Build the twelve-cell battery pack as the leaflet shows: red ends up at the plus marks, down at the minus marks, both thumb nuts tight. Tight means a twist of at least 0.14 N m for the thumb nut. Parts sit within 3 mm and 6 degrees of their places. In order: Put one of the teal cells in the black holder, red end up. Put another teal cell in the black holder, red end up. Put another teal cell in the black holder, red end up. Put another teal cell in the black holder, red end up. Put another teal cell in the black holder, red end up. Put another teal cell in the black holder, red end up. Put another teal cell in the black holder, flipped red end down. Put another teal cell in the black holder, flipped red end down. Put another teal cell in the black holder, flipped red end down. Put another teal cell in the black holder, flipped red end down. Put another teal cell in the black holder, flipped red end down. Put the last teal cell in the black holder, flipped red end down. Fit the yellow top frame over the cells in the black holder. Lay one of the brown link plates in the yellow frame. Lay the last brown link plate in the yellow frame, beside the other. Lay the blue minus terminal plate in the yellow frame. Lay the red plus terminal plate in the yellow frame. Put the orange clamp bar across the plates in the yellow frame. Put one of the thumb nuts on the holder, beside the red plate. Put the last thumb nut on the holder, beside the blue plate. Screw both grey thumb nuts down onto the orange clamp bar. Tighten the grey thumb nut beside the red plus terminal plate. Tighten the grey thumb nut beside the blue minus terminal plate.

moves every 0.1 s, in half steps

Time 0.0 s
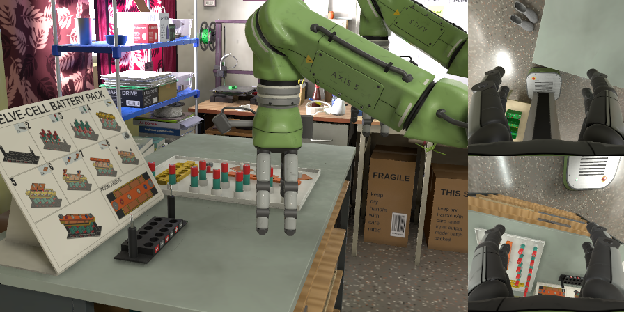C515 R574558531500600500496500400126t518426647i518574647m482574647r482426647e625521479 L517569431500600500504500600126t518574647i518426647m482426647r482574647e583530397

R502498498 L502498498
R495494503 L500492500500490500500
R484490509 L497484505500476500500
R471484518e476478524 L494480511500456500500
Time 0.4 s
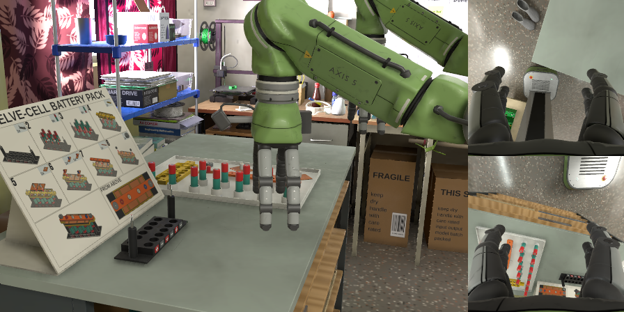C515 R573557532500600500496500400126t518426647i518574647m482574647r482426647e623520480 L517568432500600500496500600126t518574647i518426647m482426647r482574647e582529398

R462480526e469468530 L495478515500436500500
R454474533 L495476513500424500500
R449472536 L495476513500418500500
R444470539 L495474513500418500500
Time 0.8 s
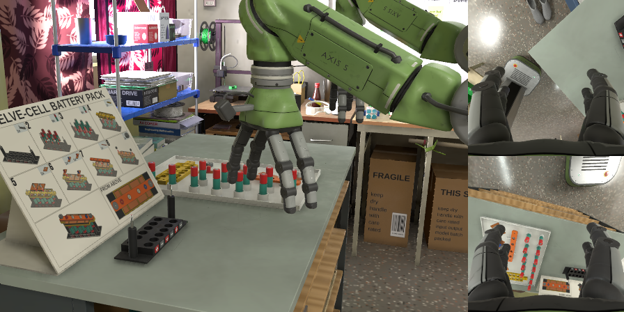C515 R561552540501600499496499400126t518426647i518574647m482574647r482426647e615514488 L515562435500600499441501580126t518574647i518426647m482426647r482574647e579526400

R442470541e447468546 L496474511500418500500
R442468543e447464546 L496472511500416500500
R444468541e450462544 L495472513500416500500
R449472538e452466541 L495474513500416500500e492486509
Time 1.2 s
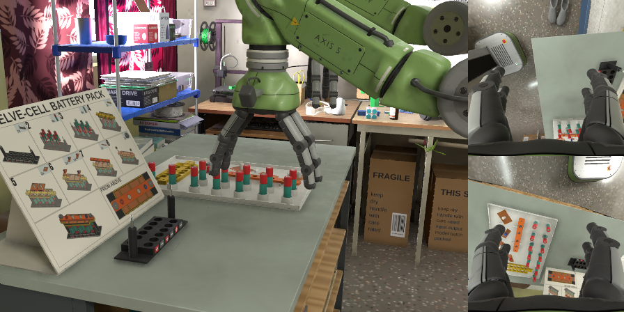C515 R549546549501600499496499400126t518426647i518574647m482574647r482426647e604506498 L514557439500600500405500531126t518574647i518426647m482426647r482574647e576523403

R452474535 L496474511500418500500
R459478530 L496474509500418500500
R466478523 L496472511500416500500
R476484515 L496474511500416500500
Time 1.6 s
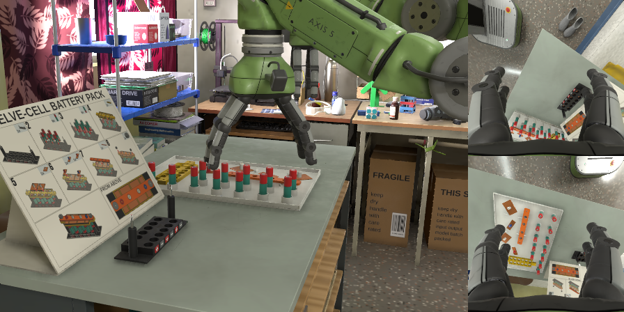C515 R540542555501600499496499400126t518426647i518574647m482574647r482426647e596501505 L512552442500600500404500471126t518574647i518426647m482426647r482574647e574518405

R483488511 L496472511500416500500
R490494506 L496472511500416500500
L497472512500416500500
L497474512500418500500
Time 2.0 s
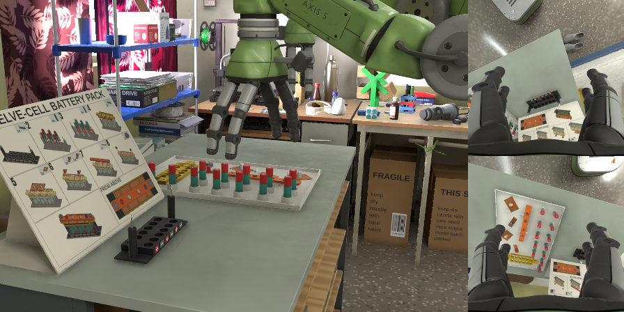C515 R538541557501600500496500400126t518426647i518574647m482574647r482426647e593499507 L511547445501600500433500426126t518574647i518426647m482426647r482574647e572513407

R503496497 L496476509500420500500
L496476509500424500500
L496478507502434500500
L496482507502452500500
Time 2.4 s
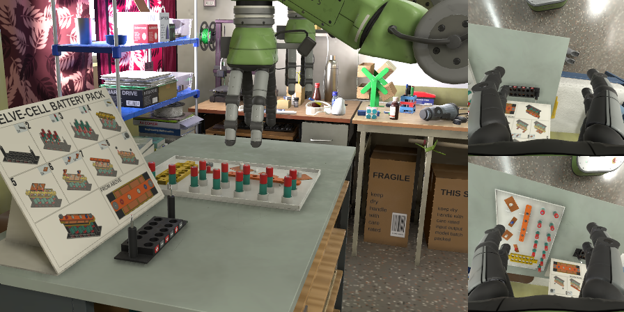C515 R538541557500600500496500400126t518426647i518574647m482574647r482426647e593500507 L509543448501600500485500401126t518574647i518426647m482426647r482574647e570508409

L496482507500468500500
L499486504500482500500
L502492500
hold
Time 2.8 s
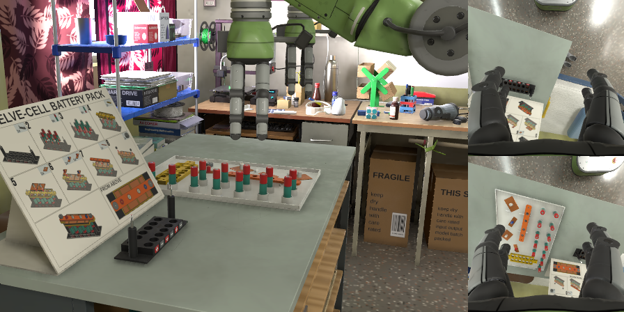C515 R538541557500600500496500400126t518426647i518574647m482574647r482426647e593500507 L508541449501600500496500400126t518574647i518426647m482426647r482574647e569506410

hold
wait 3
R505496497 L506496493
R505496495 L508494493
hold
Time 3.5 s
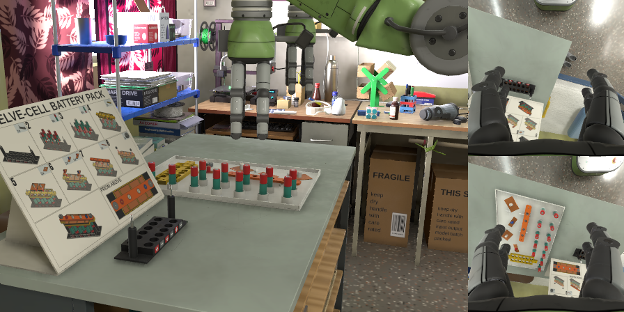C515 R538541557500600500496500400126t518426647i518574647m482574647r482426647e594500507 L508541449501600500496500400126t518574647i518426647m482426647r482574647e570506410

hold
hold
hold
B502497500
B505490500
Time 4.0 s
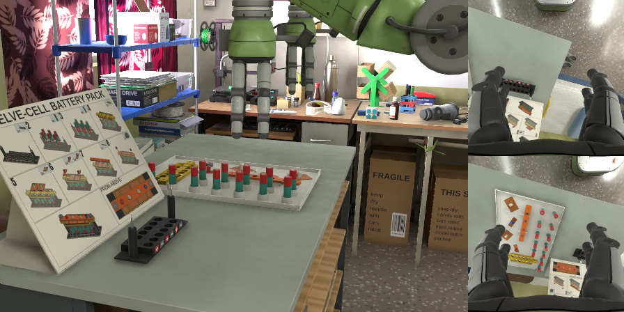C515 R538541557500600500496500400126t518426647i518574647m482574647r482426647e593500507 L509540449501600500496500400126t518574647i518426647m482426647r482574647e570506410

B509480500
B512471501
B516464501
B520458501
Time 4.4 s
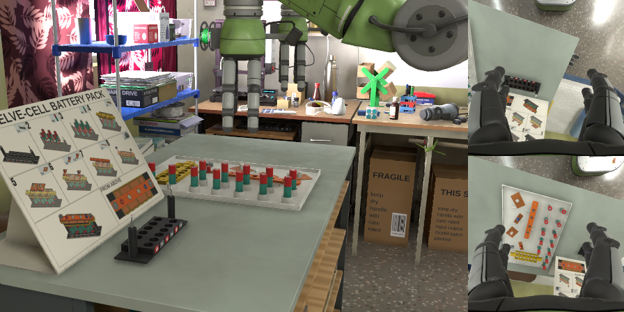C515 R534540567500600500496500400126t518426647i518574647m482574647r482426647e589500518 L504540459501600501496501400126t518574647i518426647m482426647r482574647e565505421

B522452500
B524447501
B525445501
L505498497 B525445501
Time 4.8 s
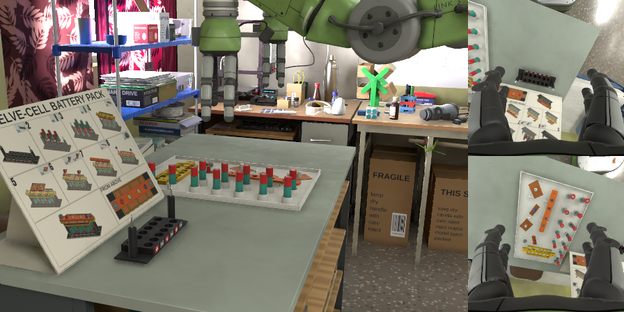C515 R524541590500600500496500400126t518426647i518574647m482574647r482426647e579500540 L495540481501600500496500400126t518574647i518426647m482426647r482574647e556505443

B525445501
B525446501
B523450501
B520455500
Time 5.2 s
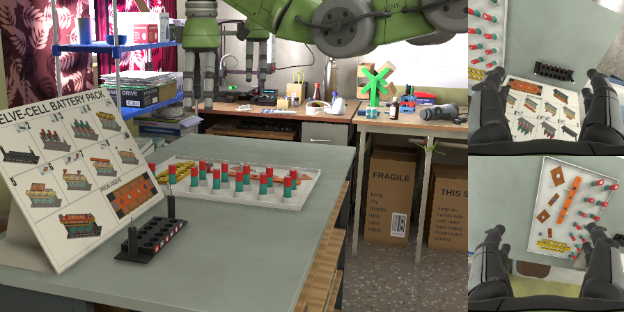C515 R514541612500600500497500400126t518426647i518574647m482574647r482426647e570500562 L485541504501600500497500400126t518574647i518426647m482426647r482574647e547506465

B518461500
B515468500
B511476501
B506485501
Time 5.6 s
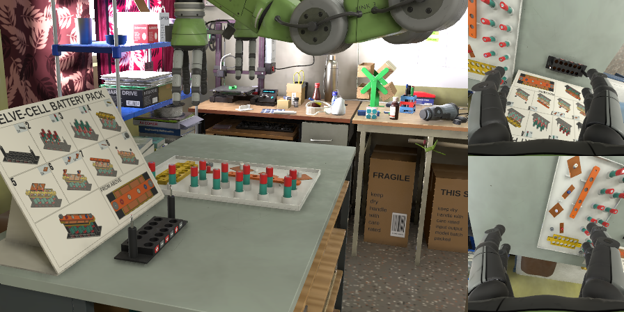C515 R508541627500600500497500400126t518426647i518574647m482574647r482426647e564500576 L479541518501600500497500400126t518574647i518426647m482426647r482574647e541506479

B503494500
hold
hold
hold
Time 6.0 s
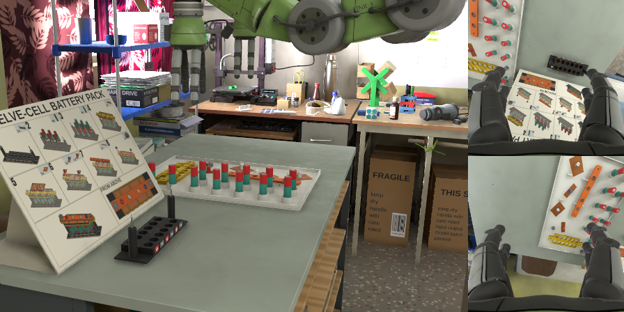C515 R508541627500600500497500400126t518426647i518574647m482574647r482426647e563500578 L479541519501600500497500400126t518574647i518426647m482426647r482574647e540506481

hold
hold
hold
hold
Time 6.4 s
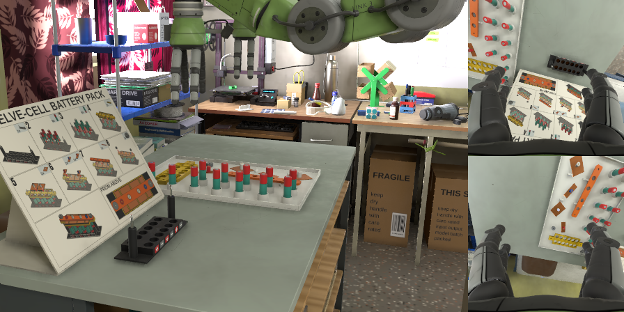C515 R507541628500600500497500400126t518426647i518574647m482574647r482426647e563500578 L479541520501600500497500400126t518574647i518426647m482426647r482574647e540505481

hold
hold
R503500497 L503500495
R502510498e495512503 L502510498e498510502
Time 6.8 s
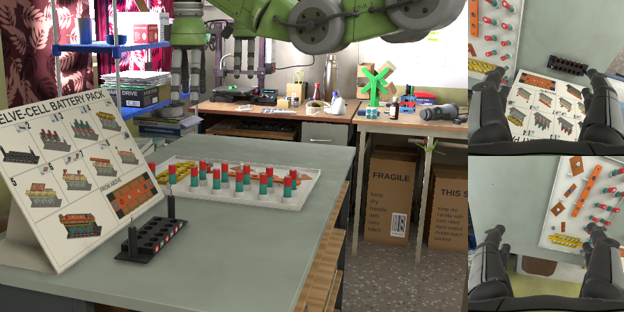C515 R508541627500600500497500400126t518426647i518574647m482574647r482426647e563500578 L479541519501600500497500400126t518574647i518426647m482426647r482574647e540506481

R502524500e497526503 L502522500e498524502
R502538498e498538502 L504536499e498538502
R502546498e498546502 L503546497e498546500
R503552497e498552502 L503554497e500552500
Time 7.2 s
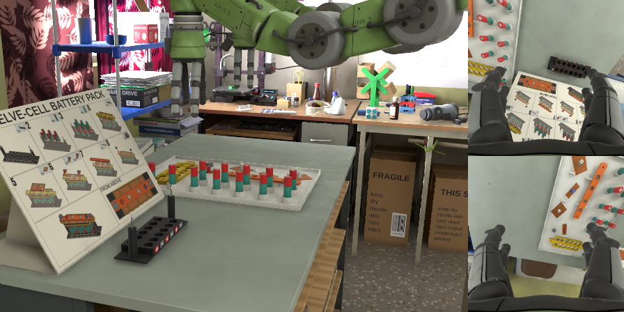C515 R508547628500600500497500400126t518426647i518574647m482574647r482426647e563507578 L479547519501600500497500400126t518574647i518426647m482426647r482574647e540513481

R503550497e498550502 L503550497e498550502
R503544497e498546502 L503544497e498546502
R503540497e498544502 L505540497e498542502
R502538498e498542502 L505540497e498542502
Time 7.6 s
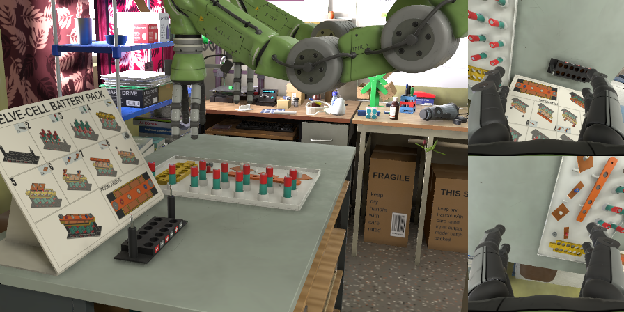C515 R508558628500600500497500400126t518426647i518574647m482574647r482426647e563517578 L479558519501600500497500400126t518574647i518426647m482426647r482574647e540523481

R502540498e495544503 L505540497e498542502
R502542498e498544502 L503542497e498542502
R503540497e498542502 L503540497e498542502
R503542497e498544502 L503542497e498542502
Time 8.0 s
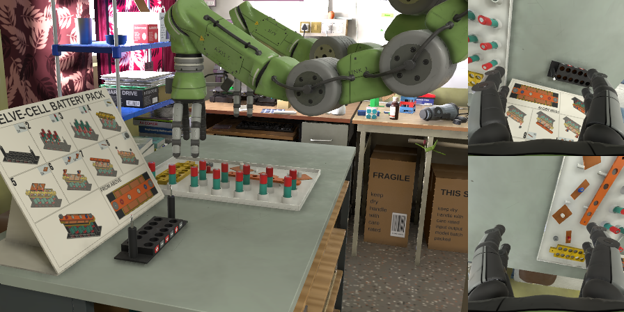C515 R508568628500600500497500400126t518426647i518574647m482574647r482426647e563526578 L479568519501600500497500400126t518574647i518426647m482426647r482574647e540533481

R503538497e498542502 L502538498e498540502
R503538497e498542502 L503540497e498540502
R502534498e495538503 L502534498e498538502
R502526498e495532505 L503524497e495530503
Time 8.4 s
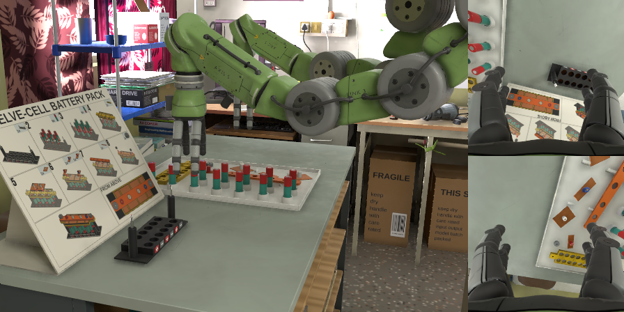C515 R508576628500600500497500400126t518426647i518574647m482574647r482426647e563535578 L479576519501600500497500400126t518574647i518426647m482426647r482574647e540541481

Re495518503 L503510497e495516503
hold
L505498497
hold
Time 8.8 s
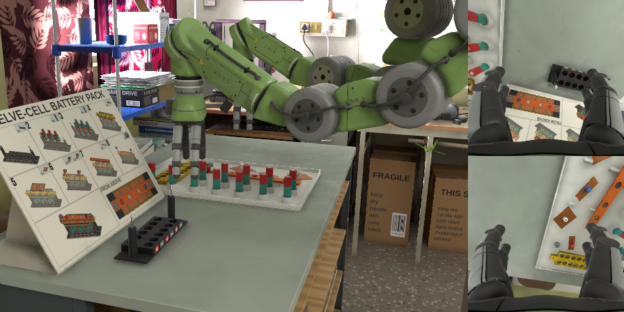C515 R508578628500600500497500400126t518426647i518574647m482574647r482426647e563537578 L479578519501600500497500400126t518574647i518426647m482426647r482574647e540543481

hold
R516500510 L517500506500496502500t500498500i500502500m500502500r500498500
R536500524 L532500515501492504500t500493500i500507500m500507500r500493500
R557498539 L550500523500486510500t500488500i500512500m500512500r500488500
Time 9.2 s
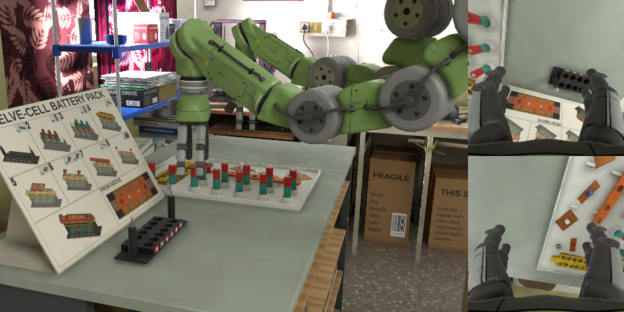C515 R509578629500600500497500400126t518426647i518574647m482574647r482426647e565537579 L481578520500600500499500400126t518573647i518427647m482427647r482573647e542544481

R573496551 L564498526499478516500t500489500i500511500m500511500r500489500
R583496561 L575498531498472518500t500491500i500511500m500511500r500489500
R585498563 L579498533496468520500t500494500i500511500m500511500r500489500
R585500563 L581496534496466520500t500495500i500511500m500511500r500489500
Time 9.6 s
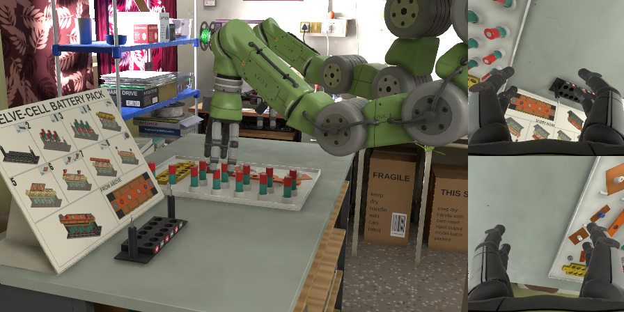C515 R525578641500600500497500400126t518426647i518574647m482574647r482426647e572537583 L493578527488599499515500401103t518560647i518441647m482441647r482559647e556550483

R585500561 L581494534494466519500t500495500i500511500m500511500r500489500
R585498559 L579492531492466519500t500494500i500511500m500511500r500489500
R587494560 L581492532492466519500t500492500i500511500m500511500r500489500
R587496560 L580492536492466519500t500492500i500511500m500511500r500489500
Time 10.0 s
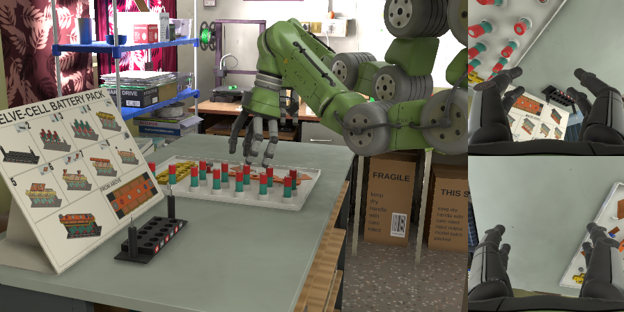C515 R544578656500600500497500400126t518426647i518574647m482574647r482426647e578535589 L512577535474596488542500409080t518551647i518456647m482456647r482544647e569550486

R587500560 L579494540490468518500t500491500i500512500m500512500r500488500
R585498561 L570500538488470516500t500491500i500512500m500512500r500488500
R585498561 L561510532489474512500t500491500i500512500m500512500r500488500
R583498559 L548518523492478510500t500490500i500511500m500511500r500489500
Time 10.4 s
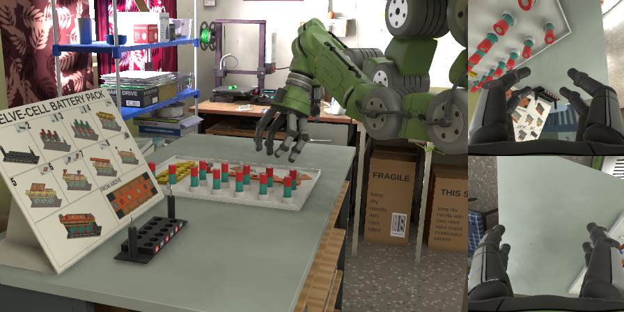C515 R562578669500600499497499400126t518426647i518574647m482574647r482426647e585533598 L526577542467591474561500421055t518541647i518469647m482469647r482531647e577544491

R582498557e517496524 L536524514494484507500t500488500i500506500m500506500r500494500e515488517
R571496550 L521530507497490503500t500488500i500505500m500505500r500495500e508498510
R559496541e523476536 L512530503500496502500t500497499i500503499m500503499r500497499e505506505
R541496527 L507528497t500492498i500514496m500514496r500486496e501512504
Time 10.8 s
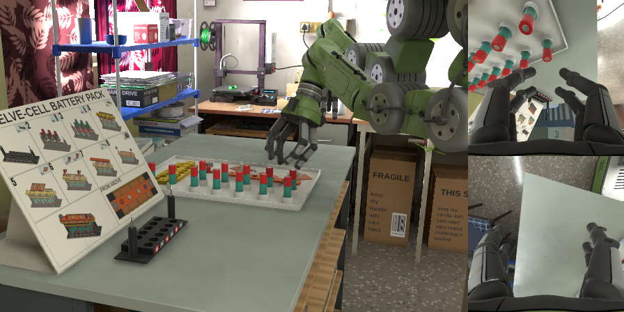C515 R577578680500600499497499400126t518426647i518574647m482574647r482426647e590529606 L531583545466588468567500426036t518528647i518476647m482476647r482524647e580543493

R527496516 L503520497500500500500t500497500i500501500m500501500r500499500e502510502
R515498505 L501512496e499508504
Lt500499500i500498501m500498501r500502501e499502504
Lt500498501i500497501m500497501r500503501
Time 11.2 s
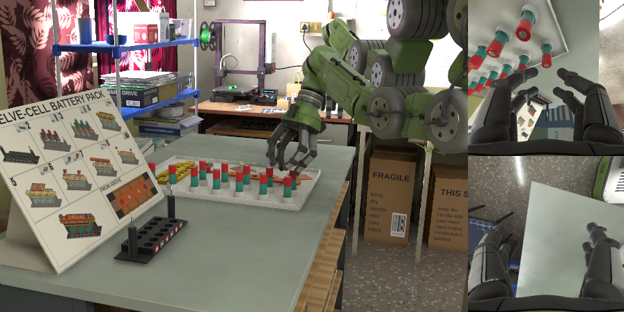C515 R581578683500600500497500400126t518426647i518574647m482574647r482426647e592528607 L531586545466588468568500426029t518524646i518479646m482479646r482521646e580545493

Lt500498500i500498500m500498500r500502500
hold
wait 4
L500500498
hold
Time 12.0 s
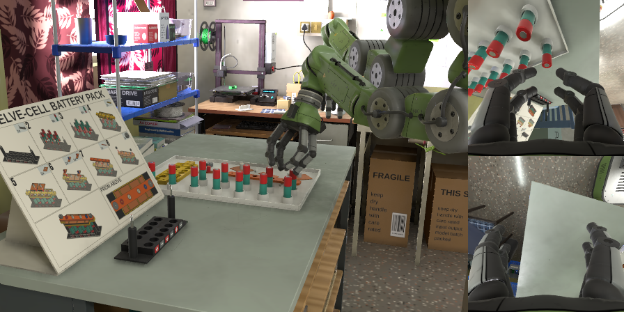C515 R581578683500600500497500400126t518426647i518574647m482574647r482426647e592528607 L531586545466588468567500426030t518523647i518477646m482477646r482523646e580545493

hold
L502498498
hold
L501504496
L501514494e500508500
L501524494e500510498
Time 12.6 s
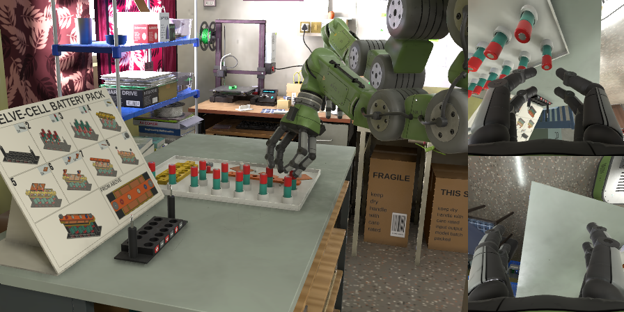C515 R581578683500600500497500400126t518426647i518574647m482574647r482426647e592528607 L531588544466588468568500426030t518523647i518477646m482477646r482523646e580546493

L501526494502500502500e503510497
L501522494e501508496
L501512496
L501504496
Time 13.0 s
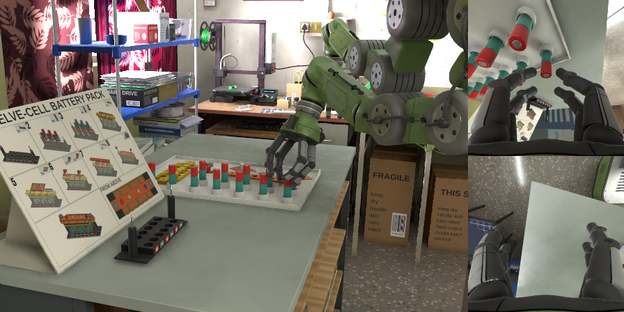C515 R581578683500600500497500400126t518426647i518574647m482574647r482426647e592528607 L531592544465588468567500426030t518523647i518477646m482477646r482523646e580548492

L502500498
hold
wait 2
Lt500494500i500505500m500505500r500495500
Lt500489500i500511500m500511500r500489500
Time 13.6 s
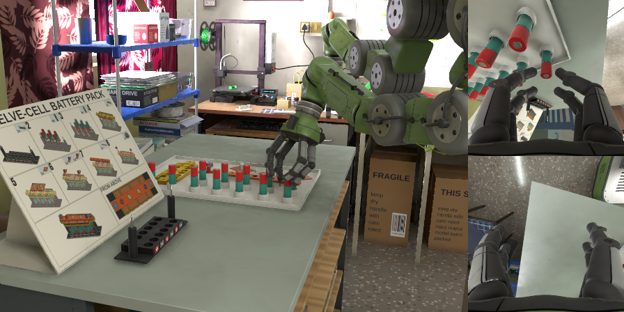C515 R581578683500600500497500400126t518426647i518574647m482574647r482426647e592528607 L531592544465588469567501426025t518520647i518479646m482479646r482521646e580548492

Lt500492498i500511497m500511497r500489497
Lt500499500i500501500m500501500r500499500
Lt500500499i500499500m500502500r500498500
Lt500492498i500510497m500508498r500492498
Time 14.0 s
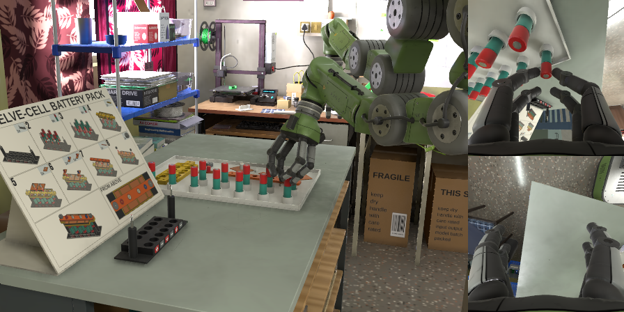C515 R581578683500600500497500400126t518426647i518574647m482574647r482426647e592528607 L531592544465588469567501426017t518516646i518483646m482485646r482515646e580548492

Lt500481492i500527488m500525488r500475488
Lt500472485i500540476m500537477r500463477
Lm500529481r500471481
Lt500475487i500535480m500525485r500475485
Lt500477488i500532482m500522487r500478487
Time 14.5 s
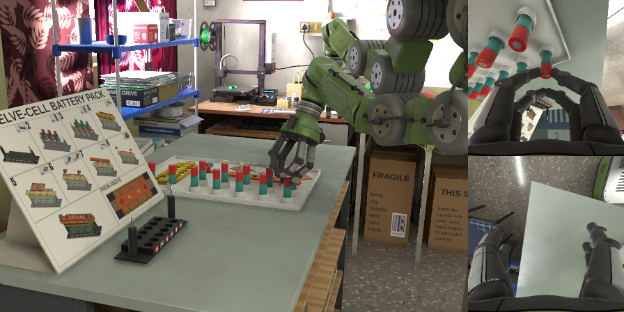C515 R581578683500600500497500400126t518426647i518574647m482574647r482426647e592528607 L531592544465588469567501426012t518513646i518486646m482495642r482505642e580548492

Lt500479490i500530484m500520489r500480489
Lt500480490i500529485m500519489r500481489
Lt500481491i500528486m500518490r500482490
L502488498i500527487m500517491r500483491
L500470498i500526487
L495452493t500482491m500516491r500484491
L485444484t500482492m500516492r500484492
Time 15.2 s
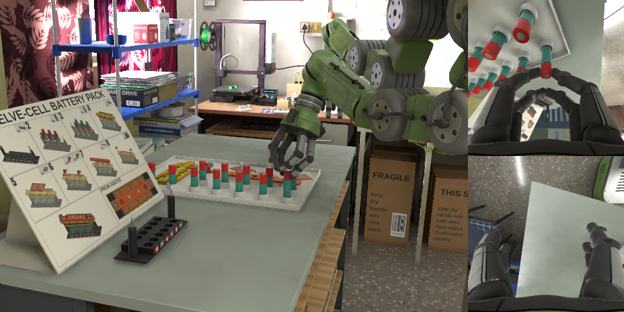C515 R581578683500600500497500400126t518426647i518574647m482574647r482426647e592528607 L530587544465588469567501426012t518513646i518486646m482495643r482505643e580545492

L464450468498500498500i500525488
L442468447497500497500t500483492m500515492
L425486433497500497500
L419496429497502497500t500483493i500524489m500514493r500486493
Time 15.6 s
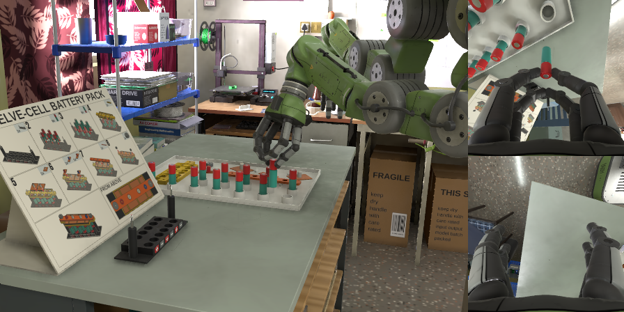C515 R581578683500600500497500400126t518426647i518574647m482574647r482426647e592528607 L519580534466589468567499426012t518513646i518486646m482495643r482505643e576542487

L418502427t500484493
L420500427496502499500i500523489
L421498430496502499500i500522490m500513494r500487494
R502498498 L421496430497502497500t500485493m500512494r500488494
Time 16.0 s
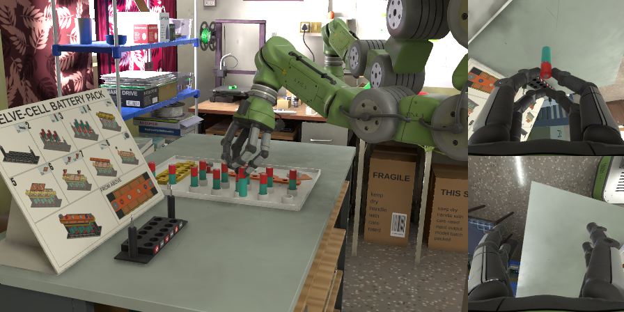C515 R581578683500600500497500400126t518426647i518574647m482574647r482426647e592528607 L501580519468588466566495425012t518514646i518486646m482495643r482505643e569544482

L421496430497502497500i500521490
L421494430496502499500t500486494i500520491m500511494r500489494
L419494429496502499500
L417496429496502499500m500511495r500489495
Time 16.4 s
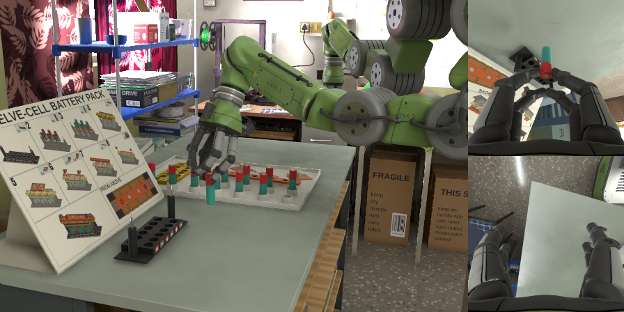C515 R581578683500600500497500400126t518426647i518574647m482574647r482426647e592528607 L484579505470588464565492424012t518514646i518486646m482494643r482505643e560544478

L415494428496502499500
L415490430498502500500
L417488429498502500500
L417488429496502499500
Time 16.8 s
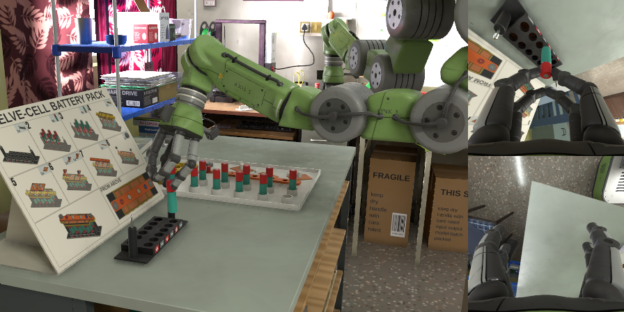C515 R581578683500600500497500400126t518426647i518574647m482574647r482426647e592528607 L468579492471588463564489424012t518514646i518486646m482494643r482506643e549541475

L424494435496502499500i500519492m500510495r500490495
L433508442498502500500t500487494
L454522459
L476534478
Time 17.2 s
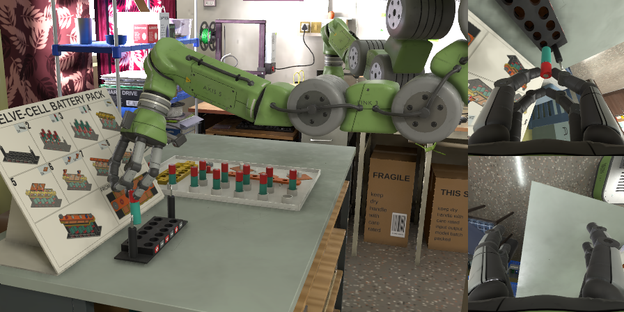C515 R580578683500600500497500400126t518426647i518574647m482574647r482426647e592528607 L452580478472588461563486424012t518514646i518485646m482494643r482506643e539538471

L493536494
L500530498
L504516501
L504508499
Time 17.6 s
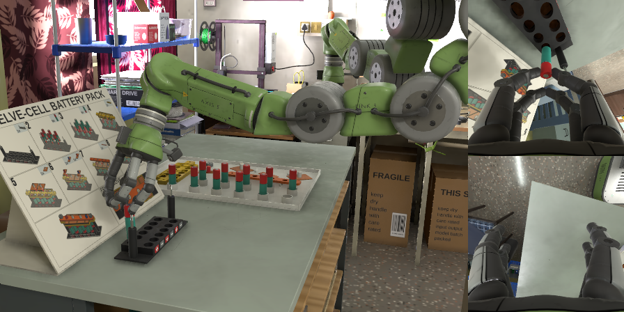C515 R581578683500600500497500400126t518426647i518574647m482574647r482426647e592528608 L451587478471587461563487424012t518514646i518485646m482494643r482506643e539541471

hold
Le498476502
hold
hold
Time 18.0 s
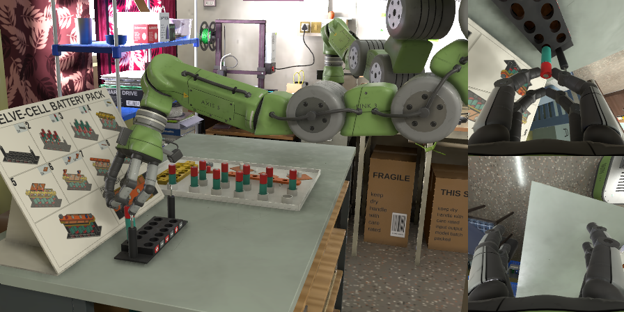C515 R581578683500600500497500400126t518426647i518574647m482574647r482426647e592528607 L450587478471588461563487424012t518514646i518485646m482494643r482506643e539541471

hold
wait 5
L502502498
L502504498498500502500
L502506498
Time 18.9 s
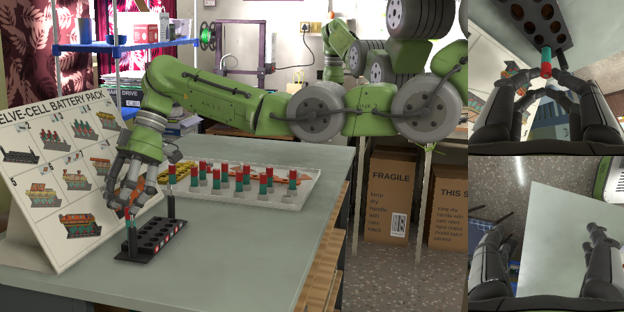C515 R581578683500600500497500400126t518426647i518574647m482574647r482426647e592528607 L450587478471587461563487424012t518514646i518485646m482494643r482506643e539541471

L502506498
L502506498
L502504498
L502502498
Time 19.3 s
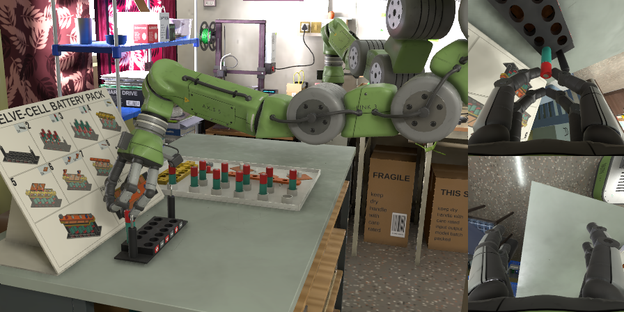C515 R581578683500600500497500400126t518426647i518574647m482574647r482426647e592528607 L450589478471587460563486424012t518514646i518485646m482494643r482506643e539542471

hold
hold
hold
L506500493507500506500
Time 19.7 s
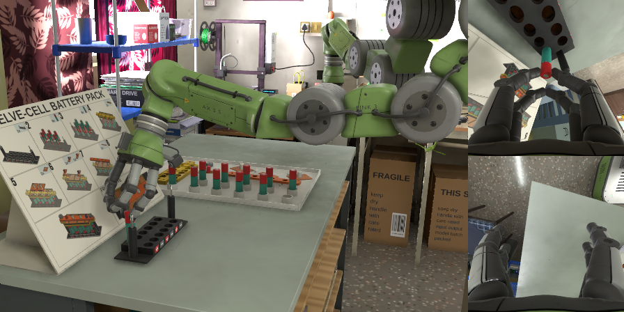C515 R581578683500600500497500400126t518426647i518574647m482574647r482426647e592528607 L451589478471587460563486424012t518514646i518485646m482494643r482506643e539542471

L510502490514500511500
L513508486515500514500
L510510490514500511500
L506508493
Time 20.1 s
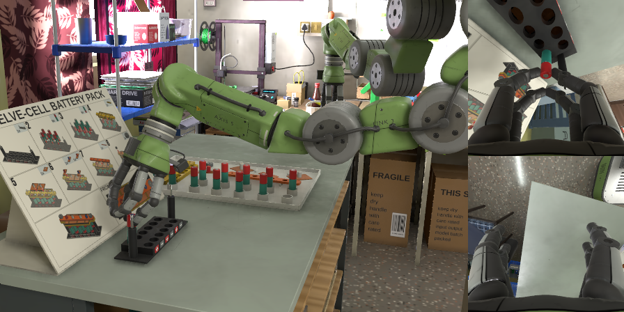C515 R581578683500600500497500400126t518426647i518574647m482574647r482426647e592528608 L452591476463588469564500423012t518514646i518485646m482494643r482506643e545549467

L503504497
hold
hold
hold
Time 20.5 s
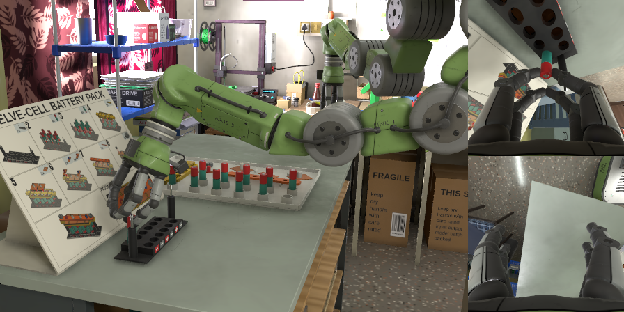C515 R581578683500600500497500400126t518426647i518574647m482574647r482426647e592528608 L452591476463588469564500423012t518514646i518485646m482494643r482506643e546550466

hold
Lt500493498i500510497m500505498r500495498
Lt499500500i500501500m500501500r500499500
Lt500501500i500499500m500499500r500501500
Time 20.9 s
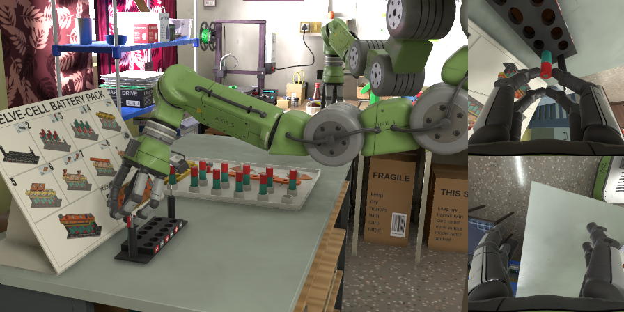C515 R581578683500600500497500400126t518426647i518574647m482574647r482426647e592528608 L452591476463588469564500423014t518514647i518485647m482494644r482506644e546550466

Lt500501500i500498500m500498500r500502500
Lt501502499i500498499
Lt500503500i500498500m500497500r500503500
Lt500504500i500497500m500497500r500503500
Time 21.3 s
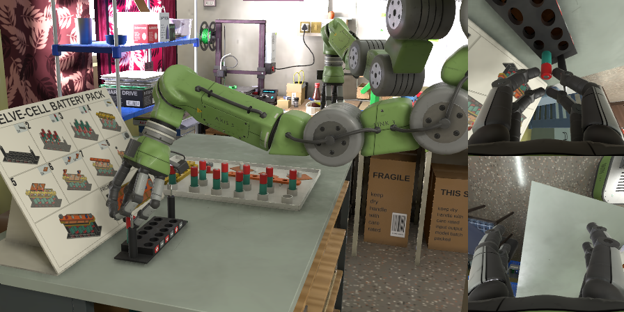C515 R581578683500600500497500400126t518426647i518574647m482574647r482426647e592528608 L452591476463588469564500423019t518518646i518482646m482491644r482509644e546550466

Lt500502500i500498500m500494501r500506501
Li500499500m500493502r500507502
Lm500493502r500507502
Lm500494502r500506502
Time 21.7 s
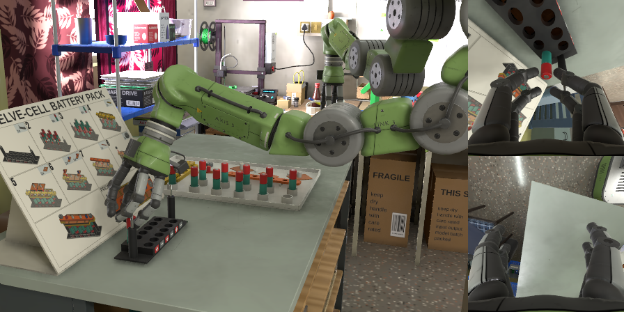C515 R581578683500600500497500400126t518426647i518574647m482574647r482426647e592528608 L452591476463588469564500423022t518519646i518481646m482484646r482516646e546550466

hold
L502488498
L502470498
L509454506500502500500m500499500r500501500
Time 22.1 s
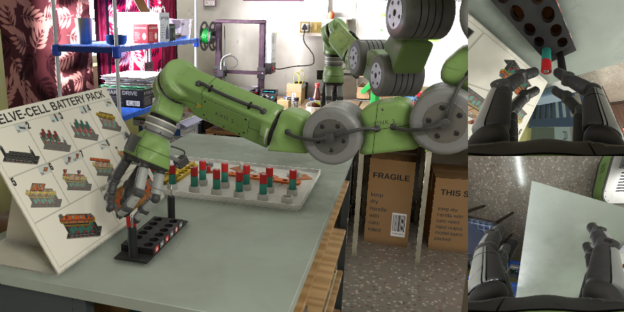C515 R581578683500600500497500400126t518426647i518574647m482574647r482426647e592528608 L452587476463588469564500423022t518519646i518481646m482482646r482518646e546549466

L520446521502506500500
L538454541500514500500
L556474565500524500500
L569494580500532500500
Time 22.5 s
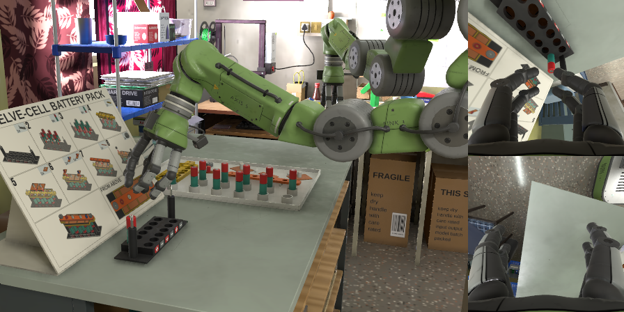C515 R581578683500600500497500400126t518426647i518574647m482574647r482426647e592528608 L461580487459588475553500415022t518519646i518481646m482481646r482519646e551548469

L574504585500534498500
L572504583500532498500
L573498581500532498500
L574494582500534500500
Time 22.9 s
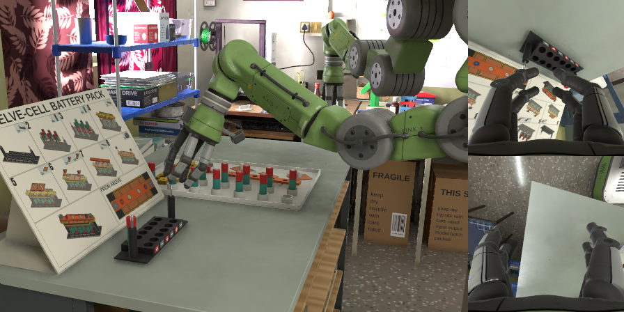C515 R581578683500600500497500400126t518426647i518574647m482574647r482426647e592528608 L474580503455588484534500406022t518519646i518481646m482481646r482519646e561552471

L573496579500534500500
L575498580500534498500
L574494582500532498500
L574492582500532498500
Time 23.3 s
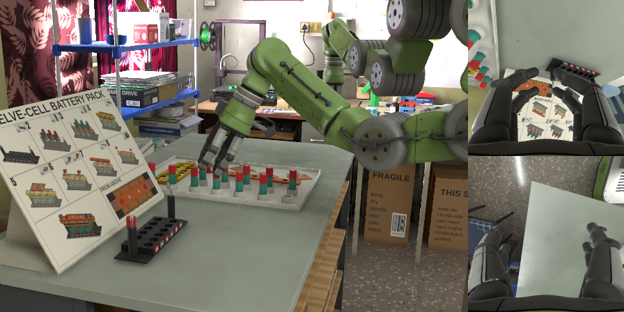C515 R581578683500600500497500400126t518426647i518574647m482574647r482426647e592528607 L491579523452588496507500400022t518519646i518481646m482481646r482519646e570554473

L574490582500534498500
L575488580500534498500
L575486580502534498500
L571492577502532498500
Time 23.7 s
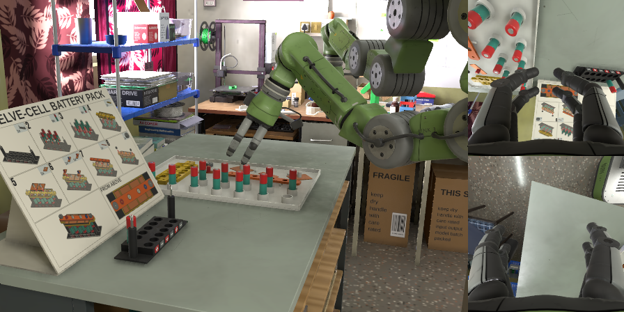C515 R581578683500600500497500400126t518426647i518574647m482574647r482426647e592528607 L507577541454588508483500402022t518519646i518481646m482481646r482519646e575554477

L566500572500528500500
L549516556500520500500
L529534535502512498500
L515540516502506498500
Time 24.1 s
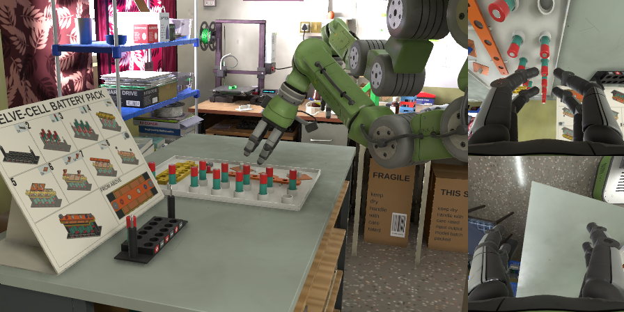C515 R581578683500600500497500400126t518426647i518574647m482574647r482426647e592528607 L516582552455588514471500404022t518519646i518481646m482481646r482519646e578555480

L507534504
L502522498
hold
hold
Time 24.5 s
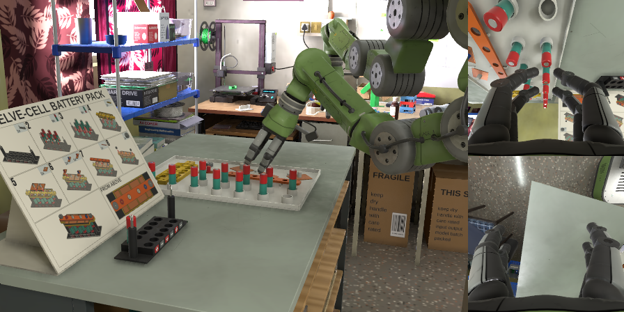C515 R581578683500600500497500400126t518426647i518574647m482574647r482426647e592528607 L516586552456588514470500405022t518519646i518481646m482481646r482519646e579558480

hold
hold
L503510497t500504500i500496500m500496500r500504500
L505520497
L505524497
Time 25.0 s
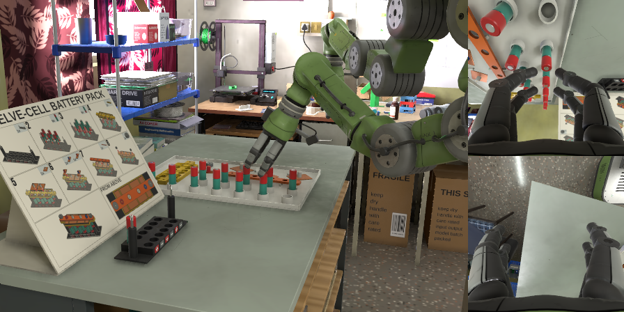C515 R581578683500600500497500400126t518426647i518574647m482574647r482426647e592528607 L516589552456588514470500405028t518522646i518478646m482478646r482522646e579559479

L503522497
L503516497
L503508497
L502502498
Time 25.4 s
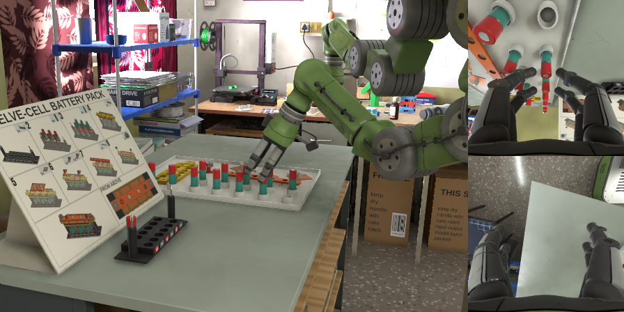C515 R581578683500600500497500400126t518426647i518574647m482574647r482426647e592528607 L516592552456588514470500405030t518523646i518477647m482477647r482523646e580560478

hold
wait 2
Lt500495500i500505500m500505500r500495500
Lt500490500i500511500m500511500r500489500
Lt500497499i500506498m500506498r500494498
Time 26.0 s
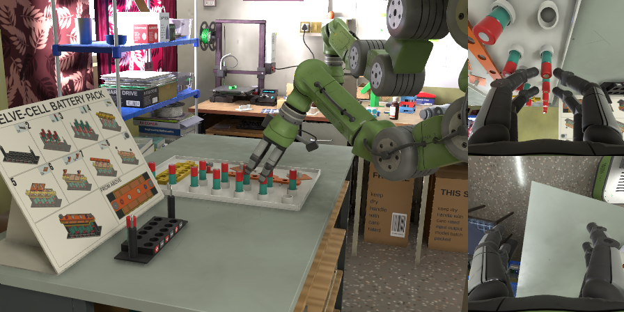C515 R581578683500600500497500400126t518426647i518574647m482574647r482426647e592528607 L516592552456588514470500405018t518517646i518483647m482483647r482517647e580560478

Lt500487495i500521492m500521492r500479492
Lt500501500i500500501m500502500r500498500
Lt500495499i500507499m500506499r500494499
Lt500483493i500523489m500515492r500485492
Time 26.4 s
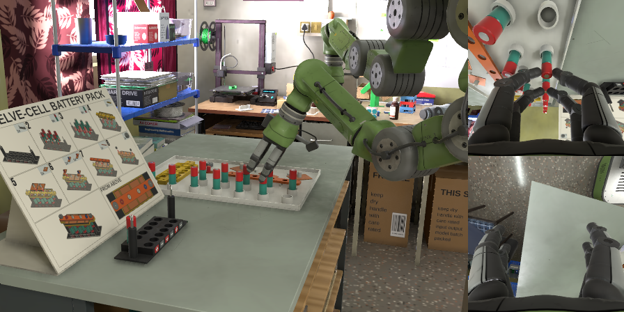C515 R581578683500600500497500400126t518426647i518574647m482574647r482426647e592528607 L516592552456588514470500405014t518516646i518486646m482491644r482509644e580560478

Lt500472485i500538475m500532478r500468478
Li500537475
Lt500473486i500537477m500528483r500472483
Lt500474486i500536478m500526484r500474484
Lt500475487i500535479
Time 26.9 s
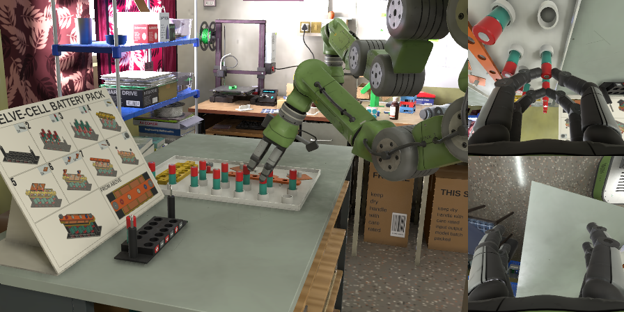C515 R581578683500600500497500400126t518426647i518574647m482574647r482426647e592528607 L516592552456588514470500405011t519514645i518487645m482495642r482505642e580560478

Lm500525484r500475484
Lt500476488i500534480m500525485r500475485
L502488498
L502470498t500477489i500533481m500524486r500477486
L496454491i500532482m500523486
L487442477t500478489r500478486
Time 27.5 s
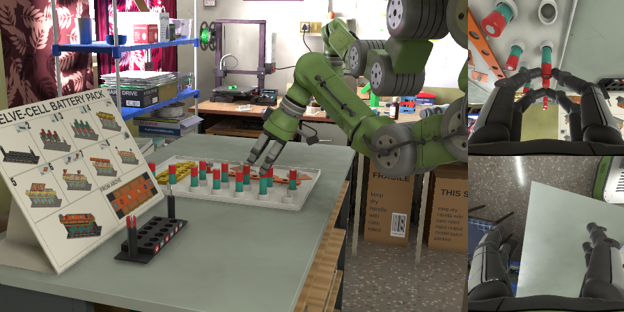C515 R581578683500600500497500400126t518426647i518574647m482574647r482426647e592528607 L516587551456588515470500405011t519514645i518487645m482495642r482505642e579559479

L472444457i500531483m500522487r500478487
L455456435498498502500t500479490i500530484m500521488r500479488
L439470421t500480490m500520488r500480488
L432480416496500501500m500520489r500480489
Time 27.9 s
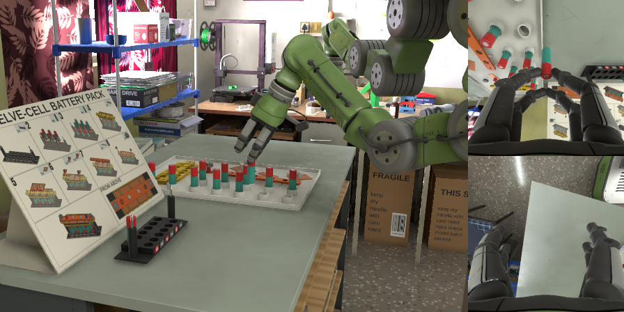C515 R581578683500600500497500400126t518426647i518574647m482574647r482426647e592528607 L507578540455588514470500405011t519514645i518487645m482495643r482505642e576556475

L431484413t500481491i500529485r500481489
L435490414496500501500
L437490415496500501500
L438494417493500503500
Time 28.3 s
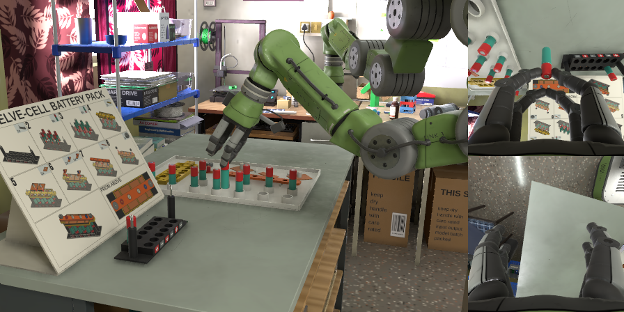C515 R581578683500600500497500400126t518426647i518574647m482574647r482426647e592528608 L494575524455588512470498405011t519514645i518487646m482495643r482505643e572556469

L437496415493500503500i500528485m500519489
L437496413491500504500
L437496413491500504500
L437498413493500503500e474488480
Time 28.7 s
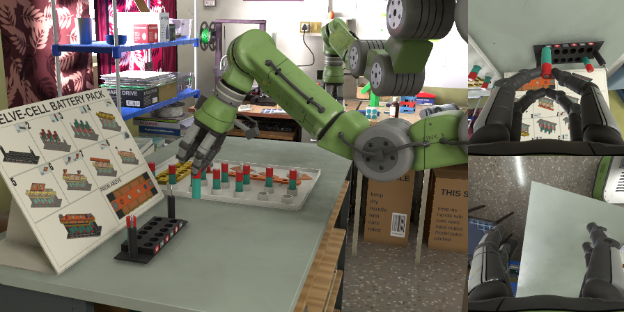C515 R581578683500600500497500400126t518426647i518574647m482574647r482426647e592528608 L479575504453588507469491405011t519514645i518487646m482495643r482505643e567555464

L437500415493500503500
L439502413
L446514417495500503500
L452526428
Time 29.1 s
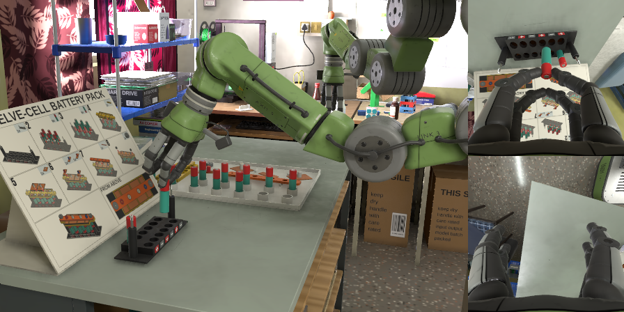C515 R581578683500600500497500400126t518426647i518574647m482574647r482426647e592528607 L465576486453588504469488406011t519514645i518487646m482495643r482505643e561554459

L466536448
L482540471
L496538489
L503530497
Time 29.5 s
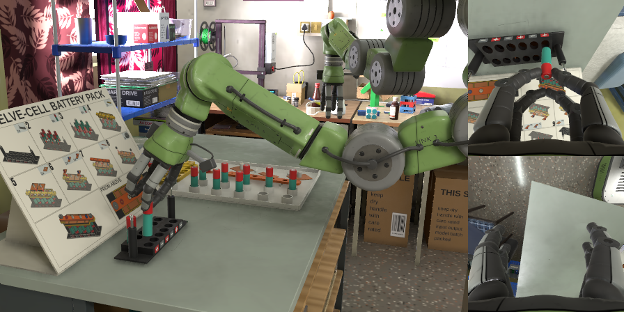C515 R581578683500600500497500400126t518426647i518574647m482574647r482426647e592528608 L460584479452588504469487406011t519514645i518487646m482495643r482505643e560557456

L504518499
hold
hold
hold
hold
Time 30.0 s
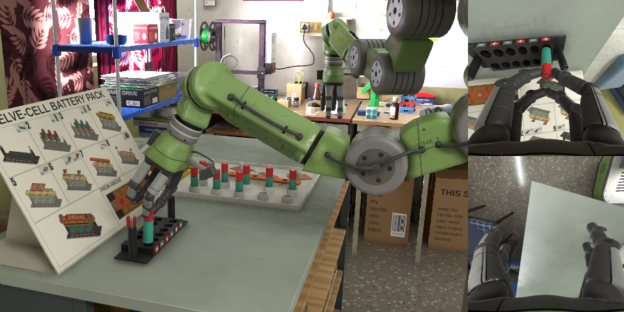C515 R581578683500600500497500400126t518426647i518574647m482574647r482426647e592528608 L460587479452588504469487406011t519514645i518487646m482495643r482505643e560558456

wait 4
L502502498496500499500
L502506498494500499500
L502506498
L502506498
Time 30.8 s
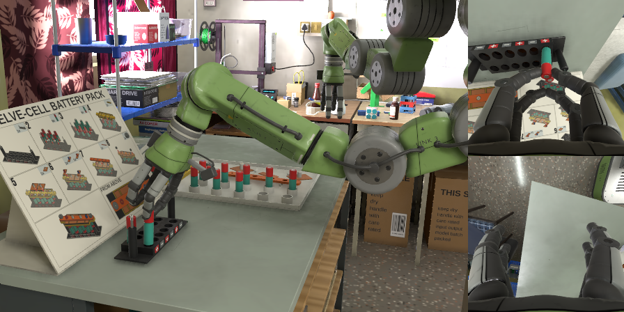C515 R581578683500600500497500400126t518426647i518574647m482574647r482426647e592528608 L461588479452588501469485406011t519514645i518487646m482495643r482505643e560558457

L502506498
L502506498
L502504498
hold
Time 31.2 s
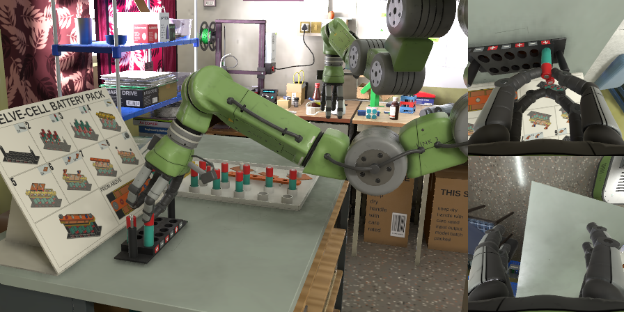C515 R581578683500600500497500400126t518426647i518574647m482574647r482426647e592528607 L461589479452588501469485406011t519514645i518487646m482495643r482505643e561558457

hold
hold
L500498492509500498500
L499500487518500494500
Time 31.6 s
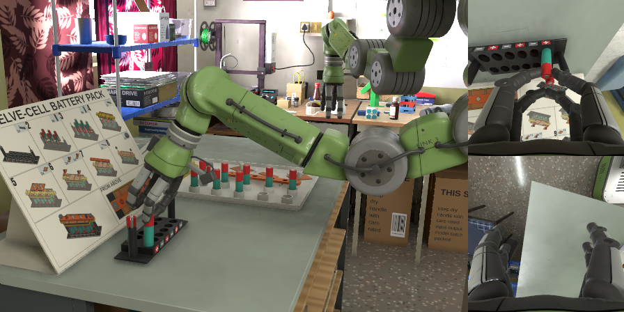C515 R581578683500600500497500400126t518426647i518574647m482574647r482426647e592528608 L460590479453588503469487406011t519514645i518487646m482495643r482505643e560558456

L497506485520500494500
L496512489515500495500
L499508494509500498500
hold
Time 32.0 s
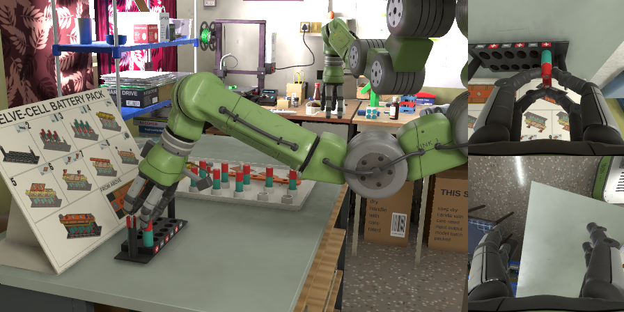C515 R581578683500600500497500400126t518426647i518574647m482574647r482426647e592528608 L460591477456589513469498405011t519514645i518487645m482495643r482505643e559559454

L502502498
hold
hold
Lt500486494i500522490m500514493r500486493
Lt500495498i500508497m500505498r500495498
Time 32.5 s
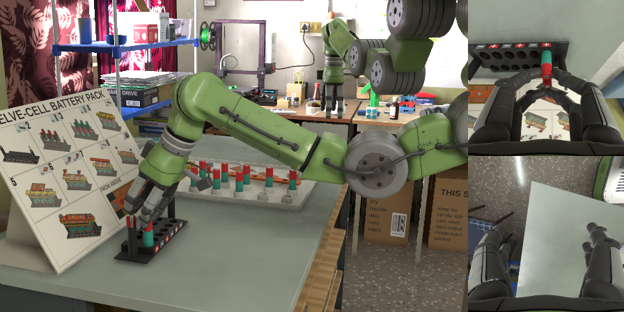C515 R581578683500600500497500400126t518426647i518574647m482574647r482426647e592528608 L460591477456589513469498405011t519514645i518487646m482495643r482505643e559559453

Lt500501500i500499500m500499500r500501500
Lt500501500m500499500r500501500
Lt500502500i500498500m500499500r500501500
Lt500502500i500498500m500498500r500502500
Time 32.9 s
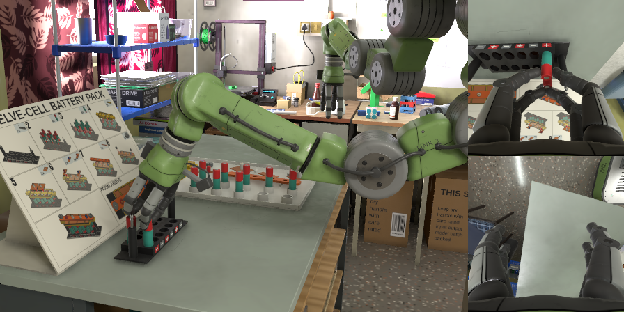C515 R581578683500600500497500400126t518426647i518574647m482574647r482426647e592528608 L460592477456589513469498405016t519517646i518484646m482493643r482507643e559559453

Lt500502500i500498500
hold
Lm500495501r500505501
hold
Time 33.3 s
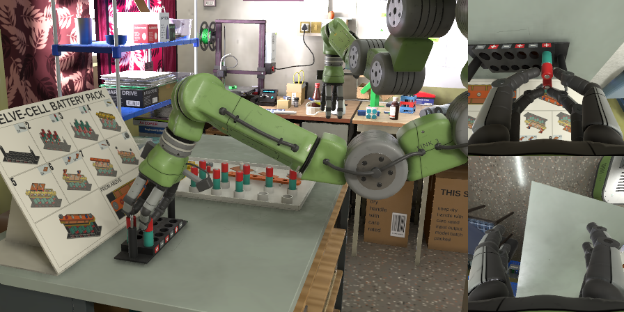C515 R581578683500600500497500400126t518426647i518574647m482574647r482426647e592528608 L460592477456589513469498405019t519518646i518483646m482490644r482510644e559559453

L502494498
L502480498
L504462499
L507448508
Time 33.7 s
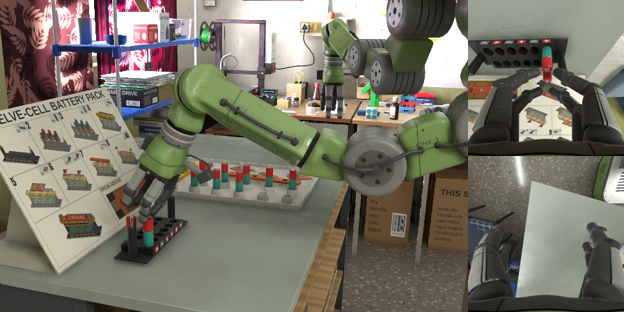C515 R581578683500600500497500400126t518426647i518574647m482574647r482426647e592528608 L460588477456589513469498405020t519518646i518483646m482487644r482513644e559558454

L514444521i500499500m500497501r500503501
L527458547m500496502r500504502
L540476570t500501501i500498501m500495502r500505502
L549492586502500500500
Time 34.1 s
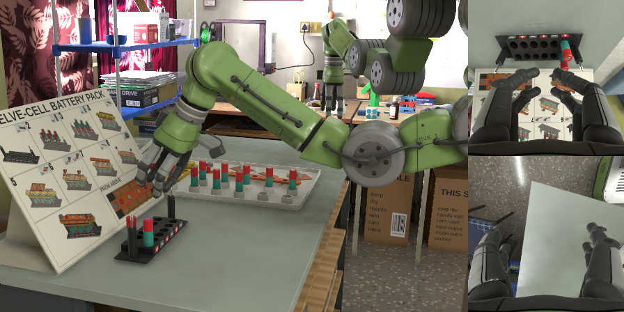C515 R581578683500600500497500400126t518426647i518574647m482574647r482426647e592528608 L466579489456589513469498405021t519519646i518481646m482483646r482517646e560555457

L552500591m500497501r500503501
L554502591
L552500589
L554498591502498498500
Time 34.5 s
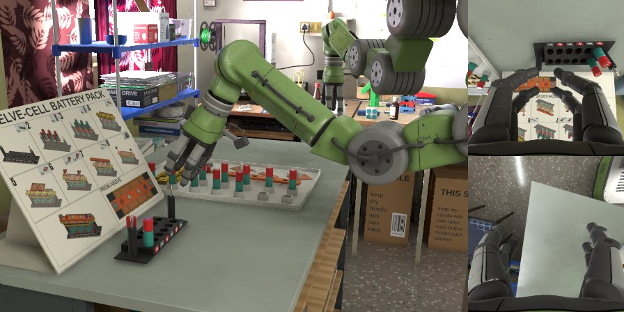C515 R581578683500600500497500400126t518426647i518574647m482574647r482426647e592528607 L477579509456589513469499405023t519519647i518481647m482481647r482519647e565557464

L554496591
L552496589
L552494589
L550492591
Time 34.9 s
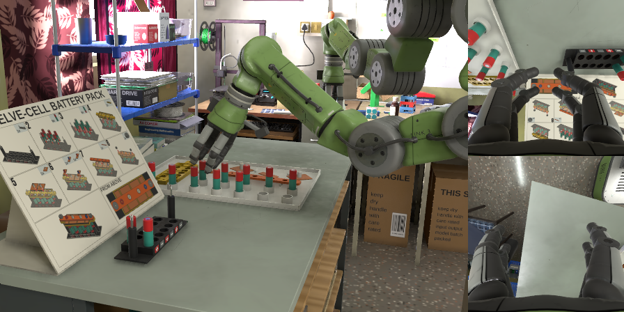C515 R581578683500600500497500400126t518426647i518574647m482574647r482426647e592528607 L486579526456589513470499405023t519519647i518481647m482481647r482519647e567556472

L550490591
L548486590502500500500
L548486588
L546496582
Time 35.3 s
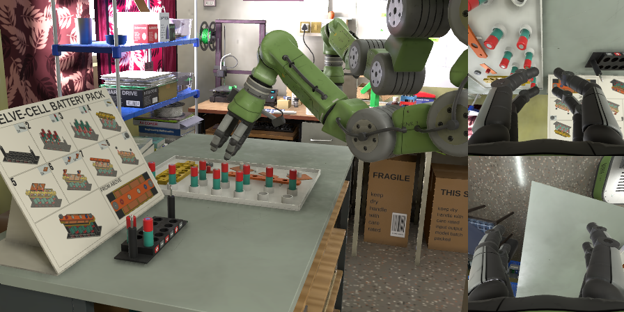C515 R581578683500600500497500400126t518426647i518574647m482574647r482426647e592528607 L496577545456589513470499404023t519519647i518481647m482481647r482519647e568552482

L541514568
L528530543
L514538519
L507536504
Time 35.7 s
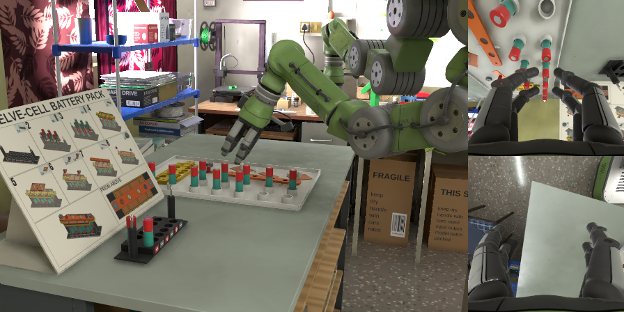C515 R581578683500600500497500400126t518426647i518574647m482574647r482426647e592528607 L502583556456589513470499404023t519519647i518481647m482481647r482519647e570553487

L505526497
L503514497
hold
hold
hold
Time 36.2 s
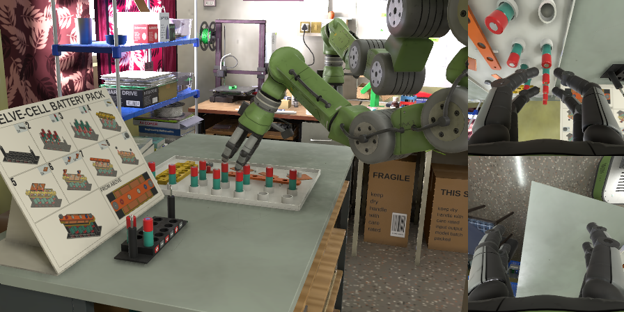C515 R581578683500600500497500400126t518426647i518574647m482574647r482426647e592528607 L502586556456589514470500405023t519519647i518481647m482481647r482519647e571555486

L500508498502500502500t500504500i500496500m500496500r500504500
L500520498
L502526498
L500524498
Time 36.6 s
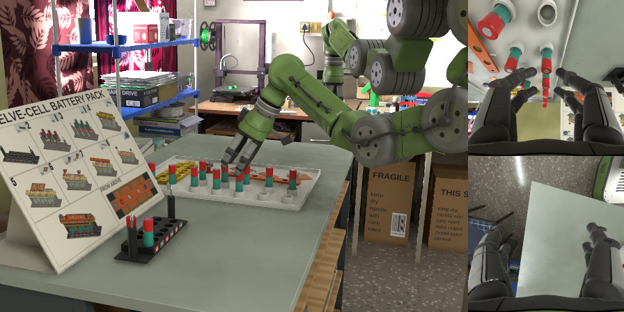C515 R581578683500600500497500400126t518426647i518574647m482574647r482426647e592528607 L502590556455588514470500405030t519523647i518477647m482477647r482522647e571556485

L500516498
L501508496
L502502498
hold
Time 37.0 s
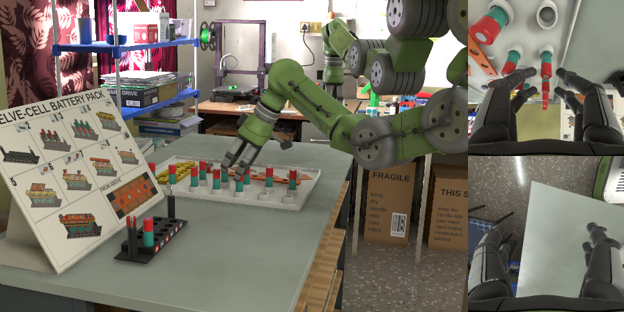C515 R581578683500600500497500400126t518426647i518574647m482574647r482426647e592528607 L502592556455588514470500405030t519523647i518477647m482477647r482523647e572557485

L502498498
hold
Lt500497500i500503500m500503500r500497500
Lt500491500i500509500m500509500r500491500
L502496498t500496499i500506499m500505499r500495499
Lt500486495i500520492m500520492r500480492
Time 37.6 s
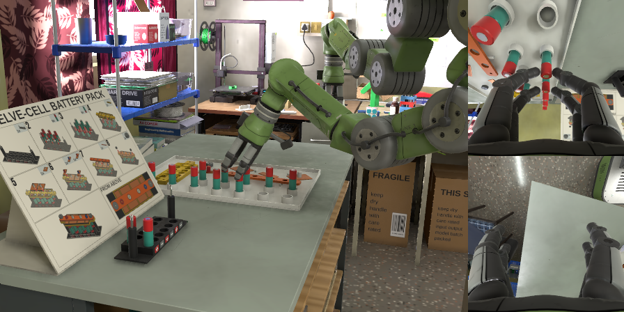C515 R581578683500600500497500400126t518426647i518574647m482574647r482426647e592528607 L502592556455588514470500405018t519517646i518483646m482483646r482517646e572557485

Lt500497500i500503500m500503500r500497500
Lt500502501i500498501m500502501r500498501
Lt500495498i500508497m500502500r500498500
Lt500483492i500526487m500521489r500479489
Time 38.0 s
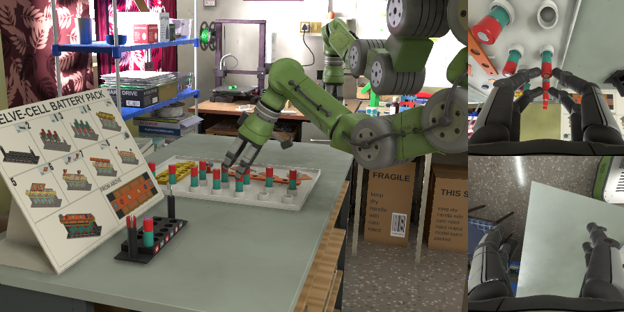C515 R581578683500600500497500400126t518426647i518574647m482574647r482426647e592528607 L502592556455588514470500405014t519516646i518486646m482490645r482510645e572557485

Lt500473485i500538477m500534478r500466478
Lt500475486i500534479m500527482r500473482
Lt500475487i500534481m500526484r500474484
Lt500476488i500533482m500525485r500475485
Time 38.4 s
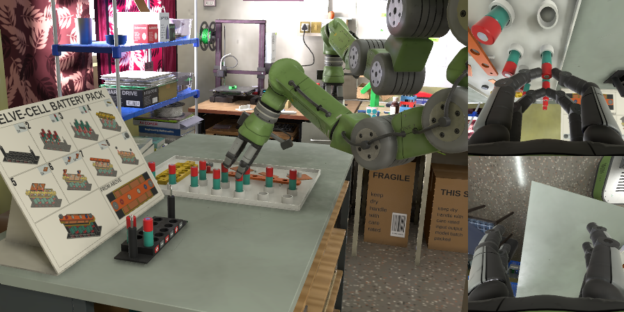C515 R581578683500600500497500400126t518426647i518574647m482574647r482426647e592528607 L502592556455588514470500405011t519514645i518487645m482495642r482505642e572557485

hold
Li500533481m500524485r500476485
L502496498t500477489i500532482m500524486r500477486
L503480497t500478489i500531482m500523486
L501462494t500479490i500530483m500522487r500478487
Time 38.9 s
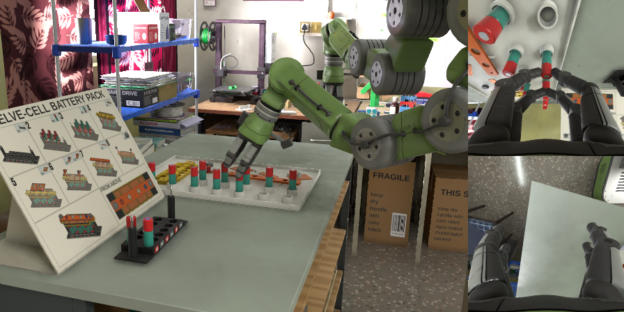C515 R581578683500600500497500400126t518426647i518574647m482574647r482426647e592528607 L502590556455588514470500405011t519514645i518487645m482495643r482505643e572557485

L494444482i500530484m500521488r500479488
L482438468t500480490i500529484r500480488
L464446441502500498500t500480491i500528485m500520489r500480489
L450462420
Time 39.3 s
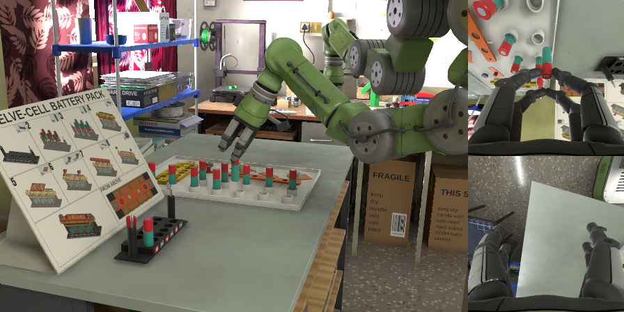C515 R581578683500600500497500400126t518426647i518574647m482574647r482426647e592528607 L498579550455588515470501405011t519514645i518487645m482495643r482505643e569554483

L444476408502498498500
L445484406502498498500t500481491i500527486m500519489r500481489
L442490408504498499500i500526487m500518490r500482490
L440490409504498499500t500482491m500517490r500483490
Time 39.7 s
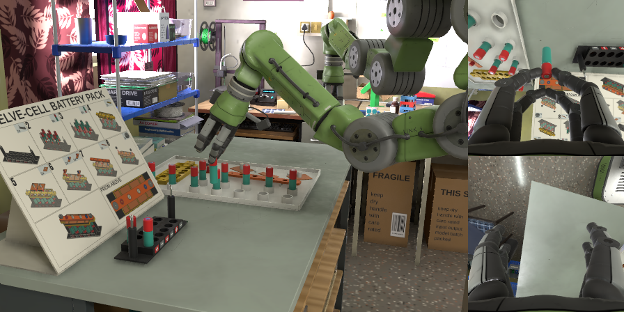C515 R581578683500600500497500400126t518426647i518574647m482574647r482426647e592528607 L486575531456588517471504404011t519514646i518487646m482495643r482505643e565555474

L437488411504498499500t499482492i500525488m500517491r500483491
L438488409507498497500
L438492407509498498500t500483492r500484491
L438498407506496499500i500524488m500516491
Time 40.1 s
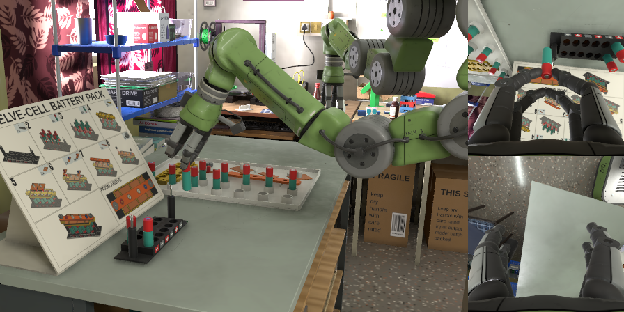C515 R581578683500600500497500400126t518426647i518574647m482574647r482426647e592528607 L472574512458588521472509405011t518514646i518487646m482495643r482505643e559555466

L438502407506496499500
L440508409
L444520418504500501500
L453532435502500500500
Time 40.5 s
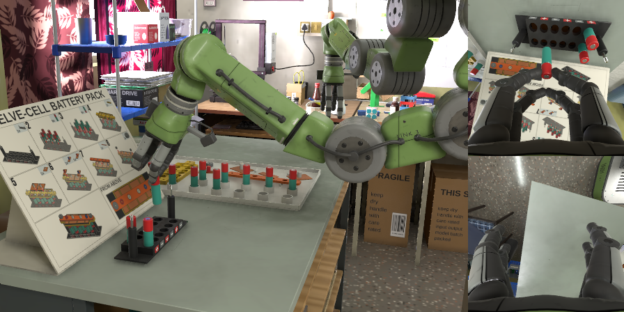C515 R581578683500600500497500400126t518426647i518574647m482574647r482426647e592528607 L461575496458588523473513404011t519514646i518487646m482495643r482505643e552554459

L470540457
L486540479
L497536493
L500526498
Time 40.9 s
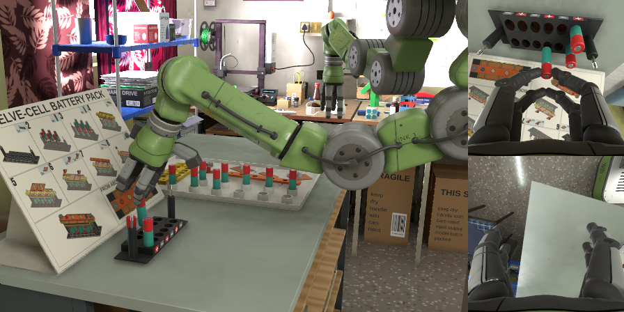C515 R581578683500600500497500400126t518426647i518574647m482574647r482426647e592528608 L454584488458588524473513405011t519514646i518487646m482495643r482505643e551556456

L502514498
L502504498
hold
L502498498502500500500
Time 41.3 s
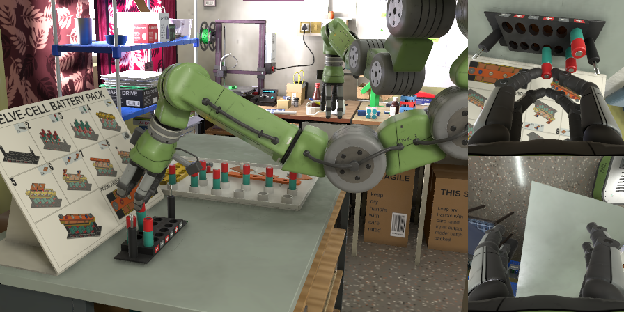C515 R581578683500600500497500400126t518426647i518574647m482574647r482426647e592528608 L454586488458588524473513405011t519514646i518487646m482495643r482505643e552557456

hold
hold
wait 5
L500502500498500500500
L498504500
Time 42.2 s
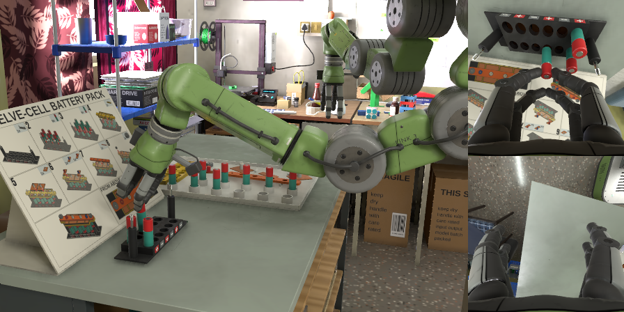C515 R581578683500600500497500400126t518426647i518574647m482574647r482426647e592528608 L454587488458588524473513405011t519514646i518487646m482495643r482505643e552557456

L500506500
L500506498
L502508498
L502506498
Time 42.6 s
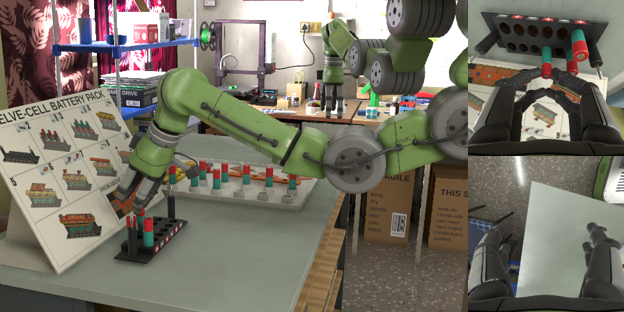C515 R581578683500600500497500400126t518426647i518574647m482574647r482426647e592528608 L454589489458588524473513404011t519514646i518487646m482495643r482505643e552558456

hold
hold
hold
L503500503491500502500
L504502509483500504500
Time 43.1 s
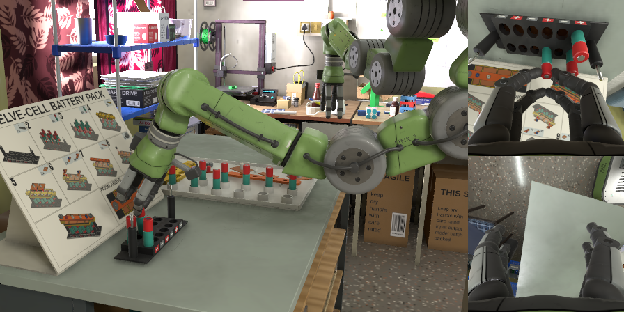C515 R581578683500600500497500400126t518426647i518574647m482574647r482426647e592528608 L454589489458588523473513404011t519514646i518487646m482495643r482505643e552558457

L504508511481500504500
L504510509485500505500
L503508503
L504504501498500502500
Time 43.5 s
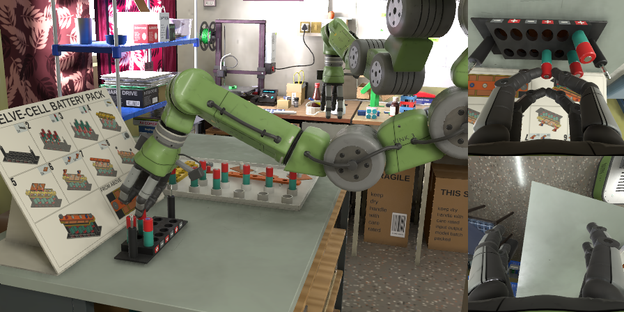C515 R581578683500600500497500400126t518426647i518574647m482574647r482426647e592528607 L454591491455589512473500404011t519514646i518487646m482495643r482505643e553558460

L502502498
hold
hold
Lt499487495i501518492m500512494r500488494
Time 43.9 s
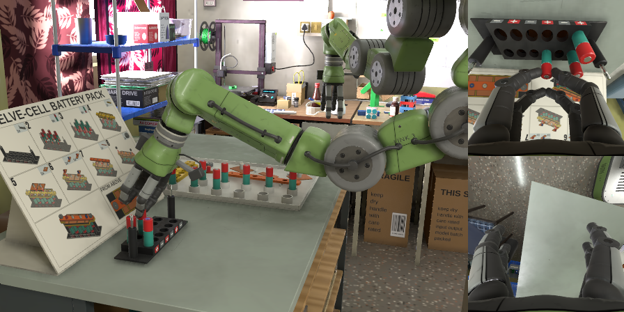C515 R581578683500600500497500400126t518426647i518574647m482574647r482426647e592528607 L455591491455589512473500404011t519514646i518487646m482495643r482505643e553558460

Lt500496498i500507497m500504498r500496498
Lt500501500i500499500m500499500r500501500
Li500499500m500499500r500501500
Lt500502500i500498500m500498500r500502500
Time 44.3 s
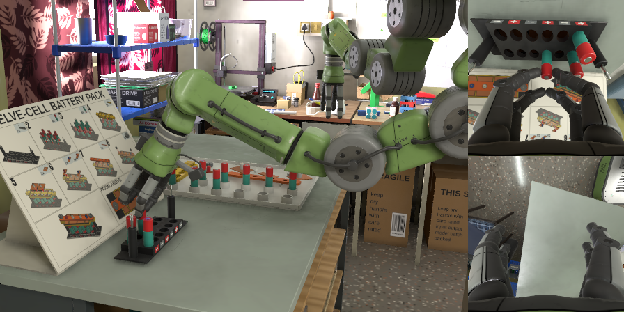C515 R581578683500600500497500400126t518426647i518574647m482574647r482426647e592528607 L455591491455589512473500404015t519516646i518485646m482493644r482507643e553558460

Lt500502500i500498500m500498500r500502500
Lt500503500i500498500m500498500r500502500
Li500498500
Lt500501500m500494501r500506501
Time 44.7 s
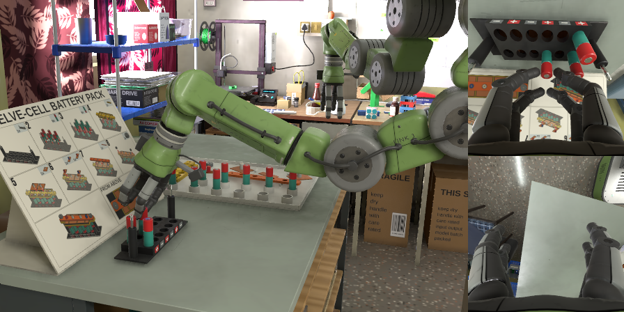C515 R581578683500600500497500400126t518426647i518574647m482574647r482426647e592528607 L455592491455589512473500404020t519519646i518483646m482491644r482509643e553558460

Li500498500m500492502r500508502
Lm500492502r500508502
Lm500494502r500506502
L502496498i500499501
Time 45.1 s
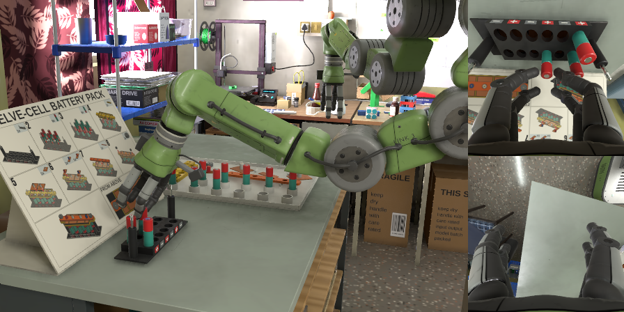C515 R581578683500600500497500400126t518426647i518574647m482574647r482426647e592528607 L455591491455589512473500404022t519519646i518481646m482482646r482517646e553558460

L502480498t500500501m500498501r500503501
L504460501
L512446509
L526446520500504500500m500499500
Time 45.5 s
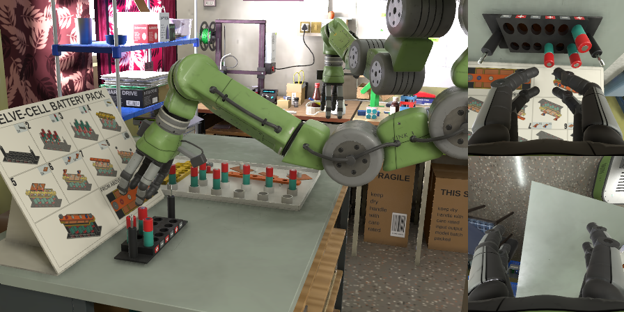C515 R581578683500600500497500400126t518426647i518574647m482574647r482426647e592528607 L456583492455588512473500404023t519519647i518480647m482481646r482519646e552556461

L549460539500510500500
L567480558500514500500
L579494570500514500500
L584500575500516498500
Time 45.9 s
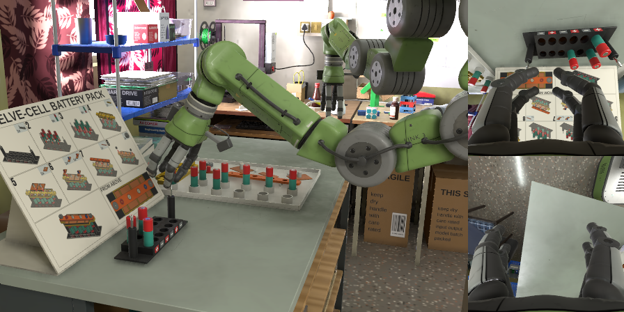C515 R581578683500600500497500400126t518426647i518574647m482574647r482426647e592528608 L470579505456588517464499407023t519519647i518480647m482481646r482519646e559557463

L586502574500518498500
L587498570500518498500
L585496570500518500500
L585494572500516500500
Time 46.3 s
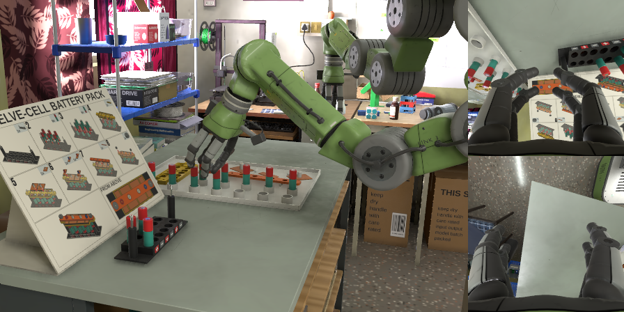C515 R581578683500600500497500400126t518426647i518574647m482574647r482426647e592528607 L488579521458588522452499412023t519519647i518480647m482481646r482519646e568560466

L585496570500516498500
L587498570502518498500
L585498572502518498500
L583498571500518498500
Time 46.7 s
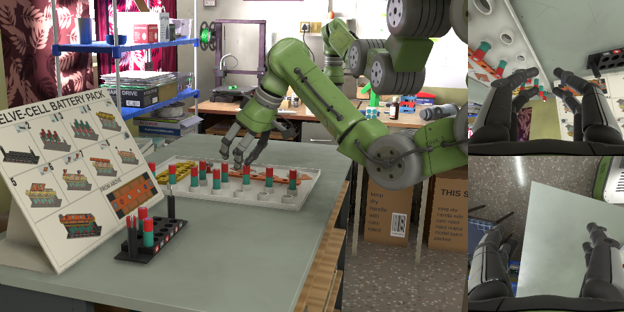C515 R581578683500600500497500400126t518426647i518574647m482574647r482426647e592528607 L506579536462588527442500419023t519519647i518480647m482481646r482519646e575561469

L583494571500518500500
L584490573502518500500
L583488571502518498500
L581490569500516498500
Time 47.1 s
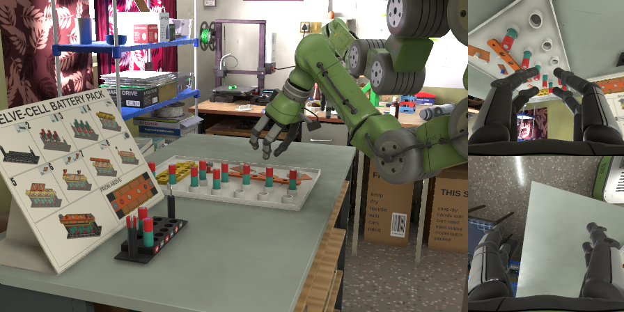C515 R581578683500600500497500400126t518426647i518574647m482574647r482426647e592528607 L523577552466588532432500427023t519519647i518480647m482481646r482519646e579560474

L574498563500514498500
L567510558502514500500
L547526537
L525538518502504500500
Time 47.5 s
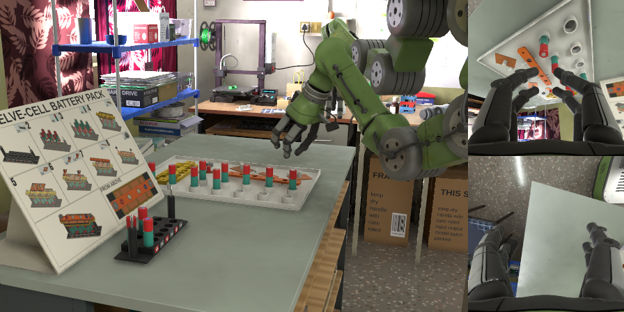C515 R581578683500600500497500400126t518426647i518574647m482574647r482426647e592528607 L535581563468588534427499432023t519519647i518480647m482480646r482519646e583561478

L509536504
L504528499
L501514496
hold
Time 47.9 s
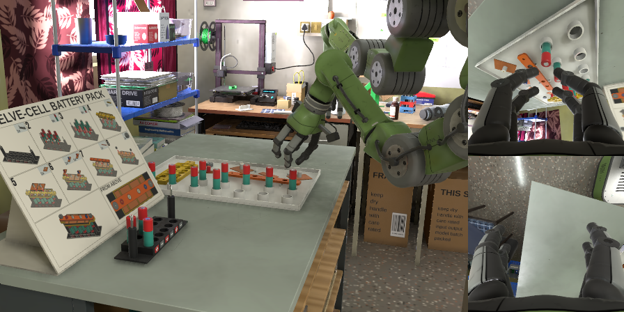C515 R581578683500600500497500400126t518426647i518574647m482574647r482426647e592528607 L536586563468588534427500432023t519519647i518480647m482480646r482519646e584563477

hold
hold
L503510497t500504499i500497499m500497500r500504500
L505522497
L503528497t500503500i500497500m500497500r500503500
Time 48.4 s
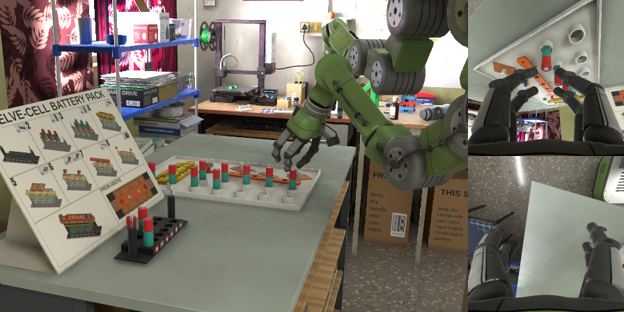C515 R581578683500600500497500400126t518426647i518574647m482574647r482426647e592528607 L536589563468588534427500432028t519522646i518478646m482478646r482522646e584564476

L501526496500500498500
L501518496
hold
L502500498
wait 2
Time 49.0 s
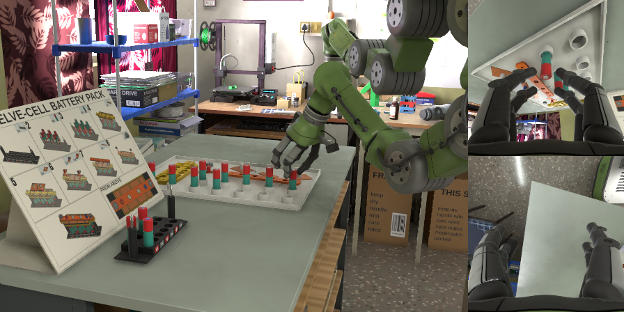C515 R581578683500600500497500400126t518426647i518574647m482574647r482426647e592528607 L536592563469589535427501432030t519523647i518477647m482477646r482523646e585565475

hold
L500498500t500494500i500506500m500505500r500495500
L498496500t500489500i500511500m500511500r500489500
L500496500t500492498i500511497m500511497r500489497
Lt500498500i500502500m500501500r500499500
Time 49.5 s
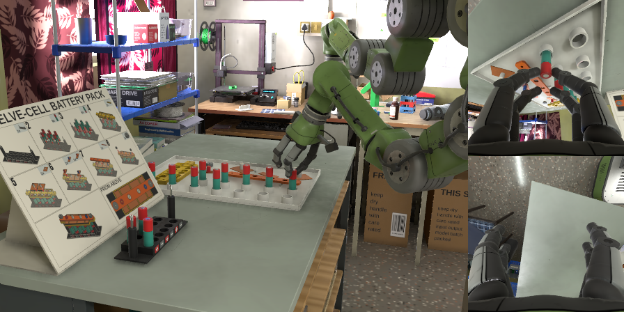C515 R581578683500600500497500400126t518426647i518574647m482574647r482426647e592528607 L536592563469589534427501432015t519515647i518484646m482487645r482513645e584565475

Lt500499500i500501500m500502501r500498501
Lt500492497i500510497m500507498r500493498
Lt500482492i500525488m500523489r500477489
L500494498t500474486i500536478m500533479r500467479
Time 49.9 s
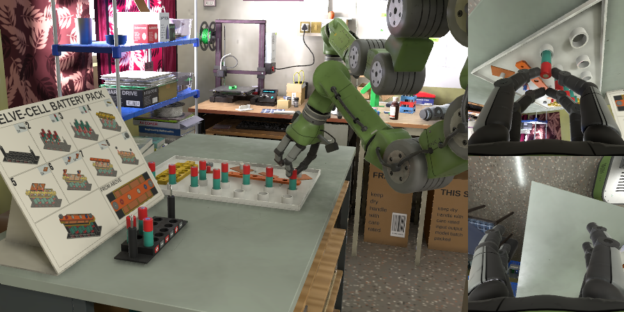C515 R581578683500600500497500400126t518426647i518574647m482574647r482426647e592528607 L536592563469589535427501432013t519514646i518485646m482493643r482507643e584565476

L500480498t500478489i500532482m500523487r500477487
L498462498t500479490i500530484m500519490r500481490
L490448488t500480491i500529486m500518491r500482491
L476442470500498500500t500481491i500528486m500517491
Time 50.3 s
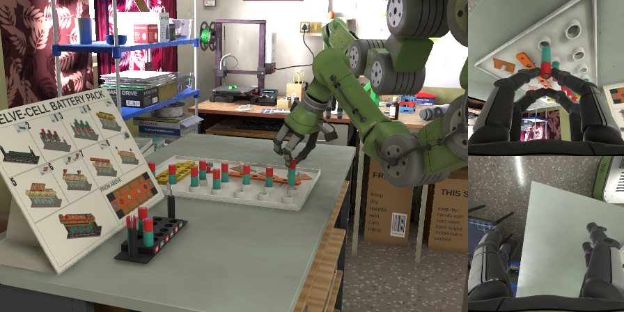C515 R581578683500600500497500400126t518426647i518574647m482574647r482426647e592528607 L535585562469588535427501432012t519513646i518486646m482495642r482505642e583563477

L456450448500494500500r500483491
L439464432500492498500t500483492i500526487m500515492r500485492
Re500502502 L429482423500490498500t499484493i500525488m500514493r500486493e482490471
L423490422502488498500i500524489m500513494r500487494
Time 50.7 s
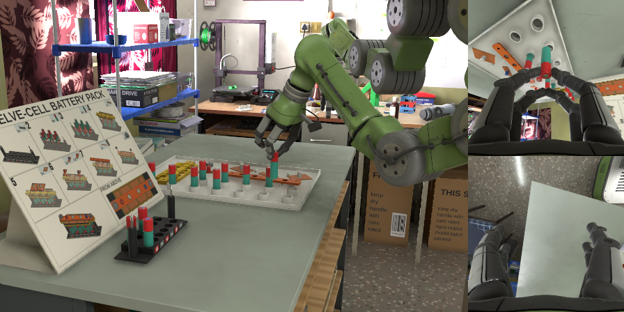C515 R581578683500600500497500400126t518426647i518574647m482574647r482426647e592528607 L521577548468588534431502428012t519513646i518485646m482495643r482505643e580561473

L425494422502484498500t500485493
L427494421502482498500i500523490m500512494r500488494
L428488417503476497500i500522490
L430486415505472497500t500486494m500511495r500489495
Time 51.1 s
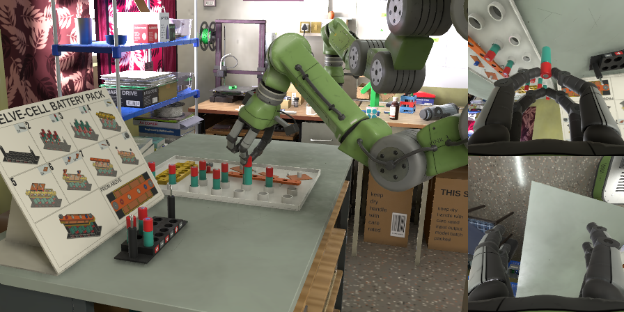C515 R581578683500600500497500400126t518426647i518574647m482574647r482426647e592528608 L506576533466588532440505420012t519513646i518485646m482495643r482506643e575561467

L430486415505470497500i500521491
L430488417505472497500m500510495r500490495
L427492419504474499500t500487494
L427494419504478499500
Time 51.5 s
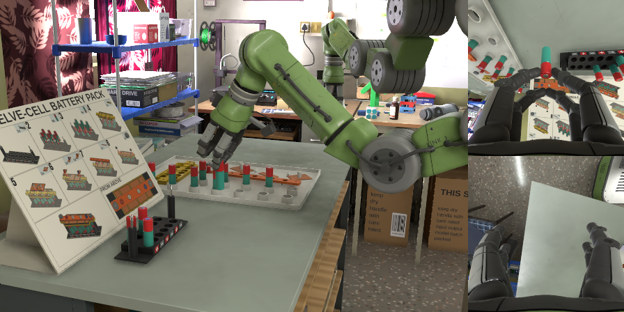C515 R581578683500600500497500400126t518426647i518574647m482574647r482426647e592528608 L491574516462588528457510410012t519513646i518485646m482494643r482506643e570560463

L427496421502482498500
L427496423502486500500
L427502421502486500500
L431510422502488500500
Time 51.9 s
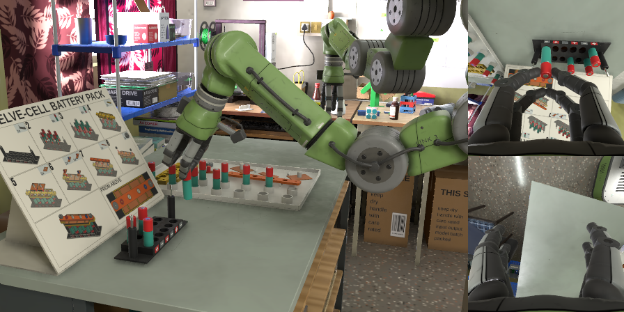C515 R581578683500600500497500400126t518426647i518574647m482574647r482426647e592528608 L473574497460588525469513406012t519513646i518485646m482494643r482506643e562558459

L438522427502490500500
L448534440502492500500
L466540460
L484540480
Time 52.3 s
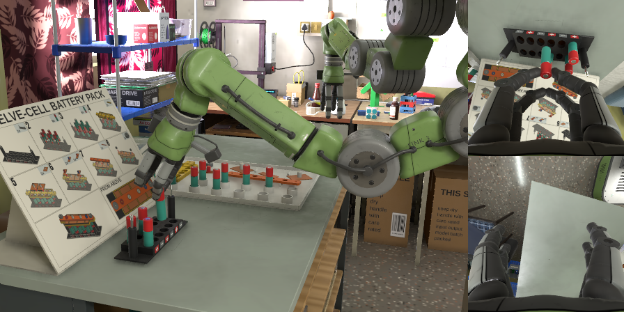C515 R580578683500600500497500400126t518426647i518574647m482574647r482426647e592528608 L463582487459588525473514405012t519514646i518485646m482494643r482506643e557559455

L497534493
L501526496
L503514497
hold
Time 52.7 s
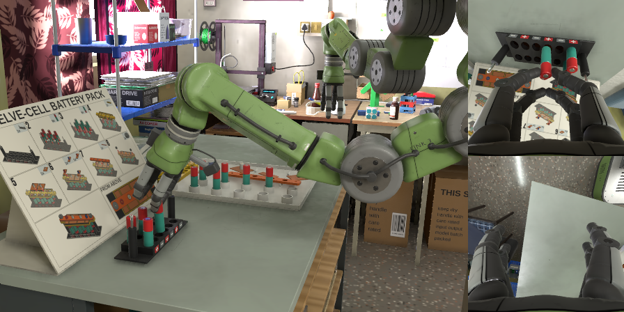C515 R581578683500600500497500400126t518426647i518574647m482574647r482426647e592528608 L463586486459588524473514405012t519514646i518485646m482494643r482506643e558561454

hold
hold
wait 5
L502500498502500502500
L500504498
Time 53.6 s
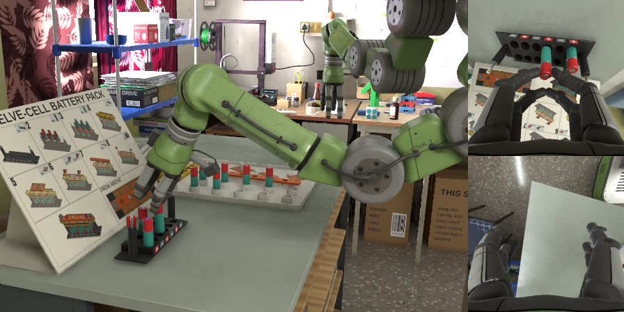C515 R581578683500600500497500400126t518426647i518574647m482574647r482426647e592528608 L463587486458587525473514405012t519514646i518485646m482494643r482506643e558561454

L501508496502500502500
L500508498
L500508498
L500506498
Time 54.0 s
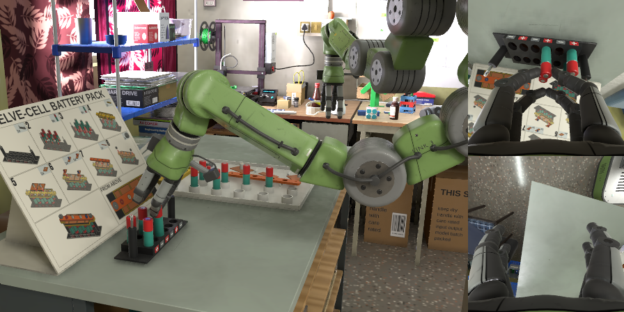C515 R581578683500600500497500400126t518426647i518574647m482574647r482426647e592528608 L462589486457587525473514405012t519514646i518485646m482494643r482506643e559562454

L500504498
hold
hold
hold
L503500503491500502500
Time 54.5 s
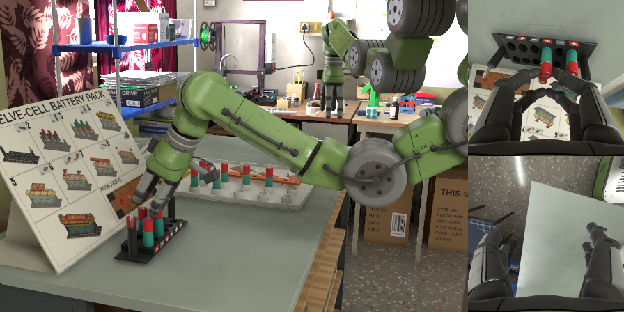C515 R581578683500600500497500400126t518426647i518574647m482574647r482426647e592528608 L462589486457587525473514405012t519514646i518485646m482494643r482506643e559562454

L507502508483500504500
L506506511480500506500
L506510510485500505500
L505510505491500502500
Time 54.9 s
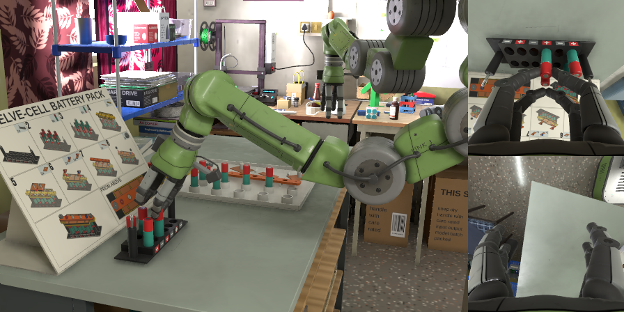C515 R581578683500600500497500400126t518426647i518574647m482574647r482426647e592528608 L463590488455588516473503404012t519514646i518485646m482494643r482506643e561562457

hold
hold
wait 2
Lt500490496i500515494m500507497r500493497
Lt500497499i500505498m500503499r500497499
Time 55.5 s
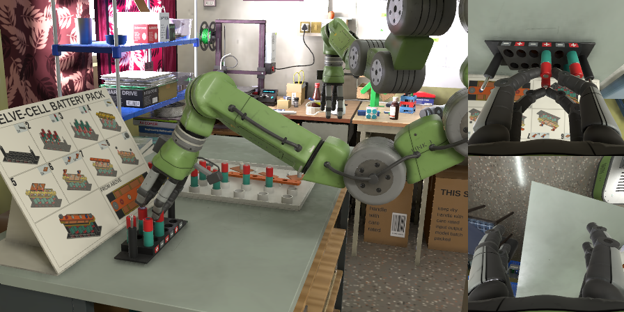C515 R581578683500600500497500400126t518426647i518574647m482574647r482426647e592528608 L463591488454588513473500404013t519514646i518485646m482494643r482506643e561563457

Lt500501500i500499500m500499500r500501500
Lt500501500i500499500m500499500r500501500
Lt500502500i500498500m500498500r500502500
Lt500502500i500498500m500498500r500502500
Lt500504500i500497500m500497500r500503500
Lt500502500m500495500r500505500
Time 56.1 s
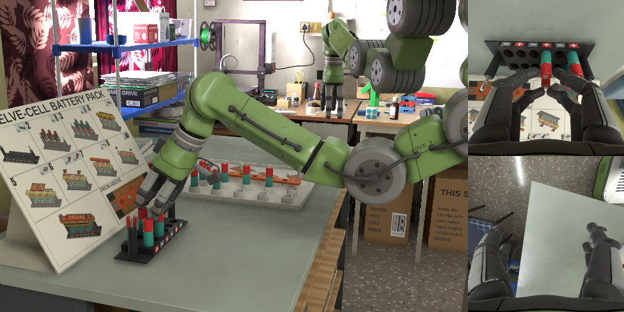C515 R581578683500600500497500400126t518426647i518574647m482574647r482426647e592528608 L463592488454588513473500404021t519518647i518481647m482491644r482509644e561563457

Lt500502500i500499500m500493502r500507502
Lm500492502r500508502
hold
Lm500496501r500504501
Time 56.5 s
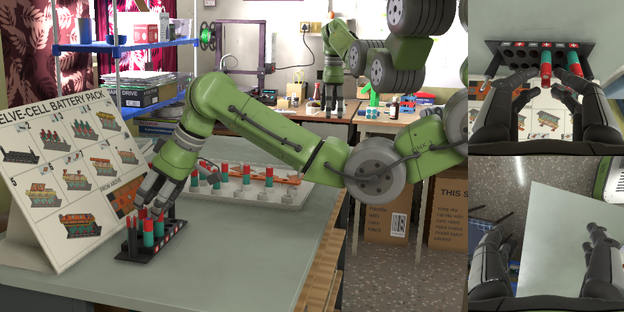C515 R581578683500600500497500400126t518426647i518574647m482574647r482426647e592528608 L463591488454588513473500404023t519519647i518481647m482484645r482516645e561563457

L500496498m500497501r500503501
L500482498
L502464500
L506448510
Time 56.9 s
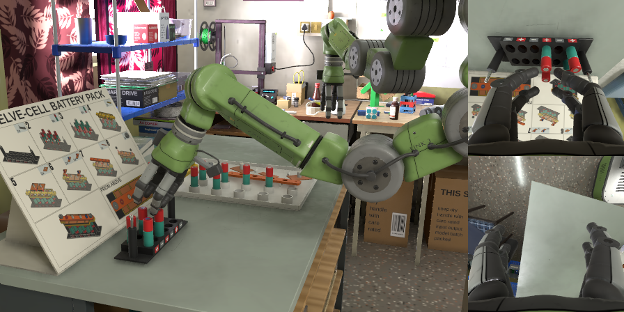C515 R581578683500600500497500400126t518426647i518574647m482574647r482426647e592528608 L463587489454588513473500404023t519519647i518481647m482481646r482519646e560561457

L509444523
L518458549
L529478574
L536492590
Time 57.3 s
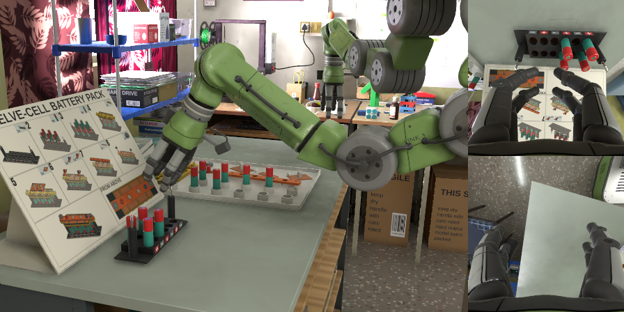C515 R581578683500600500497500400126t518426647i518574647m482574647r482426647e592528608 L466580498454588513473500404023t519519647i518481647m482481646r482519646e559558462

L539500594500502500500
L539500594
L537496596
L537494596
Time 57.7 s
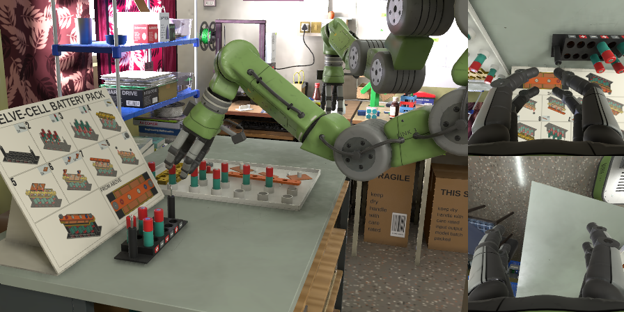C515 R581578683500600500497500400126t518426647i518574647m482574647r482426647e592528607 L474580519454588513472500404023t519519647i518481647m482481646r482519646e560557471

L538494598500502498500
L538492598
L539490596
L539484594502502500500
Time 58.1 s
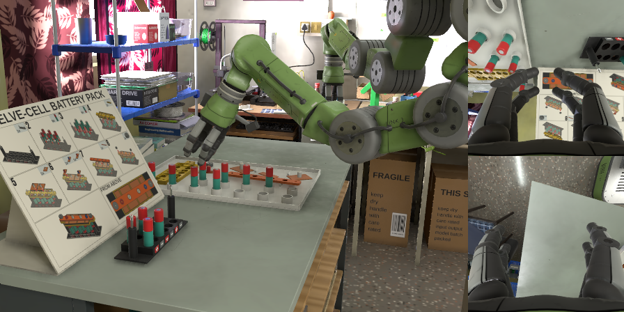C515 R581578683500600500497500400126t518426647i518574647m482574647r482426647e592528607 L482578542455588513472500404023t519519647i518481647m482481646r482519646e561553482

L539484592
L536496581
L529512566500502500500
L518528541
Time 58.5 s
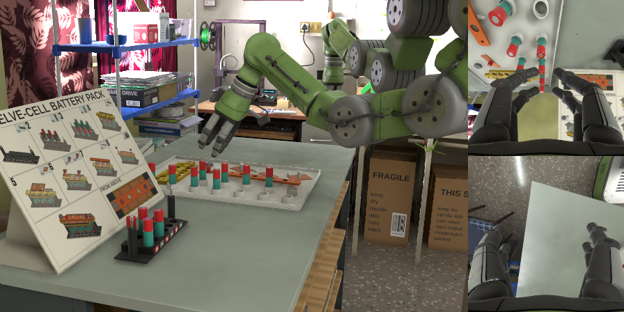C515 R581578683500600500497500400126t518426647i518574647m482574647r482426647e592528607 L489579559455588513471499404023t519519647i518481647m482481646r482519646e562549491

L506536518
L502536502
L500526498
L501514496
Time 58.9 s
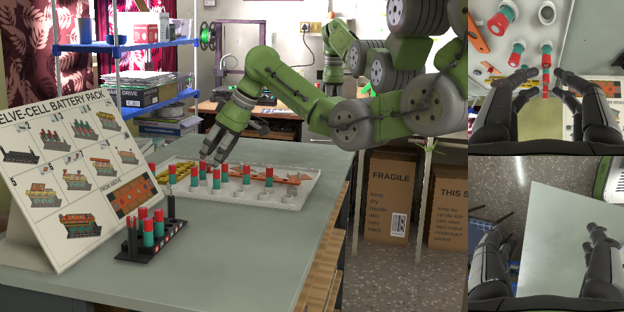C515 R581578683500600500497500400126t518426647i518574647m482574647r482426647e592528607 L489586560455588514470500405023t519519647i518481647m482481646r482519646e562550492

hold
hold
hold
L500508498t500504500i500496500m500496500r500504500
L498520498
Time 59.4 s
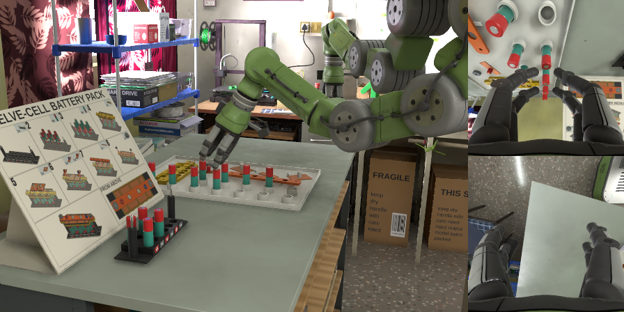C515 R581578683500600500497500400126t518426647i518574647m482574647r482426647e592528607 L489587560455588514470500405024t519520647i518480647m482480646r482520646e562551492

L498526500i500497500
L500522500
L500514498502500500500
L502508498
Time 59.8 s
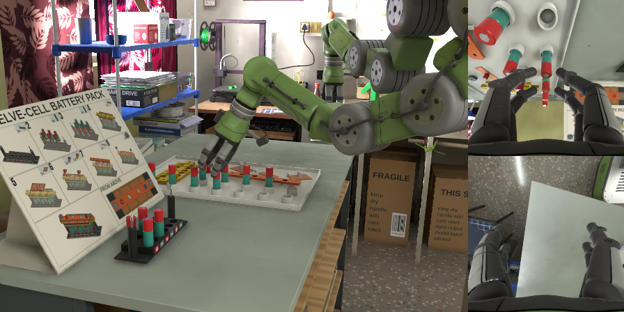C515 R581578683500600500497500400126t518426647i518574647m482574647r482426647e592528607 L488592560455588514470500404030t519523647i518477647m482477646r482523646e562552491

hold
hold
hold
Lt500494500i500506500m500505500r500495500
L501496496t500489500i500511500m500511500r500489500
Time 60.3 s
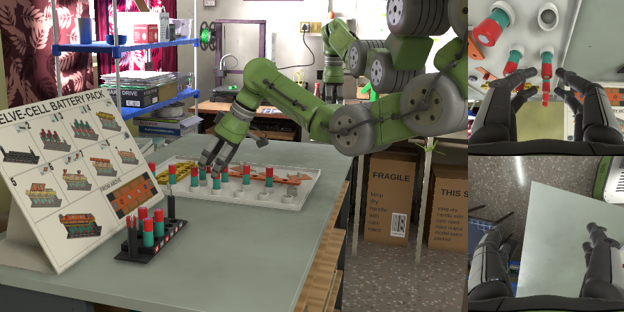C515 R581578683500600500497500400126t518426647i518574647m482574647r482426647e592528607 L488592561455588514470500405025t519520647i518479647m482479646r482521646e562553491

Lt500496499i500506499m500506499r500494499
Lt500486494i500521491m500521492r500479492
Lt499500500i500501500m500502500r500498500
Lt500494498i500508497m500506498r500494498
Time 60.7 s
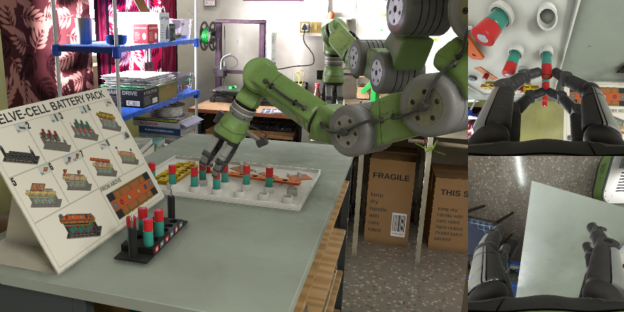C515 R581578683500600500497500400126t518426647i518574647m482574647r482426647e592528607 L488592560455588514470500405013t519515645i518486645m482493643r482507643e562553491

Lt500483493i500523490m500515493r500485493
Lt500473485i500538477m500531480r500469480
Li500537477
Lt500474487i500536479m500526484r500474484
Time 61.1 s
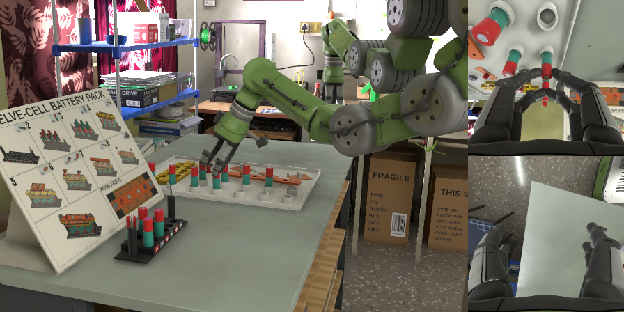C515 R581578683500600500497500400126t518426647i518574647m482574647r482426647e592528607 L488592560455588514470500405011t519514645i518487645m482495642r482505642e562553491

Lt500476488i500534481m500524486r500476486
Li500533481m500523486r500477486
Lt500478489i500532482m500522487r500478487
Lt500479490i500531483m500520488r500480488
L502488498t500480491i500530484m500519489r500481489
L502472498i500529485
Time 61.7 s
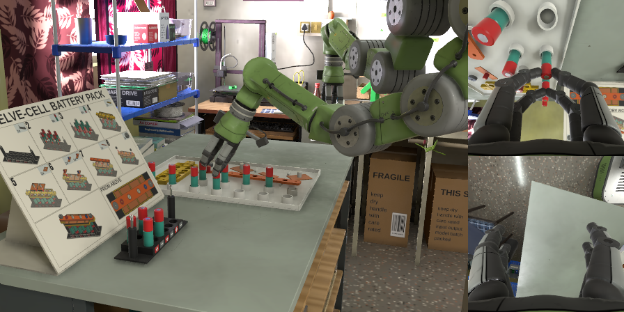C515 R581578683500600500497500400126t518426647i518574647m482574647r482426647e592528607 L488591560455588514470500405011t519514646i518487646m482495642r482505642e562552491

L501452494t500481491i500528485m500518490r500482490
L495438487498500500500i500527486m500517491r500483491
L485438466t500482491m500516491r500484491
L474450441496500501500t500482492i500526487
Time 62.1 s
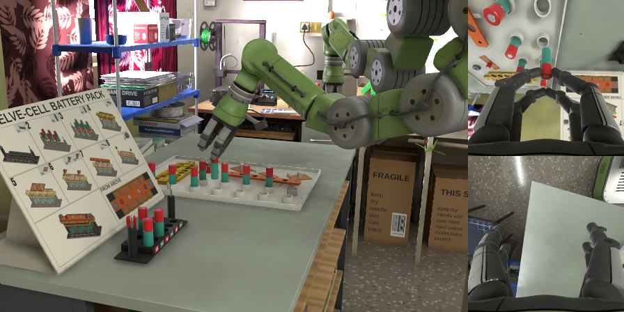C515 R581578683500600500497500400126t518426647i518574647m482574647r482426647e592528607 L486580558455588514470500405011t519514646i518487646m482495643r482505643e561549491

L466468419493498503500t500483492m500515492r500485492
L458478409491496502500i500525488
L454486408489496502500
L454492410489498502500
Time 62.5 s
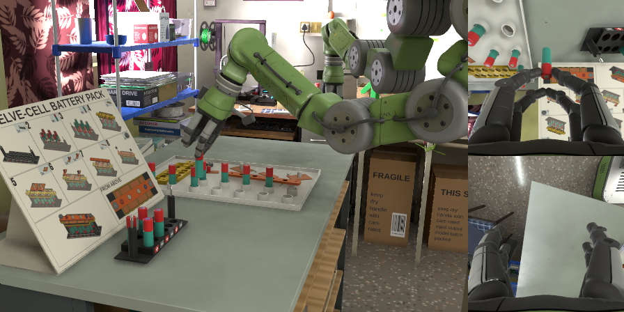C515 R581578683500600500497500400126t518426647i518574647m482574647r482426647e592528607 L479575542454588510471495404011t519514646i518487646m482495643r482505643e558550484

L454496410491498502500
L454496408493498503500
L455500406493498503500
L455506406i500524488
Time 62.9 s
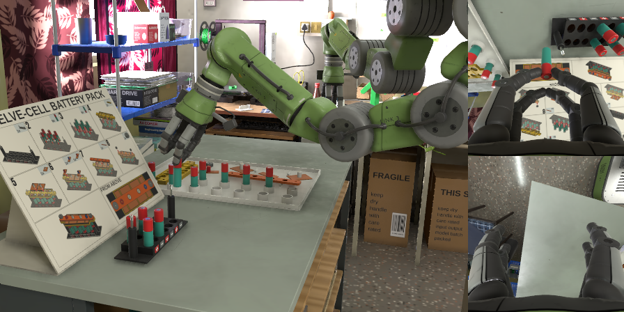C515 R581578683500600500497500400126t518426647i518574647m482574647r482426647e592528607 L469574523452588504472490404011t519514646i518487646m482495643r482505643e555551477

L457516413496498501500m500514492
L461528424496498501500
L475538447
L487540473
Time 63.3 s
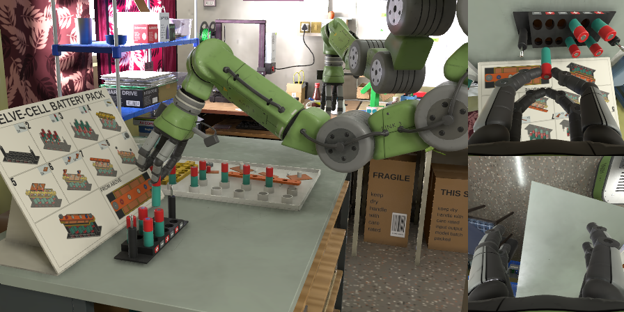C515 R581578683500600500497500400126t518426647i518574647m482574647r482426647e592528607 L459580506452588501473487405011t519514646i518487646m482495643r482505643e552554470

L498536489
L503528497
L502518498
hold
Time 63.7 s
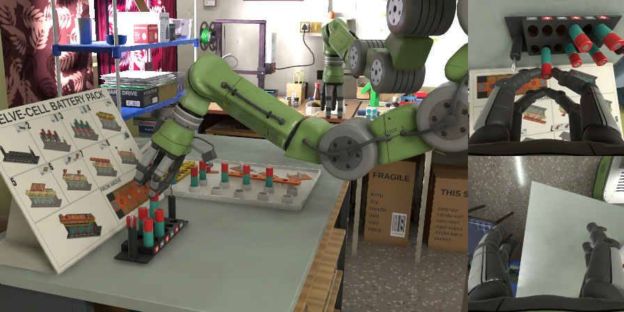C515 R581578683500600500497500400126t518426647i518574647m482574647r482426647e592528608 L459587505452588501473487405011t519514646i518487646m482495643r482505643e554556469

hold
hold
hold
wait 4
L502502498496500501500
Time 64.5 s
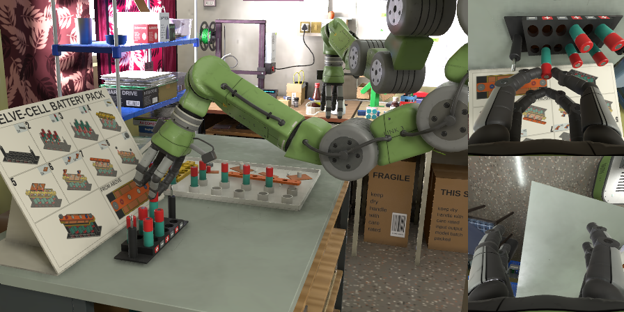C515 R581578683500600500497500400126t518426647i518574647m482574647r482426647e592528607 L459587505452588501474486405011t519514646i518487646m482495643r482505643e554557469

L504504499494500501500
L504504499494500499500
L503504497
L501506496
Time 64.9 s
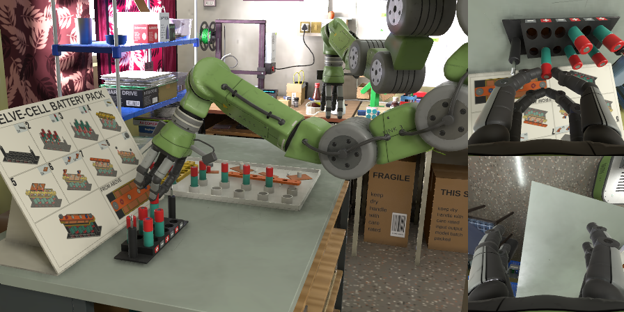C515 R581578683500600500497500400126t518426647i518574647m482574647r482426647e592528607 L459588505452588498473483405011t519514646i518487646m482495643r482505643e554556470

L501506496
L502504498
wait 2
L502498498
L502494498
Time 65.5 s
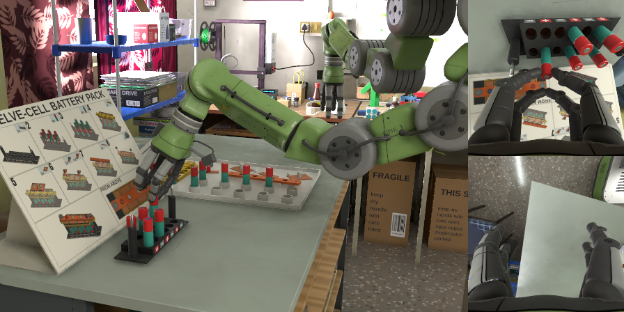C515 R581578683500600500497500400126t518426647i518574647m482574647r482426647e592528607 L459589504452588498473483405011t519514646i518487646m482495643r482505643e553556470

L502490498
L502486498
hold
hold
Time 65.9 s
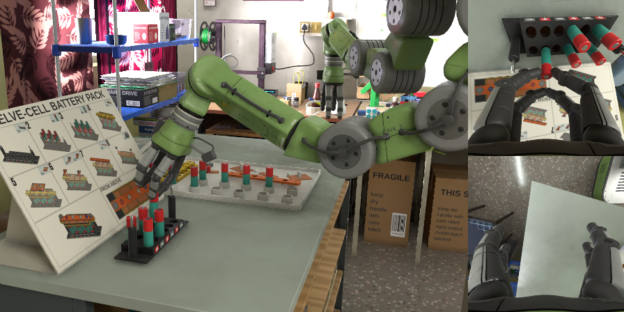C515 R581578683500600500497500400126t518426647i518574647m482574647r482426647e592528607 L459587504452588498473483405011t519514646i518487646m482495643r482505643e553556470

hold
L500496498
hold
hold
Le504490499
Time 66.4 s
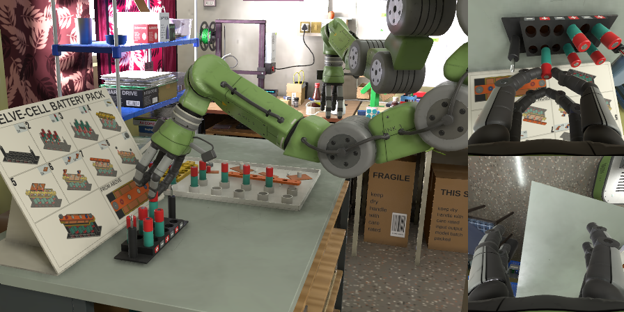C515 R581578683500600500497500400126t518426647i518574647m482574647r482426647e592528607 L459587504452588498473483405011t519514646i518487646m482495643r482505643e553556470

hold
hold
L502502498
L504504499
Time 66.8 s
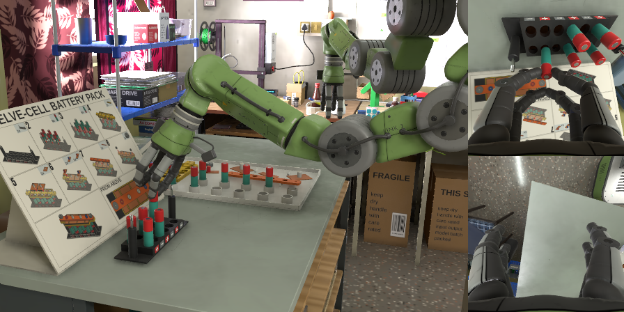C515 R581578683500600500497500400126t518426647i518574647m482574647r482426647e592528607 L459587504452588498473483405011t519514646i518487646m482495643r482505643e553555470

L502506498
L502508498
L500508498
L502508498
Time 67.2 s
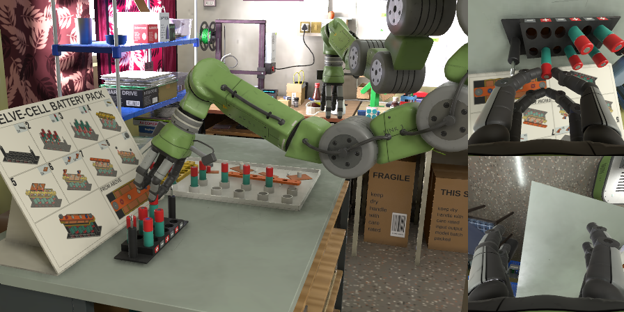C515 R581578683500600500497500400126t518426647i518574647m482574647r482426647e592528607 L459589505452588498473483405011t519514646i518487646m482495643r482505643e554556470

hold
hold
L502504498
hold
hold
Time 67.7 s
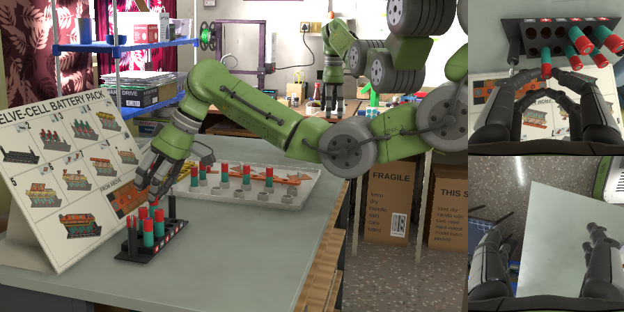C515 R581578683500600500497500400126t518426647i518574647m482574647r482426647e592528607 L459589504452588498474484405011t519514646i518487646m482495643r482505643e553556470

L501504494509500498500
L501506488517500496500
L499510485519500496500t499483492i501524488m500515492
L499510487515500497500i501524488
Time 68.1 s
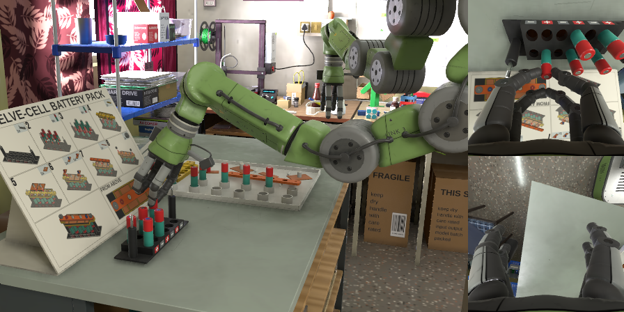C515 R581578683500600500497500400126t518426647i518574647m482574647r482426647e592528607 L458590503455589505473492404011t519514646i518487646m482495643r482505643e553557467

L500506492509500498500i501524488
Li501524488
Li501524488
L500502498
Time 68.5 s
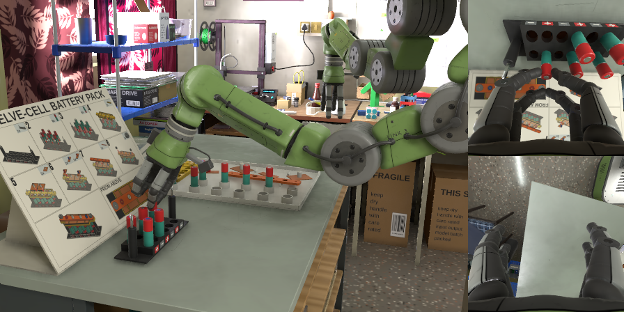C515 R581578683500600500497500400126t518426647i518574647m482574647r482426647e592528608 L458591503456589510473497404011t518514646i518487646m482495643r482505643e553558465

hold
hold
Lt500487495i501519492m500511495r500489495
Lt500496498i500507498m500504498r500496498
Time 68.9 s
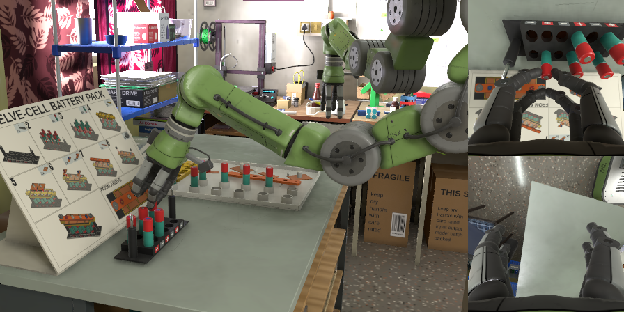C515 R581578683500600500497500400126t518426647i518574647m482574647r482426647e592528607 L458591502456589510473497404011t518514646i518487646m482495643r482505643e553558465

Lt500501500i500499500m500499500r500501500
Lt500501500m500499500r500501500
Lt500501500i500498500m500498500r500502500
Lt500502500i500498500m500498500r500502500
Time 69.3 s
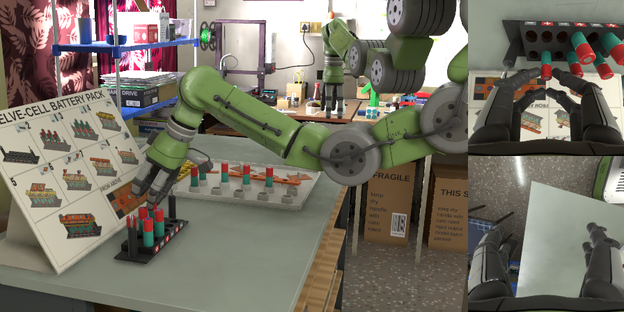C515 R581578683500600500497500400126t518426647i518574647m482574647r482426647e592528607 L458592502456589510473497404016t518516646i518484646m482492643r482507643e553558465

Lt500503500i500497500m500498500r500502500
Lm500498500
Lt500501500m500495501r500505501
Li500499500m500493502r500507502
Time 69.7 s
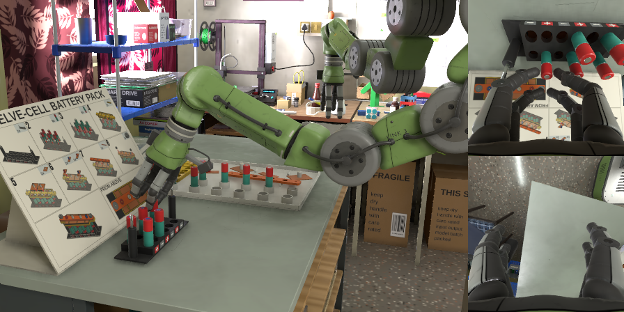C515 R581578683500600500497500400126t518426647i518574647m482574647r482426647e592528608 L458592502456589510473497404021t518519646i518482646m482491643r482509643e553558465

Li500499500m500492502r500508502
Lt500501500m500494502r500507502
L502496498
L502480498m500497501r500503501
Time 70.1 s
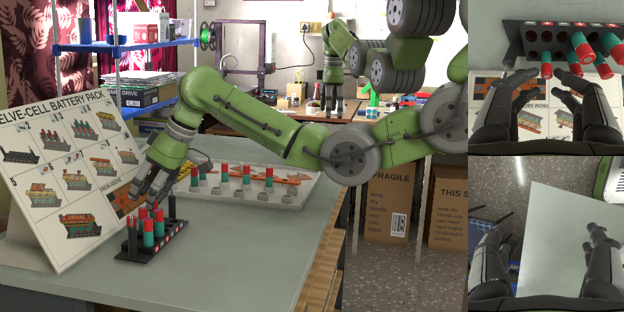C515 R581578683500600500497500400126t518426647i518574647m482574647r482426647e592528607 L458592502456589510473497404022t518519646i518481646m482482646r482518646e553558465

L502462498
L507446504
L517444514
L539456537
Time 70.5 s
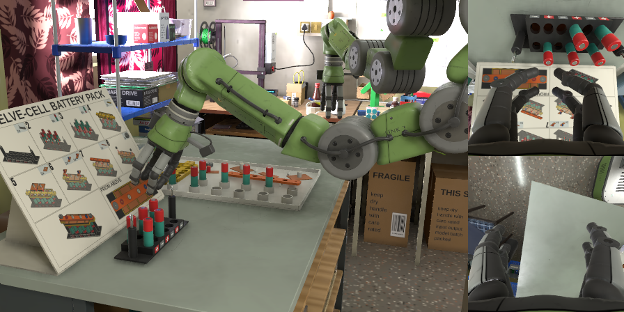C515 R581578683500600500497500400126t518426647i518574647m482574647r482426647e592528608 L459582504456589510473497404023t518520646i518481646m482481646r482519646e552555467

L559476558502502500500
L571492569
L574498573
L576500574
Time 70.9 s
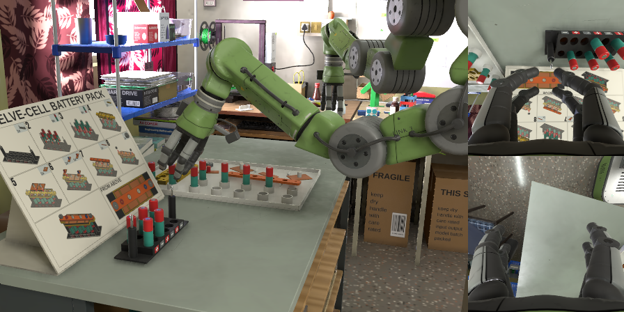C515 R581578683500600500497500400126t518426647i518574647m482574647r482426647e592528608 L471579516455589511472498404023t518520646i518481646m482481646r482519646e559556471

L578498574
L578498574502502500500
L579496572
L579494572502502498500
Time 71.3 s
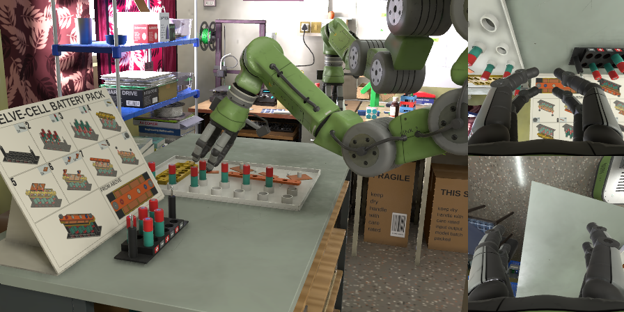C515 R581578683500600500497500400126t518426647i518574647m482574647r482426647e592528607 L489579534455588512472498404023t518520646i518481646m482481646r482519646e566557477

L578492574
L576492574
L578490574502502500500
L577488572
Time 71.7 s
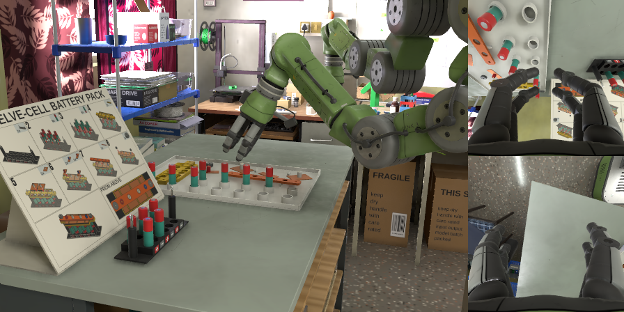C515 R581578683500600500497500400126t518426647i518574647m482574647r482426647e592528607 L505578550455589513471499404023t518520646i518481646m482481646r482519646e572556484

L571490569
L564500563
L556514555502502498500
L538528535
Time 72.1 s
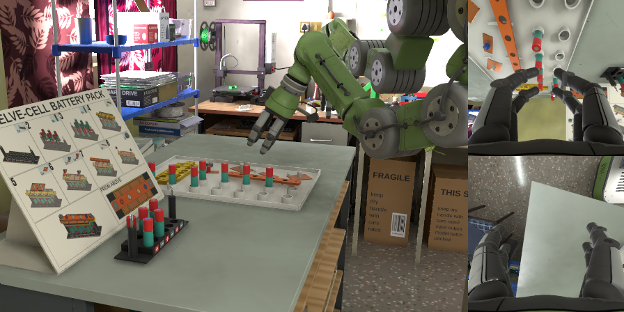C515 R581578683500600500497500400126t518426647i518574647m482574647r482426647e592528607 L519578564455588513471499404023t518520646i518481646m482481646r482519646e576554491

L519538514
L505536503
L502526498
L502512498
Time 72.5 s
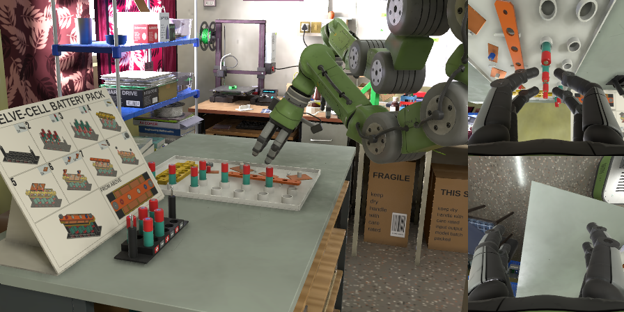C515 R581578683500600500497500400126t518426647i518574647m482574647r482426647e592528607 L521585566456589514470500405023t518520646i518481646m482481646r482519646e578556491

L502504498
hold
hold
L501498496
hold
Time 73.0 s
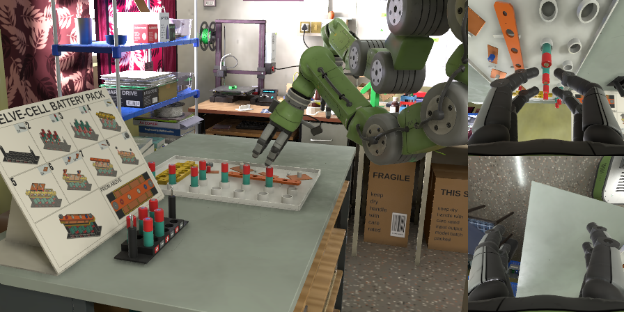C515 R581578683500600500497500400126t518426647i518574647m482574647r482426647e592528607 L521586566456589514470500405023t518520646i518481646m482481646r482519646e578557491

hold
hold
L502510498t500503500i500496500m500496500r500504500
L502522498
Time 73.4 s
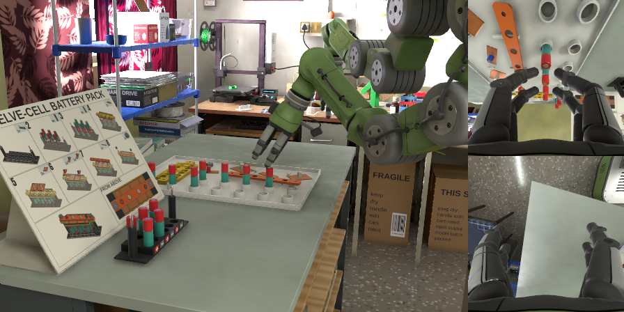C515 R581578683500600500497500400126t518426647i518574647m482574647r482426647e592528607 L521587566456589514470500405025t518521646i518479646m482479646r482521646e578557490

L500528498
L500524498
L501514496
L503506497
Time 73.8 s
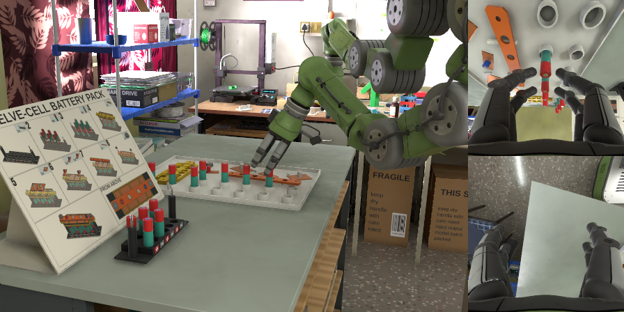C515 R581578683500600500497500400126t518426647i518574647m482574647r482426647e592528607 L520592566456589514470500405030t518523646i518477646m482477646r482523646e578559489

hold
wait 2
L502498498t500495500i500505500m500505500r500495500
L504500499t500490500i500511500m500510500r500490500
Lt500497499i500505499m500505499r500495499
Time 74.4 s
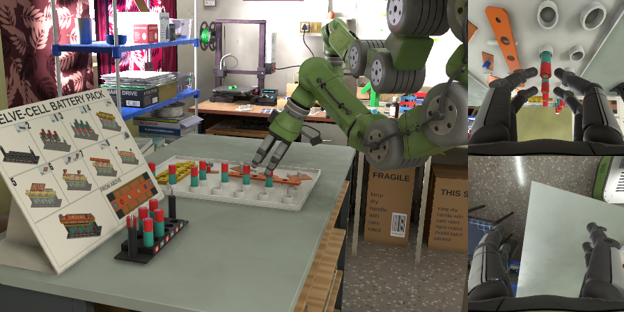C515 R581578683500600500497500400126t518426647i518574647m482574647r482426647e592528607 L521592566456589514470500405026t518520646i518479646m482479646r482521646e578559489

Lt500487495i500520492m500520492r500480492
Lt500501500i500499500m500502500r500498500
Lt500503501m500501502r500499502
Lt500499500i500502500m500496503r500504503
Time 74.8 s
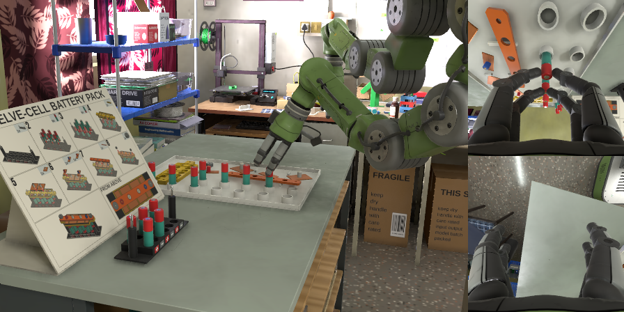C515 R581578683500600500497500400126t518426647i518574647m482574647r482426647e592528607 L521592566456589514470500405017t518517646i518484646m482489645r482511645e579559489

L502494498t500486494i500521491m500516492r500484492
L502478498t500474487i500536479m500534479r500466479
L501456496t500475487i500535479
L490442481i500534480m500526484r500474484
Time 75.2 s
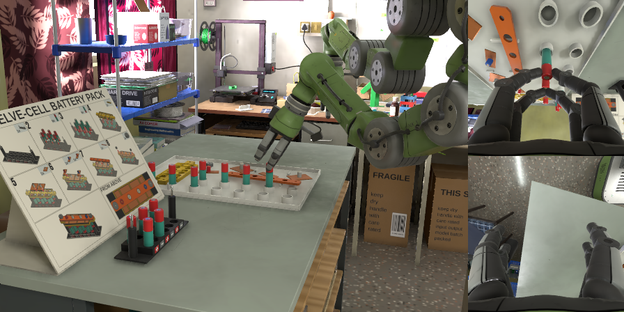C515 R581578683500600500497500400126t518426647i518574647m482574647r482426647e592528607 L521589566456589514470500405011t518514645i518487645m482495642r482505642e578558490

L475438462t500476488
L456448439502498500500
L439460421t500475487i500534479m500527483r500473483
L429472411502498500500t500476488i500534480m500526484r500474484
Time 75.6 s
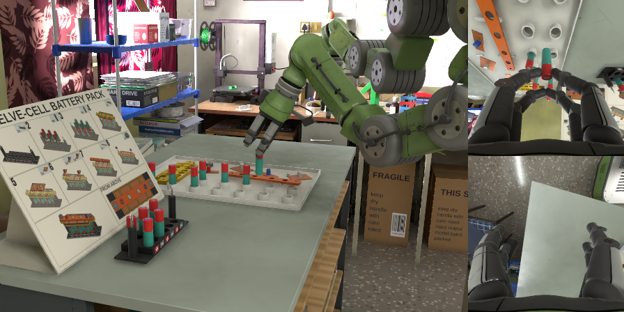C515 R581578683500600500497500400126t518426647i518574647m482574647r482426647e592528607 L512577555455588515470502404011t518514645i518487645m482495642r482505642e575557485

L430480409502500498500
L430486409502500498500t500477489i500533481m500525485r500475485
L430490409504498499500
L430494409506498499500t500478490i500531483m500523486r500477486
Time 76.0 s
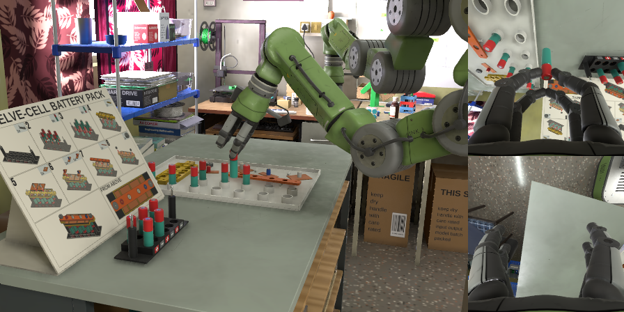C515 R581578683500600500497500400126t518426647i518574647m482574647r482426647e592528607 L497574536457588518471505405011t518514645i518487645m482495643r482505643e569558476

L430498409509498498500t500479489i500530483
L430498409509498498500t500480490i500529484m500521487r500479487
L430500409507498497500t500481490i500528485m500520488r500480488
L428500409504498499500t500481491i500527486m500519489r500480489
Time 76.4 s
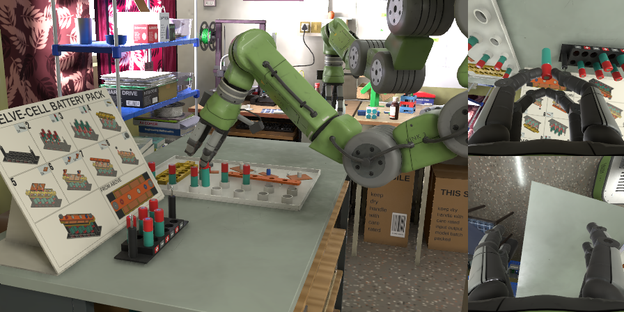C515 R581578683500600500497500400126t518426647i518574647m482574647r482426647e592528607 L482574517458588523472511405011t518514645i518487645m482495643r482505643e563559467

L430506409504498501500t500482491r500481489
L436516417504498501500
L448530427m500519490
L467538452
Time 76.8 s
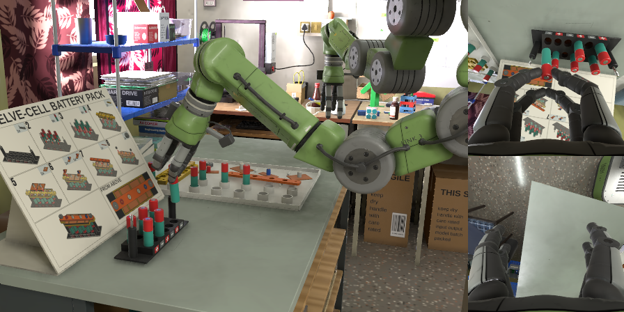C515 R581578683500600500497500400126t518426647i518574647m482574647r482426647e592528608 L468578500459588524473514405011t518514645i518487645m482495643r482505643e557559461

L485542476
L495536493t500482492i500526487m500518490r500482490
L500526498
L504514499
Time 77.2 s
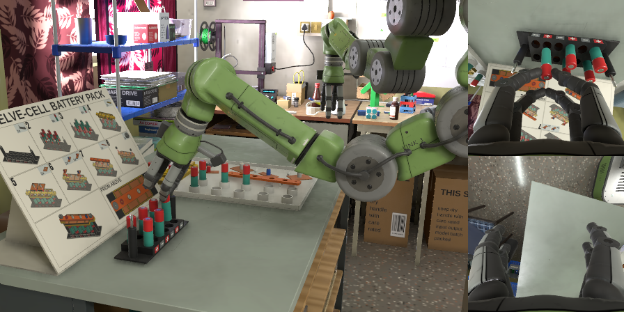C515 R581578683500600500497500400126t518426647i518574647m482574647r482426647e592528608 L465585498458588524473513405011t518514646i518487645m482495643r482505643e558562459

L504504499502500500500
Lt500483492i500525488
Lm500517491r500483491
Li500524488
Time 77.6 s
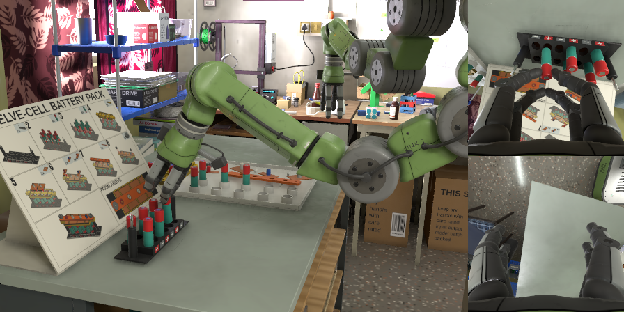C515 R581578683500600500497500400126t518426647i518574647m482574647r482426647e592528608 L466586498458587525473514405011t518514646i518487645m482495643r482505643e559563459

hold
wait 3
L503502497498500500500
L505504497497500497500
L506508499
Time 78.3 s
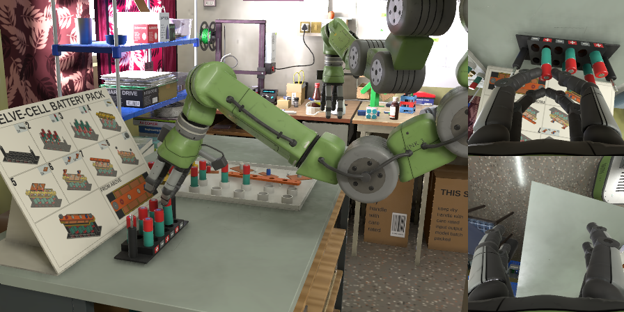C515 R581578683500600500497500400126t518426647i518574647m482574647r482426647e592528608 L466587498459588523473513405011t518514646i518487645m482495643r482505643e559562459

L504510501498502500500
L502512498
L502508498
hold
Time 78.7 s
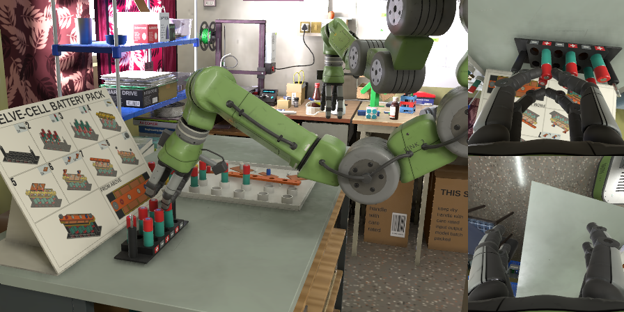C515 R581578683500600500497500400126t518426647i518574647m482574647r482426647e592528608 L466590498459588523472512405011t518514646i518487645m482495643r482505643e559563459

hold
L500498498
hold
hold
hold
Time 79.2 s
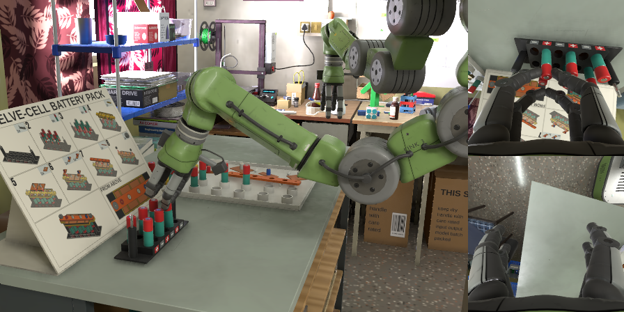C515 R581578683500600500497500400126t518426647i518574647m482574647r482426647e592528608 L466590498459588523472512405011t518514646i518487645m482495643r482505643e559563459

L503500503491498502500
L506502510483498504500
L506506511482500506500
L506510510485500505500
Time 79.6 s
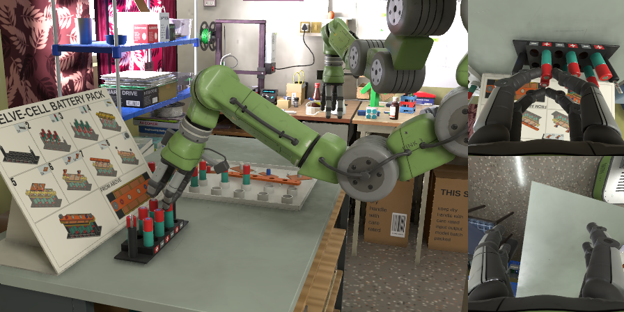C515 R581578683500600500497500400126t518426647i518574647m482574647r482426647e592528608 L466590499458589516473504404011t518514646i518487645m482495643r482505643e560563461

L503510503
L502504498498500502500
hold
hold
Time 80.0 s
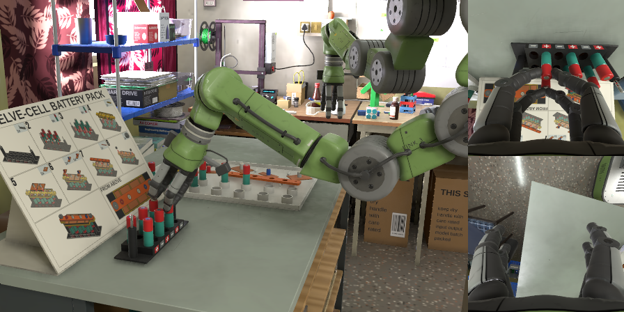C515 R581578683500600500497500400126t518426647i518574647m482574647r482426647e592528607 L467592500456589511473499404011t518514646i518487645m482495643r482505643e560563462

L500502498
hold
R499498496t500503500i500497500m500497500r500503500 Lt500488495i500518492m500513494r500488494
R485500484501494496500t500508500i500492500m500492500r500508500 Lt500496498i500506498m500504498r500496498
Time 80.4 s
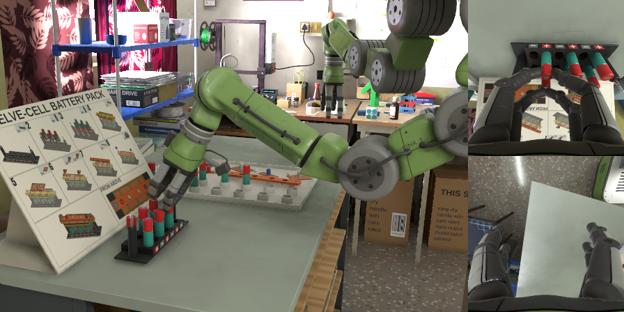C515 R580578683500600500497500400126t518427647i518573647m482573647r482427647e592528607 L467592500456589511473499404011t518514646i518487645m482494643r482505643e560563462

R466502470504486491500t500512500i500488500m500488500r500512500 Lt500501500i500499500m500499500r500501500
R439502450511468480500t500511500i500489500m500489500r500511500 Lt500501500i500499500m500499500r500501500
R422504434515452470500t500508500i500489500m500489500r500511500 L500498498t500502500i500498500m500498500r500501500
R416504423519444467500t500506500i500489500m500489500r500511500 L500486498t500502500i500498500m500498500r500502500
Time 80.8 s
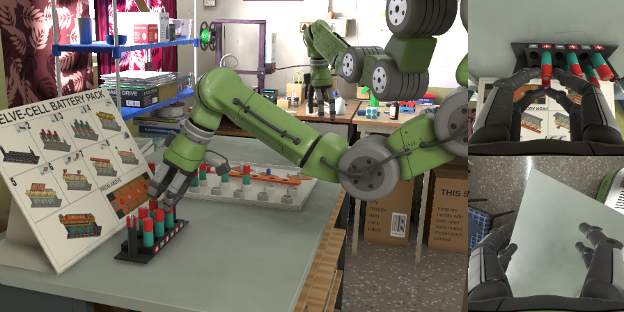C515 R572579676510599506513505401106t518439647i518561647m482561647r482439647e584533597 L467592500456589511473499404015t518516646i518485646m482493643r482507644e560563462

R418506417521444468500t500505500i500489500m500489500r500511500 L501470496t500503500i500498500m500497500r500502500
R421504413522446472500t500505500i500489500m500489500r500511500 L503452497500492502500t500502500i500498500m500498500
R423502410522448476500t500507500i500489500m500489500r500511500 L505442495500482500500t501500500m500496501r500504501
R426502408521452480500t500508500i500489500m500489500r500511500 L505434485500470500500t500499500m500493502r500508502
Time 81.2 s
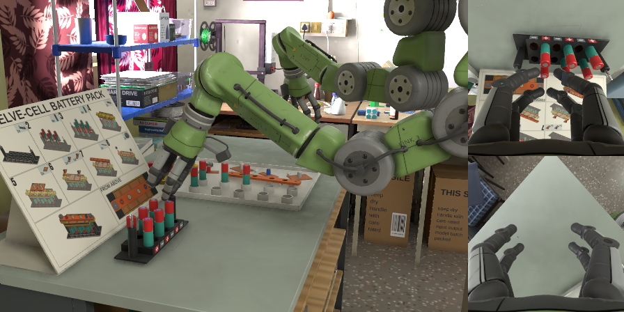C515 R552580657524591532557514419084t518447647i518547647m482547647r482453647e580542575 L467583499455589509478499402020t518519646i518483646m482490644r482509644e558560464

R428504409520454482500t500509500i500489500m500489500r500511500 L504432472500458500500t500500501i500499500m500492502r500509502
R430506409522454484500t500509500i500488500m500488500r500512500e514538423 L503434460500446500500i500499501m500493502r500507502
R430508409524454485500t500509500i500488500m500488500r500512500e521540431 L502438453500438500500r500505501
R427508411523454487500t500508500i500488500m500488500r500512500 L503438449500432500500t500501500i500499501
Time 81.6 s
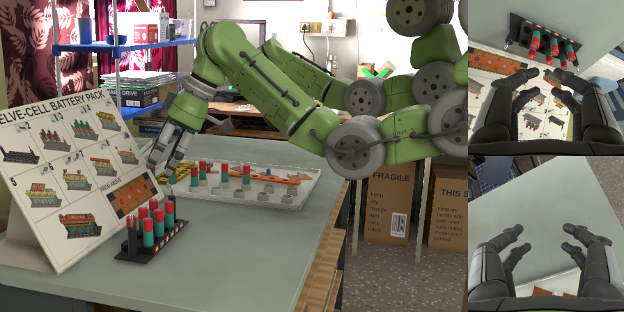C515 R537581639520581555582516445060t518458647i518533647m482533647r482467647e583550558 L467570491455589492515499401022t518519647i518481647m482482646r482518646e555554467

R424506414523454491500t500510500i500494500m500494500r500506500 L503438449500432500500
R422504414524452491500t500512500i500495500m500495500r500505500 L502436451500432500500
R420502415524450493500t500512500 L502436451500432500500
R422500414526448495500t500507498i500486496m500486496r500514496 L503436449500432502500
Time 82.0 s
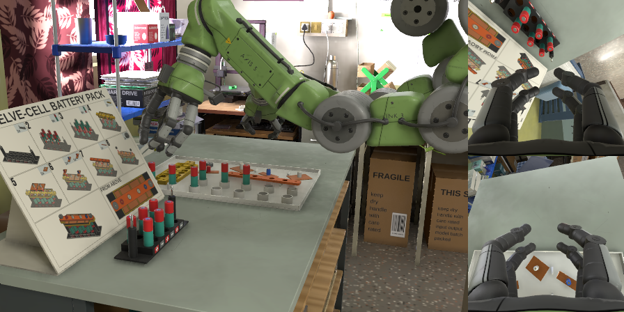C515 R522581624506570571595517475042t518469647i518526647m482526647r482473647e588554549 L467558482461589475554500416023t518520647i518481647m482481646r482519646e549543469

R423498410528444496500t500502500i500499500m500499500r500501500 L503434447500434502500
R435498404529440498500t500502500i500501500m500501500r500499500 L503436449500440500500
R446498398531436500500 L504440454500446500500
R476502393530434502500 L506450462498456500500
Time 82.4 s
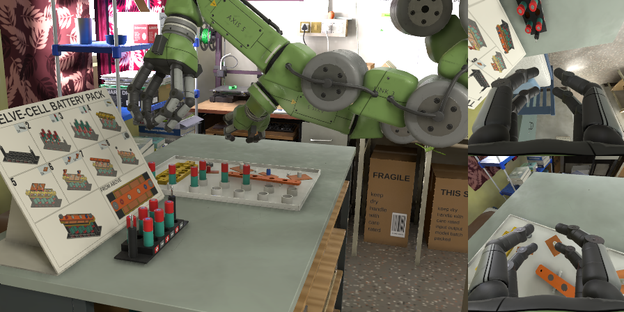C515 R504580602472552580596514525033t518475647i518524646m482524646r482476646e598559544 L468544471478589459588500453023t518520647i518481647m482481646r482519646e544524469

R506506389530434502500 L507458469498466500500
R533510393528438504500 L507468477500478500500
R552514401523444505500 L505478485500488500500
R567516408519452506500 L502488492
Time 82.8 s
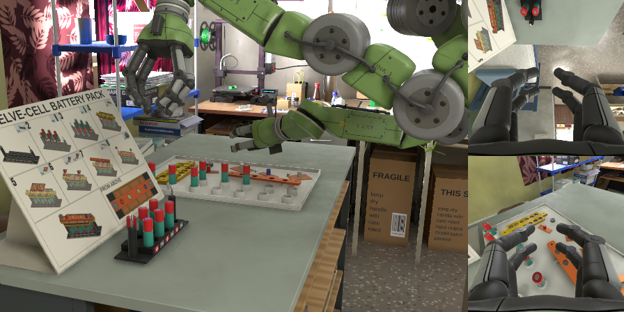C515 R508581579437536569575506565033t518475647i518524647m482524647r482475647e624558548 L469537465486588456595500470023t518520647i518481647m482481646r482519646e544512467

R572518415517456506500
R562520430513466505500 L500500498
R549522445509476504500
R527524469505486503500
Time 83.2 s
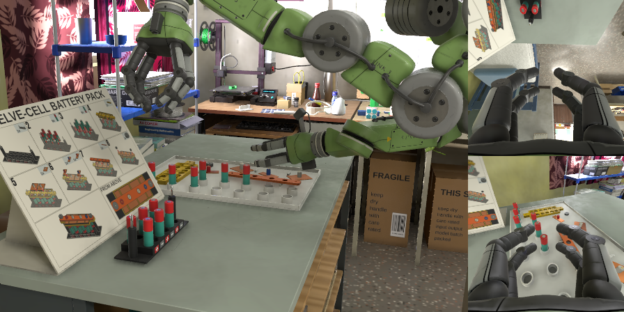C515 R521585563420528554556501583033t518475647i518524647m482524647r482475647e639556562 L469537465486588455595500470023t518520647i518481647m482481646r482519646e543511467

R506524489503494503500
R491520502
R487512505
R492506507500500500500
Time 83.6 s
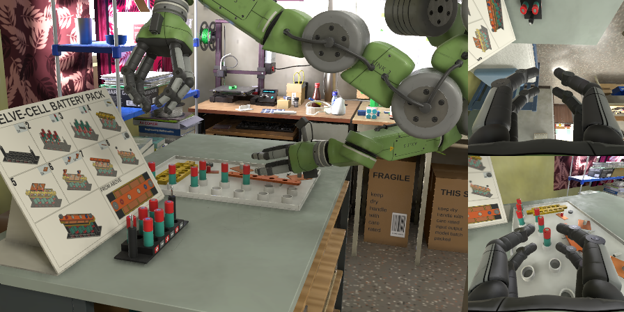C515 R520589562418526552554500584033t518475647i518524647m482524647r482475647e639558562 L468537465486588455595500470023t518520647i518481647m482481646r482519646e543511467

hold
hold
R502500498
hold
Re508538500
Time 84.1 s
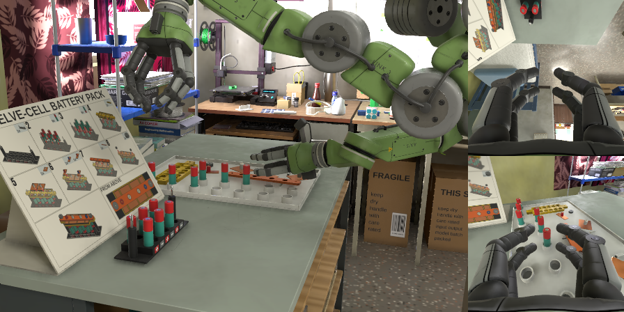C515 R519589563418526552554500584033t518475647i518524647m482524647r482475647e639558561 L468537465486588455595500470023t518520647i518481647m482481646r482519646e543512467

hold
hold
R492504507
R480510516
R471516522
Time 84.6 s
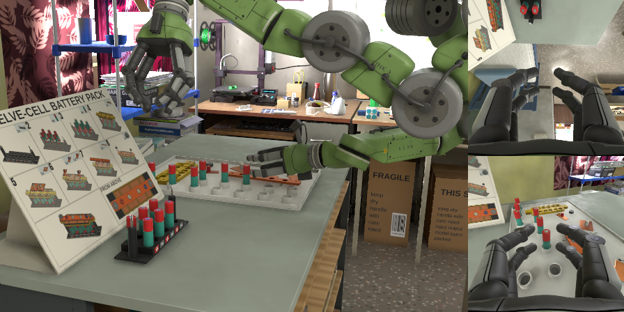C515 R516591565418526552554500584033t518475647i518524647m482524647r482475647e639559558 L469537465486588455595500470023t518520647i518481647m482481646r482519646e543512467

R466518523
R469516520500498500500
R478510516
R488506508
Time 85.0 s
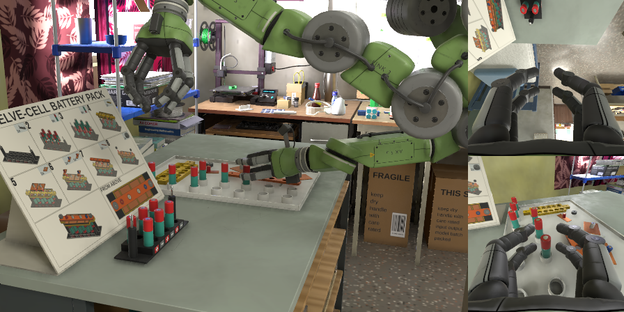C515 R510594569418526551553500585033t518475647i518525647m482524647r482475647e636562550 L468537465486588455595500470023t518520647i518481647m482481646r482519646e543512467

R495502503
R500500500
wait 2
Rt500506500i500495500m500495500r500505500 Lt500504500i500495500m500495501r500505501
R502498498t500511500i500489500m500489500r500511500
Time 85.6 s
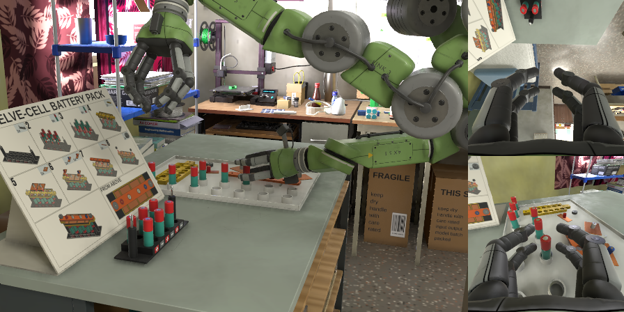C515 R510595570418526551553500585032t518476647i518524647m482524647r482476647e636563550 L469537465486588455595500470024t518520647i518480647m482481646r482520646e543512467

Rt500512500i500488500m500488500r500512500 Lt500504500m500495500r500504500
Rt500508497i500488496m500488496r500512496
Rt500502500i500499500m500499500r500502500
Rt500503499i500496499m500494498r500506498
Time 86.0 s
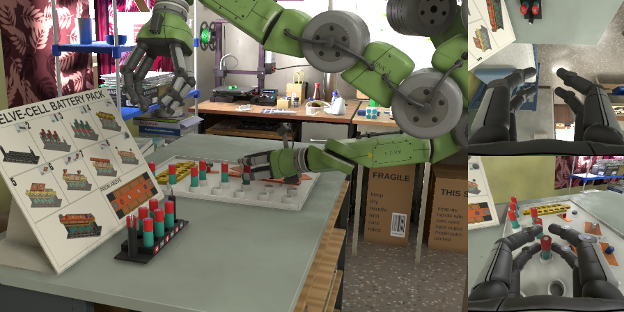C515 R510595569418526551553500585007t518488645i518511645m482515646r482485646e636563550 L469537465486588455595500470032t518524647i518476647m482476646r482524646e543511467

Rt500512496i500484494m500480492r500520492
Rt500522489i500470483m500467482r500533482
hold
Rt500494503i500507504m500498501r500502501
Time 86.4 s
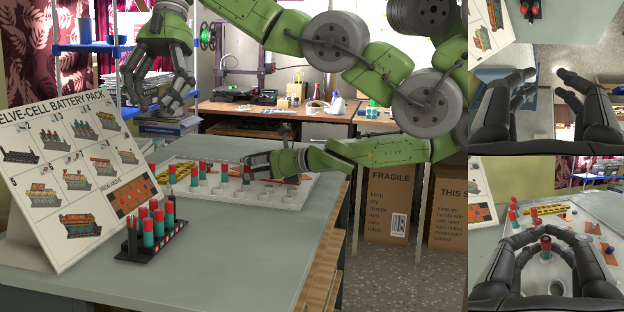C515 R510595569418526551553500585000t518494644i518505643m482514646r482486646e636563550 L469537465486588455595500470032t518524647i518476647m482476646r482524646e543511467

Rm500498501r500502501 L502502498
Rr500503501 L502510498
Rm500496499r500505499 L502518498
Ri500502500m500495499r500506498 L502520498
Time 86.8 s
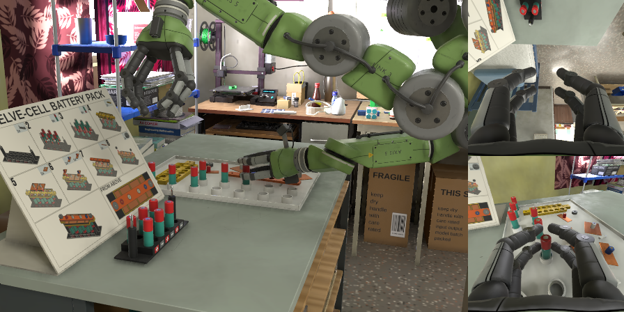C515 R510594569418526551553500585007t518488647i518511647m482515648r482485648e636563550 L469539465486588455595500470032t518524647i518476647m482476646r482524646e543513467

Rr500506498 L502518498
Rm500494499r500507498 L502516498
R500488498m500493498r500507497e500508502 L504514499e500508500
R500470498r500508497 L502512500e502506498
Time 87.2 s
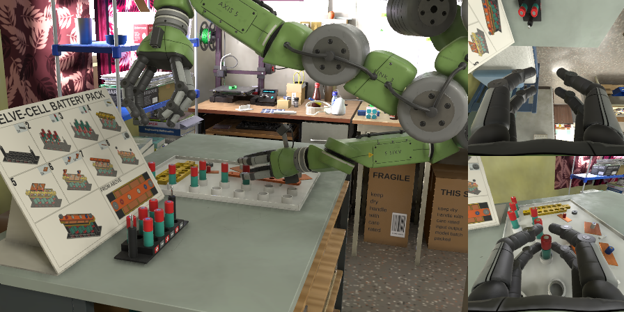C515 R510594569418526551553500585008t518488647i518512647m482515648r482485648e636563550 L469543465486588455595500470032t518524647i518476647m482476646r482524646e544517467

R498450491504500499500m500492497e498494500 L502508500e502504500
R494436480511496496500m500491496r500508497
R485440454529488490500r500509497 L503502497
R475454425555480483500m500490496r500509496
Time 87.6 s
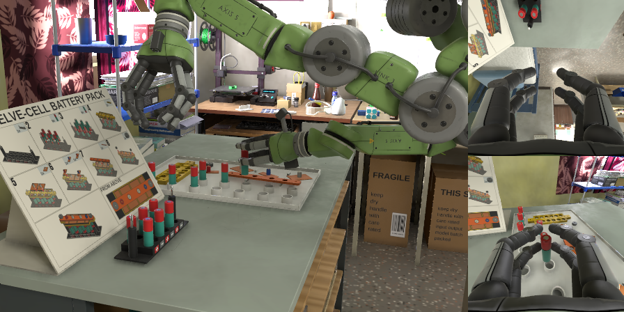C515 R508582565417524550549490586008t518488647i518512647m482515648r482485648e634562553 L469544465486588455595500470032t518524647i518476647m482476646r482524646e544517467

R468472401574474477500m500490496r500510496
R464484390585472475500
R467492388587472476500m500489496r500511496
R472496385589472478500
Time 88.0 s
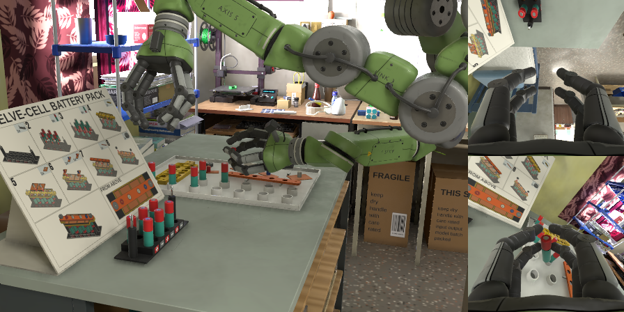C515 R500578543411511544527435571008t518488647i518512647m482515647r482485647e621564557 L468544465486588455595500470032t518524647i518476647m482476646r482524646e544517467

R475498388590474481500m500488495r500512495
R474498392592476483500
R473498396593478485500m500487495r500513495
R473498398593478487500m500487495
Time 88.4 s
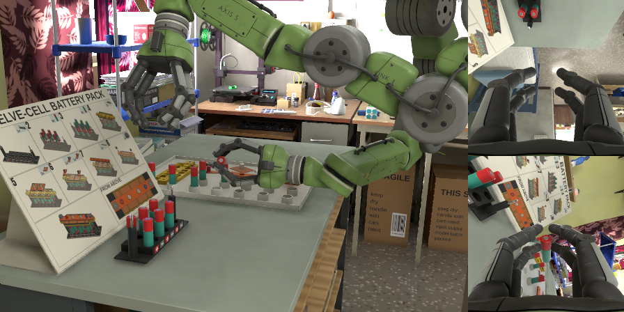C515 R495577520405497532509402518008t518488647i518512647m482514647r482485647e610566552 L469544465486588455595500470032t518524647i518476647m482476646r482524646e544517467

R472498400594480492500r500514495
R472498404595482494500r500514494
R473498408595484498500m500486494r500515494
R474496413594484502500
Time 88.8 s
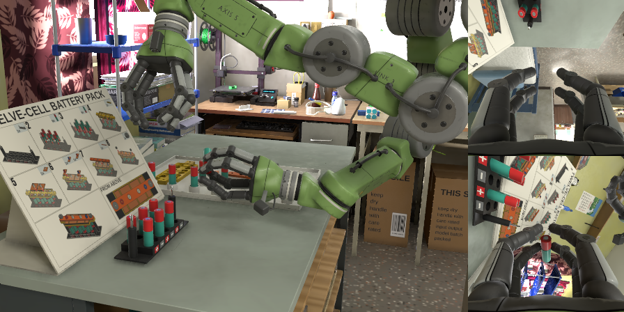C515 R489577501402487516506409460008t518488647i518512647m482514647r482485647e602567544 L468544465486588455595500470032t518524647i518476647m482476646r482524646e544517467

R473494414595486504500m500485494r500516494
R473492416594488508500
R468488419591488514500
R463484426588490517500m500484494r500517493
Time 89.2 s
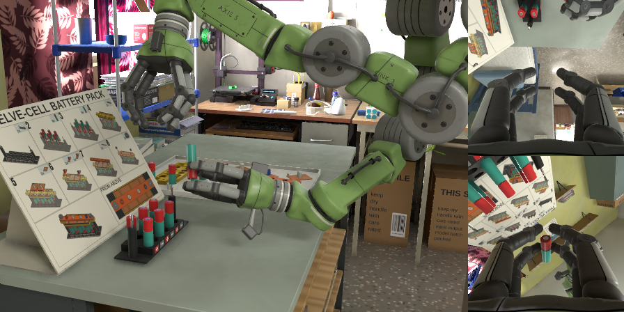C515 R482574480403476492516462409008t518488647i518512647m482514647r482485647e595567538 L469544465486588455595500470032t518524647i518476647m482476646r482524646e544517467

R456480439571492513500
R450480455545494508500m500484493r500518493
R453482471523496505500m500483493
R462488486r500519492
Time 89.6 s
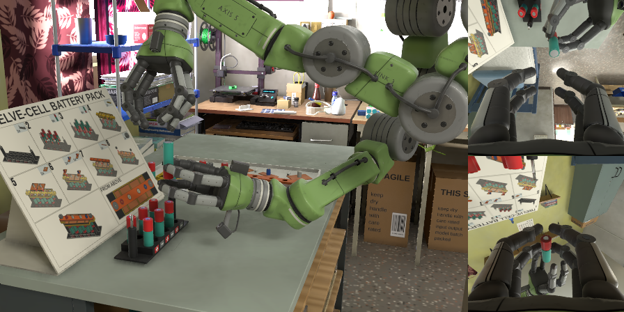C515 R473570469406473480521499402008t518488647i518512647m482514647r482486647e587565531 L468544465486588455595500470032t518524647i518476647m482476646r482524646e544517467

R476494497m500482493
Rr500519492
R500498502m500482492r500520492
Rm500481492
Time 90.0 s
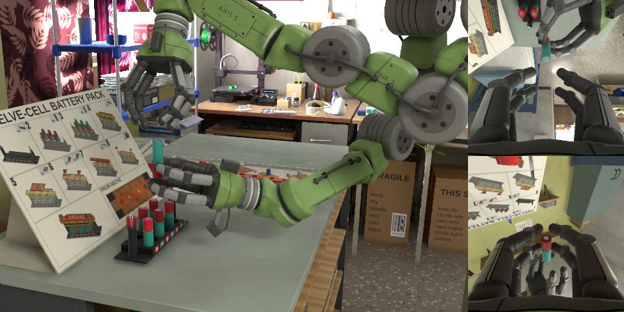C515 R470569468406474479522500402008t518488647i518512647m482514647r482486647e585565530 L468544465486588455595500470032t518524647i518476647m482476646r482524646e544517467

hold
Rr500520491
Rm500480492r500521491
Rm500480491
Rm500479491 L504498501
R502500502r500522490 L503498503
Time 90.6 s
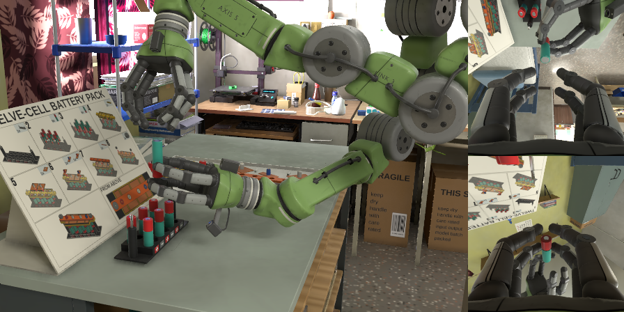C515 R469569469406474479522500402008t518488647i518512647m482514647r482486647e585565530 L469544465486588455595500470032t518524647i518476647m482476646r482524646e544517467

hold
Rm500478490
hold
Rm500477490r500523490
Rr500523489 L504500501
L504506501
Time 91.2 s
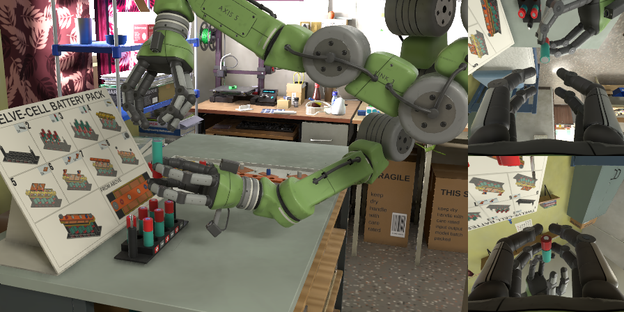C515 R469570469406474479522500402008t518488647i518512647m482514647r482486647e585565530 L469544465486588455595500470032t518524647i518476647m482476646r482524646e544517467

Rm500476489 L502512500
Rr500524489 L502522502500500502500e502514500
R502498500 L502528502
Rm500475489r500524488 L502528502
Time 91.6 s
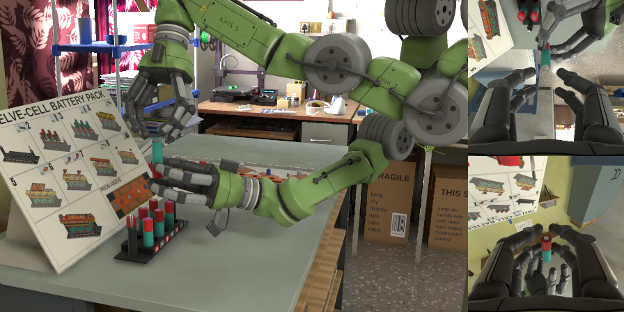C515 R469570469406474479522500402008t518488647i518512647m482514647r482486647e585565530 L468549466486588455595500470032t518524647i518476647m482476646r482524646e545520467

Rm500475488 L502522500
Rr500525488 L502512500
L502508500
Rm500474488
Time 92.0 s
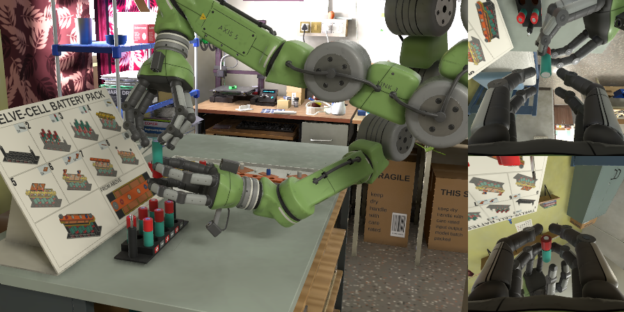C515 R469570469406474479522500402008t518488647i518512647m482514647r482486647e585565530 L468552466486588455595500470032t518524647i518476647m482476646r482524646e545523467

Rr500526487
Rm500474487
Rm500473487 L502498498
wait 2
Rm500473486r500527486 L502498500t500494500i500506500m500505500r500495500
Rm500472486 L502496500t500489500i500512500m500511500r500489500
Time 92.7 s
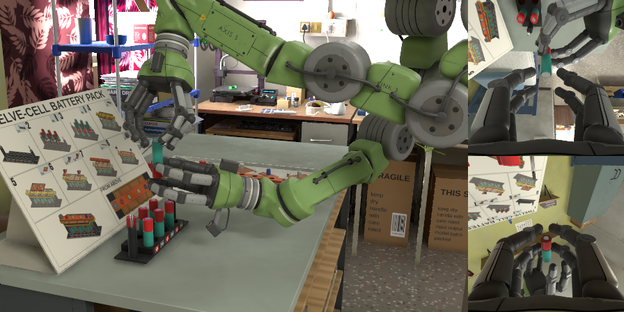C515 R469570469406474479522500402008t518488647i518512647m482514647r482486647e585565530 L468552466485588455595501470031t518523647i518477647m482476646r482523646e545523467

Lt500489500m500512500r500489500
L502498500t500492498i500512496m500511497r500489497
Rr500528486 Lt500483492i500526487m500524489r500476489
Rm500471485r500528485 Lt500477488i500534480m500529483r500470483
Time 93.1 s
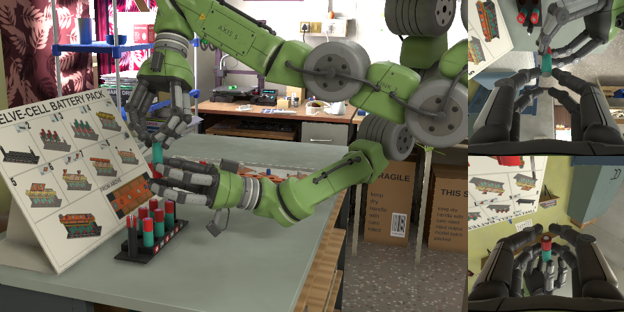C515 R469569469406474479522500402008t518488647i518512647m482514647r482486647e585565530 L468552466485588455595500470013t518515646i518486646m482492644r482508644e545523467

Lt500479489i500529484m500521488r500479488
Lt500479490i500529485m500518490r500482490
Rm500470485r500529485 Lt500480491i500528486m500517491r500483491
Rm500470484 Lt500481491r500484491
Rt500497500i500503500m500472485r500526485 Li500527487m500516492r500484492
Rt500492500i500508500m500478487r500520487 Lt500482492r500485492
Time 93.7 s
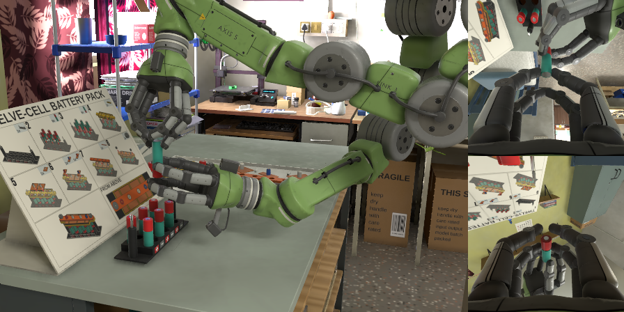C515 R469569469406474479522500402008t518488647i518512647m482514647r482486647e585565530 L468552466485588455595500470012t518514646i518486646m482494642r482505642e545523467

Rt500487499i500512500m500484488r500514488
Rt500490500m500487489r500513490
Rt500494500i500507500m500489491r500511491 Li500525488m500514493r500486493
Rm500491493r500510494 Lt500483492
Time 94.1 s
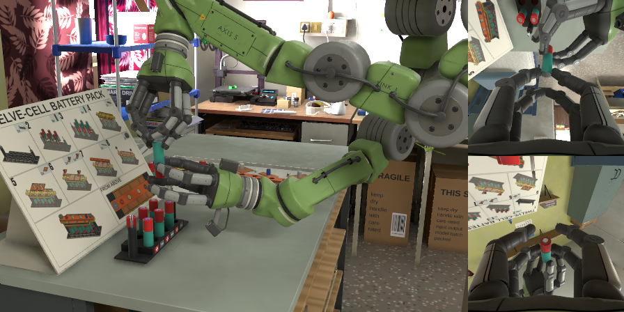C515 R469569469406474479522500402032t518476647i518524647m482514643r482485643e585565530 L468552466486588455595500470012t518514646i518486647m482494643r482505642e545523467

Rm500493495r500508495 Li500524488m500513493r500487493
Rm500495497r500507497 Lt500483493m500513494r500487494
R508500502m500497499r500505499
R523506505m500498500r500503500
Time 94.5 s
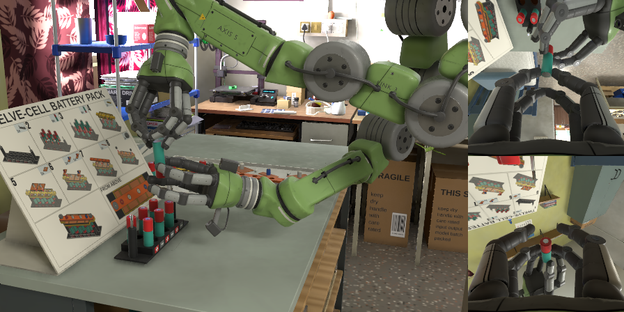C515 R469569469406474479522500402034t518475647i518525647m482515642r482485642e585565530 L468552466486588455595500470012t518514646i518486647m482494643r482505643e545523467

R541512509m500500501r500501501 Lt500484493i500523489m500512494r500488494
R554518514m500504503r500495503 L504498501i500522490r500489494
R561520521496500499500m500510504r500490504 L502496500t500485494i500521491m500510495r500490495
R563520540480502498500m500510504r500490504 L494490499t500486494i500520491r500491495
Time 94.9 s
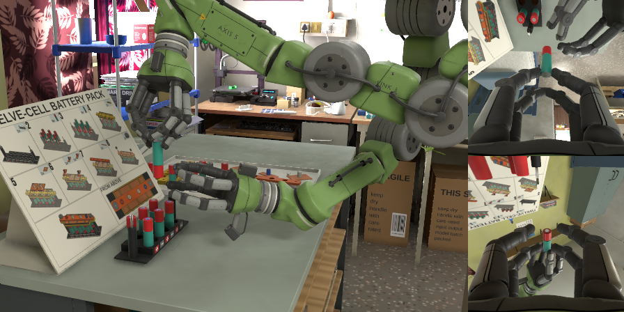C515 R478572471406475479522500402034t518475647i518525647m482516643r482484644e592566535 L468552466486588455595500470012t518514646i518486647m482494643r482505643e545523467

R563516561462504494500r500493502 L486484497m500509496r500491496
R553512577444506492500m500504501r500496501 L486488499t500487494i500519492r500492496
R545506587428508493500 L489494506500500502500m500508496
R536500590415510494500 L494510511501500504500i500518492
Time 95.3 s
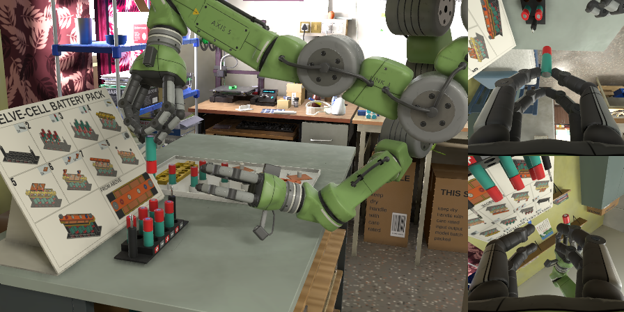C515 R490576487403475492517462409034t518475647i518525647m482524646r482476646e602567545 L465550466486588455595500470012t518514646i518486647m482494643r482506643e542521468

R531496584409512497500 L499522516503498507500
R529496574404514500500 L504538521503498507500
R527500563403514502500 L508550528502500509500
R523502556403514506500 L511560533504500509500
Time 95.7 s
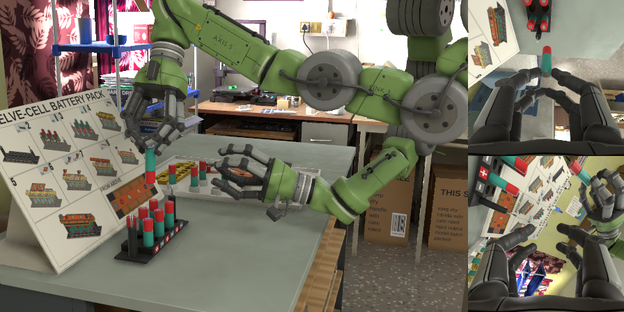C515 R497576504403480515510413452034t518475647i518525647m482525646r482475646e606567550 L465557470482588456596506471012t518514646i518486647m482494643r482506643e543529469

R521502556404516510500 L511560535504498511500
R521504562403520514500 L506556530504498509500
R522506570404520516500 L504552521503500507500
R523506583406522521500 L503546513501500504500
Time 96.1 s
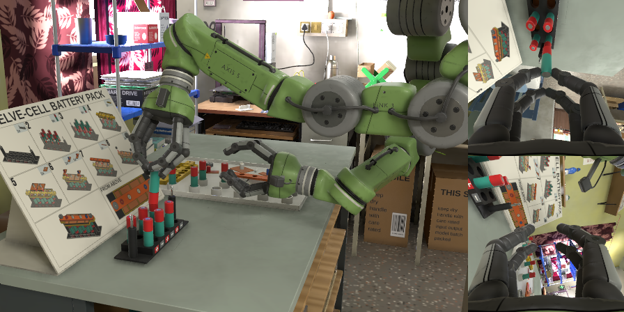C515 R501577518408491537517403517034t518475647i518525647m482525646r482475646e608567552 L466570477477588458595512473012t518514646i518486647m482494643r482506643e546539471

R522508595407524523500 L505538507501500504500
R525510602409526525500 L503530503
R527512604410528528500 L504528501e503512497
R528512600412532530500 L502524498e505506497
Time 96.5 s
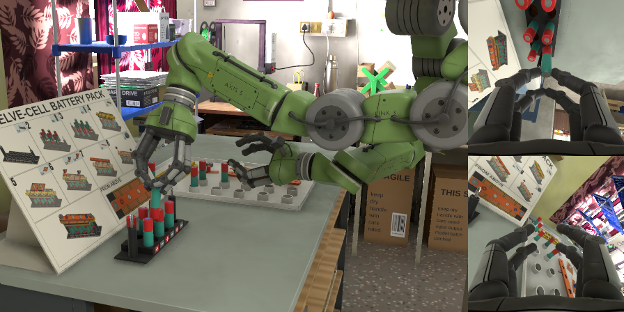C515 R506580539416506554538437567034t518475647i518525647m482525646r482475646e615566557 L466577478475587458595514473012t518514646i518486647m482494643r482506643e547544471

R524512595413534532500 L502518498
R516520587424534531500 L502508498
R503528580435530527500
R490528565457520519500
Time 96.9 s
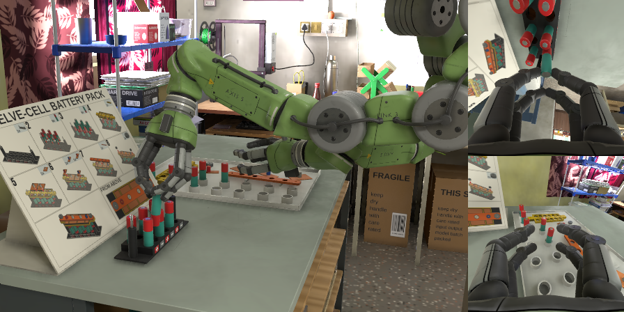C515 R509585558426523563563489577034t518475647i518525647m482525646r482475646e622566556 L466580478475587458595514473012t518514646i518486647m482494643r482506643e548545471

R480522547477512511500
R477516530
R481510521
R490504510
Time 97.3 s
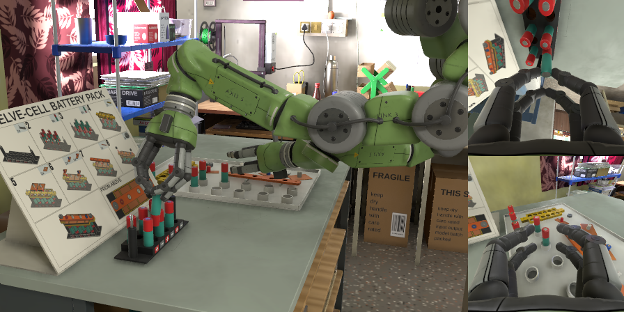C515 R505589565428526565567500574034t518475647i518525647m482525646r482475646e622568552 L466580478475587458595514473012t518514646i518486647m482494643r482506643e548545471

hold
L502498498
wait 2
Li499519492
hold
R500498498 L500498498
hold
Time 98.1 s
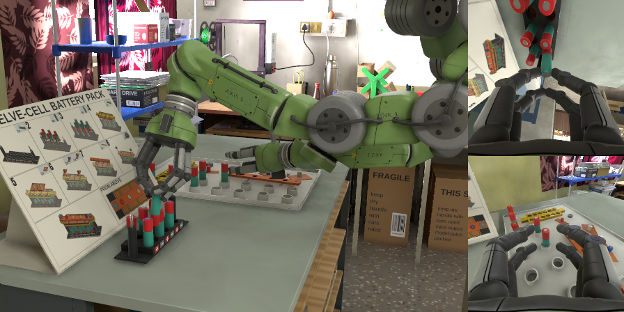C515 R504589566428526565567500574034t518475647i518525647m482525646r482475646e622568552 L466580478475587458595514473012t518514646i518486647m482494643r482506643e548545470

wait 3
Li499519492
Li499519492
Li499519492
Li499519492
R498502502 L502504498i499519492
R490506510 L505512497501500504500i499519492
R479512520 L505522497i499519492
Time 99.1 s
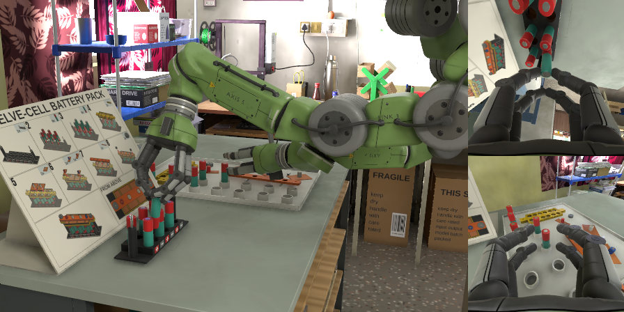C515 R502590567428526565567500574034t518475647i518525647m482525646r482475646e621568551 L466582478474587459595516473012t518514646i518486647m482494643r482506643e549546470

R470516526 L502530498i498519492
R468520526 L500530500i498519492
R475514521 L500520500500500502500i498519492
R484510515 L502512498i498519492
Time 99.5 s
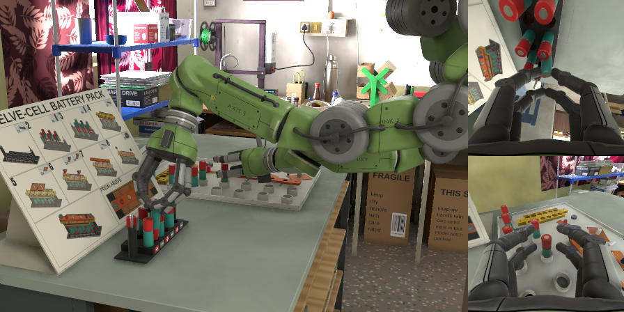C515 R496594573429526565567500574034t518475647i518525647m482525646r482475646e617570547 L466587478473587458595516473012t518514646i518486647m482494643r482506643e550549470

R492504507 L502510498i498519492
R500500502 L502506498i498519492
Li498519492
Lt501487494i498519492
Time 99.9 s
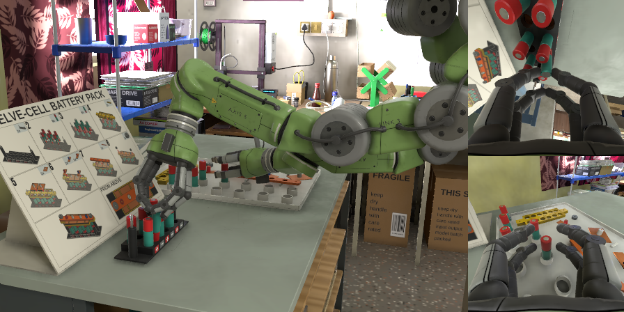C515 R495594573428526565567500574034t518475647i518525647m482525646r482475646e616571547 L466589478473587458595516473012t518514646i518486647m482494643r482506643e550550470

Li498519492
Li498519492
Li498519492m500509496r500491496
Lt500486494i498520491
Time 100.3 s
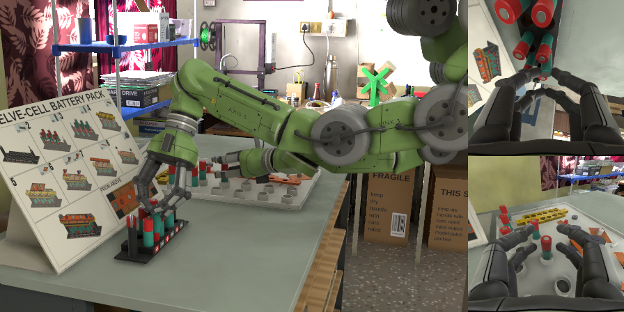C515 R495594573428526565567500574034t518475647i518525647m482525646r482475646e616571547 L466589478473587458595516473012t519514646i518486647m482494643r482506643e550550470

L500498500499500496500i498520491
L494500501496500489500i498520491
L489504502496500483500i498520491
L489510502496500483500i498520491
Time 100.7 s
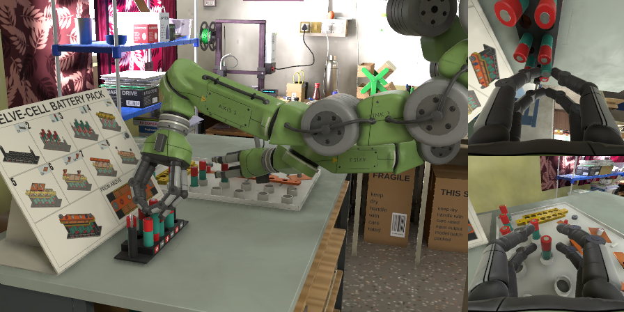C515 R495594573428526565567500574034t518475647i518525647m482525646r482475646e616571547 L464589478481588456596507472012t519514646i518486647m482494643r482506643e546546471

L493510503497500487500i498520492
Li498520492
R502498498 Li499519492
Li499520492
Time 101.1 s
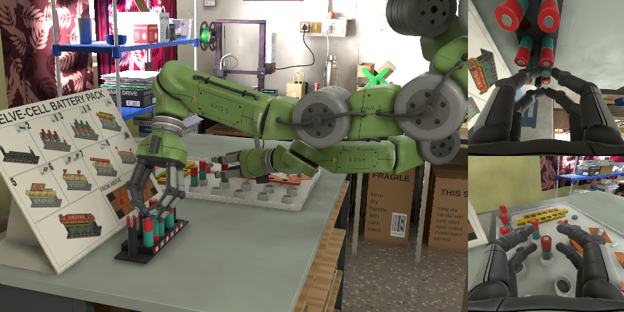C515 R495594573428526565567500574034t518475647i518525647m482525646r482475646e616571547 L464590478485588455596502472012t519514646i518486647m482494643r482506643e542543473

Lt500487495i499519492
Li499519492
Li499519492
Rt500505500i500495500m500495500r500505500 Lt500493497i499511496m500505498r500495498
Rt500511500i500490500m500490500r500510500 Lt500499500i500501500m500501500r500499500
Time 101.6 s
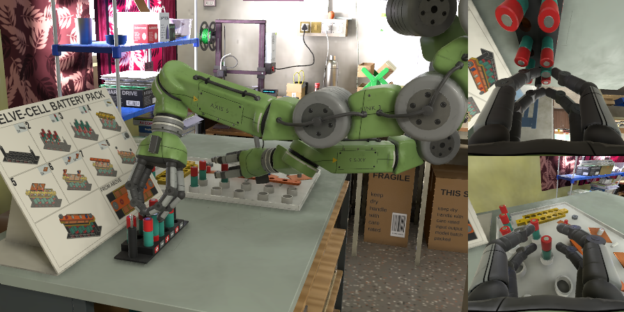C515 R495595573428526565567500574033t518476647i518525647m482524646r482476646e616571547 L464590478485588455596503472013t519514646i518485647m482494643r482506643e542543473

R500500498t500512500i500488500m500488500r500512500 Lt500501500i500499500m500499500r500501500
Rt500503499i500495499m500495499r500505499 Lt500501500i500498500m500498500r500502500
Rt500513494i500481492m500481492r500519492 Lt500502500i500498500m500498500r500502500
Rt500521489i500470483m500469483r500531483 Lt500503500i500498500m500497500r500503500
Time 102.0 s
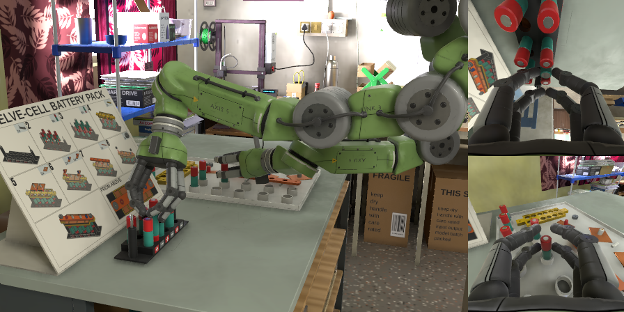C515 R495595573428526565567500574014t518485646i518515646m482516647r482484646e616571547 L464591478485588455596502472017t518516647i518483647m482492644r482508644e542543473

Rt500525487i500466480m500464479r500536479 Lt500504500i500497500m500497500r500503500
Rt500517491i500476486 Lt500502500m500494501r500506501
Rt500515492i500479488m500467482r500532482 Lm500493502r500507502
Rt500513493i500482490m500470484r500530484 Li500500499m500493502r500507502
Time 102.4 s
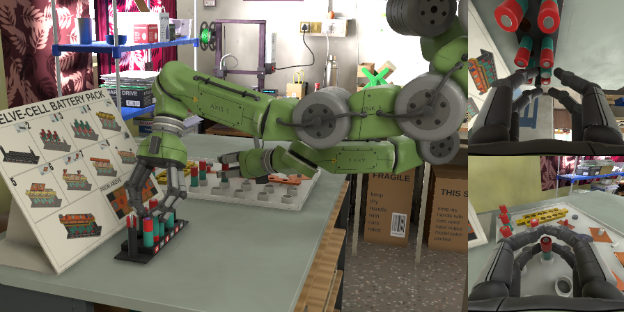C515 R495595573428526565567500574000t518494643i518504641m482514645r482487645e616571547 L464591479485588455596502472023t518519647i518480647m482487644r482513644e542544473

Rt500512493i500483490m500471485r500528485 Lm500494502r500506502
Rt500511495i500485492m500473487r500526487
Rt500510495i500486492m500474487r500525487
Ri500486493m500475488r500525488
Rt500509495i500487493r500524488 Lr500501500
Ri500488494m500476489r500523489
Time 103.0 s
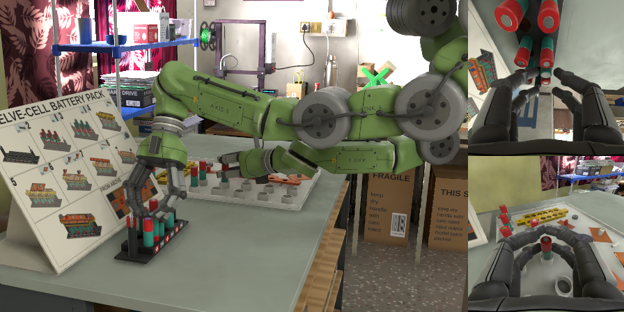C515 R495595573428526565567500574000t518494643i518504642m482514645r482487645e616571547 L464591478485588455596502472022t518519647i518481646m482481646r482519646e542543473

Rt500508496m500477489
Rr500522489
Ri500489494
Rm500477490r500522490
Rt500508496m500478490
Rr500521490
Ri500489495
Ri500490495
Rt500507496
hold
Rm500479491r500521491
Rm500478490
Rr500521490
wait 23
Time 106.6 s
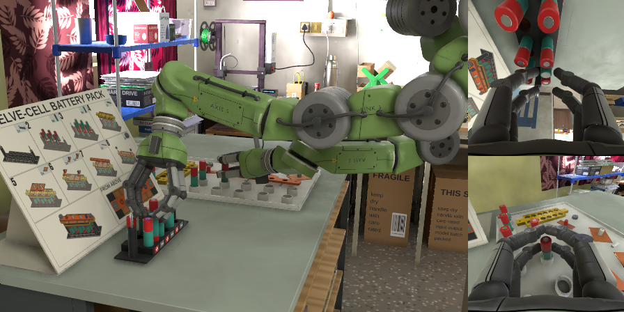C515 R495595573428526565567500574000t518493643i518504642m482514646r482486646e616571547 L464591478485588455596502472022t518519647i518481646m482481646r482519646e542543473

L502492498
L500480498
L500464498500502500500
L502450498500506500500
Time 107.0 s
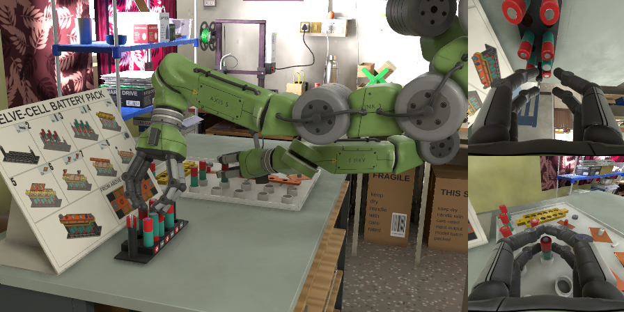C515 R495595573428526565567500574000t518493643i518504642m482514646r482487646e616571547 L463587478484588455596503472022t518519647i518481646m482481646r482519646e542542473

R502490498 L506442501500510500500
R504472499 L509434506500514500500
R503454495502498498500 L515428507500518498500
R499440485511496496500 L519424508500522498500
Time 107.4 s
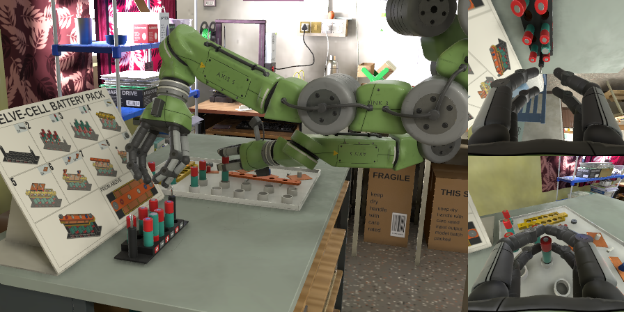C515 R495588573428526564566498575000t518493643i518504642m482514646r482486646e616570547 L465572480479588458592503460022t518519647i518481646m482481646r482519646e544538473

R493438464529488490500 L520422511498524498500
R489452436552478478500 L520422511498524498500
R486470415571472472500 L518422512498524498500
R485484407580470470500e490504506 L516424512498524498500e515454499
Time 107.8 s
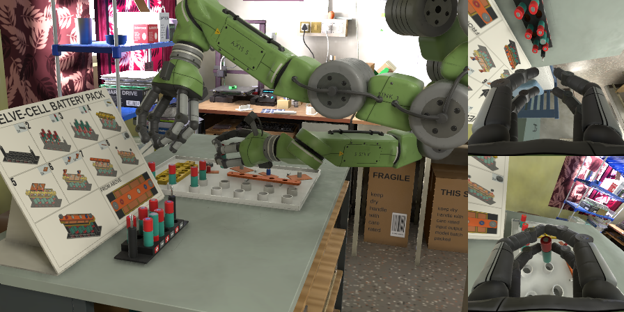C515 R493580559421512560551458575000t518493643i518504642m482514646r482486646e614568549 L469555483473588462583502444022t518519647i518481646m482481646r482519646e548531473

R486490403584470471500e491506504 L514426509498524500500e513454499
R489494401586472473500 L515430507500522500500
R491494402587474476500 L513436505500518498500
R492494406589476476500 L511442504500516498500
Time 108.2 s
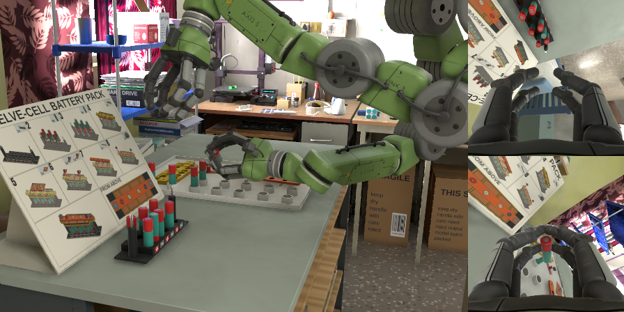C515 R490578538411495546526412540000t518493643i518504642m482514646r482486646e610569550 L471541485468588466574501432022t518519647i518481646m482481646r482519646e551522472

R493496410591478479500 L509456504498514500500
R494498415592482483500 L509478504498510500500
R495498419591482485500 L508496502500506498500
R495498421593484487500 L506508499500504500500
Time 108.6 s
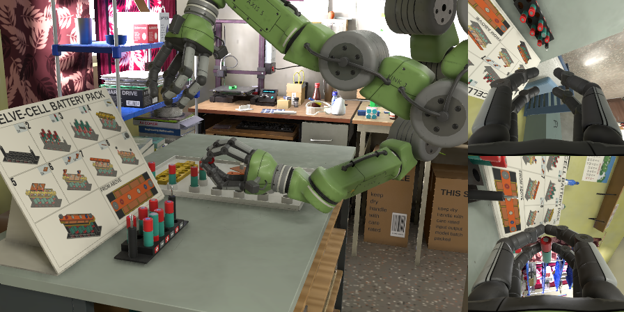C515 R488577522406484529513402487000t518493643i518504642m482514646r482486646e607570549 L472537486466588468569500428022t518519647i518481646m482481646r482519646e552519472

R494496423594484492500 L505518497500504500500
R494496425593486496500 L504524499
R493494427593488497500 L502522498
R495490429594490502500 L502520498
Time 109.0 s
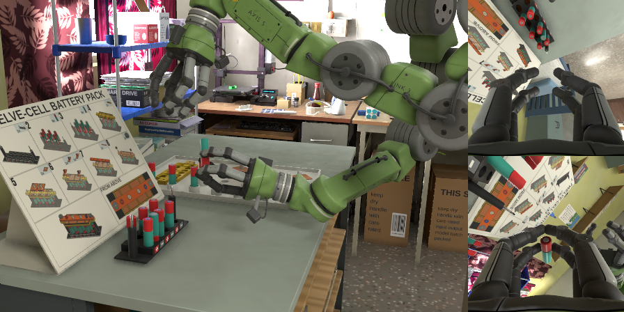C515 R486575504403475504513437423000t518493643i518504642m482514646r482486646e605569547 L473542486466588468568500426022t518519647i518481646m482481646r482519646e553523471

R492486433593490506500 L504514499
R483482437590490509500 L504506499
R471478447576492508500
R462476459552494507500
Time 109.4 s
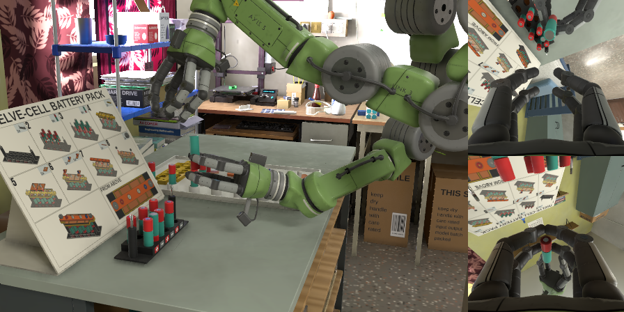C515 R482572491405474483520492402000t518493643i518504642m482514646r482486646e603568545 L473544485465588468568500426022t518519647i518481646m482481646r482519646e553525471

R460480475528496504500
R466486487512498501500
R479492493
R492494498
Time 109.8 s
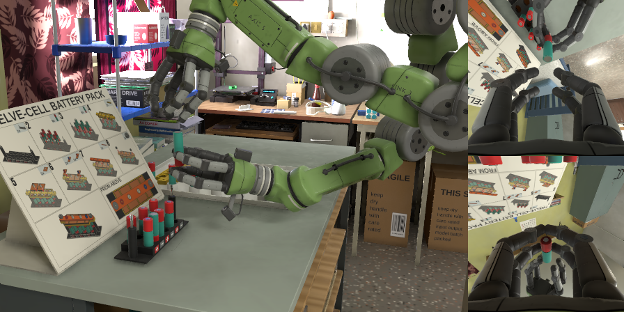C515 R476569488406474479522500402000t518493643i518504642m482514646r482486646e598568542 L473544485466588468568500426022t518519647i518481646m482481646r482519646e553525471

hold
hold
R502500500
hold
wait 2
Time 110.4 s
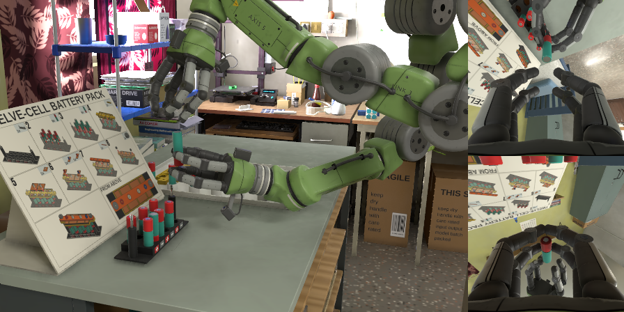C515 R475569488406474479522500402000t518493643i518504642m482514646r482486646e598568542 L473544485466588468568500426022t518519647i518481646m482481646r482519646e553525471

L502508498500500498500t500505500i500495500m500495500r500505500
L503516497503500497500
L503526497503500497500
L502530498503500497500
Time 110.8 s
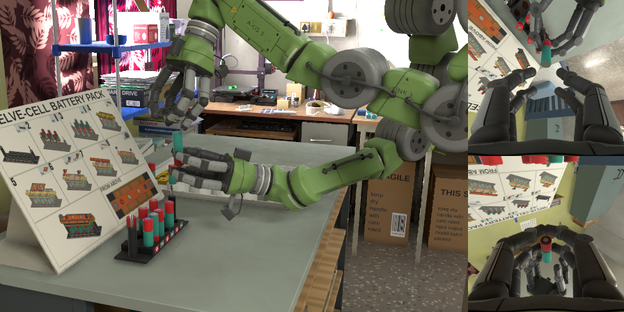C515 R475569488406474479522500402000t518493643i518504642m482514646r482486646e598568542 L473548485468590470568499426031t518524647i518476646m482477646r482524646e553526471

L502528498
L502520498
L502512498
L502506498
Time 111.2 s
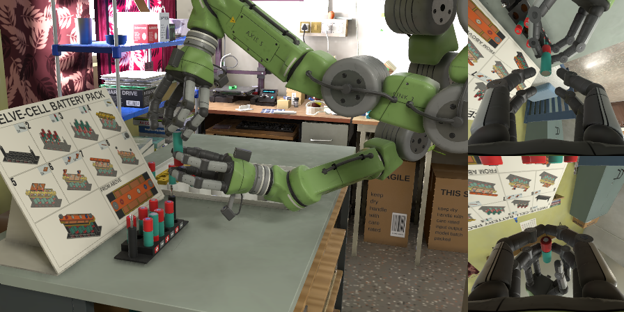C515 R475569488406474479522500402000t518493643i518504642m482514646r482486646e598568542 L473552485468590470568499426032t518524647i518476646m482476646r482524646e553530470

L500502498
hold
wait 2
L504498501t500494500i500505500m500505500r500495500
Lt500488500i500511500m500511500r500489500
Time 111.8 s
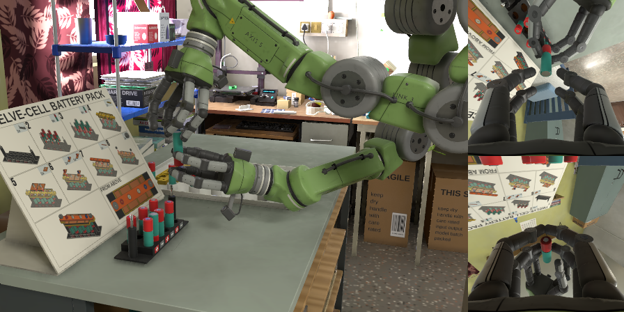C515 R475569488406474479522500402000t518493643i518504642m482514646r482486646e598568542 L473552485468590470568499426031t518523647i518476646m482477646r482524646e553530470

L504498501i500512500m500511500r500489500
Lt500495498i500507498m500507498r500494498
L502498500500500498500t500487494i500519492m500518492r500482492
Lt500479489i500529484m500527485r500473485
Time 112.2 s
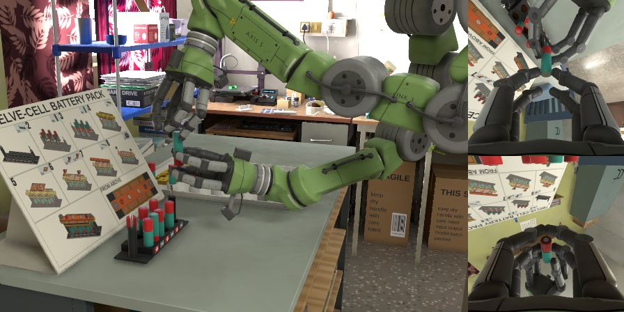C515 R475569488406474479522500402000t518493643i518504642m482514646r482486646e598568542 L473552485469590470568499426014t518515646i518485646m482489644r482512644e553530470

Lt500478489i500529484m500525486r500474486
L504498499t500478489i500530484
Lt500479489i500529485m500518490r500482490
Lt500480490i500528486r500483491
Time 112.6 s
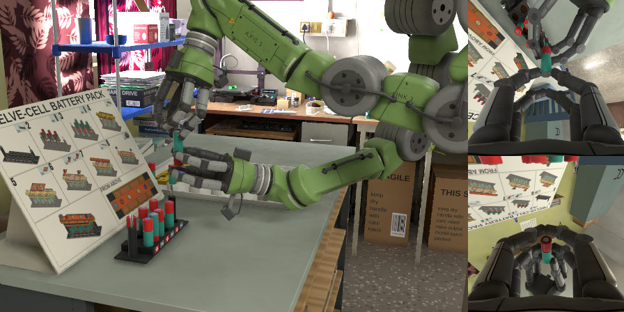C515 R475569488406474479522500402000t518493643i518504642m482514646r482487646e598568542 L473552485469590470568499426012t519513646i518486646m482495642r482505642e553530470

Li500527486m500517491
hold
Rt500505498i500492496m500481492r500519492 Lt500481491i500526487r500484492
Rt500496501i500503501m500492497r500507497
Rt500486503i500516504m500506500r500494500 Lm500516492
Rt500483503i500521504m500511501r500489501 Lt500482491
Rm500512501r500488501 Li500525487m500515492r500485492
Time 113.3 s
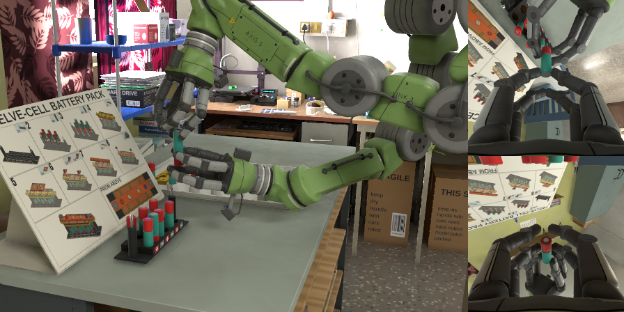C515 R475569488406474479522500402010t518485645i518511644m482516646r482484646e598568542 L473552485469590470568499426012t519513646i518486646m482495642r482506642e553529470

Rm500508501
Rm500503500r500496500
hold
Rr500501500
hold
R512502501
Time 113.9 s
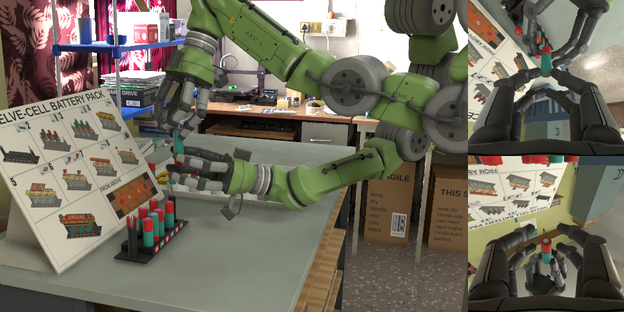C515 R475569488406474479522500402034t518475647i518525646m482525646r482475646e598568542 L473552485469590470568499426012t519513646i518486646m482495642r482506642e553529470

R529508506
R547514510
R559518513498500502500
R561518519480500500500 L498492500
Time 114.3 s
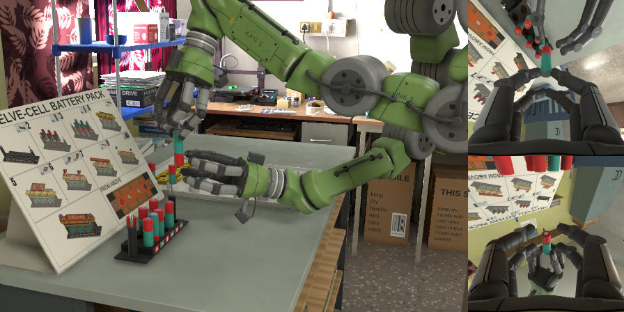C515 R484572490406475479522499402034t518475647i518525646m482525646r482475646e604567546 L473552485469590470568499426012t519513646i518486646m482495642r482506642e553529470

R559514531450504495500 L488484497
R545508540426506494500 L479482493
R527500547411506495500 L473490492500502498500
R514496548402508497500 L471506492501502496500
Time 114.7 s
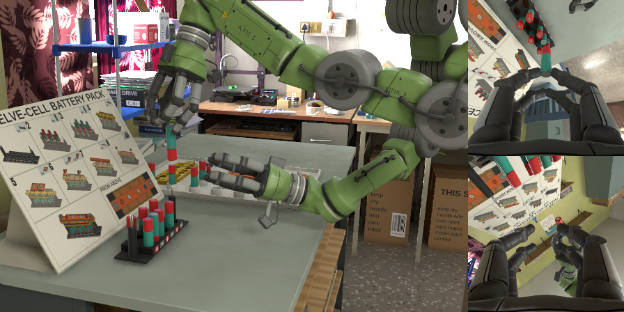C515 R493574498404472495518454413034t518475647i518525646m482525646r482475646e608568550 L469550484470590470567498426012t519513646i518486646m482495642r482506642e549527471

R511496543400508499500 L469522491501502494500
R508500541401510503500 L467536491502504492500
R508504541400510507500 L462548494502504490500e466502497
R505504544400512509500e485506486 L457556493502504490500
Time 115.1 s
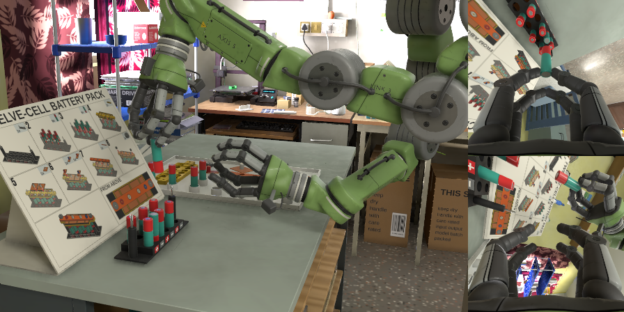C515 R495575508405477519515408464034t518475647i518525646m482525646r482475646e606570549 L461557483475592471566494425012t519513646i518486646m482495642r482506642e543527471

R499508551403514512500e486500487 L450556493502506490500
R494508558402516516500 L454552494502506490500
R490510563404518518500 L470550496502504492500
R491510572406520521500 L482546498503504497500
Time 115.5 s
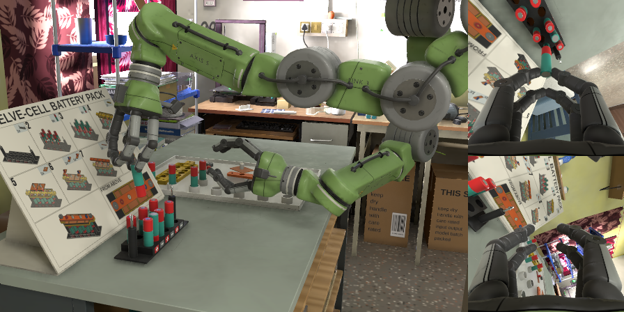C515 R493577521410489542525408531034t518475647i518525646m482525646r482475646e605570547 L452569482482594472563489423012t519513646i518486646m482495642r482506642e534526471

R495512579407522523500 L492542498502502498500
R497512581408526527500 L498536498
R497514579410528528500 L500528498500502500500
R492518576414530529500 L502524498
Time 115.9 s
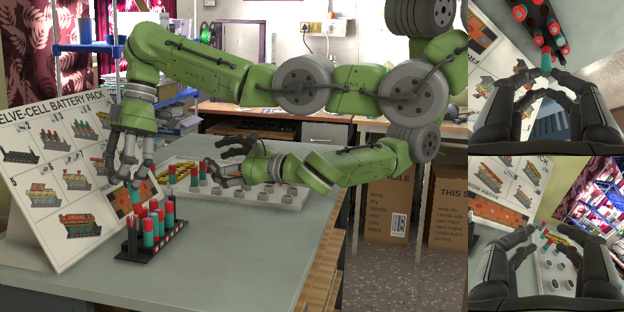C515 R492581538419508558548452573034t518475647i518525646m482525646r482475646e605571547 L451577482483595473562489422012t519513646i518486646m482495642r482506642e533530471

R486522573418532527500 L502520500
R478524563434526523500 L502516500
R475524550458518513500
R476520536480508506500
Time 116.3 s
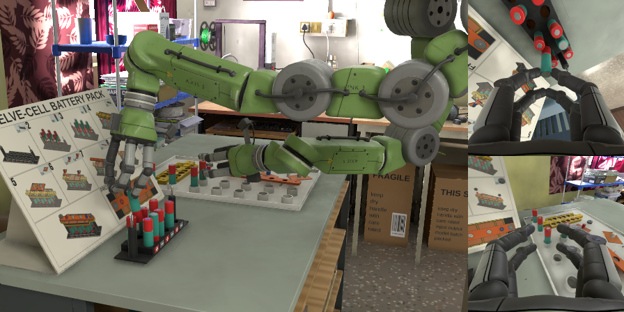C515 R488587552428525565566497575034t518475647i518525646m482525646r482475646e603571545 L451581482483595473562489422012t519513646i518486646m482495642r482506642e533531471

R480514524
R487508514
R495502505
hold
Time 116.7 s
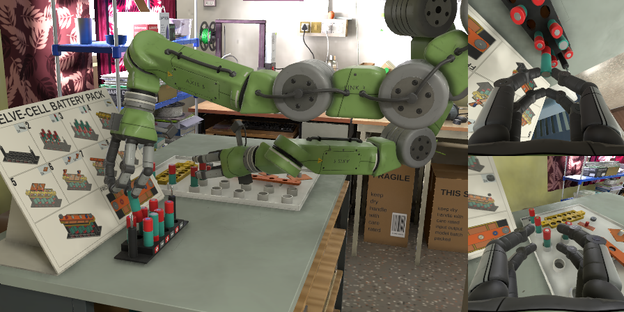C515 R485589556428526565567500574034t518475647i518525646m482525646r482475646e601572544 L451581482483595473562489422012t519513646i518486646m482495642r482506642e533532471

hold
hold
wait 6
R494506509500502502500 L504502499497500503500
R484512519 L506506501494500509500
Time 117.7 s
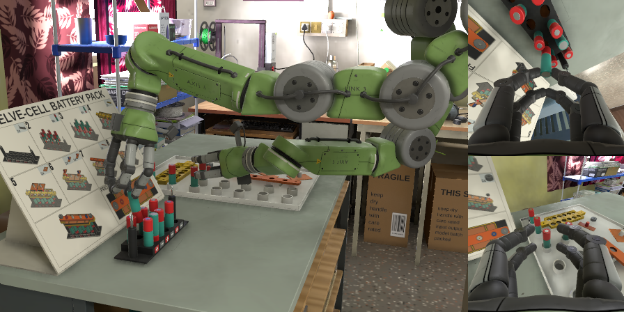C515 R484590557429526565568501574034t518475647i518525646m482525646r482475646e601572544 L451581482481594472562489422012t519513646i518486646m482495642r482506642e533532471

R474516525 L508508502492502510500
R471518529 L506510501492502509500
R475514523 L506522501495500505500
R482512517 L504530499
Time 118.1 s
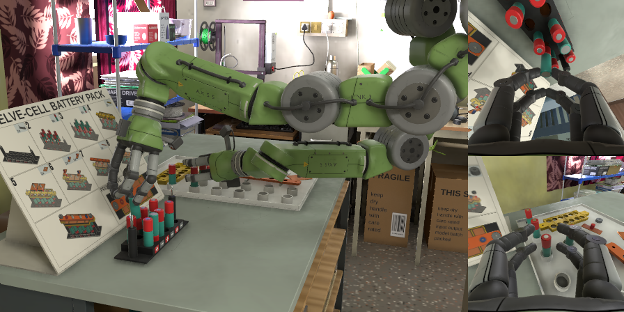C515 R478593562429526565568501574034t518475647i518525646m482525646r482475646e597573543 L451584482476592468562489422012t519513646i518486646m482495642r482506642e537537472

R490506508 L502526498
R497502503 L502516498
L504510499
L504508499
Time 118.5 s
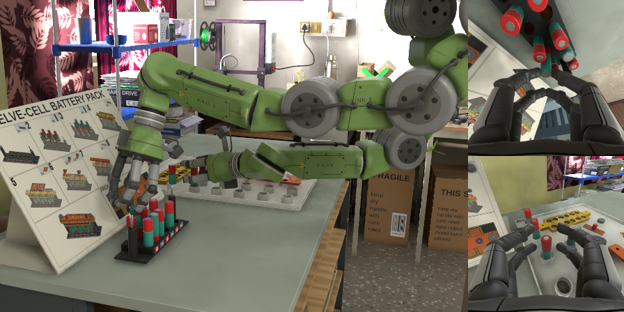C515 R477595564429526565567500574034t518475647i518525646m482525646r482475646e596573543 L452589482476592468562489422012t519513646i518486645m482495642r482506642e537539472

hold
hold
hold
L507500497502500509500
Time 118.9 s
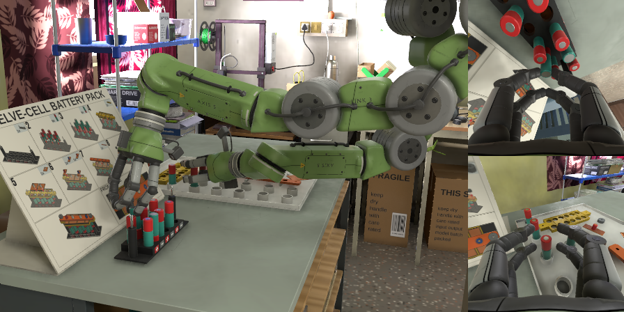C515 R477595564429526565567501574034t518475647i518525646m482525646r482475646e596573543 L452589482476592468562489422012t519513646i518486645m482495642r482506642e537539472

L513502497504500517500
L515508495504500519500
L513508495505500515500
hold
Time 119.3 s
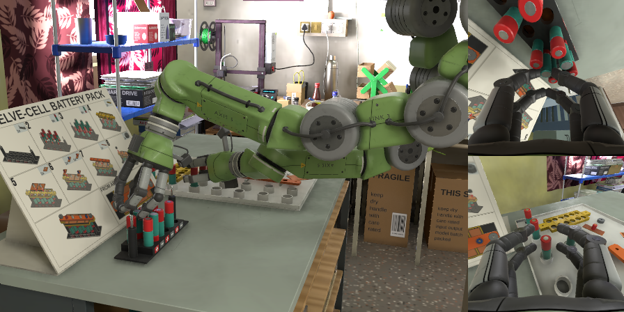C515 R477594563429526565567501574034t518475647i518525646m482525646r482475646e596573543 L454591482465589471563499422012t519513646i518486645m482495642r482506642e545548469

L502504498
hold
hold
hold
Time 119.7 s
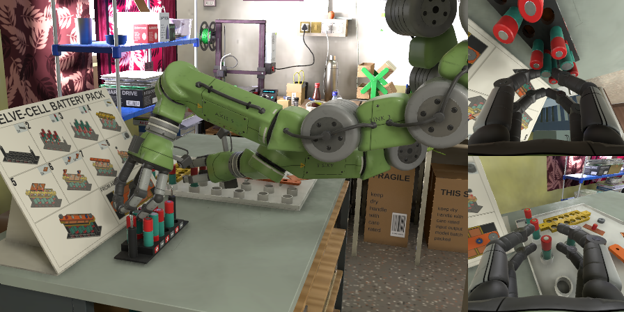C515 R477595564429526565567501574034t518475647i518525646m482525646r482475646e596573543 L454591482465589471563499422012t519513646i518486645m482495642r482506642e545548469

Rt500503500i500498500m500498500r500503500 L504500499500500502500t500486494i500519491m500512494r500488494
Rt500508500i500493500m500492500r500508500 Lt500495498i500507497m500504498r500496498
Rt500512500i500489500m500489500r500512500 Lt500501500i500499500m500499500r500501500
Rt500507500i500489500m500488500 Lt500502500m500499500r500501500
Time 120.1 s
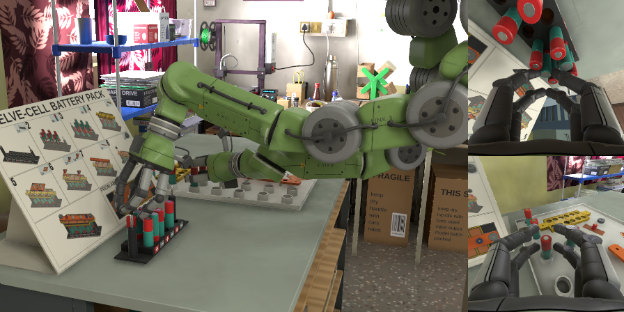C515 R477595563429526565567501574018t518484647i518518646m482518647r482483647e596573543 L454591482464589471563500422015t518515646i518484646m482493643r482507643e546549469

Rt500505500i500496500m500495500r500505500 Lt500502500i500499500m500498500r500502500
Rt500503500i500496500m500499500r500501500 Lt500502500i500498500m500498500r500502500
Rt500505498i500495498m500493497r500507497 Lt500502500m500498500r500502500
Rt500509496i500487495m500485494r500516494
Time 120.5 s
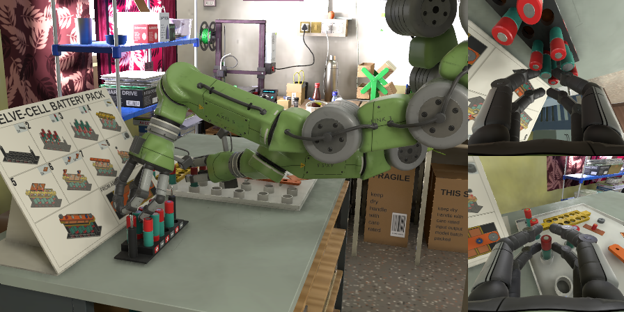C515 R477595563429526565567501574009t518488646i518513646m482516647r482485647e596573543 L454591482464589471563500422019t518517646i518482646m482492643r482509643e546549469

Rt500512494i500482491m500479490r500522490
Ri500487493m500480491r500520491 Li500501500
Rt500505497i500492496m500481492r500518492 L500496498
Rt500504498i500494498m500482493r500517493 L500484500
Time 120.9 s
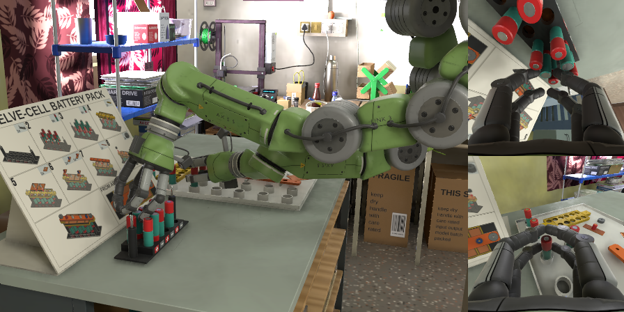C515 R477595564429526565567501574000t518494643i518505642m482515646r482487646e596573543 L454591482464589471563500422019t518518646i518482646m482491643r482509643e546549469

Rm500483493 L502468500m500496501r500503501
Ri500494497 L503452503500498500500t500501500i500499500m500494502r500505502
R502494498 L505440505500496500500i500498501m500492503r500507503
R502478498i500494497 L508432510500494500500r500507503
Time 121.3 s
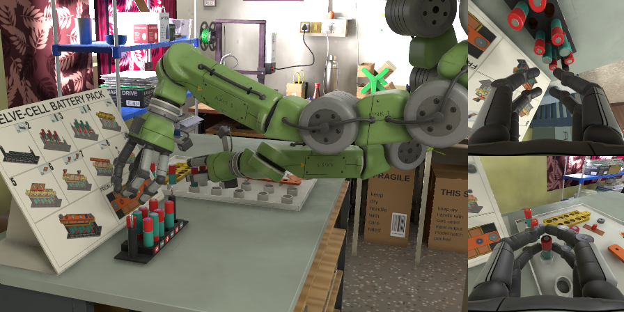C515 R477594563429526565567500574000t518494643i518505643m482515646r482487646e596573543 L454582482465589471564500423020t518518646i518482646m482486645r482514644e545545470

R503456497504498499500r500516493e498498500 L512428513500494500500m500495502e491454512
R505438487515494495500e504490501 L515424517500492500500t500501500r500503501e496470507
R508432473533488491500 L518422520500490500500
R509444449557480484500 L522424521500486500500r500502500
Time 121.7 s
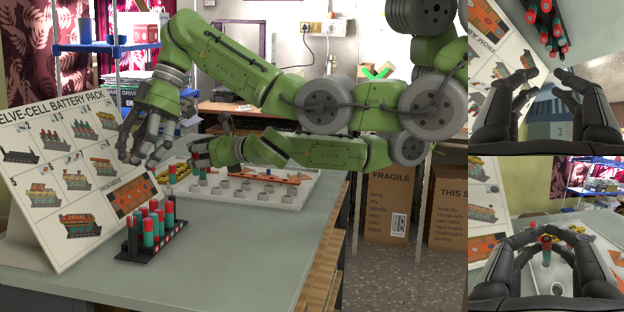C515 R478581560426519564562485577000t518494643i518506643m482515646r482487646e597571543 L457565487466589469569500427022t518519646i518481647m482481646r482518646e543538473

R511462429579474476500 L526426522498484500500m500499500r500501500
R518480418590472472500 L531432519498482500500
R523486413594474473500 L533434519500480500500
R524488417595476476500 L535438518500480500500
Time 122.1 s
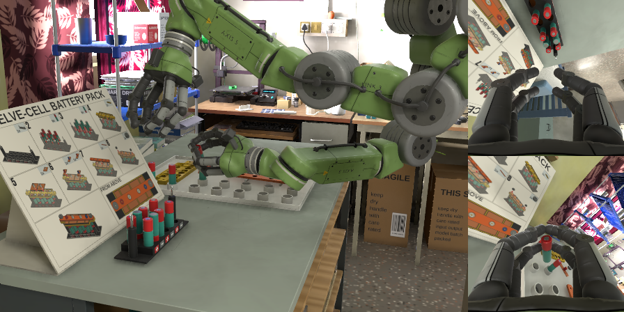C515 R481576542416496554540429558000t518494643i518505643m482515646r482486646e601571544 L463551491470588464578501437023t518520646i518481647m482481647r482519646e543528477

R521488421595478478500 L537440516500482500500
R520490425597482478500 L541444517500486500500
R521492429598484480500 L543448518500490498500
R519496439599486485500 L541462517500492498500
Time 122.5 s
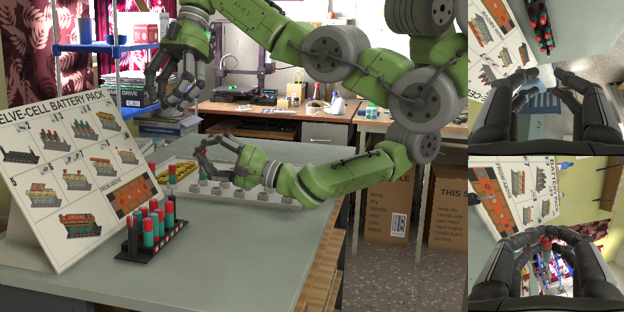C515 R484574528409481536524403508000t518494643i518505643m482515646r482486646e605571547 L470541494473588462583501444023t518520646i518481647m482481647r482519646e546517480

R516498446599488487500 L538478514
R513498452599490489500 L528496510498498500500
R513498452600492491500 L519508506498498500500
R510496453601492495500e511498506 L514518503e509498498
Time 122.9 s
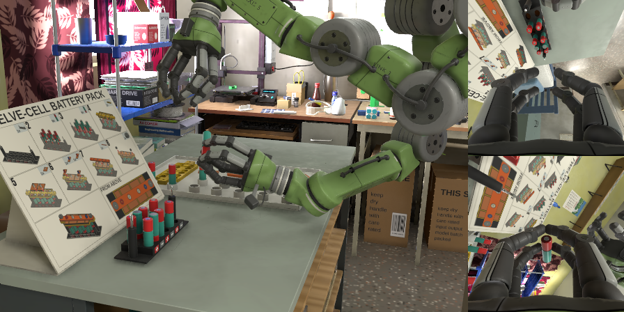C515 R487573516405471509517425436000t518494643i518506643m482515646r482487646e609570549 L477539497474588460584500446023t518520646i518481647m482481647r482519646e550515480

R509496451600492499500 L508522500
R503492447598494501500 L504522499
R497492448591494503500 L504520499
R477484454572496505500 L502510498
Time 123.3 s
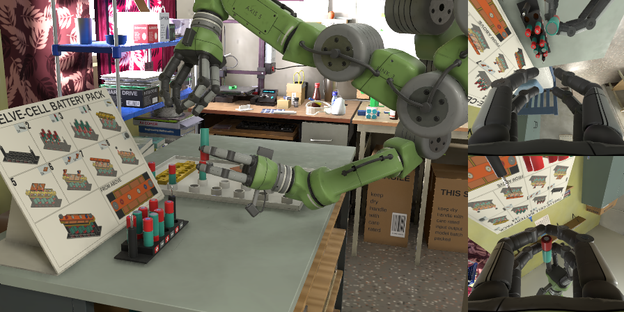C515 R487572505405472485521483404000t518494643i518505643m482515646r482487646e612569550 L477544497475588460584500446023t518520646i518481647m482481647r482519646e551517480

R461482463550496505500 L502504498
R461482473526498502500
R472488488
hold
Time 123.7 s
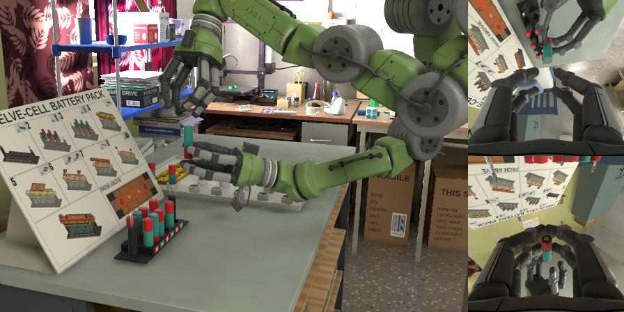C515 R479569500406474479522500402000t518494643i518505643m482515646r482487646e606568547 L477544497475588460584500446023t518520646i518481647m482481647r482519646e551517480

R498496498500500500500
hold
hold
hold
L501506496t500503500i500496500m500497500r500504500
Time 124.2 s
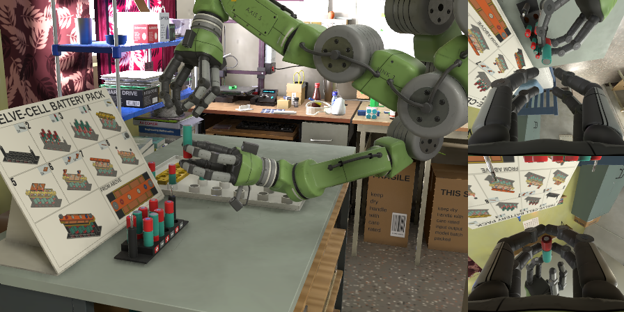C515 R479569500406474479522500402000t518494643i518505643m482515646r482487646e606568546 L477544497475588460584500446023t518520646i518481647m482481647r482519646e551517480

L501514496500498498500t500504500i500495500m500495500r500505500
L503524497m500496500
L503528497
Re498502500 L504526499e503516497
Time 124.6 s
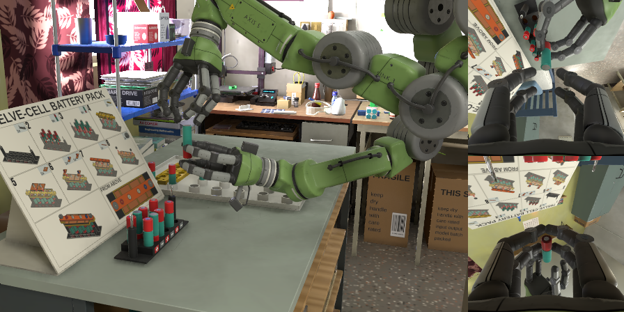C515 R479569500406474479522500402000t518494643i518505643m482515646r482487646e606568546 L477549497476588460585499447031t518523646i518476647m482477647r482524646e551520479

L504518499e502508498
L502510498e502506500
L502506498e500506502
Le498502502
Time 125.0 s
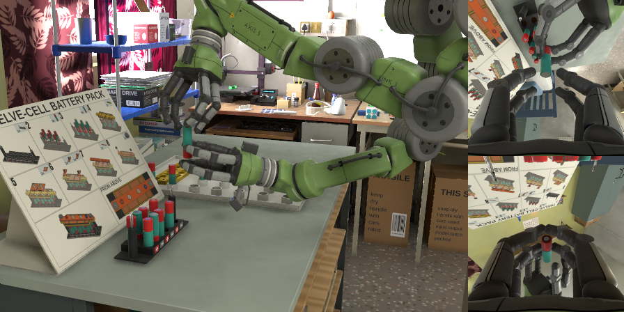C515 R479569500406474479522500402000t518494643i518505643m482515646r482487646e606569546 L477552497476588460585499447031t518523646i518476647m482476647r482524646e552522479

hold
hold
Lt500496500i500506500m500506500r500495500
Lt500490500i500511500m500511500r500489500
Lt500489500i500511500m500511500r500488500
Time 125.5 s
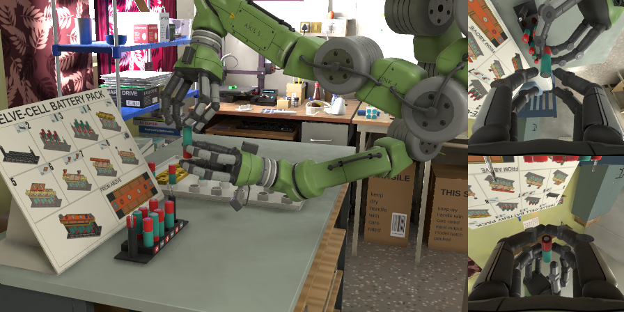C515 R479569500406474479522500402000t518494643i518505643m482515646r482487646e606569546 L477552497476589460585499447019t518517646i518482647m482483647r482518647e552522479

Lt500493498i500512496m500511496r500489496
Lt500483492i500527486m500526487r500474487
Lt500474485i500539475m500536477r500465477
L500498498t500475487i500535479m500527483r500473484
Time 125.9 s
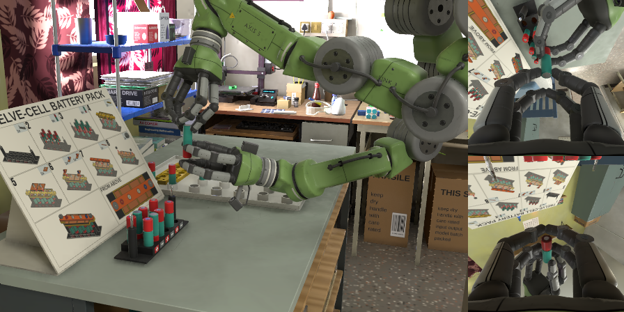C515 R479569500406474479522500402000t518494643i518505643m482515646r482487646e606569546 L477552497476589460585499447012t519514645i518486645m482495642r482505642e552522479

Lt500475487m500525485
Li500534481r500476486
L502498498t500476488m500524486
Lt500477488i500533481m500523486r500477486
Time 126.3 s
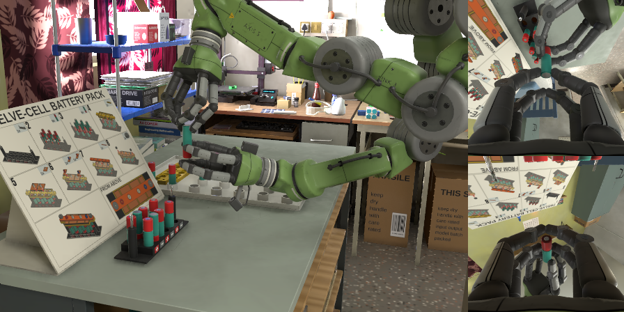C515 R479569500406474479522500402000t518494643i518506643m482515646r482487646e606569546 L477552497476589460585499447012t519514645i518486646m482495642r482505642e551522479

Lt500478489i500533482m500522487r500478487
Lt500479489i500532482m500521487
Lt500479490i500531483m500521488r500479488
hold
Rt500502499i500496498m500485494r500514494 Lt500480490i500530484m500520488r500480489
Rt500494501i500505501m500495497r500504497
Rt500485503i500516504m500506500r500493500
Rt500483503i500519504m500510501r500489501
Rt500487502m500511501r500488501
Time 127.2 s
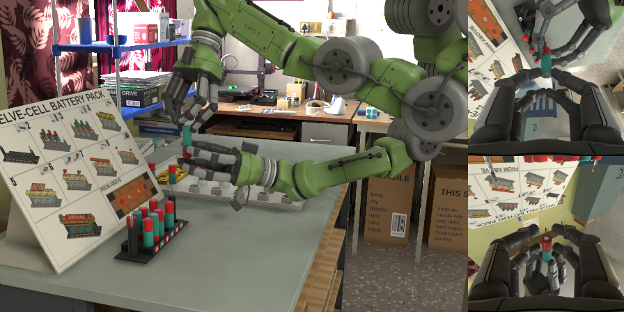C515 R479569500406474479522500402025t518479646i518520646m482521647r482480646e606569546 L477552497476589460585499447012t519514645i518486646m482495642r482506642e551522479

Rm500507501r500492501 Li500529485m500519489
Rm500502500r500497500
hold
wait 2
R512502503
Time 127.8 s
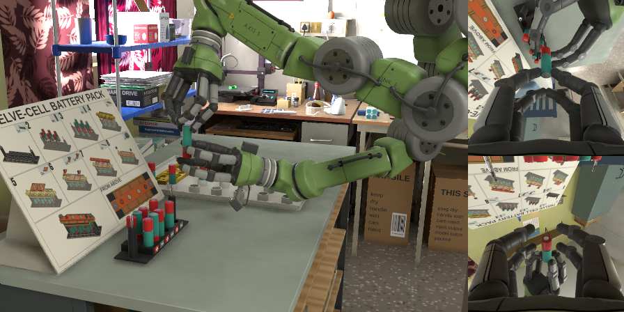C515 R479569500406474479522500402033t518475647i518525647m482525647r482475647e606569546 L477552497476589460585499447012t519514645i518486646m482495642r482505642e551522479

R531510507
R549518509 Lr500481490
R559520511498500500500
R559518519480500500500 L497494497
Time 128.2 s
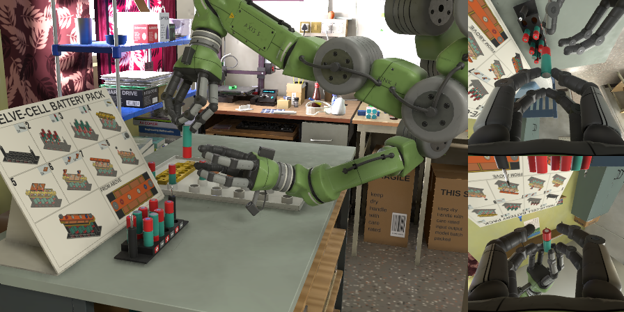C515 R489573503405475480521497402033t518475647i518525647m482525647r482475647e613568550 L477552497476589460585499447012t519514645i518486646m482495642r482506643e551522479

R553514530453502498500 L487486493
R539508539429506495500 L481486492502498500500
R523500546413506496500 L484498490502494502500
R514496550404508500500 L486514487503490505500
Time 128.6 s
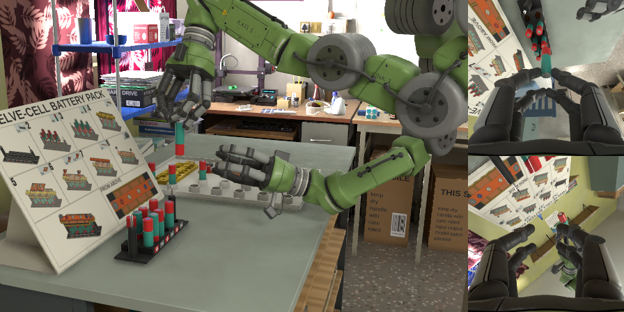C515 R496574512404472497518448417034t518475647i518525647m482525647r482475647e617568555 L473551496476589460586500450012t519514645i518486646m482495642r482506643e549521479

R509496551401508503500 L489530483503488507500
R507502553401508505500 L490548481504484509500
R507508555400510507500 L490564479506478511500
R505512554401512511500 L488568479504478511500
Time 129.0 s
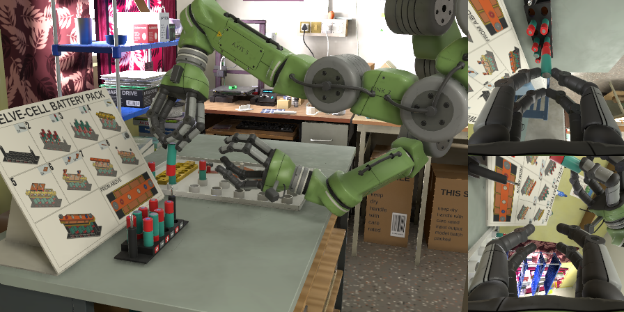C515 R498575523405475520517409463034t518475647i518525647m482525647r482475647e616569555 L471560493476588460591507460012t519514645i518486646m482495642r482506643e547530478

R500514555401512513500 L490566481504480511500
R498512557402514518500 L491556486504484509500e499536494
R498508559404518520500 L496546491503488507500
R497508561405518522500 L499538496501494504500
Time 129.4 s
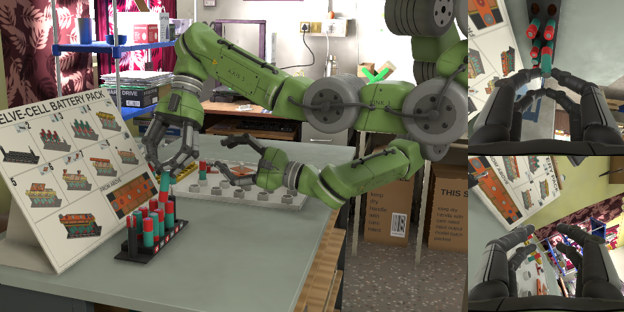C515 R497578536411486543528408529034t518475647i518525647m482525647r482475647e614571553 L469572490476588459595513472012t519514645i518486646m482495642r482506643e547538477

R498508565405520524500 L502532498
R499510571407522525500 L505528497
R498512577409526525500 L505524497
R492516582413528526500 L503516497
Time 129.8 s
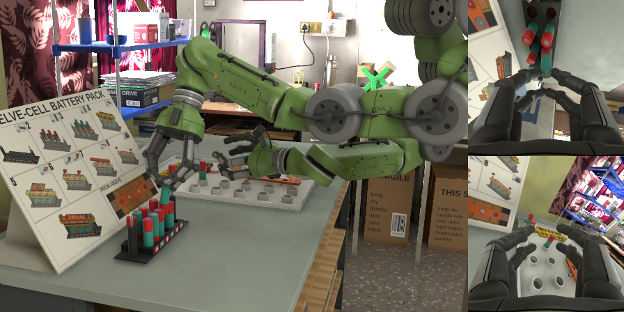C515 R497582554421510561553460575034t518475647i518525647m482525647r482475647e614571551 L469580489476588458595513472012t519514645i518486646m482495642r482506643e548542476

R485520581418530527500 L502506498
R479522571436524523500
R476522554460516514500 Lt500481491i500528486m500518490
R476520538480508506500
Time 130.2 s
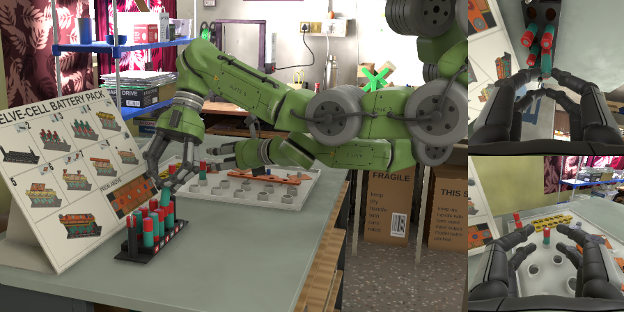C515 R492588568428525565567499574034t518475647i518525647m482525647r482475647e612572547 L469580489475588459595514472012t519514645i518486646m482495643r482506643e548543476

R480514524
R489508514 L502498498500498500500
R497502505
Lr500482490
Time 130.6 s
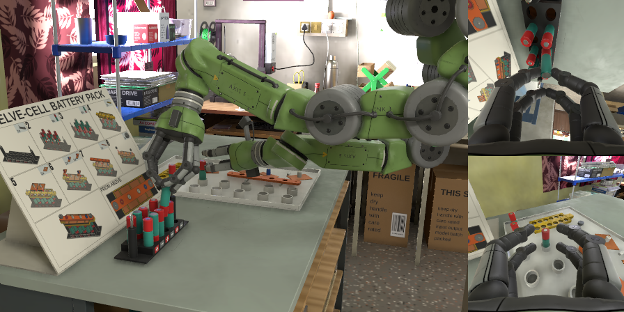C515 R489590571429526565567500574034t518475647i518525647m482525647r482475647e610572546 L469580489476588458595513473012t519514645i518486646m482495643r482505643e548543476

hold
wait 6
R492504507 L502508498502500498500
R482510517 L503520497505500497500
R473516523 L503530497
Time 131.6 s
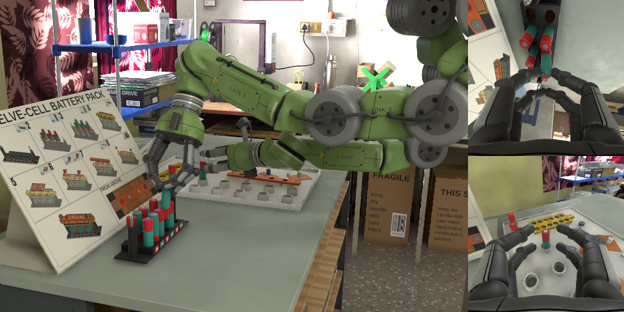C515 R488590572429526565567500574034t518475647i518525647m482525647r482475647e608573545 L469581489476588459595513473012t519514645i518486646m482495643r482505643e548544476

R470518524 L504534499
R475516521 L504526499
R484512517 L502516498
R492506509 L502510498
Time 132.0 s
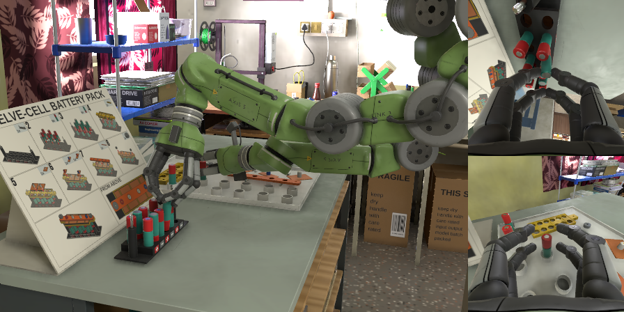C515 R482594577429526565567500574034t518475647i518525647m482525647r482475647e603574544 L469588489477589460596512473012t519514645i518486646m482495643r482505643e549547475

R497502503 L502506498
L502504498
hold
hold
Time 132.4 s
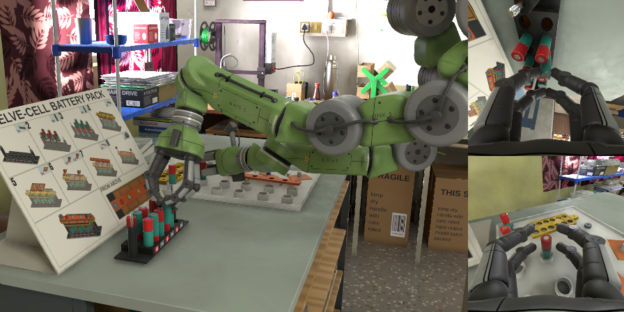C515 R481595578429526565567500574034t518475647i518525647m482525647r482475647e603574544 L469589489477589460596513473012t519514645i518486646m482495643r482505643e549547475

hold
L496498501498500491500
L491500502496500483500
L489504502496500483500
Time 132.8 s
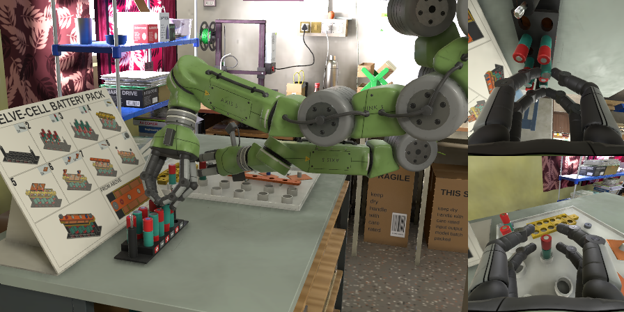C515 R481595577429526565567500574034t518475647i518525647m482525647r482475647e603574544 L468589490484589458596505473012t519514645i518486646m482495643r482505643e545544477

L492510500497500485500
L496506499498502491500
hold
L502500498
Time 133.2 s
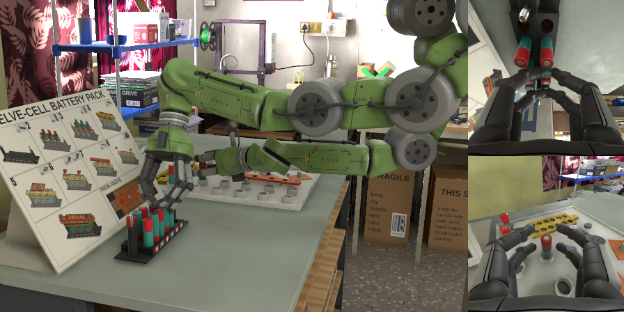C515 R481595578429526565567500574034t518475647i518525647m482525647r482475647e603574544 L467591490489589457596499472012t519514645i518486646m482495643r482505643e541540478

hold
Li501527487
hold
Rt500503500i500497500m500497500r500503500 Lt500485494i501521491m500514493r500486493
Rt500508500i500492500m500491500r500508500 Lt500495498i500508497m500505498r500495498
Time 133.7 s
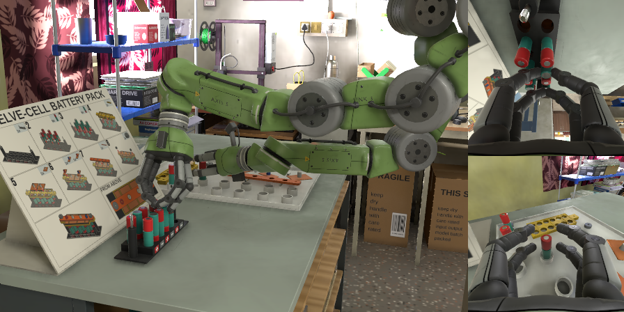C515 R481595578429526565567500574034t518475647i518525647m482525647r482475647e603574544 L467591490488589457596499472012t519514645i518486646m482495643r482505643e541540478

Rt500512500i500488500m500488500r500512500 Lt500501500i500499500m500499500r500501500
Rt500503500i500498500m500497500r500503500 Lt500501500m500499500r500501500
Rt500509497i500486495m500486495r500514495 Lt500502500i500498500m500499500r500502500
Rt500519491i500473486m500472486r500528486 Lt500502500i500498500m500498500r500502500
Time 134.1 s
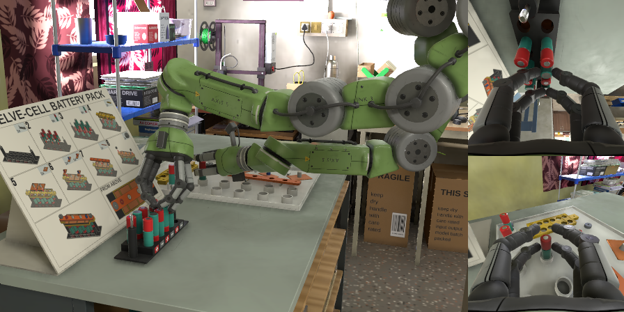C515 R481595578429526565567500574016t518484646i518516646m482516646r482484646e603574544 L467591490488589457596499472016t519516646i518484646m482493643r482508643e541540478

Rt500528485i500461477m500461476r500539477 Lt500502500
Rt500522487m500461475r500538476
Rt500517490i500477485m500464478r500535479 Li500499500m500493501r500506501
Rt500515491i500480488m500467481r500532482 Li500499500m500492502r500508502
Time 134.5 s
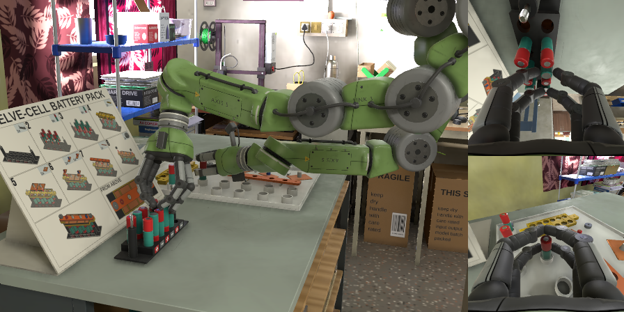C515 R481595578429526565567500574000t518493643i518503641m482514646r482487645e603574544 L467591490488589457596499472020t519518646i518482646m482491644r482510643e541540478

Rt500514493i500482490m500469483r500530484 Lt500501500i500499500m500491502r500508502
Rt500513493i500483491m500470484r500529485 Li500499500m500494502r500506502
Rt500512494i500484491m500471485r500528486 Lt500501501
Ri500484492r500527487 Li500499500m500498501
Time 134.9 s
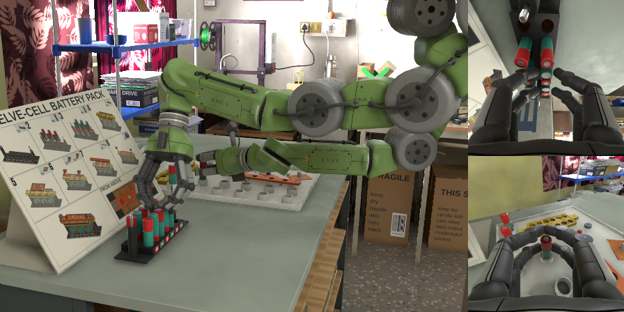C515 R481595578429526565567500574000t518493643i518503641m482514646r482486645e603574544 L467591490488589457596499472022t519519646i518481646m482482646r482518646e541540478

Rt500511494i500485492m500473486r500526487
Rt500511495i500486493m500474487r500525488 Lr500501501
Rt500510495i500487493r500524488 Lm500499500
Rm500475488
Rt500509495i500488494m500476489r500523489
Rt500509496i500489494r500522490
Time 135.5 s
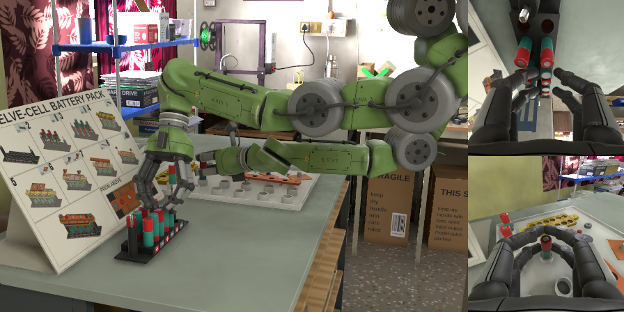C515 R481595578429526565567500574000t518493643i518503642m482514646r482486645e603574544 L467591490488589457596499472023t519519647i518481646m482481646r482519647e541540478

Rt500508496m500477489
Ri500489495
Ri500490495m500477490r500521491
Rt500508496m500478490
Ri500490495
Rt500507496i500491495r500520491
Rm500479490
hold
hold
Rt500508496i500490495m500478489r500521490
Rm500477489r500522490
Ri500489495
hold
hold
hold
Rr500521490
Ri500490495
Rm500478490
hold
hold
Rr500521491
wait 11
L502496498
L502484498
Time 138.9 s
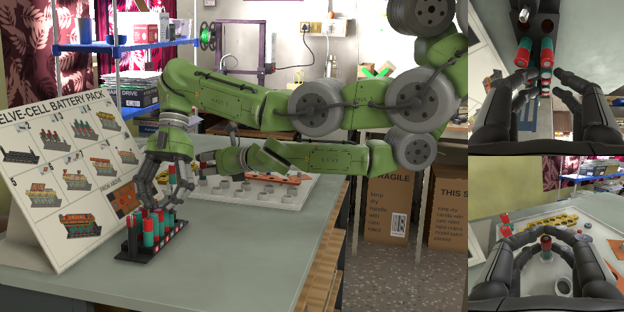C515 R481595578429526565567500574000t518492643i518503642m482514646r482486646e603574544 L467591490488589457596499472023t519519647i518481646m482481646r482519647e541540478

L502470498
L502456498500502500500
R502494498 L505448497500508500500
R502478498 L507438495500512500500
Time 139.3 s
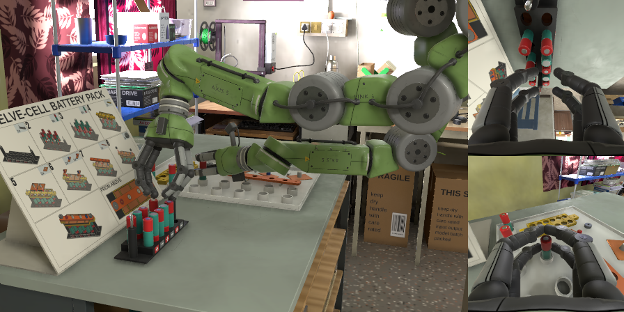C515 R481595578429526565567500574000t518492643i518503642m482514646r482486646e603574544 L467584490488589457596499471023t519519647i518481646m482481646r482519647e541537478

R503460497 L510430492498516500500
R501440488507496497500 L512424490498520502500
R500432473520492492500e498496500 L517424487498524502500e523470487
R498440444543482483500 L517424487498526500500
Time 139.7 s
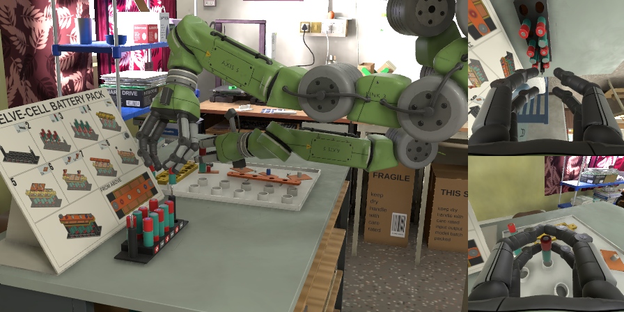C515 R481584575427524564565494576000t518492643i518503642m482514646r482486646e603573544 L469568488480589459590500456023t519519647i518481646m482481646r482519647e546532476

R497460420563474473500 L515422489498526500500
R498478403576470469500 L512422490500524500500
R500492398582470469500 L512422490500522500500
R499498400586470470500 L510426490498522500500
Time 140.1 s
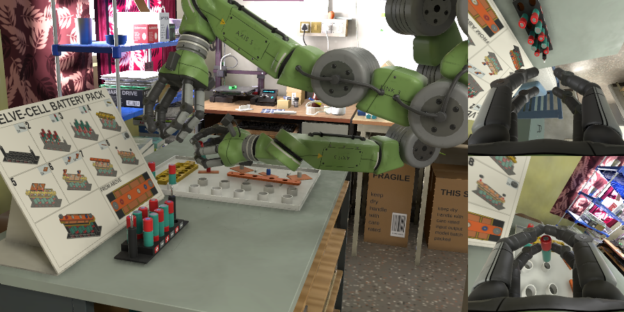C515 R480578559420511559546450573000t518492643i518503642m482514646r482486646e604572545 L471553487473589463582501442023t519519647i518481646m482481646r482519647e550525474

R500498404588472472500 L510432492498520500500
R504498405589474474500 L508438493500518500500
R508496408589476478500 L508450493500514500500
R511498410590478481500 L507468495500512500500
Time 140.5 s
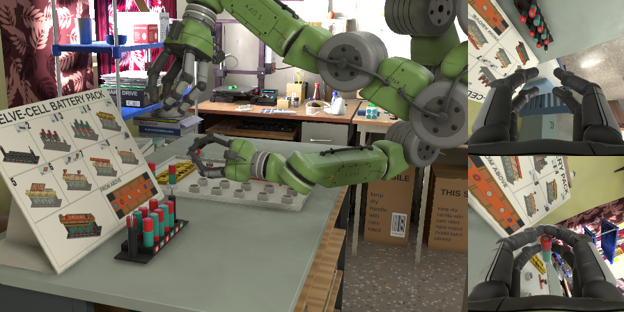C515 R480577538410495544521408532000t518492643i518503642m482514646r482486646e605572546 L472540486468589467572500431023t519519647i518481646m482481646r482519647e552519472

R513500413592480483500 L505486497500508502500
R512502417591482487500 L503502497498506502500
R511502419592484489500 L502514498
R511500421593484494500 L504522499500502500500
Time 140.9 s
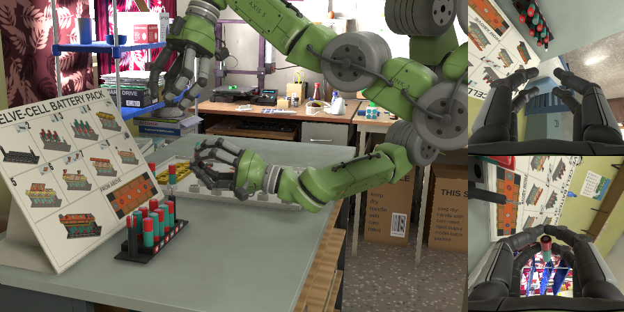C515 R482577518404482521509408462000t518492643i518503642m482514646r482486646e605572547 L473539485465588468568500427023t519519647i518481646m482481646r482519647e553520471

R511494421595484498500 L504524499
R510490424594486502500i500491495 L504522499
R508484426593488506500 L502518500
R501482429592488510500e500498500 L502510500e502500498
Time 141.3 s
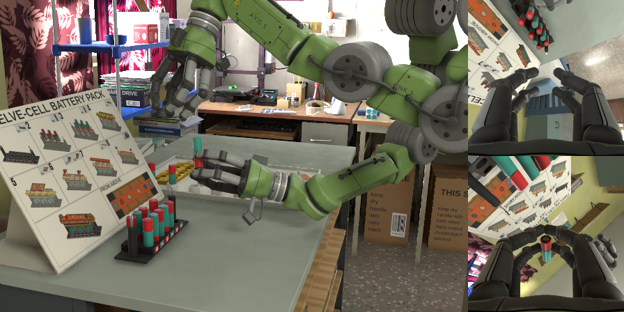C515 R484575501403475497515453413000t518492643i518503642m482514646r482486646e605571547 L473543485465588468568500426023t519519647i518481646m482481646r482519647e554524471

R491478437583490512500i500490495
R476476450561492509500
R465476462538496506500r500521490
R466482476518498504500
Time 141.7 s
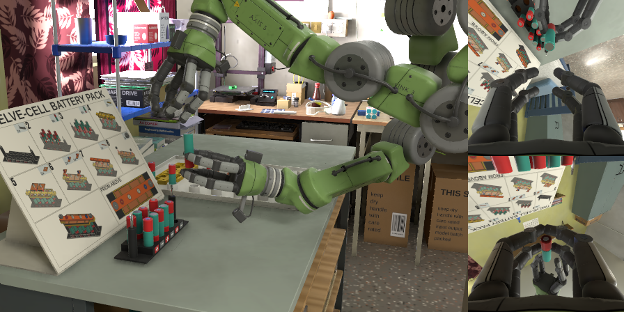C515 R480570489405474480521497402000t518492643i518503642m482514646r482486646e601570544 L473544485465588468568500427023t519519647i518481646m482481646r482519647e554523471

R474488488
R486494497
hold
hold
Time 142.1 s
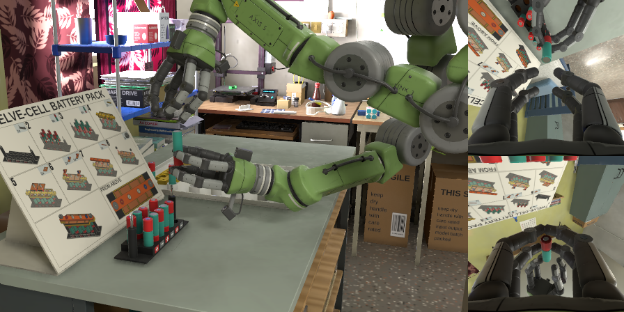C515 R476569488406474479522500402000t518492643i518503642m482514646r482486645e598570542 L473544485465588468568500426023t519519647i518481646m482481646r482519647e554523471

hold
hold
L502506498500500498500t500503500i500498500m500497500r500503500
L502516498501500496500t500505500i500496500m500495500r500505500
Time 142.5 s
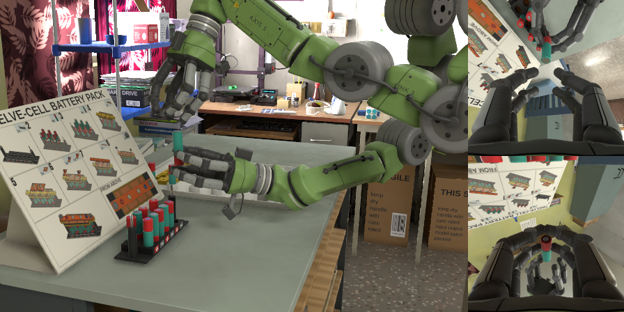C515 R476569488406474479522500402000t518492643i518503642m482514646r482486645e598570542 L473545485466589469568500426025t519520647i518480646m482480646r482520647e554524471

L502526500501500494500i500496500
L502528500
L502526500500500498500
L502522500
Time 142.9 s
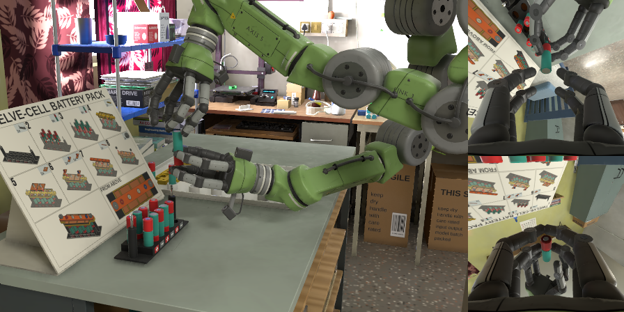C515 R476569488406474479522500402000t518492643i518503642m482514646r482486645e598570542 L473551486468590469568498426031t519524647i518476647m482476646r482524647e554526470

L502512498
L502506498
hold
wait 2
Lt500494500i500505500m500505500r500494500
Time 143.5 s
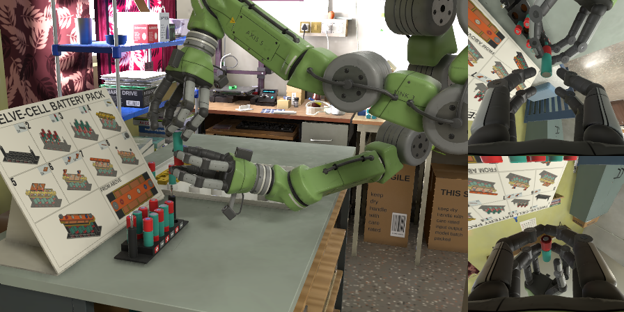C515 R476569488406474479522500402000t518492643i518503642m482514646r482486645e599570542 L473552486468590469568498426032t519524647i518476647m482476646r482524647e554528470

Lt500488500i500511500m500511500r500488500
L502496498i500511500m500511500
Lt500495498i500507498m500506498r500493497
Lt500488494i500518492m500517493r500482492
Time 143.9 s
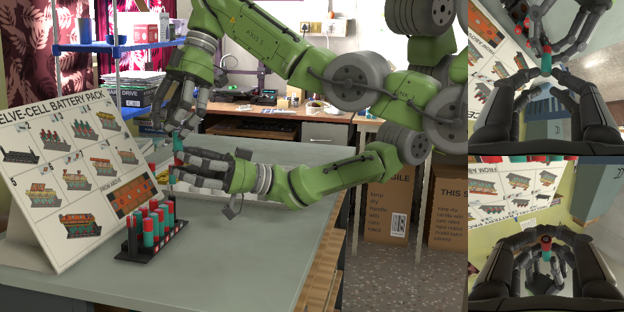C515 R476569488406474479522500402000t518492643i518503642m482514646r482486645e598570542 L473552485468590469568498426015t519515647i518484647m482486646r482513647e554528470

Lt500480489i500528484m500525486r500474485
Lt500479490i500529485m500525487r500475487
Lt500478489i500530483m500521488r500480488
Li500530484m500520489
Lt500479489r500481489
Lm500519489
hold
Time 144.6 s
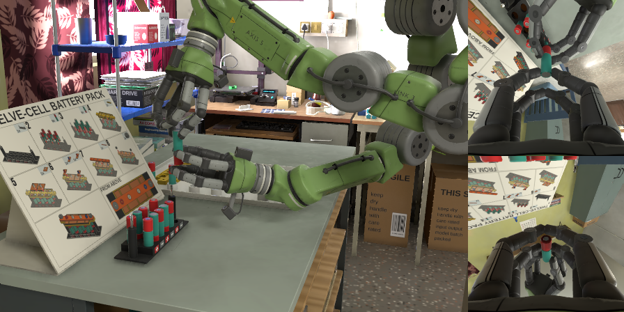C515 R476569488406474479522500402000t518492643i518503642m482514646r482486646e598570542 L473552485468590469568498426012t519513646i518486645m482494642r482504642e554528470

hold
hold
hold
L504496501t500480490i500529485m500519490r500482490
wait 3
Rt500506497i500493496m500480491r500519492
Rt500497500i500504501m500492496r500507497
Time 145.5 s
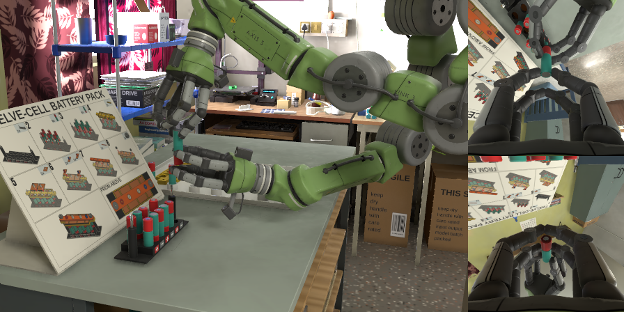C515 R476569488406474479522500402000t518492643i518503642m482514646r482486646e599570542 L473552486468590469568498426012t519513646i518486645m482494642r482504642e554528470

Rt500486503i500517504m500506500r500494500
Rt500483503i500521505m500511501r500489501
Rm500512501r500489501 Lt500481490i500528485m500518490r500483490
Rm500508501
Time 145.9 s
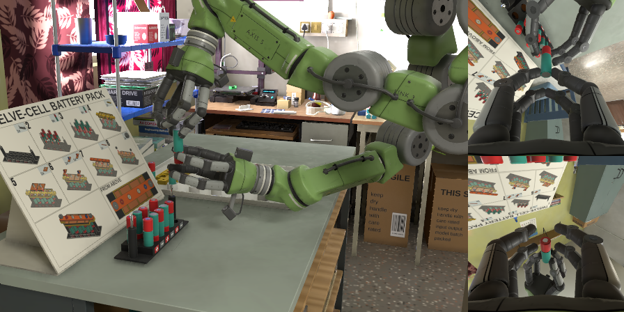C515 R476569488406474479522500402031t518476646i518523647m482524647r482476646e599570542 L473552486468590469568499426012t519513645i518486645m482494642r482504642e554527470

Rm500503500r500497500
hold
Lt500480490i500529484r500482489
hold
R512502501
R529510506
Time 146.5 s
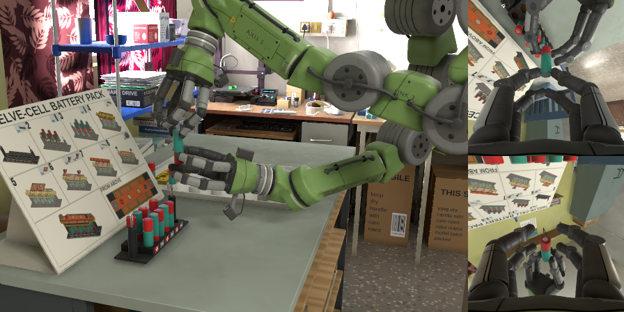C515 R477570488406474479522500402034t518475647i518525647m482525647r482475646e599570543 L473552486468590469568498426012t519513645i518486645m482494642r482504642e554527470

R547516510
R559520513498500500500
R557524520483502494500 L498492498
R546528532457504489500 L486484497
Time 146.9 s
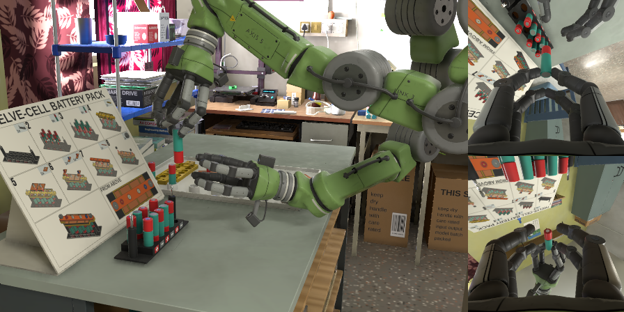C515 R488574492405476482521490403034t518475647i518525647m482525647r482475646e607570548 L472551485468590469568498426012t519513645i518486645m482494642r482504642e554527470

R525524544434506484500 L478482497500500498500
R505520552416510480500 L476490499
R490512557406512482500 L477504503501502496500
R485508558401512485500 L476520509501504494500
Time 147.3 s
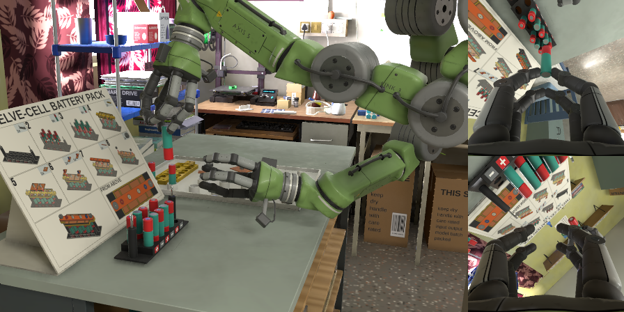C515 R489579504401484501510433426034t518475647i518525647m482525647r482475646e609570550 L467550486471591469567497426012t519513645i518486645m482494642r482504642e549524472

R485502560402514489500 L473536513504504493500
R486500565402516491500 L471550518504504491500
R487500569403516495500 L469558522503504488500
R489502571402516499500 L464560527503506488500
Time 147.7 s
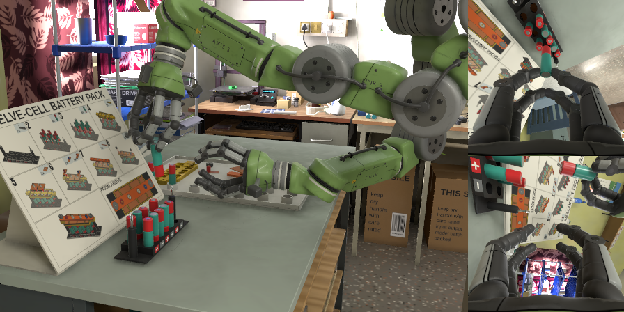C515 R485580519402497519501401489034t518475647i518525647m482525647r482475646e609570550 L460561490478593471565492424012t519513645i518486645m482494642r482504642e541525474

R488502573401518503500 L464558525504506491500
R490500576403520506500 L474554517504504493500
R491500578404522510500 L486548509503502495500
R495502581405522512500 L493540505502502498500
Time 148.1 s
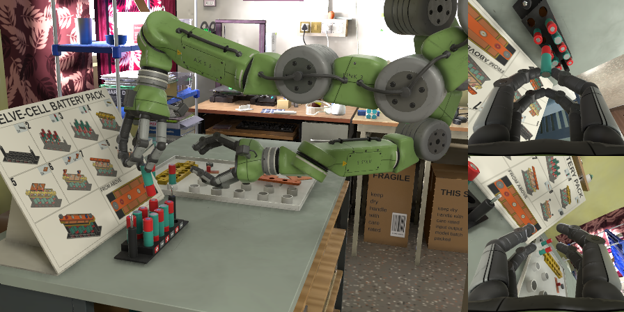C515 R483581536405510530509418556034t518475647i518525647m482525647r482475646e612569549 L455573494483595473563489423012t519513645i518486645m482494642r482504642e534525477

R496504583405524514500 L498534502502502500500
R498506584406524517500 L502528500
R496510583410526517500 L502524498
R491516580416524519500 L502522498
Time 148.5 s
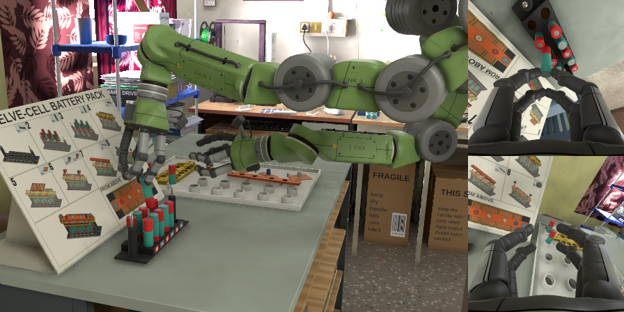C515 R482583553409522536529472592034t518475647i518525647m482525647r482475646e614569547 L455579494483595473562489423012t519513645i518486645m482494642r482504642e534529477

R479520567433520516500 L500516498
R467524548459514510500
R465520531481506504500
R472514516494502501500
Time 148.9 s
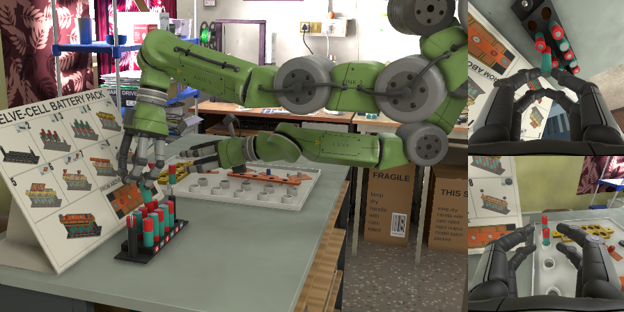C515 R475588563410526536538500593034t518475647i518525647m482525647r482475646e609571544 L454580494483595473562490422012t519513645i518486645m482494642r482504642e534530477

R484508507
R494502501
hold
hold
hold
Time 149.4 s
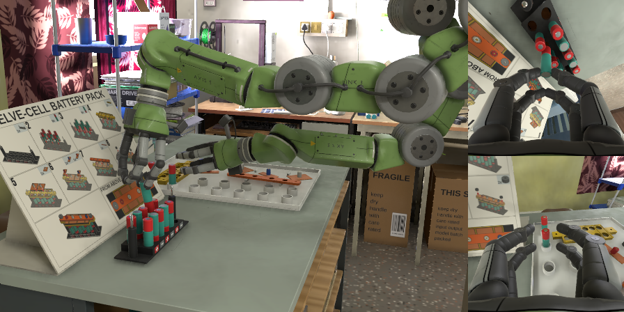C515 R473589564411526537538500593034t518475647i518525647m482525647r482475646e607571544 L454580494483595473562490422012t519513645i518486645m482494642r482504642e534530477

hold
hold
L503500497
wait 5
Lt499481491i501529485
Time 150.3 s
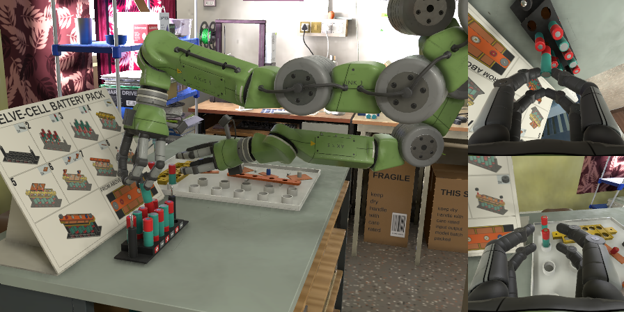C515 R473589564411526537538500593034t518475647i518525647m482525647r482475646e607571544 L454581494483595473562490422012t519513645i518486645m482494642r482504642e534530477

Li501529485
Li501529485
R498502502 L504500499498502502500i501529485r500482490
R487508505 L504504499492502507500i501529485
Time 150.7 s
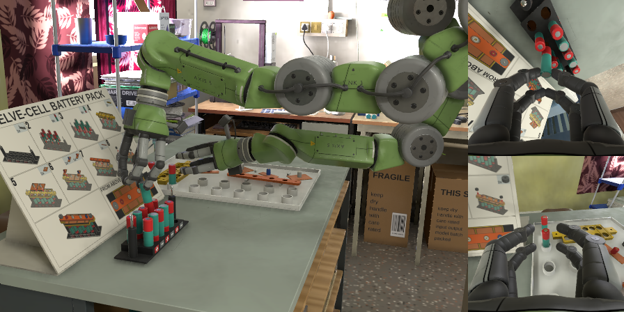C515 R473589564411526537538500593034t518475647i518525647m482525647r482475646e606571544 L454581494482595473562489422012t518513646i518486645m482494642r482504642e535530477

R474514509500500502500 L506508501490502510500
R465518511 L506508501489502512500
R465518513 L506512499492500510500
R471514510 L504524499
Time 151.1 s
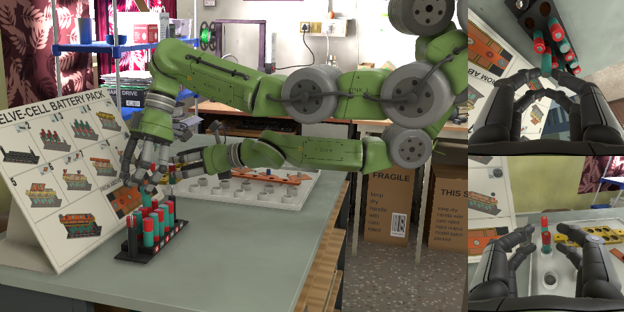C515 R466593567411526537538500593034t518475647i518525647m482525647r482475646e599573544 L455583494475591467562489422012t518513646i518486645m482494642r482504642e538535478

R480508508 L502528498
R491504504 L500520498
R498502502 L502512498
L502508498
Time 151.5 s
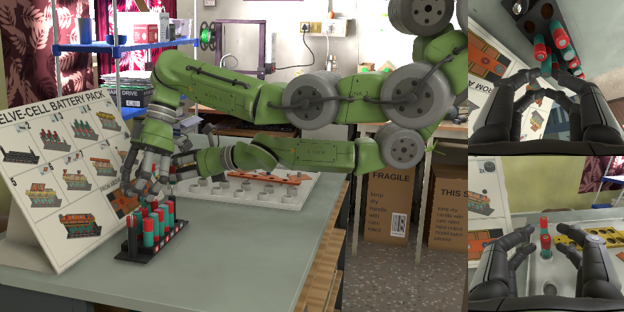C515 R463595568411526537538500593034t518475647i518525647m482525647r482475646e596573544 L455588494475591466562488423012t518513646i518486645m482494642r482504642e539537478

L502506498
L502502498
hold
hold
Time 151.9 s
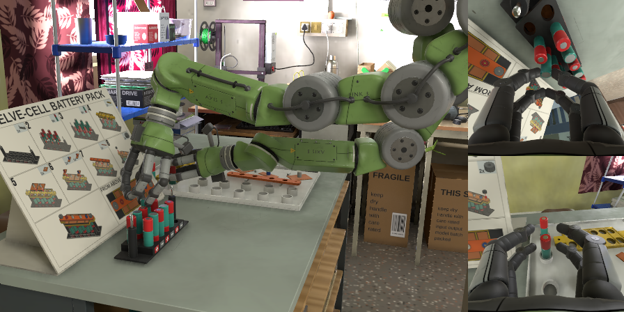C515 R463595568411526537538500593034t518475647i518525647m482525647r482475646e596573544 L455589494475591466562489423012t518513646i518486645m482494642r482504642e539538478

L507500495502500509500
L513500495504500517500
L516506493504500519500
R503496497 L513508495505500515500
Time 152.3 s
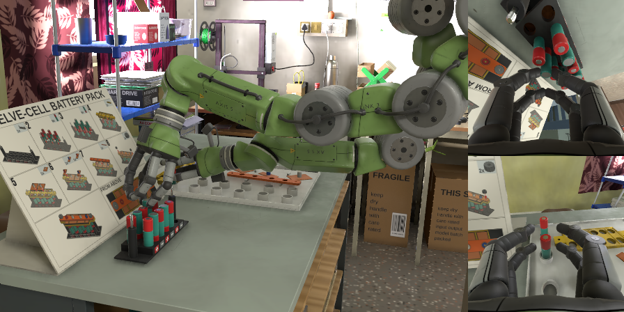C515 R463595568410526537538500593034t518475647i518525647m482525647r482475646e596573544 L456589494466589468563496422012t518513646i518486645m482494642r482504642e544544476

Re496502499 L509508496e516512491
hold
hold
hold
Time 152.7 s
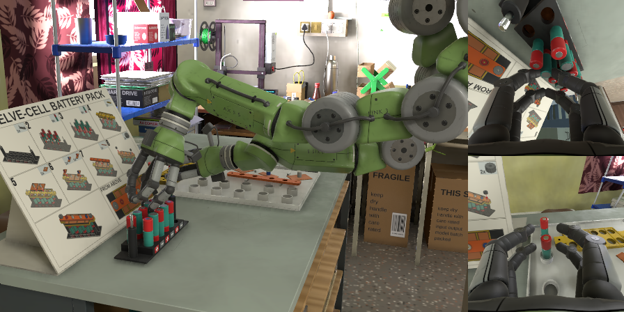C515 R463595568411526537538500593034t518475647i518525647m482525647r482475646e596573544 L457591493463588470563499422012t518513646i518486645m482494642r482504642e547546475

L502500498
hold
Rt500503500i500497500m500497500r500502500 Lt500486494i500522490m500513493r500487493
Rt500508500i500491500m500492500r500508500 Lt500495498i500508497m500505498r500495498
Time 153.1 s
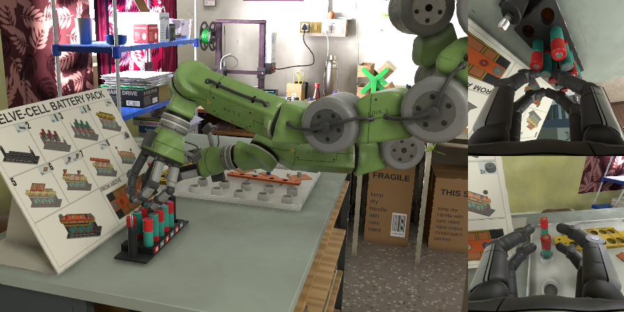C515 R463595568410526537538500593031t518476647i518524647m482524647r482475646e596573544 L457591493463588469563499422012t518514646i518486645m482494642r482505642e547546475

Rt500512500i500488500m500488500r500511500 Lt500501500i500499500m500499500r500501500
Rt500510500i500493500m500489500r500511500 Lt500501500m500499500r500501500
Rt500505500i500494500m500495500r500505500 Lt500501500i500498500m500499500r500502500
Rt500501500i500499500m500499500 Lt500502500i500498500m500498500r500502500
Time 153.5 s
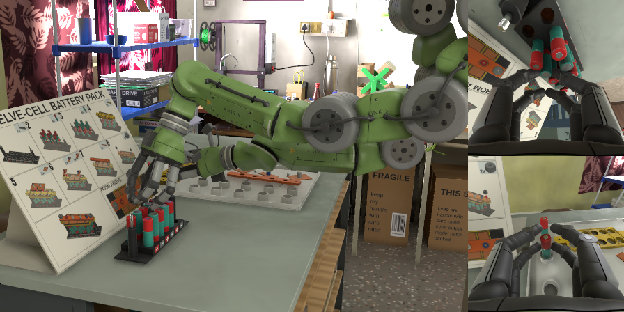C515 R463595568410526537538500593011t518487647i518514647m482516647r482484647e596573544 L457591493463588469563499422017t518516646i518483646m482492643r482507643e547546475

Rt500503498i500493497m500493497r500506497
Rt500507497i500488495m500487495r500512495
Rt500511495i500484492m500482492r500517492 Li500501500
Rt500511495i500484492m500479490r500520491
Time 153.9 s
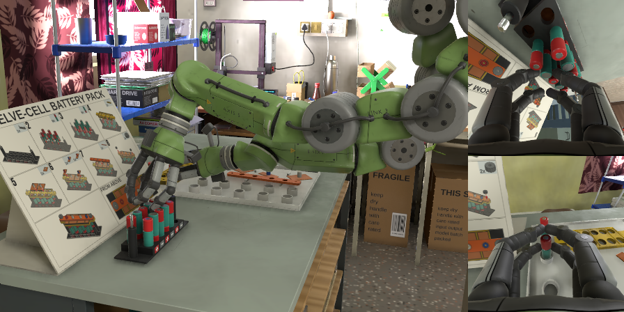C515 R463595568411526537538500593000t518493644i518505643m482514646r482486646e596573544 L457591493464588469563499422019t518517646i518482646m482490643r482508643e547546475

Rt500507497i500489495m500480491r500519492 L502496498
Ri500491496m500481492r500518493 L502484498
Rt500506497m500482492r500517493 L502470498500498502500
Rt500505497i500492496 L502454500m500499500r500501500
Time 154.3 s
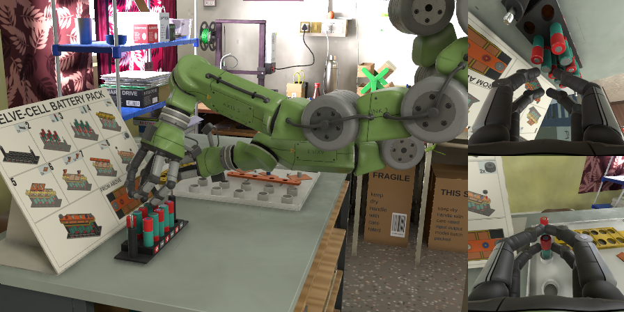C515 R463595568411526537538500593000t518493644i518504643m482514646r482486646e596573544 L457588493463588469563499423018t518517646i518483646m482490643r482508643e547545475

R502494498t500505498i500493497m500483493r500516494 L503444503500496500500t500501500i500499500m500495502r500507502
R502480500t500504498m500484493r500515494 L507436506500494500500i500498501m500493503r500509503
R502460498502500498500t500505498m500483493r500516494 L510432510500494500500t500502500m500492503r500509503
R502442490511498498500m500484493 L513426515500492500500r500506502
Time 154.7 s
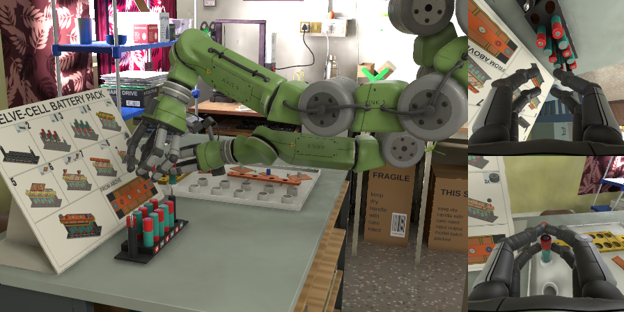C515 R463590568411526537538499593000t518493644i518504643m482514646r482485646e596572544 L458574495464588468566500425021t518519646i518482647m482483646r482517645e545539477

R505432477524494495500t500505498r500515494 L516422520500490498500i500499500
R510442455547488490500i500494497 L519420518500486498500i500499500m500498501r500502501
R515458438570482487500t500504498 L519422514500484500500
R519476422583480485500m500485494e516492499 L521422509502484500500e494470511
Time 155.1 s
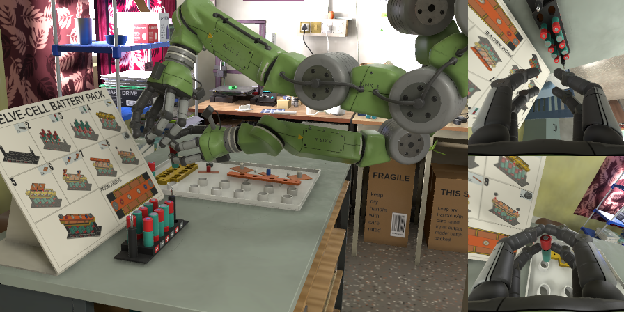C515 R465580560409520537529468590000t518493644i518505643m482514646r482485646e599570544 L461559499467588465572500431022t518519646i518481647m482481647r482519646e544529481

R520490416587480484500r500514494 L522424505502482500500
R522496417591480487500 L524428501500482498500
R526498420590480489500 L531434497500482498500
R531498423590482489500 L539440492500484498500
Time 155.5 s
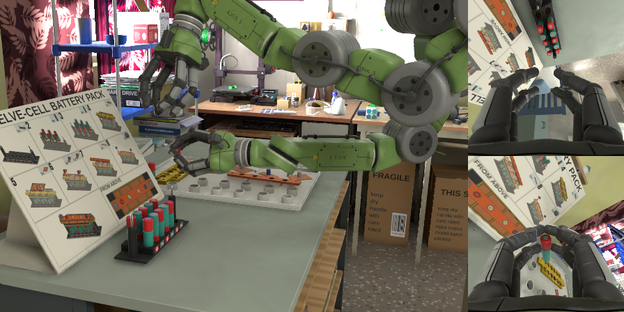C515 R470578541405505531510412547000t518492644i518504643m482514646r482485646e602569544 L467543499472588462581501442023t518519646i518481647m482481647r482519647e543519483

R533496425590484491500r500515494 L542448487500488500500
R531496431591484495500 L540468484
R531498433591484497500 L536488485500496498500
R530498437590486499500 L527506489498496498500
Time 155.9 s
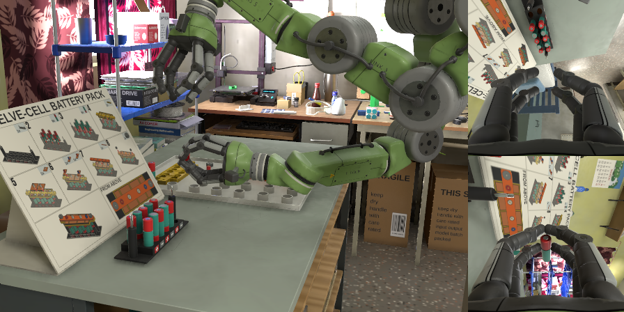C515 R475577528403494522505400491000t518492644i518504643m482514646r482485646e606569546 L474537497474588461584501445023t518519646i518481647m482481647r482519647e548513481

R530496439592486501500 L520516494
R531496443593488504500 L511522496500498500500
R531492443591488507500 L507522497
R532488446592488510500 L505522497
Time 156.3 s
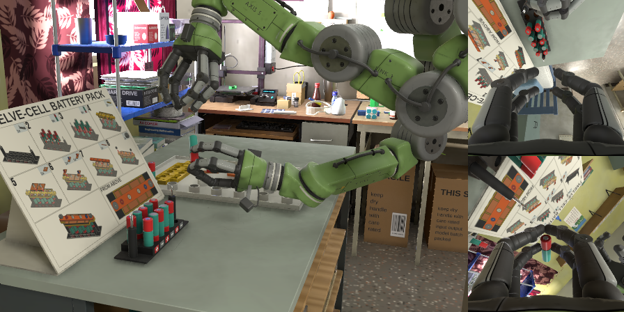C515 R482576513402481502511434426000t518492644i518504643m482514646r482485646e609569548 L477542496474588461584501446023t518519646i518481647m482481647r482519647e550517480

R530484447589490513500 L504518499
R521482449584492516500 L504512499
R510480453576492516500
R488478463556492514500
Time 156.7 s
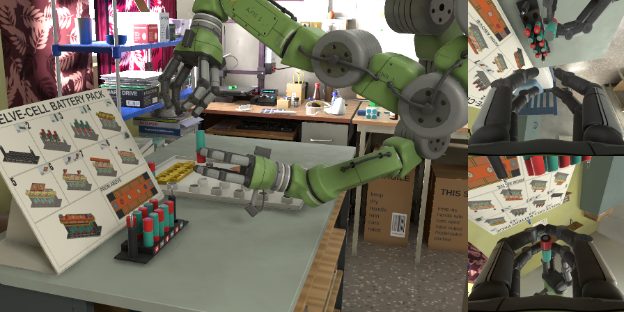C515 R486572503404475483520488403000t518492644i518504643m482514646r482485646e611569550 L477544496475588461584500446023t518519646i518481647m482481647r482519647e551519480

R471478471537494510500
R468484479517498506500
R476490489
R489494496
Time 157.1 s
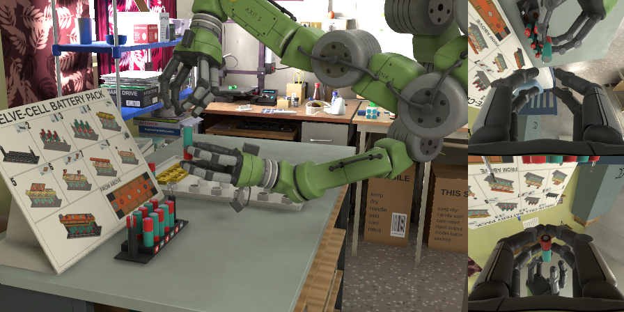C515 R479569499406474479522500402000t518492644i518504643m482514646r482485646e606569547 L477544496475588461584500446023t518519646i518481647m482481647r482519647e551519480

hold
R502498498500500500500
hold
hold
hold
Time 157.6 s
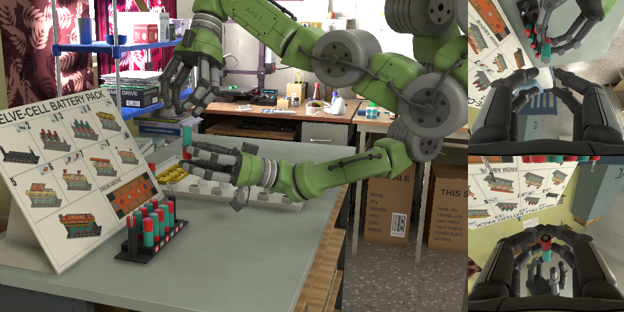C515 R479569499406474479522500402000t518492644i518504643m482514646r482485646e606569546 L477544496475588461584500446023t518519646i518481647m482481647r482519647e551519480

R502498498 L500506498t500505501i500495500m500495500r500505500
L500516498500500498500
L502526498e498512500
L502530498500500498500e502512498
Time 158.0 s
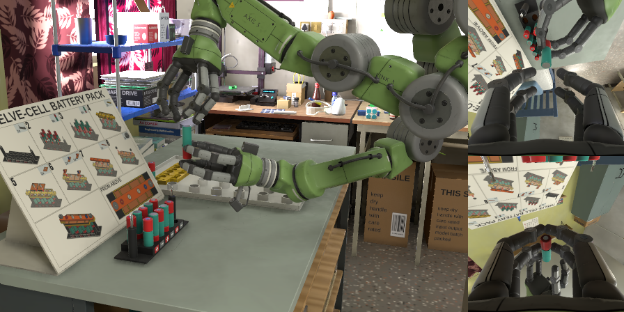C515 R479569499406474479522500402000t518492644i518504643m482514646r482485646e606569546 L477547496476589461585500447031t518524647i518477647m482477647r482523647e550521479

L502528498e503510497
L502520498e502508498
L502510500e500504500
L504506501
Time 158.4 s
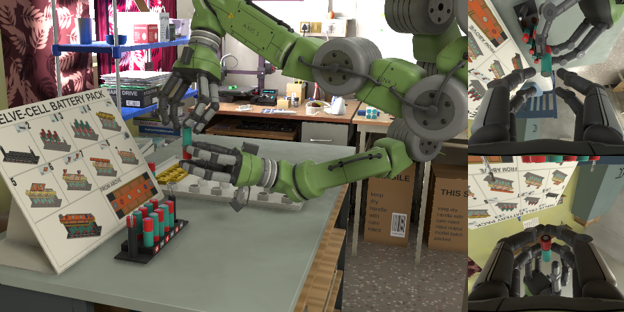C515 R479569499406474479522500402000t518492644i518504643m482514646r482485646e606569546 L477552497476589461585499447032t518524647i518476647m482476647r482524647e551522479

hold
hold
hold
Lt500493500i500506500m500506500r500494500
L500498498t500488500i500511500m500512500r500489500
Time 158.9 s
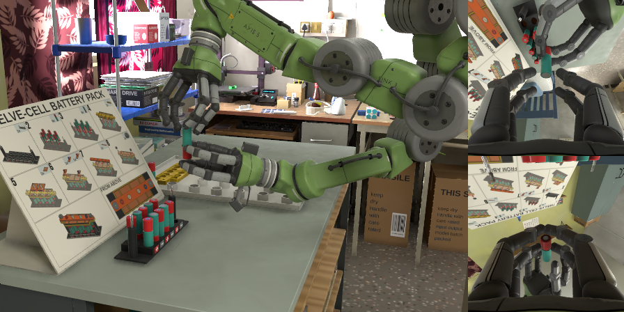C515 R479569499406474479522499402000t518492644i518504643m482514646r482485646e606569546 L477552497476589461584499446027t518521647i518478647m482478647r482522647e551523479

Lt500495498i500506498m500507498r500494498
Lt500485494i500521492m500522492r500479492
Lt500499500i500503500m500503500r500497500
Lt500502501i500497502m500501502
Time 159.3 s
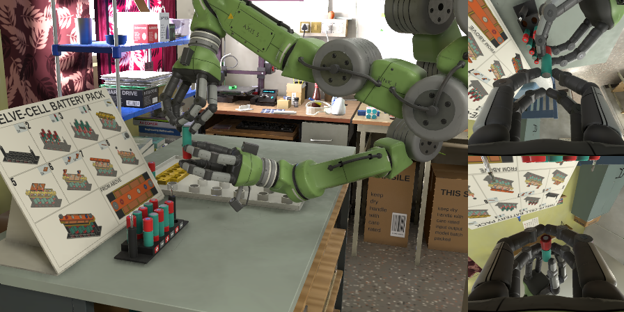C515 R479569499406474479522499402000t518492644i518504643m482514646r482485646e606569546 L477552497476589461584499447015t518515646i518485646m482492644r482509644e551523479

Lt500498499i500503499m500498501r500503502
Lt500487494i500520491m500515492r500485493
Lt500476488i500533482m500530482r500470483
Lt500475488i500534481m500529482r500471482
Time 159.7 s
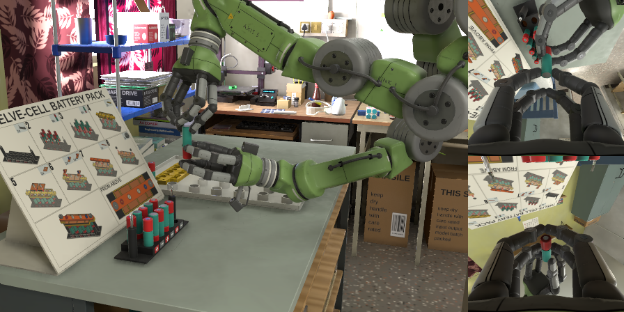C515 R479569499406474479522499402000t518492644i518504643m482514646r482485646e606569546 L477552497476589461584499447012t518514645i518487645m482496642r482506643e551523479

Li500532482m500525485r500475485
Lt500477489i500531483m500523486r500476486
Lt501479490i500530484m500522488r500477487
Lt501480490i500529485m500521488r500478488
L500498498t500481491i500528486m500520489r500479489
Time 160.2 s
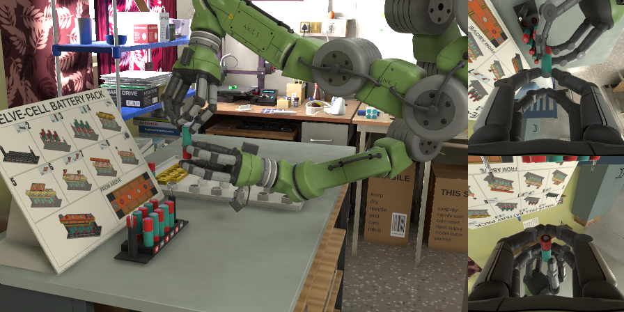C515 R479569499406474479522499402000t518492644i518504643m482514646r482485646e606569546 L477552497476589461584499447012t519514646i518486645m482496643r482506643e551523479

Li500527486m500519489r500480489
Lt500482492i500526487m500518490r500481489
Rt500502498i500496498m500487494r500513495 Li500525488m500517491r500482490
Rt500495501i500506501m500496498r500504498 Lt500483492
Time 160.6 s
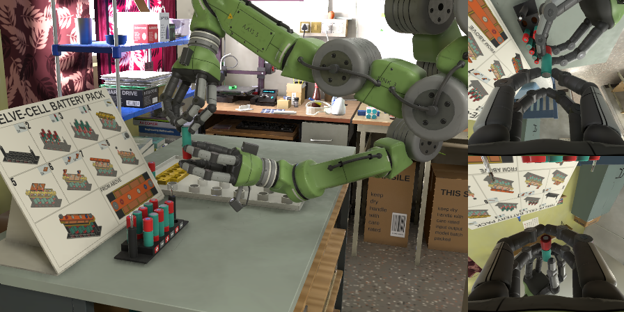C515 R479569499406474479522499402000t518492644i518504643m482514646r482485646e606569546 L477552497476589461584499446012t518514646i518486646m482496643r482506643e551523479

Rt500486502i500517503m500507500r500493500
Rt500484503i500520504m500511501r500490501 Li500524489m500516492r500483491
Rm500511501r500489501 Lt500484493
Rr500493501 Lr500484491
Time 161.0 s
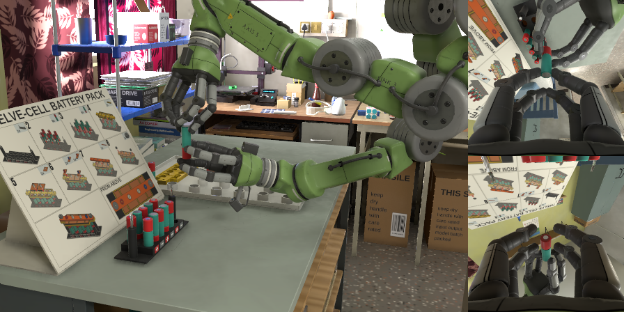C515 R479569499406474479522499402029t518477647i518522646m482523647r482477646e606569546 L477552497476589461584499446012t518514646i518486646m482496643r482506644e551523479

Rm500503500r500497500 Li500523489
hold
Rm500499500
Rr500501500 Li500522490m500515492r500485492
hold
Re502510500
hold
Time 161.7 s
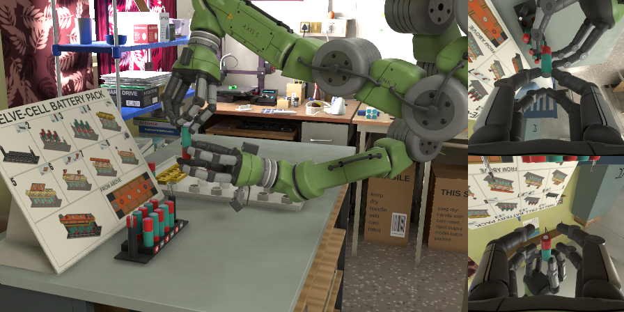C515 R479569499406474479522500402033t518475647i518525647m482525647r482475647e606570546 L477552497476589461584499446012t518514646i518486646m482496643r482506644e551523479

R508502500
R524506503 L502496498t500485493m500514492
R543514509502500500500
R556516514
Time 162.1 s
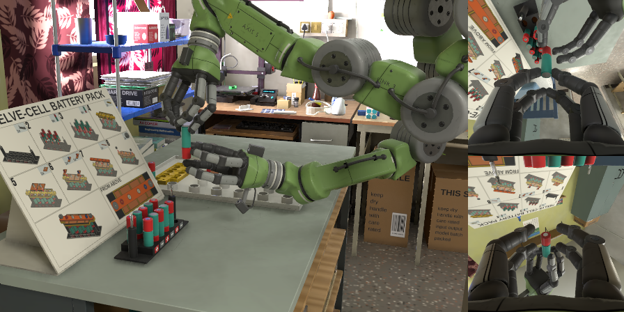C515 R482570500406474479522500402033t518475647i518525647m482525647r482475647e610570548 L477552497476589461584499446012t518514646i518486646m482496643r482506644e551523479

R556512526511502506500 Lt500484493m500515492
R544492550531504517500
R526476569549508527500
R505468571561510530500
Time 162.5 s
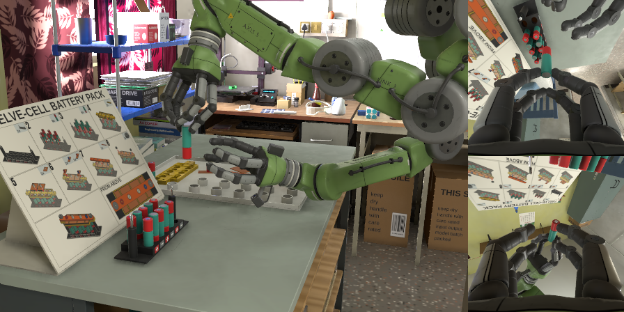C515 R493570510408470476518522404033t518475647i518525647m482525647r482475647e620570551 L477552497476589461584499446012t518514646i518486646m482496643r482506644e551523479

R488464567567512531500
R478466565576514529500 L495492497
R475470566586516529500 L483480494
R474478564592518528500 L480488496502500502500
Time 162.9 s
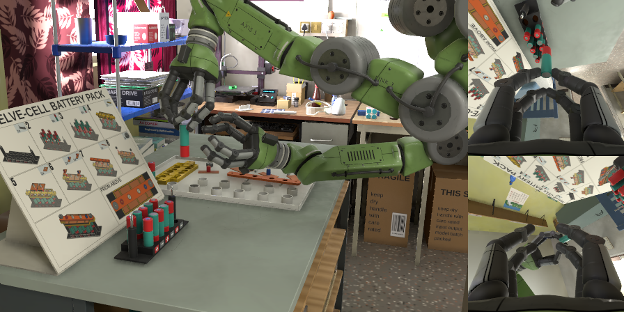C515 R490564523412466468503564423033t518475647i518525647m482525647r482475647e620570543 L476551496476589461584499447012t518514646i518486646m482496643r482506644e549521479

R502498498500500500500 L502498498500500500500
hold
hold
hold
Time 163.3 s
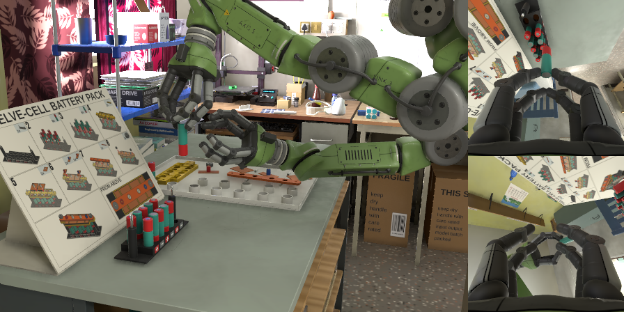C515 R489562525412466467499570429033t518475647i518525647m482525647r482475647e620570543 L475550496476589461585499447012t518514646i518486646m482496643r482506644e549521479

hold
hold
hold
hold
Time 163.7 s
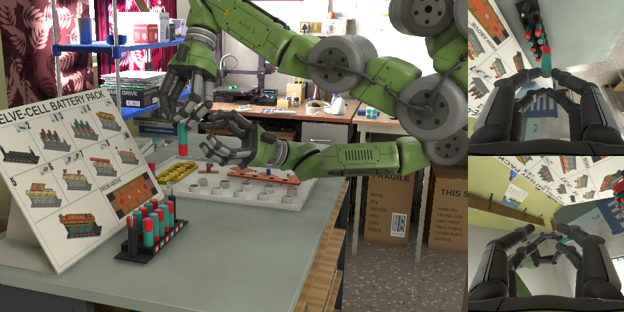C515 R489563525412466467500570429033t518475647i518525647m482525647r482475647e620570544 L475550496476589461585499447012t518514646i518486646m482496643r482506644e549521479

hold
R496504511518504502500
R488508526538508504500
R484508537560514505500
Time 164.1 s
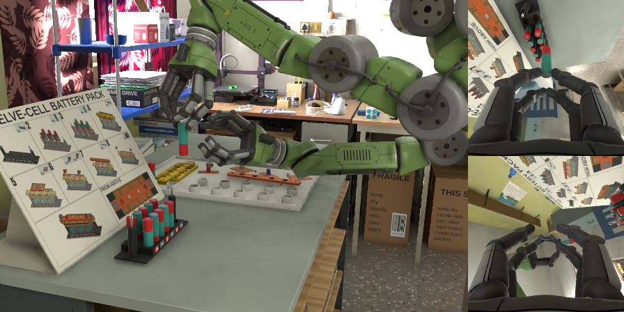C515 R488563526412468466498576435033t518475647i518525647m482525647r482475647e619570542 L475550496476589461585499447012t518514646i518486646m482496643r482506644e549521479

R500498498500500500500
R510496482
hold
hold
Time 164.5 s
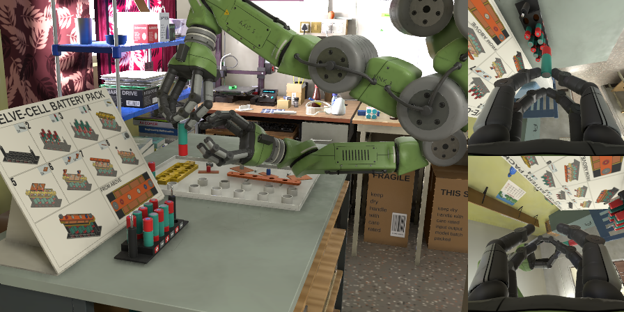C515 R488564527412469465497579439033t518475647i518525647m482525647r482475647e619570542 L475550496476589461585499447012t518514646i518486646m482496643r482506644e549521479

hold
hold
R500492498 L502494498
R502480498e498480500 L502480498e500482500
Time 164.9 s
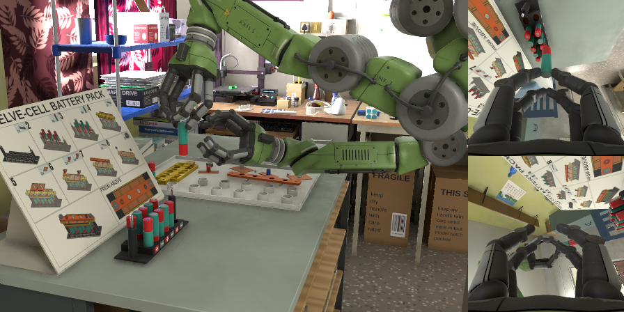C515 R488563527412469465497579438033t518475647i518525647m482525647r482475647e619570542 L475550496476589461585499447012t518514646i518486646m482496643r482506644e549521479

R502462498e498462500 L502462498e498464500
R502448498e498452500 L502446498e498450500
R502444498e500452500 L505444497e498448500
R502446498e500452500 L503446497e498448500
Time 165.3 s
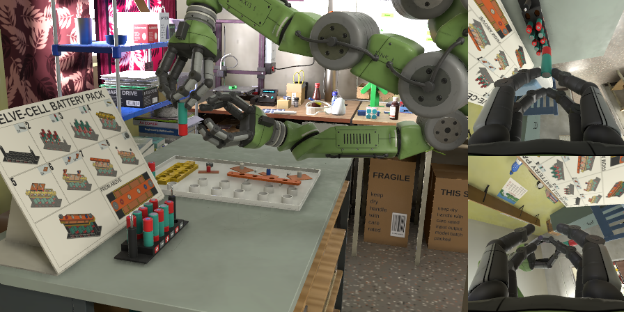C515 R488554527412469465497579438033t518475647i518525647m482525647r482475647e619561542 L475540496476589461584499447012t518514646i518486646m482496643r482506644e549512479

R502452498e498454500 L502454498e498454500
R502464498e498458500 L502464498e498462500
R502480498e498472502 L502478498e500478500
hold
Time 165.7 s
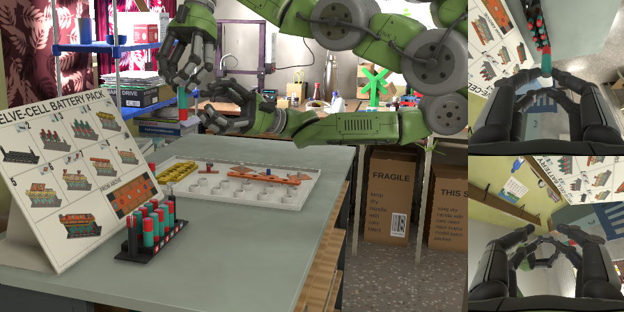C515 R488546527412469465497579438033t518475647i518525647m482525647r482475647e619553542 L475533496476589461585499447012t518514646i518486646m482496643r482506644e549504479

hold
hold
hold
R489512494497498497500 L502512500
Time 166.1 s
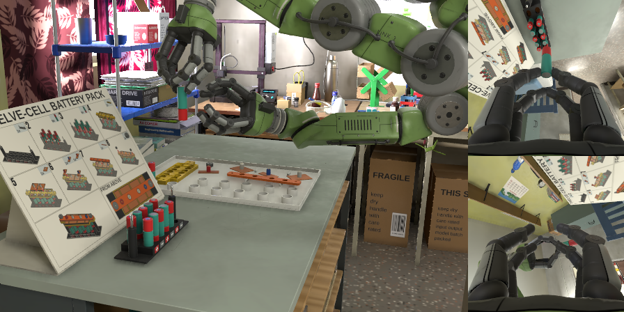C515 R488547527412469465497579438033t518475647i518525647m482525647r482475647e619553542 L475533496476589461585499447012t518514646i518486646m482496643r482506644e549504479

R474530488487494493500 L502526502502500502500e505514497
R456554484465486484500 L497544505501500504500
R446568486444478474500 L494552507501502506500
R446570493430472462500 L494562507502502509500
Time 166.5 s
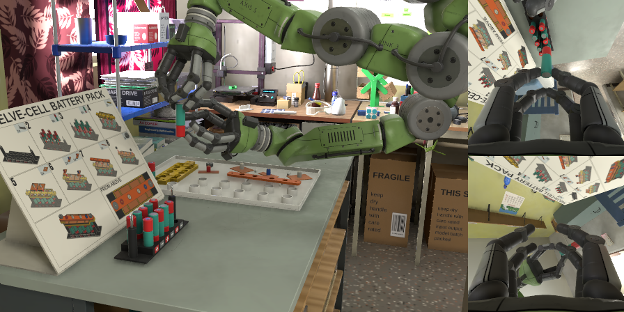C515 R478559525412471463515556419033t518475647i518525647m482525647r482475647e609556544 L474543498473588461584502446012t518514646i518486646m482496643r482506644e550510479

R454562502423472457500 L496568507502502509500
R463554519422472454500 L496572507502502509500
R470544534422474454500 L498572508502502509500
R477536548422476453500 L497572505504502511500
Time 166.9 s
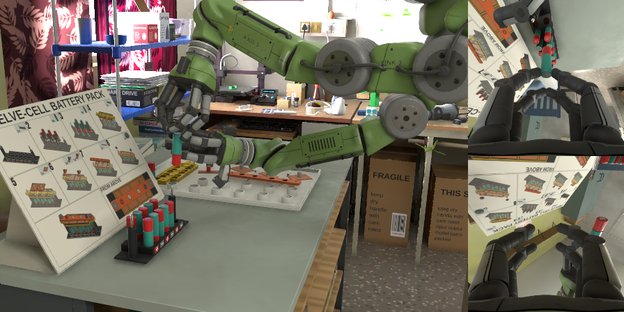C515 R470570530411477460542495409033t518475647i518525647m482525647r482475647e597555544 L472558500468587463583508445012t518514646i518486646m482496643r482506644e552523479

R483532558421476450500 L497570505504502511500
R488524563423480449500 L497560503
R494516566423482449500 L500552502501502504500
R499510561421484448500 L502544500501500504500
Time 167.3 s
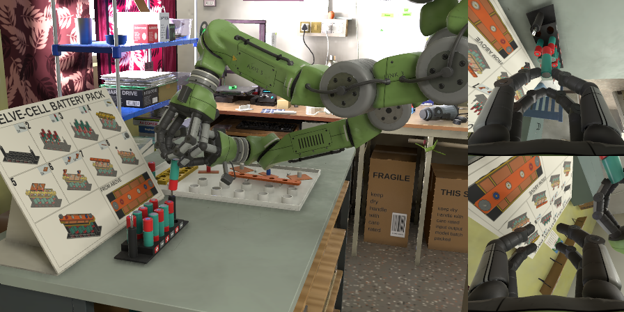C515 R467575542411486458542440432033t518475647i518525647m482525647r482475647e590552547 L471570501464586464583512445012t518514646i518486646m482496643r482506644e555531478

R501506553422488446500 L504538499
R503502544422490444500e483464515 L504530499e502512498
R505498534422492444500 L504526499
R506496528422496446500 L502520498
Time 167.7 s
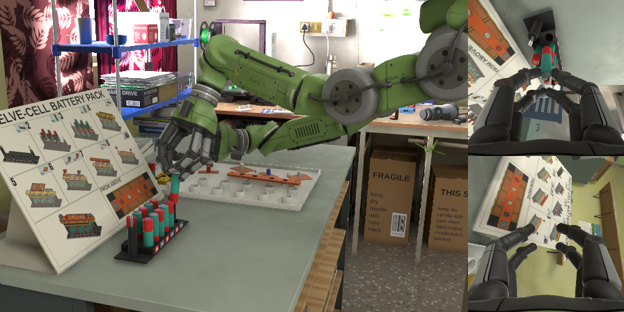C515 R468576553410497456509401488033t518475647i518525647m482525647r482475647e587545550 L471578501463586464583513445012t518514646i518486646m482496643r482506644e556535477

R507500524422498444500 L503518497
R507500526422500444500 L501508496
R505502532424502445500
R504506540424506443500 L502498498
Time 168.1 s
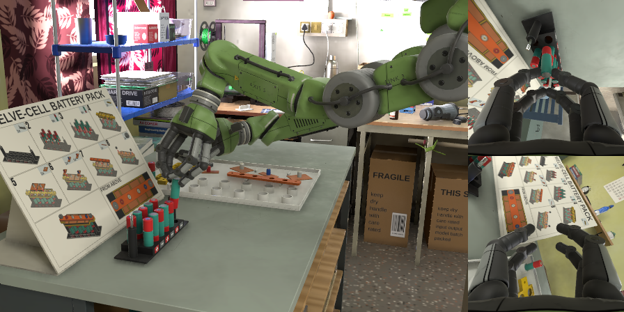C515 R469578559411508455470414542033t518475647i518525647m482525647r482475647e585538553 L471580501463586464583513445012t518514646i518486646m482496643r482506644e556536477

R502506549424510443500e481484522
R497512561424512443500e478496528
R493518568426514445500
R484522566431516448500
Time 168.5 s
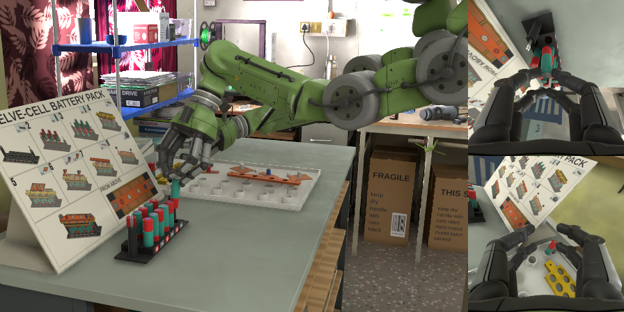C515 R468582572413519455451466580033t518475647i518525647m482525647r482475647e580535559 L472580501463586464582513445012t518514646i518486646m482496643r482506644e556537477

R475528558441516452500
R468528534458512466500
R465524511478508481500
R473518494492504490500
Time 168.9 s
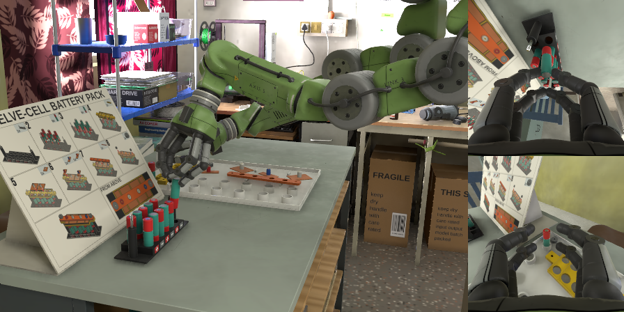C515 R461587579414525455453498588033t518475647i518525647m482525647r482475647e569532567 L471580501463586464582513445012t518514646i518486646m482496643r482506644e556537477

R482510488
R492504490
hold
hold
hold
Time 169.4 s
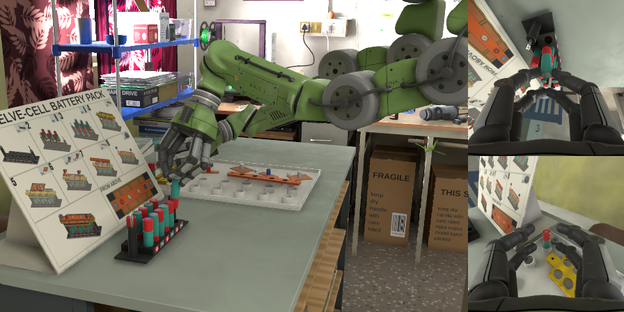C515 R459589577415526455453500588033t518475647i518525647m482525647r482475647e567533568 L471580501463586464583513445012t518514646i518486646m482496643r482506644e556537477

hold
hold
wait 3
R491506492e492516500 L502508498504502499500e498496502
R478514487498500500500 L502520498
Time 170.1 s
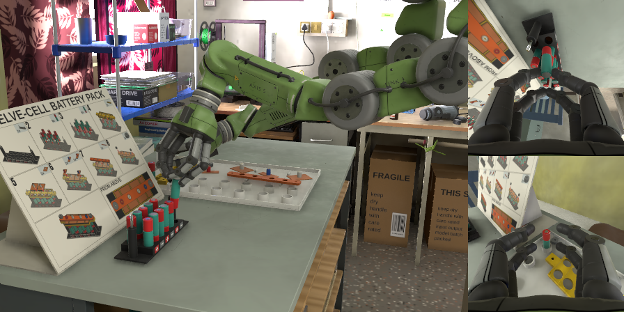C515 R458589577415526455453500588033t518475647i518525647m482525647r482475647e567534568 L471580501463586464582513445012t518514646i518486646m482496643r482506644e556536477

R467522481 L503530497504500499500
R463522480 L501532496
R469520481 L500526498
R478512487 L502516498
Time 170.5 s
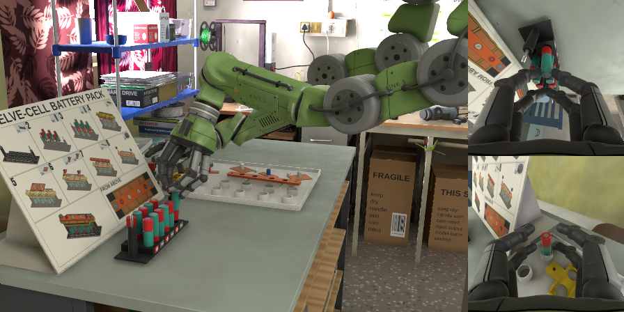C515 R451594574415526454453501588033t518475647i518525647m482525647r482475647e560536569 L471586501463587466582513445012t518514646i518486646m482496643r482506644e557538476

R490506492 L504510499
R497500495 L504508499
R501498496
hold
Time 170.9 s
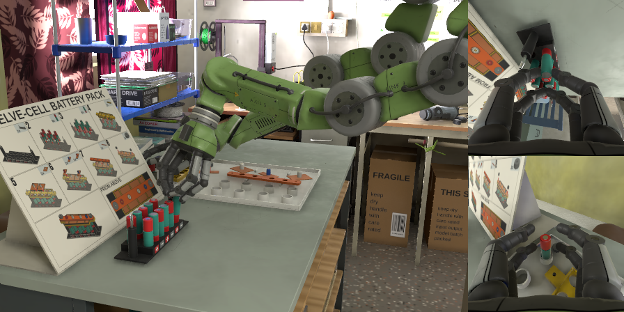C515 R449595573415526455453500588033t518475647i518525647m482525647r482475647e558536569 L472589501463587467582514445012t518514646i518486646m482496643r482506644e557539476

hold
hold
L496498499498500491500
L492500500495500485500
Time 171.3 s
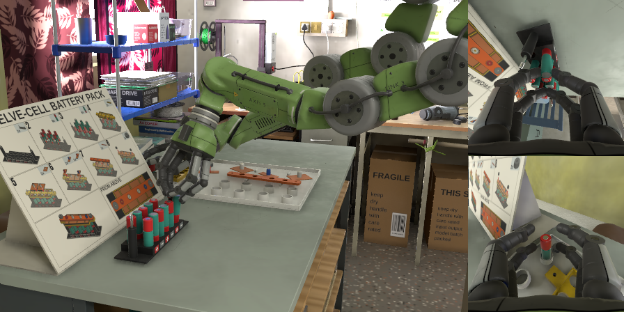C515 R448596572415526455453501588033t518475647i518525647m482525647r482475647e558536569 L471589501464587466582513445012t518514646i518486646m482496643r482506644e555538477

L489506502496500483500
L491510502497500485500
L496506499498500491500
L500502498
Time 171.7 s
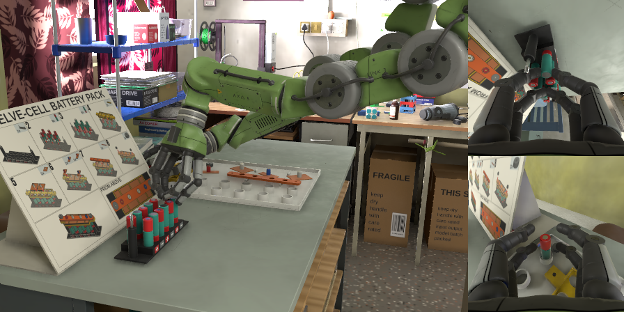C515 R448596573415526455453501588033t518475647i518525647m482525647r482475647e558536569 L469591502475589463583501445012t518514646i518486646m482496643r482506644e549532480

hold
hold
hold
hold
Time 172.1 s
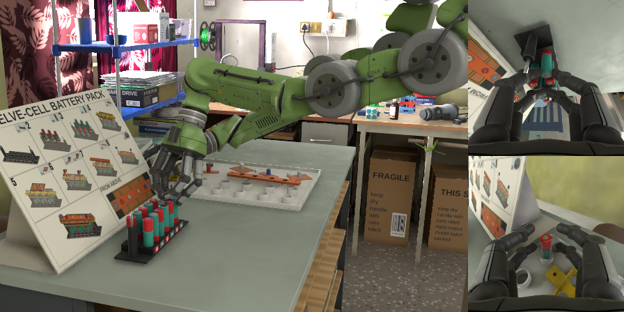C515 R449595572415526455453500588033t518475647i518525647m482525647r482475647e558536569 L469591502474589463583501445012t518514646i518486646m482496643r482506644e549532480

R503494497t500506500i500494500m500494500r500506500 Lt500492496i500511496m500508496r500492496
R505492497t500512500i500488500m500488500r500511500e507506495 Lt501500500i500501500m500501500r500499500
Rt500512500i500488500m500488500r500512500 Lt500501500i500499500m500499500r500501500
R503496497500500502500t500509497i500487496m500487496r500512496 L503498497t500501500i500498500m500498500r500501500
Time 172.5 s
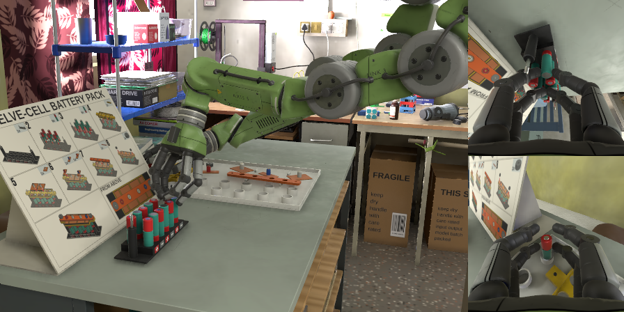C515 R449595572415526455453500588015t518485647i518516647m482516647r482483647e559537568 L469591502474589463583501445015t518516646i518485646m482494644r482508644e549533480

Rt500518491i500474487m500473486r500526487 L502486498t500502500i500498500m500498500r500502500
Rt500521488i500469482m500466480r500533481 L502470498t500503500i500498500m500498500r500502500
Rt500514493i500480489m500471485r500528486 L504454499500504500500i500498500m500498500r500502500
R504494499t500511495i500485492m500473486r500526487 L507446497500506500500m500493501r500506501
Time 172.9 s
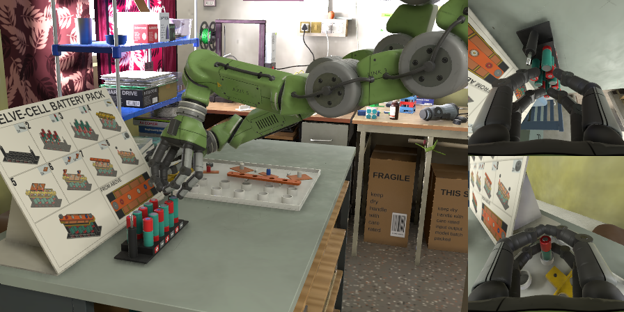C515 R449595572415525455453501588000t518493643i518503642m482513646r482486645e559537568 L469586502474589464583501444020t518518646i518482646m482492644r482510644e549532480

R504478499t500510495i500486493m500475487r500525488e509504496 L507436495500510500500m500491502r500508501
R504458499502500500500t500509495i500487493m500476488r500524488e521506488 L510428494498514500500i500499500m500491502r500508502e500488498
R508438490507498508500t500509496i500488494m500477489r500523490 L514424493498518500500m500493502
R520430476515492516500t500508496i500489494r500522490 L516426491498522500500r500503501
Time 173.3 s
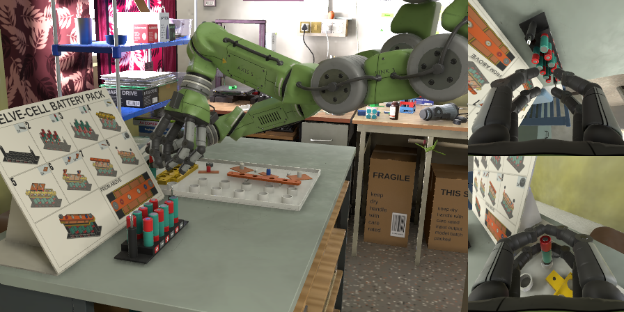C515 R449588572414525455453498588000t518493643i518504642m482514646r482486645e564537565 L471572501470589466577501436022t518519646i518481646m482483646r482518646e552530478

R537432453534484534500m500478490e557520463 L517422489498524500500
R553442434552480552500t500507496i500490495m500479490r500521490 L515422489498524500500
R564460422560480562500t500507497r500521491 L514422491500522500500
R564470420563480567500m500479491r500520491 L512422490500522502500
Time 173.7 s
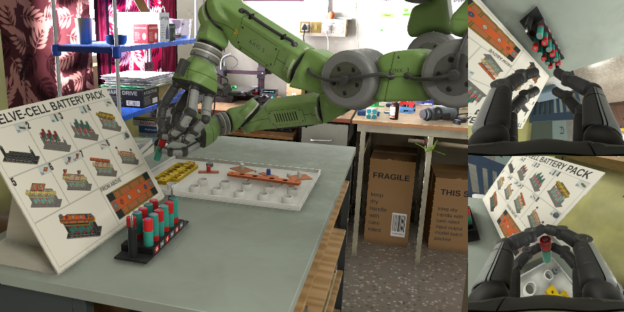C515 R459575560414513451451455574000t518493643i518504642m482514646r482486646e578543556 L473555500464589472564501423022t518519646i518481646m482481646r482519646e555526476

R557482424565484569500i500491495 L512428490498520500500
R550488431565490569500m500480491 L512434490498518500500
R545492436567496570500t500507497i500491496r500519492 L510442494498516500500
R542490439567500570500t500506497i500492496m500481491 L508452493498514500500
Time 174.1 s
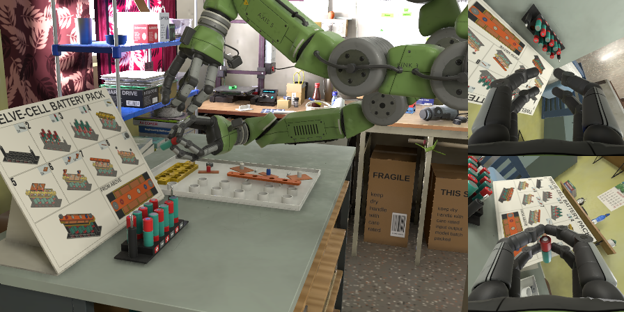C515 R470572545416497447480409537000t518493644i518504642m482514646r482486646e590550549 L476541499460589476553501415022t518519646i518481646m482481646r482519646e557521474

R538490439567506568500r500518492 L507468495500510500500
R533488440568510566500t500505497i500493496m500482492 L505486495500508500500e510482492
R532484439568514564500i500493497r500518493 L505504495e512488490
R529482441568518562500t500505498r500517493 L505514495500504500500
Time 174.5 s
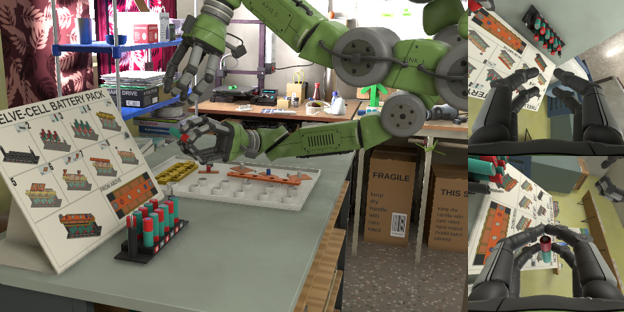C515 R476569533417483447527404489000t518493643i518504642m482514646r482486646e599555545 L476538498459589479547501412022t518519646i518481646m482481646r482519646e559518473

R526486438571522560500t500506497i500492496m500481491r500519492 L505520497
R524488436571526558500i500491495m500480491r500520491 L502520500
R527500430573528552500 L502522502
R529508424575530549500i500491496m500481492r500519492 L500518500
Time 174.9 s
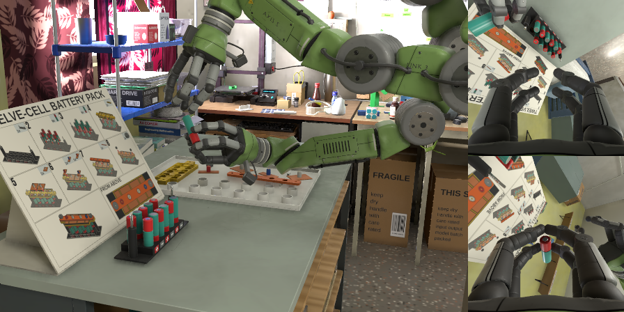C515 R482567520416475451553441439000t518493644i518504642m482513646r482486646e607559543 L476542498459589479546500411022t518519646i518481646m482481646r482519646e559521472

R523514423574528545500m500481491 L500510498
R514518423569526539500e502504511
R496512432553520530500e480502506
R479504444533512517500 L502498498
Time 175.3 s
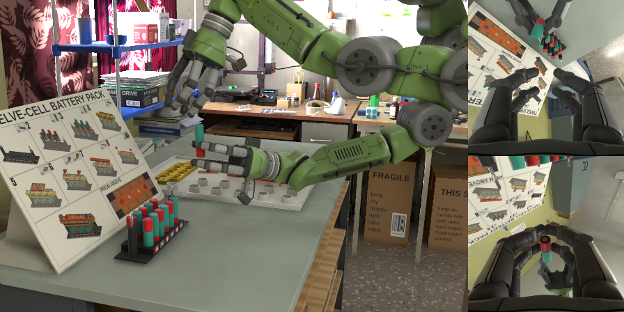C515 R484570504415474455548492413000t518493644i518504642m482513646r482486646e609560545 L476544498459589479546501411022t518519646i518481646m482481646r482519646e560522472

R473496464517506508500
R478494479
R490496492i500492496m500481492
hold
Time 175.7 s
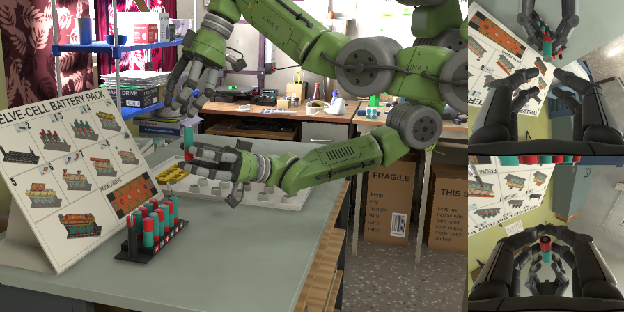C515 R479569499414474455546500411000t518493644i518504642m482513646r482486646e604561545 L476544498459589479546500411022t518519646i518481646m482481646r482519646e560522472

hold
hold
hold
hold
L502508498t500505500i500495500m500495500r500505500
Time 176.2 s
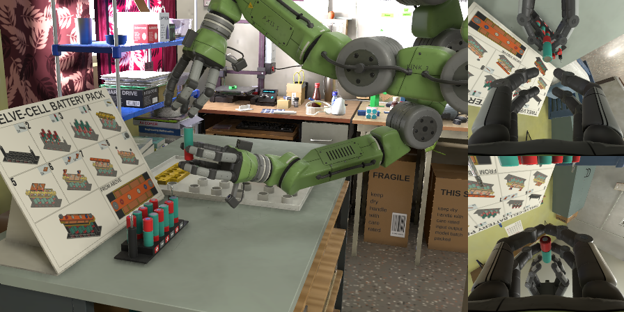C515 R479570499414474455546500411000t518493644i518504642m482514646r482486646e604561545 L476544498459589479546500411022t518519646i518481646m482481646r482519646e560522472

L505518497502500500500
R502498498 L505528497504500501500
L505530497
L505530497502500500500
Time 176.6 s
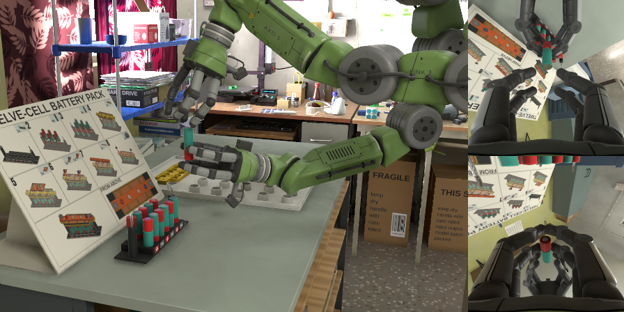C515 R479569499414474455546500411000t518493644i518504642m482514646r482486646e604561545 L477549498459589480546502411031t518524646i518476646m482476646r482523646e561526471

L502522498
L502514498
L502506498
hold
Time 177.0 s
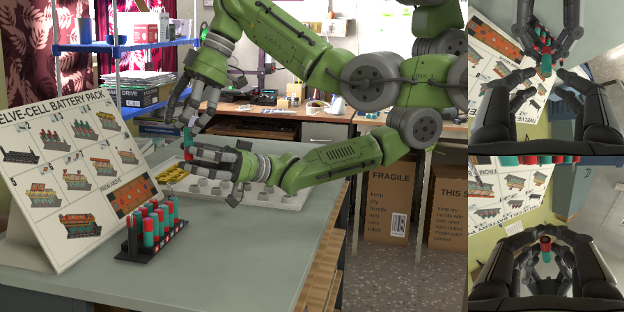C515 R479570499414474455546500411000t518493644i518504642m482514646r482486646e604561545 L477553498458589481546503411032t518524646i518476646m482476646r482524646e562528470

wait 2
Lt500496500i500505500m500505500r500495500
Lt500490500i500511500m500511500r500490500
Lt500489500i500511500m500511500r500489500
Lt500497499i500506498m500506498r500494498
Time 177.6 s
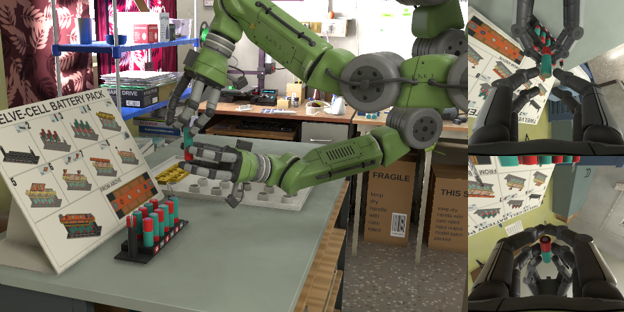C515 R479569499414474455546500411000t518493644i518504642m482514646r482486646e604561545 L477553498458589481546503411020t518518646i518482646m482482647r482518646e562528470

Lt500487495i500519492m500519492r500480492
Lt500479489i500531483m500529483r500471483
Lt500473485i500536478m500533479r500467479
Li500536477m500528482r500473482
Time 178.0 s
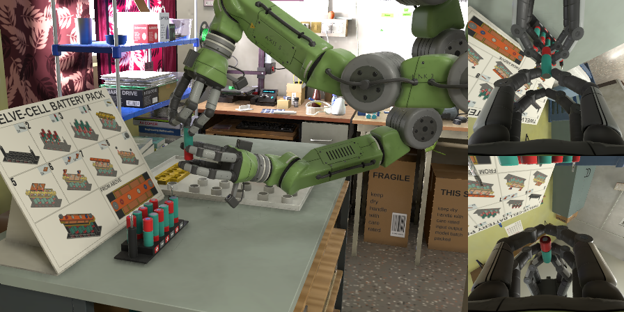C515 R479569499414474455546500411000t518493644i518504642m482514646r482486646e604561545 L477553498458589481546503411012t518514645i518486645m482495642r482505642e562528470

Lt500474486i500536478m500527483r500474483
Lt500475487i500535479m500526484r500474484
Lt500476487
hold
Lt500476488i500534480m500525485r500475485
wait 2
Rt500504498i500495497m500484493r500516493 Lt500478489i500533482m500523486r500477486
Rt500495501i500505501m500495497r500506497 Li500532483r500478487
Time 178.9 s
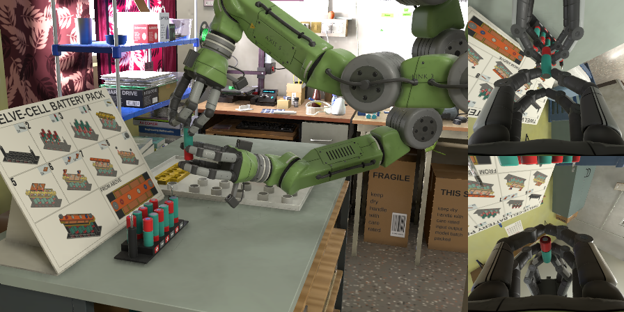C515 R479569499414474455546500411000t518493644i518504642m482514646r482486646e604561545 L477553498458589481546502411011t518513645i518486645m482495642r482505642e562528470

Rt500486503i500516504m500507500r500494500 Lt500479489i500531483m500521487
Rt500483503i500520504m500511501r500490501 Lt500479490i500530484m500521488r500479488
Rm500512501r500488501 Lt500480490m500520488r500480488
Rm500508501r500492501 Li500529485r500480489
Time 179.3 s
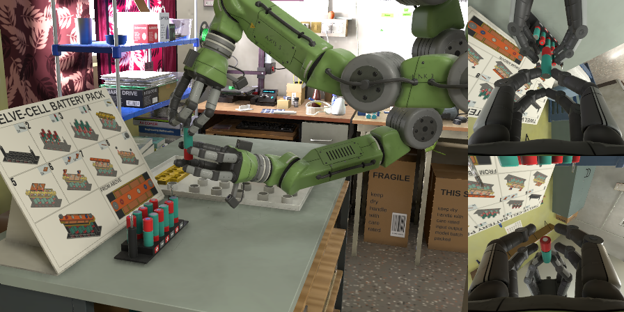C515 R479570499414474455546500411031t518476647i518523646m482524647r482476646e604561545 L477553498458589481546503411011t518513645i518486645m482495642r482505642e562528470

Rm500503500r500497500 Lm500520489
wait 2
Lt500481491i500528485m500519489r500481489
R511502504
R528508512
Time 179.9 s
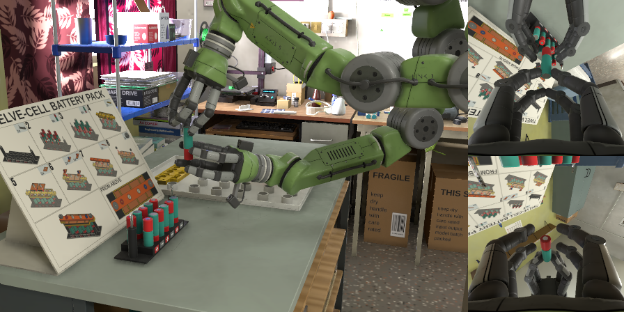C515 R480570500414474455546500411034t518475647i518525646m482525647r482475646e605561545 L477553498458589481546503411011t518514645i518486645m482495643r482505643e562528470

R536512522498502500500
R532506531493504503500
R511492543483508502500 L497492497i500527486m500518490r500482490
R486470554471516504500 L487484493
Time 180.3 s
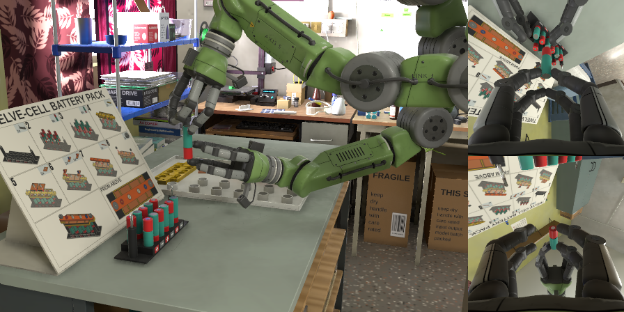C515 R485570508413470461543492410034t518475647i518525646m482525647r482475646e610561546 L476552498458589481546503411011t518514645i518486645m482495643r482505643e561528470

R467456567462522504500 L479484491
R460452579458526505500 L477492495500498498500
R460454592454528506500 L477506501498496498500
R462460598454528506500 L476518509497496495500
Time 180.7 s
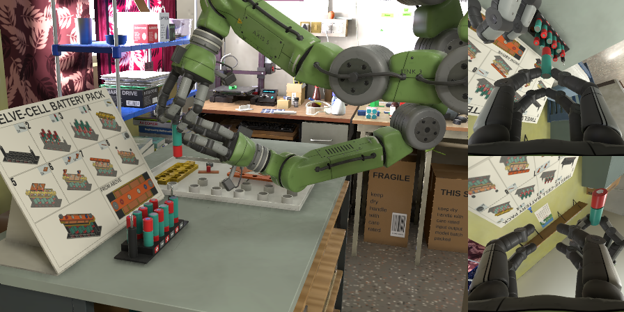C515 R476560526410459488527465410034t518475647i518525646m482525647r482475646e606562545 L471552497460589479548501412011t518514645i518486645m482495643r482505643e557525472

R468466602454530506500 L474534517497496493500
R471474604453530508500 L471546522497494493500
R475480605453532508500 L468554526495494493500
R479484608454532506500 L463556529495494493500
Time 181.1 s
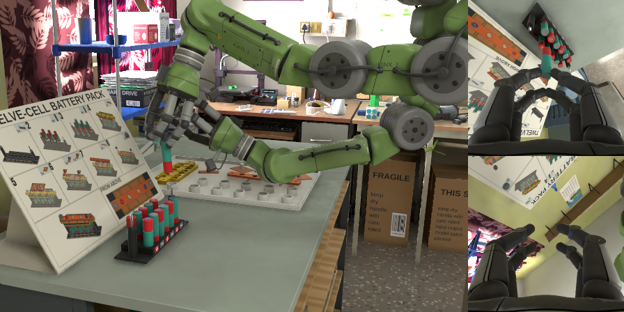C515 R471556546412455517514442420034t518475647i518525646m482525647r482475646e599562544 L465561501466591475551496414011t518514645i518486645m482495643r482505643e549523477

R483490609452534506500 L466554525495494493500
R489496610452534506500 L476550517497494495500
R493504607452534506500 L488544510501496496500
R501510609451536508500 L493540505500498498500
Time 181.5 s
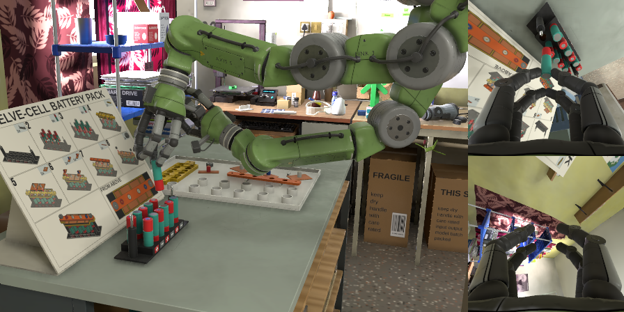C515 R468556570422463550501418442034t518475647i518525646m482525647r482475646e592560543 L459572506472592471555490417011t518513645i518486645m482495643r482505643e542521482

R504518605450538506500 L498534502
R505526601448540505500 L500530502
R505532599444542504500 L500524500
R508538598440542503500 L500520498
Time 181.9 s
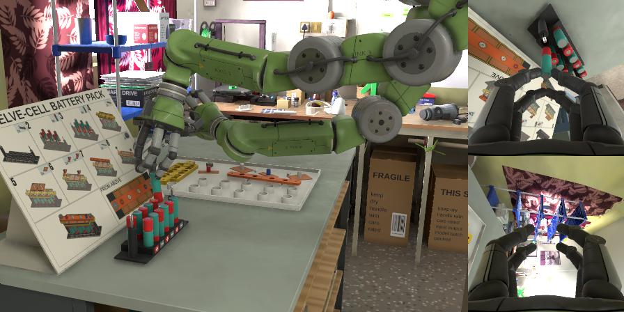C515 R469562593441484579494403476034t518475647i518525646m482525647r482475646e582557544 L458578506473592471555490417011t518513645i518486645m482495643r482505643e541522483

R508546594434546502500 L502514498
R512552586428550503500
R511554572420550501500
R508554557415548498500 L503498497
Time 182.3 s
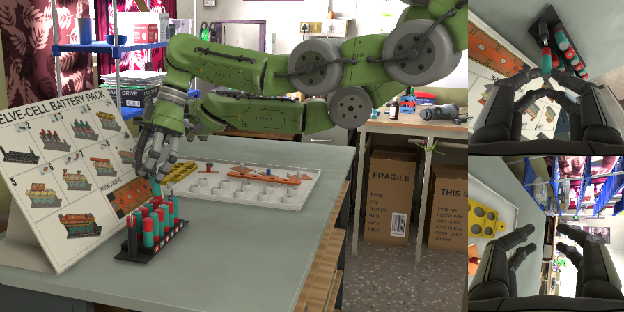C515 R472574612471527592497404528034t518475647i518525646m482525647r482475646e567551547 L458581506472592471555490417011t518513645i518486645m482495643r482505643e541523482

R505544534411546497500e407440543 Le498496500
R500528510408542499500
R495504485404538500500
R491478465404532500500
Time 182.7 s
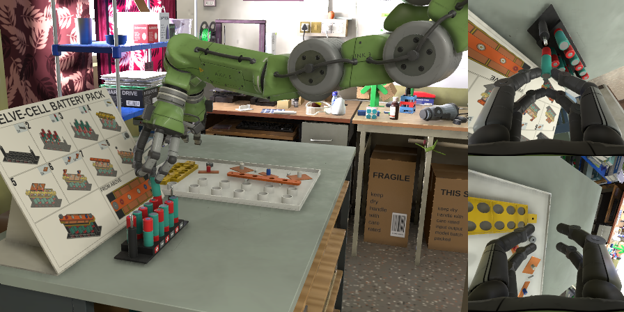C515 R472583614498584554515447583034t518475647i518525646m482525647r482475646e550537557 L458581506472592471555490417011t518513645i518486645m482495643r482505643e541523482

R488456452410526501500
R489444448421520504500
R491446455440514503500
R495458468461510502500
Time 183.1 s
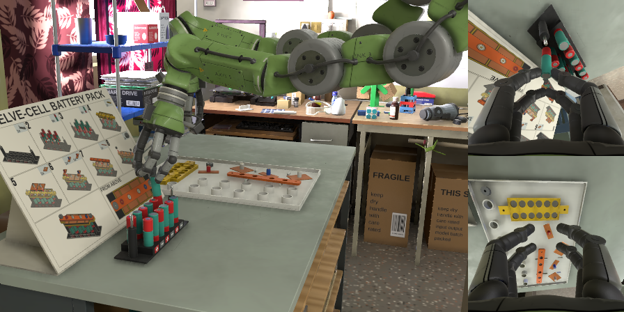C515 R470574604500600510527490596034t518475647i518525646m482525647r482475646e541521568 L458581506472592471555490417011t518513645i518486645m482495643r482505643e541523482

R500474480477506501500
hold
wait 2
R502498498
hold
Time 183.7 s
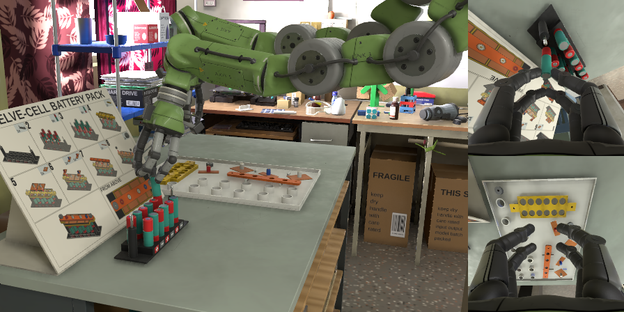C515 R469571601500600500529500596034t518475647i518525646m482525647r482475646e540518571 L458581506472592471555490417011t518513645i518486645m482495643r482505643e541523482

hold
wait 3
L503508497
L503520495
L503528495
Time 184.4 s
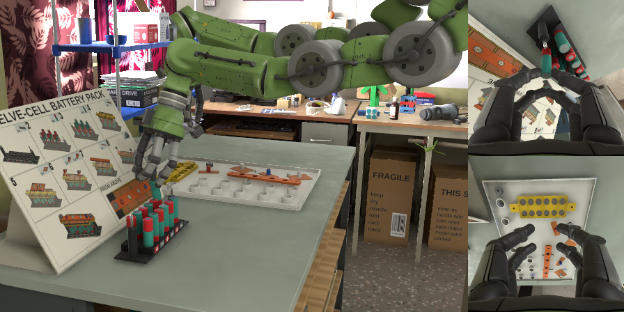C515 R469571601500600500529500596034t518475647i518525646m482525647r482475646e540518571 L458583506472592471555490417011t518513645i518486645m482495643r482505643e541524482

L503528497
L503522497
L503514497
L503508497
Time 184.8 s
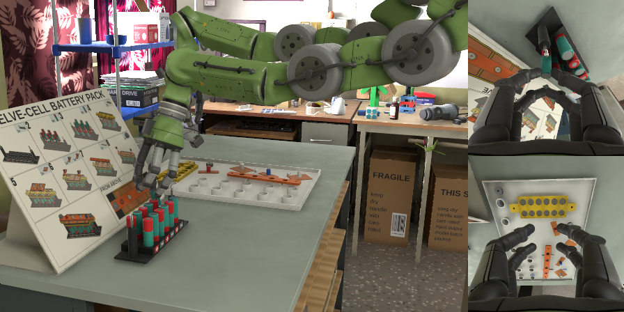C515 R469571601500600500529500596034t518475647i518525646m482525647r482475646e540518571 L458588506473592471555490417011t518513645i518486645m482495643r482505643e541525482

L503506497
hold
hold
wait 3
L505498497
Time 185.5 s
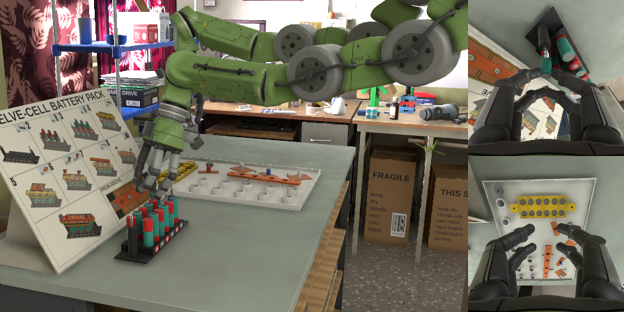C515 R469571601500600500529500596034t518475647i518525646m482525647r482475646e540518571 L458589506472592471555490417011t518513645i518486645m482495643r482505643e541526482

hold
hold
hold
L509500496503500507500i500526487
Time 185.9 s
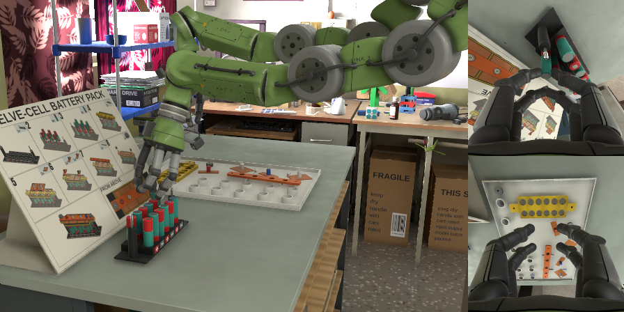C515 R469571601500600500529500596034t518475647i518525646m482525647r482475646e540518571 L458589506472592471555490417011t518513645i518486645m482495643r482505643e541526482

L514502493505500515500
L516504491504500517500
L516506493505500515500
L511506496
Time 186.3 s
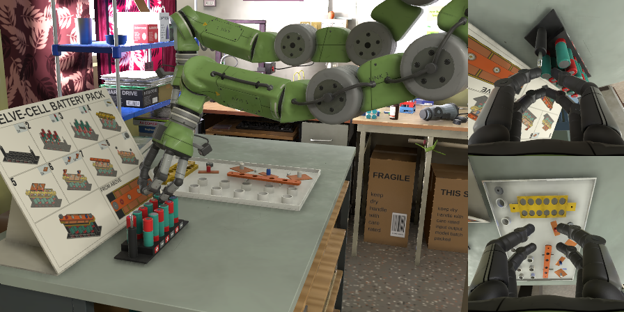C515 R469571601500600500529500596034t518475647i518525646m482525647r482475646e540518571 L461590505463589474555499417011t518513645i518486645m482495643r482505643e549534478

hold
hold
hold
L503500497500500502500t500486494i500520491m500513493r500487493
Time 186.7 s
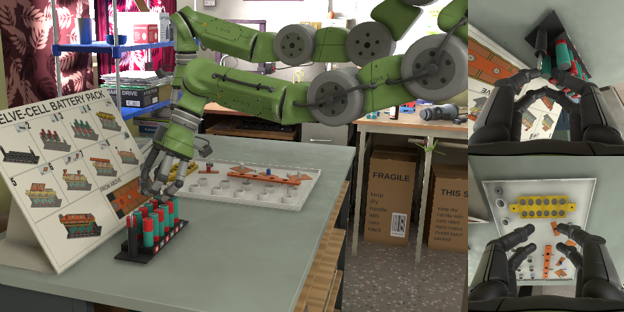C515 R469571601500600500529500596034t518475647i518525646m482525647r482475646e540518571 L461591505462589475555500417011t518513645i518486645m482495643r482505643e550535478

Lt500495498i500507498m500505498r500495498
Lt500501500i500499500m500499500r500501500
Lt500501500i500499500m500499500r500501500
Lt500502500i500499500m500498500r500502500
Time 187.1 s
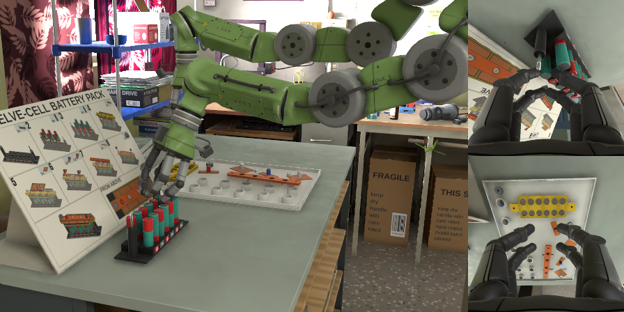C515 R470571601500600500529500596034t518475647i518525646m482525647r482475646e540518570 L461591505461588475555501417015t518515646i518484646m482493643r482507643e550536477

Lt500502500i500498500m500498500r500502500
Lt500502500
hold
hold
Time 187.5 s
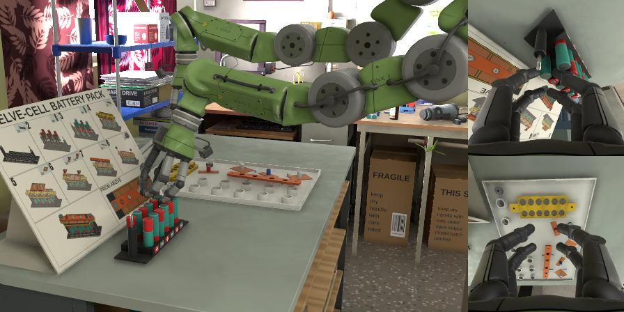C515 R469571601500600500529500596034t518475647i518525646m482525647r482475646e540518571 L461591505461588474555500417019t518517646i518482646m482491643r482509643e550536477

Lt500499500
Lm500497501r500503501
Lt500501500m500495501r500505501
L502494498t500501500m500494501r500506501
L502478498m500496501r500504501
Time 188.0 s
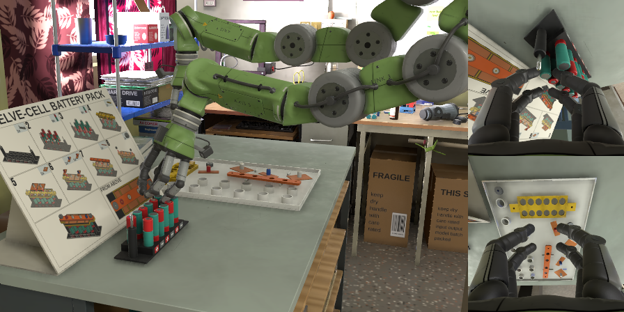C515 R469571601500600500529500596034t518475647i518525646m482525647r482475646e540518571 L461591505461588474555500417020t518518646i518482646m482487644r482513644e550536478

L501458494t500501500i500499500m500496501r500504501
L501440484503504497500m500496502r500504502
L503432466503508495500t500501501m500496502r500504502
L502440435504514489500m500497501e498486463
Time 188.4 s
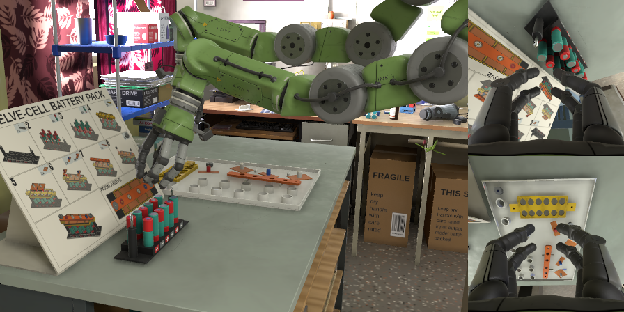C515 R469571601500600500529500596034t518475647i518525646m482525647r482475646e540518571 L461580502462589477553501415021t518519646i518481646m482483646r482517646e550534475

Re496504501 L499456408507520485500r500502501e495490446
L497468393508524483500t500501500
L498478387508524481500i500499500m500499500
L495474389508524481500
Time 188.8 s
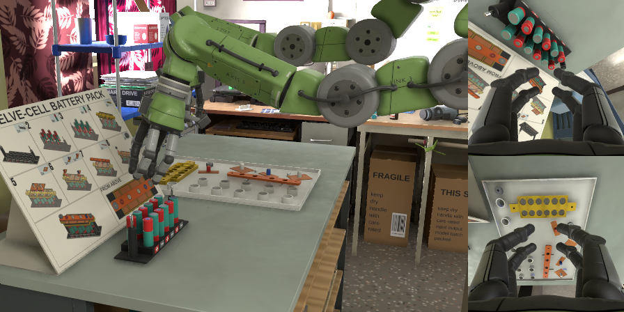C515 R469571601500600500529500596034t518475647i518525646m482525647r482475646e540519571 L461572482469594488538501408022t518519647i518481646m482481646r482519647e550532463

L497474391506524481500
L499472391504524480500
L497468391504524480500
L499468391504524480500
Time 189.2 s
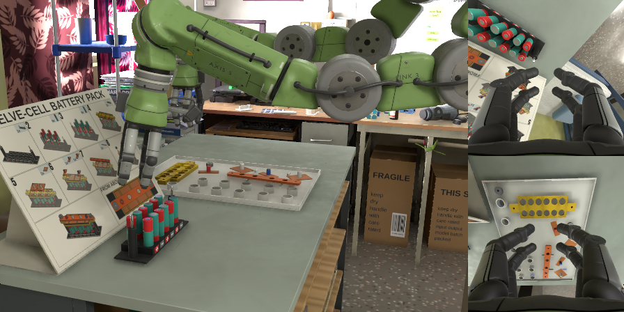C515 R469571601500600500529500596034t518475647i518525646m482525647r482475646e540519571 L460567460481598497521501402023t518520647i518480646m482481646r482519647e546527452

L501468392502524482500
L500468394500524482500
L498466397500522482500
L498468414499518484500
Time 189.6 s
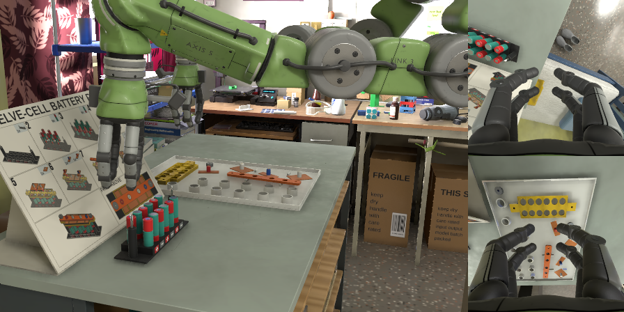C515 R469571601500600500529500596034t518475647i518525646m482525647r482475646e540519571 L460560438494600500504501400023t518520647i518480646m482481646r482519647e539516442

L499472428501514488500
L501478449499510494500
L503484468
L503490484
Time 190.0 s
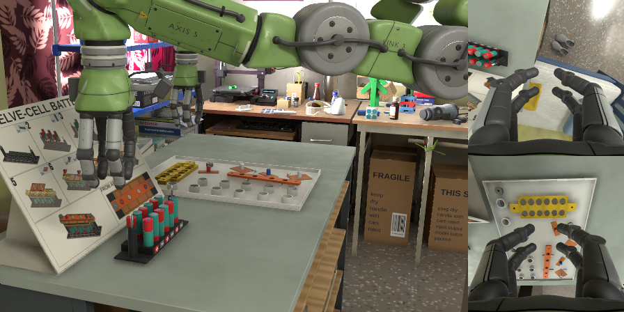C515 R469571601500600500529500596034t518475647i518525646m482525647r482475646e540519571 L459556426500600501497501400023t518520647i518480646m482481646r482519647e535509436

L503494495500500500500
L502498498
hold
hold
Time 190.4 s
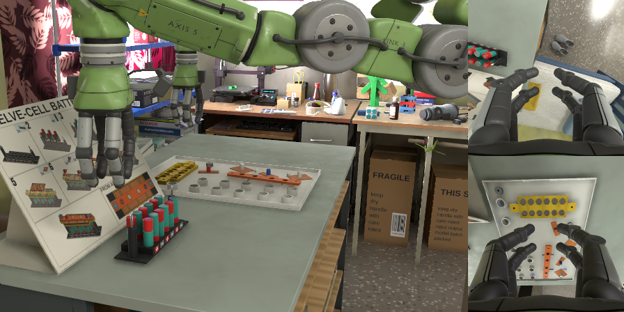C515 R469571601500600500529500596034t518475647i518525646m482525647r482475646e540519571 L459556425500600501497501400023t518520647i518480646m482481646r482519647e534508436

R502506498 L502508500
R502522498e496516501 L504522499e498508502
R502528498e496522501 L504530499e498514502
R504522499e496520501 L502522500e496518501
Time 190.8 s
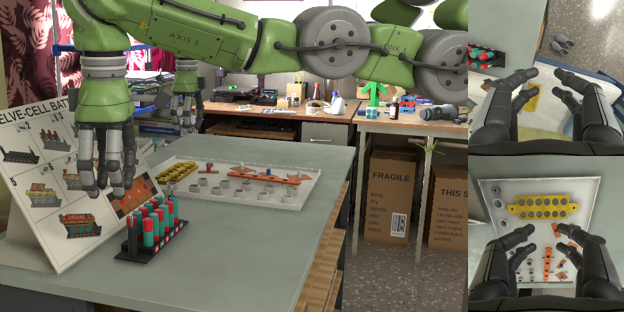C515 R469576601500600500529500596034t518475647i518525646m482525647r482475646e540522571 L459560425501600501497501400023t518520647i518480646m482481646r482519647e535510436

R502514498e496516501 L502516500e494518501
R504518499e496518501 L504516499e494518501
R502518498e496516501 L504518499e494518501
R504516501e496516501 L502516498e494516501
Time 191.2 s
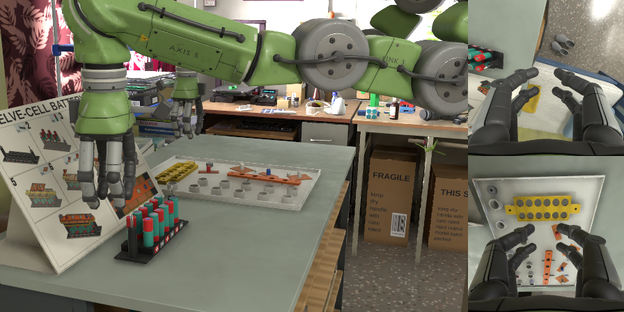C515 R469580601500600500529500596034t518475647i518525646m482525647r482475646e540526571 L459564425500600501497501400023t518520647i518480646m482481646r482519647e535514436

R502516498e496516501 L502518498e494518501
R502516498e496518501 L504518499e494518501
R502516498e496518501 L504518499e494518501
R504516501e496518501 L502518500e494518501
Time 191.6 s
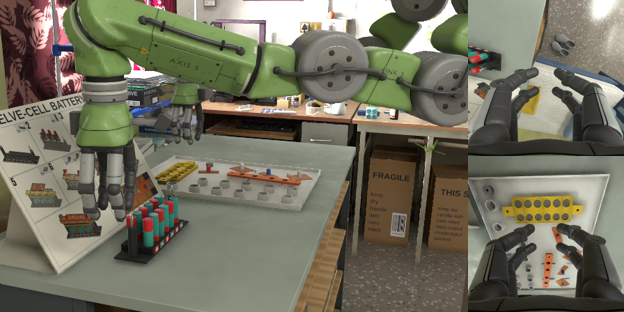C515 R469584601500600500529500596034t518475647i518525646m482525647r482475646e540530571 L459568425500600501497501400023t518520647i518480646m482481646r482519647e535518436

R504518499e496516501 L502518500e494518501
R502516498e496514501 L504516499e494516501
R502514498e496514501 L504514499e494514501
R502514498e496514501 L502514498e494514501
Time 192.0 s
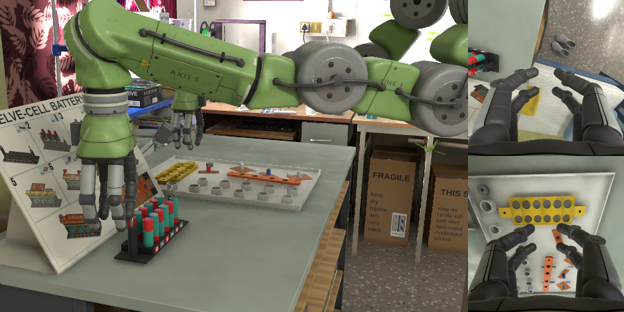C515 R469587601500600500529500596034t518475647i518525646m482525647r482475646e540534571 L459572425500600501497501400023t518520647i518480646m482481646r482519647e535522436

R502514498e496514501 L502514500e494516501
R502514498e496514501 L504514499e494516501
R502512498e496514501 L504514499e494516501
R504514499e496516501 L502514498e494516501
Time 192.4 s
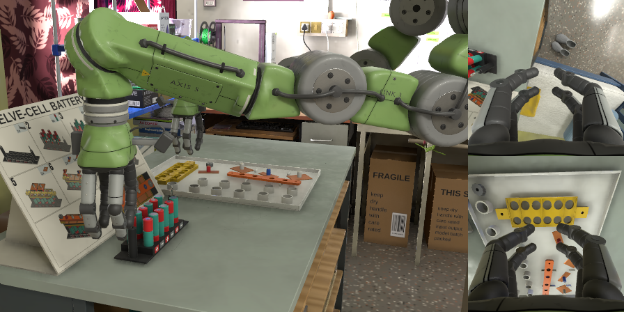C515 R469591601500600500529500596034t518475647i518525646m482525647r482475646e540537571 L459575425500600501497501400023t518520647i518480646m482481646r482519647e535525436

R504516499e496516501 L502518500e494516501
R502514500e496514501 L502516500e494514501
R502514500e496514501 L504514499e494514501
R502510498e496512501 L504510499e494512501
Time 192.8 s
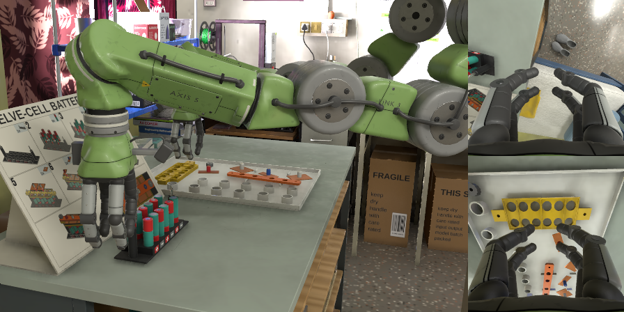C515 R469594601500600500529500596034t518475647i518525646m482525647r482475646e540541571 L459579425500600501497501400023t518520647i518480646m482481646r482519647e535529436

Re496508501 Le494508501
Re496504501 Le494502501
hold
L502498498
hold
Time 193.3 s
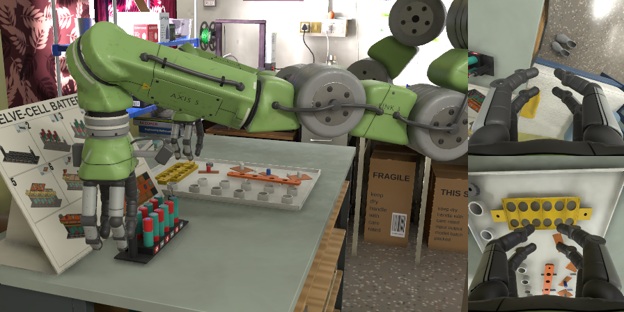C515 R469594601500600500529500596034t518475647i518525646m482525647r482475646e540542571 L459579425500600501497501400023t518520647i518480646m482481646r482519647e535530436

Rt500496501i500504501m500504501r500496501
Rt500482504i500518504m500517504r500483504
Rt500469503i500535503m500534503r500465503
Rt500462500i500540500m500540500r500460500
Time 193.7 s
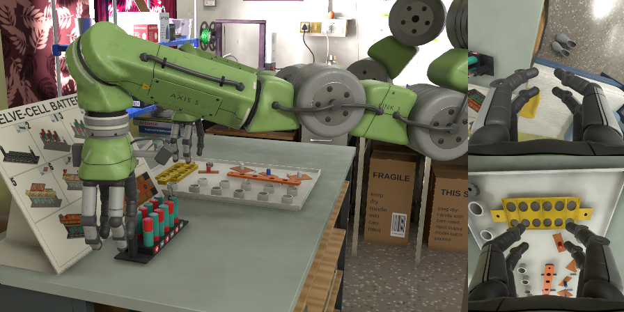C515 R469594601500600500529500596079t518453651i518547651m482547651r482453651e540542571 L459579425500600501497501400023t518520647i518480646m482481646r482519647e535530436

Rt500467496i500534496m500534496r500466496
Rt500481497
Rt500490498
Ri500503499r500497499
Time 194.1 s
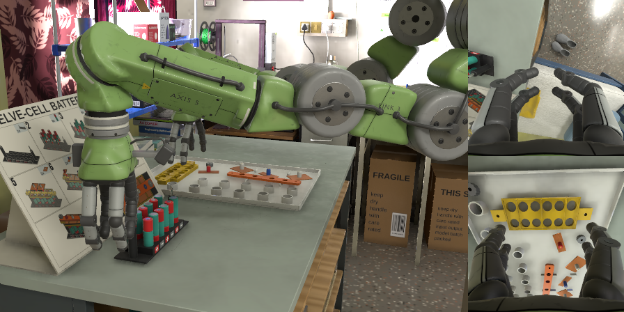C515 R469594601500600500529500596126t518426647i518573647m482573647r482427647e540542571 L459579425500600501497501400023t518520647i518480646m482481646r482519647e535530436

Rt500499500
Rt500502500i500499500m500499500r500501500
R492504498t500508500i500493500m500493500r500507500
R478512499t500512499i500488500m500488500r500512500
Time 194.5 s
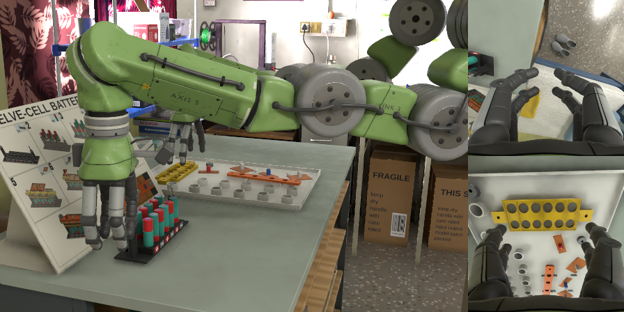C515 R469595601500600500529500596126t518428647i518572647m482572647r482428647e539542571 L459579425500600501497501400023t518520647i518480646m482481646r482519647e535530436

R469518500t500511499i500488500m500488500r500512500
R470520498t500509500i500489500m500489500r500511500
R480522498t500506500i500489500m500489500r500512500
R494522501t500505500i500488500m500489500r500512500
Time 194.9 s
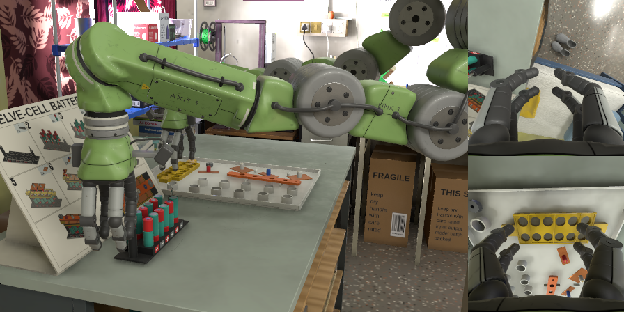C515 R462599601501600500529500596100t518441647i518557647m482557647r482443647e534538572 L459579425500600501497501400023t518520647i518480646m482481646r482519647e535530436

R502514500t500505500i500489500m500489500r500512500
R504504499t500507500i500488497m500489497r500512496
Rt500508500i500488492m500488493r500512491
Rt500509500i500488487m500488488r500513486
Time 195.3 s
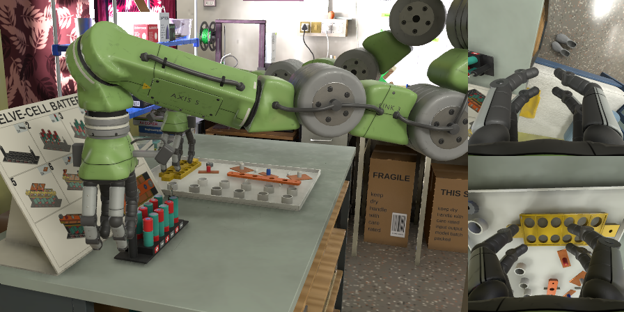C515 R462602601500600500529500596077t518449647i518542644m482542644r482459643e534539572 L459579425500600501497501400023t518520647i518480646m482481646r482519647e535530436

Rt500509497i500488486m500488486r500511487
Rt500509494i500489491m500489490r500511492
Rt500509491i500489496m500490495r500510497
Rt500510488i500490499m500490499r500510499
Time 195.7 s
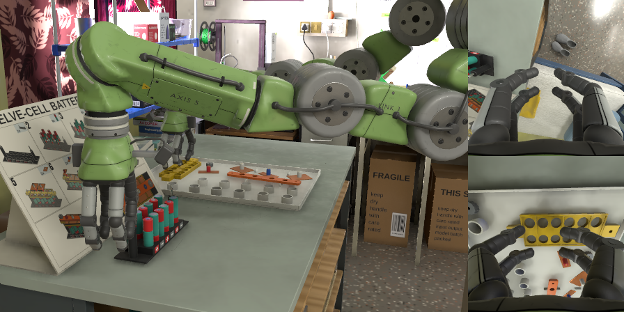C515 R462602601500600500529500596048t518462640i518526631m482527631r482474631e534539572 L459579425500600501497501400023t518520647i518480646m482481646r482519647e535530436

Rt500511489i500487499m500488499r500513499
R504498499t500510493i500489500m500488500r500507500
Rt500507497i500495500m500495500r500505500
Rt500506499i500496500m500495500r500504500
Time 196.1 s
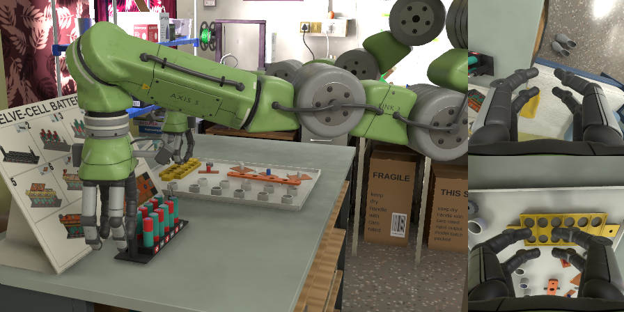C515 R462602601500600500529500596026t518474631i518516631m482516631r482483631e534540572 L459579425500600501497501400023t518520647i518480646m482481646r482519647e535530436

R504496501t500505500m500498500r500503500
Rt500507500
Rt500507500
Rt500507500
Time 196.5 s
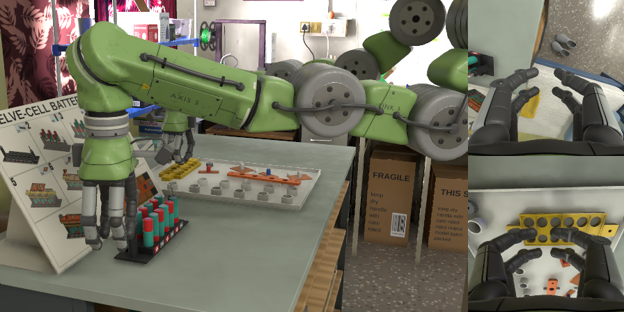C515 R462601601500600500529500596016t518481631i518514631m482514631r482486631e534540572 L459579425500600501497501400023t518520647i518480646m482481646r482519647e535530436

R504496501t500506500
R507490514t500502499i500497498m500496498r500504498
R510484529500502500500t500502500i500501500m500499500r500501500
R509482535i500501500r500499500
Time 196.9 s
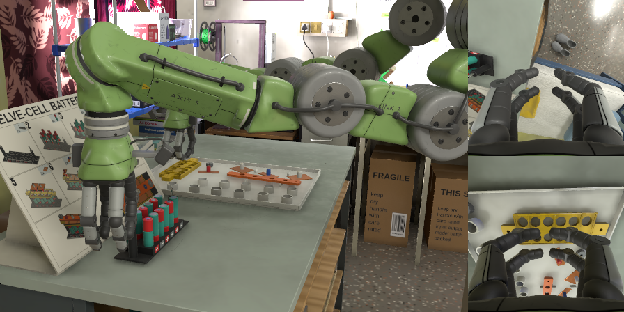C515 R463600604500600500530500595011t518485630i518512630m482512630r482488630e534538573 L459579425500600501497501400023t518520647i518480646m482481646r482519647e535530436

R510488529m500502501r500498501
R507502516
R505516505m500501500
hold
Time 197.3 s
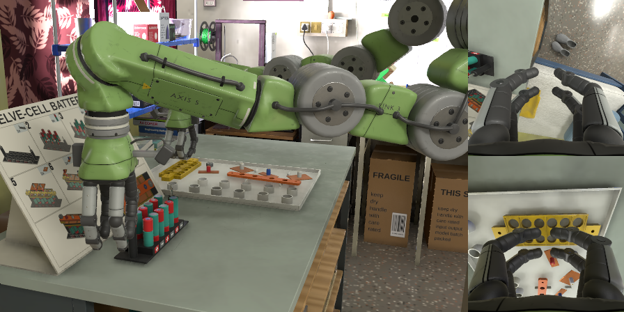C515 R464601609500600500530500595012t518486631i518514630m482514631r482486631e534537576 L459579425500600501497501400023t518520647i518480646m482481646r482519647e535530436

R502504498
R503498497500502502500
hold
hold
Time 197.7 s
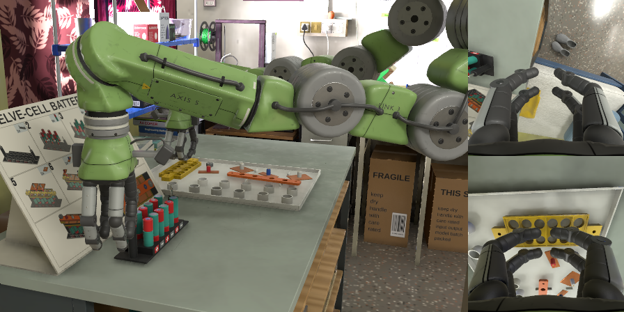C515 R464601608500600499531501595012t518486631i518514630m482514631r482486631e534538576 L459579425500600501497501400023t518520647i518480646m482481646r482519647e535530436

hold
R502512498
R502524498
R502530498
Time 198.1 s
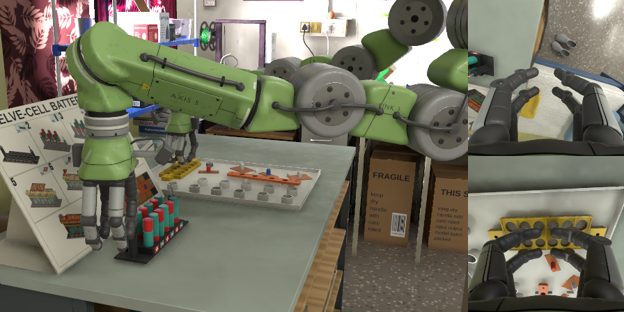C515 R464605608500600499531501595012t518486631i518514630m482514631r482486631e534538576 L459579425500600501497501400023t518520647i518480646m482481646r482519647e535530436

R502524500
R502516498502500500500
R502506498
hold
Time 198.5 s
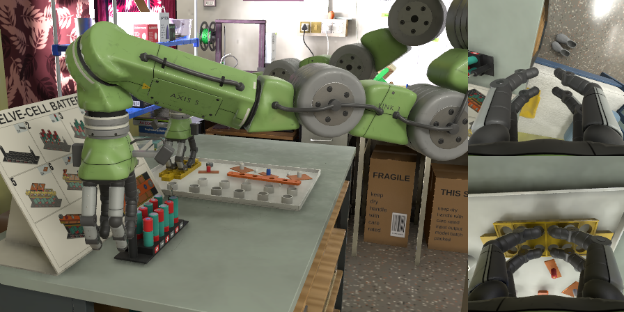C515 R464608608500600500531500595012t518486631i518514630m482514631r482486631e534539576 L459579425500600501497501400023t518520647i518480646m482481646r482519647e535530436

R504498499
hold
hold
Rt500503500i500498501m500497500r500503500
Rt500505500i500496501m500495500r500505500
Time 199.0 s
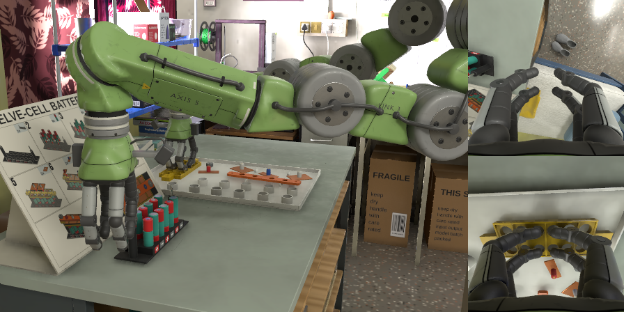C515 R464608609500600500531500595011t518487631i518514630m482514631r482486631e534539576 L459579425500600501497501400023t518520647i518480646m482481646r482519647e535530436

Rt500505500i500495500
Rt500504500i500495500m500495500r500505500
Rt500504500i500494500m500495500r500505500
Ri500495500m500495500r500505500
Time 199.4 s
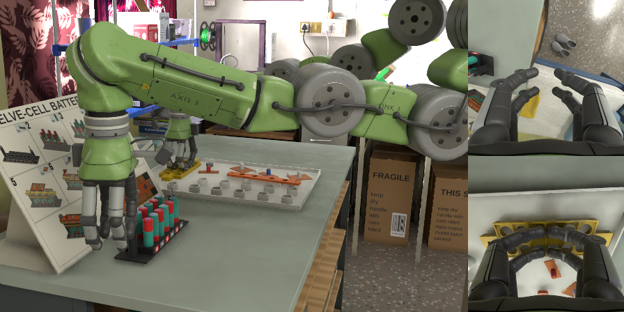C515 R464608609500600500531500595000t518492631i518508631m482508631r482492631e534539576 L459579425500600501497501400023t518520647i518480646m482481646r482519647e535530436

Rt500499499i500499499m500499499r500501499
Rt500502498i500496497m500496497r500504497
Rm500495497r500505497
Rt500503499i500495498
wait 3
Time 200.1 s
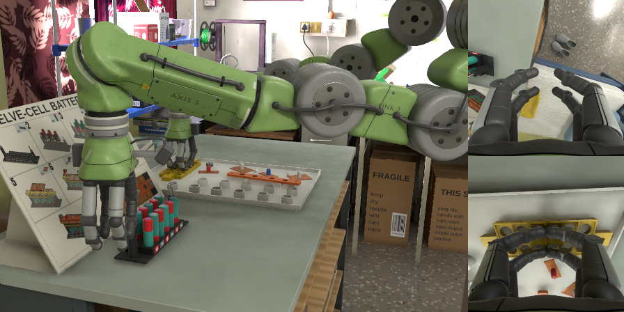C515 R464608609500600500531500595000t518493631i518506631m482506631r482493631e534539576 L459579425500600501497501400023t518520647i518480646m482481646r482519647e535530436

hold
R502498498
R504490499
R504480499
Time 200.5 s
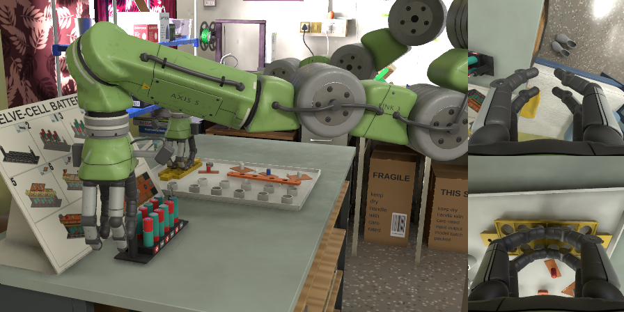C515 R464608609500600500531500595000t518494630i518504630m482505630r482495630e534539576 L459579425500600501497501400023t518520647i518480646m482481646r482519647e535530436

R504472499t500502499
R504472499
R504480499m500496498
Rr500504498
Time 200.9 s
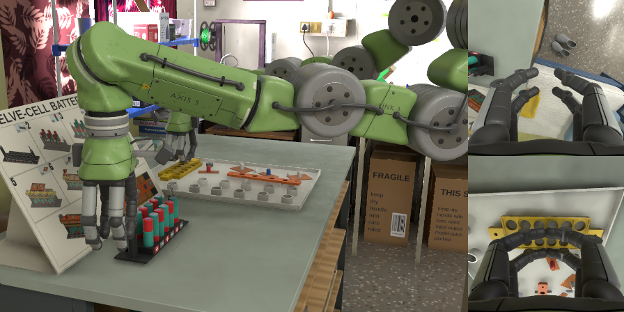C515 R464603609500600500531500595000t518493631i518505630m482506631r482494630e534538576 L459579425500600501497501400023t518520647i518480646m482481646r482519647e535530436

hold
hold
R502506498500504500500t500502498i500498498m500497497r500503498
R502516498500508500500t500498499i500502499m500501499r500499499
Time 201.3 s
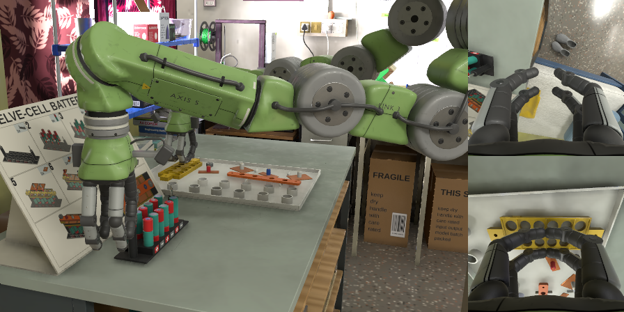C515 R464604609500600500533500594000t518493630i518506630m482506630r482494630e534538576 L459579425500600501497501400023t518520647i518480646m482481646r482519647e535530436

R502520498t500494500i500507500m500506500r500494500
R502520498t500493501i500508501m500507501r500492501
R502514498t500495501
R502506498m500504500
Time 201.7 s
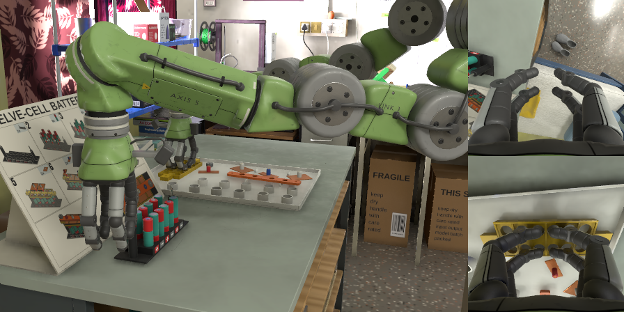C515 R464608609500600500534500594010t518487631i518513631m482513631r482487631e534539576 L459579425500600501497501400023t518520647i518480646m482481646r482519647e535530436

hold
hold
hold
Rt500506500i500495500m500495500r500505500
hold
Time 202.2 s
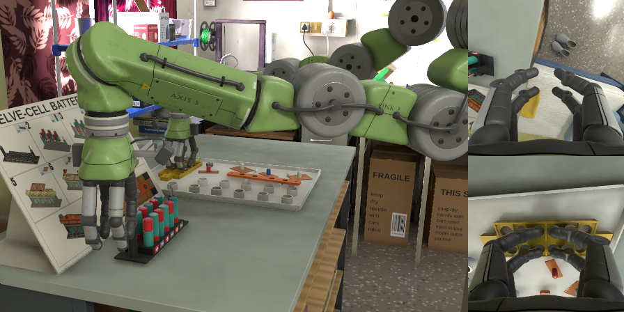C515 R464608609500600500534500594007t518489631i518512631m482512631r482488631e534539576 L459579425500600501497501400023t518520647i518480646m482481646r482519647e535530436

Rt500506500i500495500r500505500
Rt500504500i500495500m500495500r500506500
Rt500504500i500495500m500495500r500505500
Rm500495500
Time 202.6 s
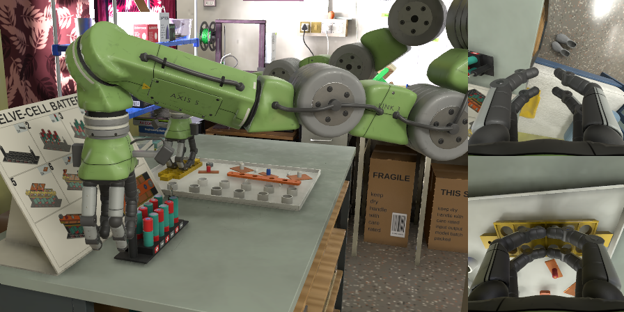C515 R464608609500600500534500594000t518494632i518507632m482507631r482493632e534539576 L459579425500600501497501400023t518520647i518480646m482481646r482519647e535530436

Rt500501498i500496498m500497498r500503498
Rt500503497i500494496m500496497r500505496
Rt500504497m500495496r500506496
Rt500504498i500494497m500495497r500506497
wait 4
R502494498
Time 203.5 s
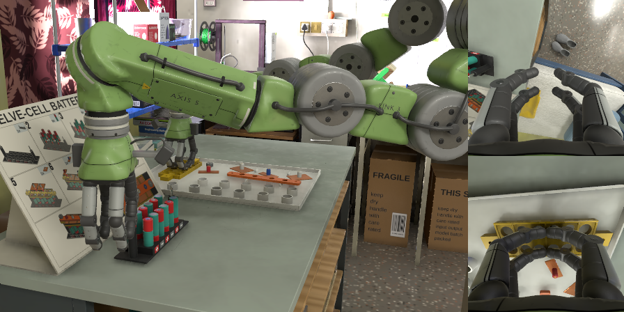C515 R464608609500600500534500594000t518494631i518507631m482507631r482494631e534539576 L459579425500600501497501400023t518520647i518480646m482481646r482519647e535530436

R503482497
R505472497
R505470497
R504478499
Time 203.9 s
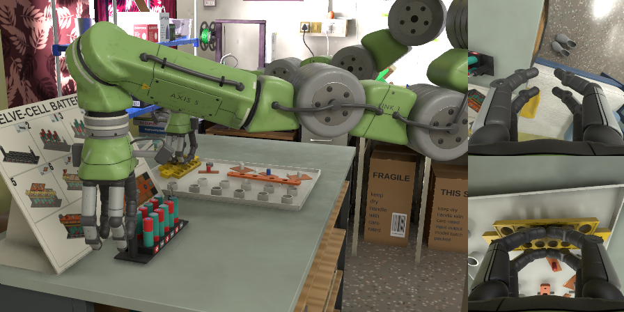C515 R464603608500600500534500594000t518494631i518507632m482506630r482495631e534539575 L459579425500600501497501400023t518520647i518480646m482481646r482519647e535530436

R502486498
R504494499
hold
hold
R502504498
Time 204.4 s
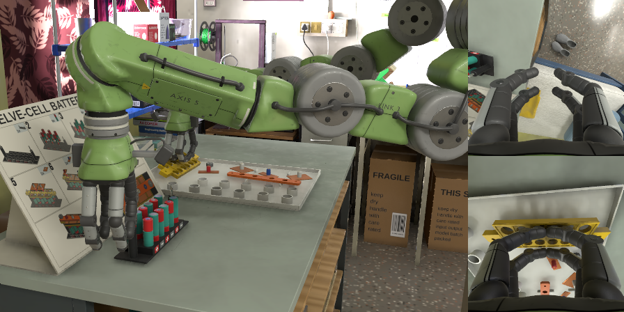C515 R464603609500600500534500594000t518494631i518507632m482506630r482495631e534538576 L459579425500600501497501400023t518520647i518480646m482481646r482519647e535530436

R502512498
R504516499
R504516499
R504516499
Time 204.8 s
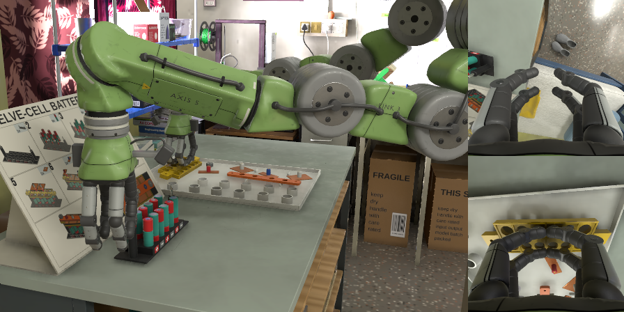C515 R464605609500600500534500594000t518494631i518507632m482506630r482495631e534538576 L459579425500600501497501400023t518520647i518480646m482481646r482519647e535530436

R504512499
hold
R504500499
hold
hold
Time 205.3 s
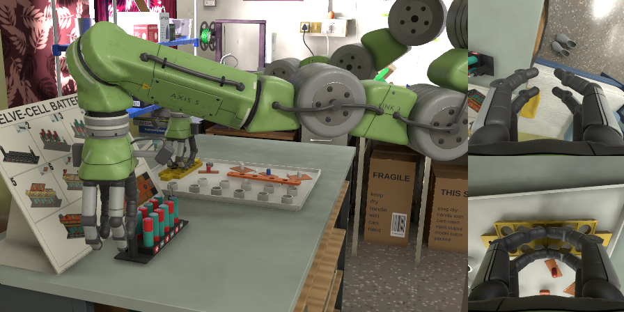C515 R464608609500600500534500594000t518494631i518507631m482506630r482495630e534539576 L459579425500600501497501400023t518520647i518480646m482481646r482519647e535530436

Rt500502499i500497498m500498499r500502499
Rt500500501i500499500m500499500r500501500
Rt500499500i500501500m500501500r500499500
Rt500497500i500503500m500503500r500496500
Rt500492500i500508499m500507500r500492500
Rt500493499i500507499m500506500r500492500
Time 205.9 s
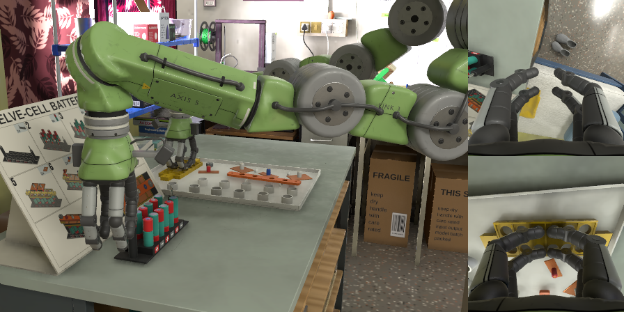C515 R464608609500600500534500594006t518489632i518511631m482511630r482491630e534539576 L459579425500600501497501400023t518520647i518480646m482481646r482519647e535530436

Ri500505499r500493500
Rr500497500
hold
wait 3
R503500497
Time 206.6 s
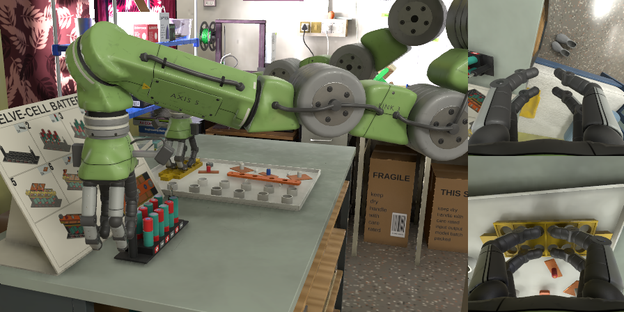C515 R464608609500600500534500594012t518486631i518514630m482514630r482486630e534539576 L459579425500600501497501400023t518520647i518480646m482481646r482519647e535530436

hold
R504500499
R504500499
hold
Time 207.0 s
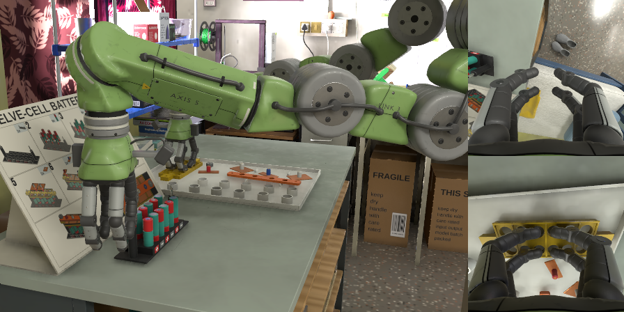C515 R464609609500600500534500594012t518486631i518514630m482514630r482486630e534539576 L459579425500600501497501400023t518520647i518480646m482481646r482519647e535530436

hold
R502498498
hold
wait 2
Rt500506500i500495500m500495500r500505500
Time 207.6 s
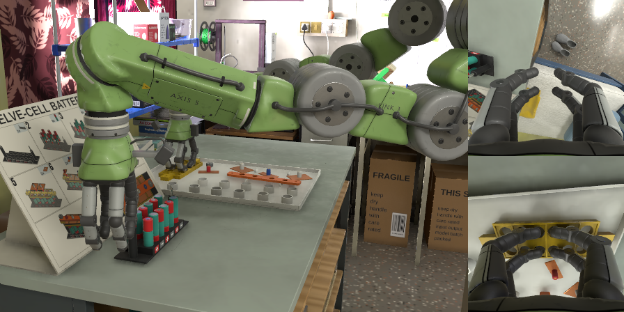C515 R464609609500600500534500594012t518486631i518514630m482514630r482486630e534539576 L459579425500600501497501400023t518520647i518480646m482481646r482519647e535530436

R504496499
hold
Rt500504500i500495500m500495500r500505500
Rt500503500i500495500m500495500r500505500
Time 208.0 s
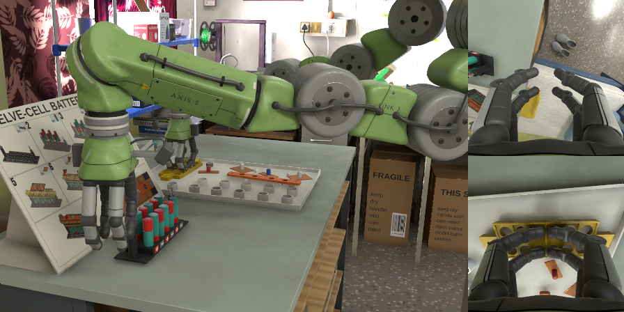C515 R464609609500600500534500594000t518492631i518509631m482508631r482492630e534539576 L459579425500600501497501400023t518520647i518480646m482481646r482519647e535530436

Rt500498500i500495500m500495500
Rt500500499i500498499m500498499r500501499
Rt500501498i500497497m500497497r500503497
Rt500504498i500496497m500496497r500505497
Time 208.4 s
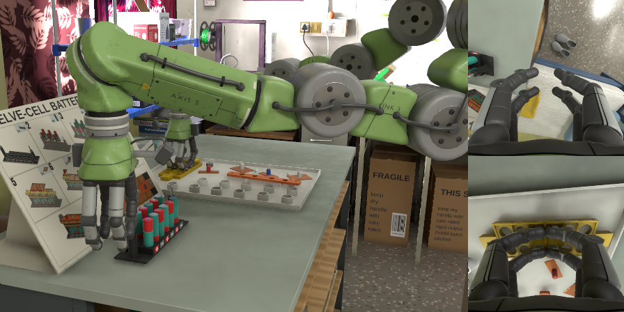C515 R464609609500600500534500594000t518492630i518506630m482506630r482493630e534539576 L459579425500600501497501400023t518520647i518480646m482481646r482519647e535530436

Rt500503499
Rt500502500i500498499m500497499r500504499
Ri500497499
hold
Rt500502499m500496498r500504498
R502494498i500496498 L502498500
R502484498
R502474498i500497498
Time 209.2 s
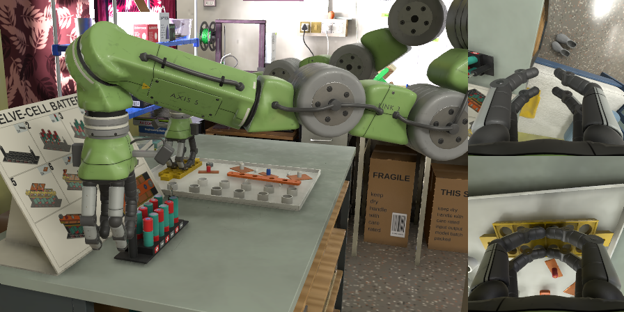C515 R464608609500600500534500594000t518493630i518507630m482507631r482493631e534539576 L459579425500600501497501400023t518520647i518480646m482481646r482519647e535530436

R504470499m500497498r500503498
R504474499
Rr500504498
Rm500496498
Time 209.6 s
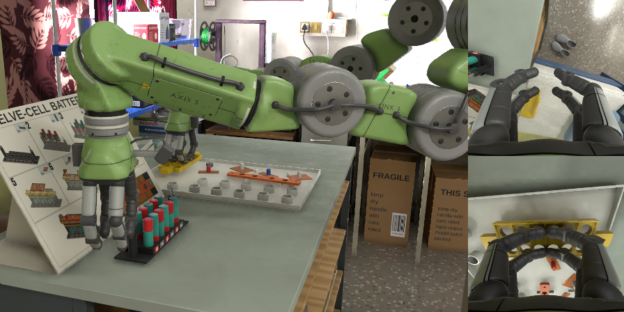C515 R464603609500600500534500594000t518493630i518507630m482507631r482493631e534538576 L459579426500600501497501400023t518520647i518480646m482481646r482519647e535530436

Ri500496498
hold
R507492487
R515484470r500505497
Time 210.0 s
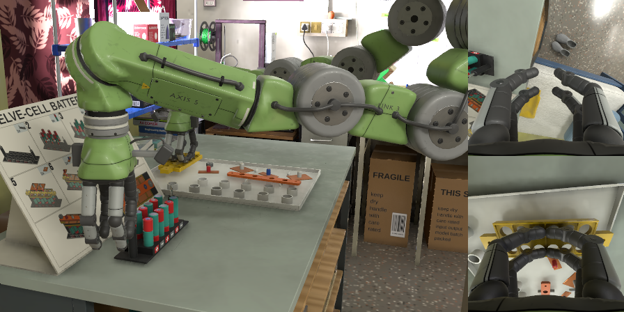C515 R464602607500600500534500594000t518493630i518507631m482507631r482493631e534538575 L459579426500600501497501400023t518520647i518480646m482481646r482519647e535530436

R521472449
R528460426
R530454410498498500500
R527454404
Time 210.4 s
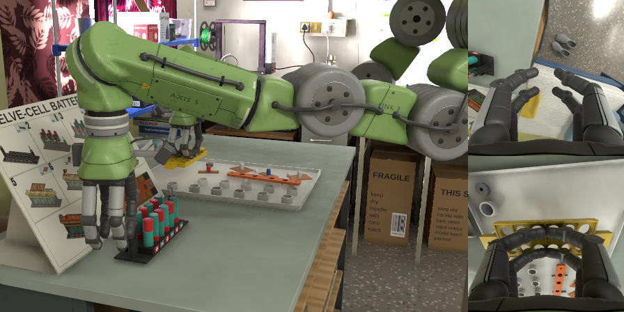C515 R469594592499600500534500594000t518493630i518507631m482507631r482493631e541545567 L459579425500600501497501400023t518520647i518480646m482481646r482519647e535530436

R520456398498498498500
R514458397
R511460394498498498500
R509462393
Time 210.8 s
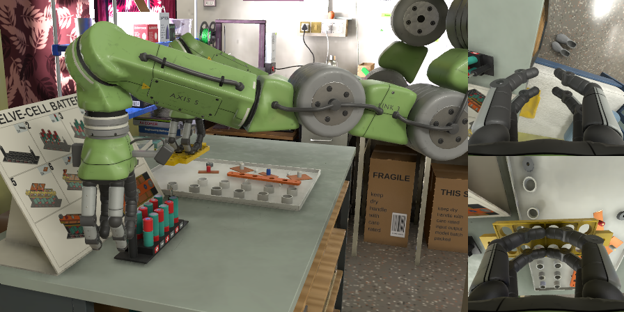C515 R472586570499600500532500595000t518493630i518506631m482507631r482493631e545545557 L459579425500600501497501400023t518520647i518480646m482481646r482519647e535530436

R506464395500498498500
R505464393498496498500
R501466392
R493468390498496500500
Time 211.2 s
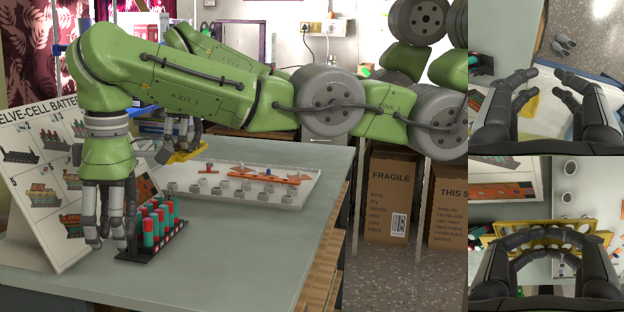C515 R472579548500600500531500595000t518493630i518507631m482507631r482493631e546542547 L459579425500600501497501400023t518520647i518480646m482481646r482519647e535530436

R487474391
R482480392500496500500
R482486394
R482490394498498500500
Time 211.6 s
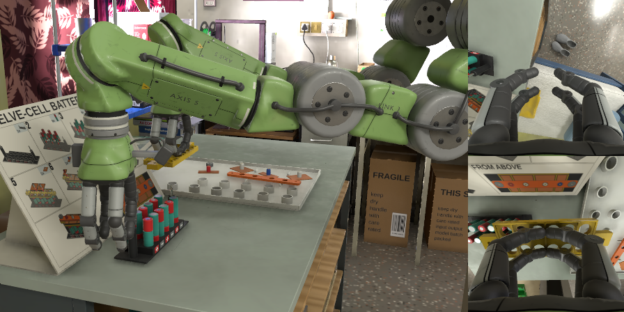C515 R468576525500600500528500596000t518493630i518507631m482507631r482493631e541538537 L459579425500600501497501400023t518520647i518480646m482481646r482519647e535530436

R482492394498498502500
R484494392
R487502397500498502500
R489514410
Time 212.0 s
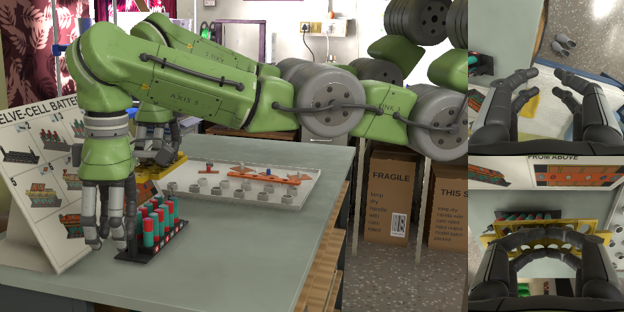C515 R464576503500600501527499596000t518493630i518507631m482507631r482493631e536535525 L459579425500600501497501400023t518520647i518480646m482481646r482519647e535530436

R491526437
R495532468
R500534492
R502530502
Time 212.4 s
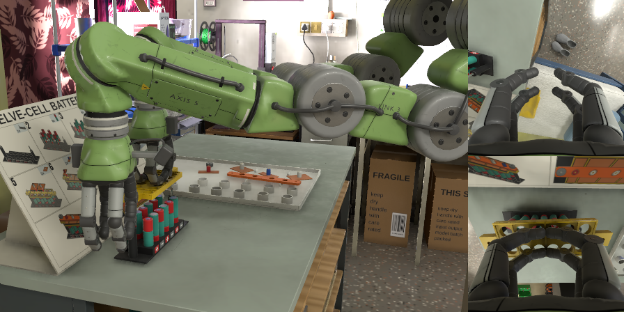C515 R462583496500600500527500596000t518493630i518507631m482507631r482493631e534537520 L459579425500600501497501400023t518520647i518480646m482481646r482519647e535530436

R503522503
hold
hold
hold
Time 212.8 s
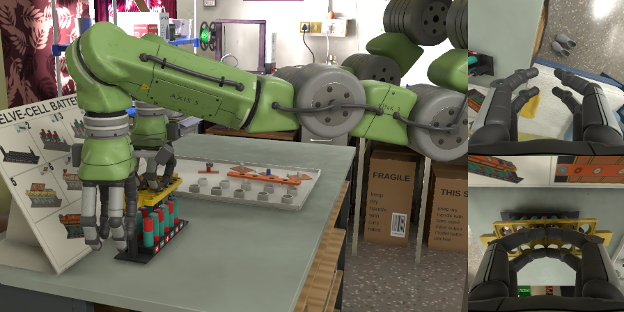C515 R462585496500600500527500596000t518493630i518507631m482507631r482493631e534539521 L459579425500600501497501400023t518520647i518480646m482481646r482519647e535530436

hold
hold
R503498505
R503498507
hold
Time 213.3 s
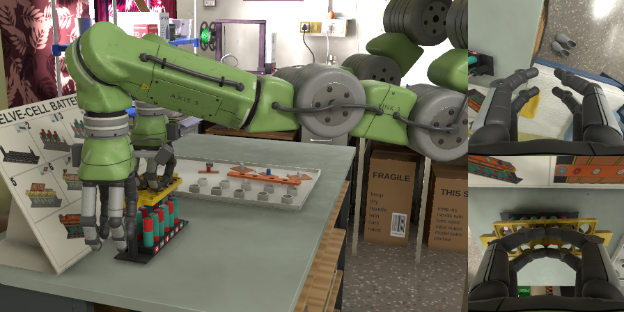C515 R462585496500600500527500596000t518493630i518507631m482507631r482493631e534539521 L459579425500600501497501400023t518520647i518480646m482481646r482519647e535530436

hold
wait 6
R502498498
R504500493
R504500491
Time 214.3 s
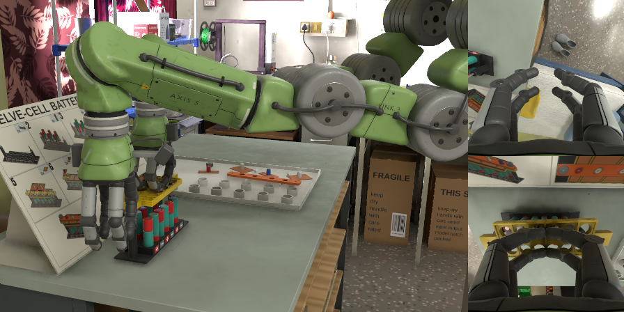C515 R462586495500600500527500596000t518493630i518507631m482507631r482493631e534539520 L459579425500600501497501400023t518520647i518480646m482481646r482519647e535530436

R506498491
R506498489500502500500
R506498489
R506500491
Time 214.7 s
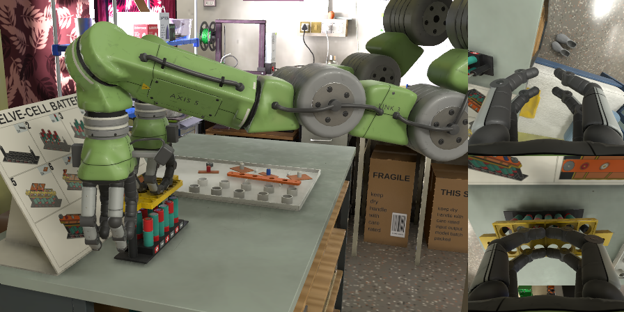C515 R463585492500600500528500596000t518493630i518507631m482507631r482493631e534539519 L459579425500600501497501400023t518520647i518480646m482481646r482519647e535530436

R506502493
R505506497
R504512499
R504516501
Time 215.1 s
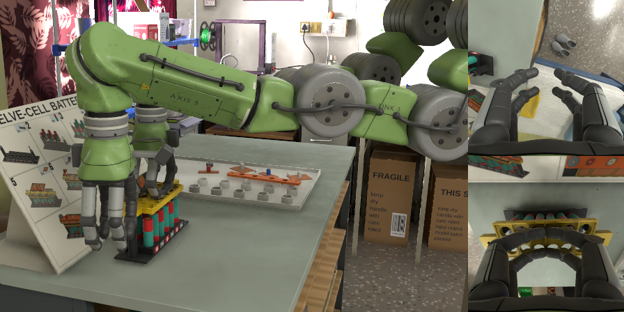C515 R463588491500600500528500596000t518493630i518507631m482507631r482493631e534540518 L459579425500600501497501400023t518520647i518480646m482481646r482519647e535530436

R503518503
R503514503
R503510503m500495497
R503508503
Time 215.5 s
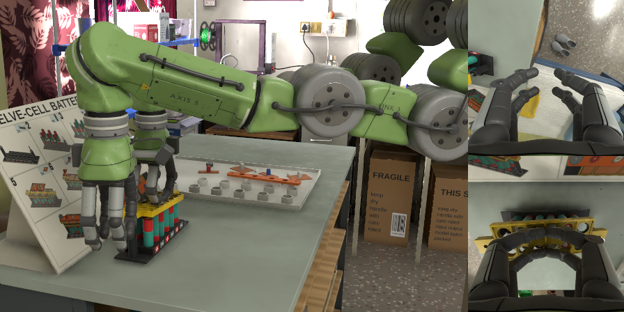C515 R463591491500600500528500596000t518493630i518507631m482507631r482493631e535541519 L459579425500600501497501400023t518520647i518480646m482481646r482519647e535530436

R503508503
R503508503
R503510503
hold
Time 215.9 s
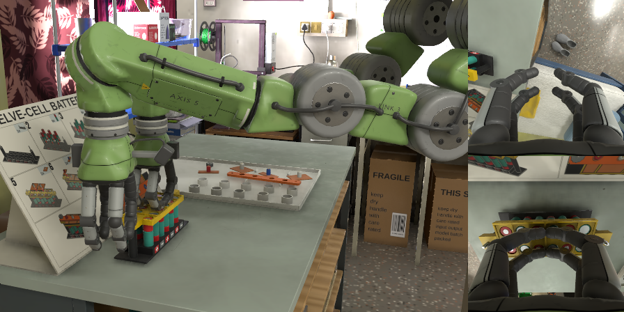C515 R463593491500600500528500596000t518493630i518507631m482507631r482493631e535542519 L459579425500600501497501400023t518520647i518480646m482481646r482519647e535530436

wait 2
R504496501
R504492501
R504490501
R504488501
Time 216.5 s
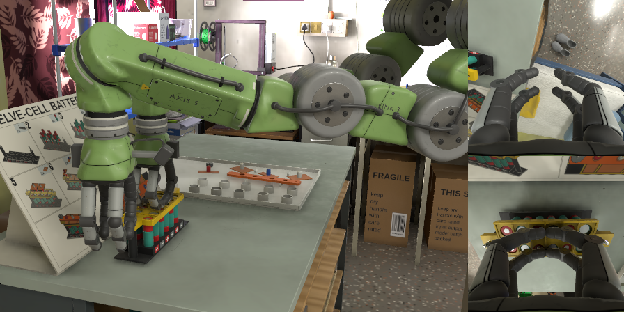C515 R463592491500600500528500596000t518493630i518507631m482507631r482493631e535542519 L459579425500600501497501400023t518520647i518480646m482481646r482519647e535530436

R502492500
hold
R502500502
hold
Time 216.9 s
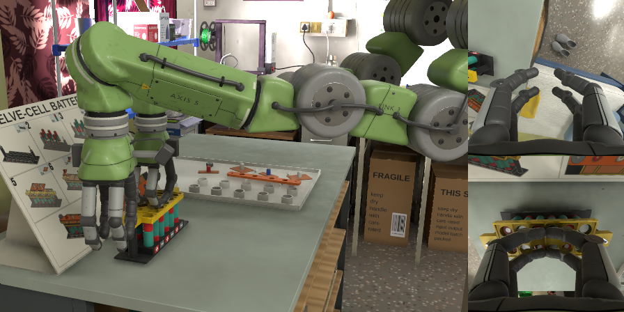C515 R463592491500600500528500596000t518493630i518507631m482507631r482493631e535542518 L459579425500600501497501400023t518520647i518480646m482481646r482519647e535530436

R503502503
hold
R503502503
R502502502
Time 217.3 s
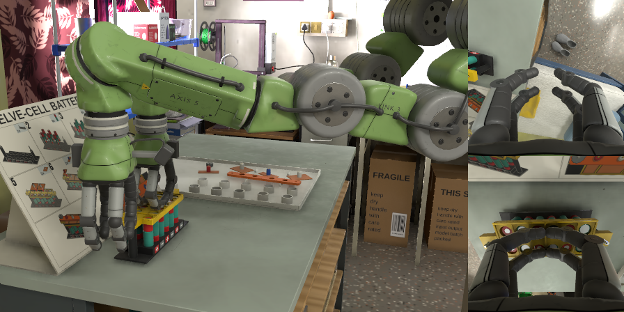C515 R463593491500600500528500596000t518493630i518507631m482507631r482493631e535542519 L459579425500600501497501400023t518520647i518480646m482481646r482519647e535530436

hold
hold
R503498503
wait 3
Rt500501500i500498499m500498499r500503499
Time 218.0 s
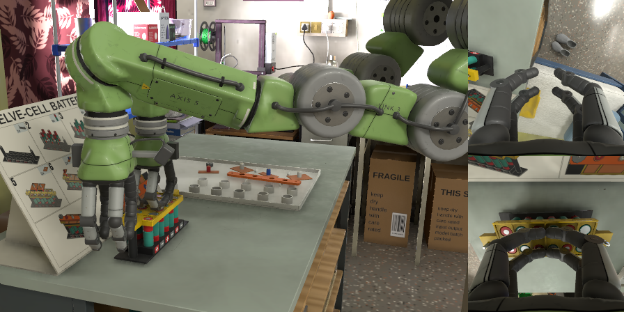C515 R463593491500600500528500596000t518493630i518507631m482507631r482493631e535542519 L459579425500600501497501400023t518520647i518480646m482481646r482519647e535530436

Rt500501500i500499500m500499500r500501500
Rt500499500i500501500m500501500r500499500
Rt500498500i500502500m500502500r500498500
Rt500496500i500504500m500504500r500496500
Rt500494500i500507500m500507500r500494500
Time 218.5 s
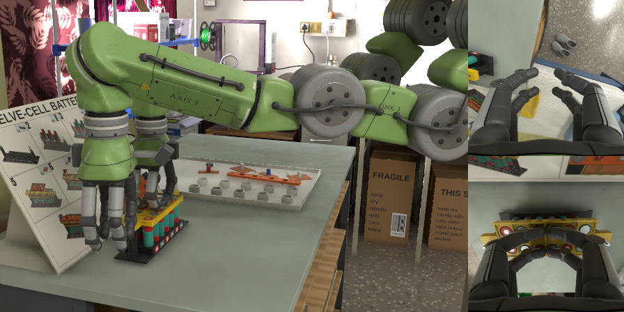C515 R463593491500600500528500596001t518491631i518508631m482508631r482491631e535542519 L459579425500600501497501400023t518520647i518480646m482481646r482519647e535530436

hold
Ri500504500
hold
hold
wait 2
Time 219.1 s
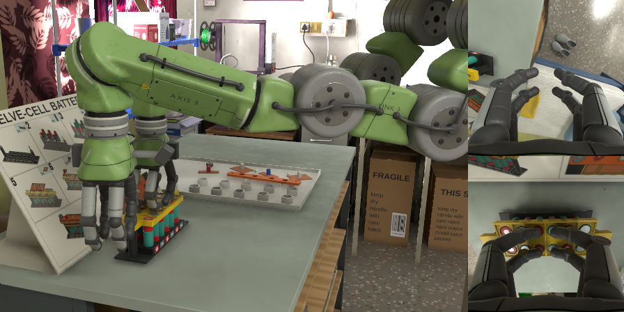C515 R463593491500600500528500596012t518486631i518514631m482514631r482486631e535542519 L459579425500600501497501400023t518520647i518480646m482481646r482519647e535530436

R503492503
R504476501
R504464501
R503460503
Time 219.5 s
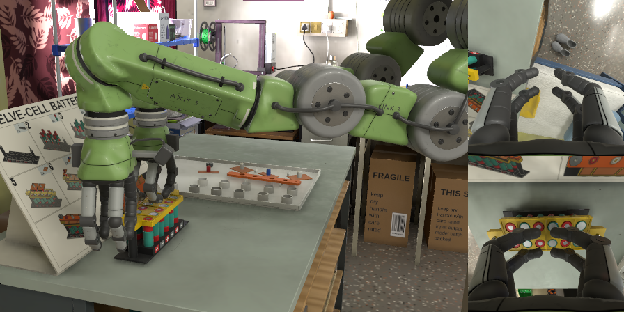C515 R463588491500600500528500596012t518486631i518514631m482514631r482486631e535541518 L459579425500600501497501400023t518520647i518480646m482481646r482519647e535530436

R503468505
R503482505
hold
hold
hold
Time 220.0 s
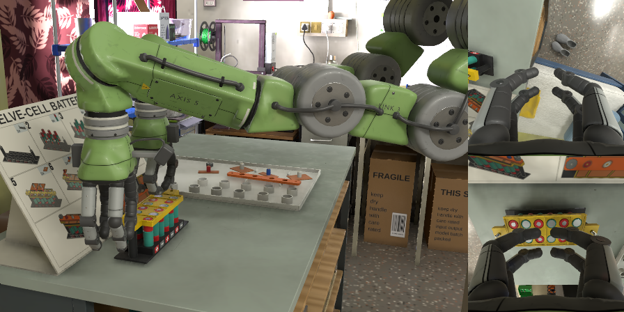C515 R463585491500600500528500596012t518486631i518514631m482514631r482486631e534539518 L459579425500600501497501400023t518520647i518480646m482481646r482519647e535530436

Rt500493506i500507506m500507506r500493506
Rt500477515i500525515m500525515r500475515
Rt500458517i500541517m500541517r500459517
Rt500453510i500548510m500548510r500452510
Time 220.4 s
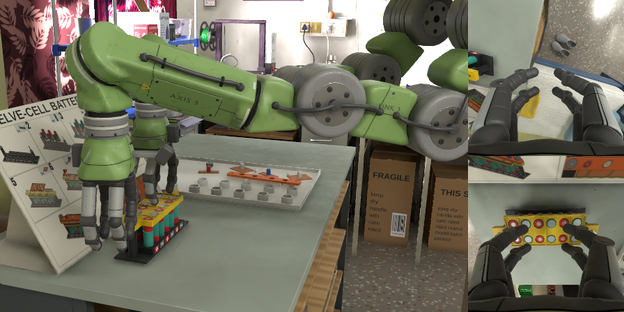C515 R463585491500600500528500596071t518456648i518543648m482543648r482457648e534539518 L459579425500600501497501400023t518520647i518480646m482481646r482519647e535530436

Rt500463502
Rt500478498i500523498m500523498r500477498
Rr500489498
hold
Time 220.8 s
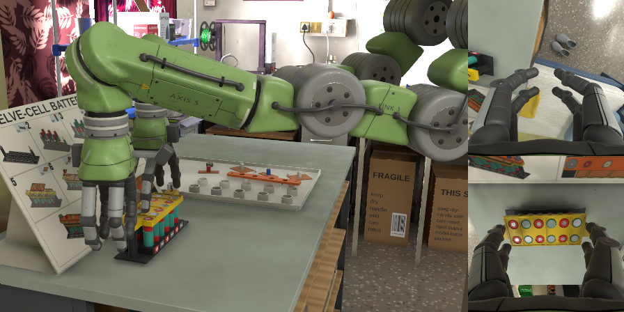C515 R463585491500600500528500596126t518426647i518573647m482574647r482427647e534539518 L459579425500600501497501400023t518520647i518480646m482481646r482519647e535530436

R505498505500502500500t500505500i500497500m500498500r500502500
R508494520500506500500t500513500i500491500m500491500r500509500
R514490540500514500500t500514500i500489500m500489500r500511500
R521484564500536498500t500510499i500490499m500490499r500510499
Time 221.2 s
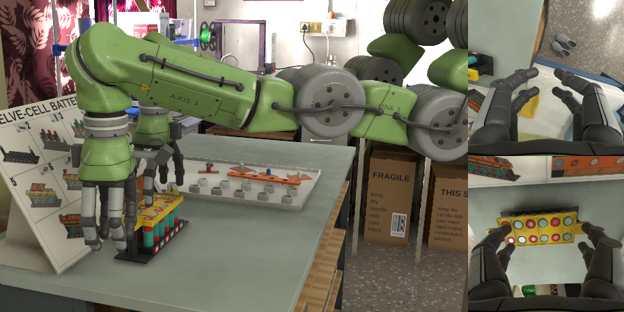C515 R465584497500600500535500594109t518439647i518564647m482564647r482436647e536540520 L459579425500600501497501400023t518520647i518480646m482481646r482519647e535530436

R526480579499558496500t500506499i500490499m500490499r500510499
R527480592499574496500t500504500i500489500m500490500r500511500
R528484596499580496500t500504500i500488500m500488500r500512500
R530490599497582495500t500505500i500488500m500488500r500512500
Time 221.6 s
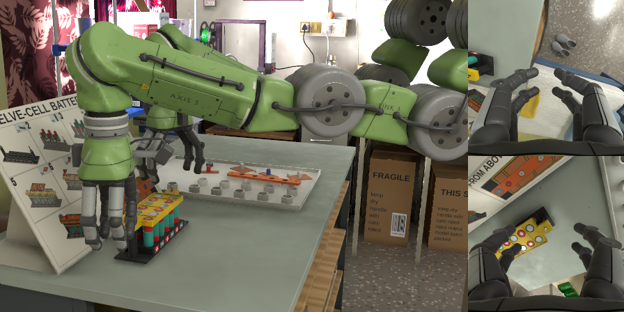C515 R470581515501600498578500563090t518445647i518551647m482552647r482449647e540543530 L459579425500600501497501400023t518520647i518480646m482481646r482519647e535530436

R532494599497580497500t500507500i500488500m500489500r500512500
R533496601497580497500t500508500i500488500m500488500r500512500
R536500600497578497500t500508500i500488500m500488500r500512500
R535502602497578497500t500508500i500488500m500488500r500512500
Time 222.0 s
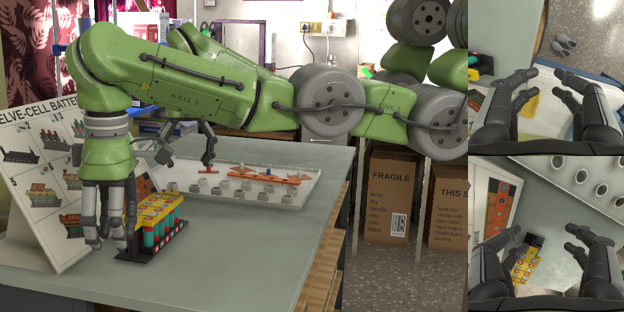C515 R477580536500600494599501511067t518454647i518537647m482538647r482463647e548546541 L459579425500600501497501400023t518520647i518480646m482481646r482519647e535530436

R535502602497578497500t500509500i500488500m500488500r500512500
R534504606498580498500t500509500i500488500m500488500r500512500
R536506608498582500500t500512500i500488500m500488500r500512500
R534506610498580502500t500512500i500495500m500489500r500505500
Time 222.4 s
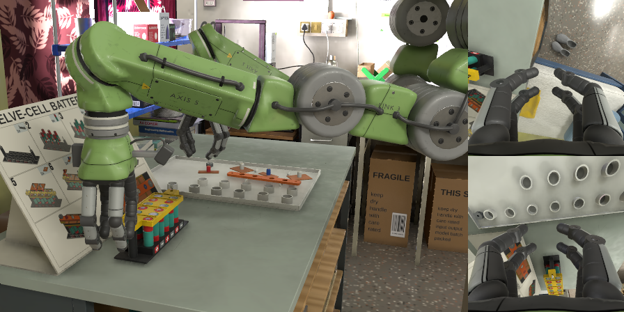C515 R483581558496600492589500454041t518466647i518523647m482524647r482476647e556548550 L459579425500600501497501400023t518520647i518480646m482481646r482519647e535530436

R533506612498578502500t500512500i500495500m500494500r500505500
R537506612498578502500t500512500i500496500m500496500r500504500
R540506611498576502500t500503499i500493498m500493498r500508498
R537506612500574502500t500512496i500478492m500479492r500522492
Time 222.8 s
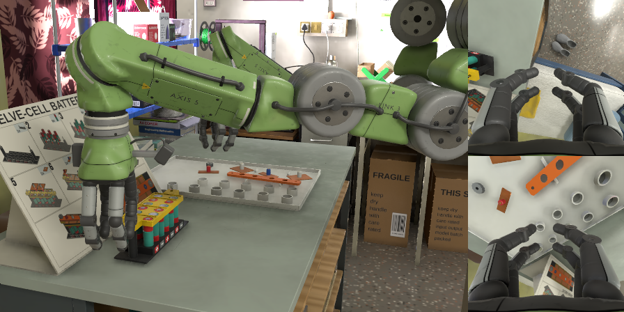C515 R490583579491599493556500417026t518478646i518519646m482519647r482481647e561553559 L459579425500600501497501400023t518520647i518480646m482481646r482519647e535530436

R535508612500570502500t500503500i500499500m500501500r500501500
R540512609500568502500t500507499i500493498m500494498r500506498
R545516604502564502500t500498502i500511504m500511504r500489504
R543524593502552502500
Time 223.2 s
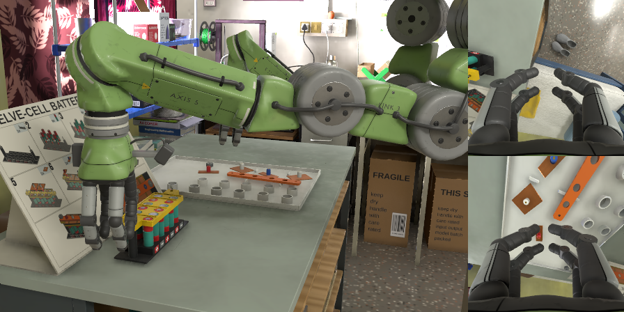C515 R499586605486599499504500400015t518483646i518513645m482513645r482487645e564558567 L459579426500600501497501400023t518520647i518480646m482481646r482519647e535530436

R536534577502536500500
R524540550502520500500
R513540525502510500500
R507534508
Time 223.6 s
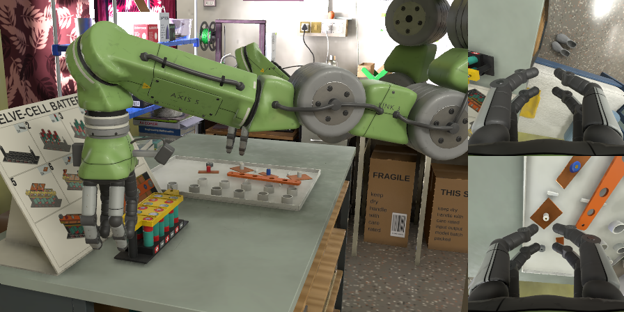C515 R503594614486599501491500400022t518481646i518519647m482518647r482481647e566565571 L459579426500600501497501400023t518520647i518480646m482481646r482519647e535530436

R504526499
R503514497
hold
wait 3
R503500497
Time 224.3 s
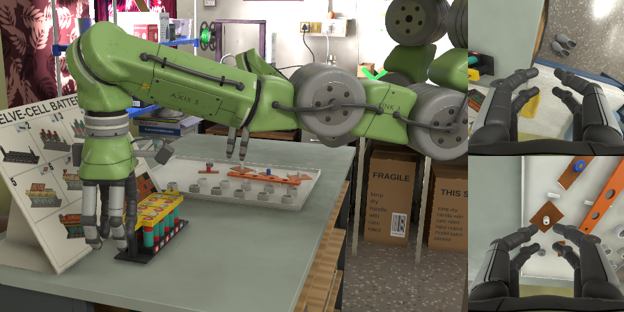C515 R503597614486599501491500400022t518481646i518519647m482518647r482481647e567567570 L459579426500600501497501400023t518520647i518480646m482481646r482519647e535530436

R501500494
R501498496
hold
hold
hold
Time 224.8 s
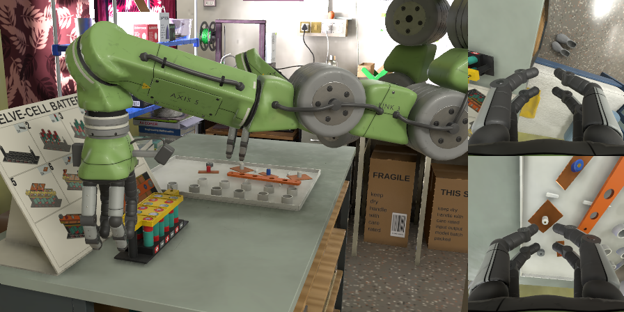C515 R503597613486599502491500400022t518481646i518519647m482518647r482481647e567568570 L459579426500600501497501400023t518520647i518480646m482481646r482519647e535530436

R502512500
R500524502
R500528500500502500500
R502526498
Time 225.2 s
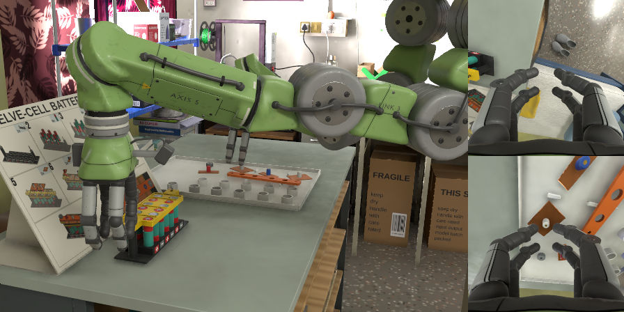C515 R502601614486599501490500400022t518481646i518519647m482518647r482481647e568569570 L459579426500600501497501400023t518520647i518480646m482481646r482519647e535530436

R502518498
R502508498
hold
R502500498
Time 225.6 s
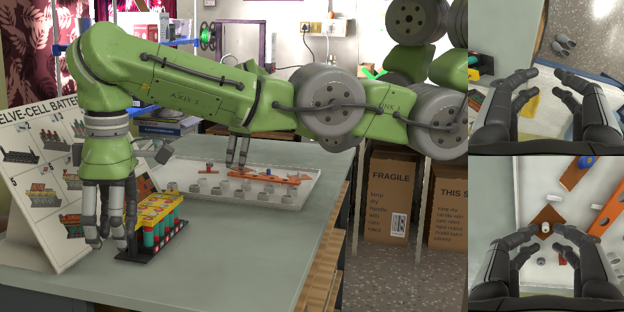C515 R502604614486599502490500401022t518481646i518519647m482518647r482481647e568571569 L459579426500600501497501400023t518520647i518480646m482481646r482519647e535530436

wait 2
Rt500502500i500497500m500497500r500503500
Rt500504500i500495500m500495500r500505500
Rt500504500m500495500
Rt500504500i500495500m500495500r500505500
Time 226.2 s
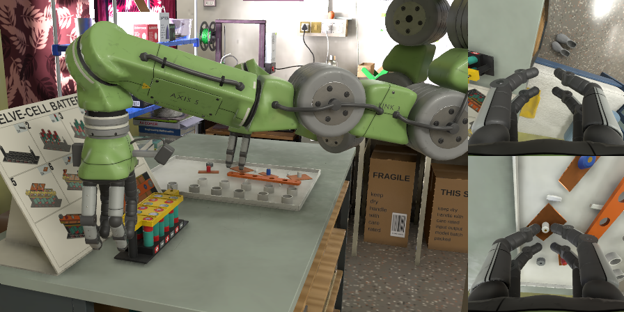C515 R502604614486599502490500401014t518485646i518515647m482514647r482486647e568571569 L459579426500600501497501400023t518520647i518480646m482481646r482519647e535530436

Rt500504500i500495500m500495500r500505500
Rt500504500
Rt500504500i500499500r500503500
Rt500507497i500488495m500489495r500511495
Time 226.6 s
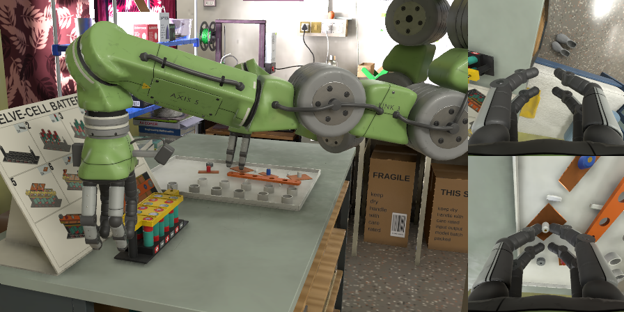C515 R502604614486599502490500401009t518487647i518512647m482510647r482490647e568571569 L459579426500600501497501400023t518520647i518480646m482481646r482519647e535530436

Rt500515492i500477487m500478488r500521488
Rt500516491i500473485m500477487r500523487
Rt500514493i500477488m500483490r500517491
Rt500516493i500476488m500481490r500519490
Rt500517492i500474487m500479489r500520489
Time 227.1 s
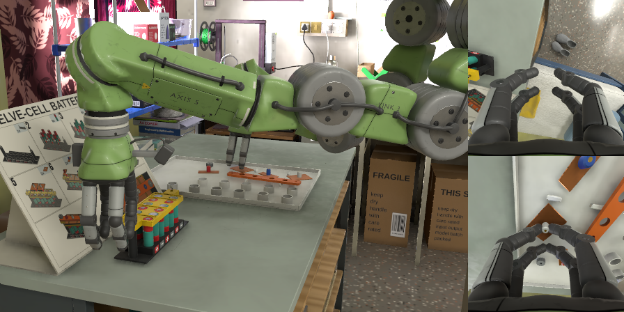C515 R502604614486599502490500401006t518489646i518511646m482505644r482495644e568571569 L459579426500600501497501400023t518520647i518480646m482481646r482519647e535530436

Rm500479488
Rm500479489
Ri500475487m500480489
Rt500516492i500476487m500481489r500519490
Ri500476488m500482490
R502494498i500477488r500518490
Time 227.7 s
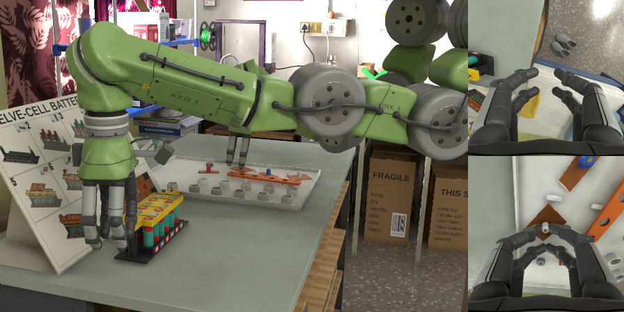C515 R502604614486599502490500401006t518489646i518510646m482505644r482495644e568571569 L459579426500600501497501400023t518520647i518480646m482481646r482519647e535530436

R502478498t500515493r500518491
R500460498i500477489
R496444489500498500500
R491436474
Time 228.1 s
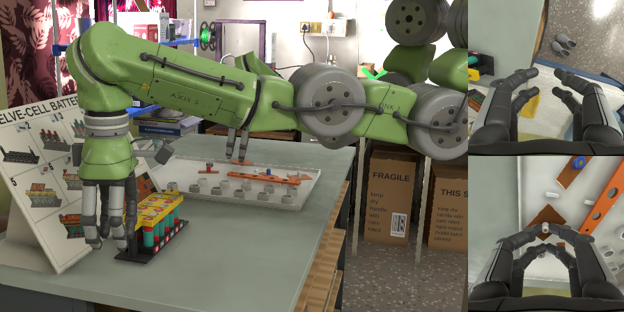C515 R502597613486599502490500400006t518489646i518510646m482505644r482494644e567568570 L459579426500600501497501400023t518520647i518480646m482481646r482519647e535530436

R484444443500494500500i500478489m500483491r500517491
R473458414498490500500
R469474399498488500500t500514493m500484491
R469482395500486500500i500479490m500484492r500516492
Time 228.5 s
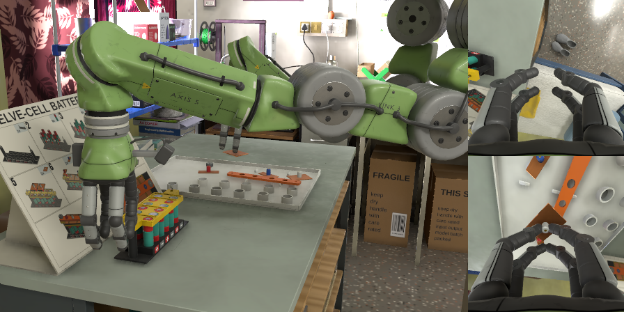C515 R497588597486599501496500400006t518489646i518510646m482505644r482494644e565563564 L459579426500600501497501400023t518520647i518480646m482481646r482519647e535530436

R467488395500484500500t500514494
R463490396498484500500
R463490398498486500500
R463488396498486500500
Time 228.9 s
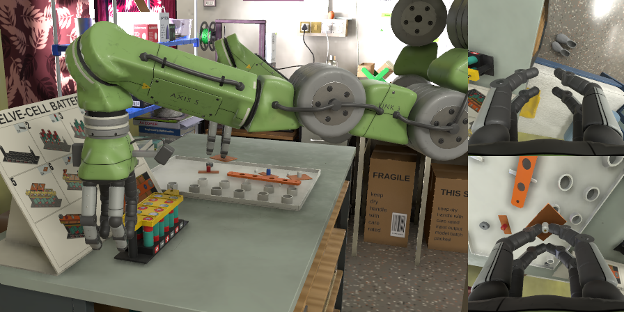C515 R489587575487599499507500400006t518488646i518510646m482505644r482494644e562561556 L459579425500600501497501400023t518520647i518480646m482481646r482519647e535530436

R465486396500486502500
R469484397500486502500t500513494i500481491m500485493r500515493
R471482396498486500500m500486493r500514493
R472482394498484500500
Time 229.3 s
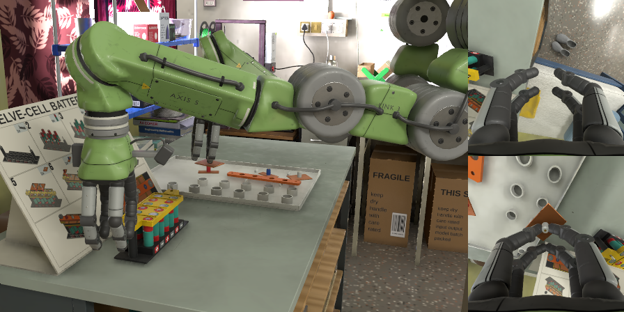C515 R482584553487599498517501402006t518488646i518510646m482505645r482494644e558559548 L459579425500600501497501400023t518520647i518480646m482481646r482519647e535530436

R471484396498484502500
R471484398498486502500i500482491
R469484397500486502500
R469482397500486500500
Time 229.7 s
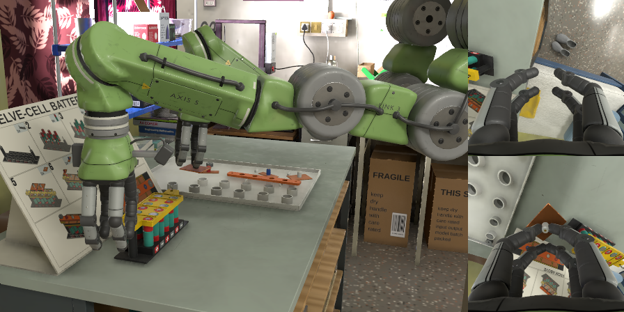C515 R476581534487599497527500404006t518488646i518510646m482505645r482494644e551556539 L459579425500600501497501400023t518520647i518480646m482481646r482519647e535530436

R469480399500486500500
R467478399498486502500
R469476399498486502500
R469474399498486502500
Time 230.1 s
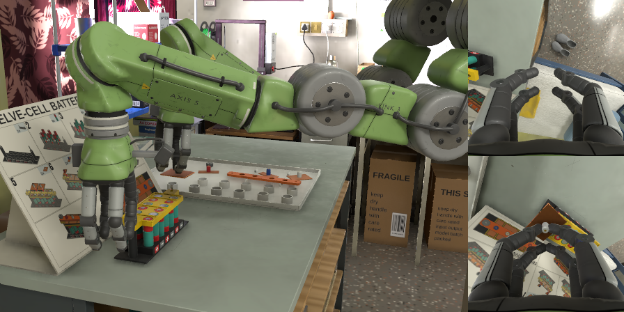C515 R467577509488599495537500407006t518488646i518510646m482505645r482494644e542550529 L459579425500600501497501400023t518520647i518480646m482481646r482519647e535530436

R468478401500484502500
R468484403500486502500
R471496414498490502500
R476510429497492503500
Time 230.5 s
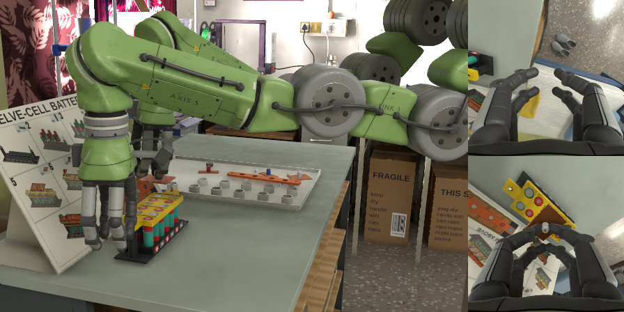C515 R460574488489599495546500411006t518488646i518510646m482505645r482494644e534542518 L459579425500600501497501400023t518520647i518480646m482481646r482519647e535530436

R487526458
R495534485
R498534500
R499526504
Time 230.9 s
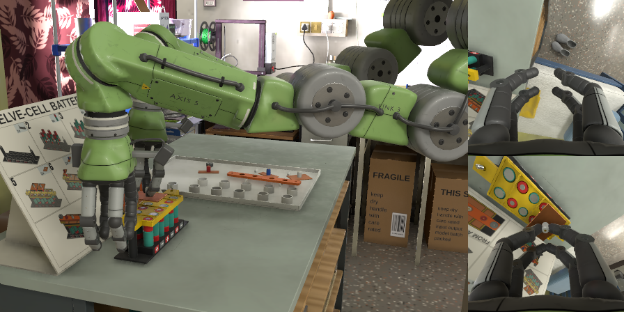C515 R458581482488599494548500412006t518488646i518510646m482505645r482494644e534542515 L459579425500600501497501400023t518520647i518480646m482481646r482519647e535530436

R501512504
Re503472503
R503498503
Re502468502
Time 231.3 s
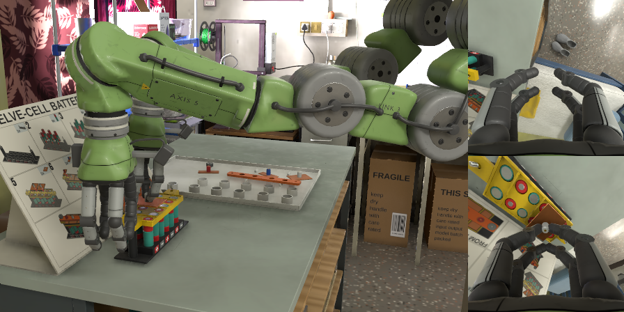C515 R458583482488599493548500412006t518488646i518510646m482505645r482494644e534543515 L459579425500600501497501400023t518520647i518480646m482481646r482519647e535530436

Re502468502
hold
R503498505
R503496507
hold
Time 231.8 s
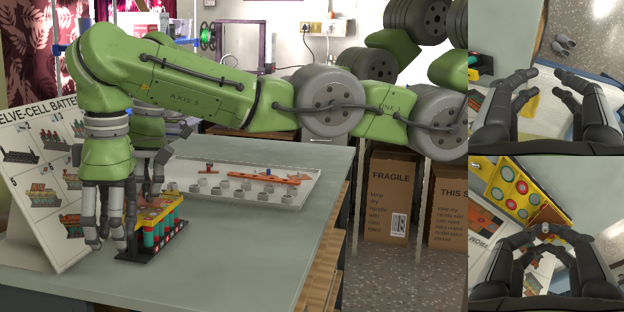C515 R458583483488599493548500412006t518488646i518510646m482505645r482494644e534543516 L459579425500600501497501400023t518520647i518480646m482481646r482519647e535530436

hold
hold
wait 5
R502504502497498503500
R499510504494496507500
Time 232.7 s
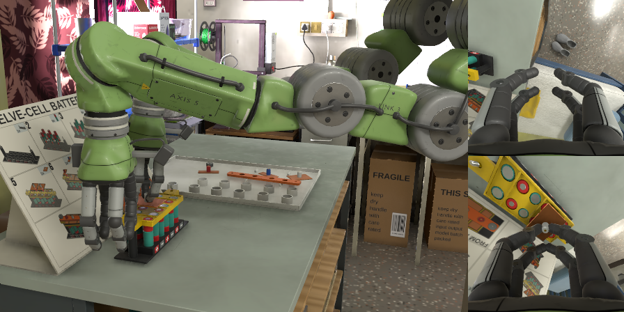C515 R458583483487599493548500412006t518488646i518510646m482505645r482494644e534544516 L459579425500600501497501400023t518520647i518480646m482481646r482519647e535530436

R499514504494498507500
R502512502497500505500
R503508503497500503500
R505506503
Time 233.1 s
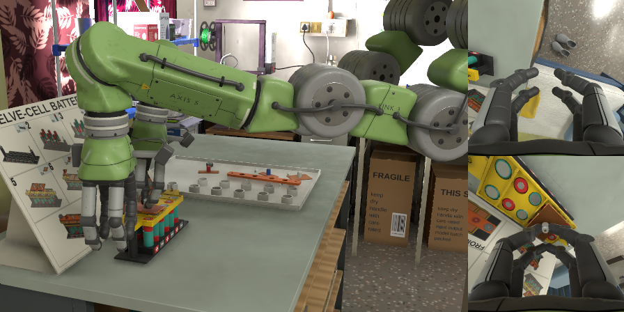C515 R457586483483598490549499413006t518488646i518510646m482505645r482494644e536548517 L459579425500600501497501400023t518520647i518480646m482481646r482519647e535530436

R505504503
R507500504500500498500
R507500506503500497500
R505500505503500495500
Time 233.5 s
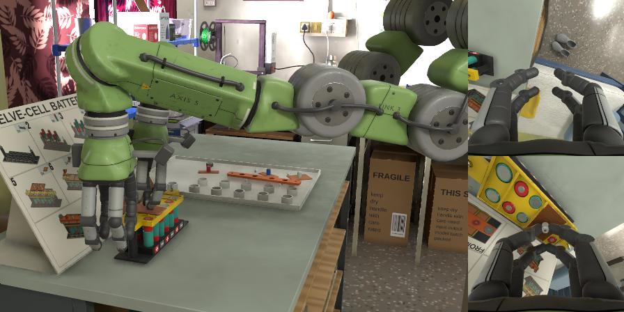C515 R458587484485598491549499413006t518488646i518510646m482505645r482494644e536548518 L459579425500600501497501400023t518520647i518480646m482481646r482519647e535530436

R503502503504500493500
R502502502506500491500
hold
hold
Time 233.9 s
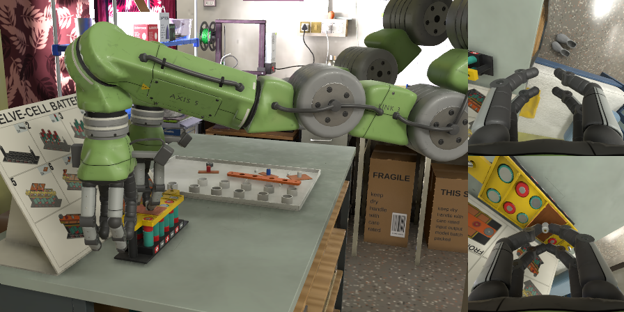C515 R458588484489599494549500413006t518488646i518510646m482505645r482494644e534544516 L459579425500600501497501400023t518520647i518480646m482481646r482519647e535530436

R503498503
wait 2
Rt500506497i500491496m500493497r500507497
Rt500499500i500499500m500499500r500501500
Ri500501500m500501500r500499500
Rt500499500i500501500m500502500r500498500
Rt500498500i500502500
Rt500497500i500502500m500502500r500498500
Rt500495500i500505500m500507501r500493501
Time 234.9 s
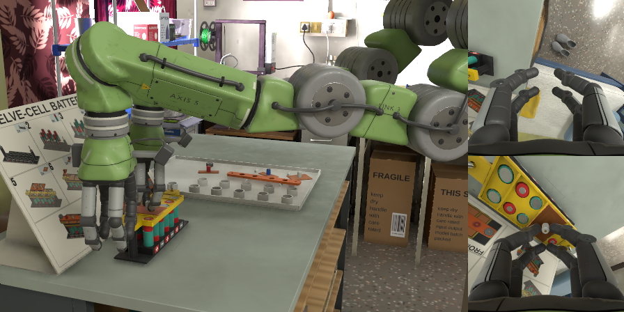C515 R458588484489599494549500413013t518484646i518514647m482508645r482491645e534545516 L459579425500600501497501400023t518520647i518480646m482481646r482519647e535530436

Rt500497500m500508501r500492501
Rt500499500m500508501r500493501
hold
Rr500498501
hold
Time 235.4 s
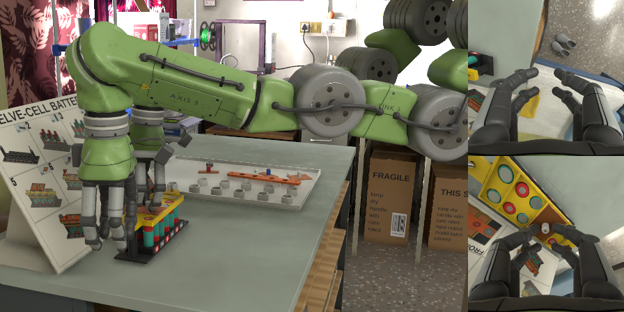C515 R458588484489599494549500413019t518483646i518518647m482517646r482484646e534545516 L459579425500600501497501400023t518520647i518480646m482481646r482519647e535530436

R504494501r500499500
R504484501
R504476501
R503474503
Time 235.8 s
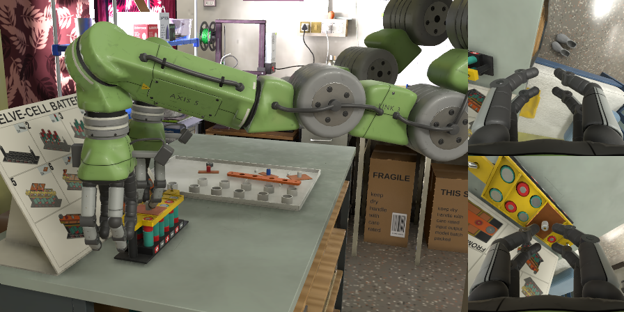C515 R458586483489599494549500413019t518483646i518518647m482517646r482483646e534544516 L459579425500600501497501400023t518520647i518480646m482481646r482519647e535530436

R502478502
hold
hold
hold
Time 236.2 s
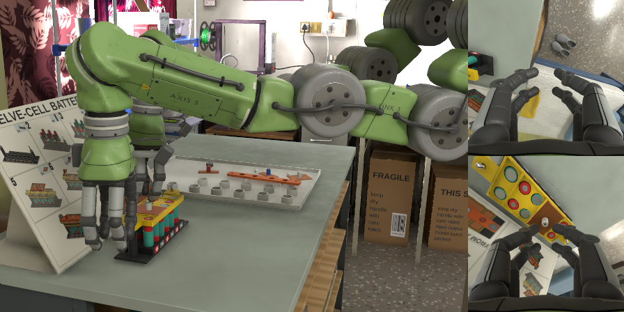C515 R458582483489599494549500413019t518483646i518518647m482517646r482483646e533542516 L459579425500600501497501400023t518520647i518480646m482481646r482519647e535530436

hold
hold
R503490503e498490502 L504490501e496490501
R503478503e498476502 L504478501e496478501
R503462503e498460502 L503462503e494464501
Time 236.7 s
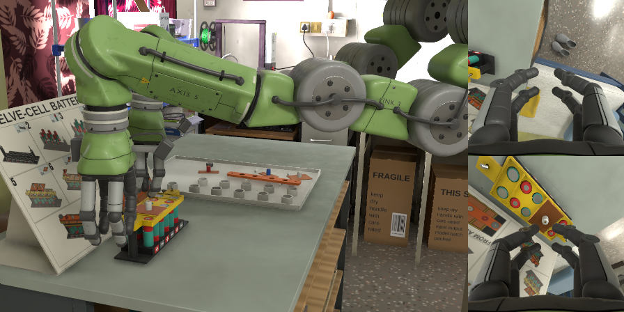C515 R458580483489599494549500413019t518483646i518518647m482517646r482483646e533540516 L459576425500600501497501400023t518520647i518480646m482481646r482519647e535528436

R503452503e496452501 L503452503e494454501
R503442503e494448499 L503440503e494446501
R503448503e496450499 L503446503e494450501
R504450501e496450499 L502452502e494454501
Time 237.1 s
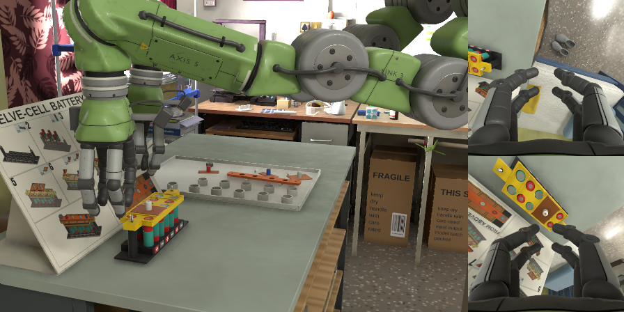C515 R458570483489599494549500413019t518483646i518518647m482517646r482483646e533531516 L459566425500600501497501400023t518520647i518480646m482481646r482519647e535518436

R504452501e496452501 L502454500e494454501
R503454503e496452501 L502452500e494454501
R503456503e498452502 L503454503e496456501
R503454503e496450501 L505454503e496454501
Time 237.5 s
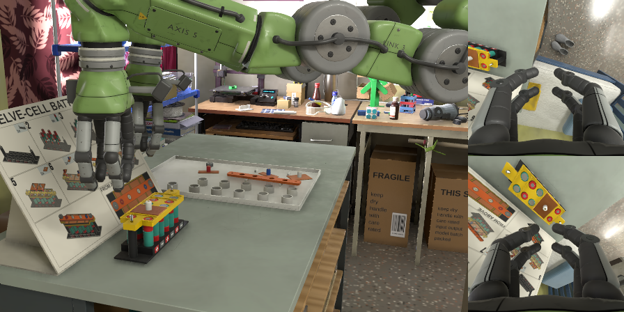C515 R458559483489599494549500413019t518483646i518518647m482517646r482483646e533521516 L459556425500600501497501400023t518520647i518480646m482481646r482519647e535508436

R503452503e496450501 L503452503e496454501
R503456503e496454501 L504456501e494456501
R503464503e498458502 L504464501e494462501
R503478503e498470502 L503478503e496474501
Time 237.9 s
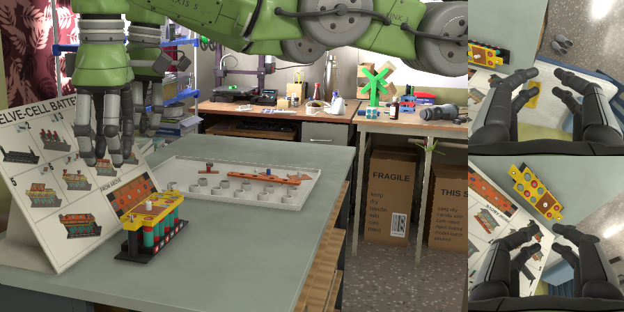C515 R458552483489599494549500413019t518483646i518518647m482517646r482483646e533512516 L459548425500600501497501400023t518520647i518480646m482481646r482519647e535499436

hold
hold
hold
hold
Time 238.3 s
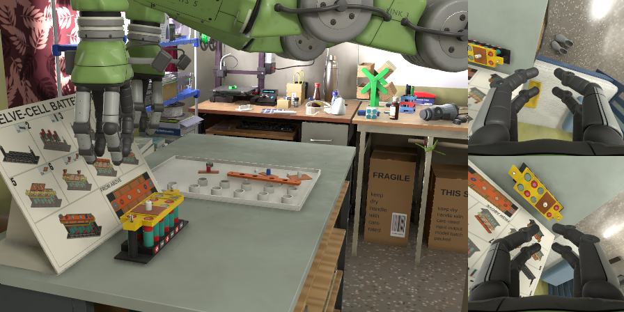C515 R458551483490599494549500413019t518483646i518518647m482517646r482483646e533511516 L459547425500600501497501400023t518520647i518480646m482481646r482519647e535498436

hold
R514504521
R524512542500498500500
R535524565500496500500
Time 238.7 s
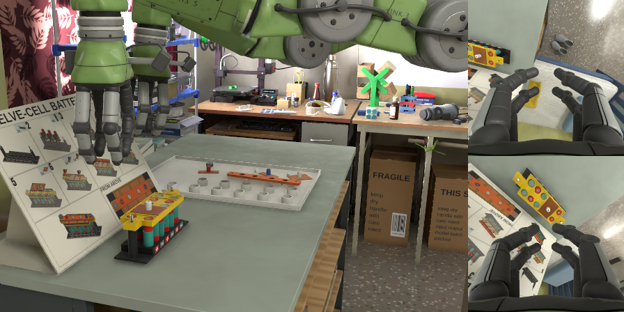C515 R460553489489599493550500413019t518483646i518518647m482517646r482483646e535515518 L459547425500600501497501400023t518520647i518480646m482481646r482519647e535498436

R542532581500494500500
R549538594500492498500 L503498503
R550536599500490498500
R550534599502490498500
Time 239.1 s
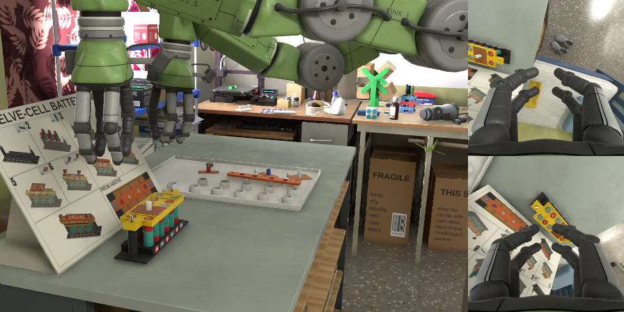C515 R469560505490599493554500416019t518483646i518518647m482517646r482483646e545527529 L459547425500600501497501400023t518520647i518480646m482481646r482519647e535498436

R550530599502490498500
R550530599502490498500
R550532601500490498500
R549532603502490498500
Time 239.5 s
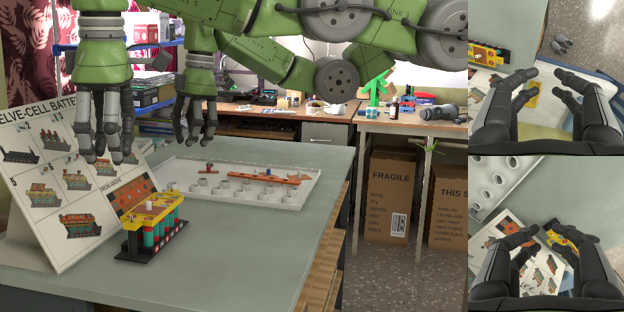C515 R480567528490599492561500421019t518483646i518518647m482517646r482483646e556535539 L459547425500600501497501400023t518520647i518480646m482481646r482519647e535498436

R547530602502492498500
R548528600502492498500
R548526600502492500500
R548528600502492500500
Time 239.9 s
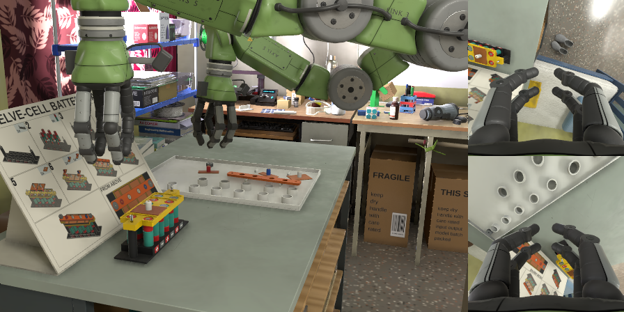C515 R489572547490599493565501424019t518483646i518518647m482517646r482483646e566540546 L459547425500600501497501400023t518520647i518480646m482481646r482519647e535498436

R546528602502494498500
R544528601502494498500
R546528600502494500500
R548528598502492500500
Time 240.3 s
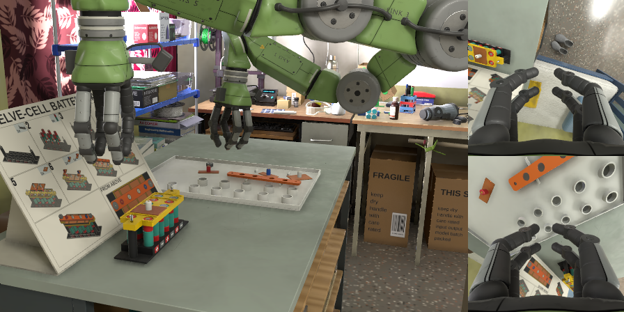C515 R499579571491599493569501428019t518483646i518518647m482517646r482483646e574543552 L459547425500600501497501400023t518520647i518480646m482481646r482519647e535498436

R551528597502492498500
R555526594502494498500
R563524589502494500500
R577520578502492500500
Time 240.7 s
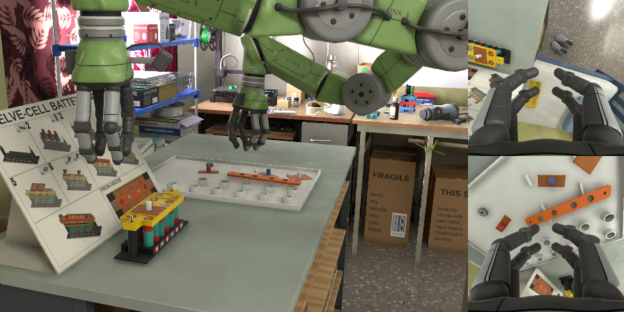C515 R509584588491599492572501431019t518483646i518518647m482517646r482483646e579544556 L459547426500600501497501400023t518520647i518480646m482481646r482519647e535498436

R589514562502490500500
R601506536502490498500
R606504511502490498500
R603508489502490498500
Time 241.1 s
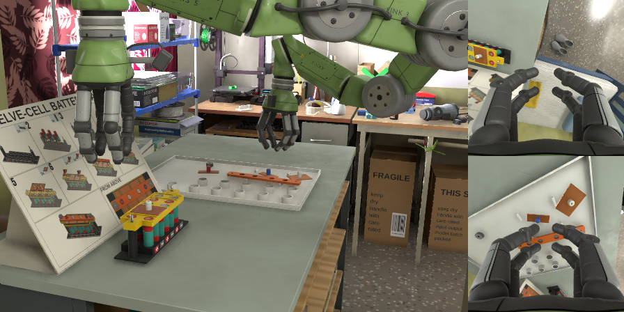C515 R529587597491599492577502436019t518483646i518518647m482517646r482483646e591546553 L459547426500600501497501400023t518520647i518480646m482481646r482519647e535498436

R591516479502492498500
R562528479
R534538487
R513538495
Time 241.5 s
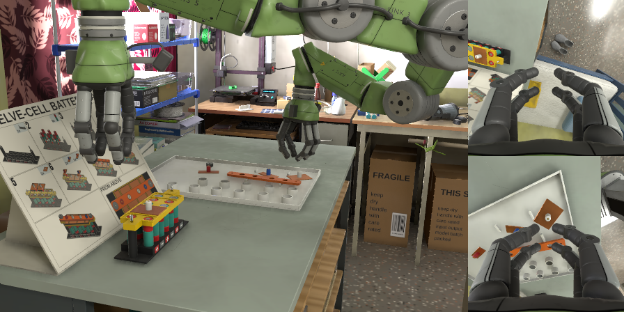C515 R543593593492599493579502439019t518483646i518518647m482517646r482483646e601547544 L459547425500600501497501400023t518520647i518480646m482481646r482519647e535498436

R504530499
R502516498
hold
hold
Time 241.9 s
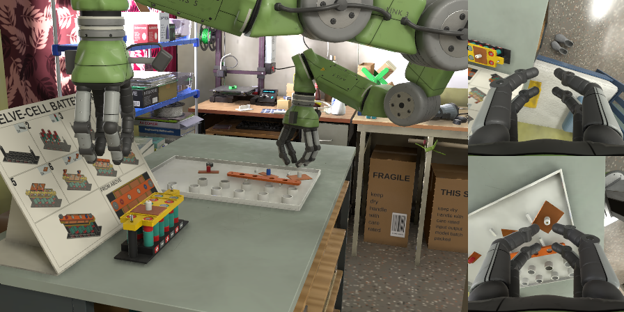C515 R543596593492599493579502439019t518483646i518518647m482517646r482483646e602548543 L459547426500600501497501400023t518520647i518480646m482481646r482519647e535498436

hold
hold
hold
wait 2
R502500498
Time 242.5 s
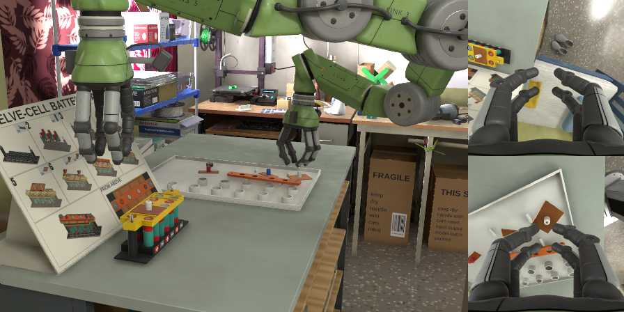C515 R543596593492599493579502439019t518483646i518518647m482517646r482483646e602548543 L459547425500600501497501400023t518520647i518480646m482481646r482519647e535498436

hold
R502500498
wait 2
R500508498498500502500t500498500i500501500m500502500r500498500
R500516498496500501500
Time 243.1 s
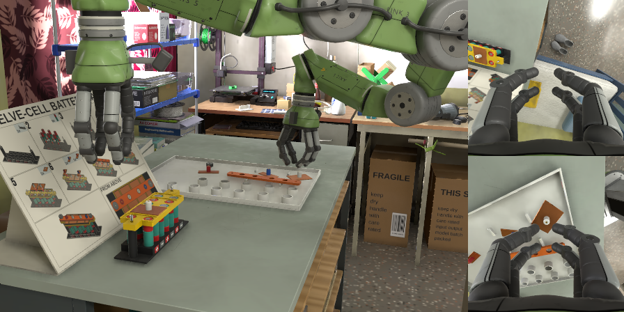C515 R543597593492599493579502439019t518482646i518518647m482517646r482483646e602549543 L459547425500600501497501400023t518520647i518480646m482481646r482519647e535498436

R502526498494502501500
R502530498496502501500
R500528498
R500522498
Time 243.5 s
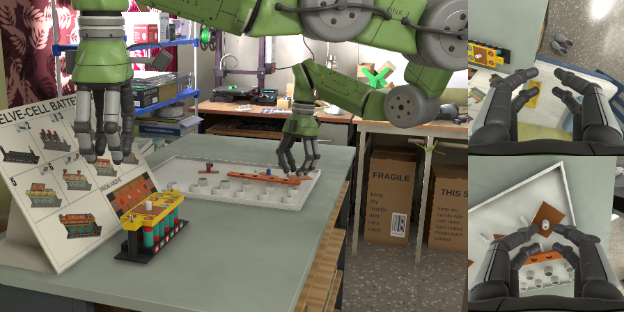C515 R543603592492599489579500438022t518481646i518519647m482519646r482481646e602550543 L459547425500600501497501400023t518520647i518480646m482481646r482519647e535498436

R502512498500500502500
R502504498
R502502500500500500500
R502502500i500501500
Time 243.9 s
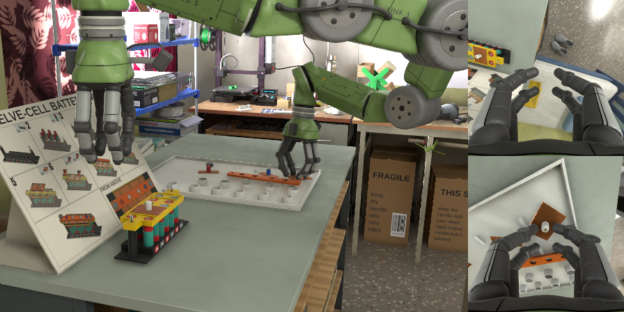C515 R543605592491599489579500438021t518481646i518518646m482519646r482481646e602550543 L459547425500600501497501400023t518520647i518480646m482481646r482519647e535498436

hold
hold
R502500500t500504500i500496500m500495500r500504500
R503498503
Rt500504500r500504500
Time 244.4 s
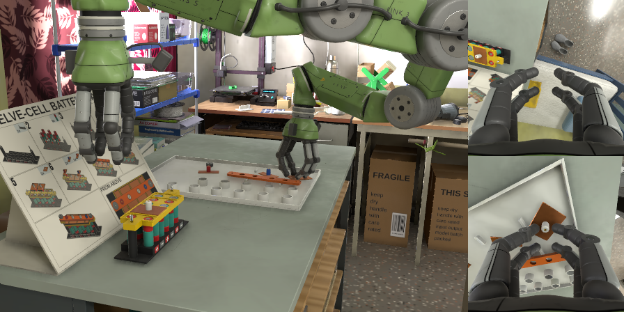C515 R543605592491599489579500438017t518483646i518516646m482516647r482483646e602550543 L459547425500600501497501400023t518520647i518480646m482481646r482519647e535498436

Rt500504500i500496500m500495500r500504500
Rt500504500i500496500m500495500r500504500
Rt500504500i500496500r500504500
Rt500501500i500499500m500499500r500501500
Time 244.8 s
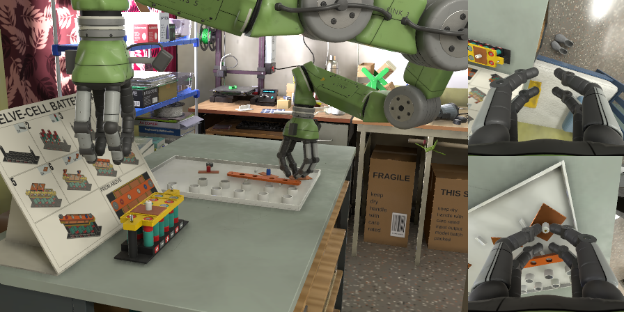C515 R543605592491599489579500438010t518487647i518513647m482511647r482488646e602550543 L459547425500600501497501400023t518520647i518480646m482481646r482519647e535498436

Rt500511495i500484493m500485493r500515493
Rt500521489i500471483m500472483r500528484
R502496500t500523487i500468480m500470481r500530482
R502478500t500522489i500470483m500475485r500524486
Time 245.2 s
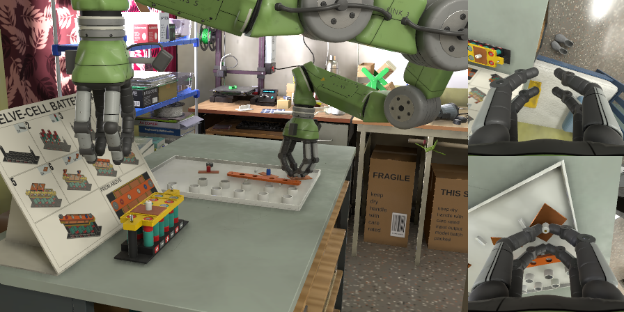C515 R544604592491599489579500438006t518489646i518511645m482504643r482494643e602550543 L459547425500600501497501400023t518520647i518480646m482481646r482519647e535498436

R500458500t500520489i500471484m500477486r500523487
R490446498t500520490i500472485m500477487r500522487
R473444494500504500500t500519490m500478487r500522488
R442460485498508500500
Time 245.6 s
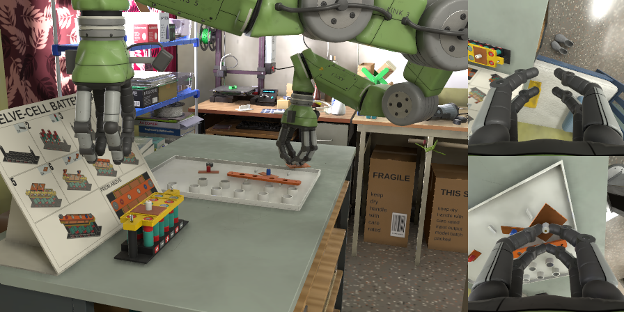C515 R542596592491599489579501438005t518489646i518511645m482504644r482494643e600548545 L459547425500600501497501400023t518520647i518480646m482481646r482519647e535498436

R414480473498512500500
R400494460500516500500t500518491i500473486m500479488r500521488
R398496449500518502500
R407492437500516502500i500474486
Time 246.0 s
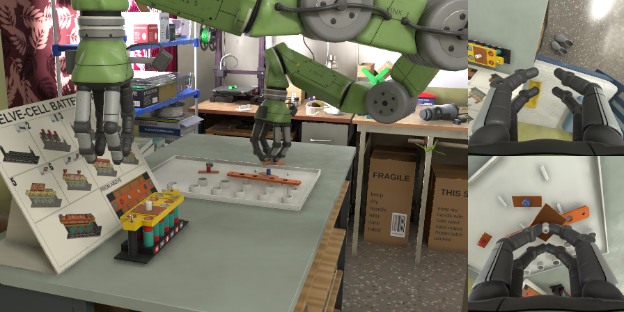C515 R521592584491599490571500430005t518489646i518511646m482505644r482494644e591548550 L459547426500600501497501400023t518520647i518480646m482481646r482519647e535498436

R413488428500516502500r500520489
R423482422500516502500
R426478418500516502500
R432474416498518502500i500475487m500480489
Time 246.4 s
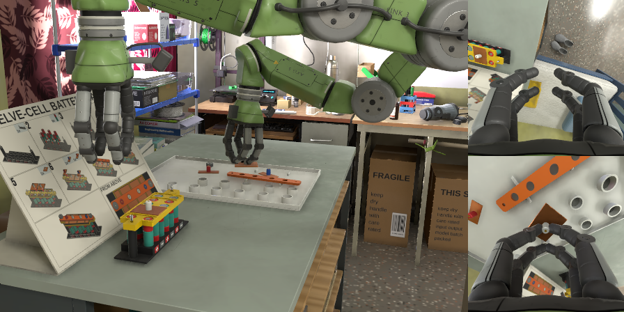C515 R504589569490599492563500422006t518489646i518511646m482505644r482494644e581547550 L459547425500600501497501400023t518520647i518480646m482481646r482519647e535498436

R437470413498518502500
R443470406498520502500
R449470403500520502500
R456470400500520502500
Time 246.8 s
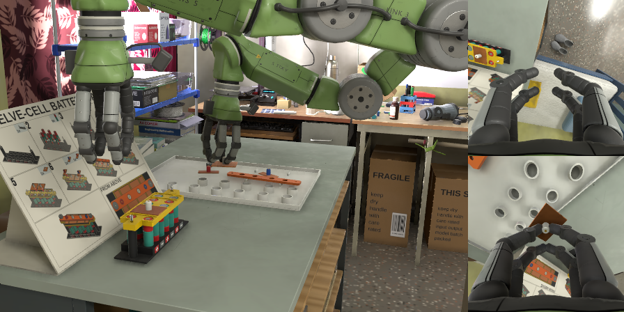C515 R491583549488599493551500414006t518489646i518511646m482505644r482494644e572545547 L459547425500600501497501400023t518520647i518480646m482481646r482519647e535498436

R458470401500520502500
R454472400498518502500t500517492r500519490
R448474401498514500500
R443476402498512500500
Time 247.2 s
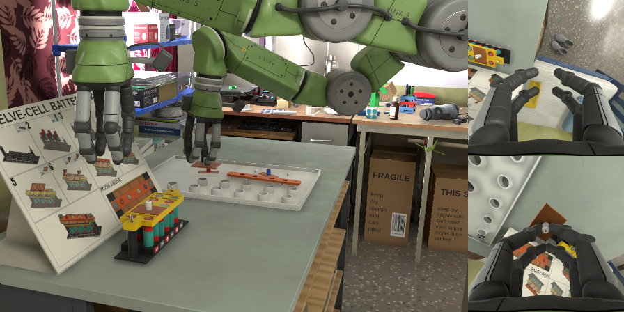C515 R481578528488599495539500408006t518489646i518511646m482505644r482494644e561541539 L459547425500600501497501400023t518520647i518480646m482481646r482519647e535498436

R443478404500512502500
R445480402500512502500i500476488m500481490
R446484400498510502500t500517492r500518490
R448494409498508502500t500516492m500482490
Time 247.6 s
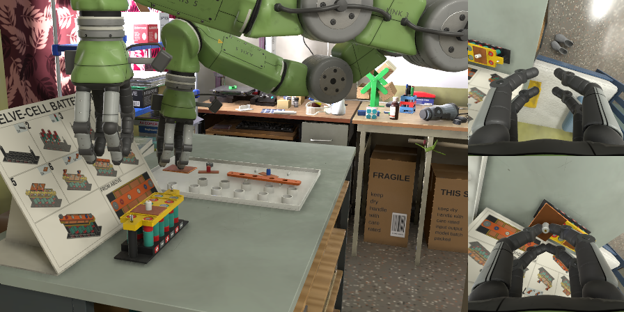C515 R470575510488599496532500405006t518489646i518511646m482505644r482494644e548532529 L459547425500600501497501400023t518520647i518480646m482481646r482519647e535498436

R453506422
R468522448
R483532476
R495534497499502504500i500477488r500517491
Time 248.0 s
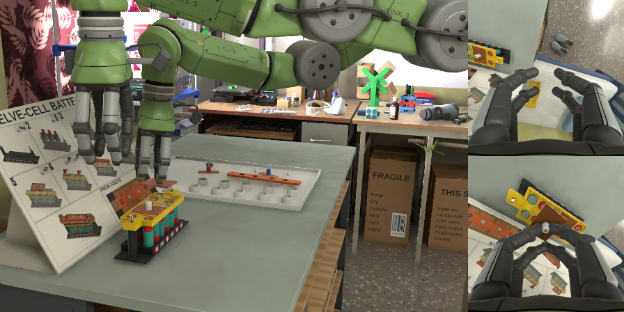C515 R461578495488599497529500404006t518489646i518511646m482505644r482494644e541526523 L459547425500600501497501400023t518520647i518480646m482481646r482519647e535498436

R501528504
R505518505498500502500
hold
hold
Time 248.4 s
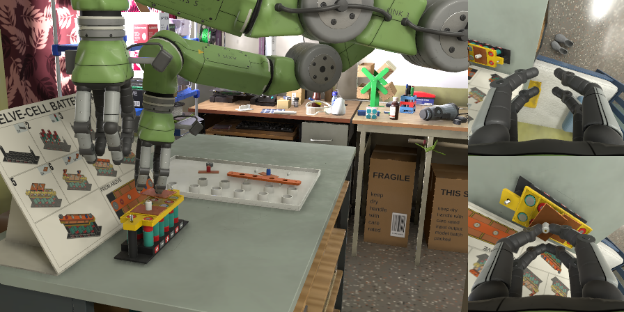C515 R460583495487599496529500404006t518489646i518511646m482505644r482494644e542527523 L459547425500600501497501400023t518520647i518480646m482481646r482519647e535498436

hold
hold
hold
R503496505
hold
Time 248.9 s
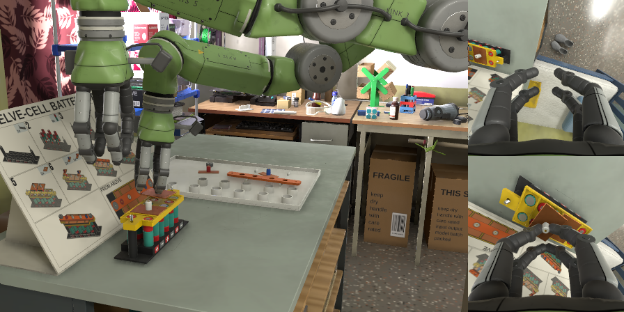C515 R460583495486599496529500404006t518489646i518511646m482505644r482494644e542527523 L459547425500600501497501400023t518520647i518480646m482481646r482519647e535498436

hold
hold
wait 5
R502500502500494502500
R502504500499488504500
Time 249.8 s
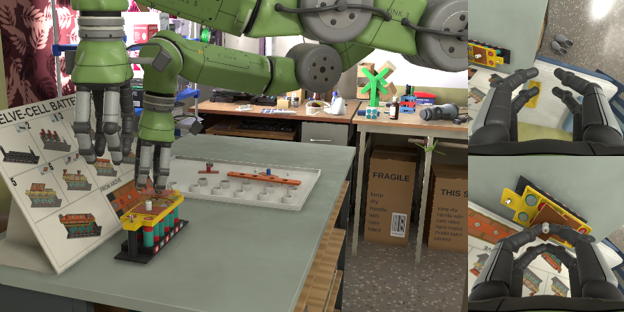C515 R460583495486599495530500405006t518489646i518511646m482505644r482494644e542527524 L459547425500600501497501400023t518520647i518480646m482481646r482519647e535498436

R502506500499486506500
R502508500499486506500
R502508500497492505500
R504510501497496505500
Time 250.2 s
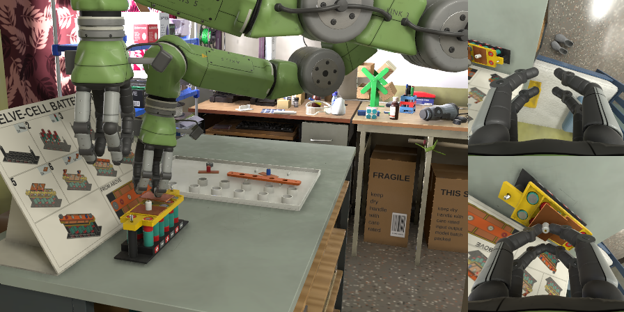C515 R460585495483598493539500408006t518489646i518511646m482505644r482494644e544529524 L459547425500600501497501400023t518520647i518480646m482481646r482519647e535498436

R505510503
R505508503
R503502503
R507502504500500498500
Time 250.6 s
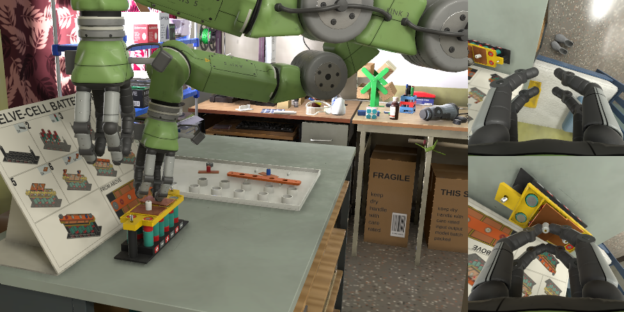C515 R460587495482598492539500408006t518489646i518511646m482505644r482494644e545531525 L459547425500600501497501400023t518520647i518480646m482481646r482519647e535498436

R507500504503500497500
R507502504503500495500
R503502503504500493500
R502504502504500491500
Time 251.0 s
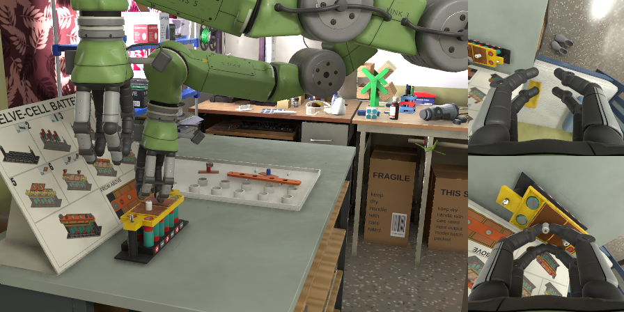C515 R461587495484599494539500408006t518489646i518511646m482505644r482494644e544529524 L459547425500600501497501400023t518520647i518480646m482481646r482519647e535498436

R502502500504500493500
hold
hold
Rt500512494i500483492m500486493r500513493
Rt500504498i500494498m500495498r500505498
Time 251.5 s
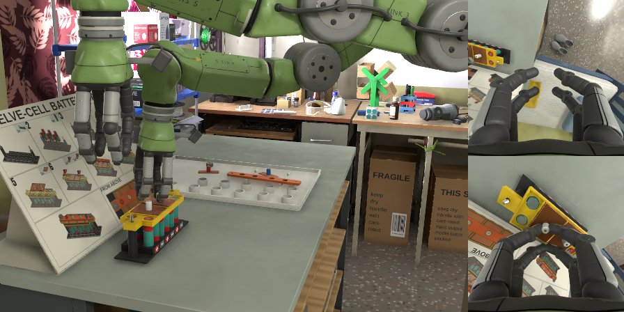C515 R461588495489599496539501408007t518488646i518511646m482505644r482493644e542527523 L459547425500600501497501400023t518520647i518480646m482481646r482519647e535498436

Rt500499500i500501500m500501500r500499500
Rt500499500m500501500r500499500
Rt500499500i500502500m500502500r500498500
Rt500498500i500503500m500502500r500498500
Rt500497500i500504501m500503500r500497500
R503500503i500505501
Rt500497500i500505501
Rt500499500i500505501
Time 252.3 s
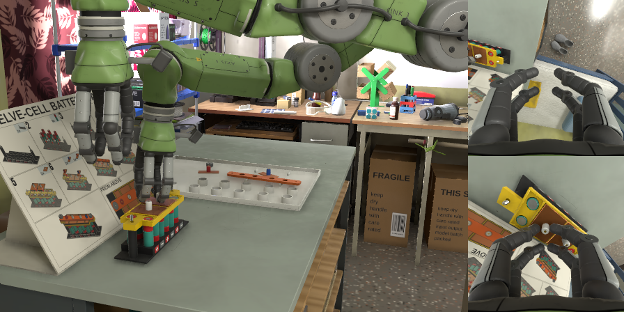C515 R461588495489599496539501408014t518484646i518514645m482509645r482489644e542527523 L459547425500600501497501400023t518520647i518480646m482481646r482519647e535498436

Ri500505501
Ri500505501
R502496500
R502480500t500501500
R501460504
R508446520500504500500i500499501m500504501r500497501
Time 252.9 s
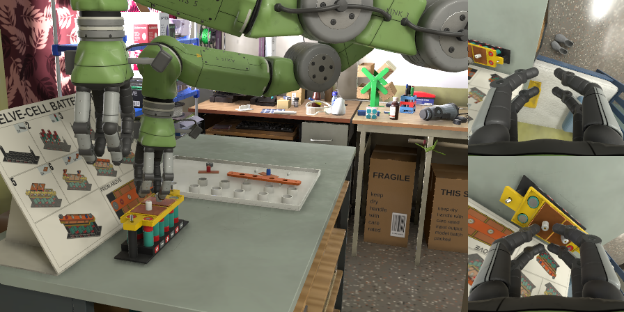C515 R461584495489599496539501408019t518484646i518519646m482510645r482489644e542527523 L459547425500600501497501400023t518520647i518480646m482481646r482519647e535498436

R515446542500508500500t500499500m500506501r500496501
R527460573500516500500m500506502r500495502
R536478598500524500500m500505501r500496501
R544496610500532500500r500497501
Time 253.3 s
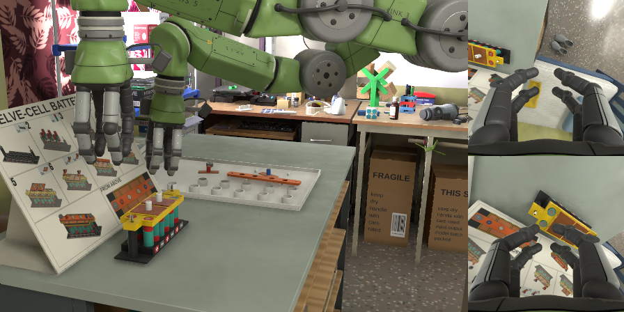C515 R466576509487599497529500404018t518483646i518517647m482515646r482485646e547532530 L459547425500600501497501400023t518520647i518480646m482481646r482519647e535498436

R544504610500538500500
R546508610500540498500
R545510612502542498500
R547512613502544498500
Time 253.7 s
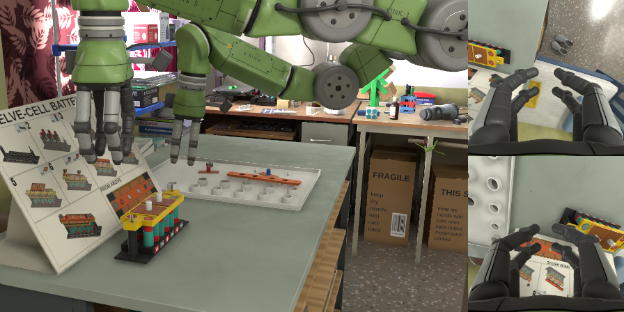C515 R474577529487599499505500400018t518483646i518517647m482517646r482483646e557539539 L459547425500600501497501400023t518520647i518480646m482481646r482519647e535498436

R548512611500546498500
R552512609500548498500
R554512608502552500500
R557512606502560500500
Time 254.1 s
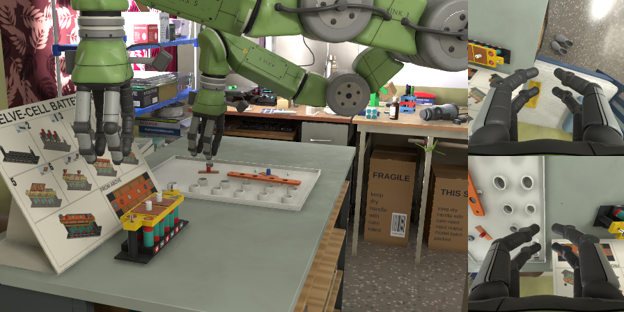C515 R485580554487599504467500405018t518483646i518517647m482517646r482483646e566544546 L459547425500600501497501400023t518520647i518480646m482481646r482519647e535498436

R558516609502566498500
R558522609502574498500
R558526609502582500500
R566520604502584500500
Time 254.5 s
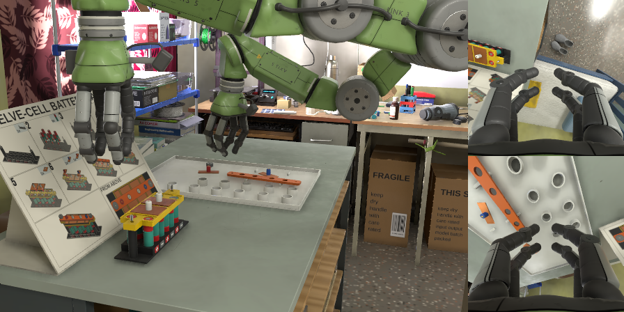C515 R496583574491599509429500429018t518483646i518517647m482517646r482483646e574547551 L459547425500600501497501400023t518520647i518480646m482481646r482519647e535498436

R575514598502580500500
R585506588502572500500
R591506579500562498500
R585512570502548498500
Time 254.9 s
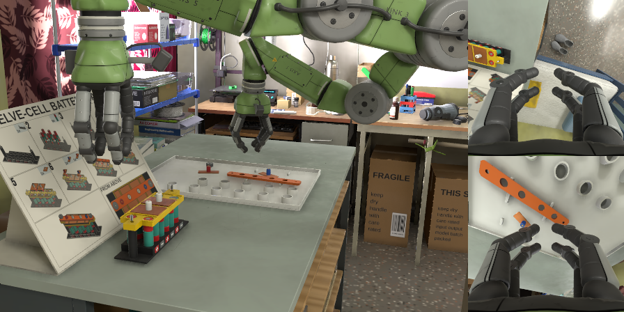C515 R514586596497599513402500482018t518483646i518517647m482517646r482483646e581550554 L459547426500600501497501400023t518520647i518480646m482481646r482519647e535498436

R576524557502536498500
R550536535502522498500
R525540518500510498500
R509538506
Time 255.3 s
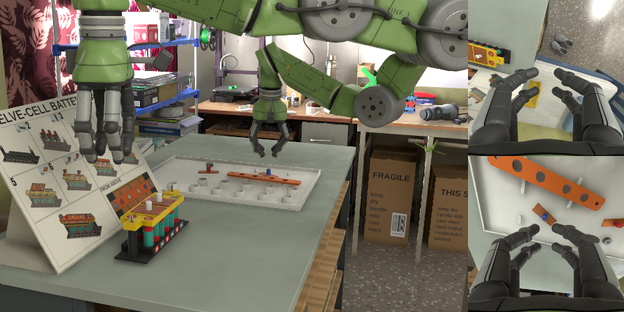C515 R525593604500599514400500500018t518483646i518517647m482517646r482483646e587552554 L459547425500600501497501400023t518520647i518480646m482481646r482519647e535498436

R504528501
R502514498502500502500
hold
hold
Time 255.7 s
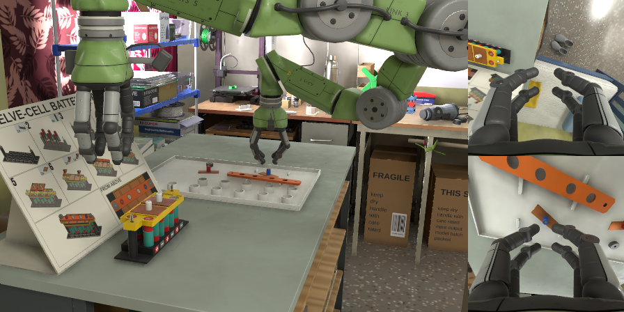C515 R525597605500599514400500501018t518483646i518517647m482517646r482483646e588552553 L459547426500600501497501400023t518520647i518480646m482481646r482519647e535498436

hold
hold
R500500500
R500502500t500498500i500502500m500502500r500498500
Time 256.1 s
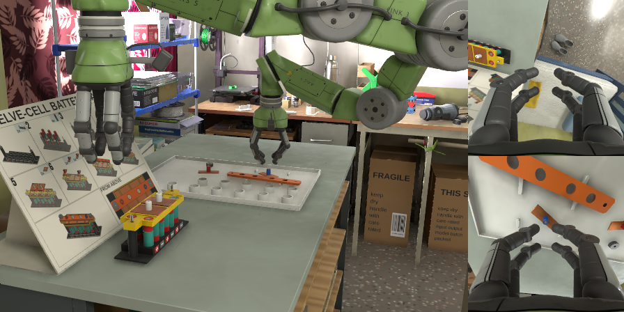C515 R525597605500599514400500501018t518483646i518517647m482517646r482483646e588552553 L459547426500600501497501400023t518520647i518480646m482481646r482519647e535498436

R502512500
R502524500500498498500
R502530500
R500528500500500500500
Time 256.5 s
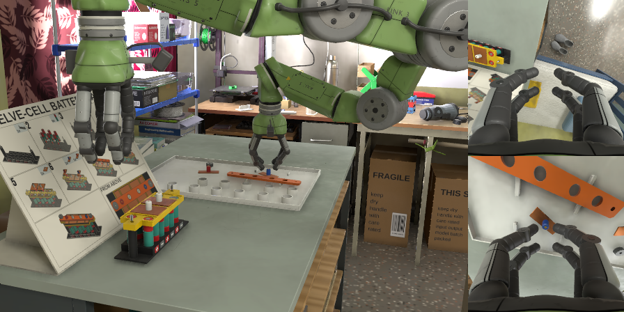C515 R525602605501599514400501500022t518481646i518519647m482519646r482481646e588553553 L459547425500600501497501400023t518520647i518480646m482481646r482519647e535498436

R502518500
R502508500
R502502498
hold
hold
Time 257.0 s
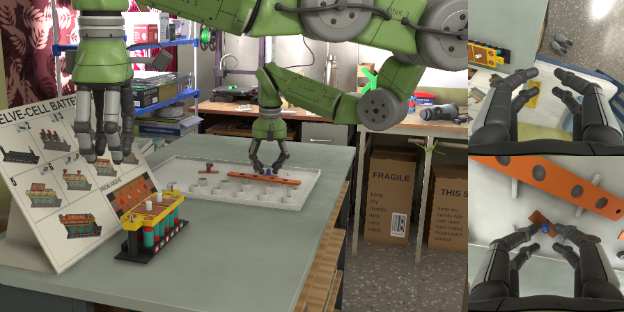C515 R525605605501599514400501500022t518481646i518519647m482519646r482481646e588553553 L459547426500600501497501400023t518520647i518480646m482481646r482519647e535498436

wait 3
R500498498
hold
hold
R502500498
hold
Rt500502500i500497500m500498500r500502500
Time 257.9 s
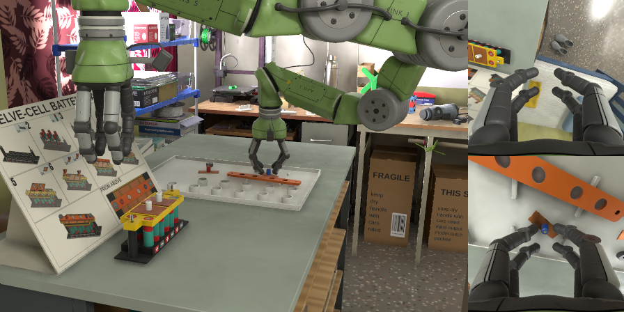C515 R525605604501599514400501500022t518481646i518519647m482519646r482481646e588553553 L459547425500600501497501400023t518520647i518480646m482481646r482519647e535498436

R502498502t500504500i500495500m500496500r500504500
R503498503
Rt500504500i500495500m500496500r500504500
Rt500504500i500495500m500496500r500504500
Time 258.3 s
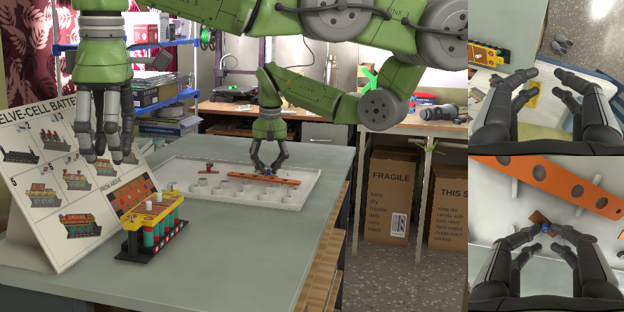C515 R525605605501599514400501500012t518486646i518514647m482515646r482485646e588553553 L459547426500600501497501400023t518520647i518480646m482481646r482519647e535498436

Ri500495500m500496500r500504500
Rt500504500m500496500r500504500
Rt500505498i500491496m500493497r500507497
Rt500515492i500477487m500479489r500521489
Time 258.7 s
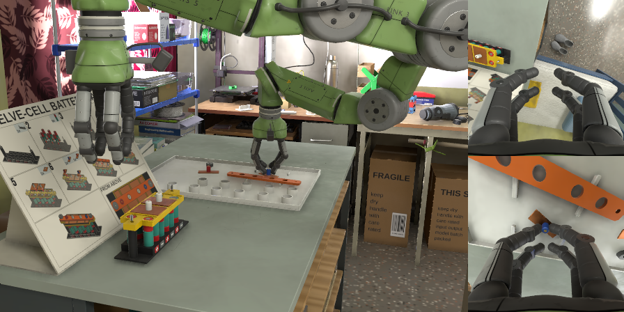C515 R525604605501599514400501500008t518488646i518511647m482509645r482491645e588553553 L459547425500600501497501400023t518520647i518480646m482481646r482519647e535498436

Rt500523487i500465478m500469481r500531481
R502496500t500521489i500469482m500476486r500524486
R502480500
R500460500
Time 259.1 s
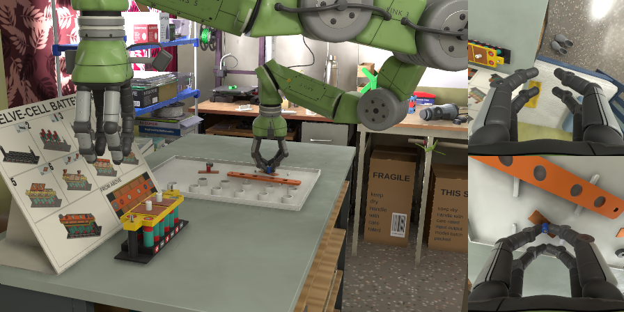C515 R525602605501599514400501500005t518489646i518510646m482505643r482495643e588553553 L459547426500600501497501400023t518520647i518480646m482481646r482519647e535498436

R495444493i500470483
R486440481500498500500
R466448458500494500500m500478487r500522487
R448462436500490500500i500471483
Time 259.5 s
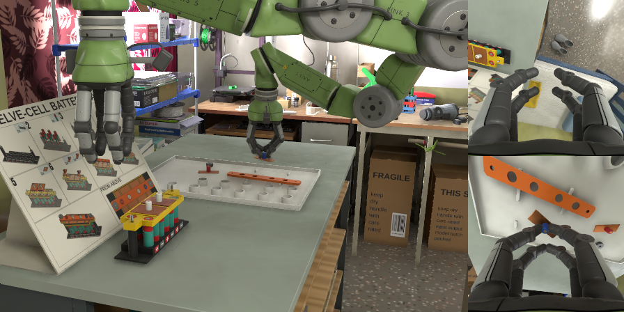C515 R520591599500599515400500497005t518489646i518510646m482505643r482495643e586551553 L459547426500600501497501400023t518520647i518480646m482481646r482519647e535498436

R439476421500488500500
R439486415498486500500
R441488412498484500500
R444488408498484500500
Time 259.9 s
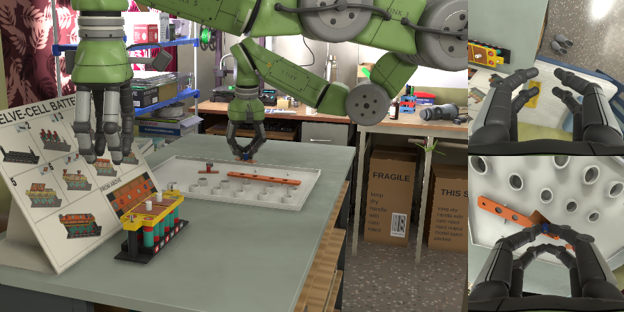C515 R508588583499599514401501488005t518489646i518510646m482505643r482495643e579550551 L459547425500600501497501400023t518520647i518480646m482481646r482519647e535498436

R451484406500484500500
R454478402500482502500
R456474402498480502500
R453472404498478502500
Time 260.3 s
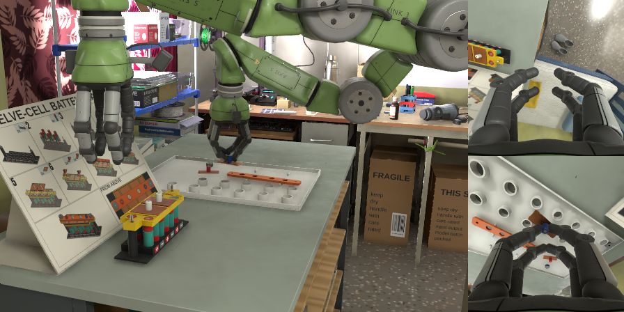C515 R496584560497599514404501474005t518489646i518510646m482505643r482495643e572547547 L459547425500600501497501400023t518520647i518480646m482481646r482519647e535498436

R452472408498478500500
R450470411500480500500
R445470412498482502500
R443472412498484502500
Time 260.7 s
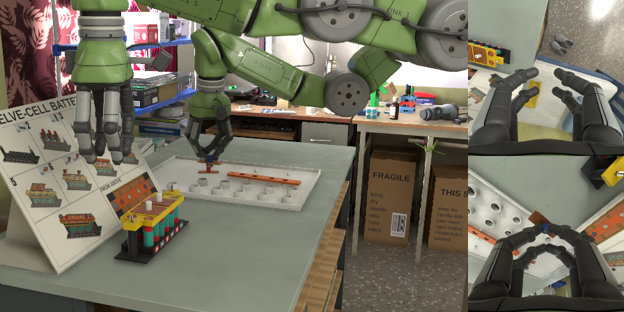C515 R485578541495599514408501460005t518489646i518510646m482505643r482495643e562543541 L459547425500600501497501400023t518520647i518480646m482481646r482519647e535498436

R443476412500488502500
R444480410500490502500
R444484408498490502500
R446488411498492502500
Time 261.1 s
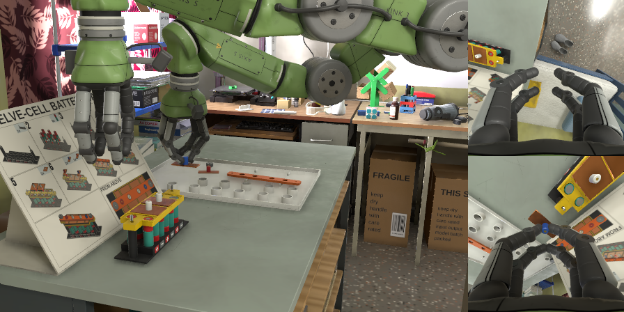C515 R472575522494599514412501453005t518489646i518510646m482505643r482495643e550535532 L459547425500600501497501400023t518520647i518480646m482481646r482519647e535498436

R452500420498494502500
R461512432498496502500
R476524458
R490532481
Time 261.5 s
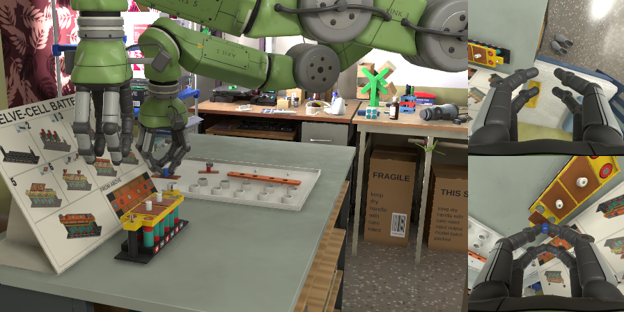C515 R465578509495599514413502451005t518489646i518510646m482505643r482495643e542527525 L459547425500600501497501400023t518520647i518480646m482481646r482519647e535498436

R501532496
R503524503
R505512505
R503504503
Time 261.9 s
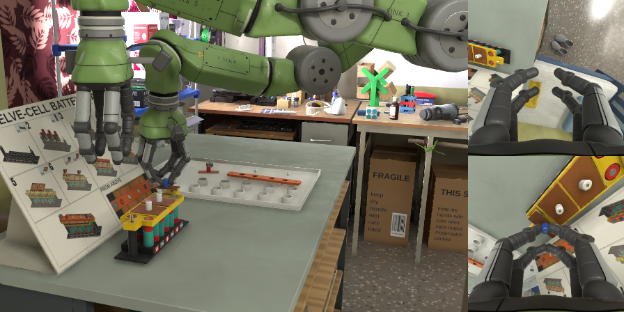C515 R465583509494599513413501451005t518489646i518510646m482505643r482495643e542528525 L459547425500600501497501400023t518520647i518480646m482481646r482519647e535498436

hold
hold
hold
hold
R503496505
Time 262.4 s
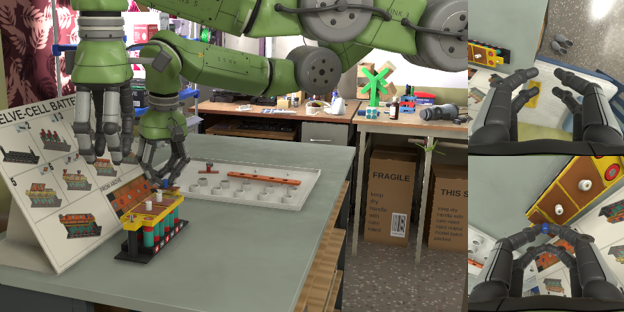C515 R465583509494599513413501451005t518489646i518510646m482505643r482495643e542529525 L459547425500600501497501400023t518520647i518480646m482481646r482519647e535498436

hold
R503498505
hold
hold
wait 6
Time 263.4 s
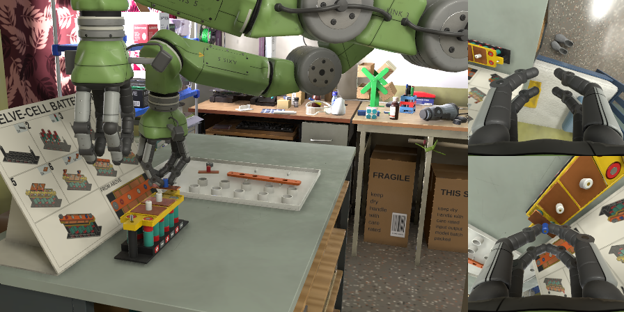C515 R465583509494599513413501451005t518489646i518510646m482505643r482495643e542529525 L459547425500600501497501400023t518520647i518480646m482481646r482519647e535498436

R503504505505500503500i500471484
R503510507509502506500
R505514503507502506500
R504514501505502503500
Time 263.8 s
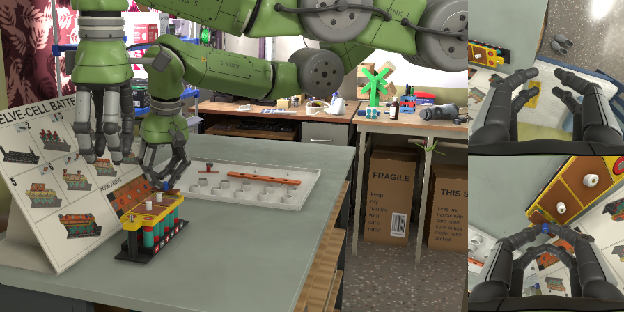C515 R465584510491598517412500452005t518489645i518510646m482505643r482495643e544530524 L459547425500600501497501400023t518520647i518480646m482481646r482519647e535498436

R504512501
R504506501
R506504499
R507502497498500500500
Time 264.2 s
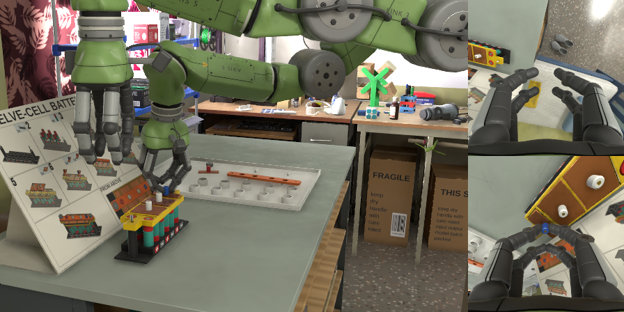C515 R465587510491598519412501453005t518489645i518510646m482505643r482495643e544530524 L459547425500600501497501400023t518520647i518480646m482481646r482519647e535498436

R507500497496500499500
R504500499495500497500
R504502501491500496500
R503502503489500496500
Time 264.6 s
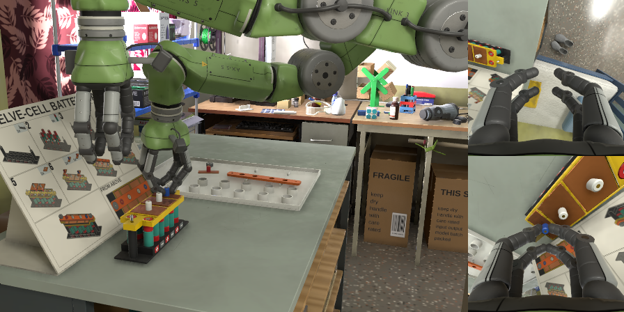C515 R466587509492598516412501453005t518489645i518510646m482505643r482495643e544530524 L459547425500600501497501400023t518520647i518480646m482481646r482519647e535498436

R503502503493500496500
hold
hold
Rt500515492i500478489m500483491r500517491
Rt500505498i500492497m500494498r500506498
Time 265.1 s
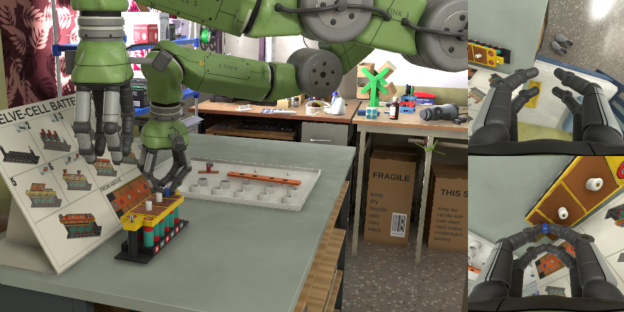C515 R466588509494599512412500453006t518488645i518510646m482506643r482495644e543530525 L459547425500600501497501400023t518520647i518480646m482481646r482519647e535498436

Rt500499500i500501500m500501500r500499500
Rt500499500i500501500m500501500r500499500
Rt500498500i500501500m500501500r500499500
Rt500498500i500502500m500502500r500498500
Rt500497500i500502500
Rt500498500i500503500
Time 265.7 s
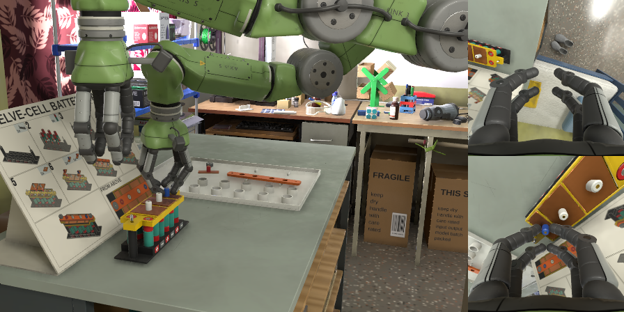C515 R466588509494599512412500453012t518485646i518513646m482509644r482492644e543530525 L459547425500600501497501400023t518520647i518480646m482481646r482519647e535498436

Rt500499500
hold
Ri500502500
hold
R502496502
R502480502i500500501
R502460502i500501500m500503500r500497500
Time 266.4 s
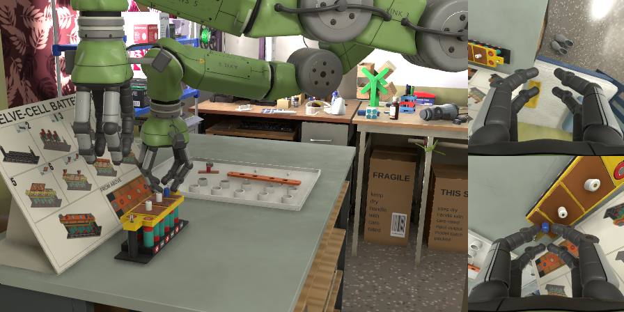C515 R466585509494599512412500453015t518484646i518516646m482509644r482491644e543530525 L459547425500600501497501400023t518520647i518480646m482481646r482519647e535498436

R504444511500494500500i500501500m500505501r500494501
R505440526500488500500t500499501m500507502r500493502
R507450555500472500500t500498501i500501500r500494502
R509468582500454498500m500504502
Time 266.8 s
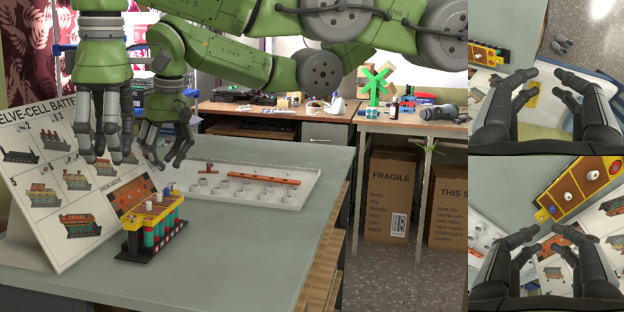C515 R466575516492599510420500440017t518483646i518517646m482515646r482484646e544530528 L459547425500600501497501400023t518520647i518480646m482481646r482519647e535498436

R513486599500444498500
R515496603502442500500
R516498604502440500500m500501500
R515496599502440500500r500499501
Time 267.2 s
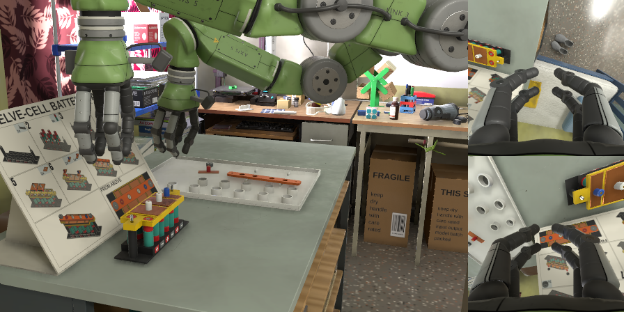C515 R468574535488599507447500415018t518483647i518517646m482517647r482484646e549535538 L459547425500600501497501400023t518520647i518480646m482481646r482519647e535498436

R516496598500440498500
R516498598500440498500
R516498598502440500500
R516500598502440500500
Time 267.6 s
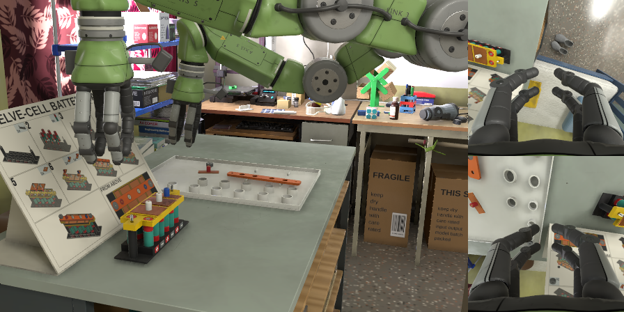C515 R471573558486599501494500400018t518483647i518517646m482517646r482482647e553536548 L459547425500600501497501400023t518520647i518480646m482481646r482519647e535498436

R518498596500440500500
R522494597500440500500
R522492597502440500500
R522490599502440500500
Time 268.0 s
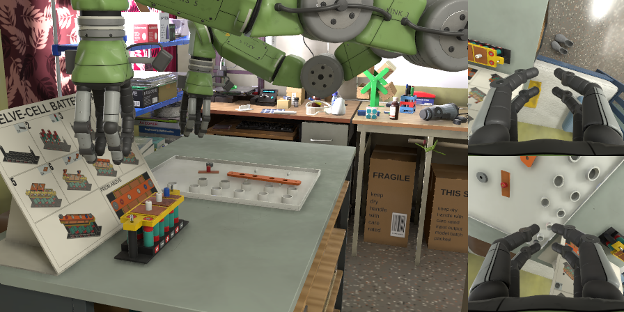C515 R475573578487599495537500407018t518483647i518517646m482517646r482482647e554535558 L459547425500600501497501400023t518520647i518480646m482481646r482519647e535498436

R520488596500442500500
R521486593500444502500
R519488584502454502500
R517490571502466500500
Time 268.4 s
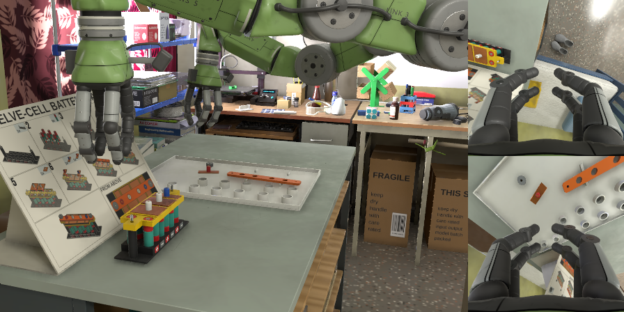C515 R479571597489599490568500426018t518483647i518517646m482517646r482483647e553530568 L459547426500600501497501400023t518520647i518480646m482481646r482519647e535498436

R513494552502480500500
R509494533502490500500
R507496514
hold
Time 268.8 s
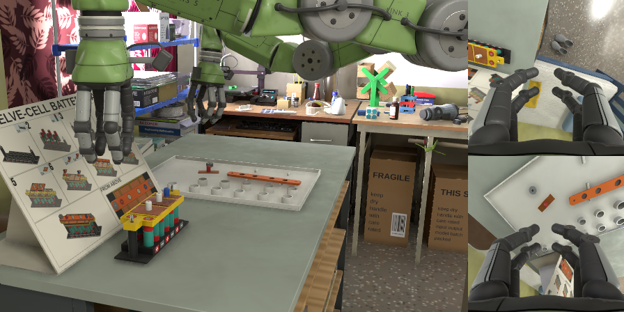C515 R480570603490599490573500431018t518483647i518517646m482517646r482483647e552527572 L459547426500600501497501400023t518520647i518480646m482481646r482519647e535498436

hold
hold
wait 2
R501498496
hold
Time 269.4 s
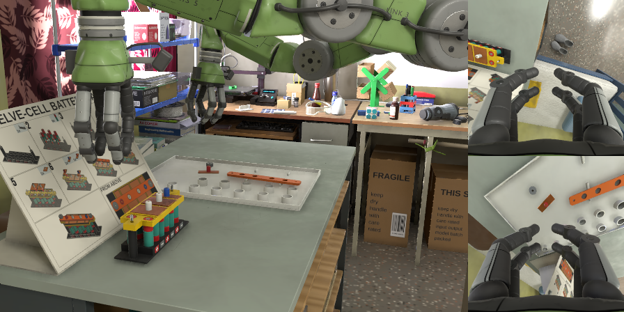C515 R480570603490599490573501431018t518483647i518517646m482517646r482483647e552527572 L459547426500600501497501400023t518520647i518480646m482481646r482519647e535498436

hold
hold
R502502498 L502502498
R502512498e496518501 L502512498e496512499
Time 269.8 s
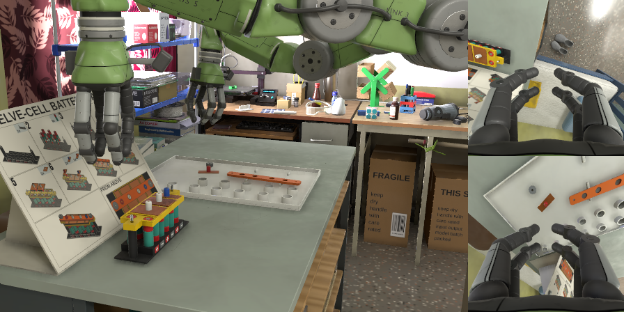C515 R480570602490599490573501431018t518483647i518517646m482517646r482483647e552527572 L459548425500600501497501400023t518520647i518480646m482481646r482519647e535498436

R502528498e496534501 L504528499e496528499
R502544498e496548501 L504544499e496544501
R502552498e496552501 L502552500e494552501
R502560498e498554500 L502560500e496558501
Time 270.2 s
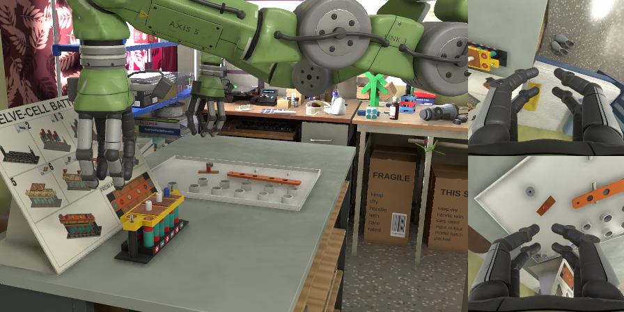C515 R480579602490599490573500431018t518483647i518517646m482517646r482483647e552537572 L459556426500600501497501400023t518520647i518480646m482481646r482519647e535507436

R502556498e498550500 L502556498e496554501
R504548499e498548502 L504550499e496550499
R504542499e496546501 L504544499e496546501
R502544498e496544501 L502544498e496546501
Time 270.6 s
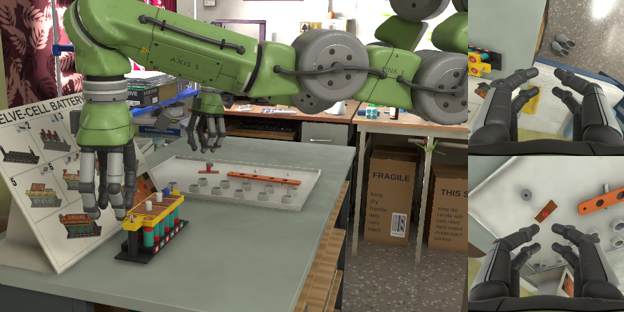C515 R480591602490599490573500431018t518483647i518517646m482517646r482483647e552547572 L459568426500600501497501400023t518520647i518480646m482481646r482519647e535518436

R502540498e496542501 L502540498e494542501
R502528498e493536503 L502530498e494534501
R502512500e495520503
hold
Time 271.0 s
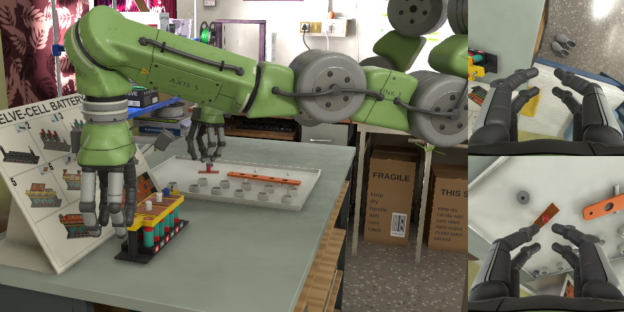C515 R480597602490599490573501431018t518483647i518517646m482517646r482483647e552555572 L459574425500600501497501400023t518520647i518480646m482481646r482519647e535525436

hold
hold
hold
R500508498t500498500i500502501m500502500r500498500
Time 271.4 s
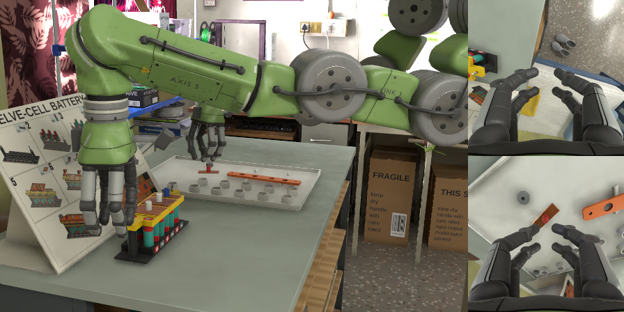C515 R480596602490599490573501431018t518483647i518517646m482517646r482483647e552555572 L459574425500600501497501400023t518520647i518480646m482481646r482519647e535525436

R500516498
R502524498500502500500
R504528499i500501500
R504526499
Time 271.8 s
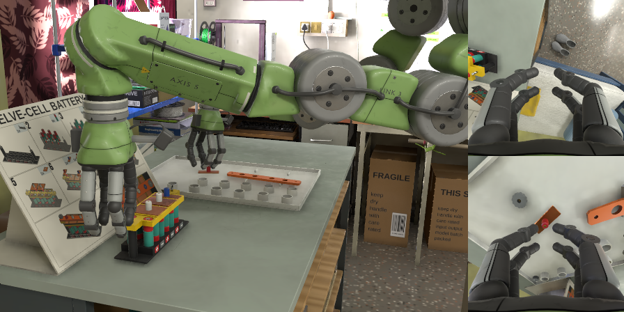C515 R480602602490599490572500431022t518481647i518518647m482519646r482481647e552556572 L459574425500600501497501400023t518520647i518480646m482481646r482519647e535525436

R502518500500500500500
R502510500
R502506500
hold
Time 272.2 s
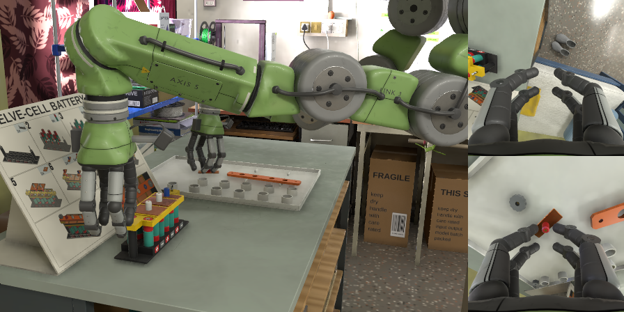C515 R480605603490599490572500431022t518481647i518519647m482519646r482481647e553557572 L459574425500600501497501400023t518520647i518480646m482481646r482519647e535525436

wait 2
R504496499t500505500i500495500m500495500r500506500
hold
Rt500505500i500495500r500506500
Rt500505500i500494500m500495500r500506500
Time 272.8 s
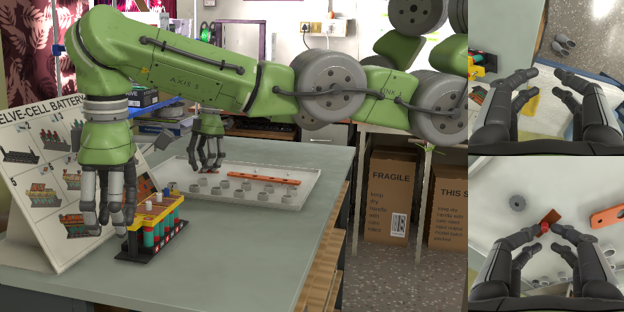C515 R480604603490599490572500431014t518485647i518515647m482516647r482485647e553557571 L459574425500600501497501400023t518520647i518480646m482481646r482519647e535525436

Rt500505500i500495500m500495500
Rm500495500
Rt500507497i500488495m500490496r500511495
Rt500514492i500478488m500482490r500520489
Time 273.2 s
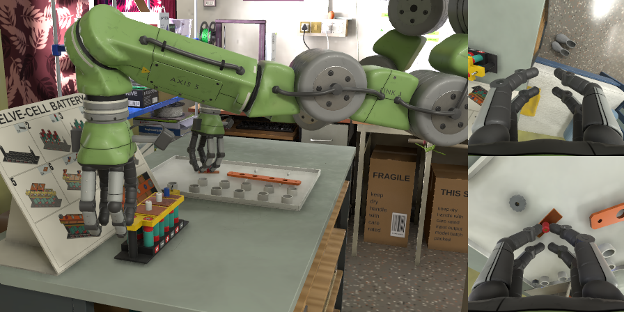C515 R480604603490599490572500431008t518488647i518512647m482509646r482491646e553557572 L459574425500600501497501400023t518520647i518480646m482481646r482519647e535525436

hold
R502494500t500513494i500481491m500488494r500514493
R504478499t501515494i500480491m500486494r500515493
R503458497t501518492i500476488m500482491r500519490
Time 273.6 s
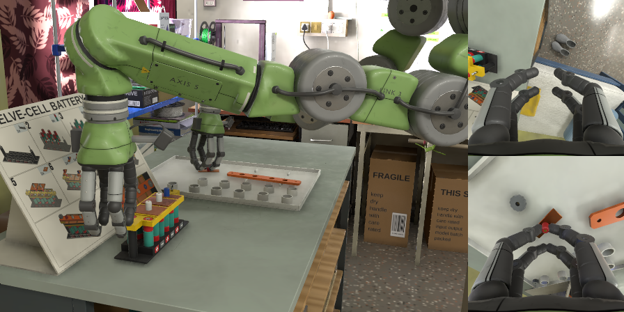C515 R481603603490599490572500431006t518489646i518511646m482506644r482495644e553557572 L459574425500600501497501400023t518520647i518480646m482481646r482519647e535525436

R499442484
R497436467t500516492i500477488m500483491r500517491
R490444434500502500500t500515493i500478489m500485492r500515492
R483454406t500514494i500480491m500486494r500514493
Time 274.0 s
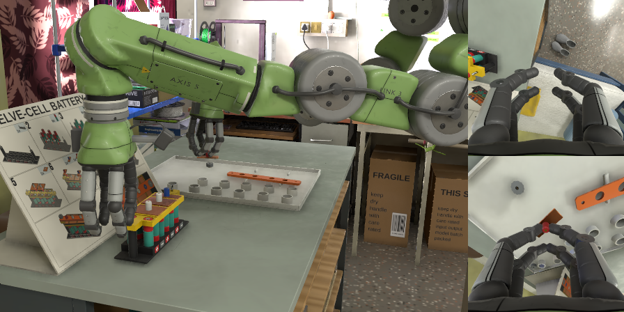C515 R480592598490599490572501430006t519489646i518511646m482506644r482496644e551554569 L459574426500600501497501400023t518520647i518480646m482481646r482519647e535525436

R480464393498504498500t500513494i500481491m500487494r500513493 L502500498
R480470391498504498500m500488495r500513494
R480476391498504500500t500512495i500482492r500512495
R480476391500504500500m500489495r500511495
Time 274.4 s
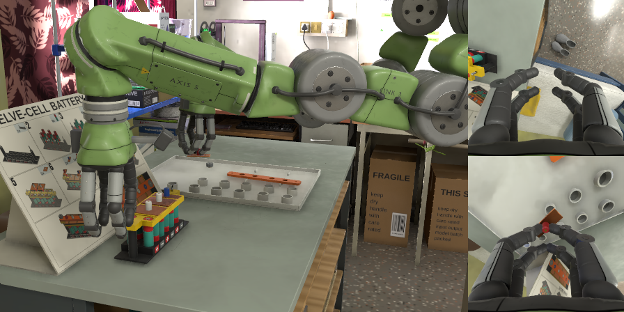C515 R475585573490599490569500428006t519489646i518511646m482506645r482495645e549553559 L459574425500600501497501400023t518520647i518480646m482481646r482519647e535525436

R480478393500506500500t500511495i501483493
R480478393498508500500i501484493m500490495r500510495
R480478393498508500500t500510496i501485494m500491496
R479478391498508500500i501486494m500492496r500509496
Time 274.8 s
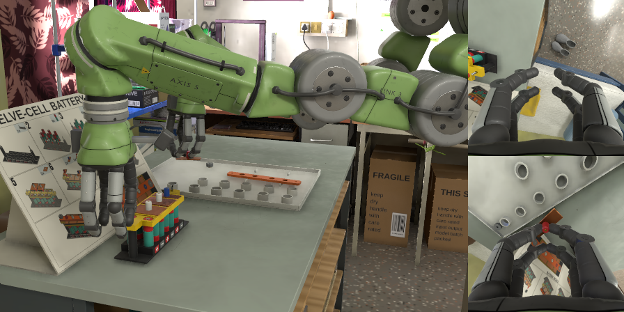C515 R470581551490599491566500424006t519489647i518511647m482507645r482495645e546552549 L459574425500600501497501400023t518520647i518480646m482481646r482519647e535525436

R480476391500512500500i501486494
R484476392500516500500i501486494r500508496
R484474394500516502500t500509496i501487494m500493496
R482476394498516502500i501487494m500493497
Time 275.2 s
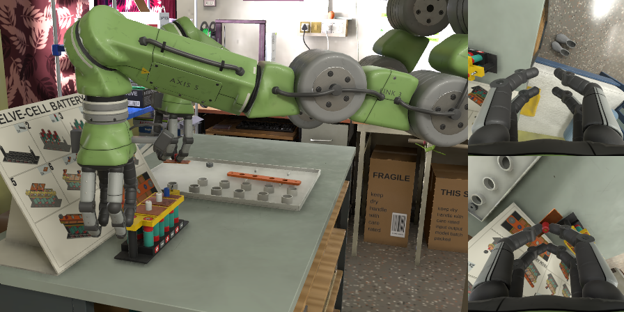C515 R465576528489599493558500418006t519489647i518511647m482507645r482495645e541549539 L459574425500600501497501400023t518520647i518480646m482481646r482519647e535525436

R482480394498514502500i501487494
R483482390498510500500t499510496i501486494m500492497
R483484390500506500500i501486494m500491496r500509496
R483488390500506502500i501486494
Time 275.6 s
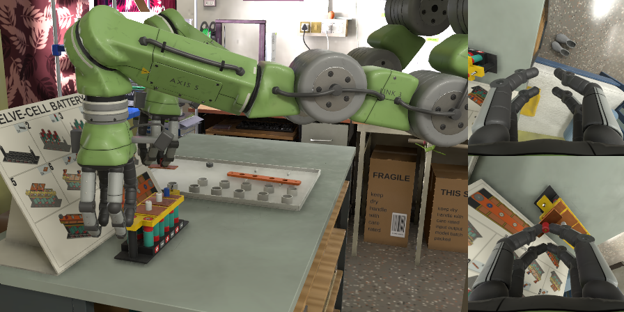C515 R461573505489599493551500414006t518489647i518511647m482507645r482495645e536544527 L459574425500600501497501400023t518520647i518480646m482481646r482519647e535525436

R481494389t500510496i501486494
R480500391498504502500i501486494r500508496
R484510402498504502500i501486494
R489522420i501486495m500492497
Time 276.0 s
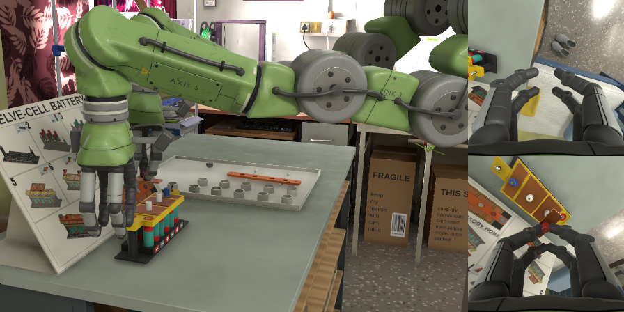C515 R457573482489599494548500412006t518489647i518511647m482507645r482495645e532535514 L459574425500600501497501400023t518520647i518480646m482481646r482519647e535525436

R493532449i501487495
R497536477i501487495
R501534496t500509496i501487494r500507496
R501526504i501487495m500493497r500507497
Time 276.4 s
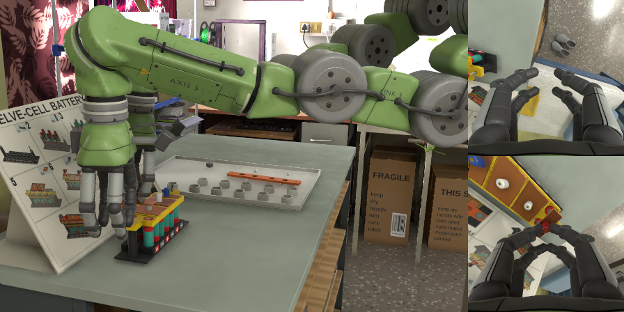C515 R455580474489599494547500412007t518489647i518511647m482507645r482495645e532532511 L459574425500600501497501400023t518520647i518480646m482481646r482519647e535525436

R503516505t500508497i501487495r500506497
Ri501488495
Ri501488495m500494497
Ri501488495
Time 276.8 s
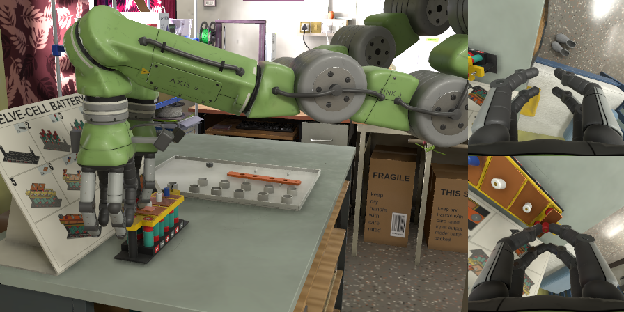C515 R455583474488599493548500412007t518489647i518511647m482507645r482495645e532534511 L459574425500600501497501400023t518520647i518480646m482481646r482519647e535525436

Ri501488495
Ri501489496m500495498r500506498
R503498507i501489496
R504498509i501489496
Rt500507497i501489495r500505497
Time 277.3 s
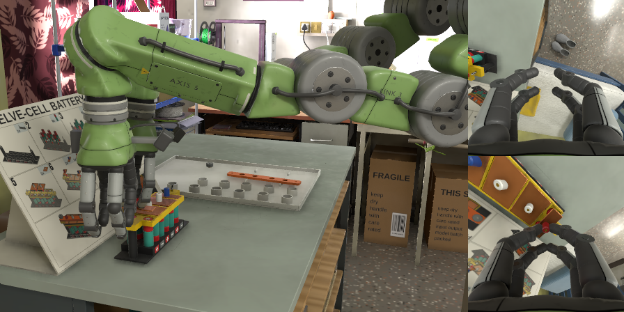C515 R455583475488599493548499412007t518489647i518512647m482507645r482495645e532534512 L459574425500600501497501400023t518520647i518480646m482481646r482519647e535525436

Ri501489495m500495498
Ri501490496m500496498r500504498
Ri501489496m500495498r500505498
Rt500508496i501488495m500494497r500506497
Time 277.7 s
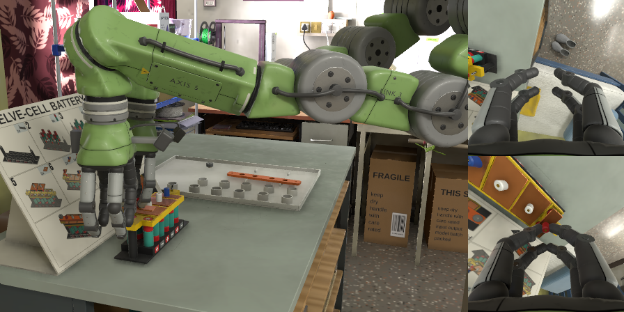C515 R455583475488599493548500412007t518489647i518512647m482507645r482495645e532534512 L459574425500600501497501400023t518520647i518480646m482481646r482519647e535525436

Ri501488495r500507497
Ri501488495
Rt500509496i501486494m500492497r500508496
Rt500511496i501484493m500490496r500510496
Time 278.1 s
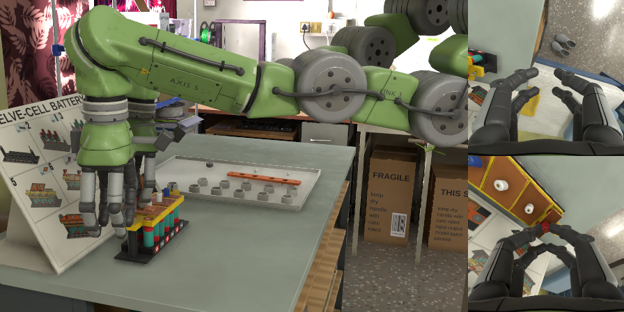C515 R455583475488599493548500412007t518489646i518511647m482507645r482495645e532534512 L459574425500600501497501400023t518520647i518480646m482481646r482519647e535525436

R502498502500502502500t500511495i501483492m500489495r500511495
R500504500497502505500i501483492
R500510498494502511500i501484493m500490496r500510495
R504512501494502509500
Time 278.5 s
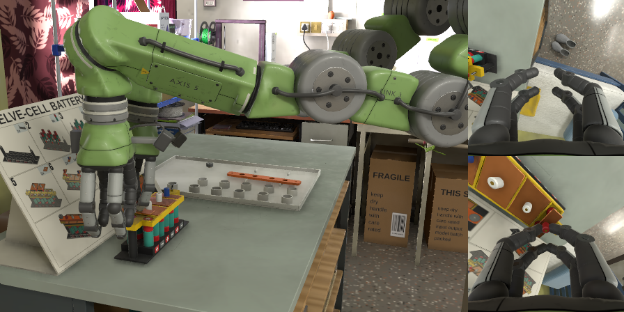C515 R455585474483598491546499411006t518489646i518511647m482507645r482495645e534537512 L459574425500600501497501400023t518520647i518480646m482481646r482519647e535525436

R505512503497500505500t500510496i501485494m500491496r500509496
R505508503
R505506503
R505504503t500509496i501486494m500492496r500508496
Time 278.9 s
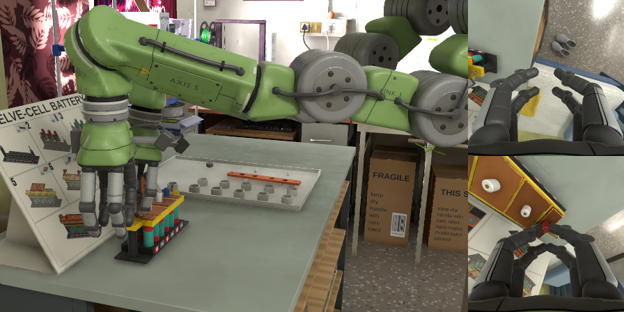C515 R455586474482598490547499411006t518489647i518511647m482507645r482495645e535541513 L459574425500600501497501400023t518520647i518480646m482481646r482519647e535525436

R507502506i501486494
R507500506501500496500i501487495m500493497r500507497
R507500504503500495500i501487494
R504500501504500491500i501487494
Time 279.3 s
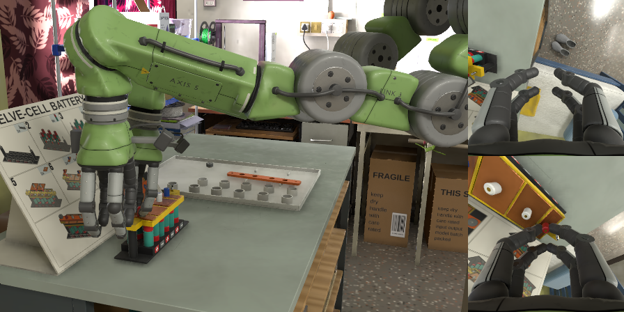C515 R456587475485598491547499412006t518489647i518511647m482507645r482495645e535540513 L459574425500600501497501400023t518520647i518480646m482481646r482519647e535525436

R504502501506500491500i501487495
R503500503503500495500i501487495
hold
hold
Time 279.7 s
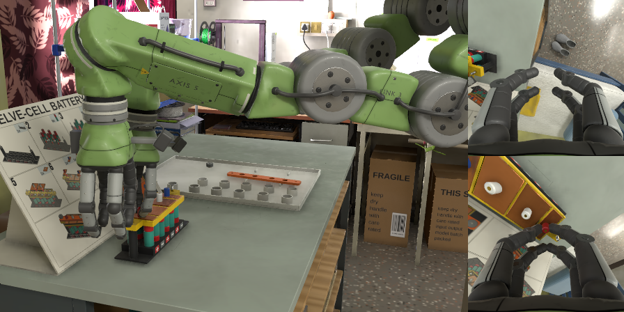C515 R456587475488599493547499412007t518489647i518511647m482507645r482495645e533536512 L459574425500600501497501400023t518520647i518480646m482481646r482519647e535525436

Rt500507497i501491496m500495497r500505497
Rt500502499i500497499m500498499r500502499
Rt500499500i500501500m500501500r500499500
Rt500499500i500501500m500501500r500499500
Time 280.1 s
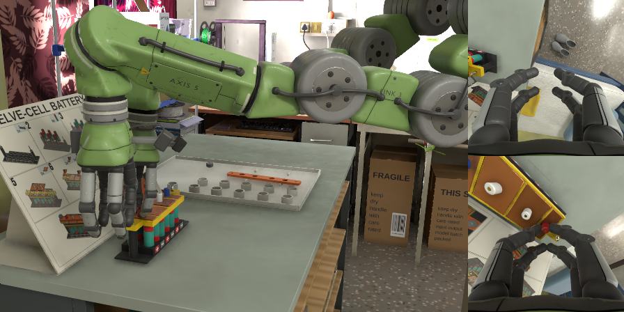C515 R456587475488599493547499412009t518487647i518512647m482508645r482494645e533536512 L459574425500600501497501400023t518520647i518480646m482481646r482519647e535525436

Rt500498500i500502500m500502500r500498500
Rt500498500i500503500m500503500r500497500
Rt500495500i500505500m500506501r500492501
Rt501496500m500506501r500491501
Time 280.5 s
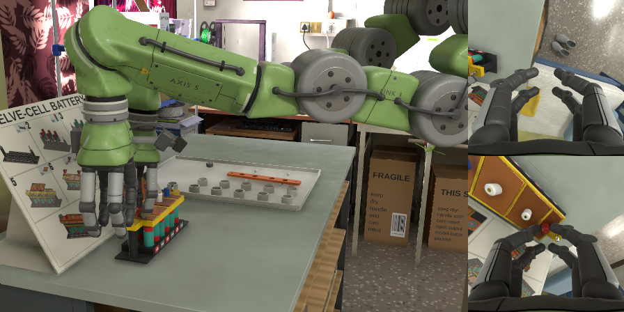C515 R456588475488599493547499412016t518484647i518516647m482512645r482489645e533536512 L459574425500600501497501400023t518520647i518480646m482481646r482519647e535525436

Rt501498500m500506501r500492501
Rm500504501
hold
hold
R503496503
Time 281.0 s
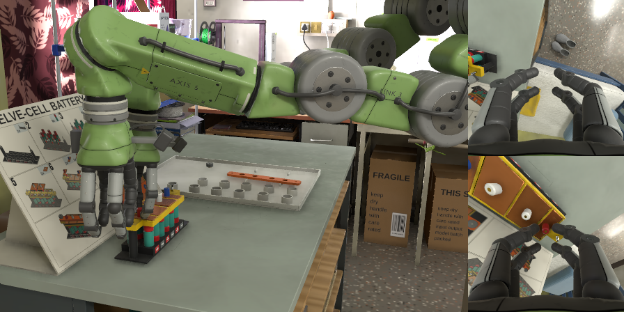C515 R456587475488599493547499412019t519483647i518518647m482517646r482483646e533536512 L459574425500600501497501400023t518520647i518480646m482481646r482519647e535525436

R503488503
R504478501
R502474500
R502476500
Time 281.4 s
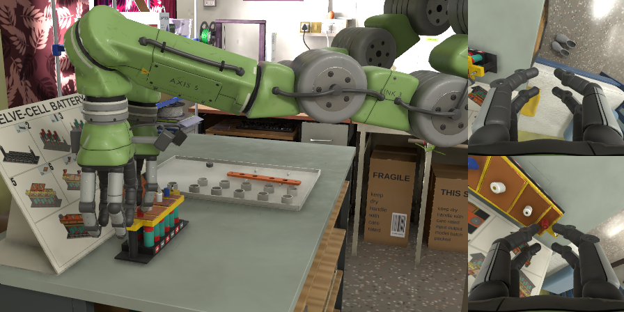C515 R456584475488599493547499412019t519483647i518518647m482517646r482483646e533535512 L459574425500600501497501400023t518520647i518480646m482481646r482519647e535525436

R503484503
hold
hold
R502498502
R502494502 L503494503
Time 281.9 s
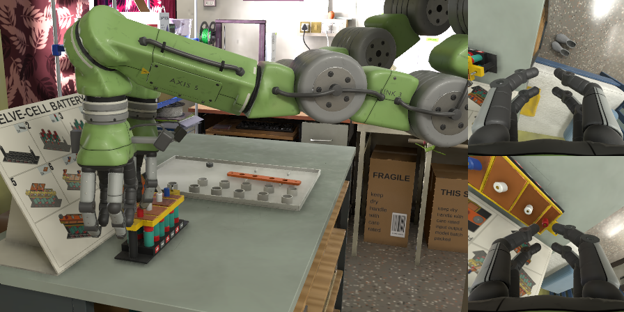C515 R456583475488599493547499412019t519483647i518518647m482517646r482483646e532535512 L459574425500600501497501400023t518520647i518480646m482481646r482519647e535525436

R503482503e496478499 L503482503e494482501
R503466503e498462500 L503466503e494466501
R503452503e496450499 L504450501e494452501
R505444503e496448499 L504444501e494448501
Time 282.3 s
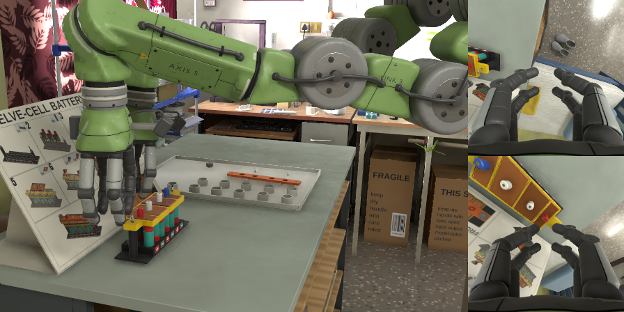C515 R455576475488599493547499412019t519483647i518518647m482517646r482483646e532529511 L459568425500600501497501400023t518520647i518480646m482481646r482519647e535519436

R505444503e496446499 L503444503e494448501
R503448503e496446499 L503450503e494452501
R503454503e496450499 L503454503e494454501
R503456503e496452499 L502456500e494456501
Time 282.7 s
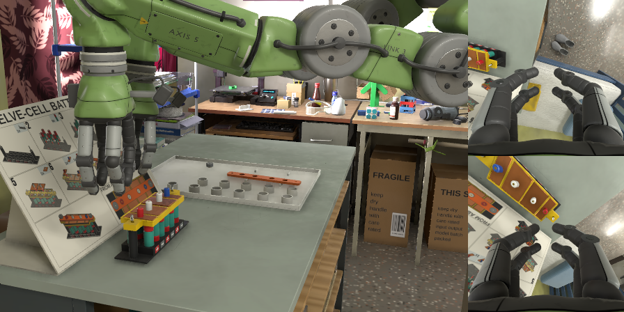C515 R456565475488599493547499412019t519483647i518518647m482517646r482483646e532519511 L459557425500600501497501400023t518520647i518480646m482481646r482519647e535509436

R503456503e496452499 L502454500e494456501
R503456503e496454499 L503456503e494458501
R503460503e496456499 L503458503e494460501
R503466503e498458500 L503466503e494464501
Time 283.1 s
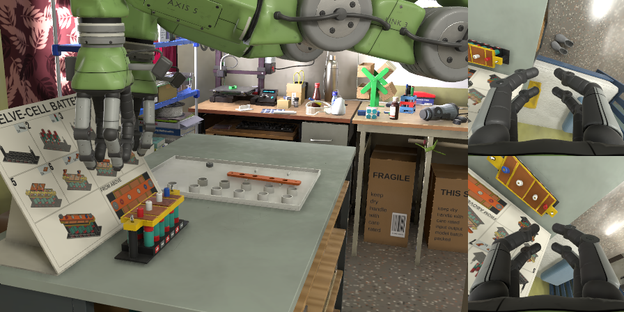C515 R455557475488599493547499412019t519483647i518518647m482517646r482483646e532510511 L459548425500600501497501400023t518520647i518480646m482481646r482519647e535500436

R503478503e498466500 L503478503e496474501
hold
hold
hold
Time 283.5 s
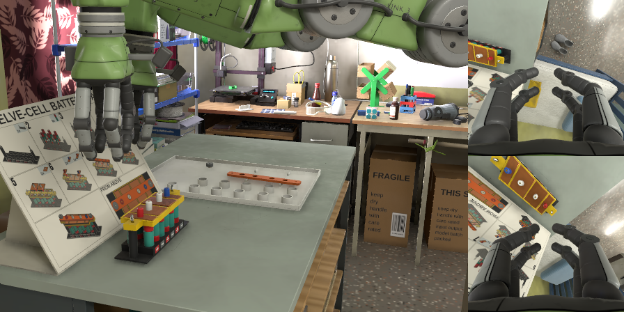C515 R456555475488599493547499412019t519483647i518518647m482517646r482483646e532506512 L459546425500600501497501400023t518520647i518480646m482481646r482519647e535497436

hold
L504496501
R508500512500502500500t500495500i500505500m500506501r500494501
R512506531t500493500i500507500m500508501r500492501
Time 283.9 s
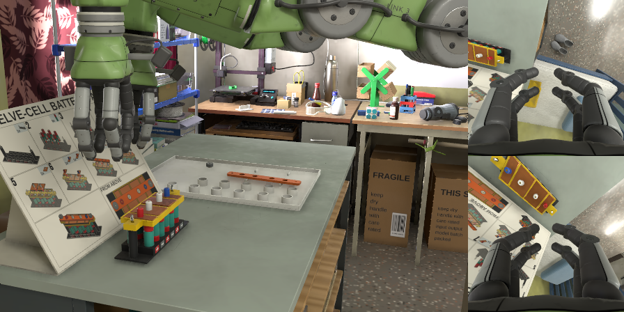C515 R456555475488599493546499411020t519482647i518518647m482517646r482482646e533507512 L459546425500600501497501400023t518520647i518480646m482481646r482519647e535497436

R516516557500506498500m500507500r500493500
R522526578500514498500
R531530595501520496500
R538530598503522497500
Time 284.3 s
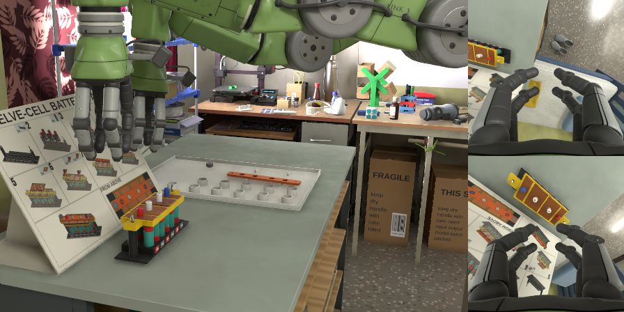C515 R460560490489599494538499408033t519476647i518525647m482524647r482476646e537518520 L459546425500600501497501400023t518520647i518480646m482481646r482519647e535497436

R542528597503524497500
R545530594503526495500
R547530596501526494500
R545530596501524494500
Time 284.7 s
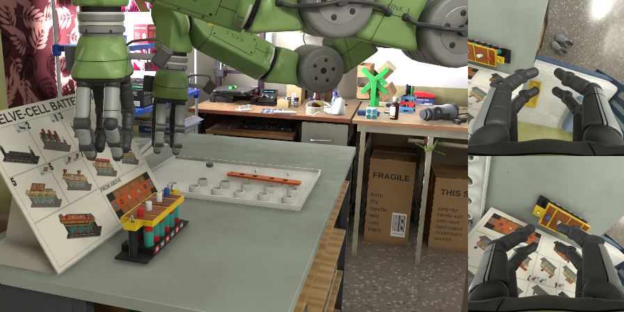C515 R467565507490599497523499403033t519476647i518525647m482524647r482476646e545529530 L459546425500600501497501400023t518520647i518480646m482481646r482519647e535497436

R540534599501524494500
R534538597503524495500
R528542600503524497500
R521544601501522496500
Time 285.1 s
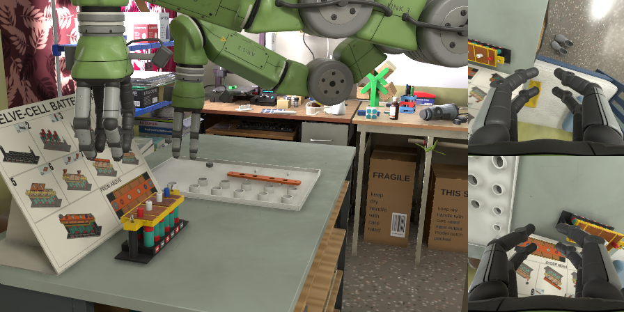C515 R475573527493600499506499400033t519476647i518525647m482524647r482476646e553537539 L459546425500600501497501400023t518520647i518480646m482481646r482519647e535497436

R520546598501520496500
R524544597501522496500
R530538597501522496500
R539530594501520496500
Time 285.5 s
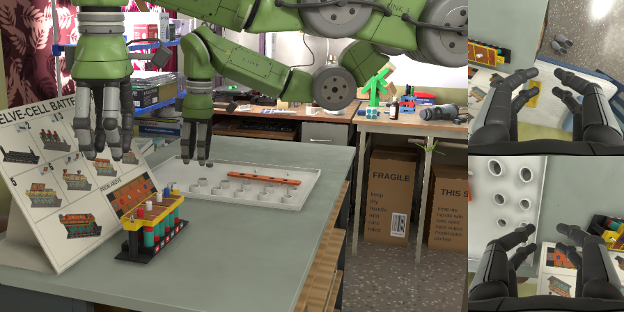C515 R479582548495600500490499400033t519476647i518525647m482524647r482476646e558541547 L459546425500600501497501400023t518520647i518480646m482481646r482519647e535497436

R552524589501520496500
R566516584500518498500
R576506576500518498500
R583498569501516496500
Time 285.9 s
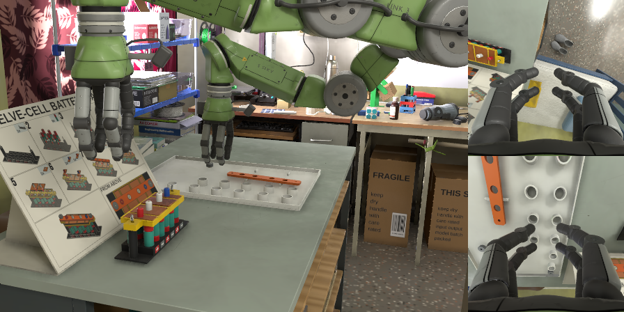C515 R493587569498600500475499403033t519476647i518525647m482524647r482476646e568545552 L459546425500600501497501400023t518520647i518480646m482481646r482519647e535497436

R589496562501514496500
R592498557501514496500
R590502548501512496500
R583512540501510496500
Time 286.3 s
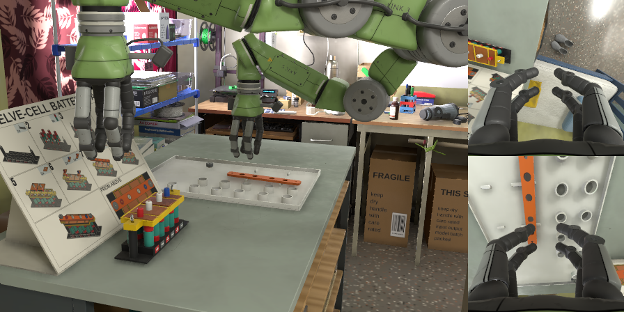C515 R512587581499600500465499406033t519476647i518525647m482524647r482476646e580548553 L459546425500600501497501400023t518520647i518480646m482481646r482519647e535497436

R565524530500506498500
R541534519500504498500
R521536509
R508530502
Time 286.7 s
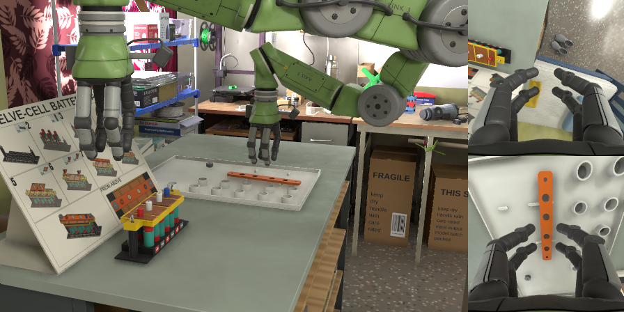C515 R521592585500600499462500408033t519476647i518525647m482524647r482476646e587550551 L459546425500600501497501400023t518520647i518480646m482481646r482519647e535497436

R502520500
hold
R502502498
hold
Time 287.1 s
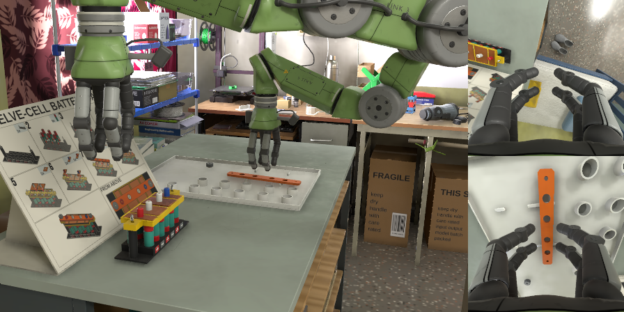C515 R521596586501600500462500408033t519476647i518525647m482524647r482476646e588551551 L459546425500600501497501400023t518520647i518480646m482481646r482519647e535497436

hold
hold
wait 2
R502498498
R503498497
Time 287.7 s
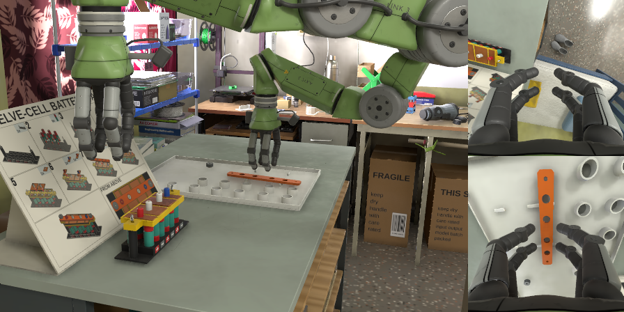C515 R521596585500600500462500408033t519476647i518525647m482524647r482476646e588551551 L459546425500600501497501400023t518520647i518480646m482481646r482519647e535497436

hold
hold
hold
R500506500
R498514498
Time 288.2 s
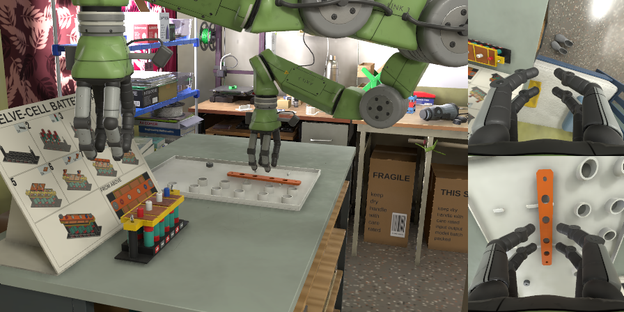C515 R521597585501600500462500408033t519476647i518525647m482524647r482476646e588551551 L459546425500600501497501400023t518520647i518480646m482481646r482519647e535497436

R498522498
R500526498
R502526498
R502520500502500502500
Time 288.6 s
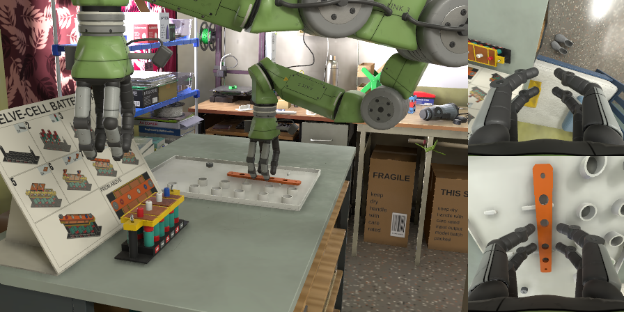C515 R521603585501600500462500408033t519476647i518525647m482524647r482476646e589552550 L459546425500600501497501400023t518520647i518480646m482481646r482519647e535497436

R502512500
hold
R502502498
hold
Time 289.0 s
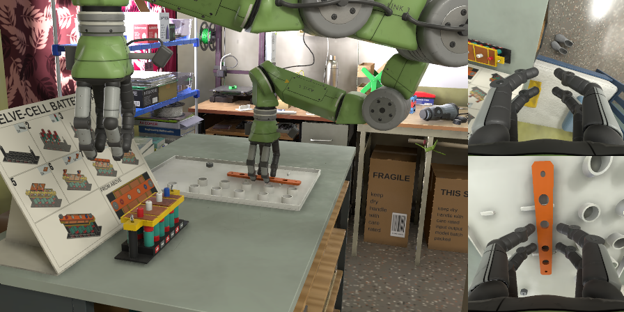C515 R521604585500600500462500408033t519476647i518525647m482524647r482476646e589552550 L459546425500600501497501400023t518520647i518480646m482481646r482519647e535497436

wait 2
R502500502t500506500i500494500m500495500r500504500
hold
R502500502t500506500i500494500r500504500
Rt500506499i500494499m500495500r500504500
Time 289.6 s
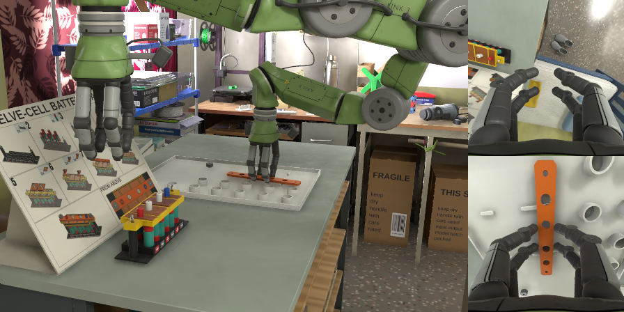C515 R521604585500600500462500408024t519481647i518520647m482520647r482479646e589552550 L459546425500600501497501400023t518520647i518480646m482481646r482519647e535497436

Rt500501499i500499499m500495500r500504500
Rm500499500r500504500
Rt500503499i500495498m500497499r500502499
Rt500507498i500490497m500493497r500506497
Ri500491498r500506498
R502498500
R504488501
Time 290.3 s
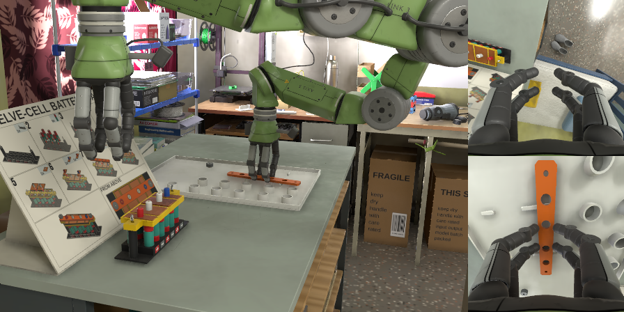C515 R521604585500600500462500408020t519482646i518519647m482518646r482481646e589552550 L459546425500600501497501400023t518520647i518480646m482481646r482519647e535497436

R504478501
R502474498r500504499
R500474498t500502500i500497499m500497500r500503499
R500484498t500498502i500502502m500503503r500499502
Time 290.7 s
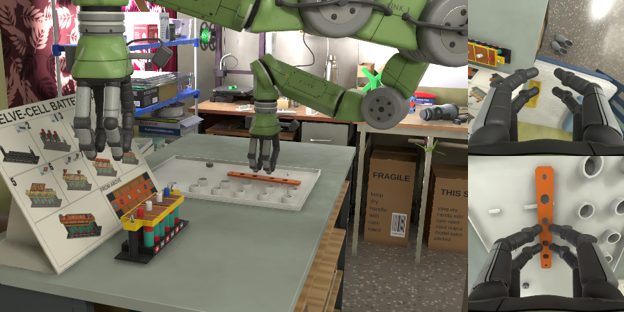C515 R521599585500600501462500408007t519488645i518511645m482512644r482487645e589552550 L459546425500600501497501400023t518520647i518480646m482481646r482519647e535497436

Rt500501502i500499502m500500502r500501502
Rt500502502m500499502r500501502
Rt500504500i500496500m500495500r500504500
Rt500505500i500495500m500495500r500505500
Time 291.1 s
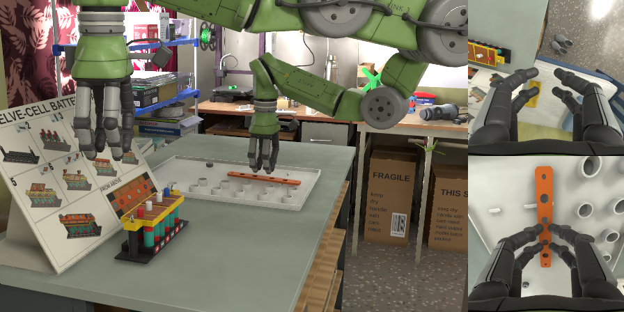C515 R521599585500600500462500408004t519490647i518510647m482511647r482488647e589551550 L459546425500600501497501400023t518520647i518480646m482481646r482519647e535497436

Rt500497500i500502500m500501500r500499500
R503502503500502500500t500491500i500509500m500509500r500492500
R503506505t500484500i500515500m500515500r500486500
R502510502500502500500i500513500
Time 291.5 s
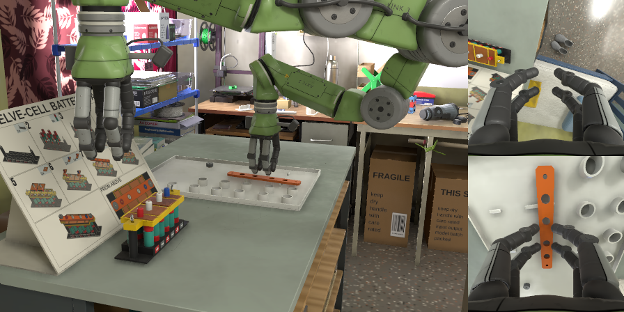C515 R521600585500600500461500408023t519480647i518519647m482519647r482481647e589552550 L459546425500600501497501400023t518520647i518480646m482481646r482519647e535497436

R500514500
R500520500
R502522500
R502518500
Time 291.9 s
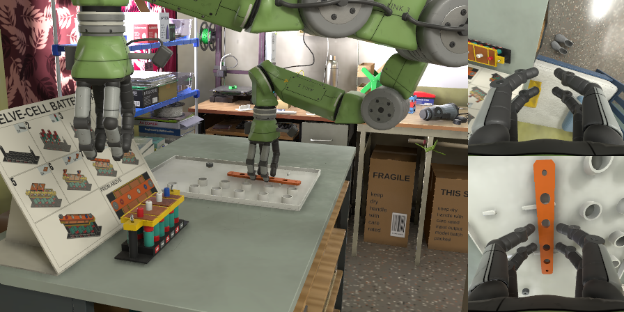C515 R521604585500600500461500408033t519475647i518524647m482524647r482476647e589552550 L459546425500600501497501400023t518520647i518480646m482481646r482519647e535497436

R503510503
hold
R502500500
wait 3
R502498498t500505500i500495500m500495500r500505500
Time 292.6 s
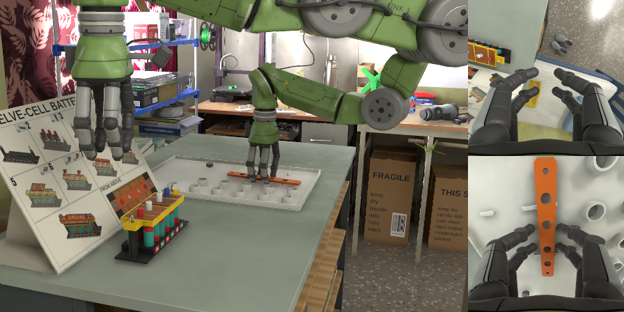C515 R521605586500600500461500408033t519475647i518524647m482524647r482476647e589552550 L459546425500600501497501400023t518520647i518480646m482481646r482519647e535497436

R501498496t500511500i500490500m500490500
Rt500505500i500495500m500495500r500505500
Rt500506500i500495500m500495500r500506500
Rt500504499i500495499m500496499r500504499
Rt500509497i500489496m500489496r500510496
Rt500512495i500482493m500483493r500515494
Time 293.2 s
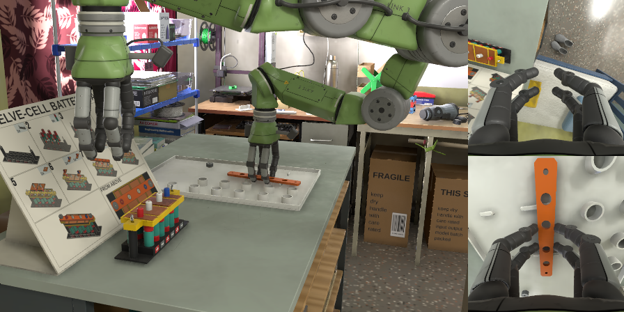C515 R521605585500600500461500408022t519481648i518520648m482519647r482481647e589552550 L459546425500600501497501400023t518520647i518480646m482481646r482519647e535497436

R502498498t500513494i500480492m500481492r500517493
R502490498m500482493r500516494
R502480500i500481493
R502476500
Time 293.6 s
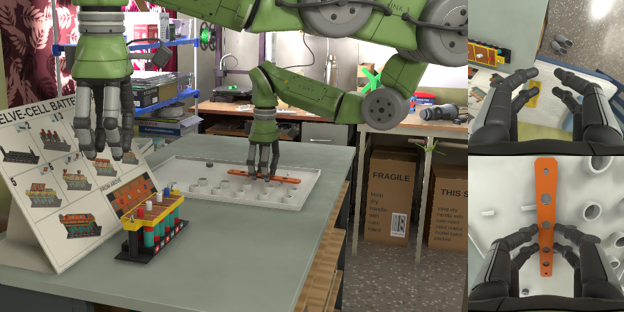C515 R521604585500600500461500408020t519482646i518519647m482518646r482481646e589552550 L459546425500600501497501400023t518520647i518480646m482481646r482519647e535497436

R500476500
R500484500
hold
hold
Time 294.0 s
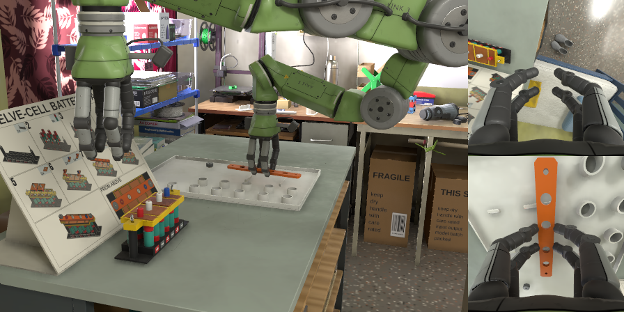C515 R521600585500600500461500408020t519482646i518519647m482518646r482481646e589552550 L459546425500600501497501400023t518520647i518480646m482481646r482519647e535497436

R500498500
hold
hold
R491488484500496500500
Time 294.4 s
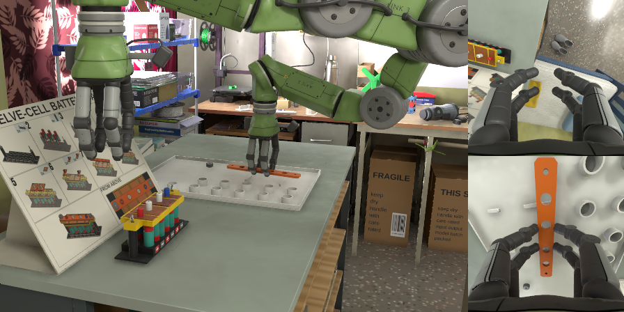C515 R521600585500600500461500408020t519482646i518519647m482518646r482481646e588552550 L459546425500600501497501400023t518520647i518480646m482481646r482519647e535497436

R479476465500492500500
R466462441500480500500
R457452425500466500500
R450444418498456500500e460490494
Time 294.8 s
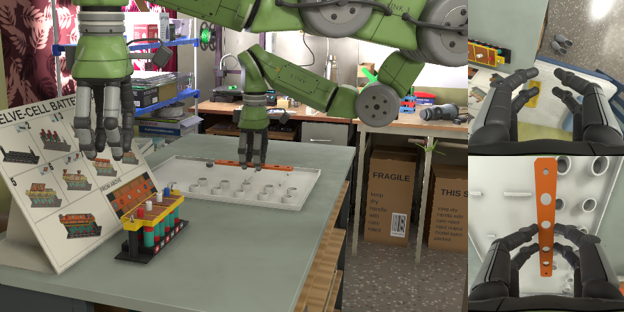C515 R514593574500600501474501403020t519482646i518519647m482518646r482481646e585550550 L459546425500600501497501400023t518520647i518480646m482481646r482519647e535497436

R451444416498452500500e455486492
R451444414498452500500
R451446414498452500500
R451448414498450500500
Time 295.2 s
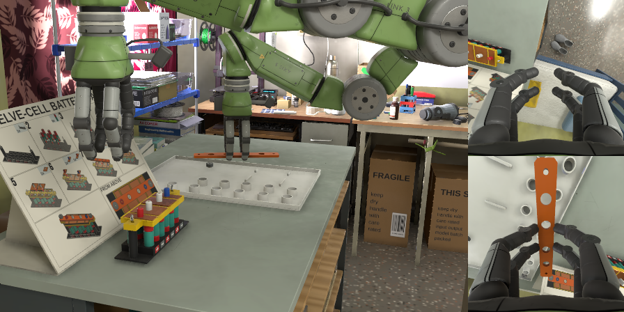C515 R501581554500600501514501401020t519482646i518519647m482518646r482481646e575546547 L459546425500600501497501400023t518520647i518480646m482481646r482519647e535497436

R449446413498450502500
R451442414498450502500
R453440414500452500500
R453440414500452500500
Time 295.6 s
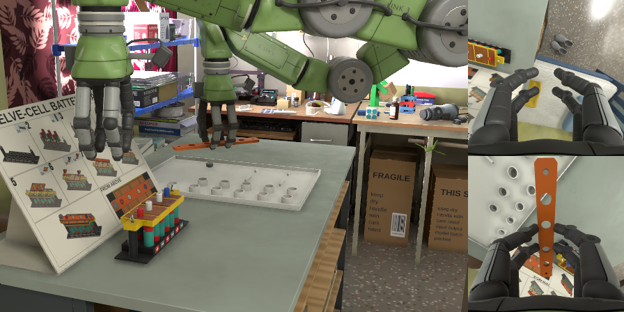C515 R491569535501600501548501412020t519482646i518519647m482518646r482481646e564535542 L459546425500600501497501400023t518520647i518480646m482481646r482519647e535497436

R451440414498452502500
R449440413498452502500
R449442415498452502500
R447444415498450502500
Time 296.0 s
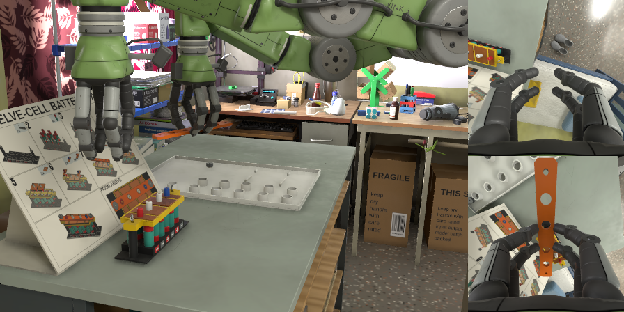C515 R479557517501600500576500434020t519482646i518519647m482518646r482481646e552523534 L459546425500600501497501400023t518520647i518480646m482481646r482519647e535497436

R447446415500450502500
R449444415500452502500
R452444418498454502500
R458448428498462502500
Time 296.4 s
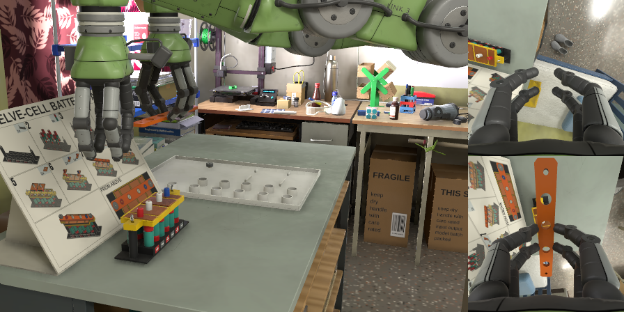C515 R468546499501600501593499464020t519482646i518519647m482518646r482481646e539509523 L459546425500600501497501400023t518520647i518480646m482481646r482519647e535497436

R466456439500472502500
R476470460499484504500
R485480476
R494490490498498502500
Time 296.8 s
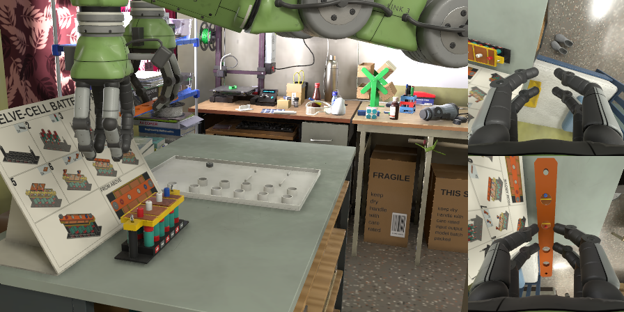C515 R463540490500600501597500474020t519482646i518519647m482518646r482481646e533500517 L459546425500600501497501400023t518520647i518480646m482481646r482519647e535497436

hold
hold
hold
hold
hold
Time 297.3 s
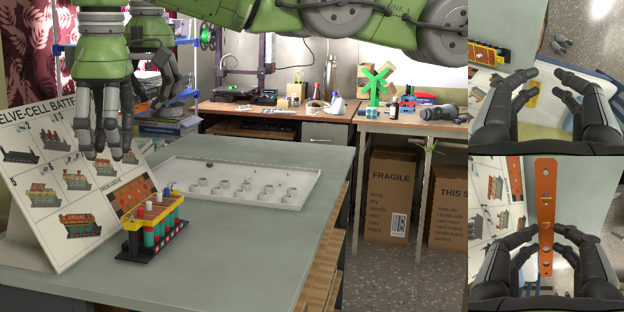C515 R463540490500600500597500475020t519482646i518519647m482518646r482481646e532500517 L459546425500600501497501400023t518520647i518480646m482481646r482519647e535497436

R505498505
hold
hold
hold
R503500503 L503500503
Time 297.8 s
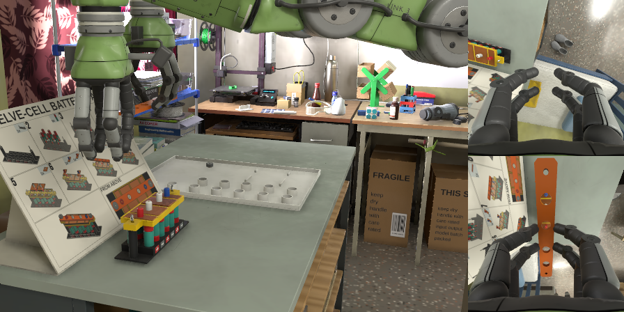C515 R463540490500600500597500475020t519482646i518519647m482518646r482481646e532500517 L459546425500600501497501400023t518520647i518480646m482481646r482519647e535497436

R503508503e496510499 L503510503e494508501
R503520503e496522499 L503522503e494522501
R503534503e498534500 L503534503e494536501
R503544503e498542500 L502544502e494544501
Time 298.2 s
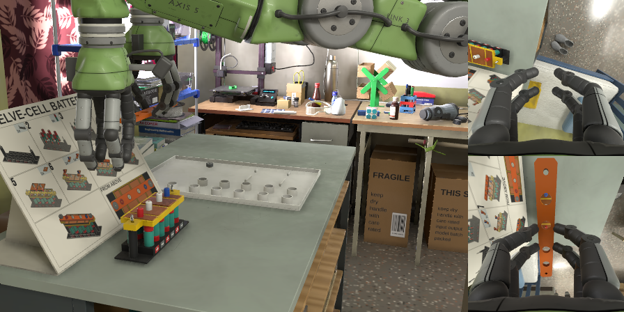C515 R463545490500600500597500475020t519482646i518519647m482518646r482481646e532505517 L459550425500600501497501400023t518520647i518480646m482481646r482519647e535501436

R503554503e498550500 L502554500e494550501
R503552503e498550500 L504550501e496548501
R503544503e498544500 L504544501e496544501
R503540503e498542500 L503540503e494542501
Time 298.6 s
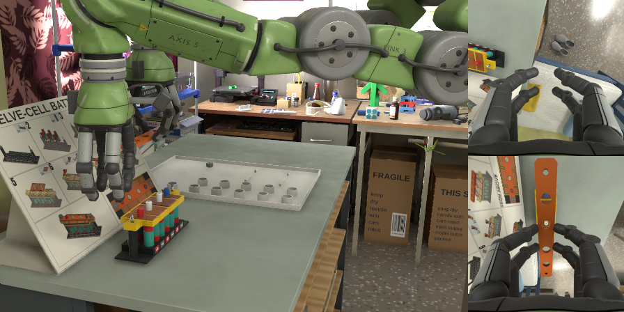C515 R463555490500600500597500475020t519482646i518519647m482518646r482481646e532515517 L459560425500600501497501400023t518520647i518480646m482481646r482519647e535511436

R505540503e496542499 L503540503e494544501
R503540503e498542500 L503540503e494544501
R503540503e496542499 L503542503e494542501
R503544503e498544500 L503544503e494544501
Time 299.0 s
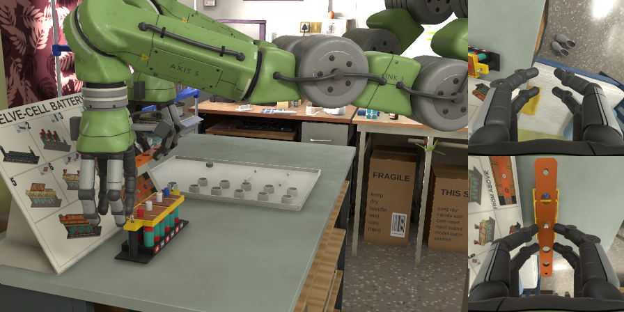C515 R463565490500600500597500475020t519482646i518519647m482518646r482481646e532524517 L459571425500600501497501400023t518520647i518480646m482481646r482519647e535521436

R503542503e498542500 L504542501e494544501
R503540503e498540500 L502538500e494540501
R503538503e496540499 L502538500e494538501
R503538503e496540499 L503538503e494540501
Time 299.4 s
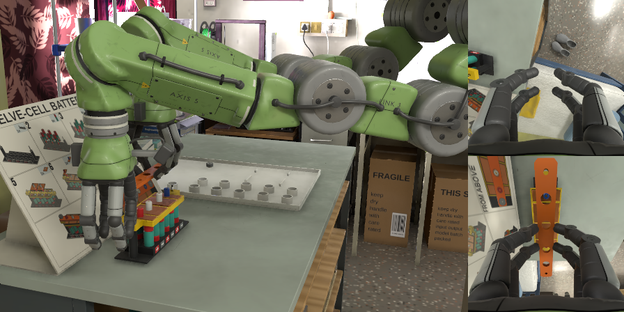C515 R463574490500600500597500475020t519482646i518519647m482518646r482481646e532533517 L459580425500600501497501400023t518520647i518480646m482481646r482519647e535530436

R503540503e498540500 L503542503e496544501
R503536503e498538500 L503536503e496540501
R503528503e496532499 L504528501e494532501
R504514501e495520497 L504514501e494520501
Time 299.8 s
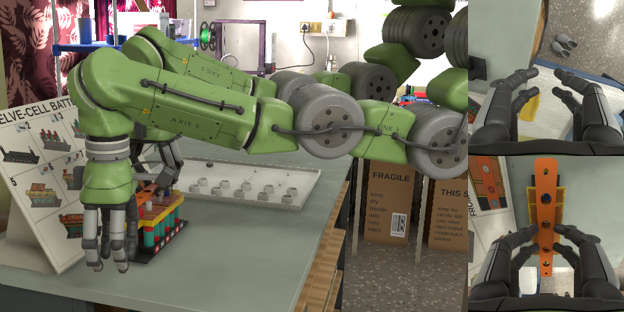C515 R463582490500600500597500475020t519482646i518519647m482518646r482481646e532542517 L459588425500600501497501400023t518520647i518480646m482481646r482519647e535538436

Re494508499
hold
hold
Rt500512496i500481492 L502498502
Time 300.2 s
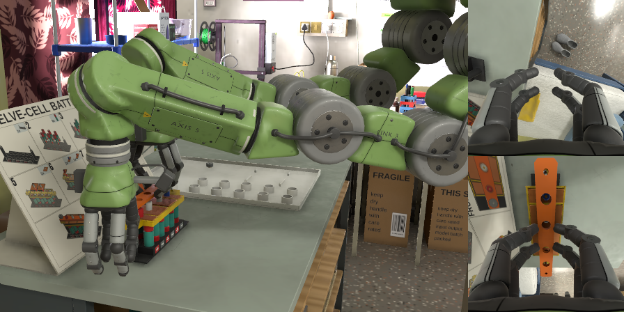C515 R463583490500600500597500475020t519482646i518519647m482518646r482481646e532543517 L459588425500600501497501400023t518520647i518480646m482481646r482519647e535539436

hold
R503502505
R505506507500502502500
R506508510
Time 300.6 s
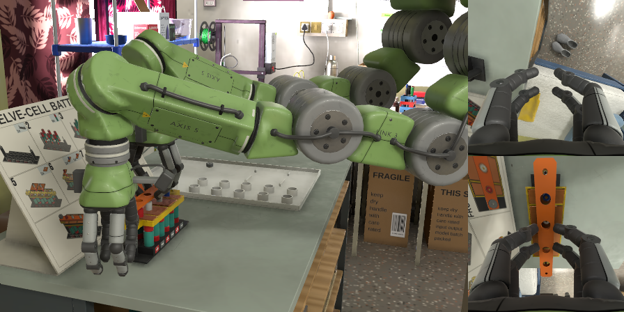C515 R463583490500600500597500474020t519482647i518518646m482518646r482481646e532544517 L459588425500600501497501400023t518520647i518480646m482481646r482519647e535539436

R507508508
R505506503
R502504502
hold
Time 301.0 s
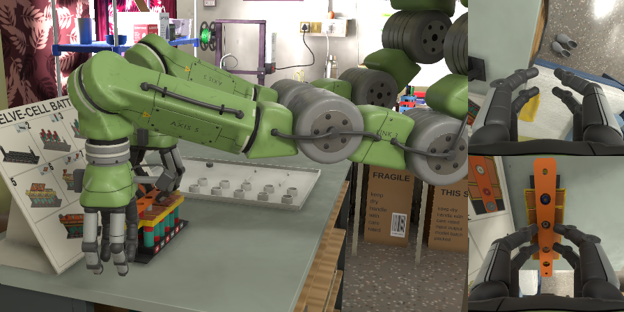C515 R463585491500600500596500474020t519482647i518518646m482518646r482481646e533545518 L459588425500600501497501400023t518520647i518480646m482481646r482519647e535539436

hold
hold
hold
R504498501502500502500
R504500499
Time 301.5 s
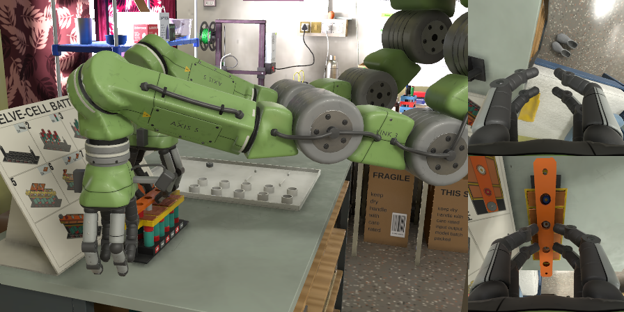C515 R463585491499600501596501474020t519482647i518518646m482518646r482481646e533546518 L459588425500600501497501400023t518520647i518480646m482481646r482519647e535539436

R504502499502500502500
R504502501
R503504503
R503504503
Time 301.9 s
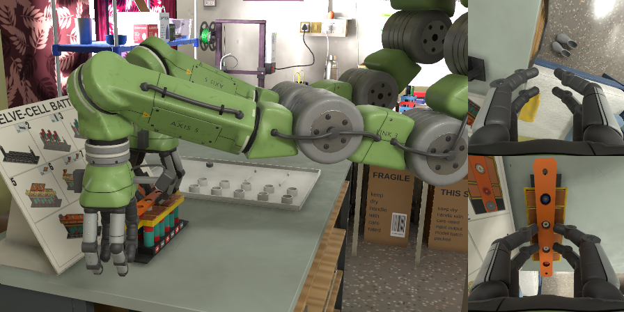C515 R463586491498600501596502474020t519482647i518518646m482518646r482481646e533547517 L459588425500600501497501400023t518520647i518480646m482481646r482519647e535539436

R503506503
R504508501
R504510501
R504510501
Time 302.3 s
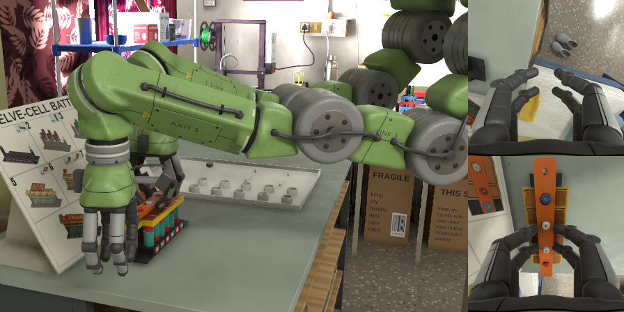C515 R463588491498600501596502474020t519482647i518518646m482518646r482481646e534548517 L459588425500600501497501400023t518520647i518480646m482481646r482519647e535539436

hold
hold
R503506503
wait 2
R503502503t500506498i500491497m500492497r500508497
R503500503t500501500i500499500m500499500r500501500
R503498503t500499500i500501500m500501500r500499500
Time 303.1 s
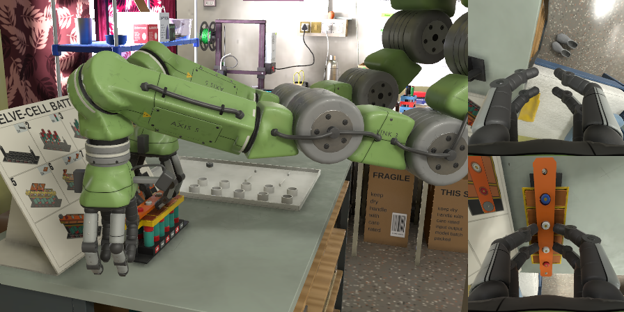C515 R463588491498600501596502474021t519481647i518518646m482518646r482481647e534548517 L459588425500600501497501400023t518520647i518480646m482481646r482519647e535539436

R503496503t500498500i500502500m500502500r500499500
R505488503t500498500i500502500m500502500r500498500
R506478501t500498500i500502500m500503500r500498500
R504472501t500498500i500502500r500498500
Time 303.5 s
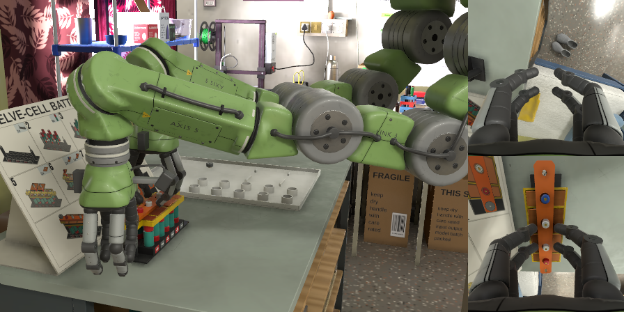C515 R463586491498600501596502474026t519479647i518521646m482521647r482478647e534547517 L459588425500600501497501400023t518520647i518480646m482481646r482519647e535539436

R504472501
R503482503
R503492503
Rt500500499
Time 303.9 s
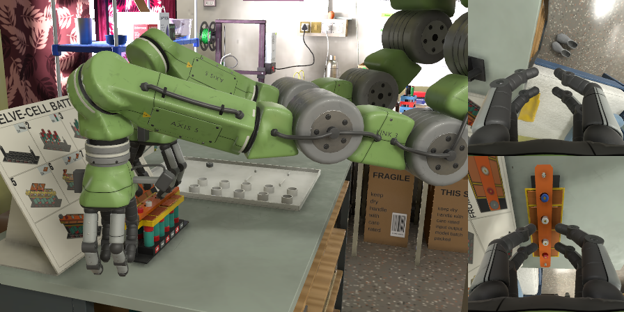C515 R464583491498600501596502474029t519477647i518522646m482522647r482477647e533544517 L459588425500600501497501400023t518520647i518480646m482481646r482519647e535539436

hold
R502498500t500504500i500498501m500497500r500504500
R498498489t500505500i500496500m500495500r500506500
R495498476i500495500m500495500
R492498461498502500500t500505500i500494500m500495500r500506500
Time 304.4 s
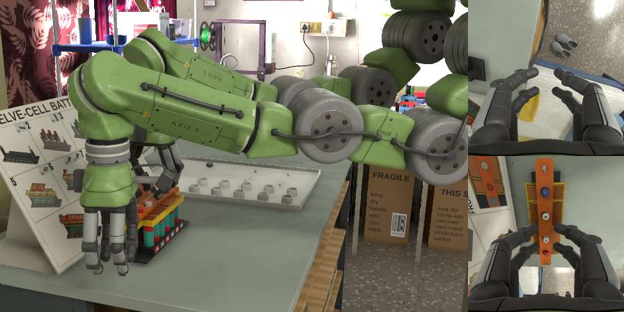C515 R463583488498600501596502474022t519481647i518520647m482519647r482481647e532543515 L459588425500600501497501400023t518520647i518480646m482481646r482519647e535539436

R488498450498502498500t500505500i500495500m500495500r500506500
R487500448498502498500t500505500i500495500m500495500r500506500
R487504456t500505500i500494500m500495500r500506500
R495512476t500505500i500495500m500495500r500506500
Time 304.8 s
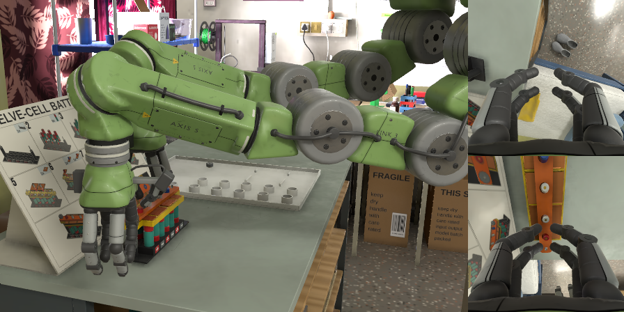C515 R459583478501600501596500472010t519487647i518514647m482513647r482488647e528535510 L459588425500600501497501400023t518520647i518480646m482481646r482519647e535539436

R501520494498500502500t500505500i500495500m500495500r500506500
R503520503t500505500i500494500m500495500r500506500
R503514505t500505500i500494500m500494500r500505500
Rt500502500i500497500m500497500r500502500
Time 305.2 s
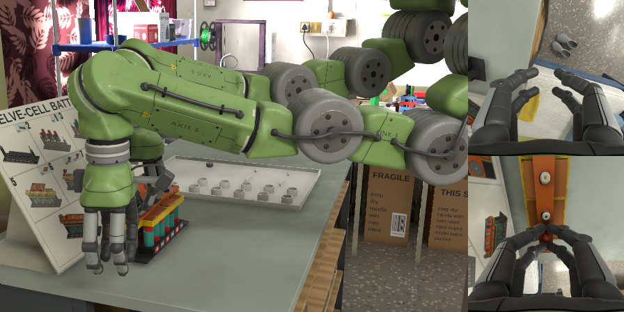C515 R459587477500600500596500472000t519493647i518508647m482508647r482494647e528536509 L459588425500600501497501400023t518520647i518480646m482481646r482519647e535539436

Rt500512494i500483491m500482491r500519490
Rt500524486i500467479m500467478r500534477
Rt500531479i500458467m500458466r500543465
Rt500529480i500460469m500459468r500541467
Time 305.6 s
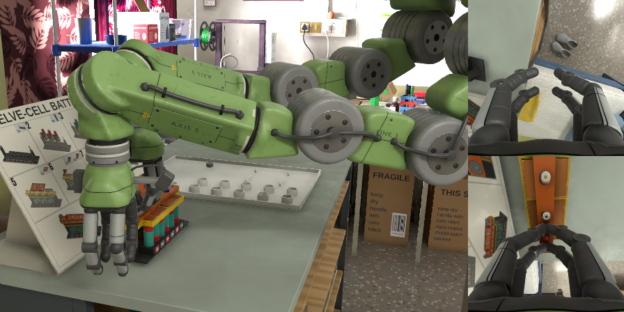C515 R459587477500600500596500472000t519496646i518505646m482506646r482496646e528536509 L459588425500600501497501400023t518520647i518480646m482481646r482519647e535539436

R505500503t500519488i500471480m500470480r500529479
R505496503t500499497i500495495m500495495r500504495
R505490503t500484501i500514501m500514500r500484500
R507482508t500483501i500517501m500516501r500482501
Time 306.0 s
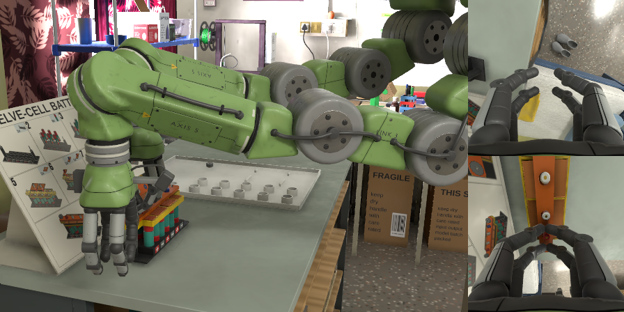C515 R459586477500600500596500472005t519488645i518509645m482510644r482491645e528536509 L459588425500600501497501400023t518520647i518480646m482481646r482519647e535539436

R509480523
R513482542i500509501
R520488560
R523496573r500499500 L503498503
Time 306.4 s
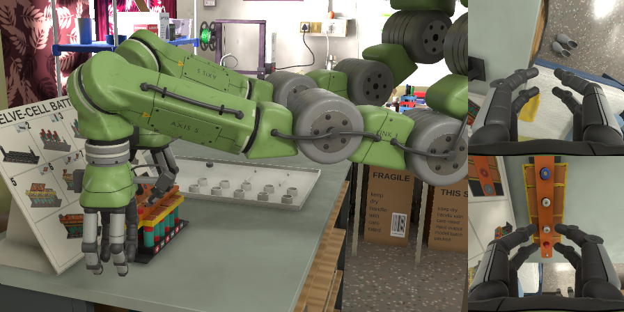C515 R461583486499600500596501472027t519478646i518522646m482521646r482478647e530541514 L459588425500600501497501400023t518520647i518480646m482481646r482519647e535539436

R525504575m500501500
R522508568
R515516542
R508522518
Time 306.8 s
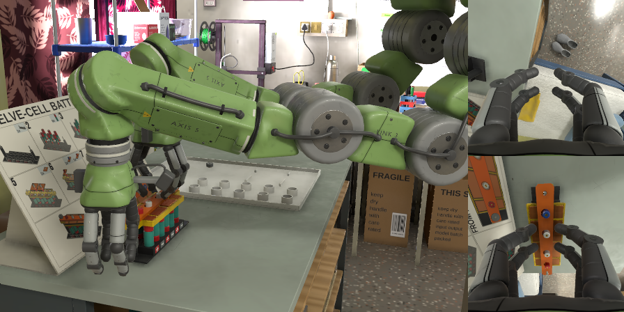C515 R465585497499600499596501472028t519478646i518522646m482522647r482478647e534548521 L459588425500600501497501400023t518520647i518480646m482481646r482519647e535539436

R503522503
R504514501
R503504503
R505502505
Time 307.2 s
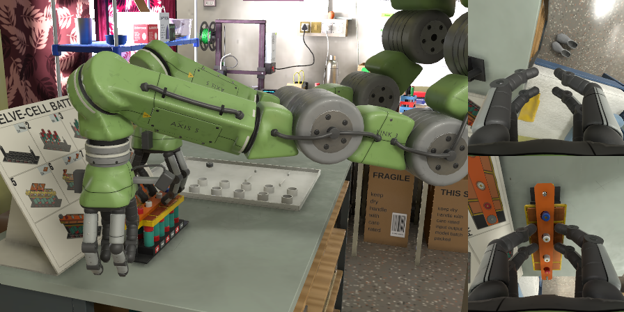C515 R465588497500600500596500472028t519478646i518522646m482522646r482478646e535549521 L459588425500600501497501400023t518520647i518480646m482481646r482519647e535539436

hold
R505502507
hold
hold
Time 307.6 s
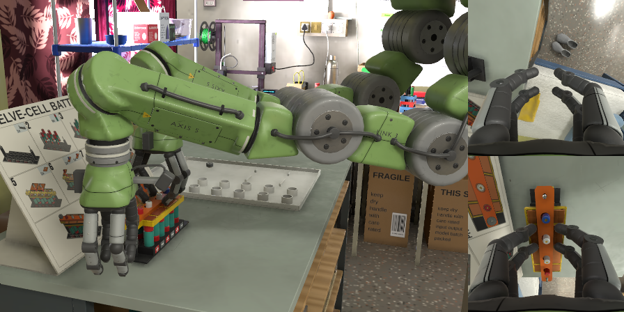C515 R465588497500600500596500472028t519478646i518522646m482522646r482478646e535550521 L459588425500600501497501400023t518520647i518480646m482481646r482519647e535539436

R503498505
hold
hold
hold
R503480503t500502500i500498500m500497500r500503500
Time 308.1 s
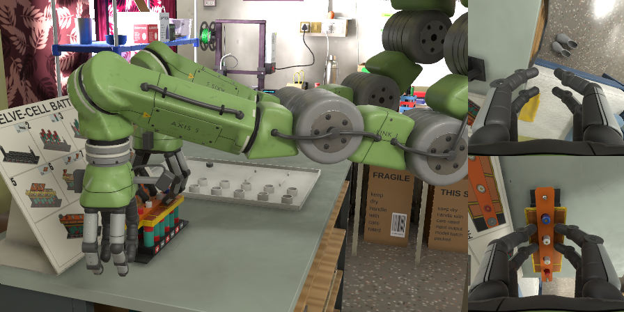C515 R465588498500600500596500472028t519478646i518522646m482522646r482478646e535550521 L459588425500600501497501400023t518520647i518480646m482481646r482519647e535539436

R503460505500502500500t500505499i500492498m500492498r500508498
R502446519498504502500t500509497i500487496m500487496r500513496
R502446539498506502500t500499500i500501500m500501500r500498500
R500460574496512501500i500505502
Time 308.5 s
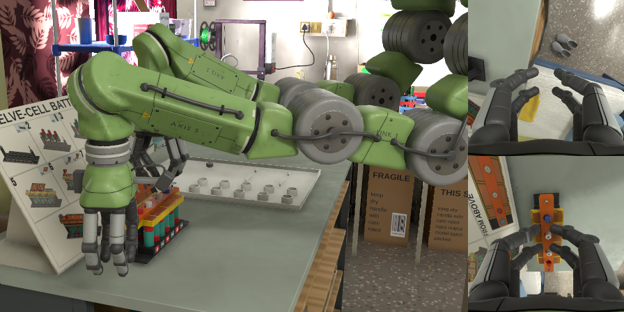C515 R465579501499600499595501470013t519484645i518513644m482513644r482487644e535544523 L459588425500600501497501400023t518520647i518480646m482481646r482519647e535539436

R499476600494520501500
R498492612491526502500t500498501
R498500612491530504500m500502501r500499501
R498506612491538504500i500501500
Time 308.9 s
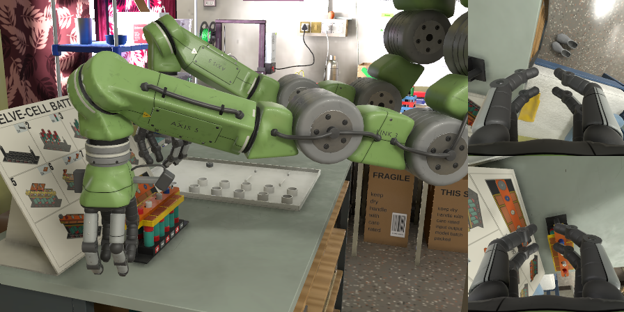C515 R464576520497600494590500456025t519479646i518520647m482520646r482479646e537545536 L459588425500600501497501400023t518520647i518480646m482481646r482519647e535539436

R498510614488546508500
R499512616485560511500
R499512618484572517500
R496512616486572517500
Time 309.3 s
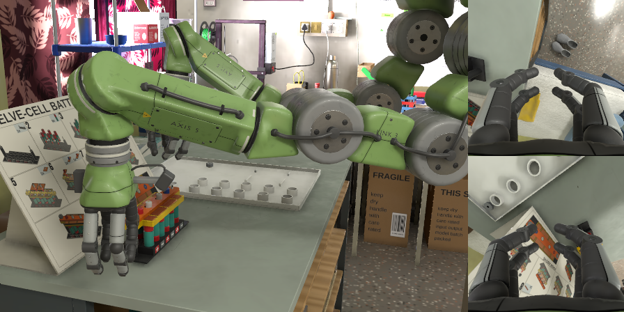C515 R462579547484598487562500421026t519479647i518521647m482521647r482479647e539556549 L459588425500600501497501400023t518520647i518480646m482481646r482519647e535539436

R486514612490566518500
R471518604494558517500
R457522597496554518500
R443526584499548516500
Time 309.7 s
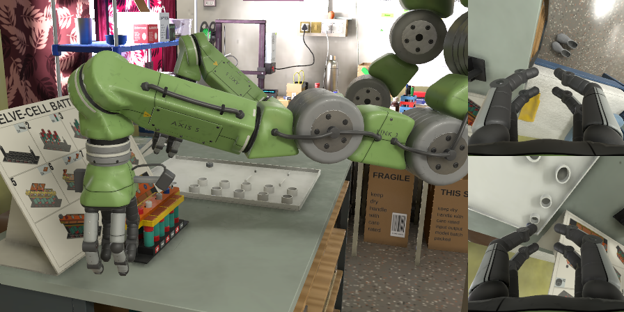C515 R456583570467594492522499402026t519479647i518521647m482521647r482479647e540565559 L459588425500600501497501400023t518520647i518480646m482481646r482519647e535539436

R436530570499542516500
R433538543499534512500
R439544519502522511500
R458542495503512507500
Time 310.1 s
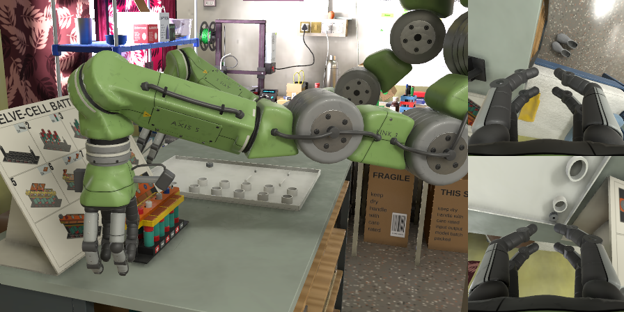C515 R444590580460592499499499400026t519479647i518521647m482521647r482479647e537563562 L459588426500600501497501400023t518520647i518480646m482481646r482519647e535539436

R479536481
R491526477
R496520481
hold
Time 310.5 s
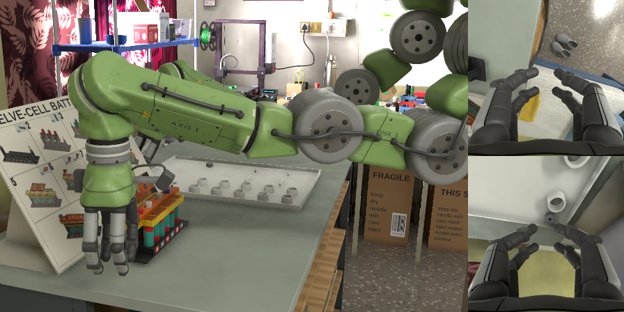C515 R438597577458591502495500400026t519479647i518521647m482521647r482479647e537564559 L459588425500600501497501400023t518520647i518480646m482481646r482519647e535539436

Re507484495
R502498498
hold
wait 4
R500498498
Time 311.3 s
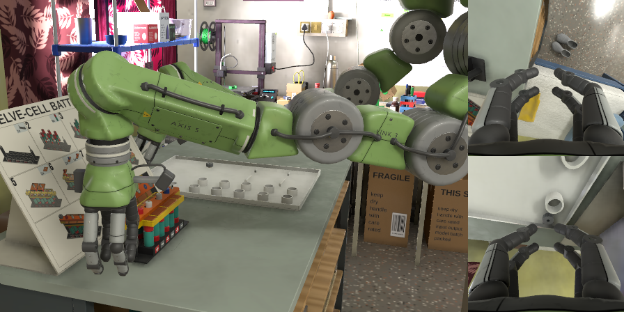C515 R438598577458591502496500400026t519479647i518521647m482521647r482479647e537565559 L459588425500600501497501400023t518520647i518480646m482481646r482519647e535539436

R501498496
hold
hold
hold
R498508498500496500500
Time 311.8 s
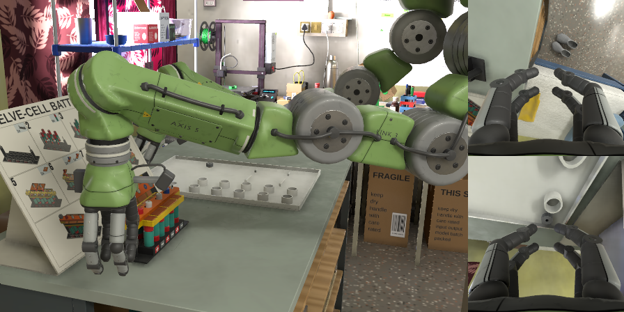C515 R438598576458591502496500400026t519479647i518521647m482521647r482479647e537565559 L459588425500600501497501400023t518520647i518480646m482481646r482519647e535539436

R497520495500494498500
R497526495500494498500
R498524498
R500514498
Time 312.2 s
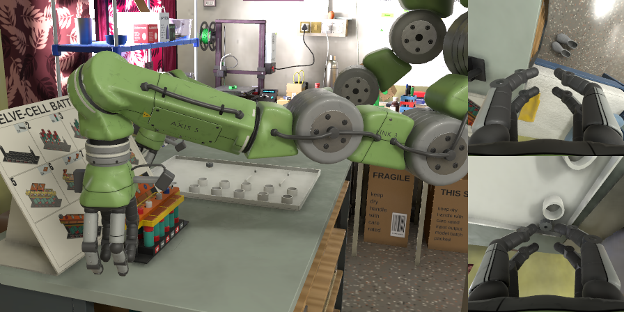C515 R437604575459591500499500400026t519479647i518521647m482521647r482479647e536564559 L459588425500600501497501400023t518520647i518480646m482481646r482519647e535539436

R502506498
R502500500500500500500
hold
hold
R504502501t500503500i500497500m500497500r500503500
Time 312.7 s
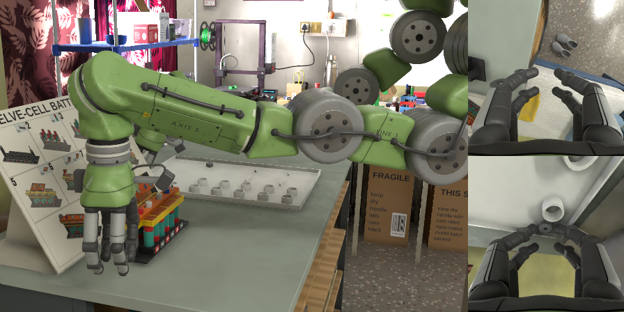C515 R437604575459591500499500400026t519479647i518521647m482521647r482479647e536564559 L459588425500600501497501400023t518520647i518480646m482481646r482519647e535539436

R506502501t500505500i500495500m500495500r500506500
Rm500494500
Rt500505500i500495500m500494500r500506500
Rt500504500i500495500
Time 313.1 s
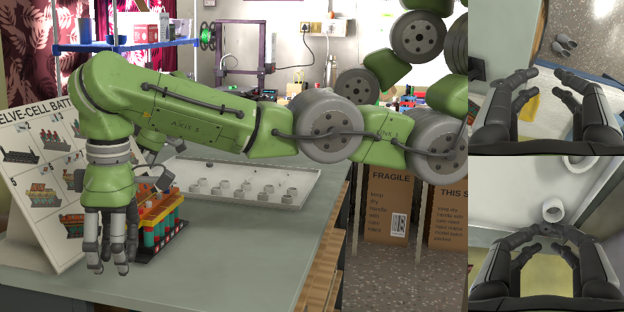C515 R437604575459591500499500400018t519483647i518518647m482516647r482485647e537565559 L459588425500600501497501400023t518520647i518480646m482481646r482519647e535539436

Rt500511495i500484493m500485493r500516493
Rt500520490i500470485m500473485r500528485
Rt500521489i500469483m500473484r500527484
R502496500t500519491i500472486m500482490r500518490
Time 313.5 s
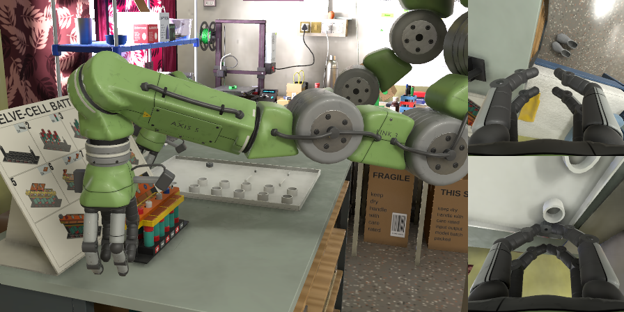C515 R437604576459591500499500400014t519486646i518516646m482506642r482495643e537565559 L459588425500600501497501400023t518520647i518480646m482481646r482519647e535539436

R502488500t500518492i500474488m500484492r500516492
R503476503t500515494i500478491m500488495r500512494
R505468505t500508497i500487496m500496499r500504499
R505472507t500506498i500489497m500499500r500501500
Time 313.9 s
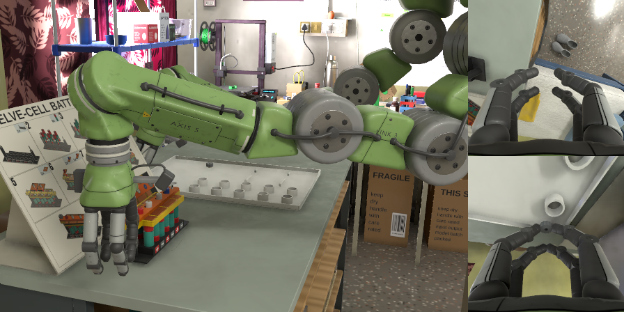C515 R438600576459591500499500400015t519485646i518516646m482506643r482495643e536564559 L459588425500600501497501400023t518520647i518480646m482481646r482519647e535539436

R505478507
R503488505i500489496
Rr500501500
Rt500506498i500490497m500499500
Ri500491497
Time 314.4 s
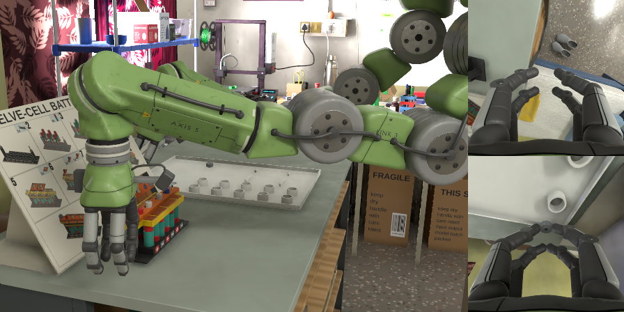C515 R438598577459591500499500400016t519485647i518516647m482507644r482493644e536563560 L459588425500600501497501400023t518520647i518480646m482481646r482519647e535539436

R503496503r500501499
R509488516t500506498m500499500
R516480530i500492497
R529466527t500505498m500499500r500500499
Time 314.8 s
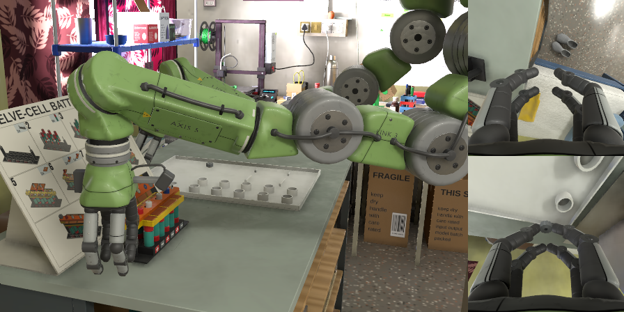C515 R440595581459591500499500400016t519484647i518516647m482508644r482493644e536563561 L459588425500600501497501400023t518520647i518480646m482481646r482519647e535539436

R545452512m500500499r500500501
R559444482500498500500t500506498i500491497m500499499r500501500
R565442453500494498500t500508497i500489496m500497498r500503499
R560442431500492498500t500509496i500487495m500495498r500506497
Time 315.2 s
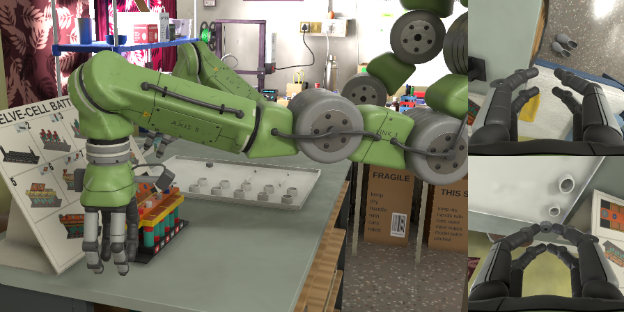C515 R452584576458591500502500400016t519484647i518516647m482507644r482493644e541567560 L459588425500600501497501400023t518520647i518480646m482481646r482519647e535539436

R548444418500494498500t500510496i500485495m500493498r500507497
R536450408498494498500t500511495i500483493m500492496r500508496
R527454402498492498500t500513495i500481492m500490495r500510495
R518460397498490498500
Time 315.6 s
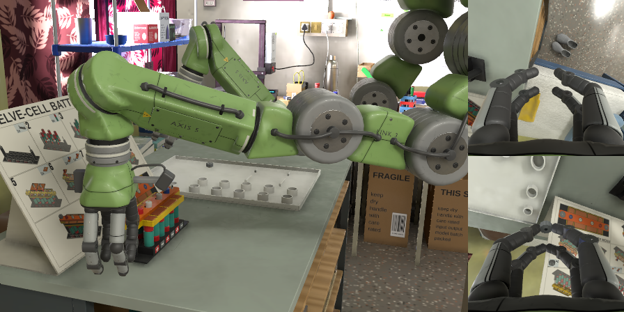C515 R458574557458591498506500400015t519485646i518516646m482506643r482494643e542568553 L459588425500600501497501400023t518520647i518480646m482481646r482519647e535539436

R511464394498492498500m500491496
R503466390500492498500t500510496i500484494m500494498r500507497
R499470389500490500500t500506498i500490497m500499500r500501500
R497476389498490500500t500505498i500492497m500501500r500499500
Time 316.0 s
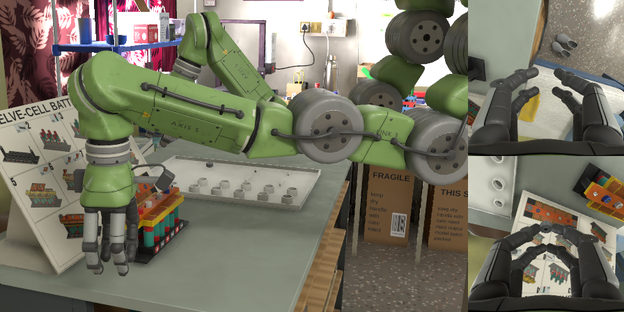C515 R458567534459591495513500401015t519485646i518516647m482507644r482494644e540564542 L459588425500600501497501400023t518520647i518480646m482481646r482519647e535539436

R499486391498490500500m500501500
R499490391500490500500
R499492391500490500500r500501500
R499492391498490500500t500507497i500490496m500497499r500503499
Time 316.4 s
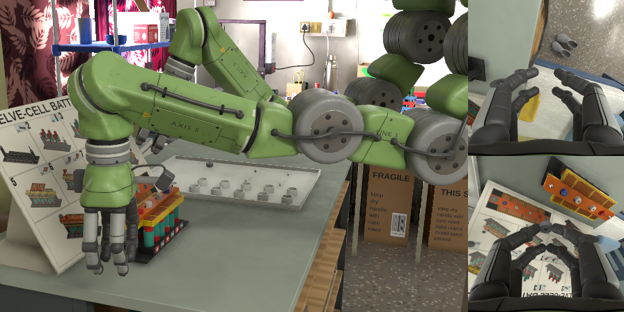C515 R457566511460591493519500402016t519484646i518516647m482508644r482493644e538561530 L459588425500600501497501400023t518520647i518480646m482481646r482519647e535539436

R498494393498492500500m500498499
R496498395500492502500t500508497i500488495m500496498r500504498
R494500396500492502500t500510497i500486495m500494498r500506498
R492504396498494502500t500512495i500483493m500492496r500509496
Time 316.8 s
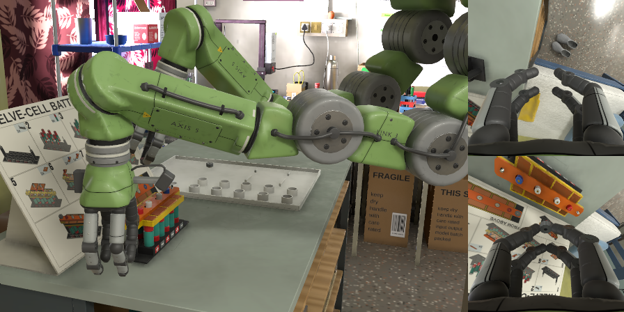C515 R456566488461592491525500403015t519485646i518516646m482507643r482494644e537557519 L459588425500600501497501400023t518520647i518480646m482481646r482519647e535539436

R490508396498494502500t500514494i500481492m500490495r500511495
R493520408t500514494i500480491m500489494r500512494
R495530429m500489495
R497538458r500511495
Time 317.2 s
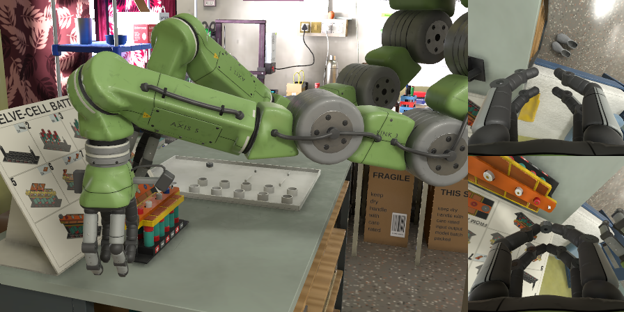C515 R454571470461592490527500404015t519485646i518516646m482506643r482495643e537553509 L459588425500600501497501400023t518520647i518480646m482481646r482519647e535539436

R499538484i500480492r500510495
R502534498
R502524502500498502500t500509497i500486495m500496498r500504498
R503514505t500505498i500491497m500500501r500499500
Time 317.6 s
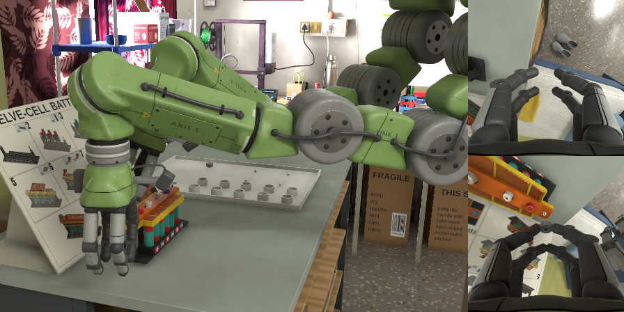C515 R454578468461591489528500404015t519485646i518516646m482506643r482494644e538555509 L459588425500600501497501400023t518520647i518480646m482481646r482519647e535539436

hold
Ri500492497
Rr500501500
R502498502
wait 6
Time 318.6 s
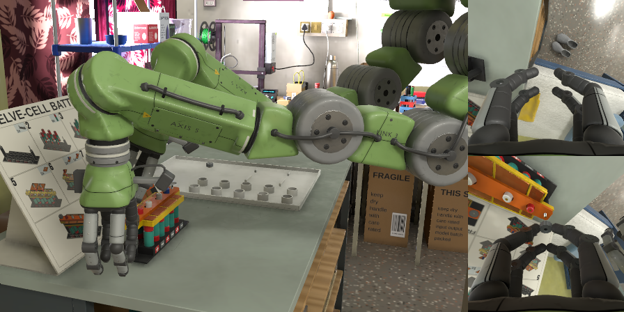C515 R454578469461591489528500404016t519484646i518516646m482507645r482493644e539556509 L459588425500600501497501400023t518520647i518480646m482481646r482519647e535539436

R502506502
R500514502
R500518502
R502516502498500500500
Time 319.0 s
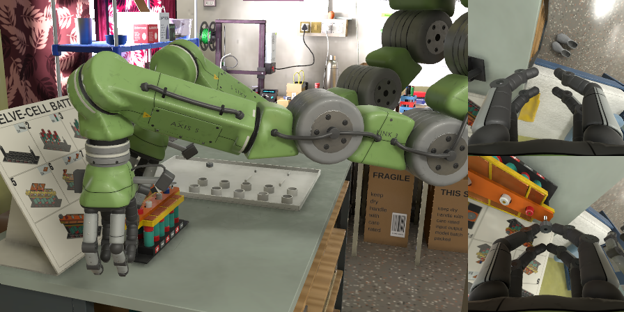C515 R453581469461591489528500404016t519484646i518516646m482507645r482493644e539557509 L459588425500600501497501400023t518520647i518480646m482481646r482519647e535539436

R502514502
R502512502
R502510500
R502508500
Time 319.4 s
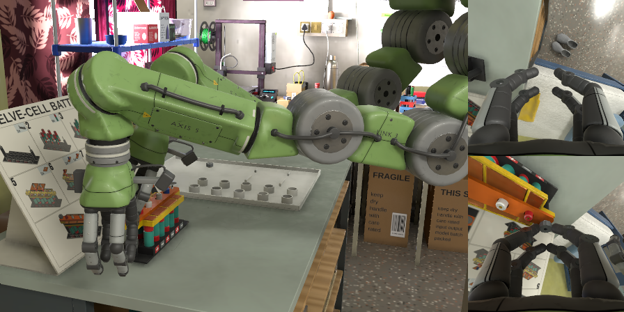C515 R453584469461591488527499404016t519484646i518516646m482507645r482493644e539558510 L459588425500600501497501400023t518520647i518480646m482481646r482519647e535539436

hold
Rt500508498i500491498m500498499r500503499
Rt500509497i500488496m500496498r500505498
Rt500511496i500486495m500494497r500507497
Rt500512495i500485494m500493496r500508496
Rm500492496
Rt500509496i500488495m500494497r500506497
Rt500503499i500496499m500498499r500502499
Rt500499500i500501500m500501500r500499500
Rt500499500m500502500r500498500
Rt500498500i500502500m500502500r500498500
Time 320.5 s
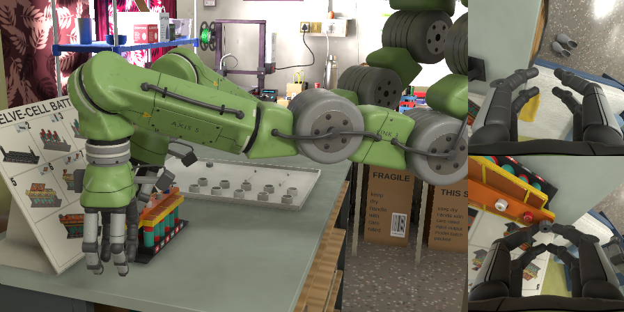C515 R453584468461591488528500404018t519483647i518516646m482508644r482493644e540558510 L459588425500600501497501400023t518520647i518480646m482481646r482519647e535539436

Rt500498500i500503500m500503500r500497500
R503498503t500495500i500505500m500507501r500493501
Ri500504500m500510502r500490502
Rt500498500i500502500m500509502r500490502
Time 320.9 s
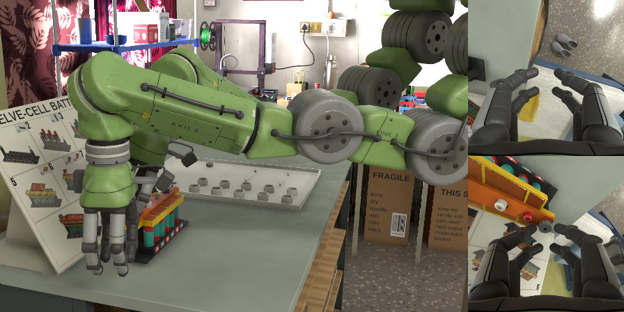C515 R453584468461591488528499404027t519478647i518521646m482515645r482486645e540558510 L459588425500600501497501400023t518520647i518480646m482481646r482519647e535539436

Rt500501500m500507502
Rr500495501
hold
R502496502
R502478502m500501500
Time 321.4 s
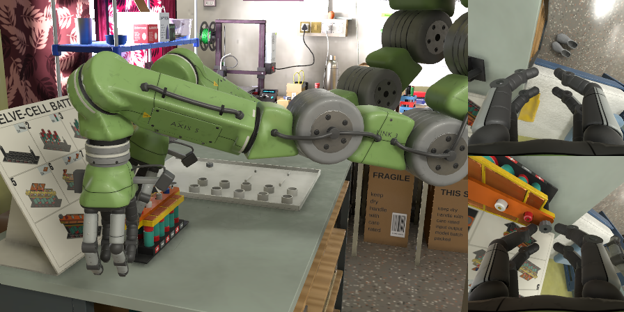C515 R453584468461591488528499404026t519479647i518521646m482520647r482480646e540558510 L459588425500600501497501400023t518520647i518480646m482481646r482519647e535539436

R503458505
R506446518
R512448537500496498500
R520466570501490496500
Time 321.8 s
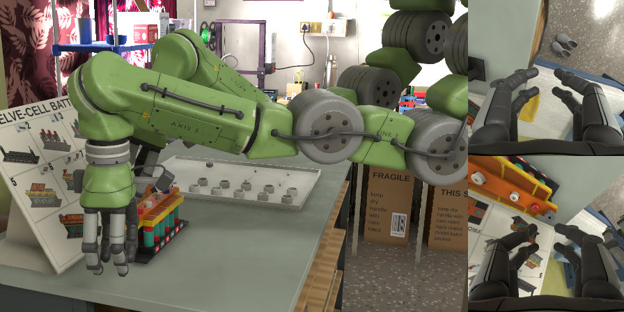C515 R454576471461591488528499404026t519479647i518521646m482521647r482479646e538556511 L459588425500600501497501400023t518520647i518480646m482481646r482519647e535539436

R524488599503486495500
R523508613504482493500
R522516615504480491500
R523518613504478489500
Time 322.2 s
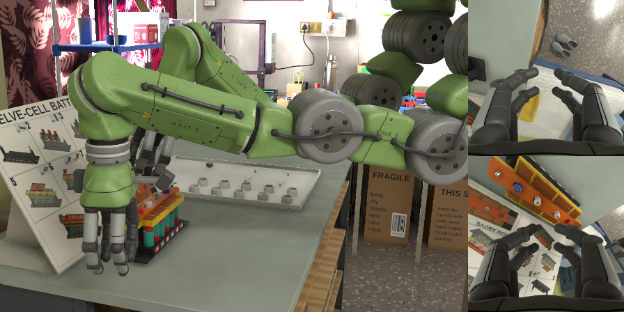C515 R458575493467593485540500408026t519479647i518521646m482521647r482479646e539562523 L459588425500600501497501400023t518520647i518480646m482481646r482519647e535539436

R523516613506478489500
R521516613506478491500
R522516615506478491500
R524514618506478491500
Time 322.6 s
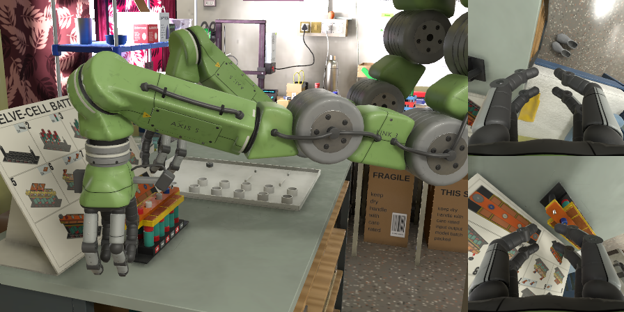C515 R462578513474595484552500415026t519479647i518521646m482521647r482479646e541564535 L459588425500600501497501400023t518520647i518480646m482481646r482519647e535539436

R526512616506478491500
R525512612506480491500
R525514610506480491500
R525512610508478493500
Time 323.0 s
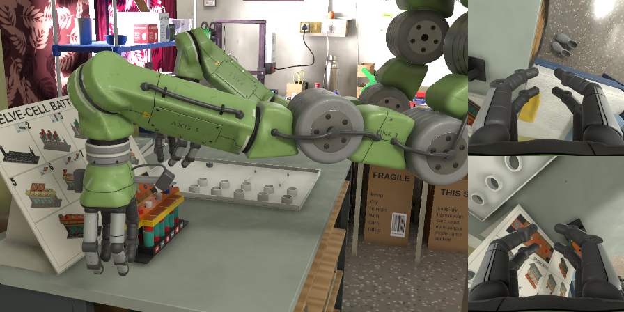C515 R467581537482597484565500424026t519479647i518521646m482521647r482479646e545560547 L459588425500600501497501400023t518520647i518480646m482481646r482519647e535539436

R523510609508478493500
R523510611508478493500
R523510613508480493500
R521510611510480494500
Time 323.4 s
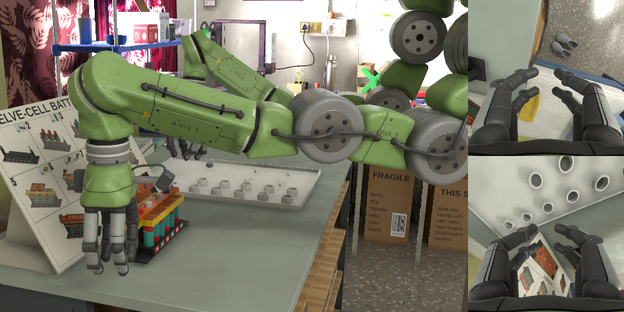C515 R472584564490599486577499437026t519479647i518521646m482521647r482479646e547555557 L459588425500600501497501400023t518520647i518480646m482481646r482519647e535539436

R522508607509478496500
R522508607509478496500
R523506609509480496500
R525502610509480496500
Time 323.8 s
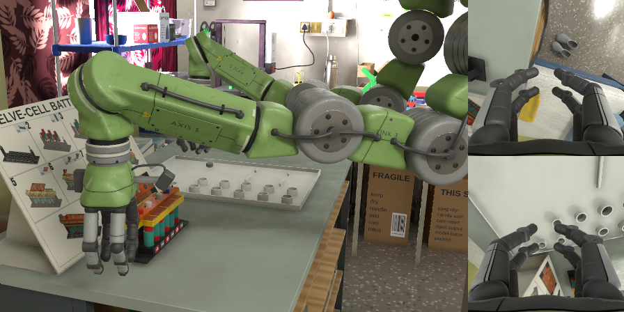C515 R477586587495599491586500450026t519479647i518521646m482521647r482479646e547551566 L459588425500600501497501400023t518520647i518480646m482481646r482519647e535539436

R525500610509478496500
R525502610511478496500
R526506608511480498500
R524518597509484498500
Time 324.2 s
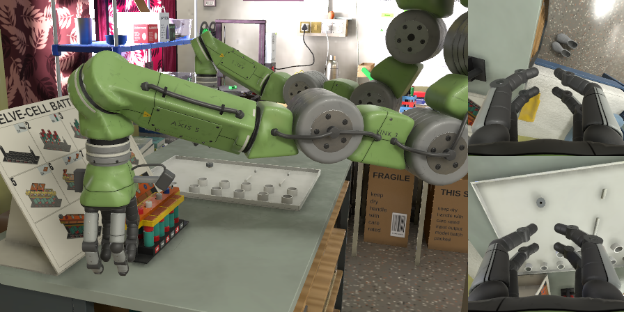C515 R482587610499600496593499464026t519479647i518521646m482521647r482479646e547546576 L459588425500600501497501400023t518520647i518480646m482481646r482519647e535539436

R521530584506488499500
R513540554506492501500
R507542526
R503536507
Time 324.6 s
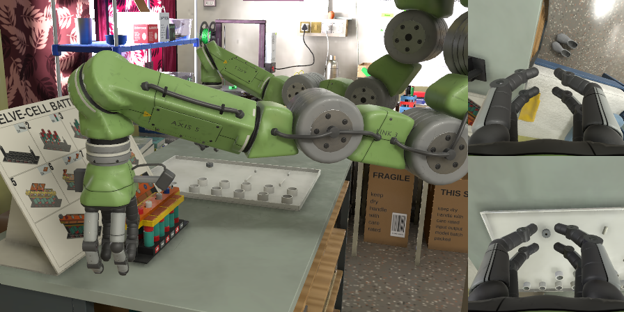C515 R485595623500600499595500470026t519479647i518521646m482521647r482479646e547549581 L459588426500600501497501400023t518520647i518480646m482481646r482519647e535539436

R502528498
R503514497
Re501460494
Re500454498
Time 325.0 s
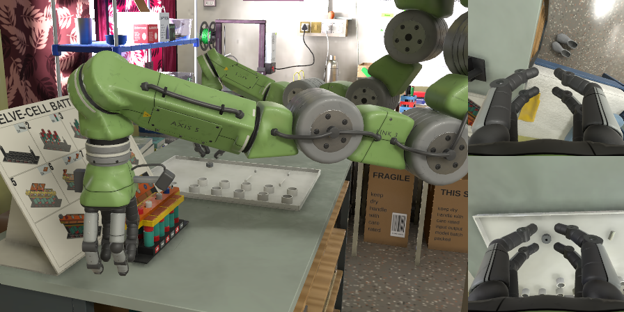C515 R485599623499600500595500470026t519479647i518521646m482521647r482479646e548552581 L459588426500600501497501400023t518520647i518480646m482481646r482519647e535539436

Re500454498
Re500454498
hold
R500500498t500498500i500502500m500502500r500498500
R501512496500500498500
R501524496
R503528497
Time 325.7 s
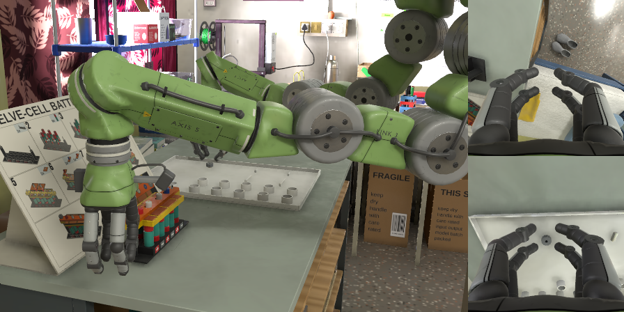C515 R484602623500600500595500470029t519477647i518523646m482523647r482478646e547553581 L459588426500600501497501400023t518520647i518480646m482481646r482519647e535539436

R502526498
R502518498
hold
hold
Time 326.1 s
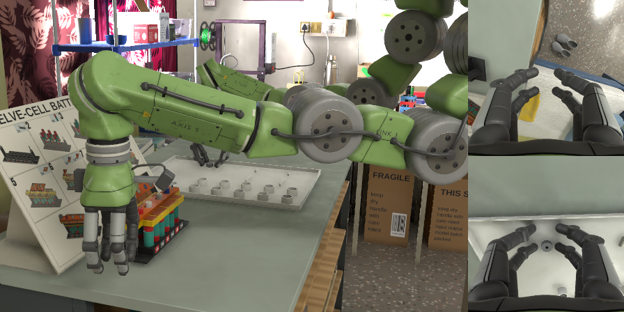C515 R484606623500600500595500470030t519477647i518523646m482523647r482477646e548555580 L459588426500600501497501400023t518520647i518480646m482481646r482519647e535539436

hold
R502500500t500505500i500495500m500495500r500505500 Lt500502500i500498500m500497500r500503500
R504500501i500490500r500510500 L502498500
Rt500505500i500493500r500506500 L503494515500506500500
Rt500505500i500495500m500495500r500504500 L503488531500512500500
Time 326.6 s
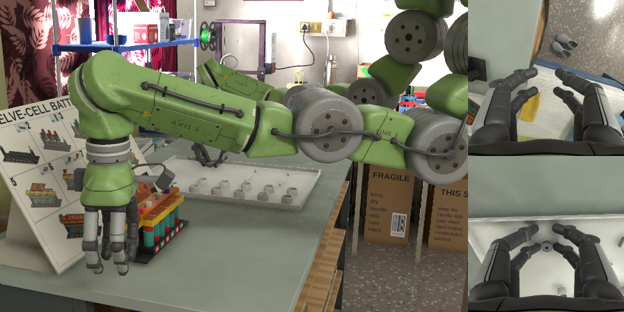C515 R485606623500600500595500470018t519482647i518516647m482519647r482484646e548555580 L459588427500600501495501400027t518522647i518479646m482478646r482521647e535539436

Rt500505500i500497500m500495500r500500501 L502482547500520500500
Rt500510496i500485494m500484494r500516494 L504478558500528500500
Rt500519490i500471484m500470484r500531484 L506474567498536500500
R502496500t500520488i500469481m500467481r500535480 L507470571498540500500
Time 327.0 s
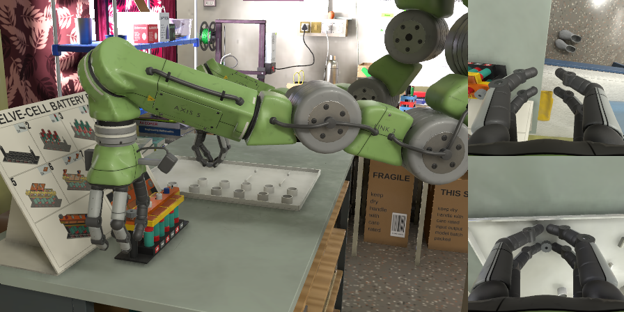C515 R485606623500600500595500470000t519492643i518504642m482516646r482485646e548555580 L460584438500600500476500403027t518522647i518479646m482478646r482522647e535536442

R504478501t500511494i500483490m500472485r500529484 L505466573500542500500e493486533
R504458499t499508496i500487493m500475488r500527487 L505464571502542500500
R502442490500498500500i500488494m500477489r500525487 L506464567500542500500
R501434478500494500500t500507496i500489494r500525488e494478499 L505464564500540500500e491476531
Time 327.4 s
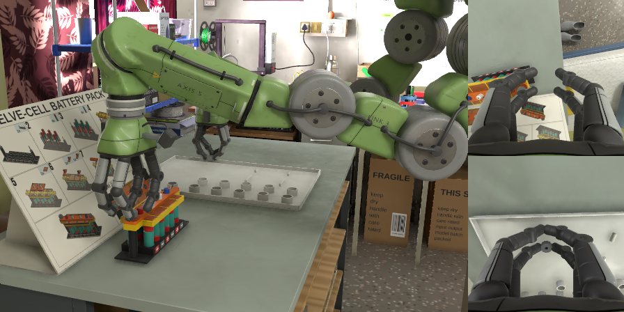C515 R485599623500600500595500470000t518492643i518503641m482515646r482485646e548552581 L460577453500600499448499415027t518522647i518478646m482478646r482522647e536533449

R494440450500486500500t500507497i500489495m500478490r500524489e495490497 L502472556500534500500e490482527
R487454419500478500500 L502488546500528498500
R483470398500474500500t500507497 L501502533502522500500
R483482388500470498500i500490495m500479490r500523489 L501514523502516500500
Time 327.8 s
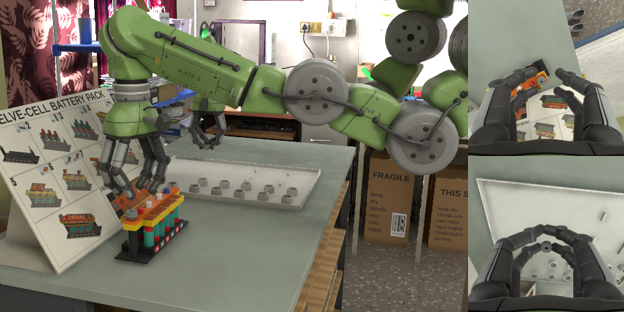C515 R483590612499600500598501481000t518492643i518503642m482516646r482485646e547551573 L460573463501600499432500427027t518522647i518478646m482478646r482522647e535530454

R483486388498468498500t500506497i500491495m500480491r500522490 L501524513500510500500
R485484390498468500500i500492495m500481491r500521490 L501528506500506500500
R486480393498470500500t500505497i500492496m500481492r500521491 L503526503
R487476391500470500500i500493496r500520491 L504522501
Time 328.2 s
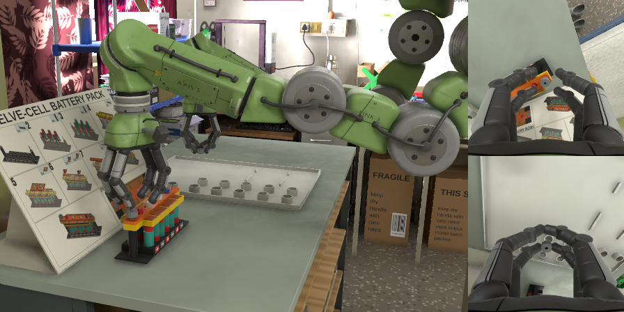C515 R479586586500600500600500506000t519492643i518503642m482516646r482485646e548549562 L460579466501600499427500432027t518522647i518478646m482478646r482522647e534533455

R484476392500470500500 L504512499
R482476394498470500500t500506497i500491496m500480491r500522490
R480474395498468500500t500507497i500490495m500478490r500523489
R482472396498468500500t500508496i500489494r500524488
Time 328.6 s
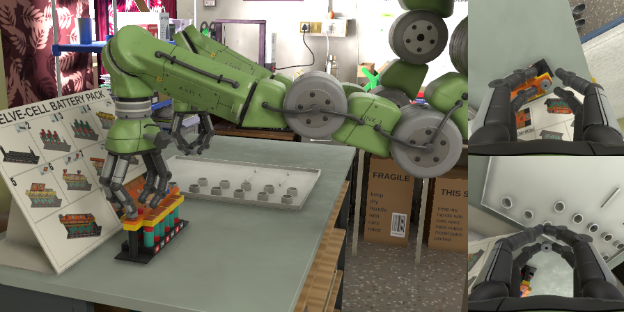C515 R475582567500600500597500525000t519492643i518503642m482516646r482485646e547545553 L460581466501600499427500432027t518522647i518478646m482478646r482522647e535535455

R484472396498470500500
R484472394500470500500r500524489
R484468394500470500500
R484468394500470500500m500477490
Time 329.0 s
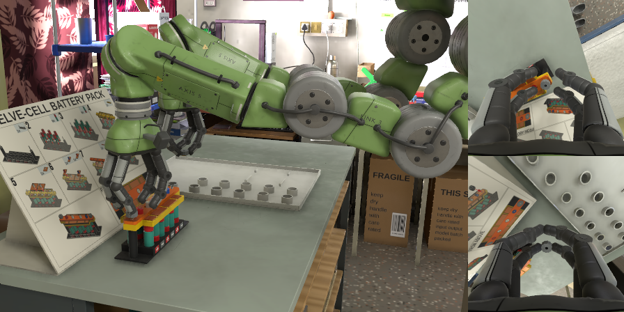C515 R471577544500600501588500547000t519492643i518503641m482516646r482486646e543539543 L460581466501600499427500432027t518522647i518478646m482478646r482522647e535535455

R484470394498470500500
R485478399498472502500
R490492414498478502500
R494510433500484502500
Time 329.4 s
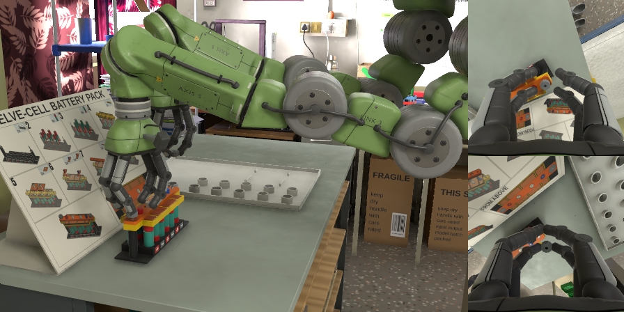C515 R467572521501600500576499565000t519492643i518503641m482516646r482486646e539534533 L460581466501600499427500432027t518522647i518478646m482478646r482522647e535535455

R498526461
R501534484
R502532498i500490495m500478490
R503526503
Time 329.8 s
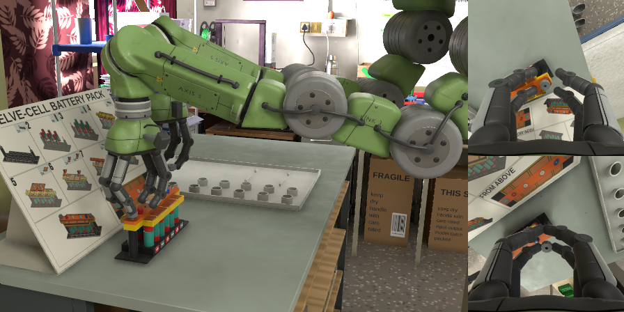C515 R466577515500600501574499568000t519492643i518503641m482516646r482486646e538539531 L460581466501600499427500432027t518522647i518478646m482478646r482522647e535535455

R504514501
R502504500
hold
hold
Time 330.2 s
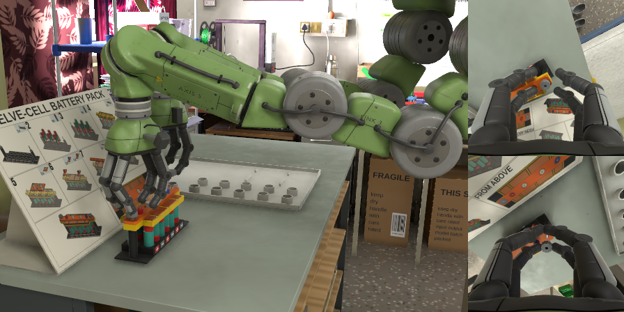C515 R466580516500600500574500568000t519492643i518503642m482516646r482486646e538541531 L460581466501600499427500432027t518522647i518478646m482478646r482522647e535535455

hold
Rr500523489
R504498501
L502498502
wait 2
L504500501
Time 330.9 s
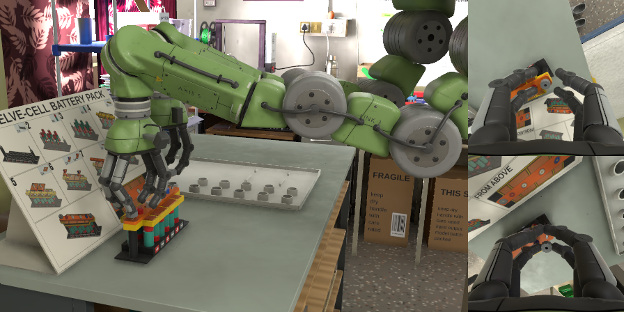C515 R466580516500600500574500568000t519492643i518503642m482516646r482486646e539541531 L460581466501600499427500432027t518522647i518478646m482478646r482522647e535535455

hold
hold
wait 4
R503508503498500500500 L502508500500502500500
R503516503 L502518500502502500500
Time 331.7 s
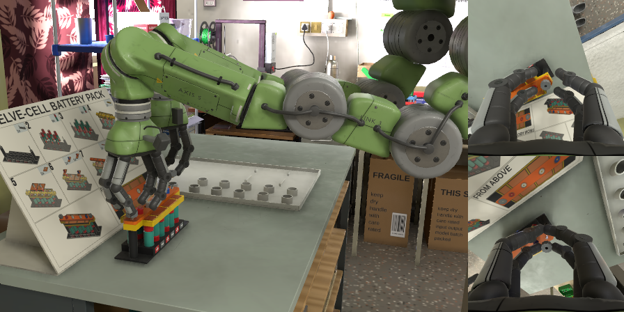C515 R466581516500600500574500568000t519492643i518503642m482516646r482486646e539542531 L460581466501600499427500432027t518522647i518478646m482478646r482522647e535535455

R502520502e498508502 L504522501
R502518500e498504500 L504520501
R502514500e500504500 L504512501
R504512501 L504506501
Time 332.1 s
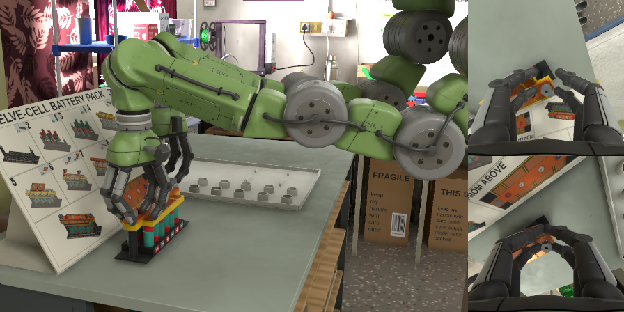C515 R466585516500600499574500568000t519492643i518503642m482516646r482486646e539543531 L460586467501600500426501432027t518522647i518478646m482478646r482522647e535539455

R502506500 L502500500
R502506502
hold
hold
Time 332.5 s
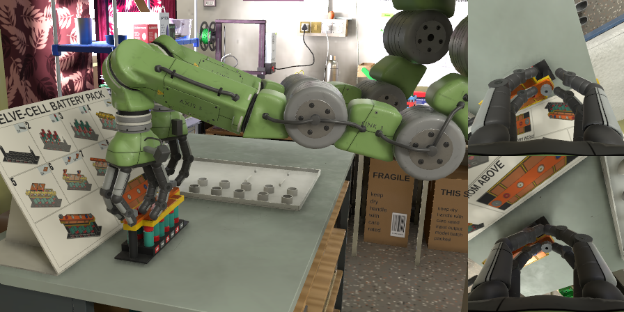C515 R466586516500600499574500568000t519492643i518503642m482516646r482486646e539544531 L460586467500600500426501432027t518522647i518478646m482478646r482522647e535539455

hold
L502498500500502502500t500495500i500504500m500504500r500494500
R504498501502502500500 L502498502500504502500
R504496501502506500500 L500498502500506500500t500495500m500504500
R504496501500516500500 L500498500500516500500t500495500i500504500m500504500r500499500
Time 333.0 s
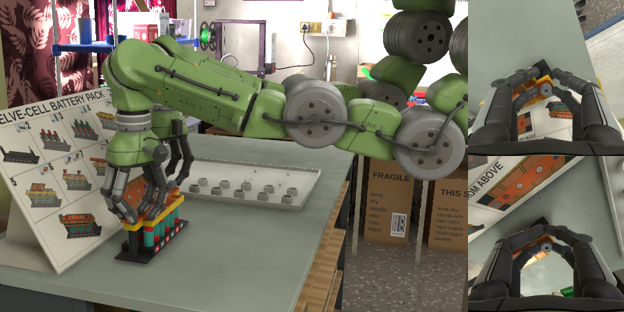C515 R466586516500600500576500565000t519492643i518503642m482516646r482486646e539544531 L460586467500600500424500435019t518517647i518482646m482482646r482518647e535539455

R509498504500552500500 L497500495500552500500i500504500m500504500
R517498508500588500500r500523489e505508503 L491500494500588500500i500504500m500504500e486490497
R519498506500608500500e511502506 L487498495500606500500t500497498i500505498m500505498r500491497e480492500
R520500502500610500500 L486498497500610500500t500492496i500511495m500512495r500484494e482490500
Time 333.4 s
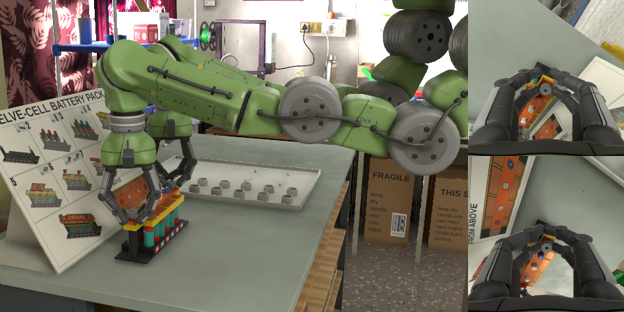C515 R468586517500600500598500518000t519492643i518503642m482516646r482486646e541546532 L458586466501600500402501482011t518513646i518486646m482483647r482517647e533537455

R519498498500610500500t500507497e502510500 L485498501500610502500t500490495i500514494m500517493r500481492e481492502
R518498494500610500500e500502498 L485498503500610502500i500511495m500516493e481496502
R516498491500612500500e502498498 L487496505500610502500e483492504
R515500489500612500500e502498498 L488496508502610502500t500498499i500504498m500515494r500486494e485494505
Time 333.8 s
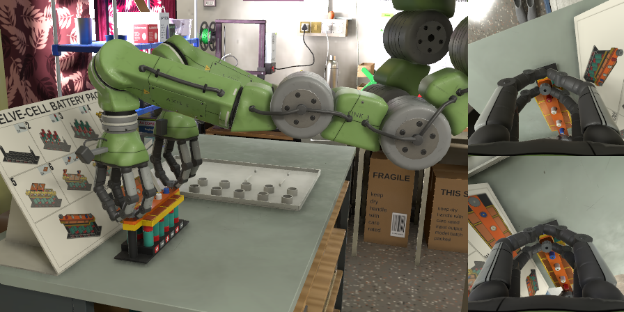C515 R472586516499600500575501434000t519492643i518503642m482516646r482486646e544548532 L454586467501600500425501566000t518507643i518494642m482484646r482514646e530535456

R513498486500610500500e500496498 L490498510502610500500i500503499m500514494e487498505
R512498484498602500500e503498497 L494496511500604500500t500499500i500502500m500513495r500487495e488496508
R506498489500566500500m500478490 L498496508500566502500
R503498497500526500500r500522489 L501496504502526502500i500502499r500488495
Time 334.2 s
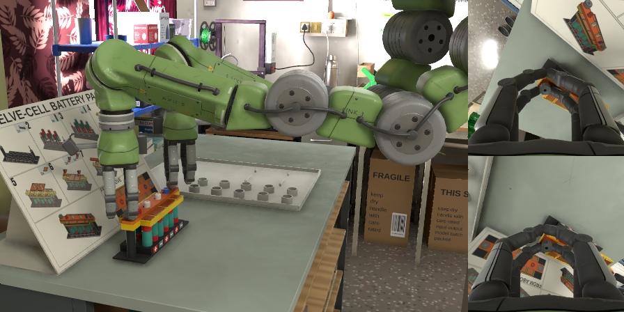C515 R473586514500600500527500404000t519492643i518503642m482516646r482486646e545548531 L452586469500600500473501596000t518507644i518494643m482484646r482514646e528534457

Ri500491495 L502498500m500512495
Rr500522490 Lt500499500i500501500m500511496r500489496
Li500499500r500490496
Rm500479491 Lt501500500m500510496
R502498500500496500500t500502499i500497499m500485494r500515494 L502496498500496500500t500503501i500497501m500507498r500494498
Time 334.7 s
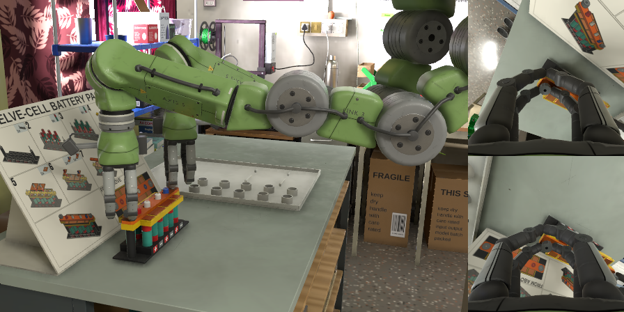C515 R473586514500600500525500403000t519492643i518503642m482516646r482486646e545548531 L452586469500600500475500597000t519508644i518493643m482484646r482514646e528535457

R502496500500486500500t500494502i500509503m500496498r500503498 L505496497500486500500t500509502i500491503m500500499r500502500
R499496506500450500500t500488503i500517504m500504500r500494500 L508496493500450500500t500513502i500487503m500496500r500507500
R495496513500412500500t500488503i500517505m500506501r500493501 L511494488500412500500t500511502i500488503m500495501r500507501
R493496515500392500500r500493501 L513496486500392500500m500495501r500507501
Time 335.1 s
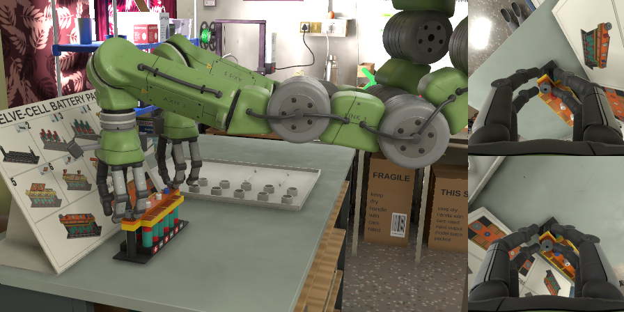C515 R472586516500600500565500424021t519480646i518518646m482520646r482480646e545545531 L453586467500600500436499576023t518520646i518481646m482480647r482520647e529537456

R491498512500388500500m500504501r500496501 L515500487500388500500m500497500r500503500
R488498508500390500500i500502500m500501500r500499500 L516500491500390498500m500499500
R487498505500388502500e489468502 L519498496500388498500i500499500
R485498503500388502500m500499500e487478501 L521498498498388498500
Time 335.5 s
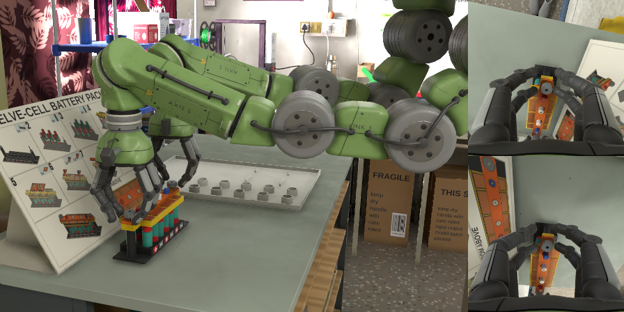C515 R469586517500600500600500495026t519478647i518521647m482522647r482478647e544539532 L457586466500600500400500506027t518521647i518479647m482478647r482522646e531543455

R488498499500390500500e482492498 L520498502498390500500e500512500
R486500497500390500500e480496496 L519502506500390500500e507514504
R487500493500396502500e484498497 L515500507500398500500e507504504
R495502495500434502500e492502498 L511502504500434498500
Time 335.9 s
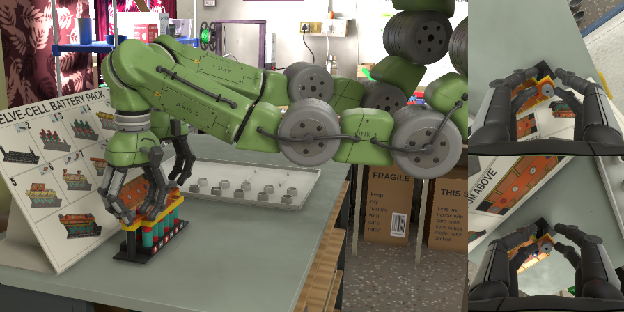C515 R466586516500600500576500565027t519478647i518521647m482522647r482478647e541538532 L460586467500600500423500436027t518521647i518478647m482478647r482522646e533546455

R500498498500474502500 L505498503500474500500
L504498501500496500500
hold
Rt500503500i500497500m500497500r500503500 Lt500497500i500503500m500503500r500498501
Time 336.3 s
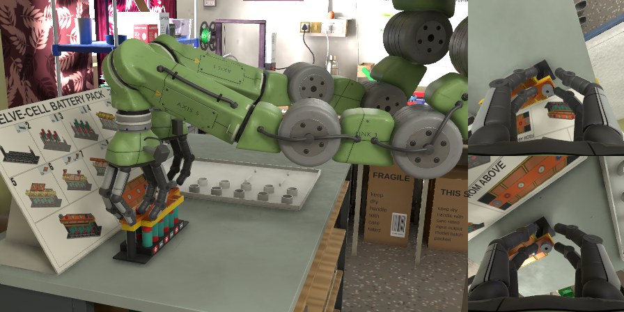C515 R466586516500600500573500568027t519478647i518521647m482522647r482478647e541538531 L460586467500600500426500432027t518521647i518478647m482478647r482522646e533546455

R502498498500502500500t500505500i500495500m500495500r500505500 Lt500494500i500506500m500505500r500496501
R502498498500504500500t500505500m500494500r500505500 L502498498500502500500m500505500r500496500
R504498499500506500500t500505500i500495500m500494500r500505500 L503498497500506500500t500495500i500506500m500505500r500494500
R506498501500516500500t500502499i500497499m500496499r500504499 L500498498500516500500t500499499i500502499m500502499r500497499
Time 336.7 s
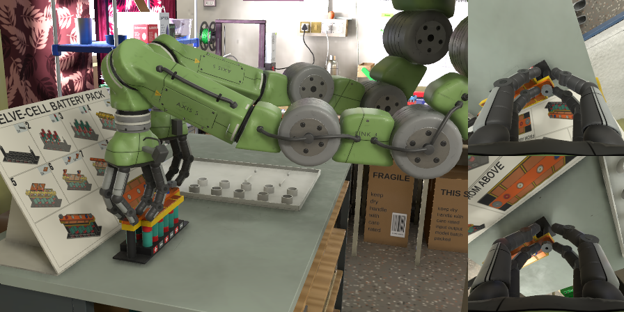C515 R466586516500600500576500565015t519485647i518516647m482518647r482483647e541538531 L460586466500600500424500435014t518515647i518485647m482483647r482519647e533546455

R509498504500552500500t500509497i500487495m500485494r500514495 L497500497500552500500t500495498i500508497m500508497r500490497
R513498505500588500500t500515493i500478489m500475488r500523489 L491500494500588500500t500490496i500514494m500515494r500483493
R518498504500606500500t500515493i500478489m500474487r500524488 L489498496500608500500t500486494i500520491m500520491r500477490
R518498502500612500500t500508496i500488494m500476489r500521490 L488498499500612500500i500516492m500520491r500476490
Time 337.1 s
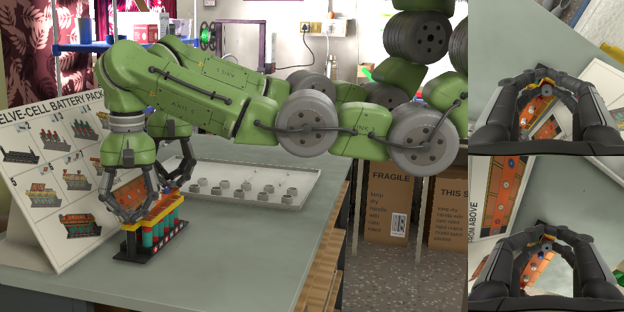C515 R469586517500600500600500509000t519493643i518504641m482516647r482486646e542542532 L457586465501600500400501492000t518507643i518495642m482486645r482517646e532542455

R519498498500612500500t500504498i500493497m500479491r500518492 L487496501502612500500t500494497i500509495m500517492r500479491
R518498494500610500500t500503499i500495498m500481492r500516493e504516499 L487496505502610502500t500497498i500505497m500514494r500482493
R517498489500612500500t500502498i500496498m500482492r500515493e507504497 L488498510502612502500t500498499i500504499m500512495r500484494e493486503
R515498487500612500500t500502499i500497499m500483493r500514494 L491498514500612502500t500498499i500503499m500511495r500485494e486480507
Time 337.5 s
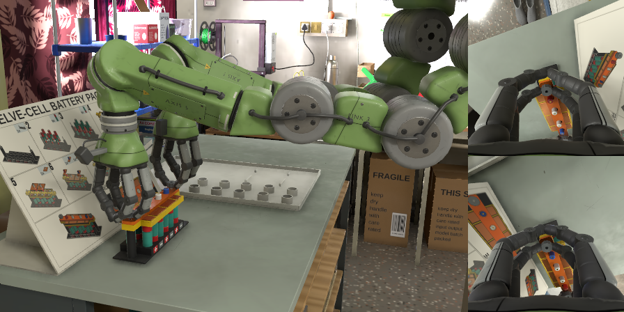C515 R472586516500600500575500434000t519492643i518504642m482516646r482485646e544546532 L454586466500600500425500566000t518508643i518495642m482486645r482517646e530537455

R512498484500610500500t500502499m500484493r500513494 L492498517500612500500t500498499i500502499e486478509
R510498484500604500500t500503498i500496498m500482492r500516493e493510494 L494498519500604500500t500498499r500486494e488488510
R506498489498566500500t500505498i500494497m500481492r500518492e497498495 L499496514502566500500m500512496r500487495e492502507
R503496495498526500500 L503496507502526500500i500503498m500513495r500487495
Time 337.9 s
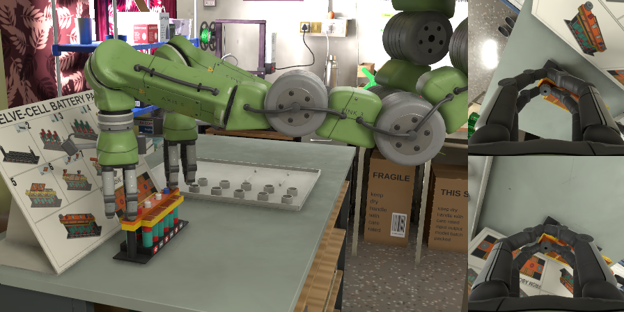C515 R473587514500600500526500403000t519492643i518504642m482515646r482484646e545548531 L452586468500600500474500597000t518508644i518495642m482484646r482515646e528534457

Rt500506497i500492496m500480491r500521491e500484500 Lt500497498i500505498m500516494r500486494e498504500
hold
R500498500500500502500r500520491 Li500505498r500486494
Rt500505498i500493497 Lt500496498i500506497m500518493r500484493
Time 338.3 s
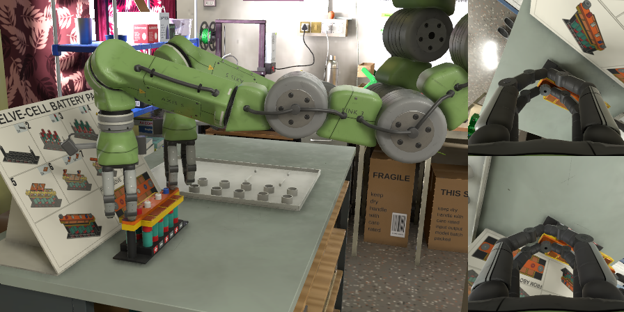C515 R473587514500600500525500403000t519492643i518504642m482515646r482484646e546546531 L452586468500600500475500597000t518508643i518495642m482484646r482515646e528535456

Lt500494498i500507497m500519493r500483493
R502496498500498500500r500520492 Li500507496m500519492
R502496500500494500500t500501499i500498499m500486494r500514494 L504496501500496500500t500499500i500502499m500513495r500488495
R500496502500484500500t500493502i500509503m500498499r500503499 L504496499500486500500t500508502i500491503m500503499r500498499
R496494507500450500500t500487504i500517505m500505501r500495501 L507494495500448500500t500513503i500484504m500496501r500506501
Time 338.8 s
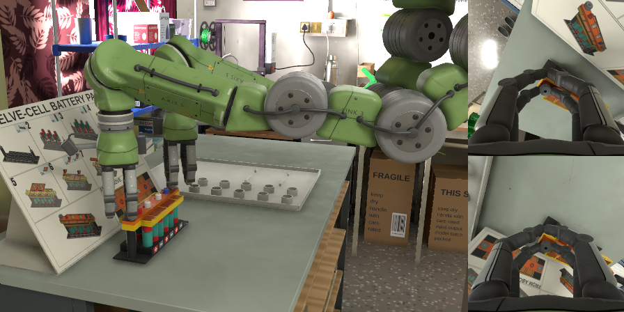C515 R473586514500600500530500405000t519491644i518505642m482515646r482484646e546546531 L452586468500600500471500596000t518509644i518494643m482483646r482515646e528535456

R495494513500412502500t500488503m500507501r500494501 L512494490500410500500t500513503i500484504m500495501r500507501
R491496514500392502500m500507501r500494501 L515496487500392500500m500495501r500507501
R489498512500388500500m500504500r500497500 L517498487500390500500m500497500r500503500
R488498508500388500500i500502500m500501500 L518498492500390500500r500501500
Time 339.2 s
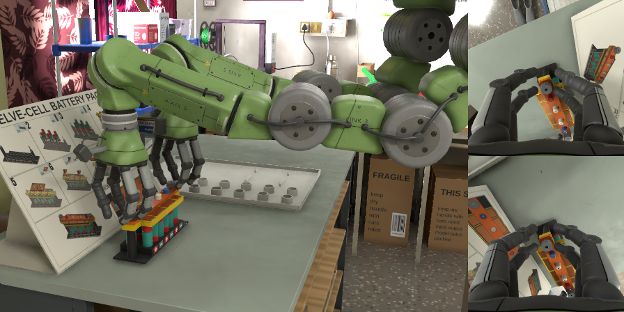C515 R471586516500600500585500447025t519479647i518520647m482522647r482478647e545541532 L455586466500600500416500554026t518521647i518479646m482478647r482522647e529540455

R487498505500388500500 L518500494500388500500
R487496503500390502500e486488499 L519500498498388500500
R488496499500390502500e482500498 L520498500498388498500e506514501
R488500497500388500500e482500496 L519500506500390498500m500501500e508504502
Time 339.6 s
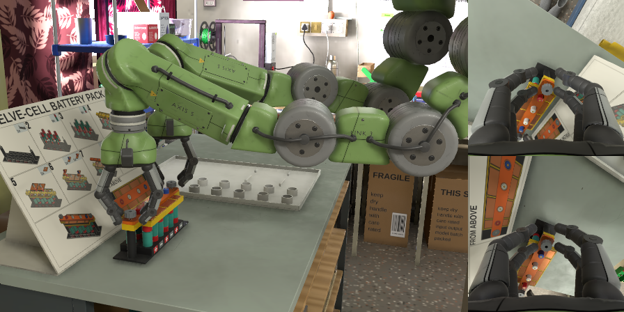C515 R468586517500600500597500524026t519479647i518521647m482522647r482478646e542538532 L458586465500600500403500476027t518522647i518479646m482478647r482522646e532546455

R487498495500394502500e482496496 L517498508500396500500e508500502
R495502497500434502500e488502497 L513502505500434500500e503502503
R500500498500476502500 L508500502500474500500e498498500
R502498500500496500500 L504500501
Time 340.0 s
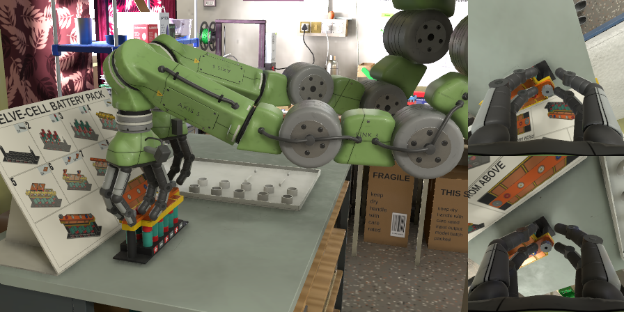C515 R466586516500600500573500568027t519479647i518521647m482522647r482478646e541538531 L460586467500600500427500432027t518522647i518479646m482479647r482522646e534547455

hold
hold
R504500499500504500500t500503500i500497500m500497500r500502500 L500498500500504500500t500496500i500502500m500503500r500498500
R504498499500506500500t500505500i500495500m500495500r500505500 L498496498500506500500t500494500i500505500m500505500r500495500
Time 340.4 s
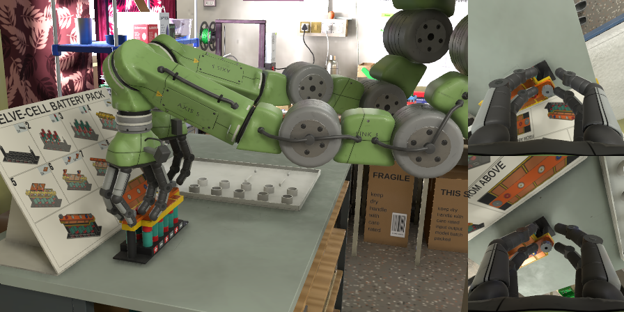C515 R466586516500600500574500567026t519479647i518521647m482522647r482478646e540538531 L460586467500600500426500433027t518521647i518479646m482479647r482522646e533546455

R506498499500508500500 L500496498500508500500m500505500
R506498501500518502500t500505500i500495500m500495500r500505500 L500498498500518500500t500495500i500505500m500505500r500495500
R509500504500552500500t500504500i500496500m500495500r500505500 L497500497500552500500t500499500i500502500m500501500r500499500
R515500507500586500500t500502499i500496499m500496499r500504499 L491500494500588500500t500494497i500507497m500507497r500492497
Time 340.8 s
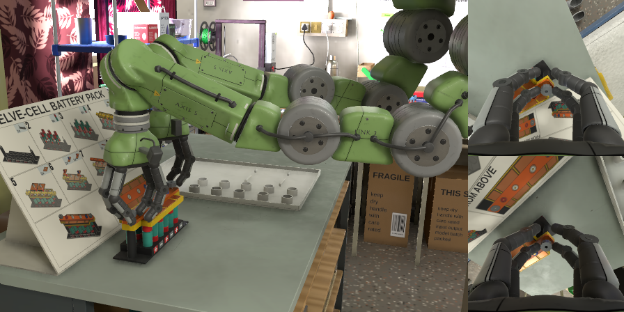C515 R467586516500600500585500553014t519485647i518515647m482517647r482483647e541539532 L459586466500600500415500448015t518515647i518484646m482484647r482519647e533545455

R517500506500604500500t500507497i500488495m500487495r500513495 L486498497500606500500t500489495i500515494m500516493r500483493
R520500504500610500500t500512494i500481491m500479490r500521491 L486496499500608500500t500486493i500519491m500521490r500478490
R520500500500610500500r500520491 L487496503502610502500t500489495i500516492m500522490r500477490
R519498498500610500500t500506497i500491496m500481492r500519492e506512499 L489496506502610502500t500494497i500509495m500520491r500479491e494490499
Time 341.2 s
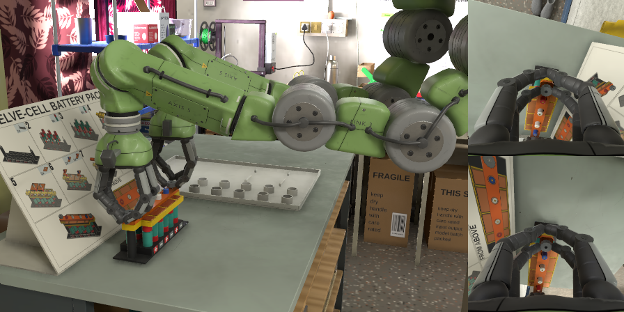C515 R470586517500600500599500488000t519492643i518504642m482515646r482484646e544546532 L456587465501600500401501512000t518506643i518495642m482485646r482516646e531539455

R518498494500610498500t500504499i500495498m500483493r500517493 L490496510500610502500t500495498i500507497m500519492r500481492
R516498491500608498500t500503499m500484493r500516493 L491496512500608500500t500496498i500506497m500518492r500482492
R514498491500608500500i500496498m500485494 L495496515500608500500t500497499i500506498m500517493r500483493
R512498490500602500500t500502498i500497498m500486494r500514494 L496496518502602500500i500505498m500516493r500484493e490486508
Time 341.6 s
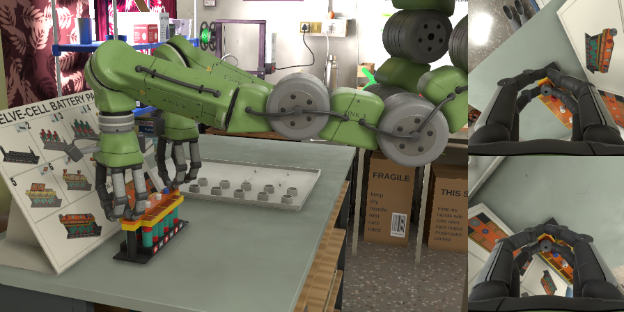C515 R473586515500600500553501415000t519492644i518504642m482515646r482484646e545549531 L453587467501600500448501585000t518506643i518495642m482485646r482516646e529535456

R508498493498566500500t500501499i500498499m500487495r500513495 L501496513502566502500t500497499r500484494
R505498497498526500500i500499499m500488495r500512495 L505496507500526502500t500497499i500504498m500515494r500485494
Rt500503499i500496498m500485494r500515494 L505496503500504500500t500498499m500515494
Rt500505498i500494497m500483493r500517493 Li500503499m500514494r500486495
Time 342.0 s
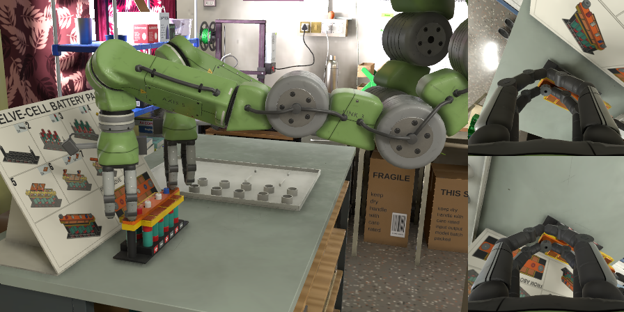C515 R473586514500600500525500403000t519492643i518505642m482515646r482484646e545551531 L452587468500600500476500597000t518507643i518494642m482485646r482516646e528535457

Ri500493497m500482492r500518492 Lr500487495
Lt500498499i500502499m500514495
Ri500494497
Rt500504498m500483493r500517493 Lr500488495
R505498503i500495497m500484493r500516493 Lt500499499
Rt500503498i500495498
hold
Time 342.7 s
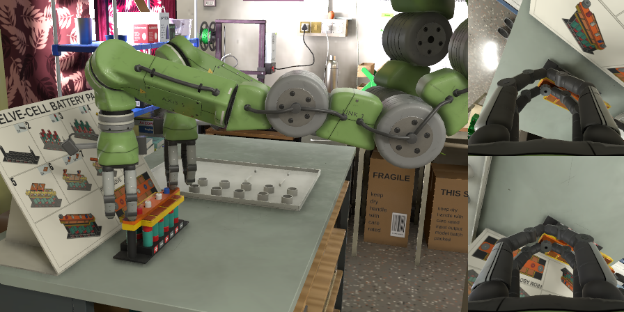C515 R474586514500600500526500403000t519492643i518504642m482515646r482484646e545551531 L452586468500600500476500597000t518507643i518494642m482484646r482516646e528535457

Rm500483493 Lt500498499i500503499m500515494r500487495
Rt500505498i500493497m500481492r500518492 Lt500496499i500505498m500517493r500485494
R503496503500498500500t500504499i500495498m500483493r500516494 L504498501500496500500t500498499i500503499m500515494r500487495
R503496503500494500500t500497501i500504501m500492497r500507497 L504496501500494500500t500504501i500496501m500507497r500494497
R501496506500470500500t500489503i500514504m500502500r500498500 L507496497500470500500t500512503i500487504m500498500r500503500
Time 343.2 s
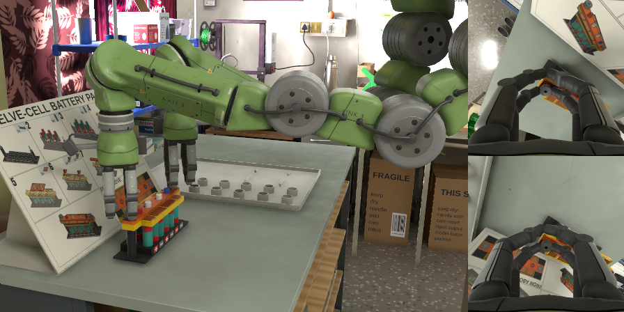C515 R473586514500600500527500404000t519492643i518504642m482515646r482484646e545551531 L452587468500600500474500596000t518507643i518494642m482484646r482516646e528535456

R497494512500430500500t500487503i500517505m500506501r500494501 L510494492500428500500t500514503i500485504m500494500r500506501
R495494515500400500500i500514504m500506501r500494501 L513494488500398500500m500494500r500506501
R493496513500390502500m500506501r500495501 L515496487500390500500t500505501i500493501
R490498508500390502500i500503500m500503500r500498500 L517500489500390500500m500498500r500502500
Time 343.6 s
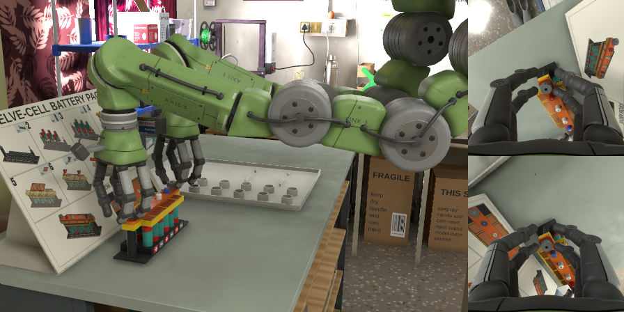C515 R472586516500600500579500439025t519479646i518520647m482521647r482479647e544546532 L454586467500600500421500562025t518521646i518480646m482478646r482521647e529539455

R485498505500390500500m500501500 L516500491500390500500
R483498502500388500500m500499500 L517500496500388500500
R485498501500388502500m500499500 L518498500500388498500
R486500499500390502500e496490501 L520498504500390498500e505510503
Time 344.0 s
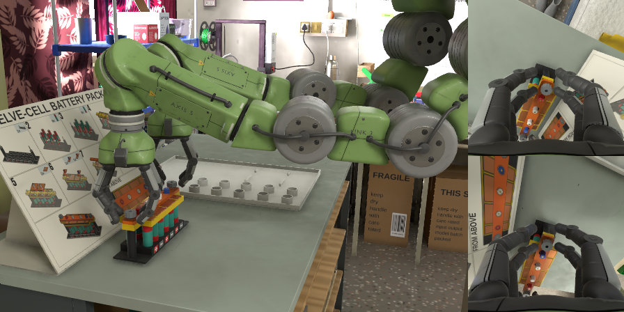C515 R468586517501600500599499515027t519479647i518521647m482522647r482478646e542541532 L457586465499600500401499485027t518522647i518478646m482478646r482522646e531545455

R486500497500390502500e486482497 L521500507500390498500m500501500
R491502496500412502500e489486496 L517500508498414500500
R497500497500456502500e492496498 L507500504498456500500
hold
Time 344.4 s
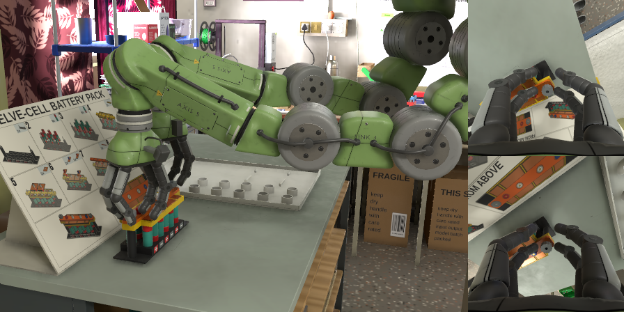C515 R466587516500600500573500568027t519479647i518521647m482522647r482478646e540538532 L460586467500600499426499432028t518522647i518478646m482479646r482522646e533548456

hold
hold
R504498499500502500500t500505500i500495500m500494500r500505500 L502498498502502500500t500495500i500505500m500504500r500495500
R506498499500504500500 L502498498502504500500
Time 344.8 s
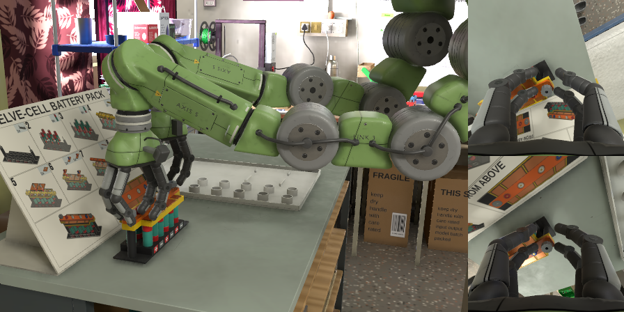C515 R466586516500600500574500568026t519479647i518521647m482521647r482479646e541538531 L460586467500600500426500432026t518521647i518479646m482479646r482521646e533548455

R506498499500508500500t500505500i500495500m500494500 L500498498500508500500t500495500m500504500
R506498501500518500500t500504500i500495500m500495500r500505500 L500500498500518500500t500495500i500505500m500504500r500495500
R509498504500552500500t500502499i500496499m500495498r500504499 L495500495500552500500i500504500m500504500r500495500
R515498507500588500500t500508497i500487495m500485494r500513495 L491498494500588500500t500498499i500503499m500503499r500496499
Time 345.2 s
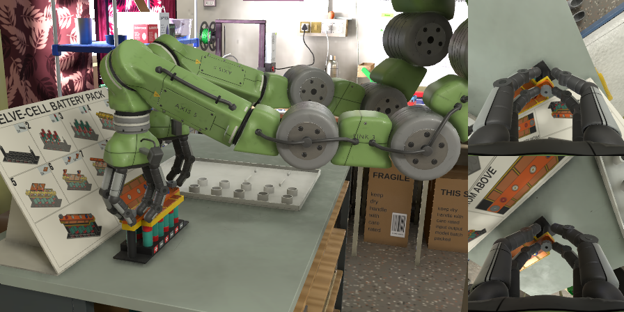C515 R467586516500600500585500553013t519485646i518515646m482517648r482483647e541540532 L459586466500600500415500447014t518514647i518485647m482483647r482517647e532547455

R517498506500606500500t500514493i500480490m500476488r500522490 L489498496500606500500t500493497i500511496m500512496r500487495
R518498504500610500500t500513494i500481490m500476488r500523489 L488498497500610502500t500488494i500517491m500519491r500480490
R518498500500610500500t500507496i500490494m500477489r500521490 L487498503500610502500t500490495i500515493m500518492r500481491
R519496496500610500500t500505498i500493497m500479491r500519492 L486496507500610500500t500495497i500508496m500516493r500482492
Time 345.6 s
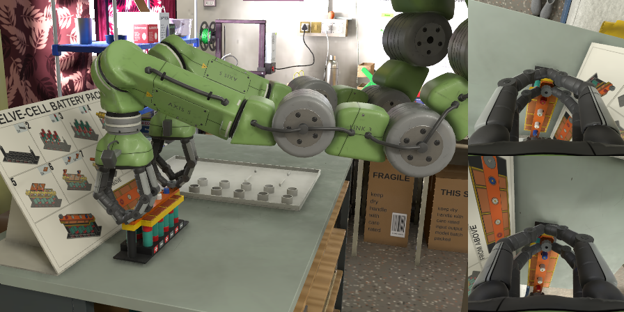C515 R470586517499600500598500478000t519493643i518504641m482515646r482485646e543546532 L456587465500600500402500522000t518507643i518495642m482486645r482516646e530541455

R518498494500610498500t500504498i500494497m500480491r500518492 L488496510500610500500t500498499i500504498m500514494r500483493e489456504
R517498489500610498500i500495498 L491496512502610502500e491466504
R515498487500610500500m500481492r500517493e495510495 L493496515502612502500t500497499i500505498m500515494e490484506
R513498486500602500500t500503499i500495498 L497496516502604502500r500482493e490492508
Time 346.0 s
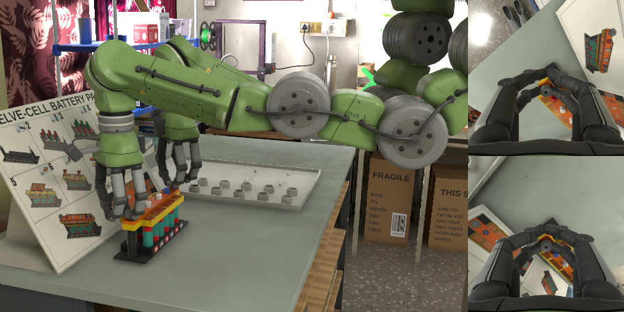C515 R473586515500600500552501415000t519492643i518504642m482515646r482484646e544550531 L452587467500600500448500586000t518508643i518495642m482485646r482516646e528535456

R508498491498566500500m500482492r500517493e495502495 L500496510500566500500r500483493e493492505
R505498497 L503496505500524500500
R504498501500504500500r500516493 Lm500515494r500484493
Ri500496498m500483493 Lt500497499i500504499
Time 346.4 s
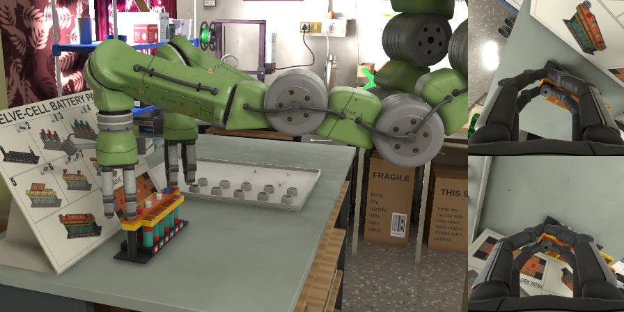C515 R474586514500600500525500403000t519492643i518504642m482515646r482484646e545550531 L452587468500600500475500597000t518508643i518495642m482485646r482516646e528534456

Lm500514494r500485494
Rt500503499i500497499m500484494r500515494 Lt500498499i500503499
R504496501500496500500t500499500i500501500m500489495r500510496 L504496499500496500500t500501500i500499500m500509496r500490496
R502496502500486500500t500492502i500510503m500499499r500501499 L504496499500486500500t500508502i500490503m500501499r500499499
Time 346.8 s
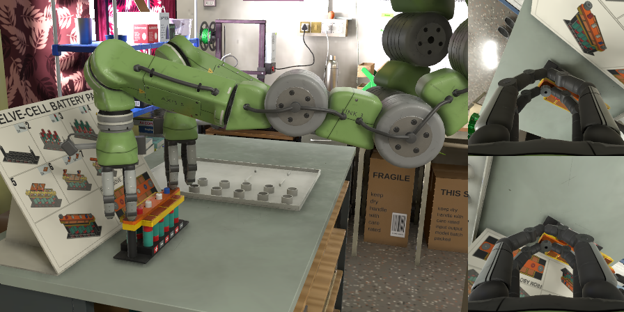C515 R474586514500600500527500404000t519491644i518505642m482515646r482484646e545550530 L452586468500600500473500596000t518509644i518494643m482484646r482516646e528534456

R498496508500448500500t500487503i500516504m500505500r500495500 L508494493500450500500t500513503i500484504m500495501r500505501
R495494513500412500500i500515504m500506501r500495501 L511494488500412500500m500494501r500506501
R493494515500394500500m500506501r500495501 L513496486500394500500m500494501
R491496512500388500500 L515498489500390500500m500497501r500503500
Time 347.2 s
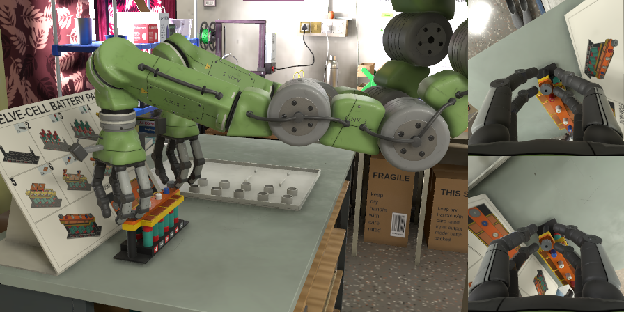C515 R472586516500600500578500438025t519479646i518520646m482521647r482479647e544547531 L454586466500600500422500563025t518521647i518480646m482478647r482521647e529538455

R488500508500388500500t500499500m500501500r500499500 L516500493500388500500t500501500m500499500r500501500
R485500505498388502500 L517498496500388500500
R485498501498390502500 L519498498500388500500
R486498499500390502500 L520500500500390498500
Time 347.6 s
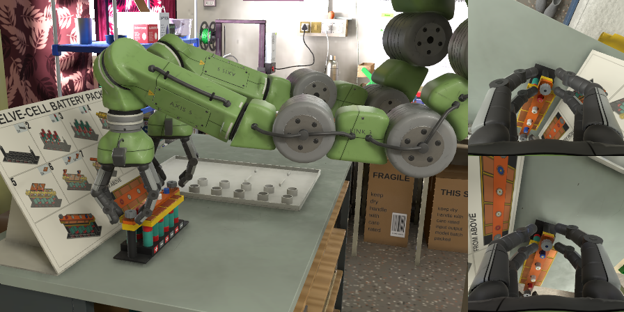C515 R468586517500600499599500514026t519479646i518521646m482522647r482478647e543541532 L457586465499600500401499486026t518521647i518479647m482478647r482522647e531544455

R486500497502388502500e492488498 L520500504500390498500e505510503
R489500496500396500500e482492496 L517502508500396498500e505502505
R495500495500434500500 L511500506500432500500e502500502
Le498500502
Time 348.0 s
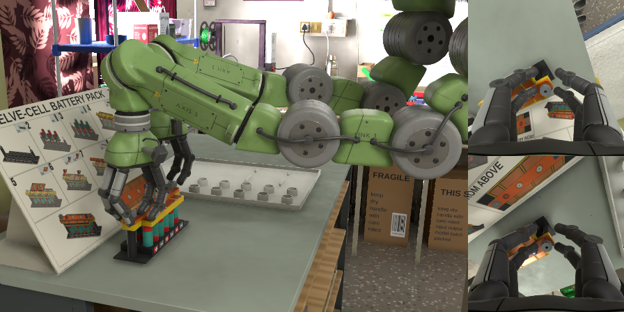C515 R466586516501600500574499567026t519479646i518521646m482522647r482478647e540539531 L459586466499600500426500433026t518521647i518479647m482478647r482522647e533546455

R502500500500496502500
L504498501
hold
Rt500502500i500498500m500497500r500503500 Lt500497500i500503500m500503500r500496500
R504498501500502500500t500505500i500495500m500494500r500505500 Lt500495500i500505500m500505500r500494500
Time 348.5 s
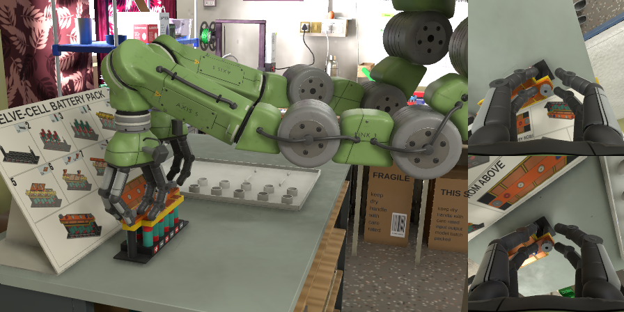C515 R466586516500600500574500568026t519479646i518521646m482521647r482479647e541539531 L459586466500600500426500433026t518521647i518479647m482479647r482522647e533546455

R506498501500504500500r500505500 L504500501500504500500m500505500
R506498501500508500500t500505500i500495500m500494500r500505500 L504500501500508500500t500495500i500505500m500505500r500494500
R505498503500516500500t499500500i500499500m500498499r500501500 L502498498500516500500t500498499i500504499m500504499r500495498
R509498504500552500500t500505498i500491497m500490496r500510496 L497498497500550500500t500491496i500514494m500514494r500484493
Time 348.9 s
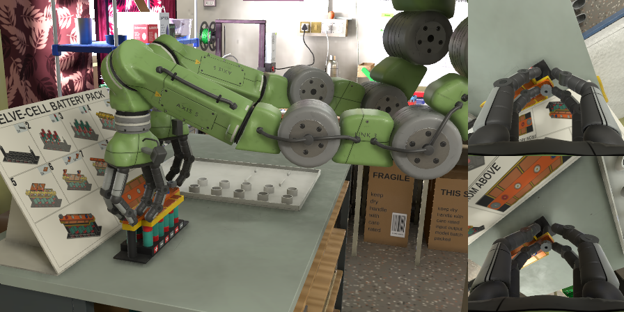C515 R467586516500600500576500564016t519484646i518516646m482517647r482483647e541539532 L460586466500600500423500436015t518515646i518484647m482483647r482518647e533546455

R515498505500588500500t500512495i500482492m500480491r500520491 L491498496500588500500t500485493i500522489m500523489r500474488
R517498506500606500500t500518492i500475487m500472486r500528486 L487498495500608500500t500485493i500521489m500525488r500473487
R518498504500610500500t500514493m500472485 L486496499500612500500t500491496i500513494m500524489r500474488
R518498500500610500500t500508496i500489494m500474487r500525488e506516499 L487496503500612502500t500494497i500509496m500522490r500477489e489482502
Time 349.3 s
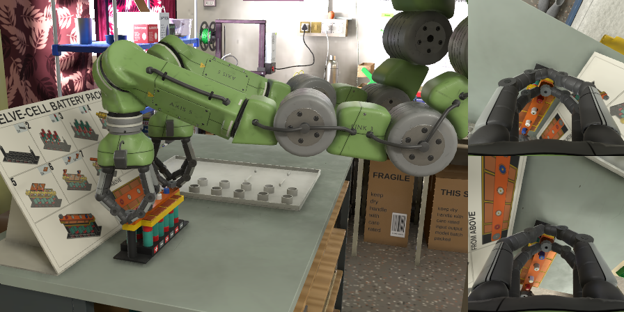C515 R469586517500600500600500497000t518493643i518504641m482515646r482485646e543545532 L456587465501600500400501503000t518507643i518496641m482485646r482515646e531541455

R517496496500610500500t500506497i500492496m500477489r500522490 L489496506500610502500t500495498i500508497m500520491r500478490
R518496494500610500500t500505498i500493497m500478490r500520491 L488496508500610502500i500507497m500519492r500479491
R516496491500610500500t500504498i500494497m500479491r500519491 L491496512502610500500t500496498i500506497m500518492r500480491
R513496488500610500500t500504498i500494498m500480492r500518492 L493496515502612500500t500496498i500505497m500517492r500482492e489480506
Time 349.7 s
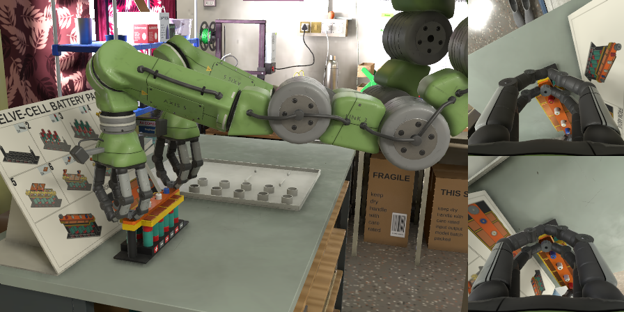C515 R472586516499600500575501434000t518492643i518504641m482515646r482485646e545549531 L454587466500600500425500566000t518508643i518496642m482485646r482515646e529536456

R511496488498604500500t500503498i500495498m500481492e493510494 L495496513500604502500t500497499i500504498m500516493e490490508
R508496491498566500500i500496498m500482492r500517493 L500496510500566502500r500483493
Re506458499 L501496504500526500500i500504498
R502496500500504500500
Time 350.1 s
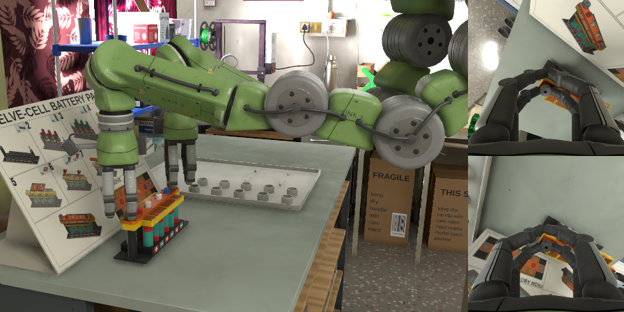C515 R474586514500600500525500403000t518492643i518504642m482516646r482485646e545551531 L452587469500600500476500597000t518508644i518496642m482484646r482515646e528534457

Rt500504498i500495497m500480491r500518492 Lt500498499i500503499m500516494r500484494
R504498501i500494497r500519491 Lm500515494
Rt500505498 Lr500485494
Rt500504498r500519492 Li500502499
R504496501500496500500t500501500i500499500m500486494r500513495 L504496499500496502500t500502500i500498500m500510496r500490496
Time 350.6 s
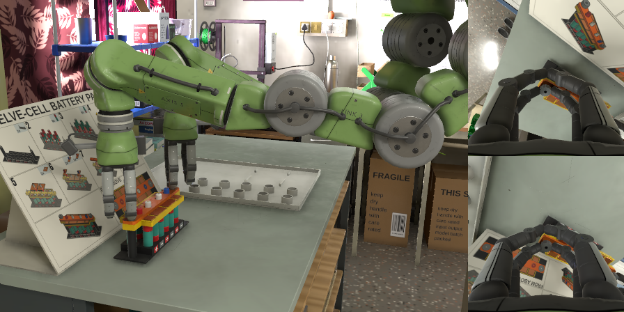C515 R473586514500600500525500403000t518492643i518504641m482516646r482485646e545551531 L452587469500600500476500597000t518508644i518495642m482484646r482515646e528534457

R503496503500486500500t500492502i500510503m500497498r500502498 L505496497500484502500t500508502i500490503m500501499r500499499
R500496508500450500500t500487503i500517505m500505500r500495500 L508496491500448500500t500512503i500484504m500495500r500505500
R497494512500412500500t500488503m500506500r500494500 L511496486500412500500t500511503i500485504m500495501r500506500
R495494513500392500500m500506501r500494501 L513496486500394500500m500495501r500506500
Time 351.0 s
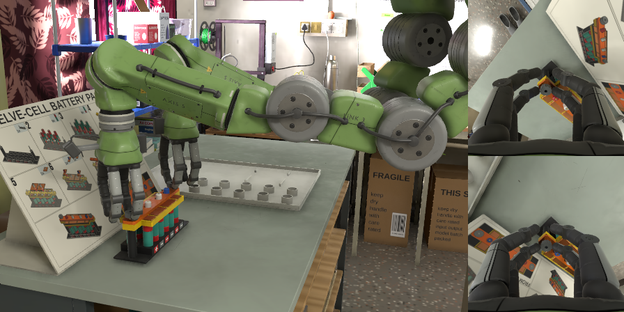C515 R473586515500600500556500417020t518481646i518517645m482519646r482481646e545548531 L453586467499600500444500583020t518519646i518483646m482481646r482519646e529537456

R491496512500388500500r500497501 L517500489500390500500r500503500
R488500510500390502500m500501500 L518500494500388498500t500501500m500499500
R487500505500390502500 L519500496500388498500
R485498503500388502500 L519498498500390500500
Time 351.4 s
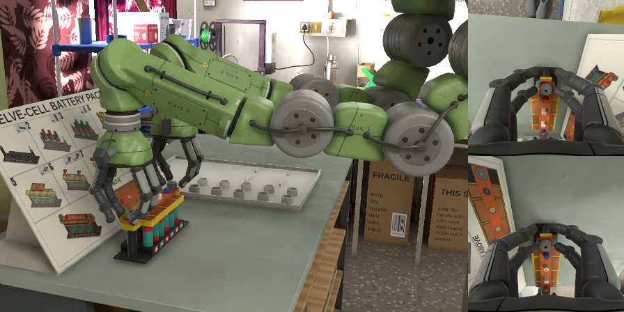C515 R470586517500600500599500483026t518479647i518521646m482522647r482478647e544543532 L456586465500600500401500517027t518522647i518479647m482478647r482522646e530543455

R486498499500388500500 L520498502500390500500
R487500495500390500500 L519498506500390500500
R489502494500398502500 L517502508500396498500
R495500497500434502500e490498498 L511502504500434498500
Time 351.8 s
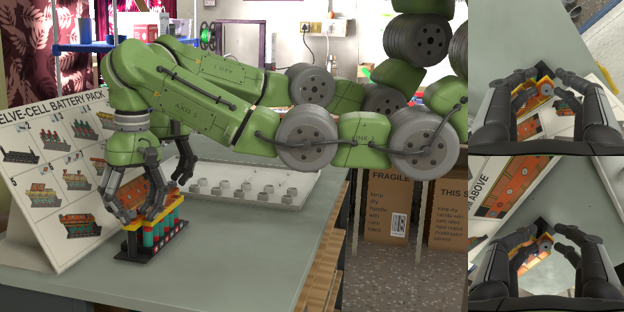C515 R467586516501600500581500558026t518479647i518521646m482522646r482478647e541538532 L459586466499600500419500442027t518522647i518479647m482478647r482522646e532549455

R498498500
L504498501500496500500
hold
R504498501500500500500
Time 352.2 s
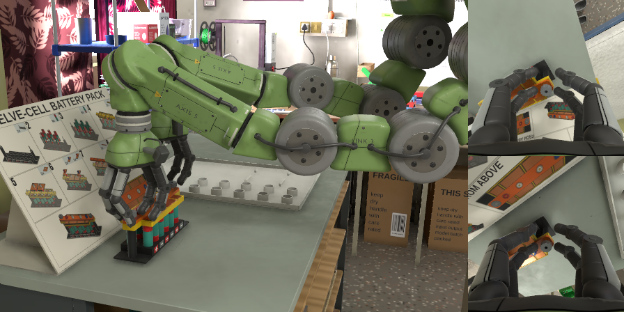C515 R466586516500600500574500567026t518479647i518521646m482522646r482478647e541538532 L460586467500600500426500433027t518522647i518479647m482478647r482522646e532550455

hold
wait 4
R502500500
hold
hold
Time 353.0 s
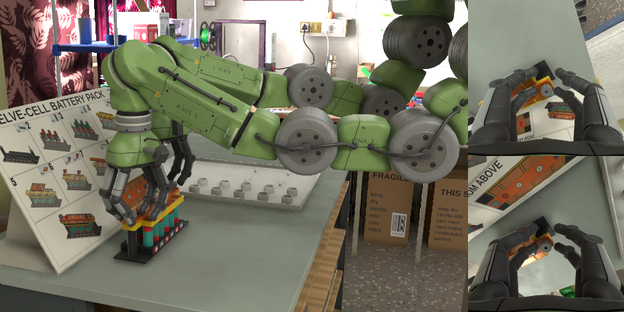C515 R466587516500600500574500567026t518479647i518521646m482522646r482478647e541539532 L460586467500600500426500433027t518522647i518479647m482478647r482522646e532550455

hold
R502498498t500505500i500496500m500496500r500505500 L502498498500502500500t500495500i500505500m500505500r500495500
R502498498500502500500 L500496498500504500500
R502496498500508500500t500505500i500496500m500496500r500505500 L500498498500506500500t500495500i500505500m500505500
R504496501500518500500t500504500i500496500m500496500r500506500 L500498498500516500500t500495500i500505500m500505500r500495500
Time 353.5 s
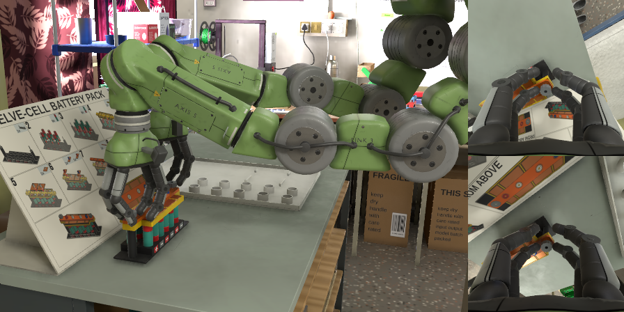C515 R466586516501600500575500566019t518483647i518518646m482519646r482482647e541538531 L460586466500600500425500434019t518517647i518482647m482482647r482518646e532549455

R509498504500550502500t500503500i500496500m500498500r500504500 L497498495500552500500t500498499i500503499m500504499r500497499
R515498507500586500500t500505498i500493498m500491497r500508497 L491496494500588500500t500492496i500512495m500513495r500487495
R519498506500606500500t500511495i500484493m500482493r500517492 L487498495500606500500t500486493i500520490m500523489r500478490
R520498504500610500500t500513494i500481491m500477490r500522489 L486496499500610502500t500486494i500520491m500523489r500477490
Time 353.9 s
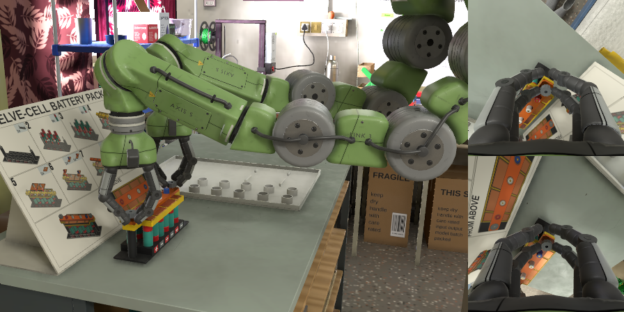C515 R468586517500600500598500517004t518490645i518510644m482517646r482485647e542543532 L457587465501600500401501483000t518509643i518493643m482484646r482516646e531545455

R519498498500610500500t500509496i500487494m500480492r500520491e506518499 L487496501500610502500t500491496i500513494m500523489r500478490
R517498496500610500500t500503498i500494497m500483492r500517492 L487496505500610502500t500494498i500509496m500522490r500479491
R518498492500610500500t500502499i500497499m500485494r500515494 L488496508502608502500t500495497i500508496m500520491r500481491
R517498489500612500500t500501499i500498499m500486494r500514494 L492496510502610500500t500496498i500506497m500518492r500482492
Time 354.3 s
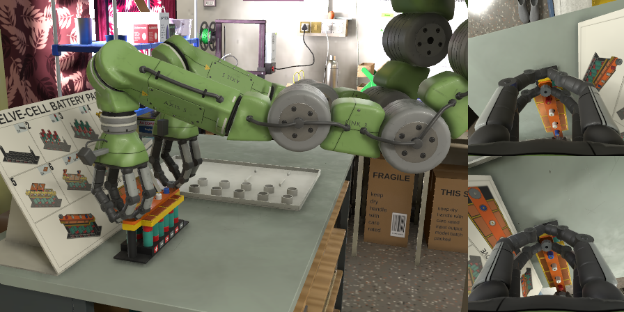C515 R471586517499600500587501450000t518493643i518505642m482516646r482485646e544548532 L454587466500600499414501551000t518507643i518496642m482485646r482515646e529539455

R513498486498610498500m500487494r500513494 L495496513502610500500t500497499i500505498m500517493r500484494
R509498486498602500500i500498499m500487495 L497496516500604502500t500497499i500504498m500516493r500485494
R508498491500566500500i500497499m500486495r500515494 L500496510500566502500t500497499
Rt500504499i500495498m500484494r500517493 L503496505500526500500t500498499i500503498m500515494
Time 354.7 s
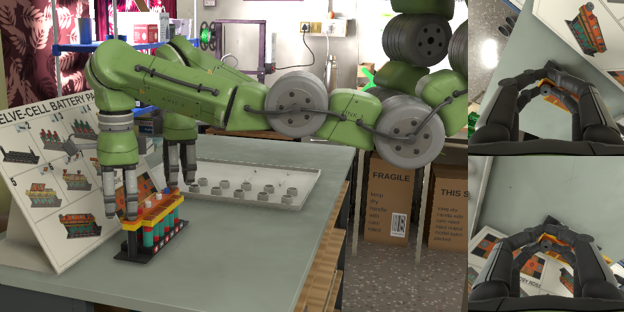C515 R473586514499600500526500403000t518492643i518505642m482516646r482484646e544551530 L452587468500600499474500597000t518508644i518495642m482484646r482516646e528535457

Rt500505498i500494497m500483493r500519492 Li500503499m500515494r500486495
R502498500 Li500502499m500514494r500487495
R502498500500500500500t500503498i500495497m500484493r500518492
Rt500503499i500496498m500485494r500516493 Lt500499499
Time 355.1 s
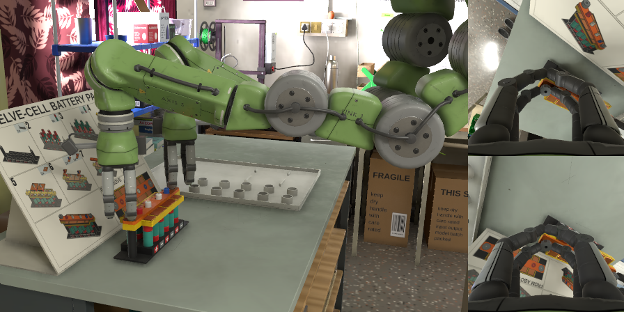C515 R473586514500600500525500403000t518493643i518505642m482516646r482485646e544551530 L452586468500600500476500597000t518508644i518495642m482484646r482516646e528534457

Rt500502499i500497499m500486495r500516494 L504496501502498500500m500513495
R502496500500496500500t500498500i500501500m500491496r500511496 L504496499502496500500t500502501i500498501m500509497r500492497
R502496502500486500500t500492502i500510503m500499499r500501499 L505496497500486500500t500508502i500490503m500501499r500500499
R500496508500450500500t500487503i500515504m500505501r500495500 L508494493500450500500t500512503i500485504m500495500r500505500
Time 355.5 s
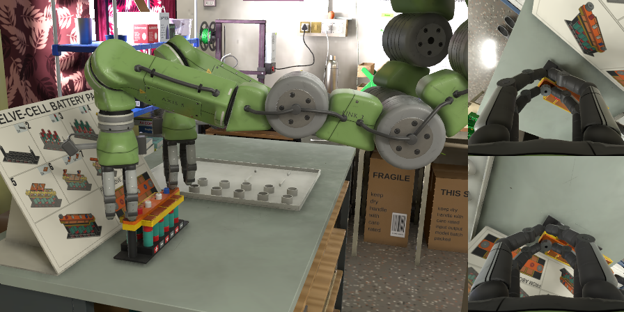C515 R473586514500600500529500404001t518490644i518507643m482516646r482484646e544551530 L452586468500600500472500596002t518510644i518493643m482484646r482516646e528535456

R497496514498412500500t500488503i500515504m500506501r500494500 L511494488500412500500t500511502i500486503m500494500r500506500
R493496513498392500500m500506501r500494500 L513496486500392500500i500491502m500495500
R489498512500388502500m500503501r500497501 L515500489500388500500
R486498507500390502500m500501500 L516500491500388498500m500499500r500501500
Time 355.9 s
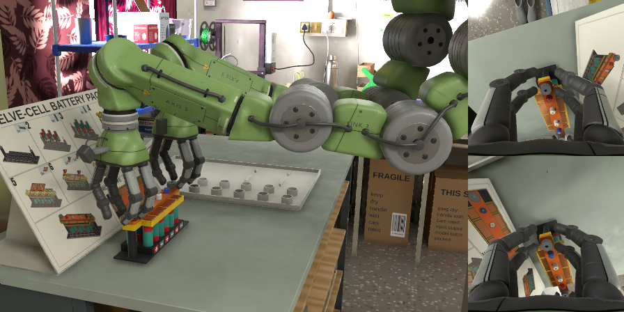C515 R471586516500600500584500446026t518478647i518521646m482522647r482478646e544547532 L454586466499600500416499554026t518521646i518479646m482478646r482522646e530540455

R487498505500390500500 L518500494500390498500
R487498501500390500500r500501500 L519498498498390500500r500499500
R488498499500390502500 L520500500498390500500
R488500497500390502500e494490499 L520500504500390500500e508508502
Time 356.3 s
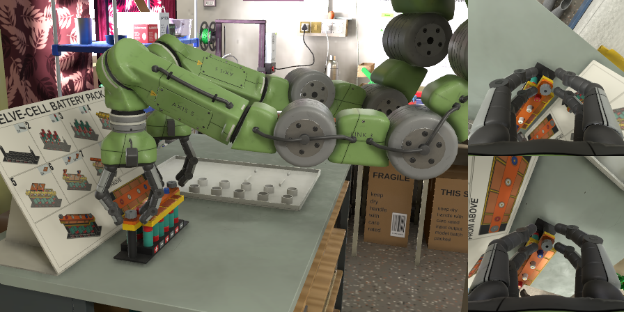C515 R468586517501600500594499533027t518478647i518521647m482522647r482478647e542541532 L458586465499600500406499467026t518521646i518479647m482478646r482522646e531546455

R489500496500396502500e492500498 L519502508500396498500e508498502
R495500495500434502500 L513500507500434498500
R500500498500474500500 L505500503500476500500
L502498500500496500500
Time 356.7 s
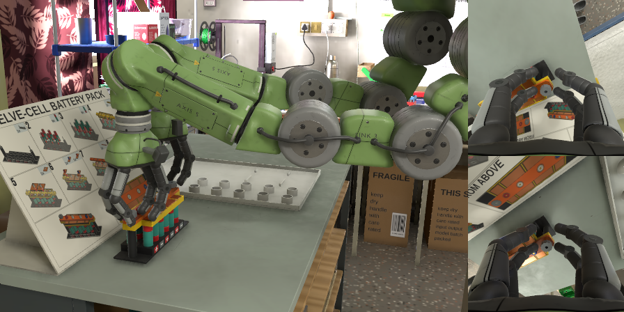C515 R466586516501600500574500568027t518478647i518521647m482522647r482478647e540540531 L460586466500600500426500433026t518521646i518479647m482478646r482521646e533547455

hold
Rt500503500i500497500m500497500r500503500 Lt500498500i500503500m500502500r500498500
R502498500t500505500i500495500m500495500r500506500 Lt500496500i500505500m500504500r500496500
Rt500505500 L504498501m500504500
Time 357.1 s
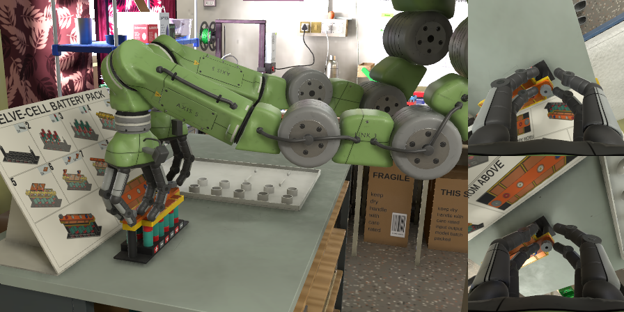C515 R466586516501600500574500567023t518481647i518520647m482520647r482480647e540540531 L460586466500600500426500433023t518520646i518481647m482479646r482520646e533546455

Rt500505500i500495500m500495500r500506500 Lt500496500i500505500m500504500r500496500
R502498500t500501499i500499499m500498499r500502499 Lt500496500i500504500m500504500r500496500
Rt500506497i500491496m500490496r500510496 Lm500504500r500501500
Rt500511494i500483492m500481491r500519491 Lt500499500i500503499m500503499r500497499
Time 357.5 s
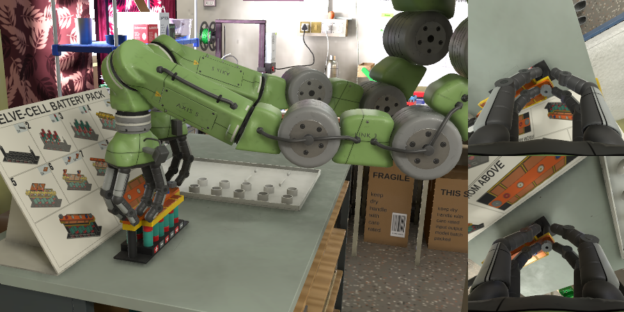C515 R466586516501600500574500567010t518487645i518513645m482517646r482485646e540540531 L460586466500600500426500433012t518514646i518486647m482483647r482518647e533546455

Rt500517492i500475488m500472486r500527486 Lt500494497i500512495m500512495r500487495
Rt500516492i500477487m500468483r500531483 Lt500488494i500520490m500520491r500478491
Rt500512494i500483491m500469484r500530484 Lt500487494i500520490m500522490r500477490
Rt500510495i500486492m500471485r500528485 Li500512493
Rt500509496i500487494m500473487r500526487 Lt500493497i500510496m500520491
Rt500508496i500488494m500474487r500525487 Lt500494497i500509496r500480491
Rt500508497i500489495m500475489r500524489 Li500508496m500519491
Rt500507497i500490495m500476489r500523489 Lt500495498m500518492r500481492
Li500507496r500482492
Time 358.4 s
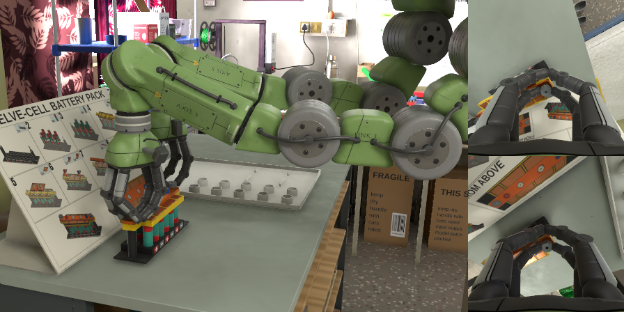C515 R466586516500600500574500567000t518493643i518504642m482517646r482486646e540540531 L460587466500600500426500433000t518509644i518497642m482485646r482516646e533546455

Rt500506497i500491496m500477490r500522490 Lm500517493
Rt500505497i500492496m500478490r500520490 Lt500495498i500506497r500482493
R502496500500502500500i500493496m500479491r500519491 Lm500516493r500483493
R504496501500506500500t500504498i500494497m500480492 L502496500500504500500t500496498i500505497
R505496503500516502500 L500498498500516500500r500484493
R509498506500550502500t500505498i500493497m500479491r500520491 L497496495500552500500i500505498m500515494
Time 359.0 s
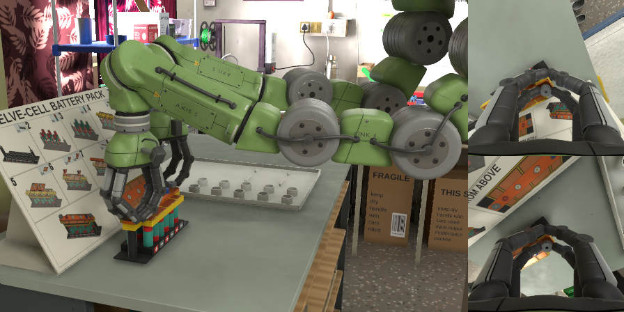C515 R466586516500600500580500560000t518492643i518504642m482517646r482486646e540541531 L459587466500600500420500440000t518509644i518497642m482485646r482516646e533546455

R515498507500588500500 L491496494500588500500r500484494
R519498506500606500500 L487496495500606500500i500506497m500516493r500483493
R520498504500610500500 L486496499502610500500
R520496500498610500500r500519492 L487496501502610502500
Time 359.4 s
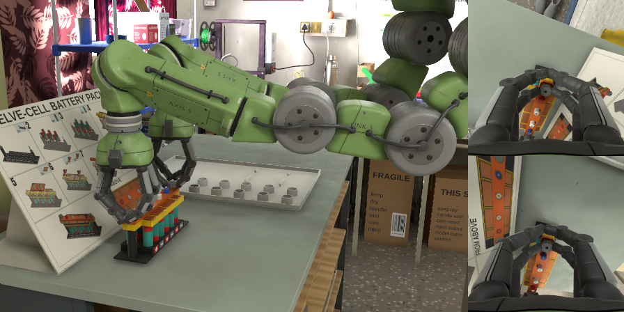C515 R469586517499600500600501499000t518492643i518504642m482517646r482486646e542546532 L457586465501600500400501502000t518509644i518497642m482485646r482516646e531541455

R519496496498610500500i500494497m500480492 L489496506502610502500
R518496492500612498500t500504498r500518492 L490496510500610502500
R515496489500610498500m500481492 L491496512500610500500
R513496486500610500500i500495497 L495496515500612500500e486490507
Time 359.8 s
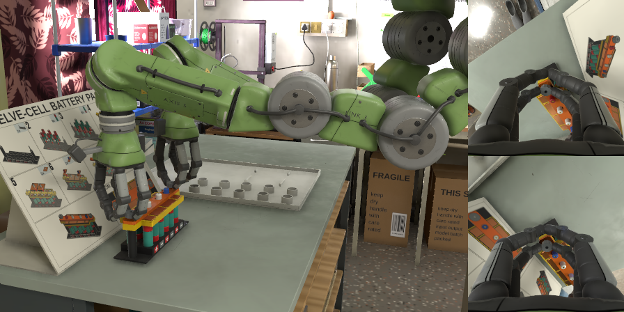C515 R472586516500600500568500427000t518492643i518504642m482517646r482486646e543551531 L453587466501600500432501573000t518509644i518497642m482485646r482516646e529535456

R509496486500602500500 L497496516502604500500
R506496489500566500500r500518492 L500496510502566502500
R503496495498524500500 Lm500517493
L506496501500504500500t500495498
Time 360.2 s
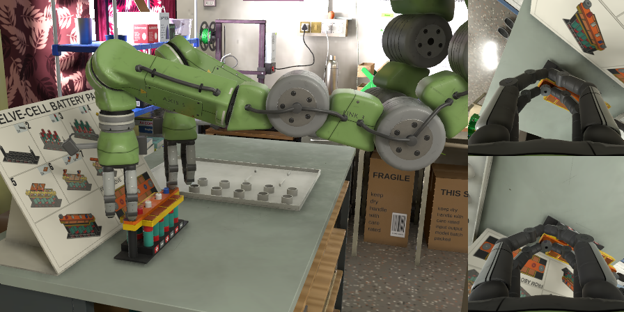C515 R473586514500600500525500403000t518492643i518504641m482516646r482485646e544552530 L452586468500600500475500597000t518509644i518497642m482484646r482515646e529535456

Ri500494497
R502496498500498500500 L504496501
Lt500496498m500517493
L504496501500498500500m500516493
R502496500500494500500t500500499i500499500m500487495r500513495 L504496501500494500500t500500499i500500499m500511496r500489496
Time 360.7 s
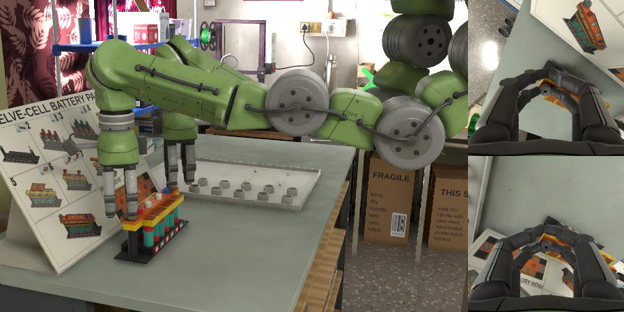C515 R473586514500600500525500403000t518492643i518504641m482516646r482485646e544552530 L452586468500600500474500597000t518509644i518497642m482484646r482515646e528534456

R502496502500484500500t500492502i500509503m500497498r500502498e498490502 L504496499500486500500t500507502i500490503m500502499r500499499e496500501
R499494506500448500500t500487503i500516505m500505500r500494500 L508494493500450500500t500512503i500483505m500495501r500506501
R496494511500410502500i500516505m500506501r500494501 L509494488500412500500t500511503i500483504m500495500r500507501
R493496513500392502500t500493502i500511503m500506501r500494501 L513496486500392500500m500495501r500507501
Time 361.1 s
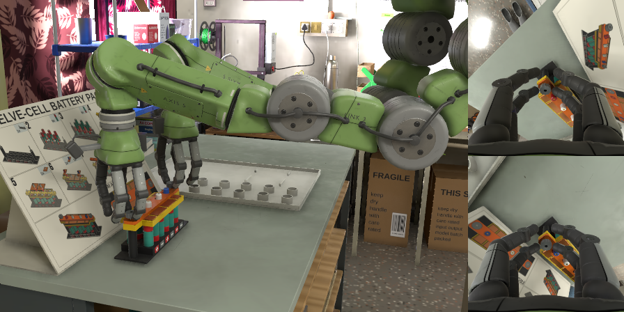C515 R472586516500600500565500424022t518480646i518518646m482520646r482480647e544549531 L453586467500600500436500576022t518520646i518481646m482480646r482520646e529536456

R491498512500390500500m500503501 L515500489500390500500m500497500r500503500
R488498508500388500500r500499500 L516500491500388500500m500499500
R487498505500388500500 L518500494500388500500
R487498501500390500500 L519498498500388500500
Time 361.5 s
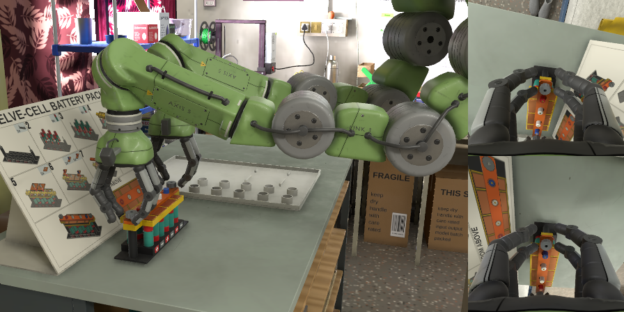C515 R469586517501600500600499495026t518479646i518521647m482522647r482478647e543543532 L456586465499600500400499505027t518521647i518478646m482478647r482522646e531543455

R488498499500390502500 L520498502500390498500
R489500496500388502500 L520500504500390498500
R489500494500396502500 L517502506500398500500
R493500496500434500500e488494497 L511502504500434500500
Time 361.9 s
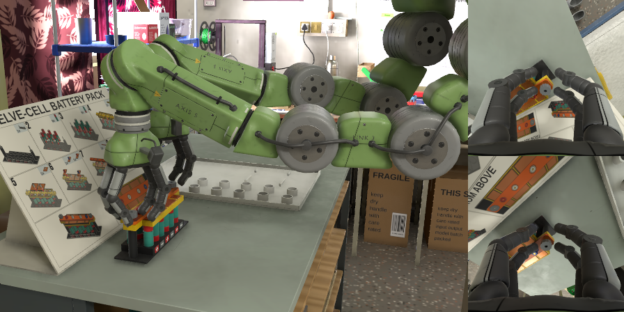C515 R467586516500600500580500560026t518479646i518521647m482522647r482478647e541538531 L459586466499600500419500441027t518521647i518478646m482478647r482522646e532548455

hold
hold
hold
R502500500500500502500t500502500i500497500m500497500r500503500 L506498501500500500500t500497500i500502500m500503500r500498500
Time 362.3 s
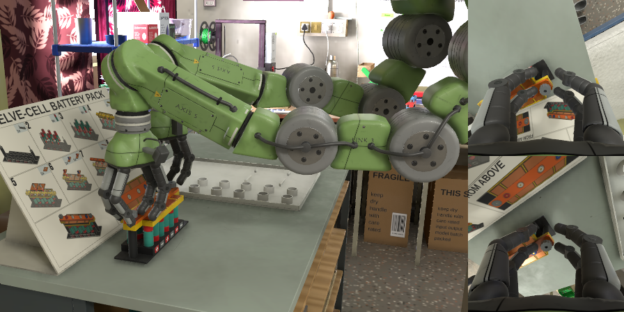C515 R466586516500600500573500568026t518479646i518521647m482522647r482478647e540538531 L460586466500600500426500432027t518521647i518478646m482478647r482522646e532549455

Rt500505500i500494500m500495500r500506500 L508498502t500495500i500504500m500505500r500496500
R502498500500504500500m500495500 L506498499500504500500t500495500
R502498502500516500500t500505500i500494500m500495500r500506500 L500496498500516500500t500495500i500504500m500505500r500496500
R507498506500552500500t500501500i500498499m500498499r500502499 L495498497500550500500i500504500m500505500r500496500
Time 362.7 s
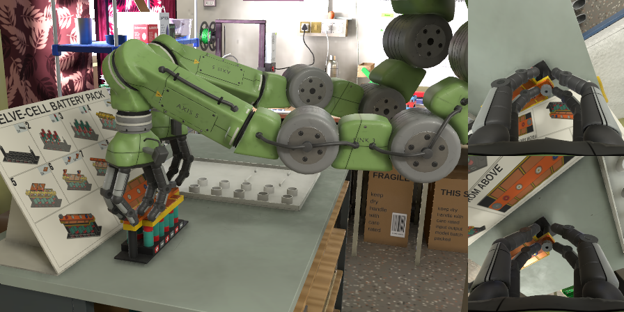C515 R466586516500600500579500561015t518484646i518515647m482519647r482484647e540539531 L460586466500600500421500439017t518515647i518482646m482483647r482518647e533549455

R513500507500588500500t500505498i500491496m500489496r500510496 L489498496500588500500i500504500r500495500
R517500506500606500500t500511495i500483492m500480492r500518492 L487498495500606500500t500499499i500501499m500503499r500498499
R518498502500610500500t500515493i500478489m500474488r500523489 L486498497500610500500t500494497i500507497m500510496r500491496
R519498498500610500500t500512494i500482491m500474487r500524488e506518499 L486496499500610502500t500490495i500513494m500516492r500484493
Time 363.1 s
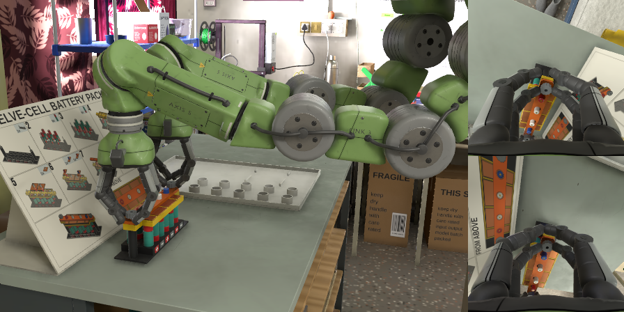C515 R469586517500600500600500490000t518492643i518503641m482517646r482486646e542544532 L457586466501600500401501510008t518511645i518487645m482485646r482517646e531544455

R518496494500610500500t500508496i500489494m500475488r500522489 L485496501500610502500t500488495i500517493m500520491r500481492
R516496491500610500500t500506497i500491496m500477490r500520491 L489496506500610502500t500490496i500515494m500522490r500479491
R517496489500612500500i500492496m500478490 L490496510502610502500t500494498i500509496m500520491r500480492
R513496486498612500500m500479490r500519491 L493496513502610502500t500495498i500507497m500518492r500482492
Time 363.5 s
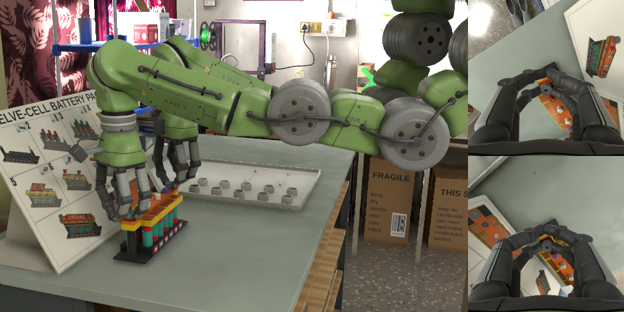C515 R472586516499600500570501428000t518492643i518503642m482517646r482486646e544549531 L454586467500600500430500572000t518506643i518494642m482486646r482515646e529538456

R511496486498604500500t500505497i500493496m500479491 L495496513500604500500t500497499i500505498m500516494r500485494
R506496489500566500500t500505498i500493497r500519492 L498496510500568500500t500508503i500492504m500501501r500498501
Rm500480492r500518492 Lr500497501
R502496498r500519492 Lr500497501
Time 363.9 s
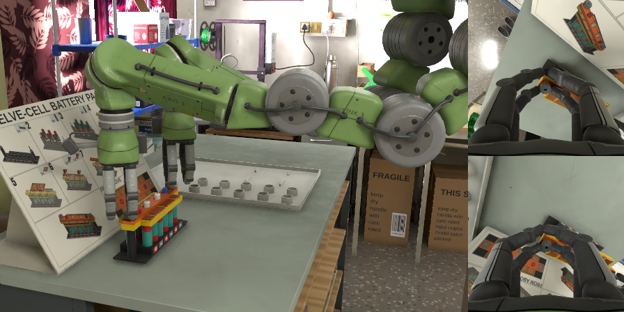C515 R473586514500600500527501404000t518491643i518503642m482516646r482485646e544551530 L452586469500600500474500596008t518512646i518488646m482483648r482516647e528534456

R502498500498500500500r500519491 Lm500504499r500496500
Rt500505498m500481492r500518492 Lm500505499
R502496500t500504498i500494497m500482492r500517492 Lm500506498r500496499
Ri500495497 Lm500507498r500495499
Rt500503498i500496498m500483493r500516493
R502498500500498500500 Lt500503500i500497500m500504497r500498498
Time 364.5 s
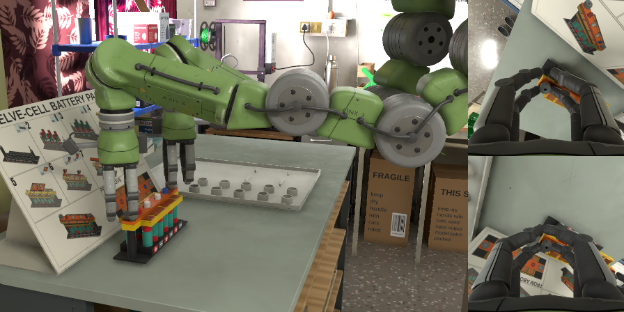C515 R473586514500600500527500404000t518491643i518503642m482516646r482486646e543551531 L452586468500600500473500596011t518514646i518487646m482483648r482515648e528534456

R502496500500496500500t500499500i500501500m500488495r500511496 L502500498500496500500t500508500i500492500m500499497r500504498
R502496502500486500500t500493502i500511503m500498499r500501499 L503500497500486500500m500498498r500505498
R498494508500450500500t500488503i500517504m500504500r500494500 L506498493500450502500m500497498r500506498
R497494514500412500500i500516505m500505501r500493501 L511496488500412502500r500504500
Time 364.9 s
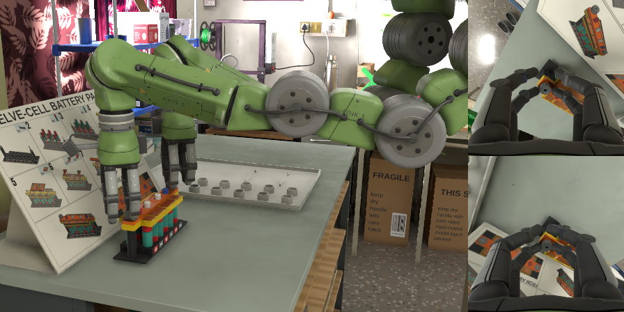C515 R472586515500600500542500409010t518485645i518511644m482518646r482484646e543550531 L453586468500600500458500591026t518521646i518480646m482481646r482519646e529535456

R493494515500392502500i500511503m500505500r500493501 L513496486500392500500m500497501
R492498510500388502500i500505501r500496501 L515496489500390500500r500501501
R488498508500390502500m500501500r500499500 L518500494500390500500
R487500505500390500500 L521502496500388498500
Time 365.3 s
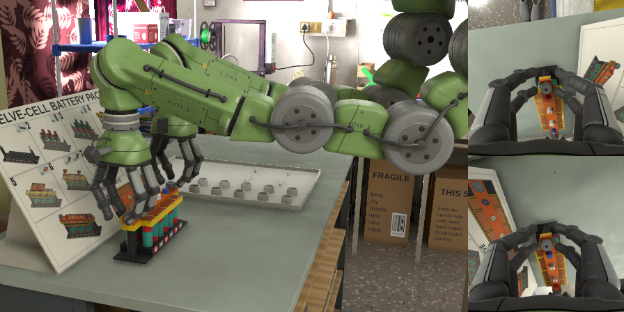C515 R470586517500600500594500466027t518479646i518521647m482523647r482478647e543545532 L455586466499600500406499534027t518522646i518479646m482478646r482522646e530542455

R487500503500388500500m500499500 L521500498500388498500
R486500499500388502500 L518498502500390500500
R487500495500390502500e494490499 L519500506500390500500e505512503
R489500494500398502500e490500498 L517500508500396498500e507500504
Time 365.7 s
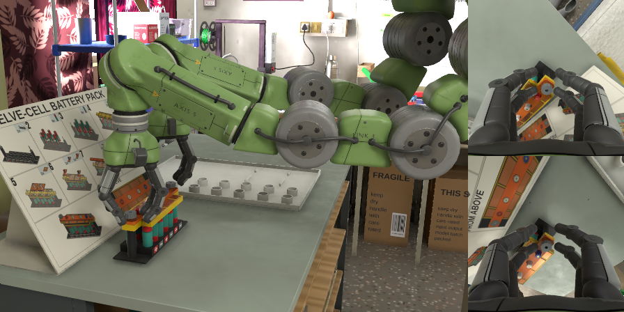C515 R467586517500600500589500545027t518479646i518522647m482522647r482478647e541540532 L459586466499600500410499455027t518522646i518479646m482478646r482522646e533547455

R493500494500434500500 L511500506500434498500
R498500498500474500500 L505500503500474498500
L502498500500496500500
hold
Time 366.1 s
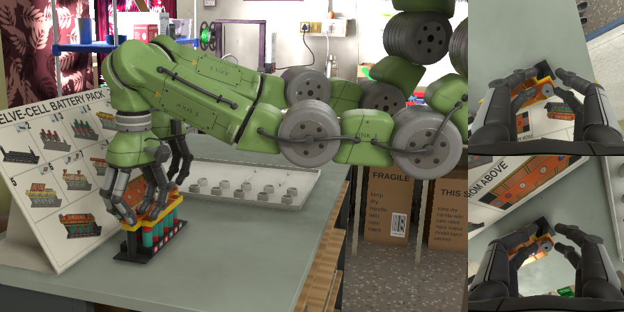C515 R465586516501600500572500569027t518479646i518522647m482522647r482478647e539540531 L460586467500600500428500431027t518522646i518479646m482478646r482522646e533547455

hold
R504496501500504502500t500502500i500497500m500497500r500503500 L502498498500504500500t500498500i500502500m500503500r500498500
R504498499500506500500t500504500i500495500m500495500r500505500 L498498498500506500500t500496500i500504500m500505500r500496500
R504498499500508500500m500495500r500505500 L498496498500508500500r500496500
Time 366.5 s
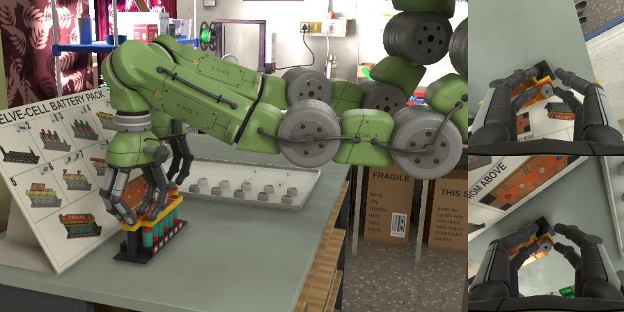C515 R466586516500600499573500568025t518480646i518521647m482521647r482479647e540540531 L460586467500600500427500432025t518521646i518479646m482479646r482521646e533546455

R504498501500516500500t500504500i500495500m500495500r500505500 L498496498500518500500t500496500i500504500m500505500r500496500
R509498506500552500500t500504500i500495500m500495500r500505500 L497498497500552500500t500496500i500504500m500505500r500496500
R515498507500588500500t500502499i500496498m500495498r500505498 L491498494500588500500t500496500i500504500m500501500r500495500
R519498506500606500500t500509496i500486494m500484493r500515493 L489498494500606502500t500495498i500508497m500509496r500491496
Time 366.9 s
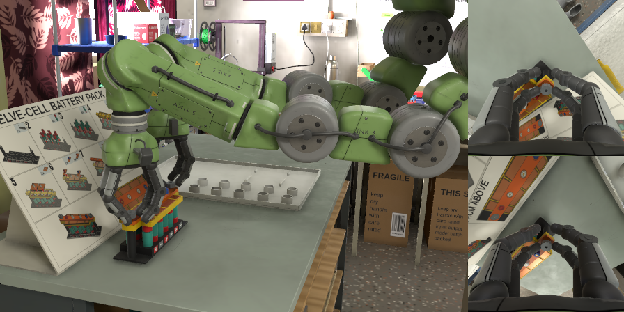C515 R467586517500600499593500538013t518485646i518514646m482517647r482483647e541543532 L458586466501600500407501463014t518515646i518485646m482484647r482518647e532544455

R520498502500610500500t500515493i500478489m500474487r500525487 L489498496500610502500t500488494i500519491m500521490r500479490
R520498500500610500500t500515493i500479489m500473487r500526487 L488498499500610500500t500484492i500524487m500529485r500472486
R519498496500610498500i500486493m500473487r500526487 L487496501500610500500t500488494i500518491m500526487r500474487
R518498494500610498500t500507496i500489494m500475488r500524488 L489494506500610502500t500493496i500511494m500525488r500475488
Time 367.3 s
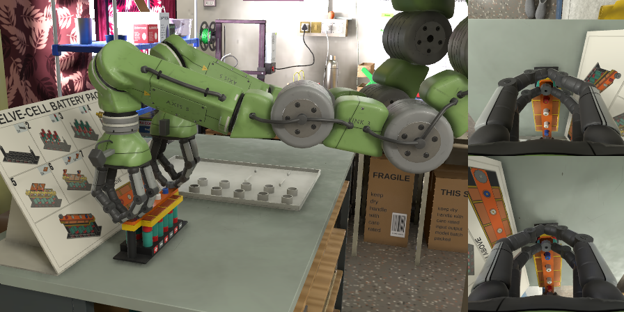C515 R470586517499600500595500469000t518492643i518503641m482515646r482485646e543549532 L455587465501600500405501532000t518507643i518496641m482485646r482515646e530538455

R517498489500610500500t500506497i500491495m500477489r500523489 L490494508502610502500t500493497i500510495m500524489r500476489e489482504
R513498486500610500500i500491496m500478490r500522490 L492494510502610502500t500494497i500509495m500523489r500477489e489490506
R509498486500602498500t500505498i500492496 L496494511502602502500i500509496r500478490e489492506
R506496491500564498500m500479490r500521490 L498494508500566502500t500494497i500508496m500522490e493492505
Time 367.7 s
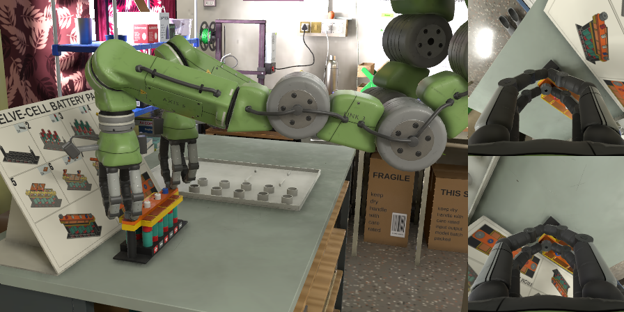C515 R473586515499600500544500410000t518492643i518504641m482515646r482485646e543552530 L453586467500600500456500590000t518508643i518496641m482485646r482516646e528535456

R505498497500526500500i500492496 Le493496503
Rm500479491r500521491
Rt500505498i500493497r500520491 Lt500495497i500508496m500521490r500479490
Rm500480491 Lt500495498r500479491
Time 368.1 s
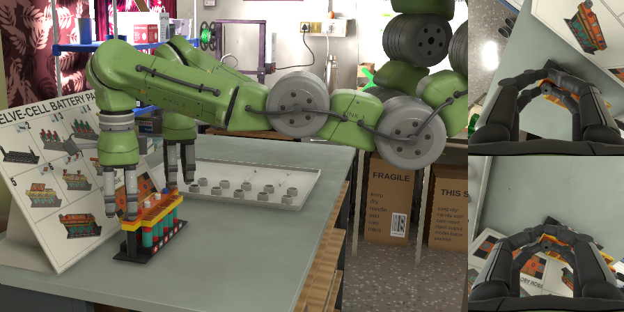C515 R473586514500600500525500403000t518492643i518504641m482515646r482485646e544552530 L452586468500600500475500597000t518508643i518496641m482485646r482516646e528535456

R502496500500496500500t500500499i500499499m500486494r500514494 L502496498500496500500t500499500i500502499m500515494r500485494
R502496502500484500500t500493502i500509503m500497499r500503499e498488502 L502494498500486500500t500507502i500491503m500503498r500496498e494500499
R500494508500448500500t500488503i500517504m500505500r500495500 L506494493500450500500t500513503i500483505m500494500r500505500
R497494514500412500500t500488504i500517505m500506501r500494501 L509494488500412500500t500512503i500484505m500493501r500506501
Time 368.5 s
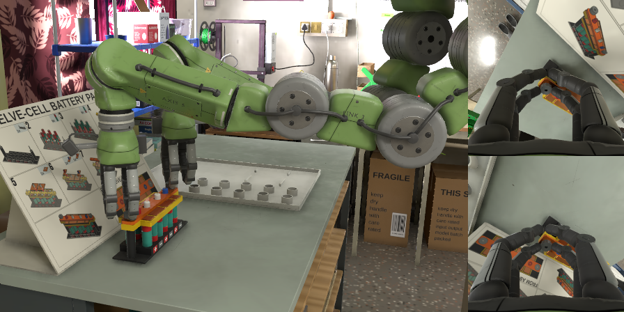C515 R473586515500600500541500409008t518486645i518510644m482517646r482483646e544549531 L452586467499600500459500591008t518514644i518490644m482484646r482517646e528536456

R493496513500394500500t500492502m500506500r500494501 L513498486500392500500t500508502m500493501r500506501
R490498510500390500500m500503500 L517500489500390498500i500495501m500496501r500503501
R486498509500388502500m500501500r500499500 L518500492500388498500m500499500
R486498507498390502500 L518500494500388500500
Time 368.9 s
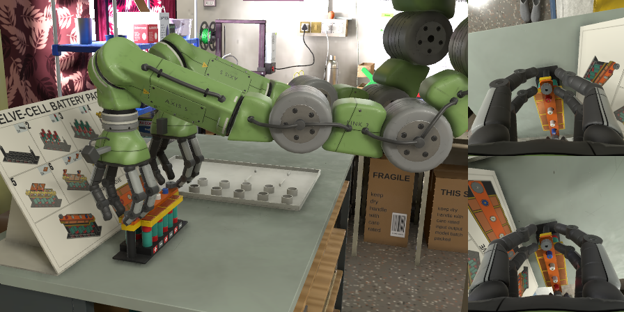C515 R471586517500600500590500456027t518478647i518521647m482522646r482478647e543544532 L455585465500600500410500544026t518521646i518479647m482478647r482522647e530541455

R487500501500390500500 L519500498500390500500r500499500
R486500497500388500500 L520500502500390500500
R487500495500388502500 L519500506500388500500
R489500496500398502500e488488497 L517504508500398498500
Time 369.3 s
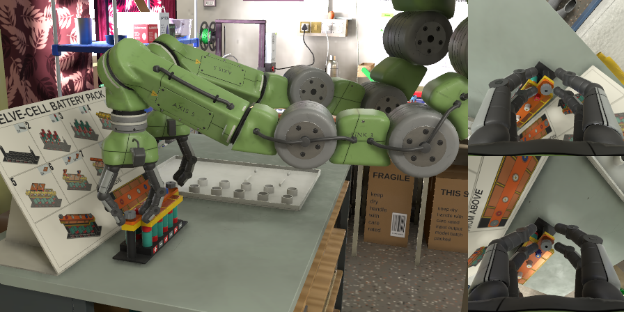C515 R467586516501600500590499544027t518478647i518522647m482522647r482478647e541539532 L458586465499600500410499456027t518521646i518479647m482478647r482522647e532548455

R495498497500434502500e490498498 L511502506500434498500
R500500498
L504496501
hold
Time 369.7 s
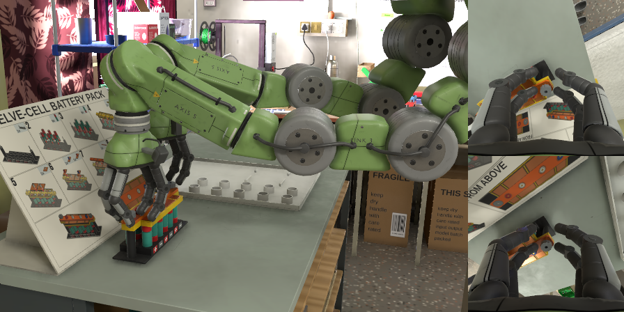C515 R466586516500600500573500568027t518478647i518522647m482522647r482478647e540539531 L459586466500600500427500432027t518521646i518479647m482478647r482521647e532550455

hold
R502498500500502500500t500503500i500497500m500497500r500503500 L502498500500502500500t500498500i500503500m500503500r500496500
R502498500500504500500t500505500i500494500m500495500r500505500 L502498500500504500500t500495500i500505500m500505500r500494500
R504498501500508500500t500505500m500495500r500505500 L502498500500508500500
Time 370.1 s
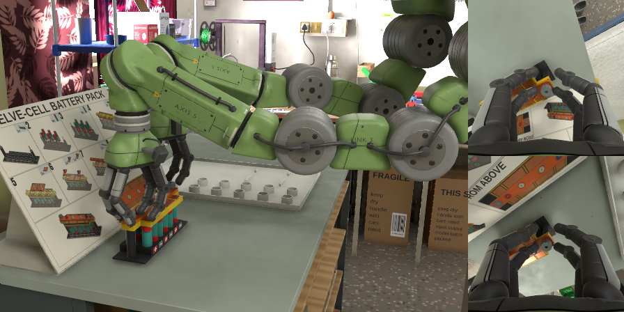C515 R466586516500600500574500567023t518481647i518520647m482520647r482480647e540539531 L460586466500600500426500433023t518520646i518481647m482480647r482519647e532549455

R506500501500516500500t500505500i500494500m500495500r500505500 L500496498500516500500t500495500i500505500m500505500r500495500
R511500504500550500500t500501500i500498500m500499500r500501500 L497496495500550500500t500499500i500501500m500501500r500497499
R517500508500588500500t500505498i500491497m500491497r500509497 L493496494500588500500t500495498i500509497m500509497r500488496
R519500508500606500500t500511495i500483492m500482492r500518492 L488496497500606500500t500488494i500518491m500519491r500478490
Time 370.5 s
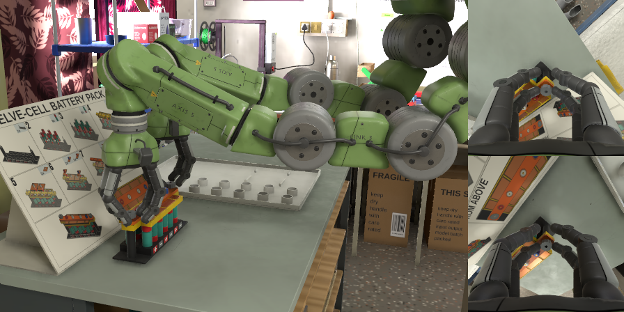C515 R467586516500600500593500537013t518485646i518514647m482517647r482483647e541542532 L458586465501600500407500463014t518515646i518485646m482483647r482517647e531547455

R519500506500610500500t500515493i500478489m500477489r500524489 L487498501500610502500t500483492i500525487m500526487r500471485
R520498502500610500500t500511495i500484492 L489496504502612502500t500488494i500518491m500524488r500473486
R521498498500610500500t500506497i500491496m500480491r500521491 L488496508502612500500t500493497i500510495m500522489r500474487
R517498496500610498500t500505498i500493497m500481492r500520492 L490496510500610500500t500494497i500509496m500521490r500475488
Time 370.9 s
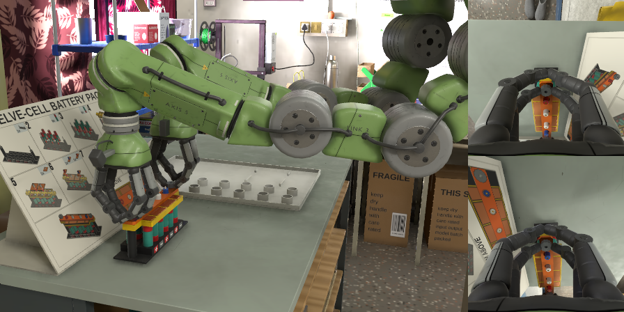C515 R470586517499600500595501469000t518492643i518503642m482515646r482484646e544548532 L455587465500600500405500531000t518507643i518497641m482485645r482516646e529541455

R516498491500610498500i500494497m500482492r500519492 L491496512500610502500i500508496r500476489
R513498488500610500500t500504498m500483493r500518492 L495496515502610502500r500477489
R511498488500602500500i500495497m500483493r500517493 L497496516502604500500t500495498m500520491
R508498493498566500500t500503498m500484493r500516493 L501496513502566500500
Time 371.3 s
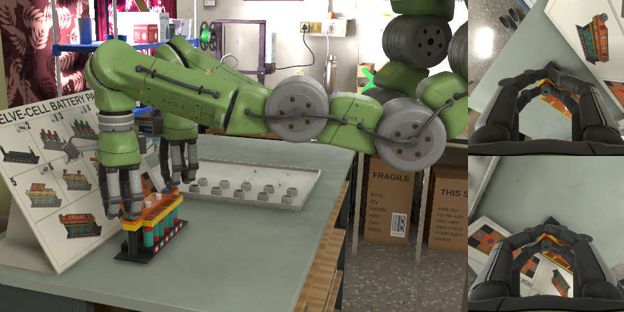C515 R473586514500600500536501407000t518492643i518504642m482515646r482485646e544552531 L452587468500600500464500593000t518508643i518496641m482485646r482516646e528536456

Rt500503499i500496498m500485494 L503496507500526500500i500508497r500477490
R504498501500504500500 Li500507497m500520491r500478490
Rt500505498i500494497m500482492r500518492
Lt500495498i500506497m500519492r500479491
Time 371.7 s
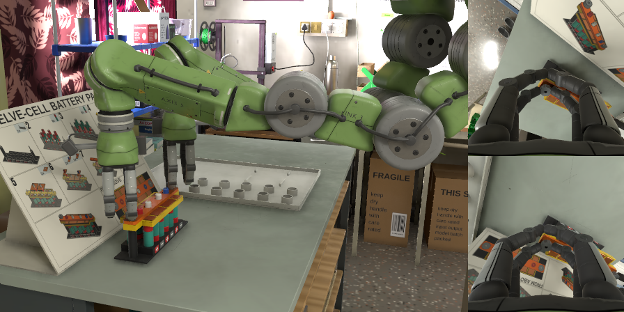C515 R473586514500600500525500403000t518491644i518504642m482516646r482485646e544552530 L452587468501600500475500597000t518508643i518496642m482485646r482515646e528535457

Rt500504498m500483493r500517493 Lt500496498r500480491
R503496503500496500500t500500499i500500499m500488495r500512495 L504496501500494502500t500500499i500501500m500513495r500486494
R503496503500484500500t500492502i500510503m500498499r500502499 L504496499500484502500t500507502i500490503m500503499r500497498
R500496508500448500500t500488503i500517504m500505500r500495500 L508494493500448500500t500512503i500483505m500495501r500505500
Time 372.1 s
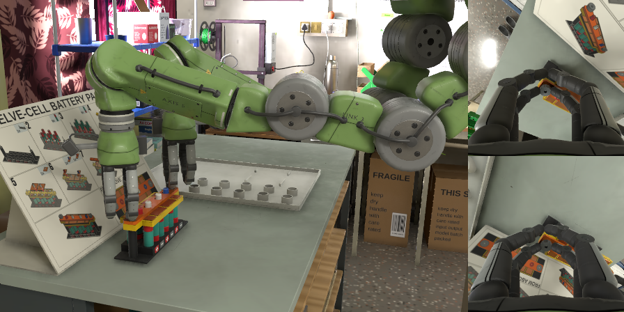C515 R473586514500600500534500406004t518488644i518508643m482516646r482483646e544551530 L452586468500600500467500594003t518512644i518493643m482483646r482516646e528536456

R497494514500412500500t500488503i500516505m500506501r500494501 L513494488502412500500t500512503i500483504m500494500r500507500
R493496513500394500500m500506501r500494501 L515494487500392500500m500494501r500507501
R490498510500390500500r500497501 L517498489500390500500t500503501i500495501m500497500r500504501
R488498508500388500500i500502500m500501500r500499500 L516498491500388500500m500499500r500501500
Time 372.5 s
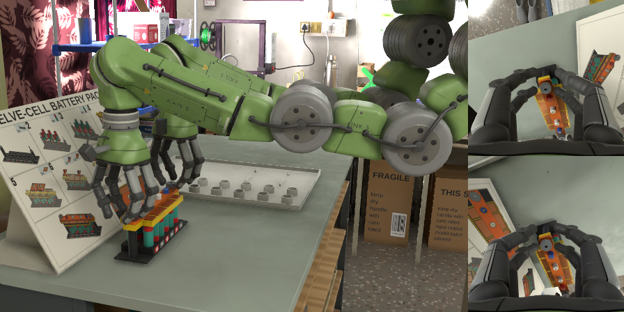C515 R471586517500600500590500456027t518478646i518521647m482522647r482478647e543547532 L455586466499600500410499544027t518522646i518479646m482478647r482522647e530541455

R486498507500388502500 L518502494500388498500
R485498503500390502500 L519500498500390498500m500501500
R486498499500390500500e492488500 L520498502500390500500e508512502
R487500493500390500500e488498497 L521500507500390500500e512502503
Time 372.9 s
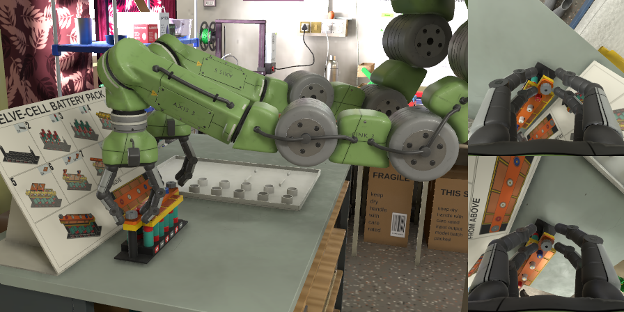C515 R467586517501600500594499535027t518478646i518522647m482522647r482478647e541542532 L459586466499600500406499466027t518522647i518478647m482478647r482522646e532546455

R489500494500398502500e489504496 L519502508500398498500e509498504
R495500495500434502500 L513502505500434498500e502500502
R500500498500474500500 L506498501500474500500
hold
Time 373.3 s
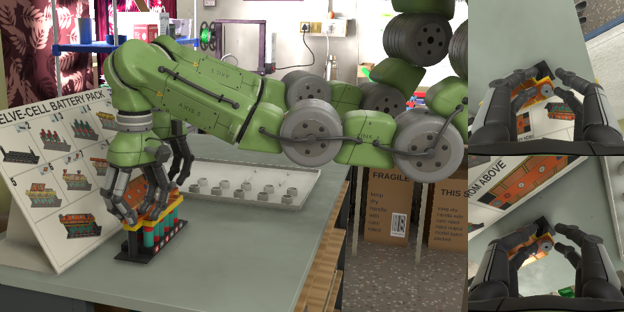C515 R466586516500600500573500569028t518478646i518522647m482522647r482478647e539542531 L460586466500600500427500432027t518522647i518478647m482479647r482522646e534546455

R502498500 L502498500
Rt500502500i500497500m500497500r500503500 Lt500497500i500503500m500503500r500498500
Rt500505500i500495500m500495500r500505500 Lt500495500i500505500m500505500r500495500
R500496502r500505500 Lt500495500i500505500
R500498502500504500500t500505500i500495500m500495500r500505500 L502498498500504500500t500495500i500505500m500505500r500495500
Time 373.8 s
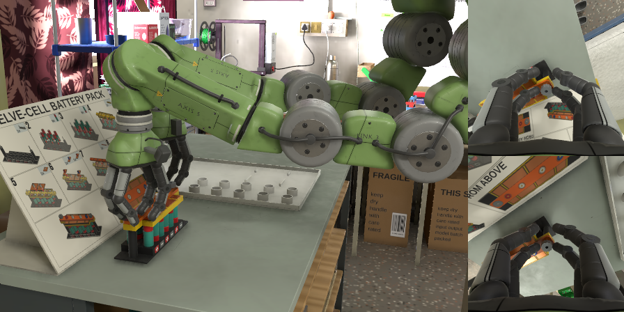C515 R465586516500600500573500568019t518483646i518518647m482519647r482483647e539542531 L460586466500600500427500432018t518517647i518483647m482483647r482519647e534546455

R503498503500514500500t500502500i500498500m500499500r500502500 L500498498500514500500t500499500i500501500m500501500r500499500
R511500504500550500500t500506497i500491496m500489496r500510496 L495498497500550500500t500494498i500509497m500509497r500491497
R515498507500588500500t500513494i500480491m500478490r500521490 L489500494500588500500t500488495i500518492m500519492r500481492
R517498506500608500500t500518491i500473486m500470485r500529485e507518504 L487500495500608500500t500484492i500523488m500525488r500475488e492484498
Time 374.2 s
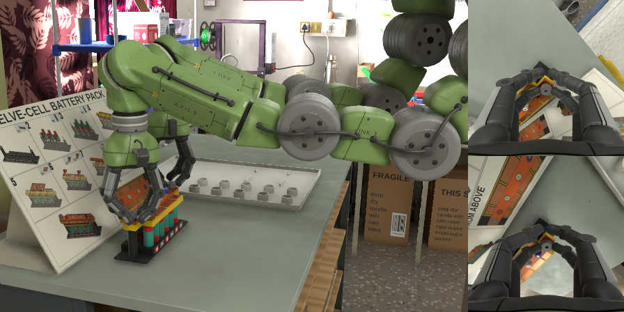C515 R467586517500600500595500530000t518492643i518505642m482517646r482485646e540544532 L458586465500600500404500470000t518508644i518494643m482485646r482516646e533544455

R520498502500610500500m500470485r500528485 L486498497500610502500t500489494i500516492m500523489r500478490
R521496498500610500500t500509495i500486492m500472486r500526486 L487496501500610502500t500495497i500508496m500520491r500481492
R519496496500610500500t500508496i500489494m500474487r500525487 L487496503500610500500t500496498i500506498m500518492r500483493e489460502
R518496494500610500500t500507497i500490495m500476489r500523489 L489496506500610500500t500497498i500505498e487468503
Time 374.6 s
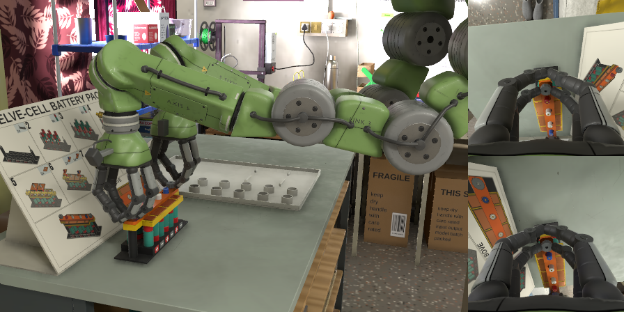C515 R471586517500600500588500452000t518492642i518503641m482516646r482486646e542549532 L455586466501600500412501548000t518507643i518496642m482485646r482516646e530538455

R514498491500610500500i500491495e498512498 L490496510502610502500e489482506
R513498486500610500500t500506497m500477489r500522489e497502497 L493496513502610502500r500483493e489494506
R509496486500602500500t500506497i500492496m500477490r500521490 L495496513500602502500t500495498i500506497r500482492e488490508
R506496491500566500500m500478490 L498496508500566500500i500508496m500520491r500481491
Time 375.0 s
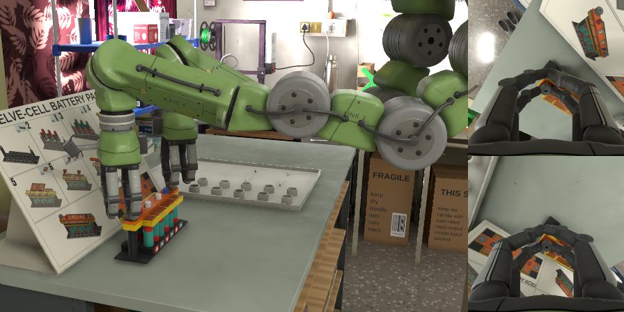C515 R473587515500600500532501405000t518492643i518504641m482516646r482485646e544552531 L453586468500600500469500595000t518508643i518496642m482485646r482516646e529535456

Lt500494498r500480491
Ri500492496r500521490
Li500507497r500481492
Rt500505498i500493497m500479491r500520491 Lt500495498i500506497m500519492r500482492
R502498500500496500500t500501500i500498499m500485494r500514494 L502496498500496500500t500500499i500501499m500513494r500487494
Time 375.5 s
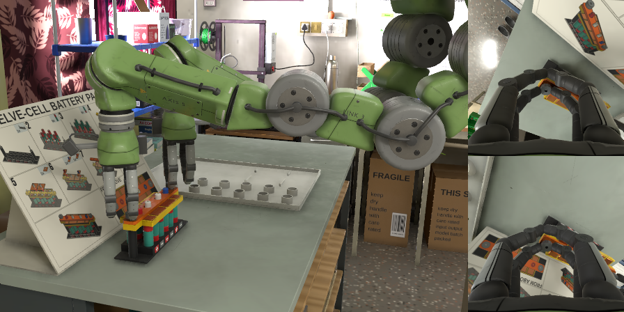C515 R473586514500600500528500404000t518492643i518504641m482516646r482485646e543552530 L453586468500600500473500596000t518507643i518496642m482485646r482516646e528534456

R502498500500486500500t500493502i500509503m500496498r500502498 L502496498500486500500t500508502i500491503m500502499r500497499
R499496506500450500500t500487504i500517505m500504501r500494501 L508494493500450500500t500513503i500484505m500495501r500505501
R496494511500412500500t500488503i500517505m500506501r500494501 L511494488500412500500t500512503i500484505m500494501r500506501
R493494513500392500500m500506501r500494501 L513496486500392500500m500494501r500506501
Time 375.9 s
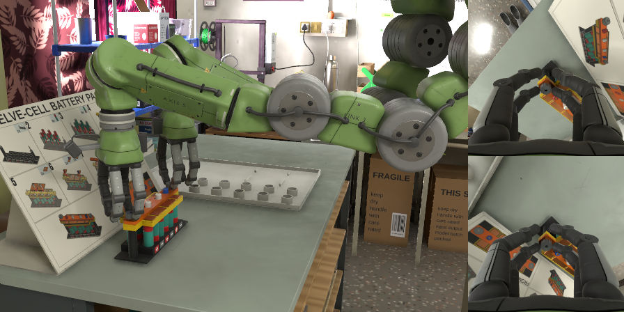C515 R472586516500600500558500419019t518481646i518517646m482519647r482481646e543550531 L453585467500600500442500581019t518519646i518483646m482481647r482519646e529536456

R491498512500388500500i500505501m500504500r500497500 L517500489500388500500m500496500r500503500
R488500508500388500500m500501500r500499500 L520500492500390500500i500498500m500499500r500501500
R487500505500390502500 L520500494500390500500
R487496501498390502500 L519500498500388498500
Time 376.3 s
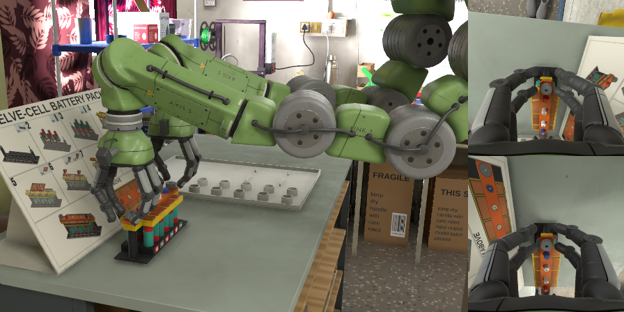C515 R469586517500600500597500477027t518479647i518521647m482522647r482478647e542544532 L456586465499600500403499524027t518521647i518479647m482478647r482522647e531543455

R488498499500390500500 L520498502500388498500
R487498495500388500500e490486498 L519500506498390500500e507506504
R490500492500396502500e490500498 L517502508498398500500e509498504
R495498495500434502500 L511500506500434498500e502496502
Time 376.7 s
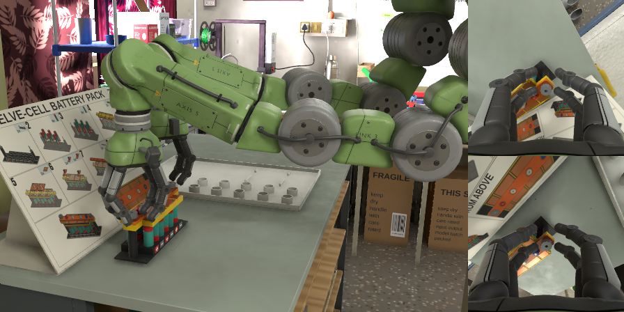C515 R466586516500600500579500561027t518479647i518521647m482522647r482478647e540541531 L460586466499600499420499439027t518521647i518478647m482478647r482522647e534546455

Re496500499 Le496498501
L502496500500496500500
R502500500
hold
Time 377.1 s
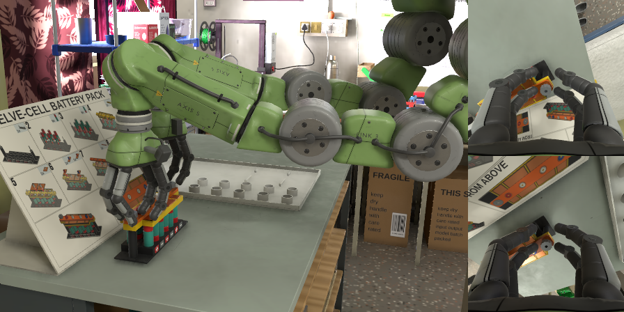C515 R466586516500600500572500569027t518479647i518521647m482522647r482478647e540541531 L460586466500600500428500431027t518521647i518478647m482478647r482522647e534546455

Rt500503500i500497500m500497500r500503500 Lt500497500i500503500m500503500r500497500
R502498500500502500500t500505500i500494500m500495500r500505500 L502498500500502500500t500495500i500505500m500506500r500495500
R502498500500504500500m500495500r500505500 L500498500500504500500i500505500r500495500
R504498501500508500500t500505500i500494500m500495500r500505500 L500500500500508500500t500495500i500505500m500506500r500495500
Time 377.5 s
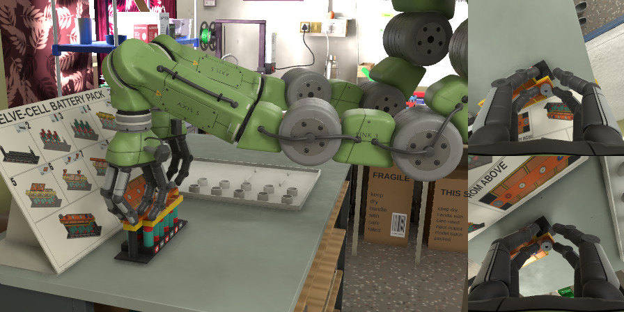C515 R466586516500600500573500568018t518483647i518517647m482518647r482482647e539541531 L460586466500600500427500432019t518517647i518482647m482482647r482518647e533546455

R505500503500516500500t500501499i500498499m500498499r500501499 L500500498500518500500t500499500i500501500m500502500r500499500
R509500504500550500500t500505497i500491496m500490496r500509496 L497500495500552500500t500495498i500509497m500510496r500491497
R513498507500588500500t500511495i500483492m500482492r500518492 L491498492500586500500t500489495i500517492m500519491r500482492
R517498506500608500500t500516493i500476488m500474487r500526488 L487498493500606500500t500486493i500522489m500524488r500476489
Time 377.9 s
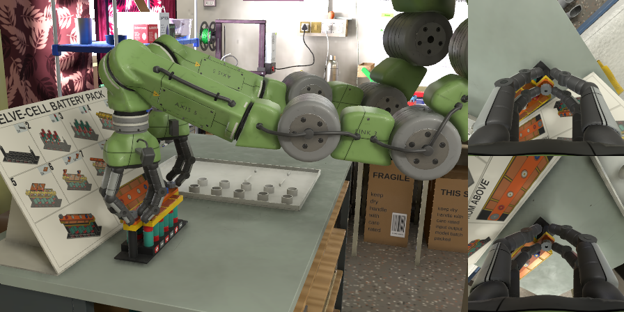C515 R467586517500600500592500539004t518489644i518509644m482516646r482484646e540544532 L459586466501600500408500462005t518511645i518490644m482485646r482517646e533543455

R520498502500610500500t500517492i500477486m500469483r500530484 L484498497500610502500i500515492m500523489
R520498500500610500500t500512494i500483491m500470485r500528486 L484496501502612502500t500494497i500508496m500521490r500479491
R519498496500610500500t500510495i500486492m500473487r500526487 L485496503502610500500t500495498i500507497m500521491r500481492
R516498493500610500500t500508496i500488494m500476489r500524489 L487496505500610500500
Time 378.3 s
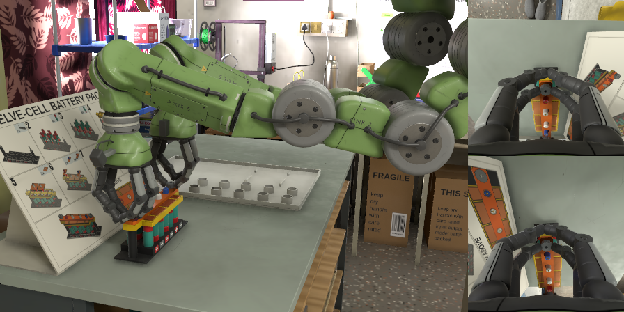C515 R470586517499600500595500470000t518493643i518503641m482515646r482485645e542550532 L455586465501600500405500531000t518507643i518496641m482485646r482515646e530537455

R514496491500610500500t500507497i500490495m500477490r500522490 L490496508500610502500t500496498i500507497m500520491e487490505
R513496488498610498500t500506497i500491495m500478490r500521490 L491496512502610502500i500506497r500481492e489498506
R509498486498602498500i500492496m500479491r500520491 L493496513502602502500t500496498i500505498m500519492r500482492e488500508
R506496491500566500500t500505497m500480491r500519492 L498496510500566502500m500518492e491500504
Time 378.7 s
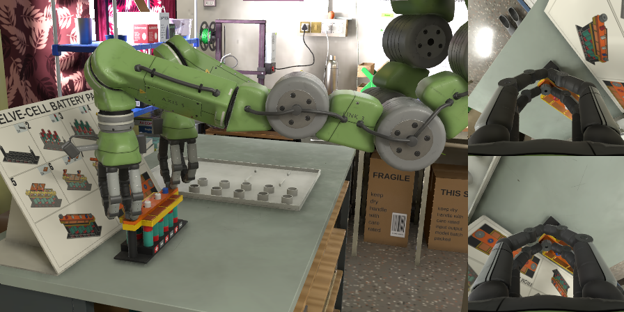C515 R472586515500600500537500407000t518492643i518503642m482516646r482485645e543552531 L452586468500600500463500593000t518508643i518496642m482485646r482516646e528535456

R505498497t500505498i500493497m500481492r500518493 Lt500497498r500483492
R504498499500504500500r500518492 L504496501500504500500t500497499
R502498500t500505498 L502496498i500505498r500483493
Ri500493497r500518492 Lt500496498i500506497m500519492r500482492
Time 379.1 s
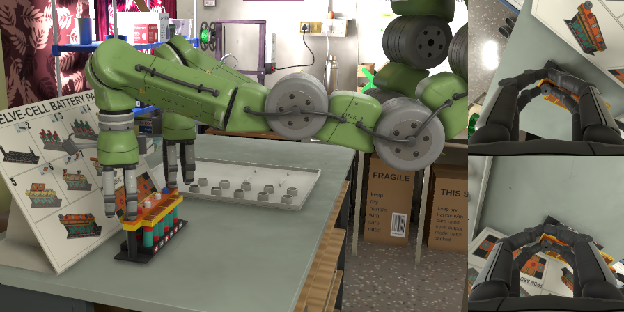C515 R473586514500600500526500404000t518492643i518504642m482516646r482485646e543552530 L452586468500600500474500597000t518508643i518496642m482485646r482516646e528536456

Rt500504498i500494497m500482493r500517493
R504498501500496500500t500500499i500499499m500487495r500512495 L504496499500496500500t500500499i500501500m500513495r500487495
R503498503500486500500t500493502i500510503m500497499r500502499 L505496497500486500500t500508502i500490503m500502498r500497498
R500496508500450500500t500488503i500517504m500505500r500494501 L506496493502450500500t500512503i500483504m500495500r500505500
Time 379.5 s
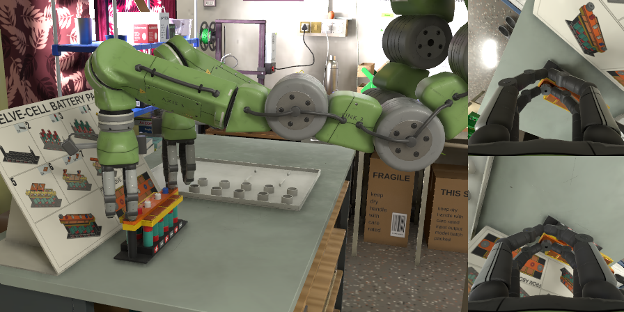C515 R473586514500600500531500405000t518490644i518505642m482516646r482484646e543551531 L452586468500600500470500595000t518510643i518495642m482484646r482516646e528536456

R495496513500412500500t500488503i500517504m500506500r500494501 L508494490500412500500t500512503i500484504m500494500r500506500
R491496512500392500500m500506501r500493501 L515496489500392500500t500507502m500494501r500506501
R489498512500390500500i500505501m500503500r500497500 L519498490500390500500m500496501r500503501
R488498508500388502500r500499500 L520500492500388498500m500499500
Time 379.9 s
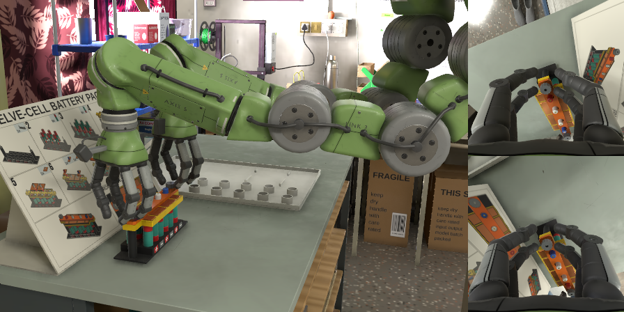C515 R471586517501600500585499448027t518478646i518521646m482522647r482478647e543547532 L454586466499600500415499552026t518521646i518479646m482478647r482522647e529541455

R487498505500390502500m500499500 L517500496500388498500
R485498503500390502500 L519500498500390500500r500499500
R486498499500390500500 L520500500500390500500
R487498495500388500500 L520500504500390498500
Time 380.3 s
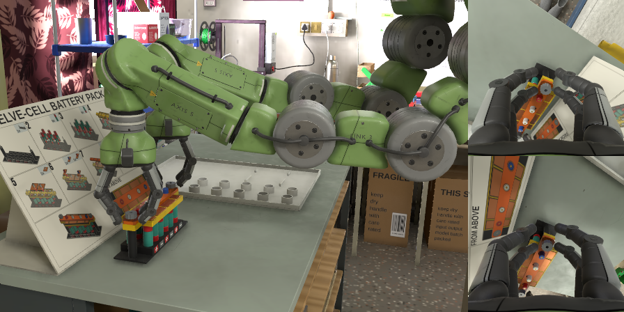C515 R467586517501600500597499526027t518478647i518521646m482522647r482478647e541541532 L458586465499600500403499474026t518521647i518479646m482479646r482522647e531547455

R489500494500396502500 L517500508500396498500
R495502495500434502500 L511500506500434500500
hold
L504498501500498498500
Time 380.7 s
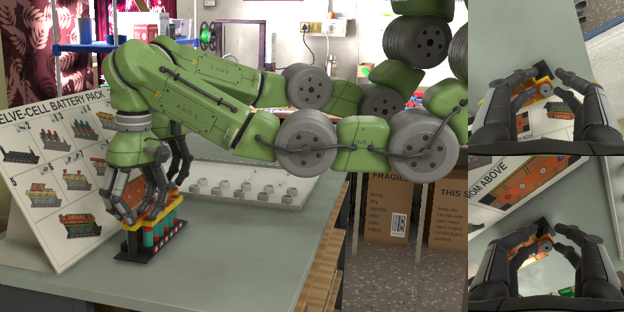C515 R465587516500600500573500569027t518478647i518521646m482521647r482478647e540538531 L460586466499600500427500432026t518521647i518479646m482479646r482522647e532550455

R502498500500500500500
L502498500500500500500
hold
R504498501
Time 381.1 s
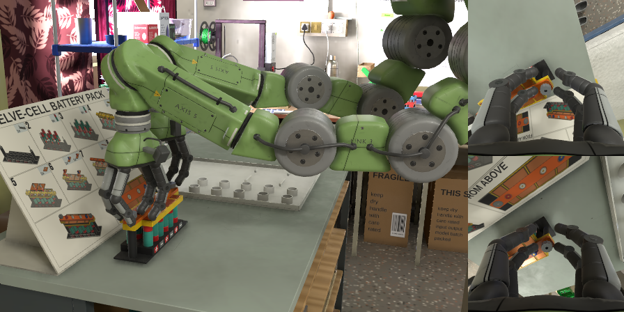C515 R465587516501600500572500569027t518478647i518521646m482521647r482478647e540538531 L460586466500600500427500431026t518521647i518479646m482479646r482522647e532550455

hold
Rt500503500i500498500m500497500r500503500 Lt500497500i500502500m500502500r500497500
R504498499500504500500t500505500i500496500m500495500r500505500 L504498499500502500500t500495500i500504500m500504500r500495500
R506498499500506500500m500495500 L502498498500506500500t500495500r500495500
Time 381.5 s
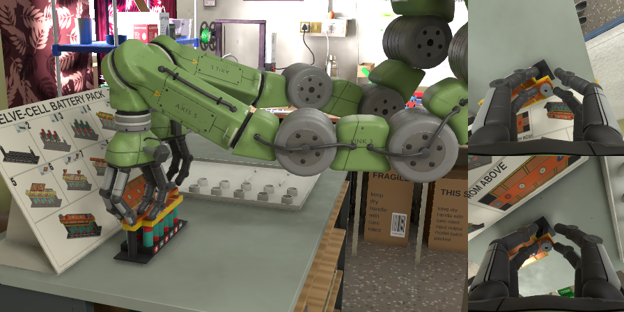C515 R466586516500600500573500568024t518480647i518520646m482519647r482480647e540538531 L460586466500600500427500432023t518519647i518480646m482480646r482520647e532550455

R506498501500508500500t500505500i500496500m500495500r500505500 L502498500500510500500t500495500i500504500m500504500r500495500
R506498501500516500500t500504500i500496500m500499500r500505500 L500498500500518500500t500496500i500504500m500504500r500495500
R509498504500552500500t500501500i500498500m500499500r500501500 L497498497500550500500t500498499i500502499m500503499r500496498
R515498505500588502500t500504498i500493498m500491497r500508497 L491498494500586500500t500493497i500510496m500511496r500487495
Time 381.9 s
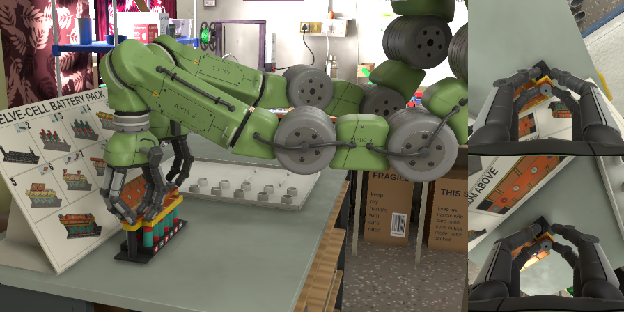C515 R466586516500600500584500554014t518485647i518516646m482518647r482483647e541540531 L459586466500600500416500446013t518514646i518485646m482483647r482517647e531549455

R517498506500606500500t500509496i500486494m500482493r500516493 L487498495500606502500t500488494i500518492m500520491r500479490
R520498504500610500500t500513494i500481491m500477490r500522490 L486496497500612502500t500488494i500518491m500521490r500477489
R518498500500610500500m500478490 L487496501500610502500t500492496i500512494m500521490r500478490
R519498496500610500500t500505498i500493497m500480491r500520491 L489496504500610502500t500495498i500507497m500519492r500480491
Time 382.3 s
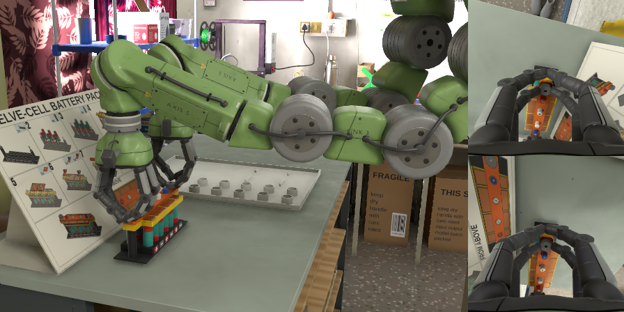C515 R470586517499600500598500478000t518493643i518505642m482515646r482484646e543546532 L456586465500600500402500522000t518506643i518495641m482484646r482515646e530543455

R518496494500610500500t500503498i500496498m500482492r500518492 L488494508500610502500t500496499i500506498r500481492
R517496489500610500500t500502499i500497499m500484493r500516493 L490494510500610500500m500518493
R515496489500610498500t500501499i500498499m500485493 L493494513502610500500t500497498i500505498m500517493r500482492e490460506
R513496488498604500500m500485494r500515494 L495494513502604500500t500498499i500504498m500516494r500484493e493470505
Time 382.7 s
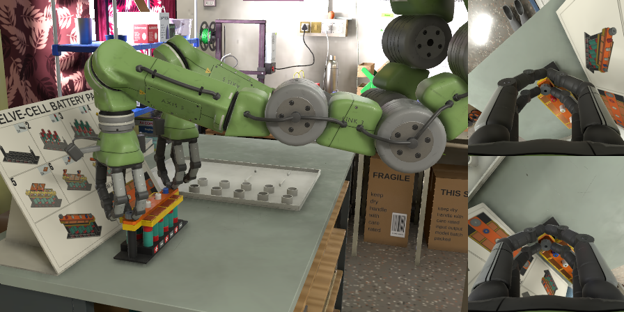C515 R472586515500600500552501415000t518492643i518505642m482515646r482484646e544551531 L453586467501600500448501585000t518507643i518495642m482484646r482515646e528537456

R508496491498566500500 L498494508502566502500t500499499i500502499m500514495r500485494
R505498497500524500500t500503499i500496498m500483493r500517493 L503496503500524502500m500513495r500486494
Rt500504499i500495498m500482492 Li500501499
Rr500518492 Lt500499499r500486494
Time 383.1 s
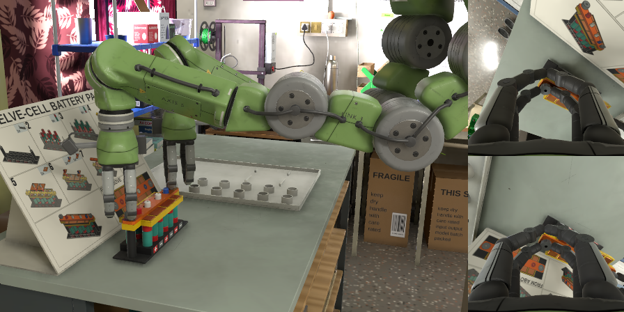C515 R473586514500600500525500403000t518492643i518505642m482515646r482484646e544552530 L452586468500600500475500597000t518507643i518494642m482484646r482515646e528535457

Li500502499
Rt500503499i500496499m500483493r500517493 Lt500498499i500503499m500514494r500485494
R504496501500498500500t500501499i500498499m500485494r500514494 L504496499500498500500t500499500i500501500m500512495r500487495
R503496503500494500500t500495501i500505502m500494497r500507497 L504496499500494500500t500505502i500495502m500505498r500494497
R503496507500470500500t500488503i500513504m500503500r500498500 L505496495500470500500t500511503i500487504m500497500r500503500
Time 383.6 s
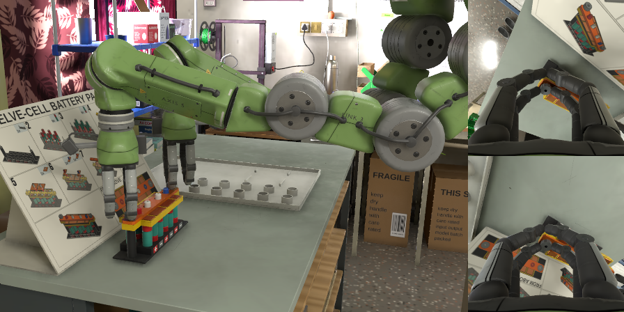C515 R473586514500600500529500404001t518490644i518507643m482516646r482484646e544551530 L452586468500600500471500596001t518510644i518492643m482484646r482516646e528536456

R499494512500430500500t500487503i500516504m500506500r500494500 L508494490500430500500t500513503i500485504m500495501r500506500
R495494513500400500500m500506500r500494500 L513494488500400500500m500494500r500506500
R491496512500390502500m500505500 L515498487500390498500r500505500
R490498510500388500500m500502500r500498500 L517502489500388498500m500498500r500502500
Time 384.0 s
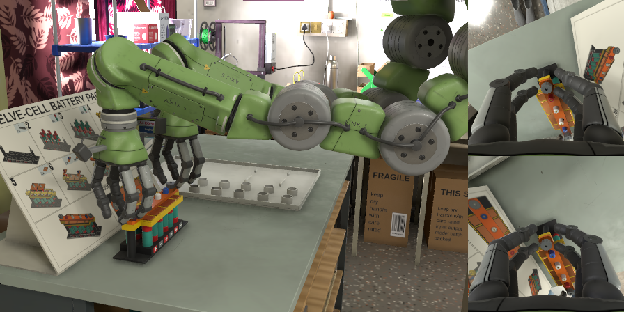C515 R471586517500600500584500446026t518479647i518521646m482522646r482478646e543548532 L454586466500600500416500554026t518521647i518479646m482478646r482522646e529540455

R486498507500390500500 L516500493500390500500
R485498503500388500500m500499500 L517500496500390500500r500499500
R485498501500388502500 L521498498500388500500
R488500497500390502500e492468498 L522500503500388500500
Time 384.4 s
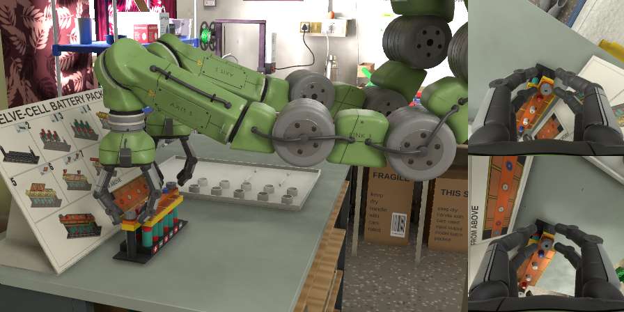C515 R468586517500600500597500525027t518478647i518521646m482522646r482478646e542542532 L458586465499600500403499475027t518521647i518479646m482478646r482522646e531546455

R489500494500390502500e488474497 L521500509500390500500
R491498494500414502500e489488496 L515500507500414498500
R497500497500456500500 L507502504500456498500
hold
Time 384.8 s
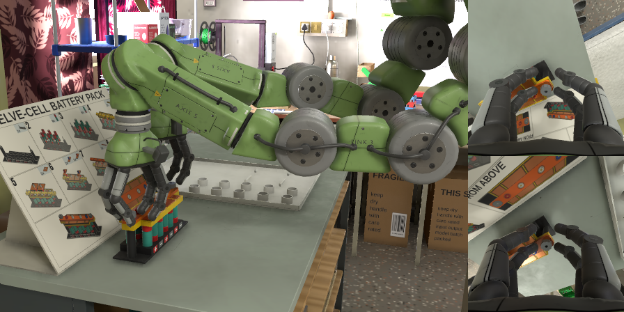C515 R466586516501600500573500568027t518478647i518521646m482521646r482478646e540538531 L460586466500600500427500432027t518521647i518479646m482478646r482522646e532550455

L504498501
hold
hold
R504500501500502500500t500505500i500496500m500496500r500504500 L502498500500502500500t500495500i500505500m500505500r500495500
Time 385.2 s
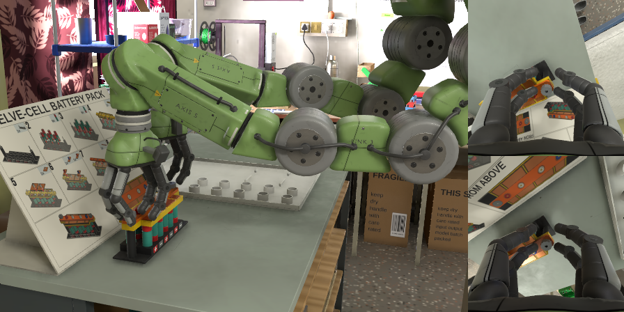C515 R466586516500600500574500568027t518478647i518521646m482521646r482478646e540538531 L460586466500600500426500433026t518521647i518479646m482478646r482522646e532550455

R504500501500506500500 L498500502500506500500
R503500503500508500500t500505500i500495500m500496500r500504500 L498500502500508500500t500495500
R505500503500516502500t500505500i500495500m500496500r500504500 L500498500500516500500t500496500i500505500m500505500r500495500
R509498504500550502500i500496500m500496500r500504500 L497496495500550500500t500498499i500503499m500503499r500496499
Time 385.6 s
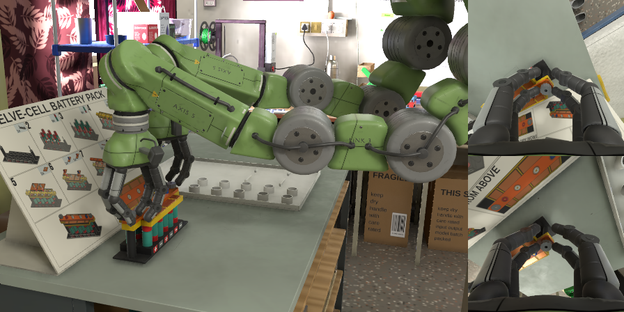C515 R466586516500600500578500563016t518484647i518517646m482518646r482482646e541539532 L459586467500600500422500437016t518516647i518484646m482483647r482518647e531549455

R515498505500588500500i500497500m500499500r500504500 L491496492500588500500t500491497i500513495m500513495r500486495
R517498506500606498500t500503498i500495498m500494498r500506498 L489498496500606500500t500485493i500521489m500523489r500476489
R518498502500610500500t500507496i500489495m500487495r500512495 L488498497500610502500t500485493i500521489m500525488r500475488
R519498498500610500500t500509495i500486493m500484493r500516493 L488496499500610502500t500492496i500512494m500522490r500478489
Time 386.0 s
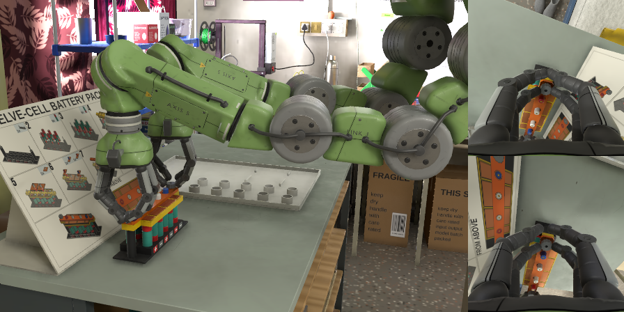C515 R469586517499600500599501487001t518491644i518508644m482516646r482484646e542544532 L456586466500600500401500513000t518507643i518496641m482485646r482515646e530545455

R521498496500610500500t500507497i500489495m500484493 L489496502500610502500t500495497i500507497m500519491r500481491
R518496494500610500500t500505498i500493497m500483493r500516493 L490496506500610500500t500497498i500505498m500517493r500483492
R517498489500610500500m500483493 L492496509502610500500i500504498m500516493r500484493
R513496488500608500500 L494496511502608500500t500498499i500504499m500515494
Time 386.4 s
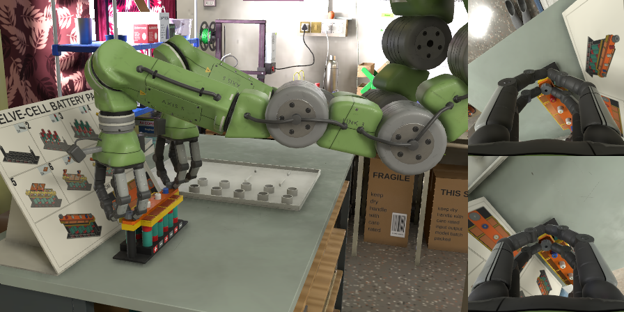C515 R472586516499600500568501426000t518493643i518505642m482516646r482484646e544550531 L453586467501600500432501574000t518508643i518495642m482485646r482516646e528539456

R511496488498600500500t500504499 L495496513502602502500t500496498i500505498m500516493r500483493
R508496491498564500500t500503499i500495498m500484494r500515494 L500496510500566502500i500506498m500517493r500481492
R505498497500526500500m500485494r500514494 Li500506497
Rt500502499i500496499m500486495r500513495
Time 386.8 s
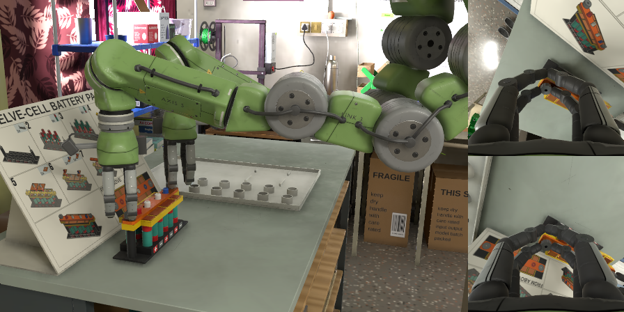C515 R473586514499600500525500403000t518493644i518505642m482516646r482484646e544552530 L452586468500600500475500597000t518508643i518496642m482485646r482516646e528535457

Ri500497499m500487495r500512495 Lr500482492
R504496501t500501499i500498499m500488495 Lm500517493
Rt500501500i500498499r500511496
Rt500499500i500500499m500490496r500510496 Lt500497499i500503499m500515494r500484494
Rt500494501i500506501m500496498r500504498 Lt500504501i500495502m500507497r500493497
Rt500489502i500513503m500503500r500497500 L502496498t500511503i500486504m500497500r500502500
Rt500488503i500515504m500506501r500495501 Lt500513503i500483505m500494501r500506501
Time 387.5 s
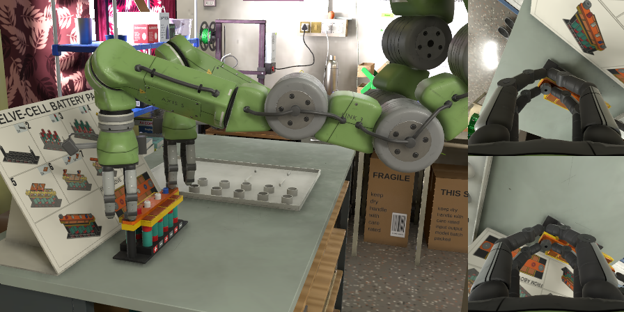C515 R473586514500600500525500403007t518487645i518510644m482517646r482483646e544552530 L452586468500600500474500597004t518511644i518492643m482484646r482517646e528536456

Rr500494501 Lm500494501r500506501
Rr500496501 Lm500495501
Rr500498500 L504498501m500498500r500502500
Rt500499500 Li500499500
R502496500 L504496501
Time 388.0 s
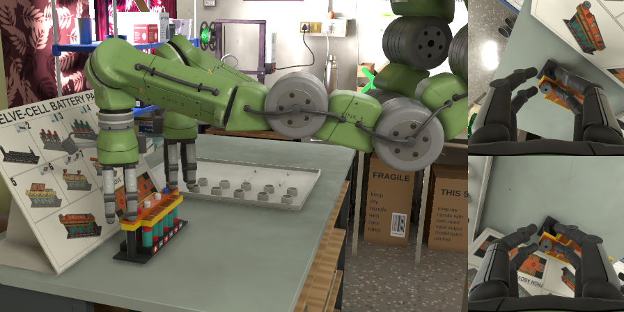C515 R473586514499600500525500403026t518479647i518521647m482522647r482478647e544552530 L452586468500600500474500597027t518521647i518478647m482478647r482522647e528535457

R504492501 L504494501
R504486499 L504488501
R502482498 L504482501
R499484496500490500500 L504484501500494498500
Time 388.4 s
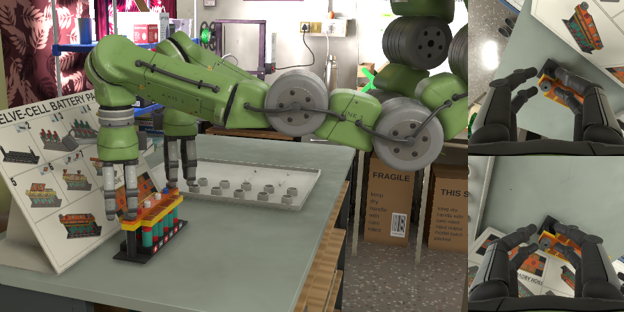C515 R473584514499600500525500403027t518478647i518521647m482522647r482478647e544549530 L452584469500600500474500597027t518521647i518478647m482478646r482522647e528534457

R496492491500474498500 L504490501501484496500
R489498483500450500500 L505496505504466493500
R482500471500424500500 L508496510506442489500
R479500465500408500500 L510496512509422486500
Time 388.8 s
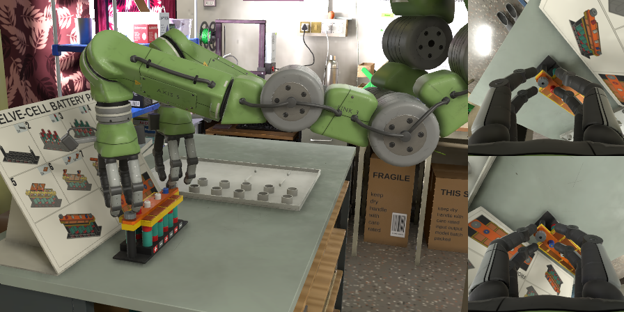C515 R471583510500600500557500418027t518478647i518521647m482522647r482478647e541546528 L453583470505600503451500587027t518521647i518478647m482478646r482522647e526533456

R477498462500404502500 L510494512514412485500
R480498467500414502500 L510494510517406485500
R487496475500434502500 L510494508521404488500r500499500
R495502487500460502500 L511496506522406492500
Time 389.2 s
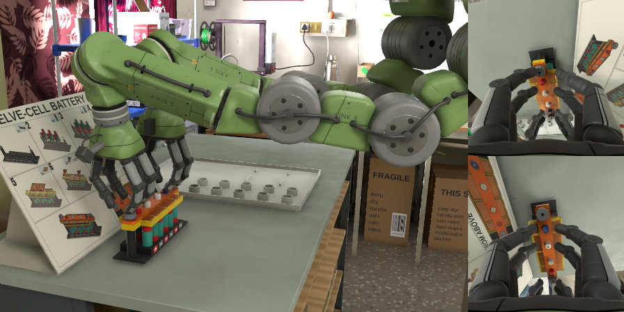C515 R466583503500600500594500465027t518478647i518521647m482522647r482478647e537541525 L454582473508598520408499538027t518521647i518478647m482478646r482522647e525538453

R501512496 L511498504521414496500
R504518501 L509496504517432498500
R503518503 L507498504513454499500
R502516502 L505502503506474499500
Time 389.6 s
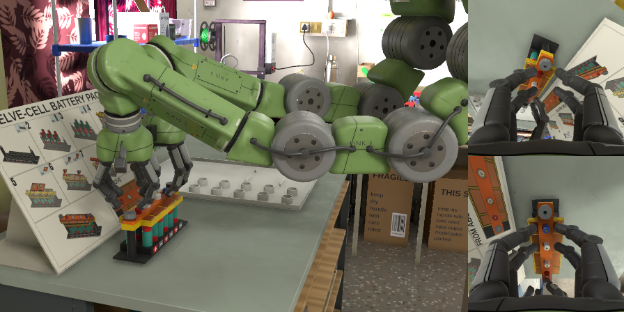C515 R466586502500600500596500471027t518478647i518521647m482522647r482478647e538544524 L456581474496594533401499489027t518521647i518478647m482478646r482521647e530551449

R500516500 L504512501
R502512500 L502514498500498500500
R502508500 L502514498
R504510501 L502512500
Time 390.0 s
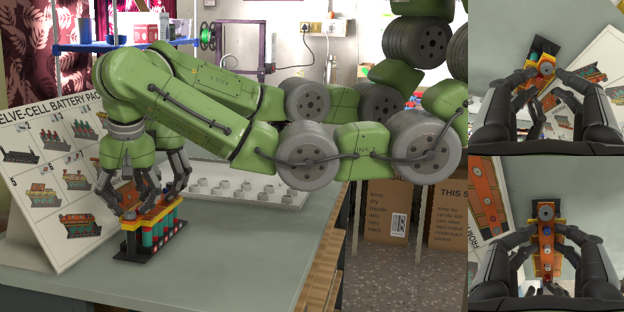C515 R465588502499600500596501471027t518478647i518521646m482521647r482478647e538545524 L456584474494594533401500484027t518521647i518478647m482478646r482521647e531554449

Re503462503 L502508500
Rr500501500 L502504500
R502510502500500498500
Re507462506
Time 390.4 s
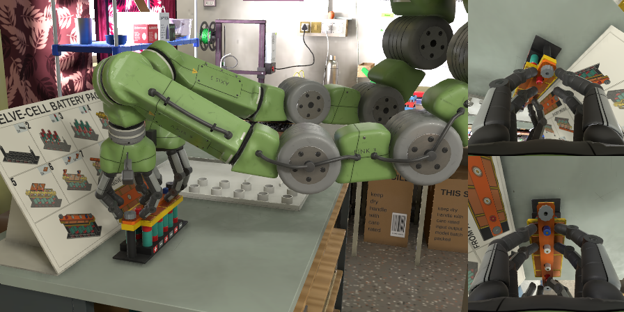C515 R465588502500600500596500471027t518478647i518521646m482521646r482478646e537545524 L456586474494594533401500484027t518521647i518478647m482478646r482521647e531555449

hold
hold
L500498500t500495500i500506500m500505500r500495500
hold
L500500500500502500500t500495500r500495500
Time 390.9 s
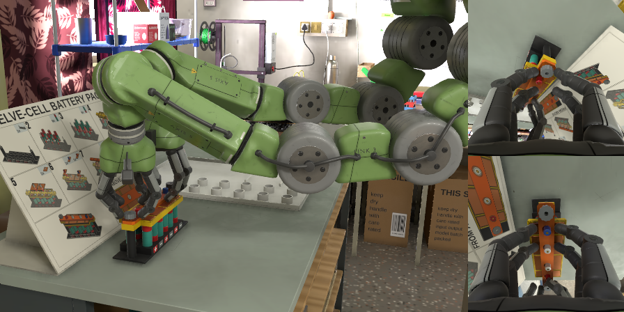C515 R465588502500600500596500471027t518479647i518521646m482522647r482479646e537545524 L456585474494594533401499484023t518519647i518480647m482480647r482519647e531555449

L500500500500504500500t500499500i500505500m500505500r500495500
L502500500500506500500t500495498i500507497m500506498r500494498
L502500500500508500500t500487495i500519492m500517493r500483493
L504500501500522500500t500490496i500514494m500511495r500489495
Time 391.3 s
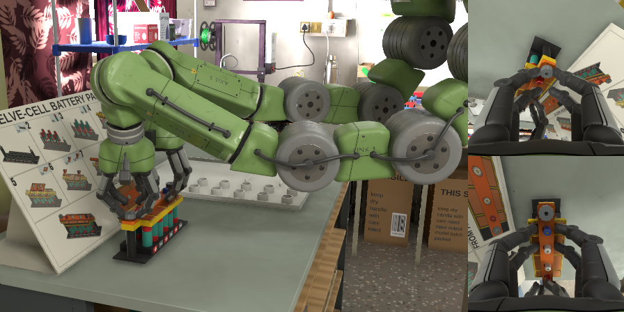C515 R465588502500600500596500471027t518479647i518521646m482522646r482479646e537545524 L456586474495594534401500487016t518516646i518485647m482486646r482513646e531554449

Ri500501501 L504500499500540500500t500491497m500507497r500493497
L506500499500552500500t500491497i500514495m500503499r500496499
L506500499500558500500t500490496i500516494m500505498r500495498
L509500498500560500500t500489496i500517493m500506498r500494497
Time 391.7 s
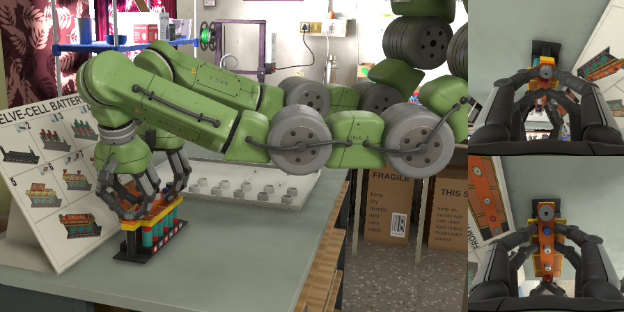C515 R465588502500600500596500471027t518479647i518521646m482522647r482479646e537545524 L457586473508594533403500522015t519516646i518485647m482493643r482506643e527546449

L507500497500556500500t500488495i500519492m500507497r500493496
Rr500500501 L504498499500536500500t500487495i500519492m500508497r500492496
R504510501500500500500 Lt500486494i500521491m500509496r500491496
Lt500485494i500522490m500510495r500490495
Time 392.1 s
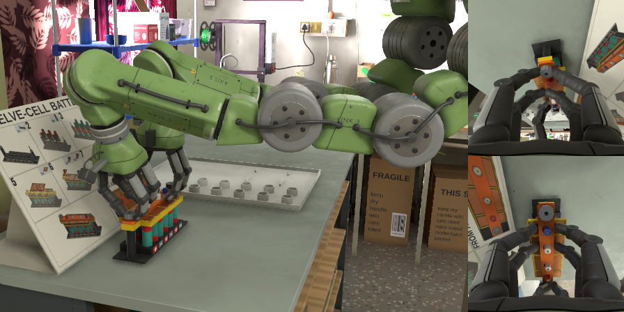C515 R465588502500600500596500471027t518479647i518521647m482522647r482479647e537545524 L458586473516594530412500548013t519515646i518485646m482495643r482505642e524539450

Rt500500499 Lt500485494i500523490m500510495r500489495
Rr500499500 L502500500t500490496i500517493m500506498r500494498
Rt500500499 Lt500492497i500514495m500503499r500497499
Rt500500501 L502500500500508500500
Rt500500501 L504498499500522500500t500493497i500511495m500502499r500498499
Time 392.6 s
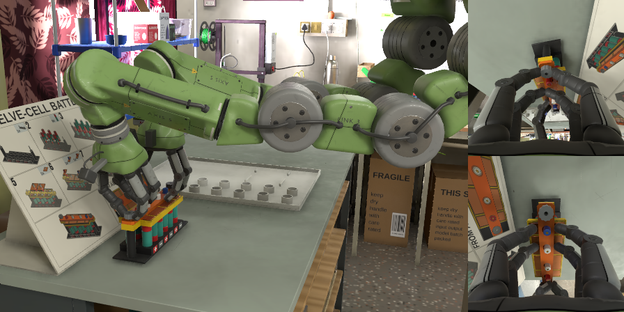C515 R465588502500600500596500472026t518479646i518521646m482521647r482478647e537545524 L458586473517594530413500549012t519514646i518486647m482493644r482505643e524538450

L504498499500530500500i500512495m500502499r500498499
L504498499500534500500t500492497
L504498499500526500500t500490496i500514494m500504498r500496498
Ri500502501 Lt500490497i500515494m500506498r500495498
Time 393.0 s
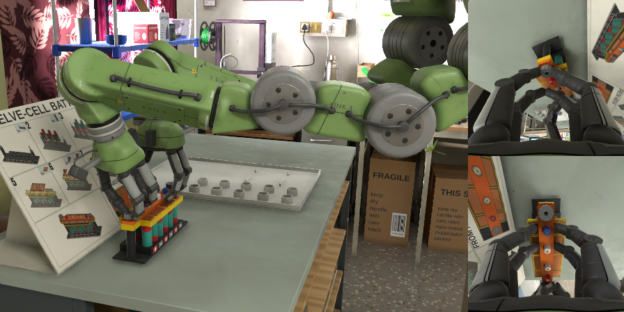C515 R465588502500600500596500472026t518479647i518521647m482521647r482478647e537545524 L459585472523594526425500567012t519514646i518486647m482494643r482505643e521532451

L502500498500504502500t499491497m500504498
Li500515494
L502500498500500500500t499492497i500514495m500503499r500497499
Lt500492497i500512495m500502499r500498499
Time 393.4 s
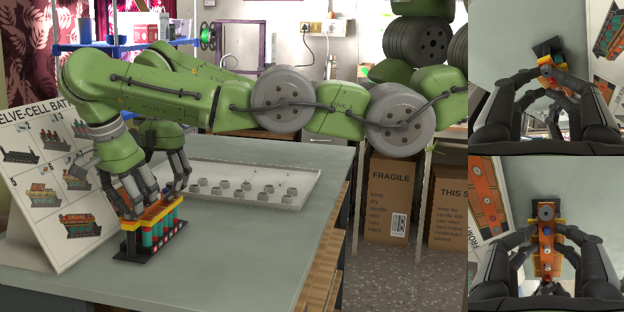C515 R465588502500600500596500472026t518479647i518521646m482521647r482478647e537545524 L459585472523594525426500568013t518514646i518485647m482493643r482505643e521532451

Lt500494498i500509497m500499501r500501501
Lt500495498i500507497r500501500
Rm500502501 Lt500498499i500503499m500501500r500499500
Rt500499500 L502500502500490500500t500501500i500499500m500500499r500500499
L497500503500450500500t500501500i500498500m500499499r500501500
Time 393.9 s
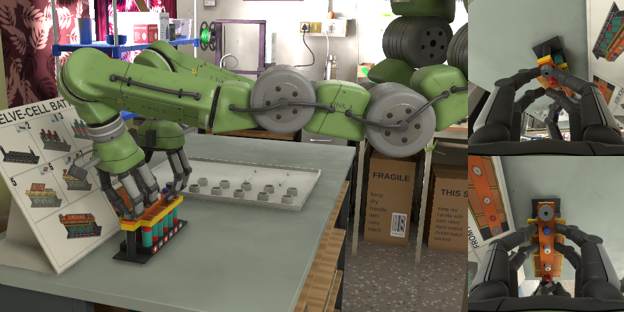C515 R465588502500600500596500472026t518479647i518521647m482521647r482478647e537545524 L459585472523594526425500566015t518516647i518485647m482492644r482506644e522533451

L493498505500408500500t500502500i500498500m500498500r500502500
Ri500502501 L493498503500386500500t500503500i500497500m500497500r500503500
L493498503500388500500t500506500i500494500m500491501r500510501
Ri500503501 L495500503502424500500i500495500m500490502r500511502
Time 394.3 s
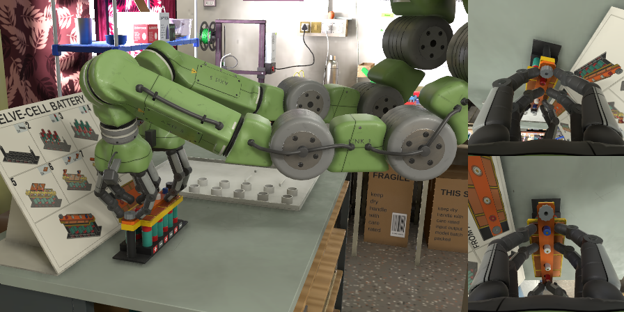C515 R465588502500600500596500472027t518478647i518521647m482521647r482478646e537545524 L457585473503594534400500509020t518518647i518482647m482490644r482508644e530551449

L497500503502468500500t500503500i500497500m500491503r500511503
Rr500500501 L500500502500492500500m500494502r500507502
Lt500499500
Lm500498500
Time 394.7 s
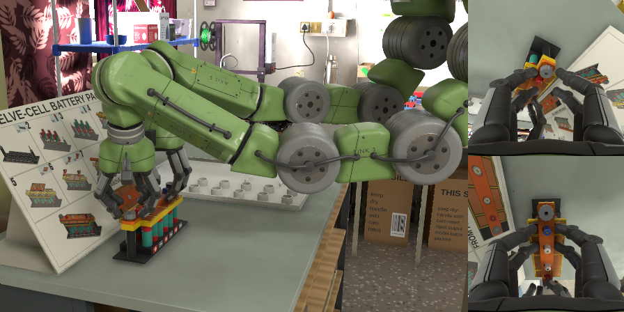C515 R465588502500600500596500472028t518478647i518522647m482522647r482479647e537545524 L456585473494594534401499484027t518522647i518479647m482480646r482520646e531555449

Rm500502500 Lr500501500
Lt500497500i500504500m500503500r500498500
Lt500495500i500506500m500505500r500496500
Rr500499500 L504500501t500495500
L504500501500502500500t500495500i500506500m500505500r500496500
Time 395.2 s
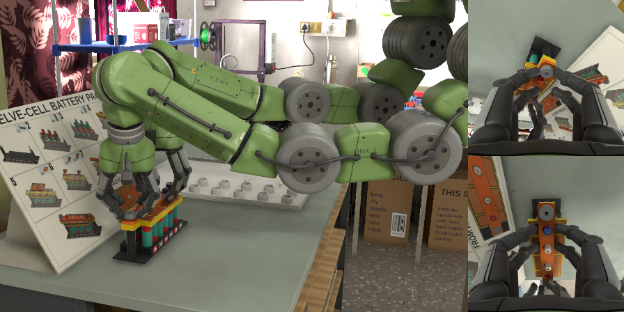C515 R465588502499600500596501472028t518478647i518522646m482522646r482479647e537545524 L456585473494594534401499484019t518518647i518483647m482483646r482518646e531555449

Rr500498500 L504498501500504500500t500500499m500504500r500496500
Rt500501500m500501501 L502498500500504500500t500493497i500509496m500507497r500493497
L502500500500508500500t500483493i500522489m500520491r500480491
Rm500501501 L504500501500522500500t500475488i500532481m500529483r500471484
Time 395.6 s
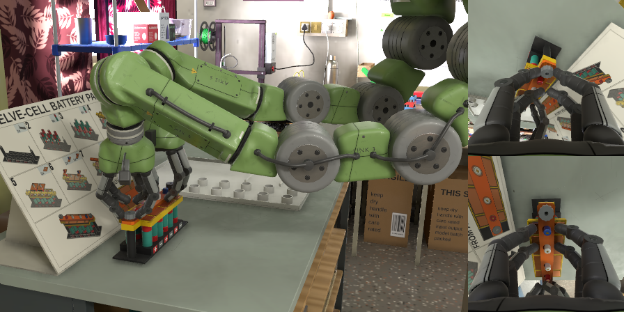C515 R465588502500600500596500472027t518478647i518522646m482522646r482479646e537545524 L456585473496594534401500490015t519517646i518485646m482494642r482507642e531554449

Rm500501501 L506498501500540500500i500531483m500523487r500477488
L506498499500552500500t500477489i500530484m500518490r500482490
L509498498500558500500t500479491i500528486m500516492r500484492
L509498498500560500500t500480491m500515492r500485492
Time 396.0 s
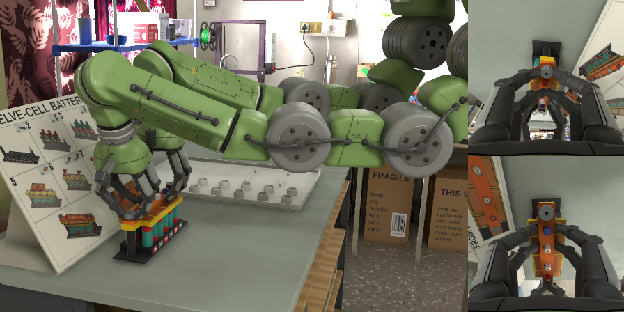C515 R465588502500600500596500472027t518479647i518522646m482522646r482478646e537545524 L457586473507594534403500522014t519516646i518486646m482495642r482506642e527547449

Rr500499501 L509498498500556500500t500480492i500527487r500485493
Ri500502502m500500501 L506498499500536500500t499481492i500526487m500514493r500486493
hold
Lt499482492i500525488m500513493r500487493
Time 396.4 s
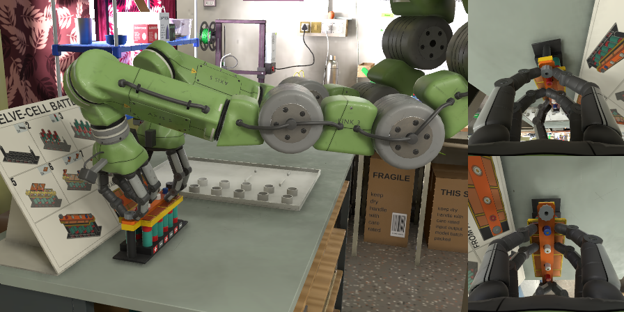C515 R465588502500600500596500472026t518479647i518521647m482522647r482478647e537545524 L458585473516594531412500548014t518516646i518486646m482495642r482506642e524539449

Lt500483493i500524489m500512494r500488494
R503510503 L504500501498502500500i500523490m500511495r500489495
L504500501498514500500t500484493i500522490r500490495
Ri500503501 L506498501500526500500m500510495
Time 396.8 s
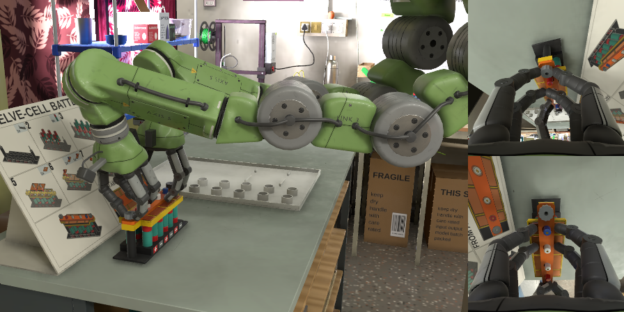C515 R465588502500600500596500472026t518479647i518521647m482522647r482478647e537545524 L459585473518594529416500554015t519516646i518486646m482495643r482506643e524538450

L506498499500532500500i500521490
L506498499500532500500t499484494r500491496
L504498499500520500500t499485494
Li500520491m500508496
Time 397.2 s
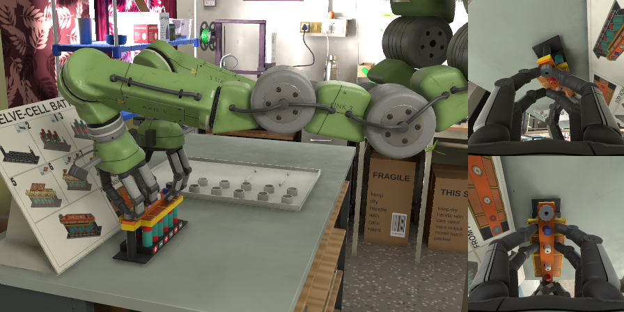C515 R465588502500600500596500472027t518479647i518522647m482522647r482479647e537545524 L459585472523594526427500568013t519515646i518486646m482496642r482505642e522532451

Lt500489496i500517493m500505498r500495498
Rm500501500
Li500516493m500505498r500495498
Lt500491496i500512495m500504498r500496498
Rr500498500 L502498500500498500500t500497499i500504499m500501500r500499500
Ri500503500 L502496500500488500500t500500499i500499500m500499500r500501500
Rm500500499 L497496503500452500500t500501500m500499500r500501500
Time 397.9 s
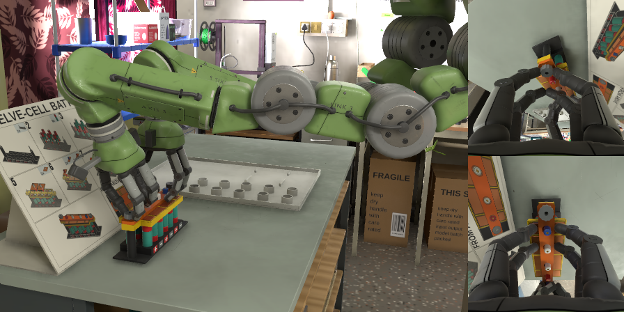C515 R465588502500600500596500472027t518479647i518522647m482522647r482478647e537545524 L459585472522594526424500565017t519517647i518484647m482493644r482507643e522533451

L493498505500414502500t500501500i500499500m500498500r500502500
Rt500499500 L493498505500394500500t500502500i500499500m500498500r500502500
Ri500502501m500500501 L493498505500388500500t500504500i500496499m500492501r500507501
Rm500500501 L491498502500388500500m500490502r500509502
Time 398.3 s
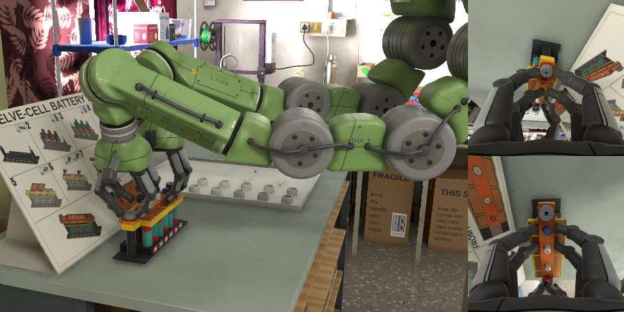C515 R465589502499600500596501472027t518479646i518522646m482522646r482478646e537545524 L457585473503594534401499511021t519519647i518482647m482492644r482509643e529551449

L492500500500396498500m500490502r500510502
Rr500499501 L494500501502432498500m500493502r500508502
Ri500502502 L498500500500470500500m500495501
L500500500500492500500m500497501
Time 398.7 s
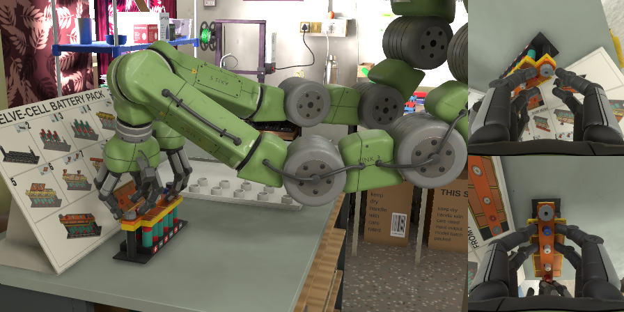C515 R465588502499600500596500472027t518479646i518522646m482521646r482478646e537545524 L455585473484594530412500452027t519522647i518479646m482481646r482519646e534560450

hold
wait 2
Lt500497499i500502500m500502500r500498500
L502498502500502500500t500495500i500504500m500504500r500496500
L502500502500504500500t500495500m500505500
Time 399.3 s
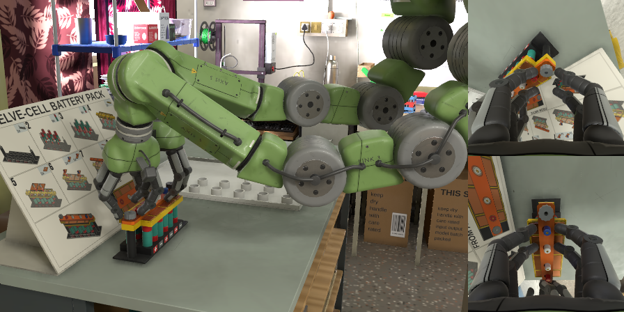C515 R465588502500600500596500472027t518478646i518521647m482521646r482478647e537545524 L454585473483594530413500451024t519520646i518480646m482480646r482519646e534560450

L502500502500504500500t500496500i500504500m500505500r500496500
Ri500503501 L502500500500504500500t499500500i500504500m500505500r500496500
L502500500500510500500t500499500i500502500m500501500r500499500
L505500503500540500500t500489496i500514495m500513495r500487495
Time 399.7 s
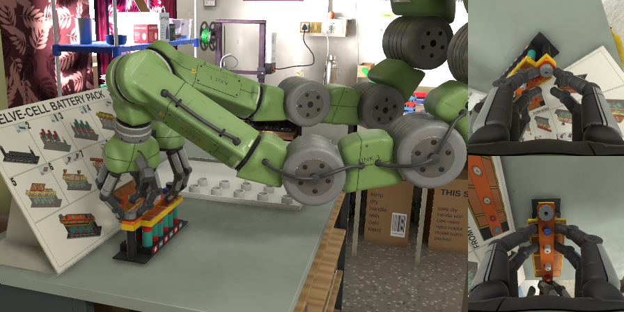C515 R465588502500600500596500472027t518478646i518521647m482521647r482478647e537545524 L455585473485594531410500455019t518518647i518483647m482486646r482515646e534560449

L508498502500572500500t500479490i500527486m500526486r500475487
L508498502500588500500t500475487i500534481m500531481r500469482
L510498500500590500500t500478489i500530483m500520488r500480488
L511496498500590502500t500479491i500530485m500519490r500481490
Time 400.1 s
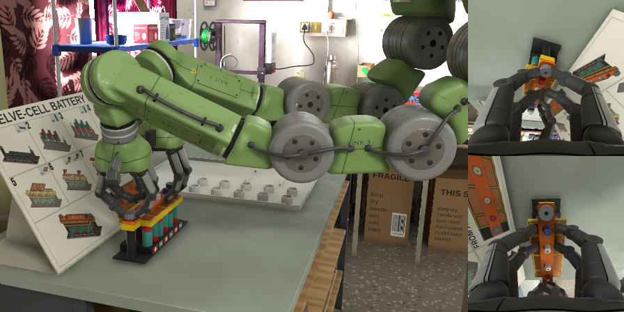C515 R465588502500600500596500472027t518478646i518522647m482521647r482478647e537545524 L457585474504594534401501511014t519515645i518485646m482495642r482506642e528549449

Rm500501500 L511496496500590502500t500480491i500529485m500518491r500482491
Rm500501500 L509496496500590502500m500517491r500483491
Rm500501500 L509496496500584502500t499481492i500527486m500516491r500484492
Rm500501501 L507496495500554502500t499483493i500526488m500515493r500486493
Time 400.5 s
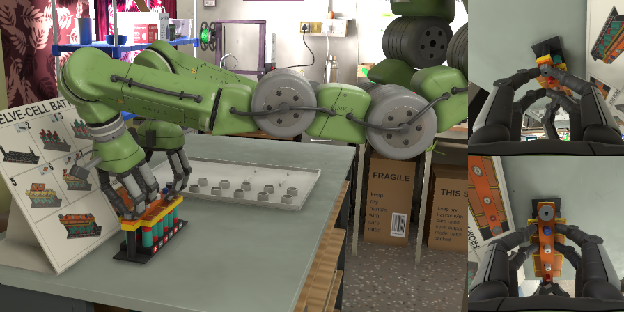C515 R465588502500600500596500472027t518478646i518522646m482522646r482479647e537545524 L459585473523594525427500568014t519514646i518484646m482495642r482506642e521532451

L504496499500522500500t499484493i500524488m500513493r500487493
Lt499485493i500523489m500512494r500488494
Lt499486494i500521490m500511494r500490495
L502498498500502502500i500520491m500509495r500491496
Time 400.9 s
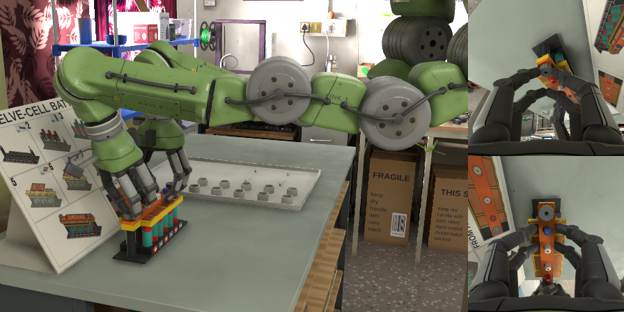C515 R465588502500600500596500472028t518478646i518522646m482522647r482479647e537545524 L459585472526594523434500575014t519515646i518484646m482495643r482506642e520529452

L502498498500514502500t499487495i500519492m500509496e495496505
L505498497498528502500m500508496r500492496e488490508
Re498504500 L505498495498534500500e484486509
Ri500502502 L505498495500532500500t499488495r500492497
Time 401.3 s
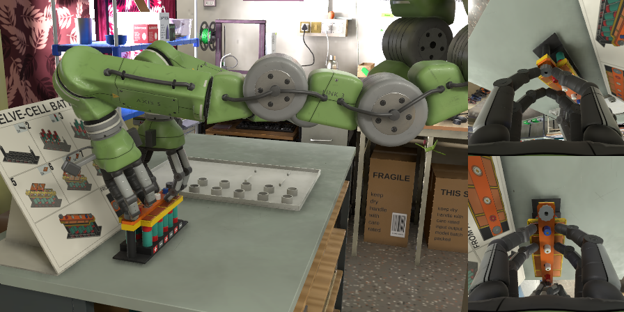C515 R465588502500600500596500472027t518478646i518522646m482521647r482478647e537545524 L459585472529594518447500585015t519515646i518484646m482495643r482506643e518527453

L503498497500520500500i501518492
Lm500507496r500493497
Li501517493m500507497
hold
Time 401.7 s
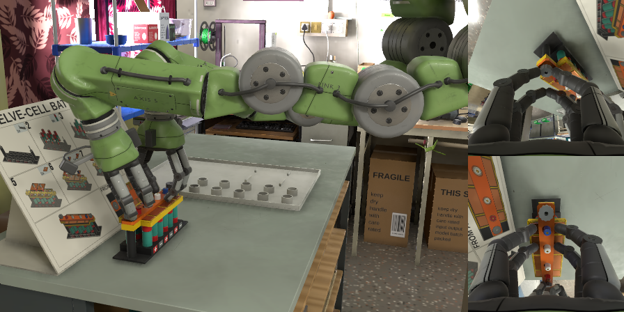C515 R465588502500600500596500472027t518478646i518521647m482521647r482478647e537545524 L459585471531594516454500589015t519515646i518484646m482495643r482506643e517525453

L504498499t499491497i501513495m500505498r500495498
Lt500497499i500505498m500502499r500498499
L504500501500490500500t500501500i500499500m500500499r500501500
Ri500503501r500499500 L501500504500454500500t500501500m500499500r500501500
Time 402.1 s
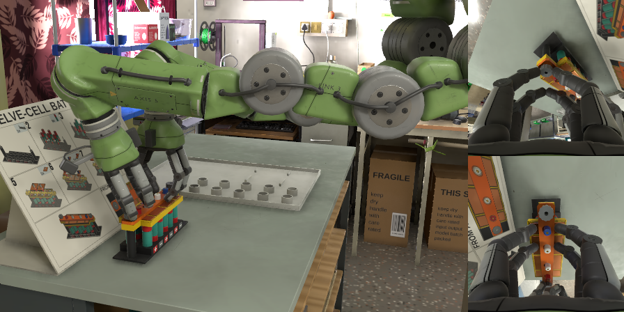C515 R465588502500600500596500472027t518478646i518521647m482521647r482478647e537545524 L459585471530594516454500589016t519516647i518484647m482494643r482507643e518526453

Rr500499500 L499500506500416500500t500502500i500498500m500498500r500502500
Rr500499500 L499500506500396500500t500502500i500498500m500498500r500502500e542584478
Rm500501500r500499500 L497500505500392500500t500505500i500495500m500493501r500507501
Rr500501500 L495500505500392500500i500496500m500490502r500510502
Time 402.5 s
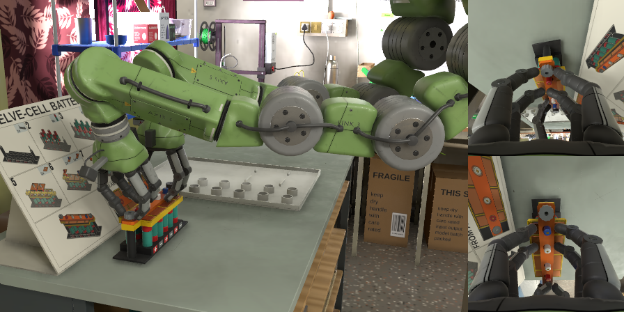C515 R465588502500600500596500472027t518478646i518521647m482521647r482478647e537545524 L458585473512594531408499538023t519519647i518481647m482491643r482510644e525543449

Rr500501500 L493502505500394498500t500502500i500498500m500489503r500510503
Ri500503501 L491500502502394498500m500492502r500507502
L492500500502398500500m500495502r500505502
L496500501500432500500t499500500m500497501
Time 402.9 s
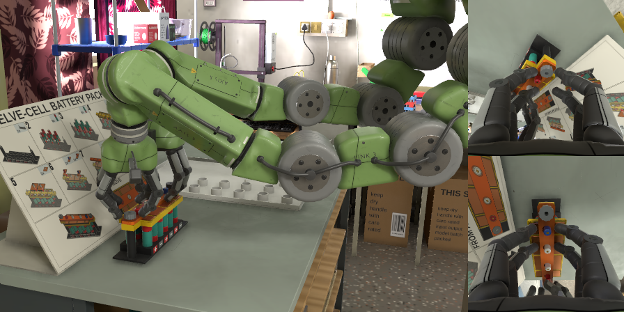C515 R465588502500600500596500472027t518478646i518522647m482522647r482478647e537545524 L455585473487594532407499464027t519522647i518479647m482481646r482520646e533560449

Rm500501500 L500500502500470500500
Lr500501500
hold
hold
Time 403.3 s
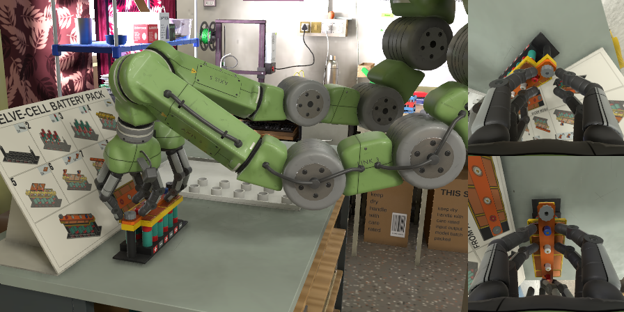C515 R465588502500600500596500472027t518478646i518522646m482522646r482479646e537545524 L455585473483594530412499452027t518522647i518479647m482479647r482521647e534562450

L500498500500498500500t500494500i500505500m500505500r500494500
Lr500495500
L502498500500500500500t500494500i500505500m500505500r500495500
Rm500501501 L502500500500504500500t500499500i500505500m500505500r500495500
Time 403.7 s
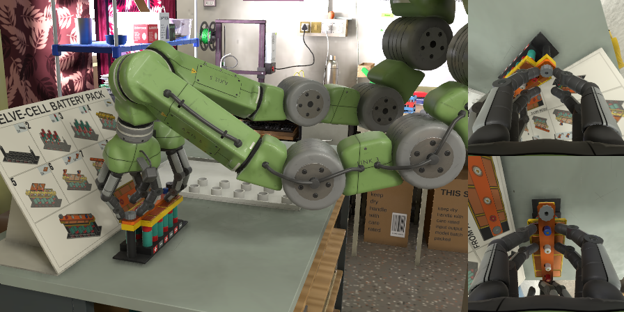C515 R465588502500600500596500472027t518478646i518522646m482522646r482479646e537545524 L455585473483594530413499451019t518517647i518483647m482484647r482517647e534562450

Ri500502501 L502500500500506500500t500493497i500508497m500508497r500491497
L502498502500510500500t500486494i500518492m500517492r500482492
L505498503500538500500t500481491i500524488m500522488r500478488
Rr500499500 L508498502500572500500t500483493i500521490m500515493r500485493
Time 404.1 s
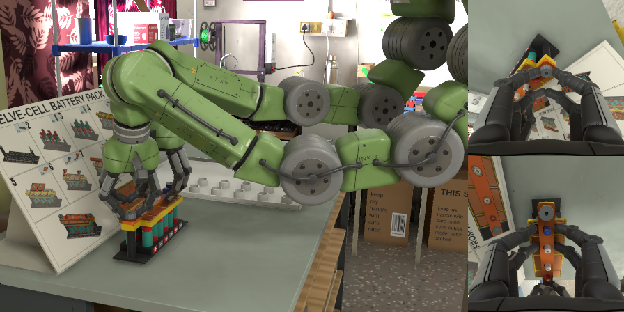C515 R465588502500600500596500472027t518478646i518522646m482522647r482479646e537545524 L455585473489594532405500470015t518516646i518485646m482494642r482505642e533560449

L510498502500588500500t500483493i500522490
L512498503500590500500
L510498500500590500500
L511498498500592500500t499485494i500521491m500511495r500489495
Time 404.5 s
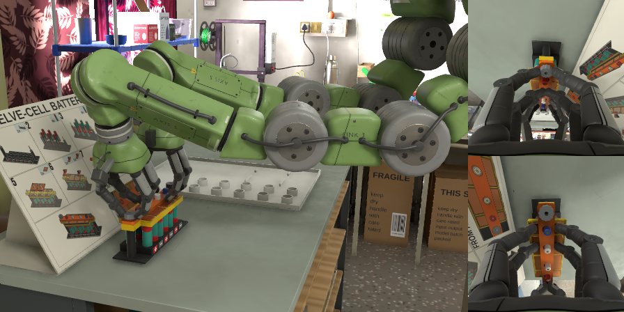C515 R465588502500600500596500472027t518478646i518522646m482522647r482478646e537545524 L457585473512594533406500534015t519515646i518484646m482494643r482505643e526546449

Rm500501501r500500501 L511498498500592502500i500520491m500510495r500490495
L511498496500586502500t499487495m500509496r500491496
L510498500500556500500m500508496r500492496
Lt498488496i501518493m500508497
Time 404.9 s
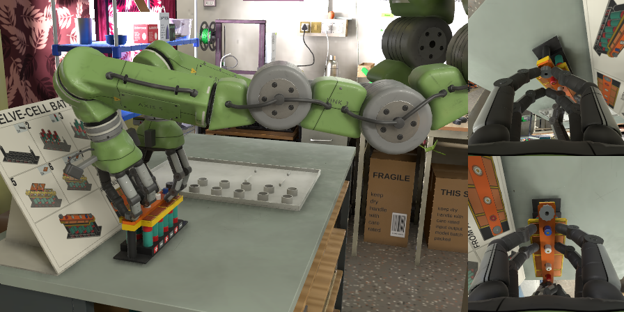C515 R465588502500600500596500472028t518478646i518522647m482522647r482479647e537545525 L459585471525594524432500573014t520514646i518485646m482494643r482506643e520531451

Ri500501501 Lt498489496i501517493m500507497r500493497
Li501517493
Rm500499500r500498500 L505498505500502500500t498490497i501515494m500505498r500495498
L505498503500516500500t498491497i502514494m500504498r500496498
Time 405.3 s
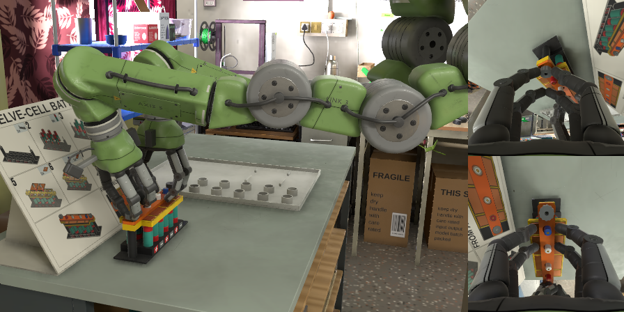C515 R465588502500600500596500472028t518478646i518522647m482522647r482479647e537545525 L459585471526594523434500575014t520514647i518484647m482494643r482506643e520530451

Ri500501501e498504500 L508498502500530500500t498492497i502514495e488484510
Ri500501501 L508500502500534500500i502513495m500502499r500498499e489482512
L507500504500532500500t498493497i502512495r500499499e489482512
L507498506500520500500t498494498i502511496m500501500e494490509
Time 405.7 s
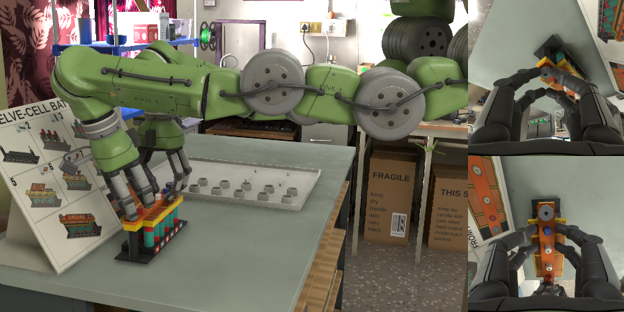C515 R465588502500600500596500472027t518478646i518522647m482522647r482478646e537544525 L459585471530594516453500588014t519514646i518484647m482493643r482507643e518526453

Rm500499500 L507498506500508500500i503511496e497500505
Ri500501501 Li503513495m500502499r500497499
Li503514495m500503499
Rr500499501 Lt500495498i502510496m500502499r500498499
L507500504500496500500t500498500i501503499m500501500r500499500
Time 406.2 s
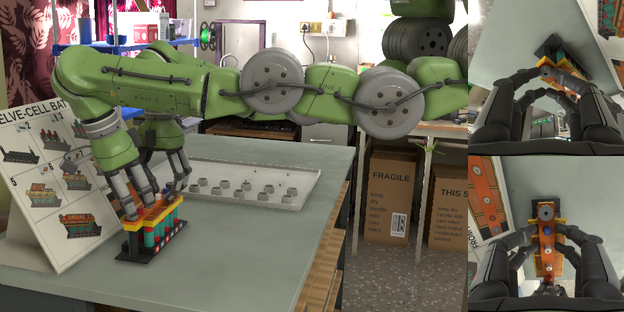C515 R465588502500600500596500472027t518478646i518522647m482522647r482478646e537544524 L460585471530594516455500589015t518514647i518484647m482493643r482507643e518526453

L509500504500486500500t500501500i500499500m500499500r500501500
Rm500498500 L507500508500452500500t500501500i500499500m500498500r500502500
L502502511500418500500t500502499i500498500m500497500r500503500
L496504507500402500500t500502500i500498500m500497500r500503500
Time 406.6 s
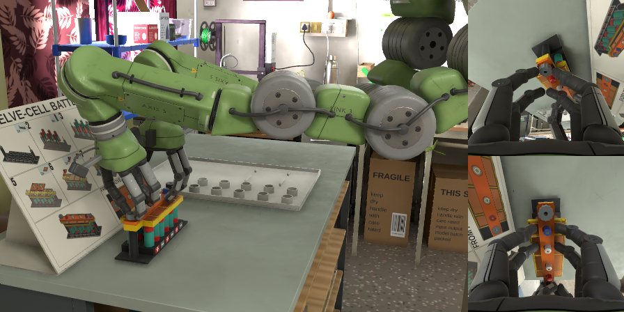C515 R465588502500600500596500472027t518478646i518521647m482522647r482478647e537544524 L460585473522594526423500564020t519517647i518481647m482491644r482509643e522534451

L495504505500398500500t500506500i500495500m500492501r500507501
L493504503500396500500t500505500m500491502r500509502
L491502502502404500500i500499499m500491502r500509502e534572493
Rr500499500 L496500501502436500500t500501500m500494502r500507502e523538497
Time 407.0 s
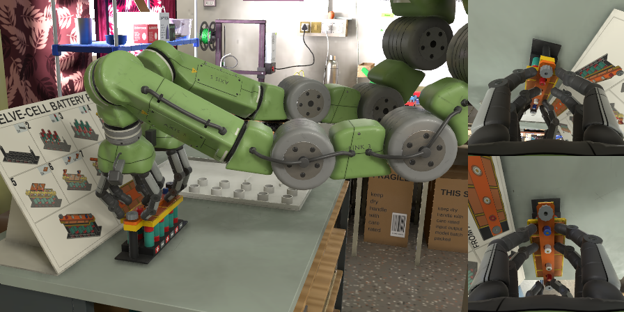C515 R465588502500600500596500472027t518478646i518521647m482522647r482478647e537544524 L457585473499594534400499499028t519522647i518478647m482482645r482517645e529553449

L498498502500472498500i500501500m500496502
Ri500502500 L500500500500492498500m500497501r500503501
hold
hold
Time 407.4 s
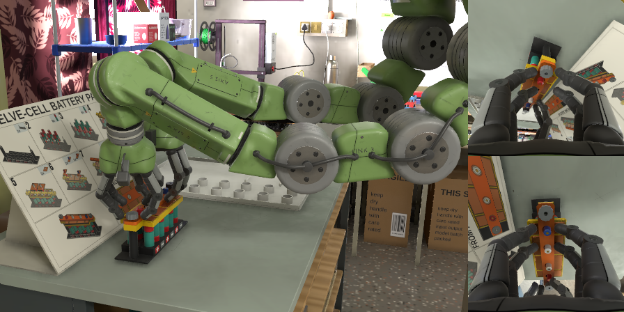C515 R465588502500600499596500472027t518478646i518522646m482522647r482478646e537544524 L457586473498594534400500493028t519522647i518478647m482479647r482521646e530555448

hold
L502498500t500495500i500506500m500505500r500496500
Rm500499500 L502498498
Ri500502501 Lt500495500i500506500m500505500r500495500
L502500500500502500500t500495500i500505500m500505500r500495500
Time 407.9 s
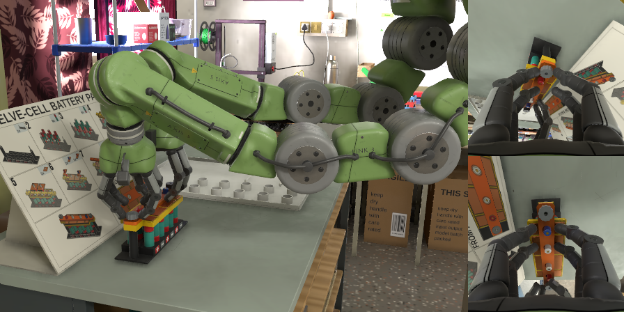C515 R465588502500600499596500472027t518478646i518522646m482522646r482478646e537545525 L457585473498594534400500493020t519518647i518482647m482482647r482518646e530555448

L504500501500504500500t500498499i500503499m500502499r500499500
L504500501500508500500t500490496i500516494m500514495r500487495
Rr500500501 L506500501500526500500t500481491i500527486m500524488r500477488
L506498501500546500500t500479490i500528485m500525487r500475487
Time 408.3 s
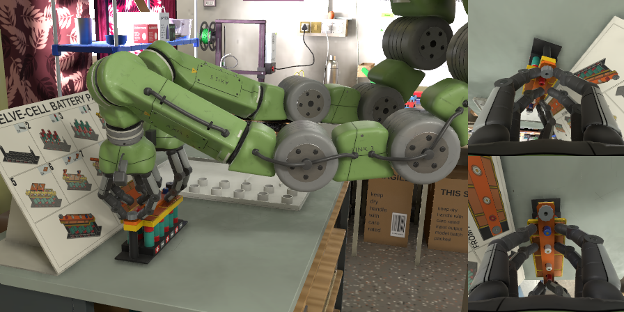C515 R465588502500600500596500472027t518478646i518522646m482522646r482478646e537544525 L458586473501594534400500502015t519517647i518485647m482494643r482507643e530553448

L506498499500554500500i500527486m500517491r500483491
Ri500501501 L506498501500552500500t499481492i500526488m500514493r500486493
L505496503500534500500i500525488
Rm500498500 Lr500487494
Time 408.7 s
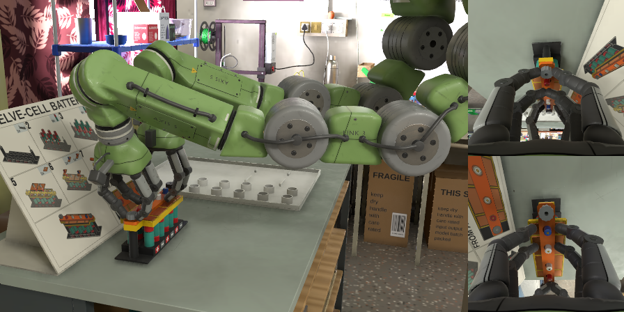C515 R465588502499600500596500472028t518478646i518522647m482522647r482479647e538544525 L459585472512594532406500535014t520515646i518485647m482495642r482506642e526544449

L503498503t499483493m500513494
Rr500499500 Li500524488m500512494r500488494
L503498503500504502500t499484494i501523490m500511495r500489495
L503498503500516502500t499485494i501522490m500510495r500490495
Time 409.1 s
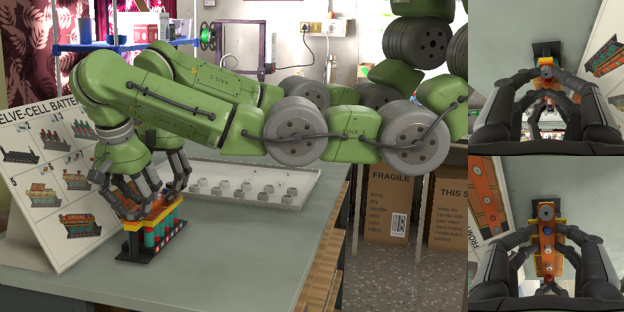C515 R465588502500600500596500472027t518478646i518522647m482522647r482479647e538544525 L459585472512594532407499538014t520516646i518485647m482495643r482506643e526544449

Rr500499500 L505498503500528500500i501521490r500490496
Ri500501501 L506498501500534500500t498486494i501521491m500509496r500491496
L504500501500534500500t498487495i501520492m500508497r500492497
L504500501500522500500i501519492m500507497r500493497
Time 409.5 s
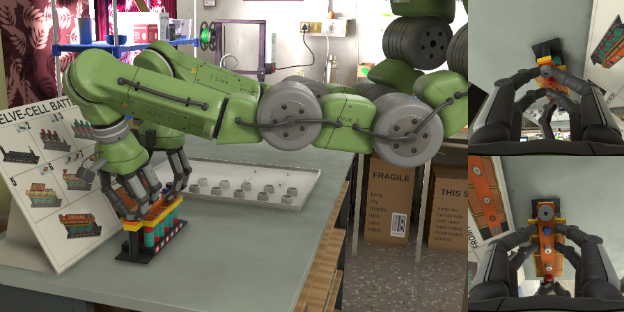C515 R465588502500600500596500472027t518478646i518521646m482521647r482478646e537544524 L459585472520594528418500557015t519515646i518484647m482495643r482506643e524538450

Lt499488496i501519492m500507497
Lt499489496i501518492m500506497r500494497
Li501518493m500505498r500495498
Lt499492497i501513495m500504498r500496498
L502498500500498500500t500497499i500505498m500501499r500499499
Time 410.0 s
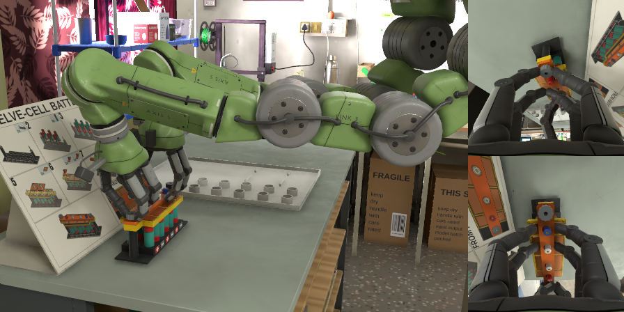C515 R465588502500600500596500472027t518478646i518521646m482521647r482478646e537544524 L459585472520594528419500558015t519516647i518484647m482494643r482507643e523537450

L502498502500490500500t500501500i500499500m500499500r500501500
L500500502500460500500t500501500i500499500m500499500r500501500
L497500503500430500500t500502500i500498500m500498500r500502500
Ri500502502r500500501 L495500503500414500500t500502500i500498500m500498500r500502500
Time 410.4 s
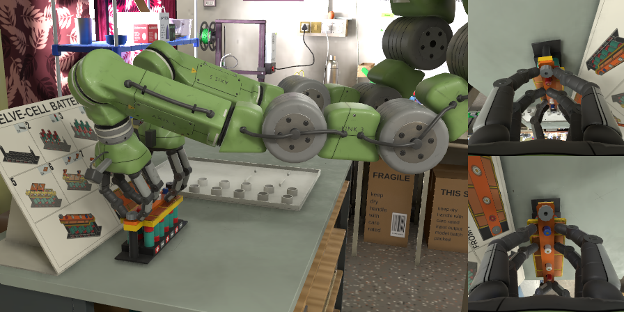C515 R465588502500600500596500472027t518478646i518521646m482521647r482478646e537544524 L459585473511594532406500534019t519518647i518482647m482493643r482508643e527545449

L493500503500416500500t500505500i500494500m500492501r500507501
Rm500499500 L496500501500444500500t499505499i500496499m500489502r500509502
Ri500502501 L500498502500474498500t499503499m500489502r500510502
Lt499500500m500492502r500507502
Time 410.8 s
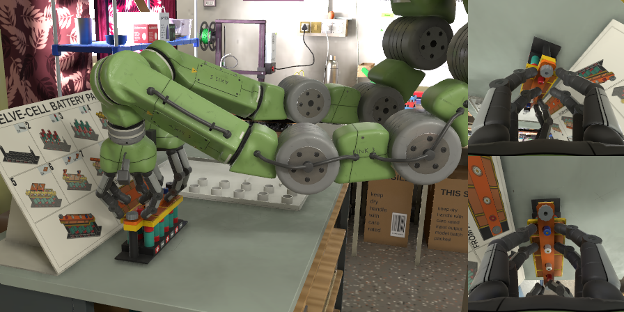C515 R465588502500600500596500472027t518478646i518521647m482521647r482478647e537544524 L457585473497594534400500492029t519523646i518478647m482484645r482516645e531555448

L500500500r500505502
Ri500502501
hold
Lt500497500i500503500m500502500r500498500
Lt500495500i500505500m500504500r500495500
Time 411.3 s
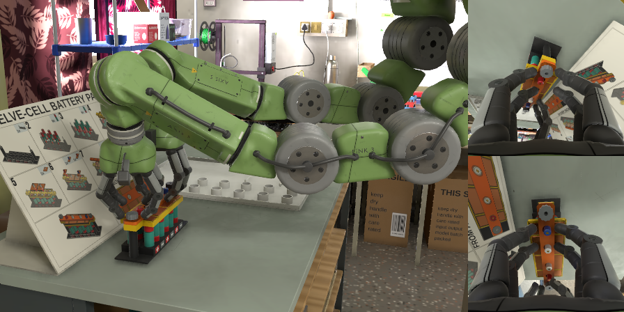C515 R465588502500600500596500472027t518478646i518521647m482521647r482479647e537544524 L457585473497594534400500492027t518521647i518478646m482480646r482521647e530555448

Rr500500499 L500498500500502500500t500495500
L500500500500504500500t500495500i500505500m500504500r500495500
L502500500500504502500t500496500i500505500m500504500r500496500
L504500501500504502500t500495498i500507498m500505498r500493498
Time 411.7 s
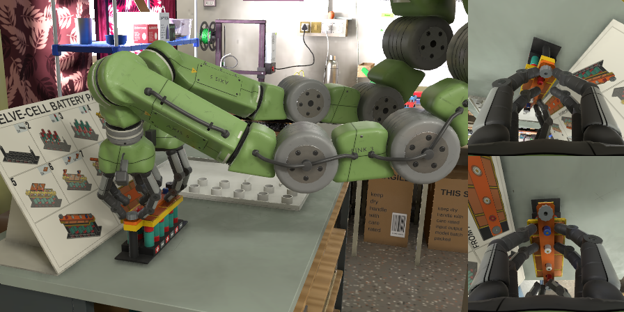C515 R465588502500600500596500472027t518478646i518521647m482521647r482479646e537544524 L457585473498594534400500494018t518516647i518483647m482484646r482515647e530555448

L504500501500508500500t500486494i500521491m500519492r500480491
Ri500503501r500500501 L504500501500526498500t500477488i500531483m500528484r500471483
Rm500500499 L504500501500544500500t500480490i500526486m500521489r500479488
Rm500500499 L506498499500554500500t500481492i500525488m500515493r500485493
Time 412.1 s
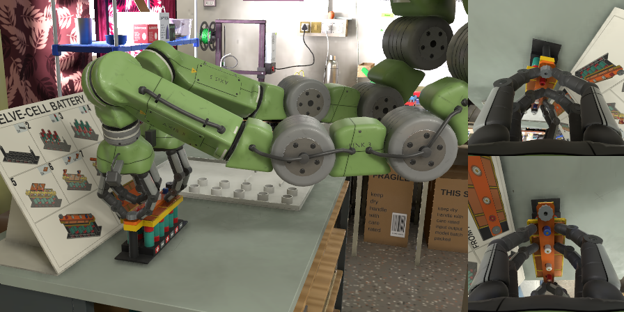C515 R465588502500600500596500472027t518478646i518521647m482521646r482479646e537544524 L458586473504594534401500512014t519515646i518484646m482494642r482504642e528551448

Rm500500499 L508498500500552500500t500483493m500514494r500487494
Rm500499500r500499500 L506498501500534500500i500525489
L505498503t499484493i500523489m500513494
Rm500499501 Lt498485494i500522490m500511495r500489494
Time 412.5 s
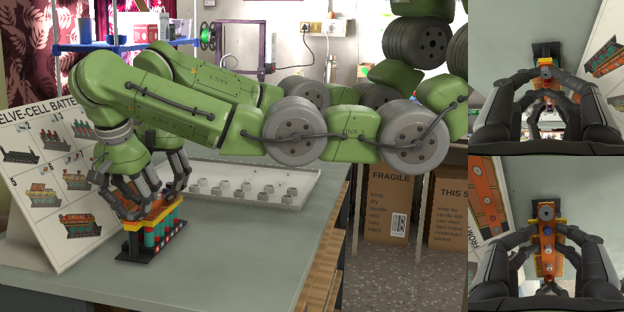C515 R465588502500600500596500472028t518478646i518522646m482522646r482480646e537544524 L458585472512594532407500536014t520514646i518484646m482494643r482505643e526544449

Lt498486494i501521491m500510495r500490495
L503498503500504500500t499487495i501519492m500509496r500491496
Rr500498500 L505500503500514500500t499487495i501518492m500508496r500492496
Rt500501500r500498500 L507500504500526500500i501518492
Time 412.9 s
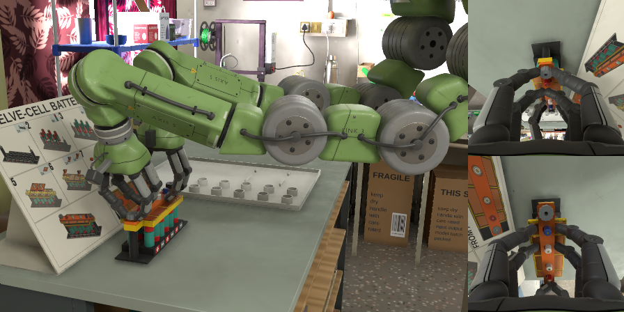C515 R465588502500600500596500472028t518478646i518522646m482522646r482479646e537544524 L459585472513594532408500540014t519515646i518484646m482494643r482505643e526543449

Rr500499500 L508500502500534500500i501518493m500507497r500493497
L508500502500532500500t499488495i501517493
Rr500501500 L506500501500520500500i501517493m500506497
Li501516493r500494497
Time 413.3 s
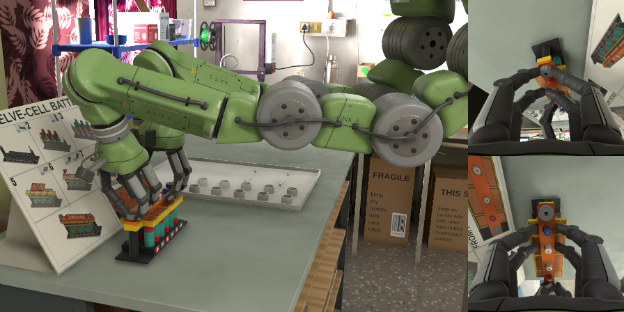C515 R465588502500600500596500472027t518479646i518522646m482522646r482478646e537544524 L459585472519594528418499557015t519515646i518484646m482493643r482505643e524538450

Ri500502501 Lt499489496i502516494
Rm500499501 Li502516494m500506498
Rt500500501 L504500501t499491497i501512495m500504498r500495498
Lt500497499i500504498m500502499r500498499
Rt500499500 Lt500501500i500499500m500499500r500501500
Rt500499500i500501501 L503498503i500499500m500499500
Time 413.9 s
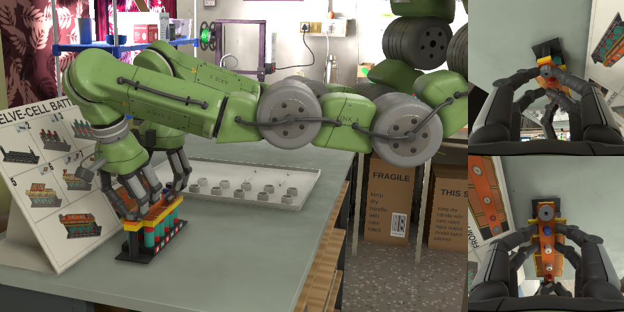C515 R465588502500600500596500472027t518479647i518522647m482522647r482478646e537544525 L459585472519594528419499558018t520517647i518483647m482492643r482506644e524538450

Rm500499500 Lt500502500i500498500m500498500r500502500
Lt500502500i500498500m500498500r500503500
L502500500t500505500i500495500m500493501r500508501
Lt499504500i500497500m500491502r500511502
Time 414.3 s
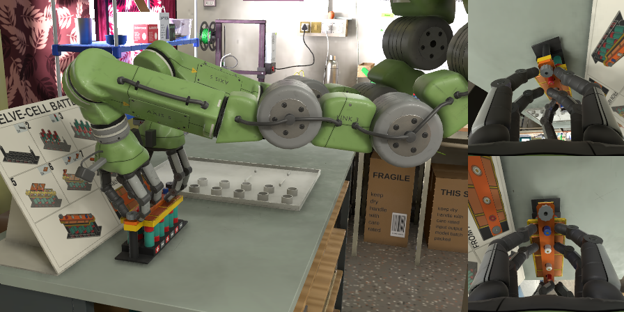C515 R465588502500600500596500472027t518478647i518521647m482521647r482478646e537544524 L460585472520594528419500558025t520521647i518480647m482488644r482511644e524538450

Lt499502500m500491502r500511502
Lm500493502r500508502
R503508503 L502498500
R503500503 L502494500m500497501
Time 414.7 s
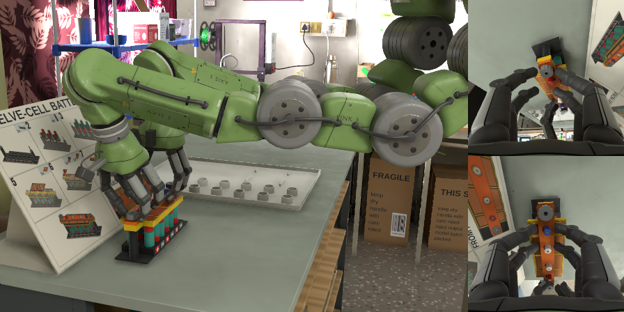C515 R465588502500600500596500472027t518478647i518521647m482521647r482478646e537544524 L460585472520594528418500558027t519522647i518479647m482480646r482520646e524538450

R503488503 L502488500
R503474503i500502501 L502480500
R506464501498498502500i500501500m500500499 L504478501498500502500r500501500
R509472506489486502500i500499500m500501500 L507484508490490506500e508498510
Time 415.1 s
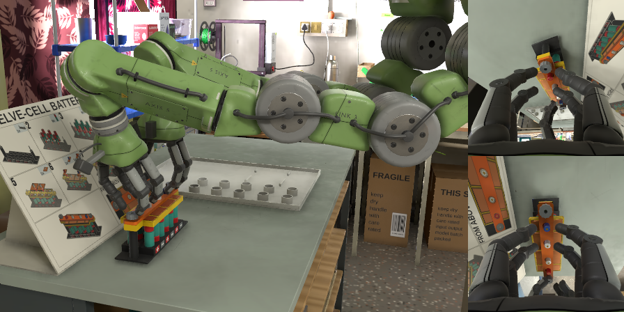C515 R466583502500600498596500473028t518478647i518523647m482521646r482479646e538542525 L459582472519594527418500557027t519522647i518479647m482479646r482521646e524535450

R511486515481472504500i500499499 L508496518481480510500
R515494526469456503500 L510502529470468514500
R518496530461446502500 L508504537464460517500
R514494528461450500500 L507502534466462515500
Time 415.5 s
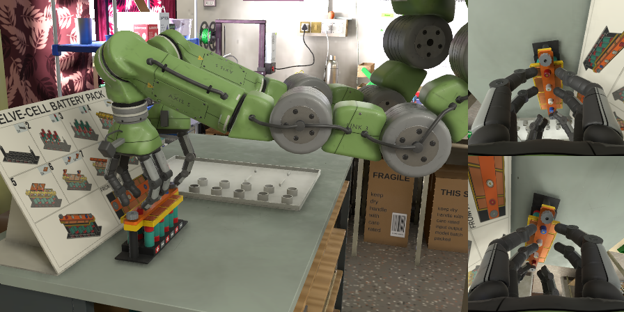C515 R469582507502597476600500506027t518478647i518522647m482522647r482479646e540544533 L460582478504600509407500536027t519522647i518479647m482479646r482521646e530541457

R510496521470462498500 L505504526473472511500
R506504510484478499500 L502512511485484505500
R503512503 L502518500
R502516498 L503520497
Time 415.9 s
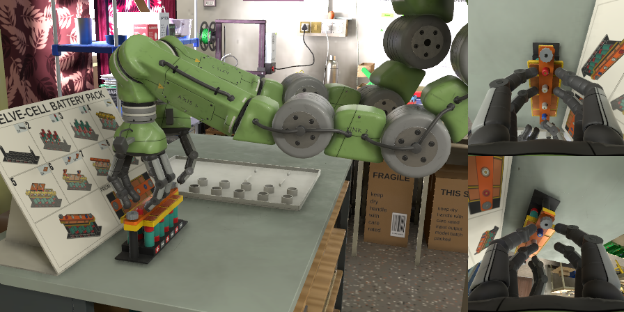C515 R469584508507594466598500519027t518478647i518522647m482522647r482479646e540544537 L460585480500600500403500526027t519522647i518479647m482479646r482521646e532545462

R502514498 L504518499
R504508501 L504516499
R503504503 L504512501
L502510500
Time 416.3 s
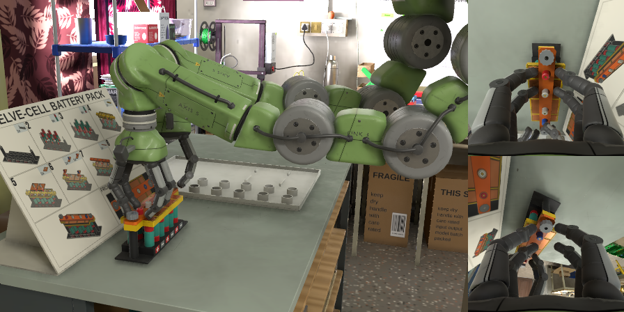C515 R469585508506594466598500519027t518478647i518522647m482522647r482479646e540546537 L460588480500600500403500526026t519521647i518479647m482479646r482521646e532547462

L502508500
R502500498
hold
Li500499500
Lm500499501
Rt500503500i500497500m500497500r500502500 Lt499501500
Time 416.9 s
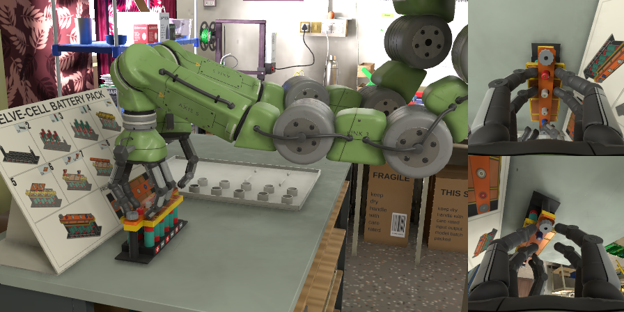C515 R470585508506594466598500519027t518478647i518522647m482522647r482479646e540546537 L460588480500600500403500526027t519521647i518478646m482479646r482521646e532547462

R502500502500502500500t500506500i500495500m500495500r500504500 Li500500501
Rm500495500
R502500502500504500500t500506500i500495500m500494500r500504501
R500498500500504500500t500501500i500495500r500504501
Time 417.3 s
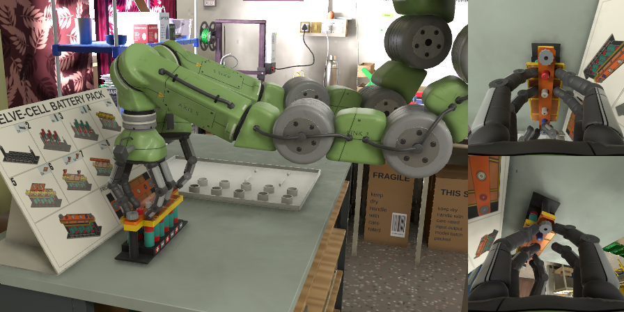C515 R469585509506594466599500517018t518483647i518517647m482516647r482483647e540546538 L460588480500600500403500526027t518522647i518479646m482479646r482521646e532547462

R500498500500504500500i500499500r500504500
R502498500500510500500t500510496i500487495m500489495r500511495 Lt501500500
R498498502500538500500t500518492i500477489m500479490r500520490
R494498501500568500500t500520491i500475488m500478489r500521489 Li500499501e502494498
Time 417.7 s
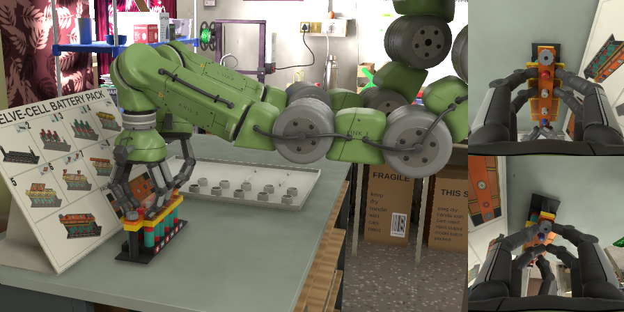C515 R469585509499594466600500498015t518485647i518516646m482505643r482493642e541549538 L460588480500600500403500526027t519522647i518479647m482479646r482521646e532547462

R493498503500582500500t500518492i500477489m500487493r500513494
R493498503500580500500t501516493i500479491m500490495r500510496 Lm500499501
R497498503500552500500t501515494i500481492m500492496r500508497
Rt501514495i500482493m500493497r500507497
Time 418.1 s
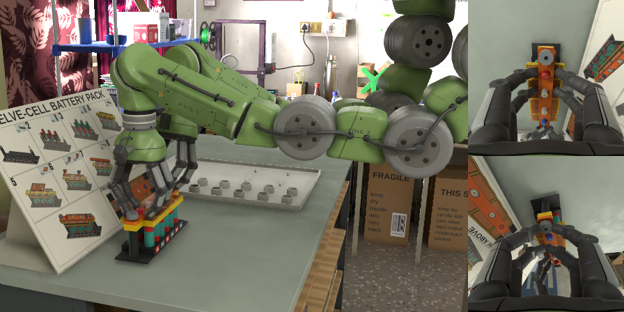C515 R467585509485594469590500456015t518485647i518515646m482505642r482493643e546558537 L460588480500600500403500526027t519522647i518479647m482479647r482521646e532545462

R502498500500504500500i500483493r500507497
Rt500513495i500484494m500494498r500506498
R502498500t500512495i500485494m500495498r500504498
R502498500500502500500t501510496i500487495m500497499r500502499
R502498502500514500500i500489496m500498499r500501499 Li500499500m500498500
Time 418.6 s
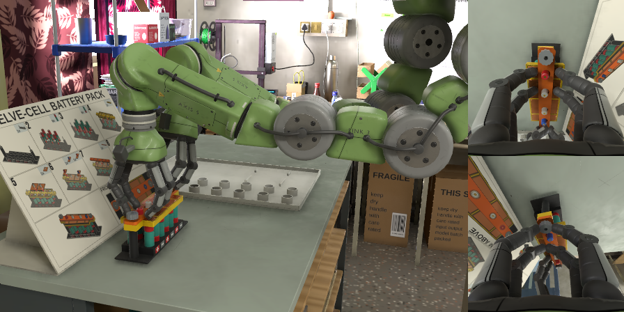C515 R467585509484594469589500454015t518484647i518516646m482505643r482493643e547559537 L460588480500600500403500526027t519522647i518478647m482479647r482521646e532545462

R502498502500526500500t501509497m500499500r500501500
R502500502500532500500
R500500502500532500500
R500498500500520500500i499490497r500501500 Lm500499501
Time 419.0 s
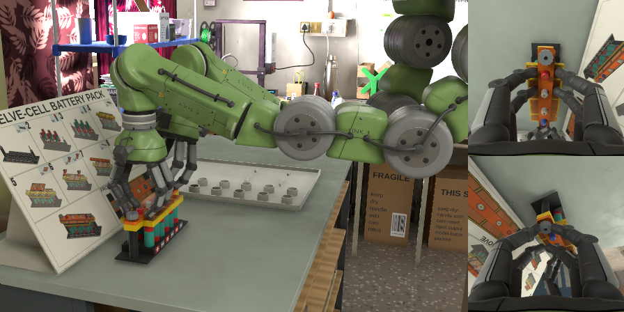C515 R466585510479594473579500439013t518486647i518515646m482506644r482492644e549561536 L460588480500600500403500526028t519522647i518478646m482478646r482521646e532546462

R502500500500508500500t500505498i500494498m500501500r500499500
Ri500496499m500503501r500497501 Li500500501m500500501
R500502498t500504499
Ri500496499m500503501
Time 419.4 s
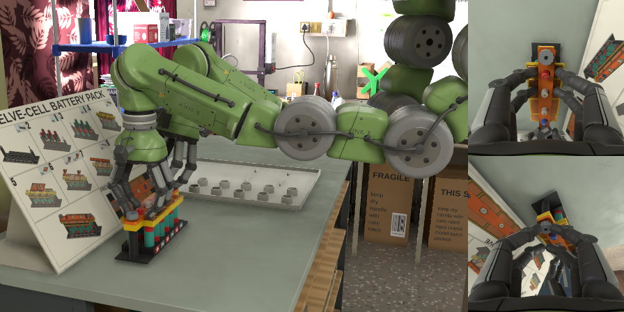C515 R466585510477594474575500434011t518487646i518514646m482507644r482490644e549562536 L460588480500600500403500526028t519522647i518478647m482478647r482521646e532546462

Rt500503499i500495499m500501501 Lm500501500
Rt500505499
Rt500504498
Rt500502499i500498499m500502500
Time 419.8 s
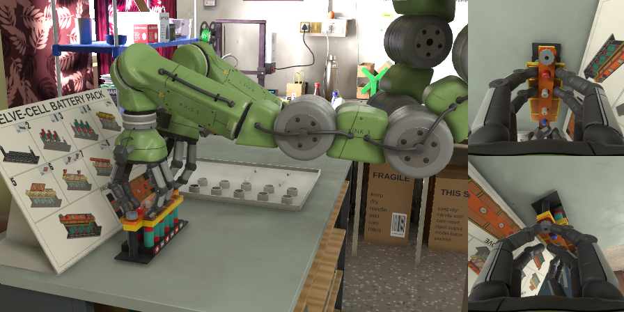C515 R466585510477594474575500434011t518487647i518514646m482508645r482490645e549561536 L460588480500600500403500526028t519522647i518478647m482478646r482521646e532546462

R502502498500496500500t500499500i500501500r500499501 Li500501500
R505500497500472500500t500497500i500503500m500505500r500496501
R509500496500432498500t500496500i500504500m500507501r500494501
R509496498500402500500t500495500i500506501m500507501r500493501
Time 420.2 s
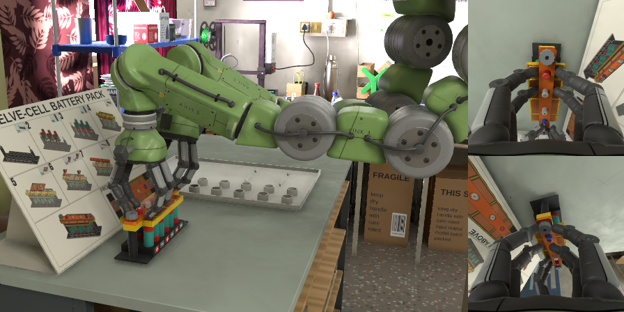C515 R467586509484594470588500453017t518483647i518516646m482512645r482487645e547559537 L460588480500600500403500526027t519522647i518478647m482479646r482521646e532546462

R510496500498390500500t500494500i500506500m500508501r500493501
R512496501500388500500t500496500i500504501m500506501r500494501 Lt499500500
R512498503500388502500t500498500i500502500
R510498502500410502500m500503500
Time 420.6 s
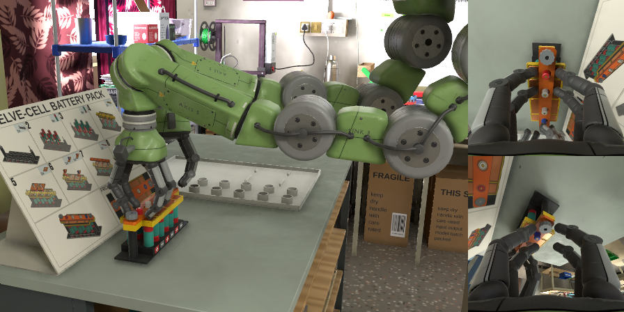C515 R470585509511594467595500531028t518478647i518521647m482520646r482480646e538543537 L460588480500600500403500526027t518522647i518478647m482479646r482521646e532546462

R508498502500452500500
R504498501500484500500m500501500 Lt501500500
hold
hold
hold
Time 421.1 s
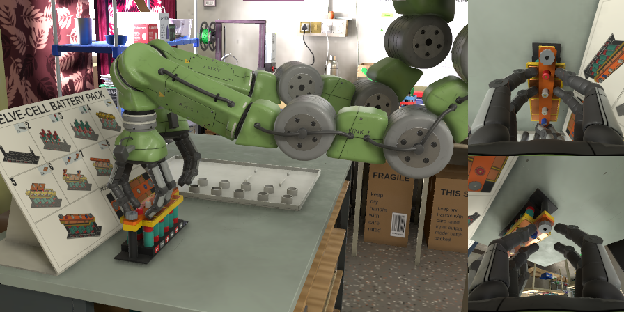C515 R471585509518594470586500551028t518478647i518522647m482521646r482479647e536538537 L460588480500600500403500526027t519522647i518478646m482479646r482521646e532546462

Lm500500501
hold
R500500498
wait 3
R502500498t500506500i500495500m500495500r500505500 Lm500499501
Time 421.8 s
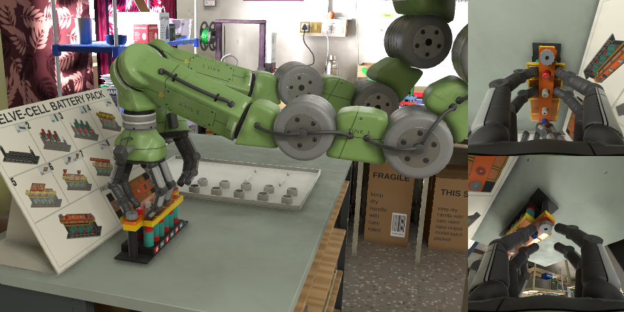C515 R471585509518594470586500551027t518478647i518522647m482521646r482479647e536538537 L460588480500600500403500526027t519522647i518479647m482479647r482521646e532545462

R502500498500504500500
R502498498t500506500i500495500r500505500
R502498498500504500500t500505500i500495500m500495500r500505500
R502500498500504500500t500506498i500492498m500493498r500508498
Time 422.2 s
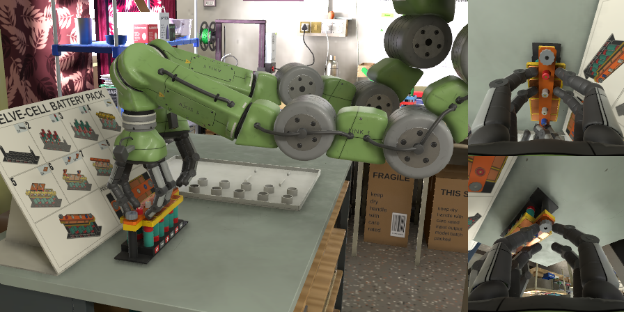C515 R471585509517594470588500548016t518485647i518517647m482516646r482485647e536539536 L460588480500600500403500526027t519522647i518479647m482478647r482521646e532546462

R500500498500512500500t500516493i500478491m500479491r500521491
R498500500500540500500t500519491i500474487m500476488r500524487 Lt499500500
R494498499500570500500t500511495i500484493m500489495r500511495 Li500499500m500500499
R492498500500586500500t501510496i500486494m500494498r500505498 Lm500500499
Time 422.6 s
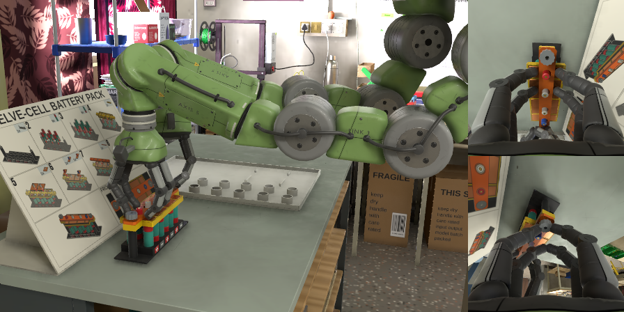C515 R470585508505594466599500515011t518487646i518514646m482506643r482495643e539546537 L460589480500600500403500526027t518522646i518479646m482478647r482521646e532546462

R491498502500592500500t501510496i500487495m500495498
R491500504500592500500t501510497i500487496m500496499r500504499
R491500504500592500500t501510497i500488496m500496499 Lm500500501r500501501
R492500507500592500500t501509496i500489496m500498499r500502499
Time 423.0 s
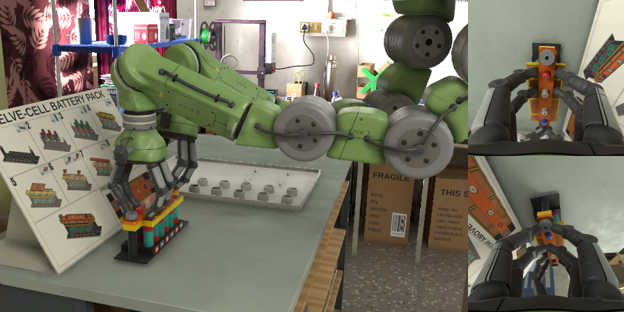C515 R467585509483594470587500451014t517485648i518515647m482507644r482494644e546559537 L460589480500600500403500526027t518521646i518479646m482479646r482521646e533546462

R494500507500584500500t501507497i500491497m500501500r500499500 Li500499501
R497500503500554500500t501507497i500493498m500502501r500498501
Rt501506497i499494498m500503501r500497501
Rt501506498i499495498m500503501
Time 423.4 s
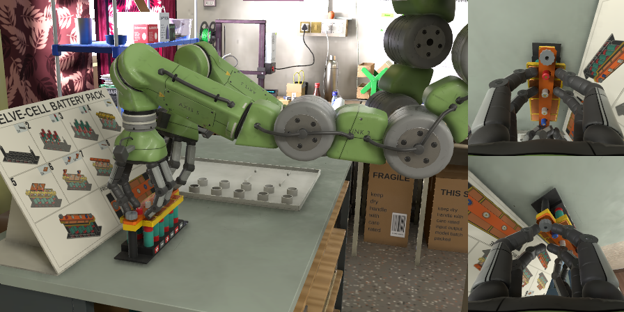C515 R466585510474594477567500426015t518484647i518516647m482509644r482492645e549563535 L460588480500600500403500526027t518522646i518479646m482479646r482521646e532546462

Rr500498501
R502500502500502498500t501508497i499492497m500498499r500502499
R501500504500514498500i499491497m500497499r500503499
R499500504500526500500i499491497
R499500504500532500500i499491497 Li500498501r500502501
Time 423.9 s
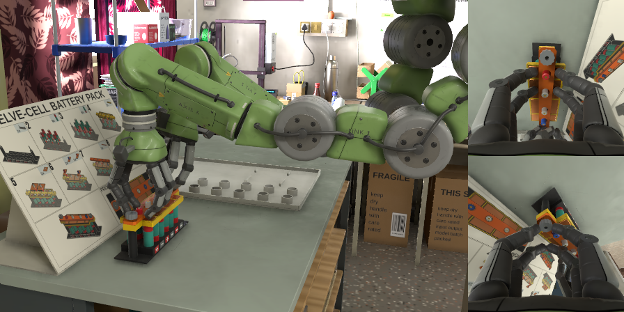C515 R465585510472594479560500420015t518485647i518516647m482508644r482493644e549564535 L460588480500600500403500526027t518522646i518479646m482479646r482521646e532546462

R501500504500532500500i499491497
R502500502502520500500i499492497r500499500
Ri499492497m500500501
Ri499492497
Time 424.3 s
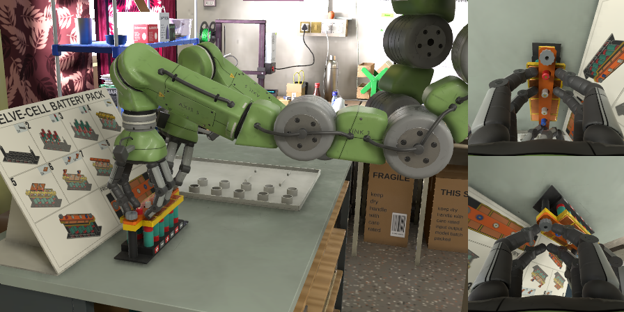C515 R465585511469594484547500412015t518485647i518516647m482508644r482493644e550565534 L460588480500600500404500526027t518522646i518479646m482479647r482521647e532546462

R503500503500500498500i499492497
Ri499492498 Lr500503501
Rt501507498i499492498
Rt501505498i499494498
R504500501500498500500t500502499i500498499
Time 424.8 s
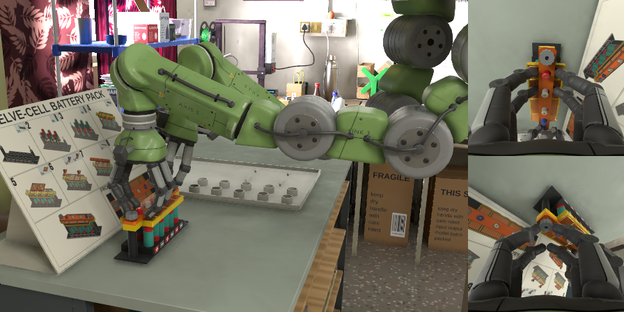C515 R465585511469594484547500412016t518485647i518517647m482508645r482492644e550565534 L460588480500600500404500526027t518522646i518479646m482479647r482521647e532546462

R506500501500490500500t500499500i500500499m500501500
R509500498500456498500t500499500i500501500m500502500r500498500
R510500494500420498500t500498500i500502500m500503500r500497500
R510500494500400500500t500498499i500503500m500503500r500496500 Li500497501
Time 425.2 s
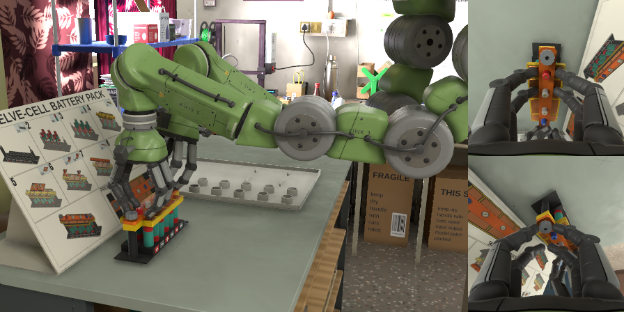C515 R467585510478594474577500436020t518482648i518518647m482510645r482491644e549563536 L460588480500600500404500526027t518522646i518479646m482479647r482521647e532546462

R509502496500398500500t500495499i500506500m500508501r500492501
R509500498500398500500i500504500m500509501r500491502
R511500498500404500500t500497500i500501500m500509501r500492502 Lm500499500r500504500
R509498498500436502500r500494502
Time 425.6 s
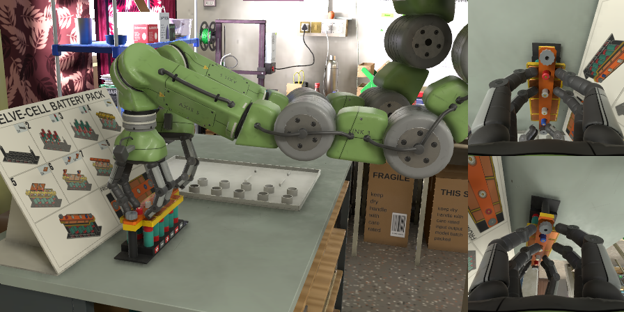C515 R469586509501594466600500501029t518478647i518522647m482519646r482482646e542553538 L460588480500600500404500526027t518522646i518479646m482479646r482522647e532546462

R504498499500472502500t501501500m500503501
R502498500500492500500 Lm500499501r500502501
Li500497502
Rr500499500
Lr500500501
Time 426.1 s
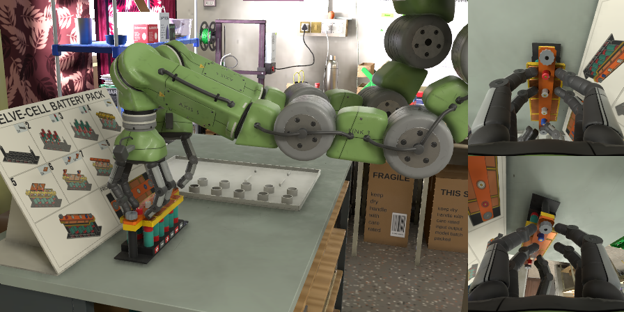C515 R469585509503594466600500507027t519478647i518521647m482521647r482479647e541550538 L460588480500600500403500526027t518522646i518479647m482478647r482523647e532546462

Rt500503500i500497500m500497500r500503500
R502500498500502500500t500505500i500495500m500495500r500505500
Rt500505500i500495500m500495500r500505500 Li500497501
R500500498500504500500t500505500i500495500m500495500r500505500 Lr500499500
R500498498500506500500t500503499i500496499m500496499r500504499
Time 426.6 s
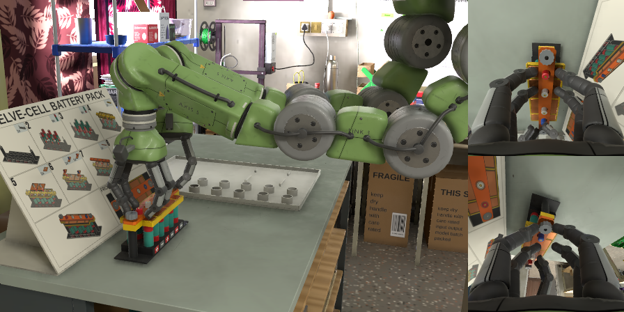C515 R469586509502594466600500506019t519482647i518517647m482517647r482483647e541550538 L460588480500600500403500526027t518522646i518478647m482478647r482523647e532546462

Rt500511495i500484493m500485493r500516493
R502498498500508500500t500519491i500473486m500475487r500525487
R500498500500526500500t500519491m500477488r500523488 Lr500499500
R498498500500544502500t500519492i500473488m500483492r500516492
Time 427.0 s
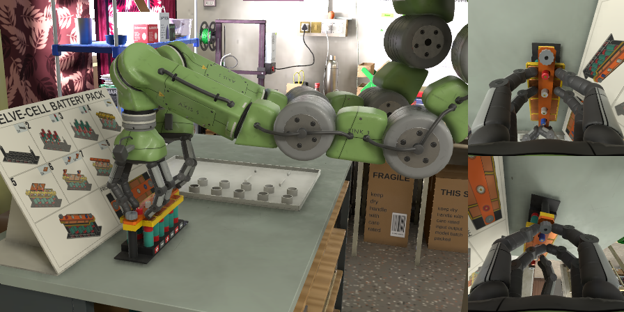C515 R469586509499594466600500496014t519485646i518515646m482506642r482495642e542553538 L460588480500600500403500526027t518522646i518478647m482478647r482523647e532546462

R496498499500554500500i500474488m500485493 Li500497500r500498499
R496498501500552500500t500518492i500475489r500515493
R498498500500534500500i500477489m500486493r500514493
R500498500500514500500t501516493i500478490m500488494r500512494
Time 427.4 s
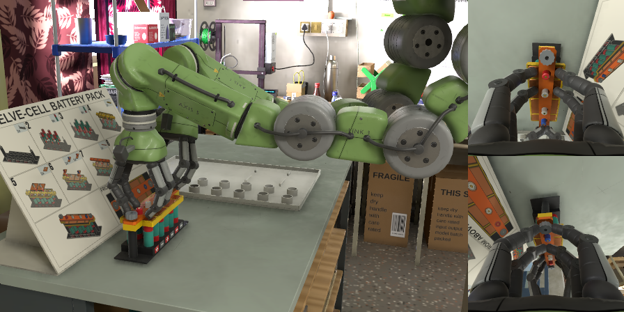C515 R468586509488594468594500465014t518484646i518515646m482505643r482495643e545559537 L460588480500600500404500526028t518522646i518478646m482479647r482521646e532546462

Ri500480492m500489495r500511495 Li500498501m500499500r500500501
Rt501515494i500481492m500490495r500510495
R500498498500502500500t501514494m500491496r500509496 Lr500501500
R500498500500516500500i499482493r500508496 Lr500501500
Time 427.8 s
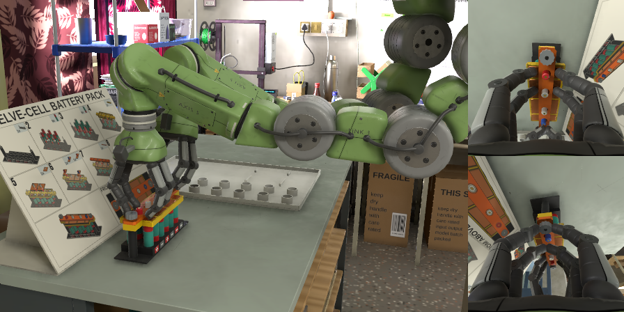C515 R468586509487594468592500461015t518484647i518515646m482506643r482494643e545559537 L460588480500600500403500526028t518522646i518478646m482478646r482521646e532546462

R500498502500528500500t501513494i499483493m500492496 Li500499501
R498498502502534500500t501513495
R498498500502532500500i499483494m500493497r500507497
R500498500500522500500i499483494
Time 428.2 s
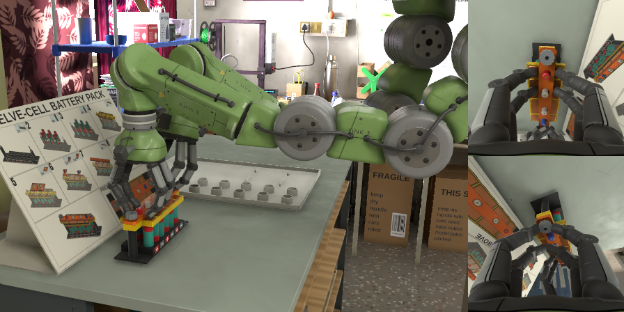C515 R467585509481594472583500444015t518484647i518515646m482506643r482494643e547562536 L460588480500600500403500526028t518522646i518478646m482479646r482521646e532546462

R502498502i499484494 Lm500499501
Rt501512495i499485494m500494497r500506497 Li500499501
Ri499486494
Rt501509496i499490496m500496498r500504498 Lr500501501
R502500502500498500500t500503499i500496499m500499499r500501499
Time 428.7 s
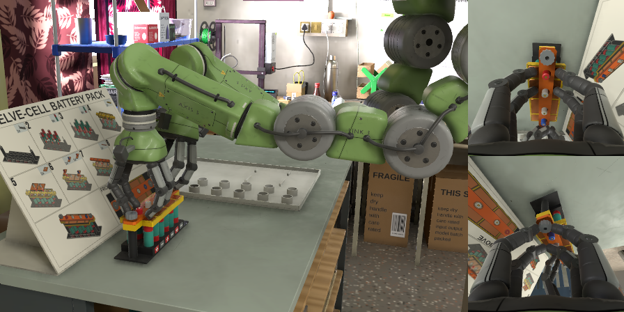C515 R467585509480594472580500441015t518484647i518515646m482506643r482494643e547562536 L460588480500600500403500526028t518522646i518478646m482479646r482521646e532546462

R503500503500490500500t500499500i500501500m500501500r500499500 Li500500501
R506500501502460500500t500499500i500501500m500501500r500499500 Lr500501500
R509500498502430500500t500498500i500502500m500502500r500498500
R509500498500414500500t500498500i500502500m500502500r500498500
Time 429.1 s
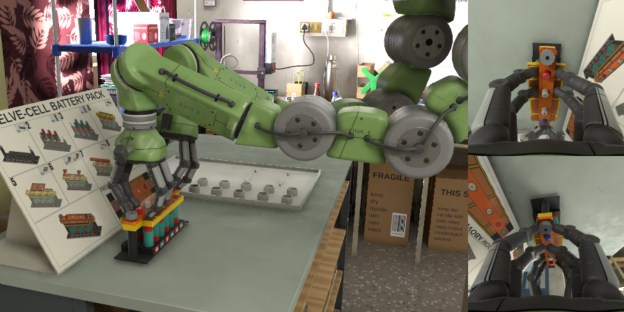C515 R468586509490594467596500472020t518482647i518517646m482508643r482492643e545559537 L460588480500600500403500526027t518522646i518478647m482479647r482522647e532546462

R509498498500416500500t500495500i500505500m500508501r500492501
R508498500500444500500t500497500m500510502r500490502
R504498499500474500500i500503500m500510503r500490503
Ri500501500m500507502r500493502 Li500500501
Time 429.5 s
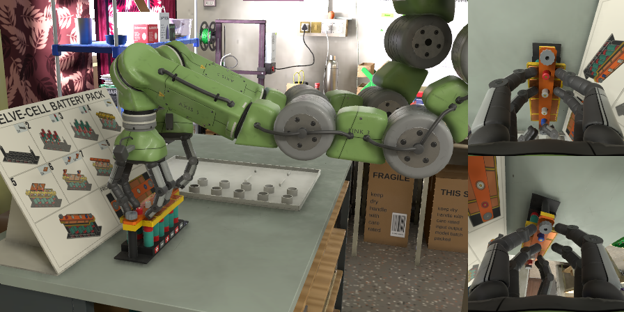C515 R469585509502594466600500506027t518478647i518522647m482518646r482482646e541551538 L460588480500600500403500526027t518522646i518478647m482479647r482522647e532545462

R502500500t501500499r500495501
R502500500500500500500m500503501
hold
Rt500503500i500497500m500498500r500502500
Rt500504500i500495500m500495500r500504500
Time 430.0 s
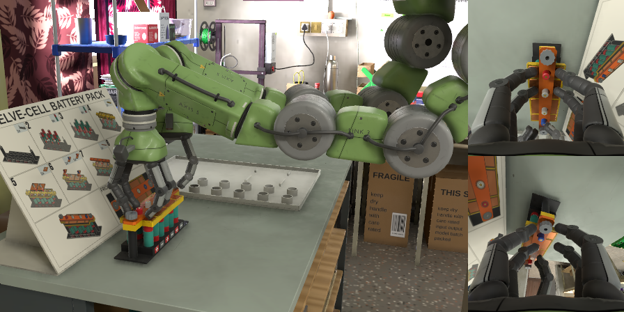C515 R469585509502594466600500506027t519478646i518522647m482521647r482479646e541551538 L460588480500600500403500526027t518522646i518478647m482479647r482522647e532545462

R502500500500502500500t500504500 Lm500498501
R502500500500504500500t500504500i500495500m500495500r500504500
R502498500500504500500t500504500i500495500m500496500r500504500
R502498500500504500500t500499500
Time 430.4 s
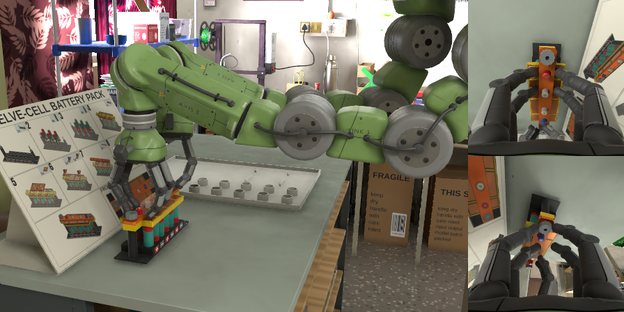C515 R469585509502594466600500504018t519482647i518517647m482515647r482484646e541551538 L460588480500600500403500526027t518522646i518478647m482479647r482522647e532545462

R500498500500508500500t500506498i500491497m500492497r500507498
R498500500500526500500t500517492i500476488m500478489r500521490e508512500
R496500499500544500500t500526487i500465479m500468480r500531481
R496498499500554500500t500523489i500468482m500476486r500523486
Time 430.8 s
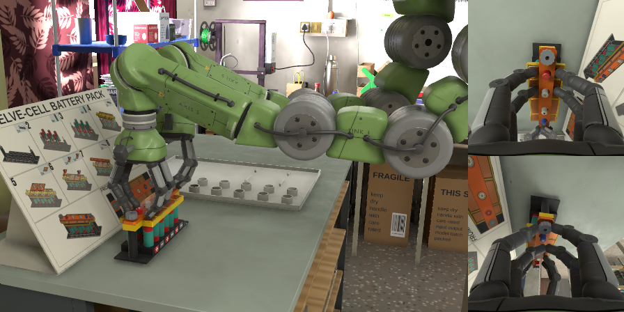C515 R469586509497594466600500491015t518484646i518515646m482505642r482493643e543554538 L460588480500600500403500526027t518522646i518478647m482479647r482522647e532545462

R496498501500552500500t500522490i500470484m500481490r500519490
R498498502500534502500t500521491i500471486m500482491r500518491
Rt501520491i500472486m500483491r500517491
Rt501519491i500473487m500484491r500517491
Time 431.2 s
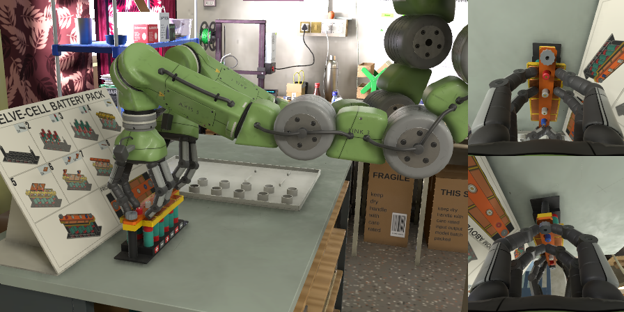C515 R468586509487594468593500462014t517484646i518514646m482504642r482494643e546559537 L460588480500600500403500526027t518522646i518478647m482479647r482522647e532545462

Rt501518492i500475489m500486493r500515493 Li500500501
R500498500500504498500t501516493i500478490m500488494r500513494 Li500500501m500497500
R500498500500516498500m500489494r500512494 Li500500499
R500498500500528500500t501515494i499479491m500489495r500511495 Li500500499
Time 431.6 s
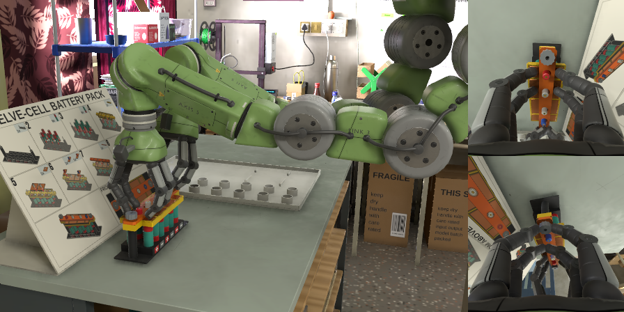C515 R468586509485594469590499456014t517484646i518515646m482504643r482493643e546559537 L460588480500600500403500526027t518522646i518478646m482478646r482522646e532545462

R500500500500534500500i499480491m500490495 Li500500499
R500500500500532500500t501515494i499480492r500510495 Li500500501
R500500500500520500500t501515494i499481492m500491495 Lt501500500m500499501
Rt501514494i499482493m500491496r500509496
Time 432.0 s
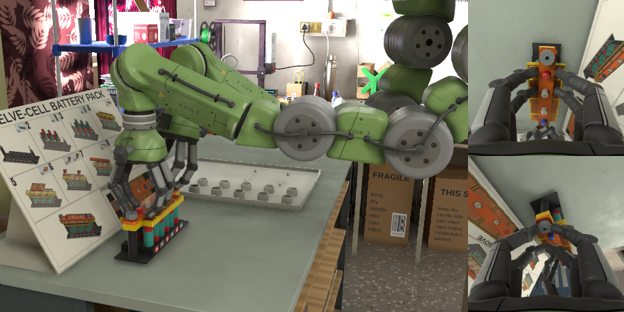C515 R467585509480594472581500441015t517484647i518514646m482504643r482493643e548562536 L460588480500600500403500526027t518521646i518479646m482478646r482522646e532546462

Ri499483493m500492496
Ri499483493r500508496 Lm500499501
Rt501510496i499487495m500494497r500506497
R502500502502498500500t500503499i500496499m500498499r500502499
R503500503502492500500t500499500i500501500m500501500r500499500
R506500501500462500500t500499500i500501500m500501500r500499500 Lm500500501r500500501
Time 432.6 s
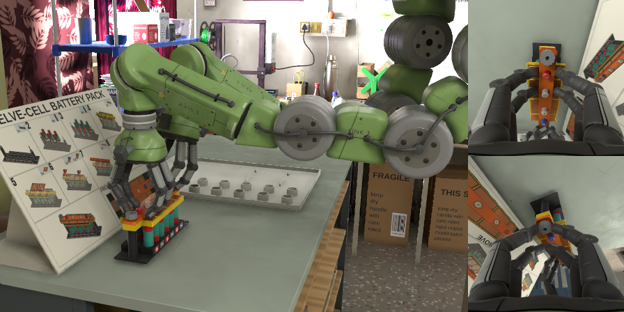C515 R467585509480594472582500443017t517483647i518516646m482505643r482492643e548561536 L460588480500600500403500526026t519521646i518479646m482478646r482522646e532546462

R506500499500430500500t500498500i500501500m500502500r500498500
R509500498500412500500t500498500i500502500m500502500r500498500 Li500498500
R509498498500414500500t500495500i500505500m500507501r500493501 Li500498500
R506498499500444500500t501498500i500505500m500511502r500491502
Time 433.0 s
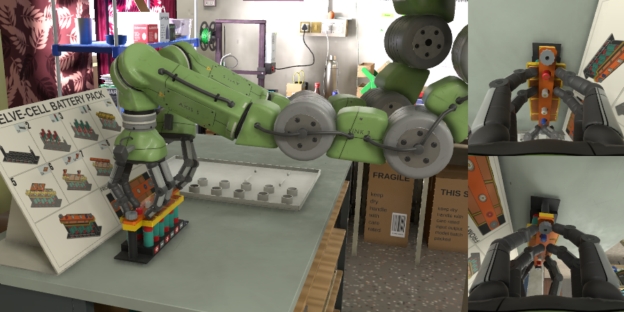C515 R469586509498594466600500495023t517480647i518518647m482508643r482489644e542553538 L460588480500600500403500526027t519521646i518478647m482478647r482521647e532546462

R504496499500476500500i500503500m500511502r500491502
R504498499500492500500m500509502r500493502 Li500500501
R502498500 Li500501500
Rm500503501
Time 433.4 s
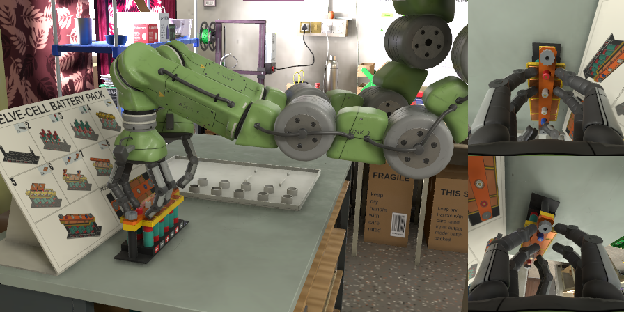C515 R470585509503594466600500507027t518479647i518521647m482520646r482480646e541550538 L460588480500600500403500526027t519521646i518478647m482478647r482521647e532546462

Rm500502501
Rt500504500i500497500m500499501r500502501 Lr500500499
Rt500506499i500495500m500496500r500504500 Lm500501500
R502498500500502500500t500506499m500495500
Rt500505500i500495500m500495500r500505500
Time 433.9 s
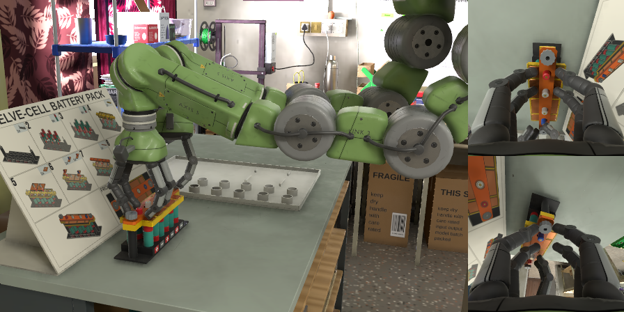C515 R470585509502594466600500506019t518482647i518518647m482518647r482482647e541550538 L460588480500600500403500526027t519521646i518479646m482478647r482521646e532546462

R502500500500504500500t500501500i500499500m500499500r500501500
R500500500500506500500t500511496i500486495m500487495r500514495 Li500499501
R500500500500508500500t500520490i500474487m500475487r500525487
R498500500500526500500t500522489i500471484m500473485r500527485
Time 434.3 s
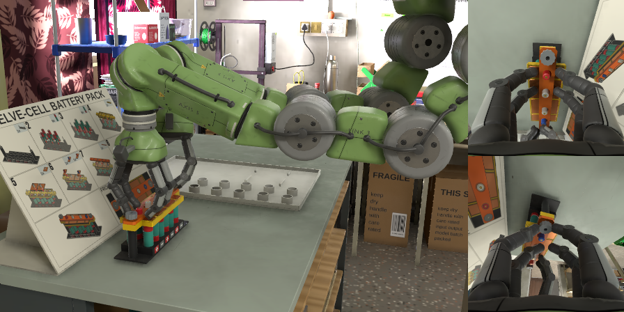C515 R469585509501594466600500502015t518484647i518515646m482507643r482494643e542551538 L460588480500600500403500526027t519521646i518479646m482478646r482521646e532546462

R498500500500544500500t501521490i500472486m500482491r500518491
R498498502500554500500t501519492i500474488m500485493r500515493
R498498502500554500500i500475489m500486494r500514494
R500498502500536500500t501518492i500476489r500513493
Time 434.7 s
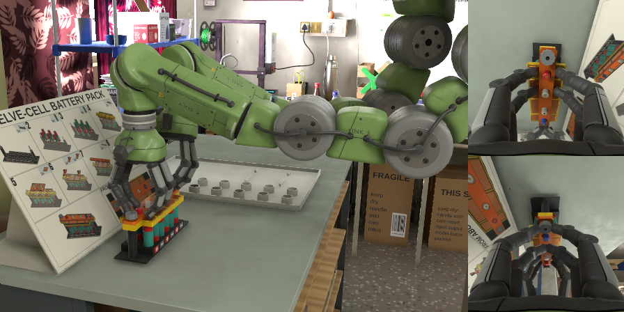C515 R468586509489594467595500468014t517484647i518514646m482506643r482495643e545558537 L460588480500600500403500526027t519521646i518479646m482478647r482521646e532545462

Rt501518492i500478490m500488494r500512494 Lm500501501
Rt501516493i500481492m500490495r500510495
Rt501515494i500482493m500491496r500509496
R500498500500502500500i500483494m500492497r500507497
R500498500500516500500t501514495i499484494m500493497
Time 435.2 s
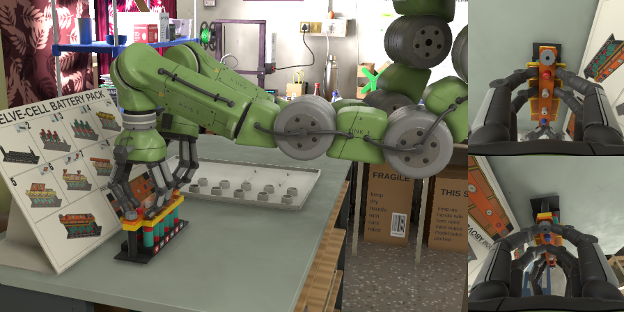C515 R468585509487594468593500462015t518484647i518515646m482506643r482494643e546559537 L460588480500600500404500526027t519521646i518479647m482479647r482521646e532545462

R500500500500530500500r500507497
R500500500500536500500t501513495i499485494m500494497r500506497 Li500498500
R500500500500532500500t501512495i499487495m500496498r500504498
R500500500500520500500t501511496i499488496m500497499r500503499
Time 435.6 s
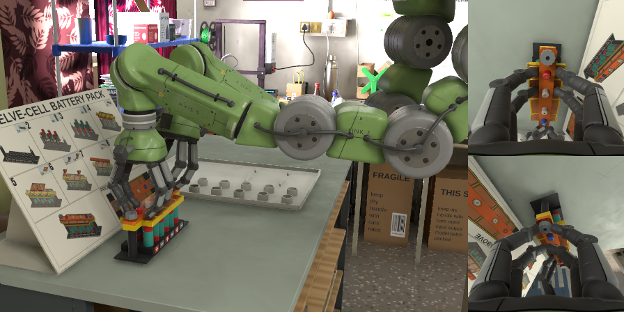C515 R467585509480594472582500443015t517484647i518514646m482506643r482494643e548562537 L460588480500600500404500526027t519521646i518478647m482479647r482521646e532545462

Ri499489496r500502499
Ri499490497m500498499
Rt501510496i499490497r500502499
Rt501508497i499493498m500499499r500501499
R502500500500500500500t500503499i500497499m500499500r500501500
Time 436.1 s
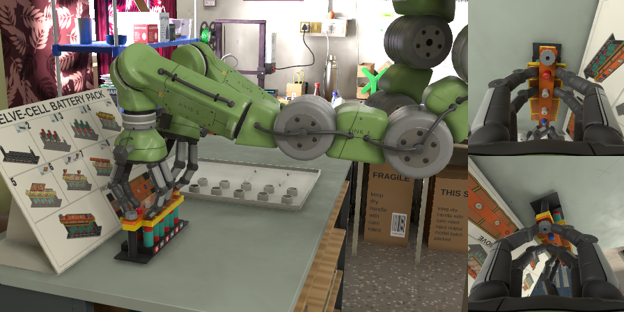C515 R467585509479594472580500440015t517483647i518515646m482507643r482493643e548562536 L460588480500600500404500526028t519521646i518478646m482479647r482521646e532545462

R502500500500492500500t500499500i500501500m500501500r500499500
R504500499500460500500t500499500m500501500r500499500 Li500500501
R507498497500430500500t500498500i500502500m500502500r500498500 Lm500499500
R509498498500414500500t500498500i500502500m500503500r500497500 Lm500499500
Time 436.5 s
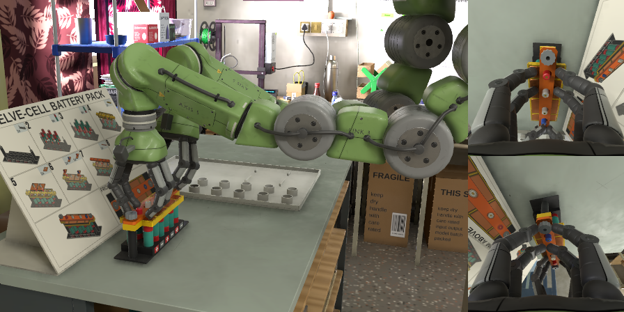C515 R468586509485594469590500457019t517482648i518516646m482508644r482492644e545559537 L460588480500600500404500526028t519522646i518478647m482479647r482521646e532546462

R509498498500416500500t500495500i500506500m500508501r500492501
R506498499500444500500t501497499m500510502r500490502
R504498499500474500500i500503500m500509502r500490502
Rt501501499m500507502r500493502 Li500501500
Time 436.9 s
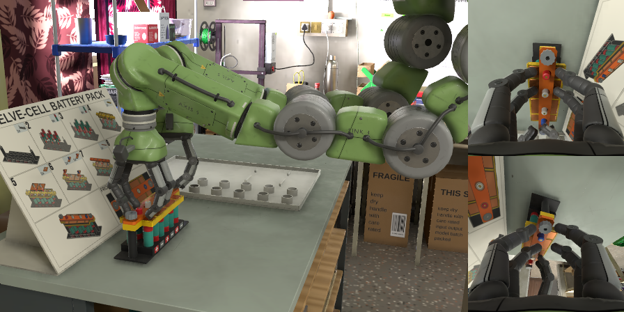C515 R470586509502594466600500505028t518478647i518522647m482517645r482483645e541551538 L460588480500600500403500526028t519522646i518478647m482478647r482521646e532545462

hold
hold
Rt500505500i500495500m500496500r500504500
R502500500500502500500m500496500r500504500
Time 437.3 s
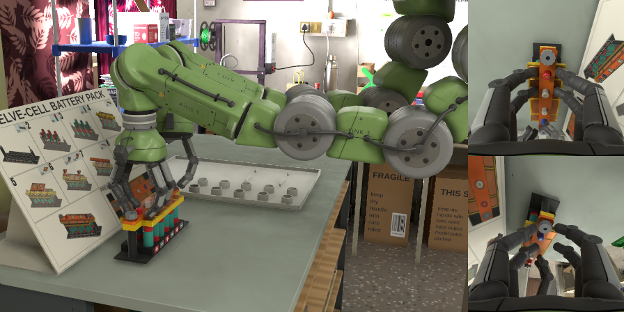C515 R470585509502594466600500506023t518481647i518520647m482519646r482481646e541551538 L460588480500600500403500526028t519522646i518478646m482479646r482521646e532546462

R502500500500504500500t500505500i500495500m500496500
R502500500500504500500t500501500i500495500m500496500r500504500
R502500498500504500500t500504499i500496499m500496499r500503499 Li500501500
R500500498500508500500t500514495i500482493m500483493r500517493e504498501 Le500508500
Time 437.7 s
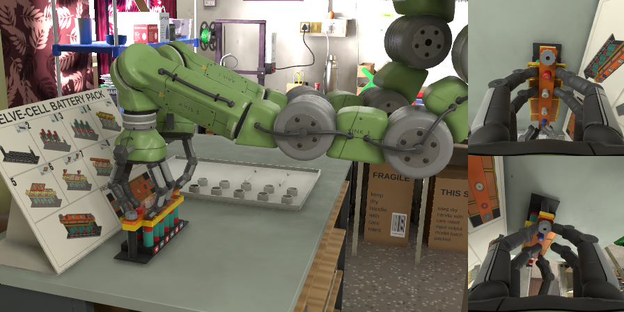C515 R470585509501594466600500503017t518482647i518516647m482514646r482486646e542552538 L460588480500600500403500526028t519522646i518478646m482479646r482521646e532546462

R498500500500526500500t500523489i500471484m500472485r500528485
R496498499500544500500t500525487i500468481m500472483r500528483 Li500502501
R496498501500554500500t500523489i500469483m500480489r500520489
R498498502500554500500t501521490i500472486m500483491r500517491
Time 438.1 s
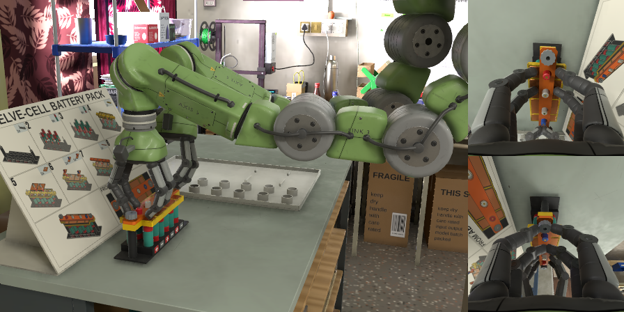C515 R468586508491594467596500472013t517484646i518514645m482505642r482495642e545556538 L460588480500600500403500526027t519522646i518478647m482479646r482521646e532546462

R500498502500536500500t501520491i500473487m500484492r500516492
Ri500475488m500485493r500515493 Lt499500501
R501498504t501519491i500477489m500486493r500514493
Rt501518492i500478490m500487494r500513494 Lt499500500
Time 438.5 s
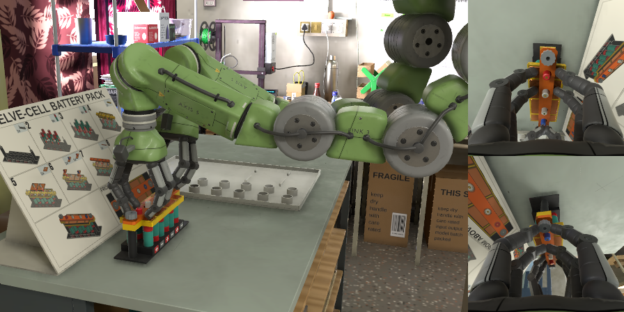C515 R468586508487594468592500462013t517484646i518513645m482505642r482495642e546558537 L460588480500600500403500526027t518521647i518479647m482478647r482521646e532546462

R501498504502502500500t501517493i499480491m500488495r500512495
R499498504502514500500i499480492m500489495r500511495
R499498504500528500500t501516493i499481492
R499498504500534500500i499482492m500490495r500510495
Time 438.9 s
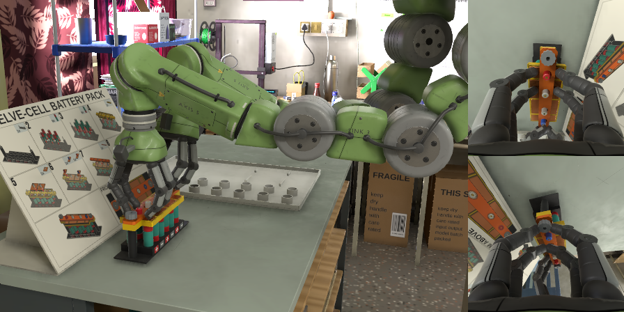C515 R467585509483594469587500450014t517484647i518514646m482506643r482494643e547560537 L460588480500600500403500526027t518522647i518479647m482479647r482521646e532546462

R499498506502534500500t502514494i499483493m500492496r500508496 Lt501500500
R499500504502522500500i499485494m500493497r500507497
R501500504t502513495i499485494m500494497r500506497
Ri498486495 Li500500501m500499501
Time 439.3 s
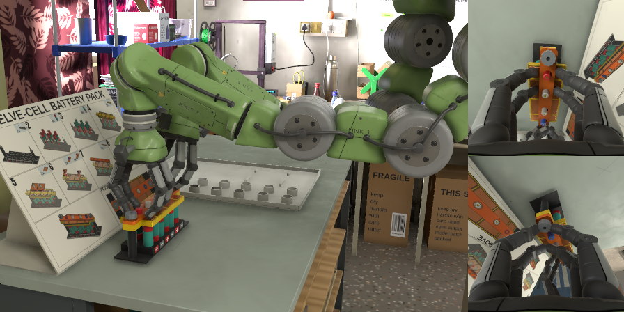C515 R467585509479594472580500440014t517484647i518514646m482506643r482494643e548562536 L460588480500600500403500526027t519522647i518479647m482479647r482521646e532546462

Ri498486495m500495498r500505498 Li500499500
Rt501509496i499490496m500496498r500504498
R501500504500498500500t500503499i500496499m500499500r500501500
R503500505500490500500t500499500i500501500m500501500r500499500
R505500503500460500500t500499500i500501500m500501500r500499500
R508500500502430500500t500498500i500501500m500502500r500498500
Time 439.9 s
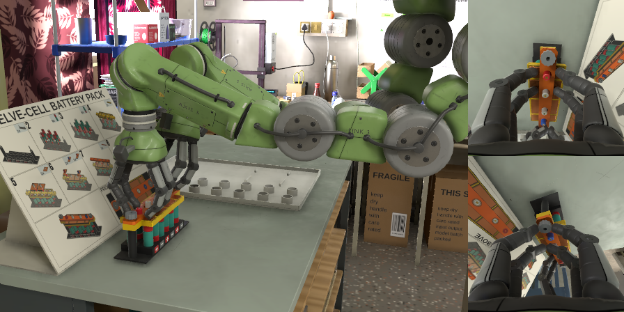C515 R467585509483594470587500450018t517482647i518516646m482507644r482493644e547560537 L460588480500600500403500526027t519522647i518479646m482479647r482521646e532546462

R509500498500414500500t500498500i500501500m500502500r500498500 Lt499499500
R509498498500416500500t500495500i500504500m500508501r500492501
R506498499500444500500t501497500i500506500m500510502r500490502
R504498499500474500500m500510502r500490502
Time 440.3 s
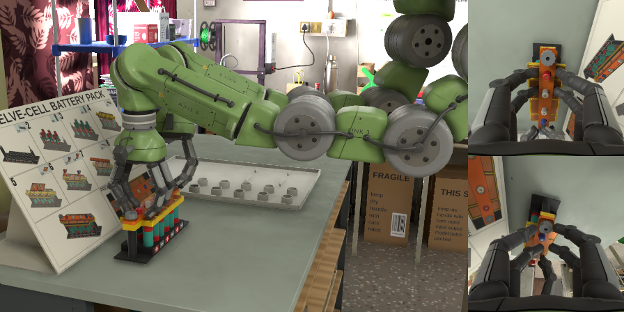C515 R469586509501594466600500502026t517478647i518520646m482513644r482487644e542551538 L460588480500600500403500526027t518521647i518479646m482478647r482521646e532546462

R502498498500492500500t501500499i500502500m500507502r500493502
Rm500505501r500495501
Rm500503501r500497501
R502500500 Lt501500500i500499501
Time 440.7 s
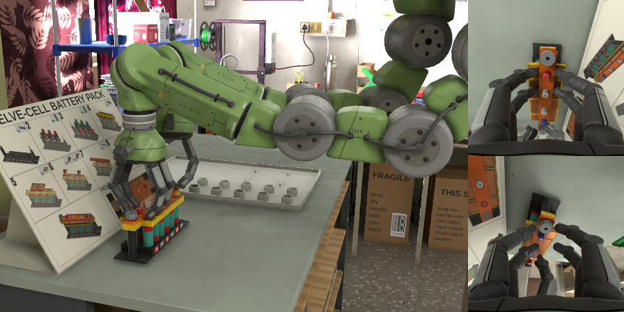C515 R470585509502594466600500506028t518478646i518522647m482520646r482480646e541550538 L460588480500600500403500526027t518521647i518479646m482478647r482521646e532546462

Rt500502500i500497500m500498500r500502500
Rt500504500i500495500m500495500r500504500
R500498500500502500500t500504500
R500500500500504500500t500504500i500495500m500496500r500504500
R500500500500504500500t500504500i500495500m500496500r500504500
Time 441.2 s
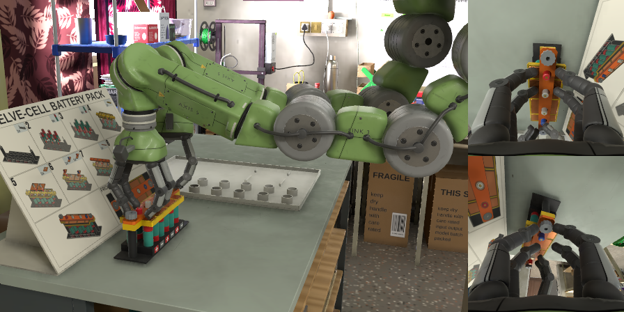C515 R469585509502594466600500504020t518482646i518518647m482516646r482483646e542551538 L460588480500600500403500526027t519521647i518479647m482478647r482521646e532546462

R502500500500506500500t500504500i500499500r500504500
R500498500500508500500t500505499i500492497m500493498r500507498 Lt500500499
R498500500500526500500t500515493i500477489m500479490r500520490
R496500499500544500500t500522488i500466481m500470482r500530483
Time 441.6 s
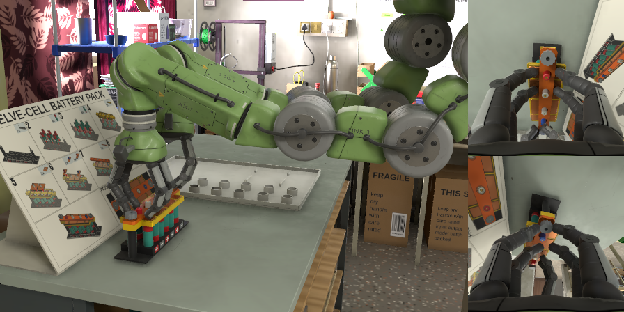C515 R469585509498594466600500495016t518485646i518516646m482508644r482491644e542553538 L460588480500600500403500526027t519522646i518479647m482479647r482521646e532546462

R496500501500554500500t500519491i500470485m500479488r500521489 Li500498500m500499500
R498498502500552500500i500472487m500483492r500517492 Lt500500501
R498498502500534500500t501517492i500474488m500484492r500515493
Ri500475489m500485493r500514493 Li500498501
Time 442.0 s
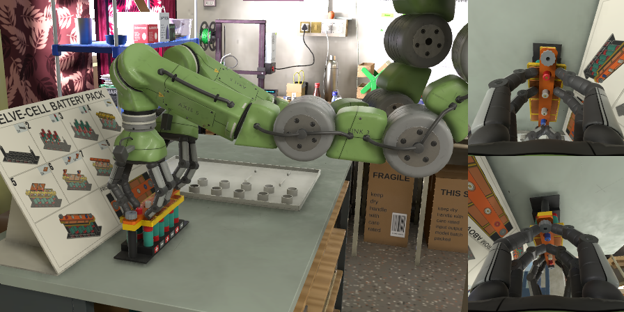C515 R468586509487594468593500462013t517485646i518515646m482505643r482494643e546559537 L460588480500600500403500526027t519522646i518479646m482478646r482521646e532546462

Rt501516493i500477490m500487493r500513494 Lm500499501r500500501
Rt501515493i500479491m500488494r500512494 Li500498501
R502498502502502500500t501514494i499480492m500490495r500510495
R501498504502516500500t501513495i499481493r500509496 Lt499500500
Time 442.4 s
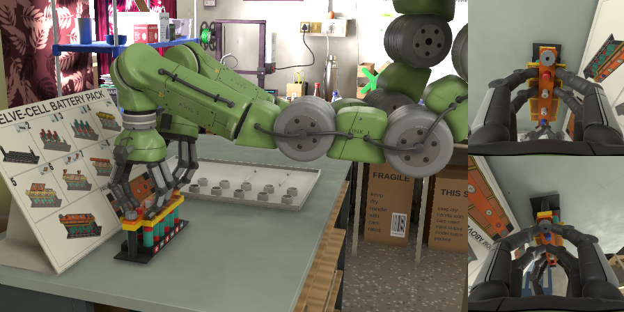C515 R468586509486594468591500460014t517485646i518515646m482505643r482494643e546559537 L460588480500600500403500526027t519521647i518478646m482478647r482521647e532546462

R501498504502528500500i499482493m500491496
R501498506500534500500i499482493r500508496
R501498506500532500500t502513495i499484494m500492497r500508497
R501500504500520500500t502512495i499486495m500493497r500506497 Lr500501500
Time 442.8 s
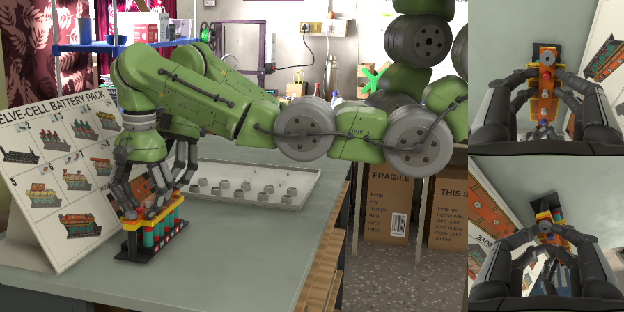C515 R467585509480594472580500440015t517484647i518515646m482506644r482494643e548562537 L460588480500600500403500526027t518521647i518478646m482478647r482521647e532546462

R502500502502508500500i499487495m500494497r500505498 Lm500500501
Rt501511496i498487496m500495498r500504498
Rt501510496i498488496m500496498 Lt501500500i500498501
Rt501508497i499491497m500497499r500503499
R502500500500498500500t500503499i500497499m500499500r500501500
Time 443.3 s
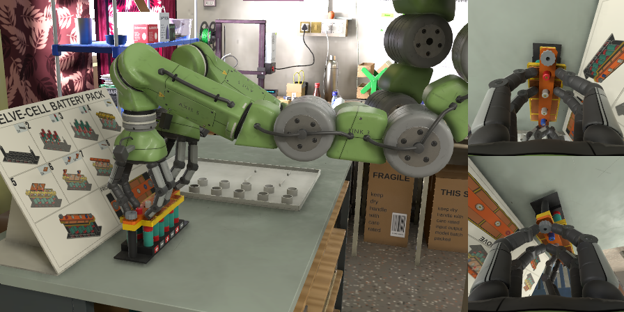C515 R467585510479594473580500439015t517484647i518515646m482506644r482493644e548562536 L460588480500600500403500526027t518522647i518478647m482479647r482522647e532546462

R504500501500490500500t500499500i500501500m500501500r500499500
R506500499500460500500t500499500
R509500498500430500500t500498500i500502500m500502500r500498500
R509500496500414500500t500498500i500502500m500502500r500498500
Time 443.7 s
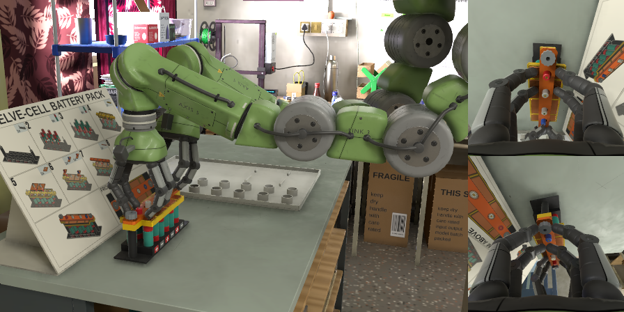C515 R468586509487594468593500463019t517481647i518517647m482507644r482492644e546559537 L460588480500600500404500526027t519522647i518478647m482479647r482522647e532546462

R509500496500416500500t500495500i500505500m500508501r500492501
R506498499498444500500m500511502r500490502
R504498501500474500500t501498499i500503500m500511502r500490502
Rr500493502
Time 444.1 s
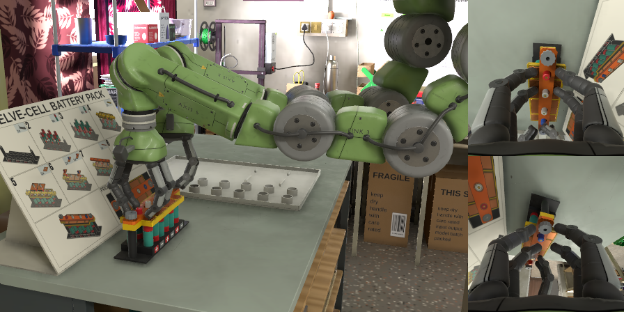C515 R470586509502594466600500505028t518477647i518521647m482517646r482483645e542551538 L460588480500600500403500526027t519522647i518478647m482479647r482522647e532546462

Rt501501500m500504501
R502498500t500501500m500503501
Rt500501500r500498500 Lm500499500
Rt500503500i500497500m500498500r500503500 Lr500499500
R502500500500502500500t500505500i500495500m500495500r500505500
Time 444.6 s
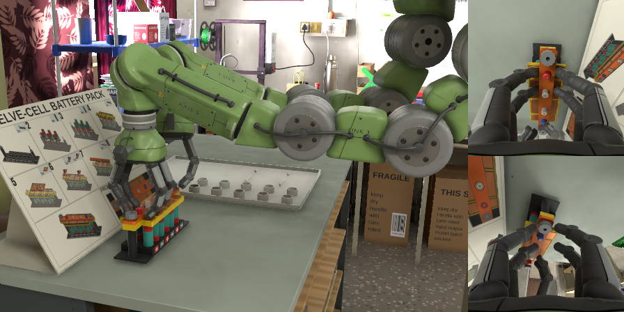C515 R470585509502594466600500505026t518479647i518521647m482521647r482479646e542551538 L460588480500600500403500526027t519522647i518478647m482479647r482522647e532546462

Rt500505500i500495500r500505500
R500500498500504500500t500505500i500495500m500495500r500505500
R500498498500504500500t500503499i500496499m500496499r500504499 Lt499500500i500499501
R502498498500504500500t500511496i500485494m500486494r500514494
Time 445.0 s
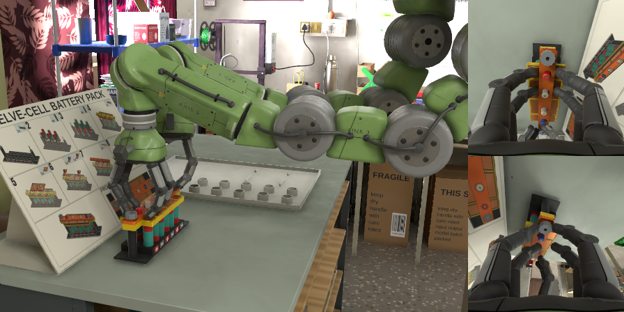C515 R470586509501594466600500503018t518483647i518517647m482516647r482485647e542551538 L460588480500600500403500526027t519522647i518478647m482478646r482521647e532546462

R502500500500508500500t500518491i500474487m500476488r500524488
R500498500500526500500t500520490i500473486m500477487r500523487
R498498502500546500500t500521491m500483492r500517492
R496498501500554500500t500519492i500475488m500485493r500515493 Lt501500500
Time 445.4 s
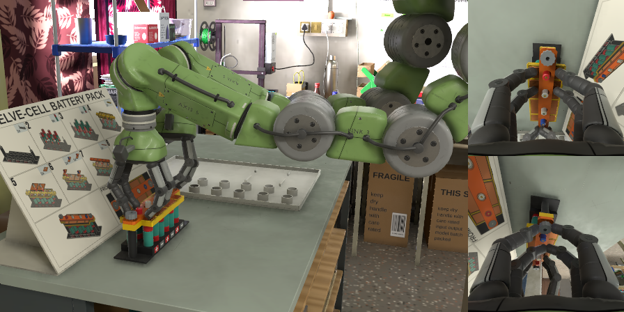C515 R469586509497594466599500490014t518484646i518514646m482506642r482495642e544555538 L460588480500600500403500526027t518522647i518478647m482478646r482521647e532546462

R496498501500552500500t501519492 Lm500500501
R498498502500534500500i500476489r500514493
R500498502500514500500t502517493i500478491m500487494r500512494 Lr500501500
Rt502516493i500480491m500489494r500511494
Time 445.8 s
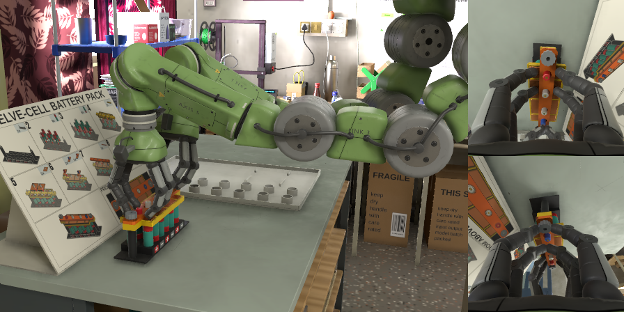C515 R468586509487594468592500461014t517484647i518514646m482506643r482495643e546559537 L460588480500600500403500526027t519522647i518479647m482479647r482521647e532546462

Rt501515493i499481492m500490495r500509495
R502498502500502500500t501514494i499483493m500492496r500508496
R501498504500514500500t501513495i499484494m500493497r500507497 Lt499500500
R499498504502528500500i499484494
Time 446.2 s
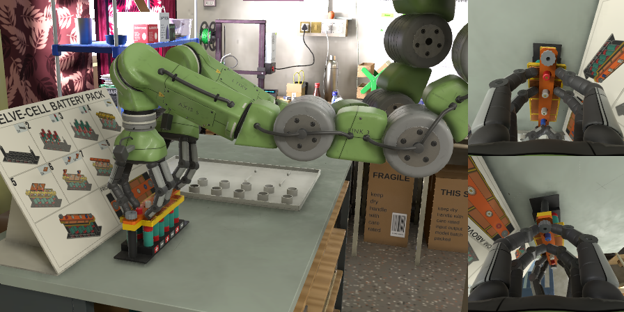C515 R468586509485594468590499457014t517484647i518514646m482506643r482494643e546560537 L460588480500600500403500526027t519522647i518479647m482479647r482522647e532546462

R499500504502534500500i499484494
R499500506500532500500i499485494m500493497r500507497 Lm500499500
R501500506500520500500t502512495i499486495m500494498r500506498 Lr500499500
R502500502i499486495m500495498r500505498
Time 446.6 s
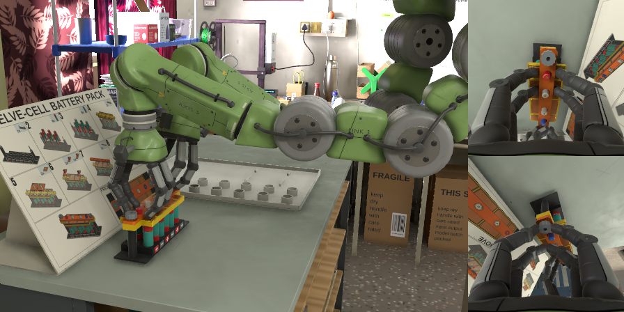C515 R467585510479594472580500440015t517484647i518515646m482506643r482494643e548563537 L460588480500600500403500526027t518522647i518479647m482479647r482522647e532546462

Ri499486495
Rt501511495i498487495m500496498r500504498 Lt501499499i500498501
Rt501508497i499490497m500497499r500503499
Rt500503499i500497499m500499500r500501500
Rt500499500i500501500m500501500r500499500 Lt500500501m500499501
Rt500499500i500501500m500501500r500499500 Lt500500501
Rt500498500i500501500m500502500r500498500
Rt500498500i500502500m500502500r500497500
Rt500494500i500506500m500508501r500492501
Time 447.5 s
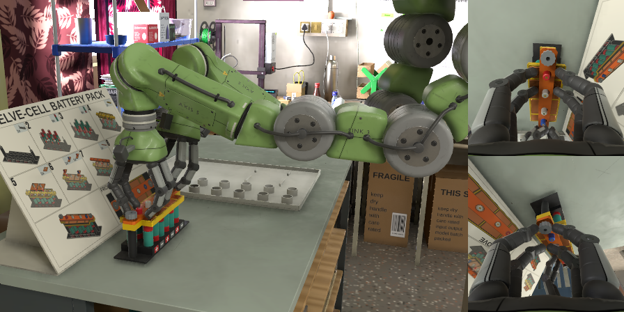C515 R467586510479594472579500439020t518481647i518517647m482509644r482492644e548563537 L460588480500600500403500526027t519521647i518479647m482479647r482521647e532546462

Rt500496500i500506500m500510502r500489502
Rt500498499i500504500m500510502r500490502
Ri500501500m500508502r500492502
R500496500 Lt499500499
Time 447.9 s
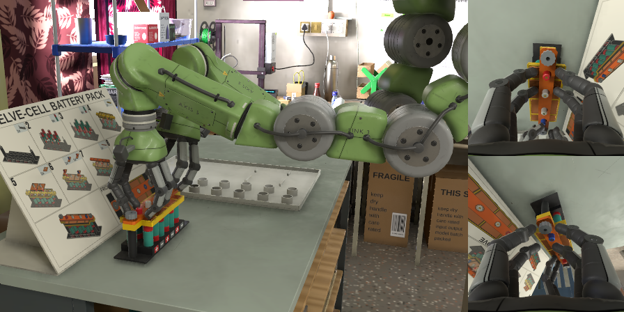C515 R467586510479594472579500439029t518477647i518522647m482518646r482482646e548563536 L460588480500600500403500526027t519521647i518478647m482479647r482521647e532546462

R500488500t501500500 L504498499
R502476500 L504486499
R510466502502500498500r500499500 L504468499m500499500
R518460504505500497500 L507452497t501500500i500501499m500500499
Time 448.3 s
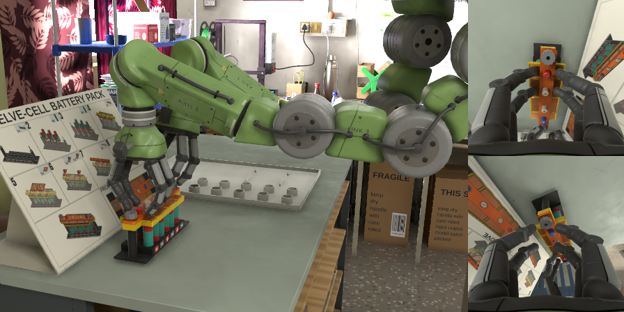C515 R467581510479594473579500439028t519478646i518522647m482521647r482479646e547560536 L460586480500600500403500526028t518521646i518477648m482478647r482521647e532544462

R523458505512500490500 L522442492
R525460505519500486500 L536438485m500501500
R523460505524500483500 L545440481t500500501
R523462505525500479500 L549440480
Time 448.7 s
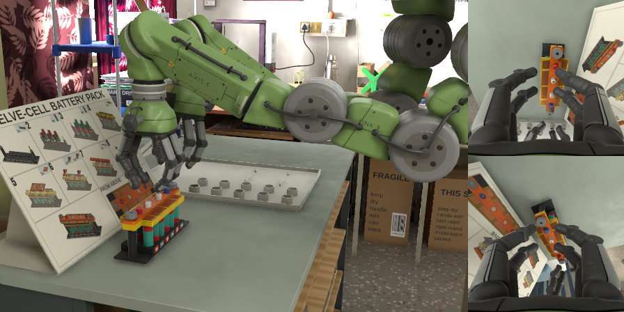C515 R472573512488598484579500439028t519478646i518522647m482521647r482478646e547548534 L466573477499600500403499526027t519521646i518478646m482478647r482521647e537537460

R525460505525500481500 L547438480
R529462508522500484500 L543440481
R525468507514500491500 L534454485
R519476508507500495500 L524472491
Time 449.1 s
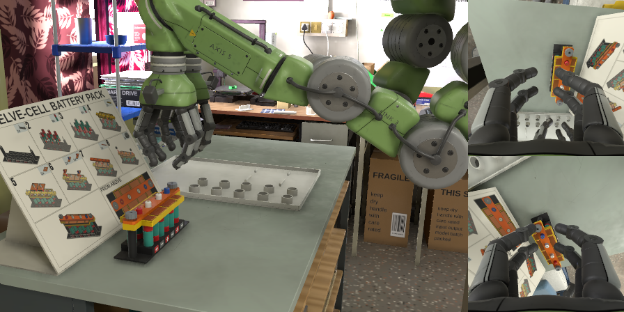C515 R477567513498600498579500439028t519478646i518522647m482521647r482478646e548532531 L474563474499600500403499526027t518521647i518478646m482479647r482521647e545528457

R511488504503500497500 L513486495
hold
hold
hold
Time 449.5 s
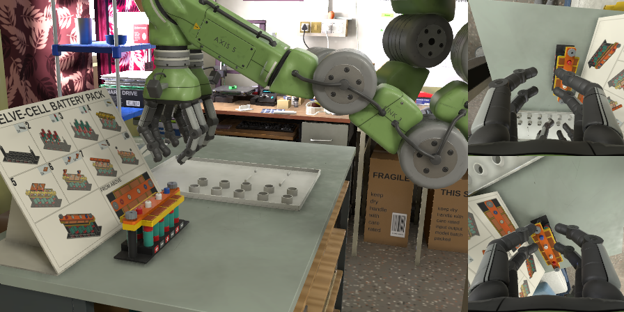C515 R478565514500600500579500439028t519478646i518522647m482521647r482478646e549530531 L476560473500600500403500526027t518521647i518478646m482479647r482521647e546526457

R502498500
hold
hold
hold
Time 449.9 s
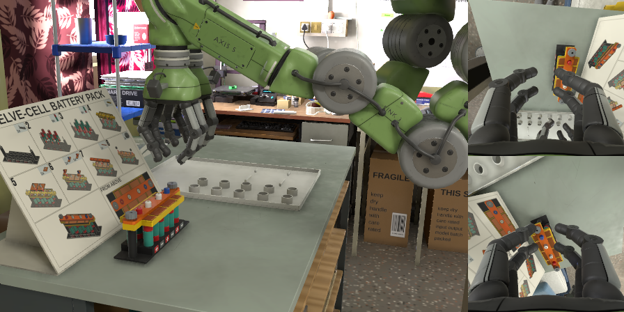C515 R478564514500600500579500439028t519478646i518522647m482521647r482478646e549530531 L476560473500600500403500526027t518521647i518478646m482479647r482521647e546526457

hold
hold
hold
hold
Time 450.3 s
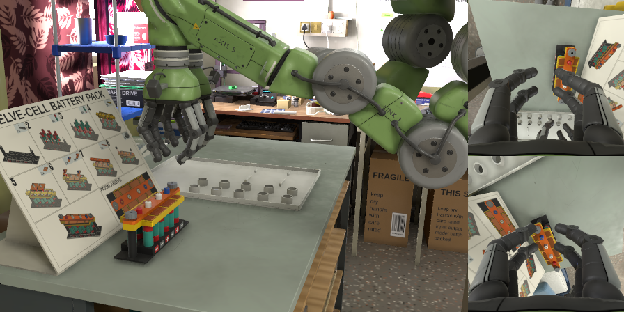C515 R478564514500600500579500439028t519478646i518522647m482521647r482478647e549530531 L476560473500600500403500526027t518521647i518478646m482479647r482521647e546526457

hold
hold
hold
hold
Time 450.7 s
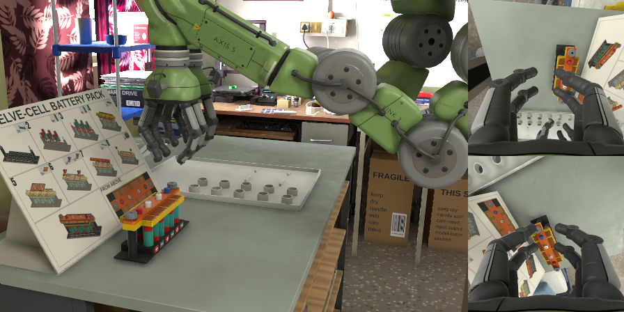C515 R478564514500600500579500439028t519478646i518522647m482521647r482478646e549530531 L476560473500600500403500526027t518521647i518478646m482479647r482521647e546526457

done
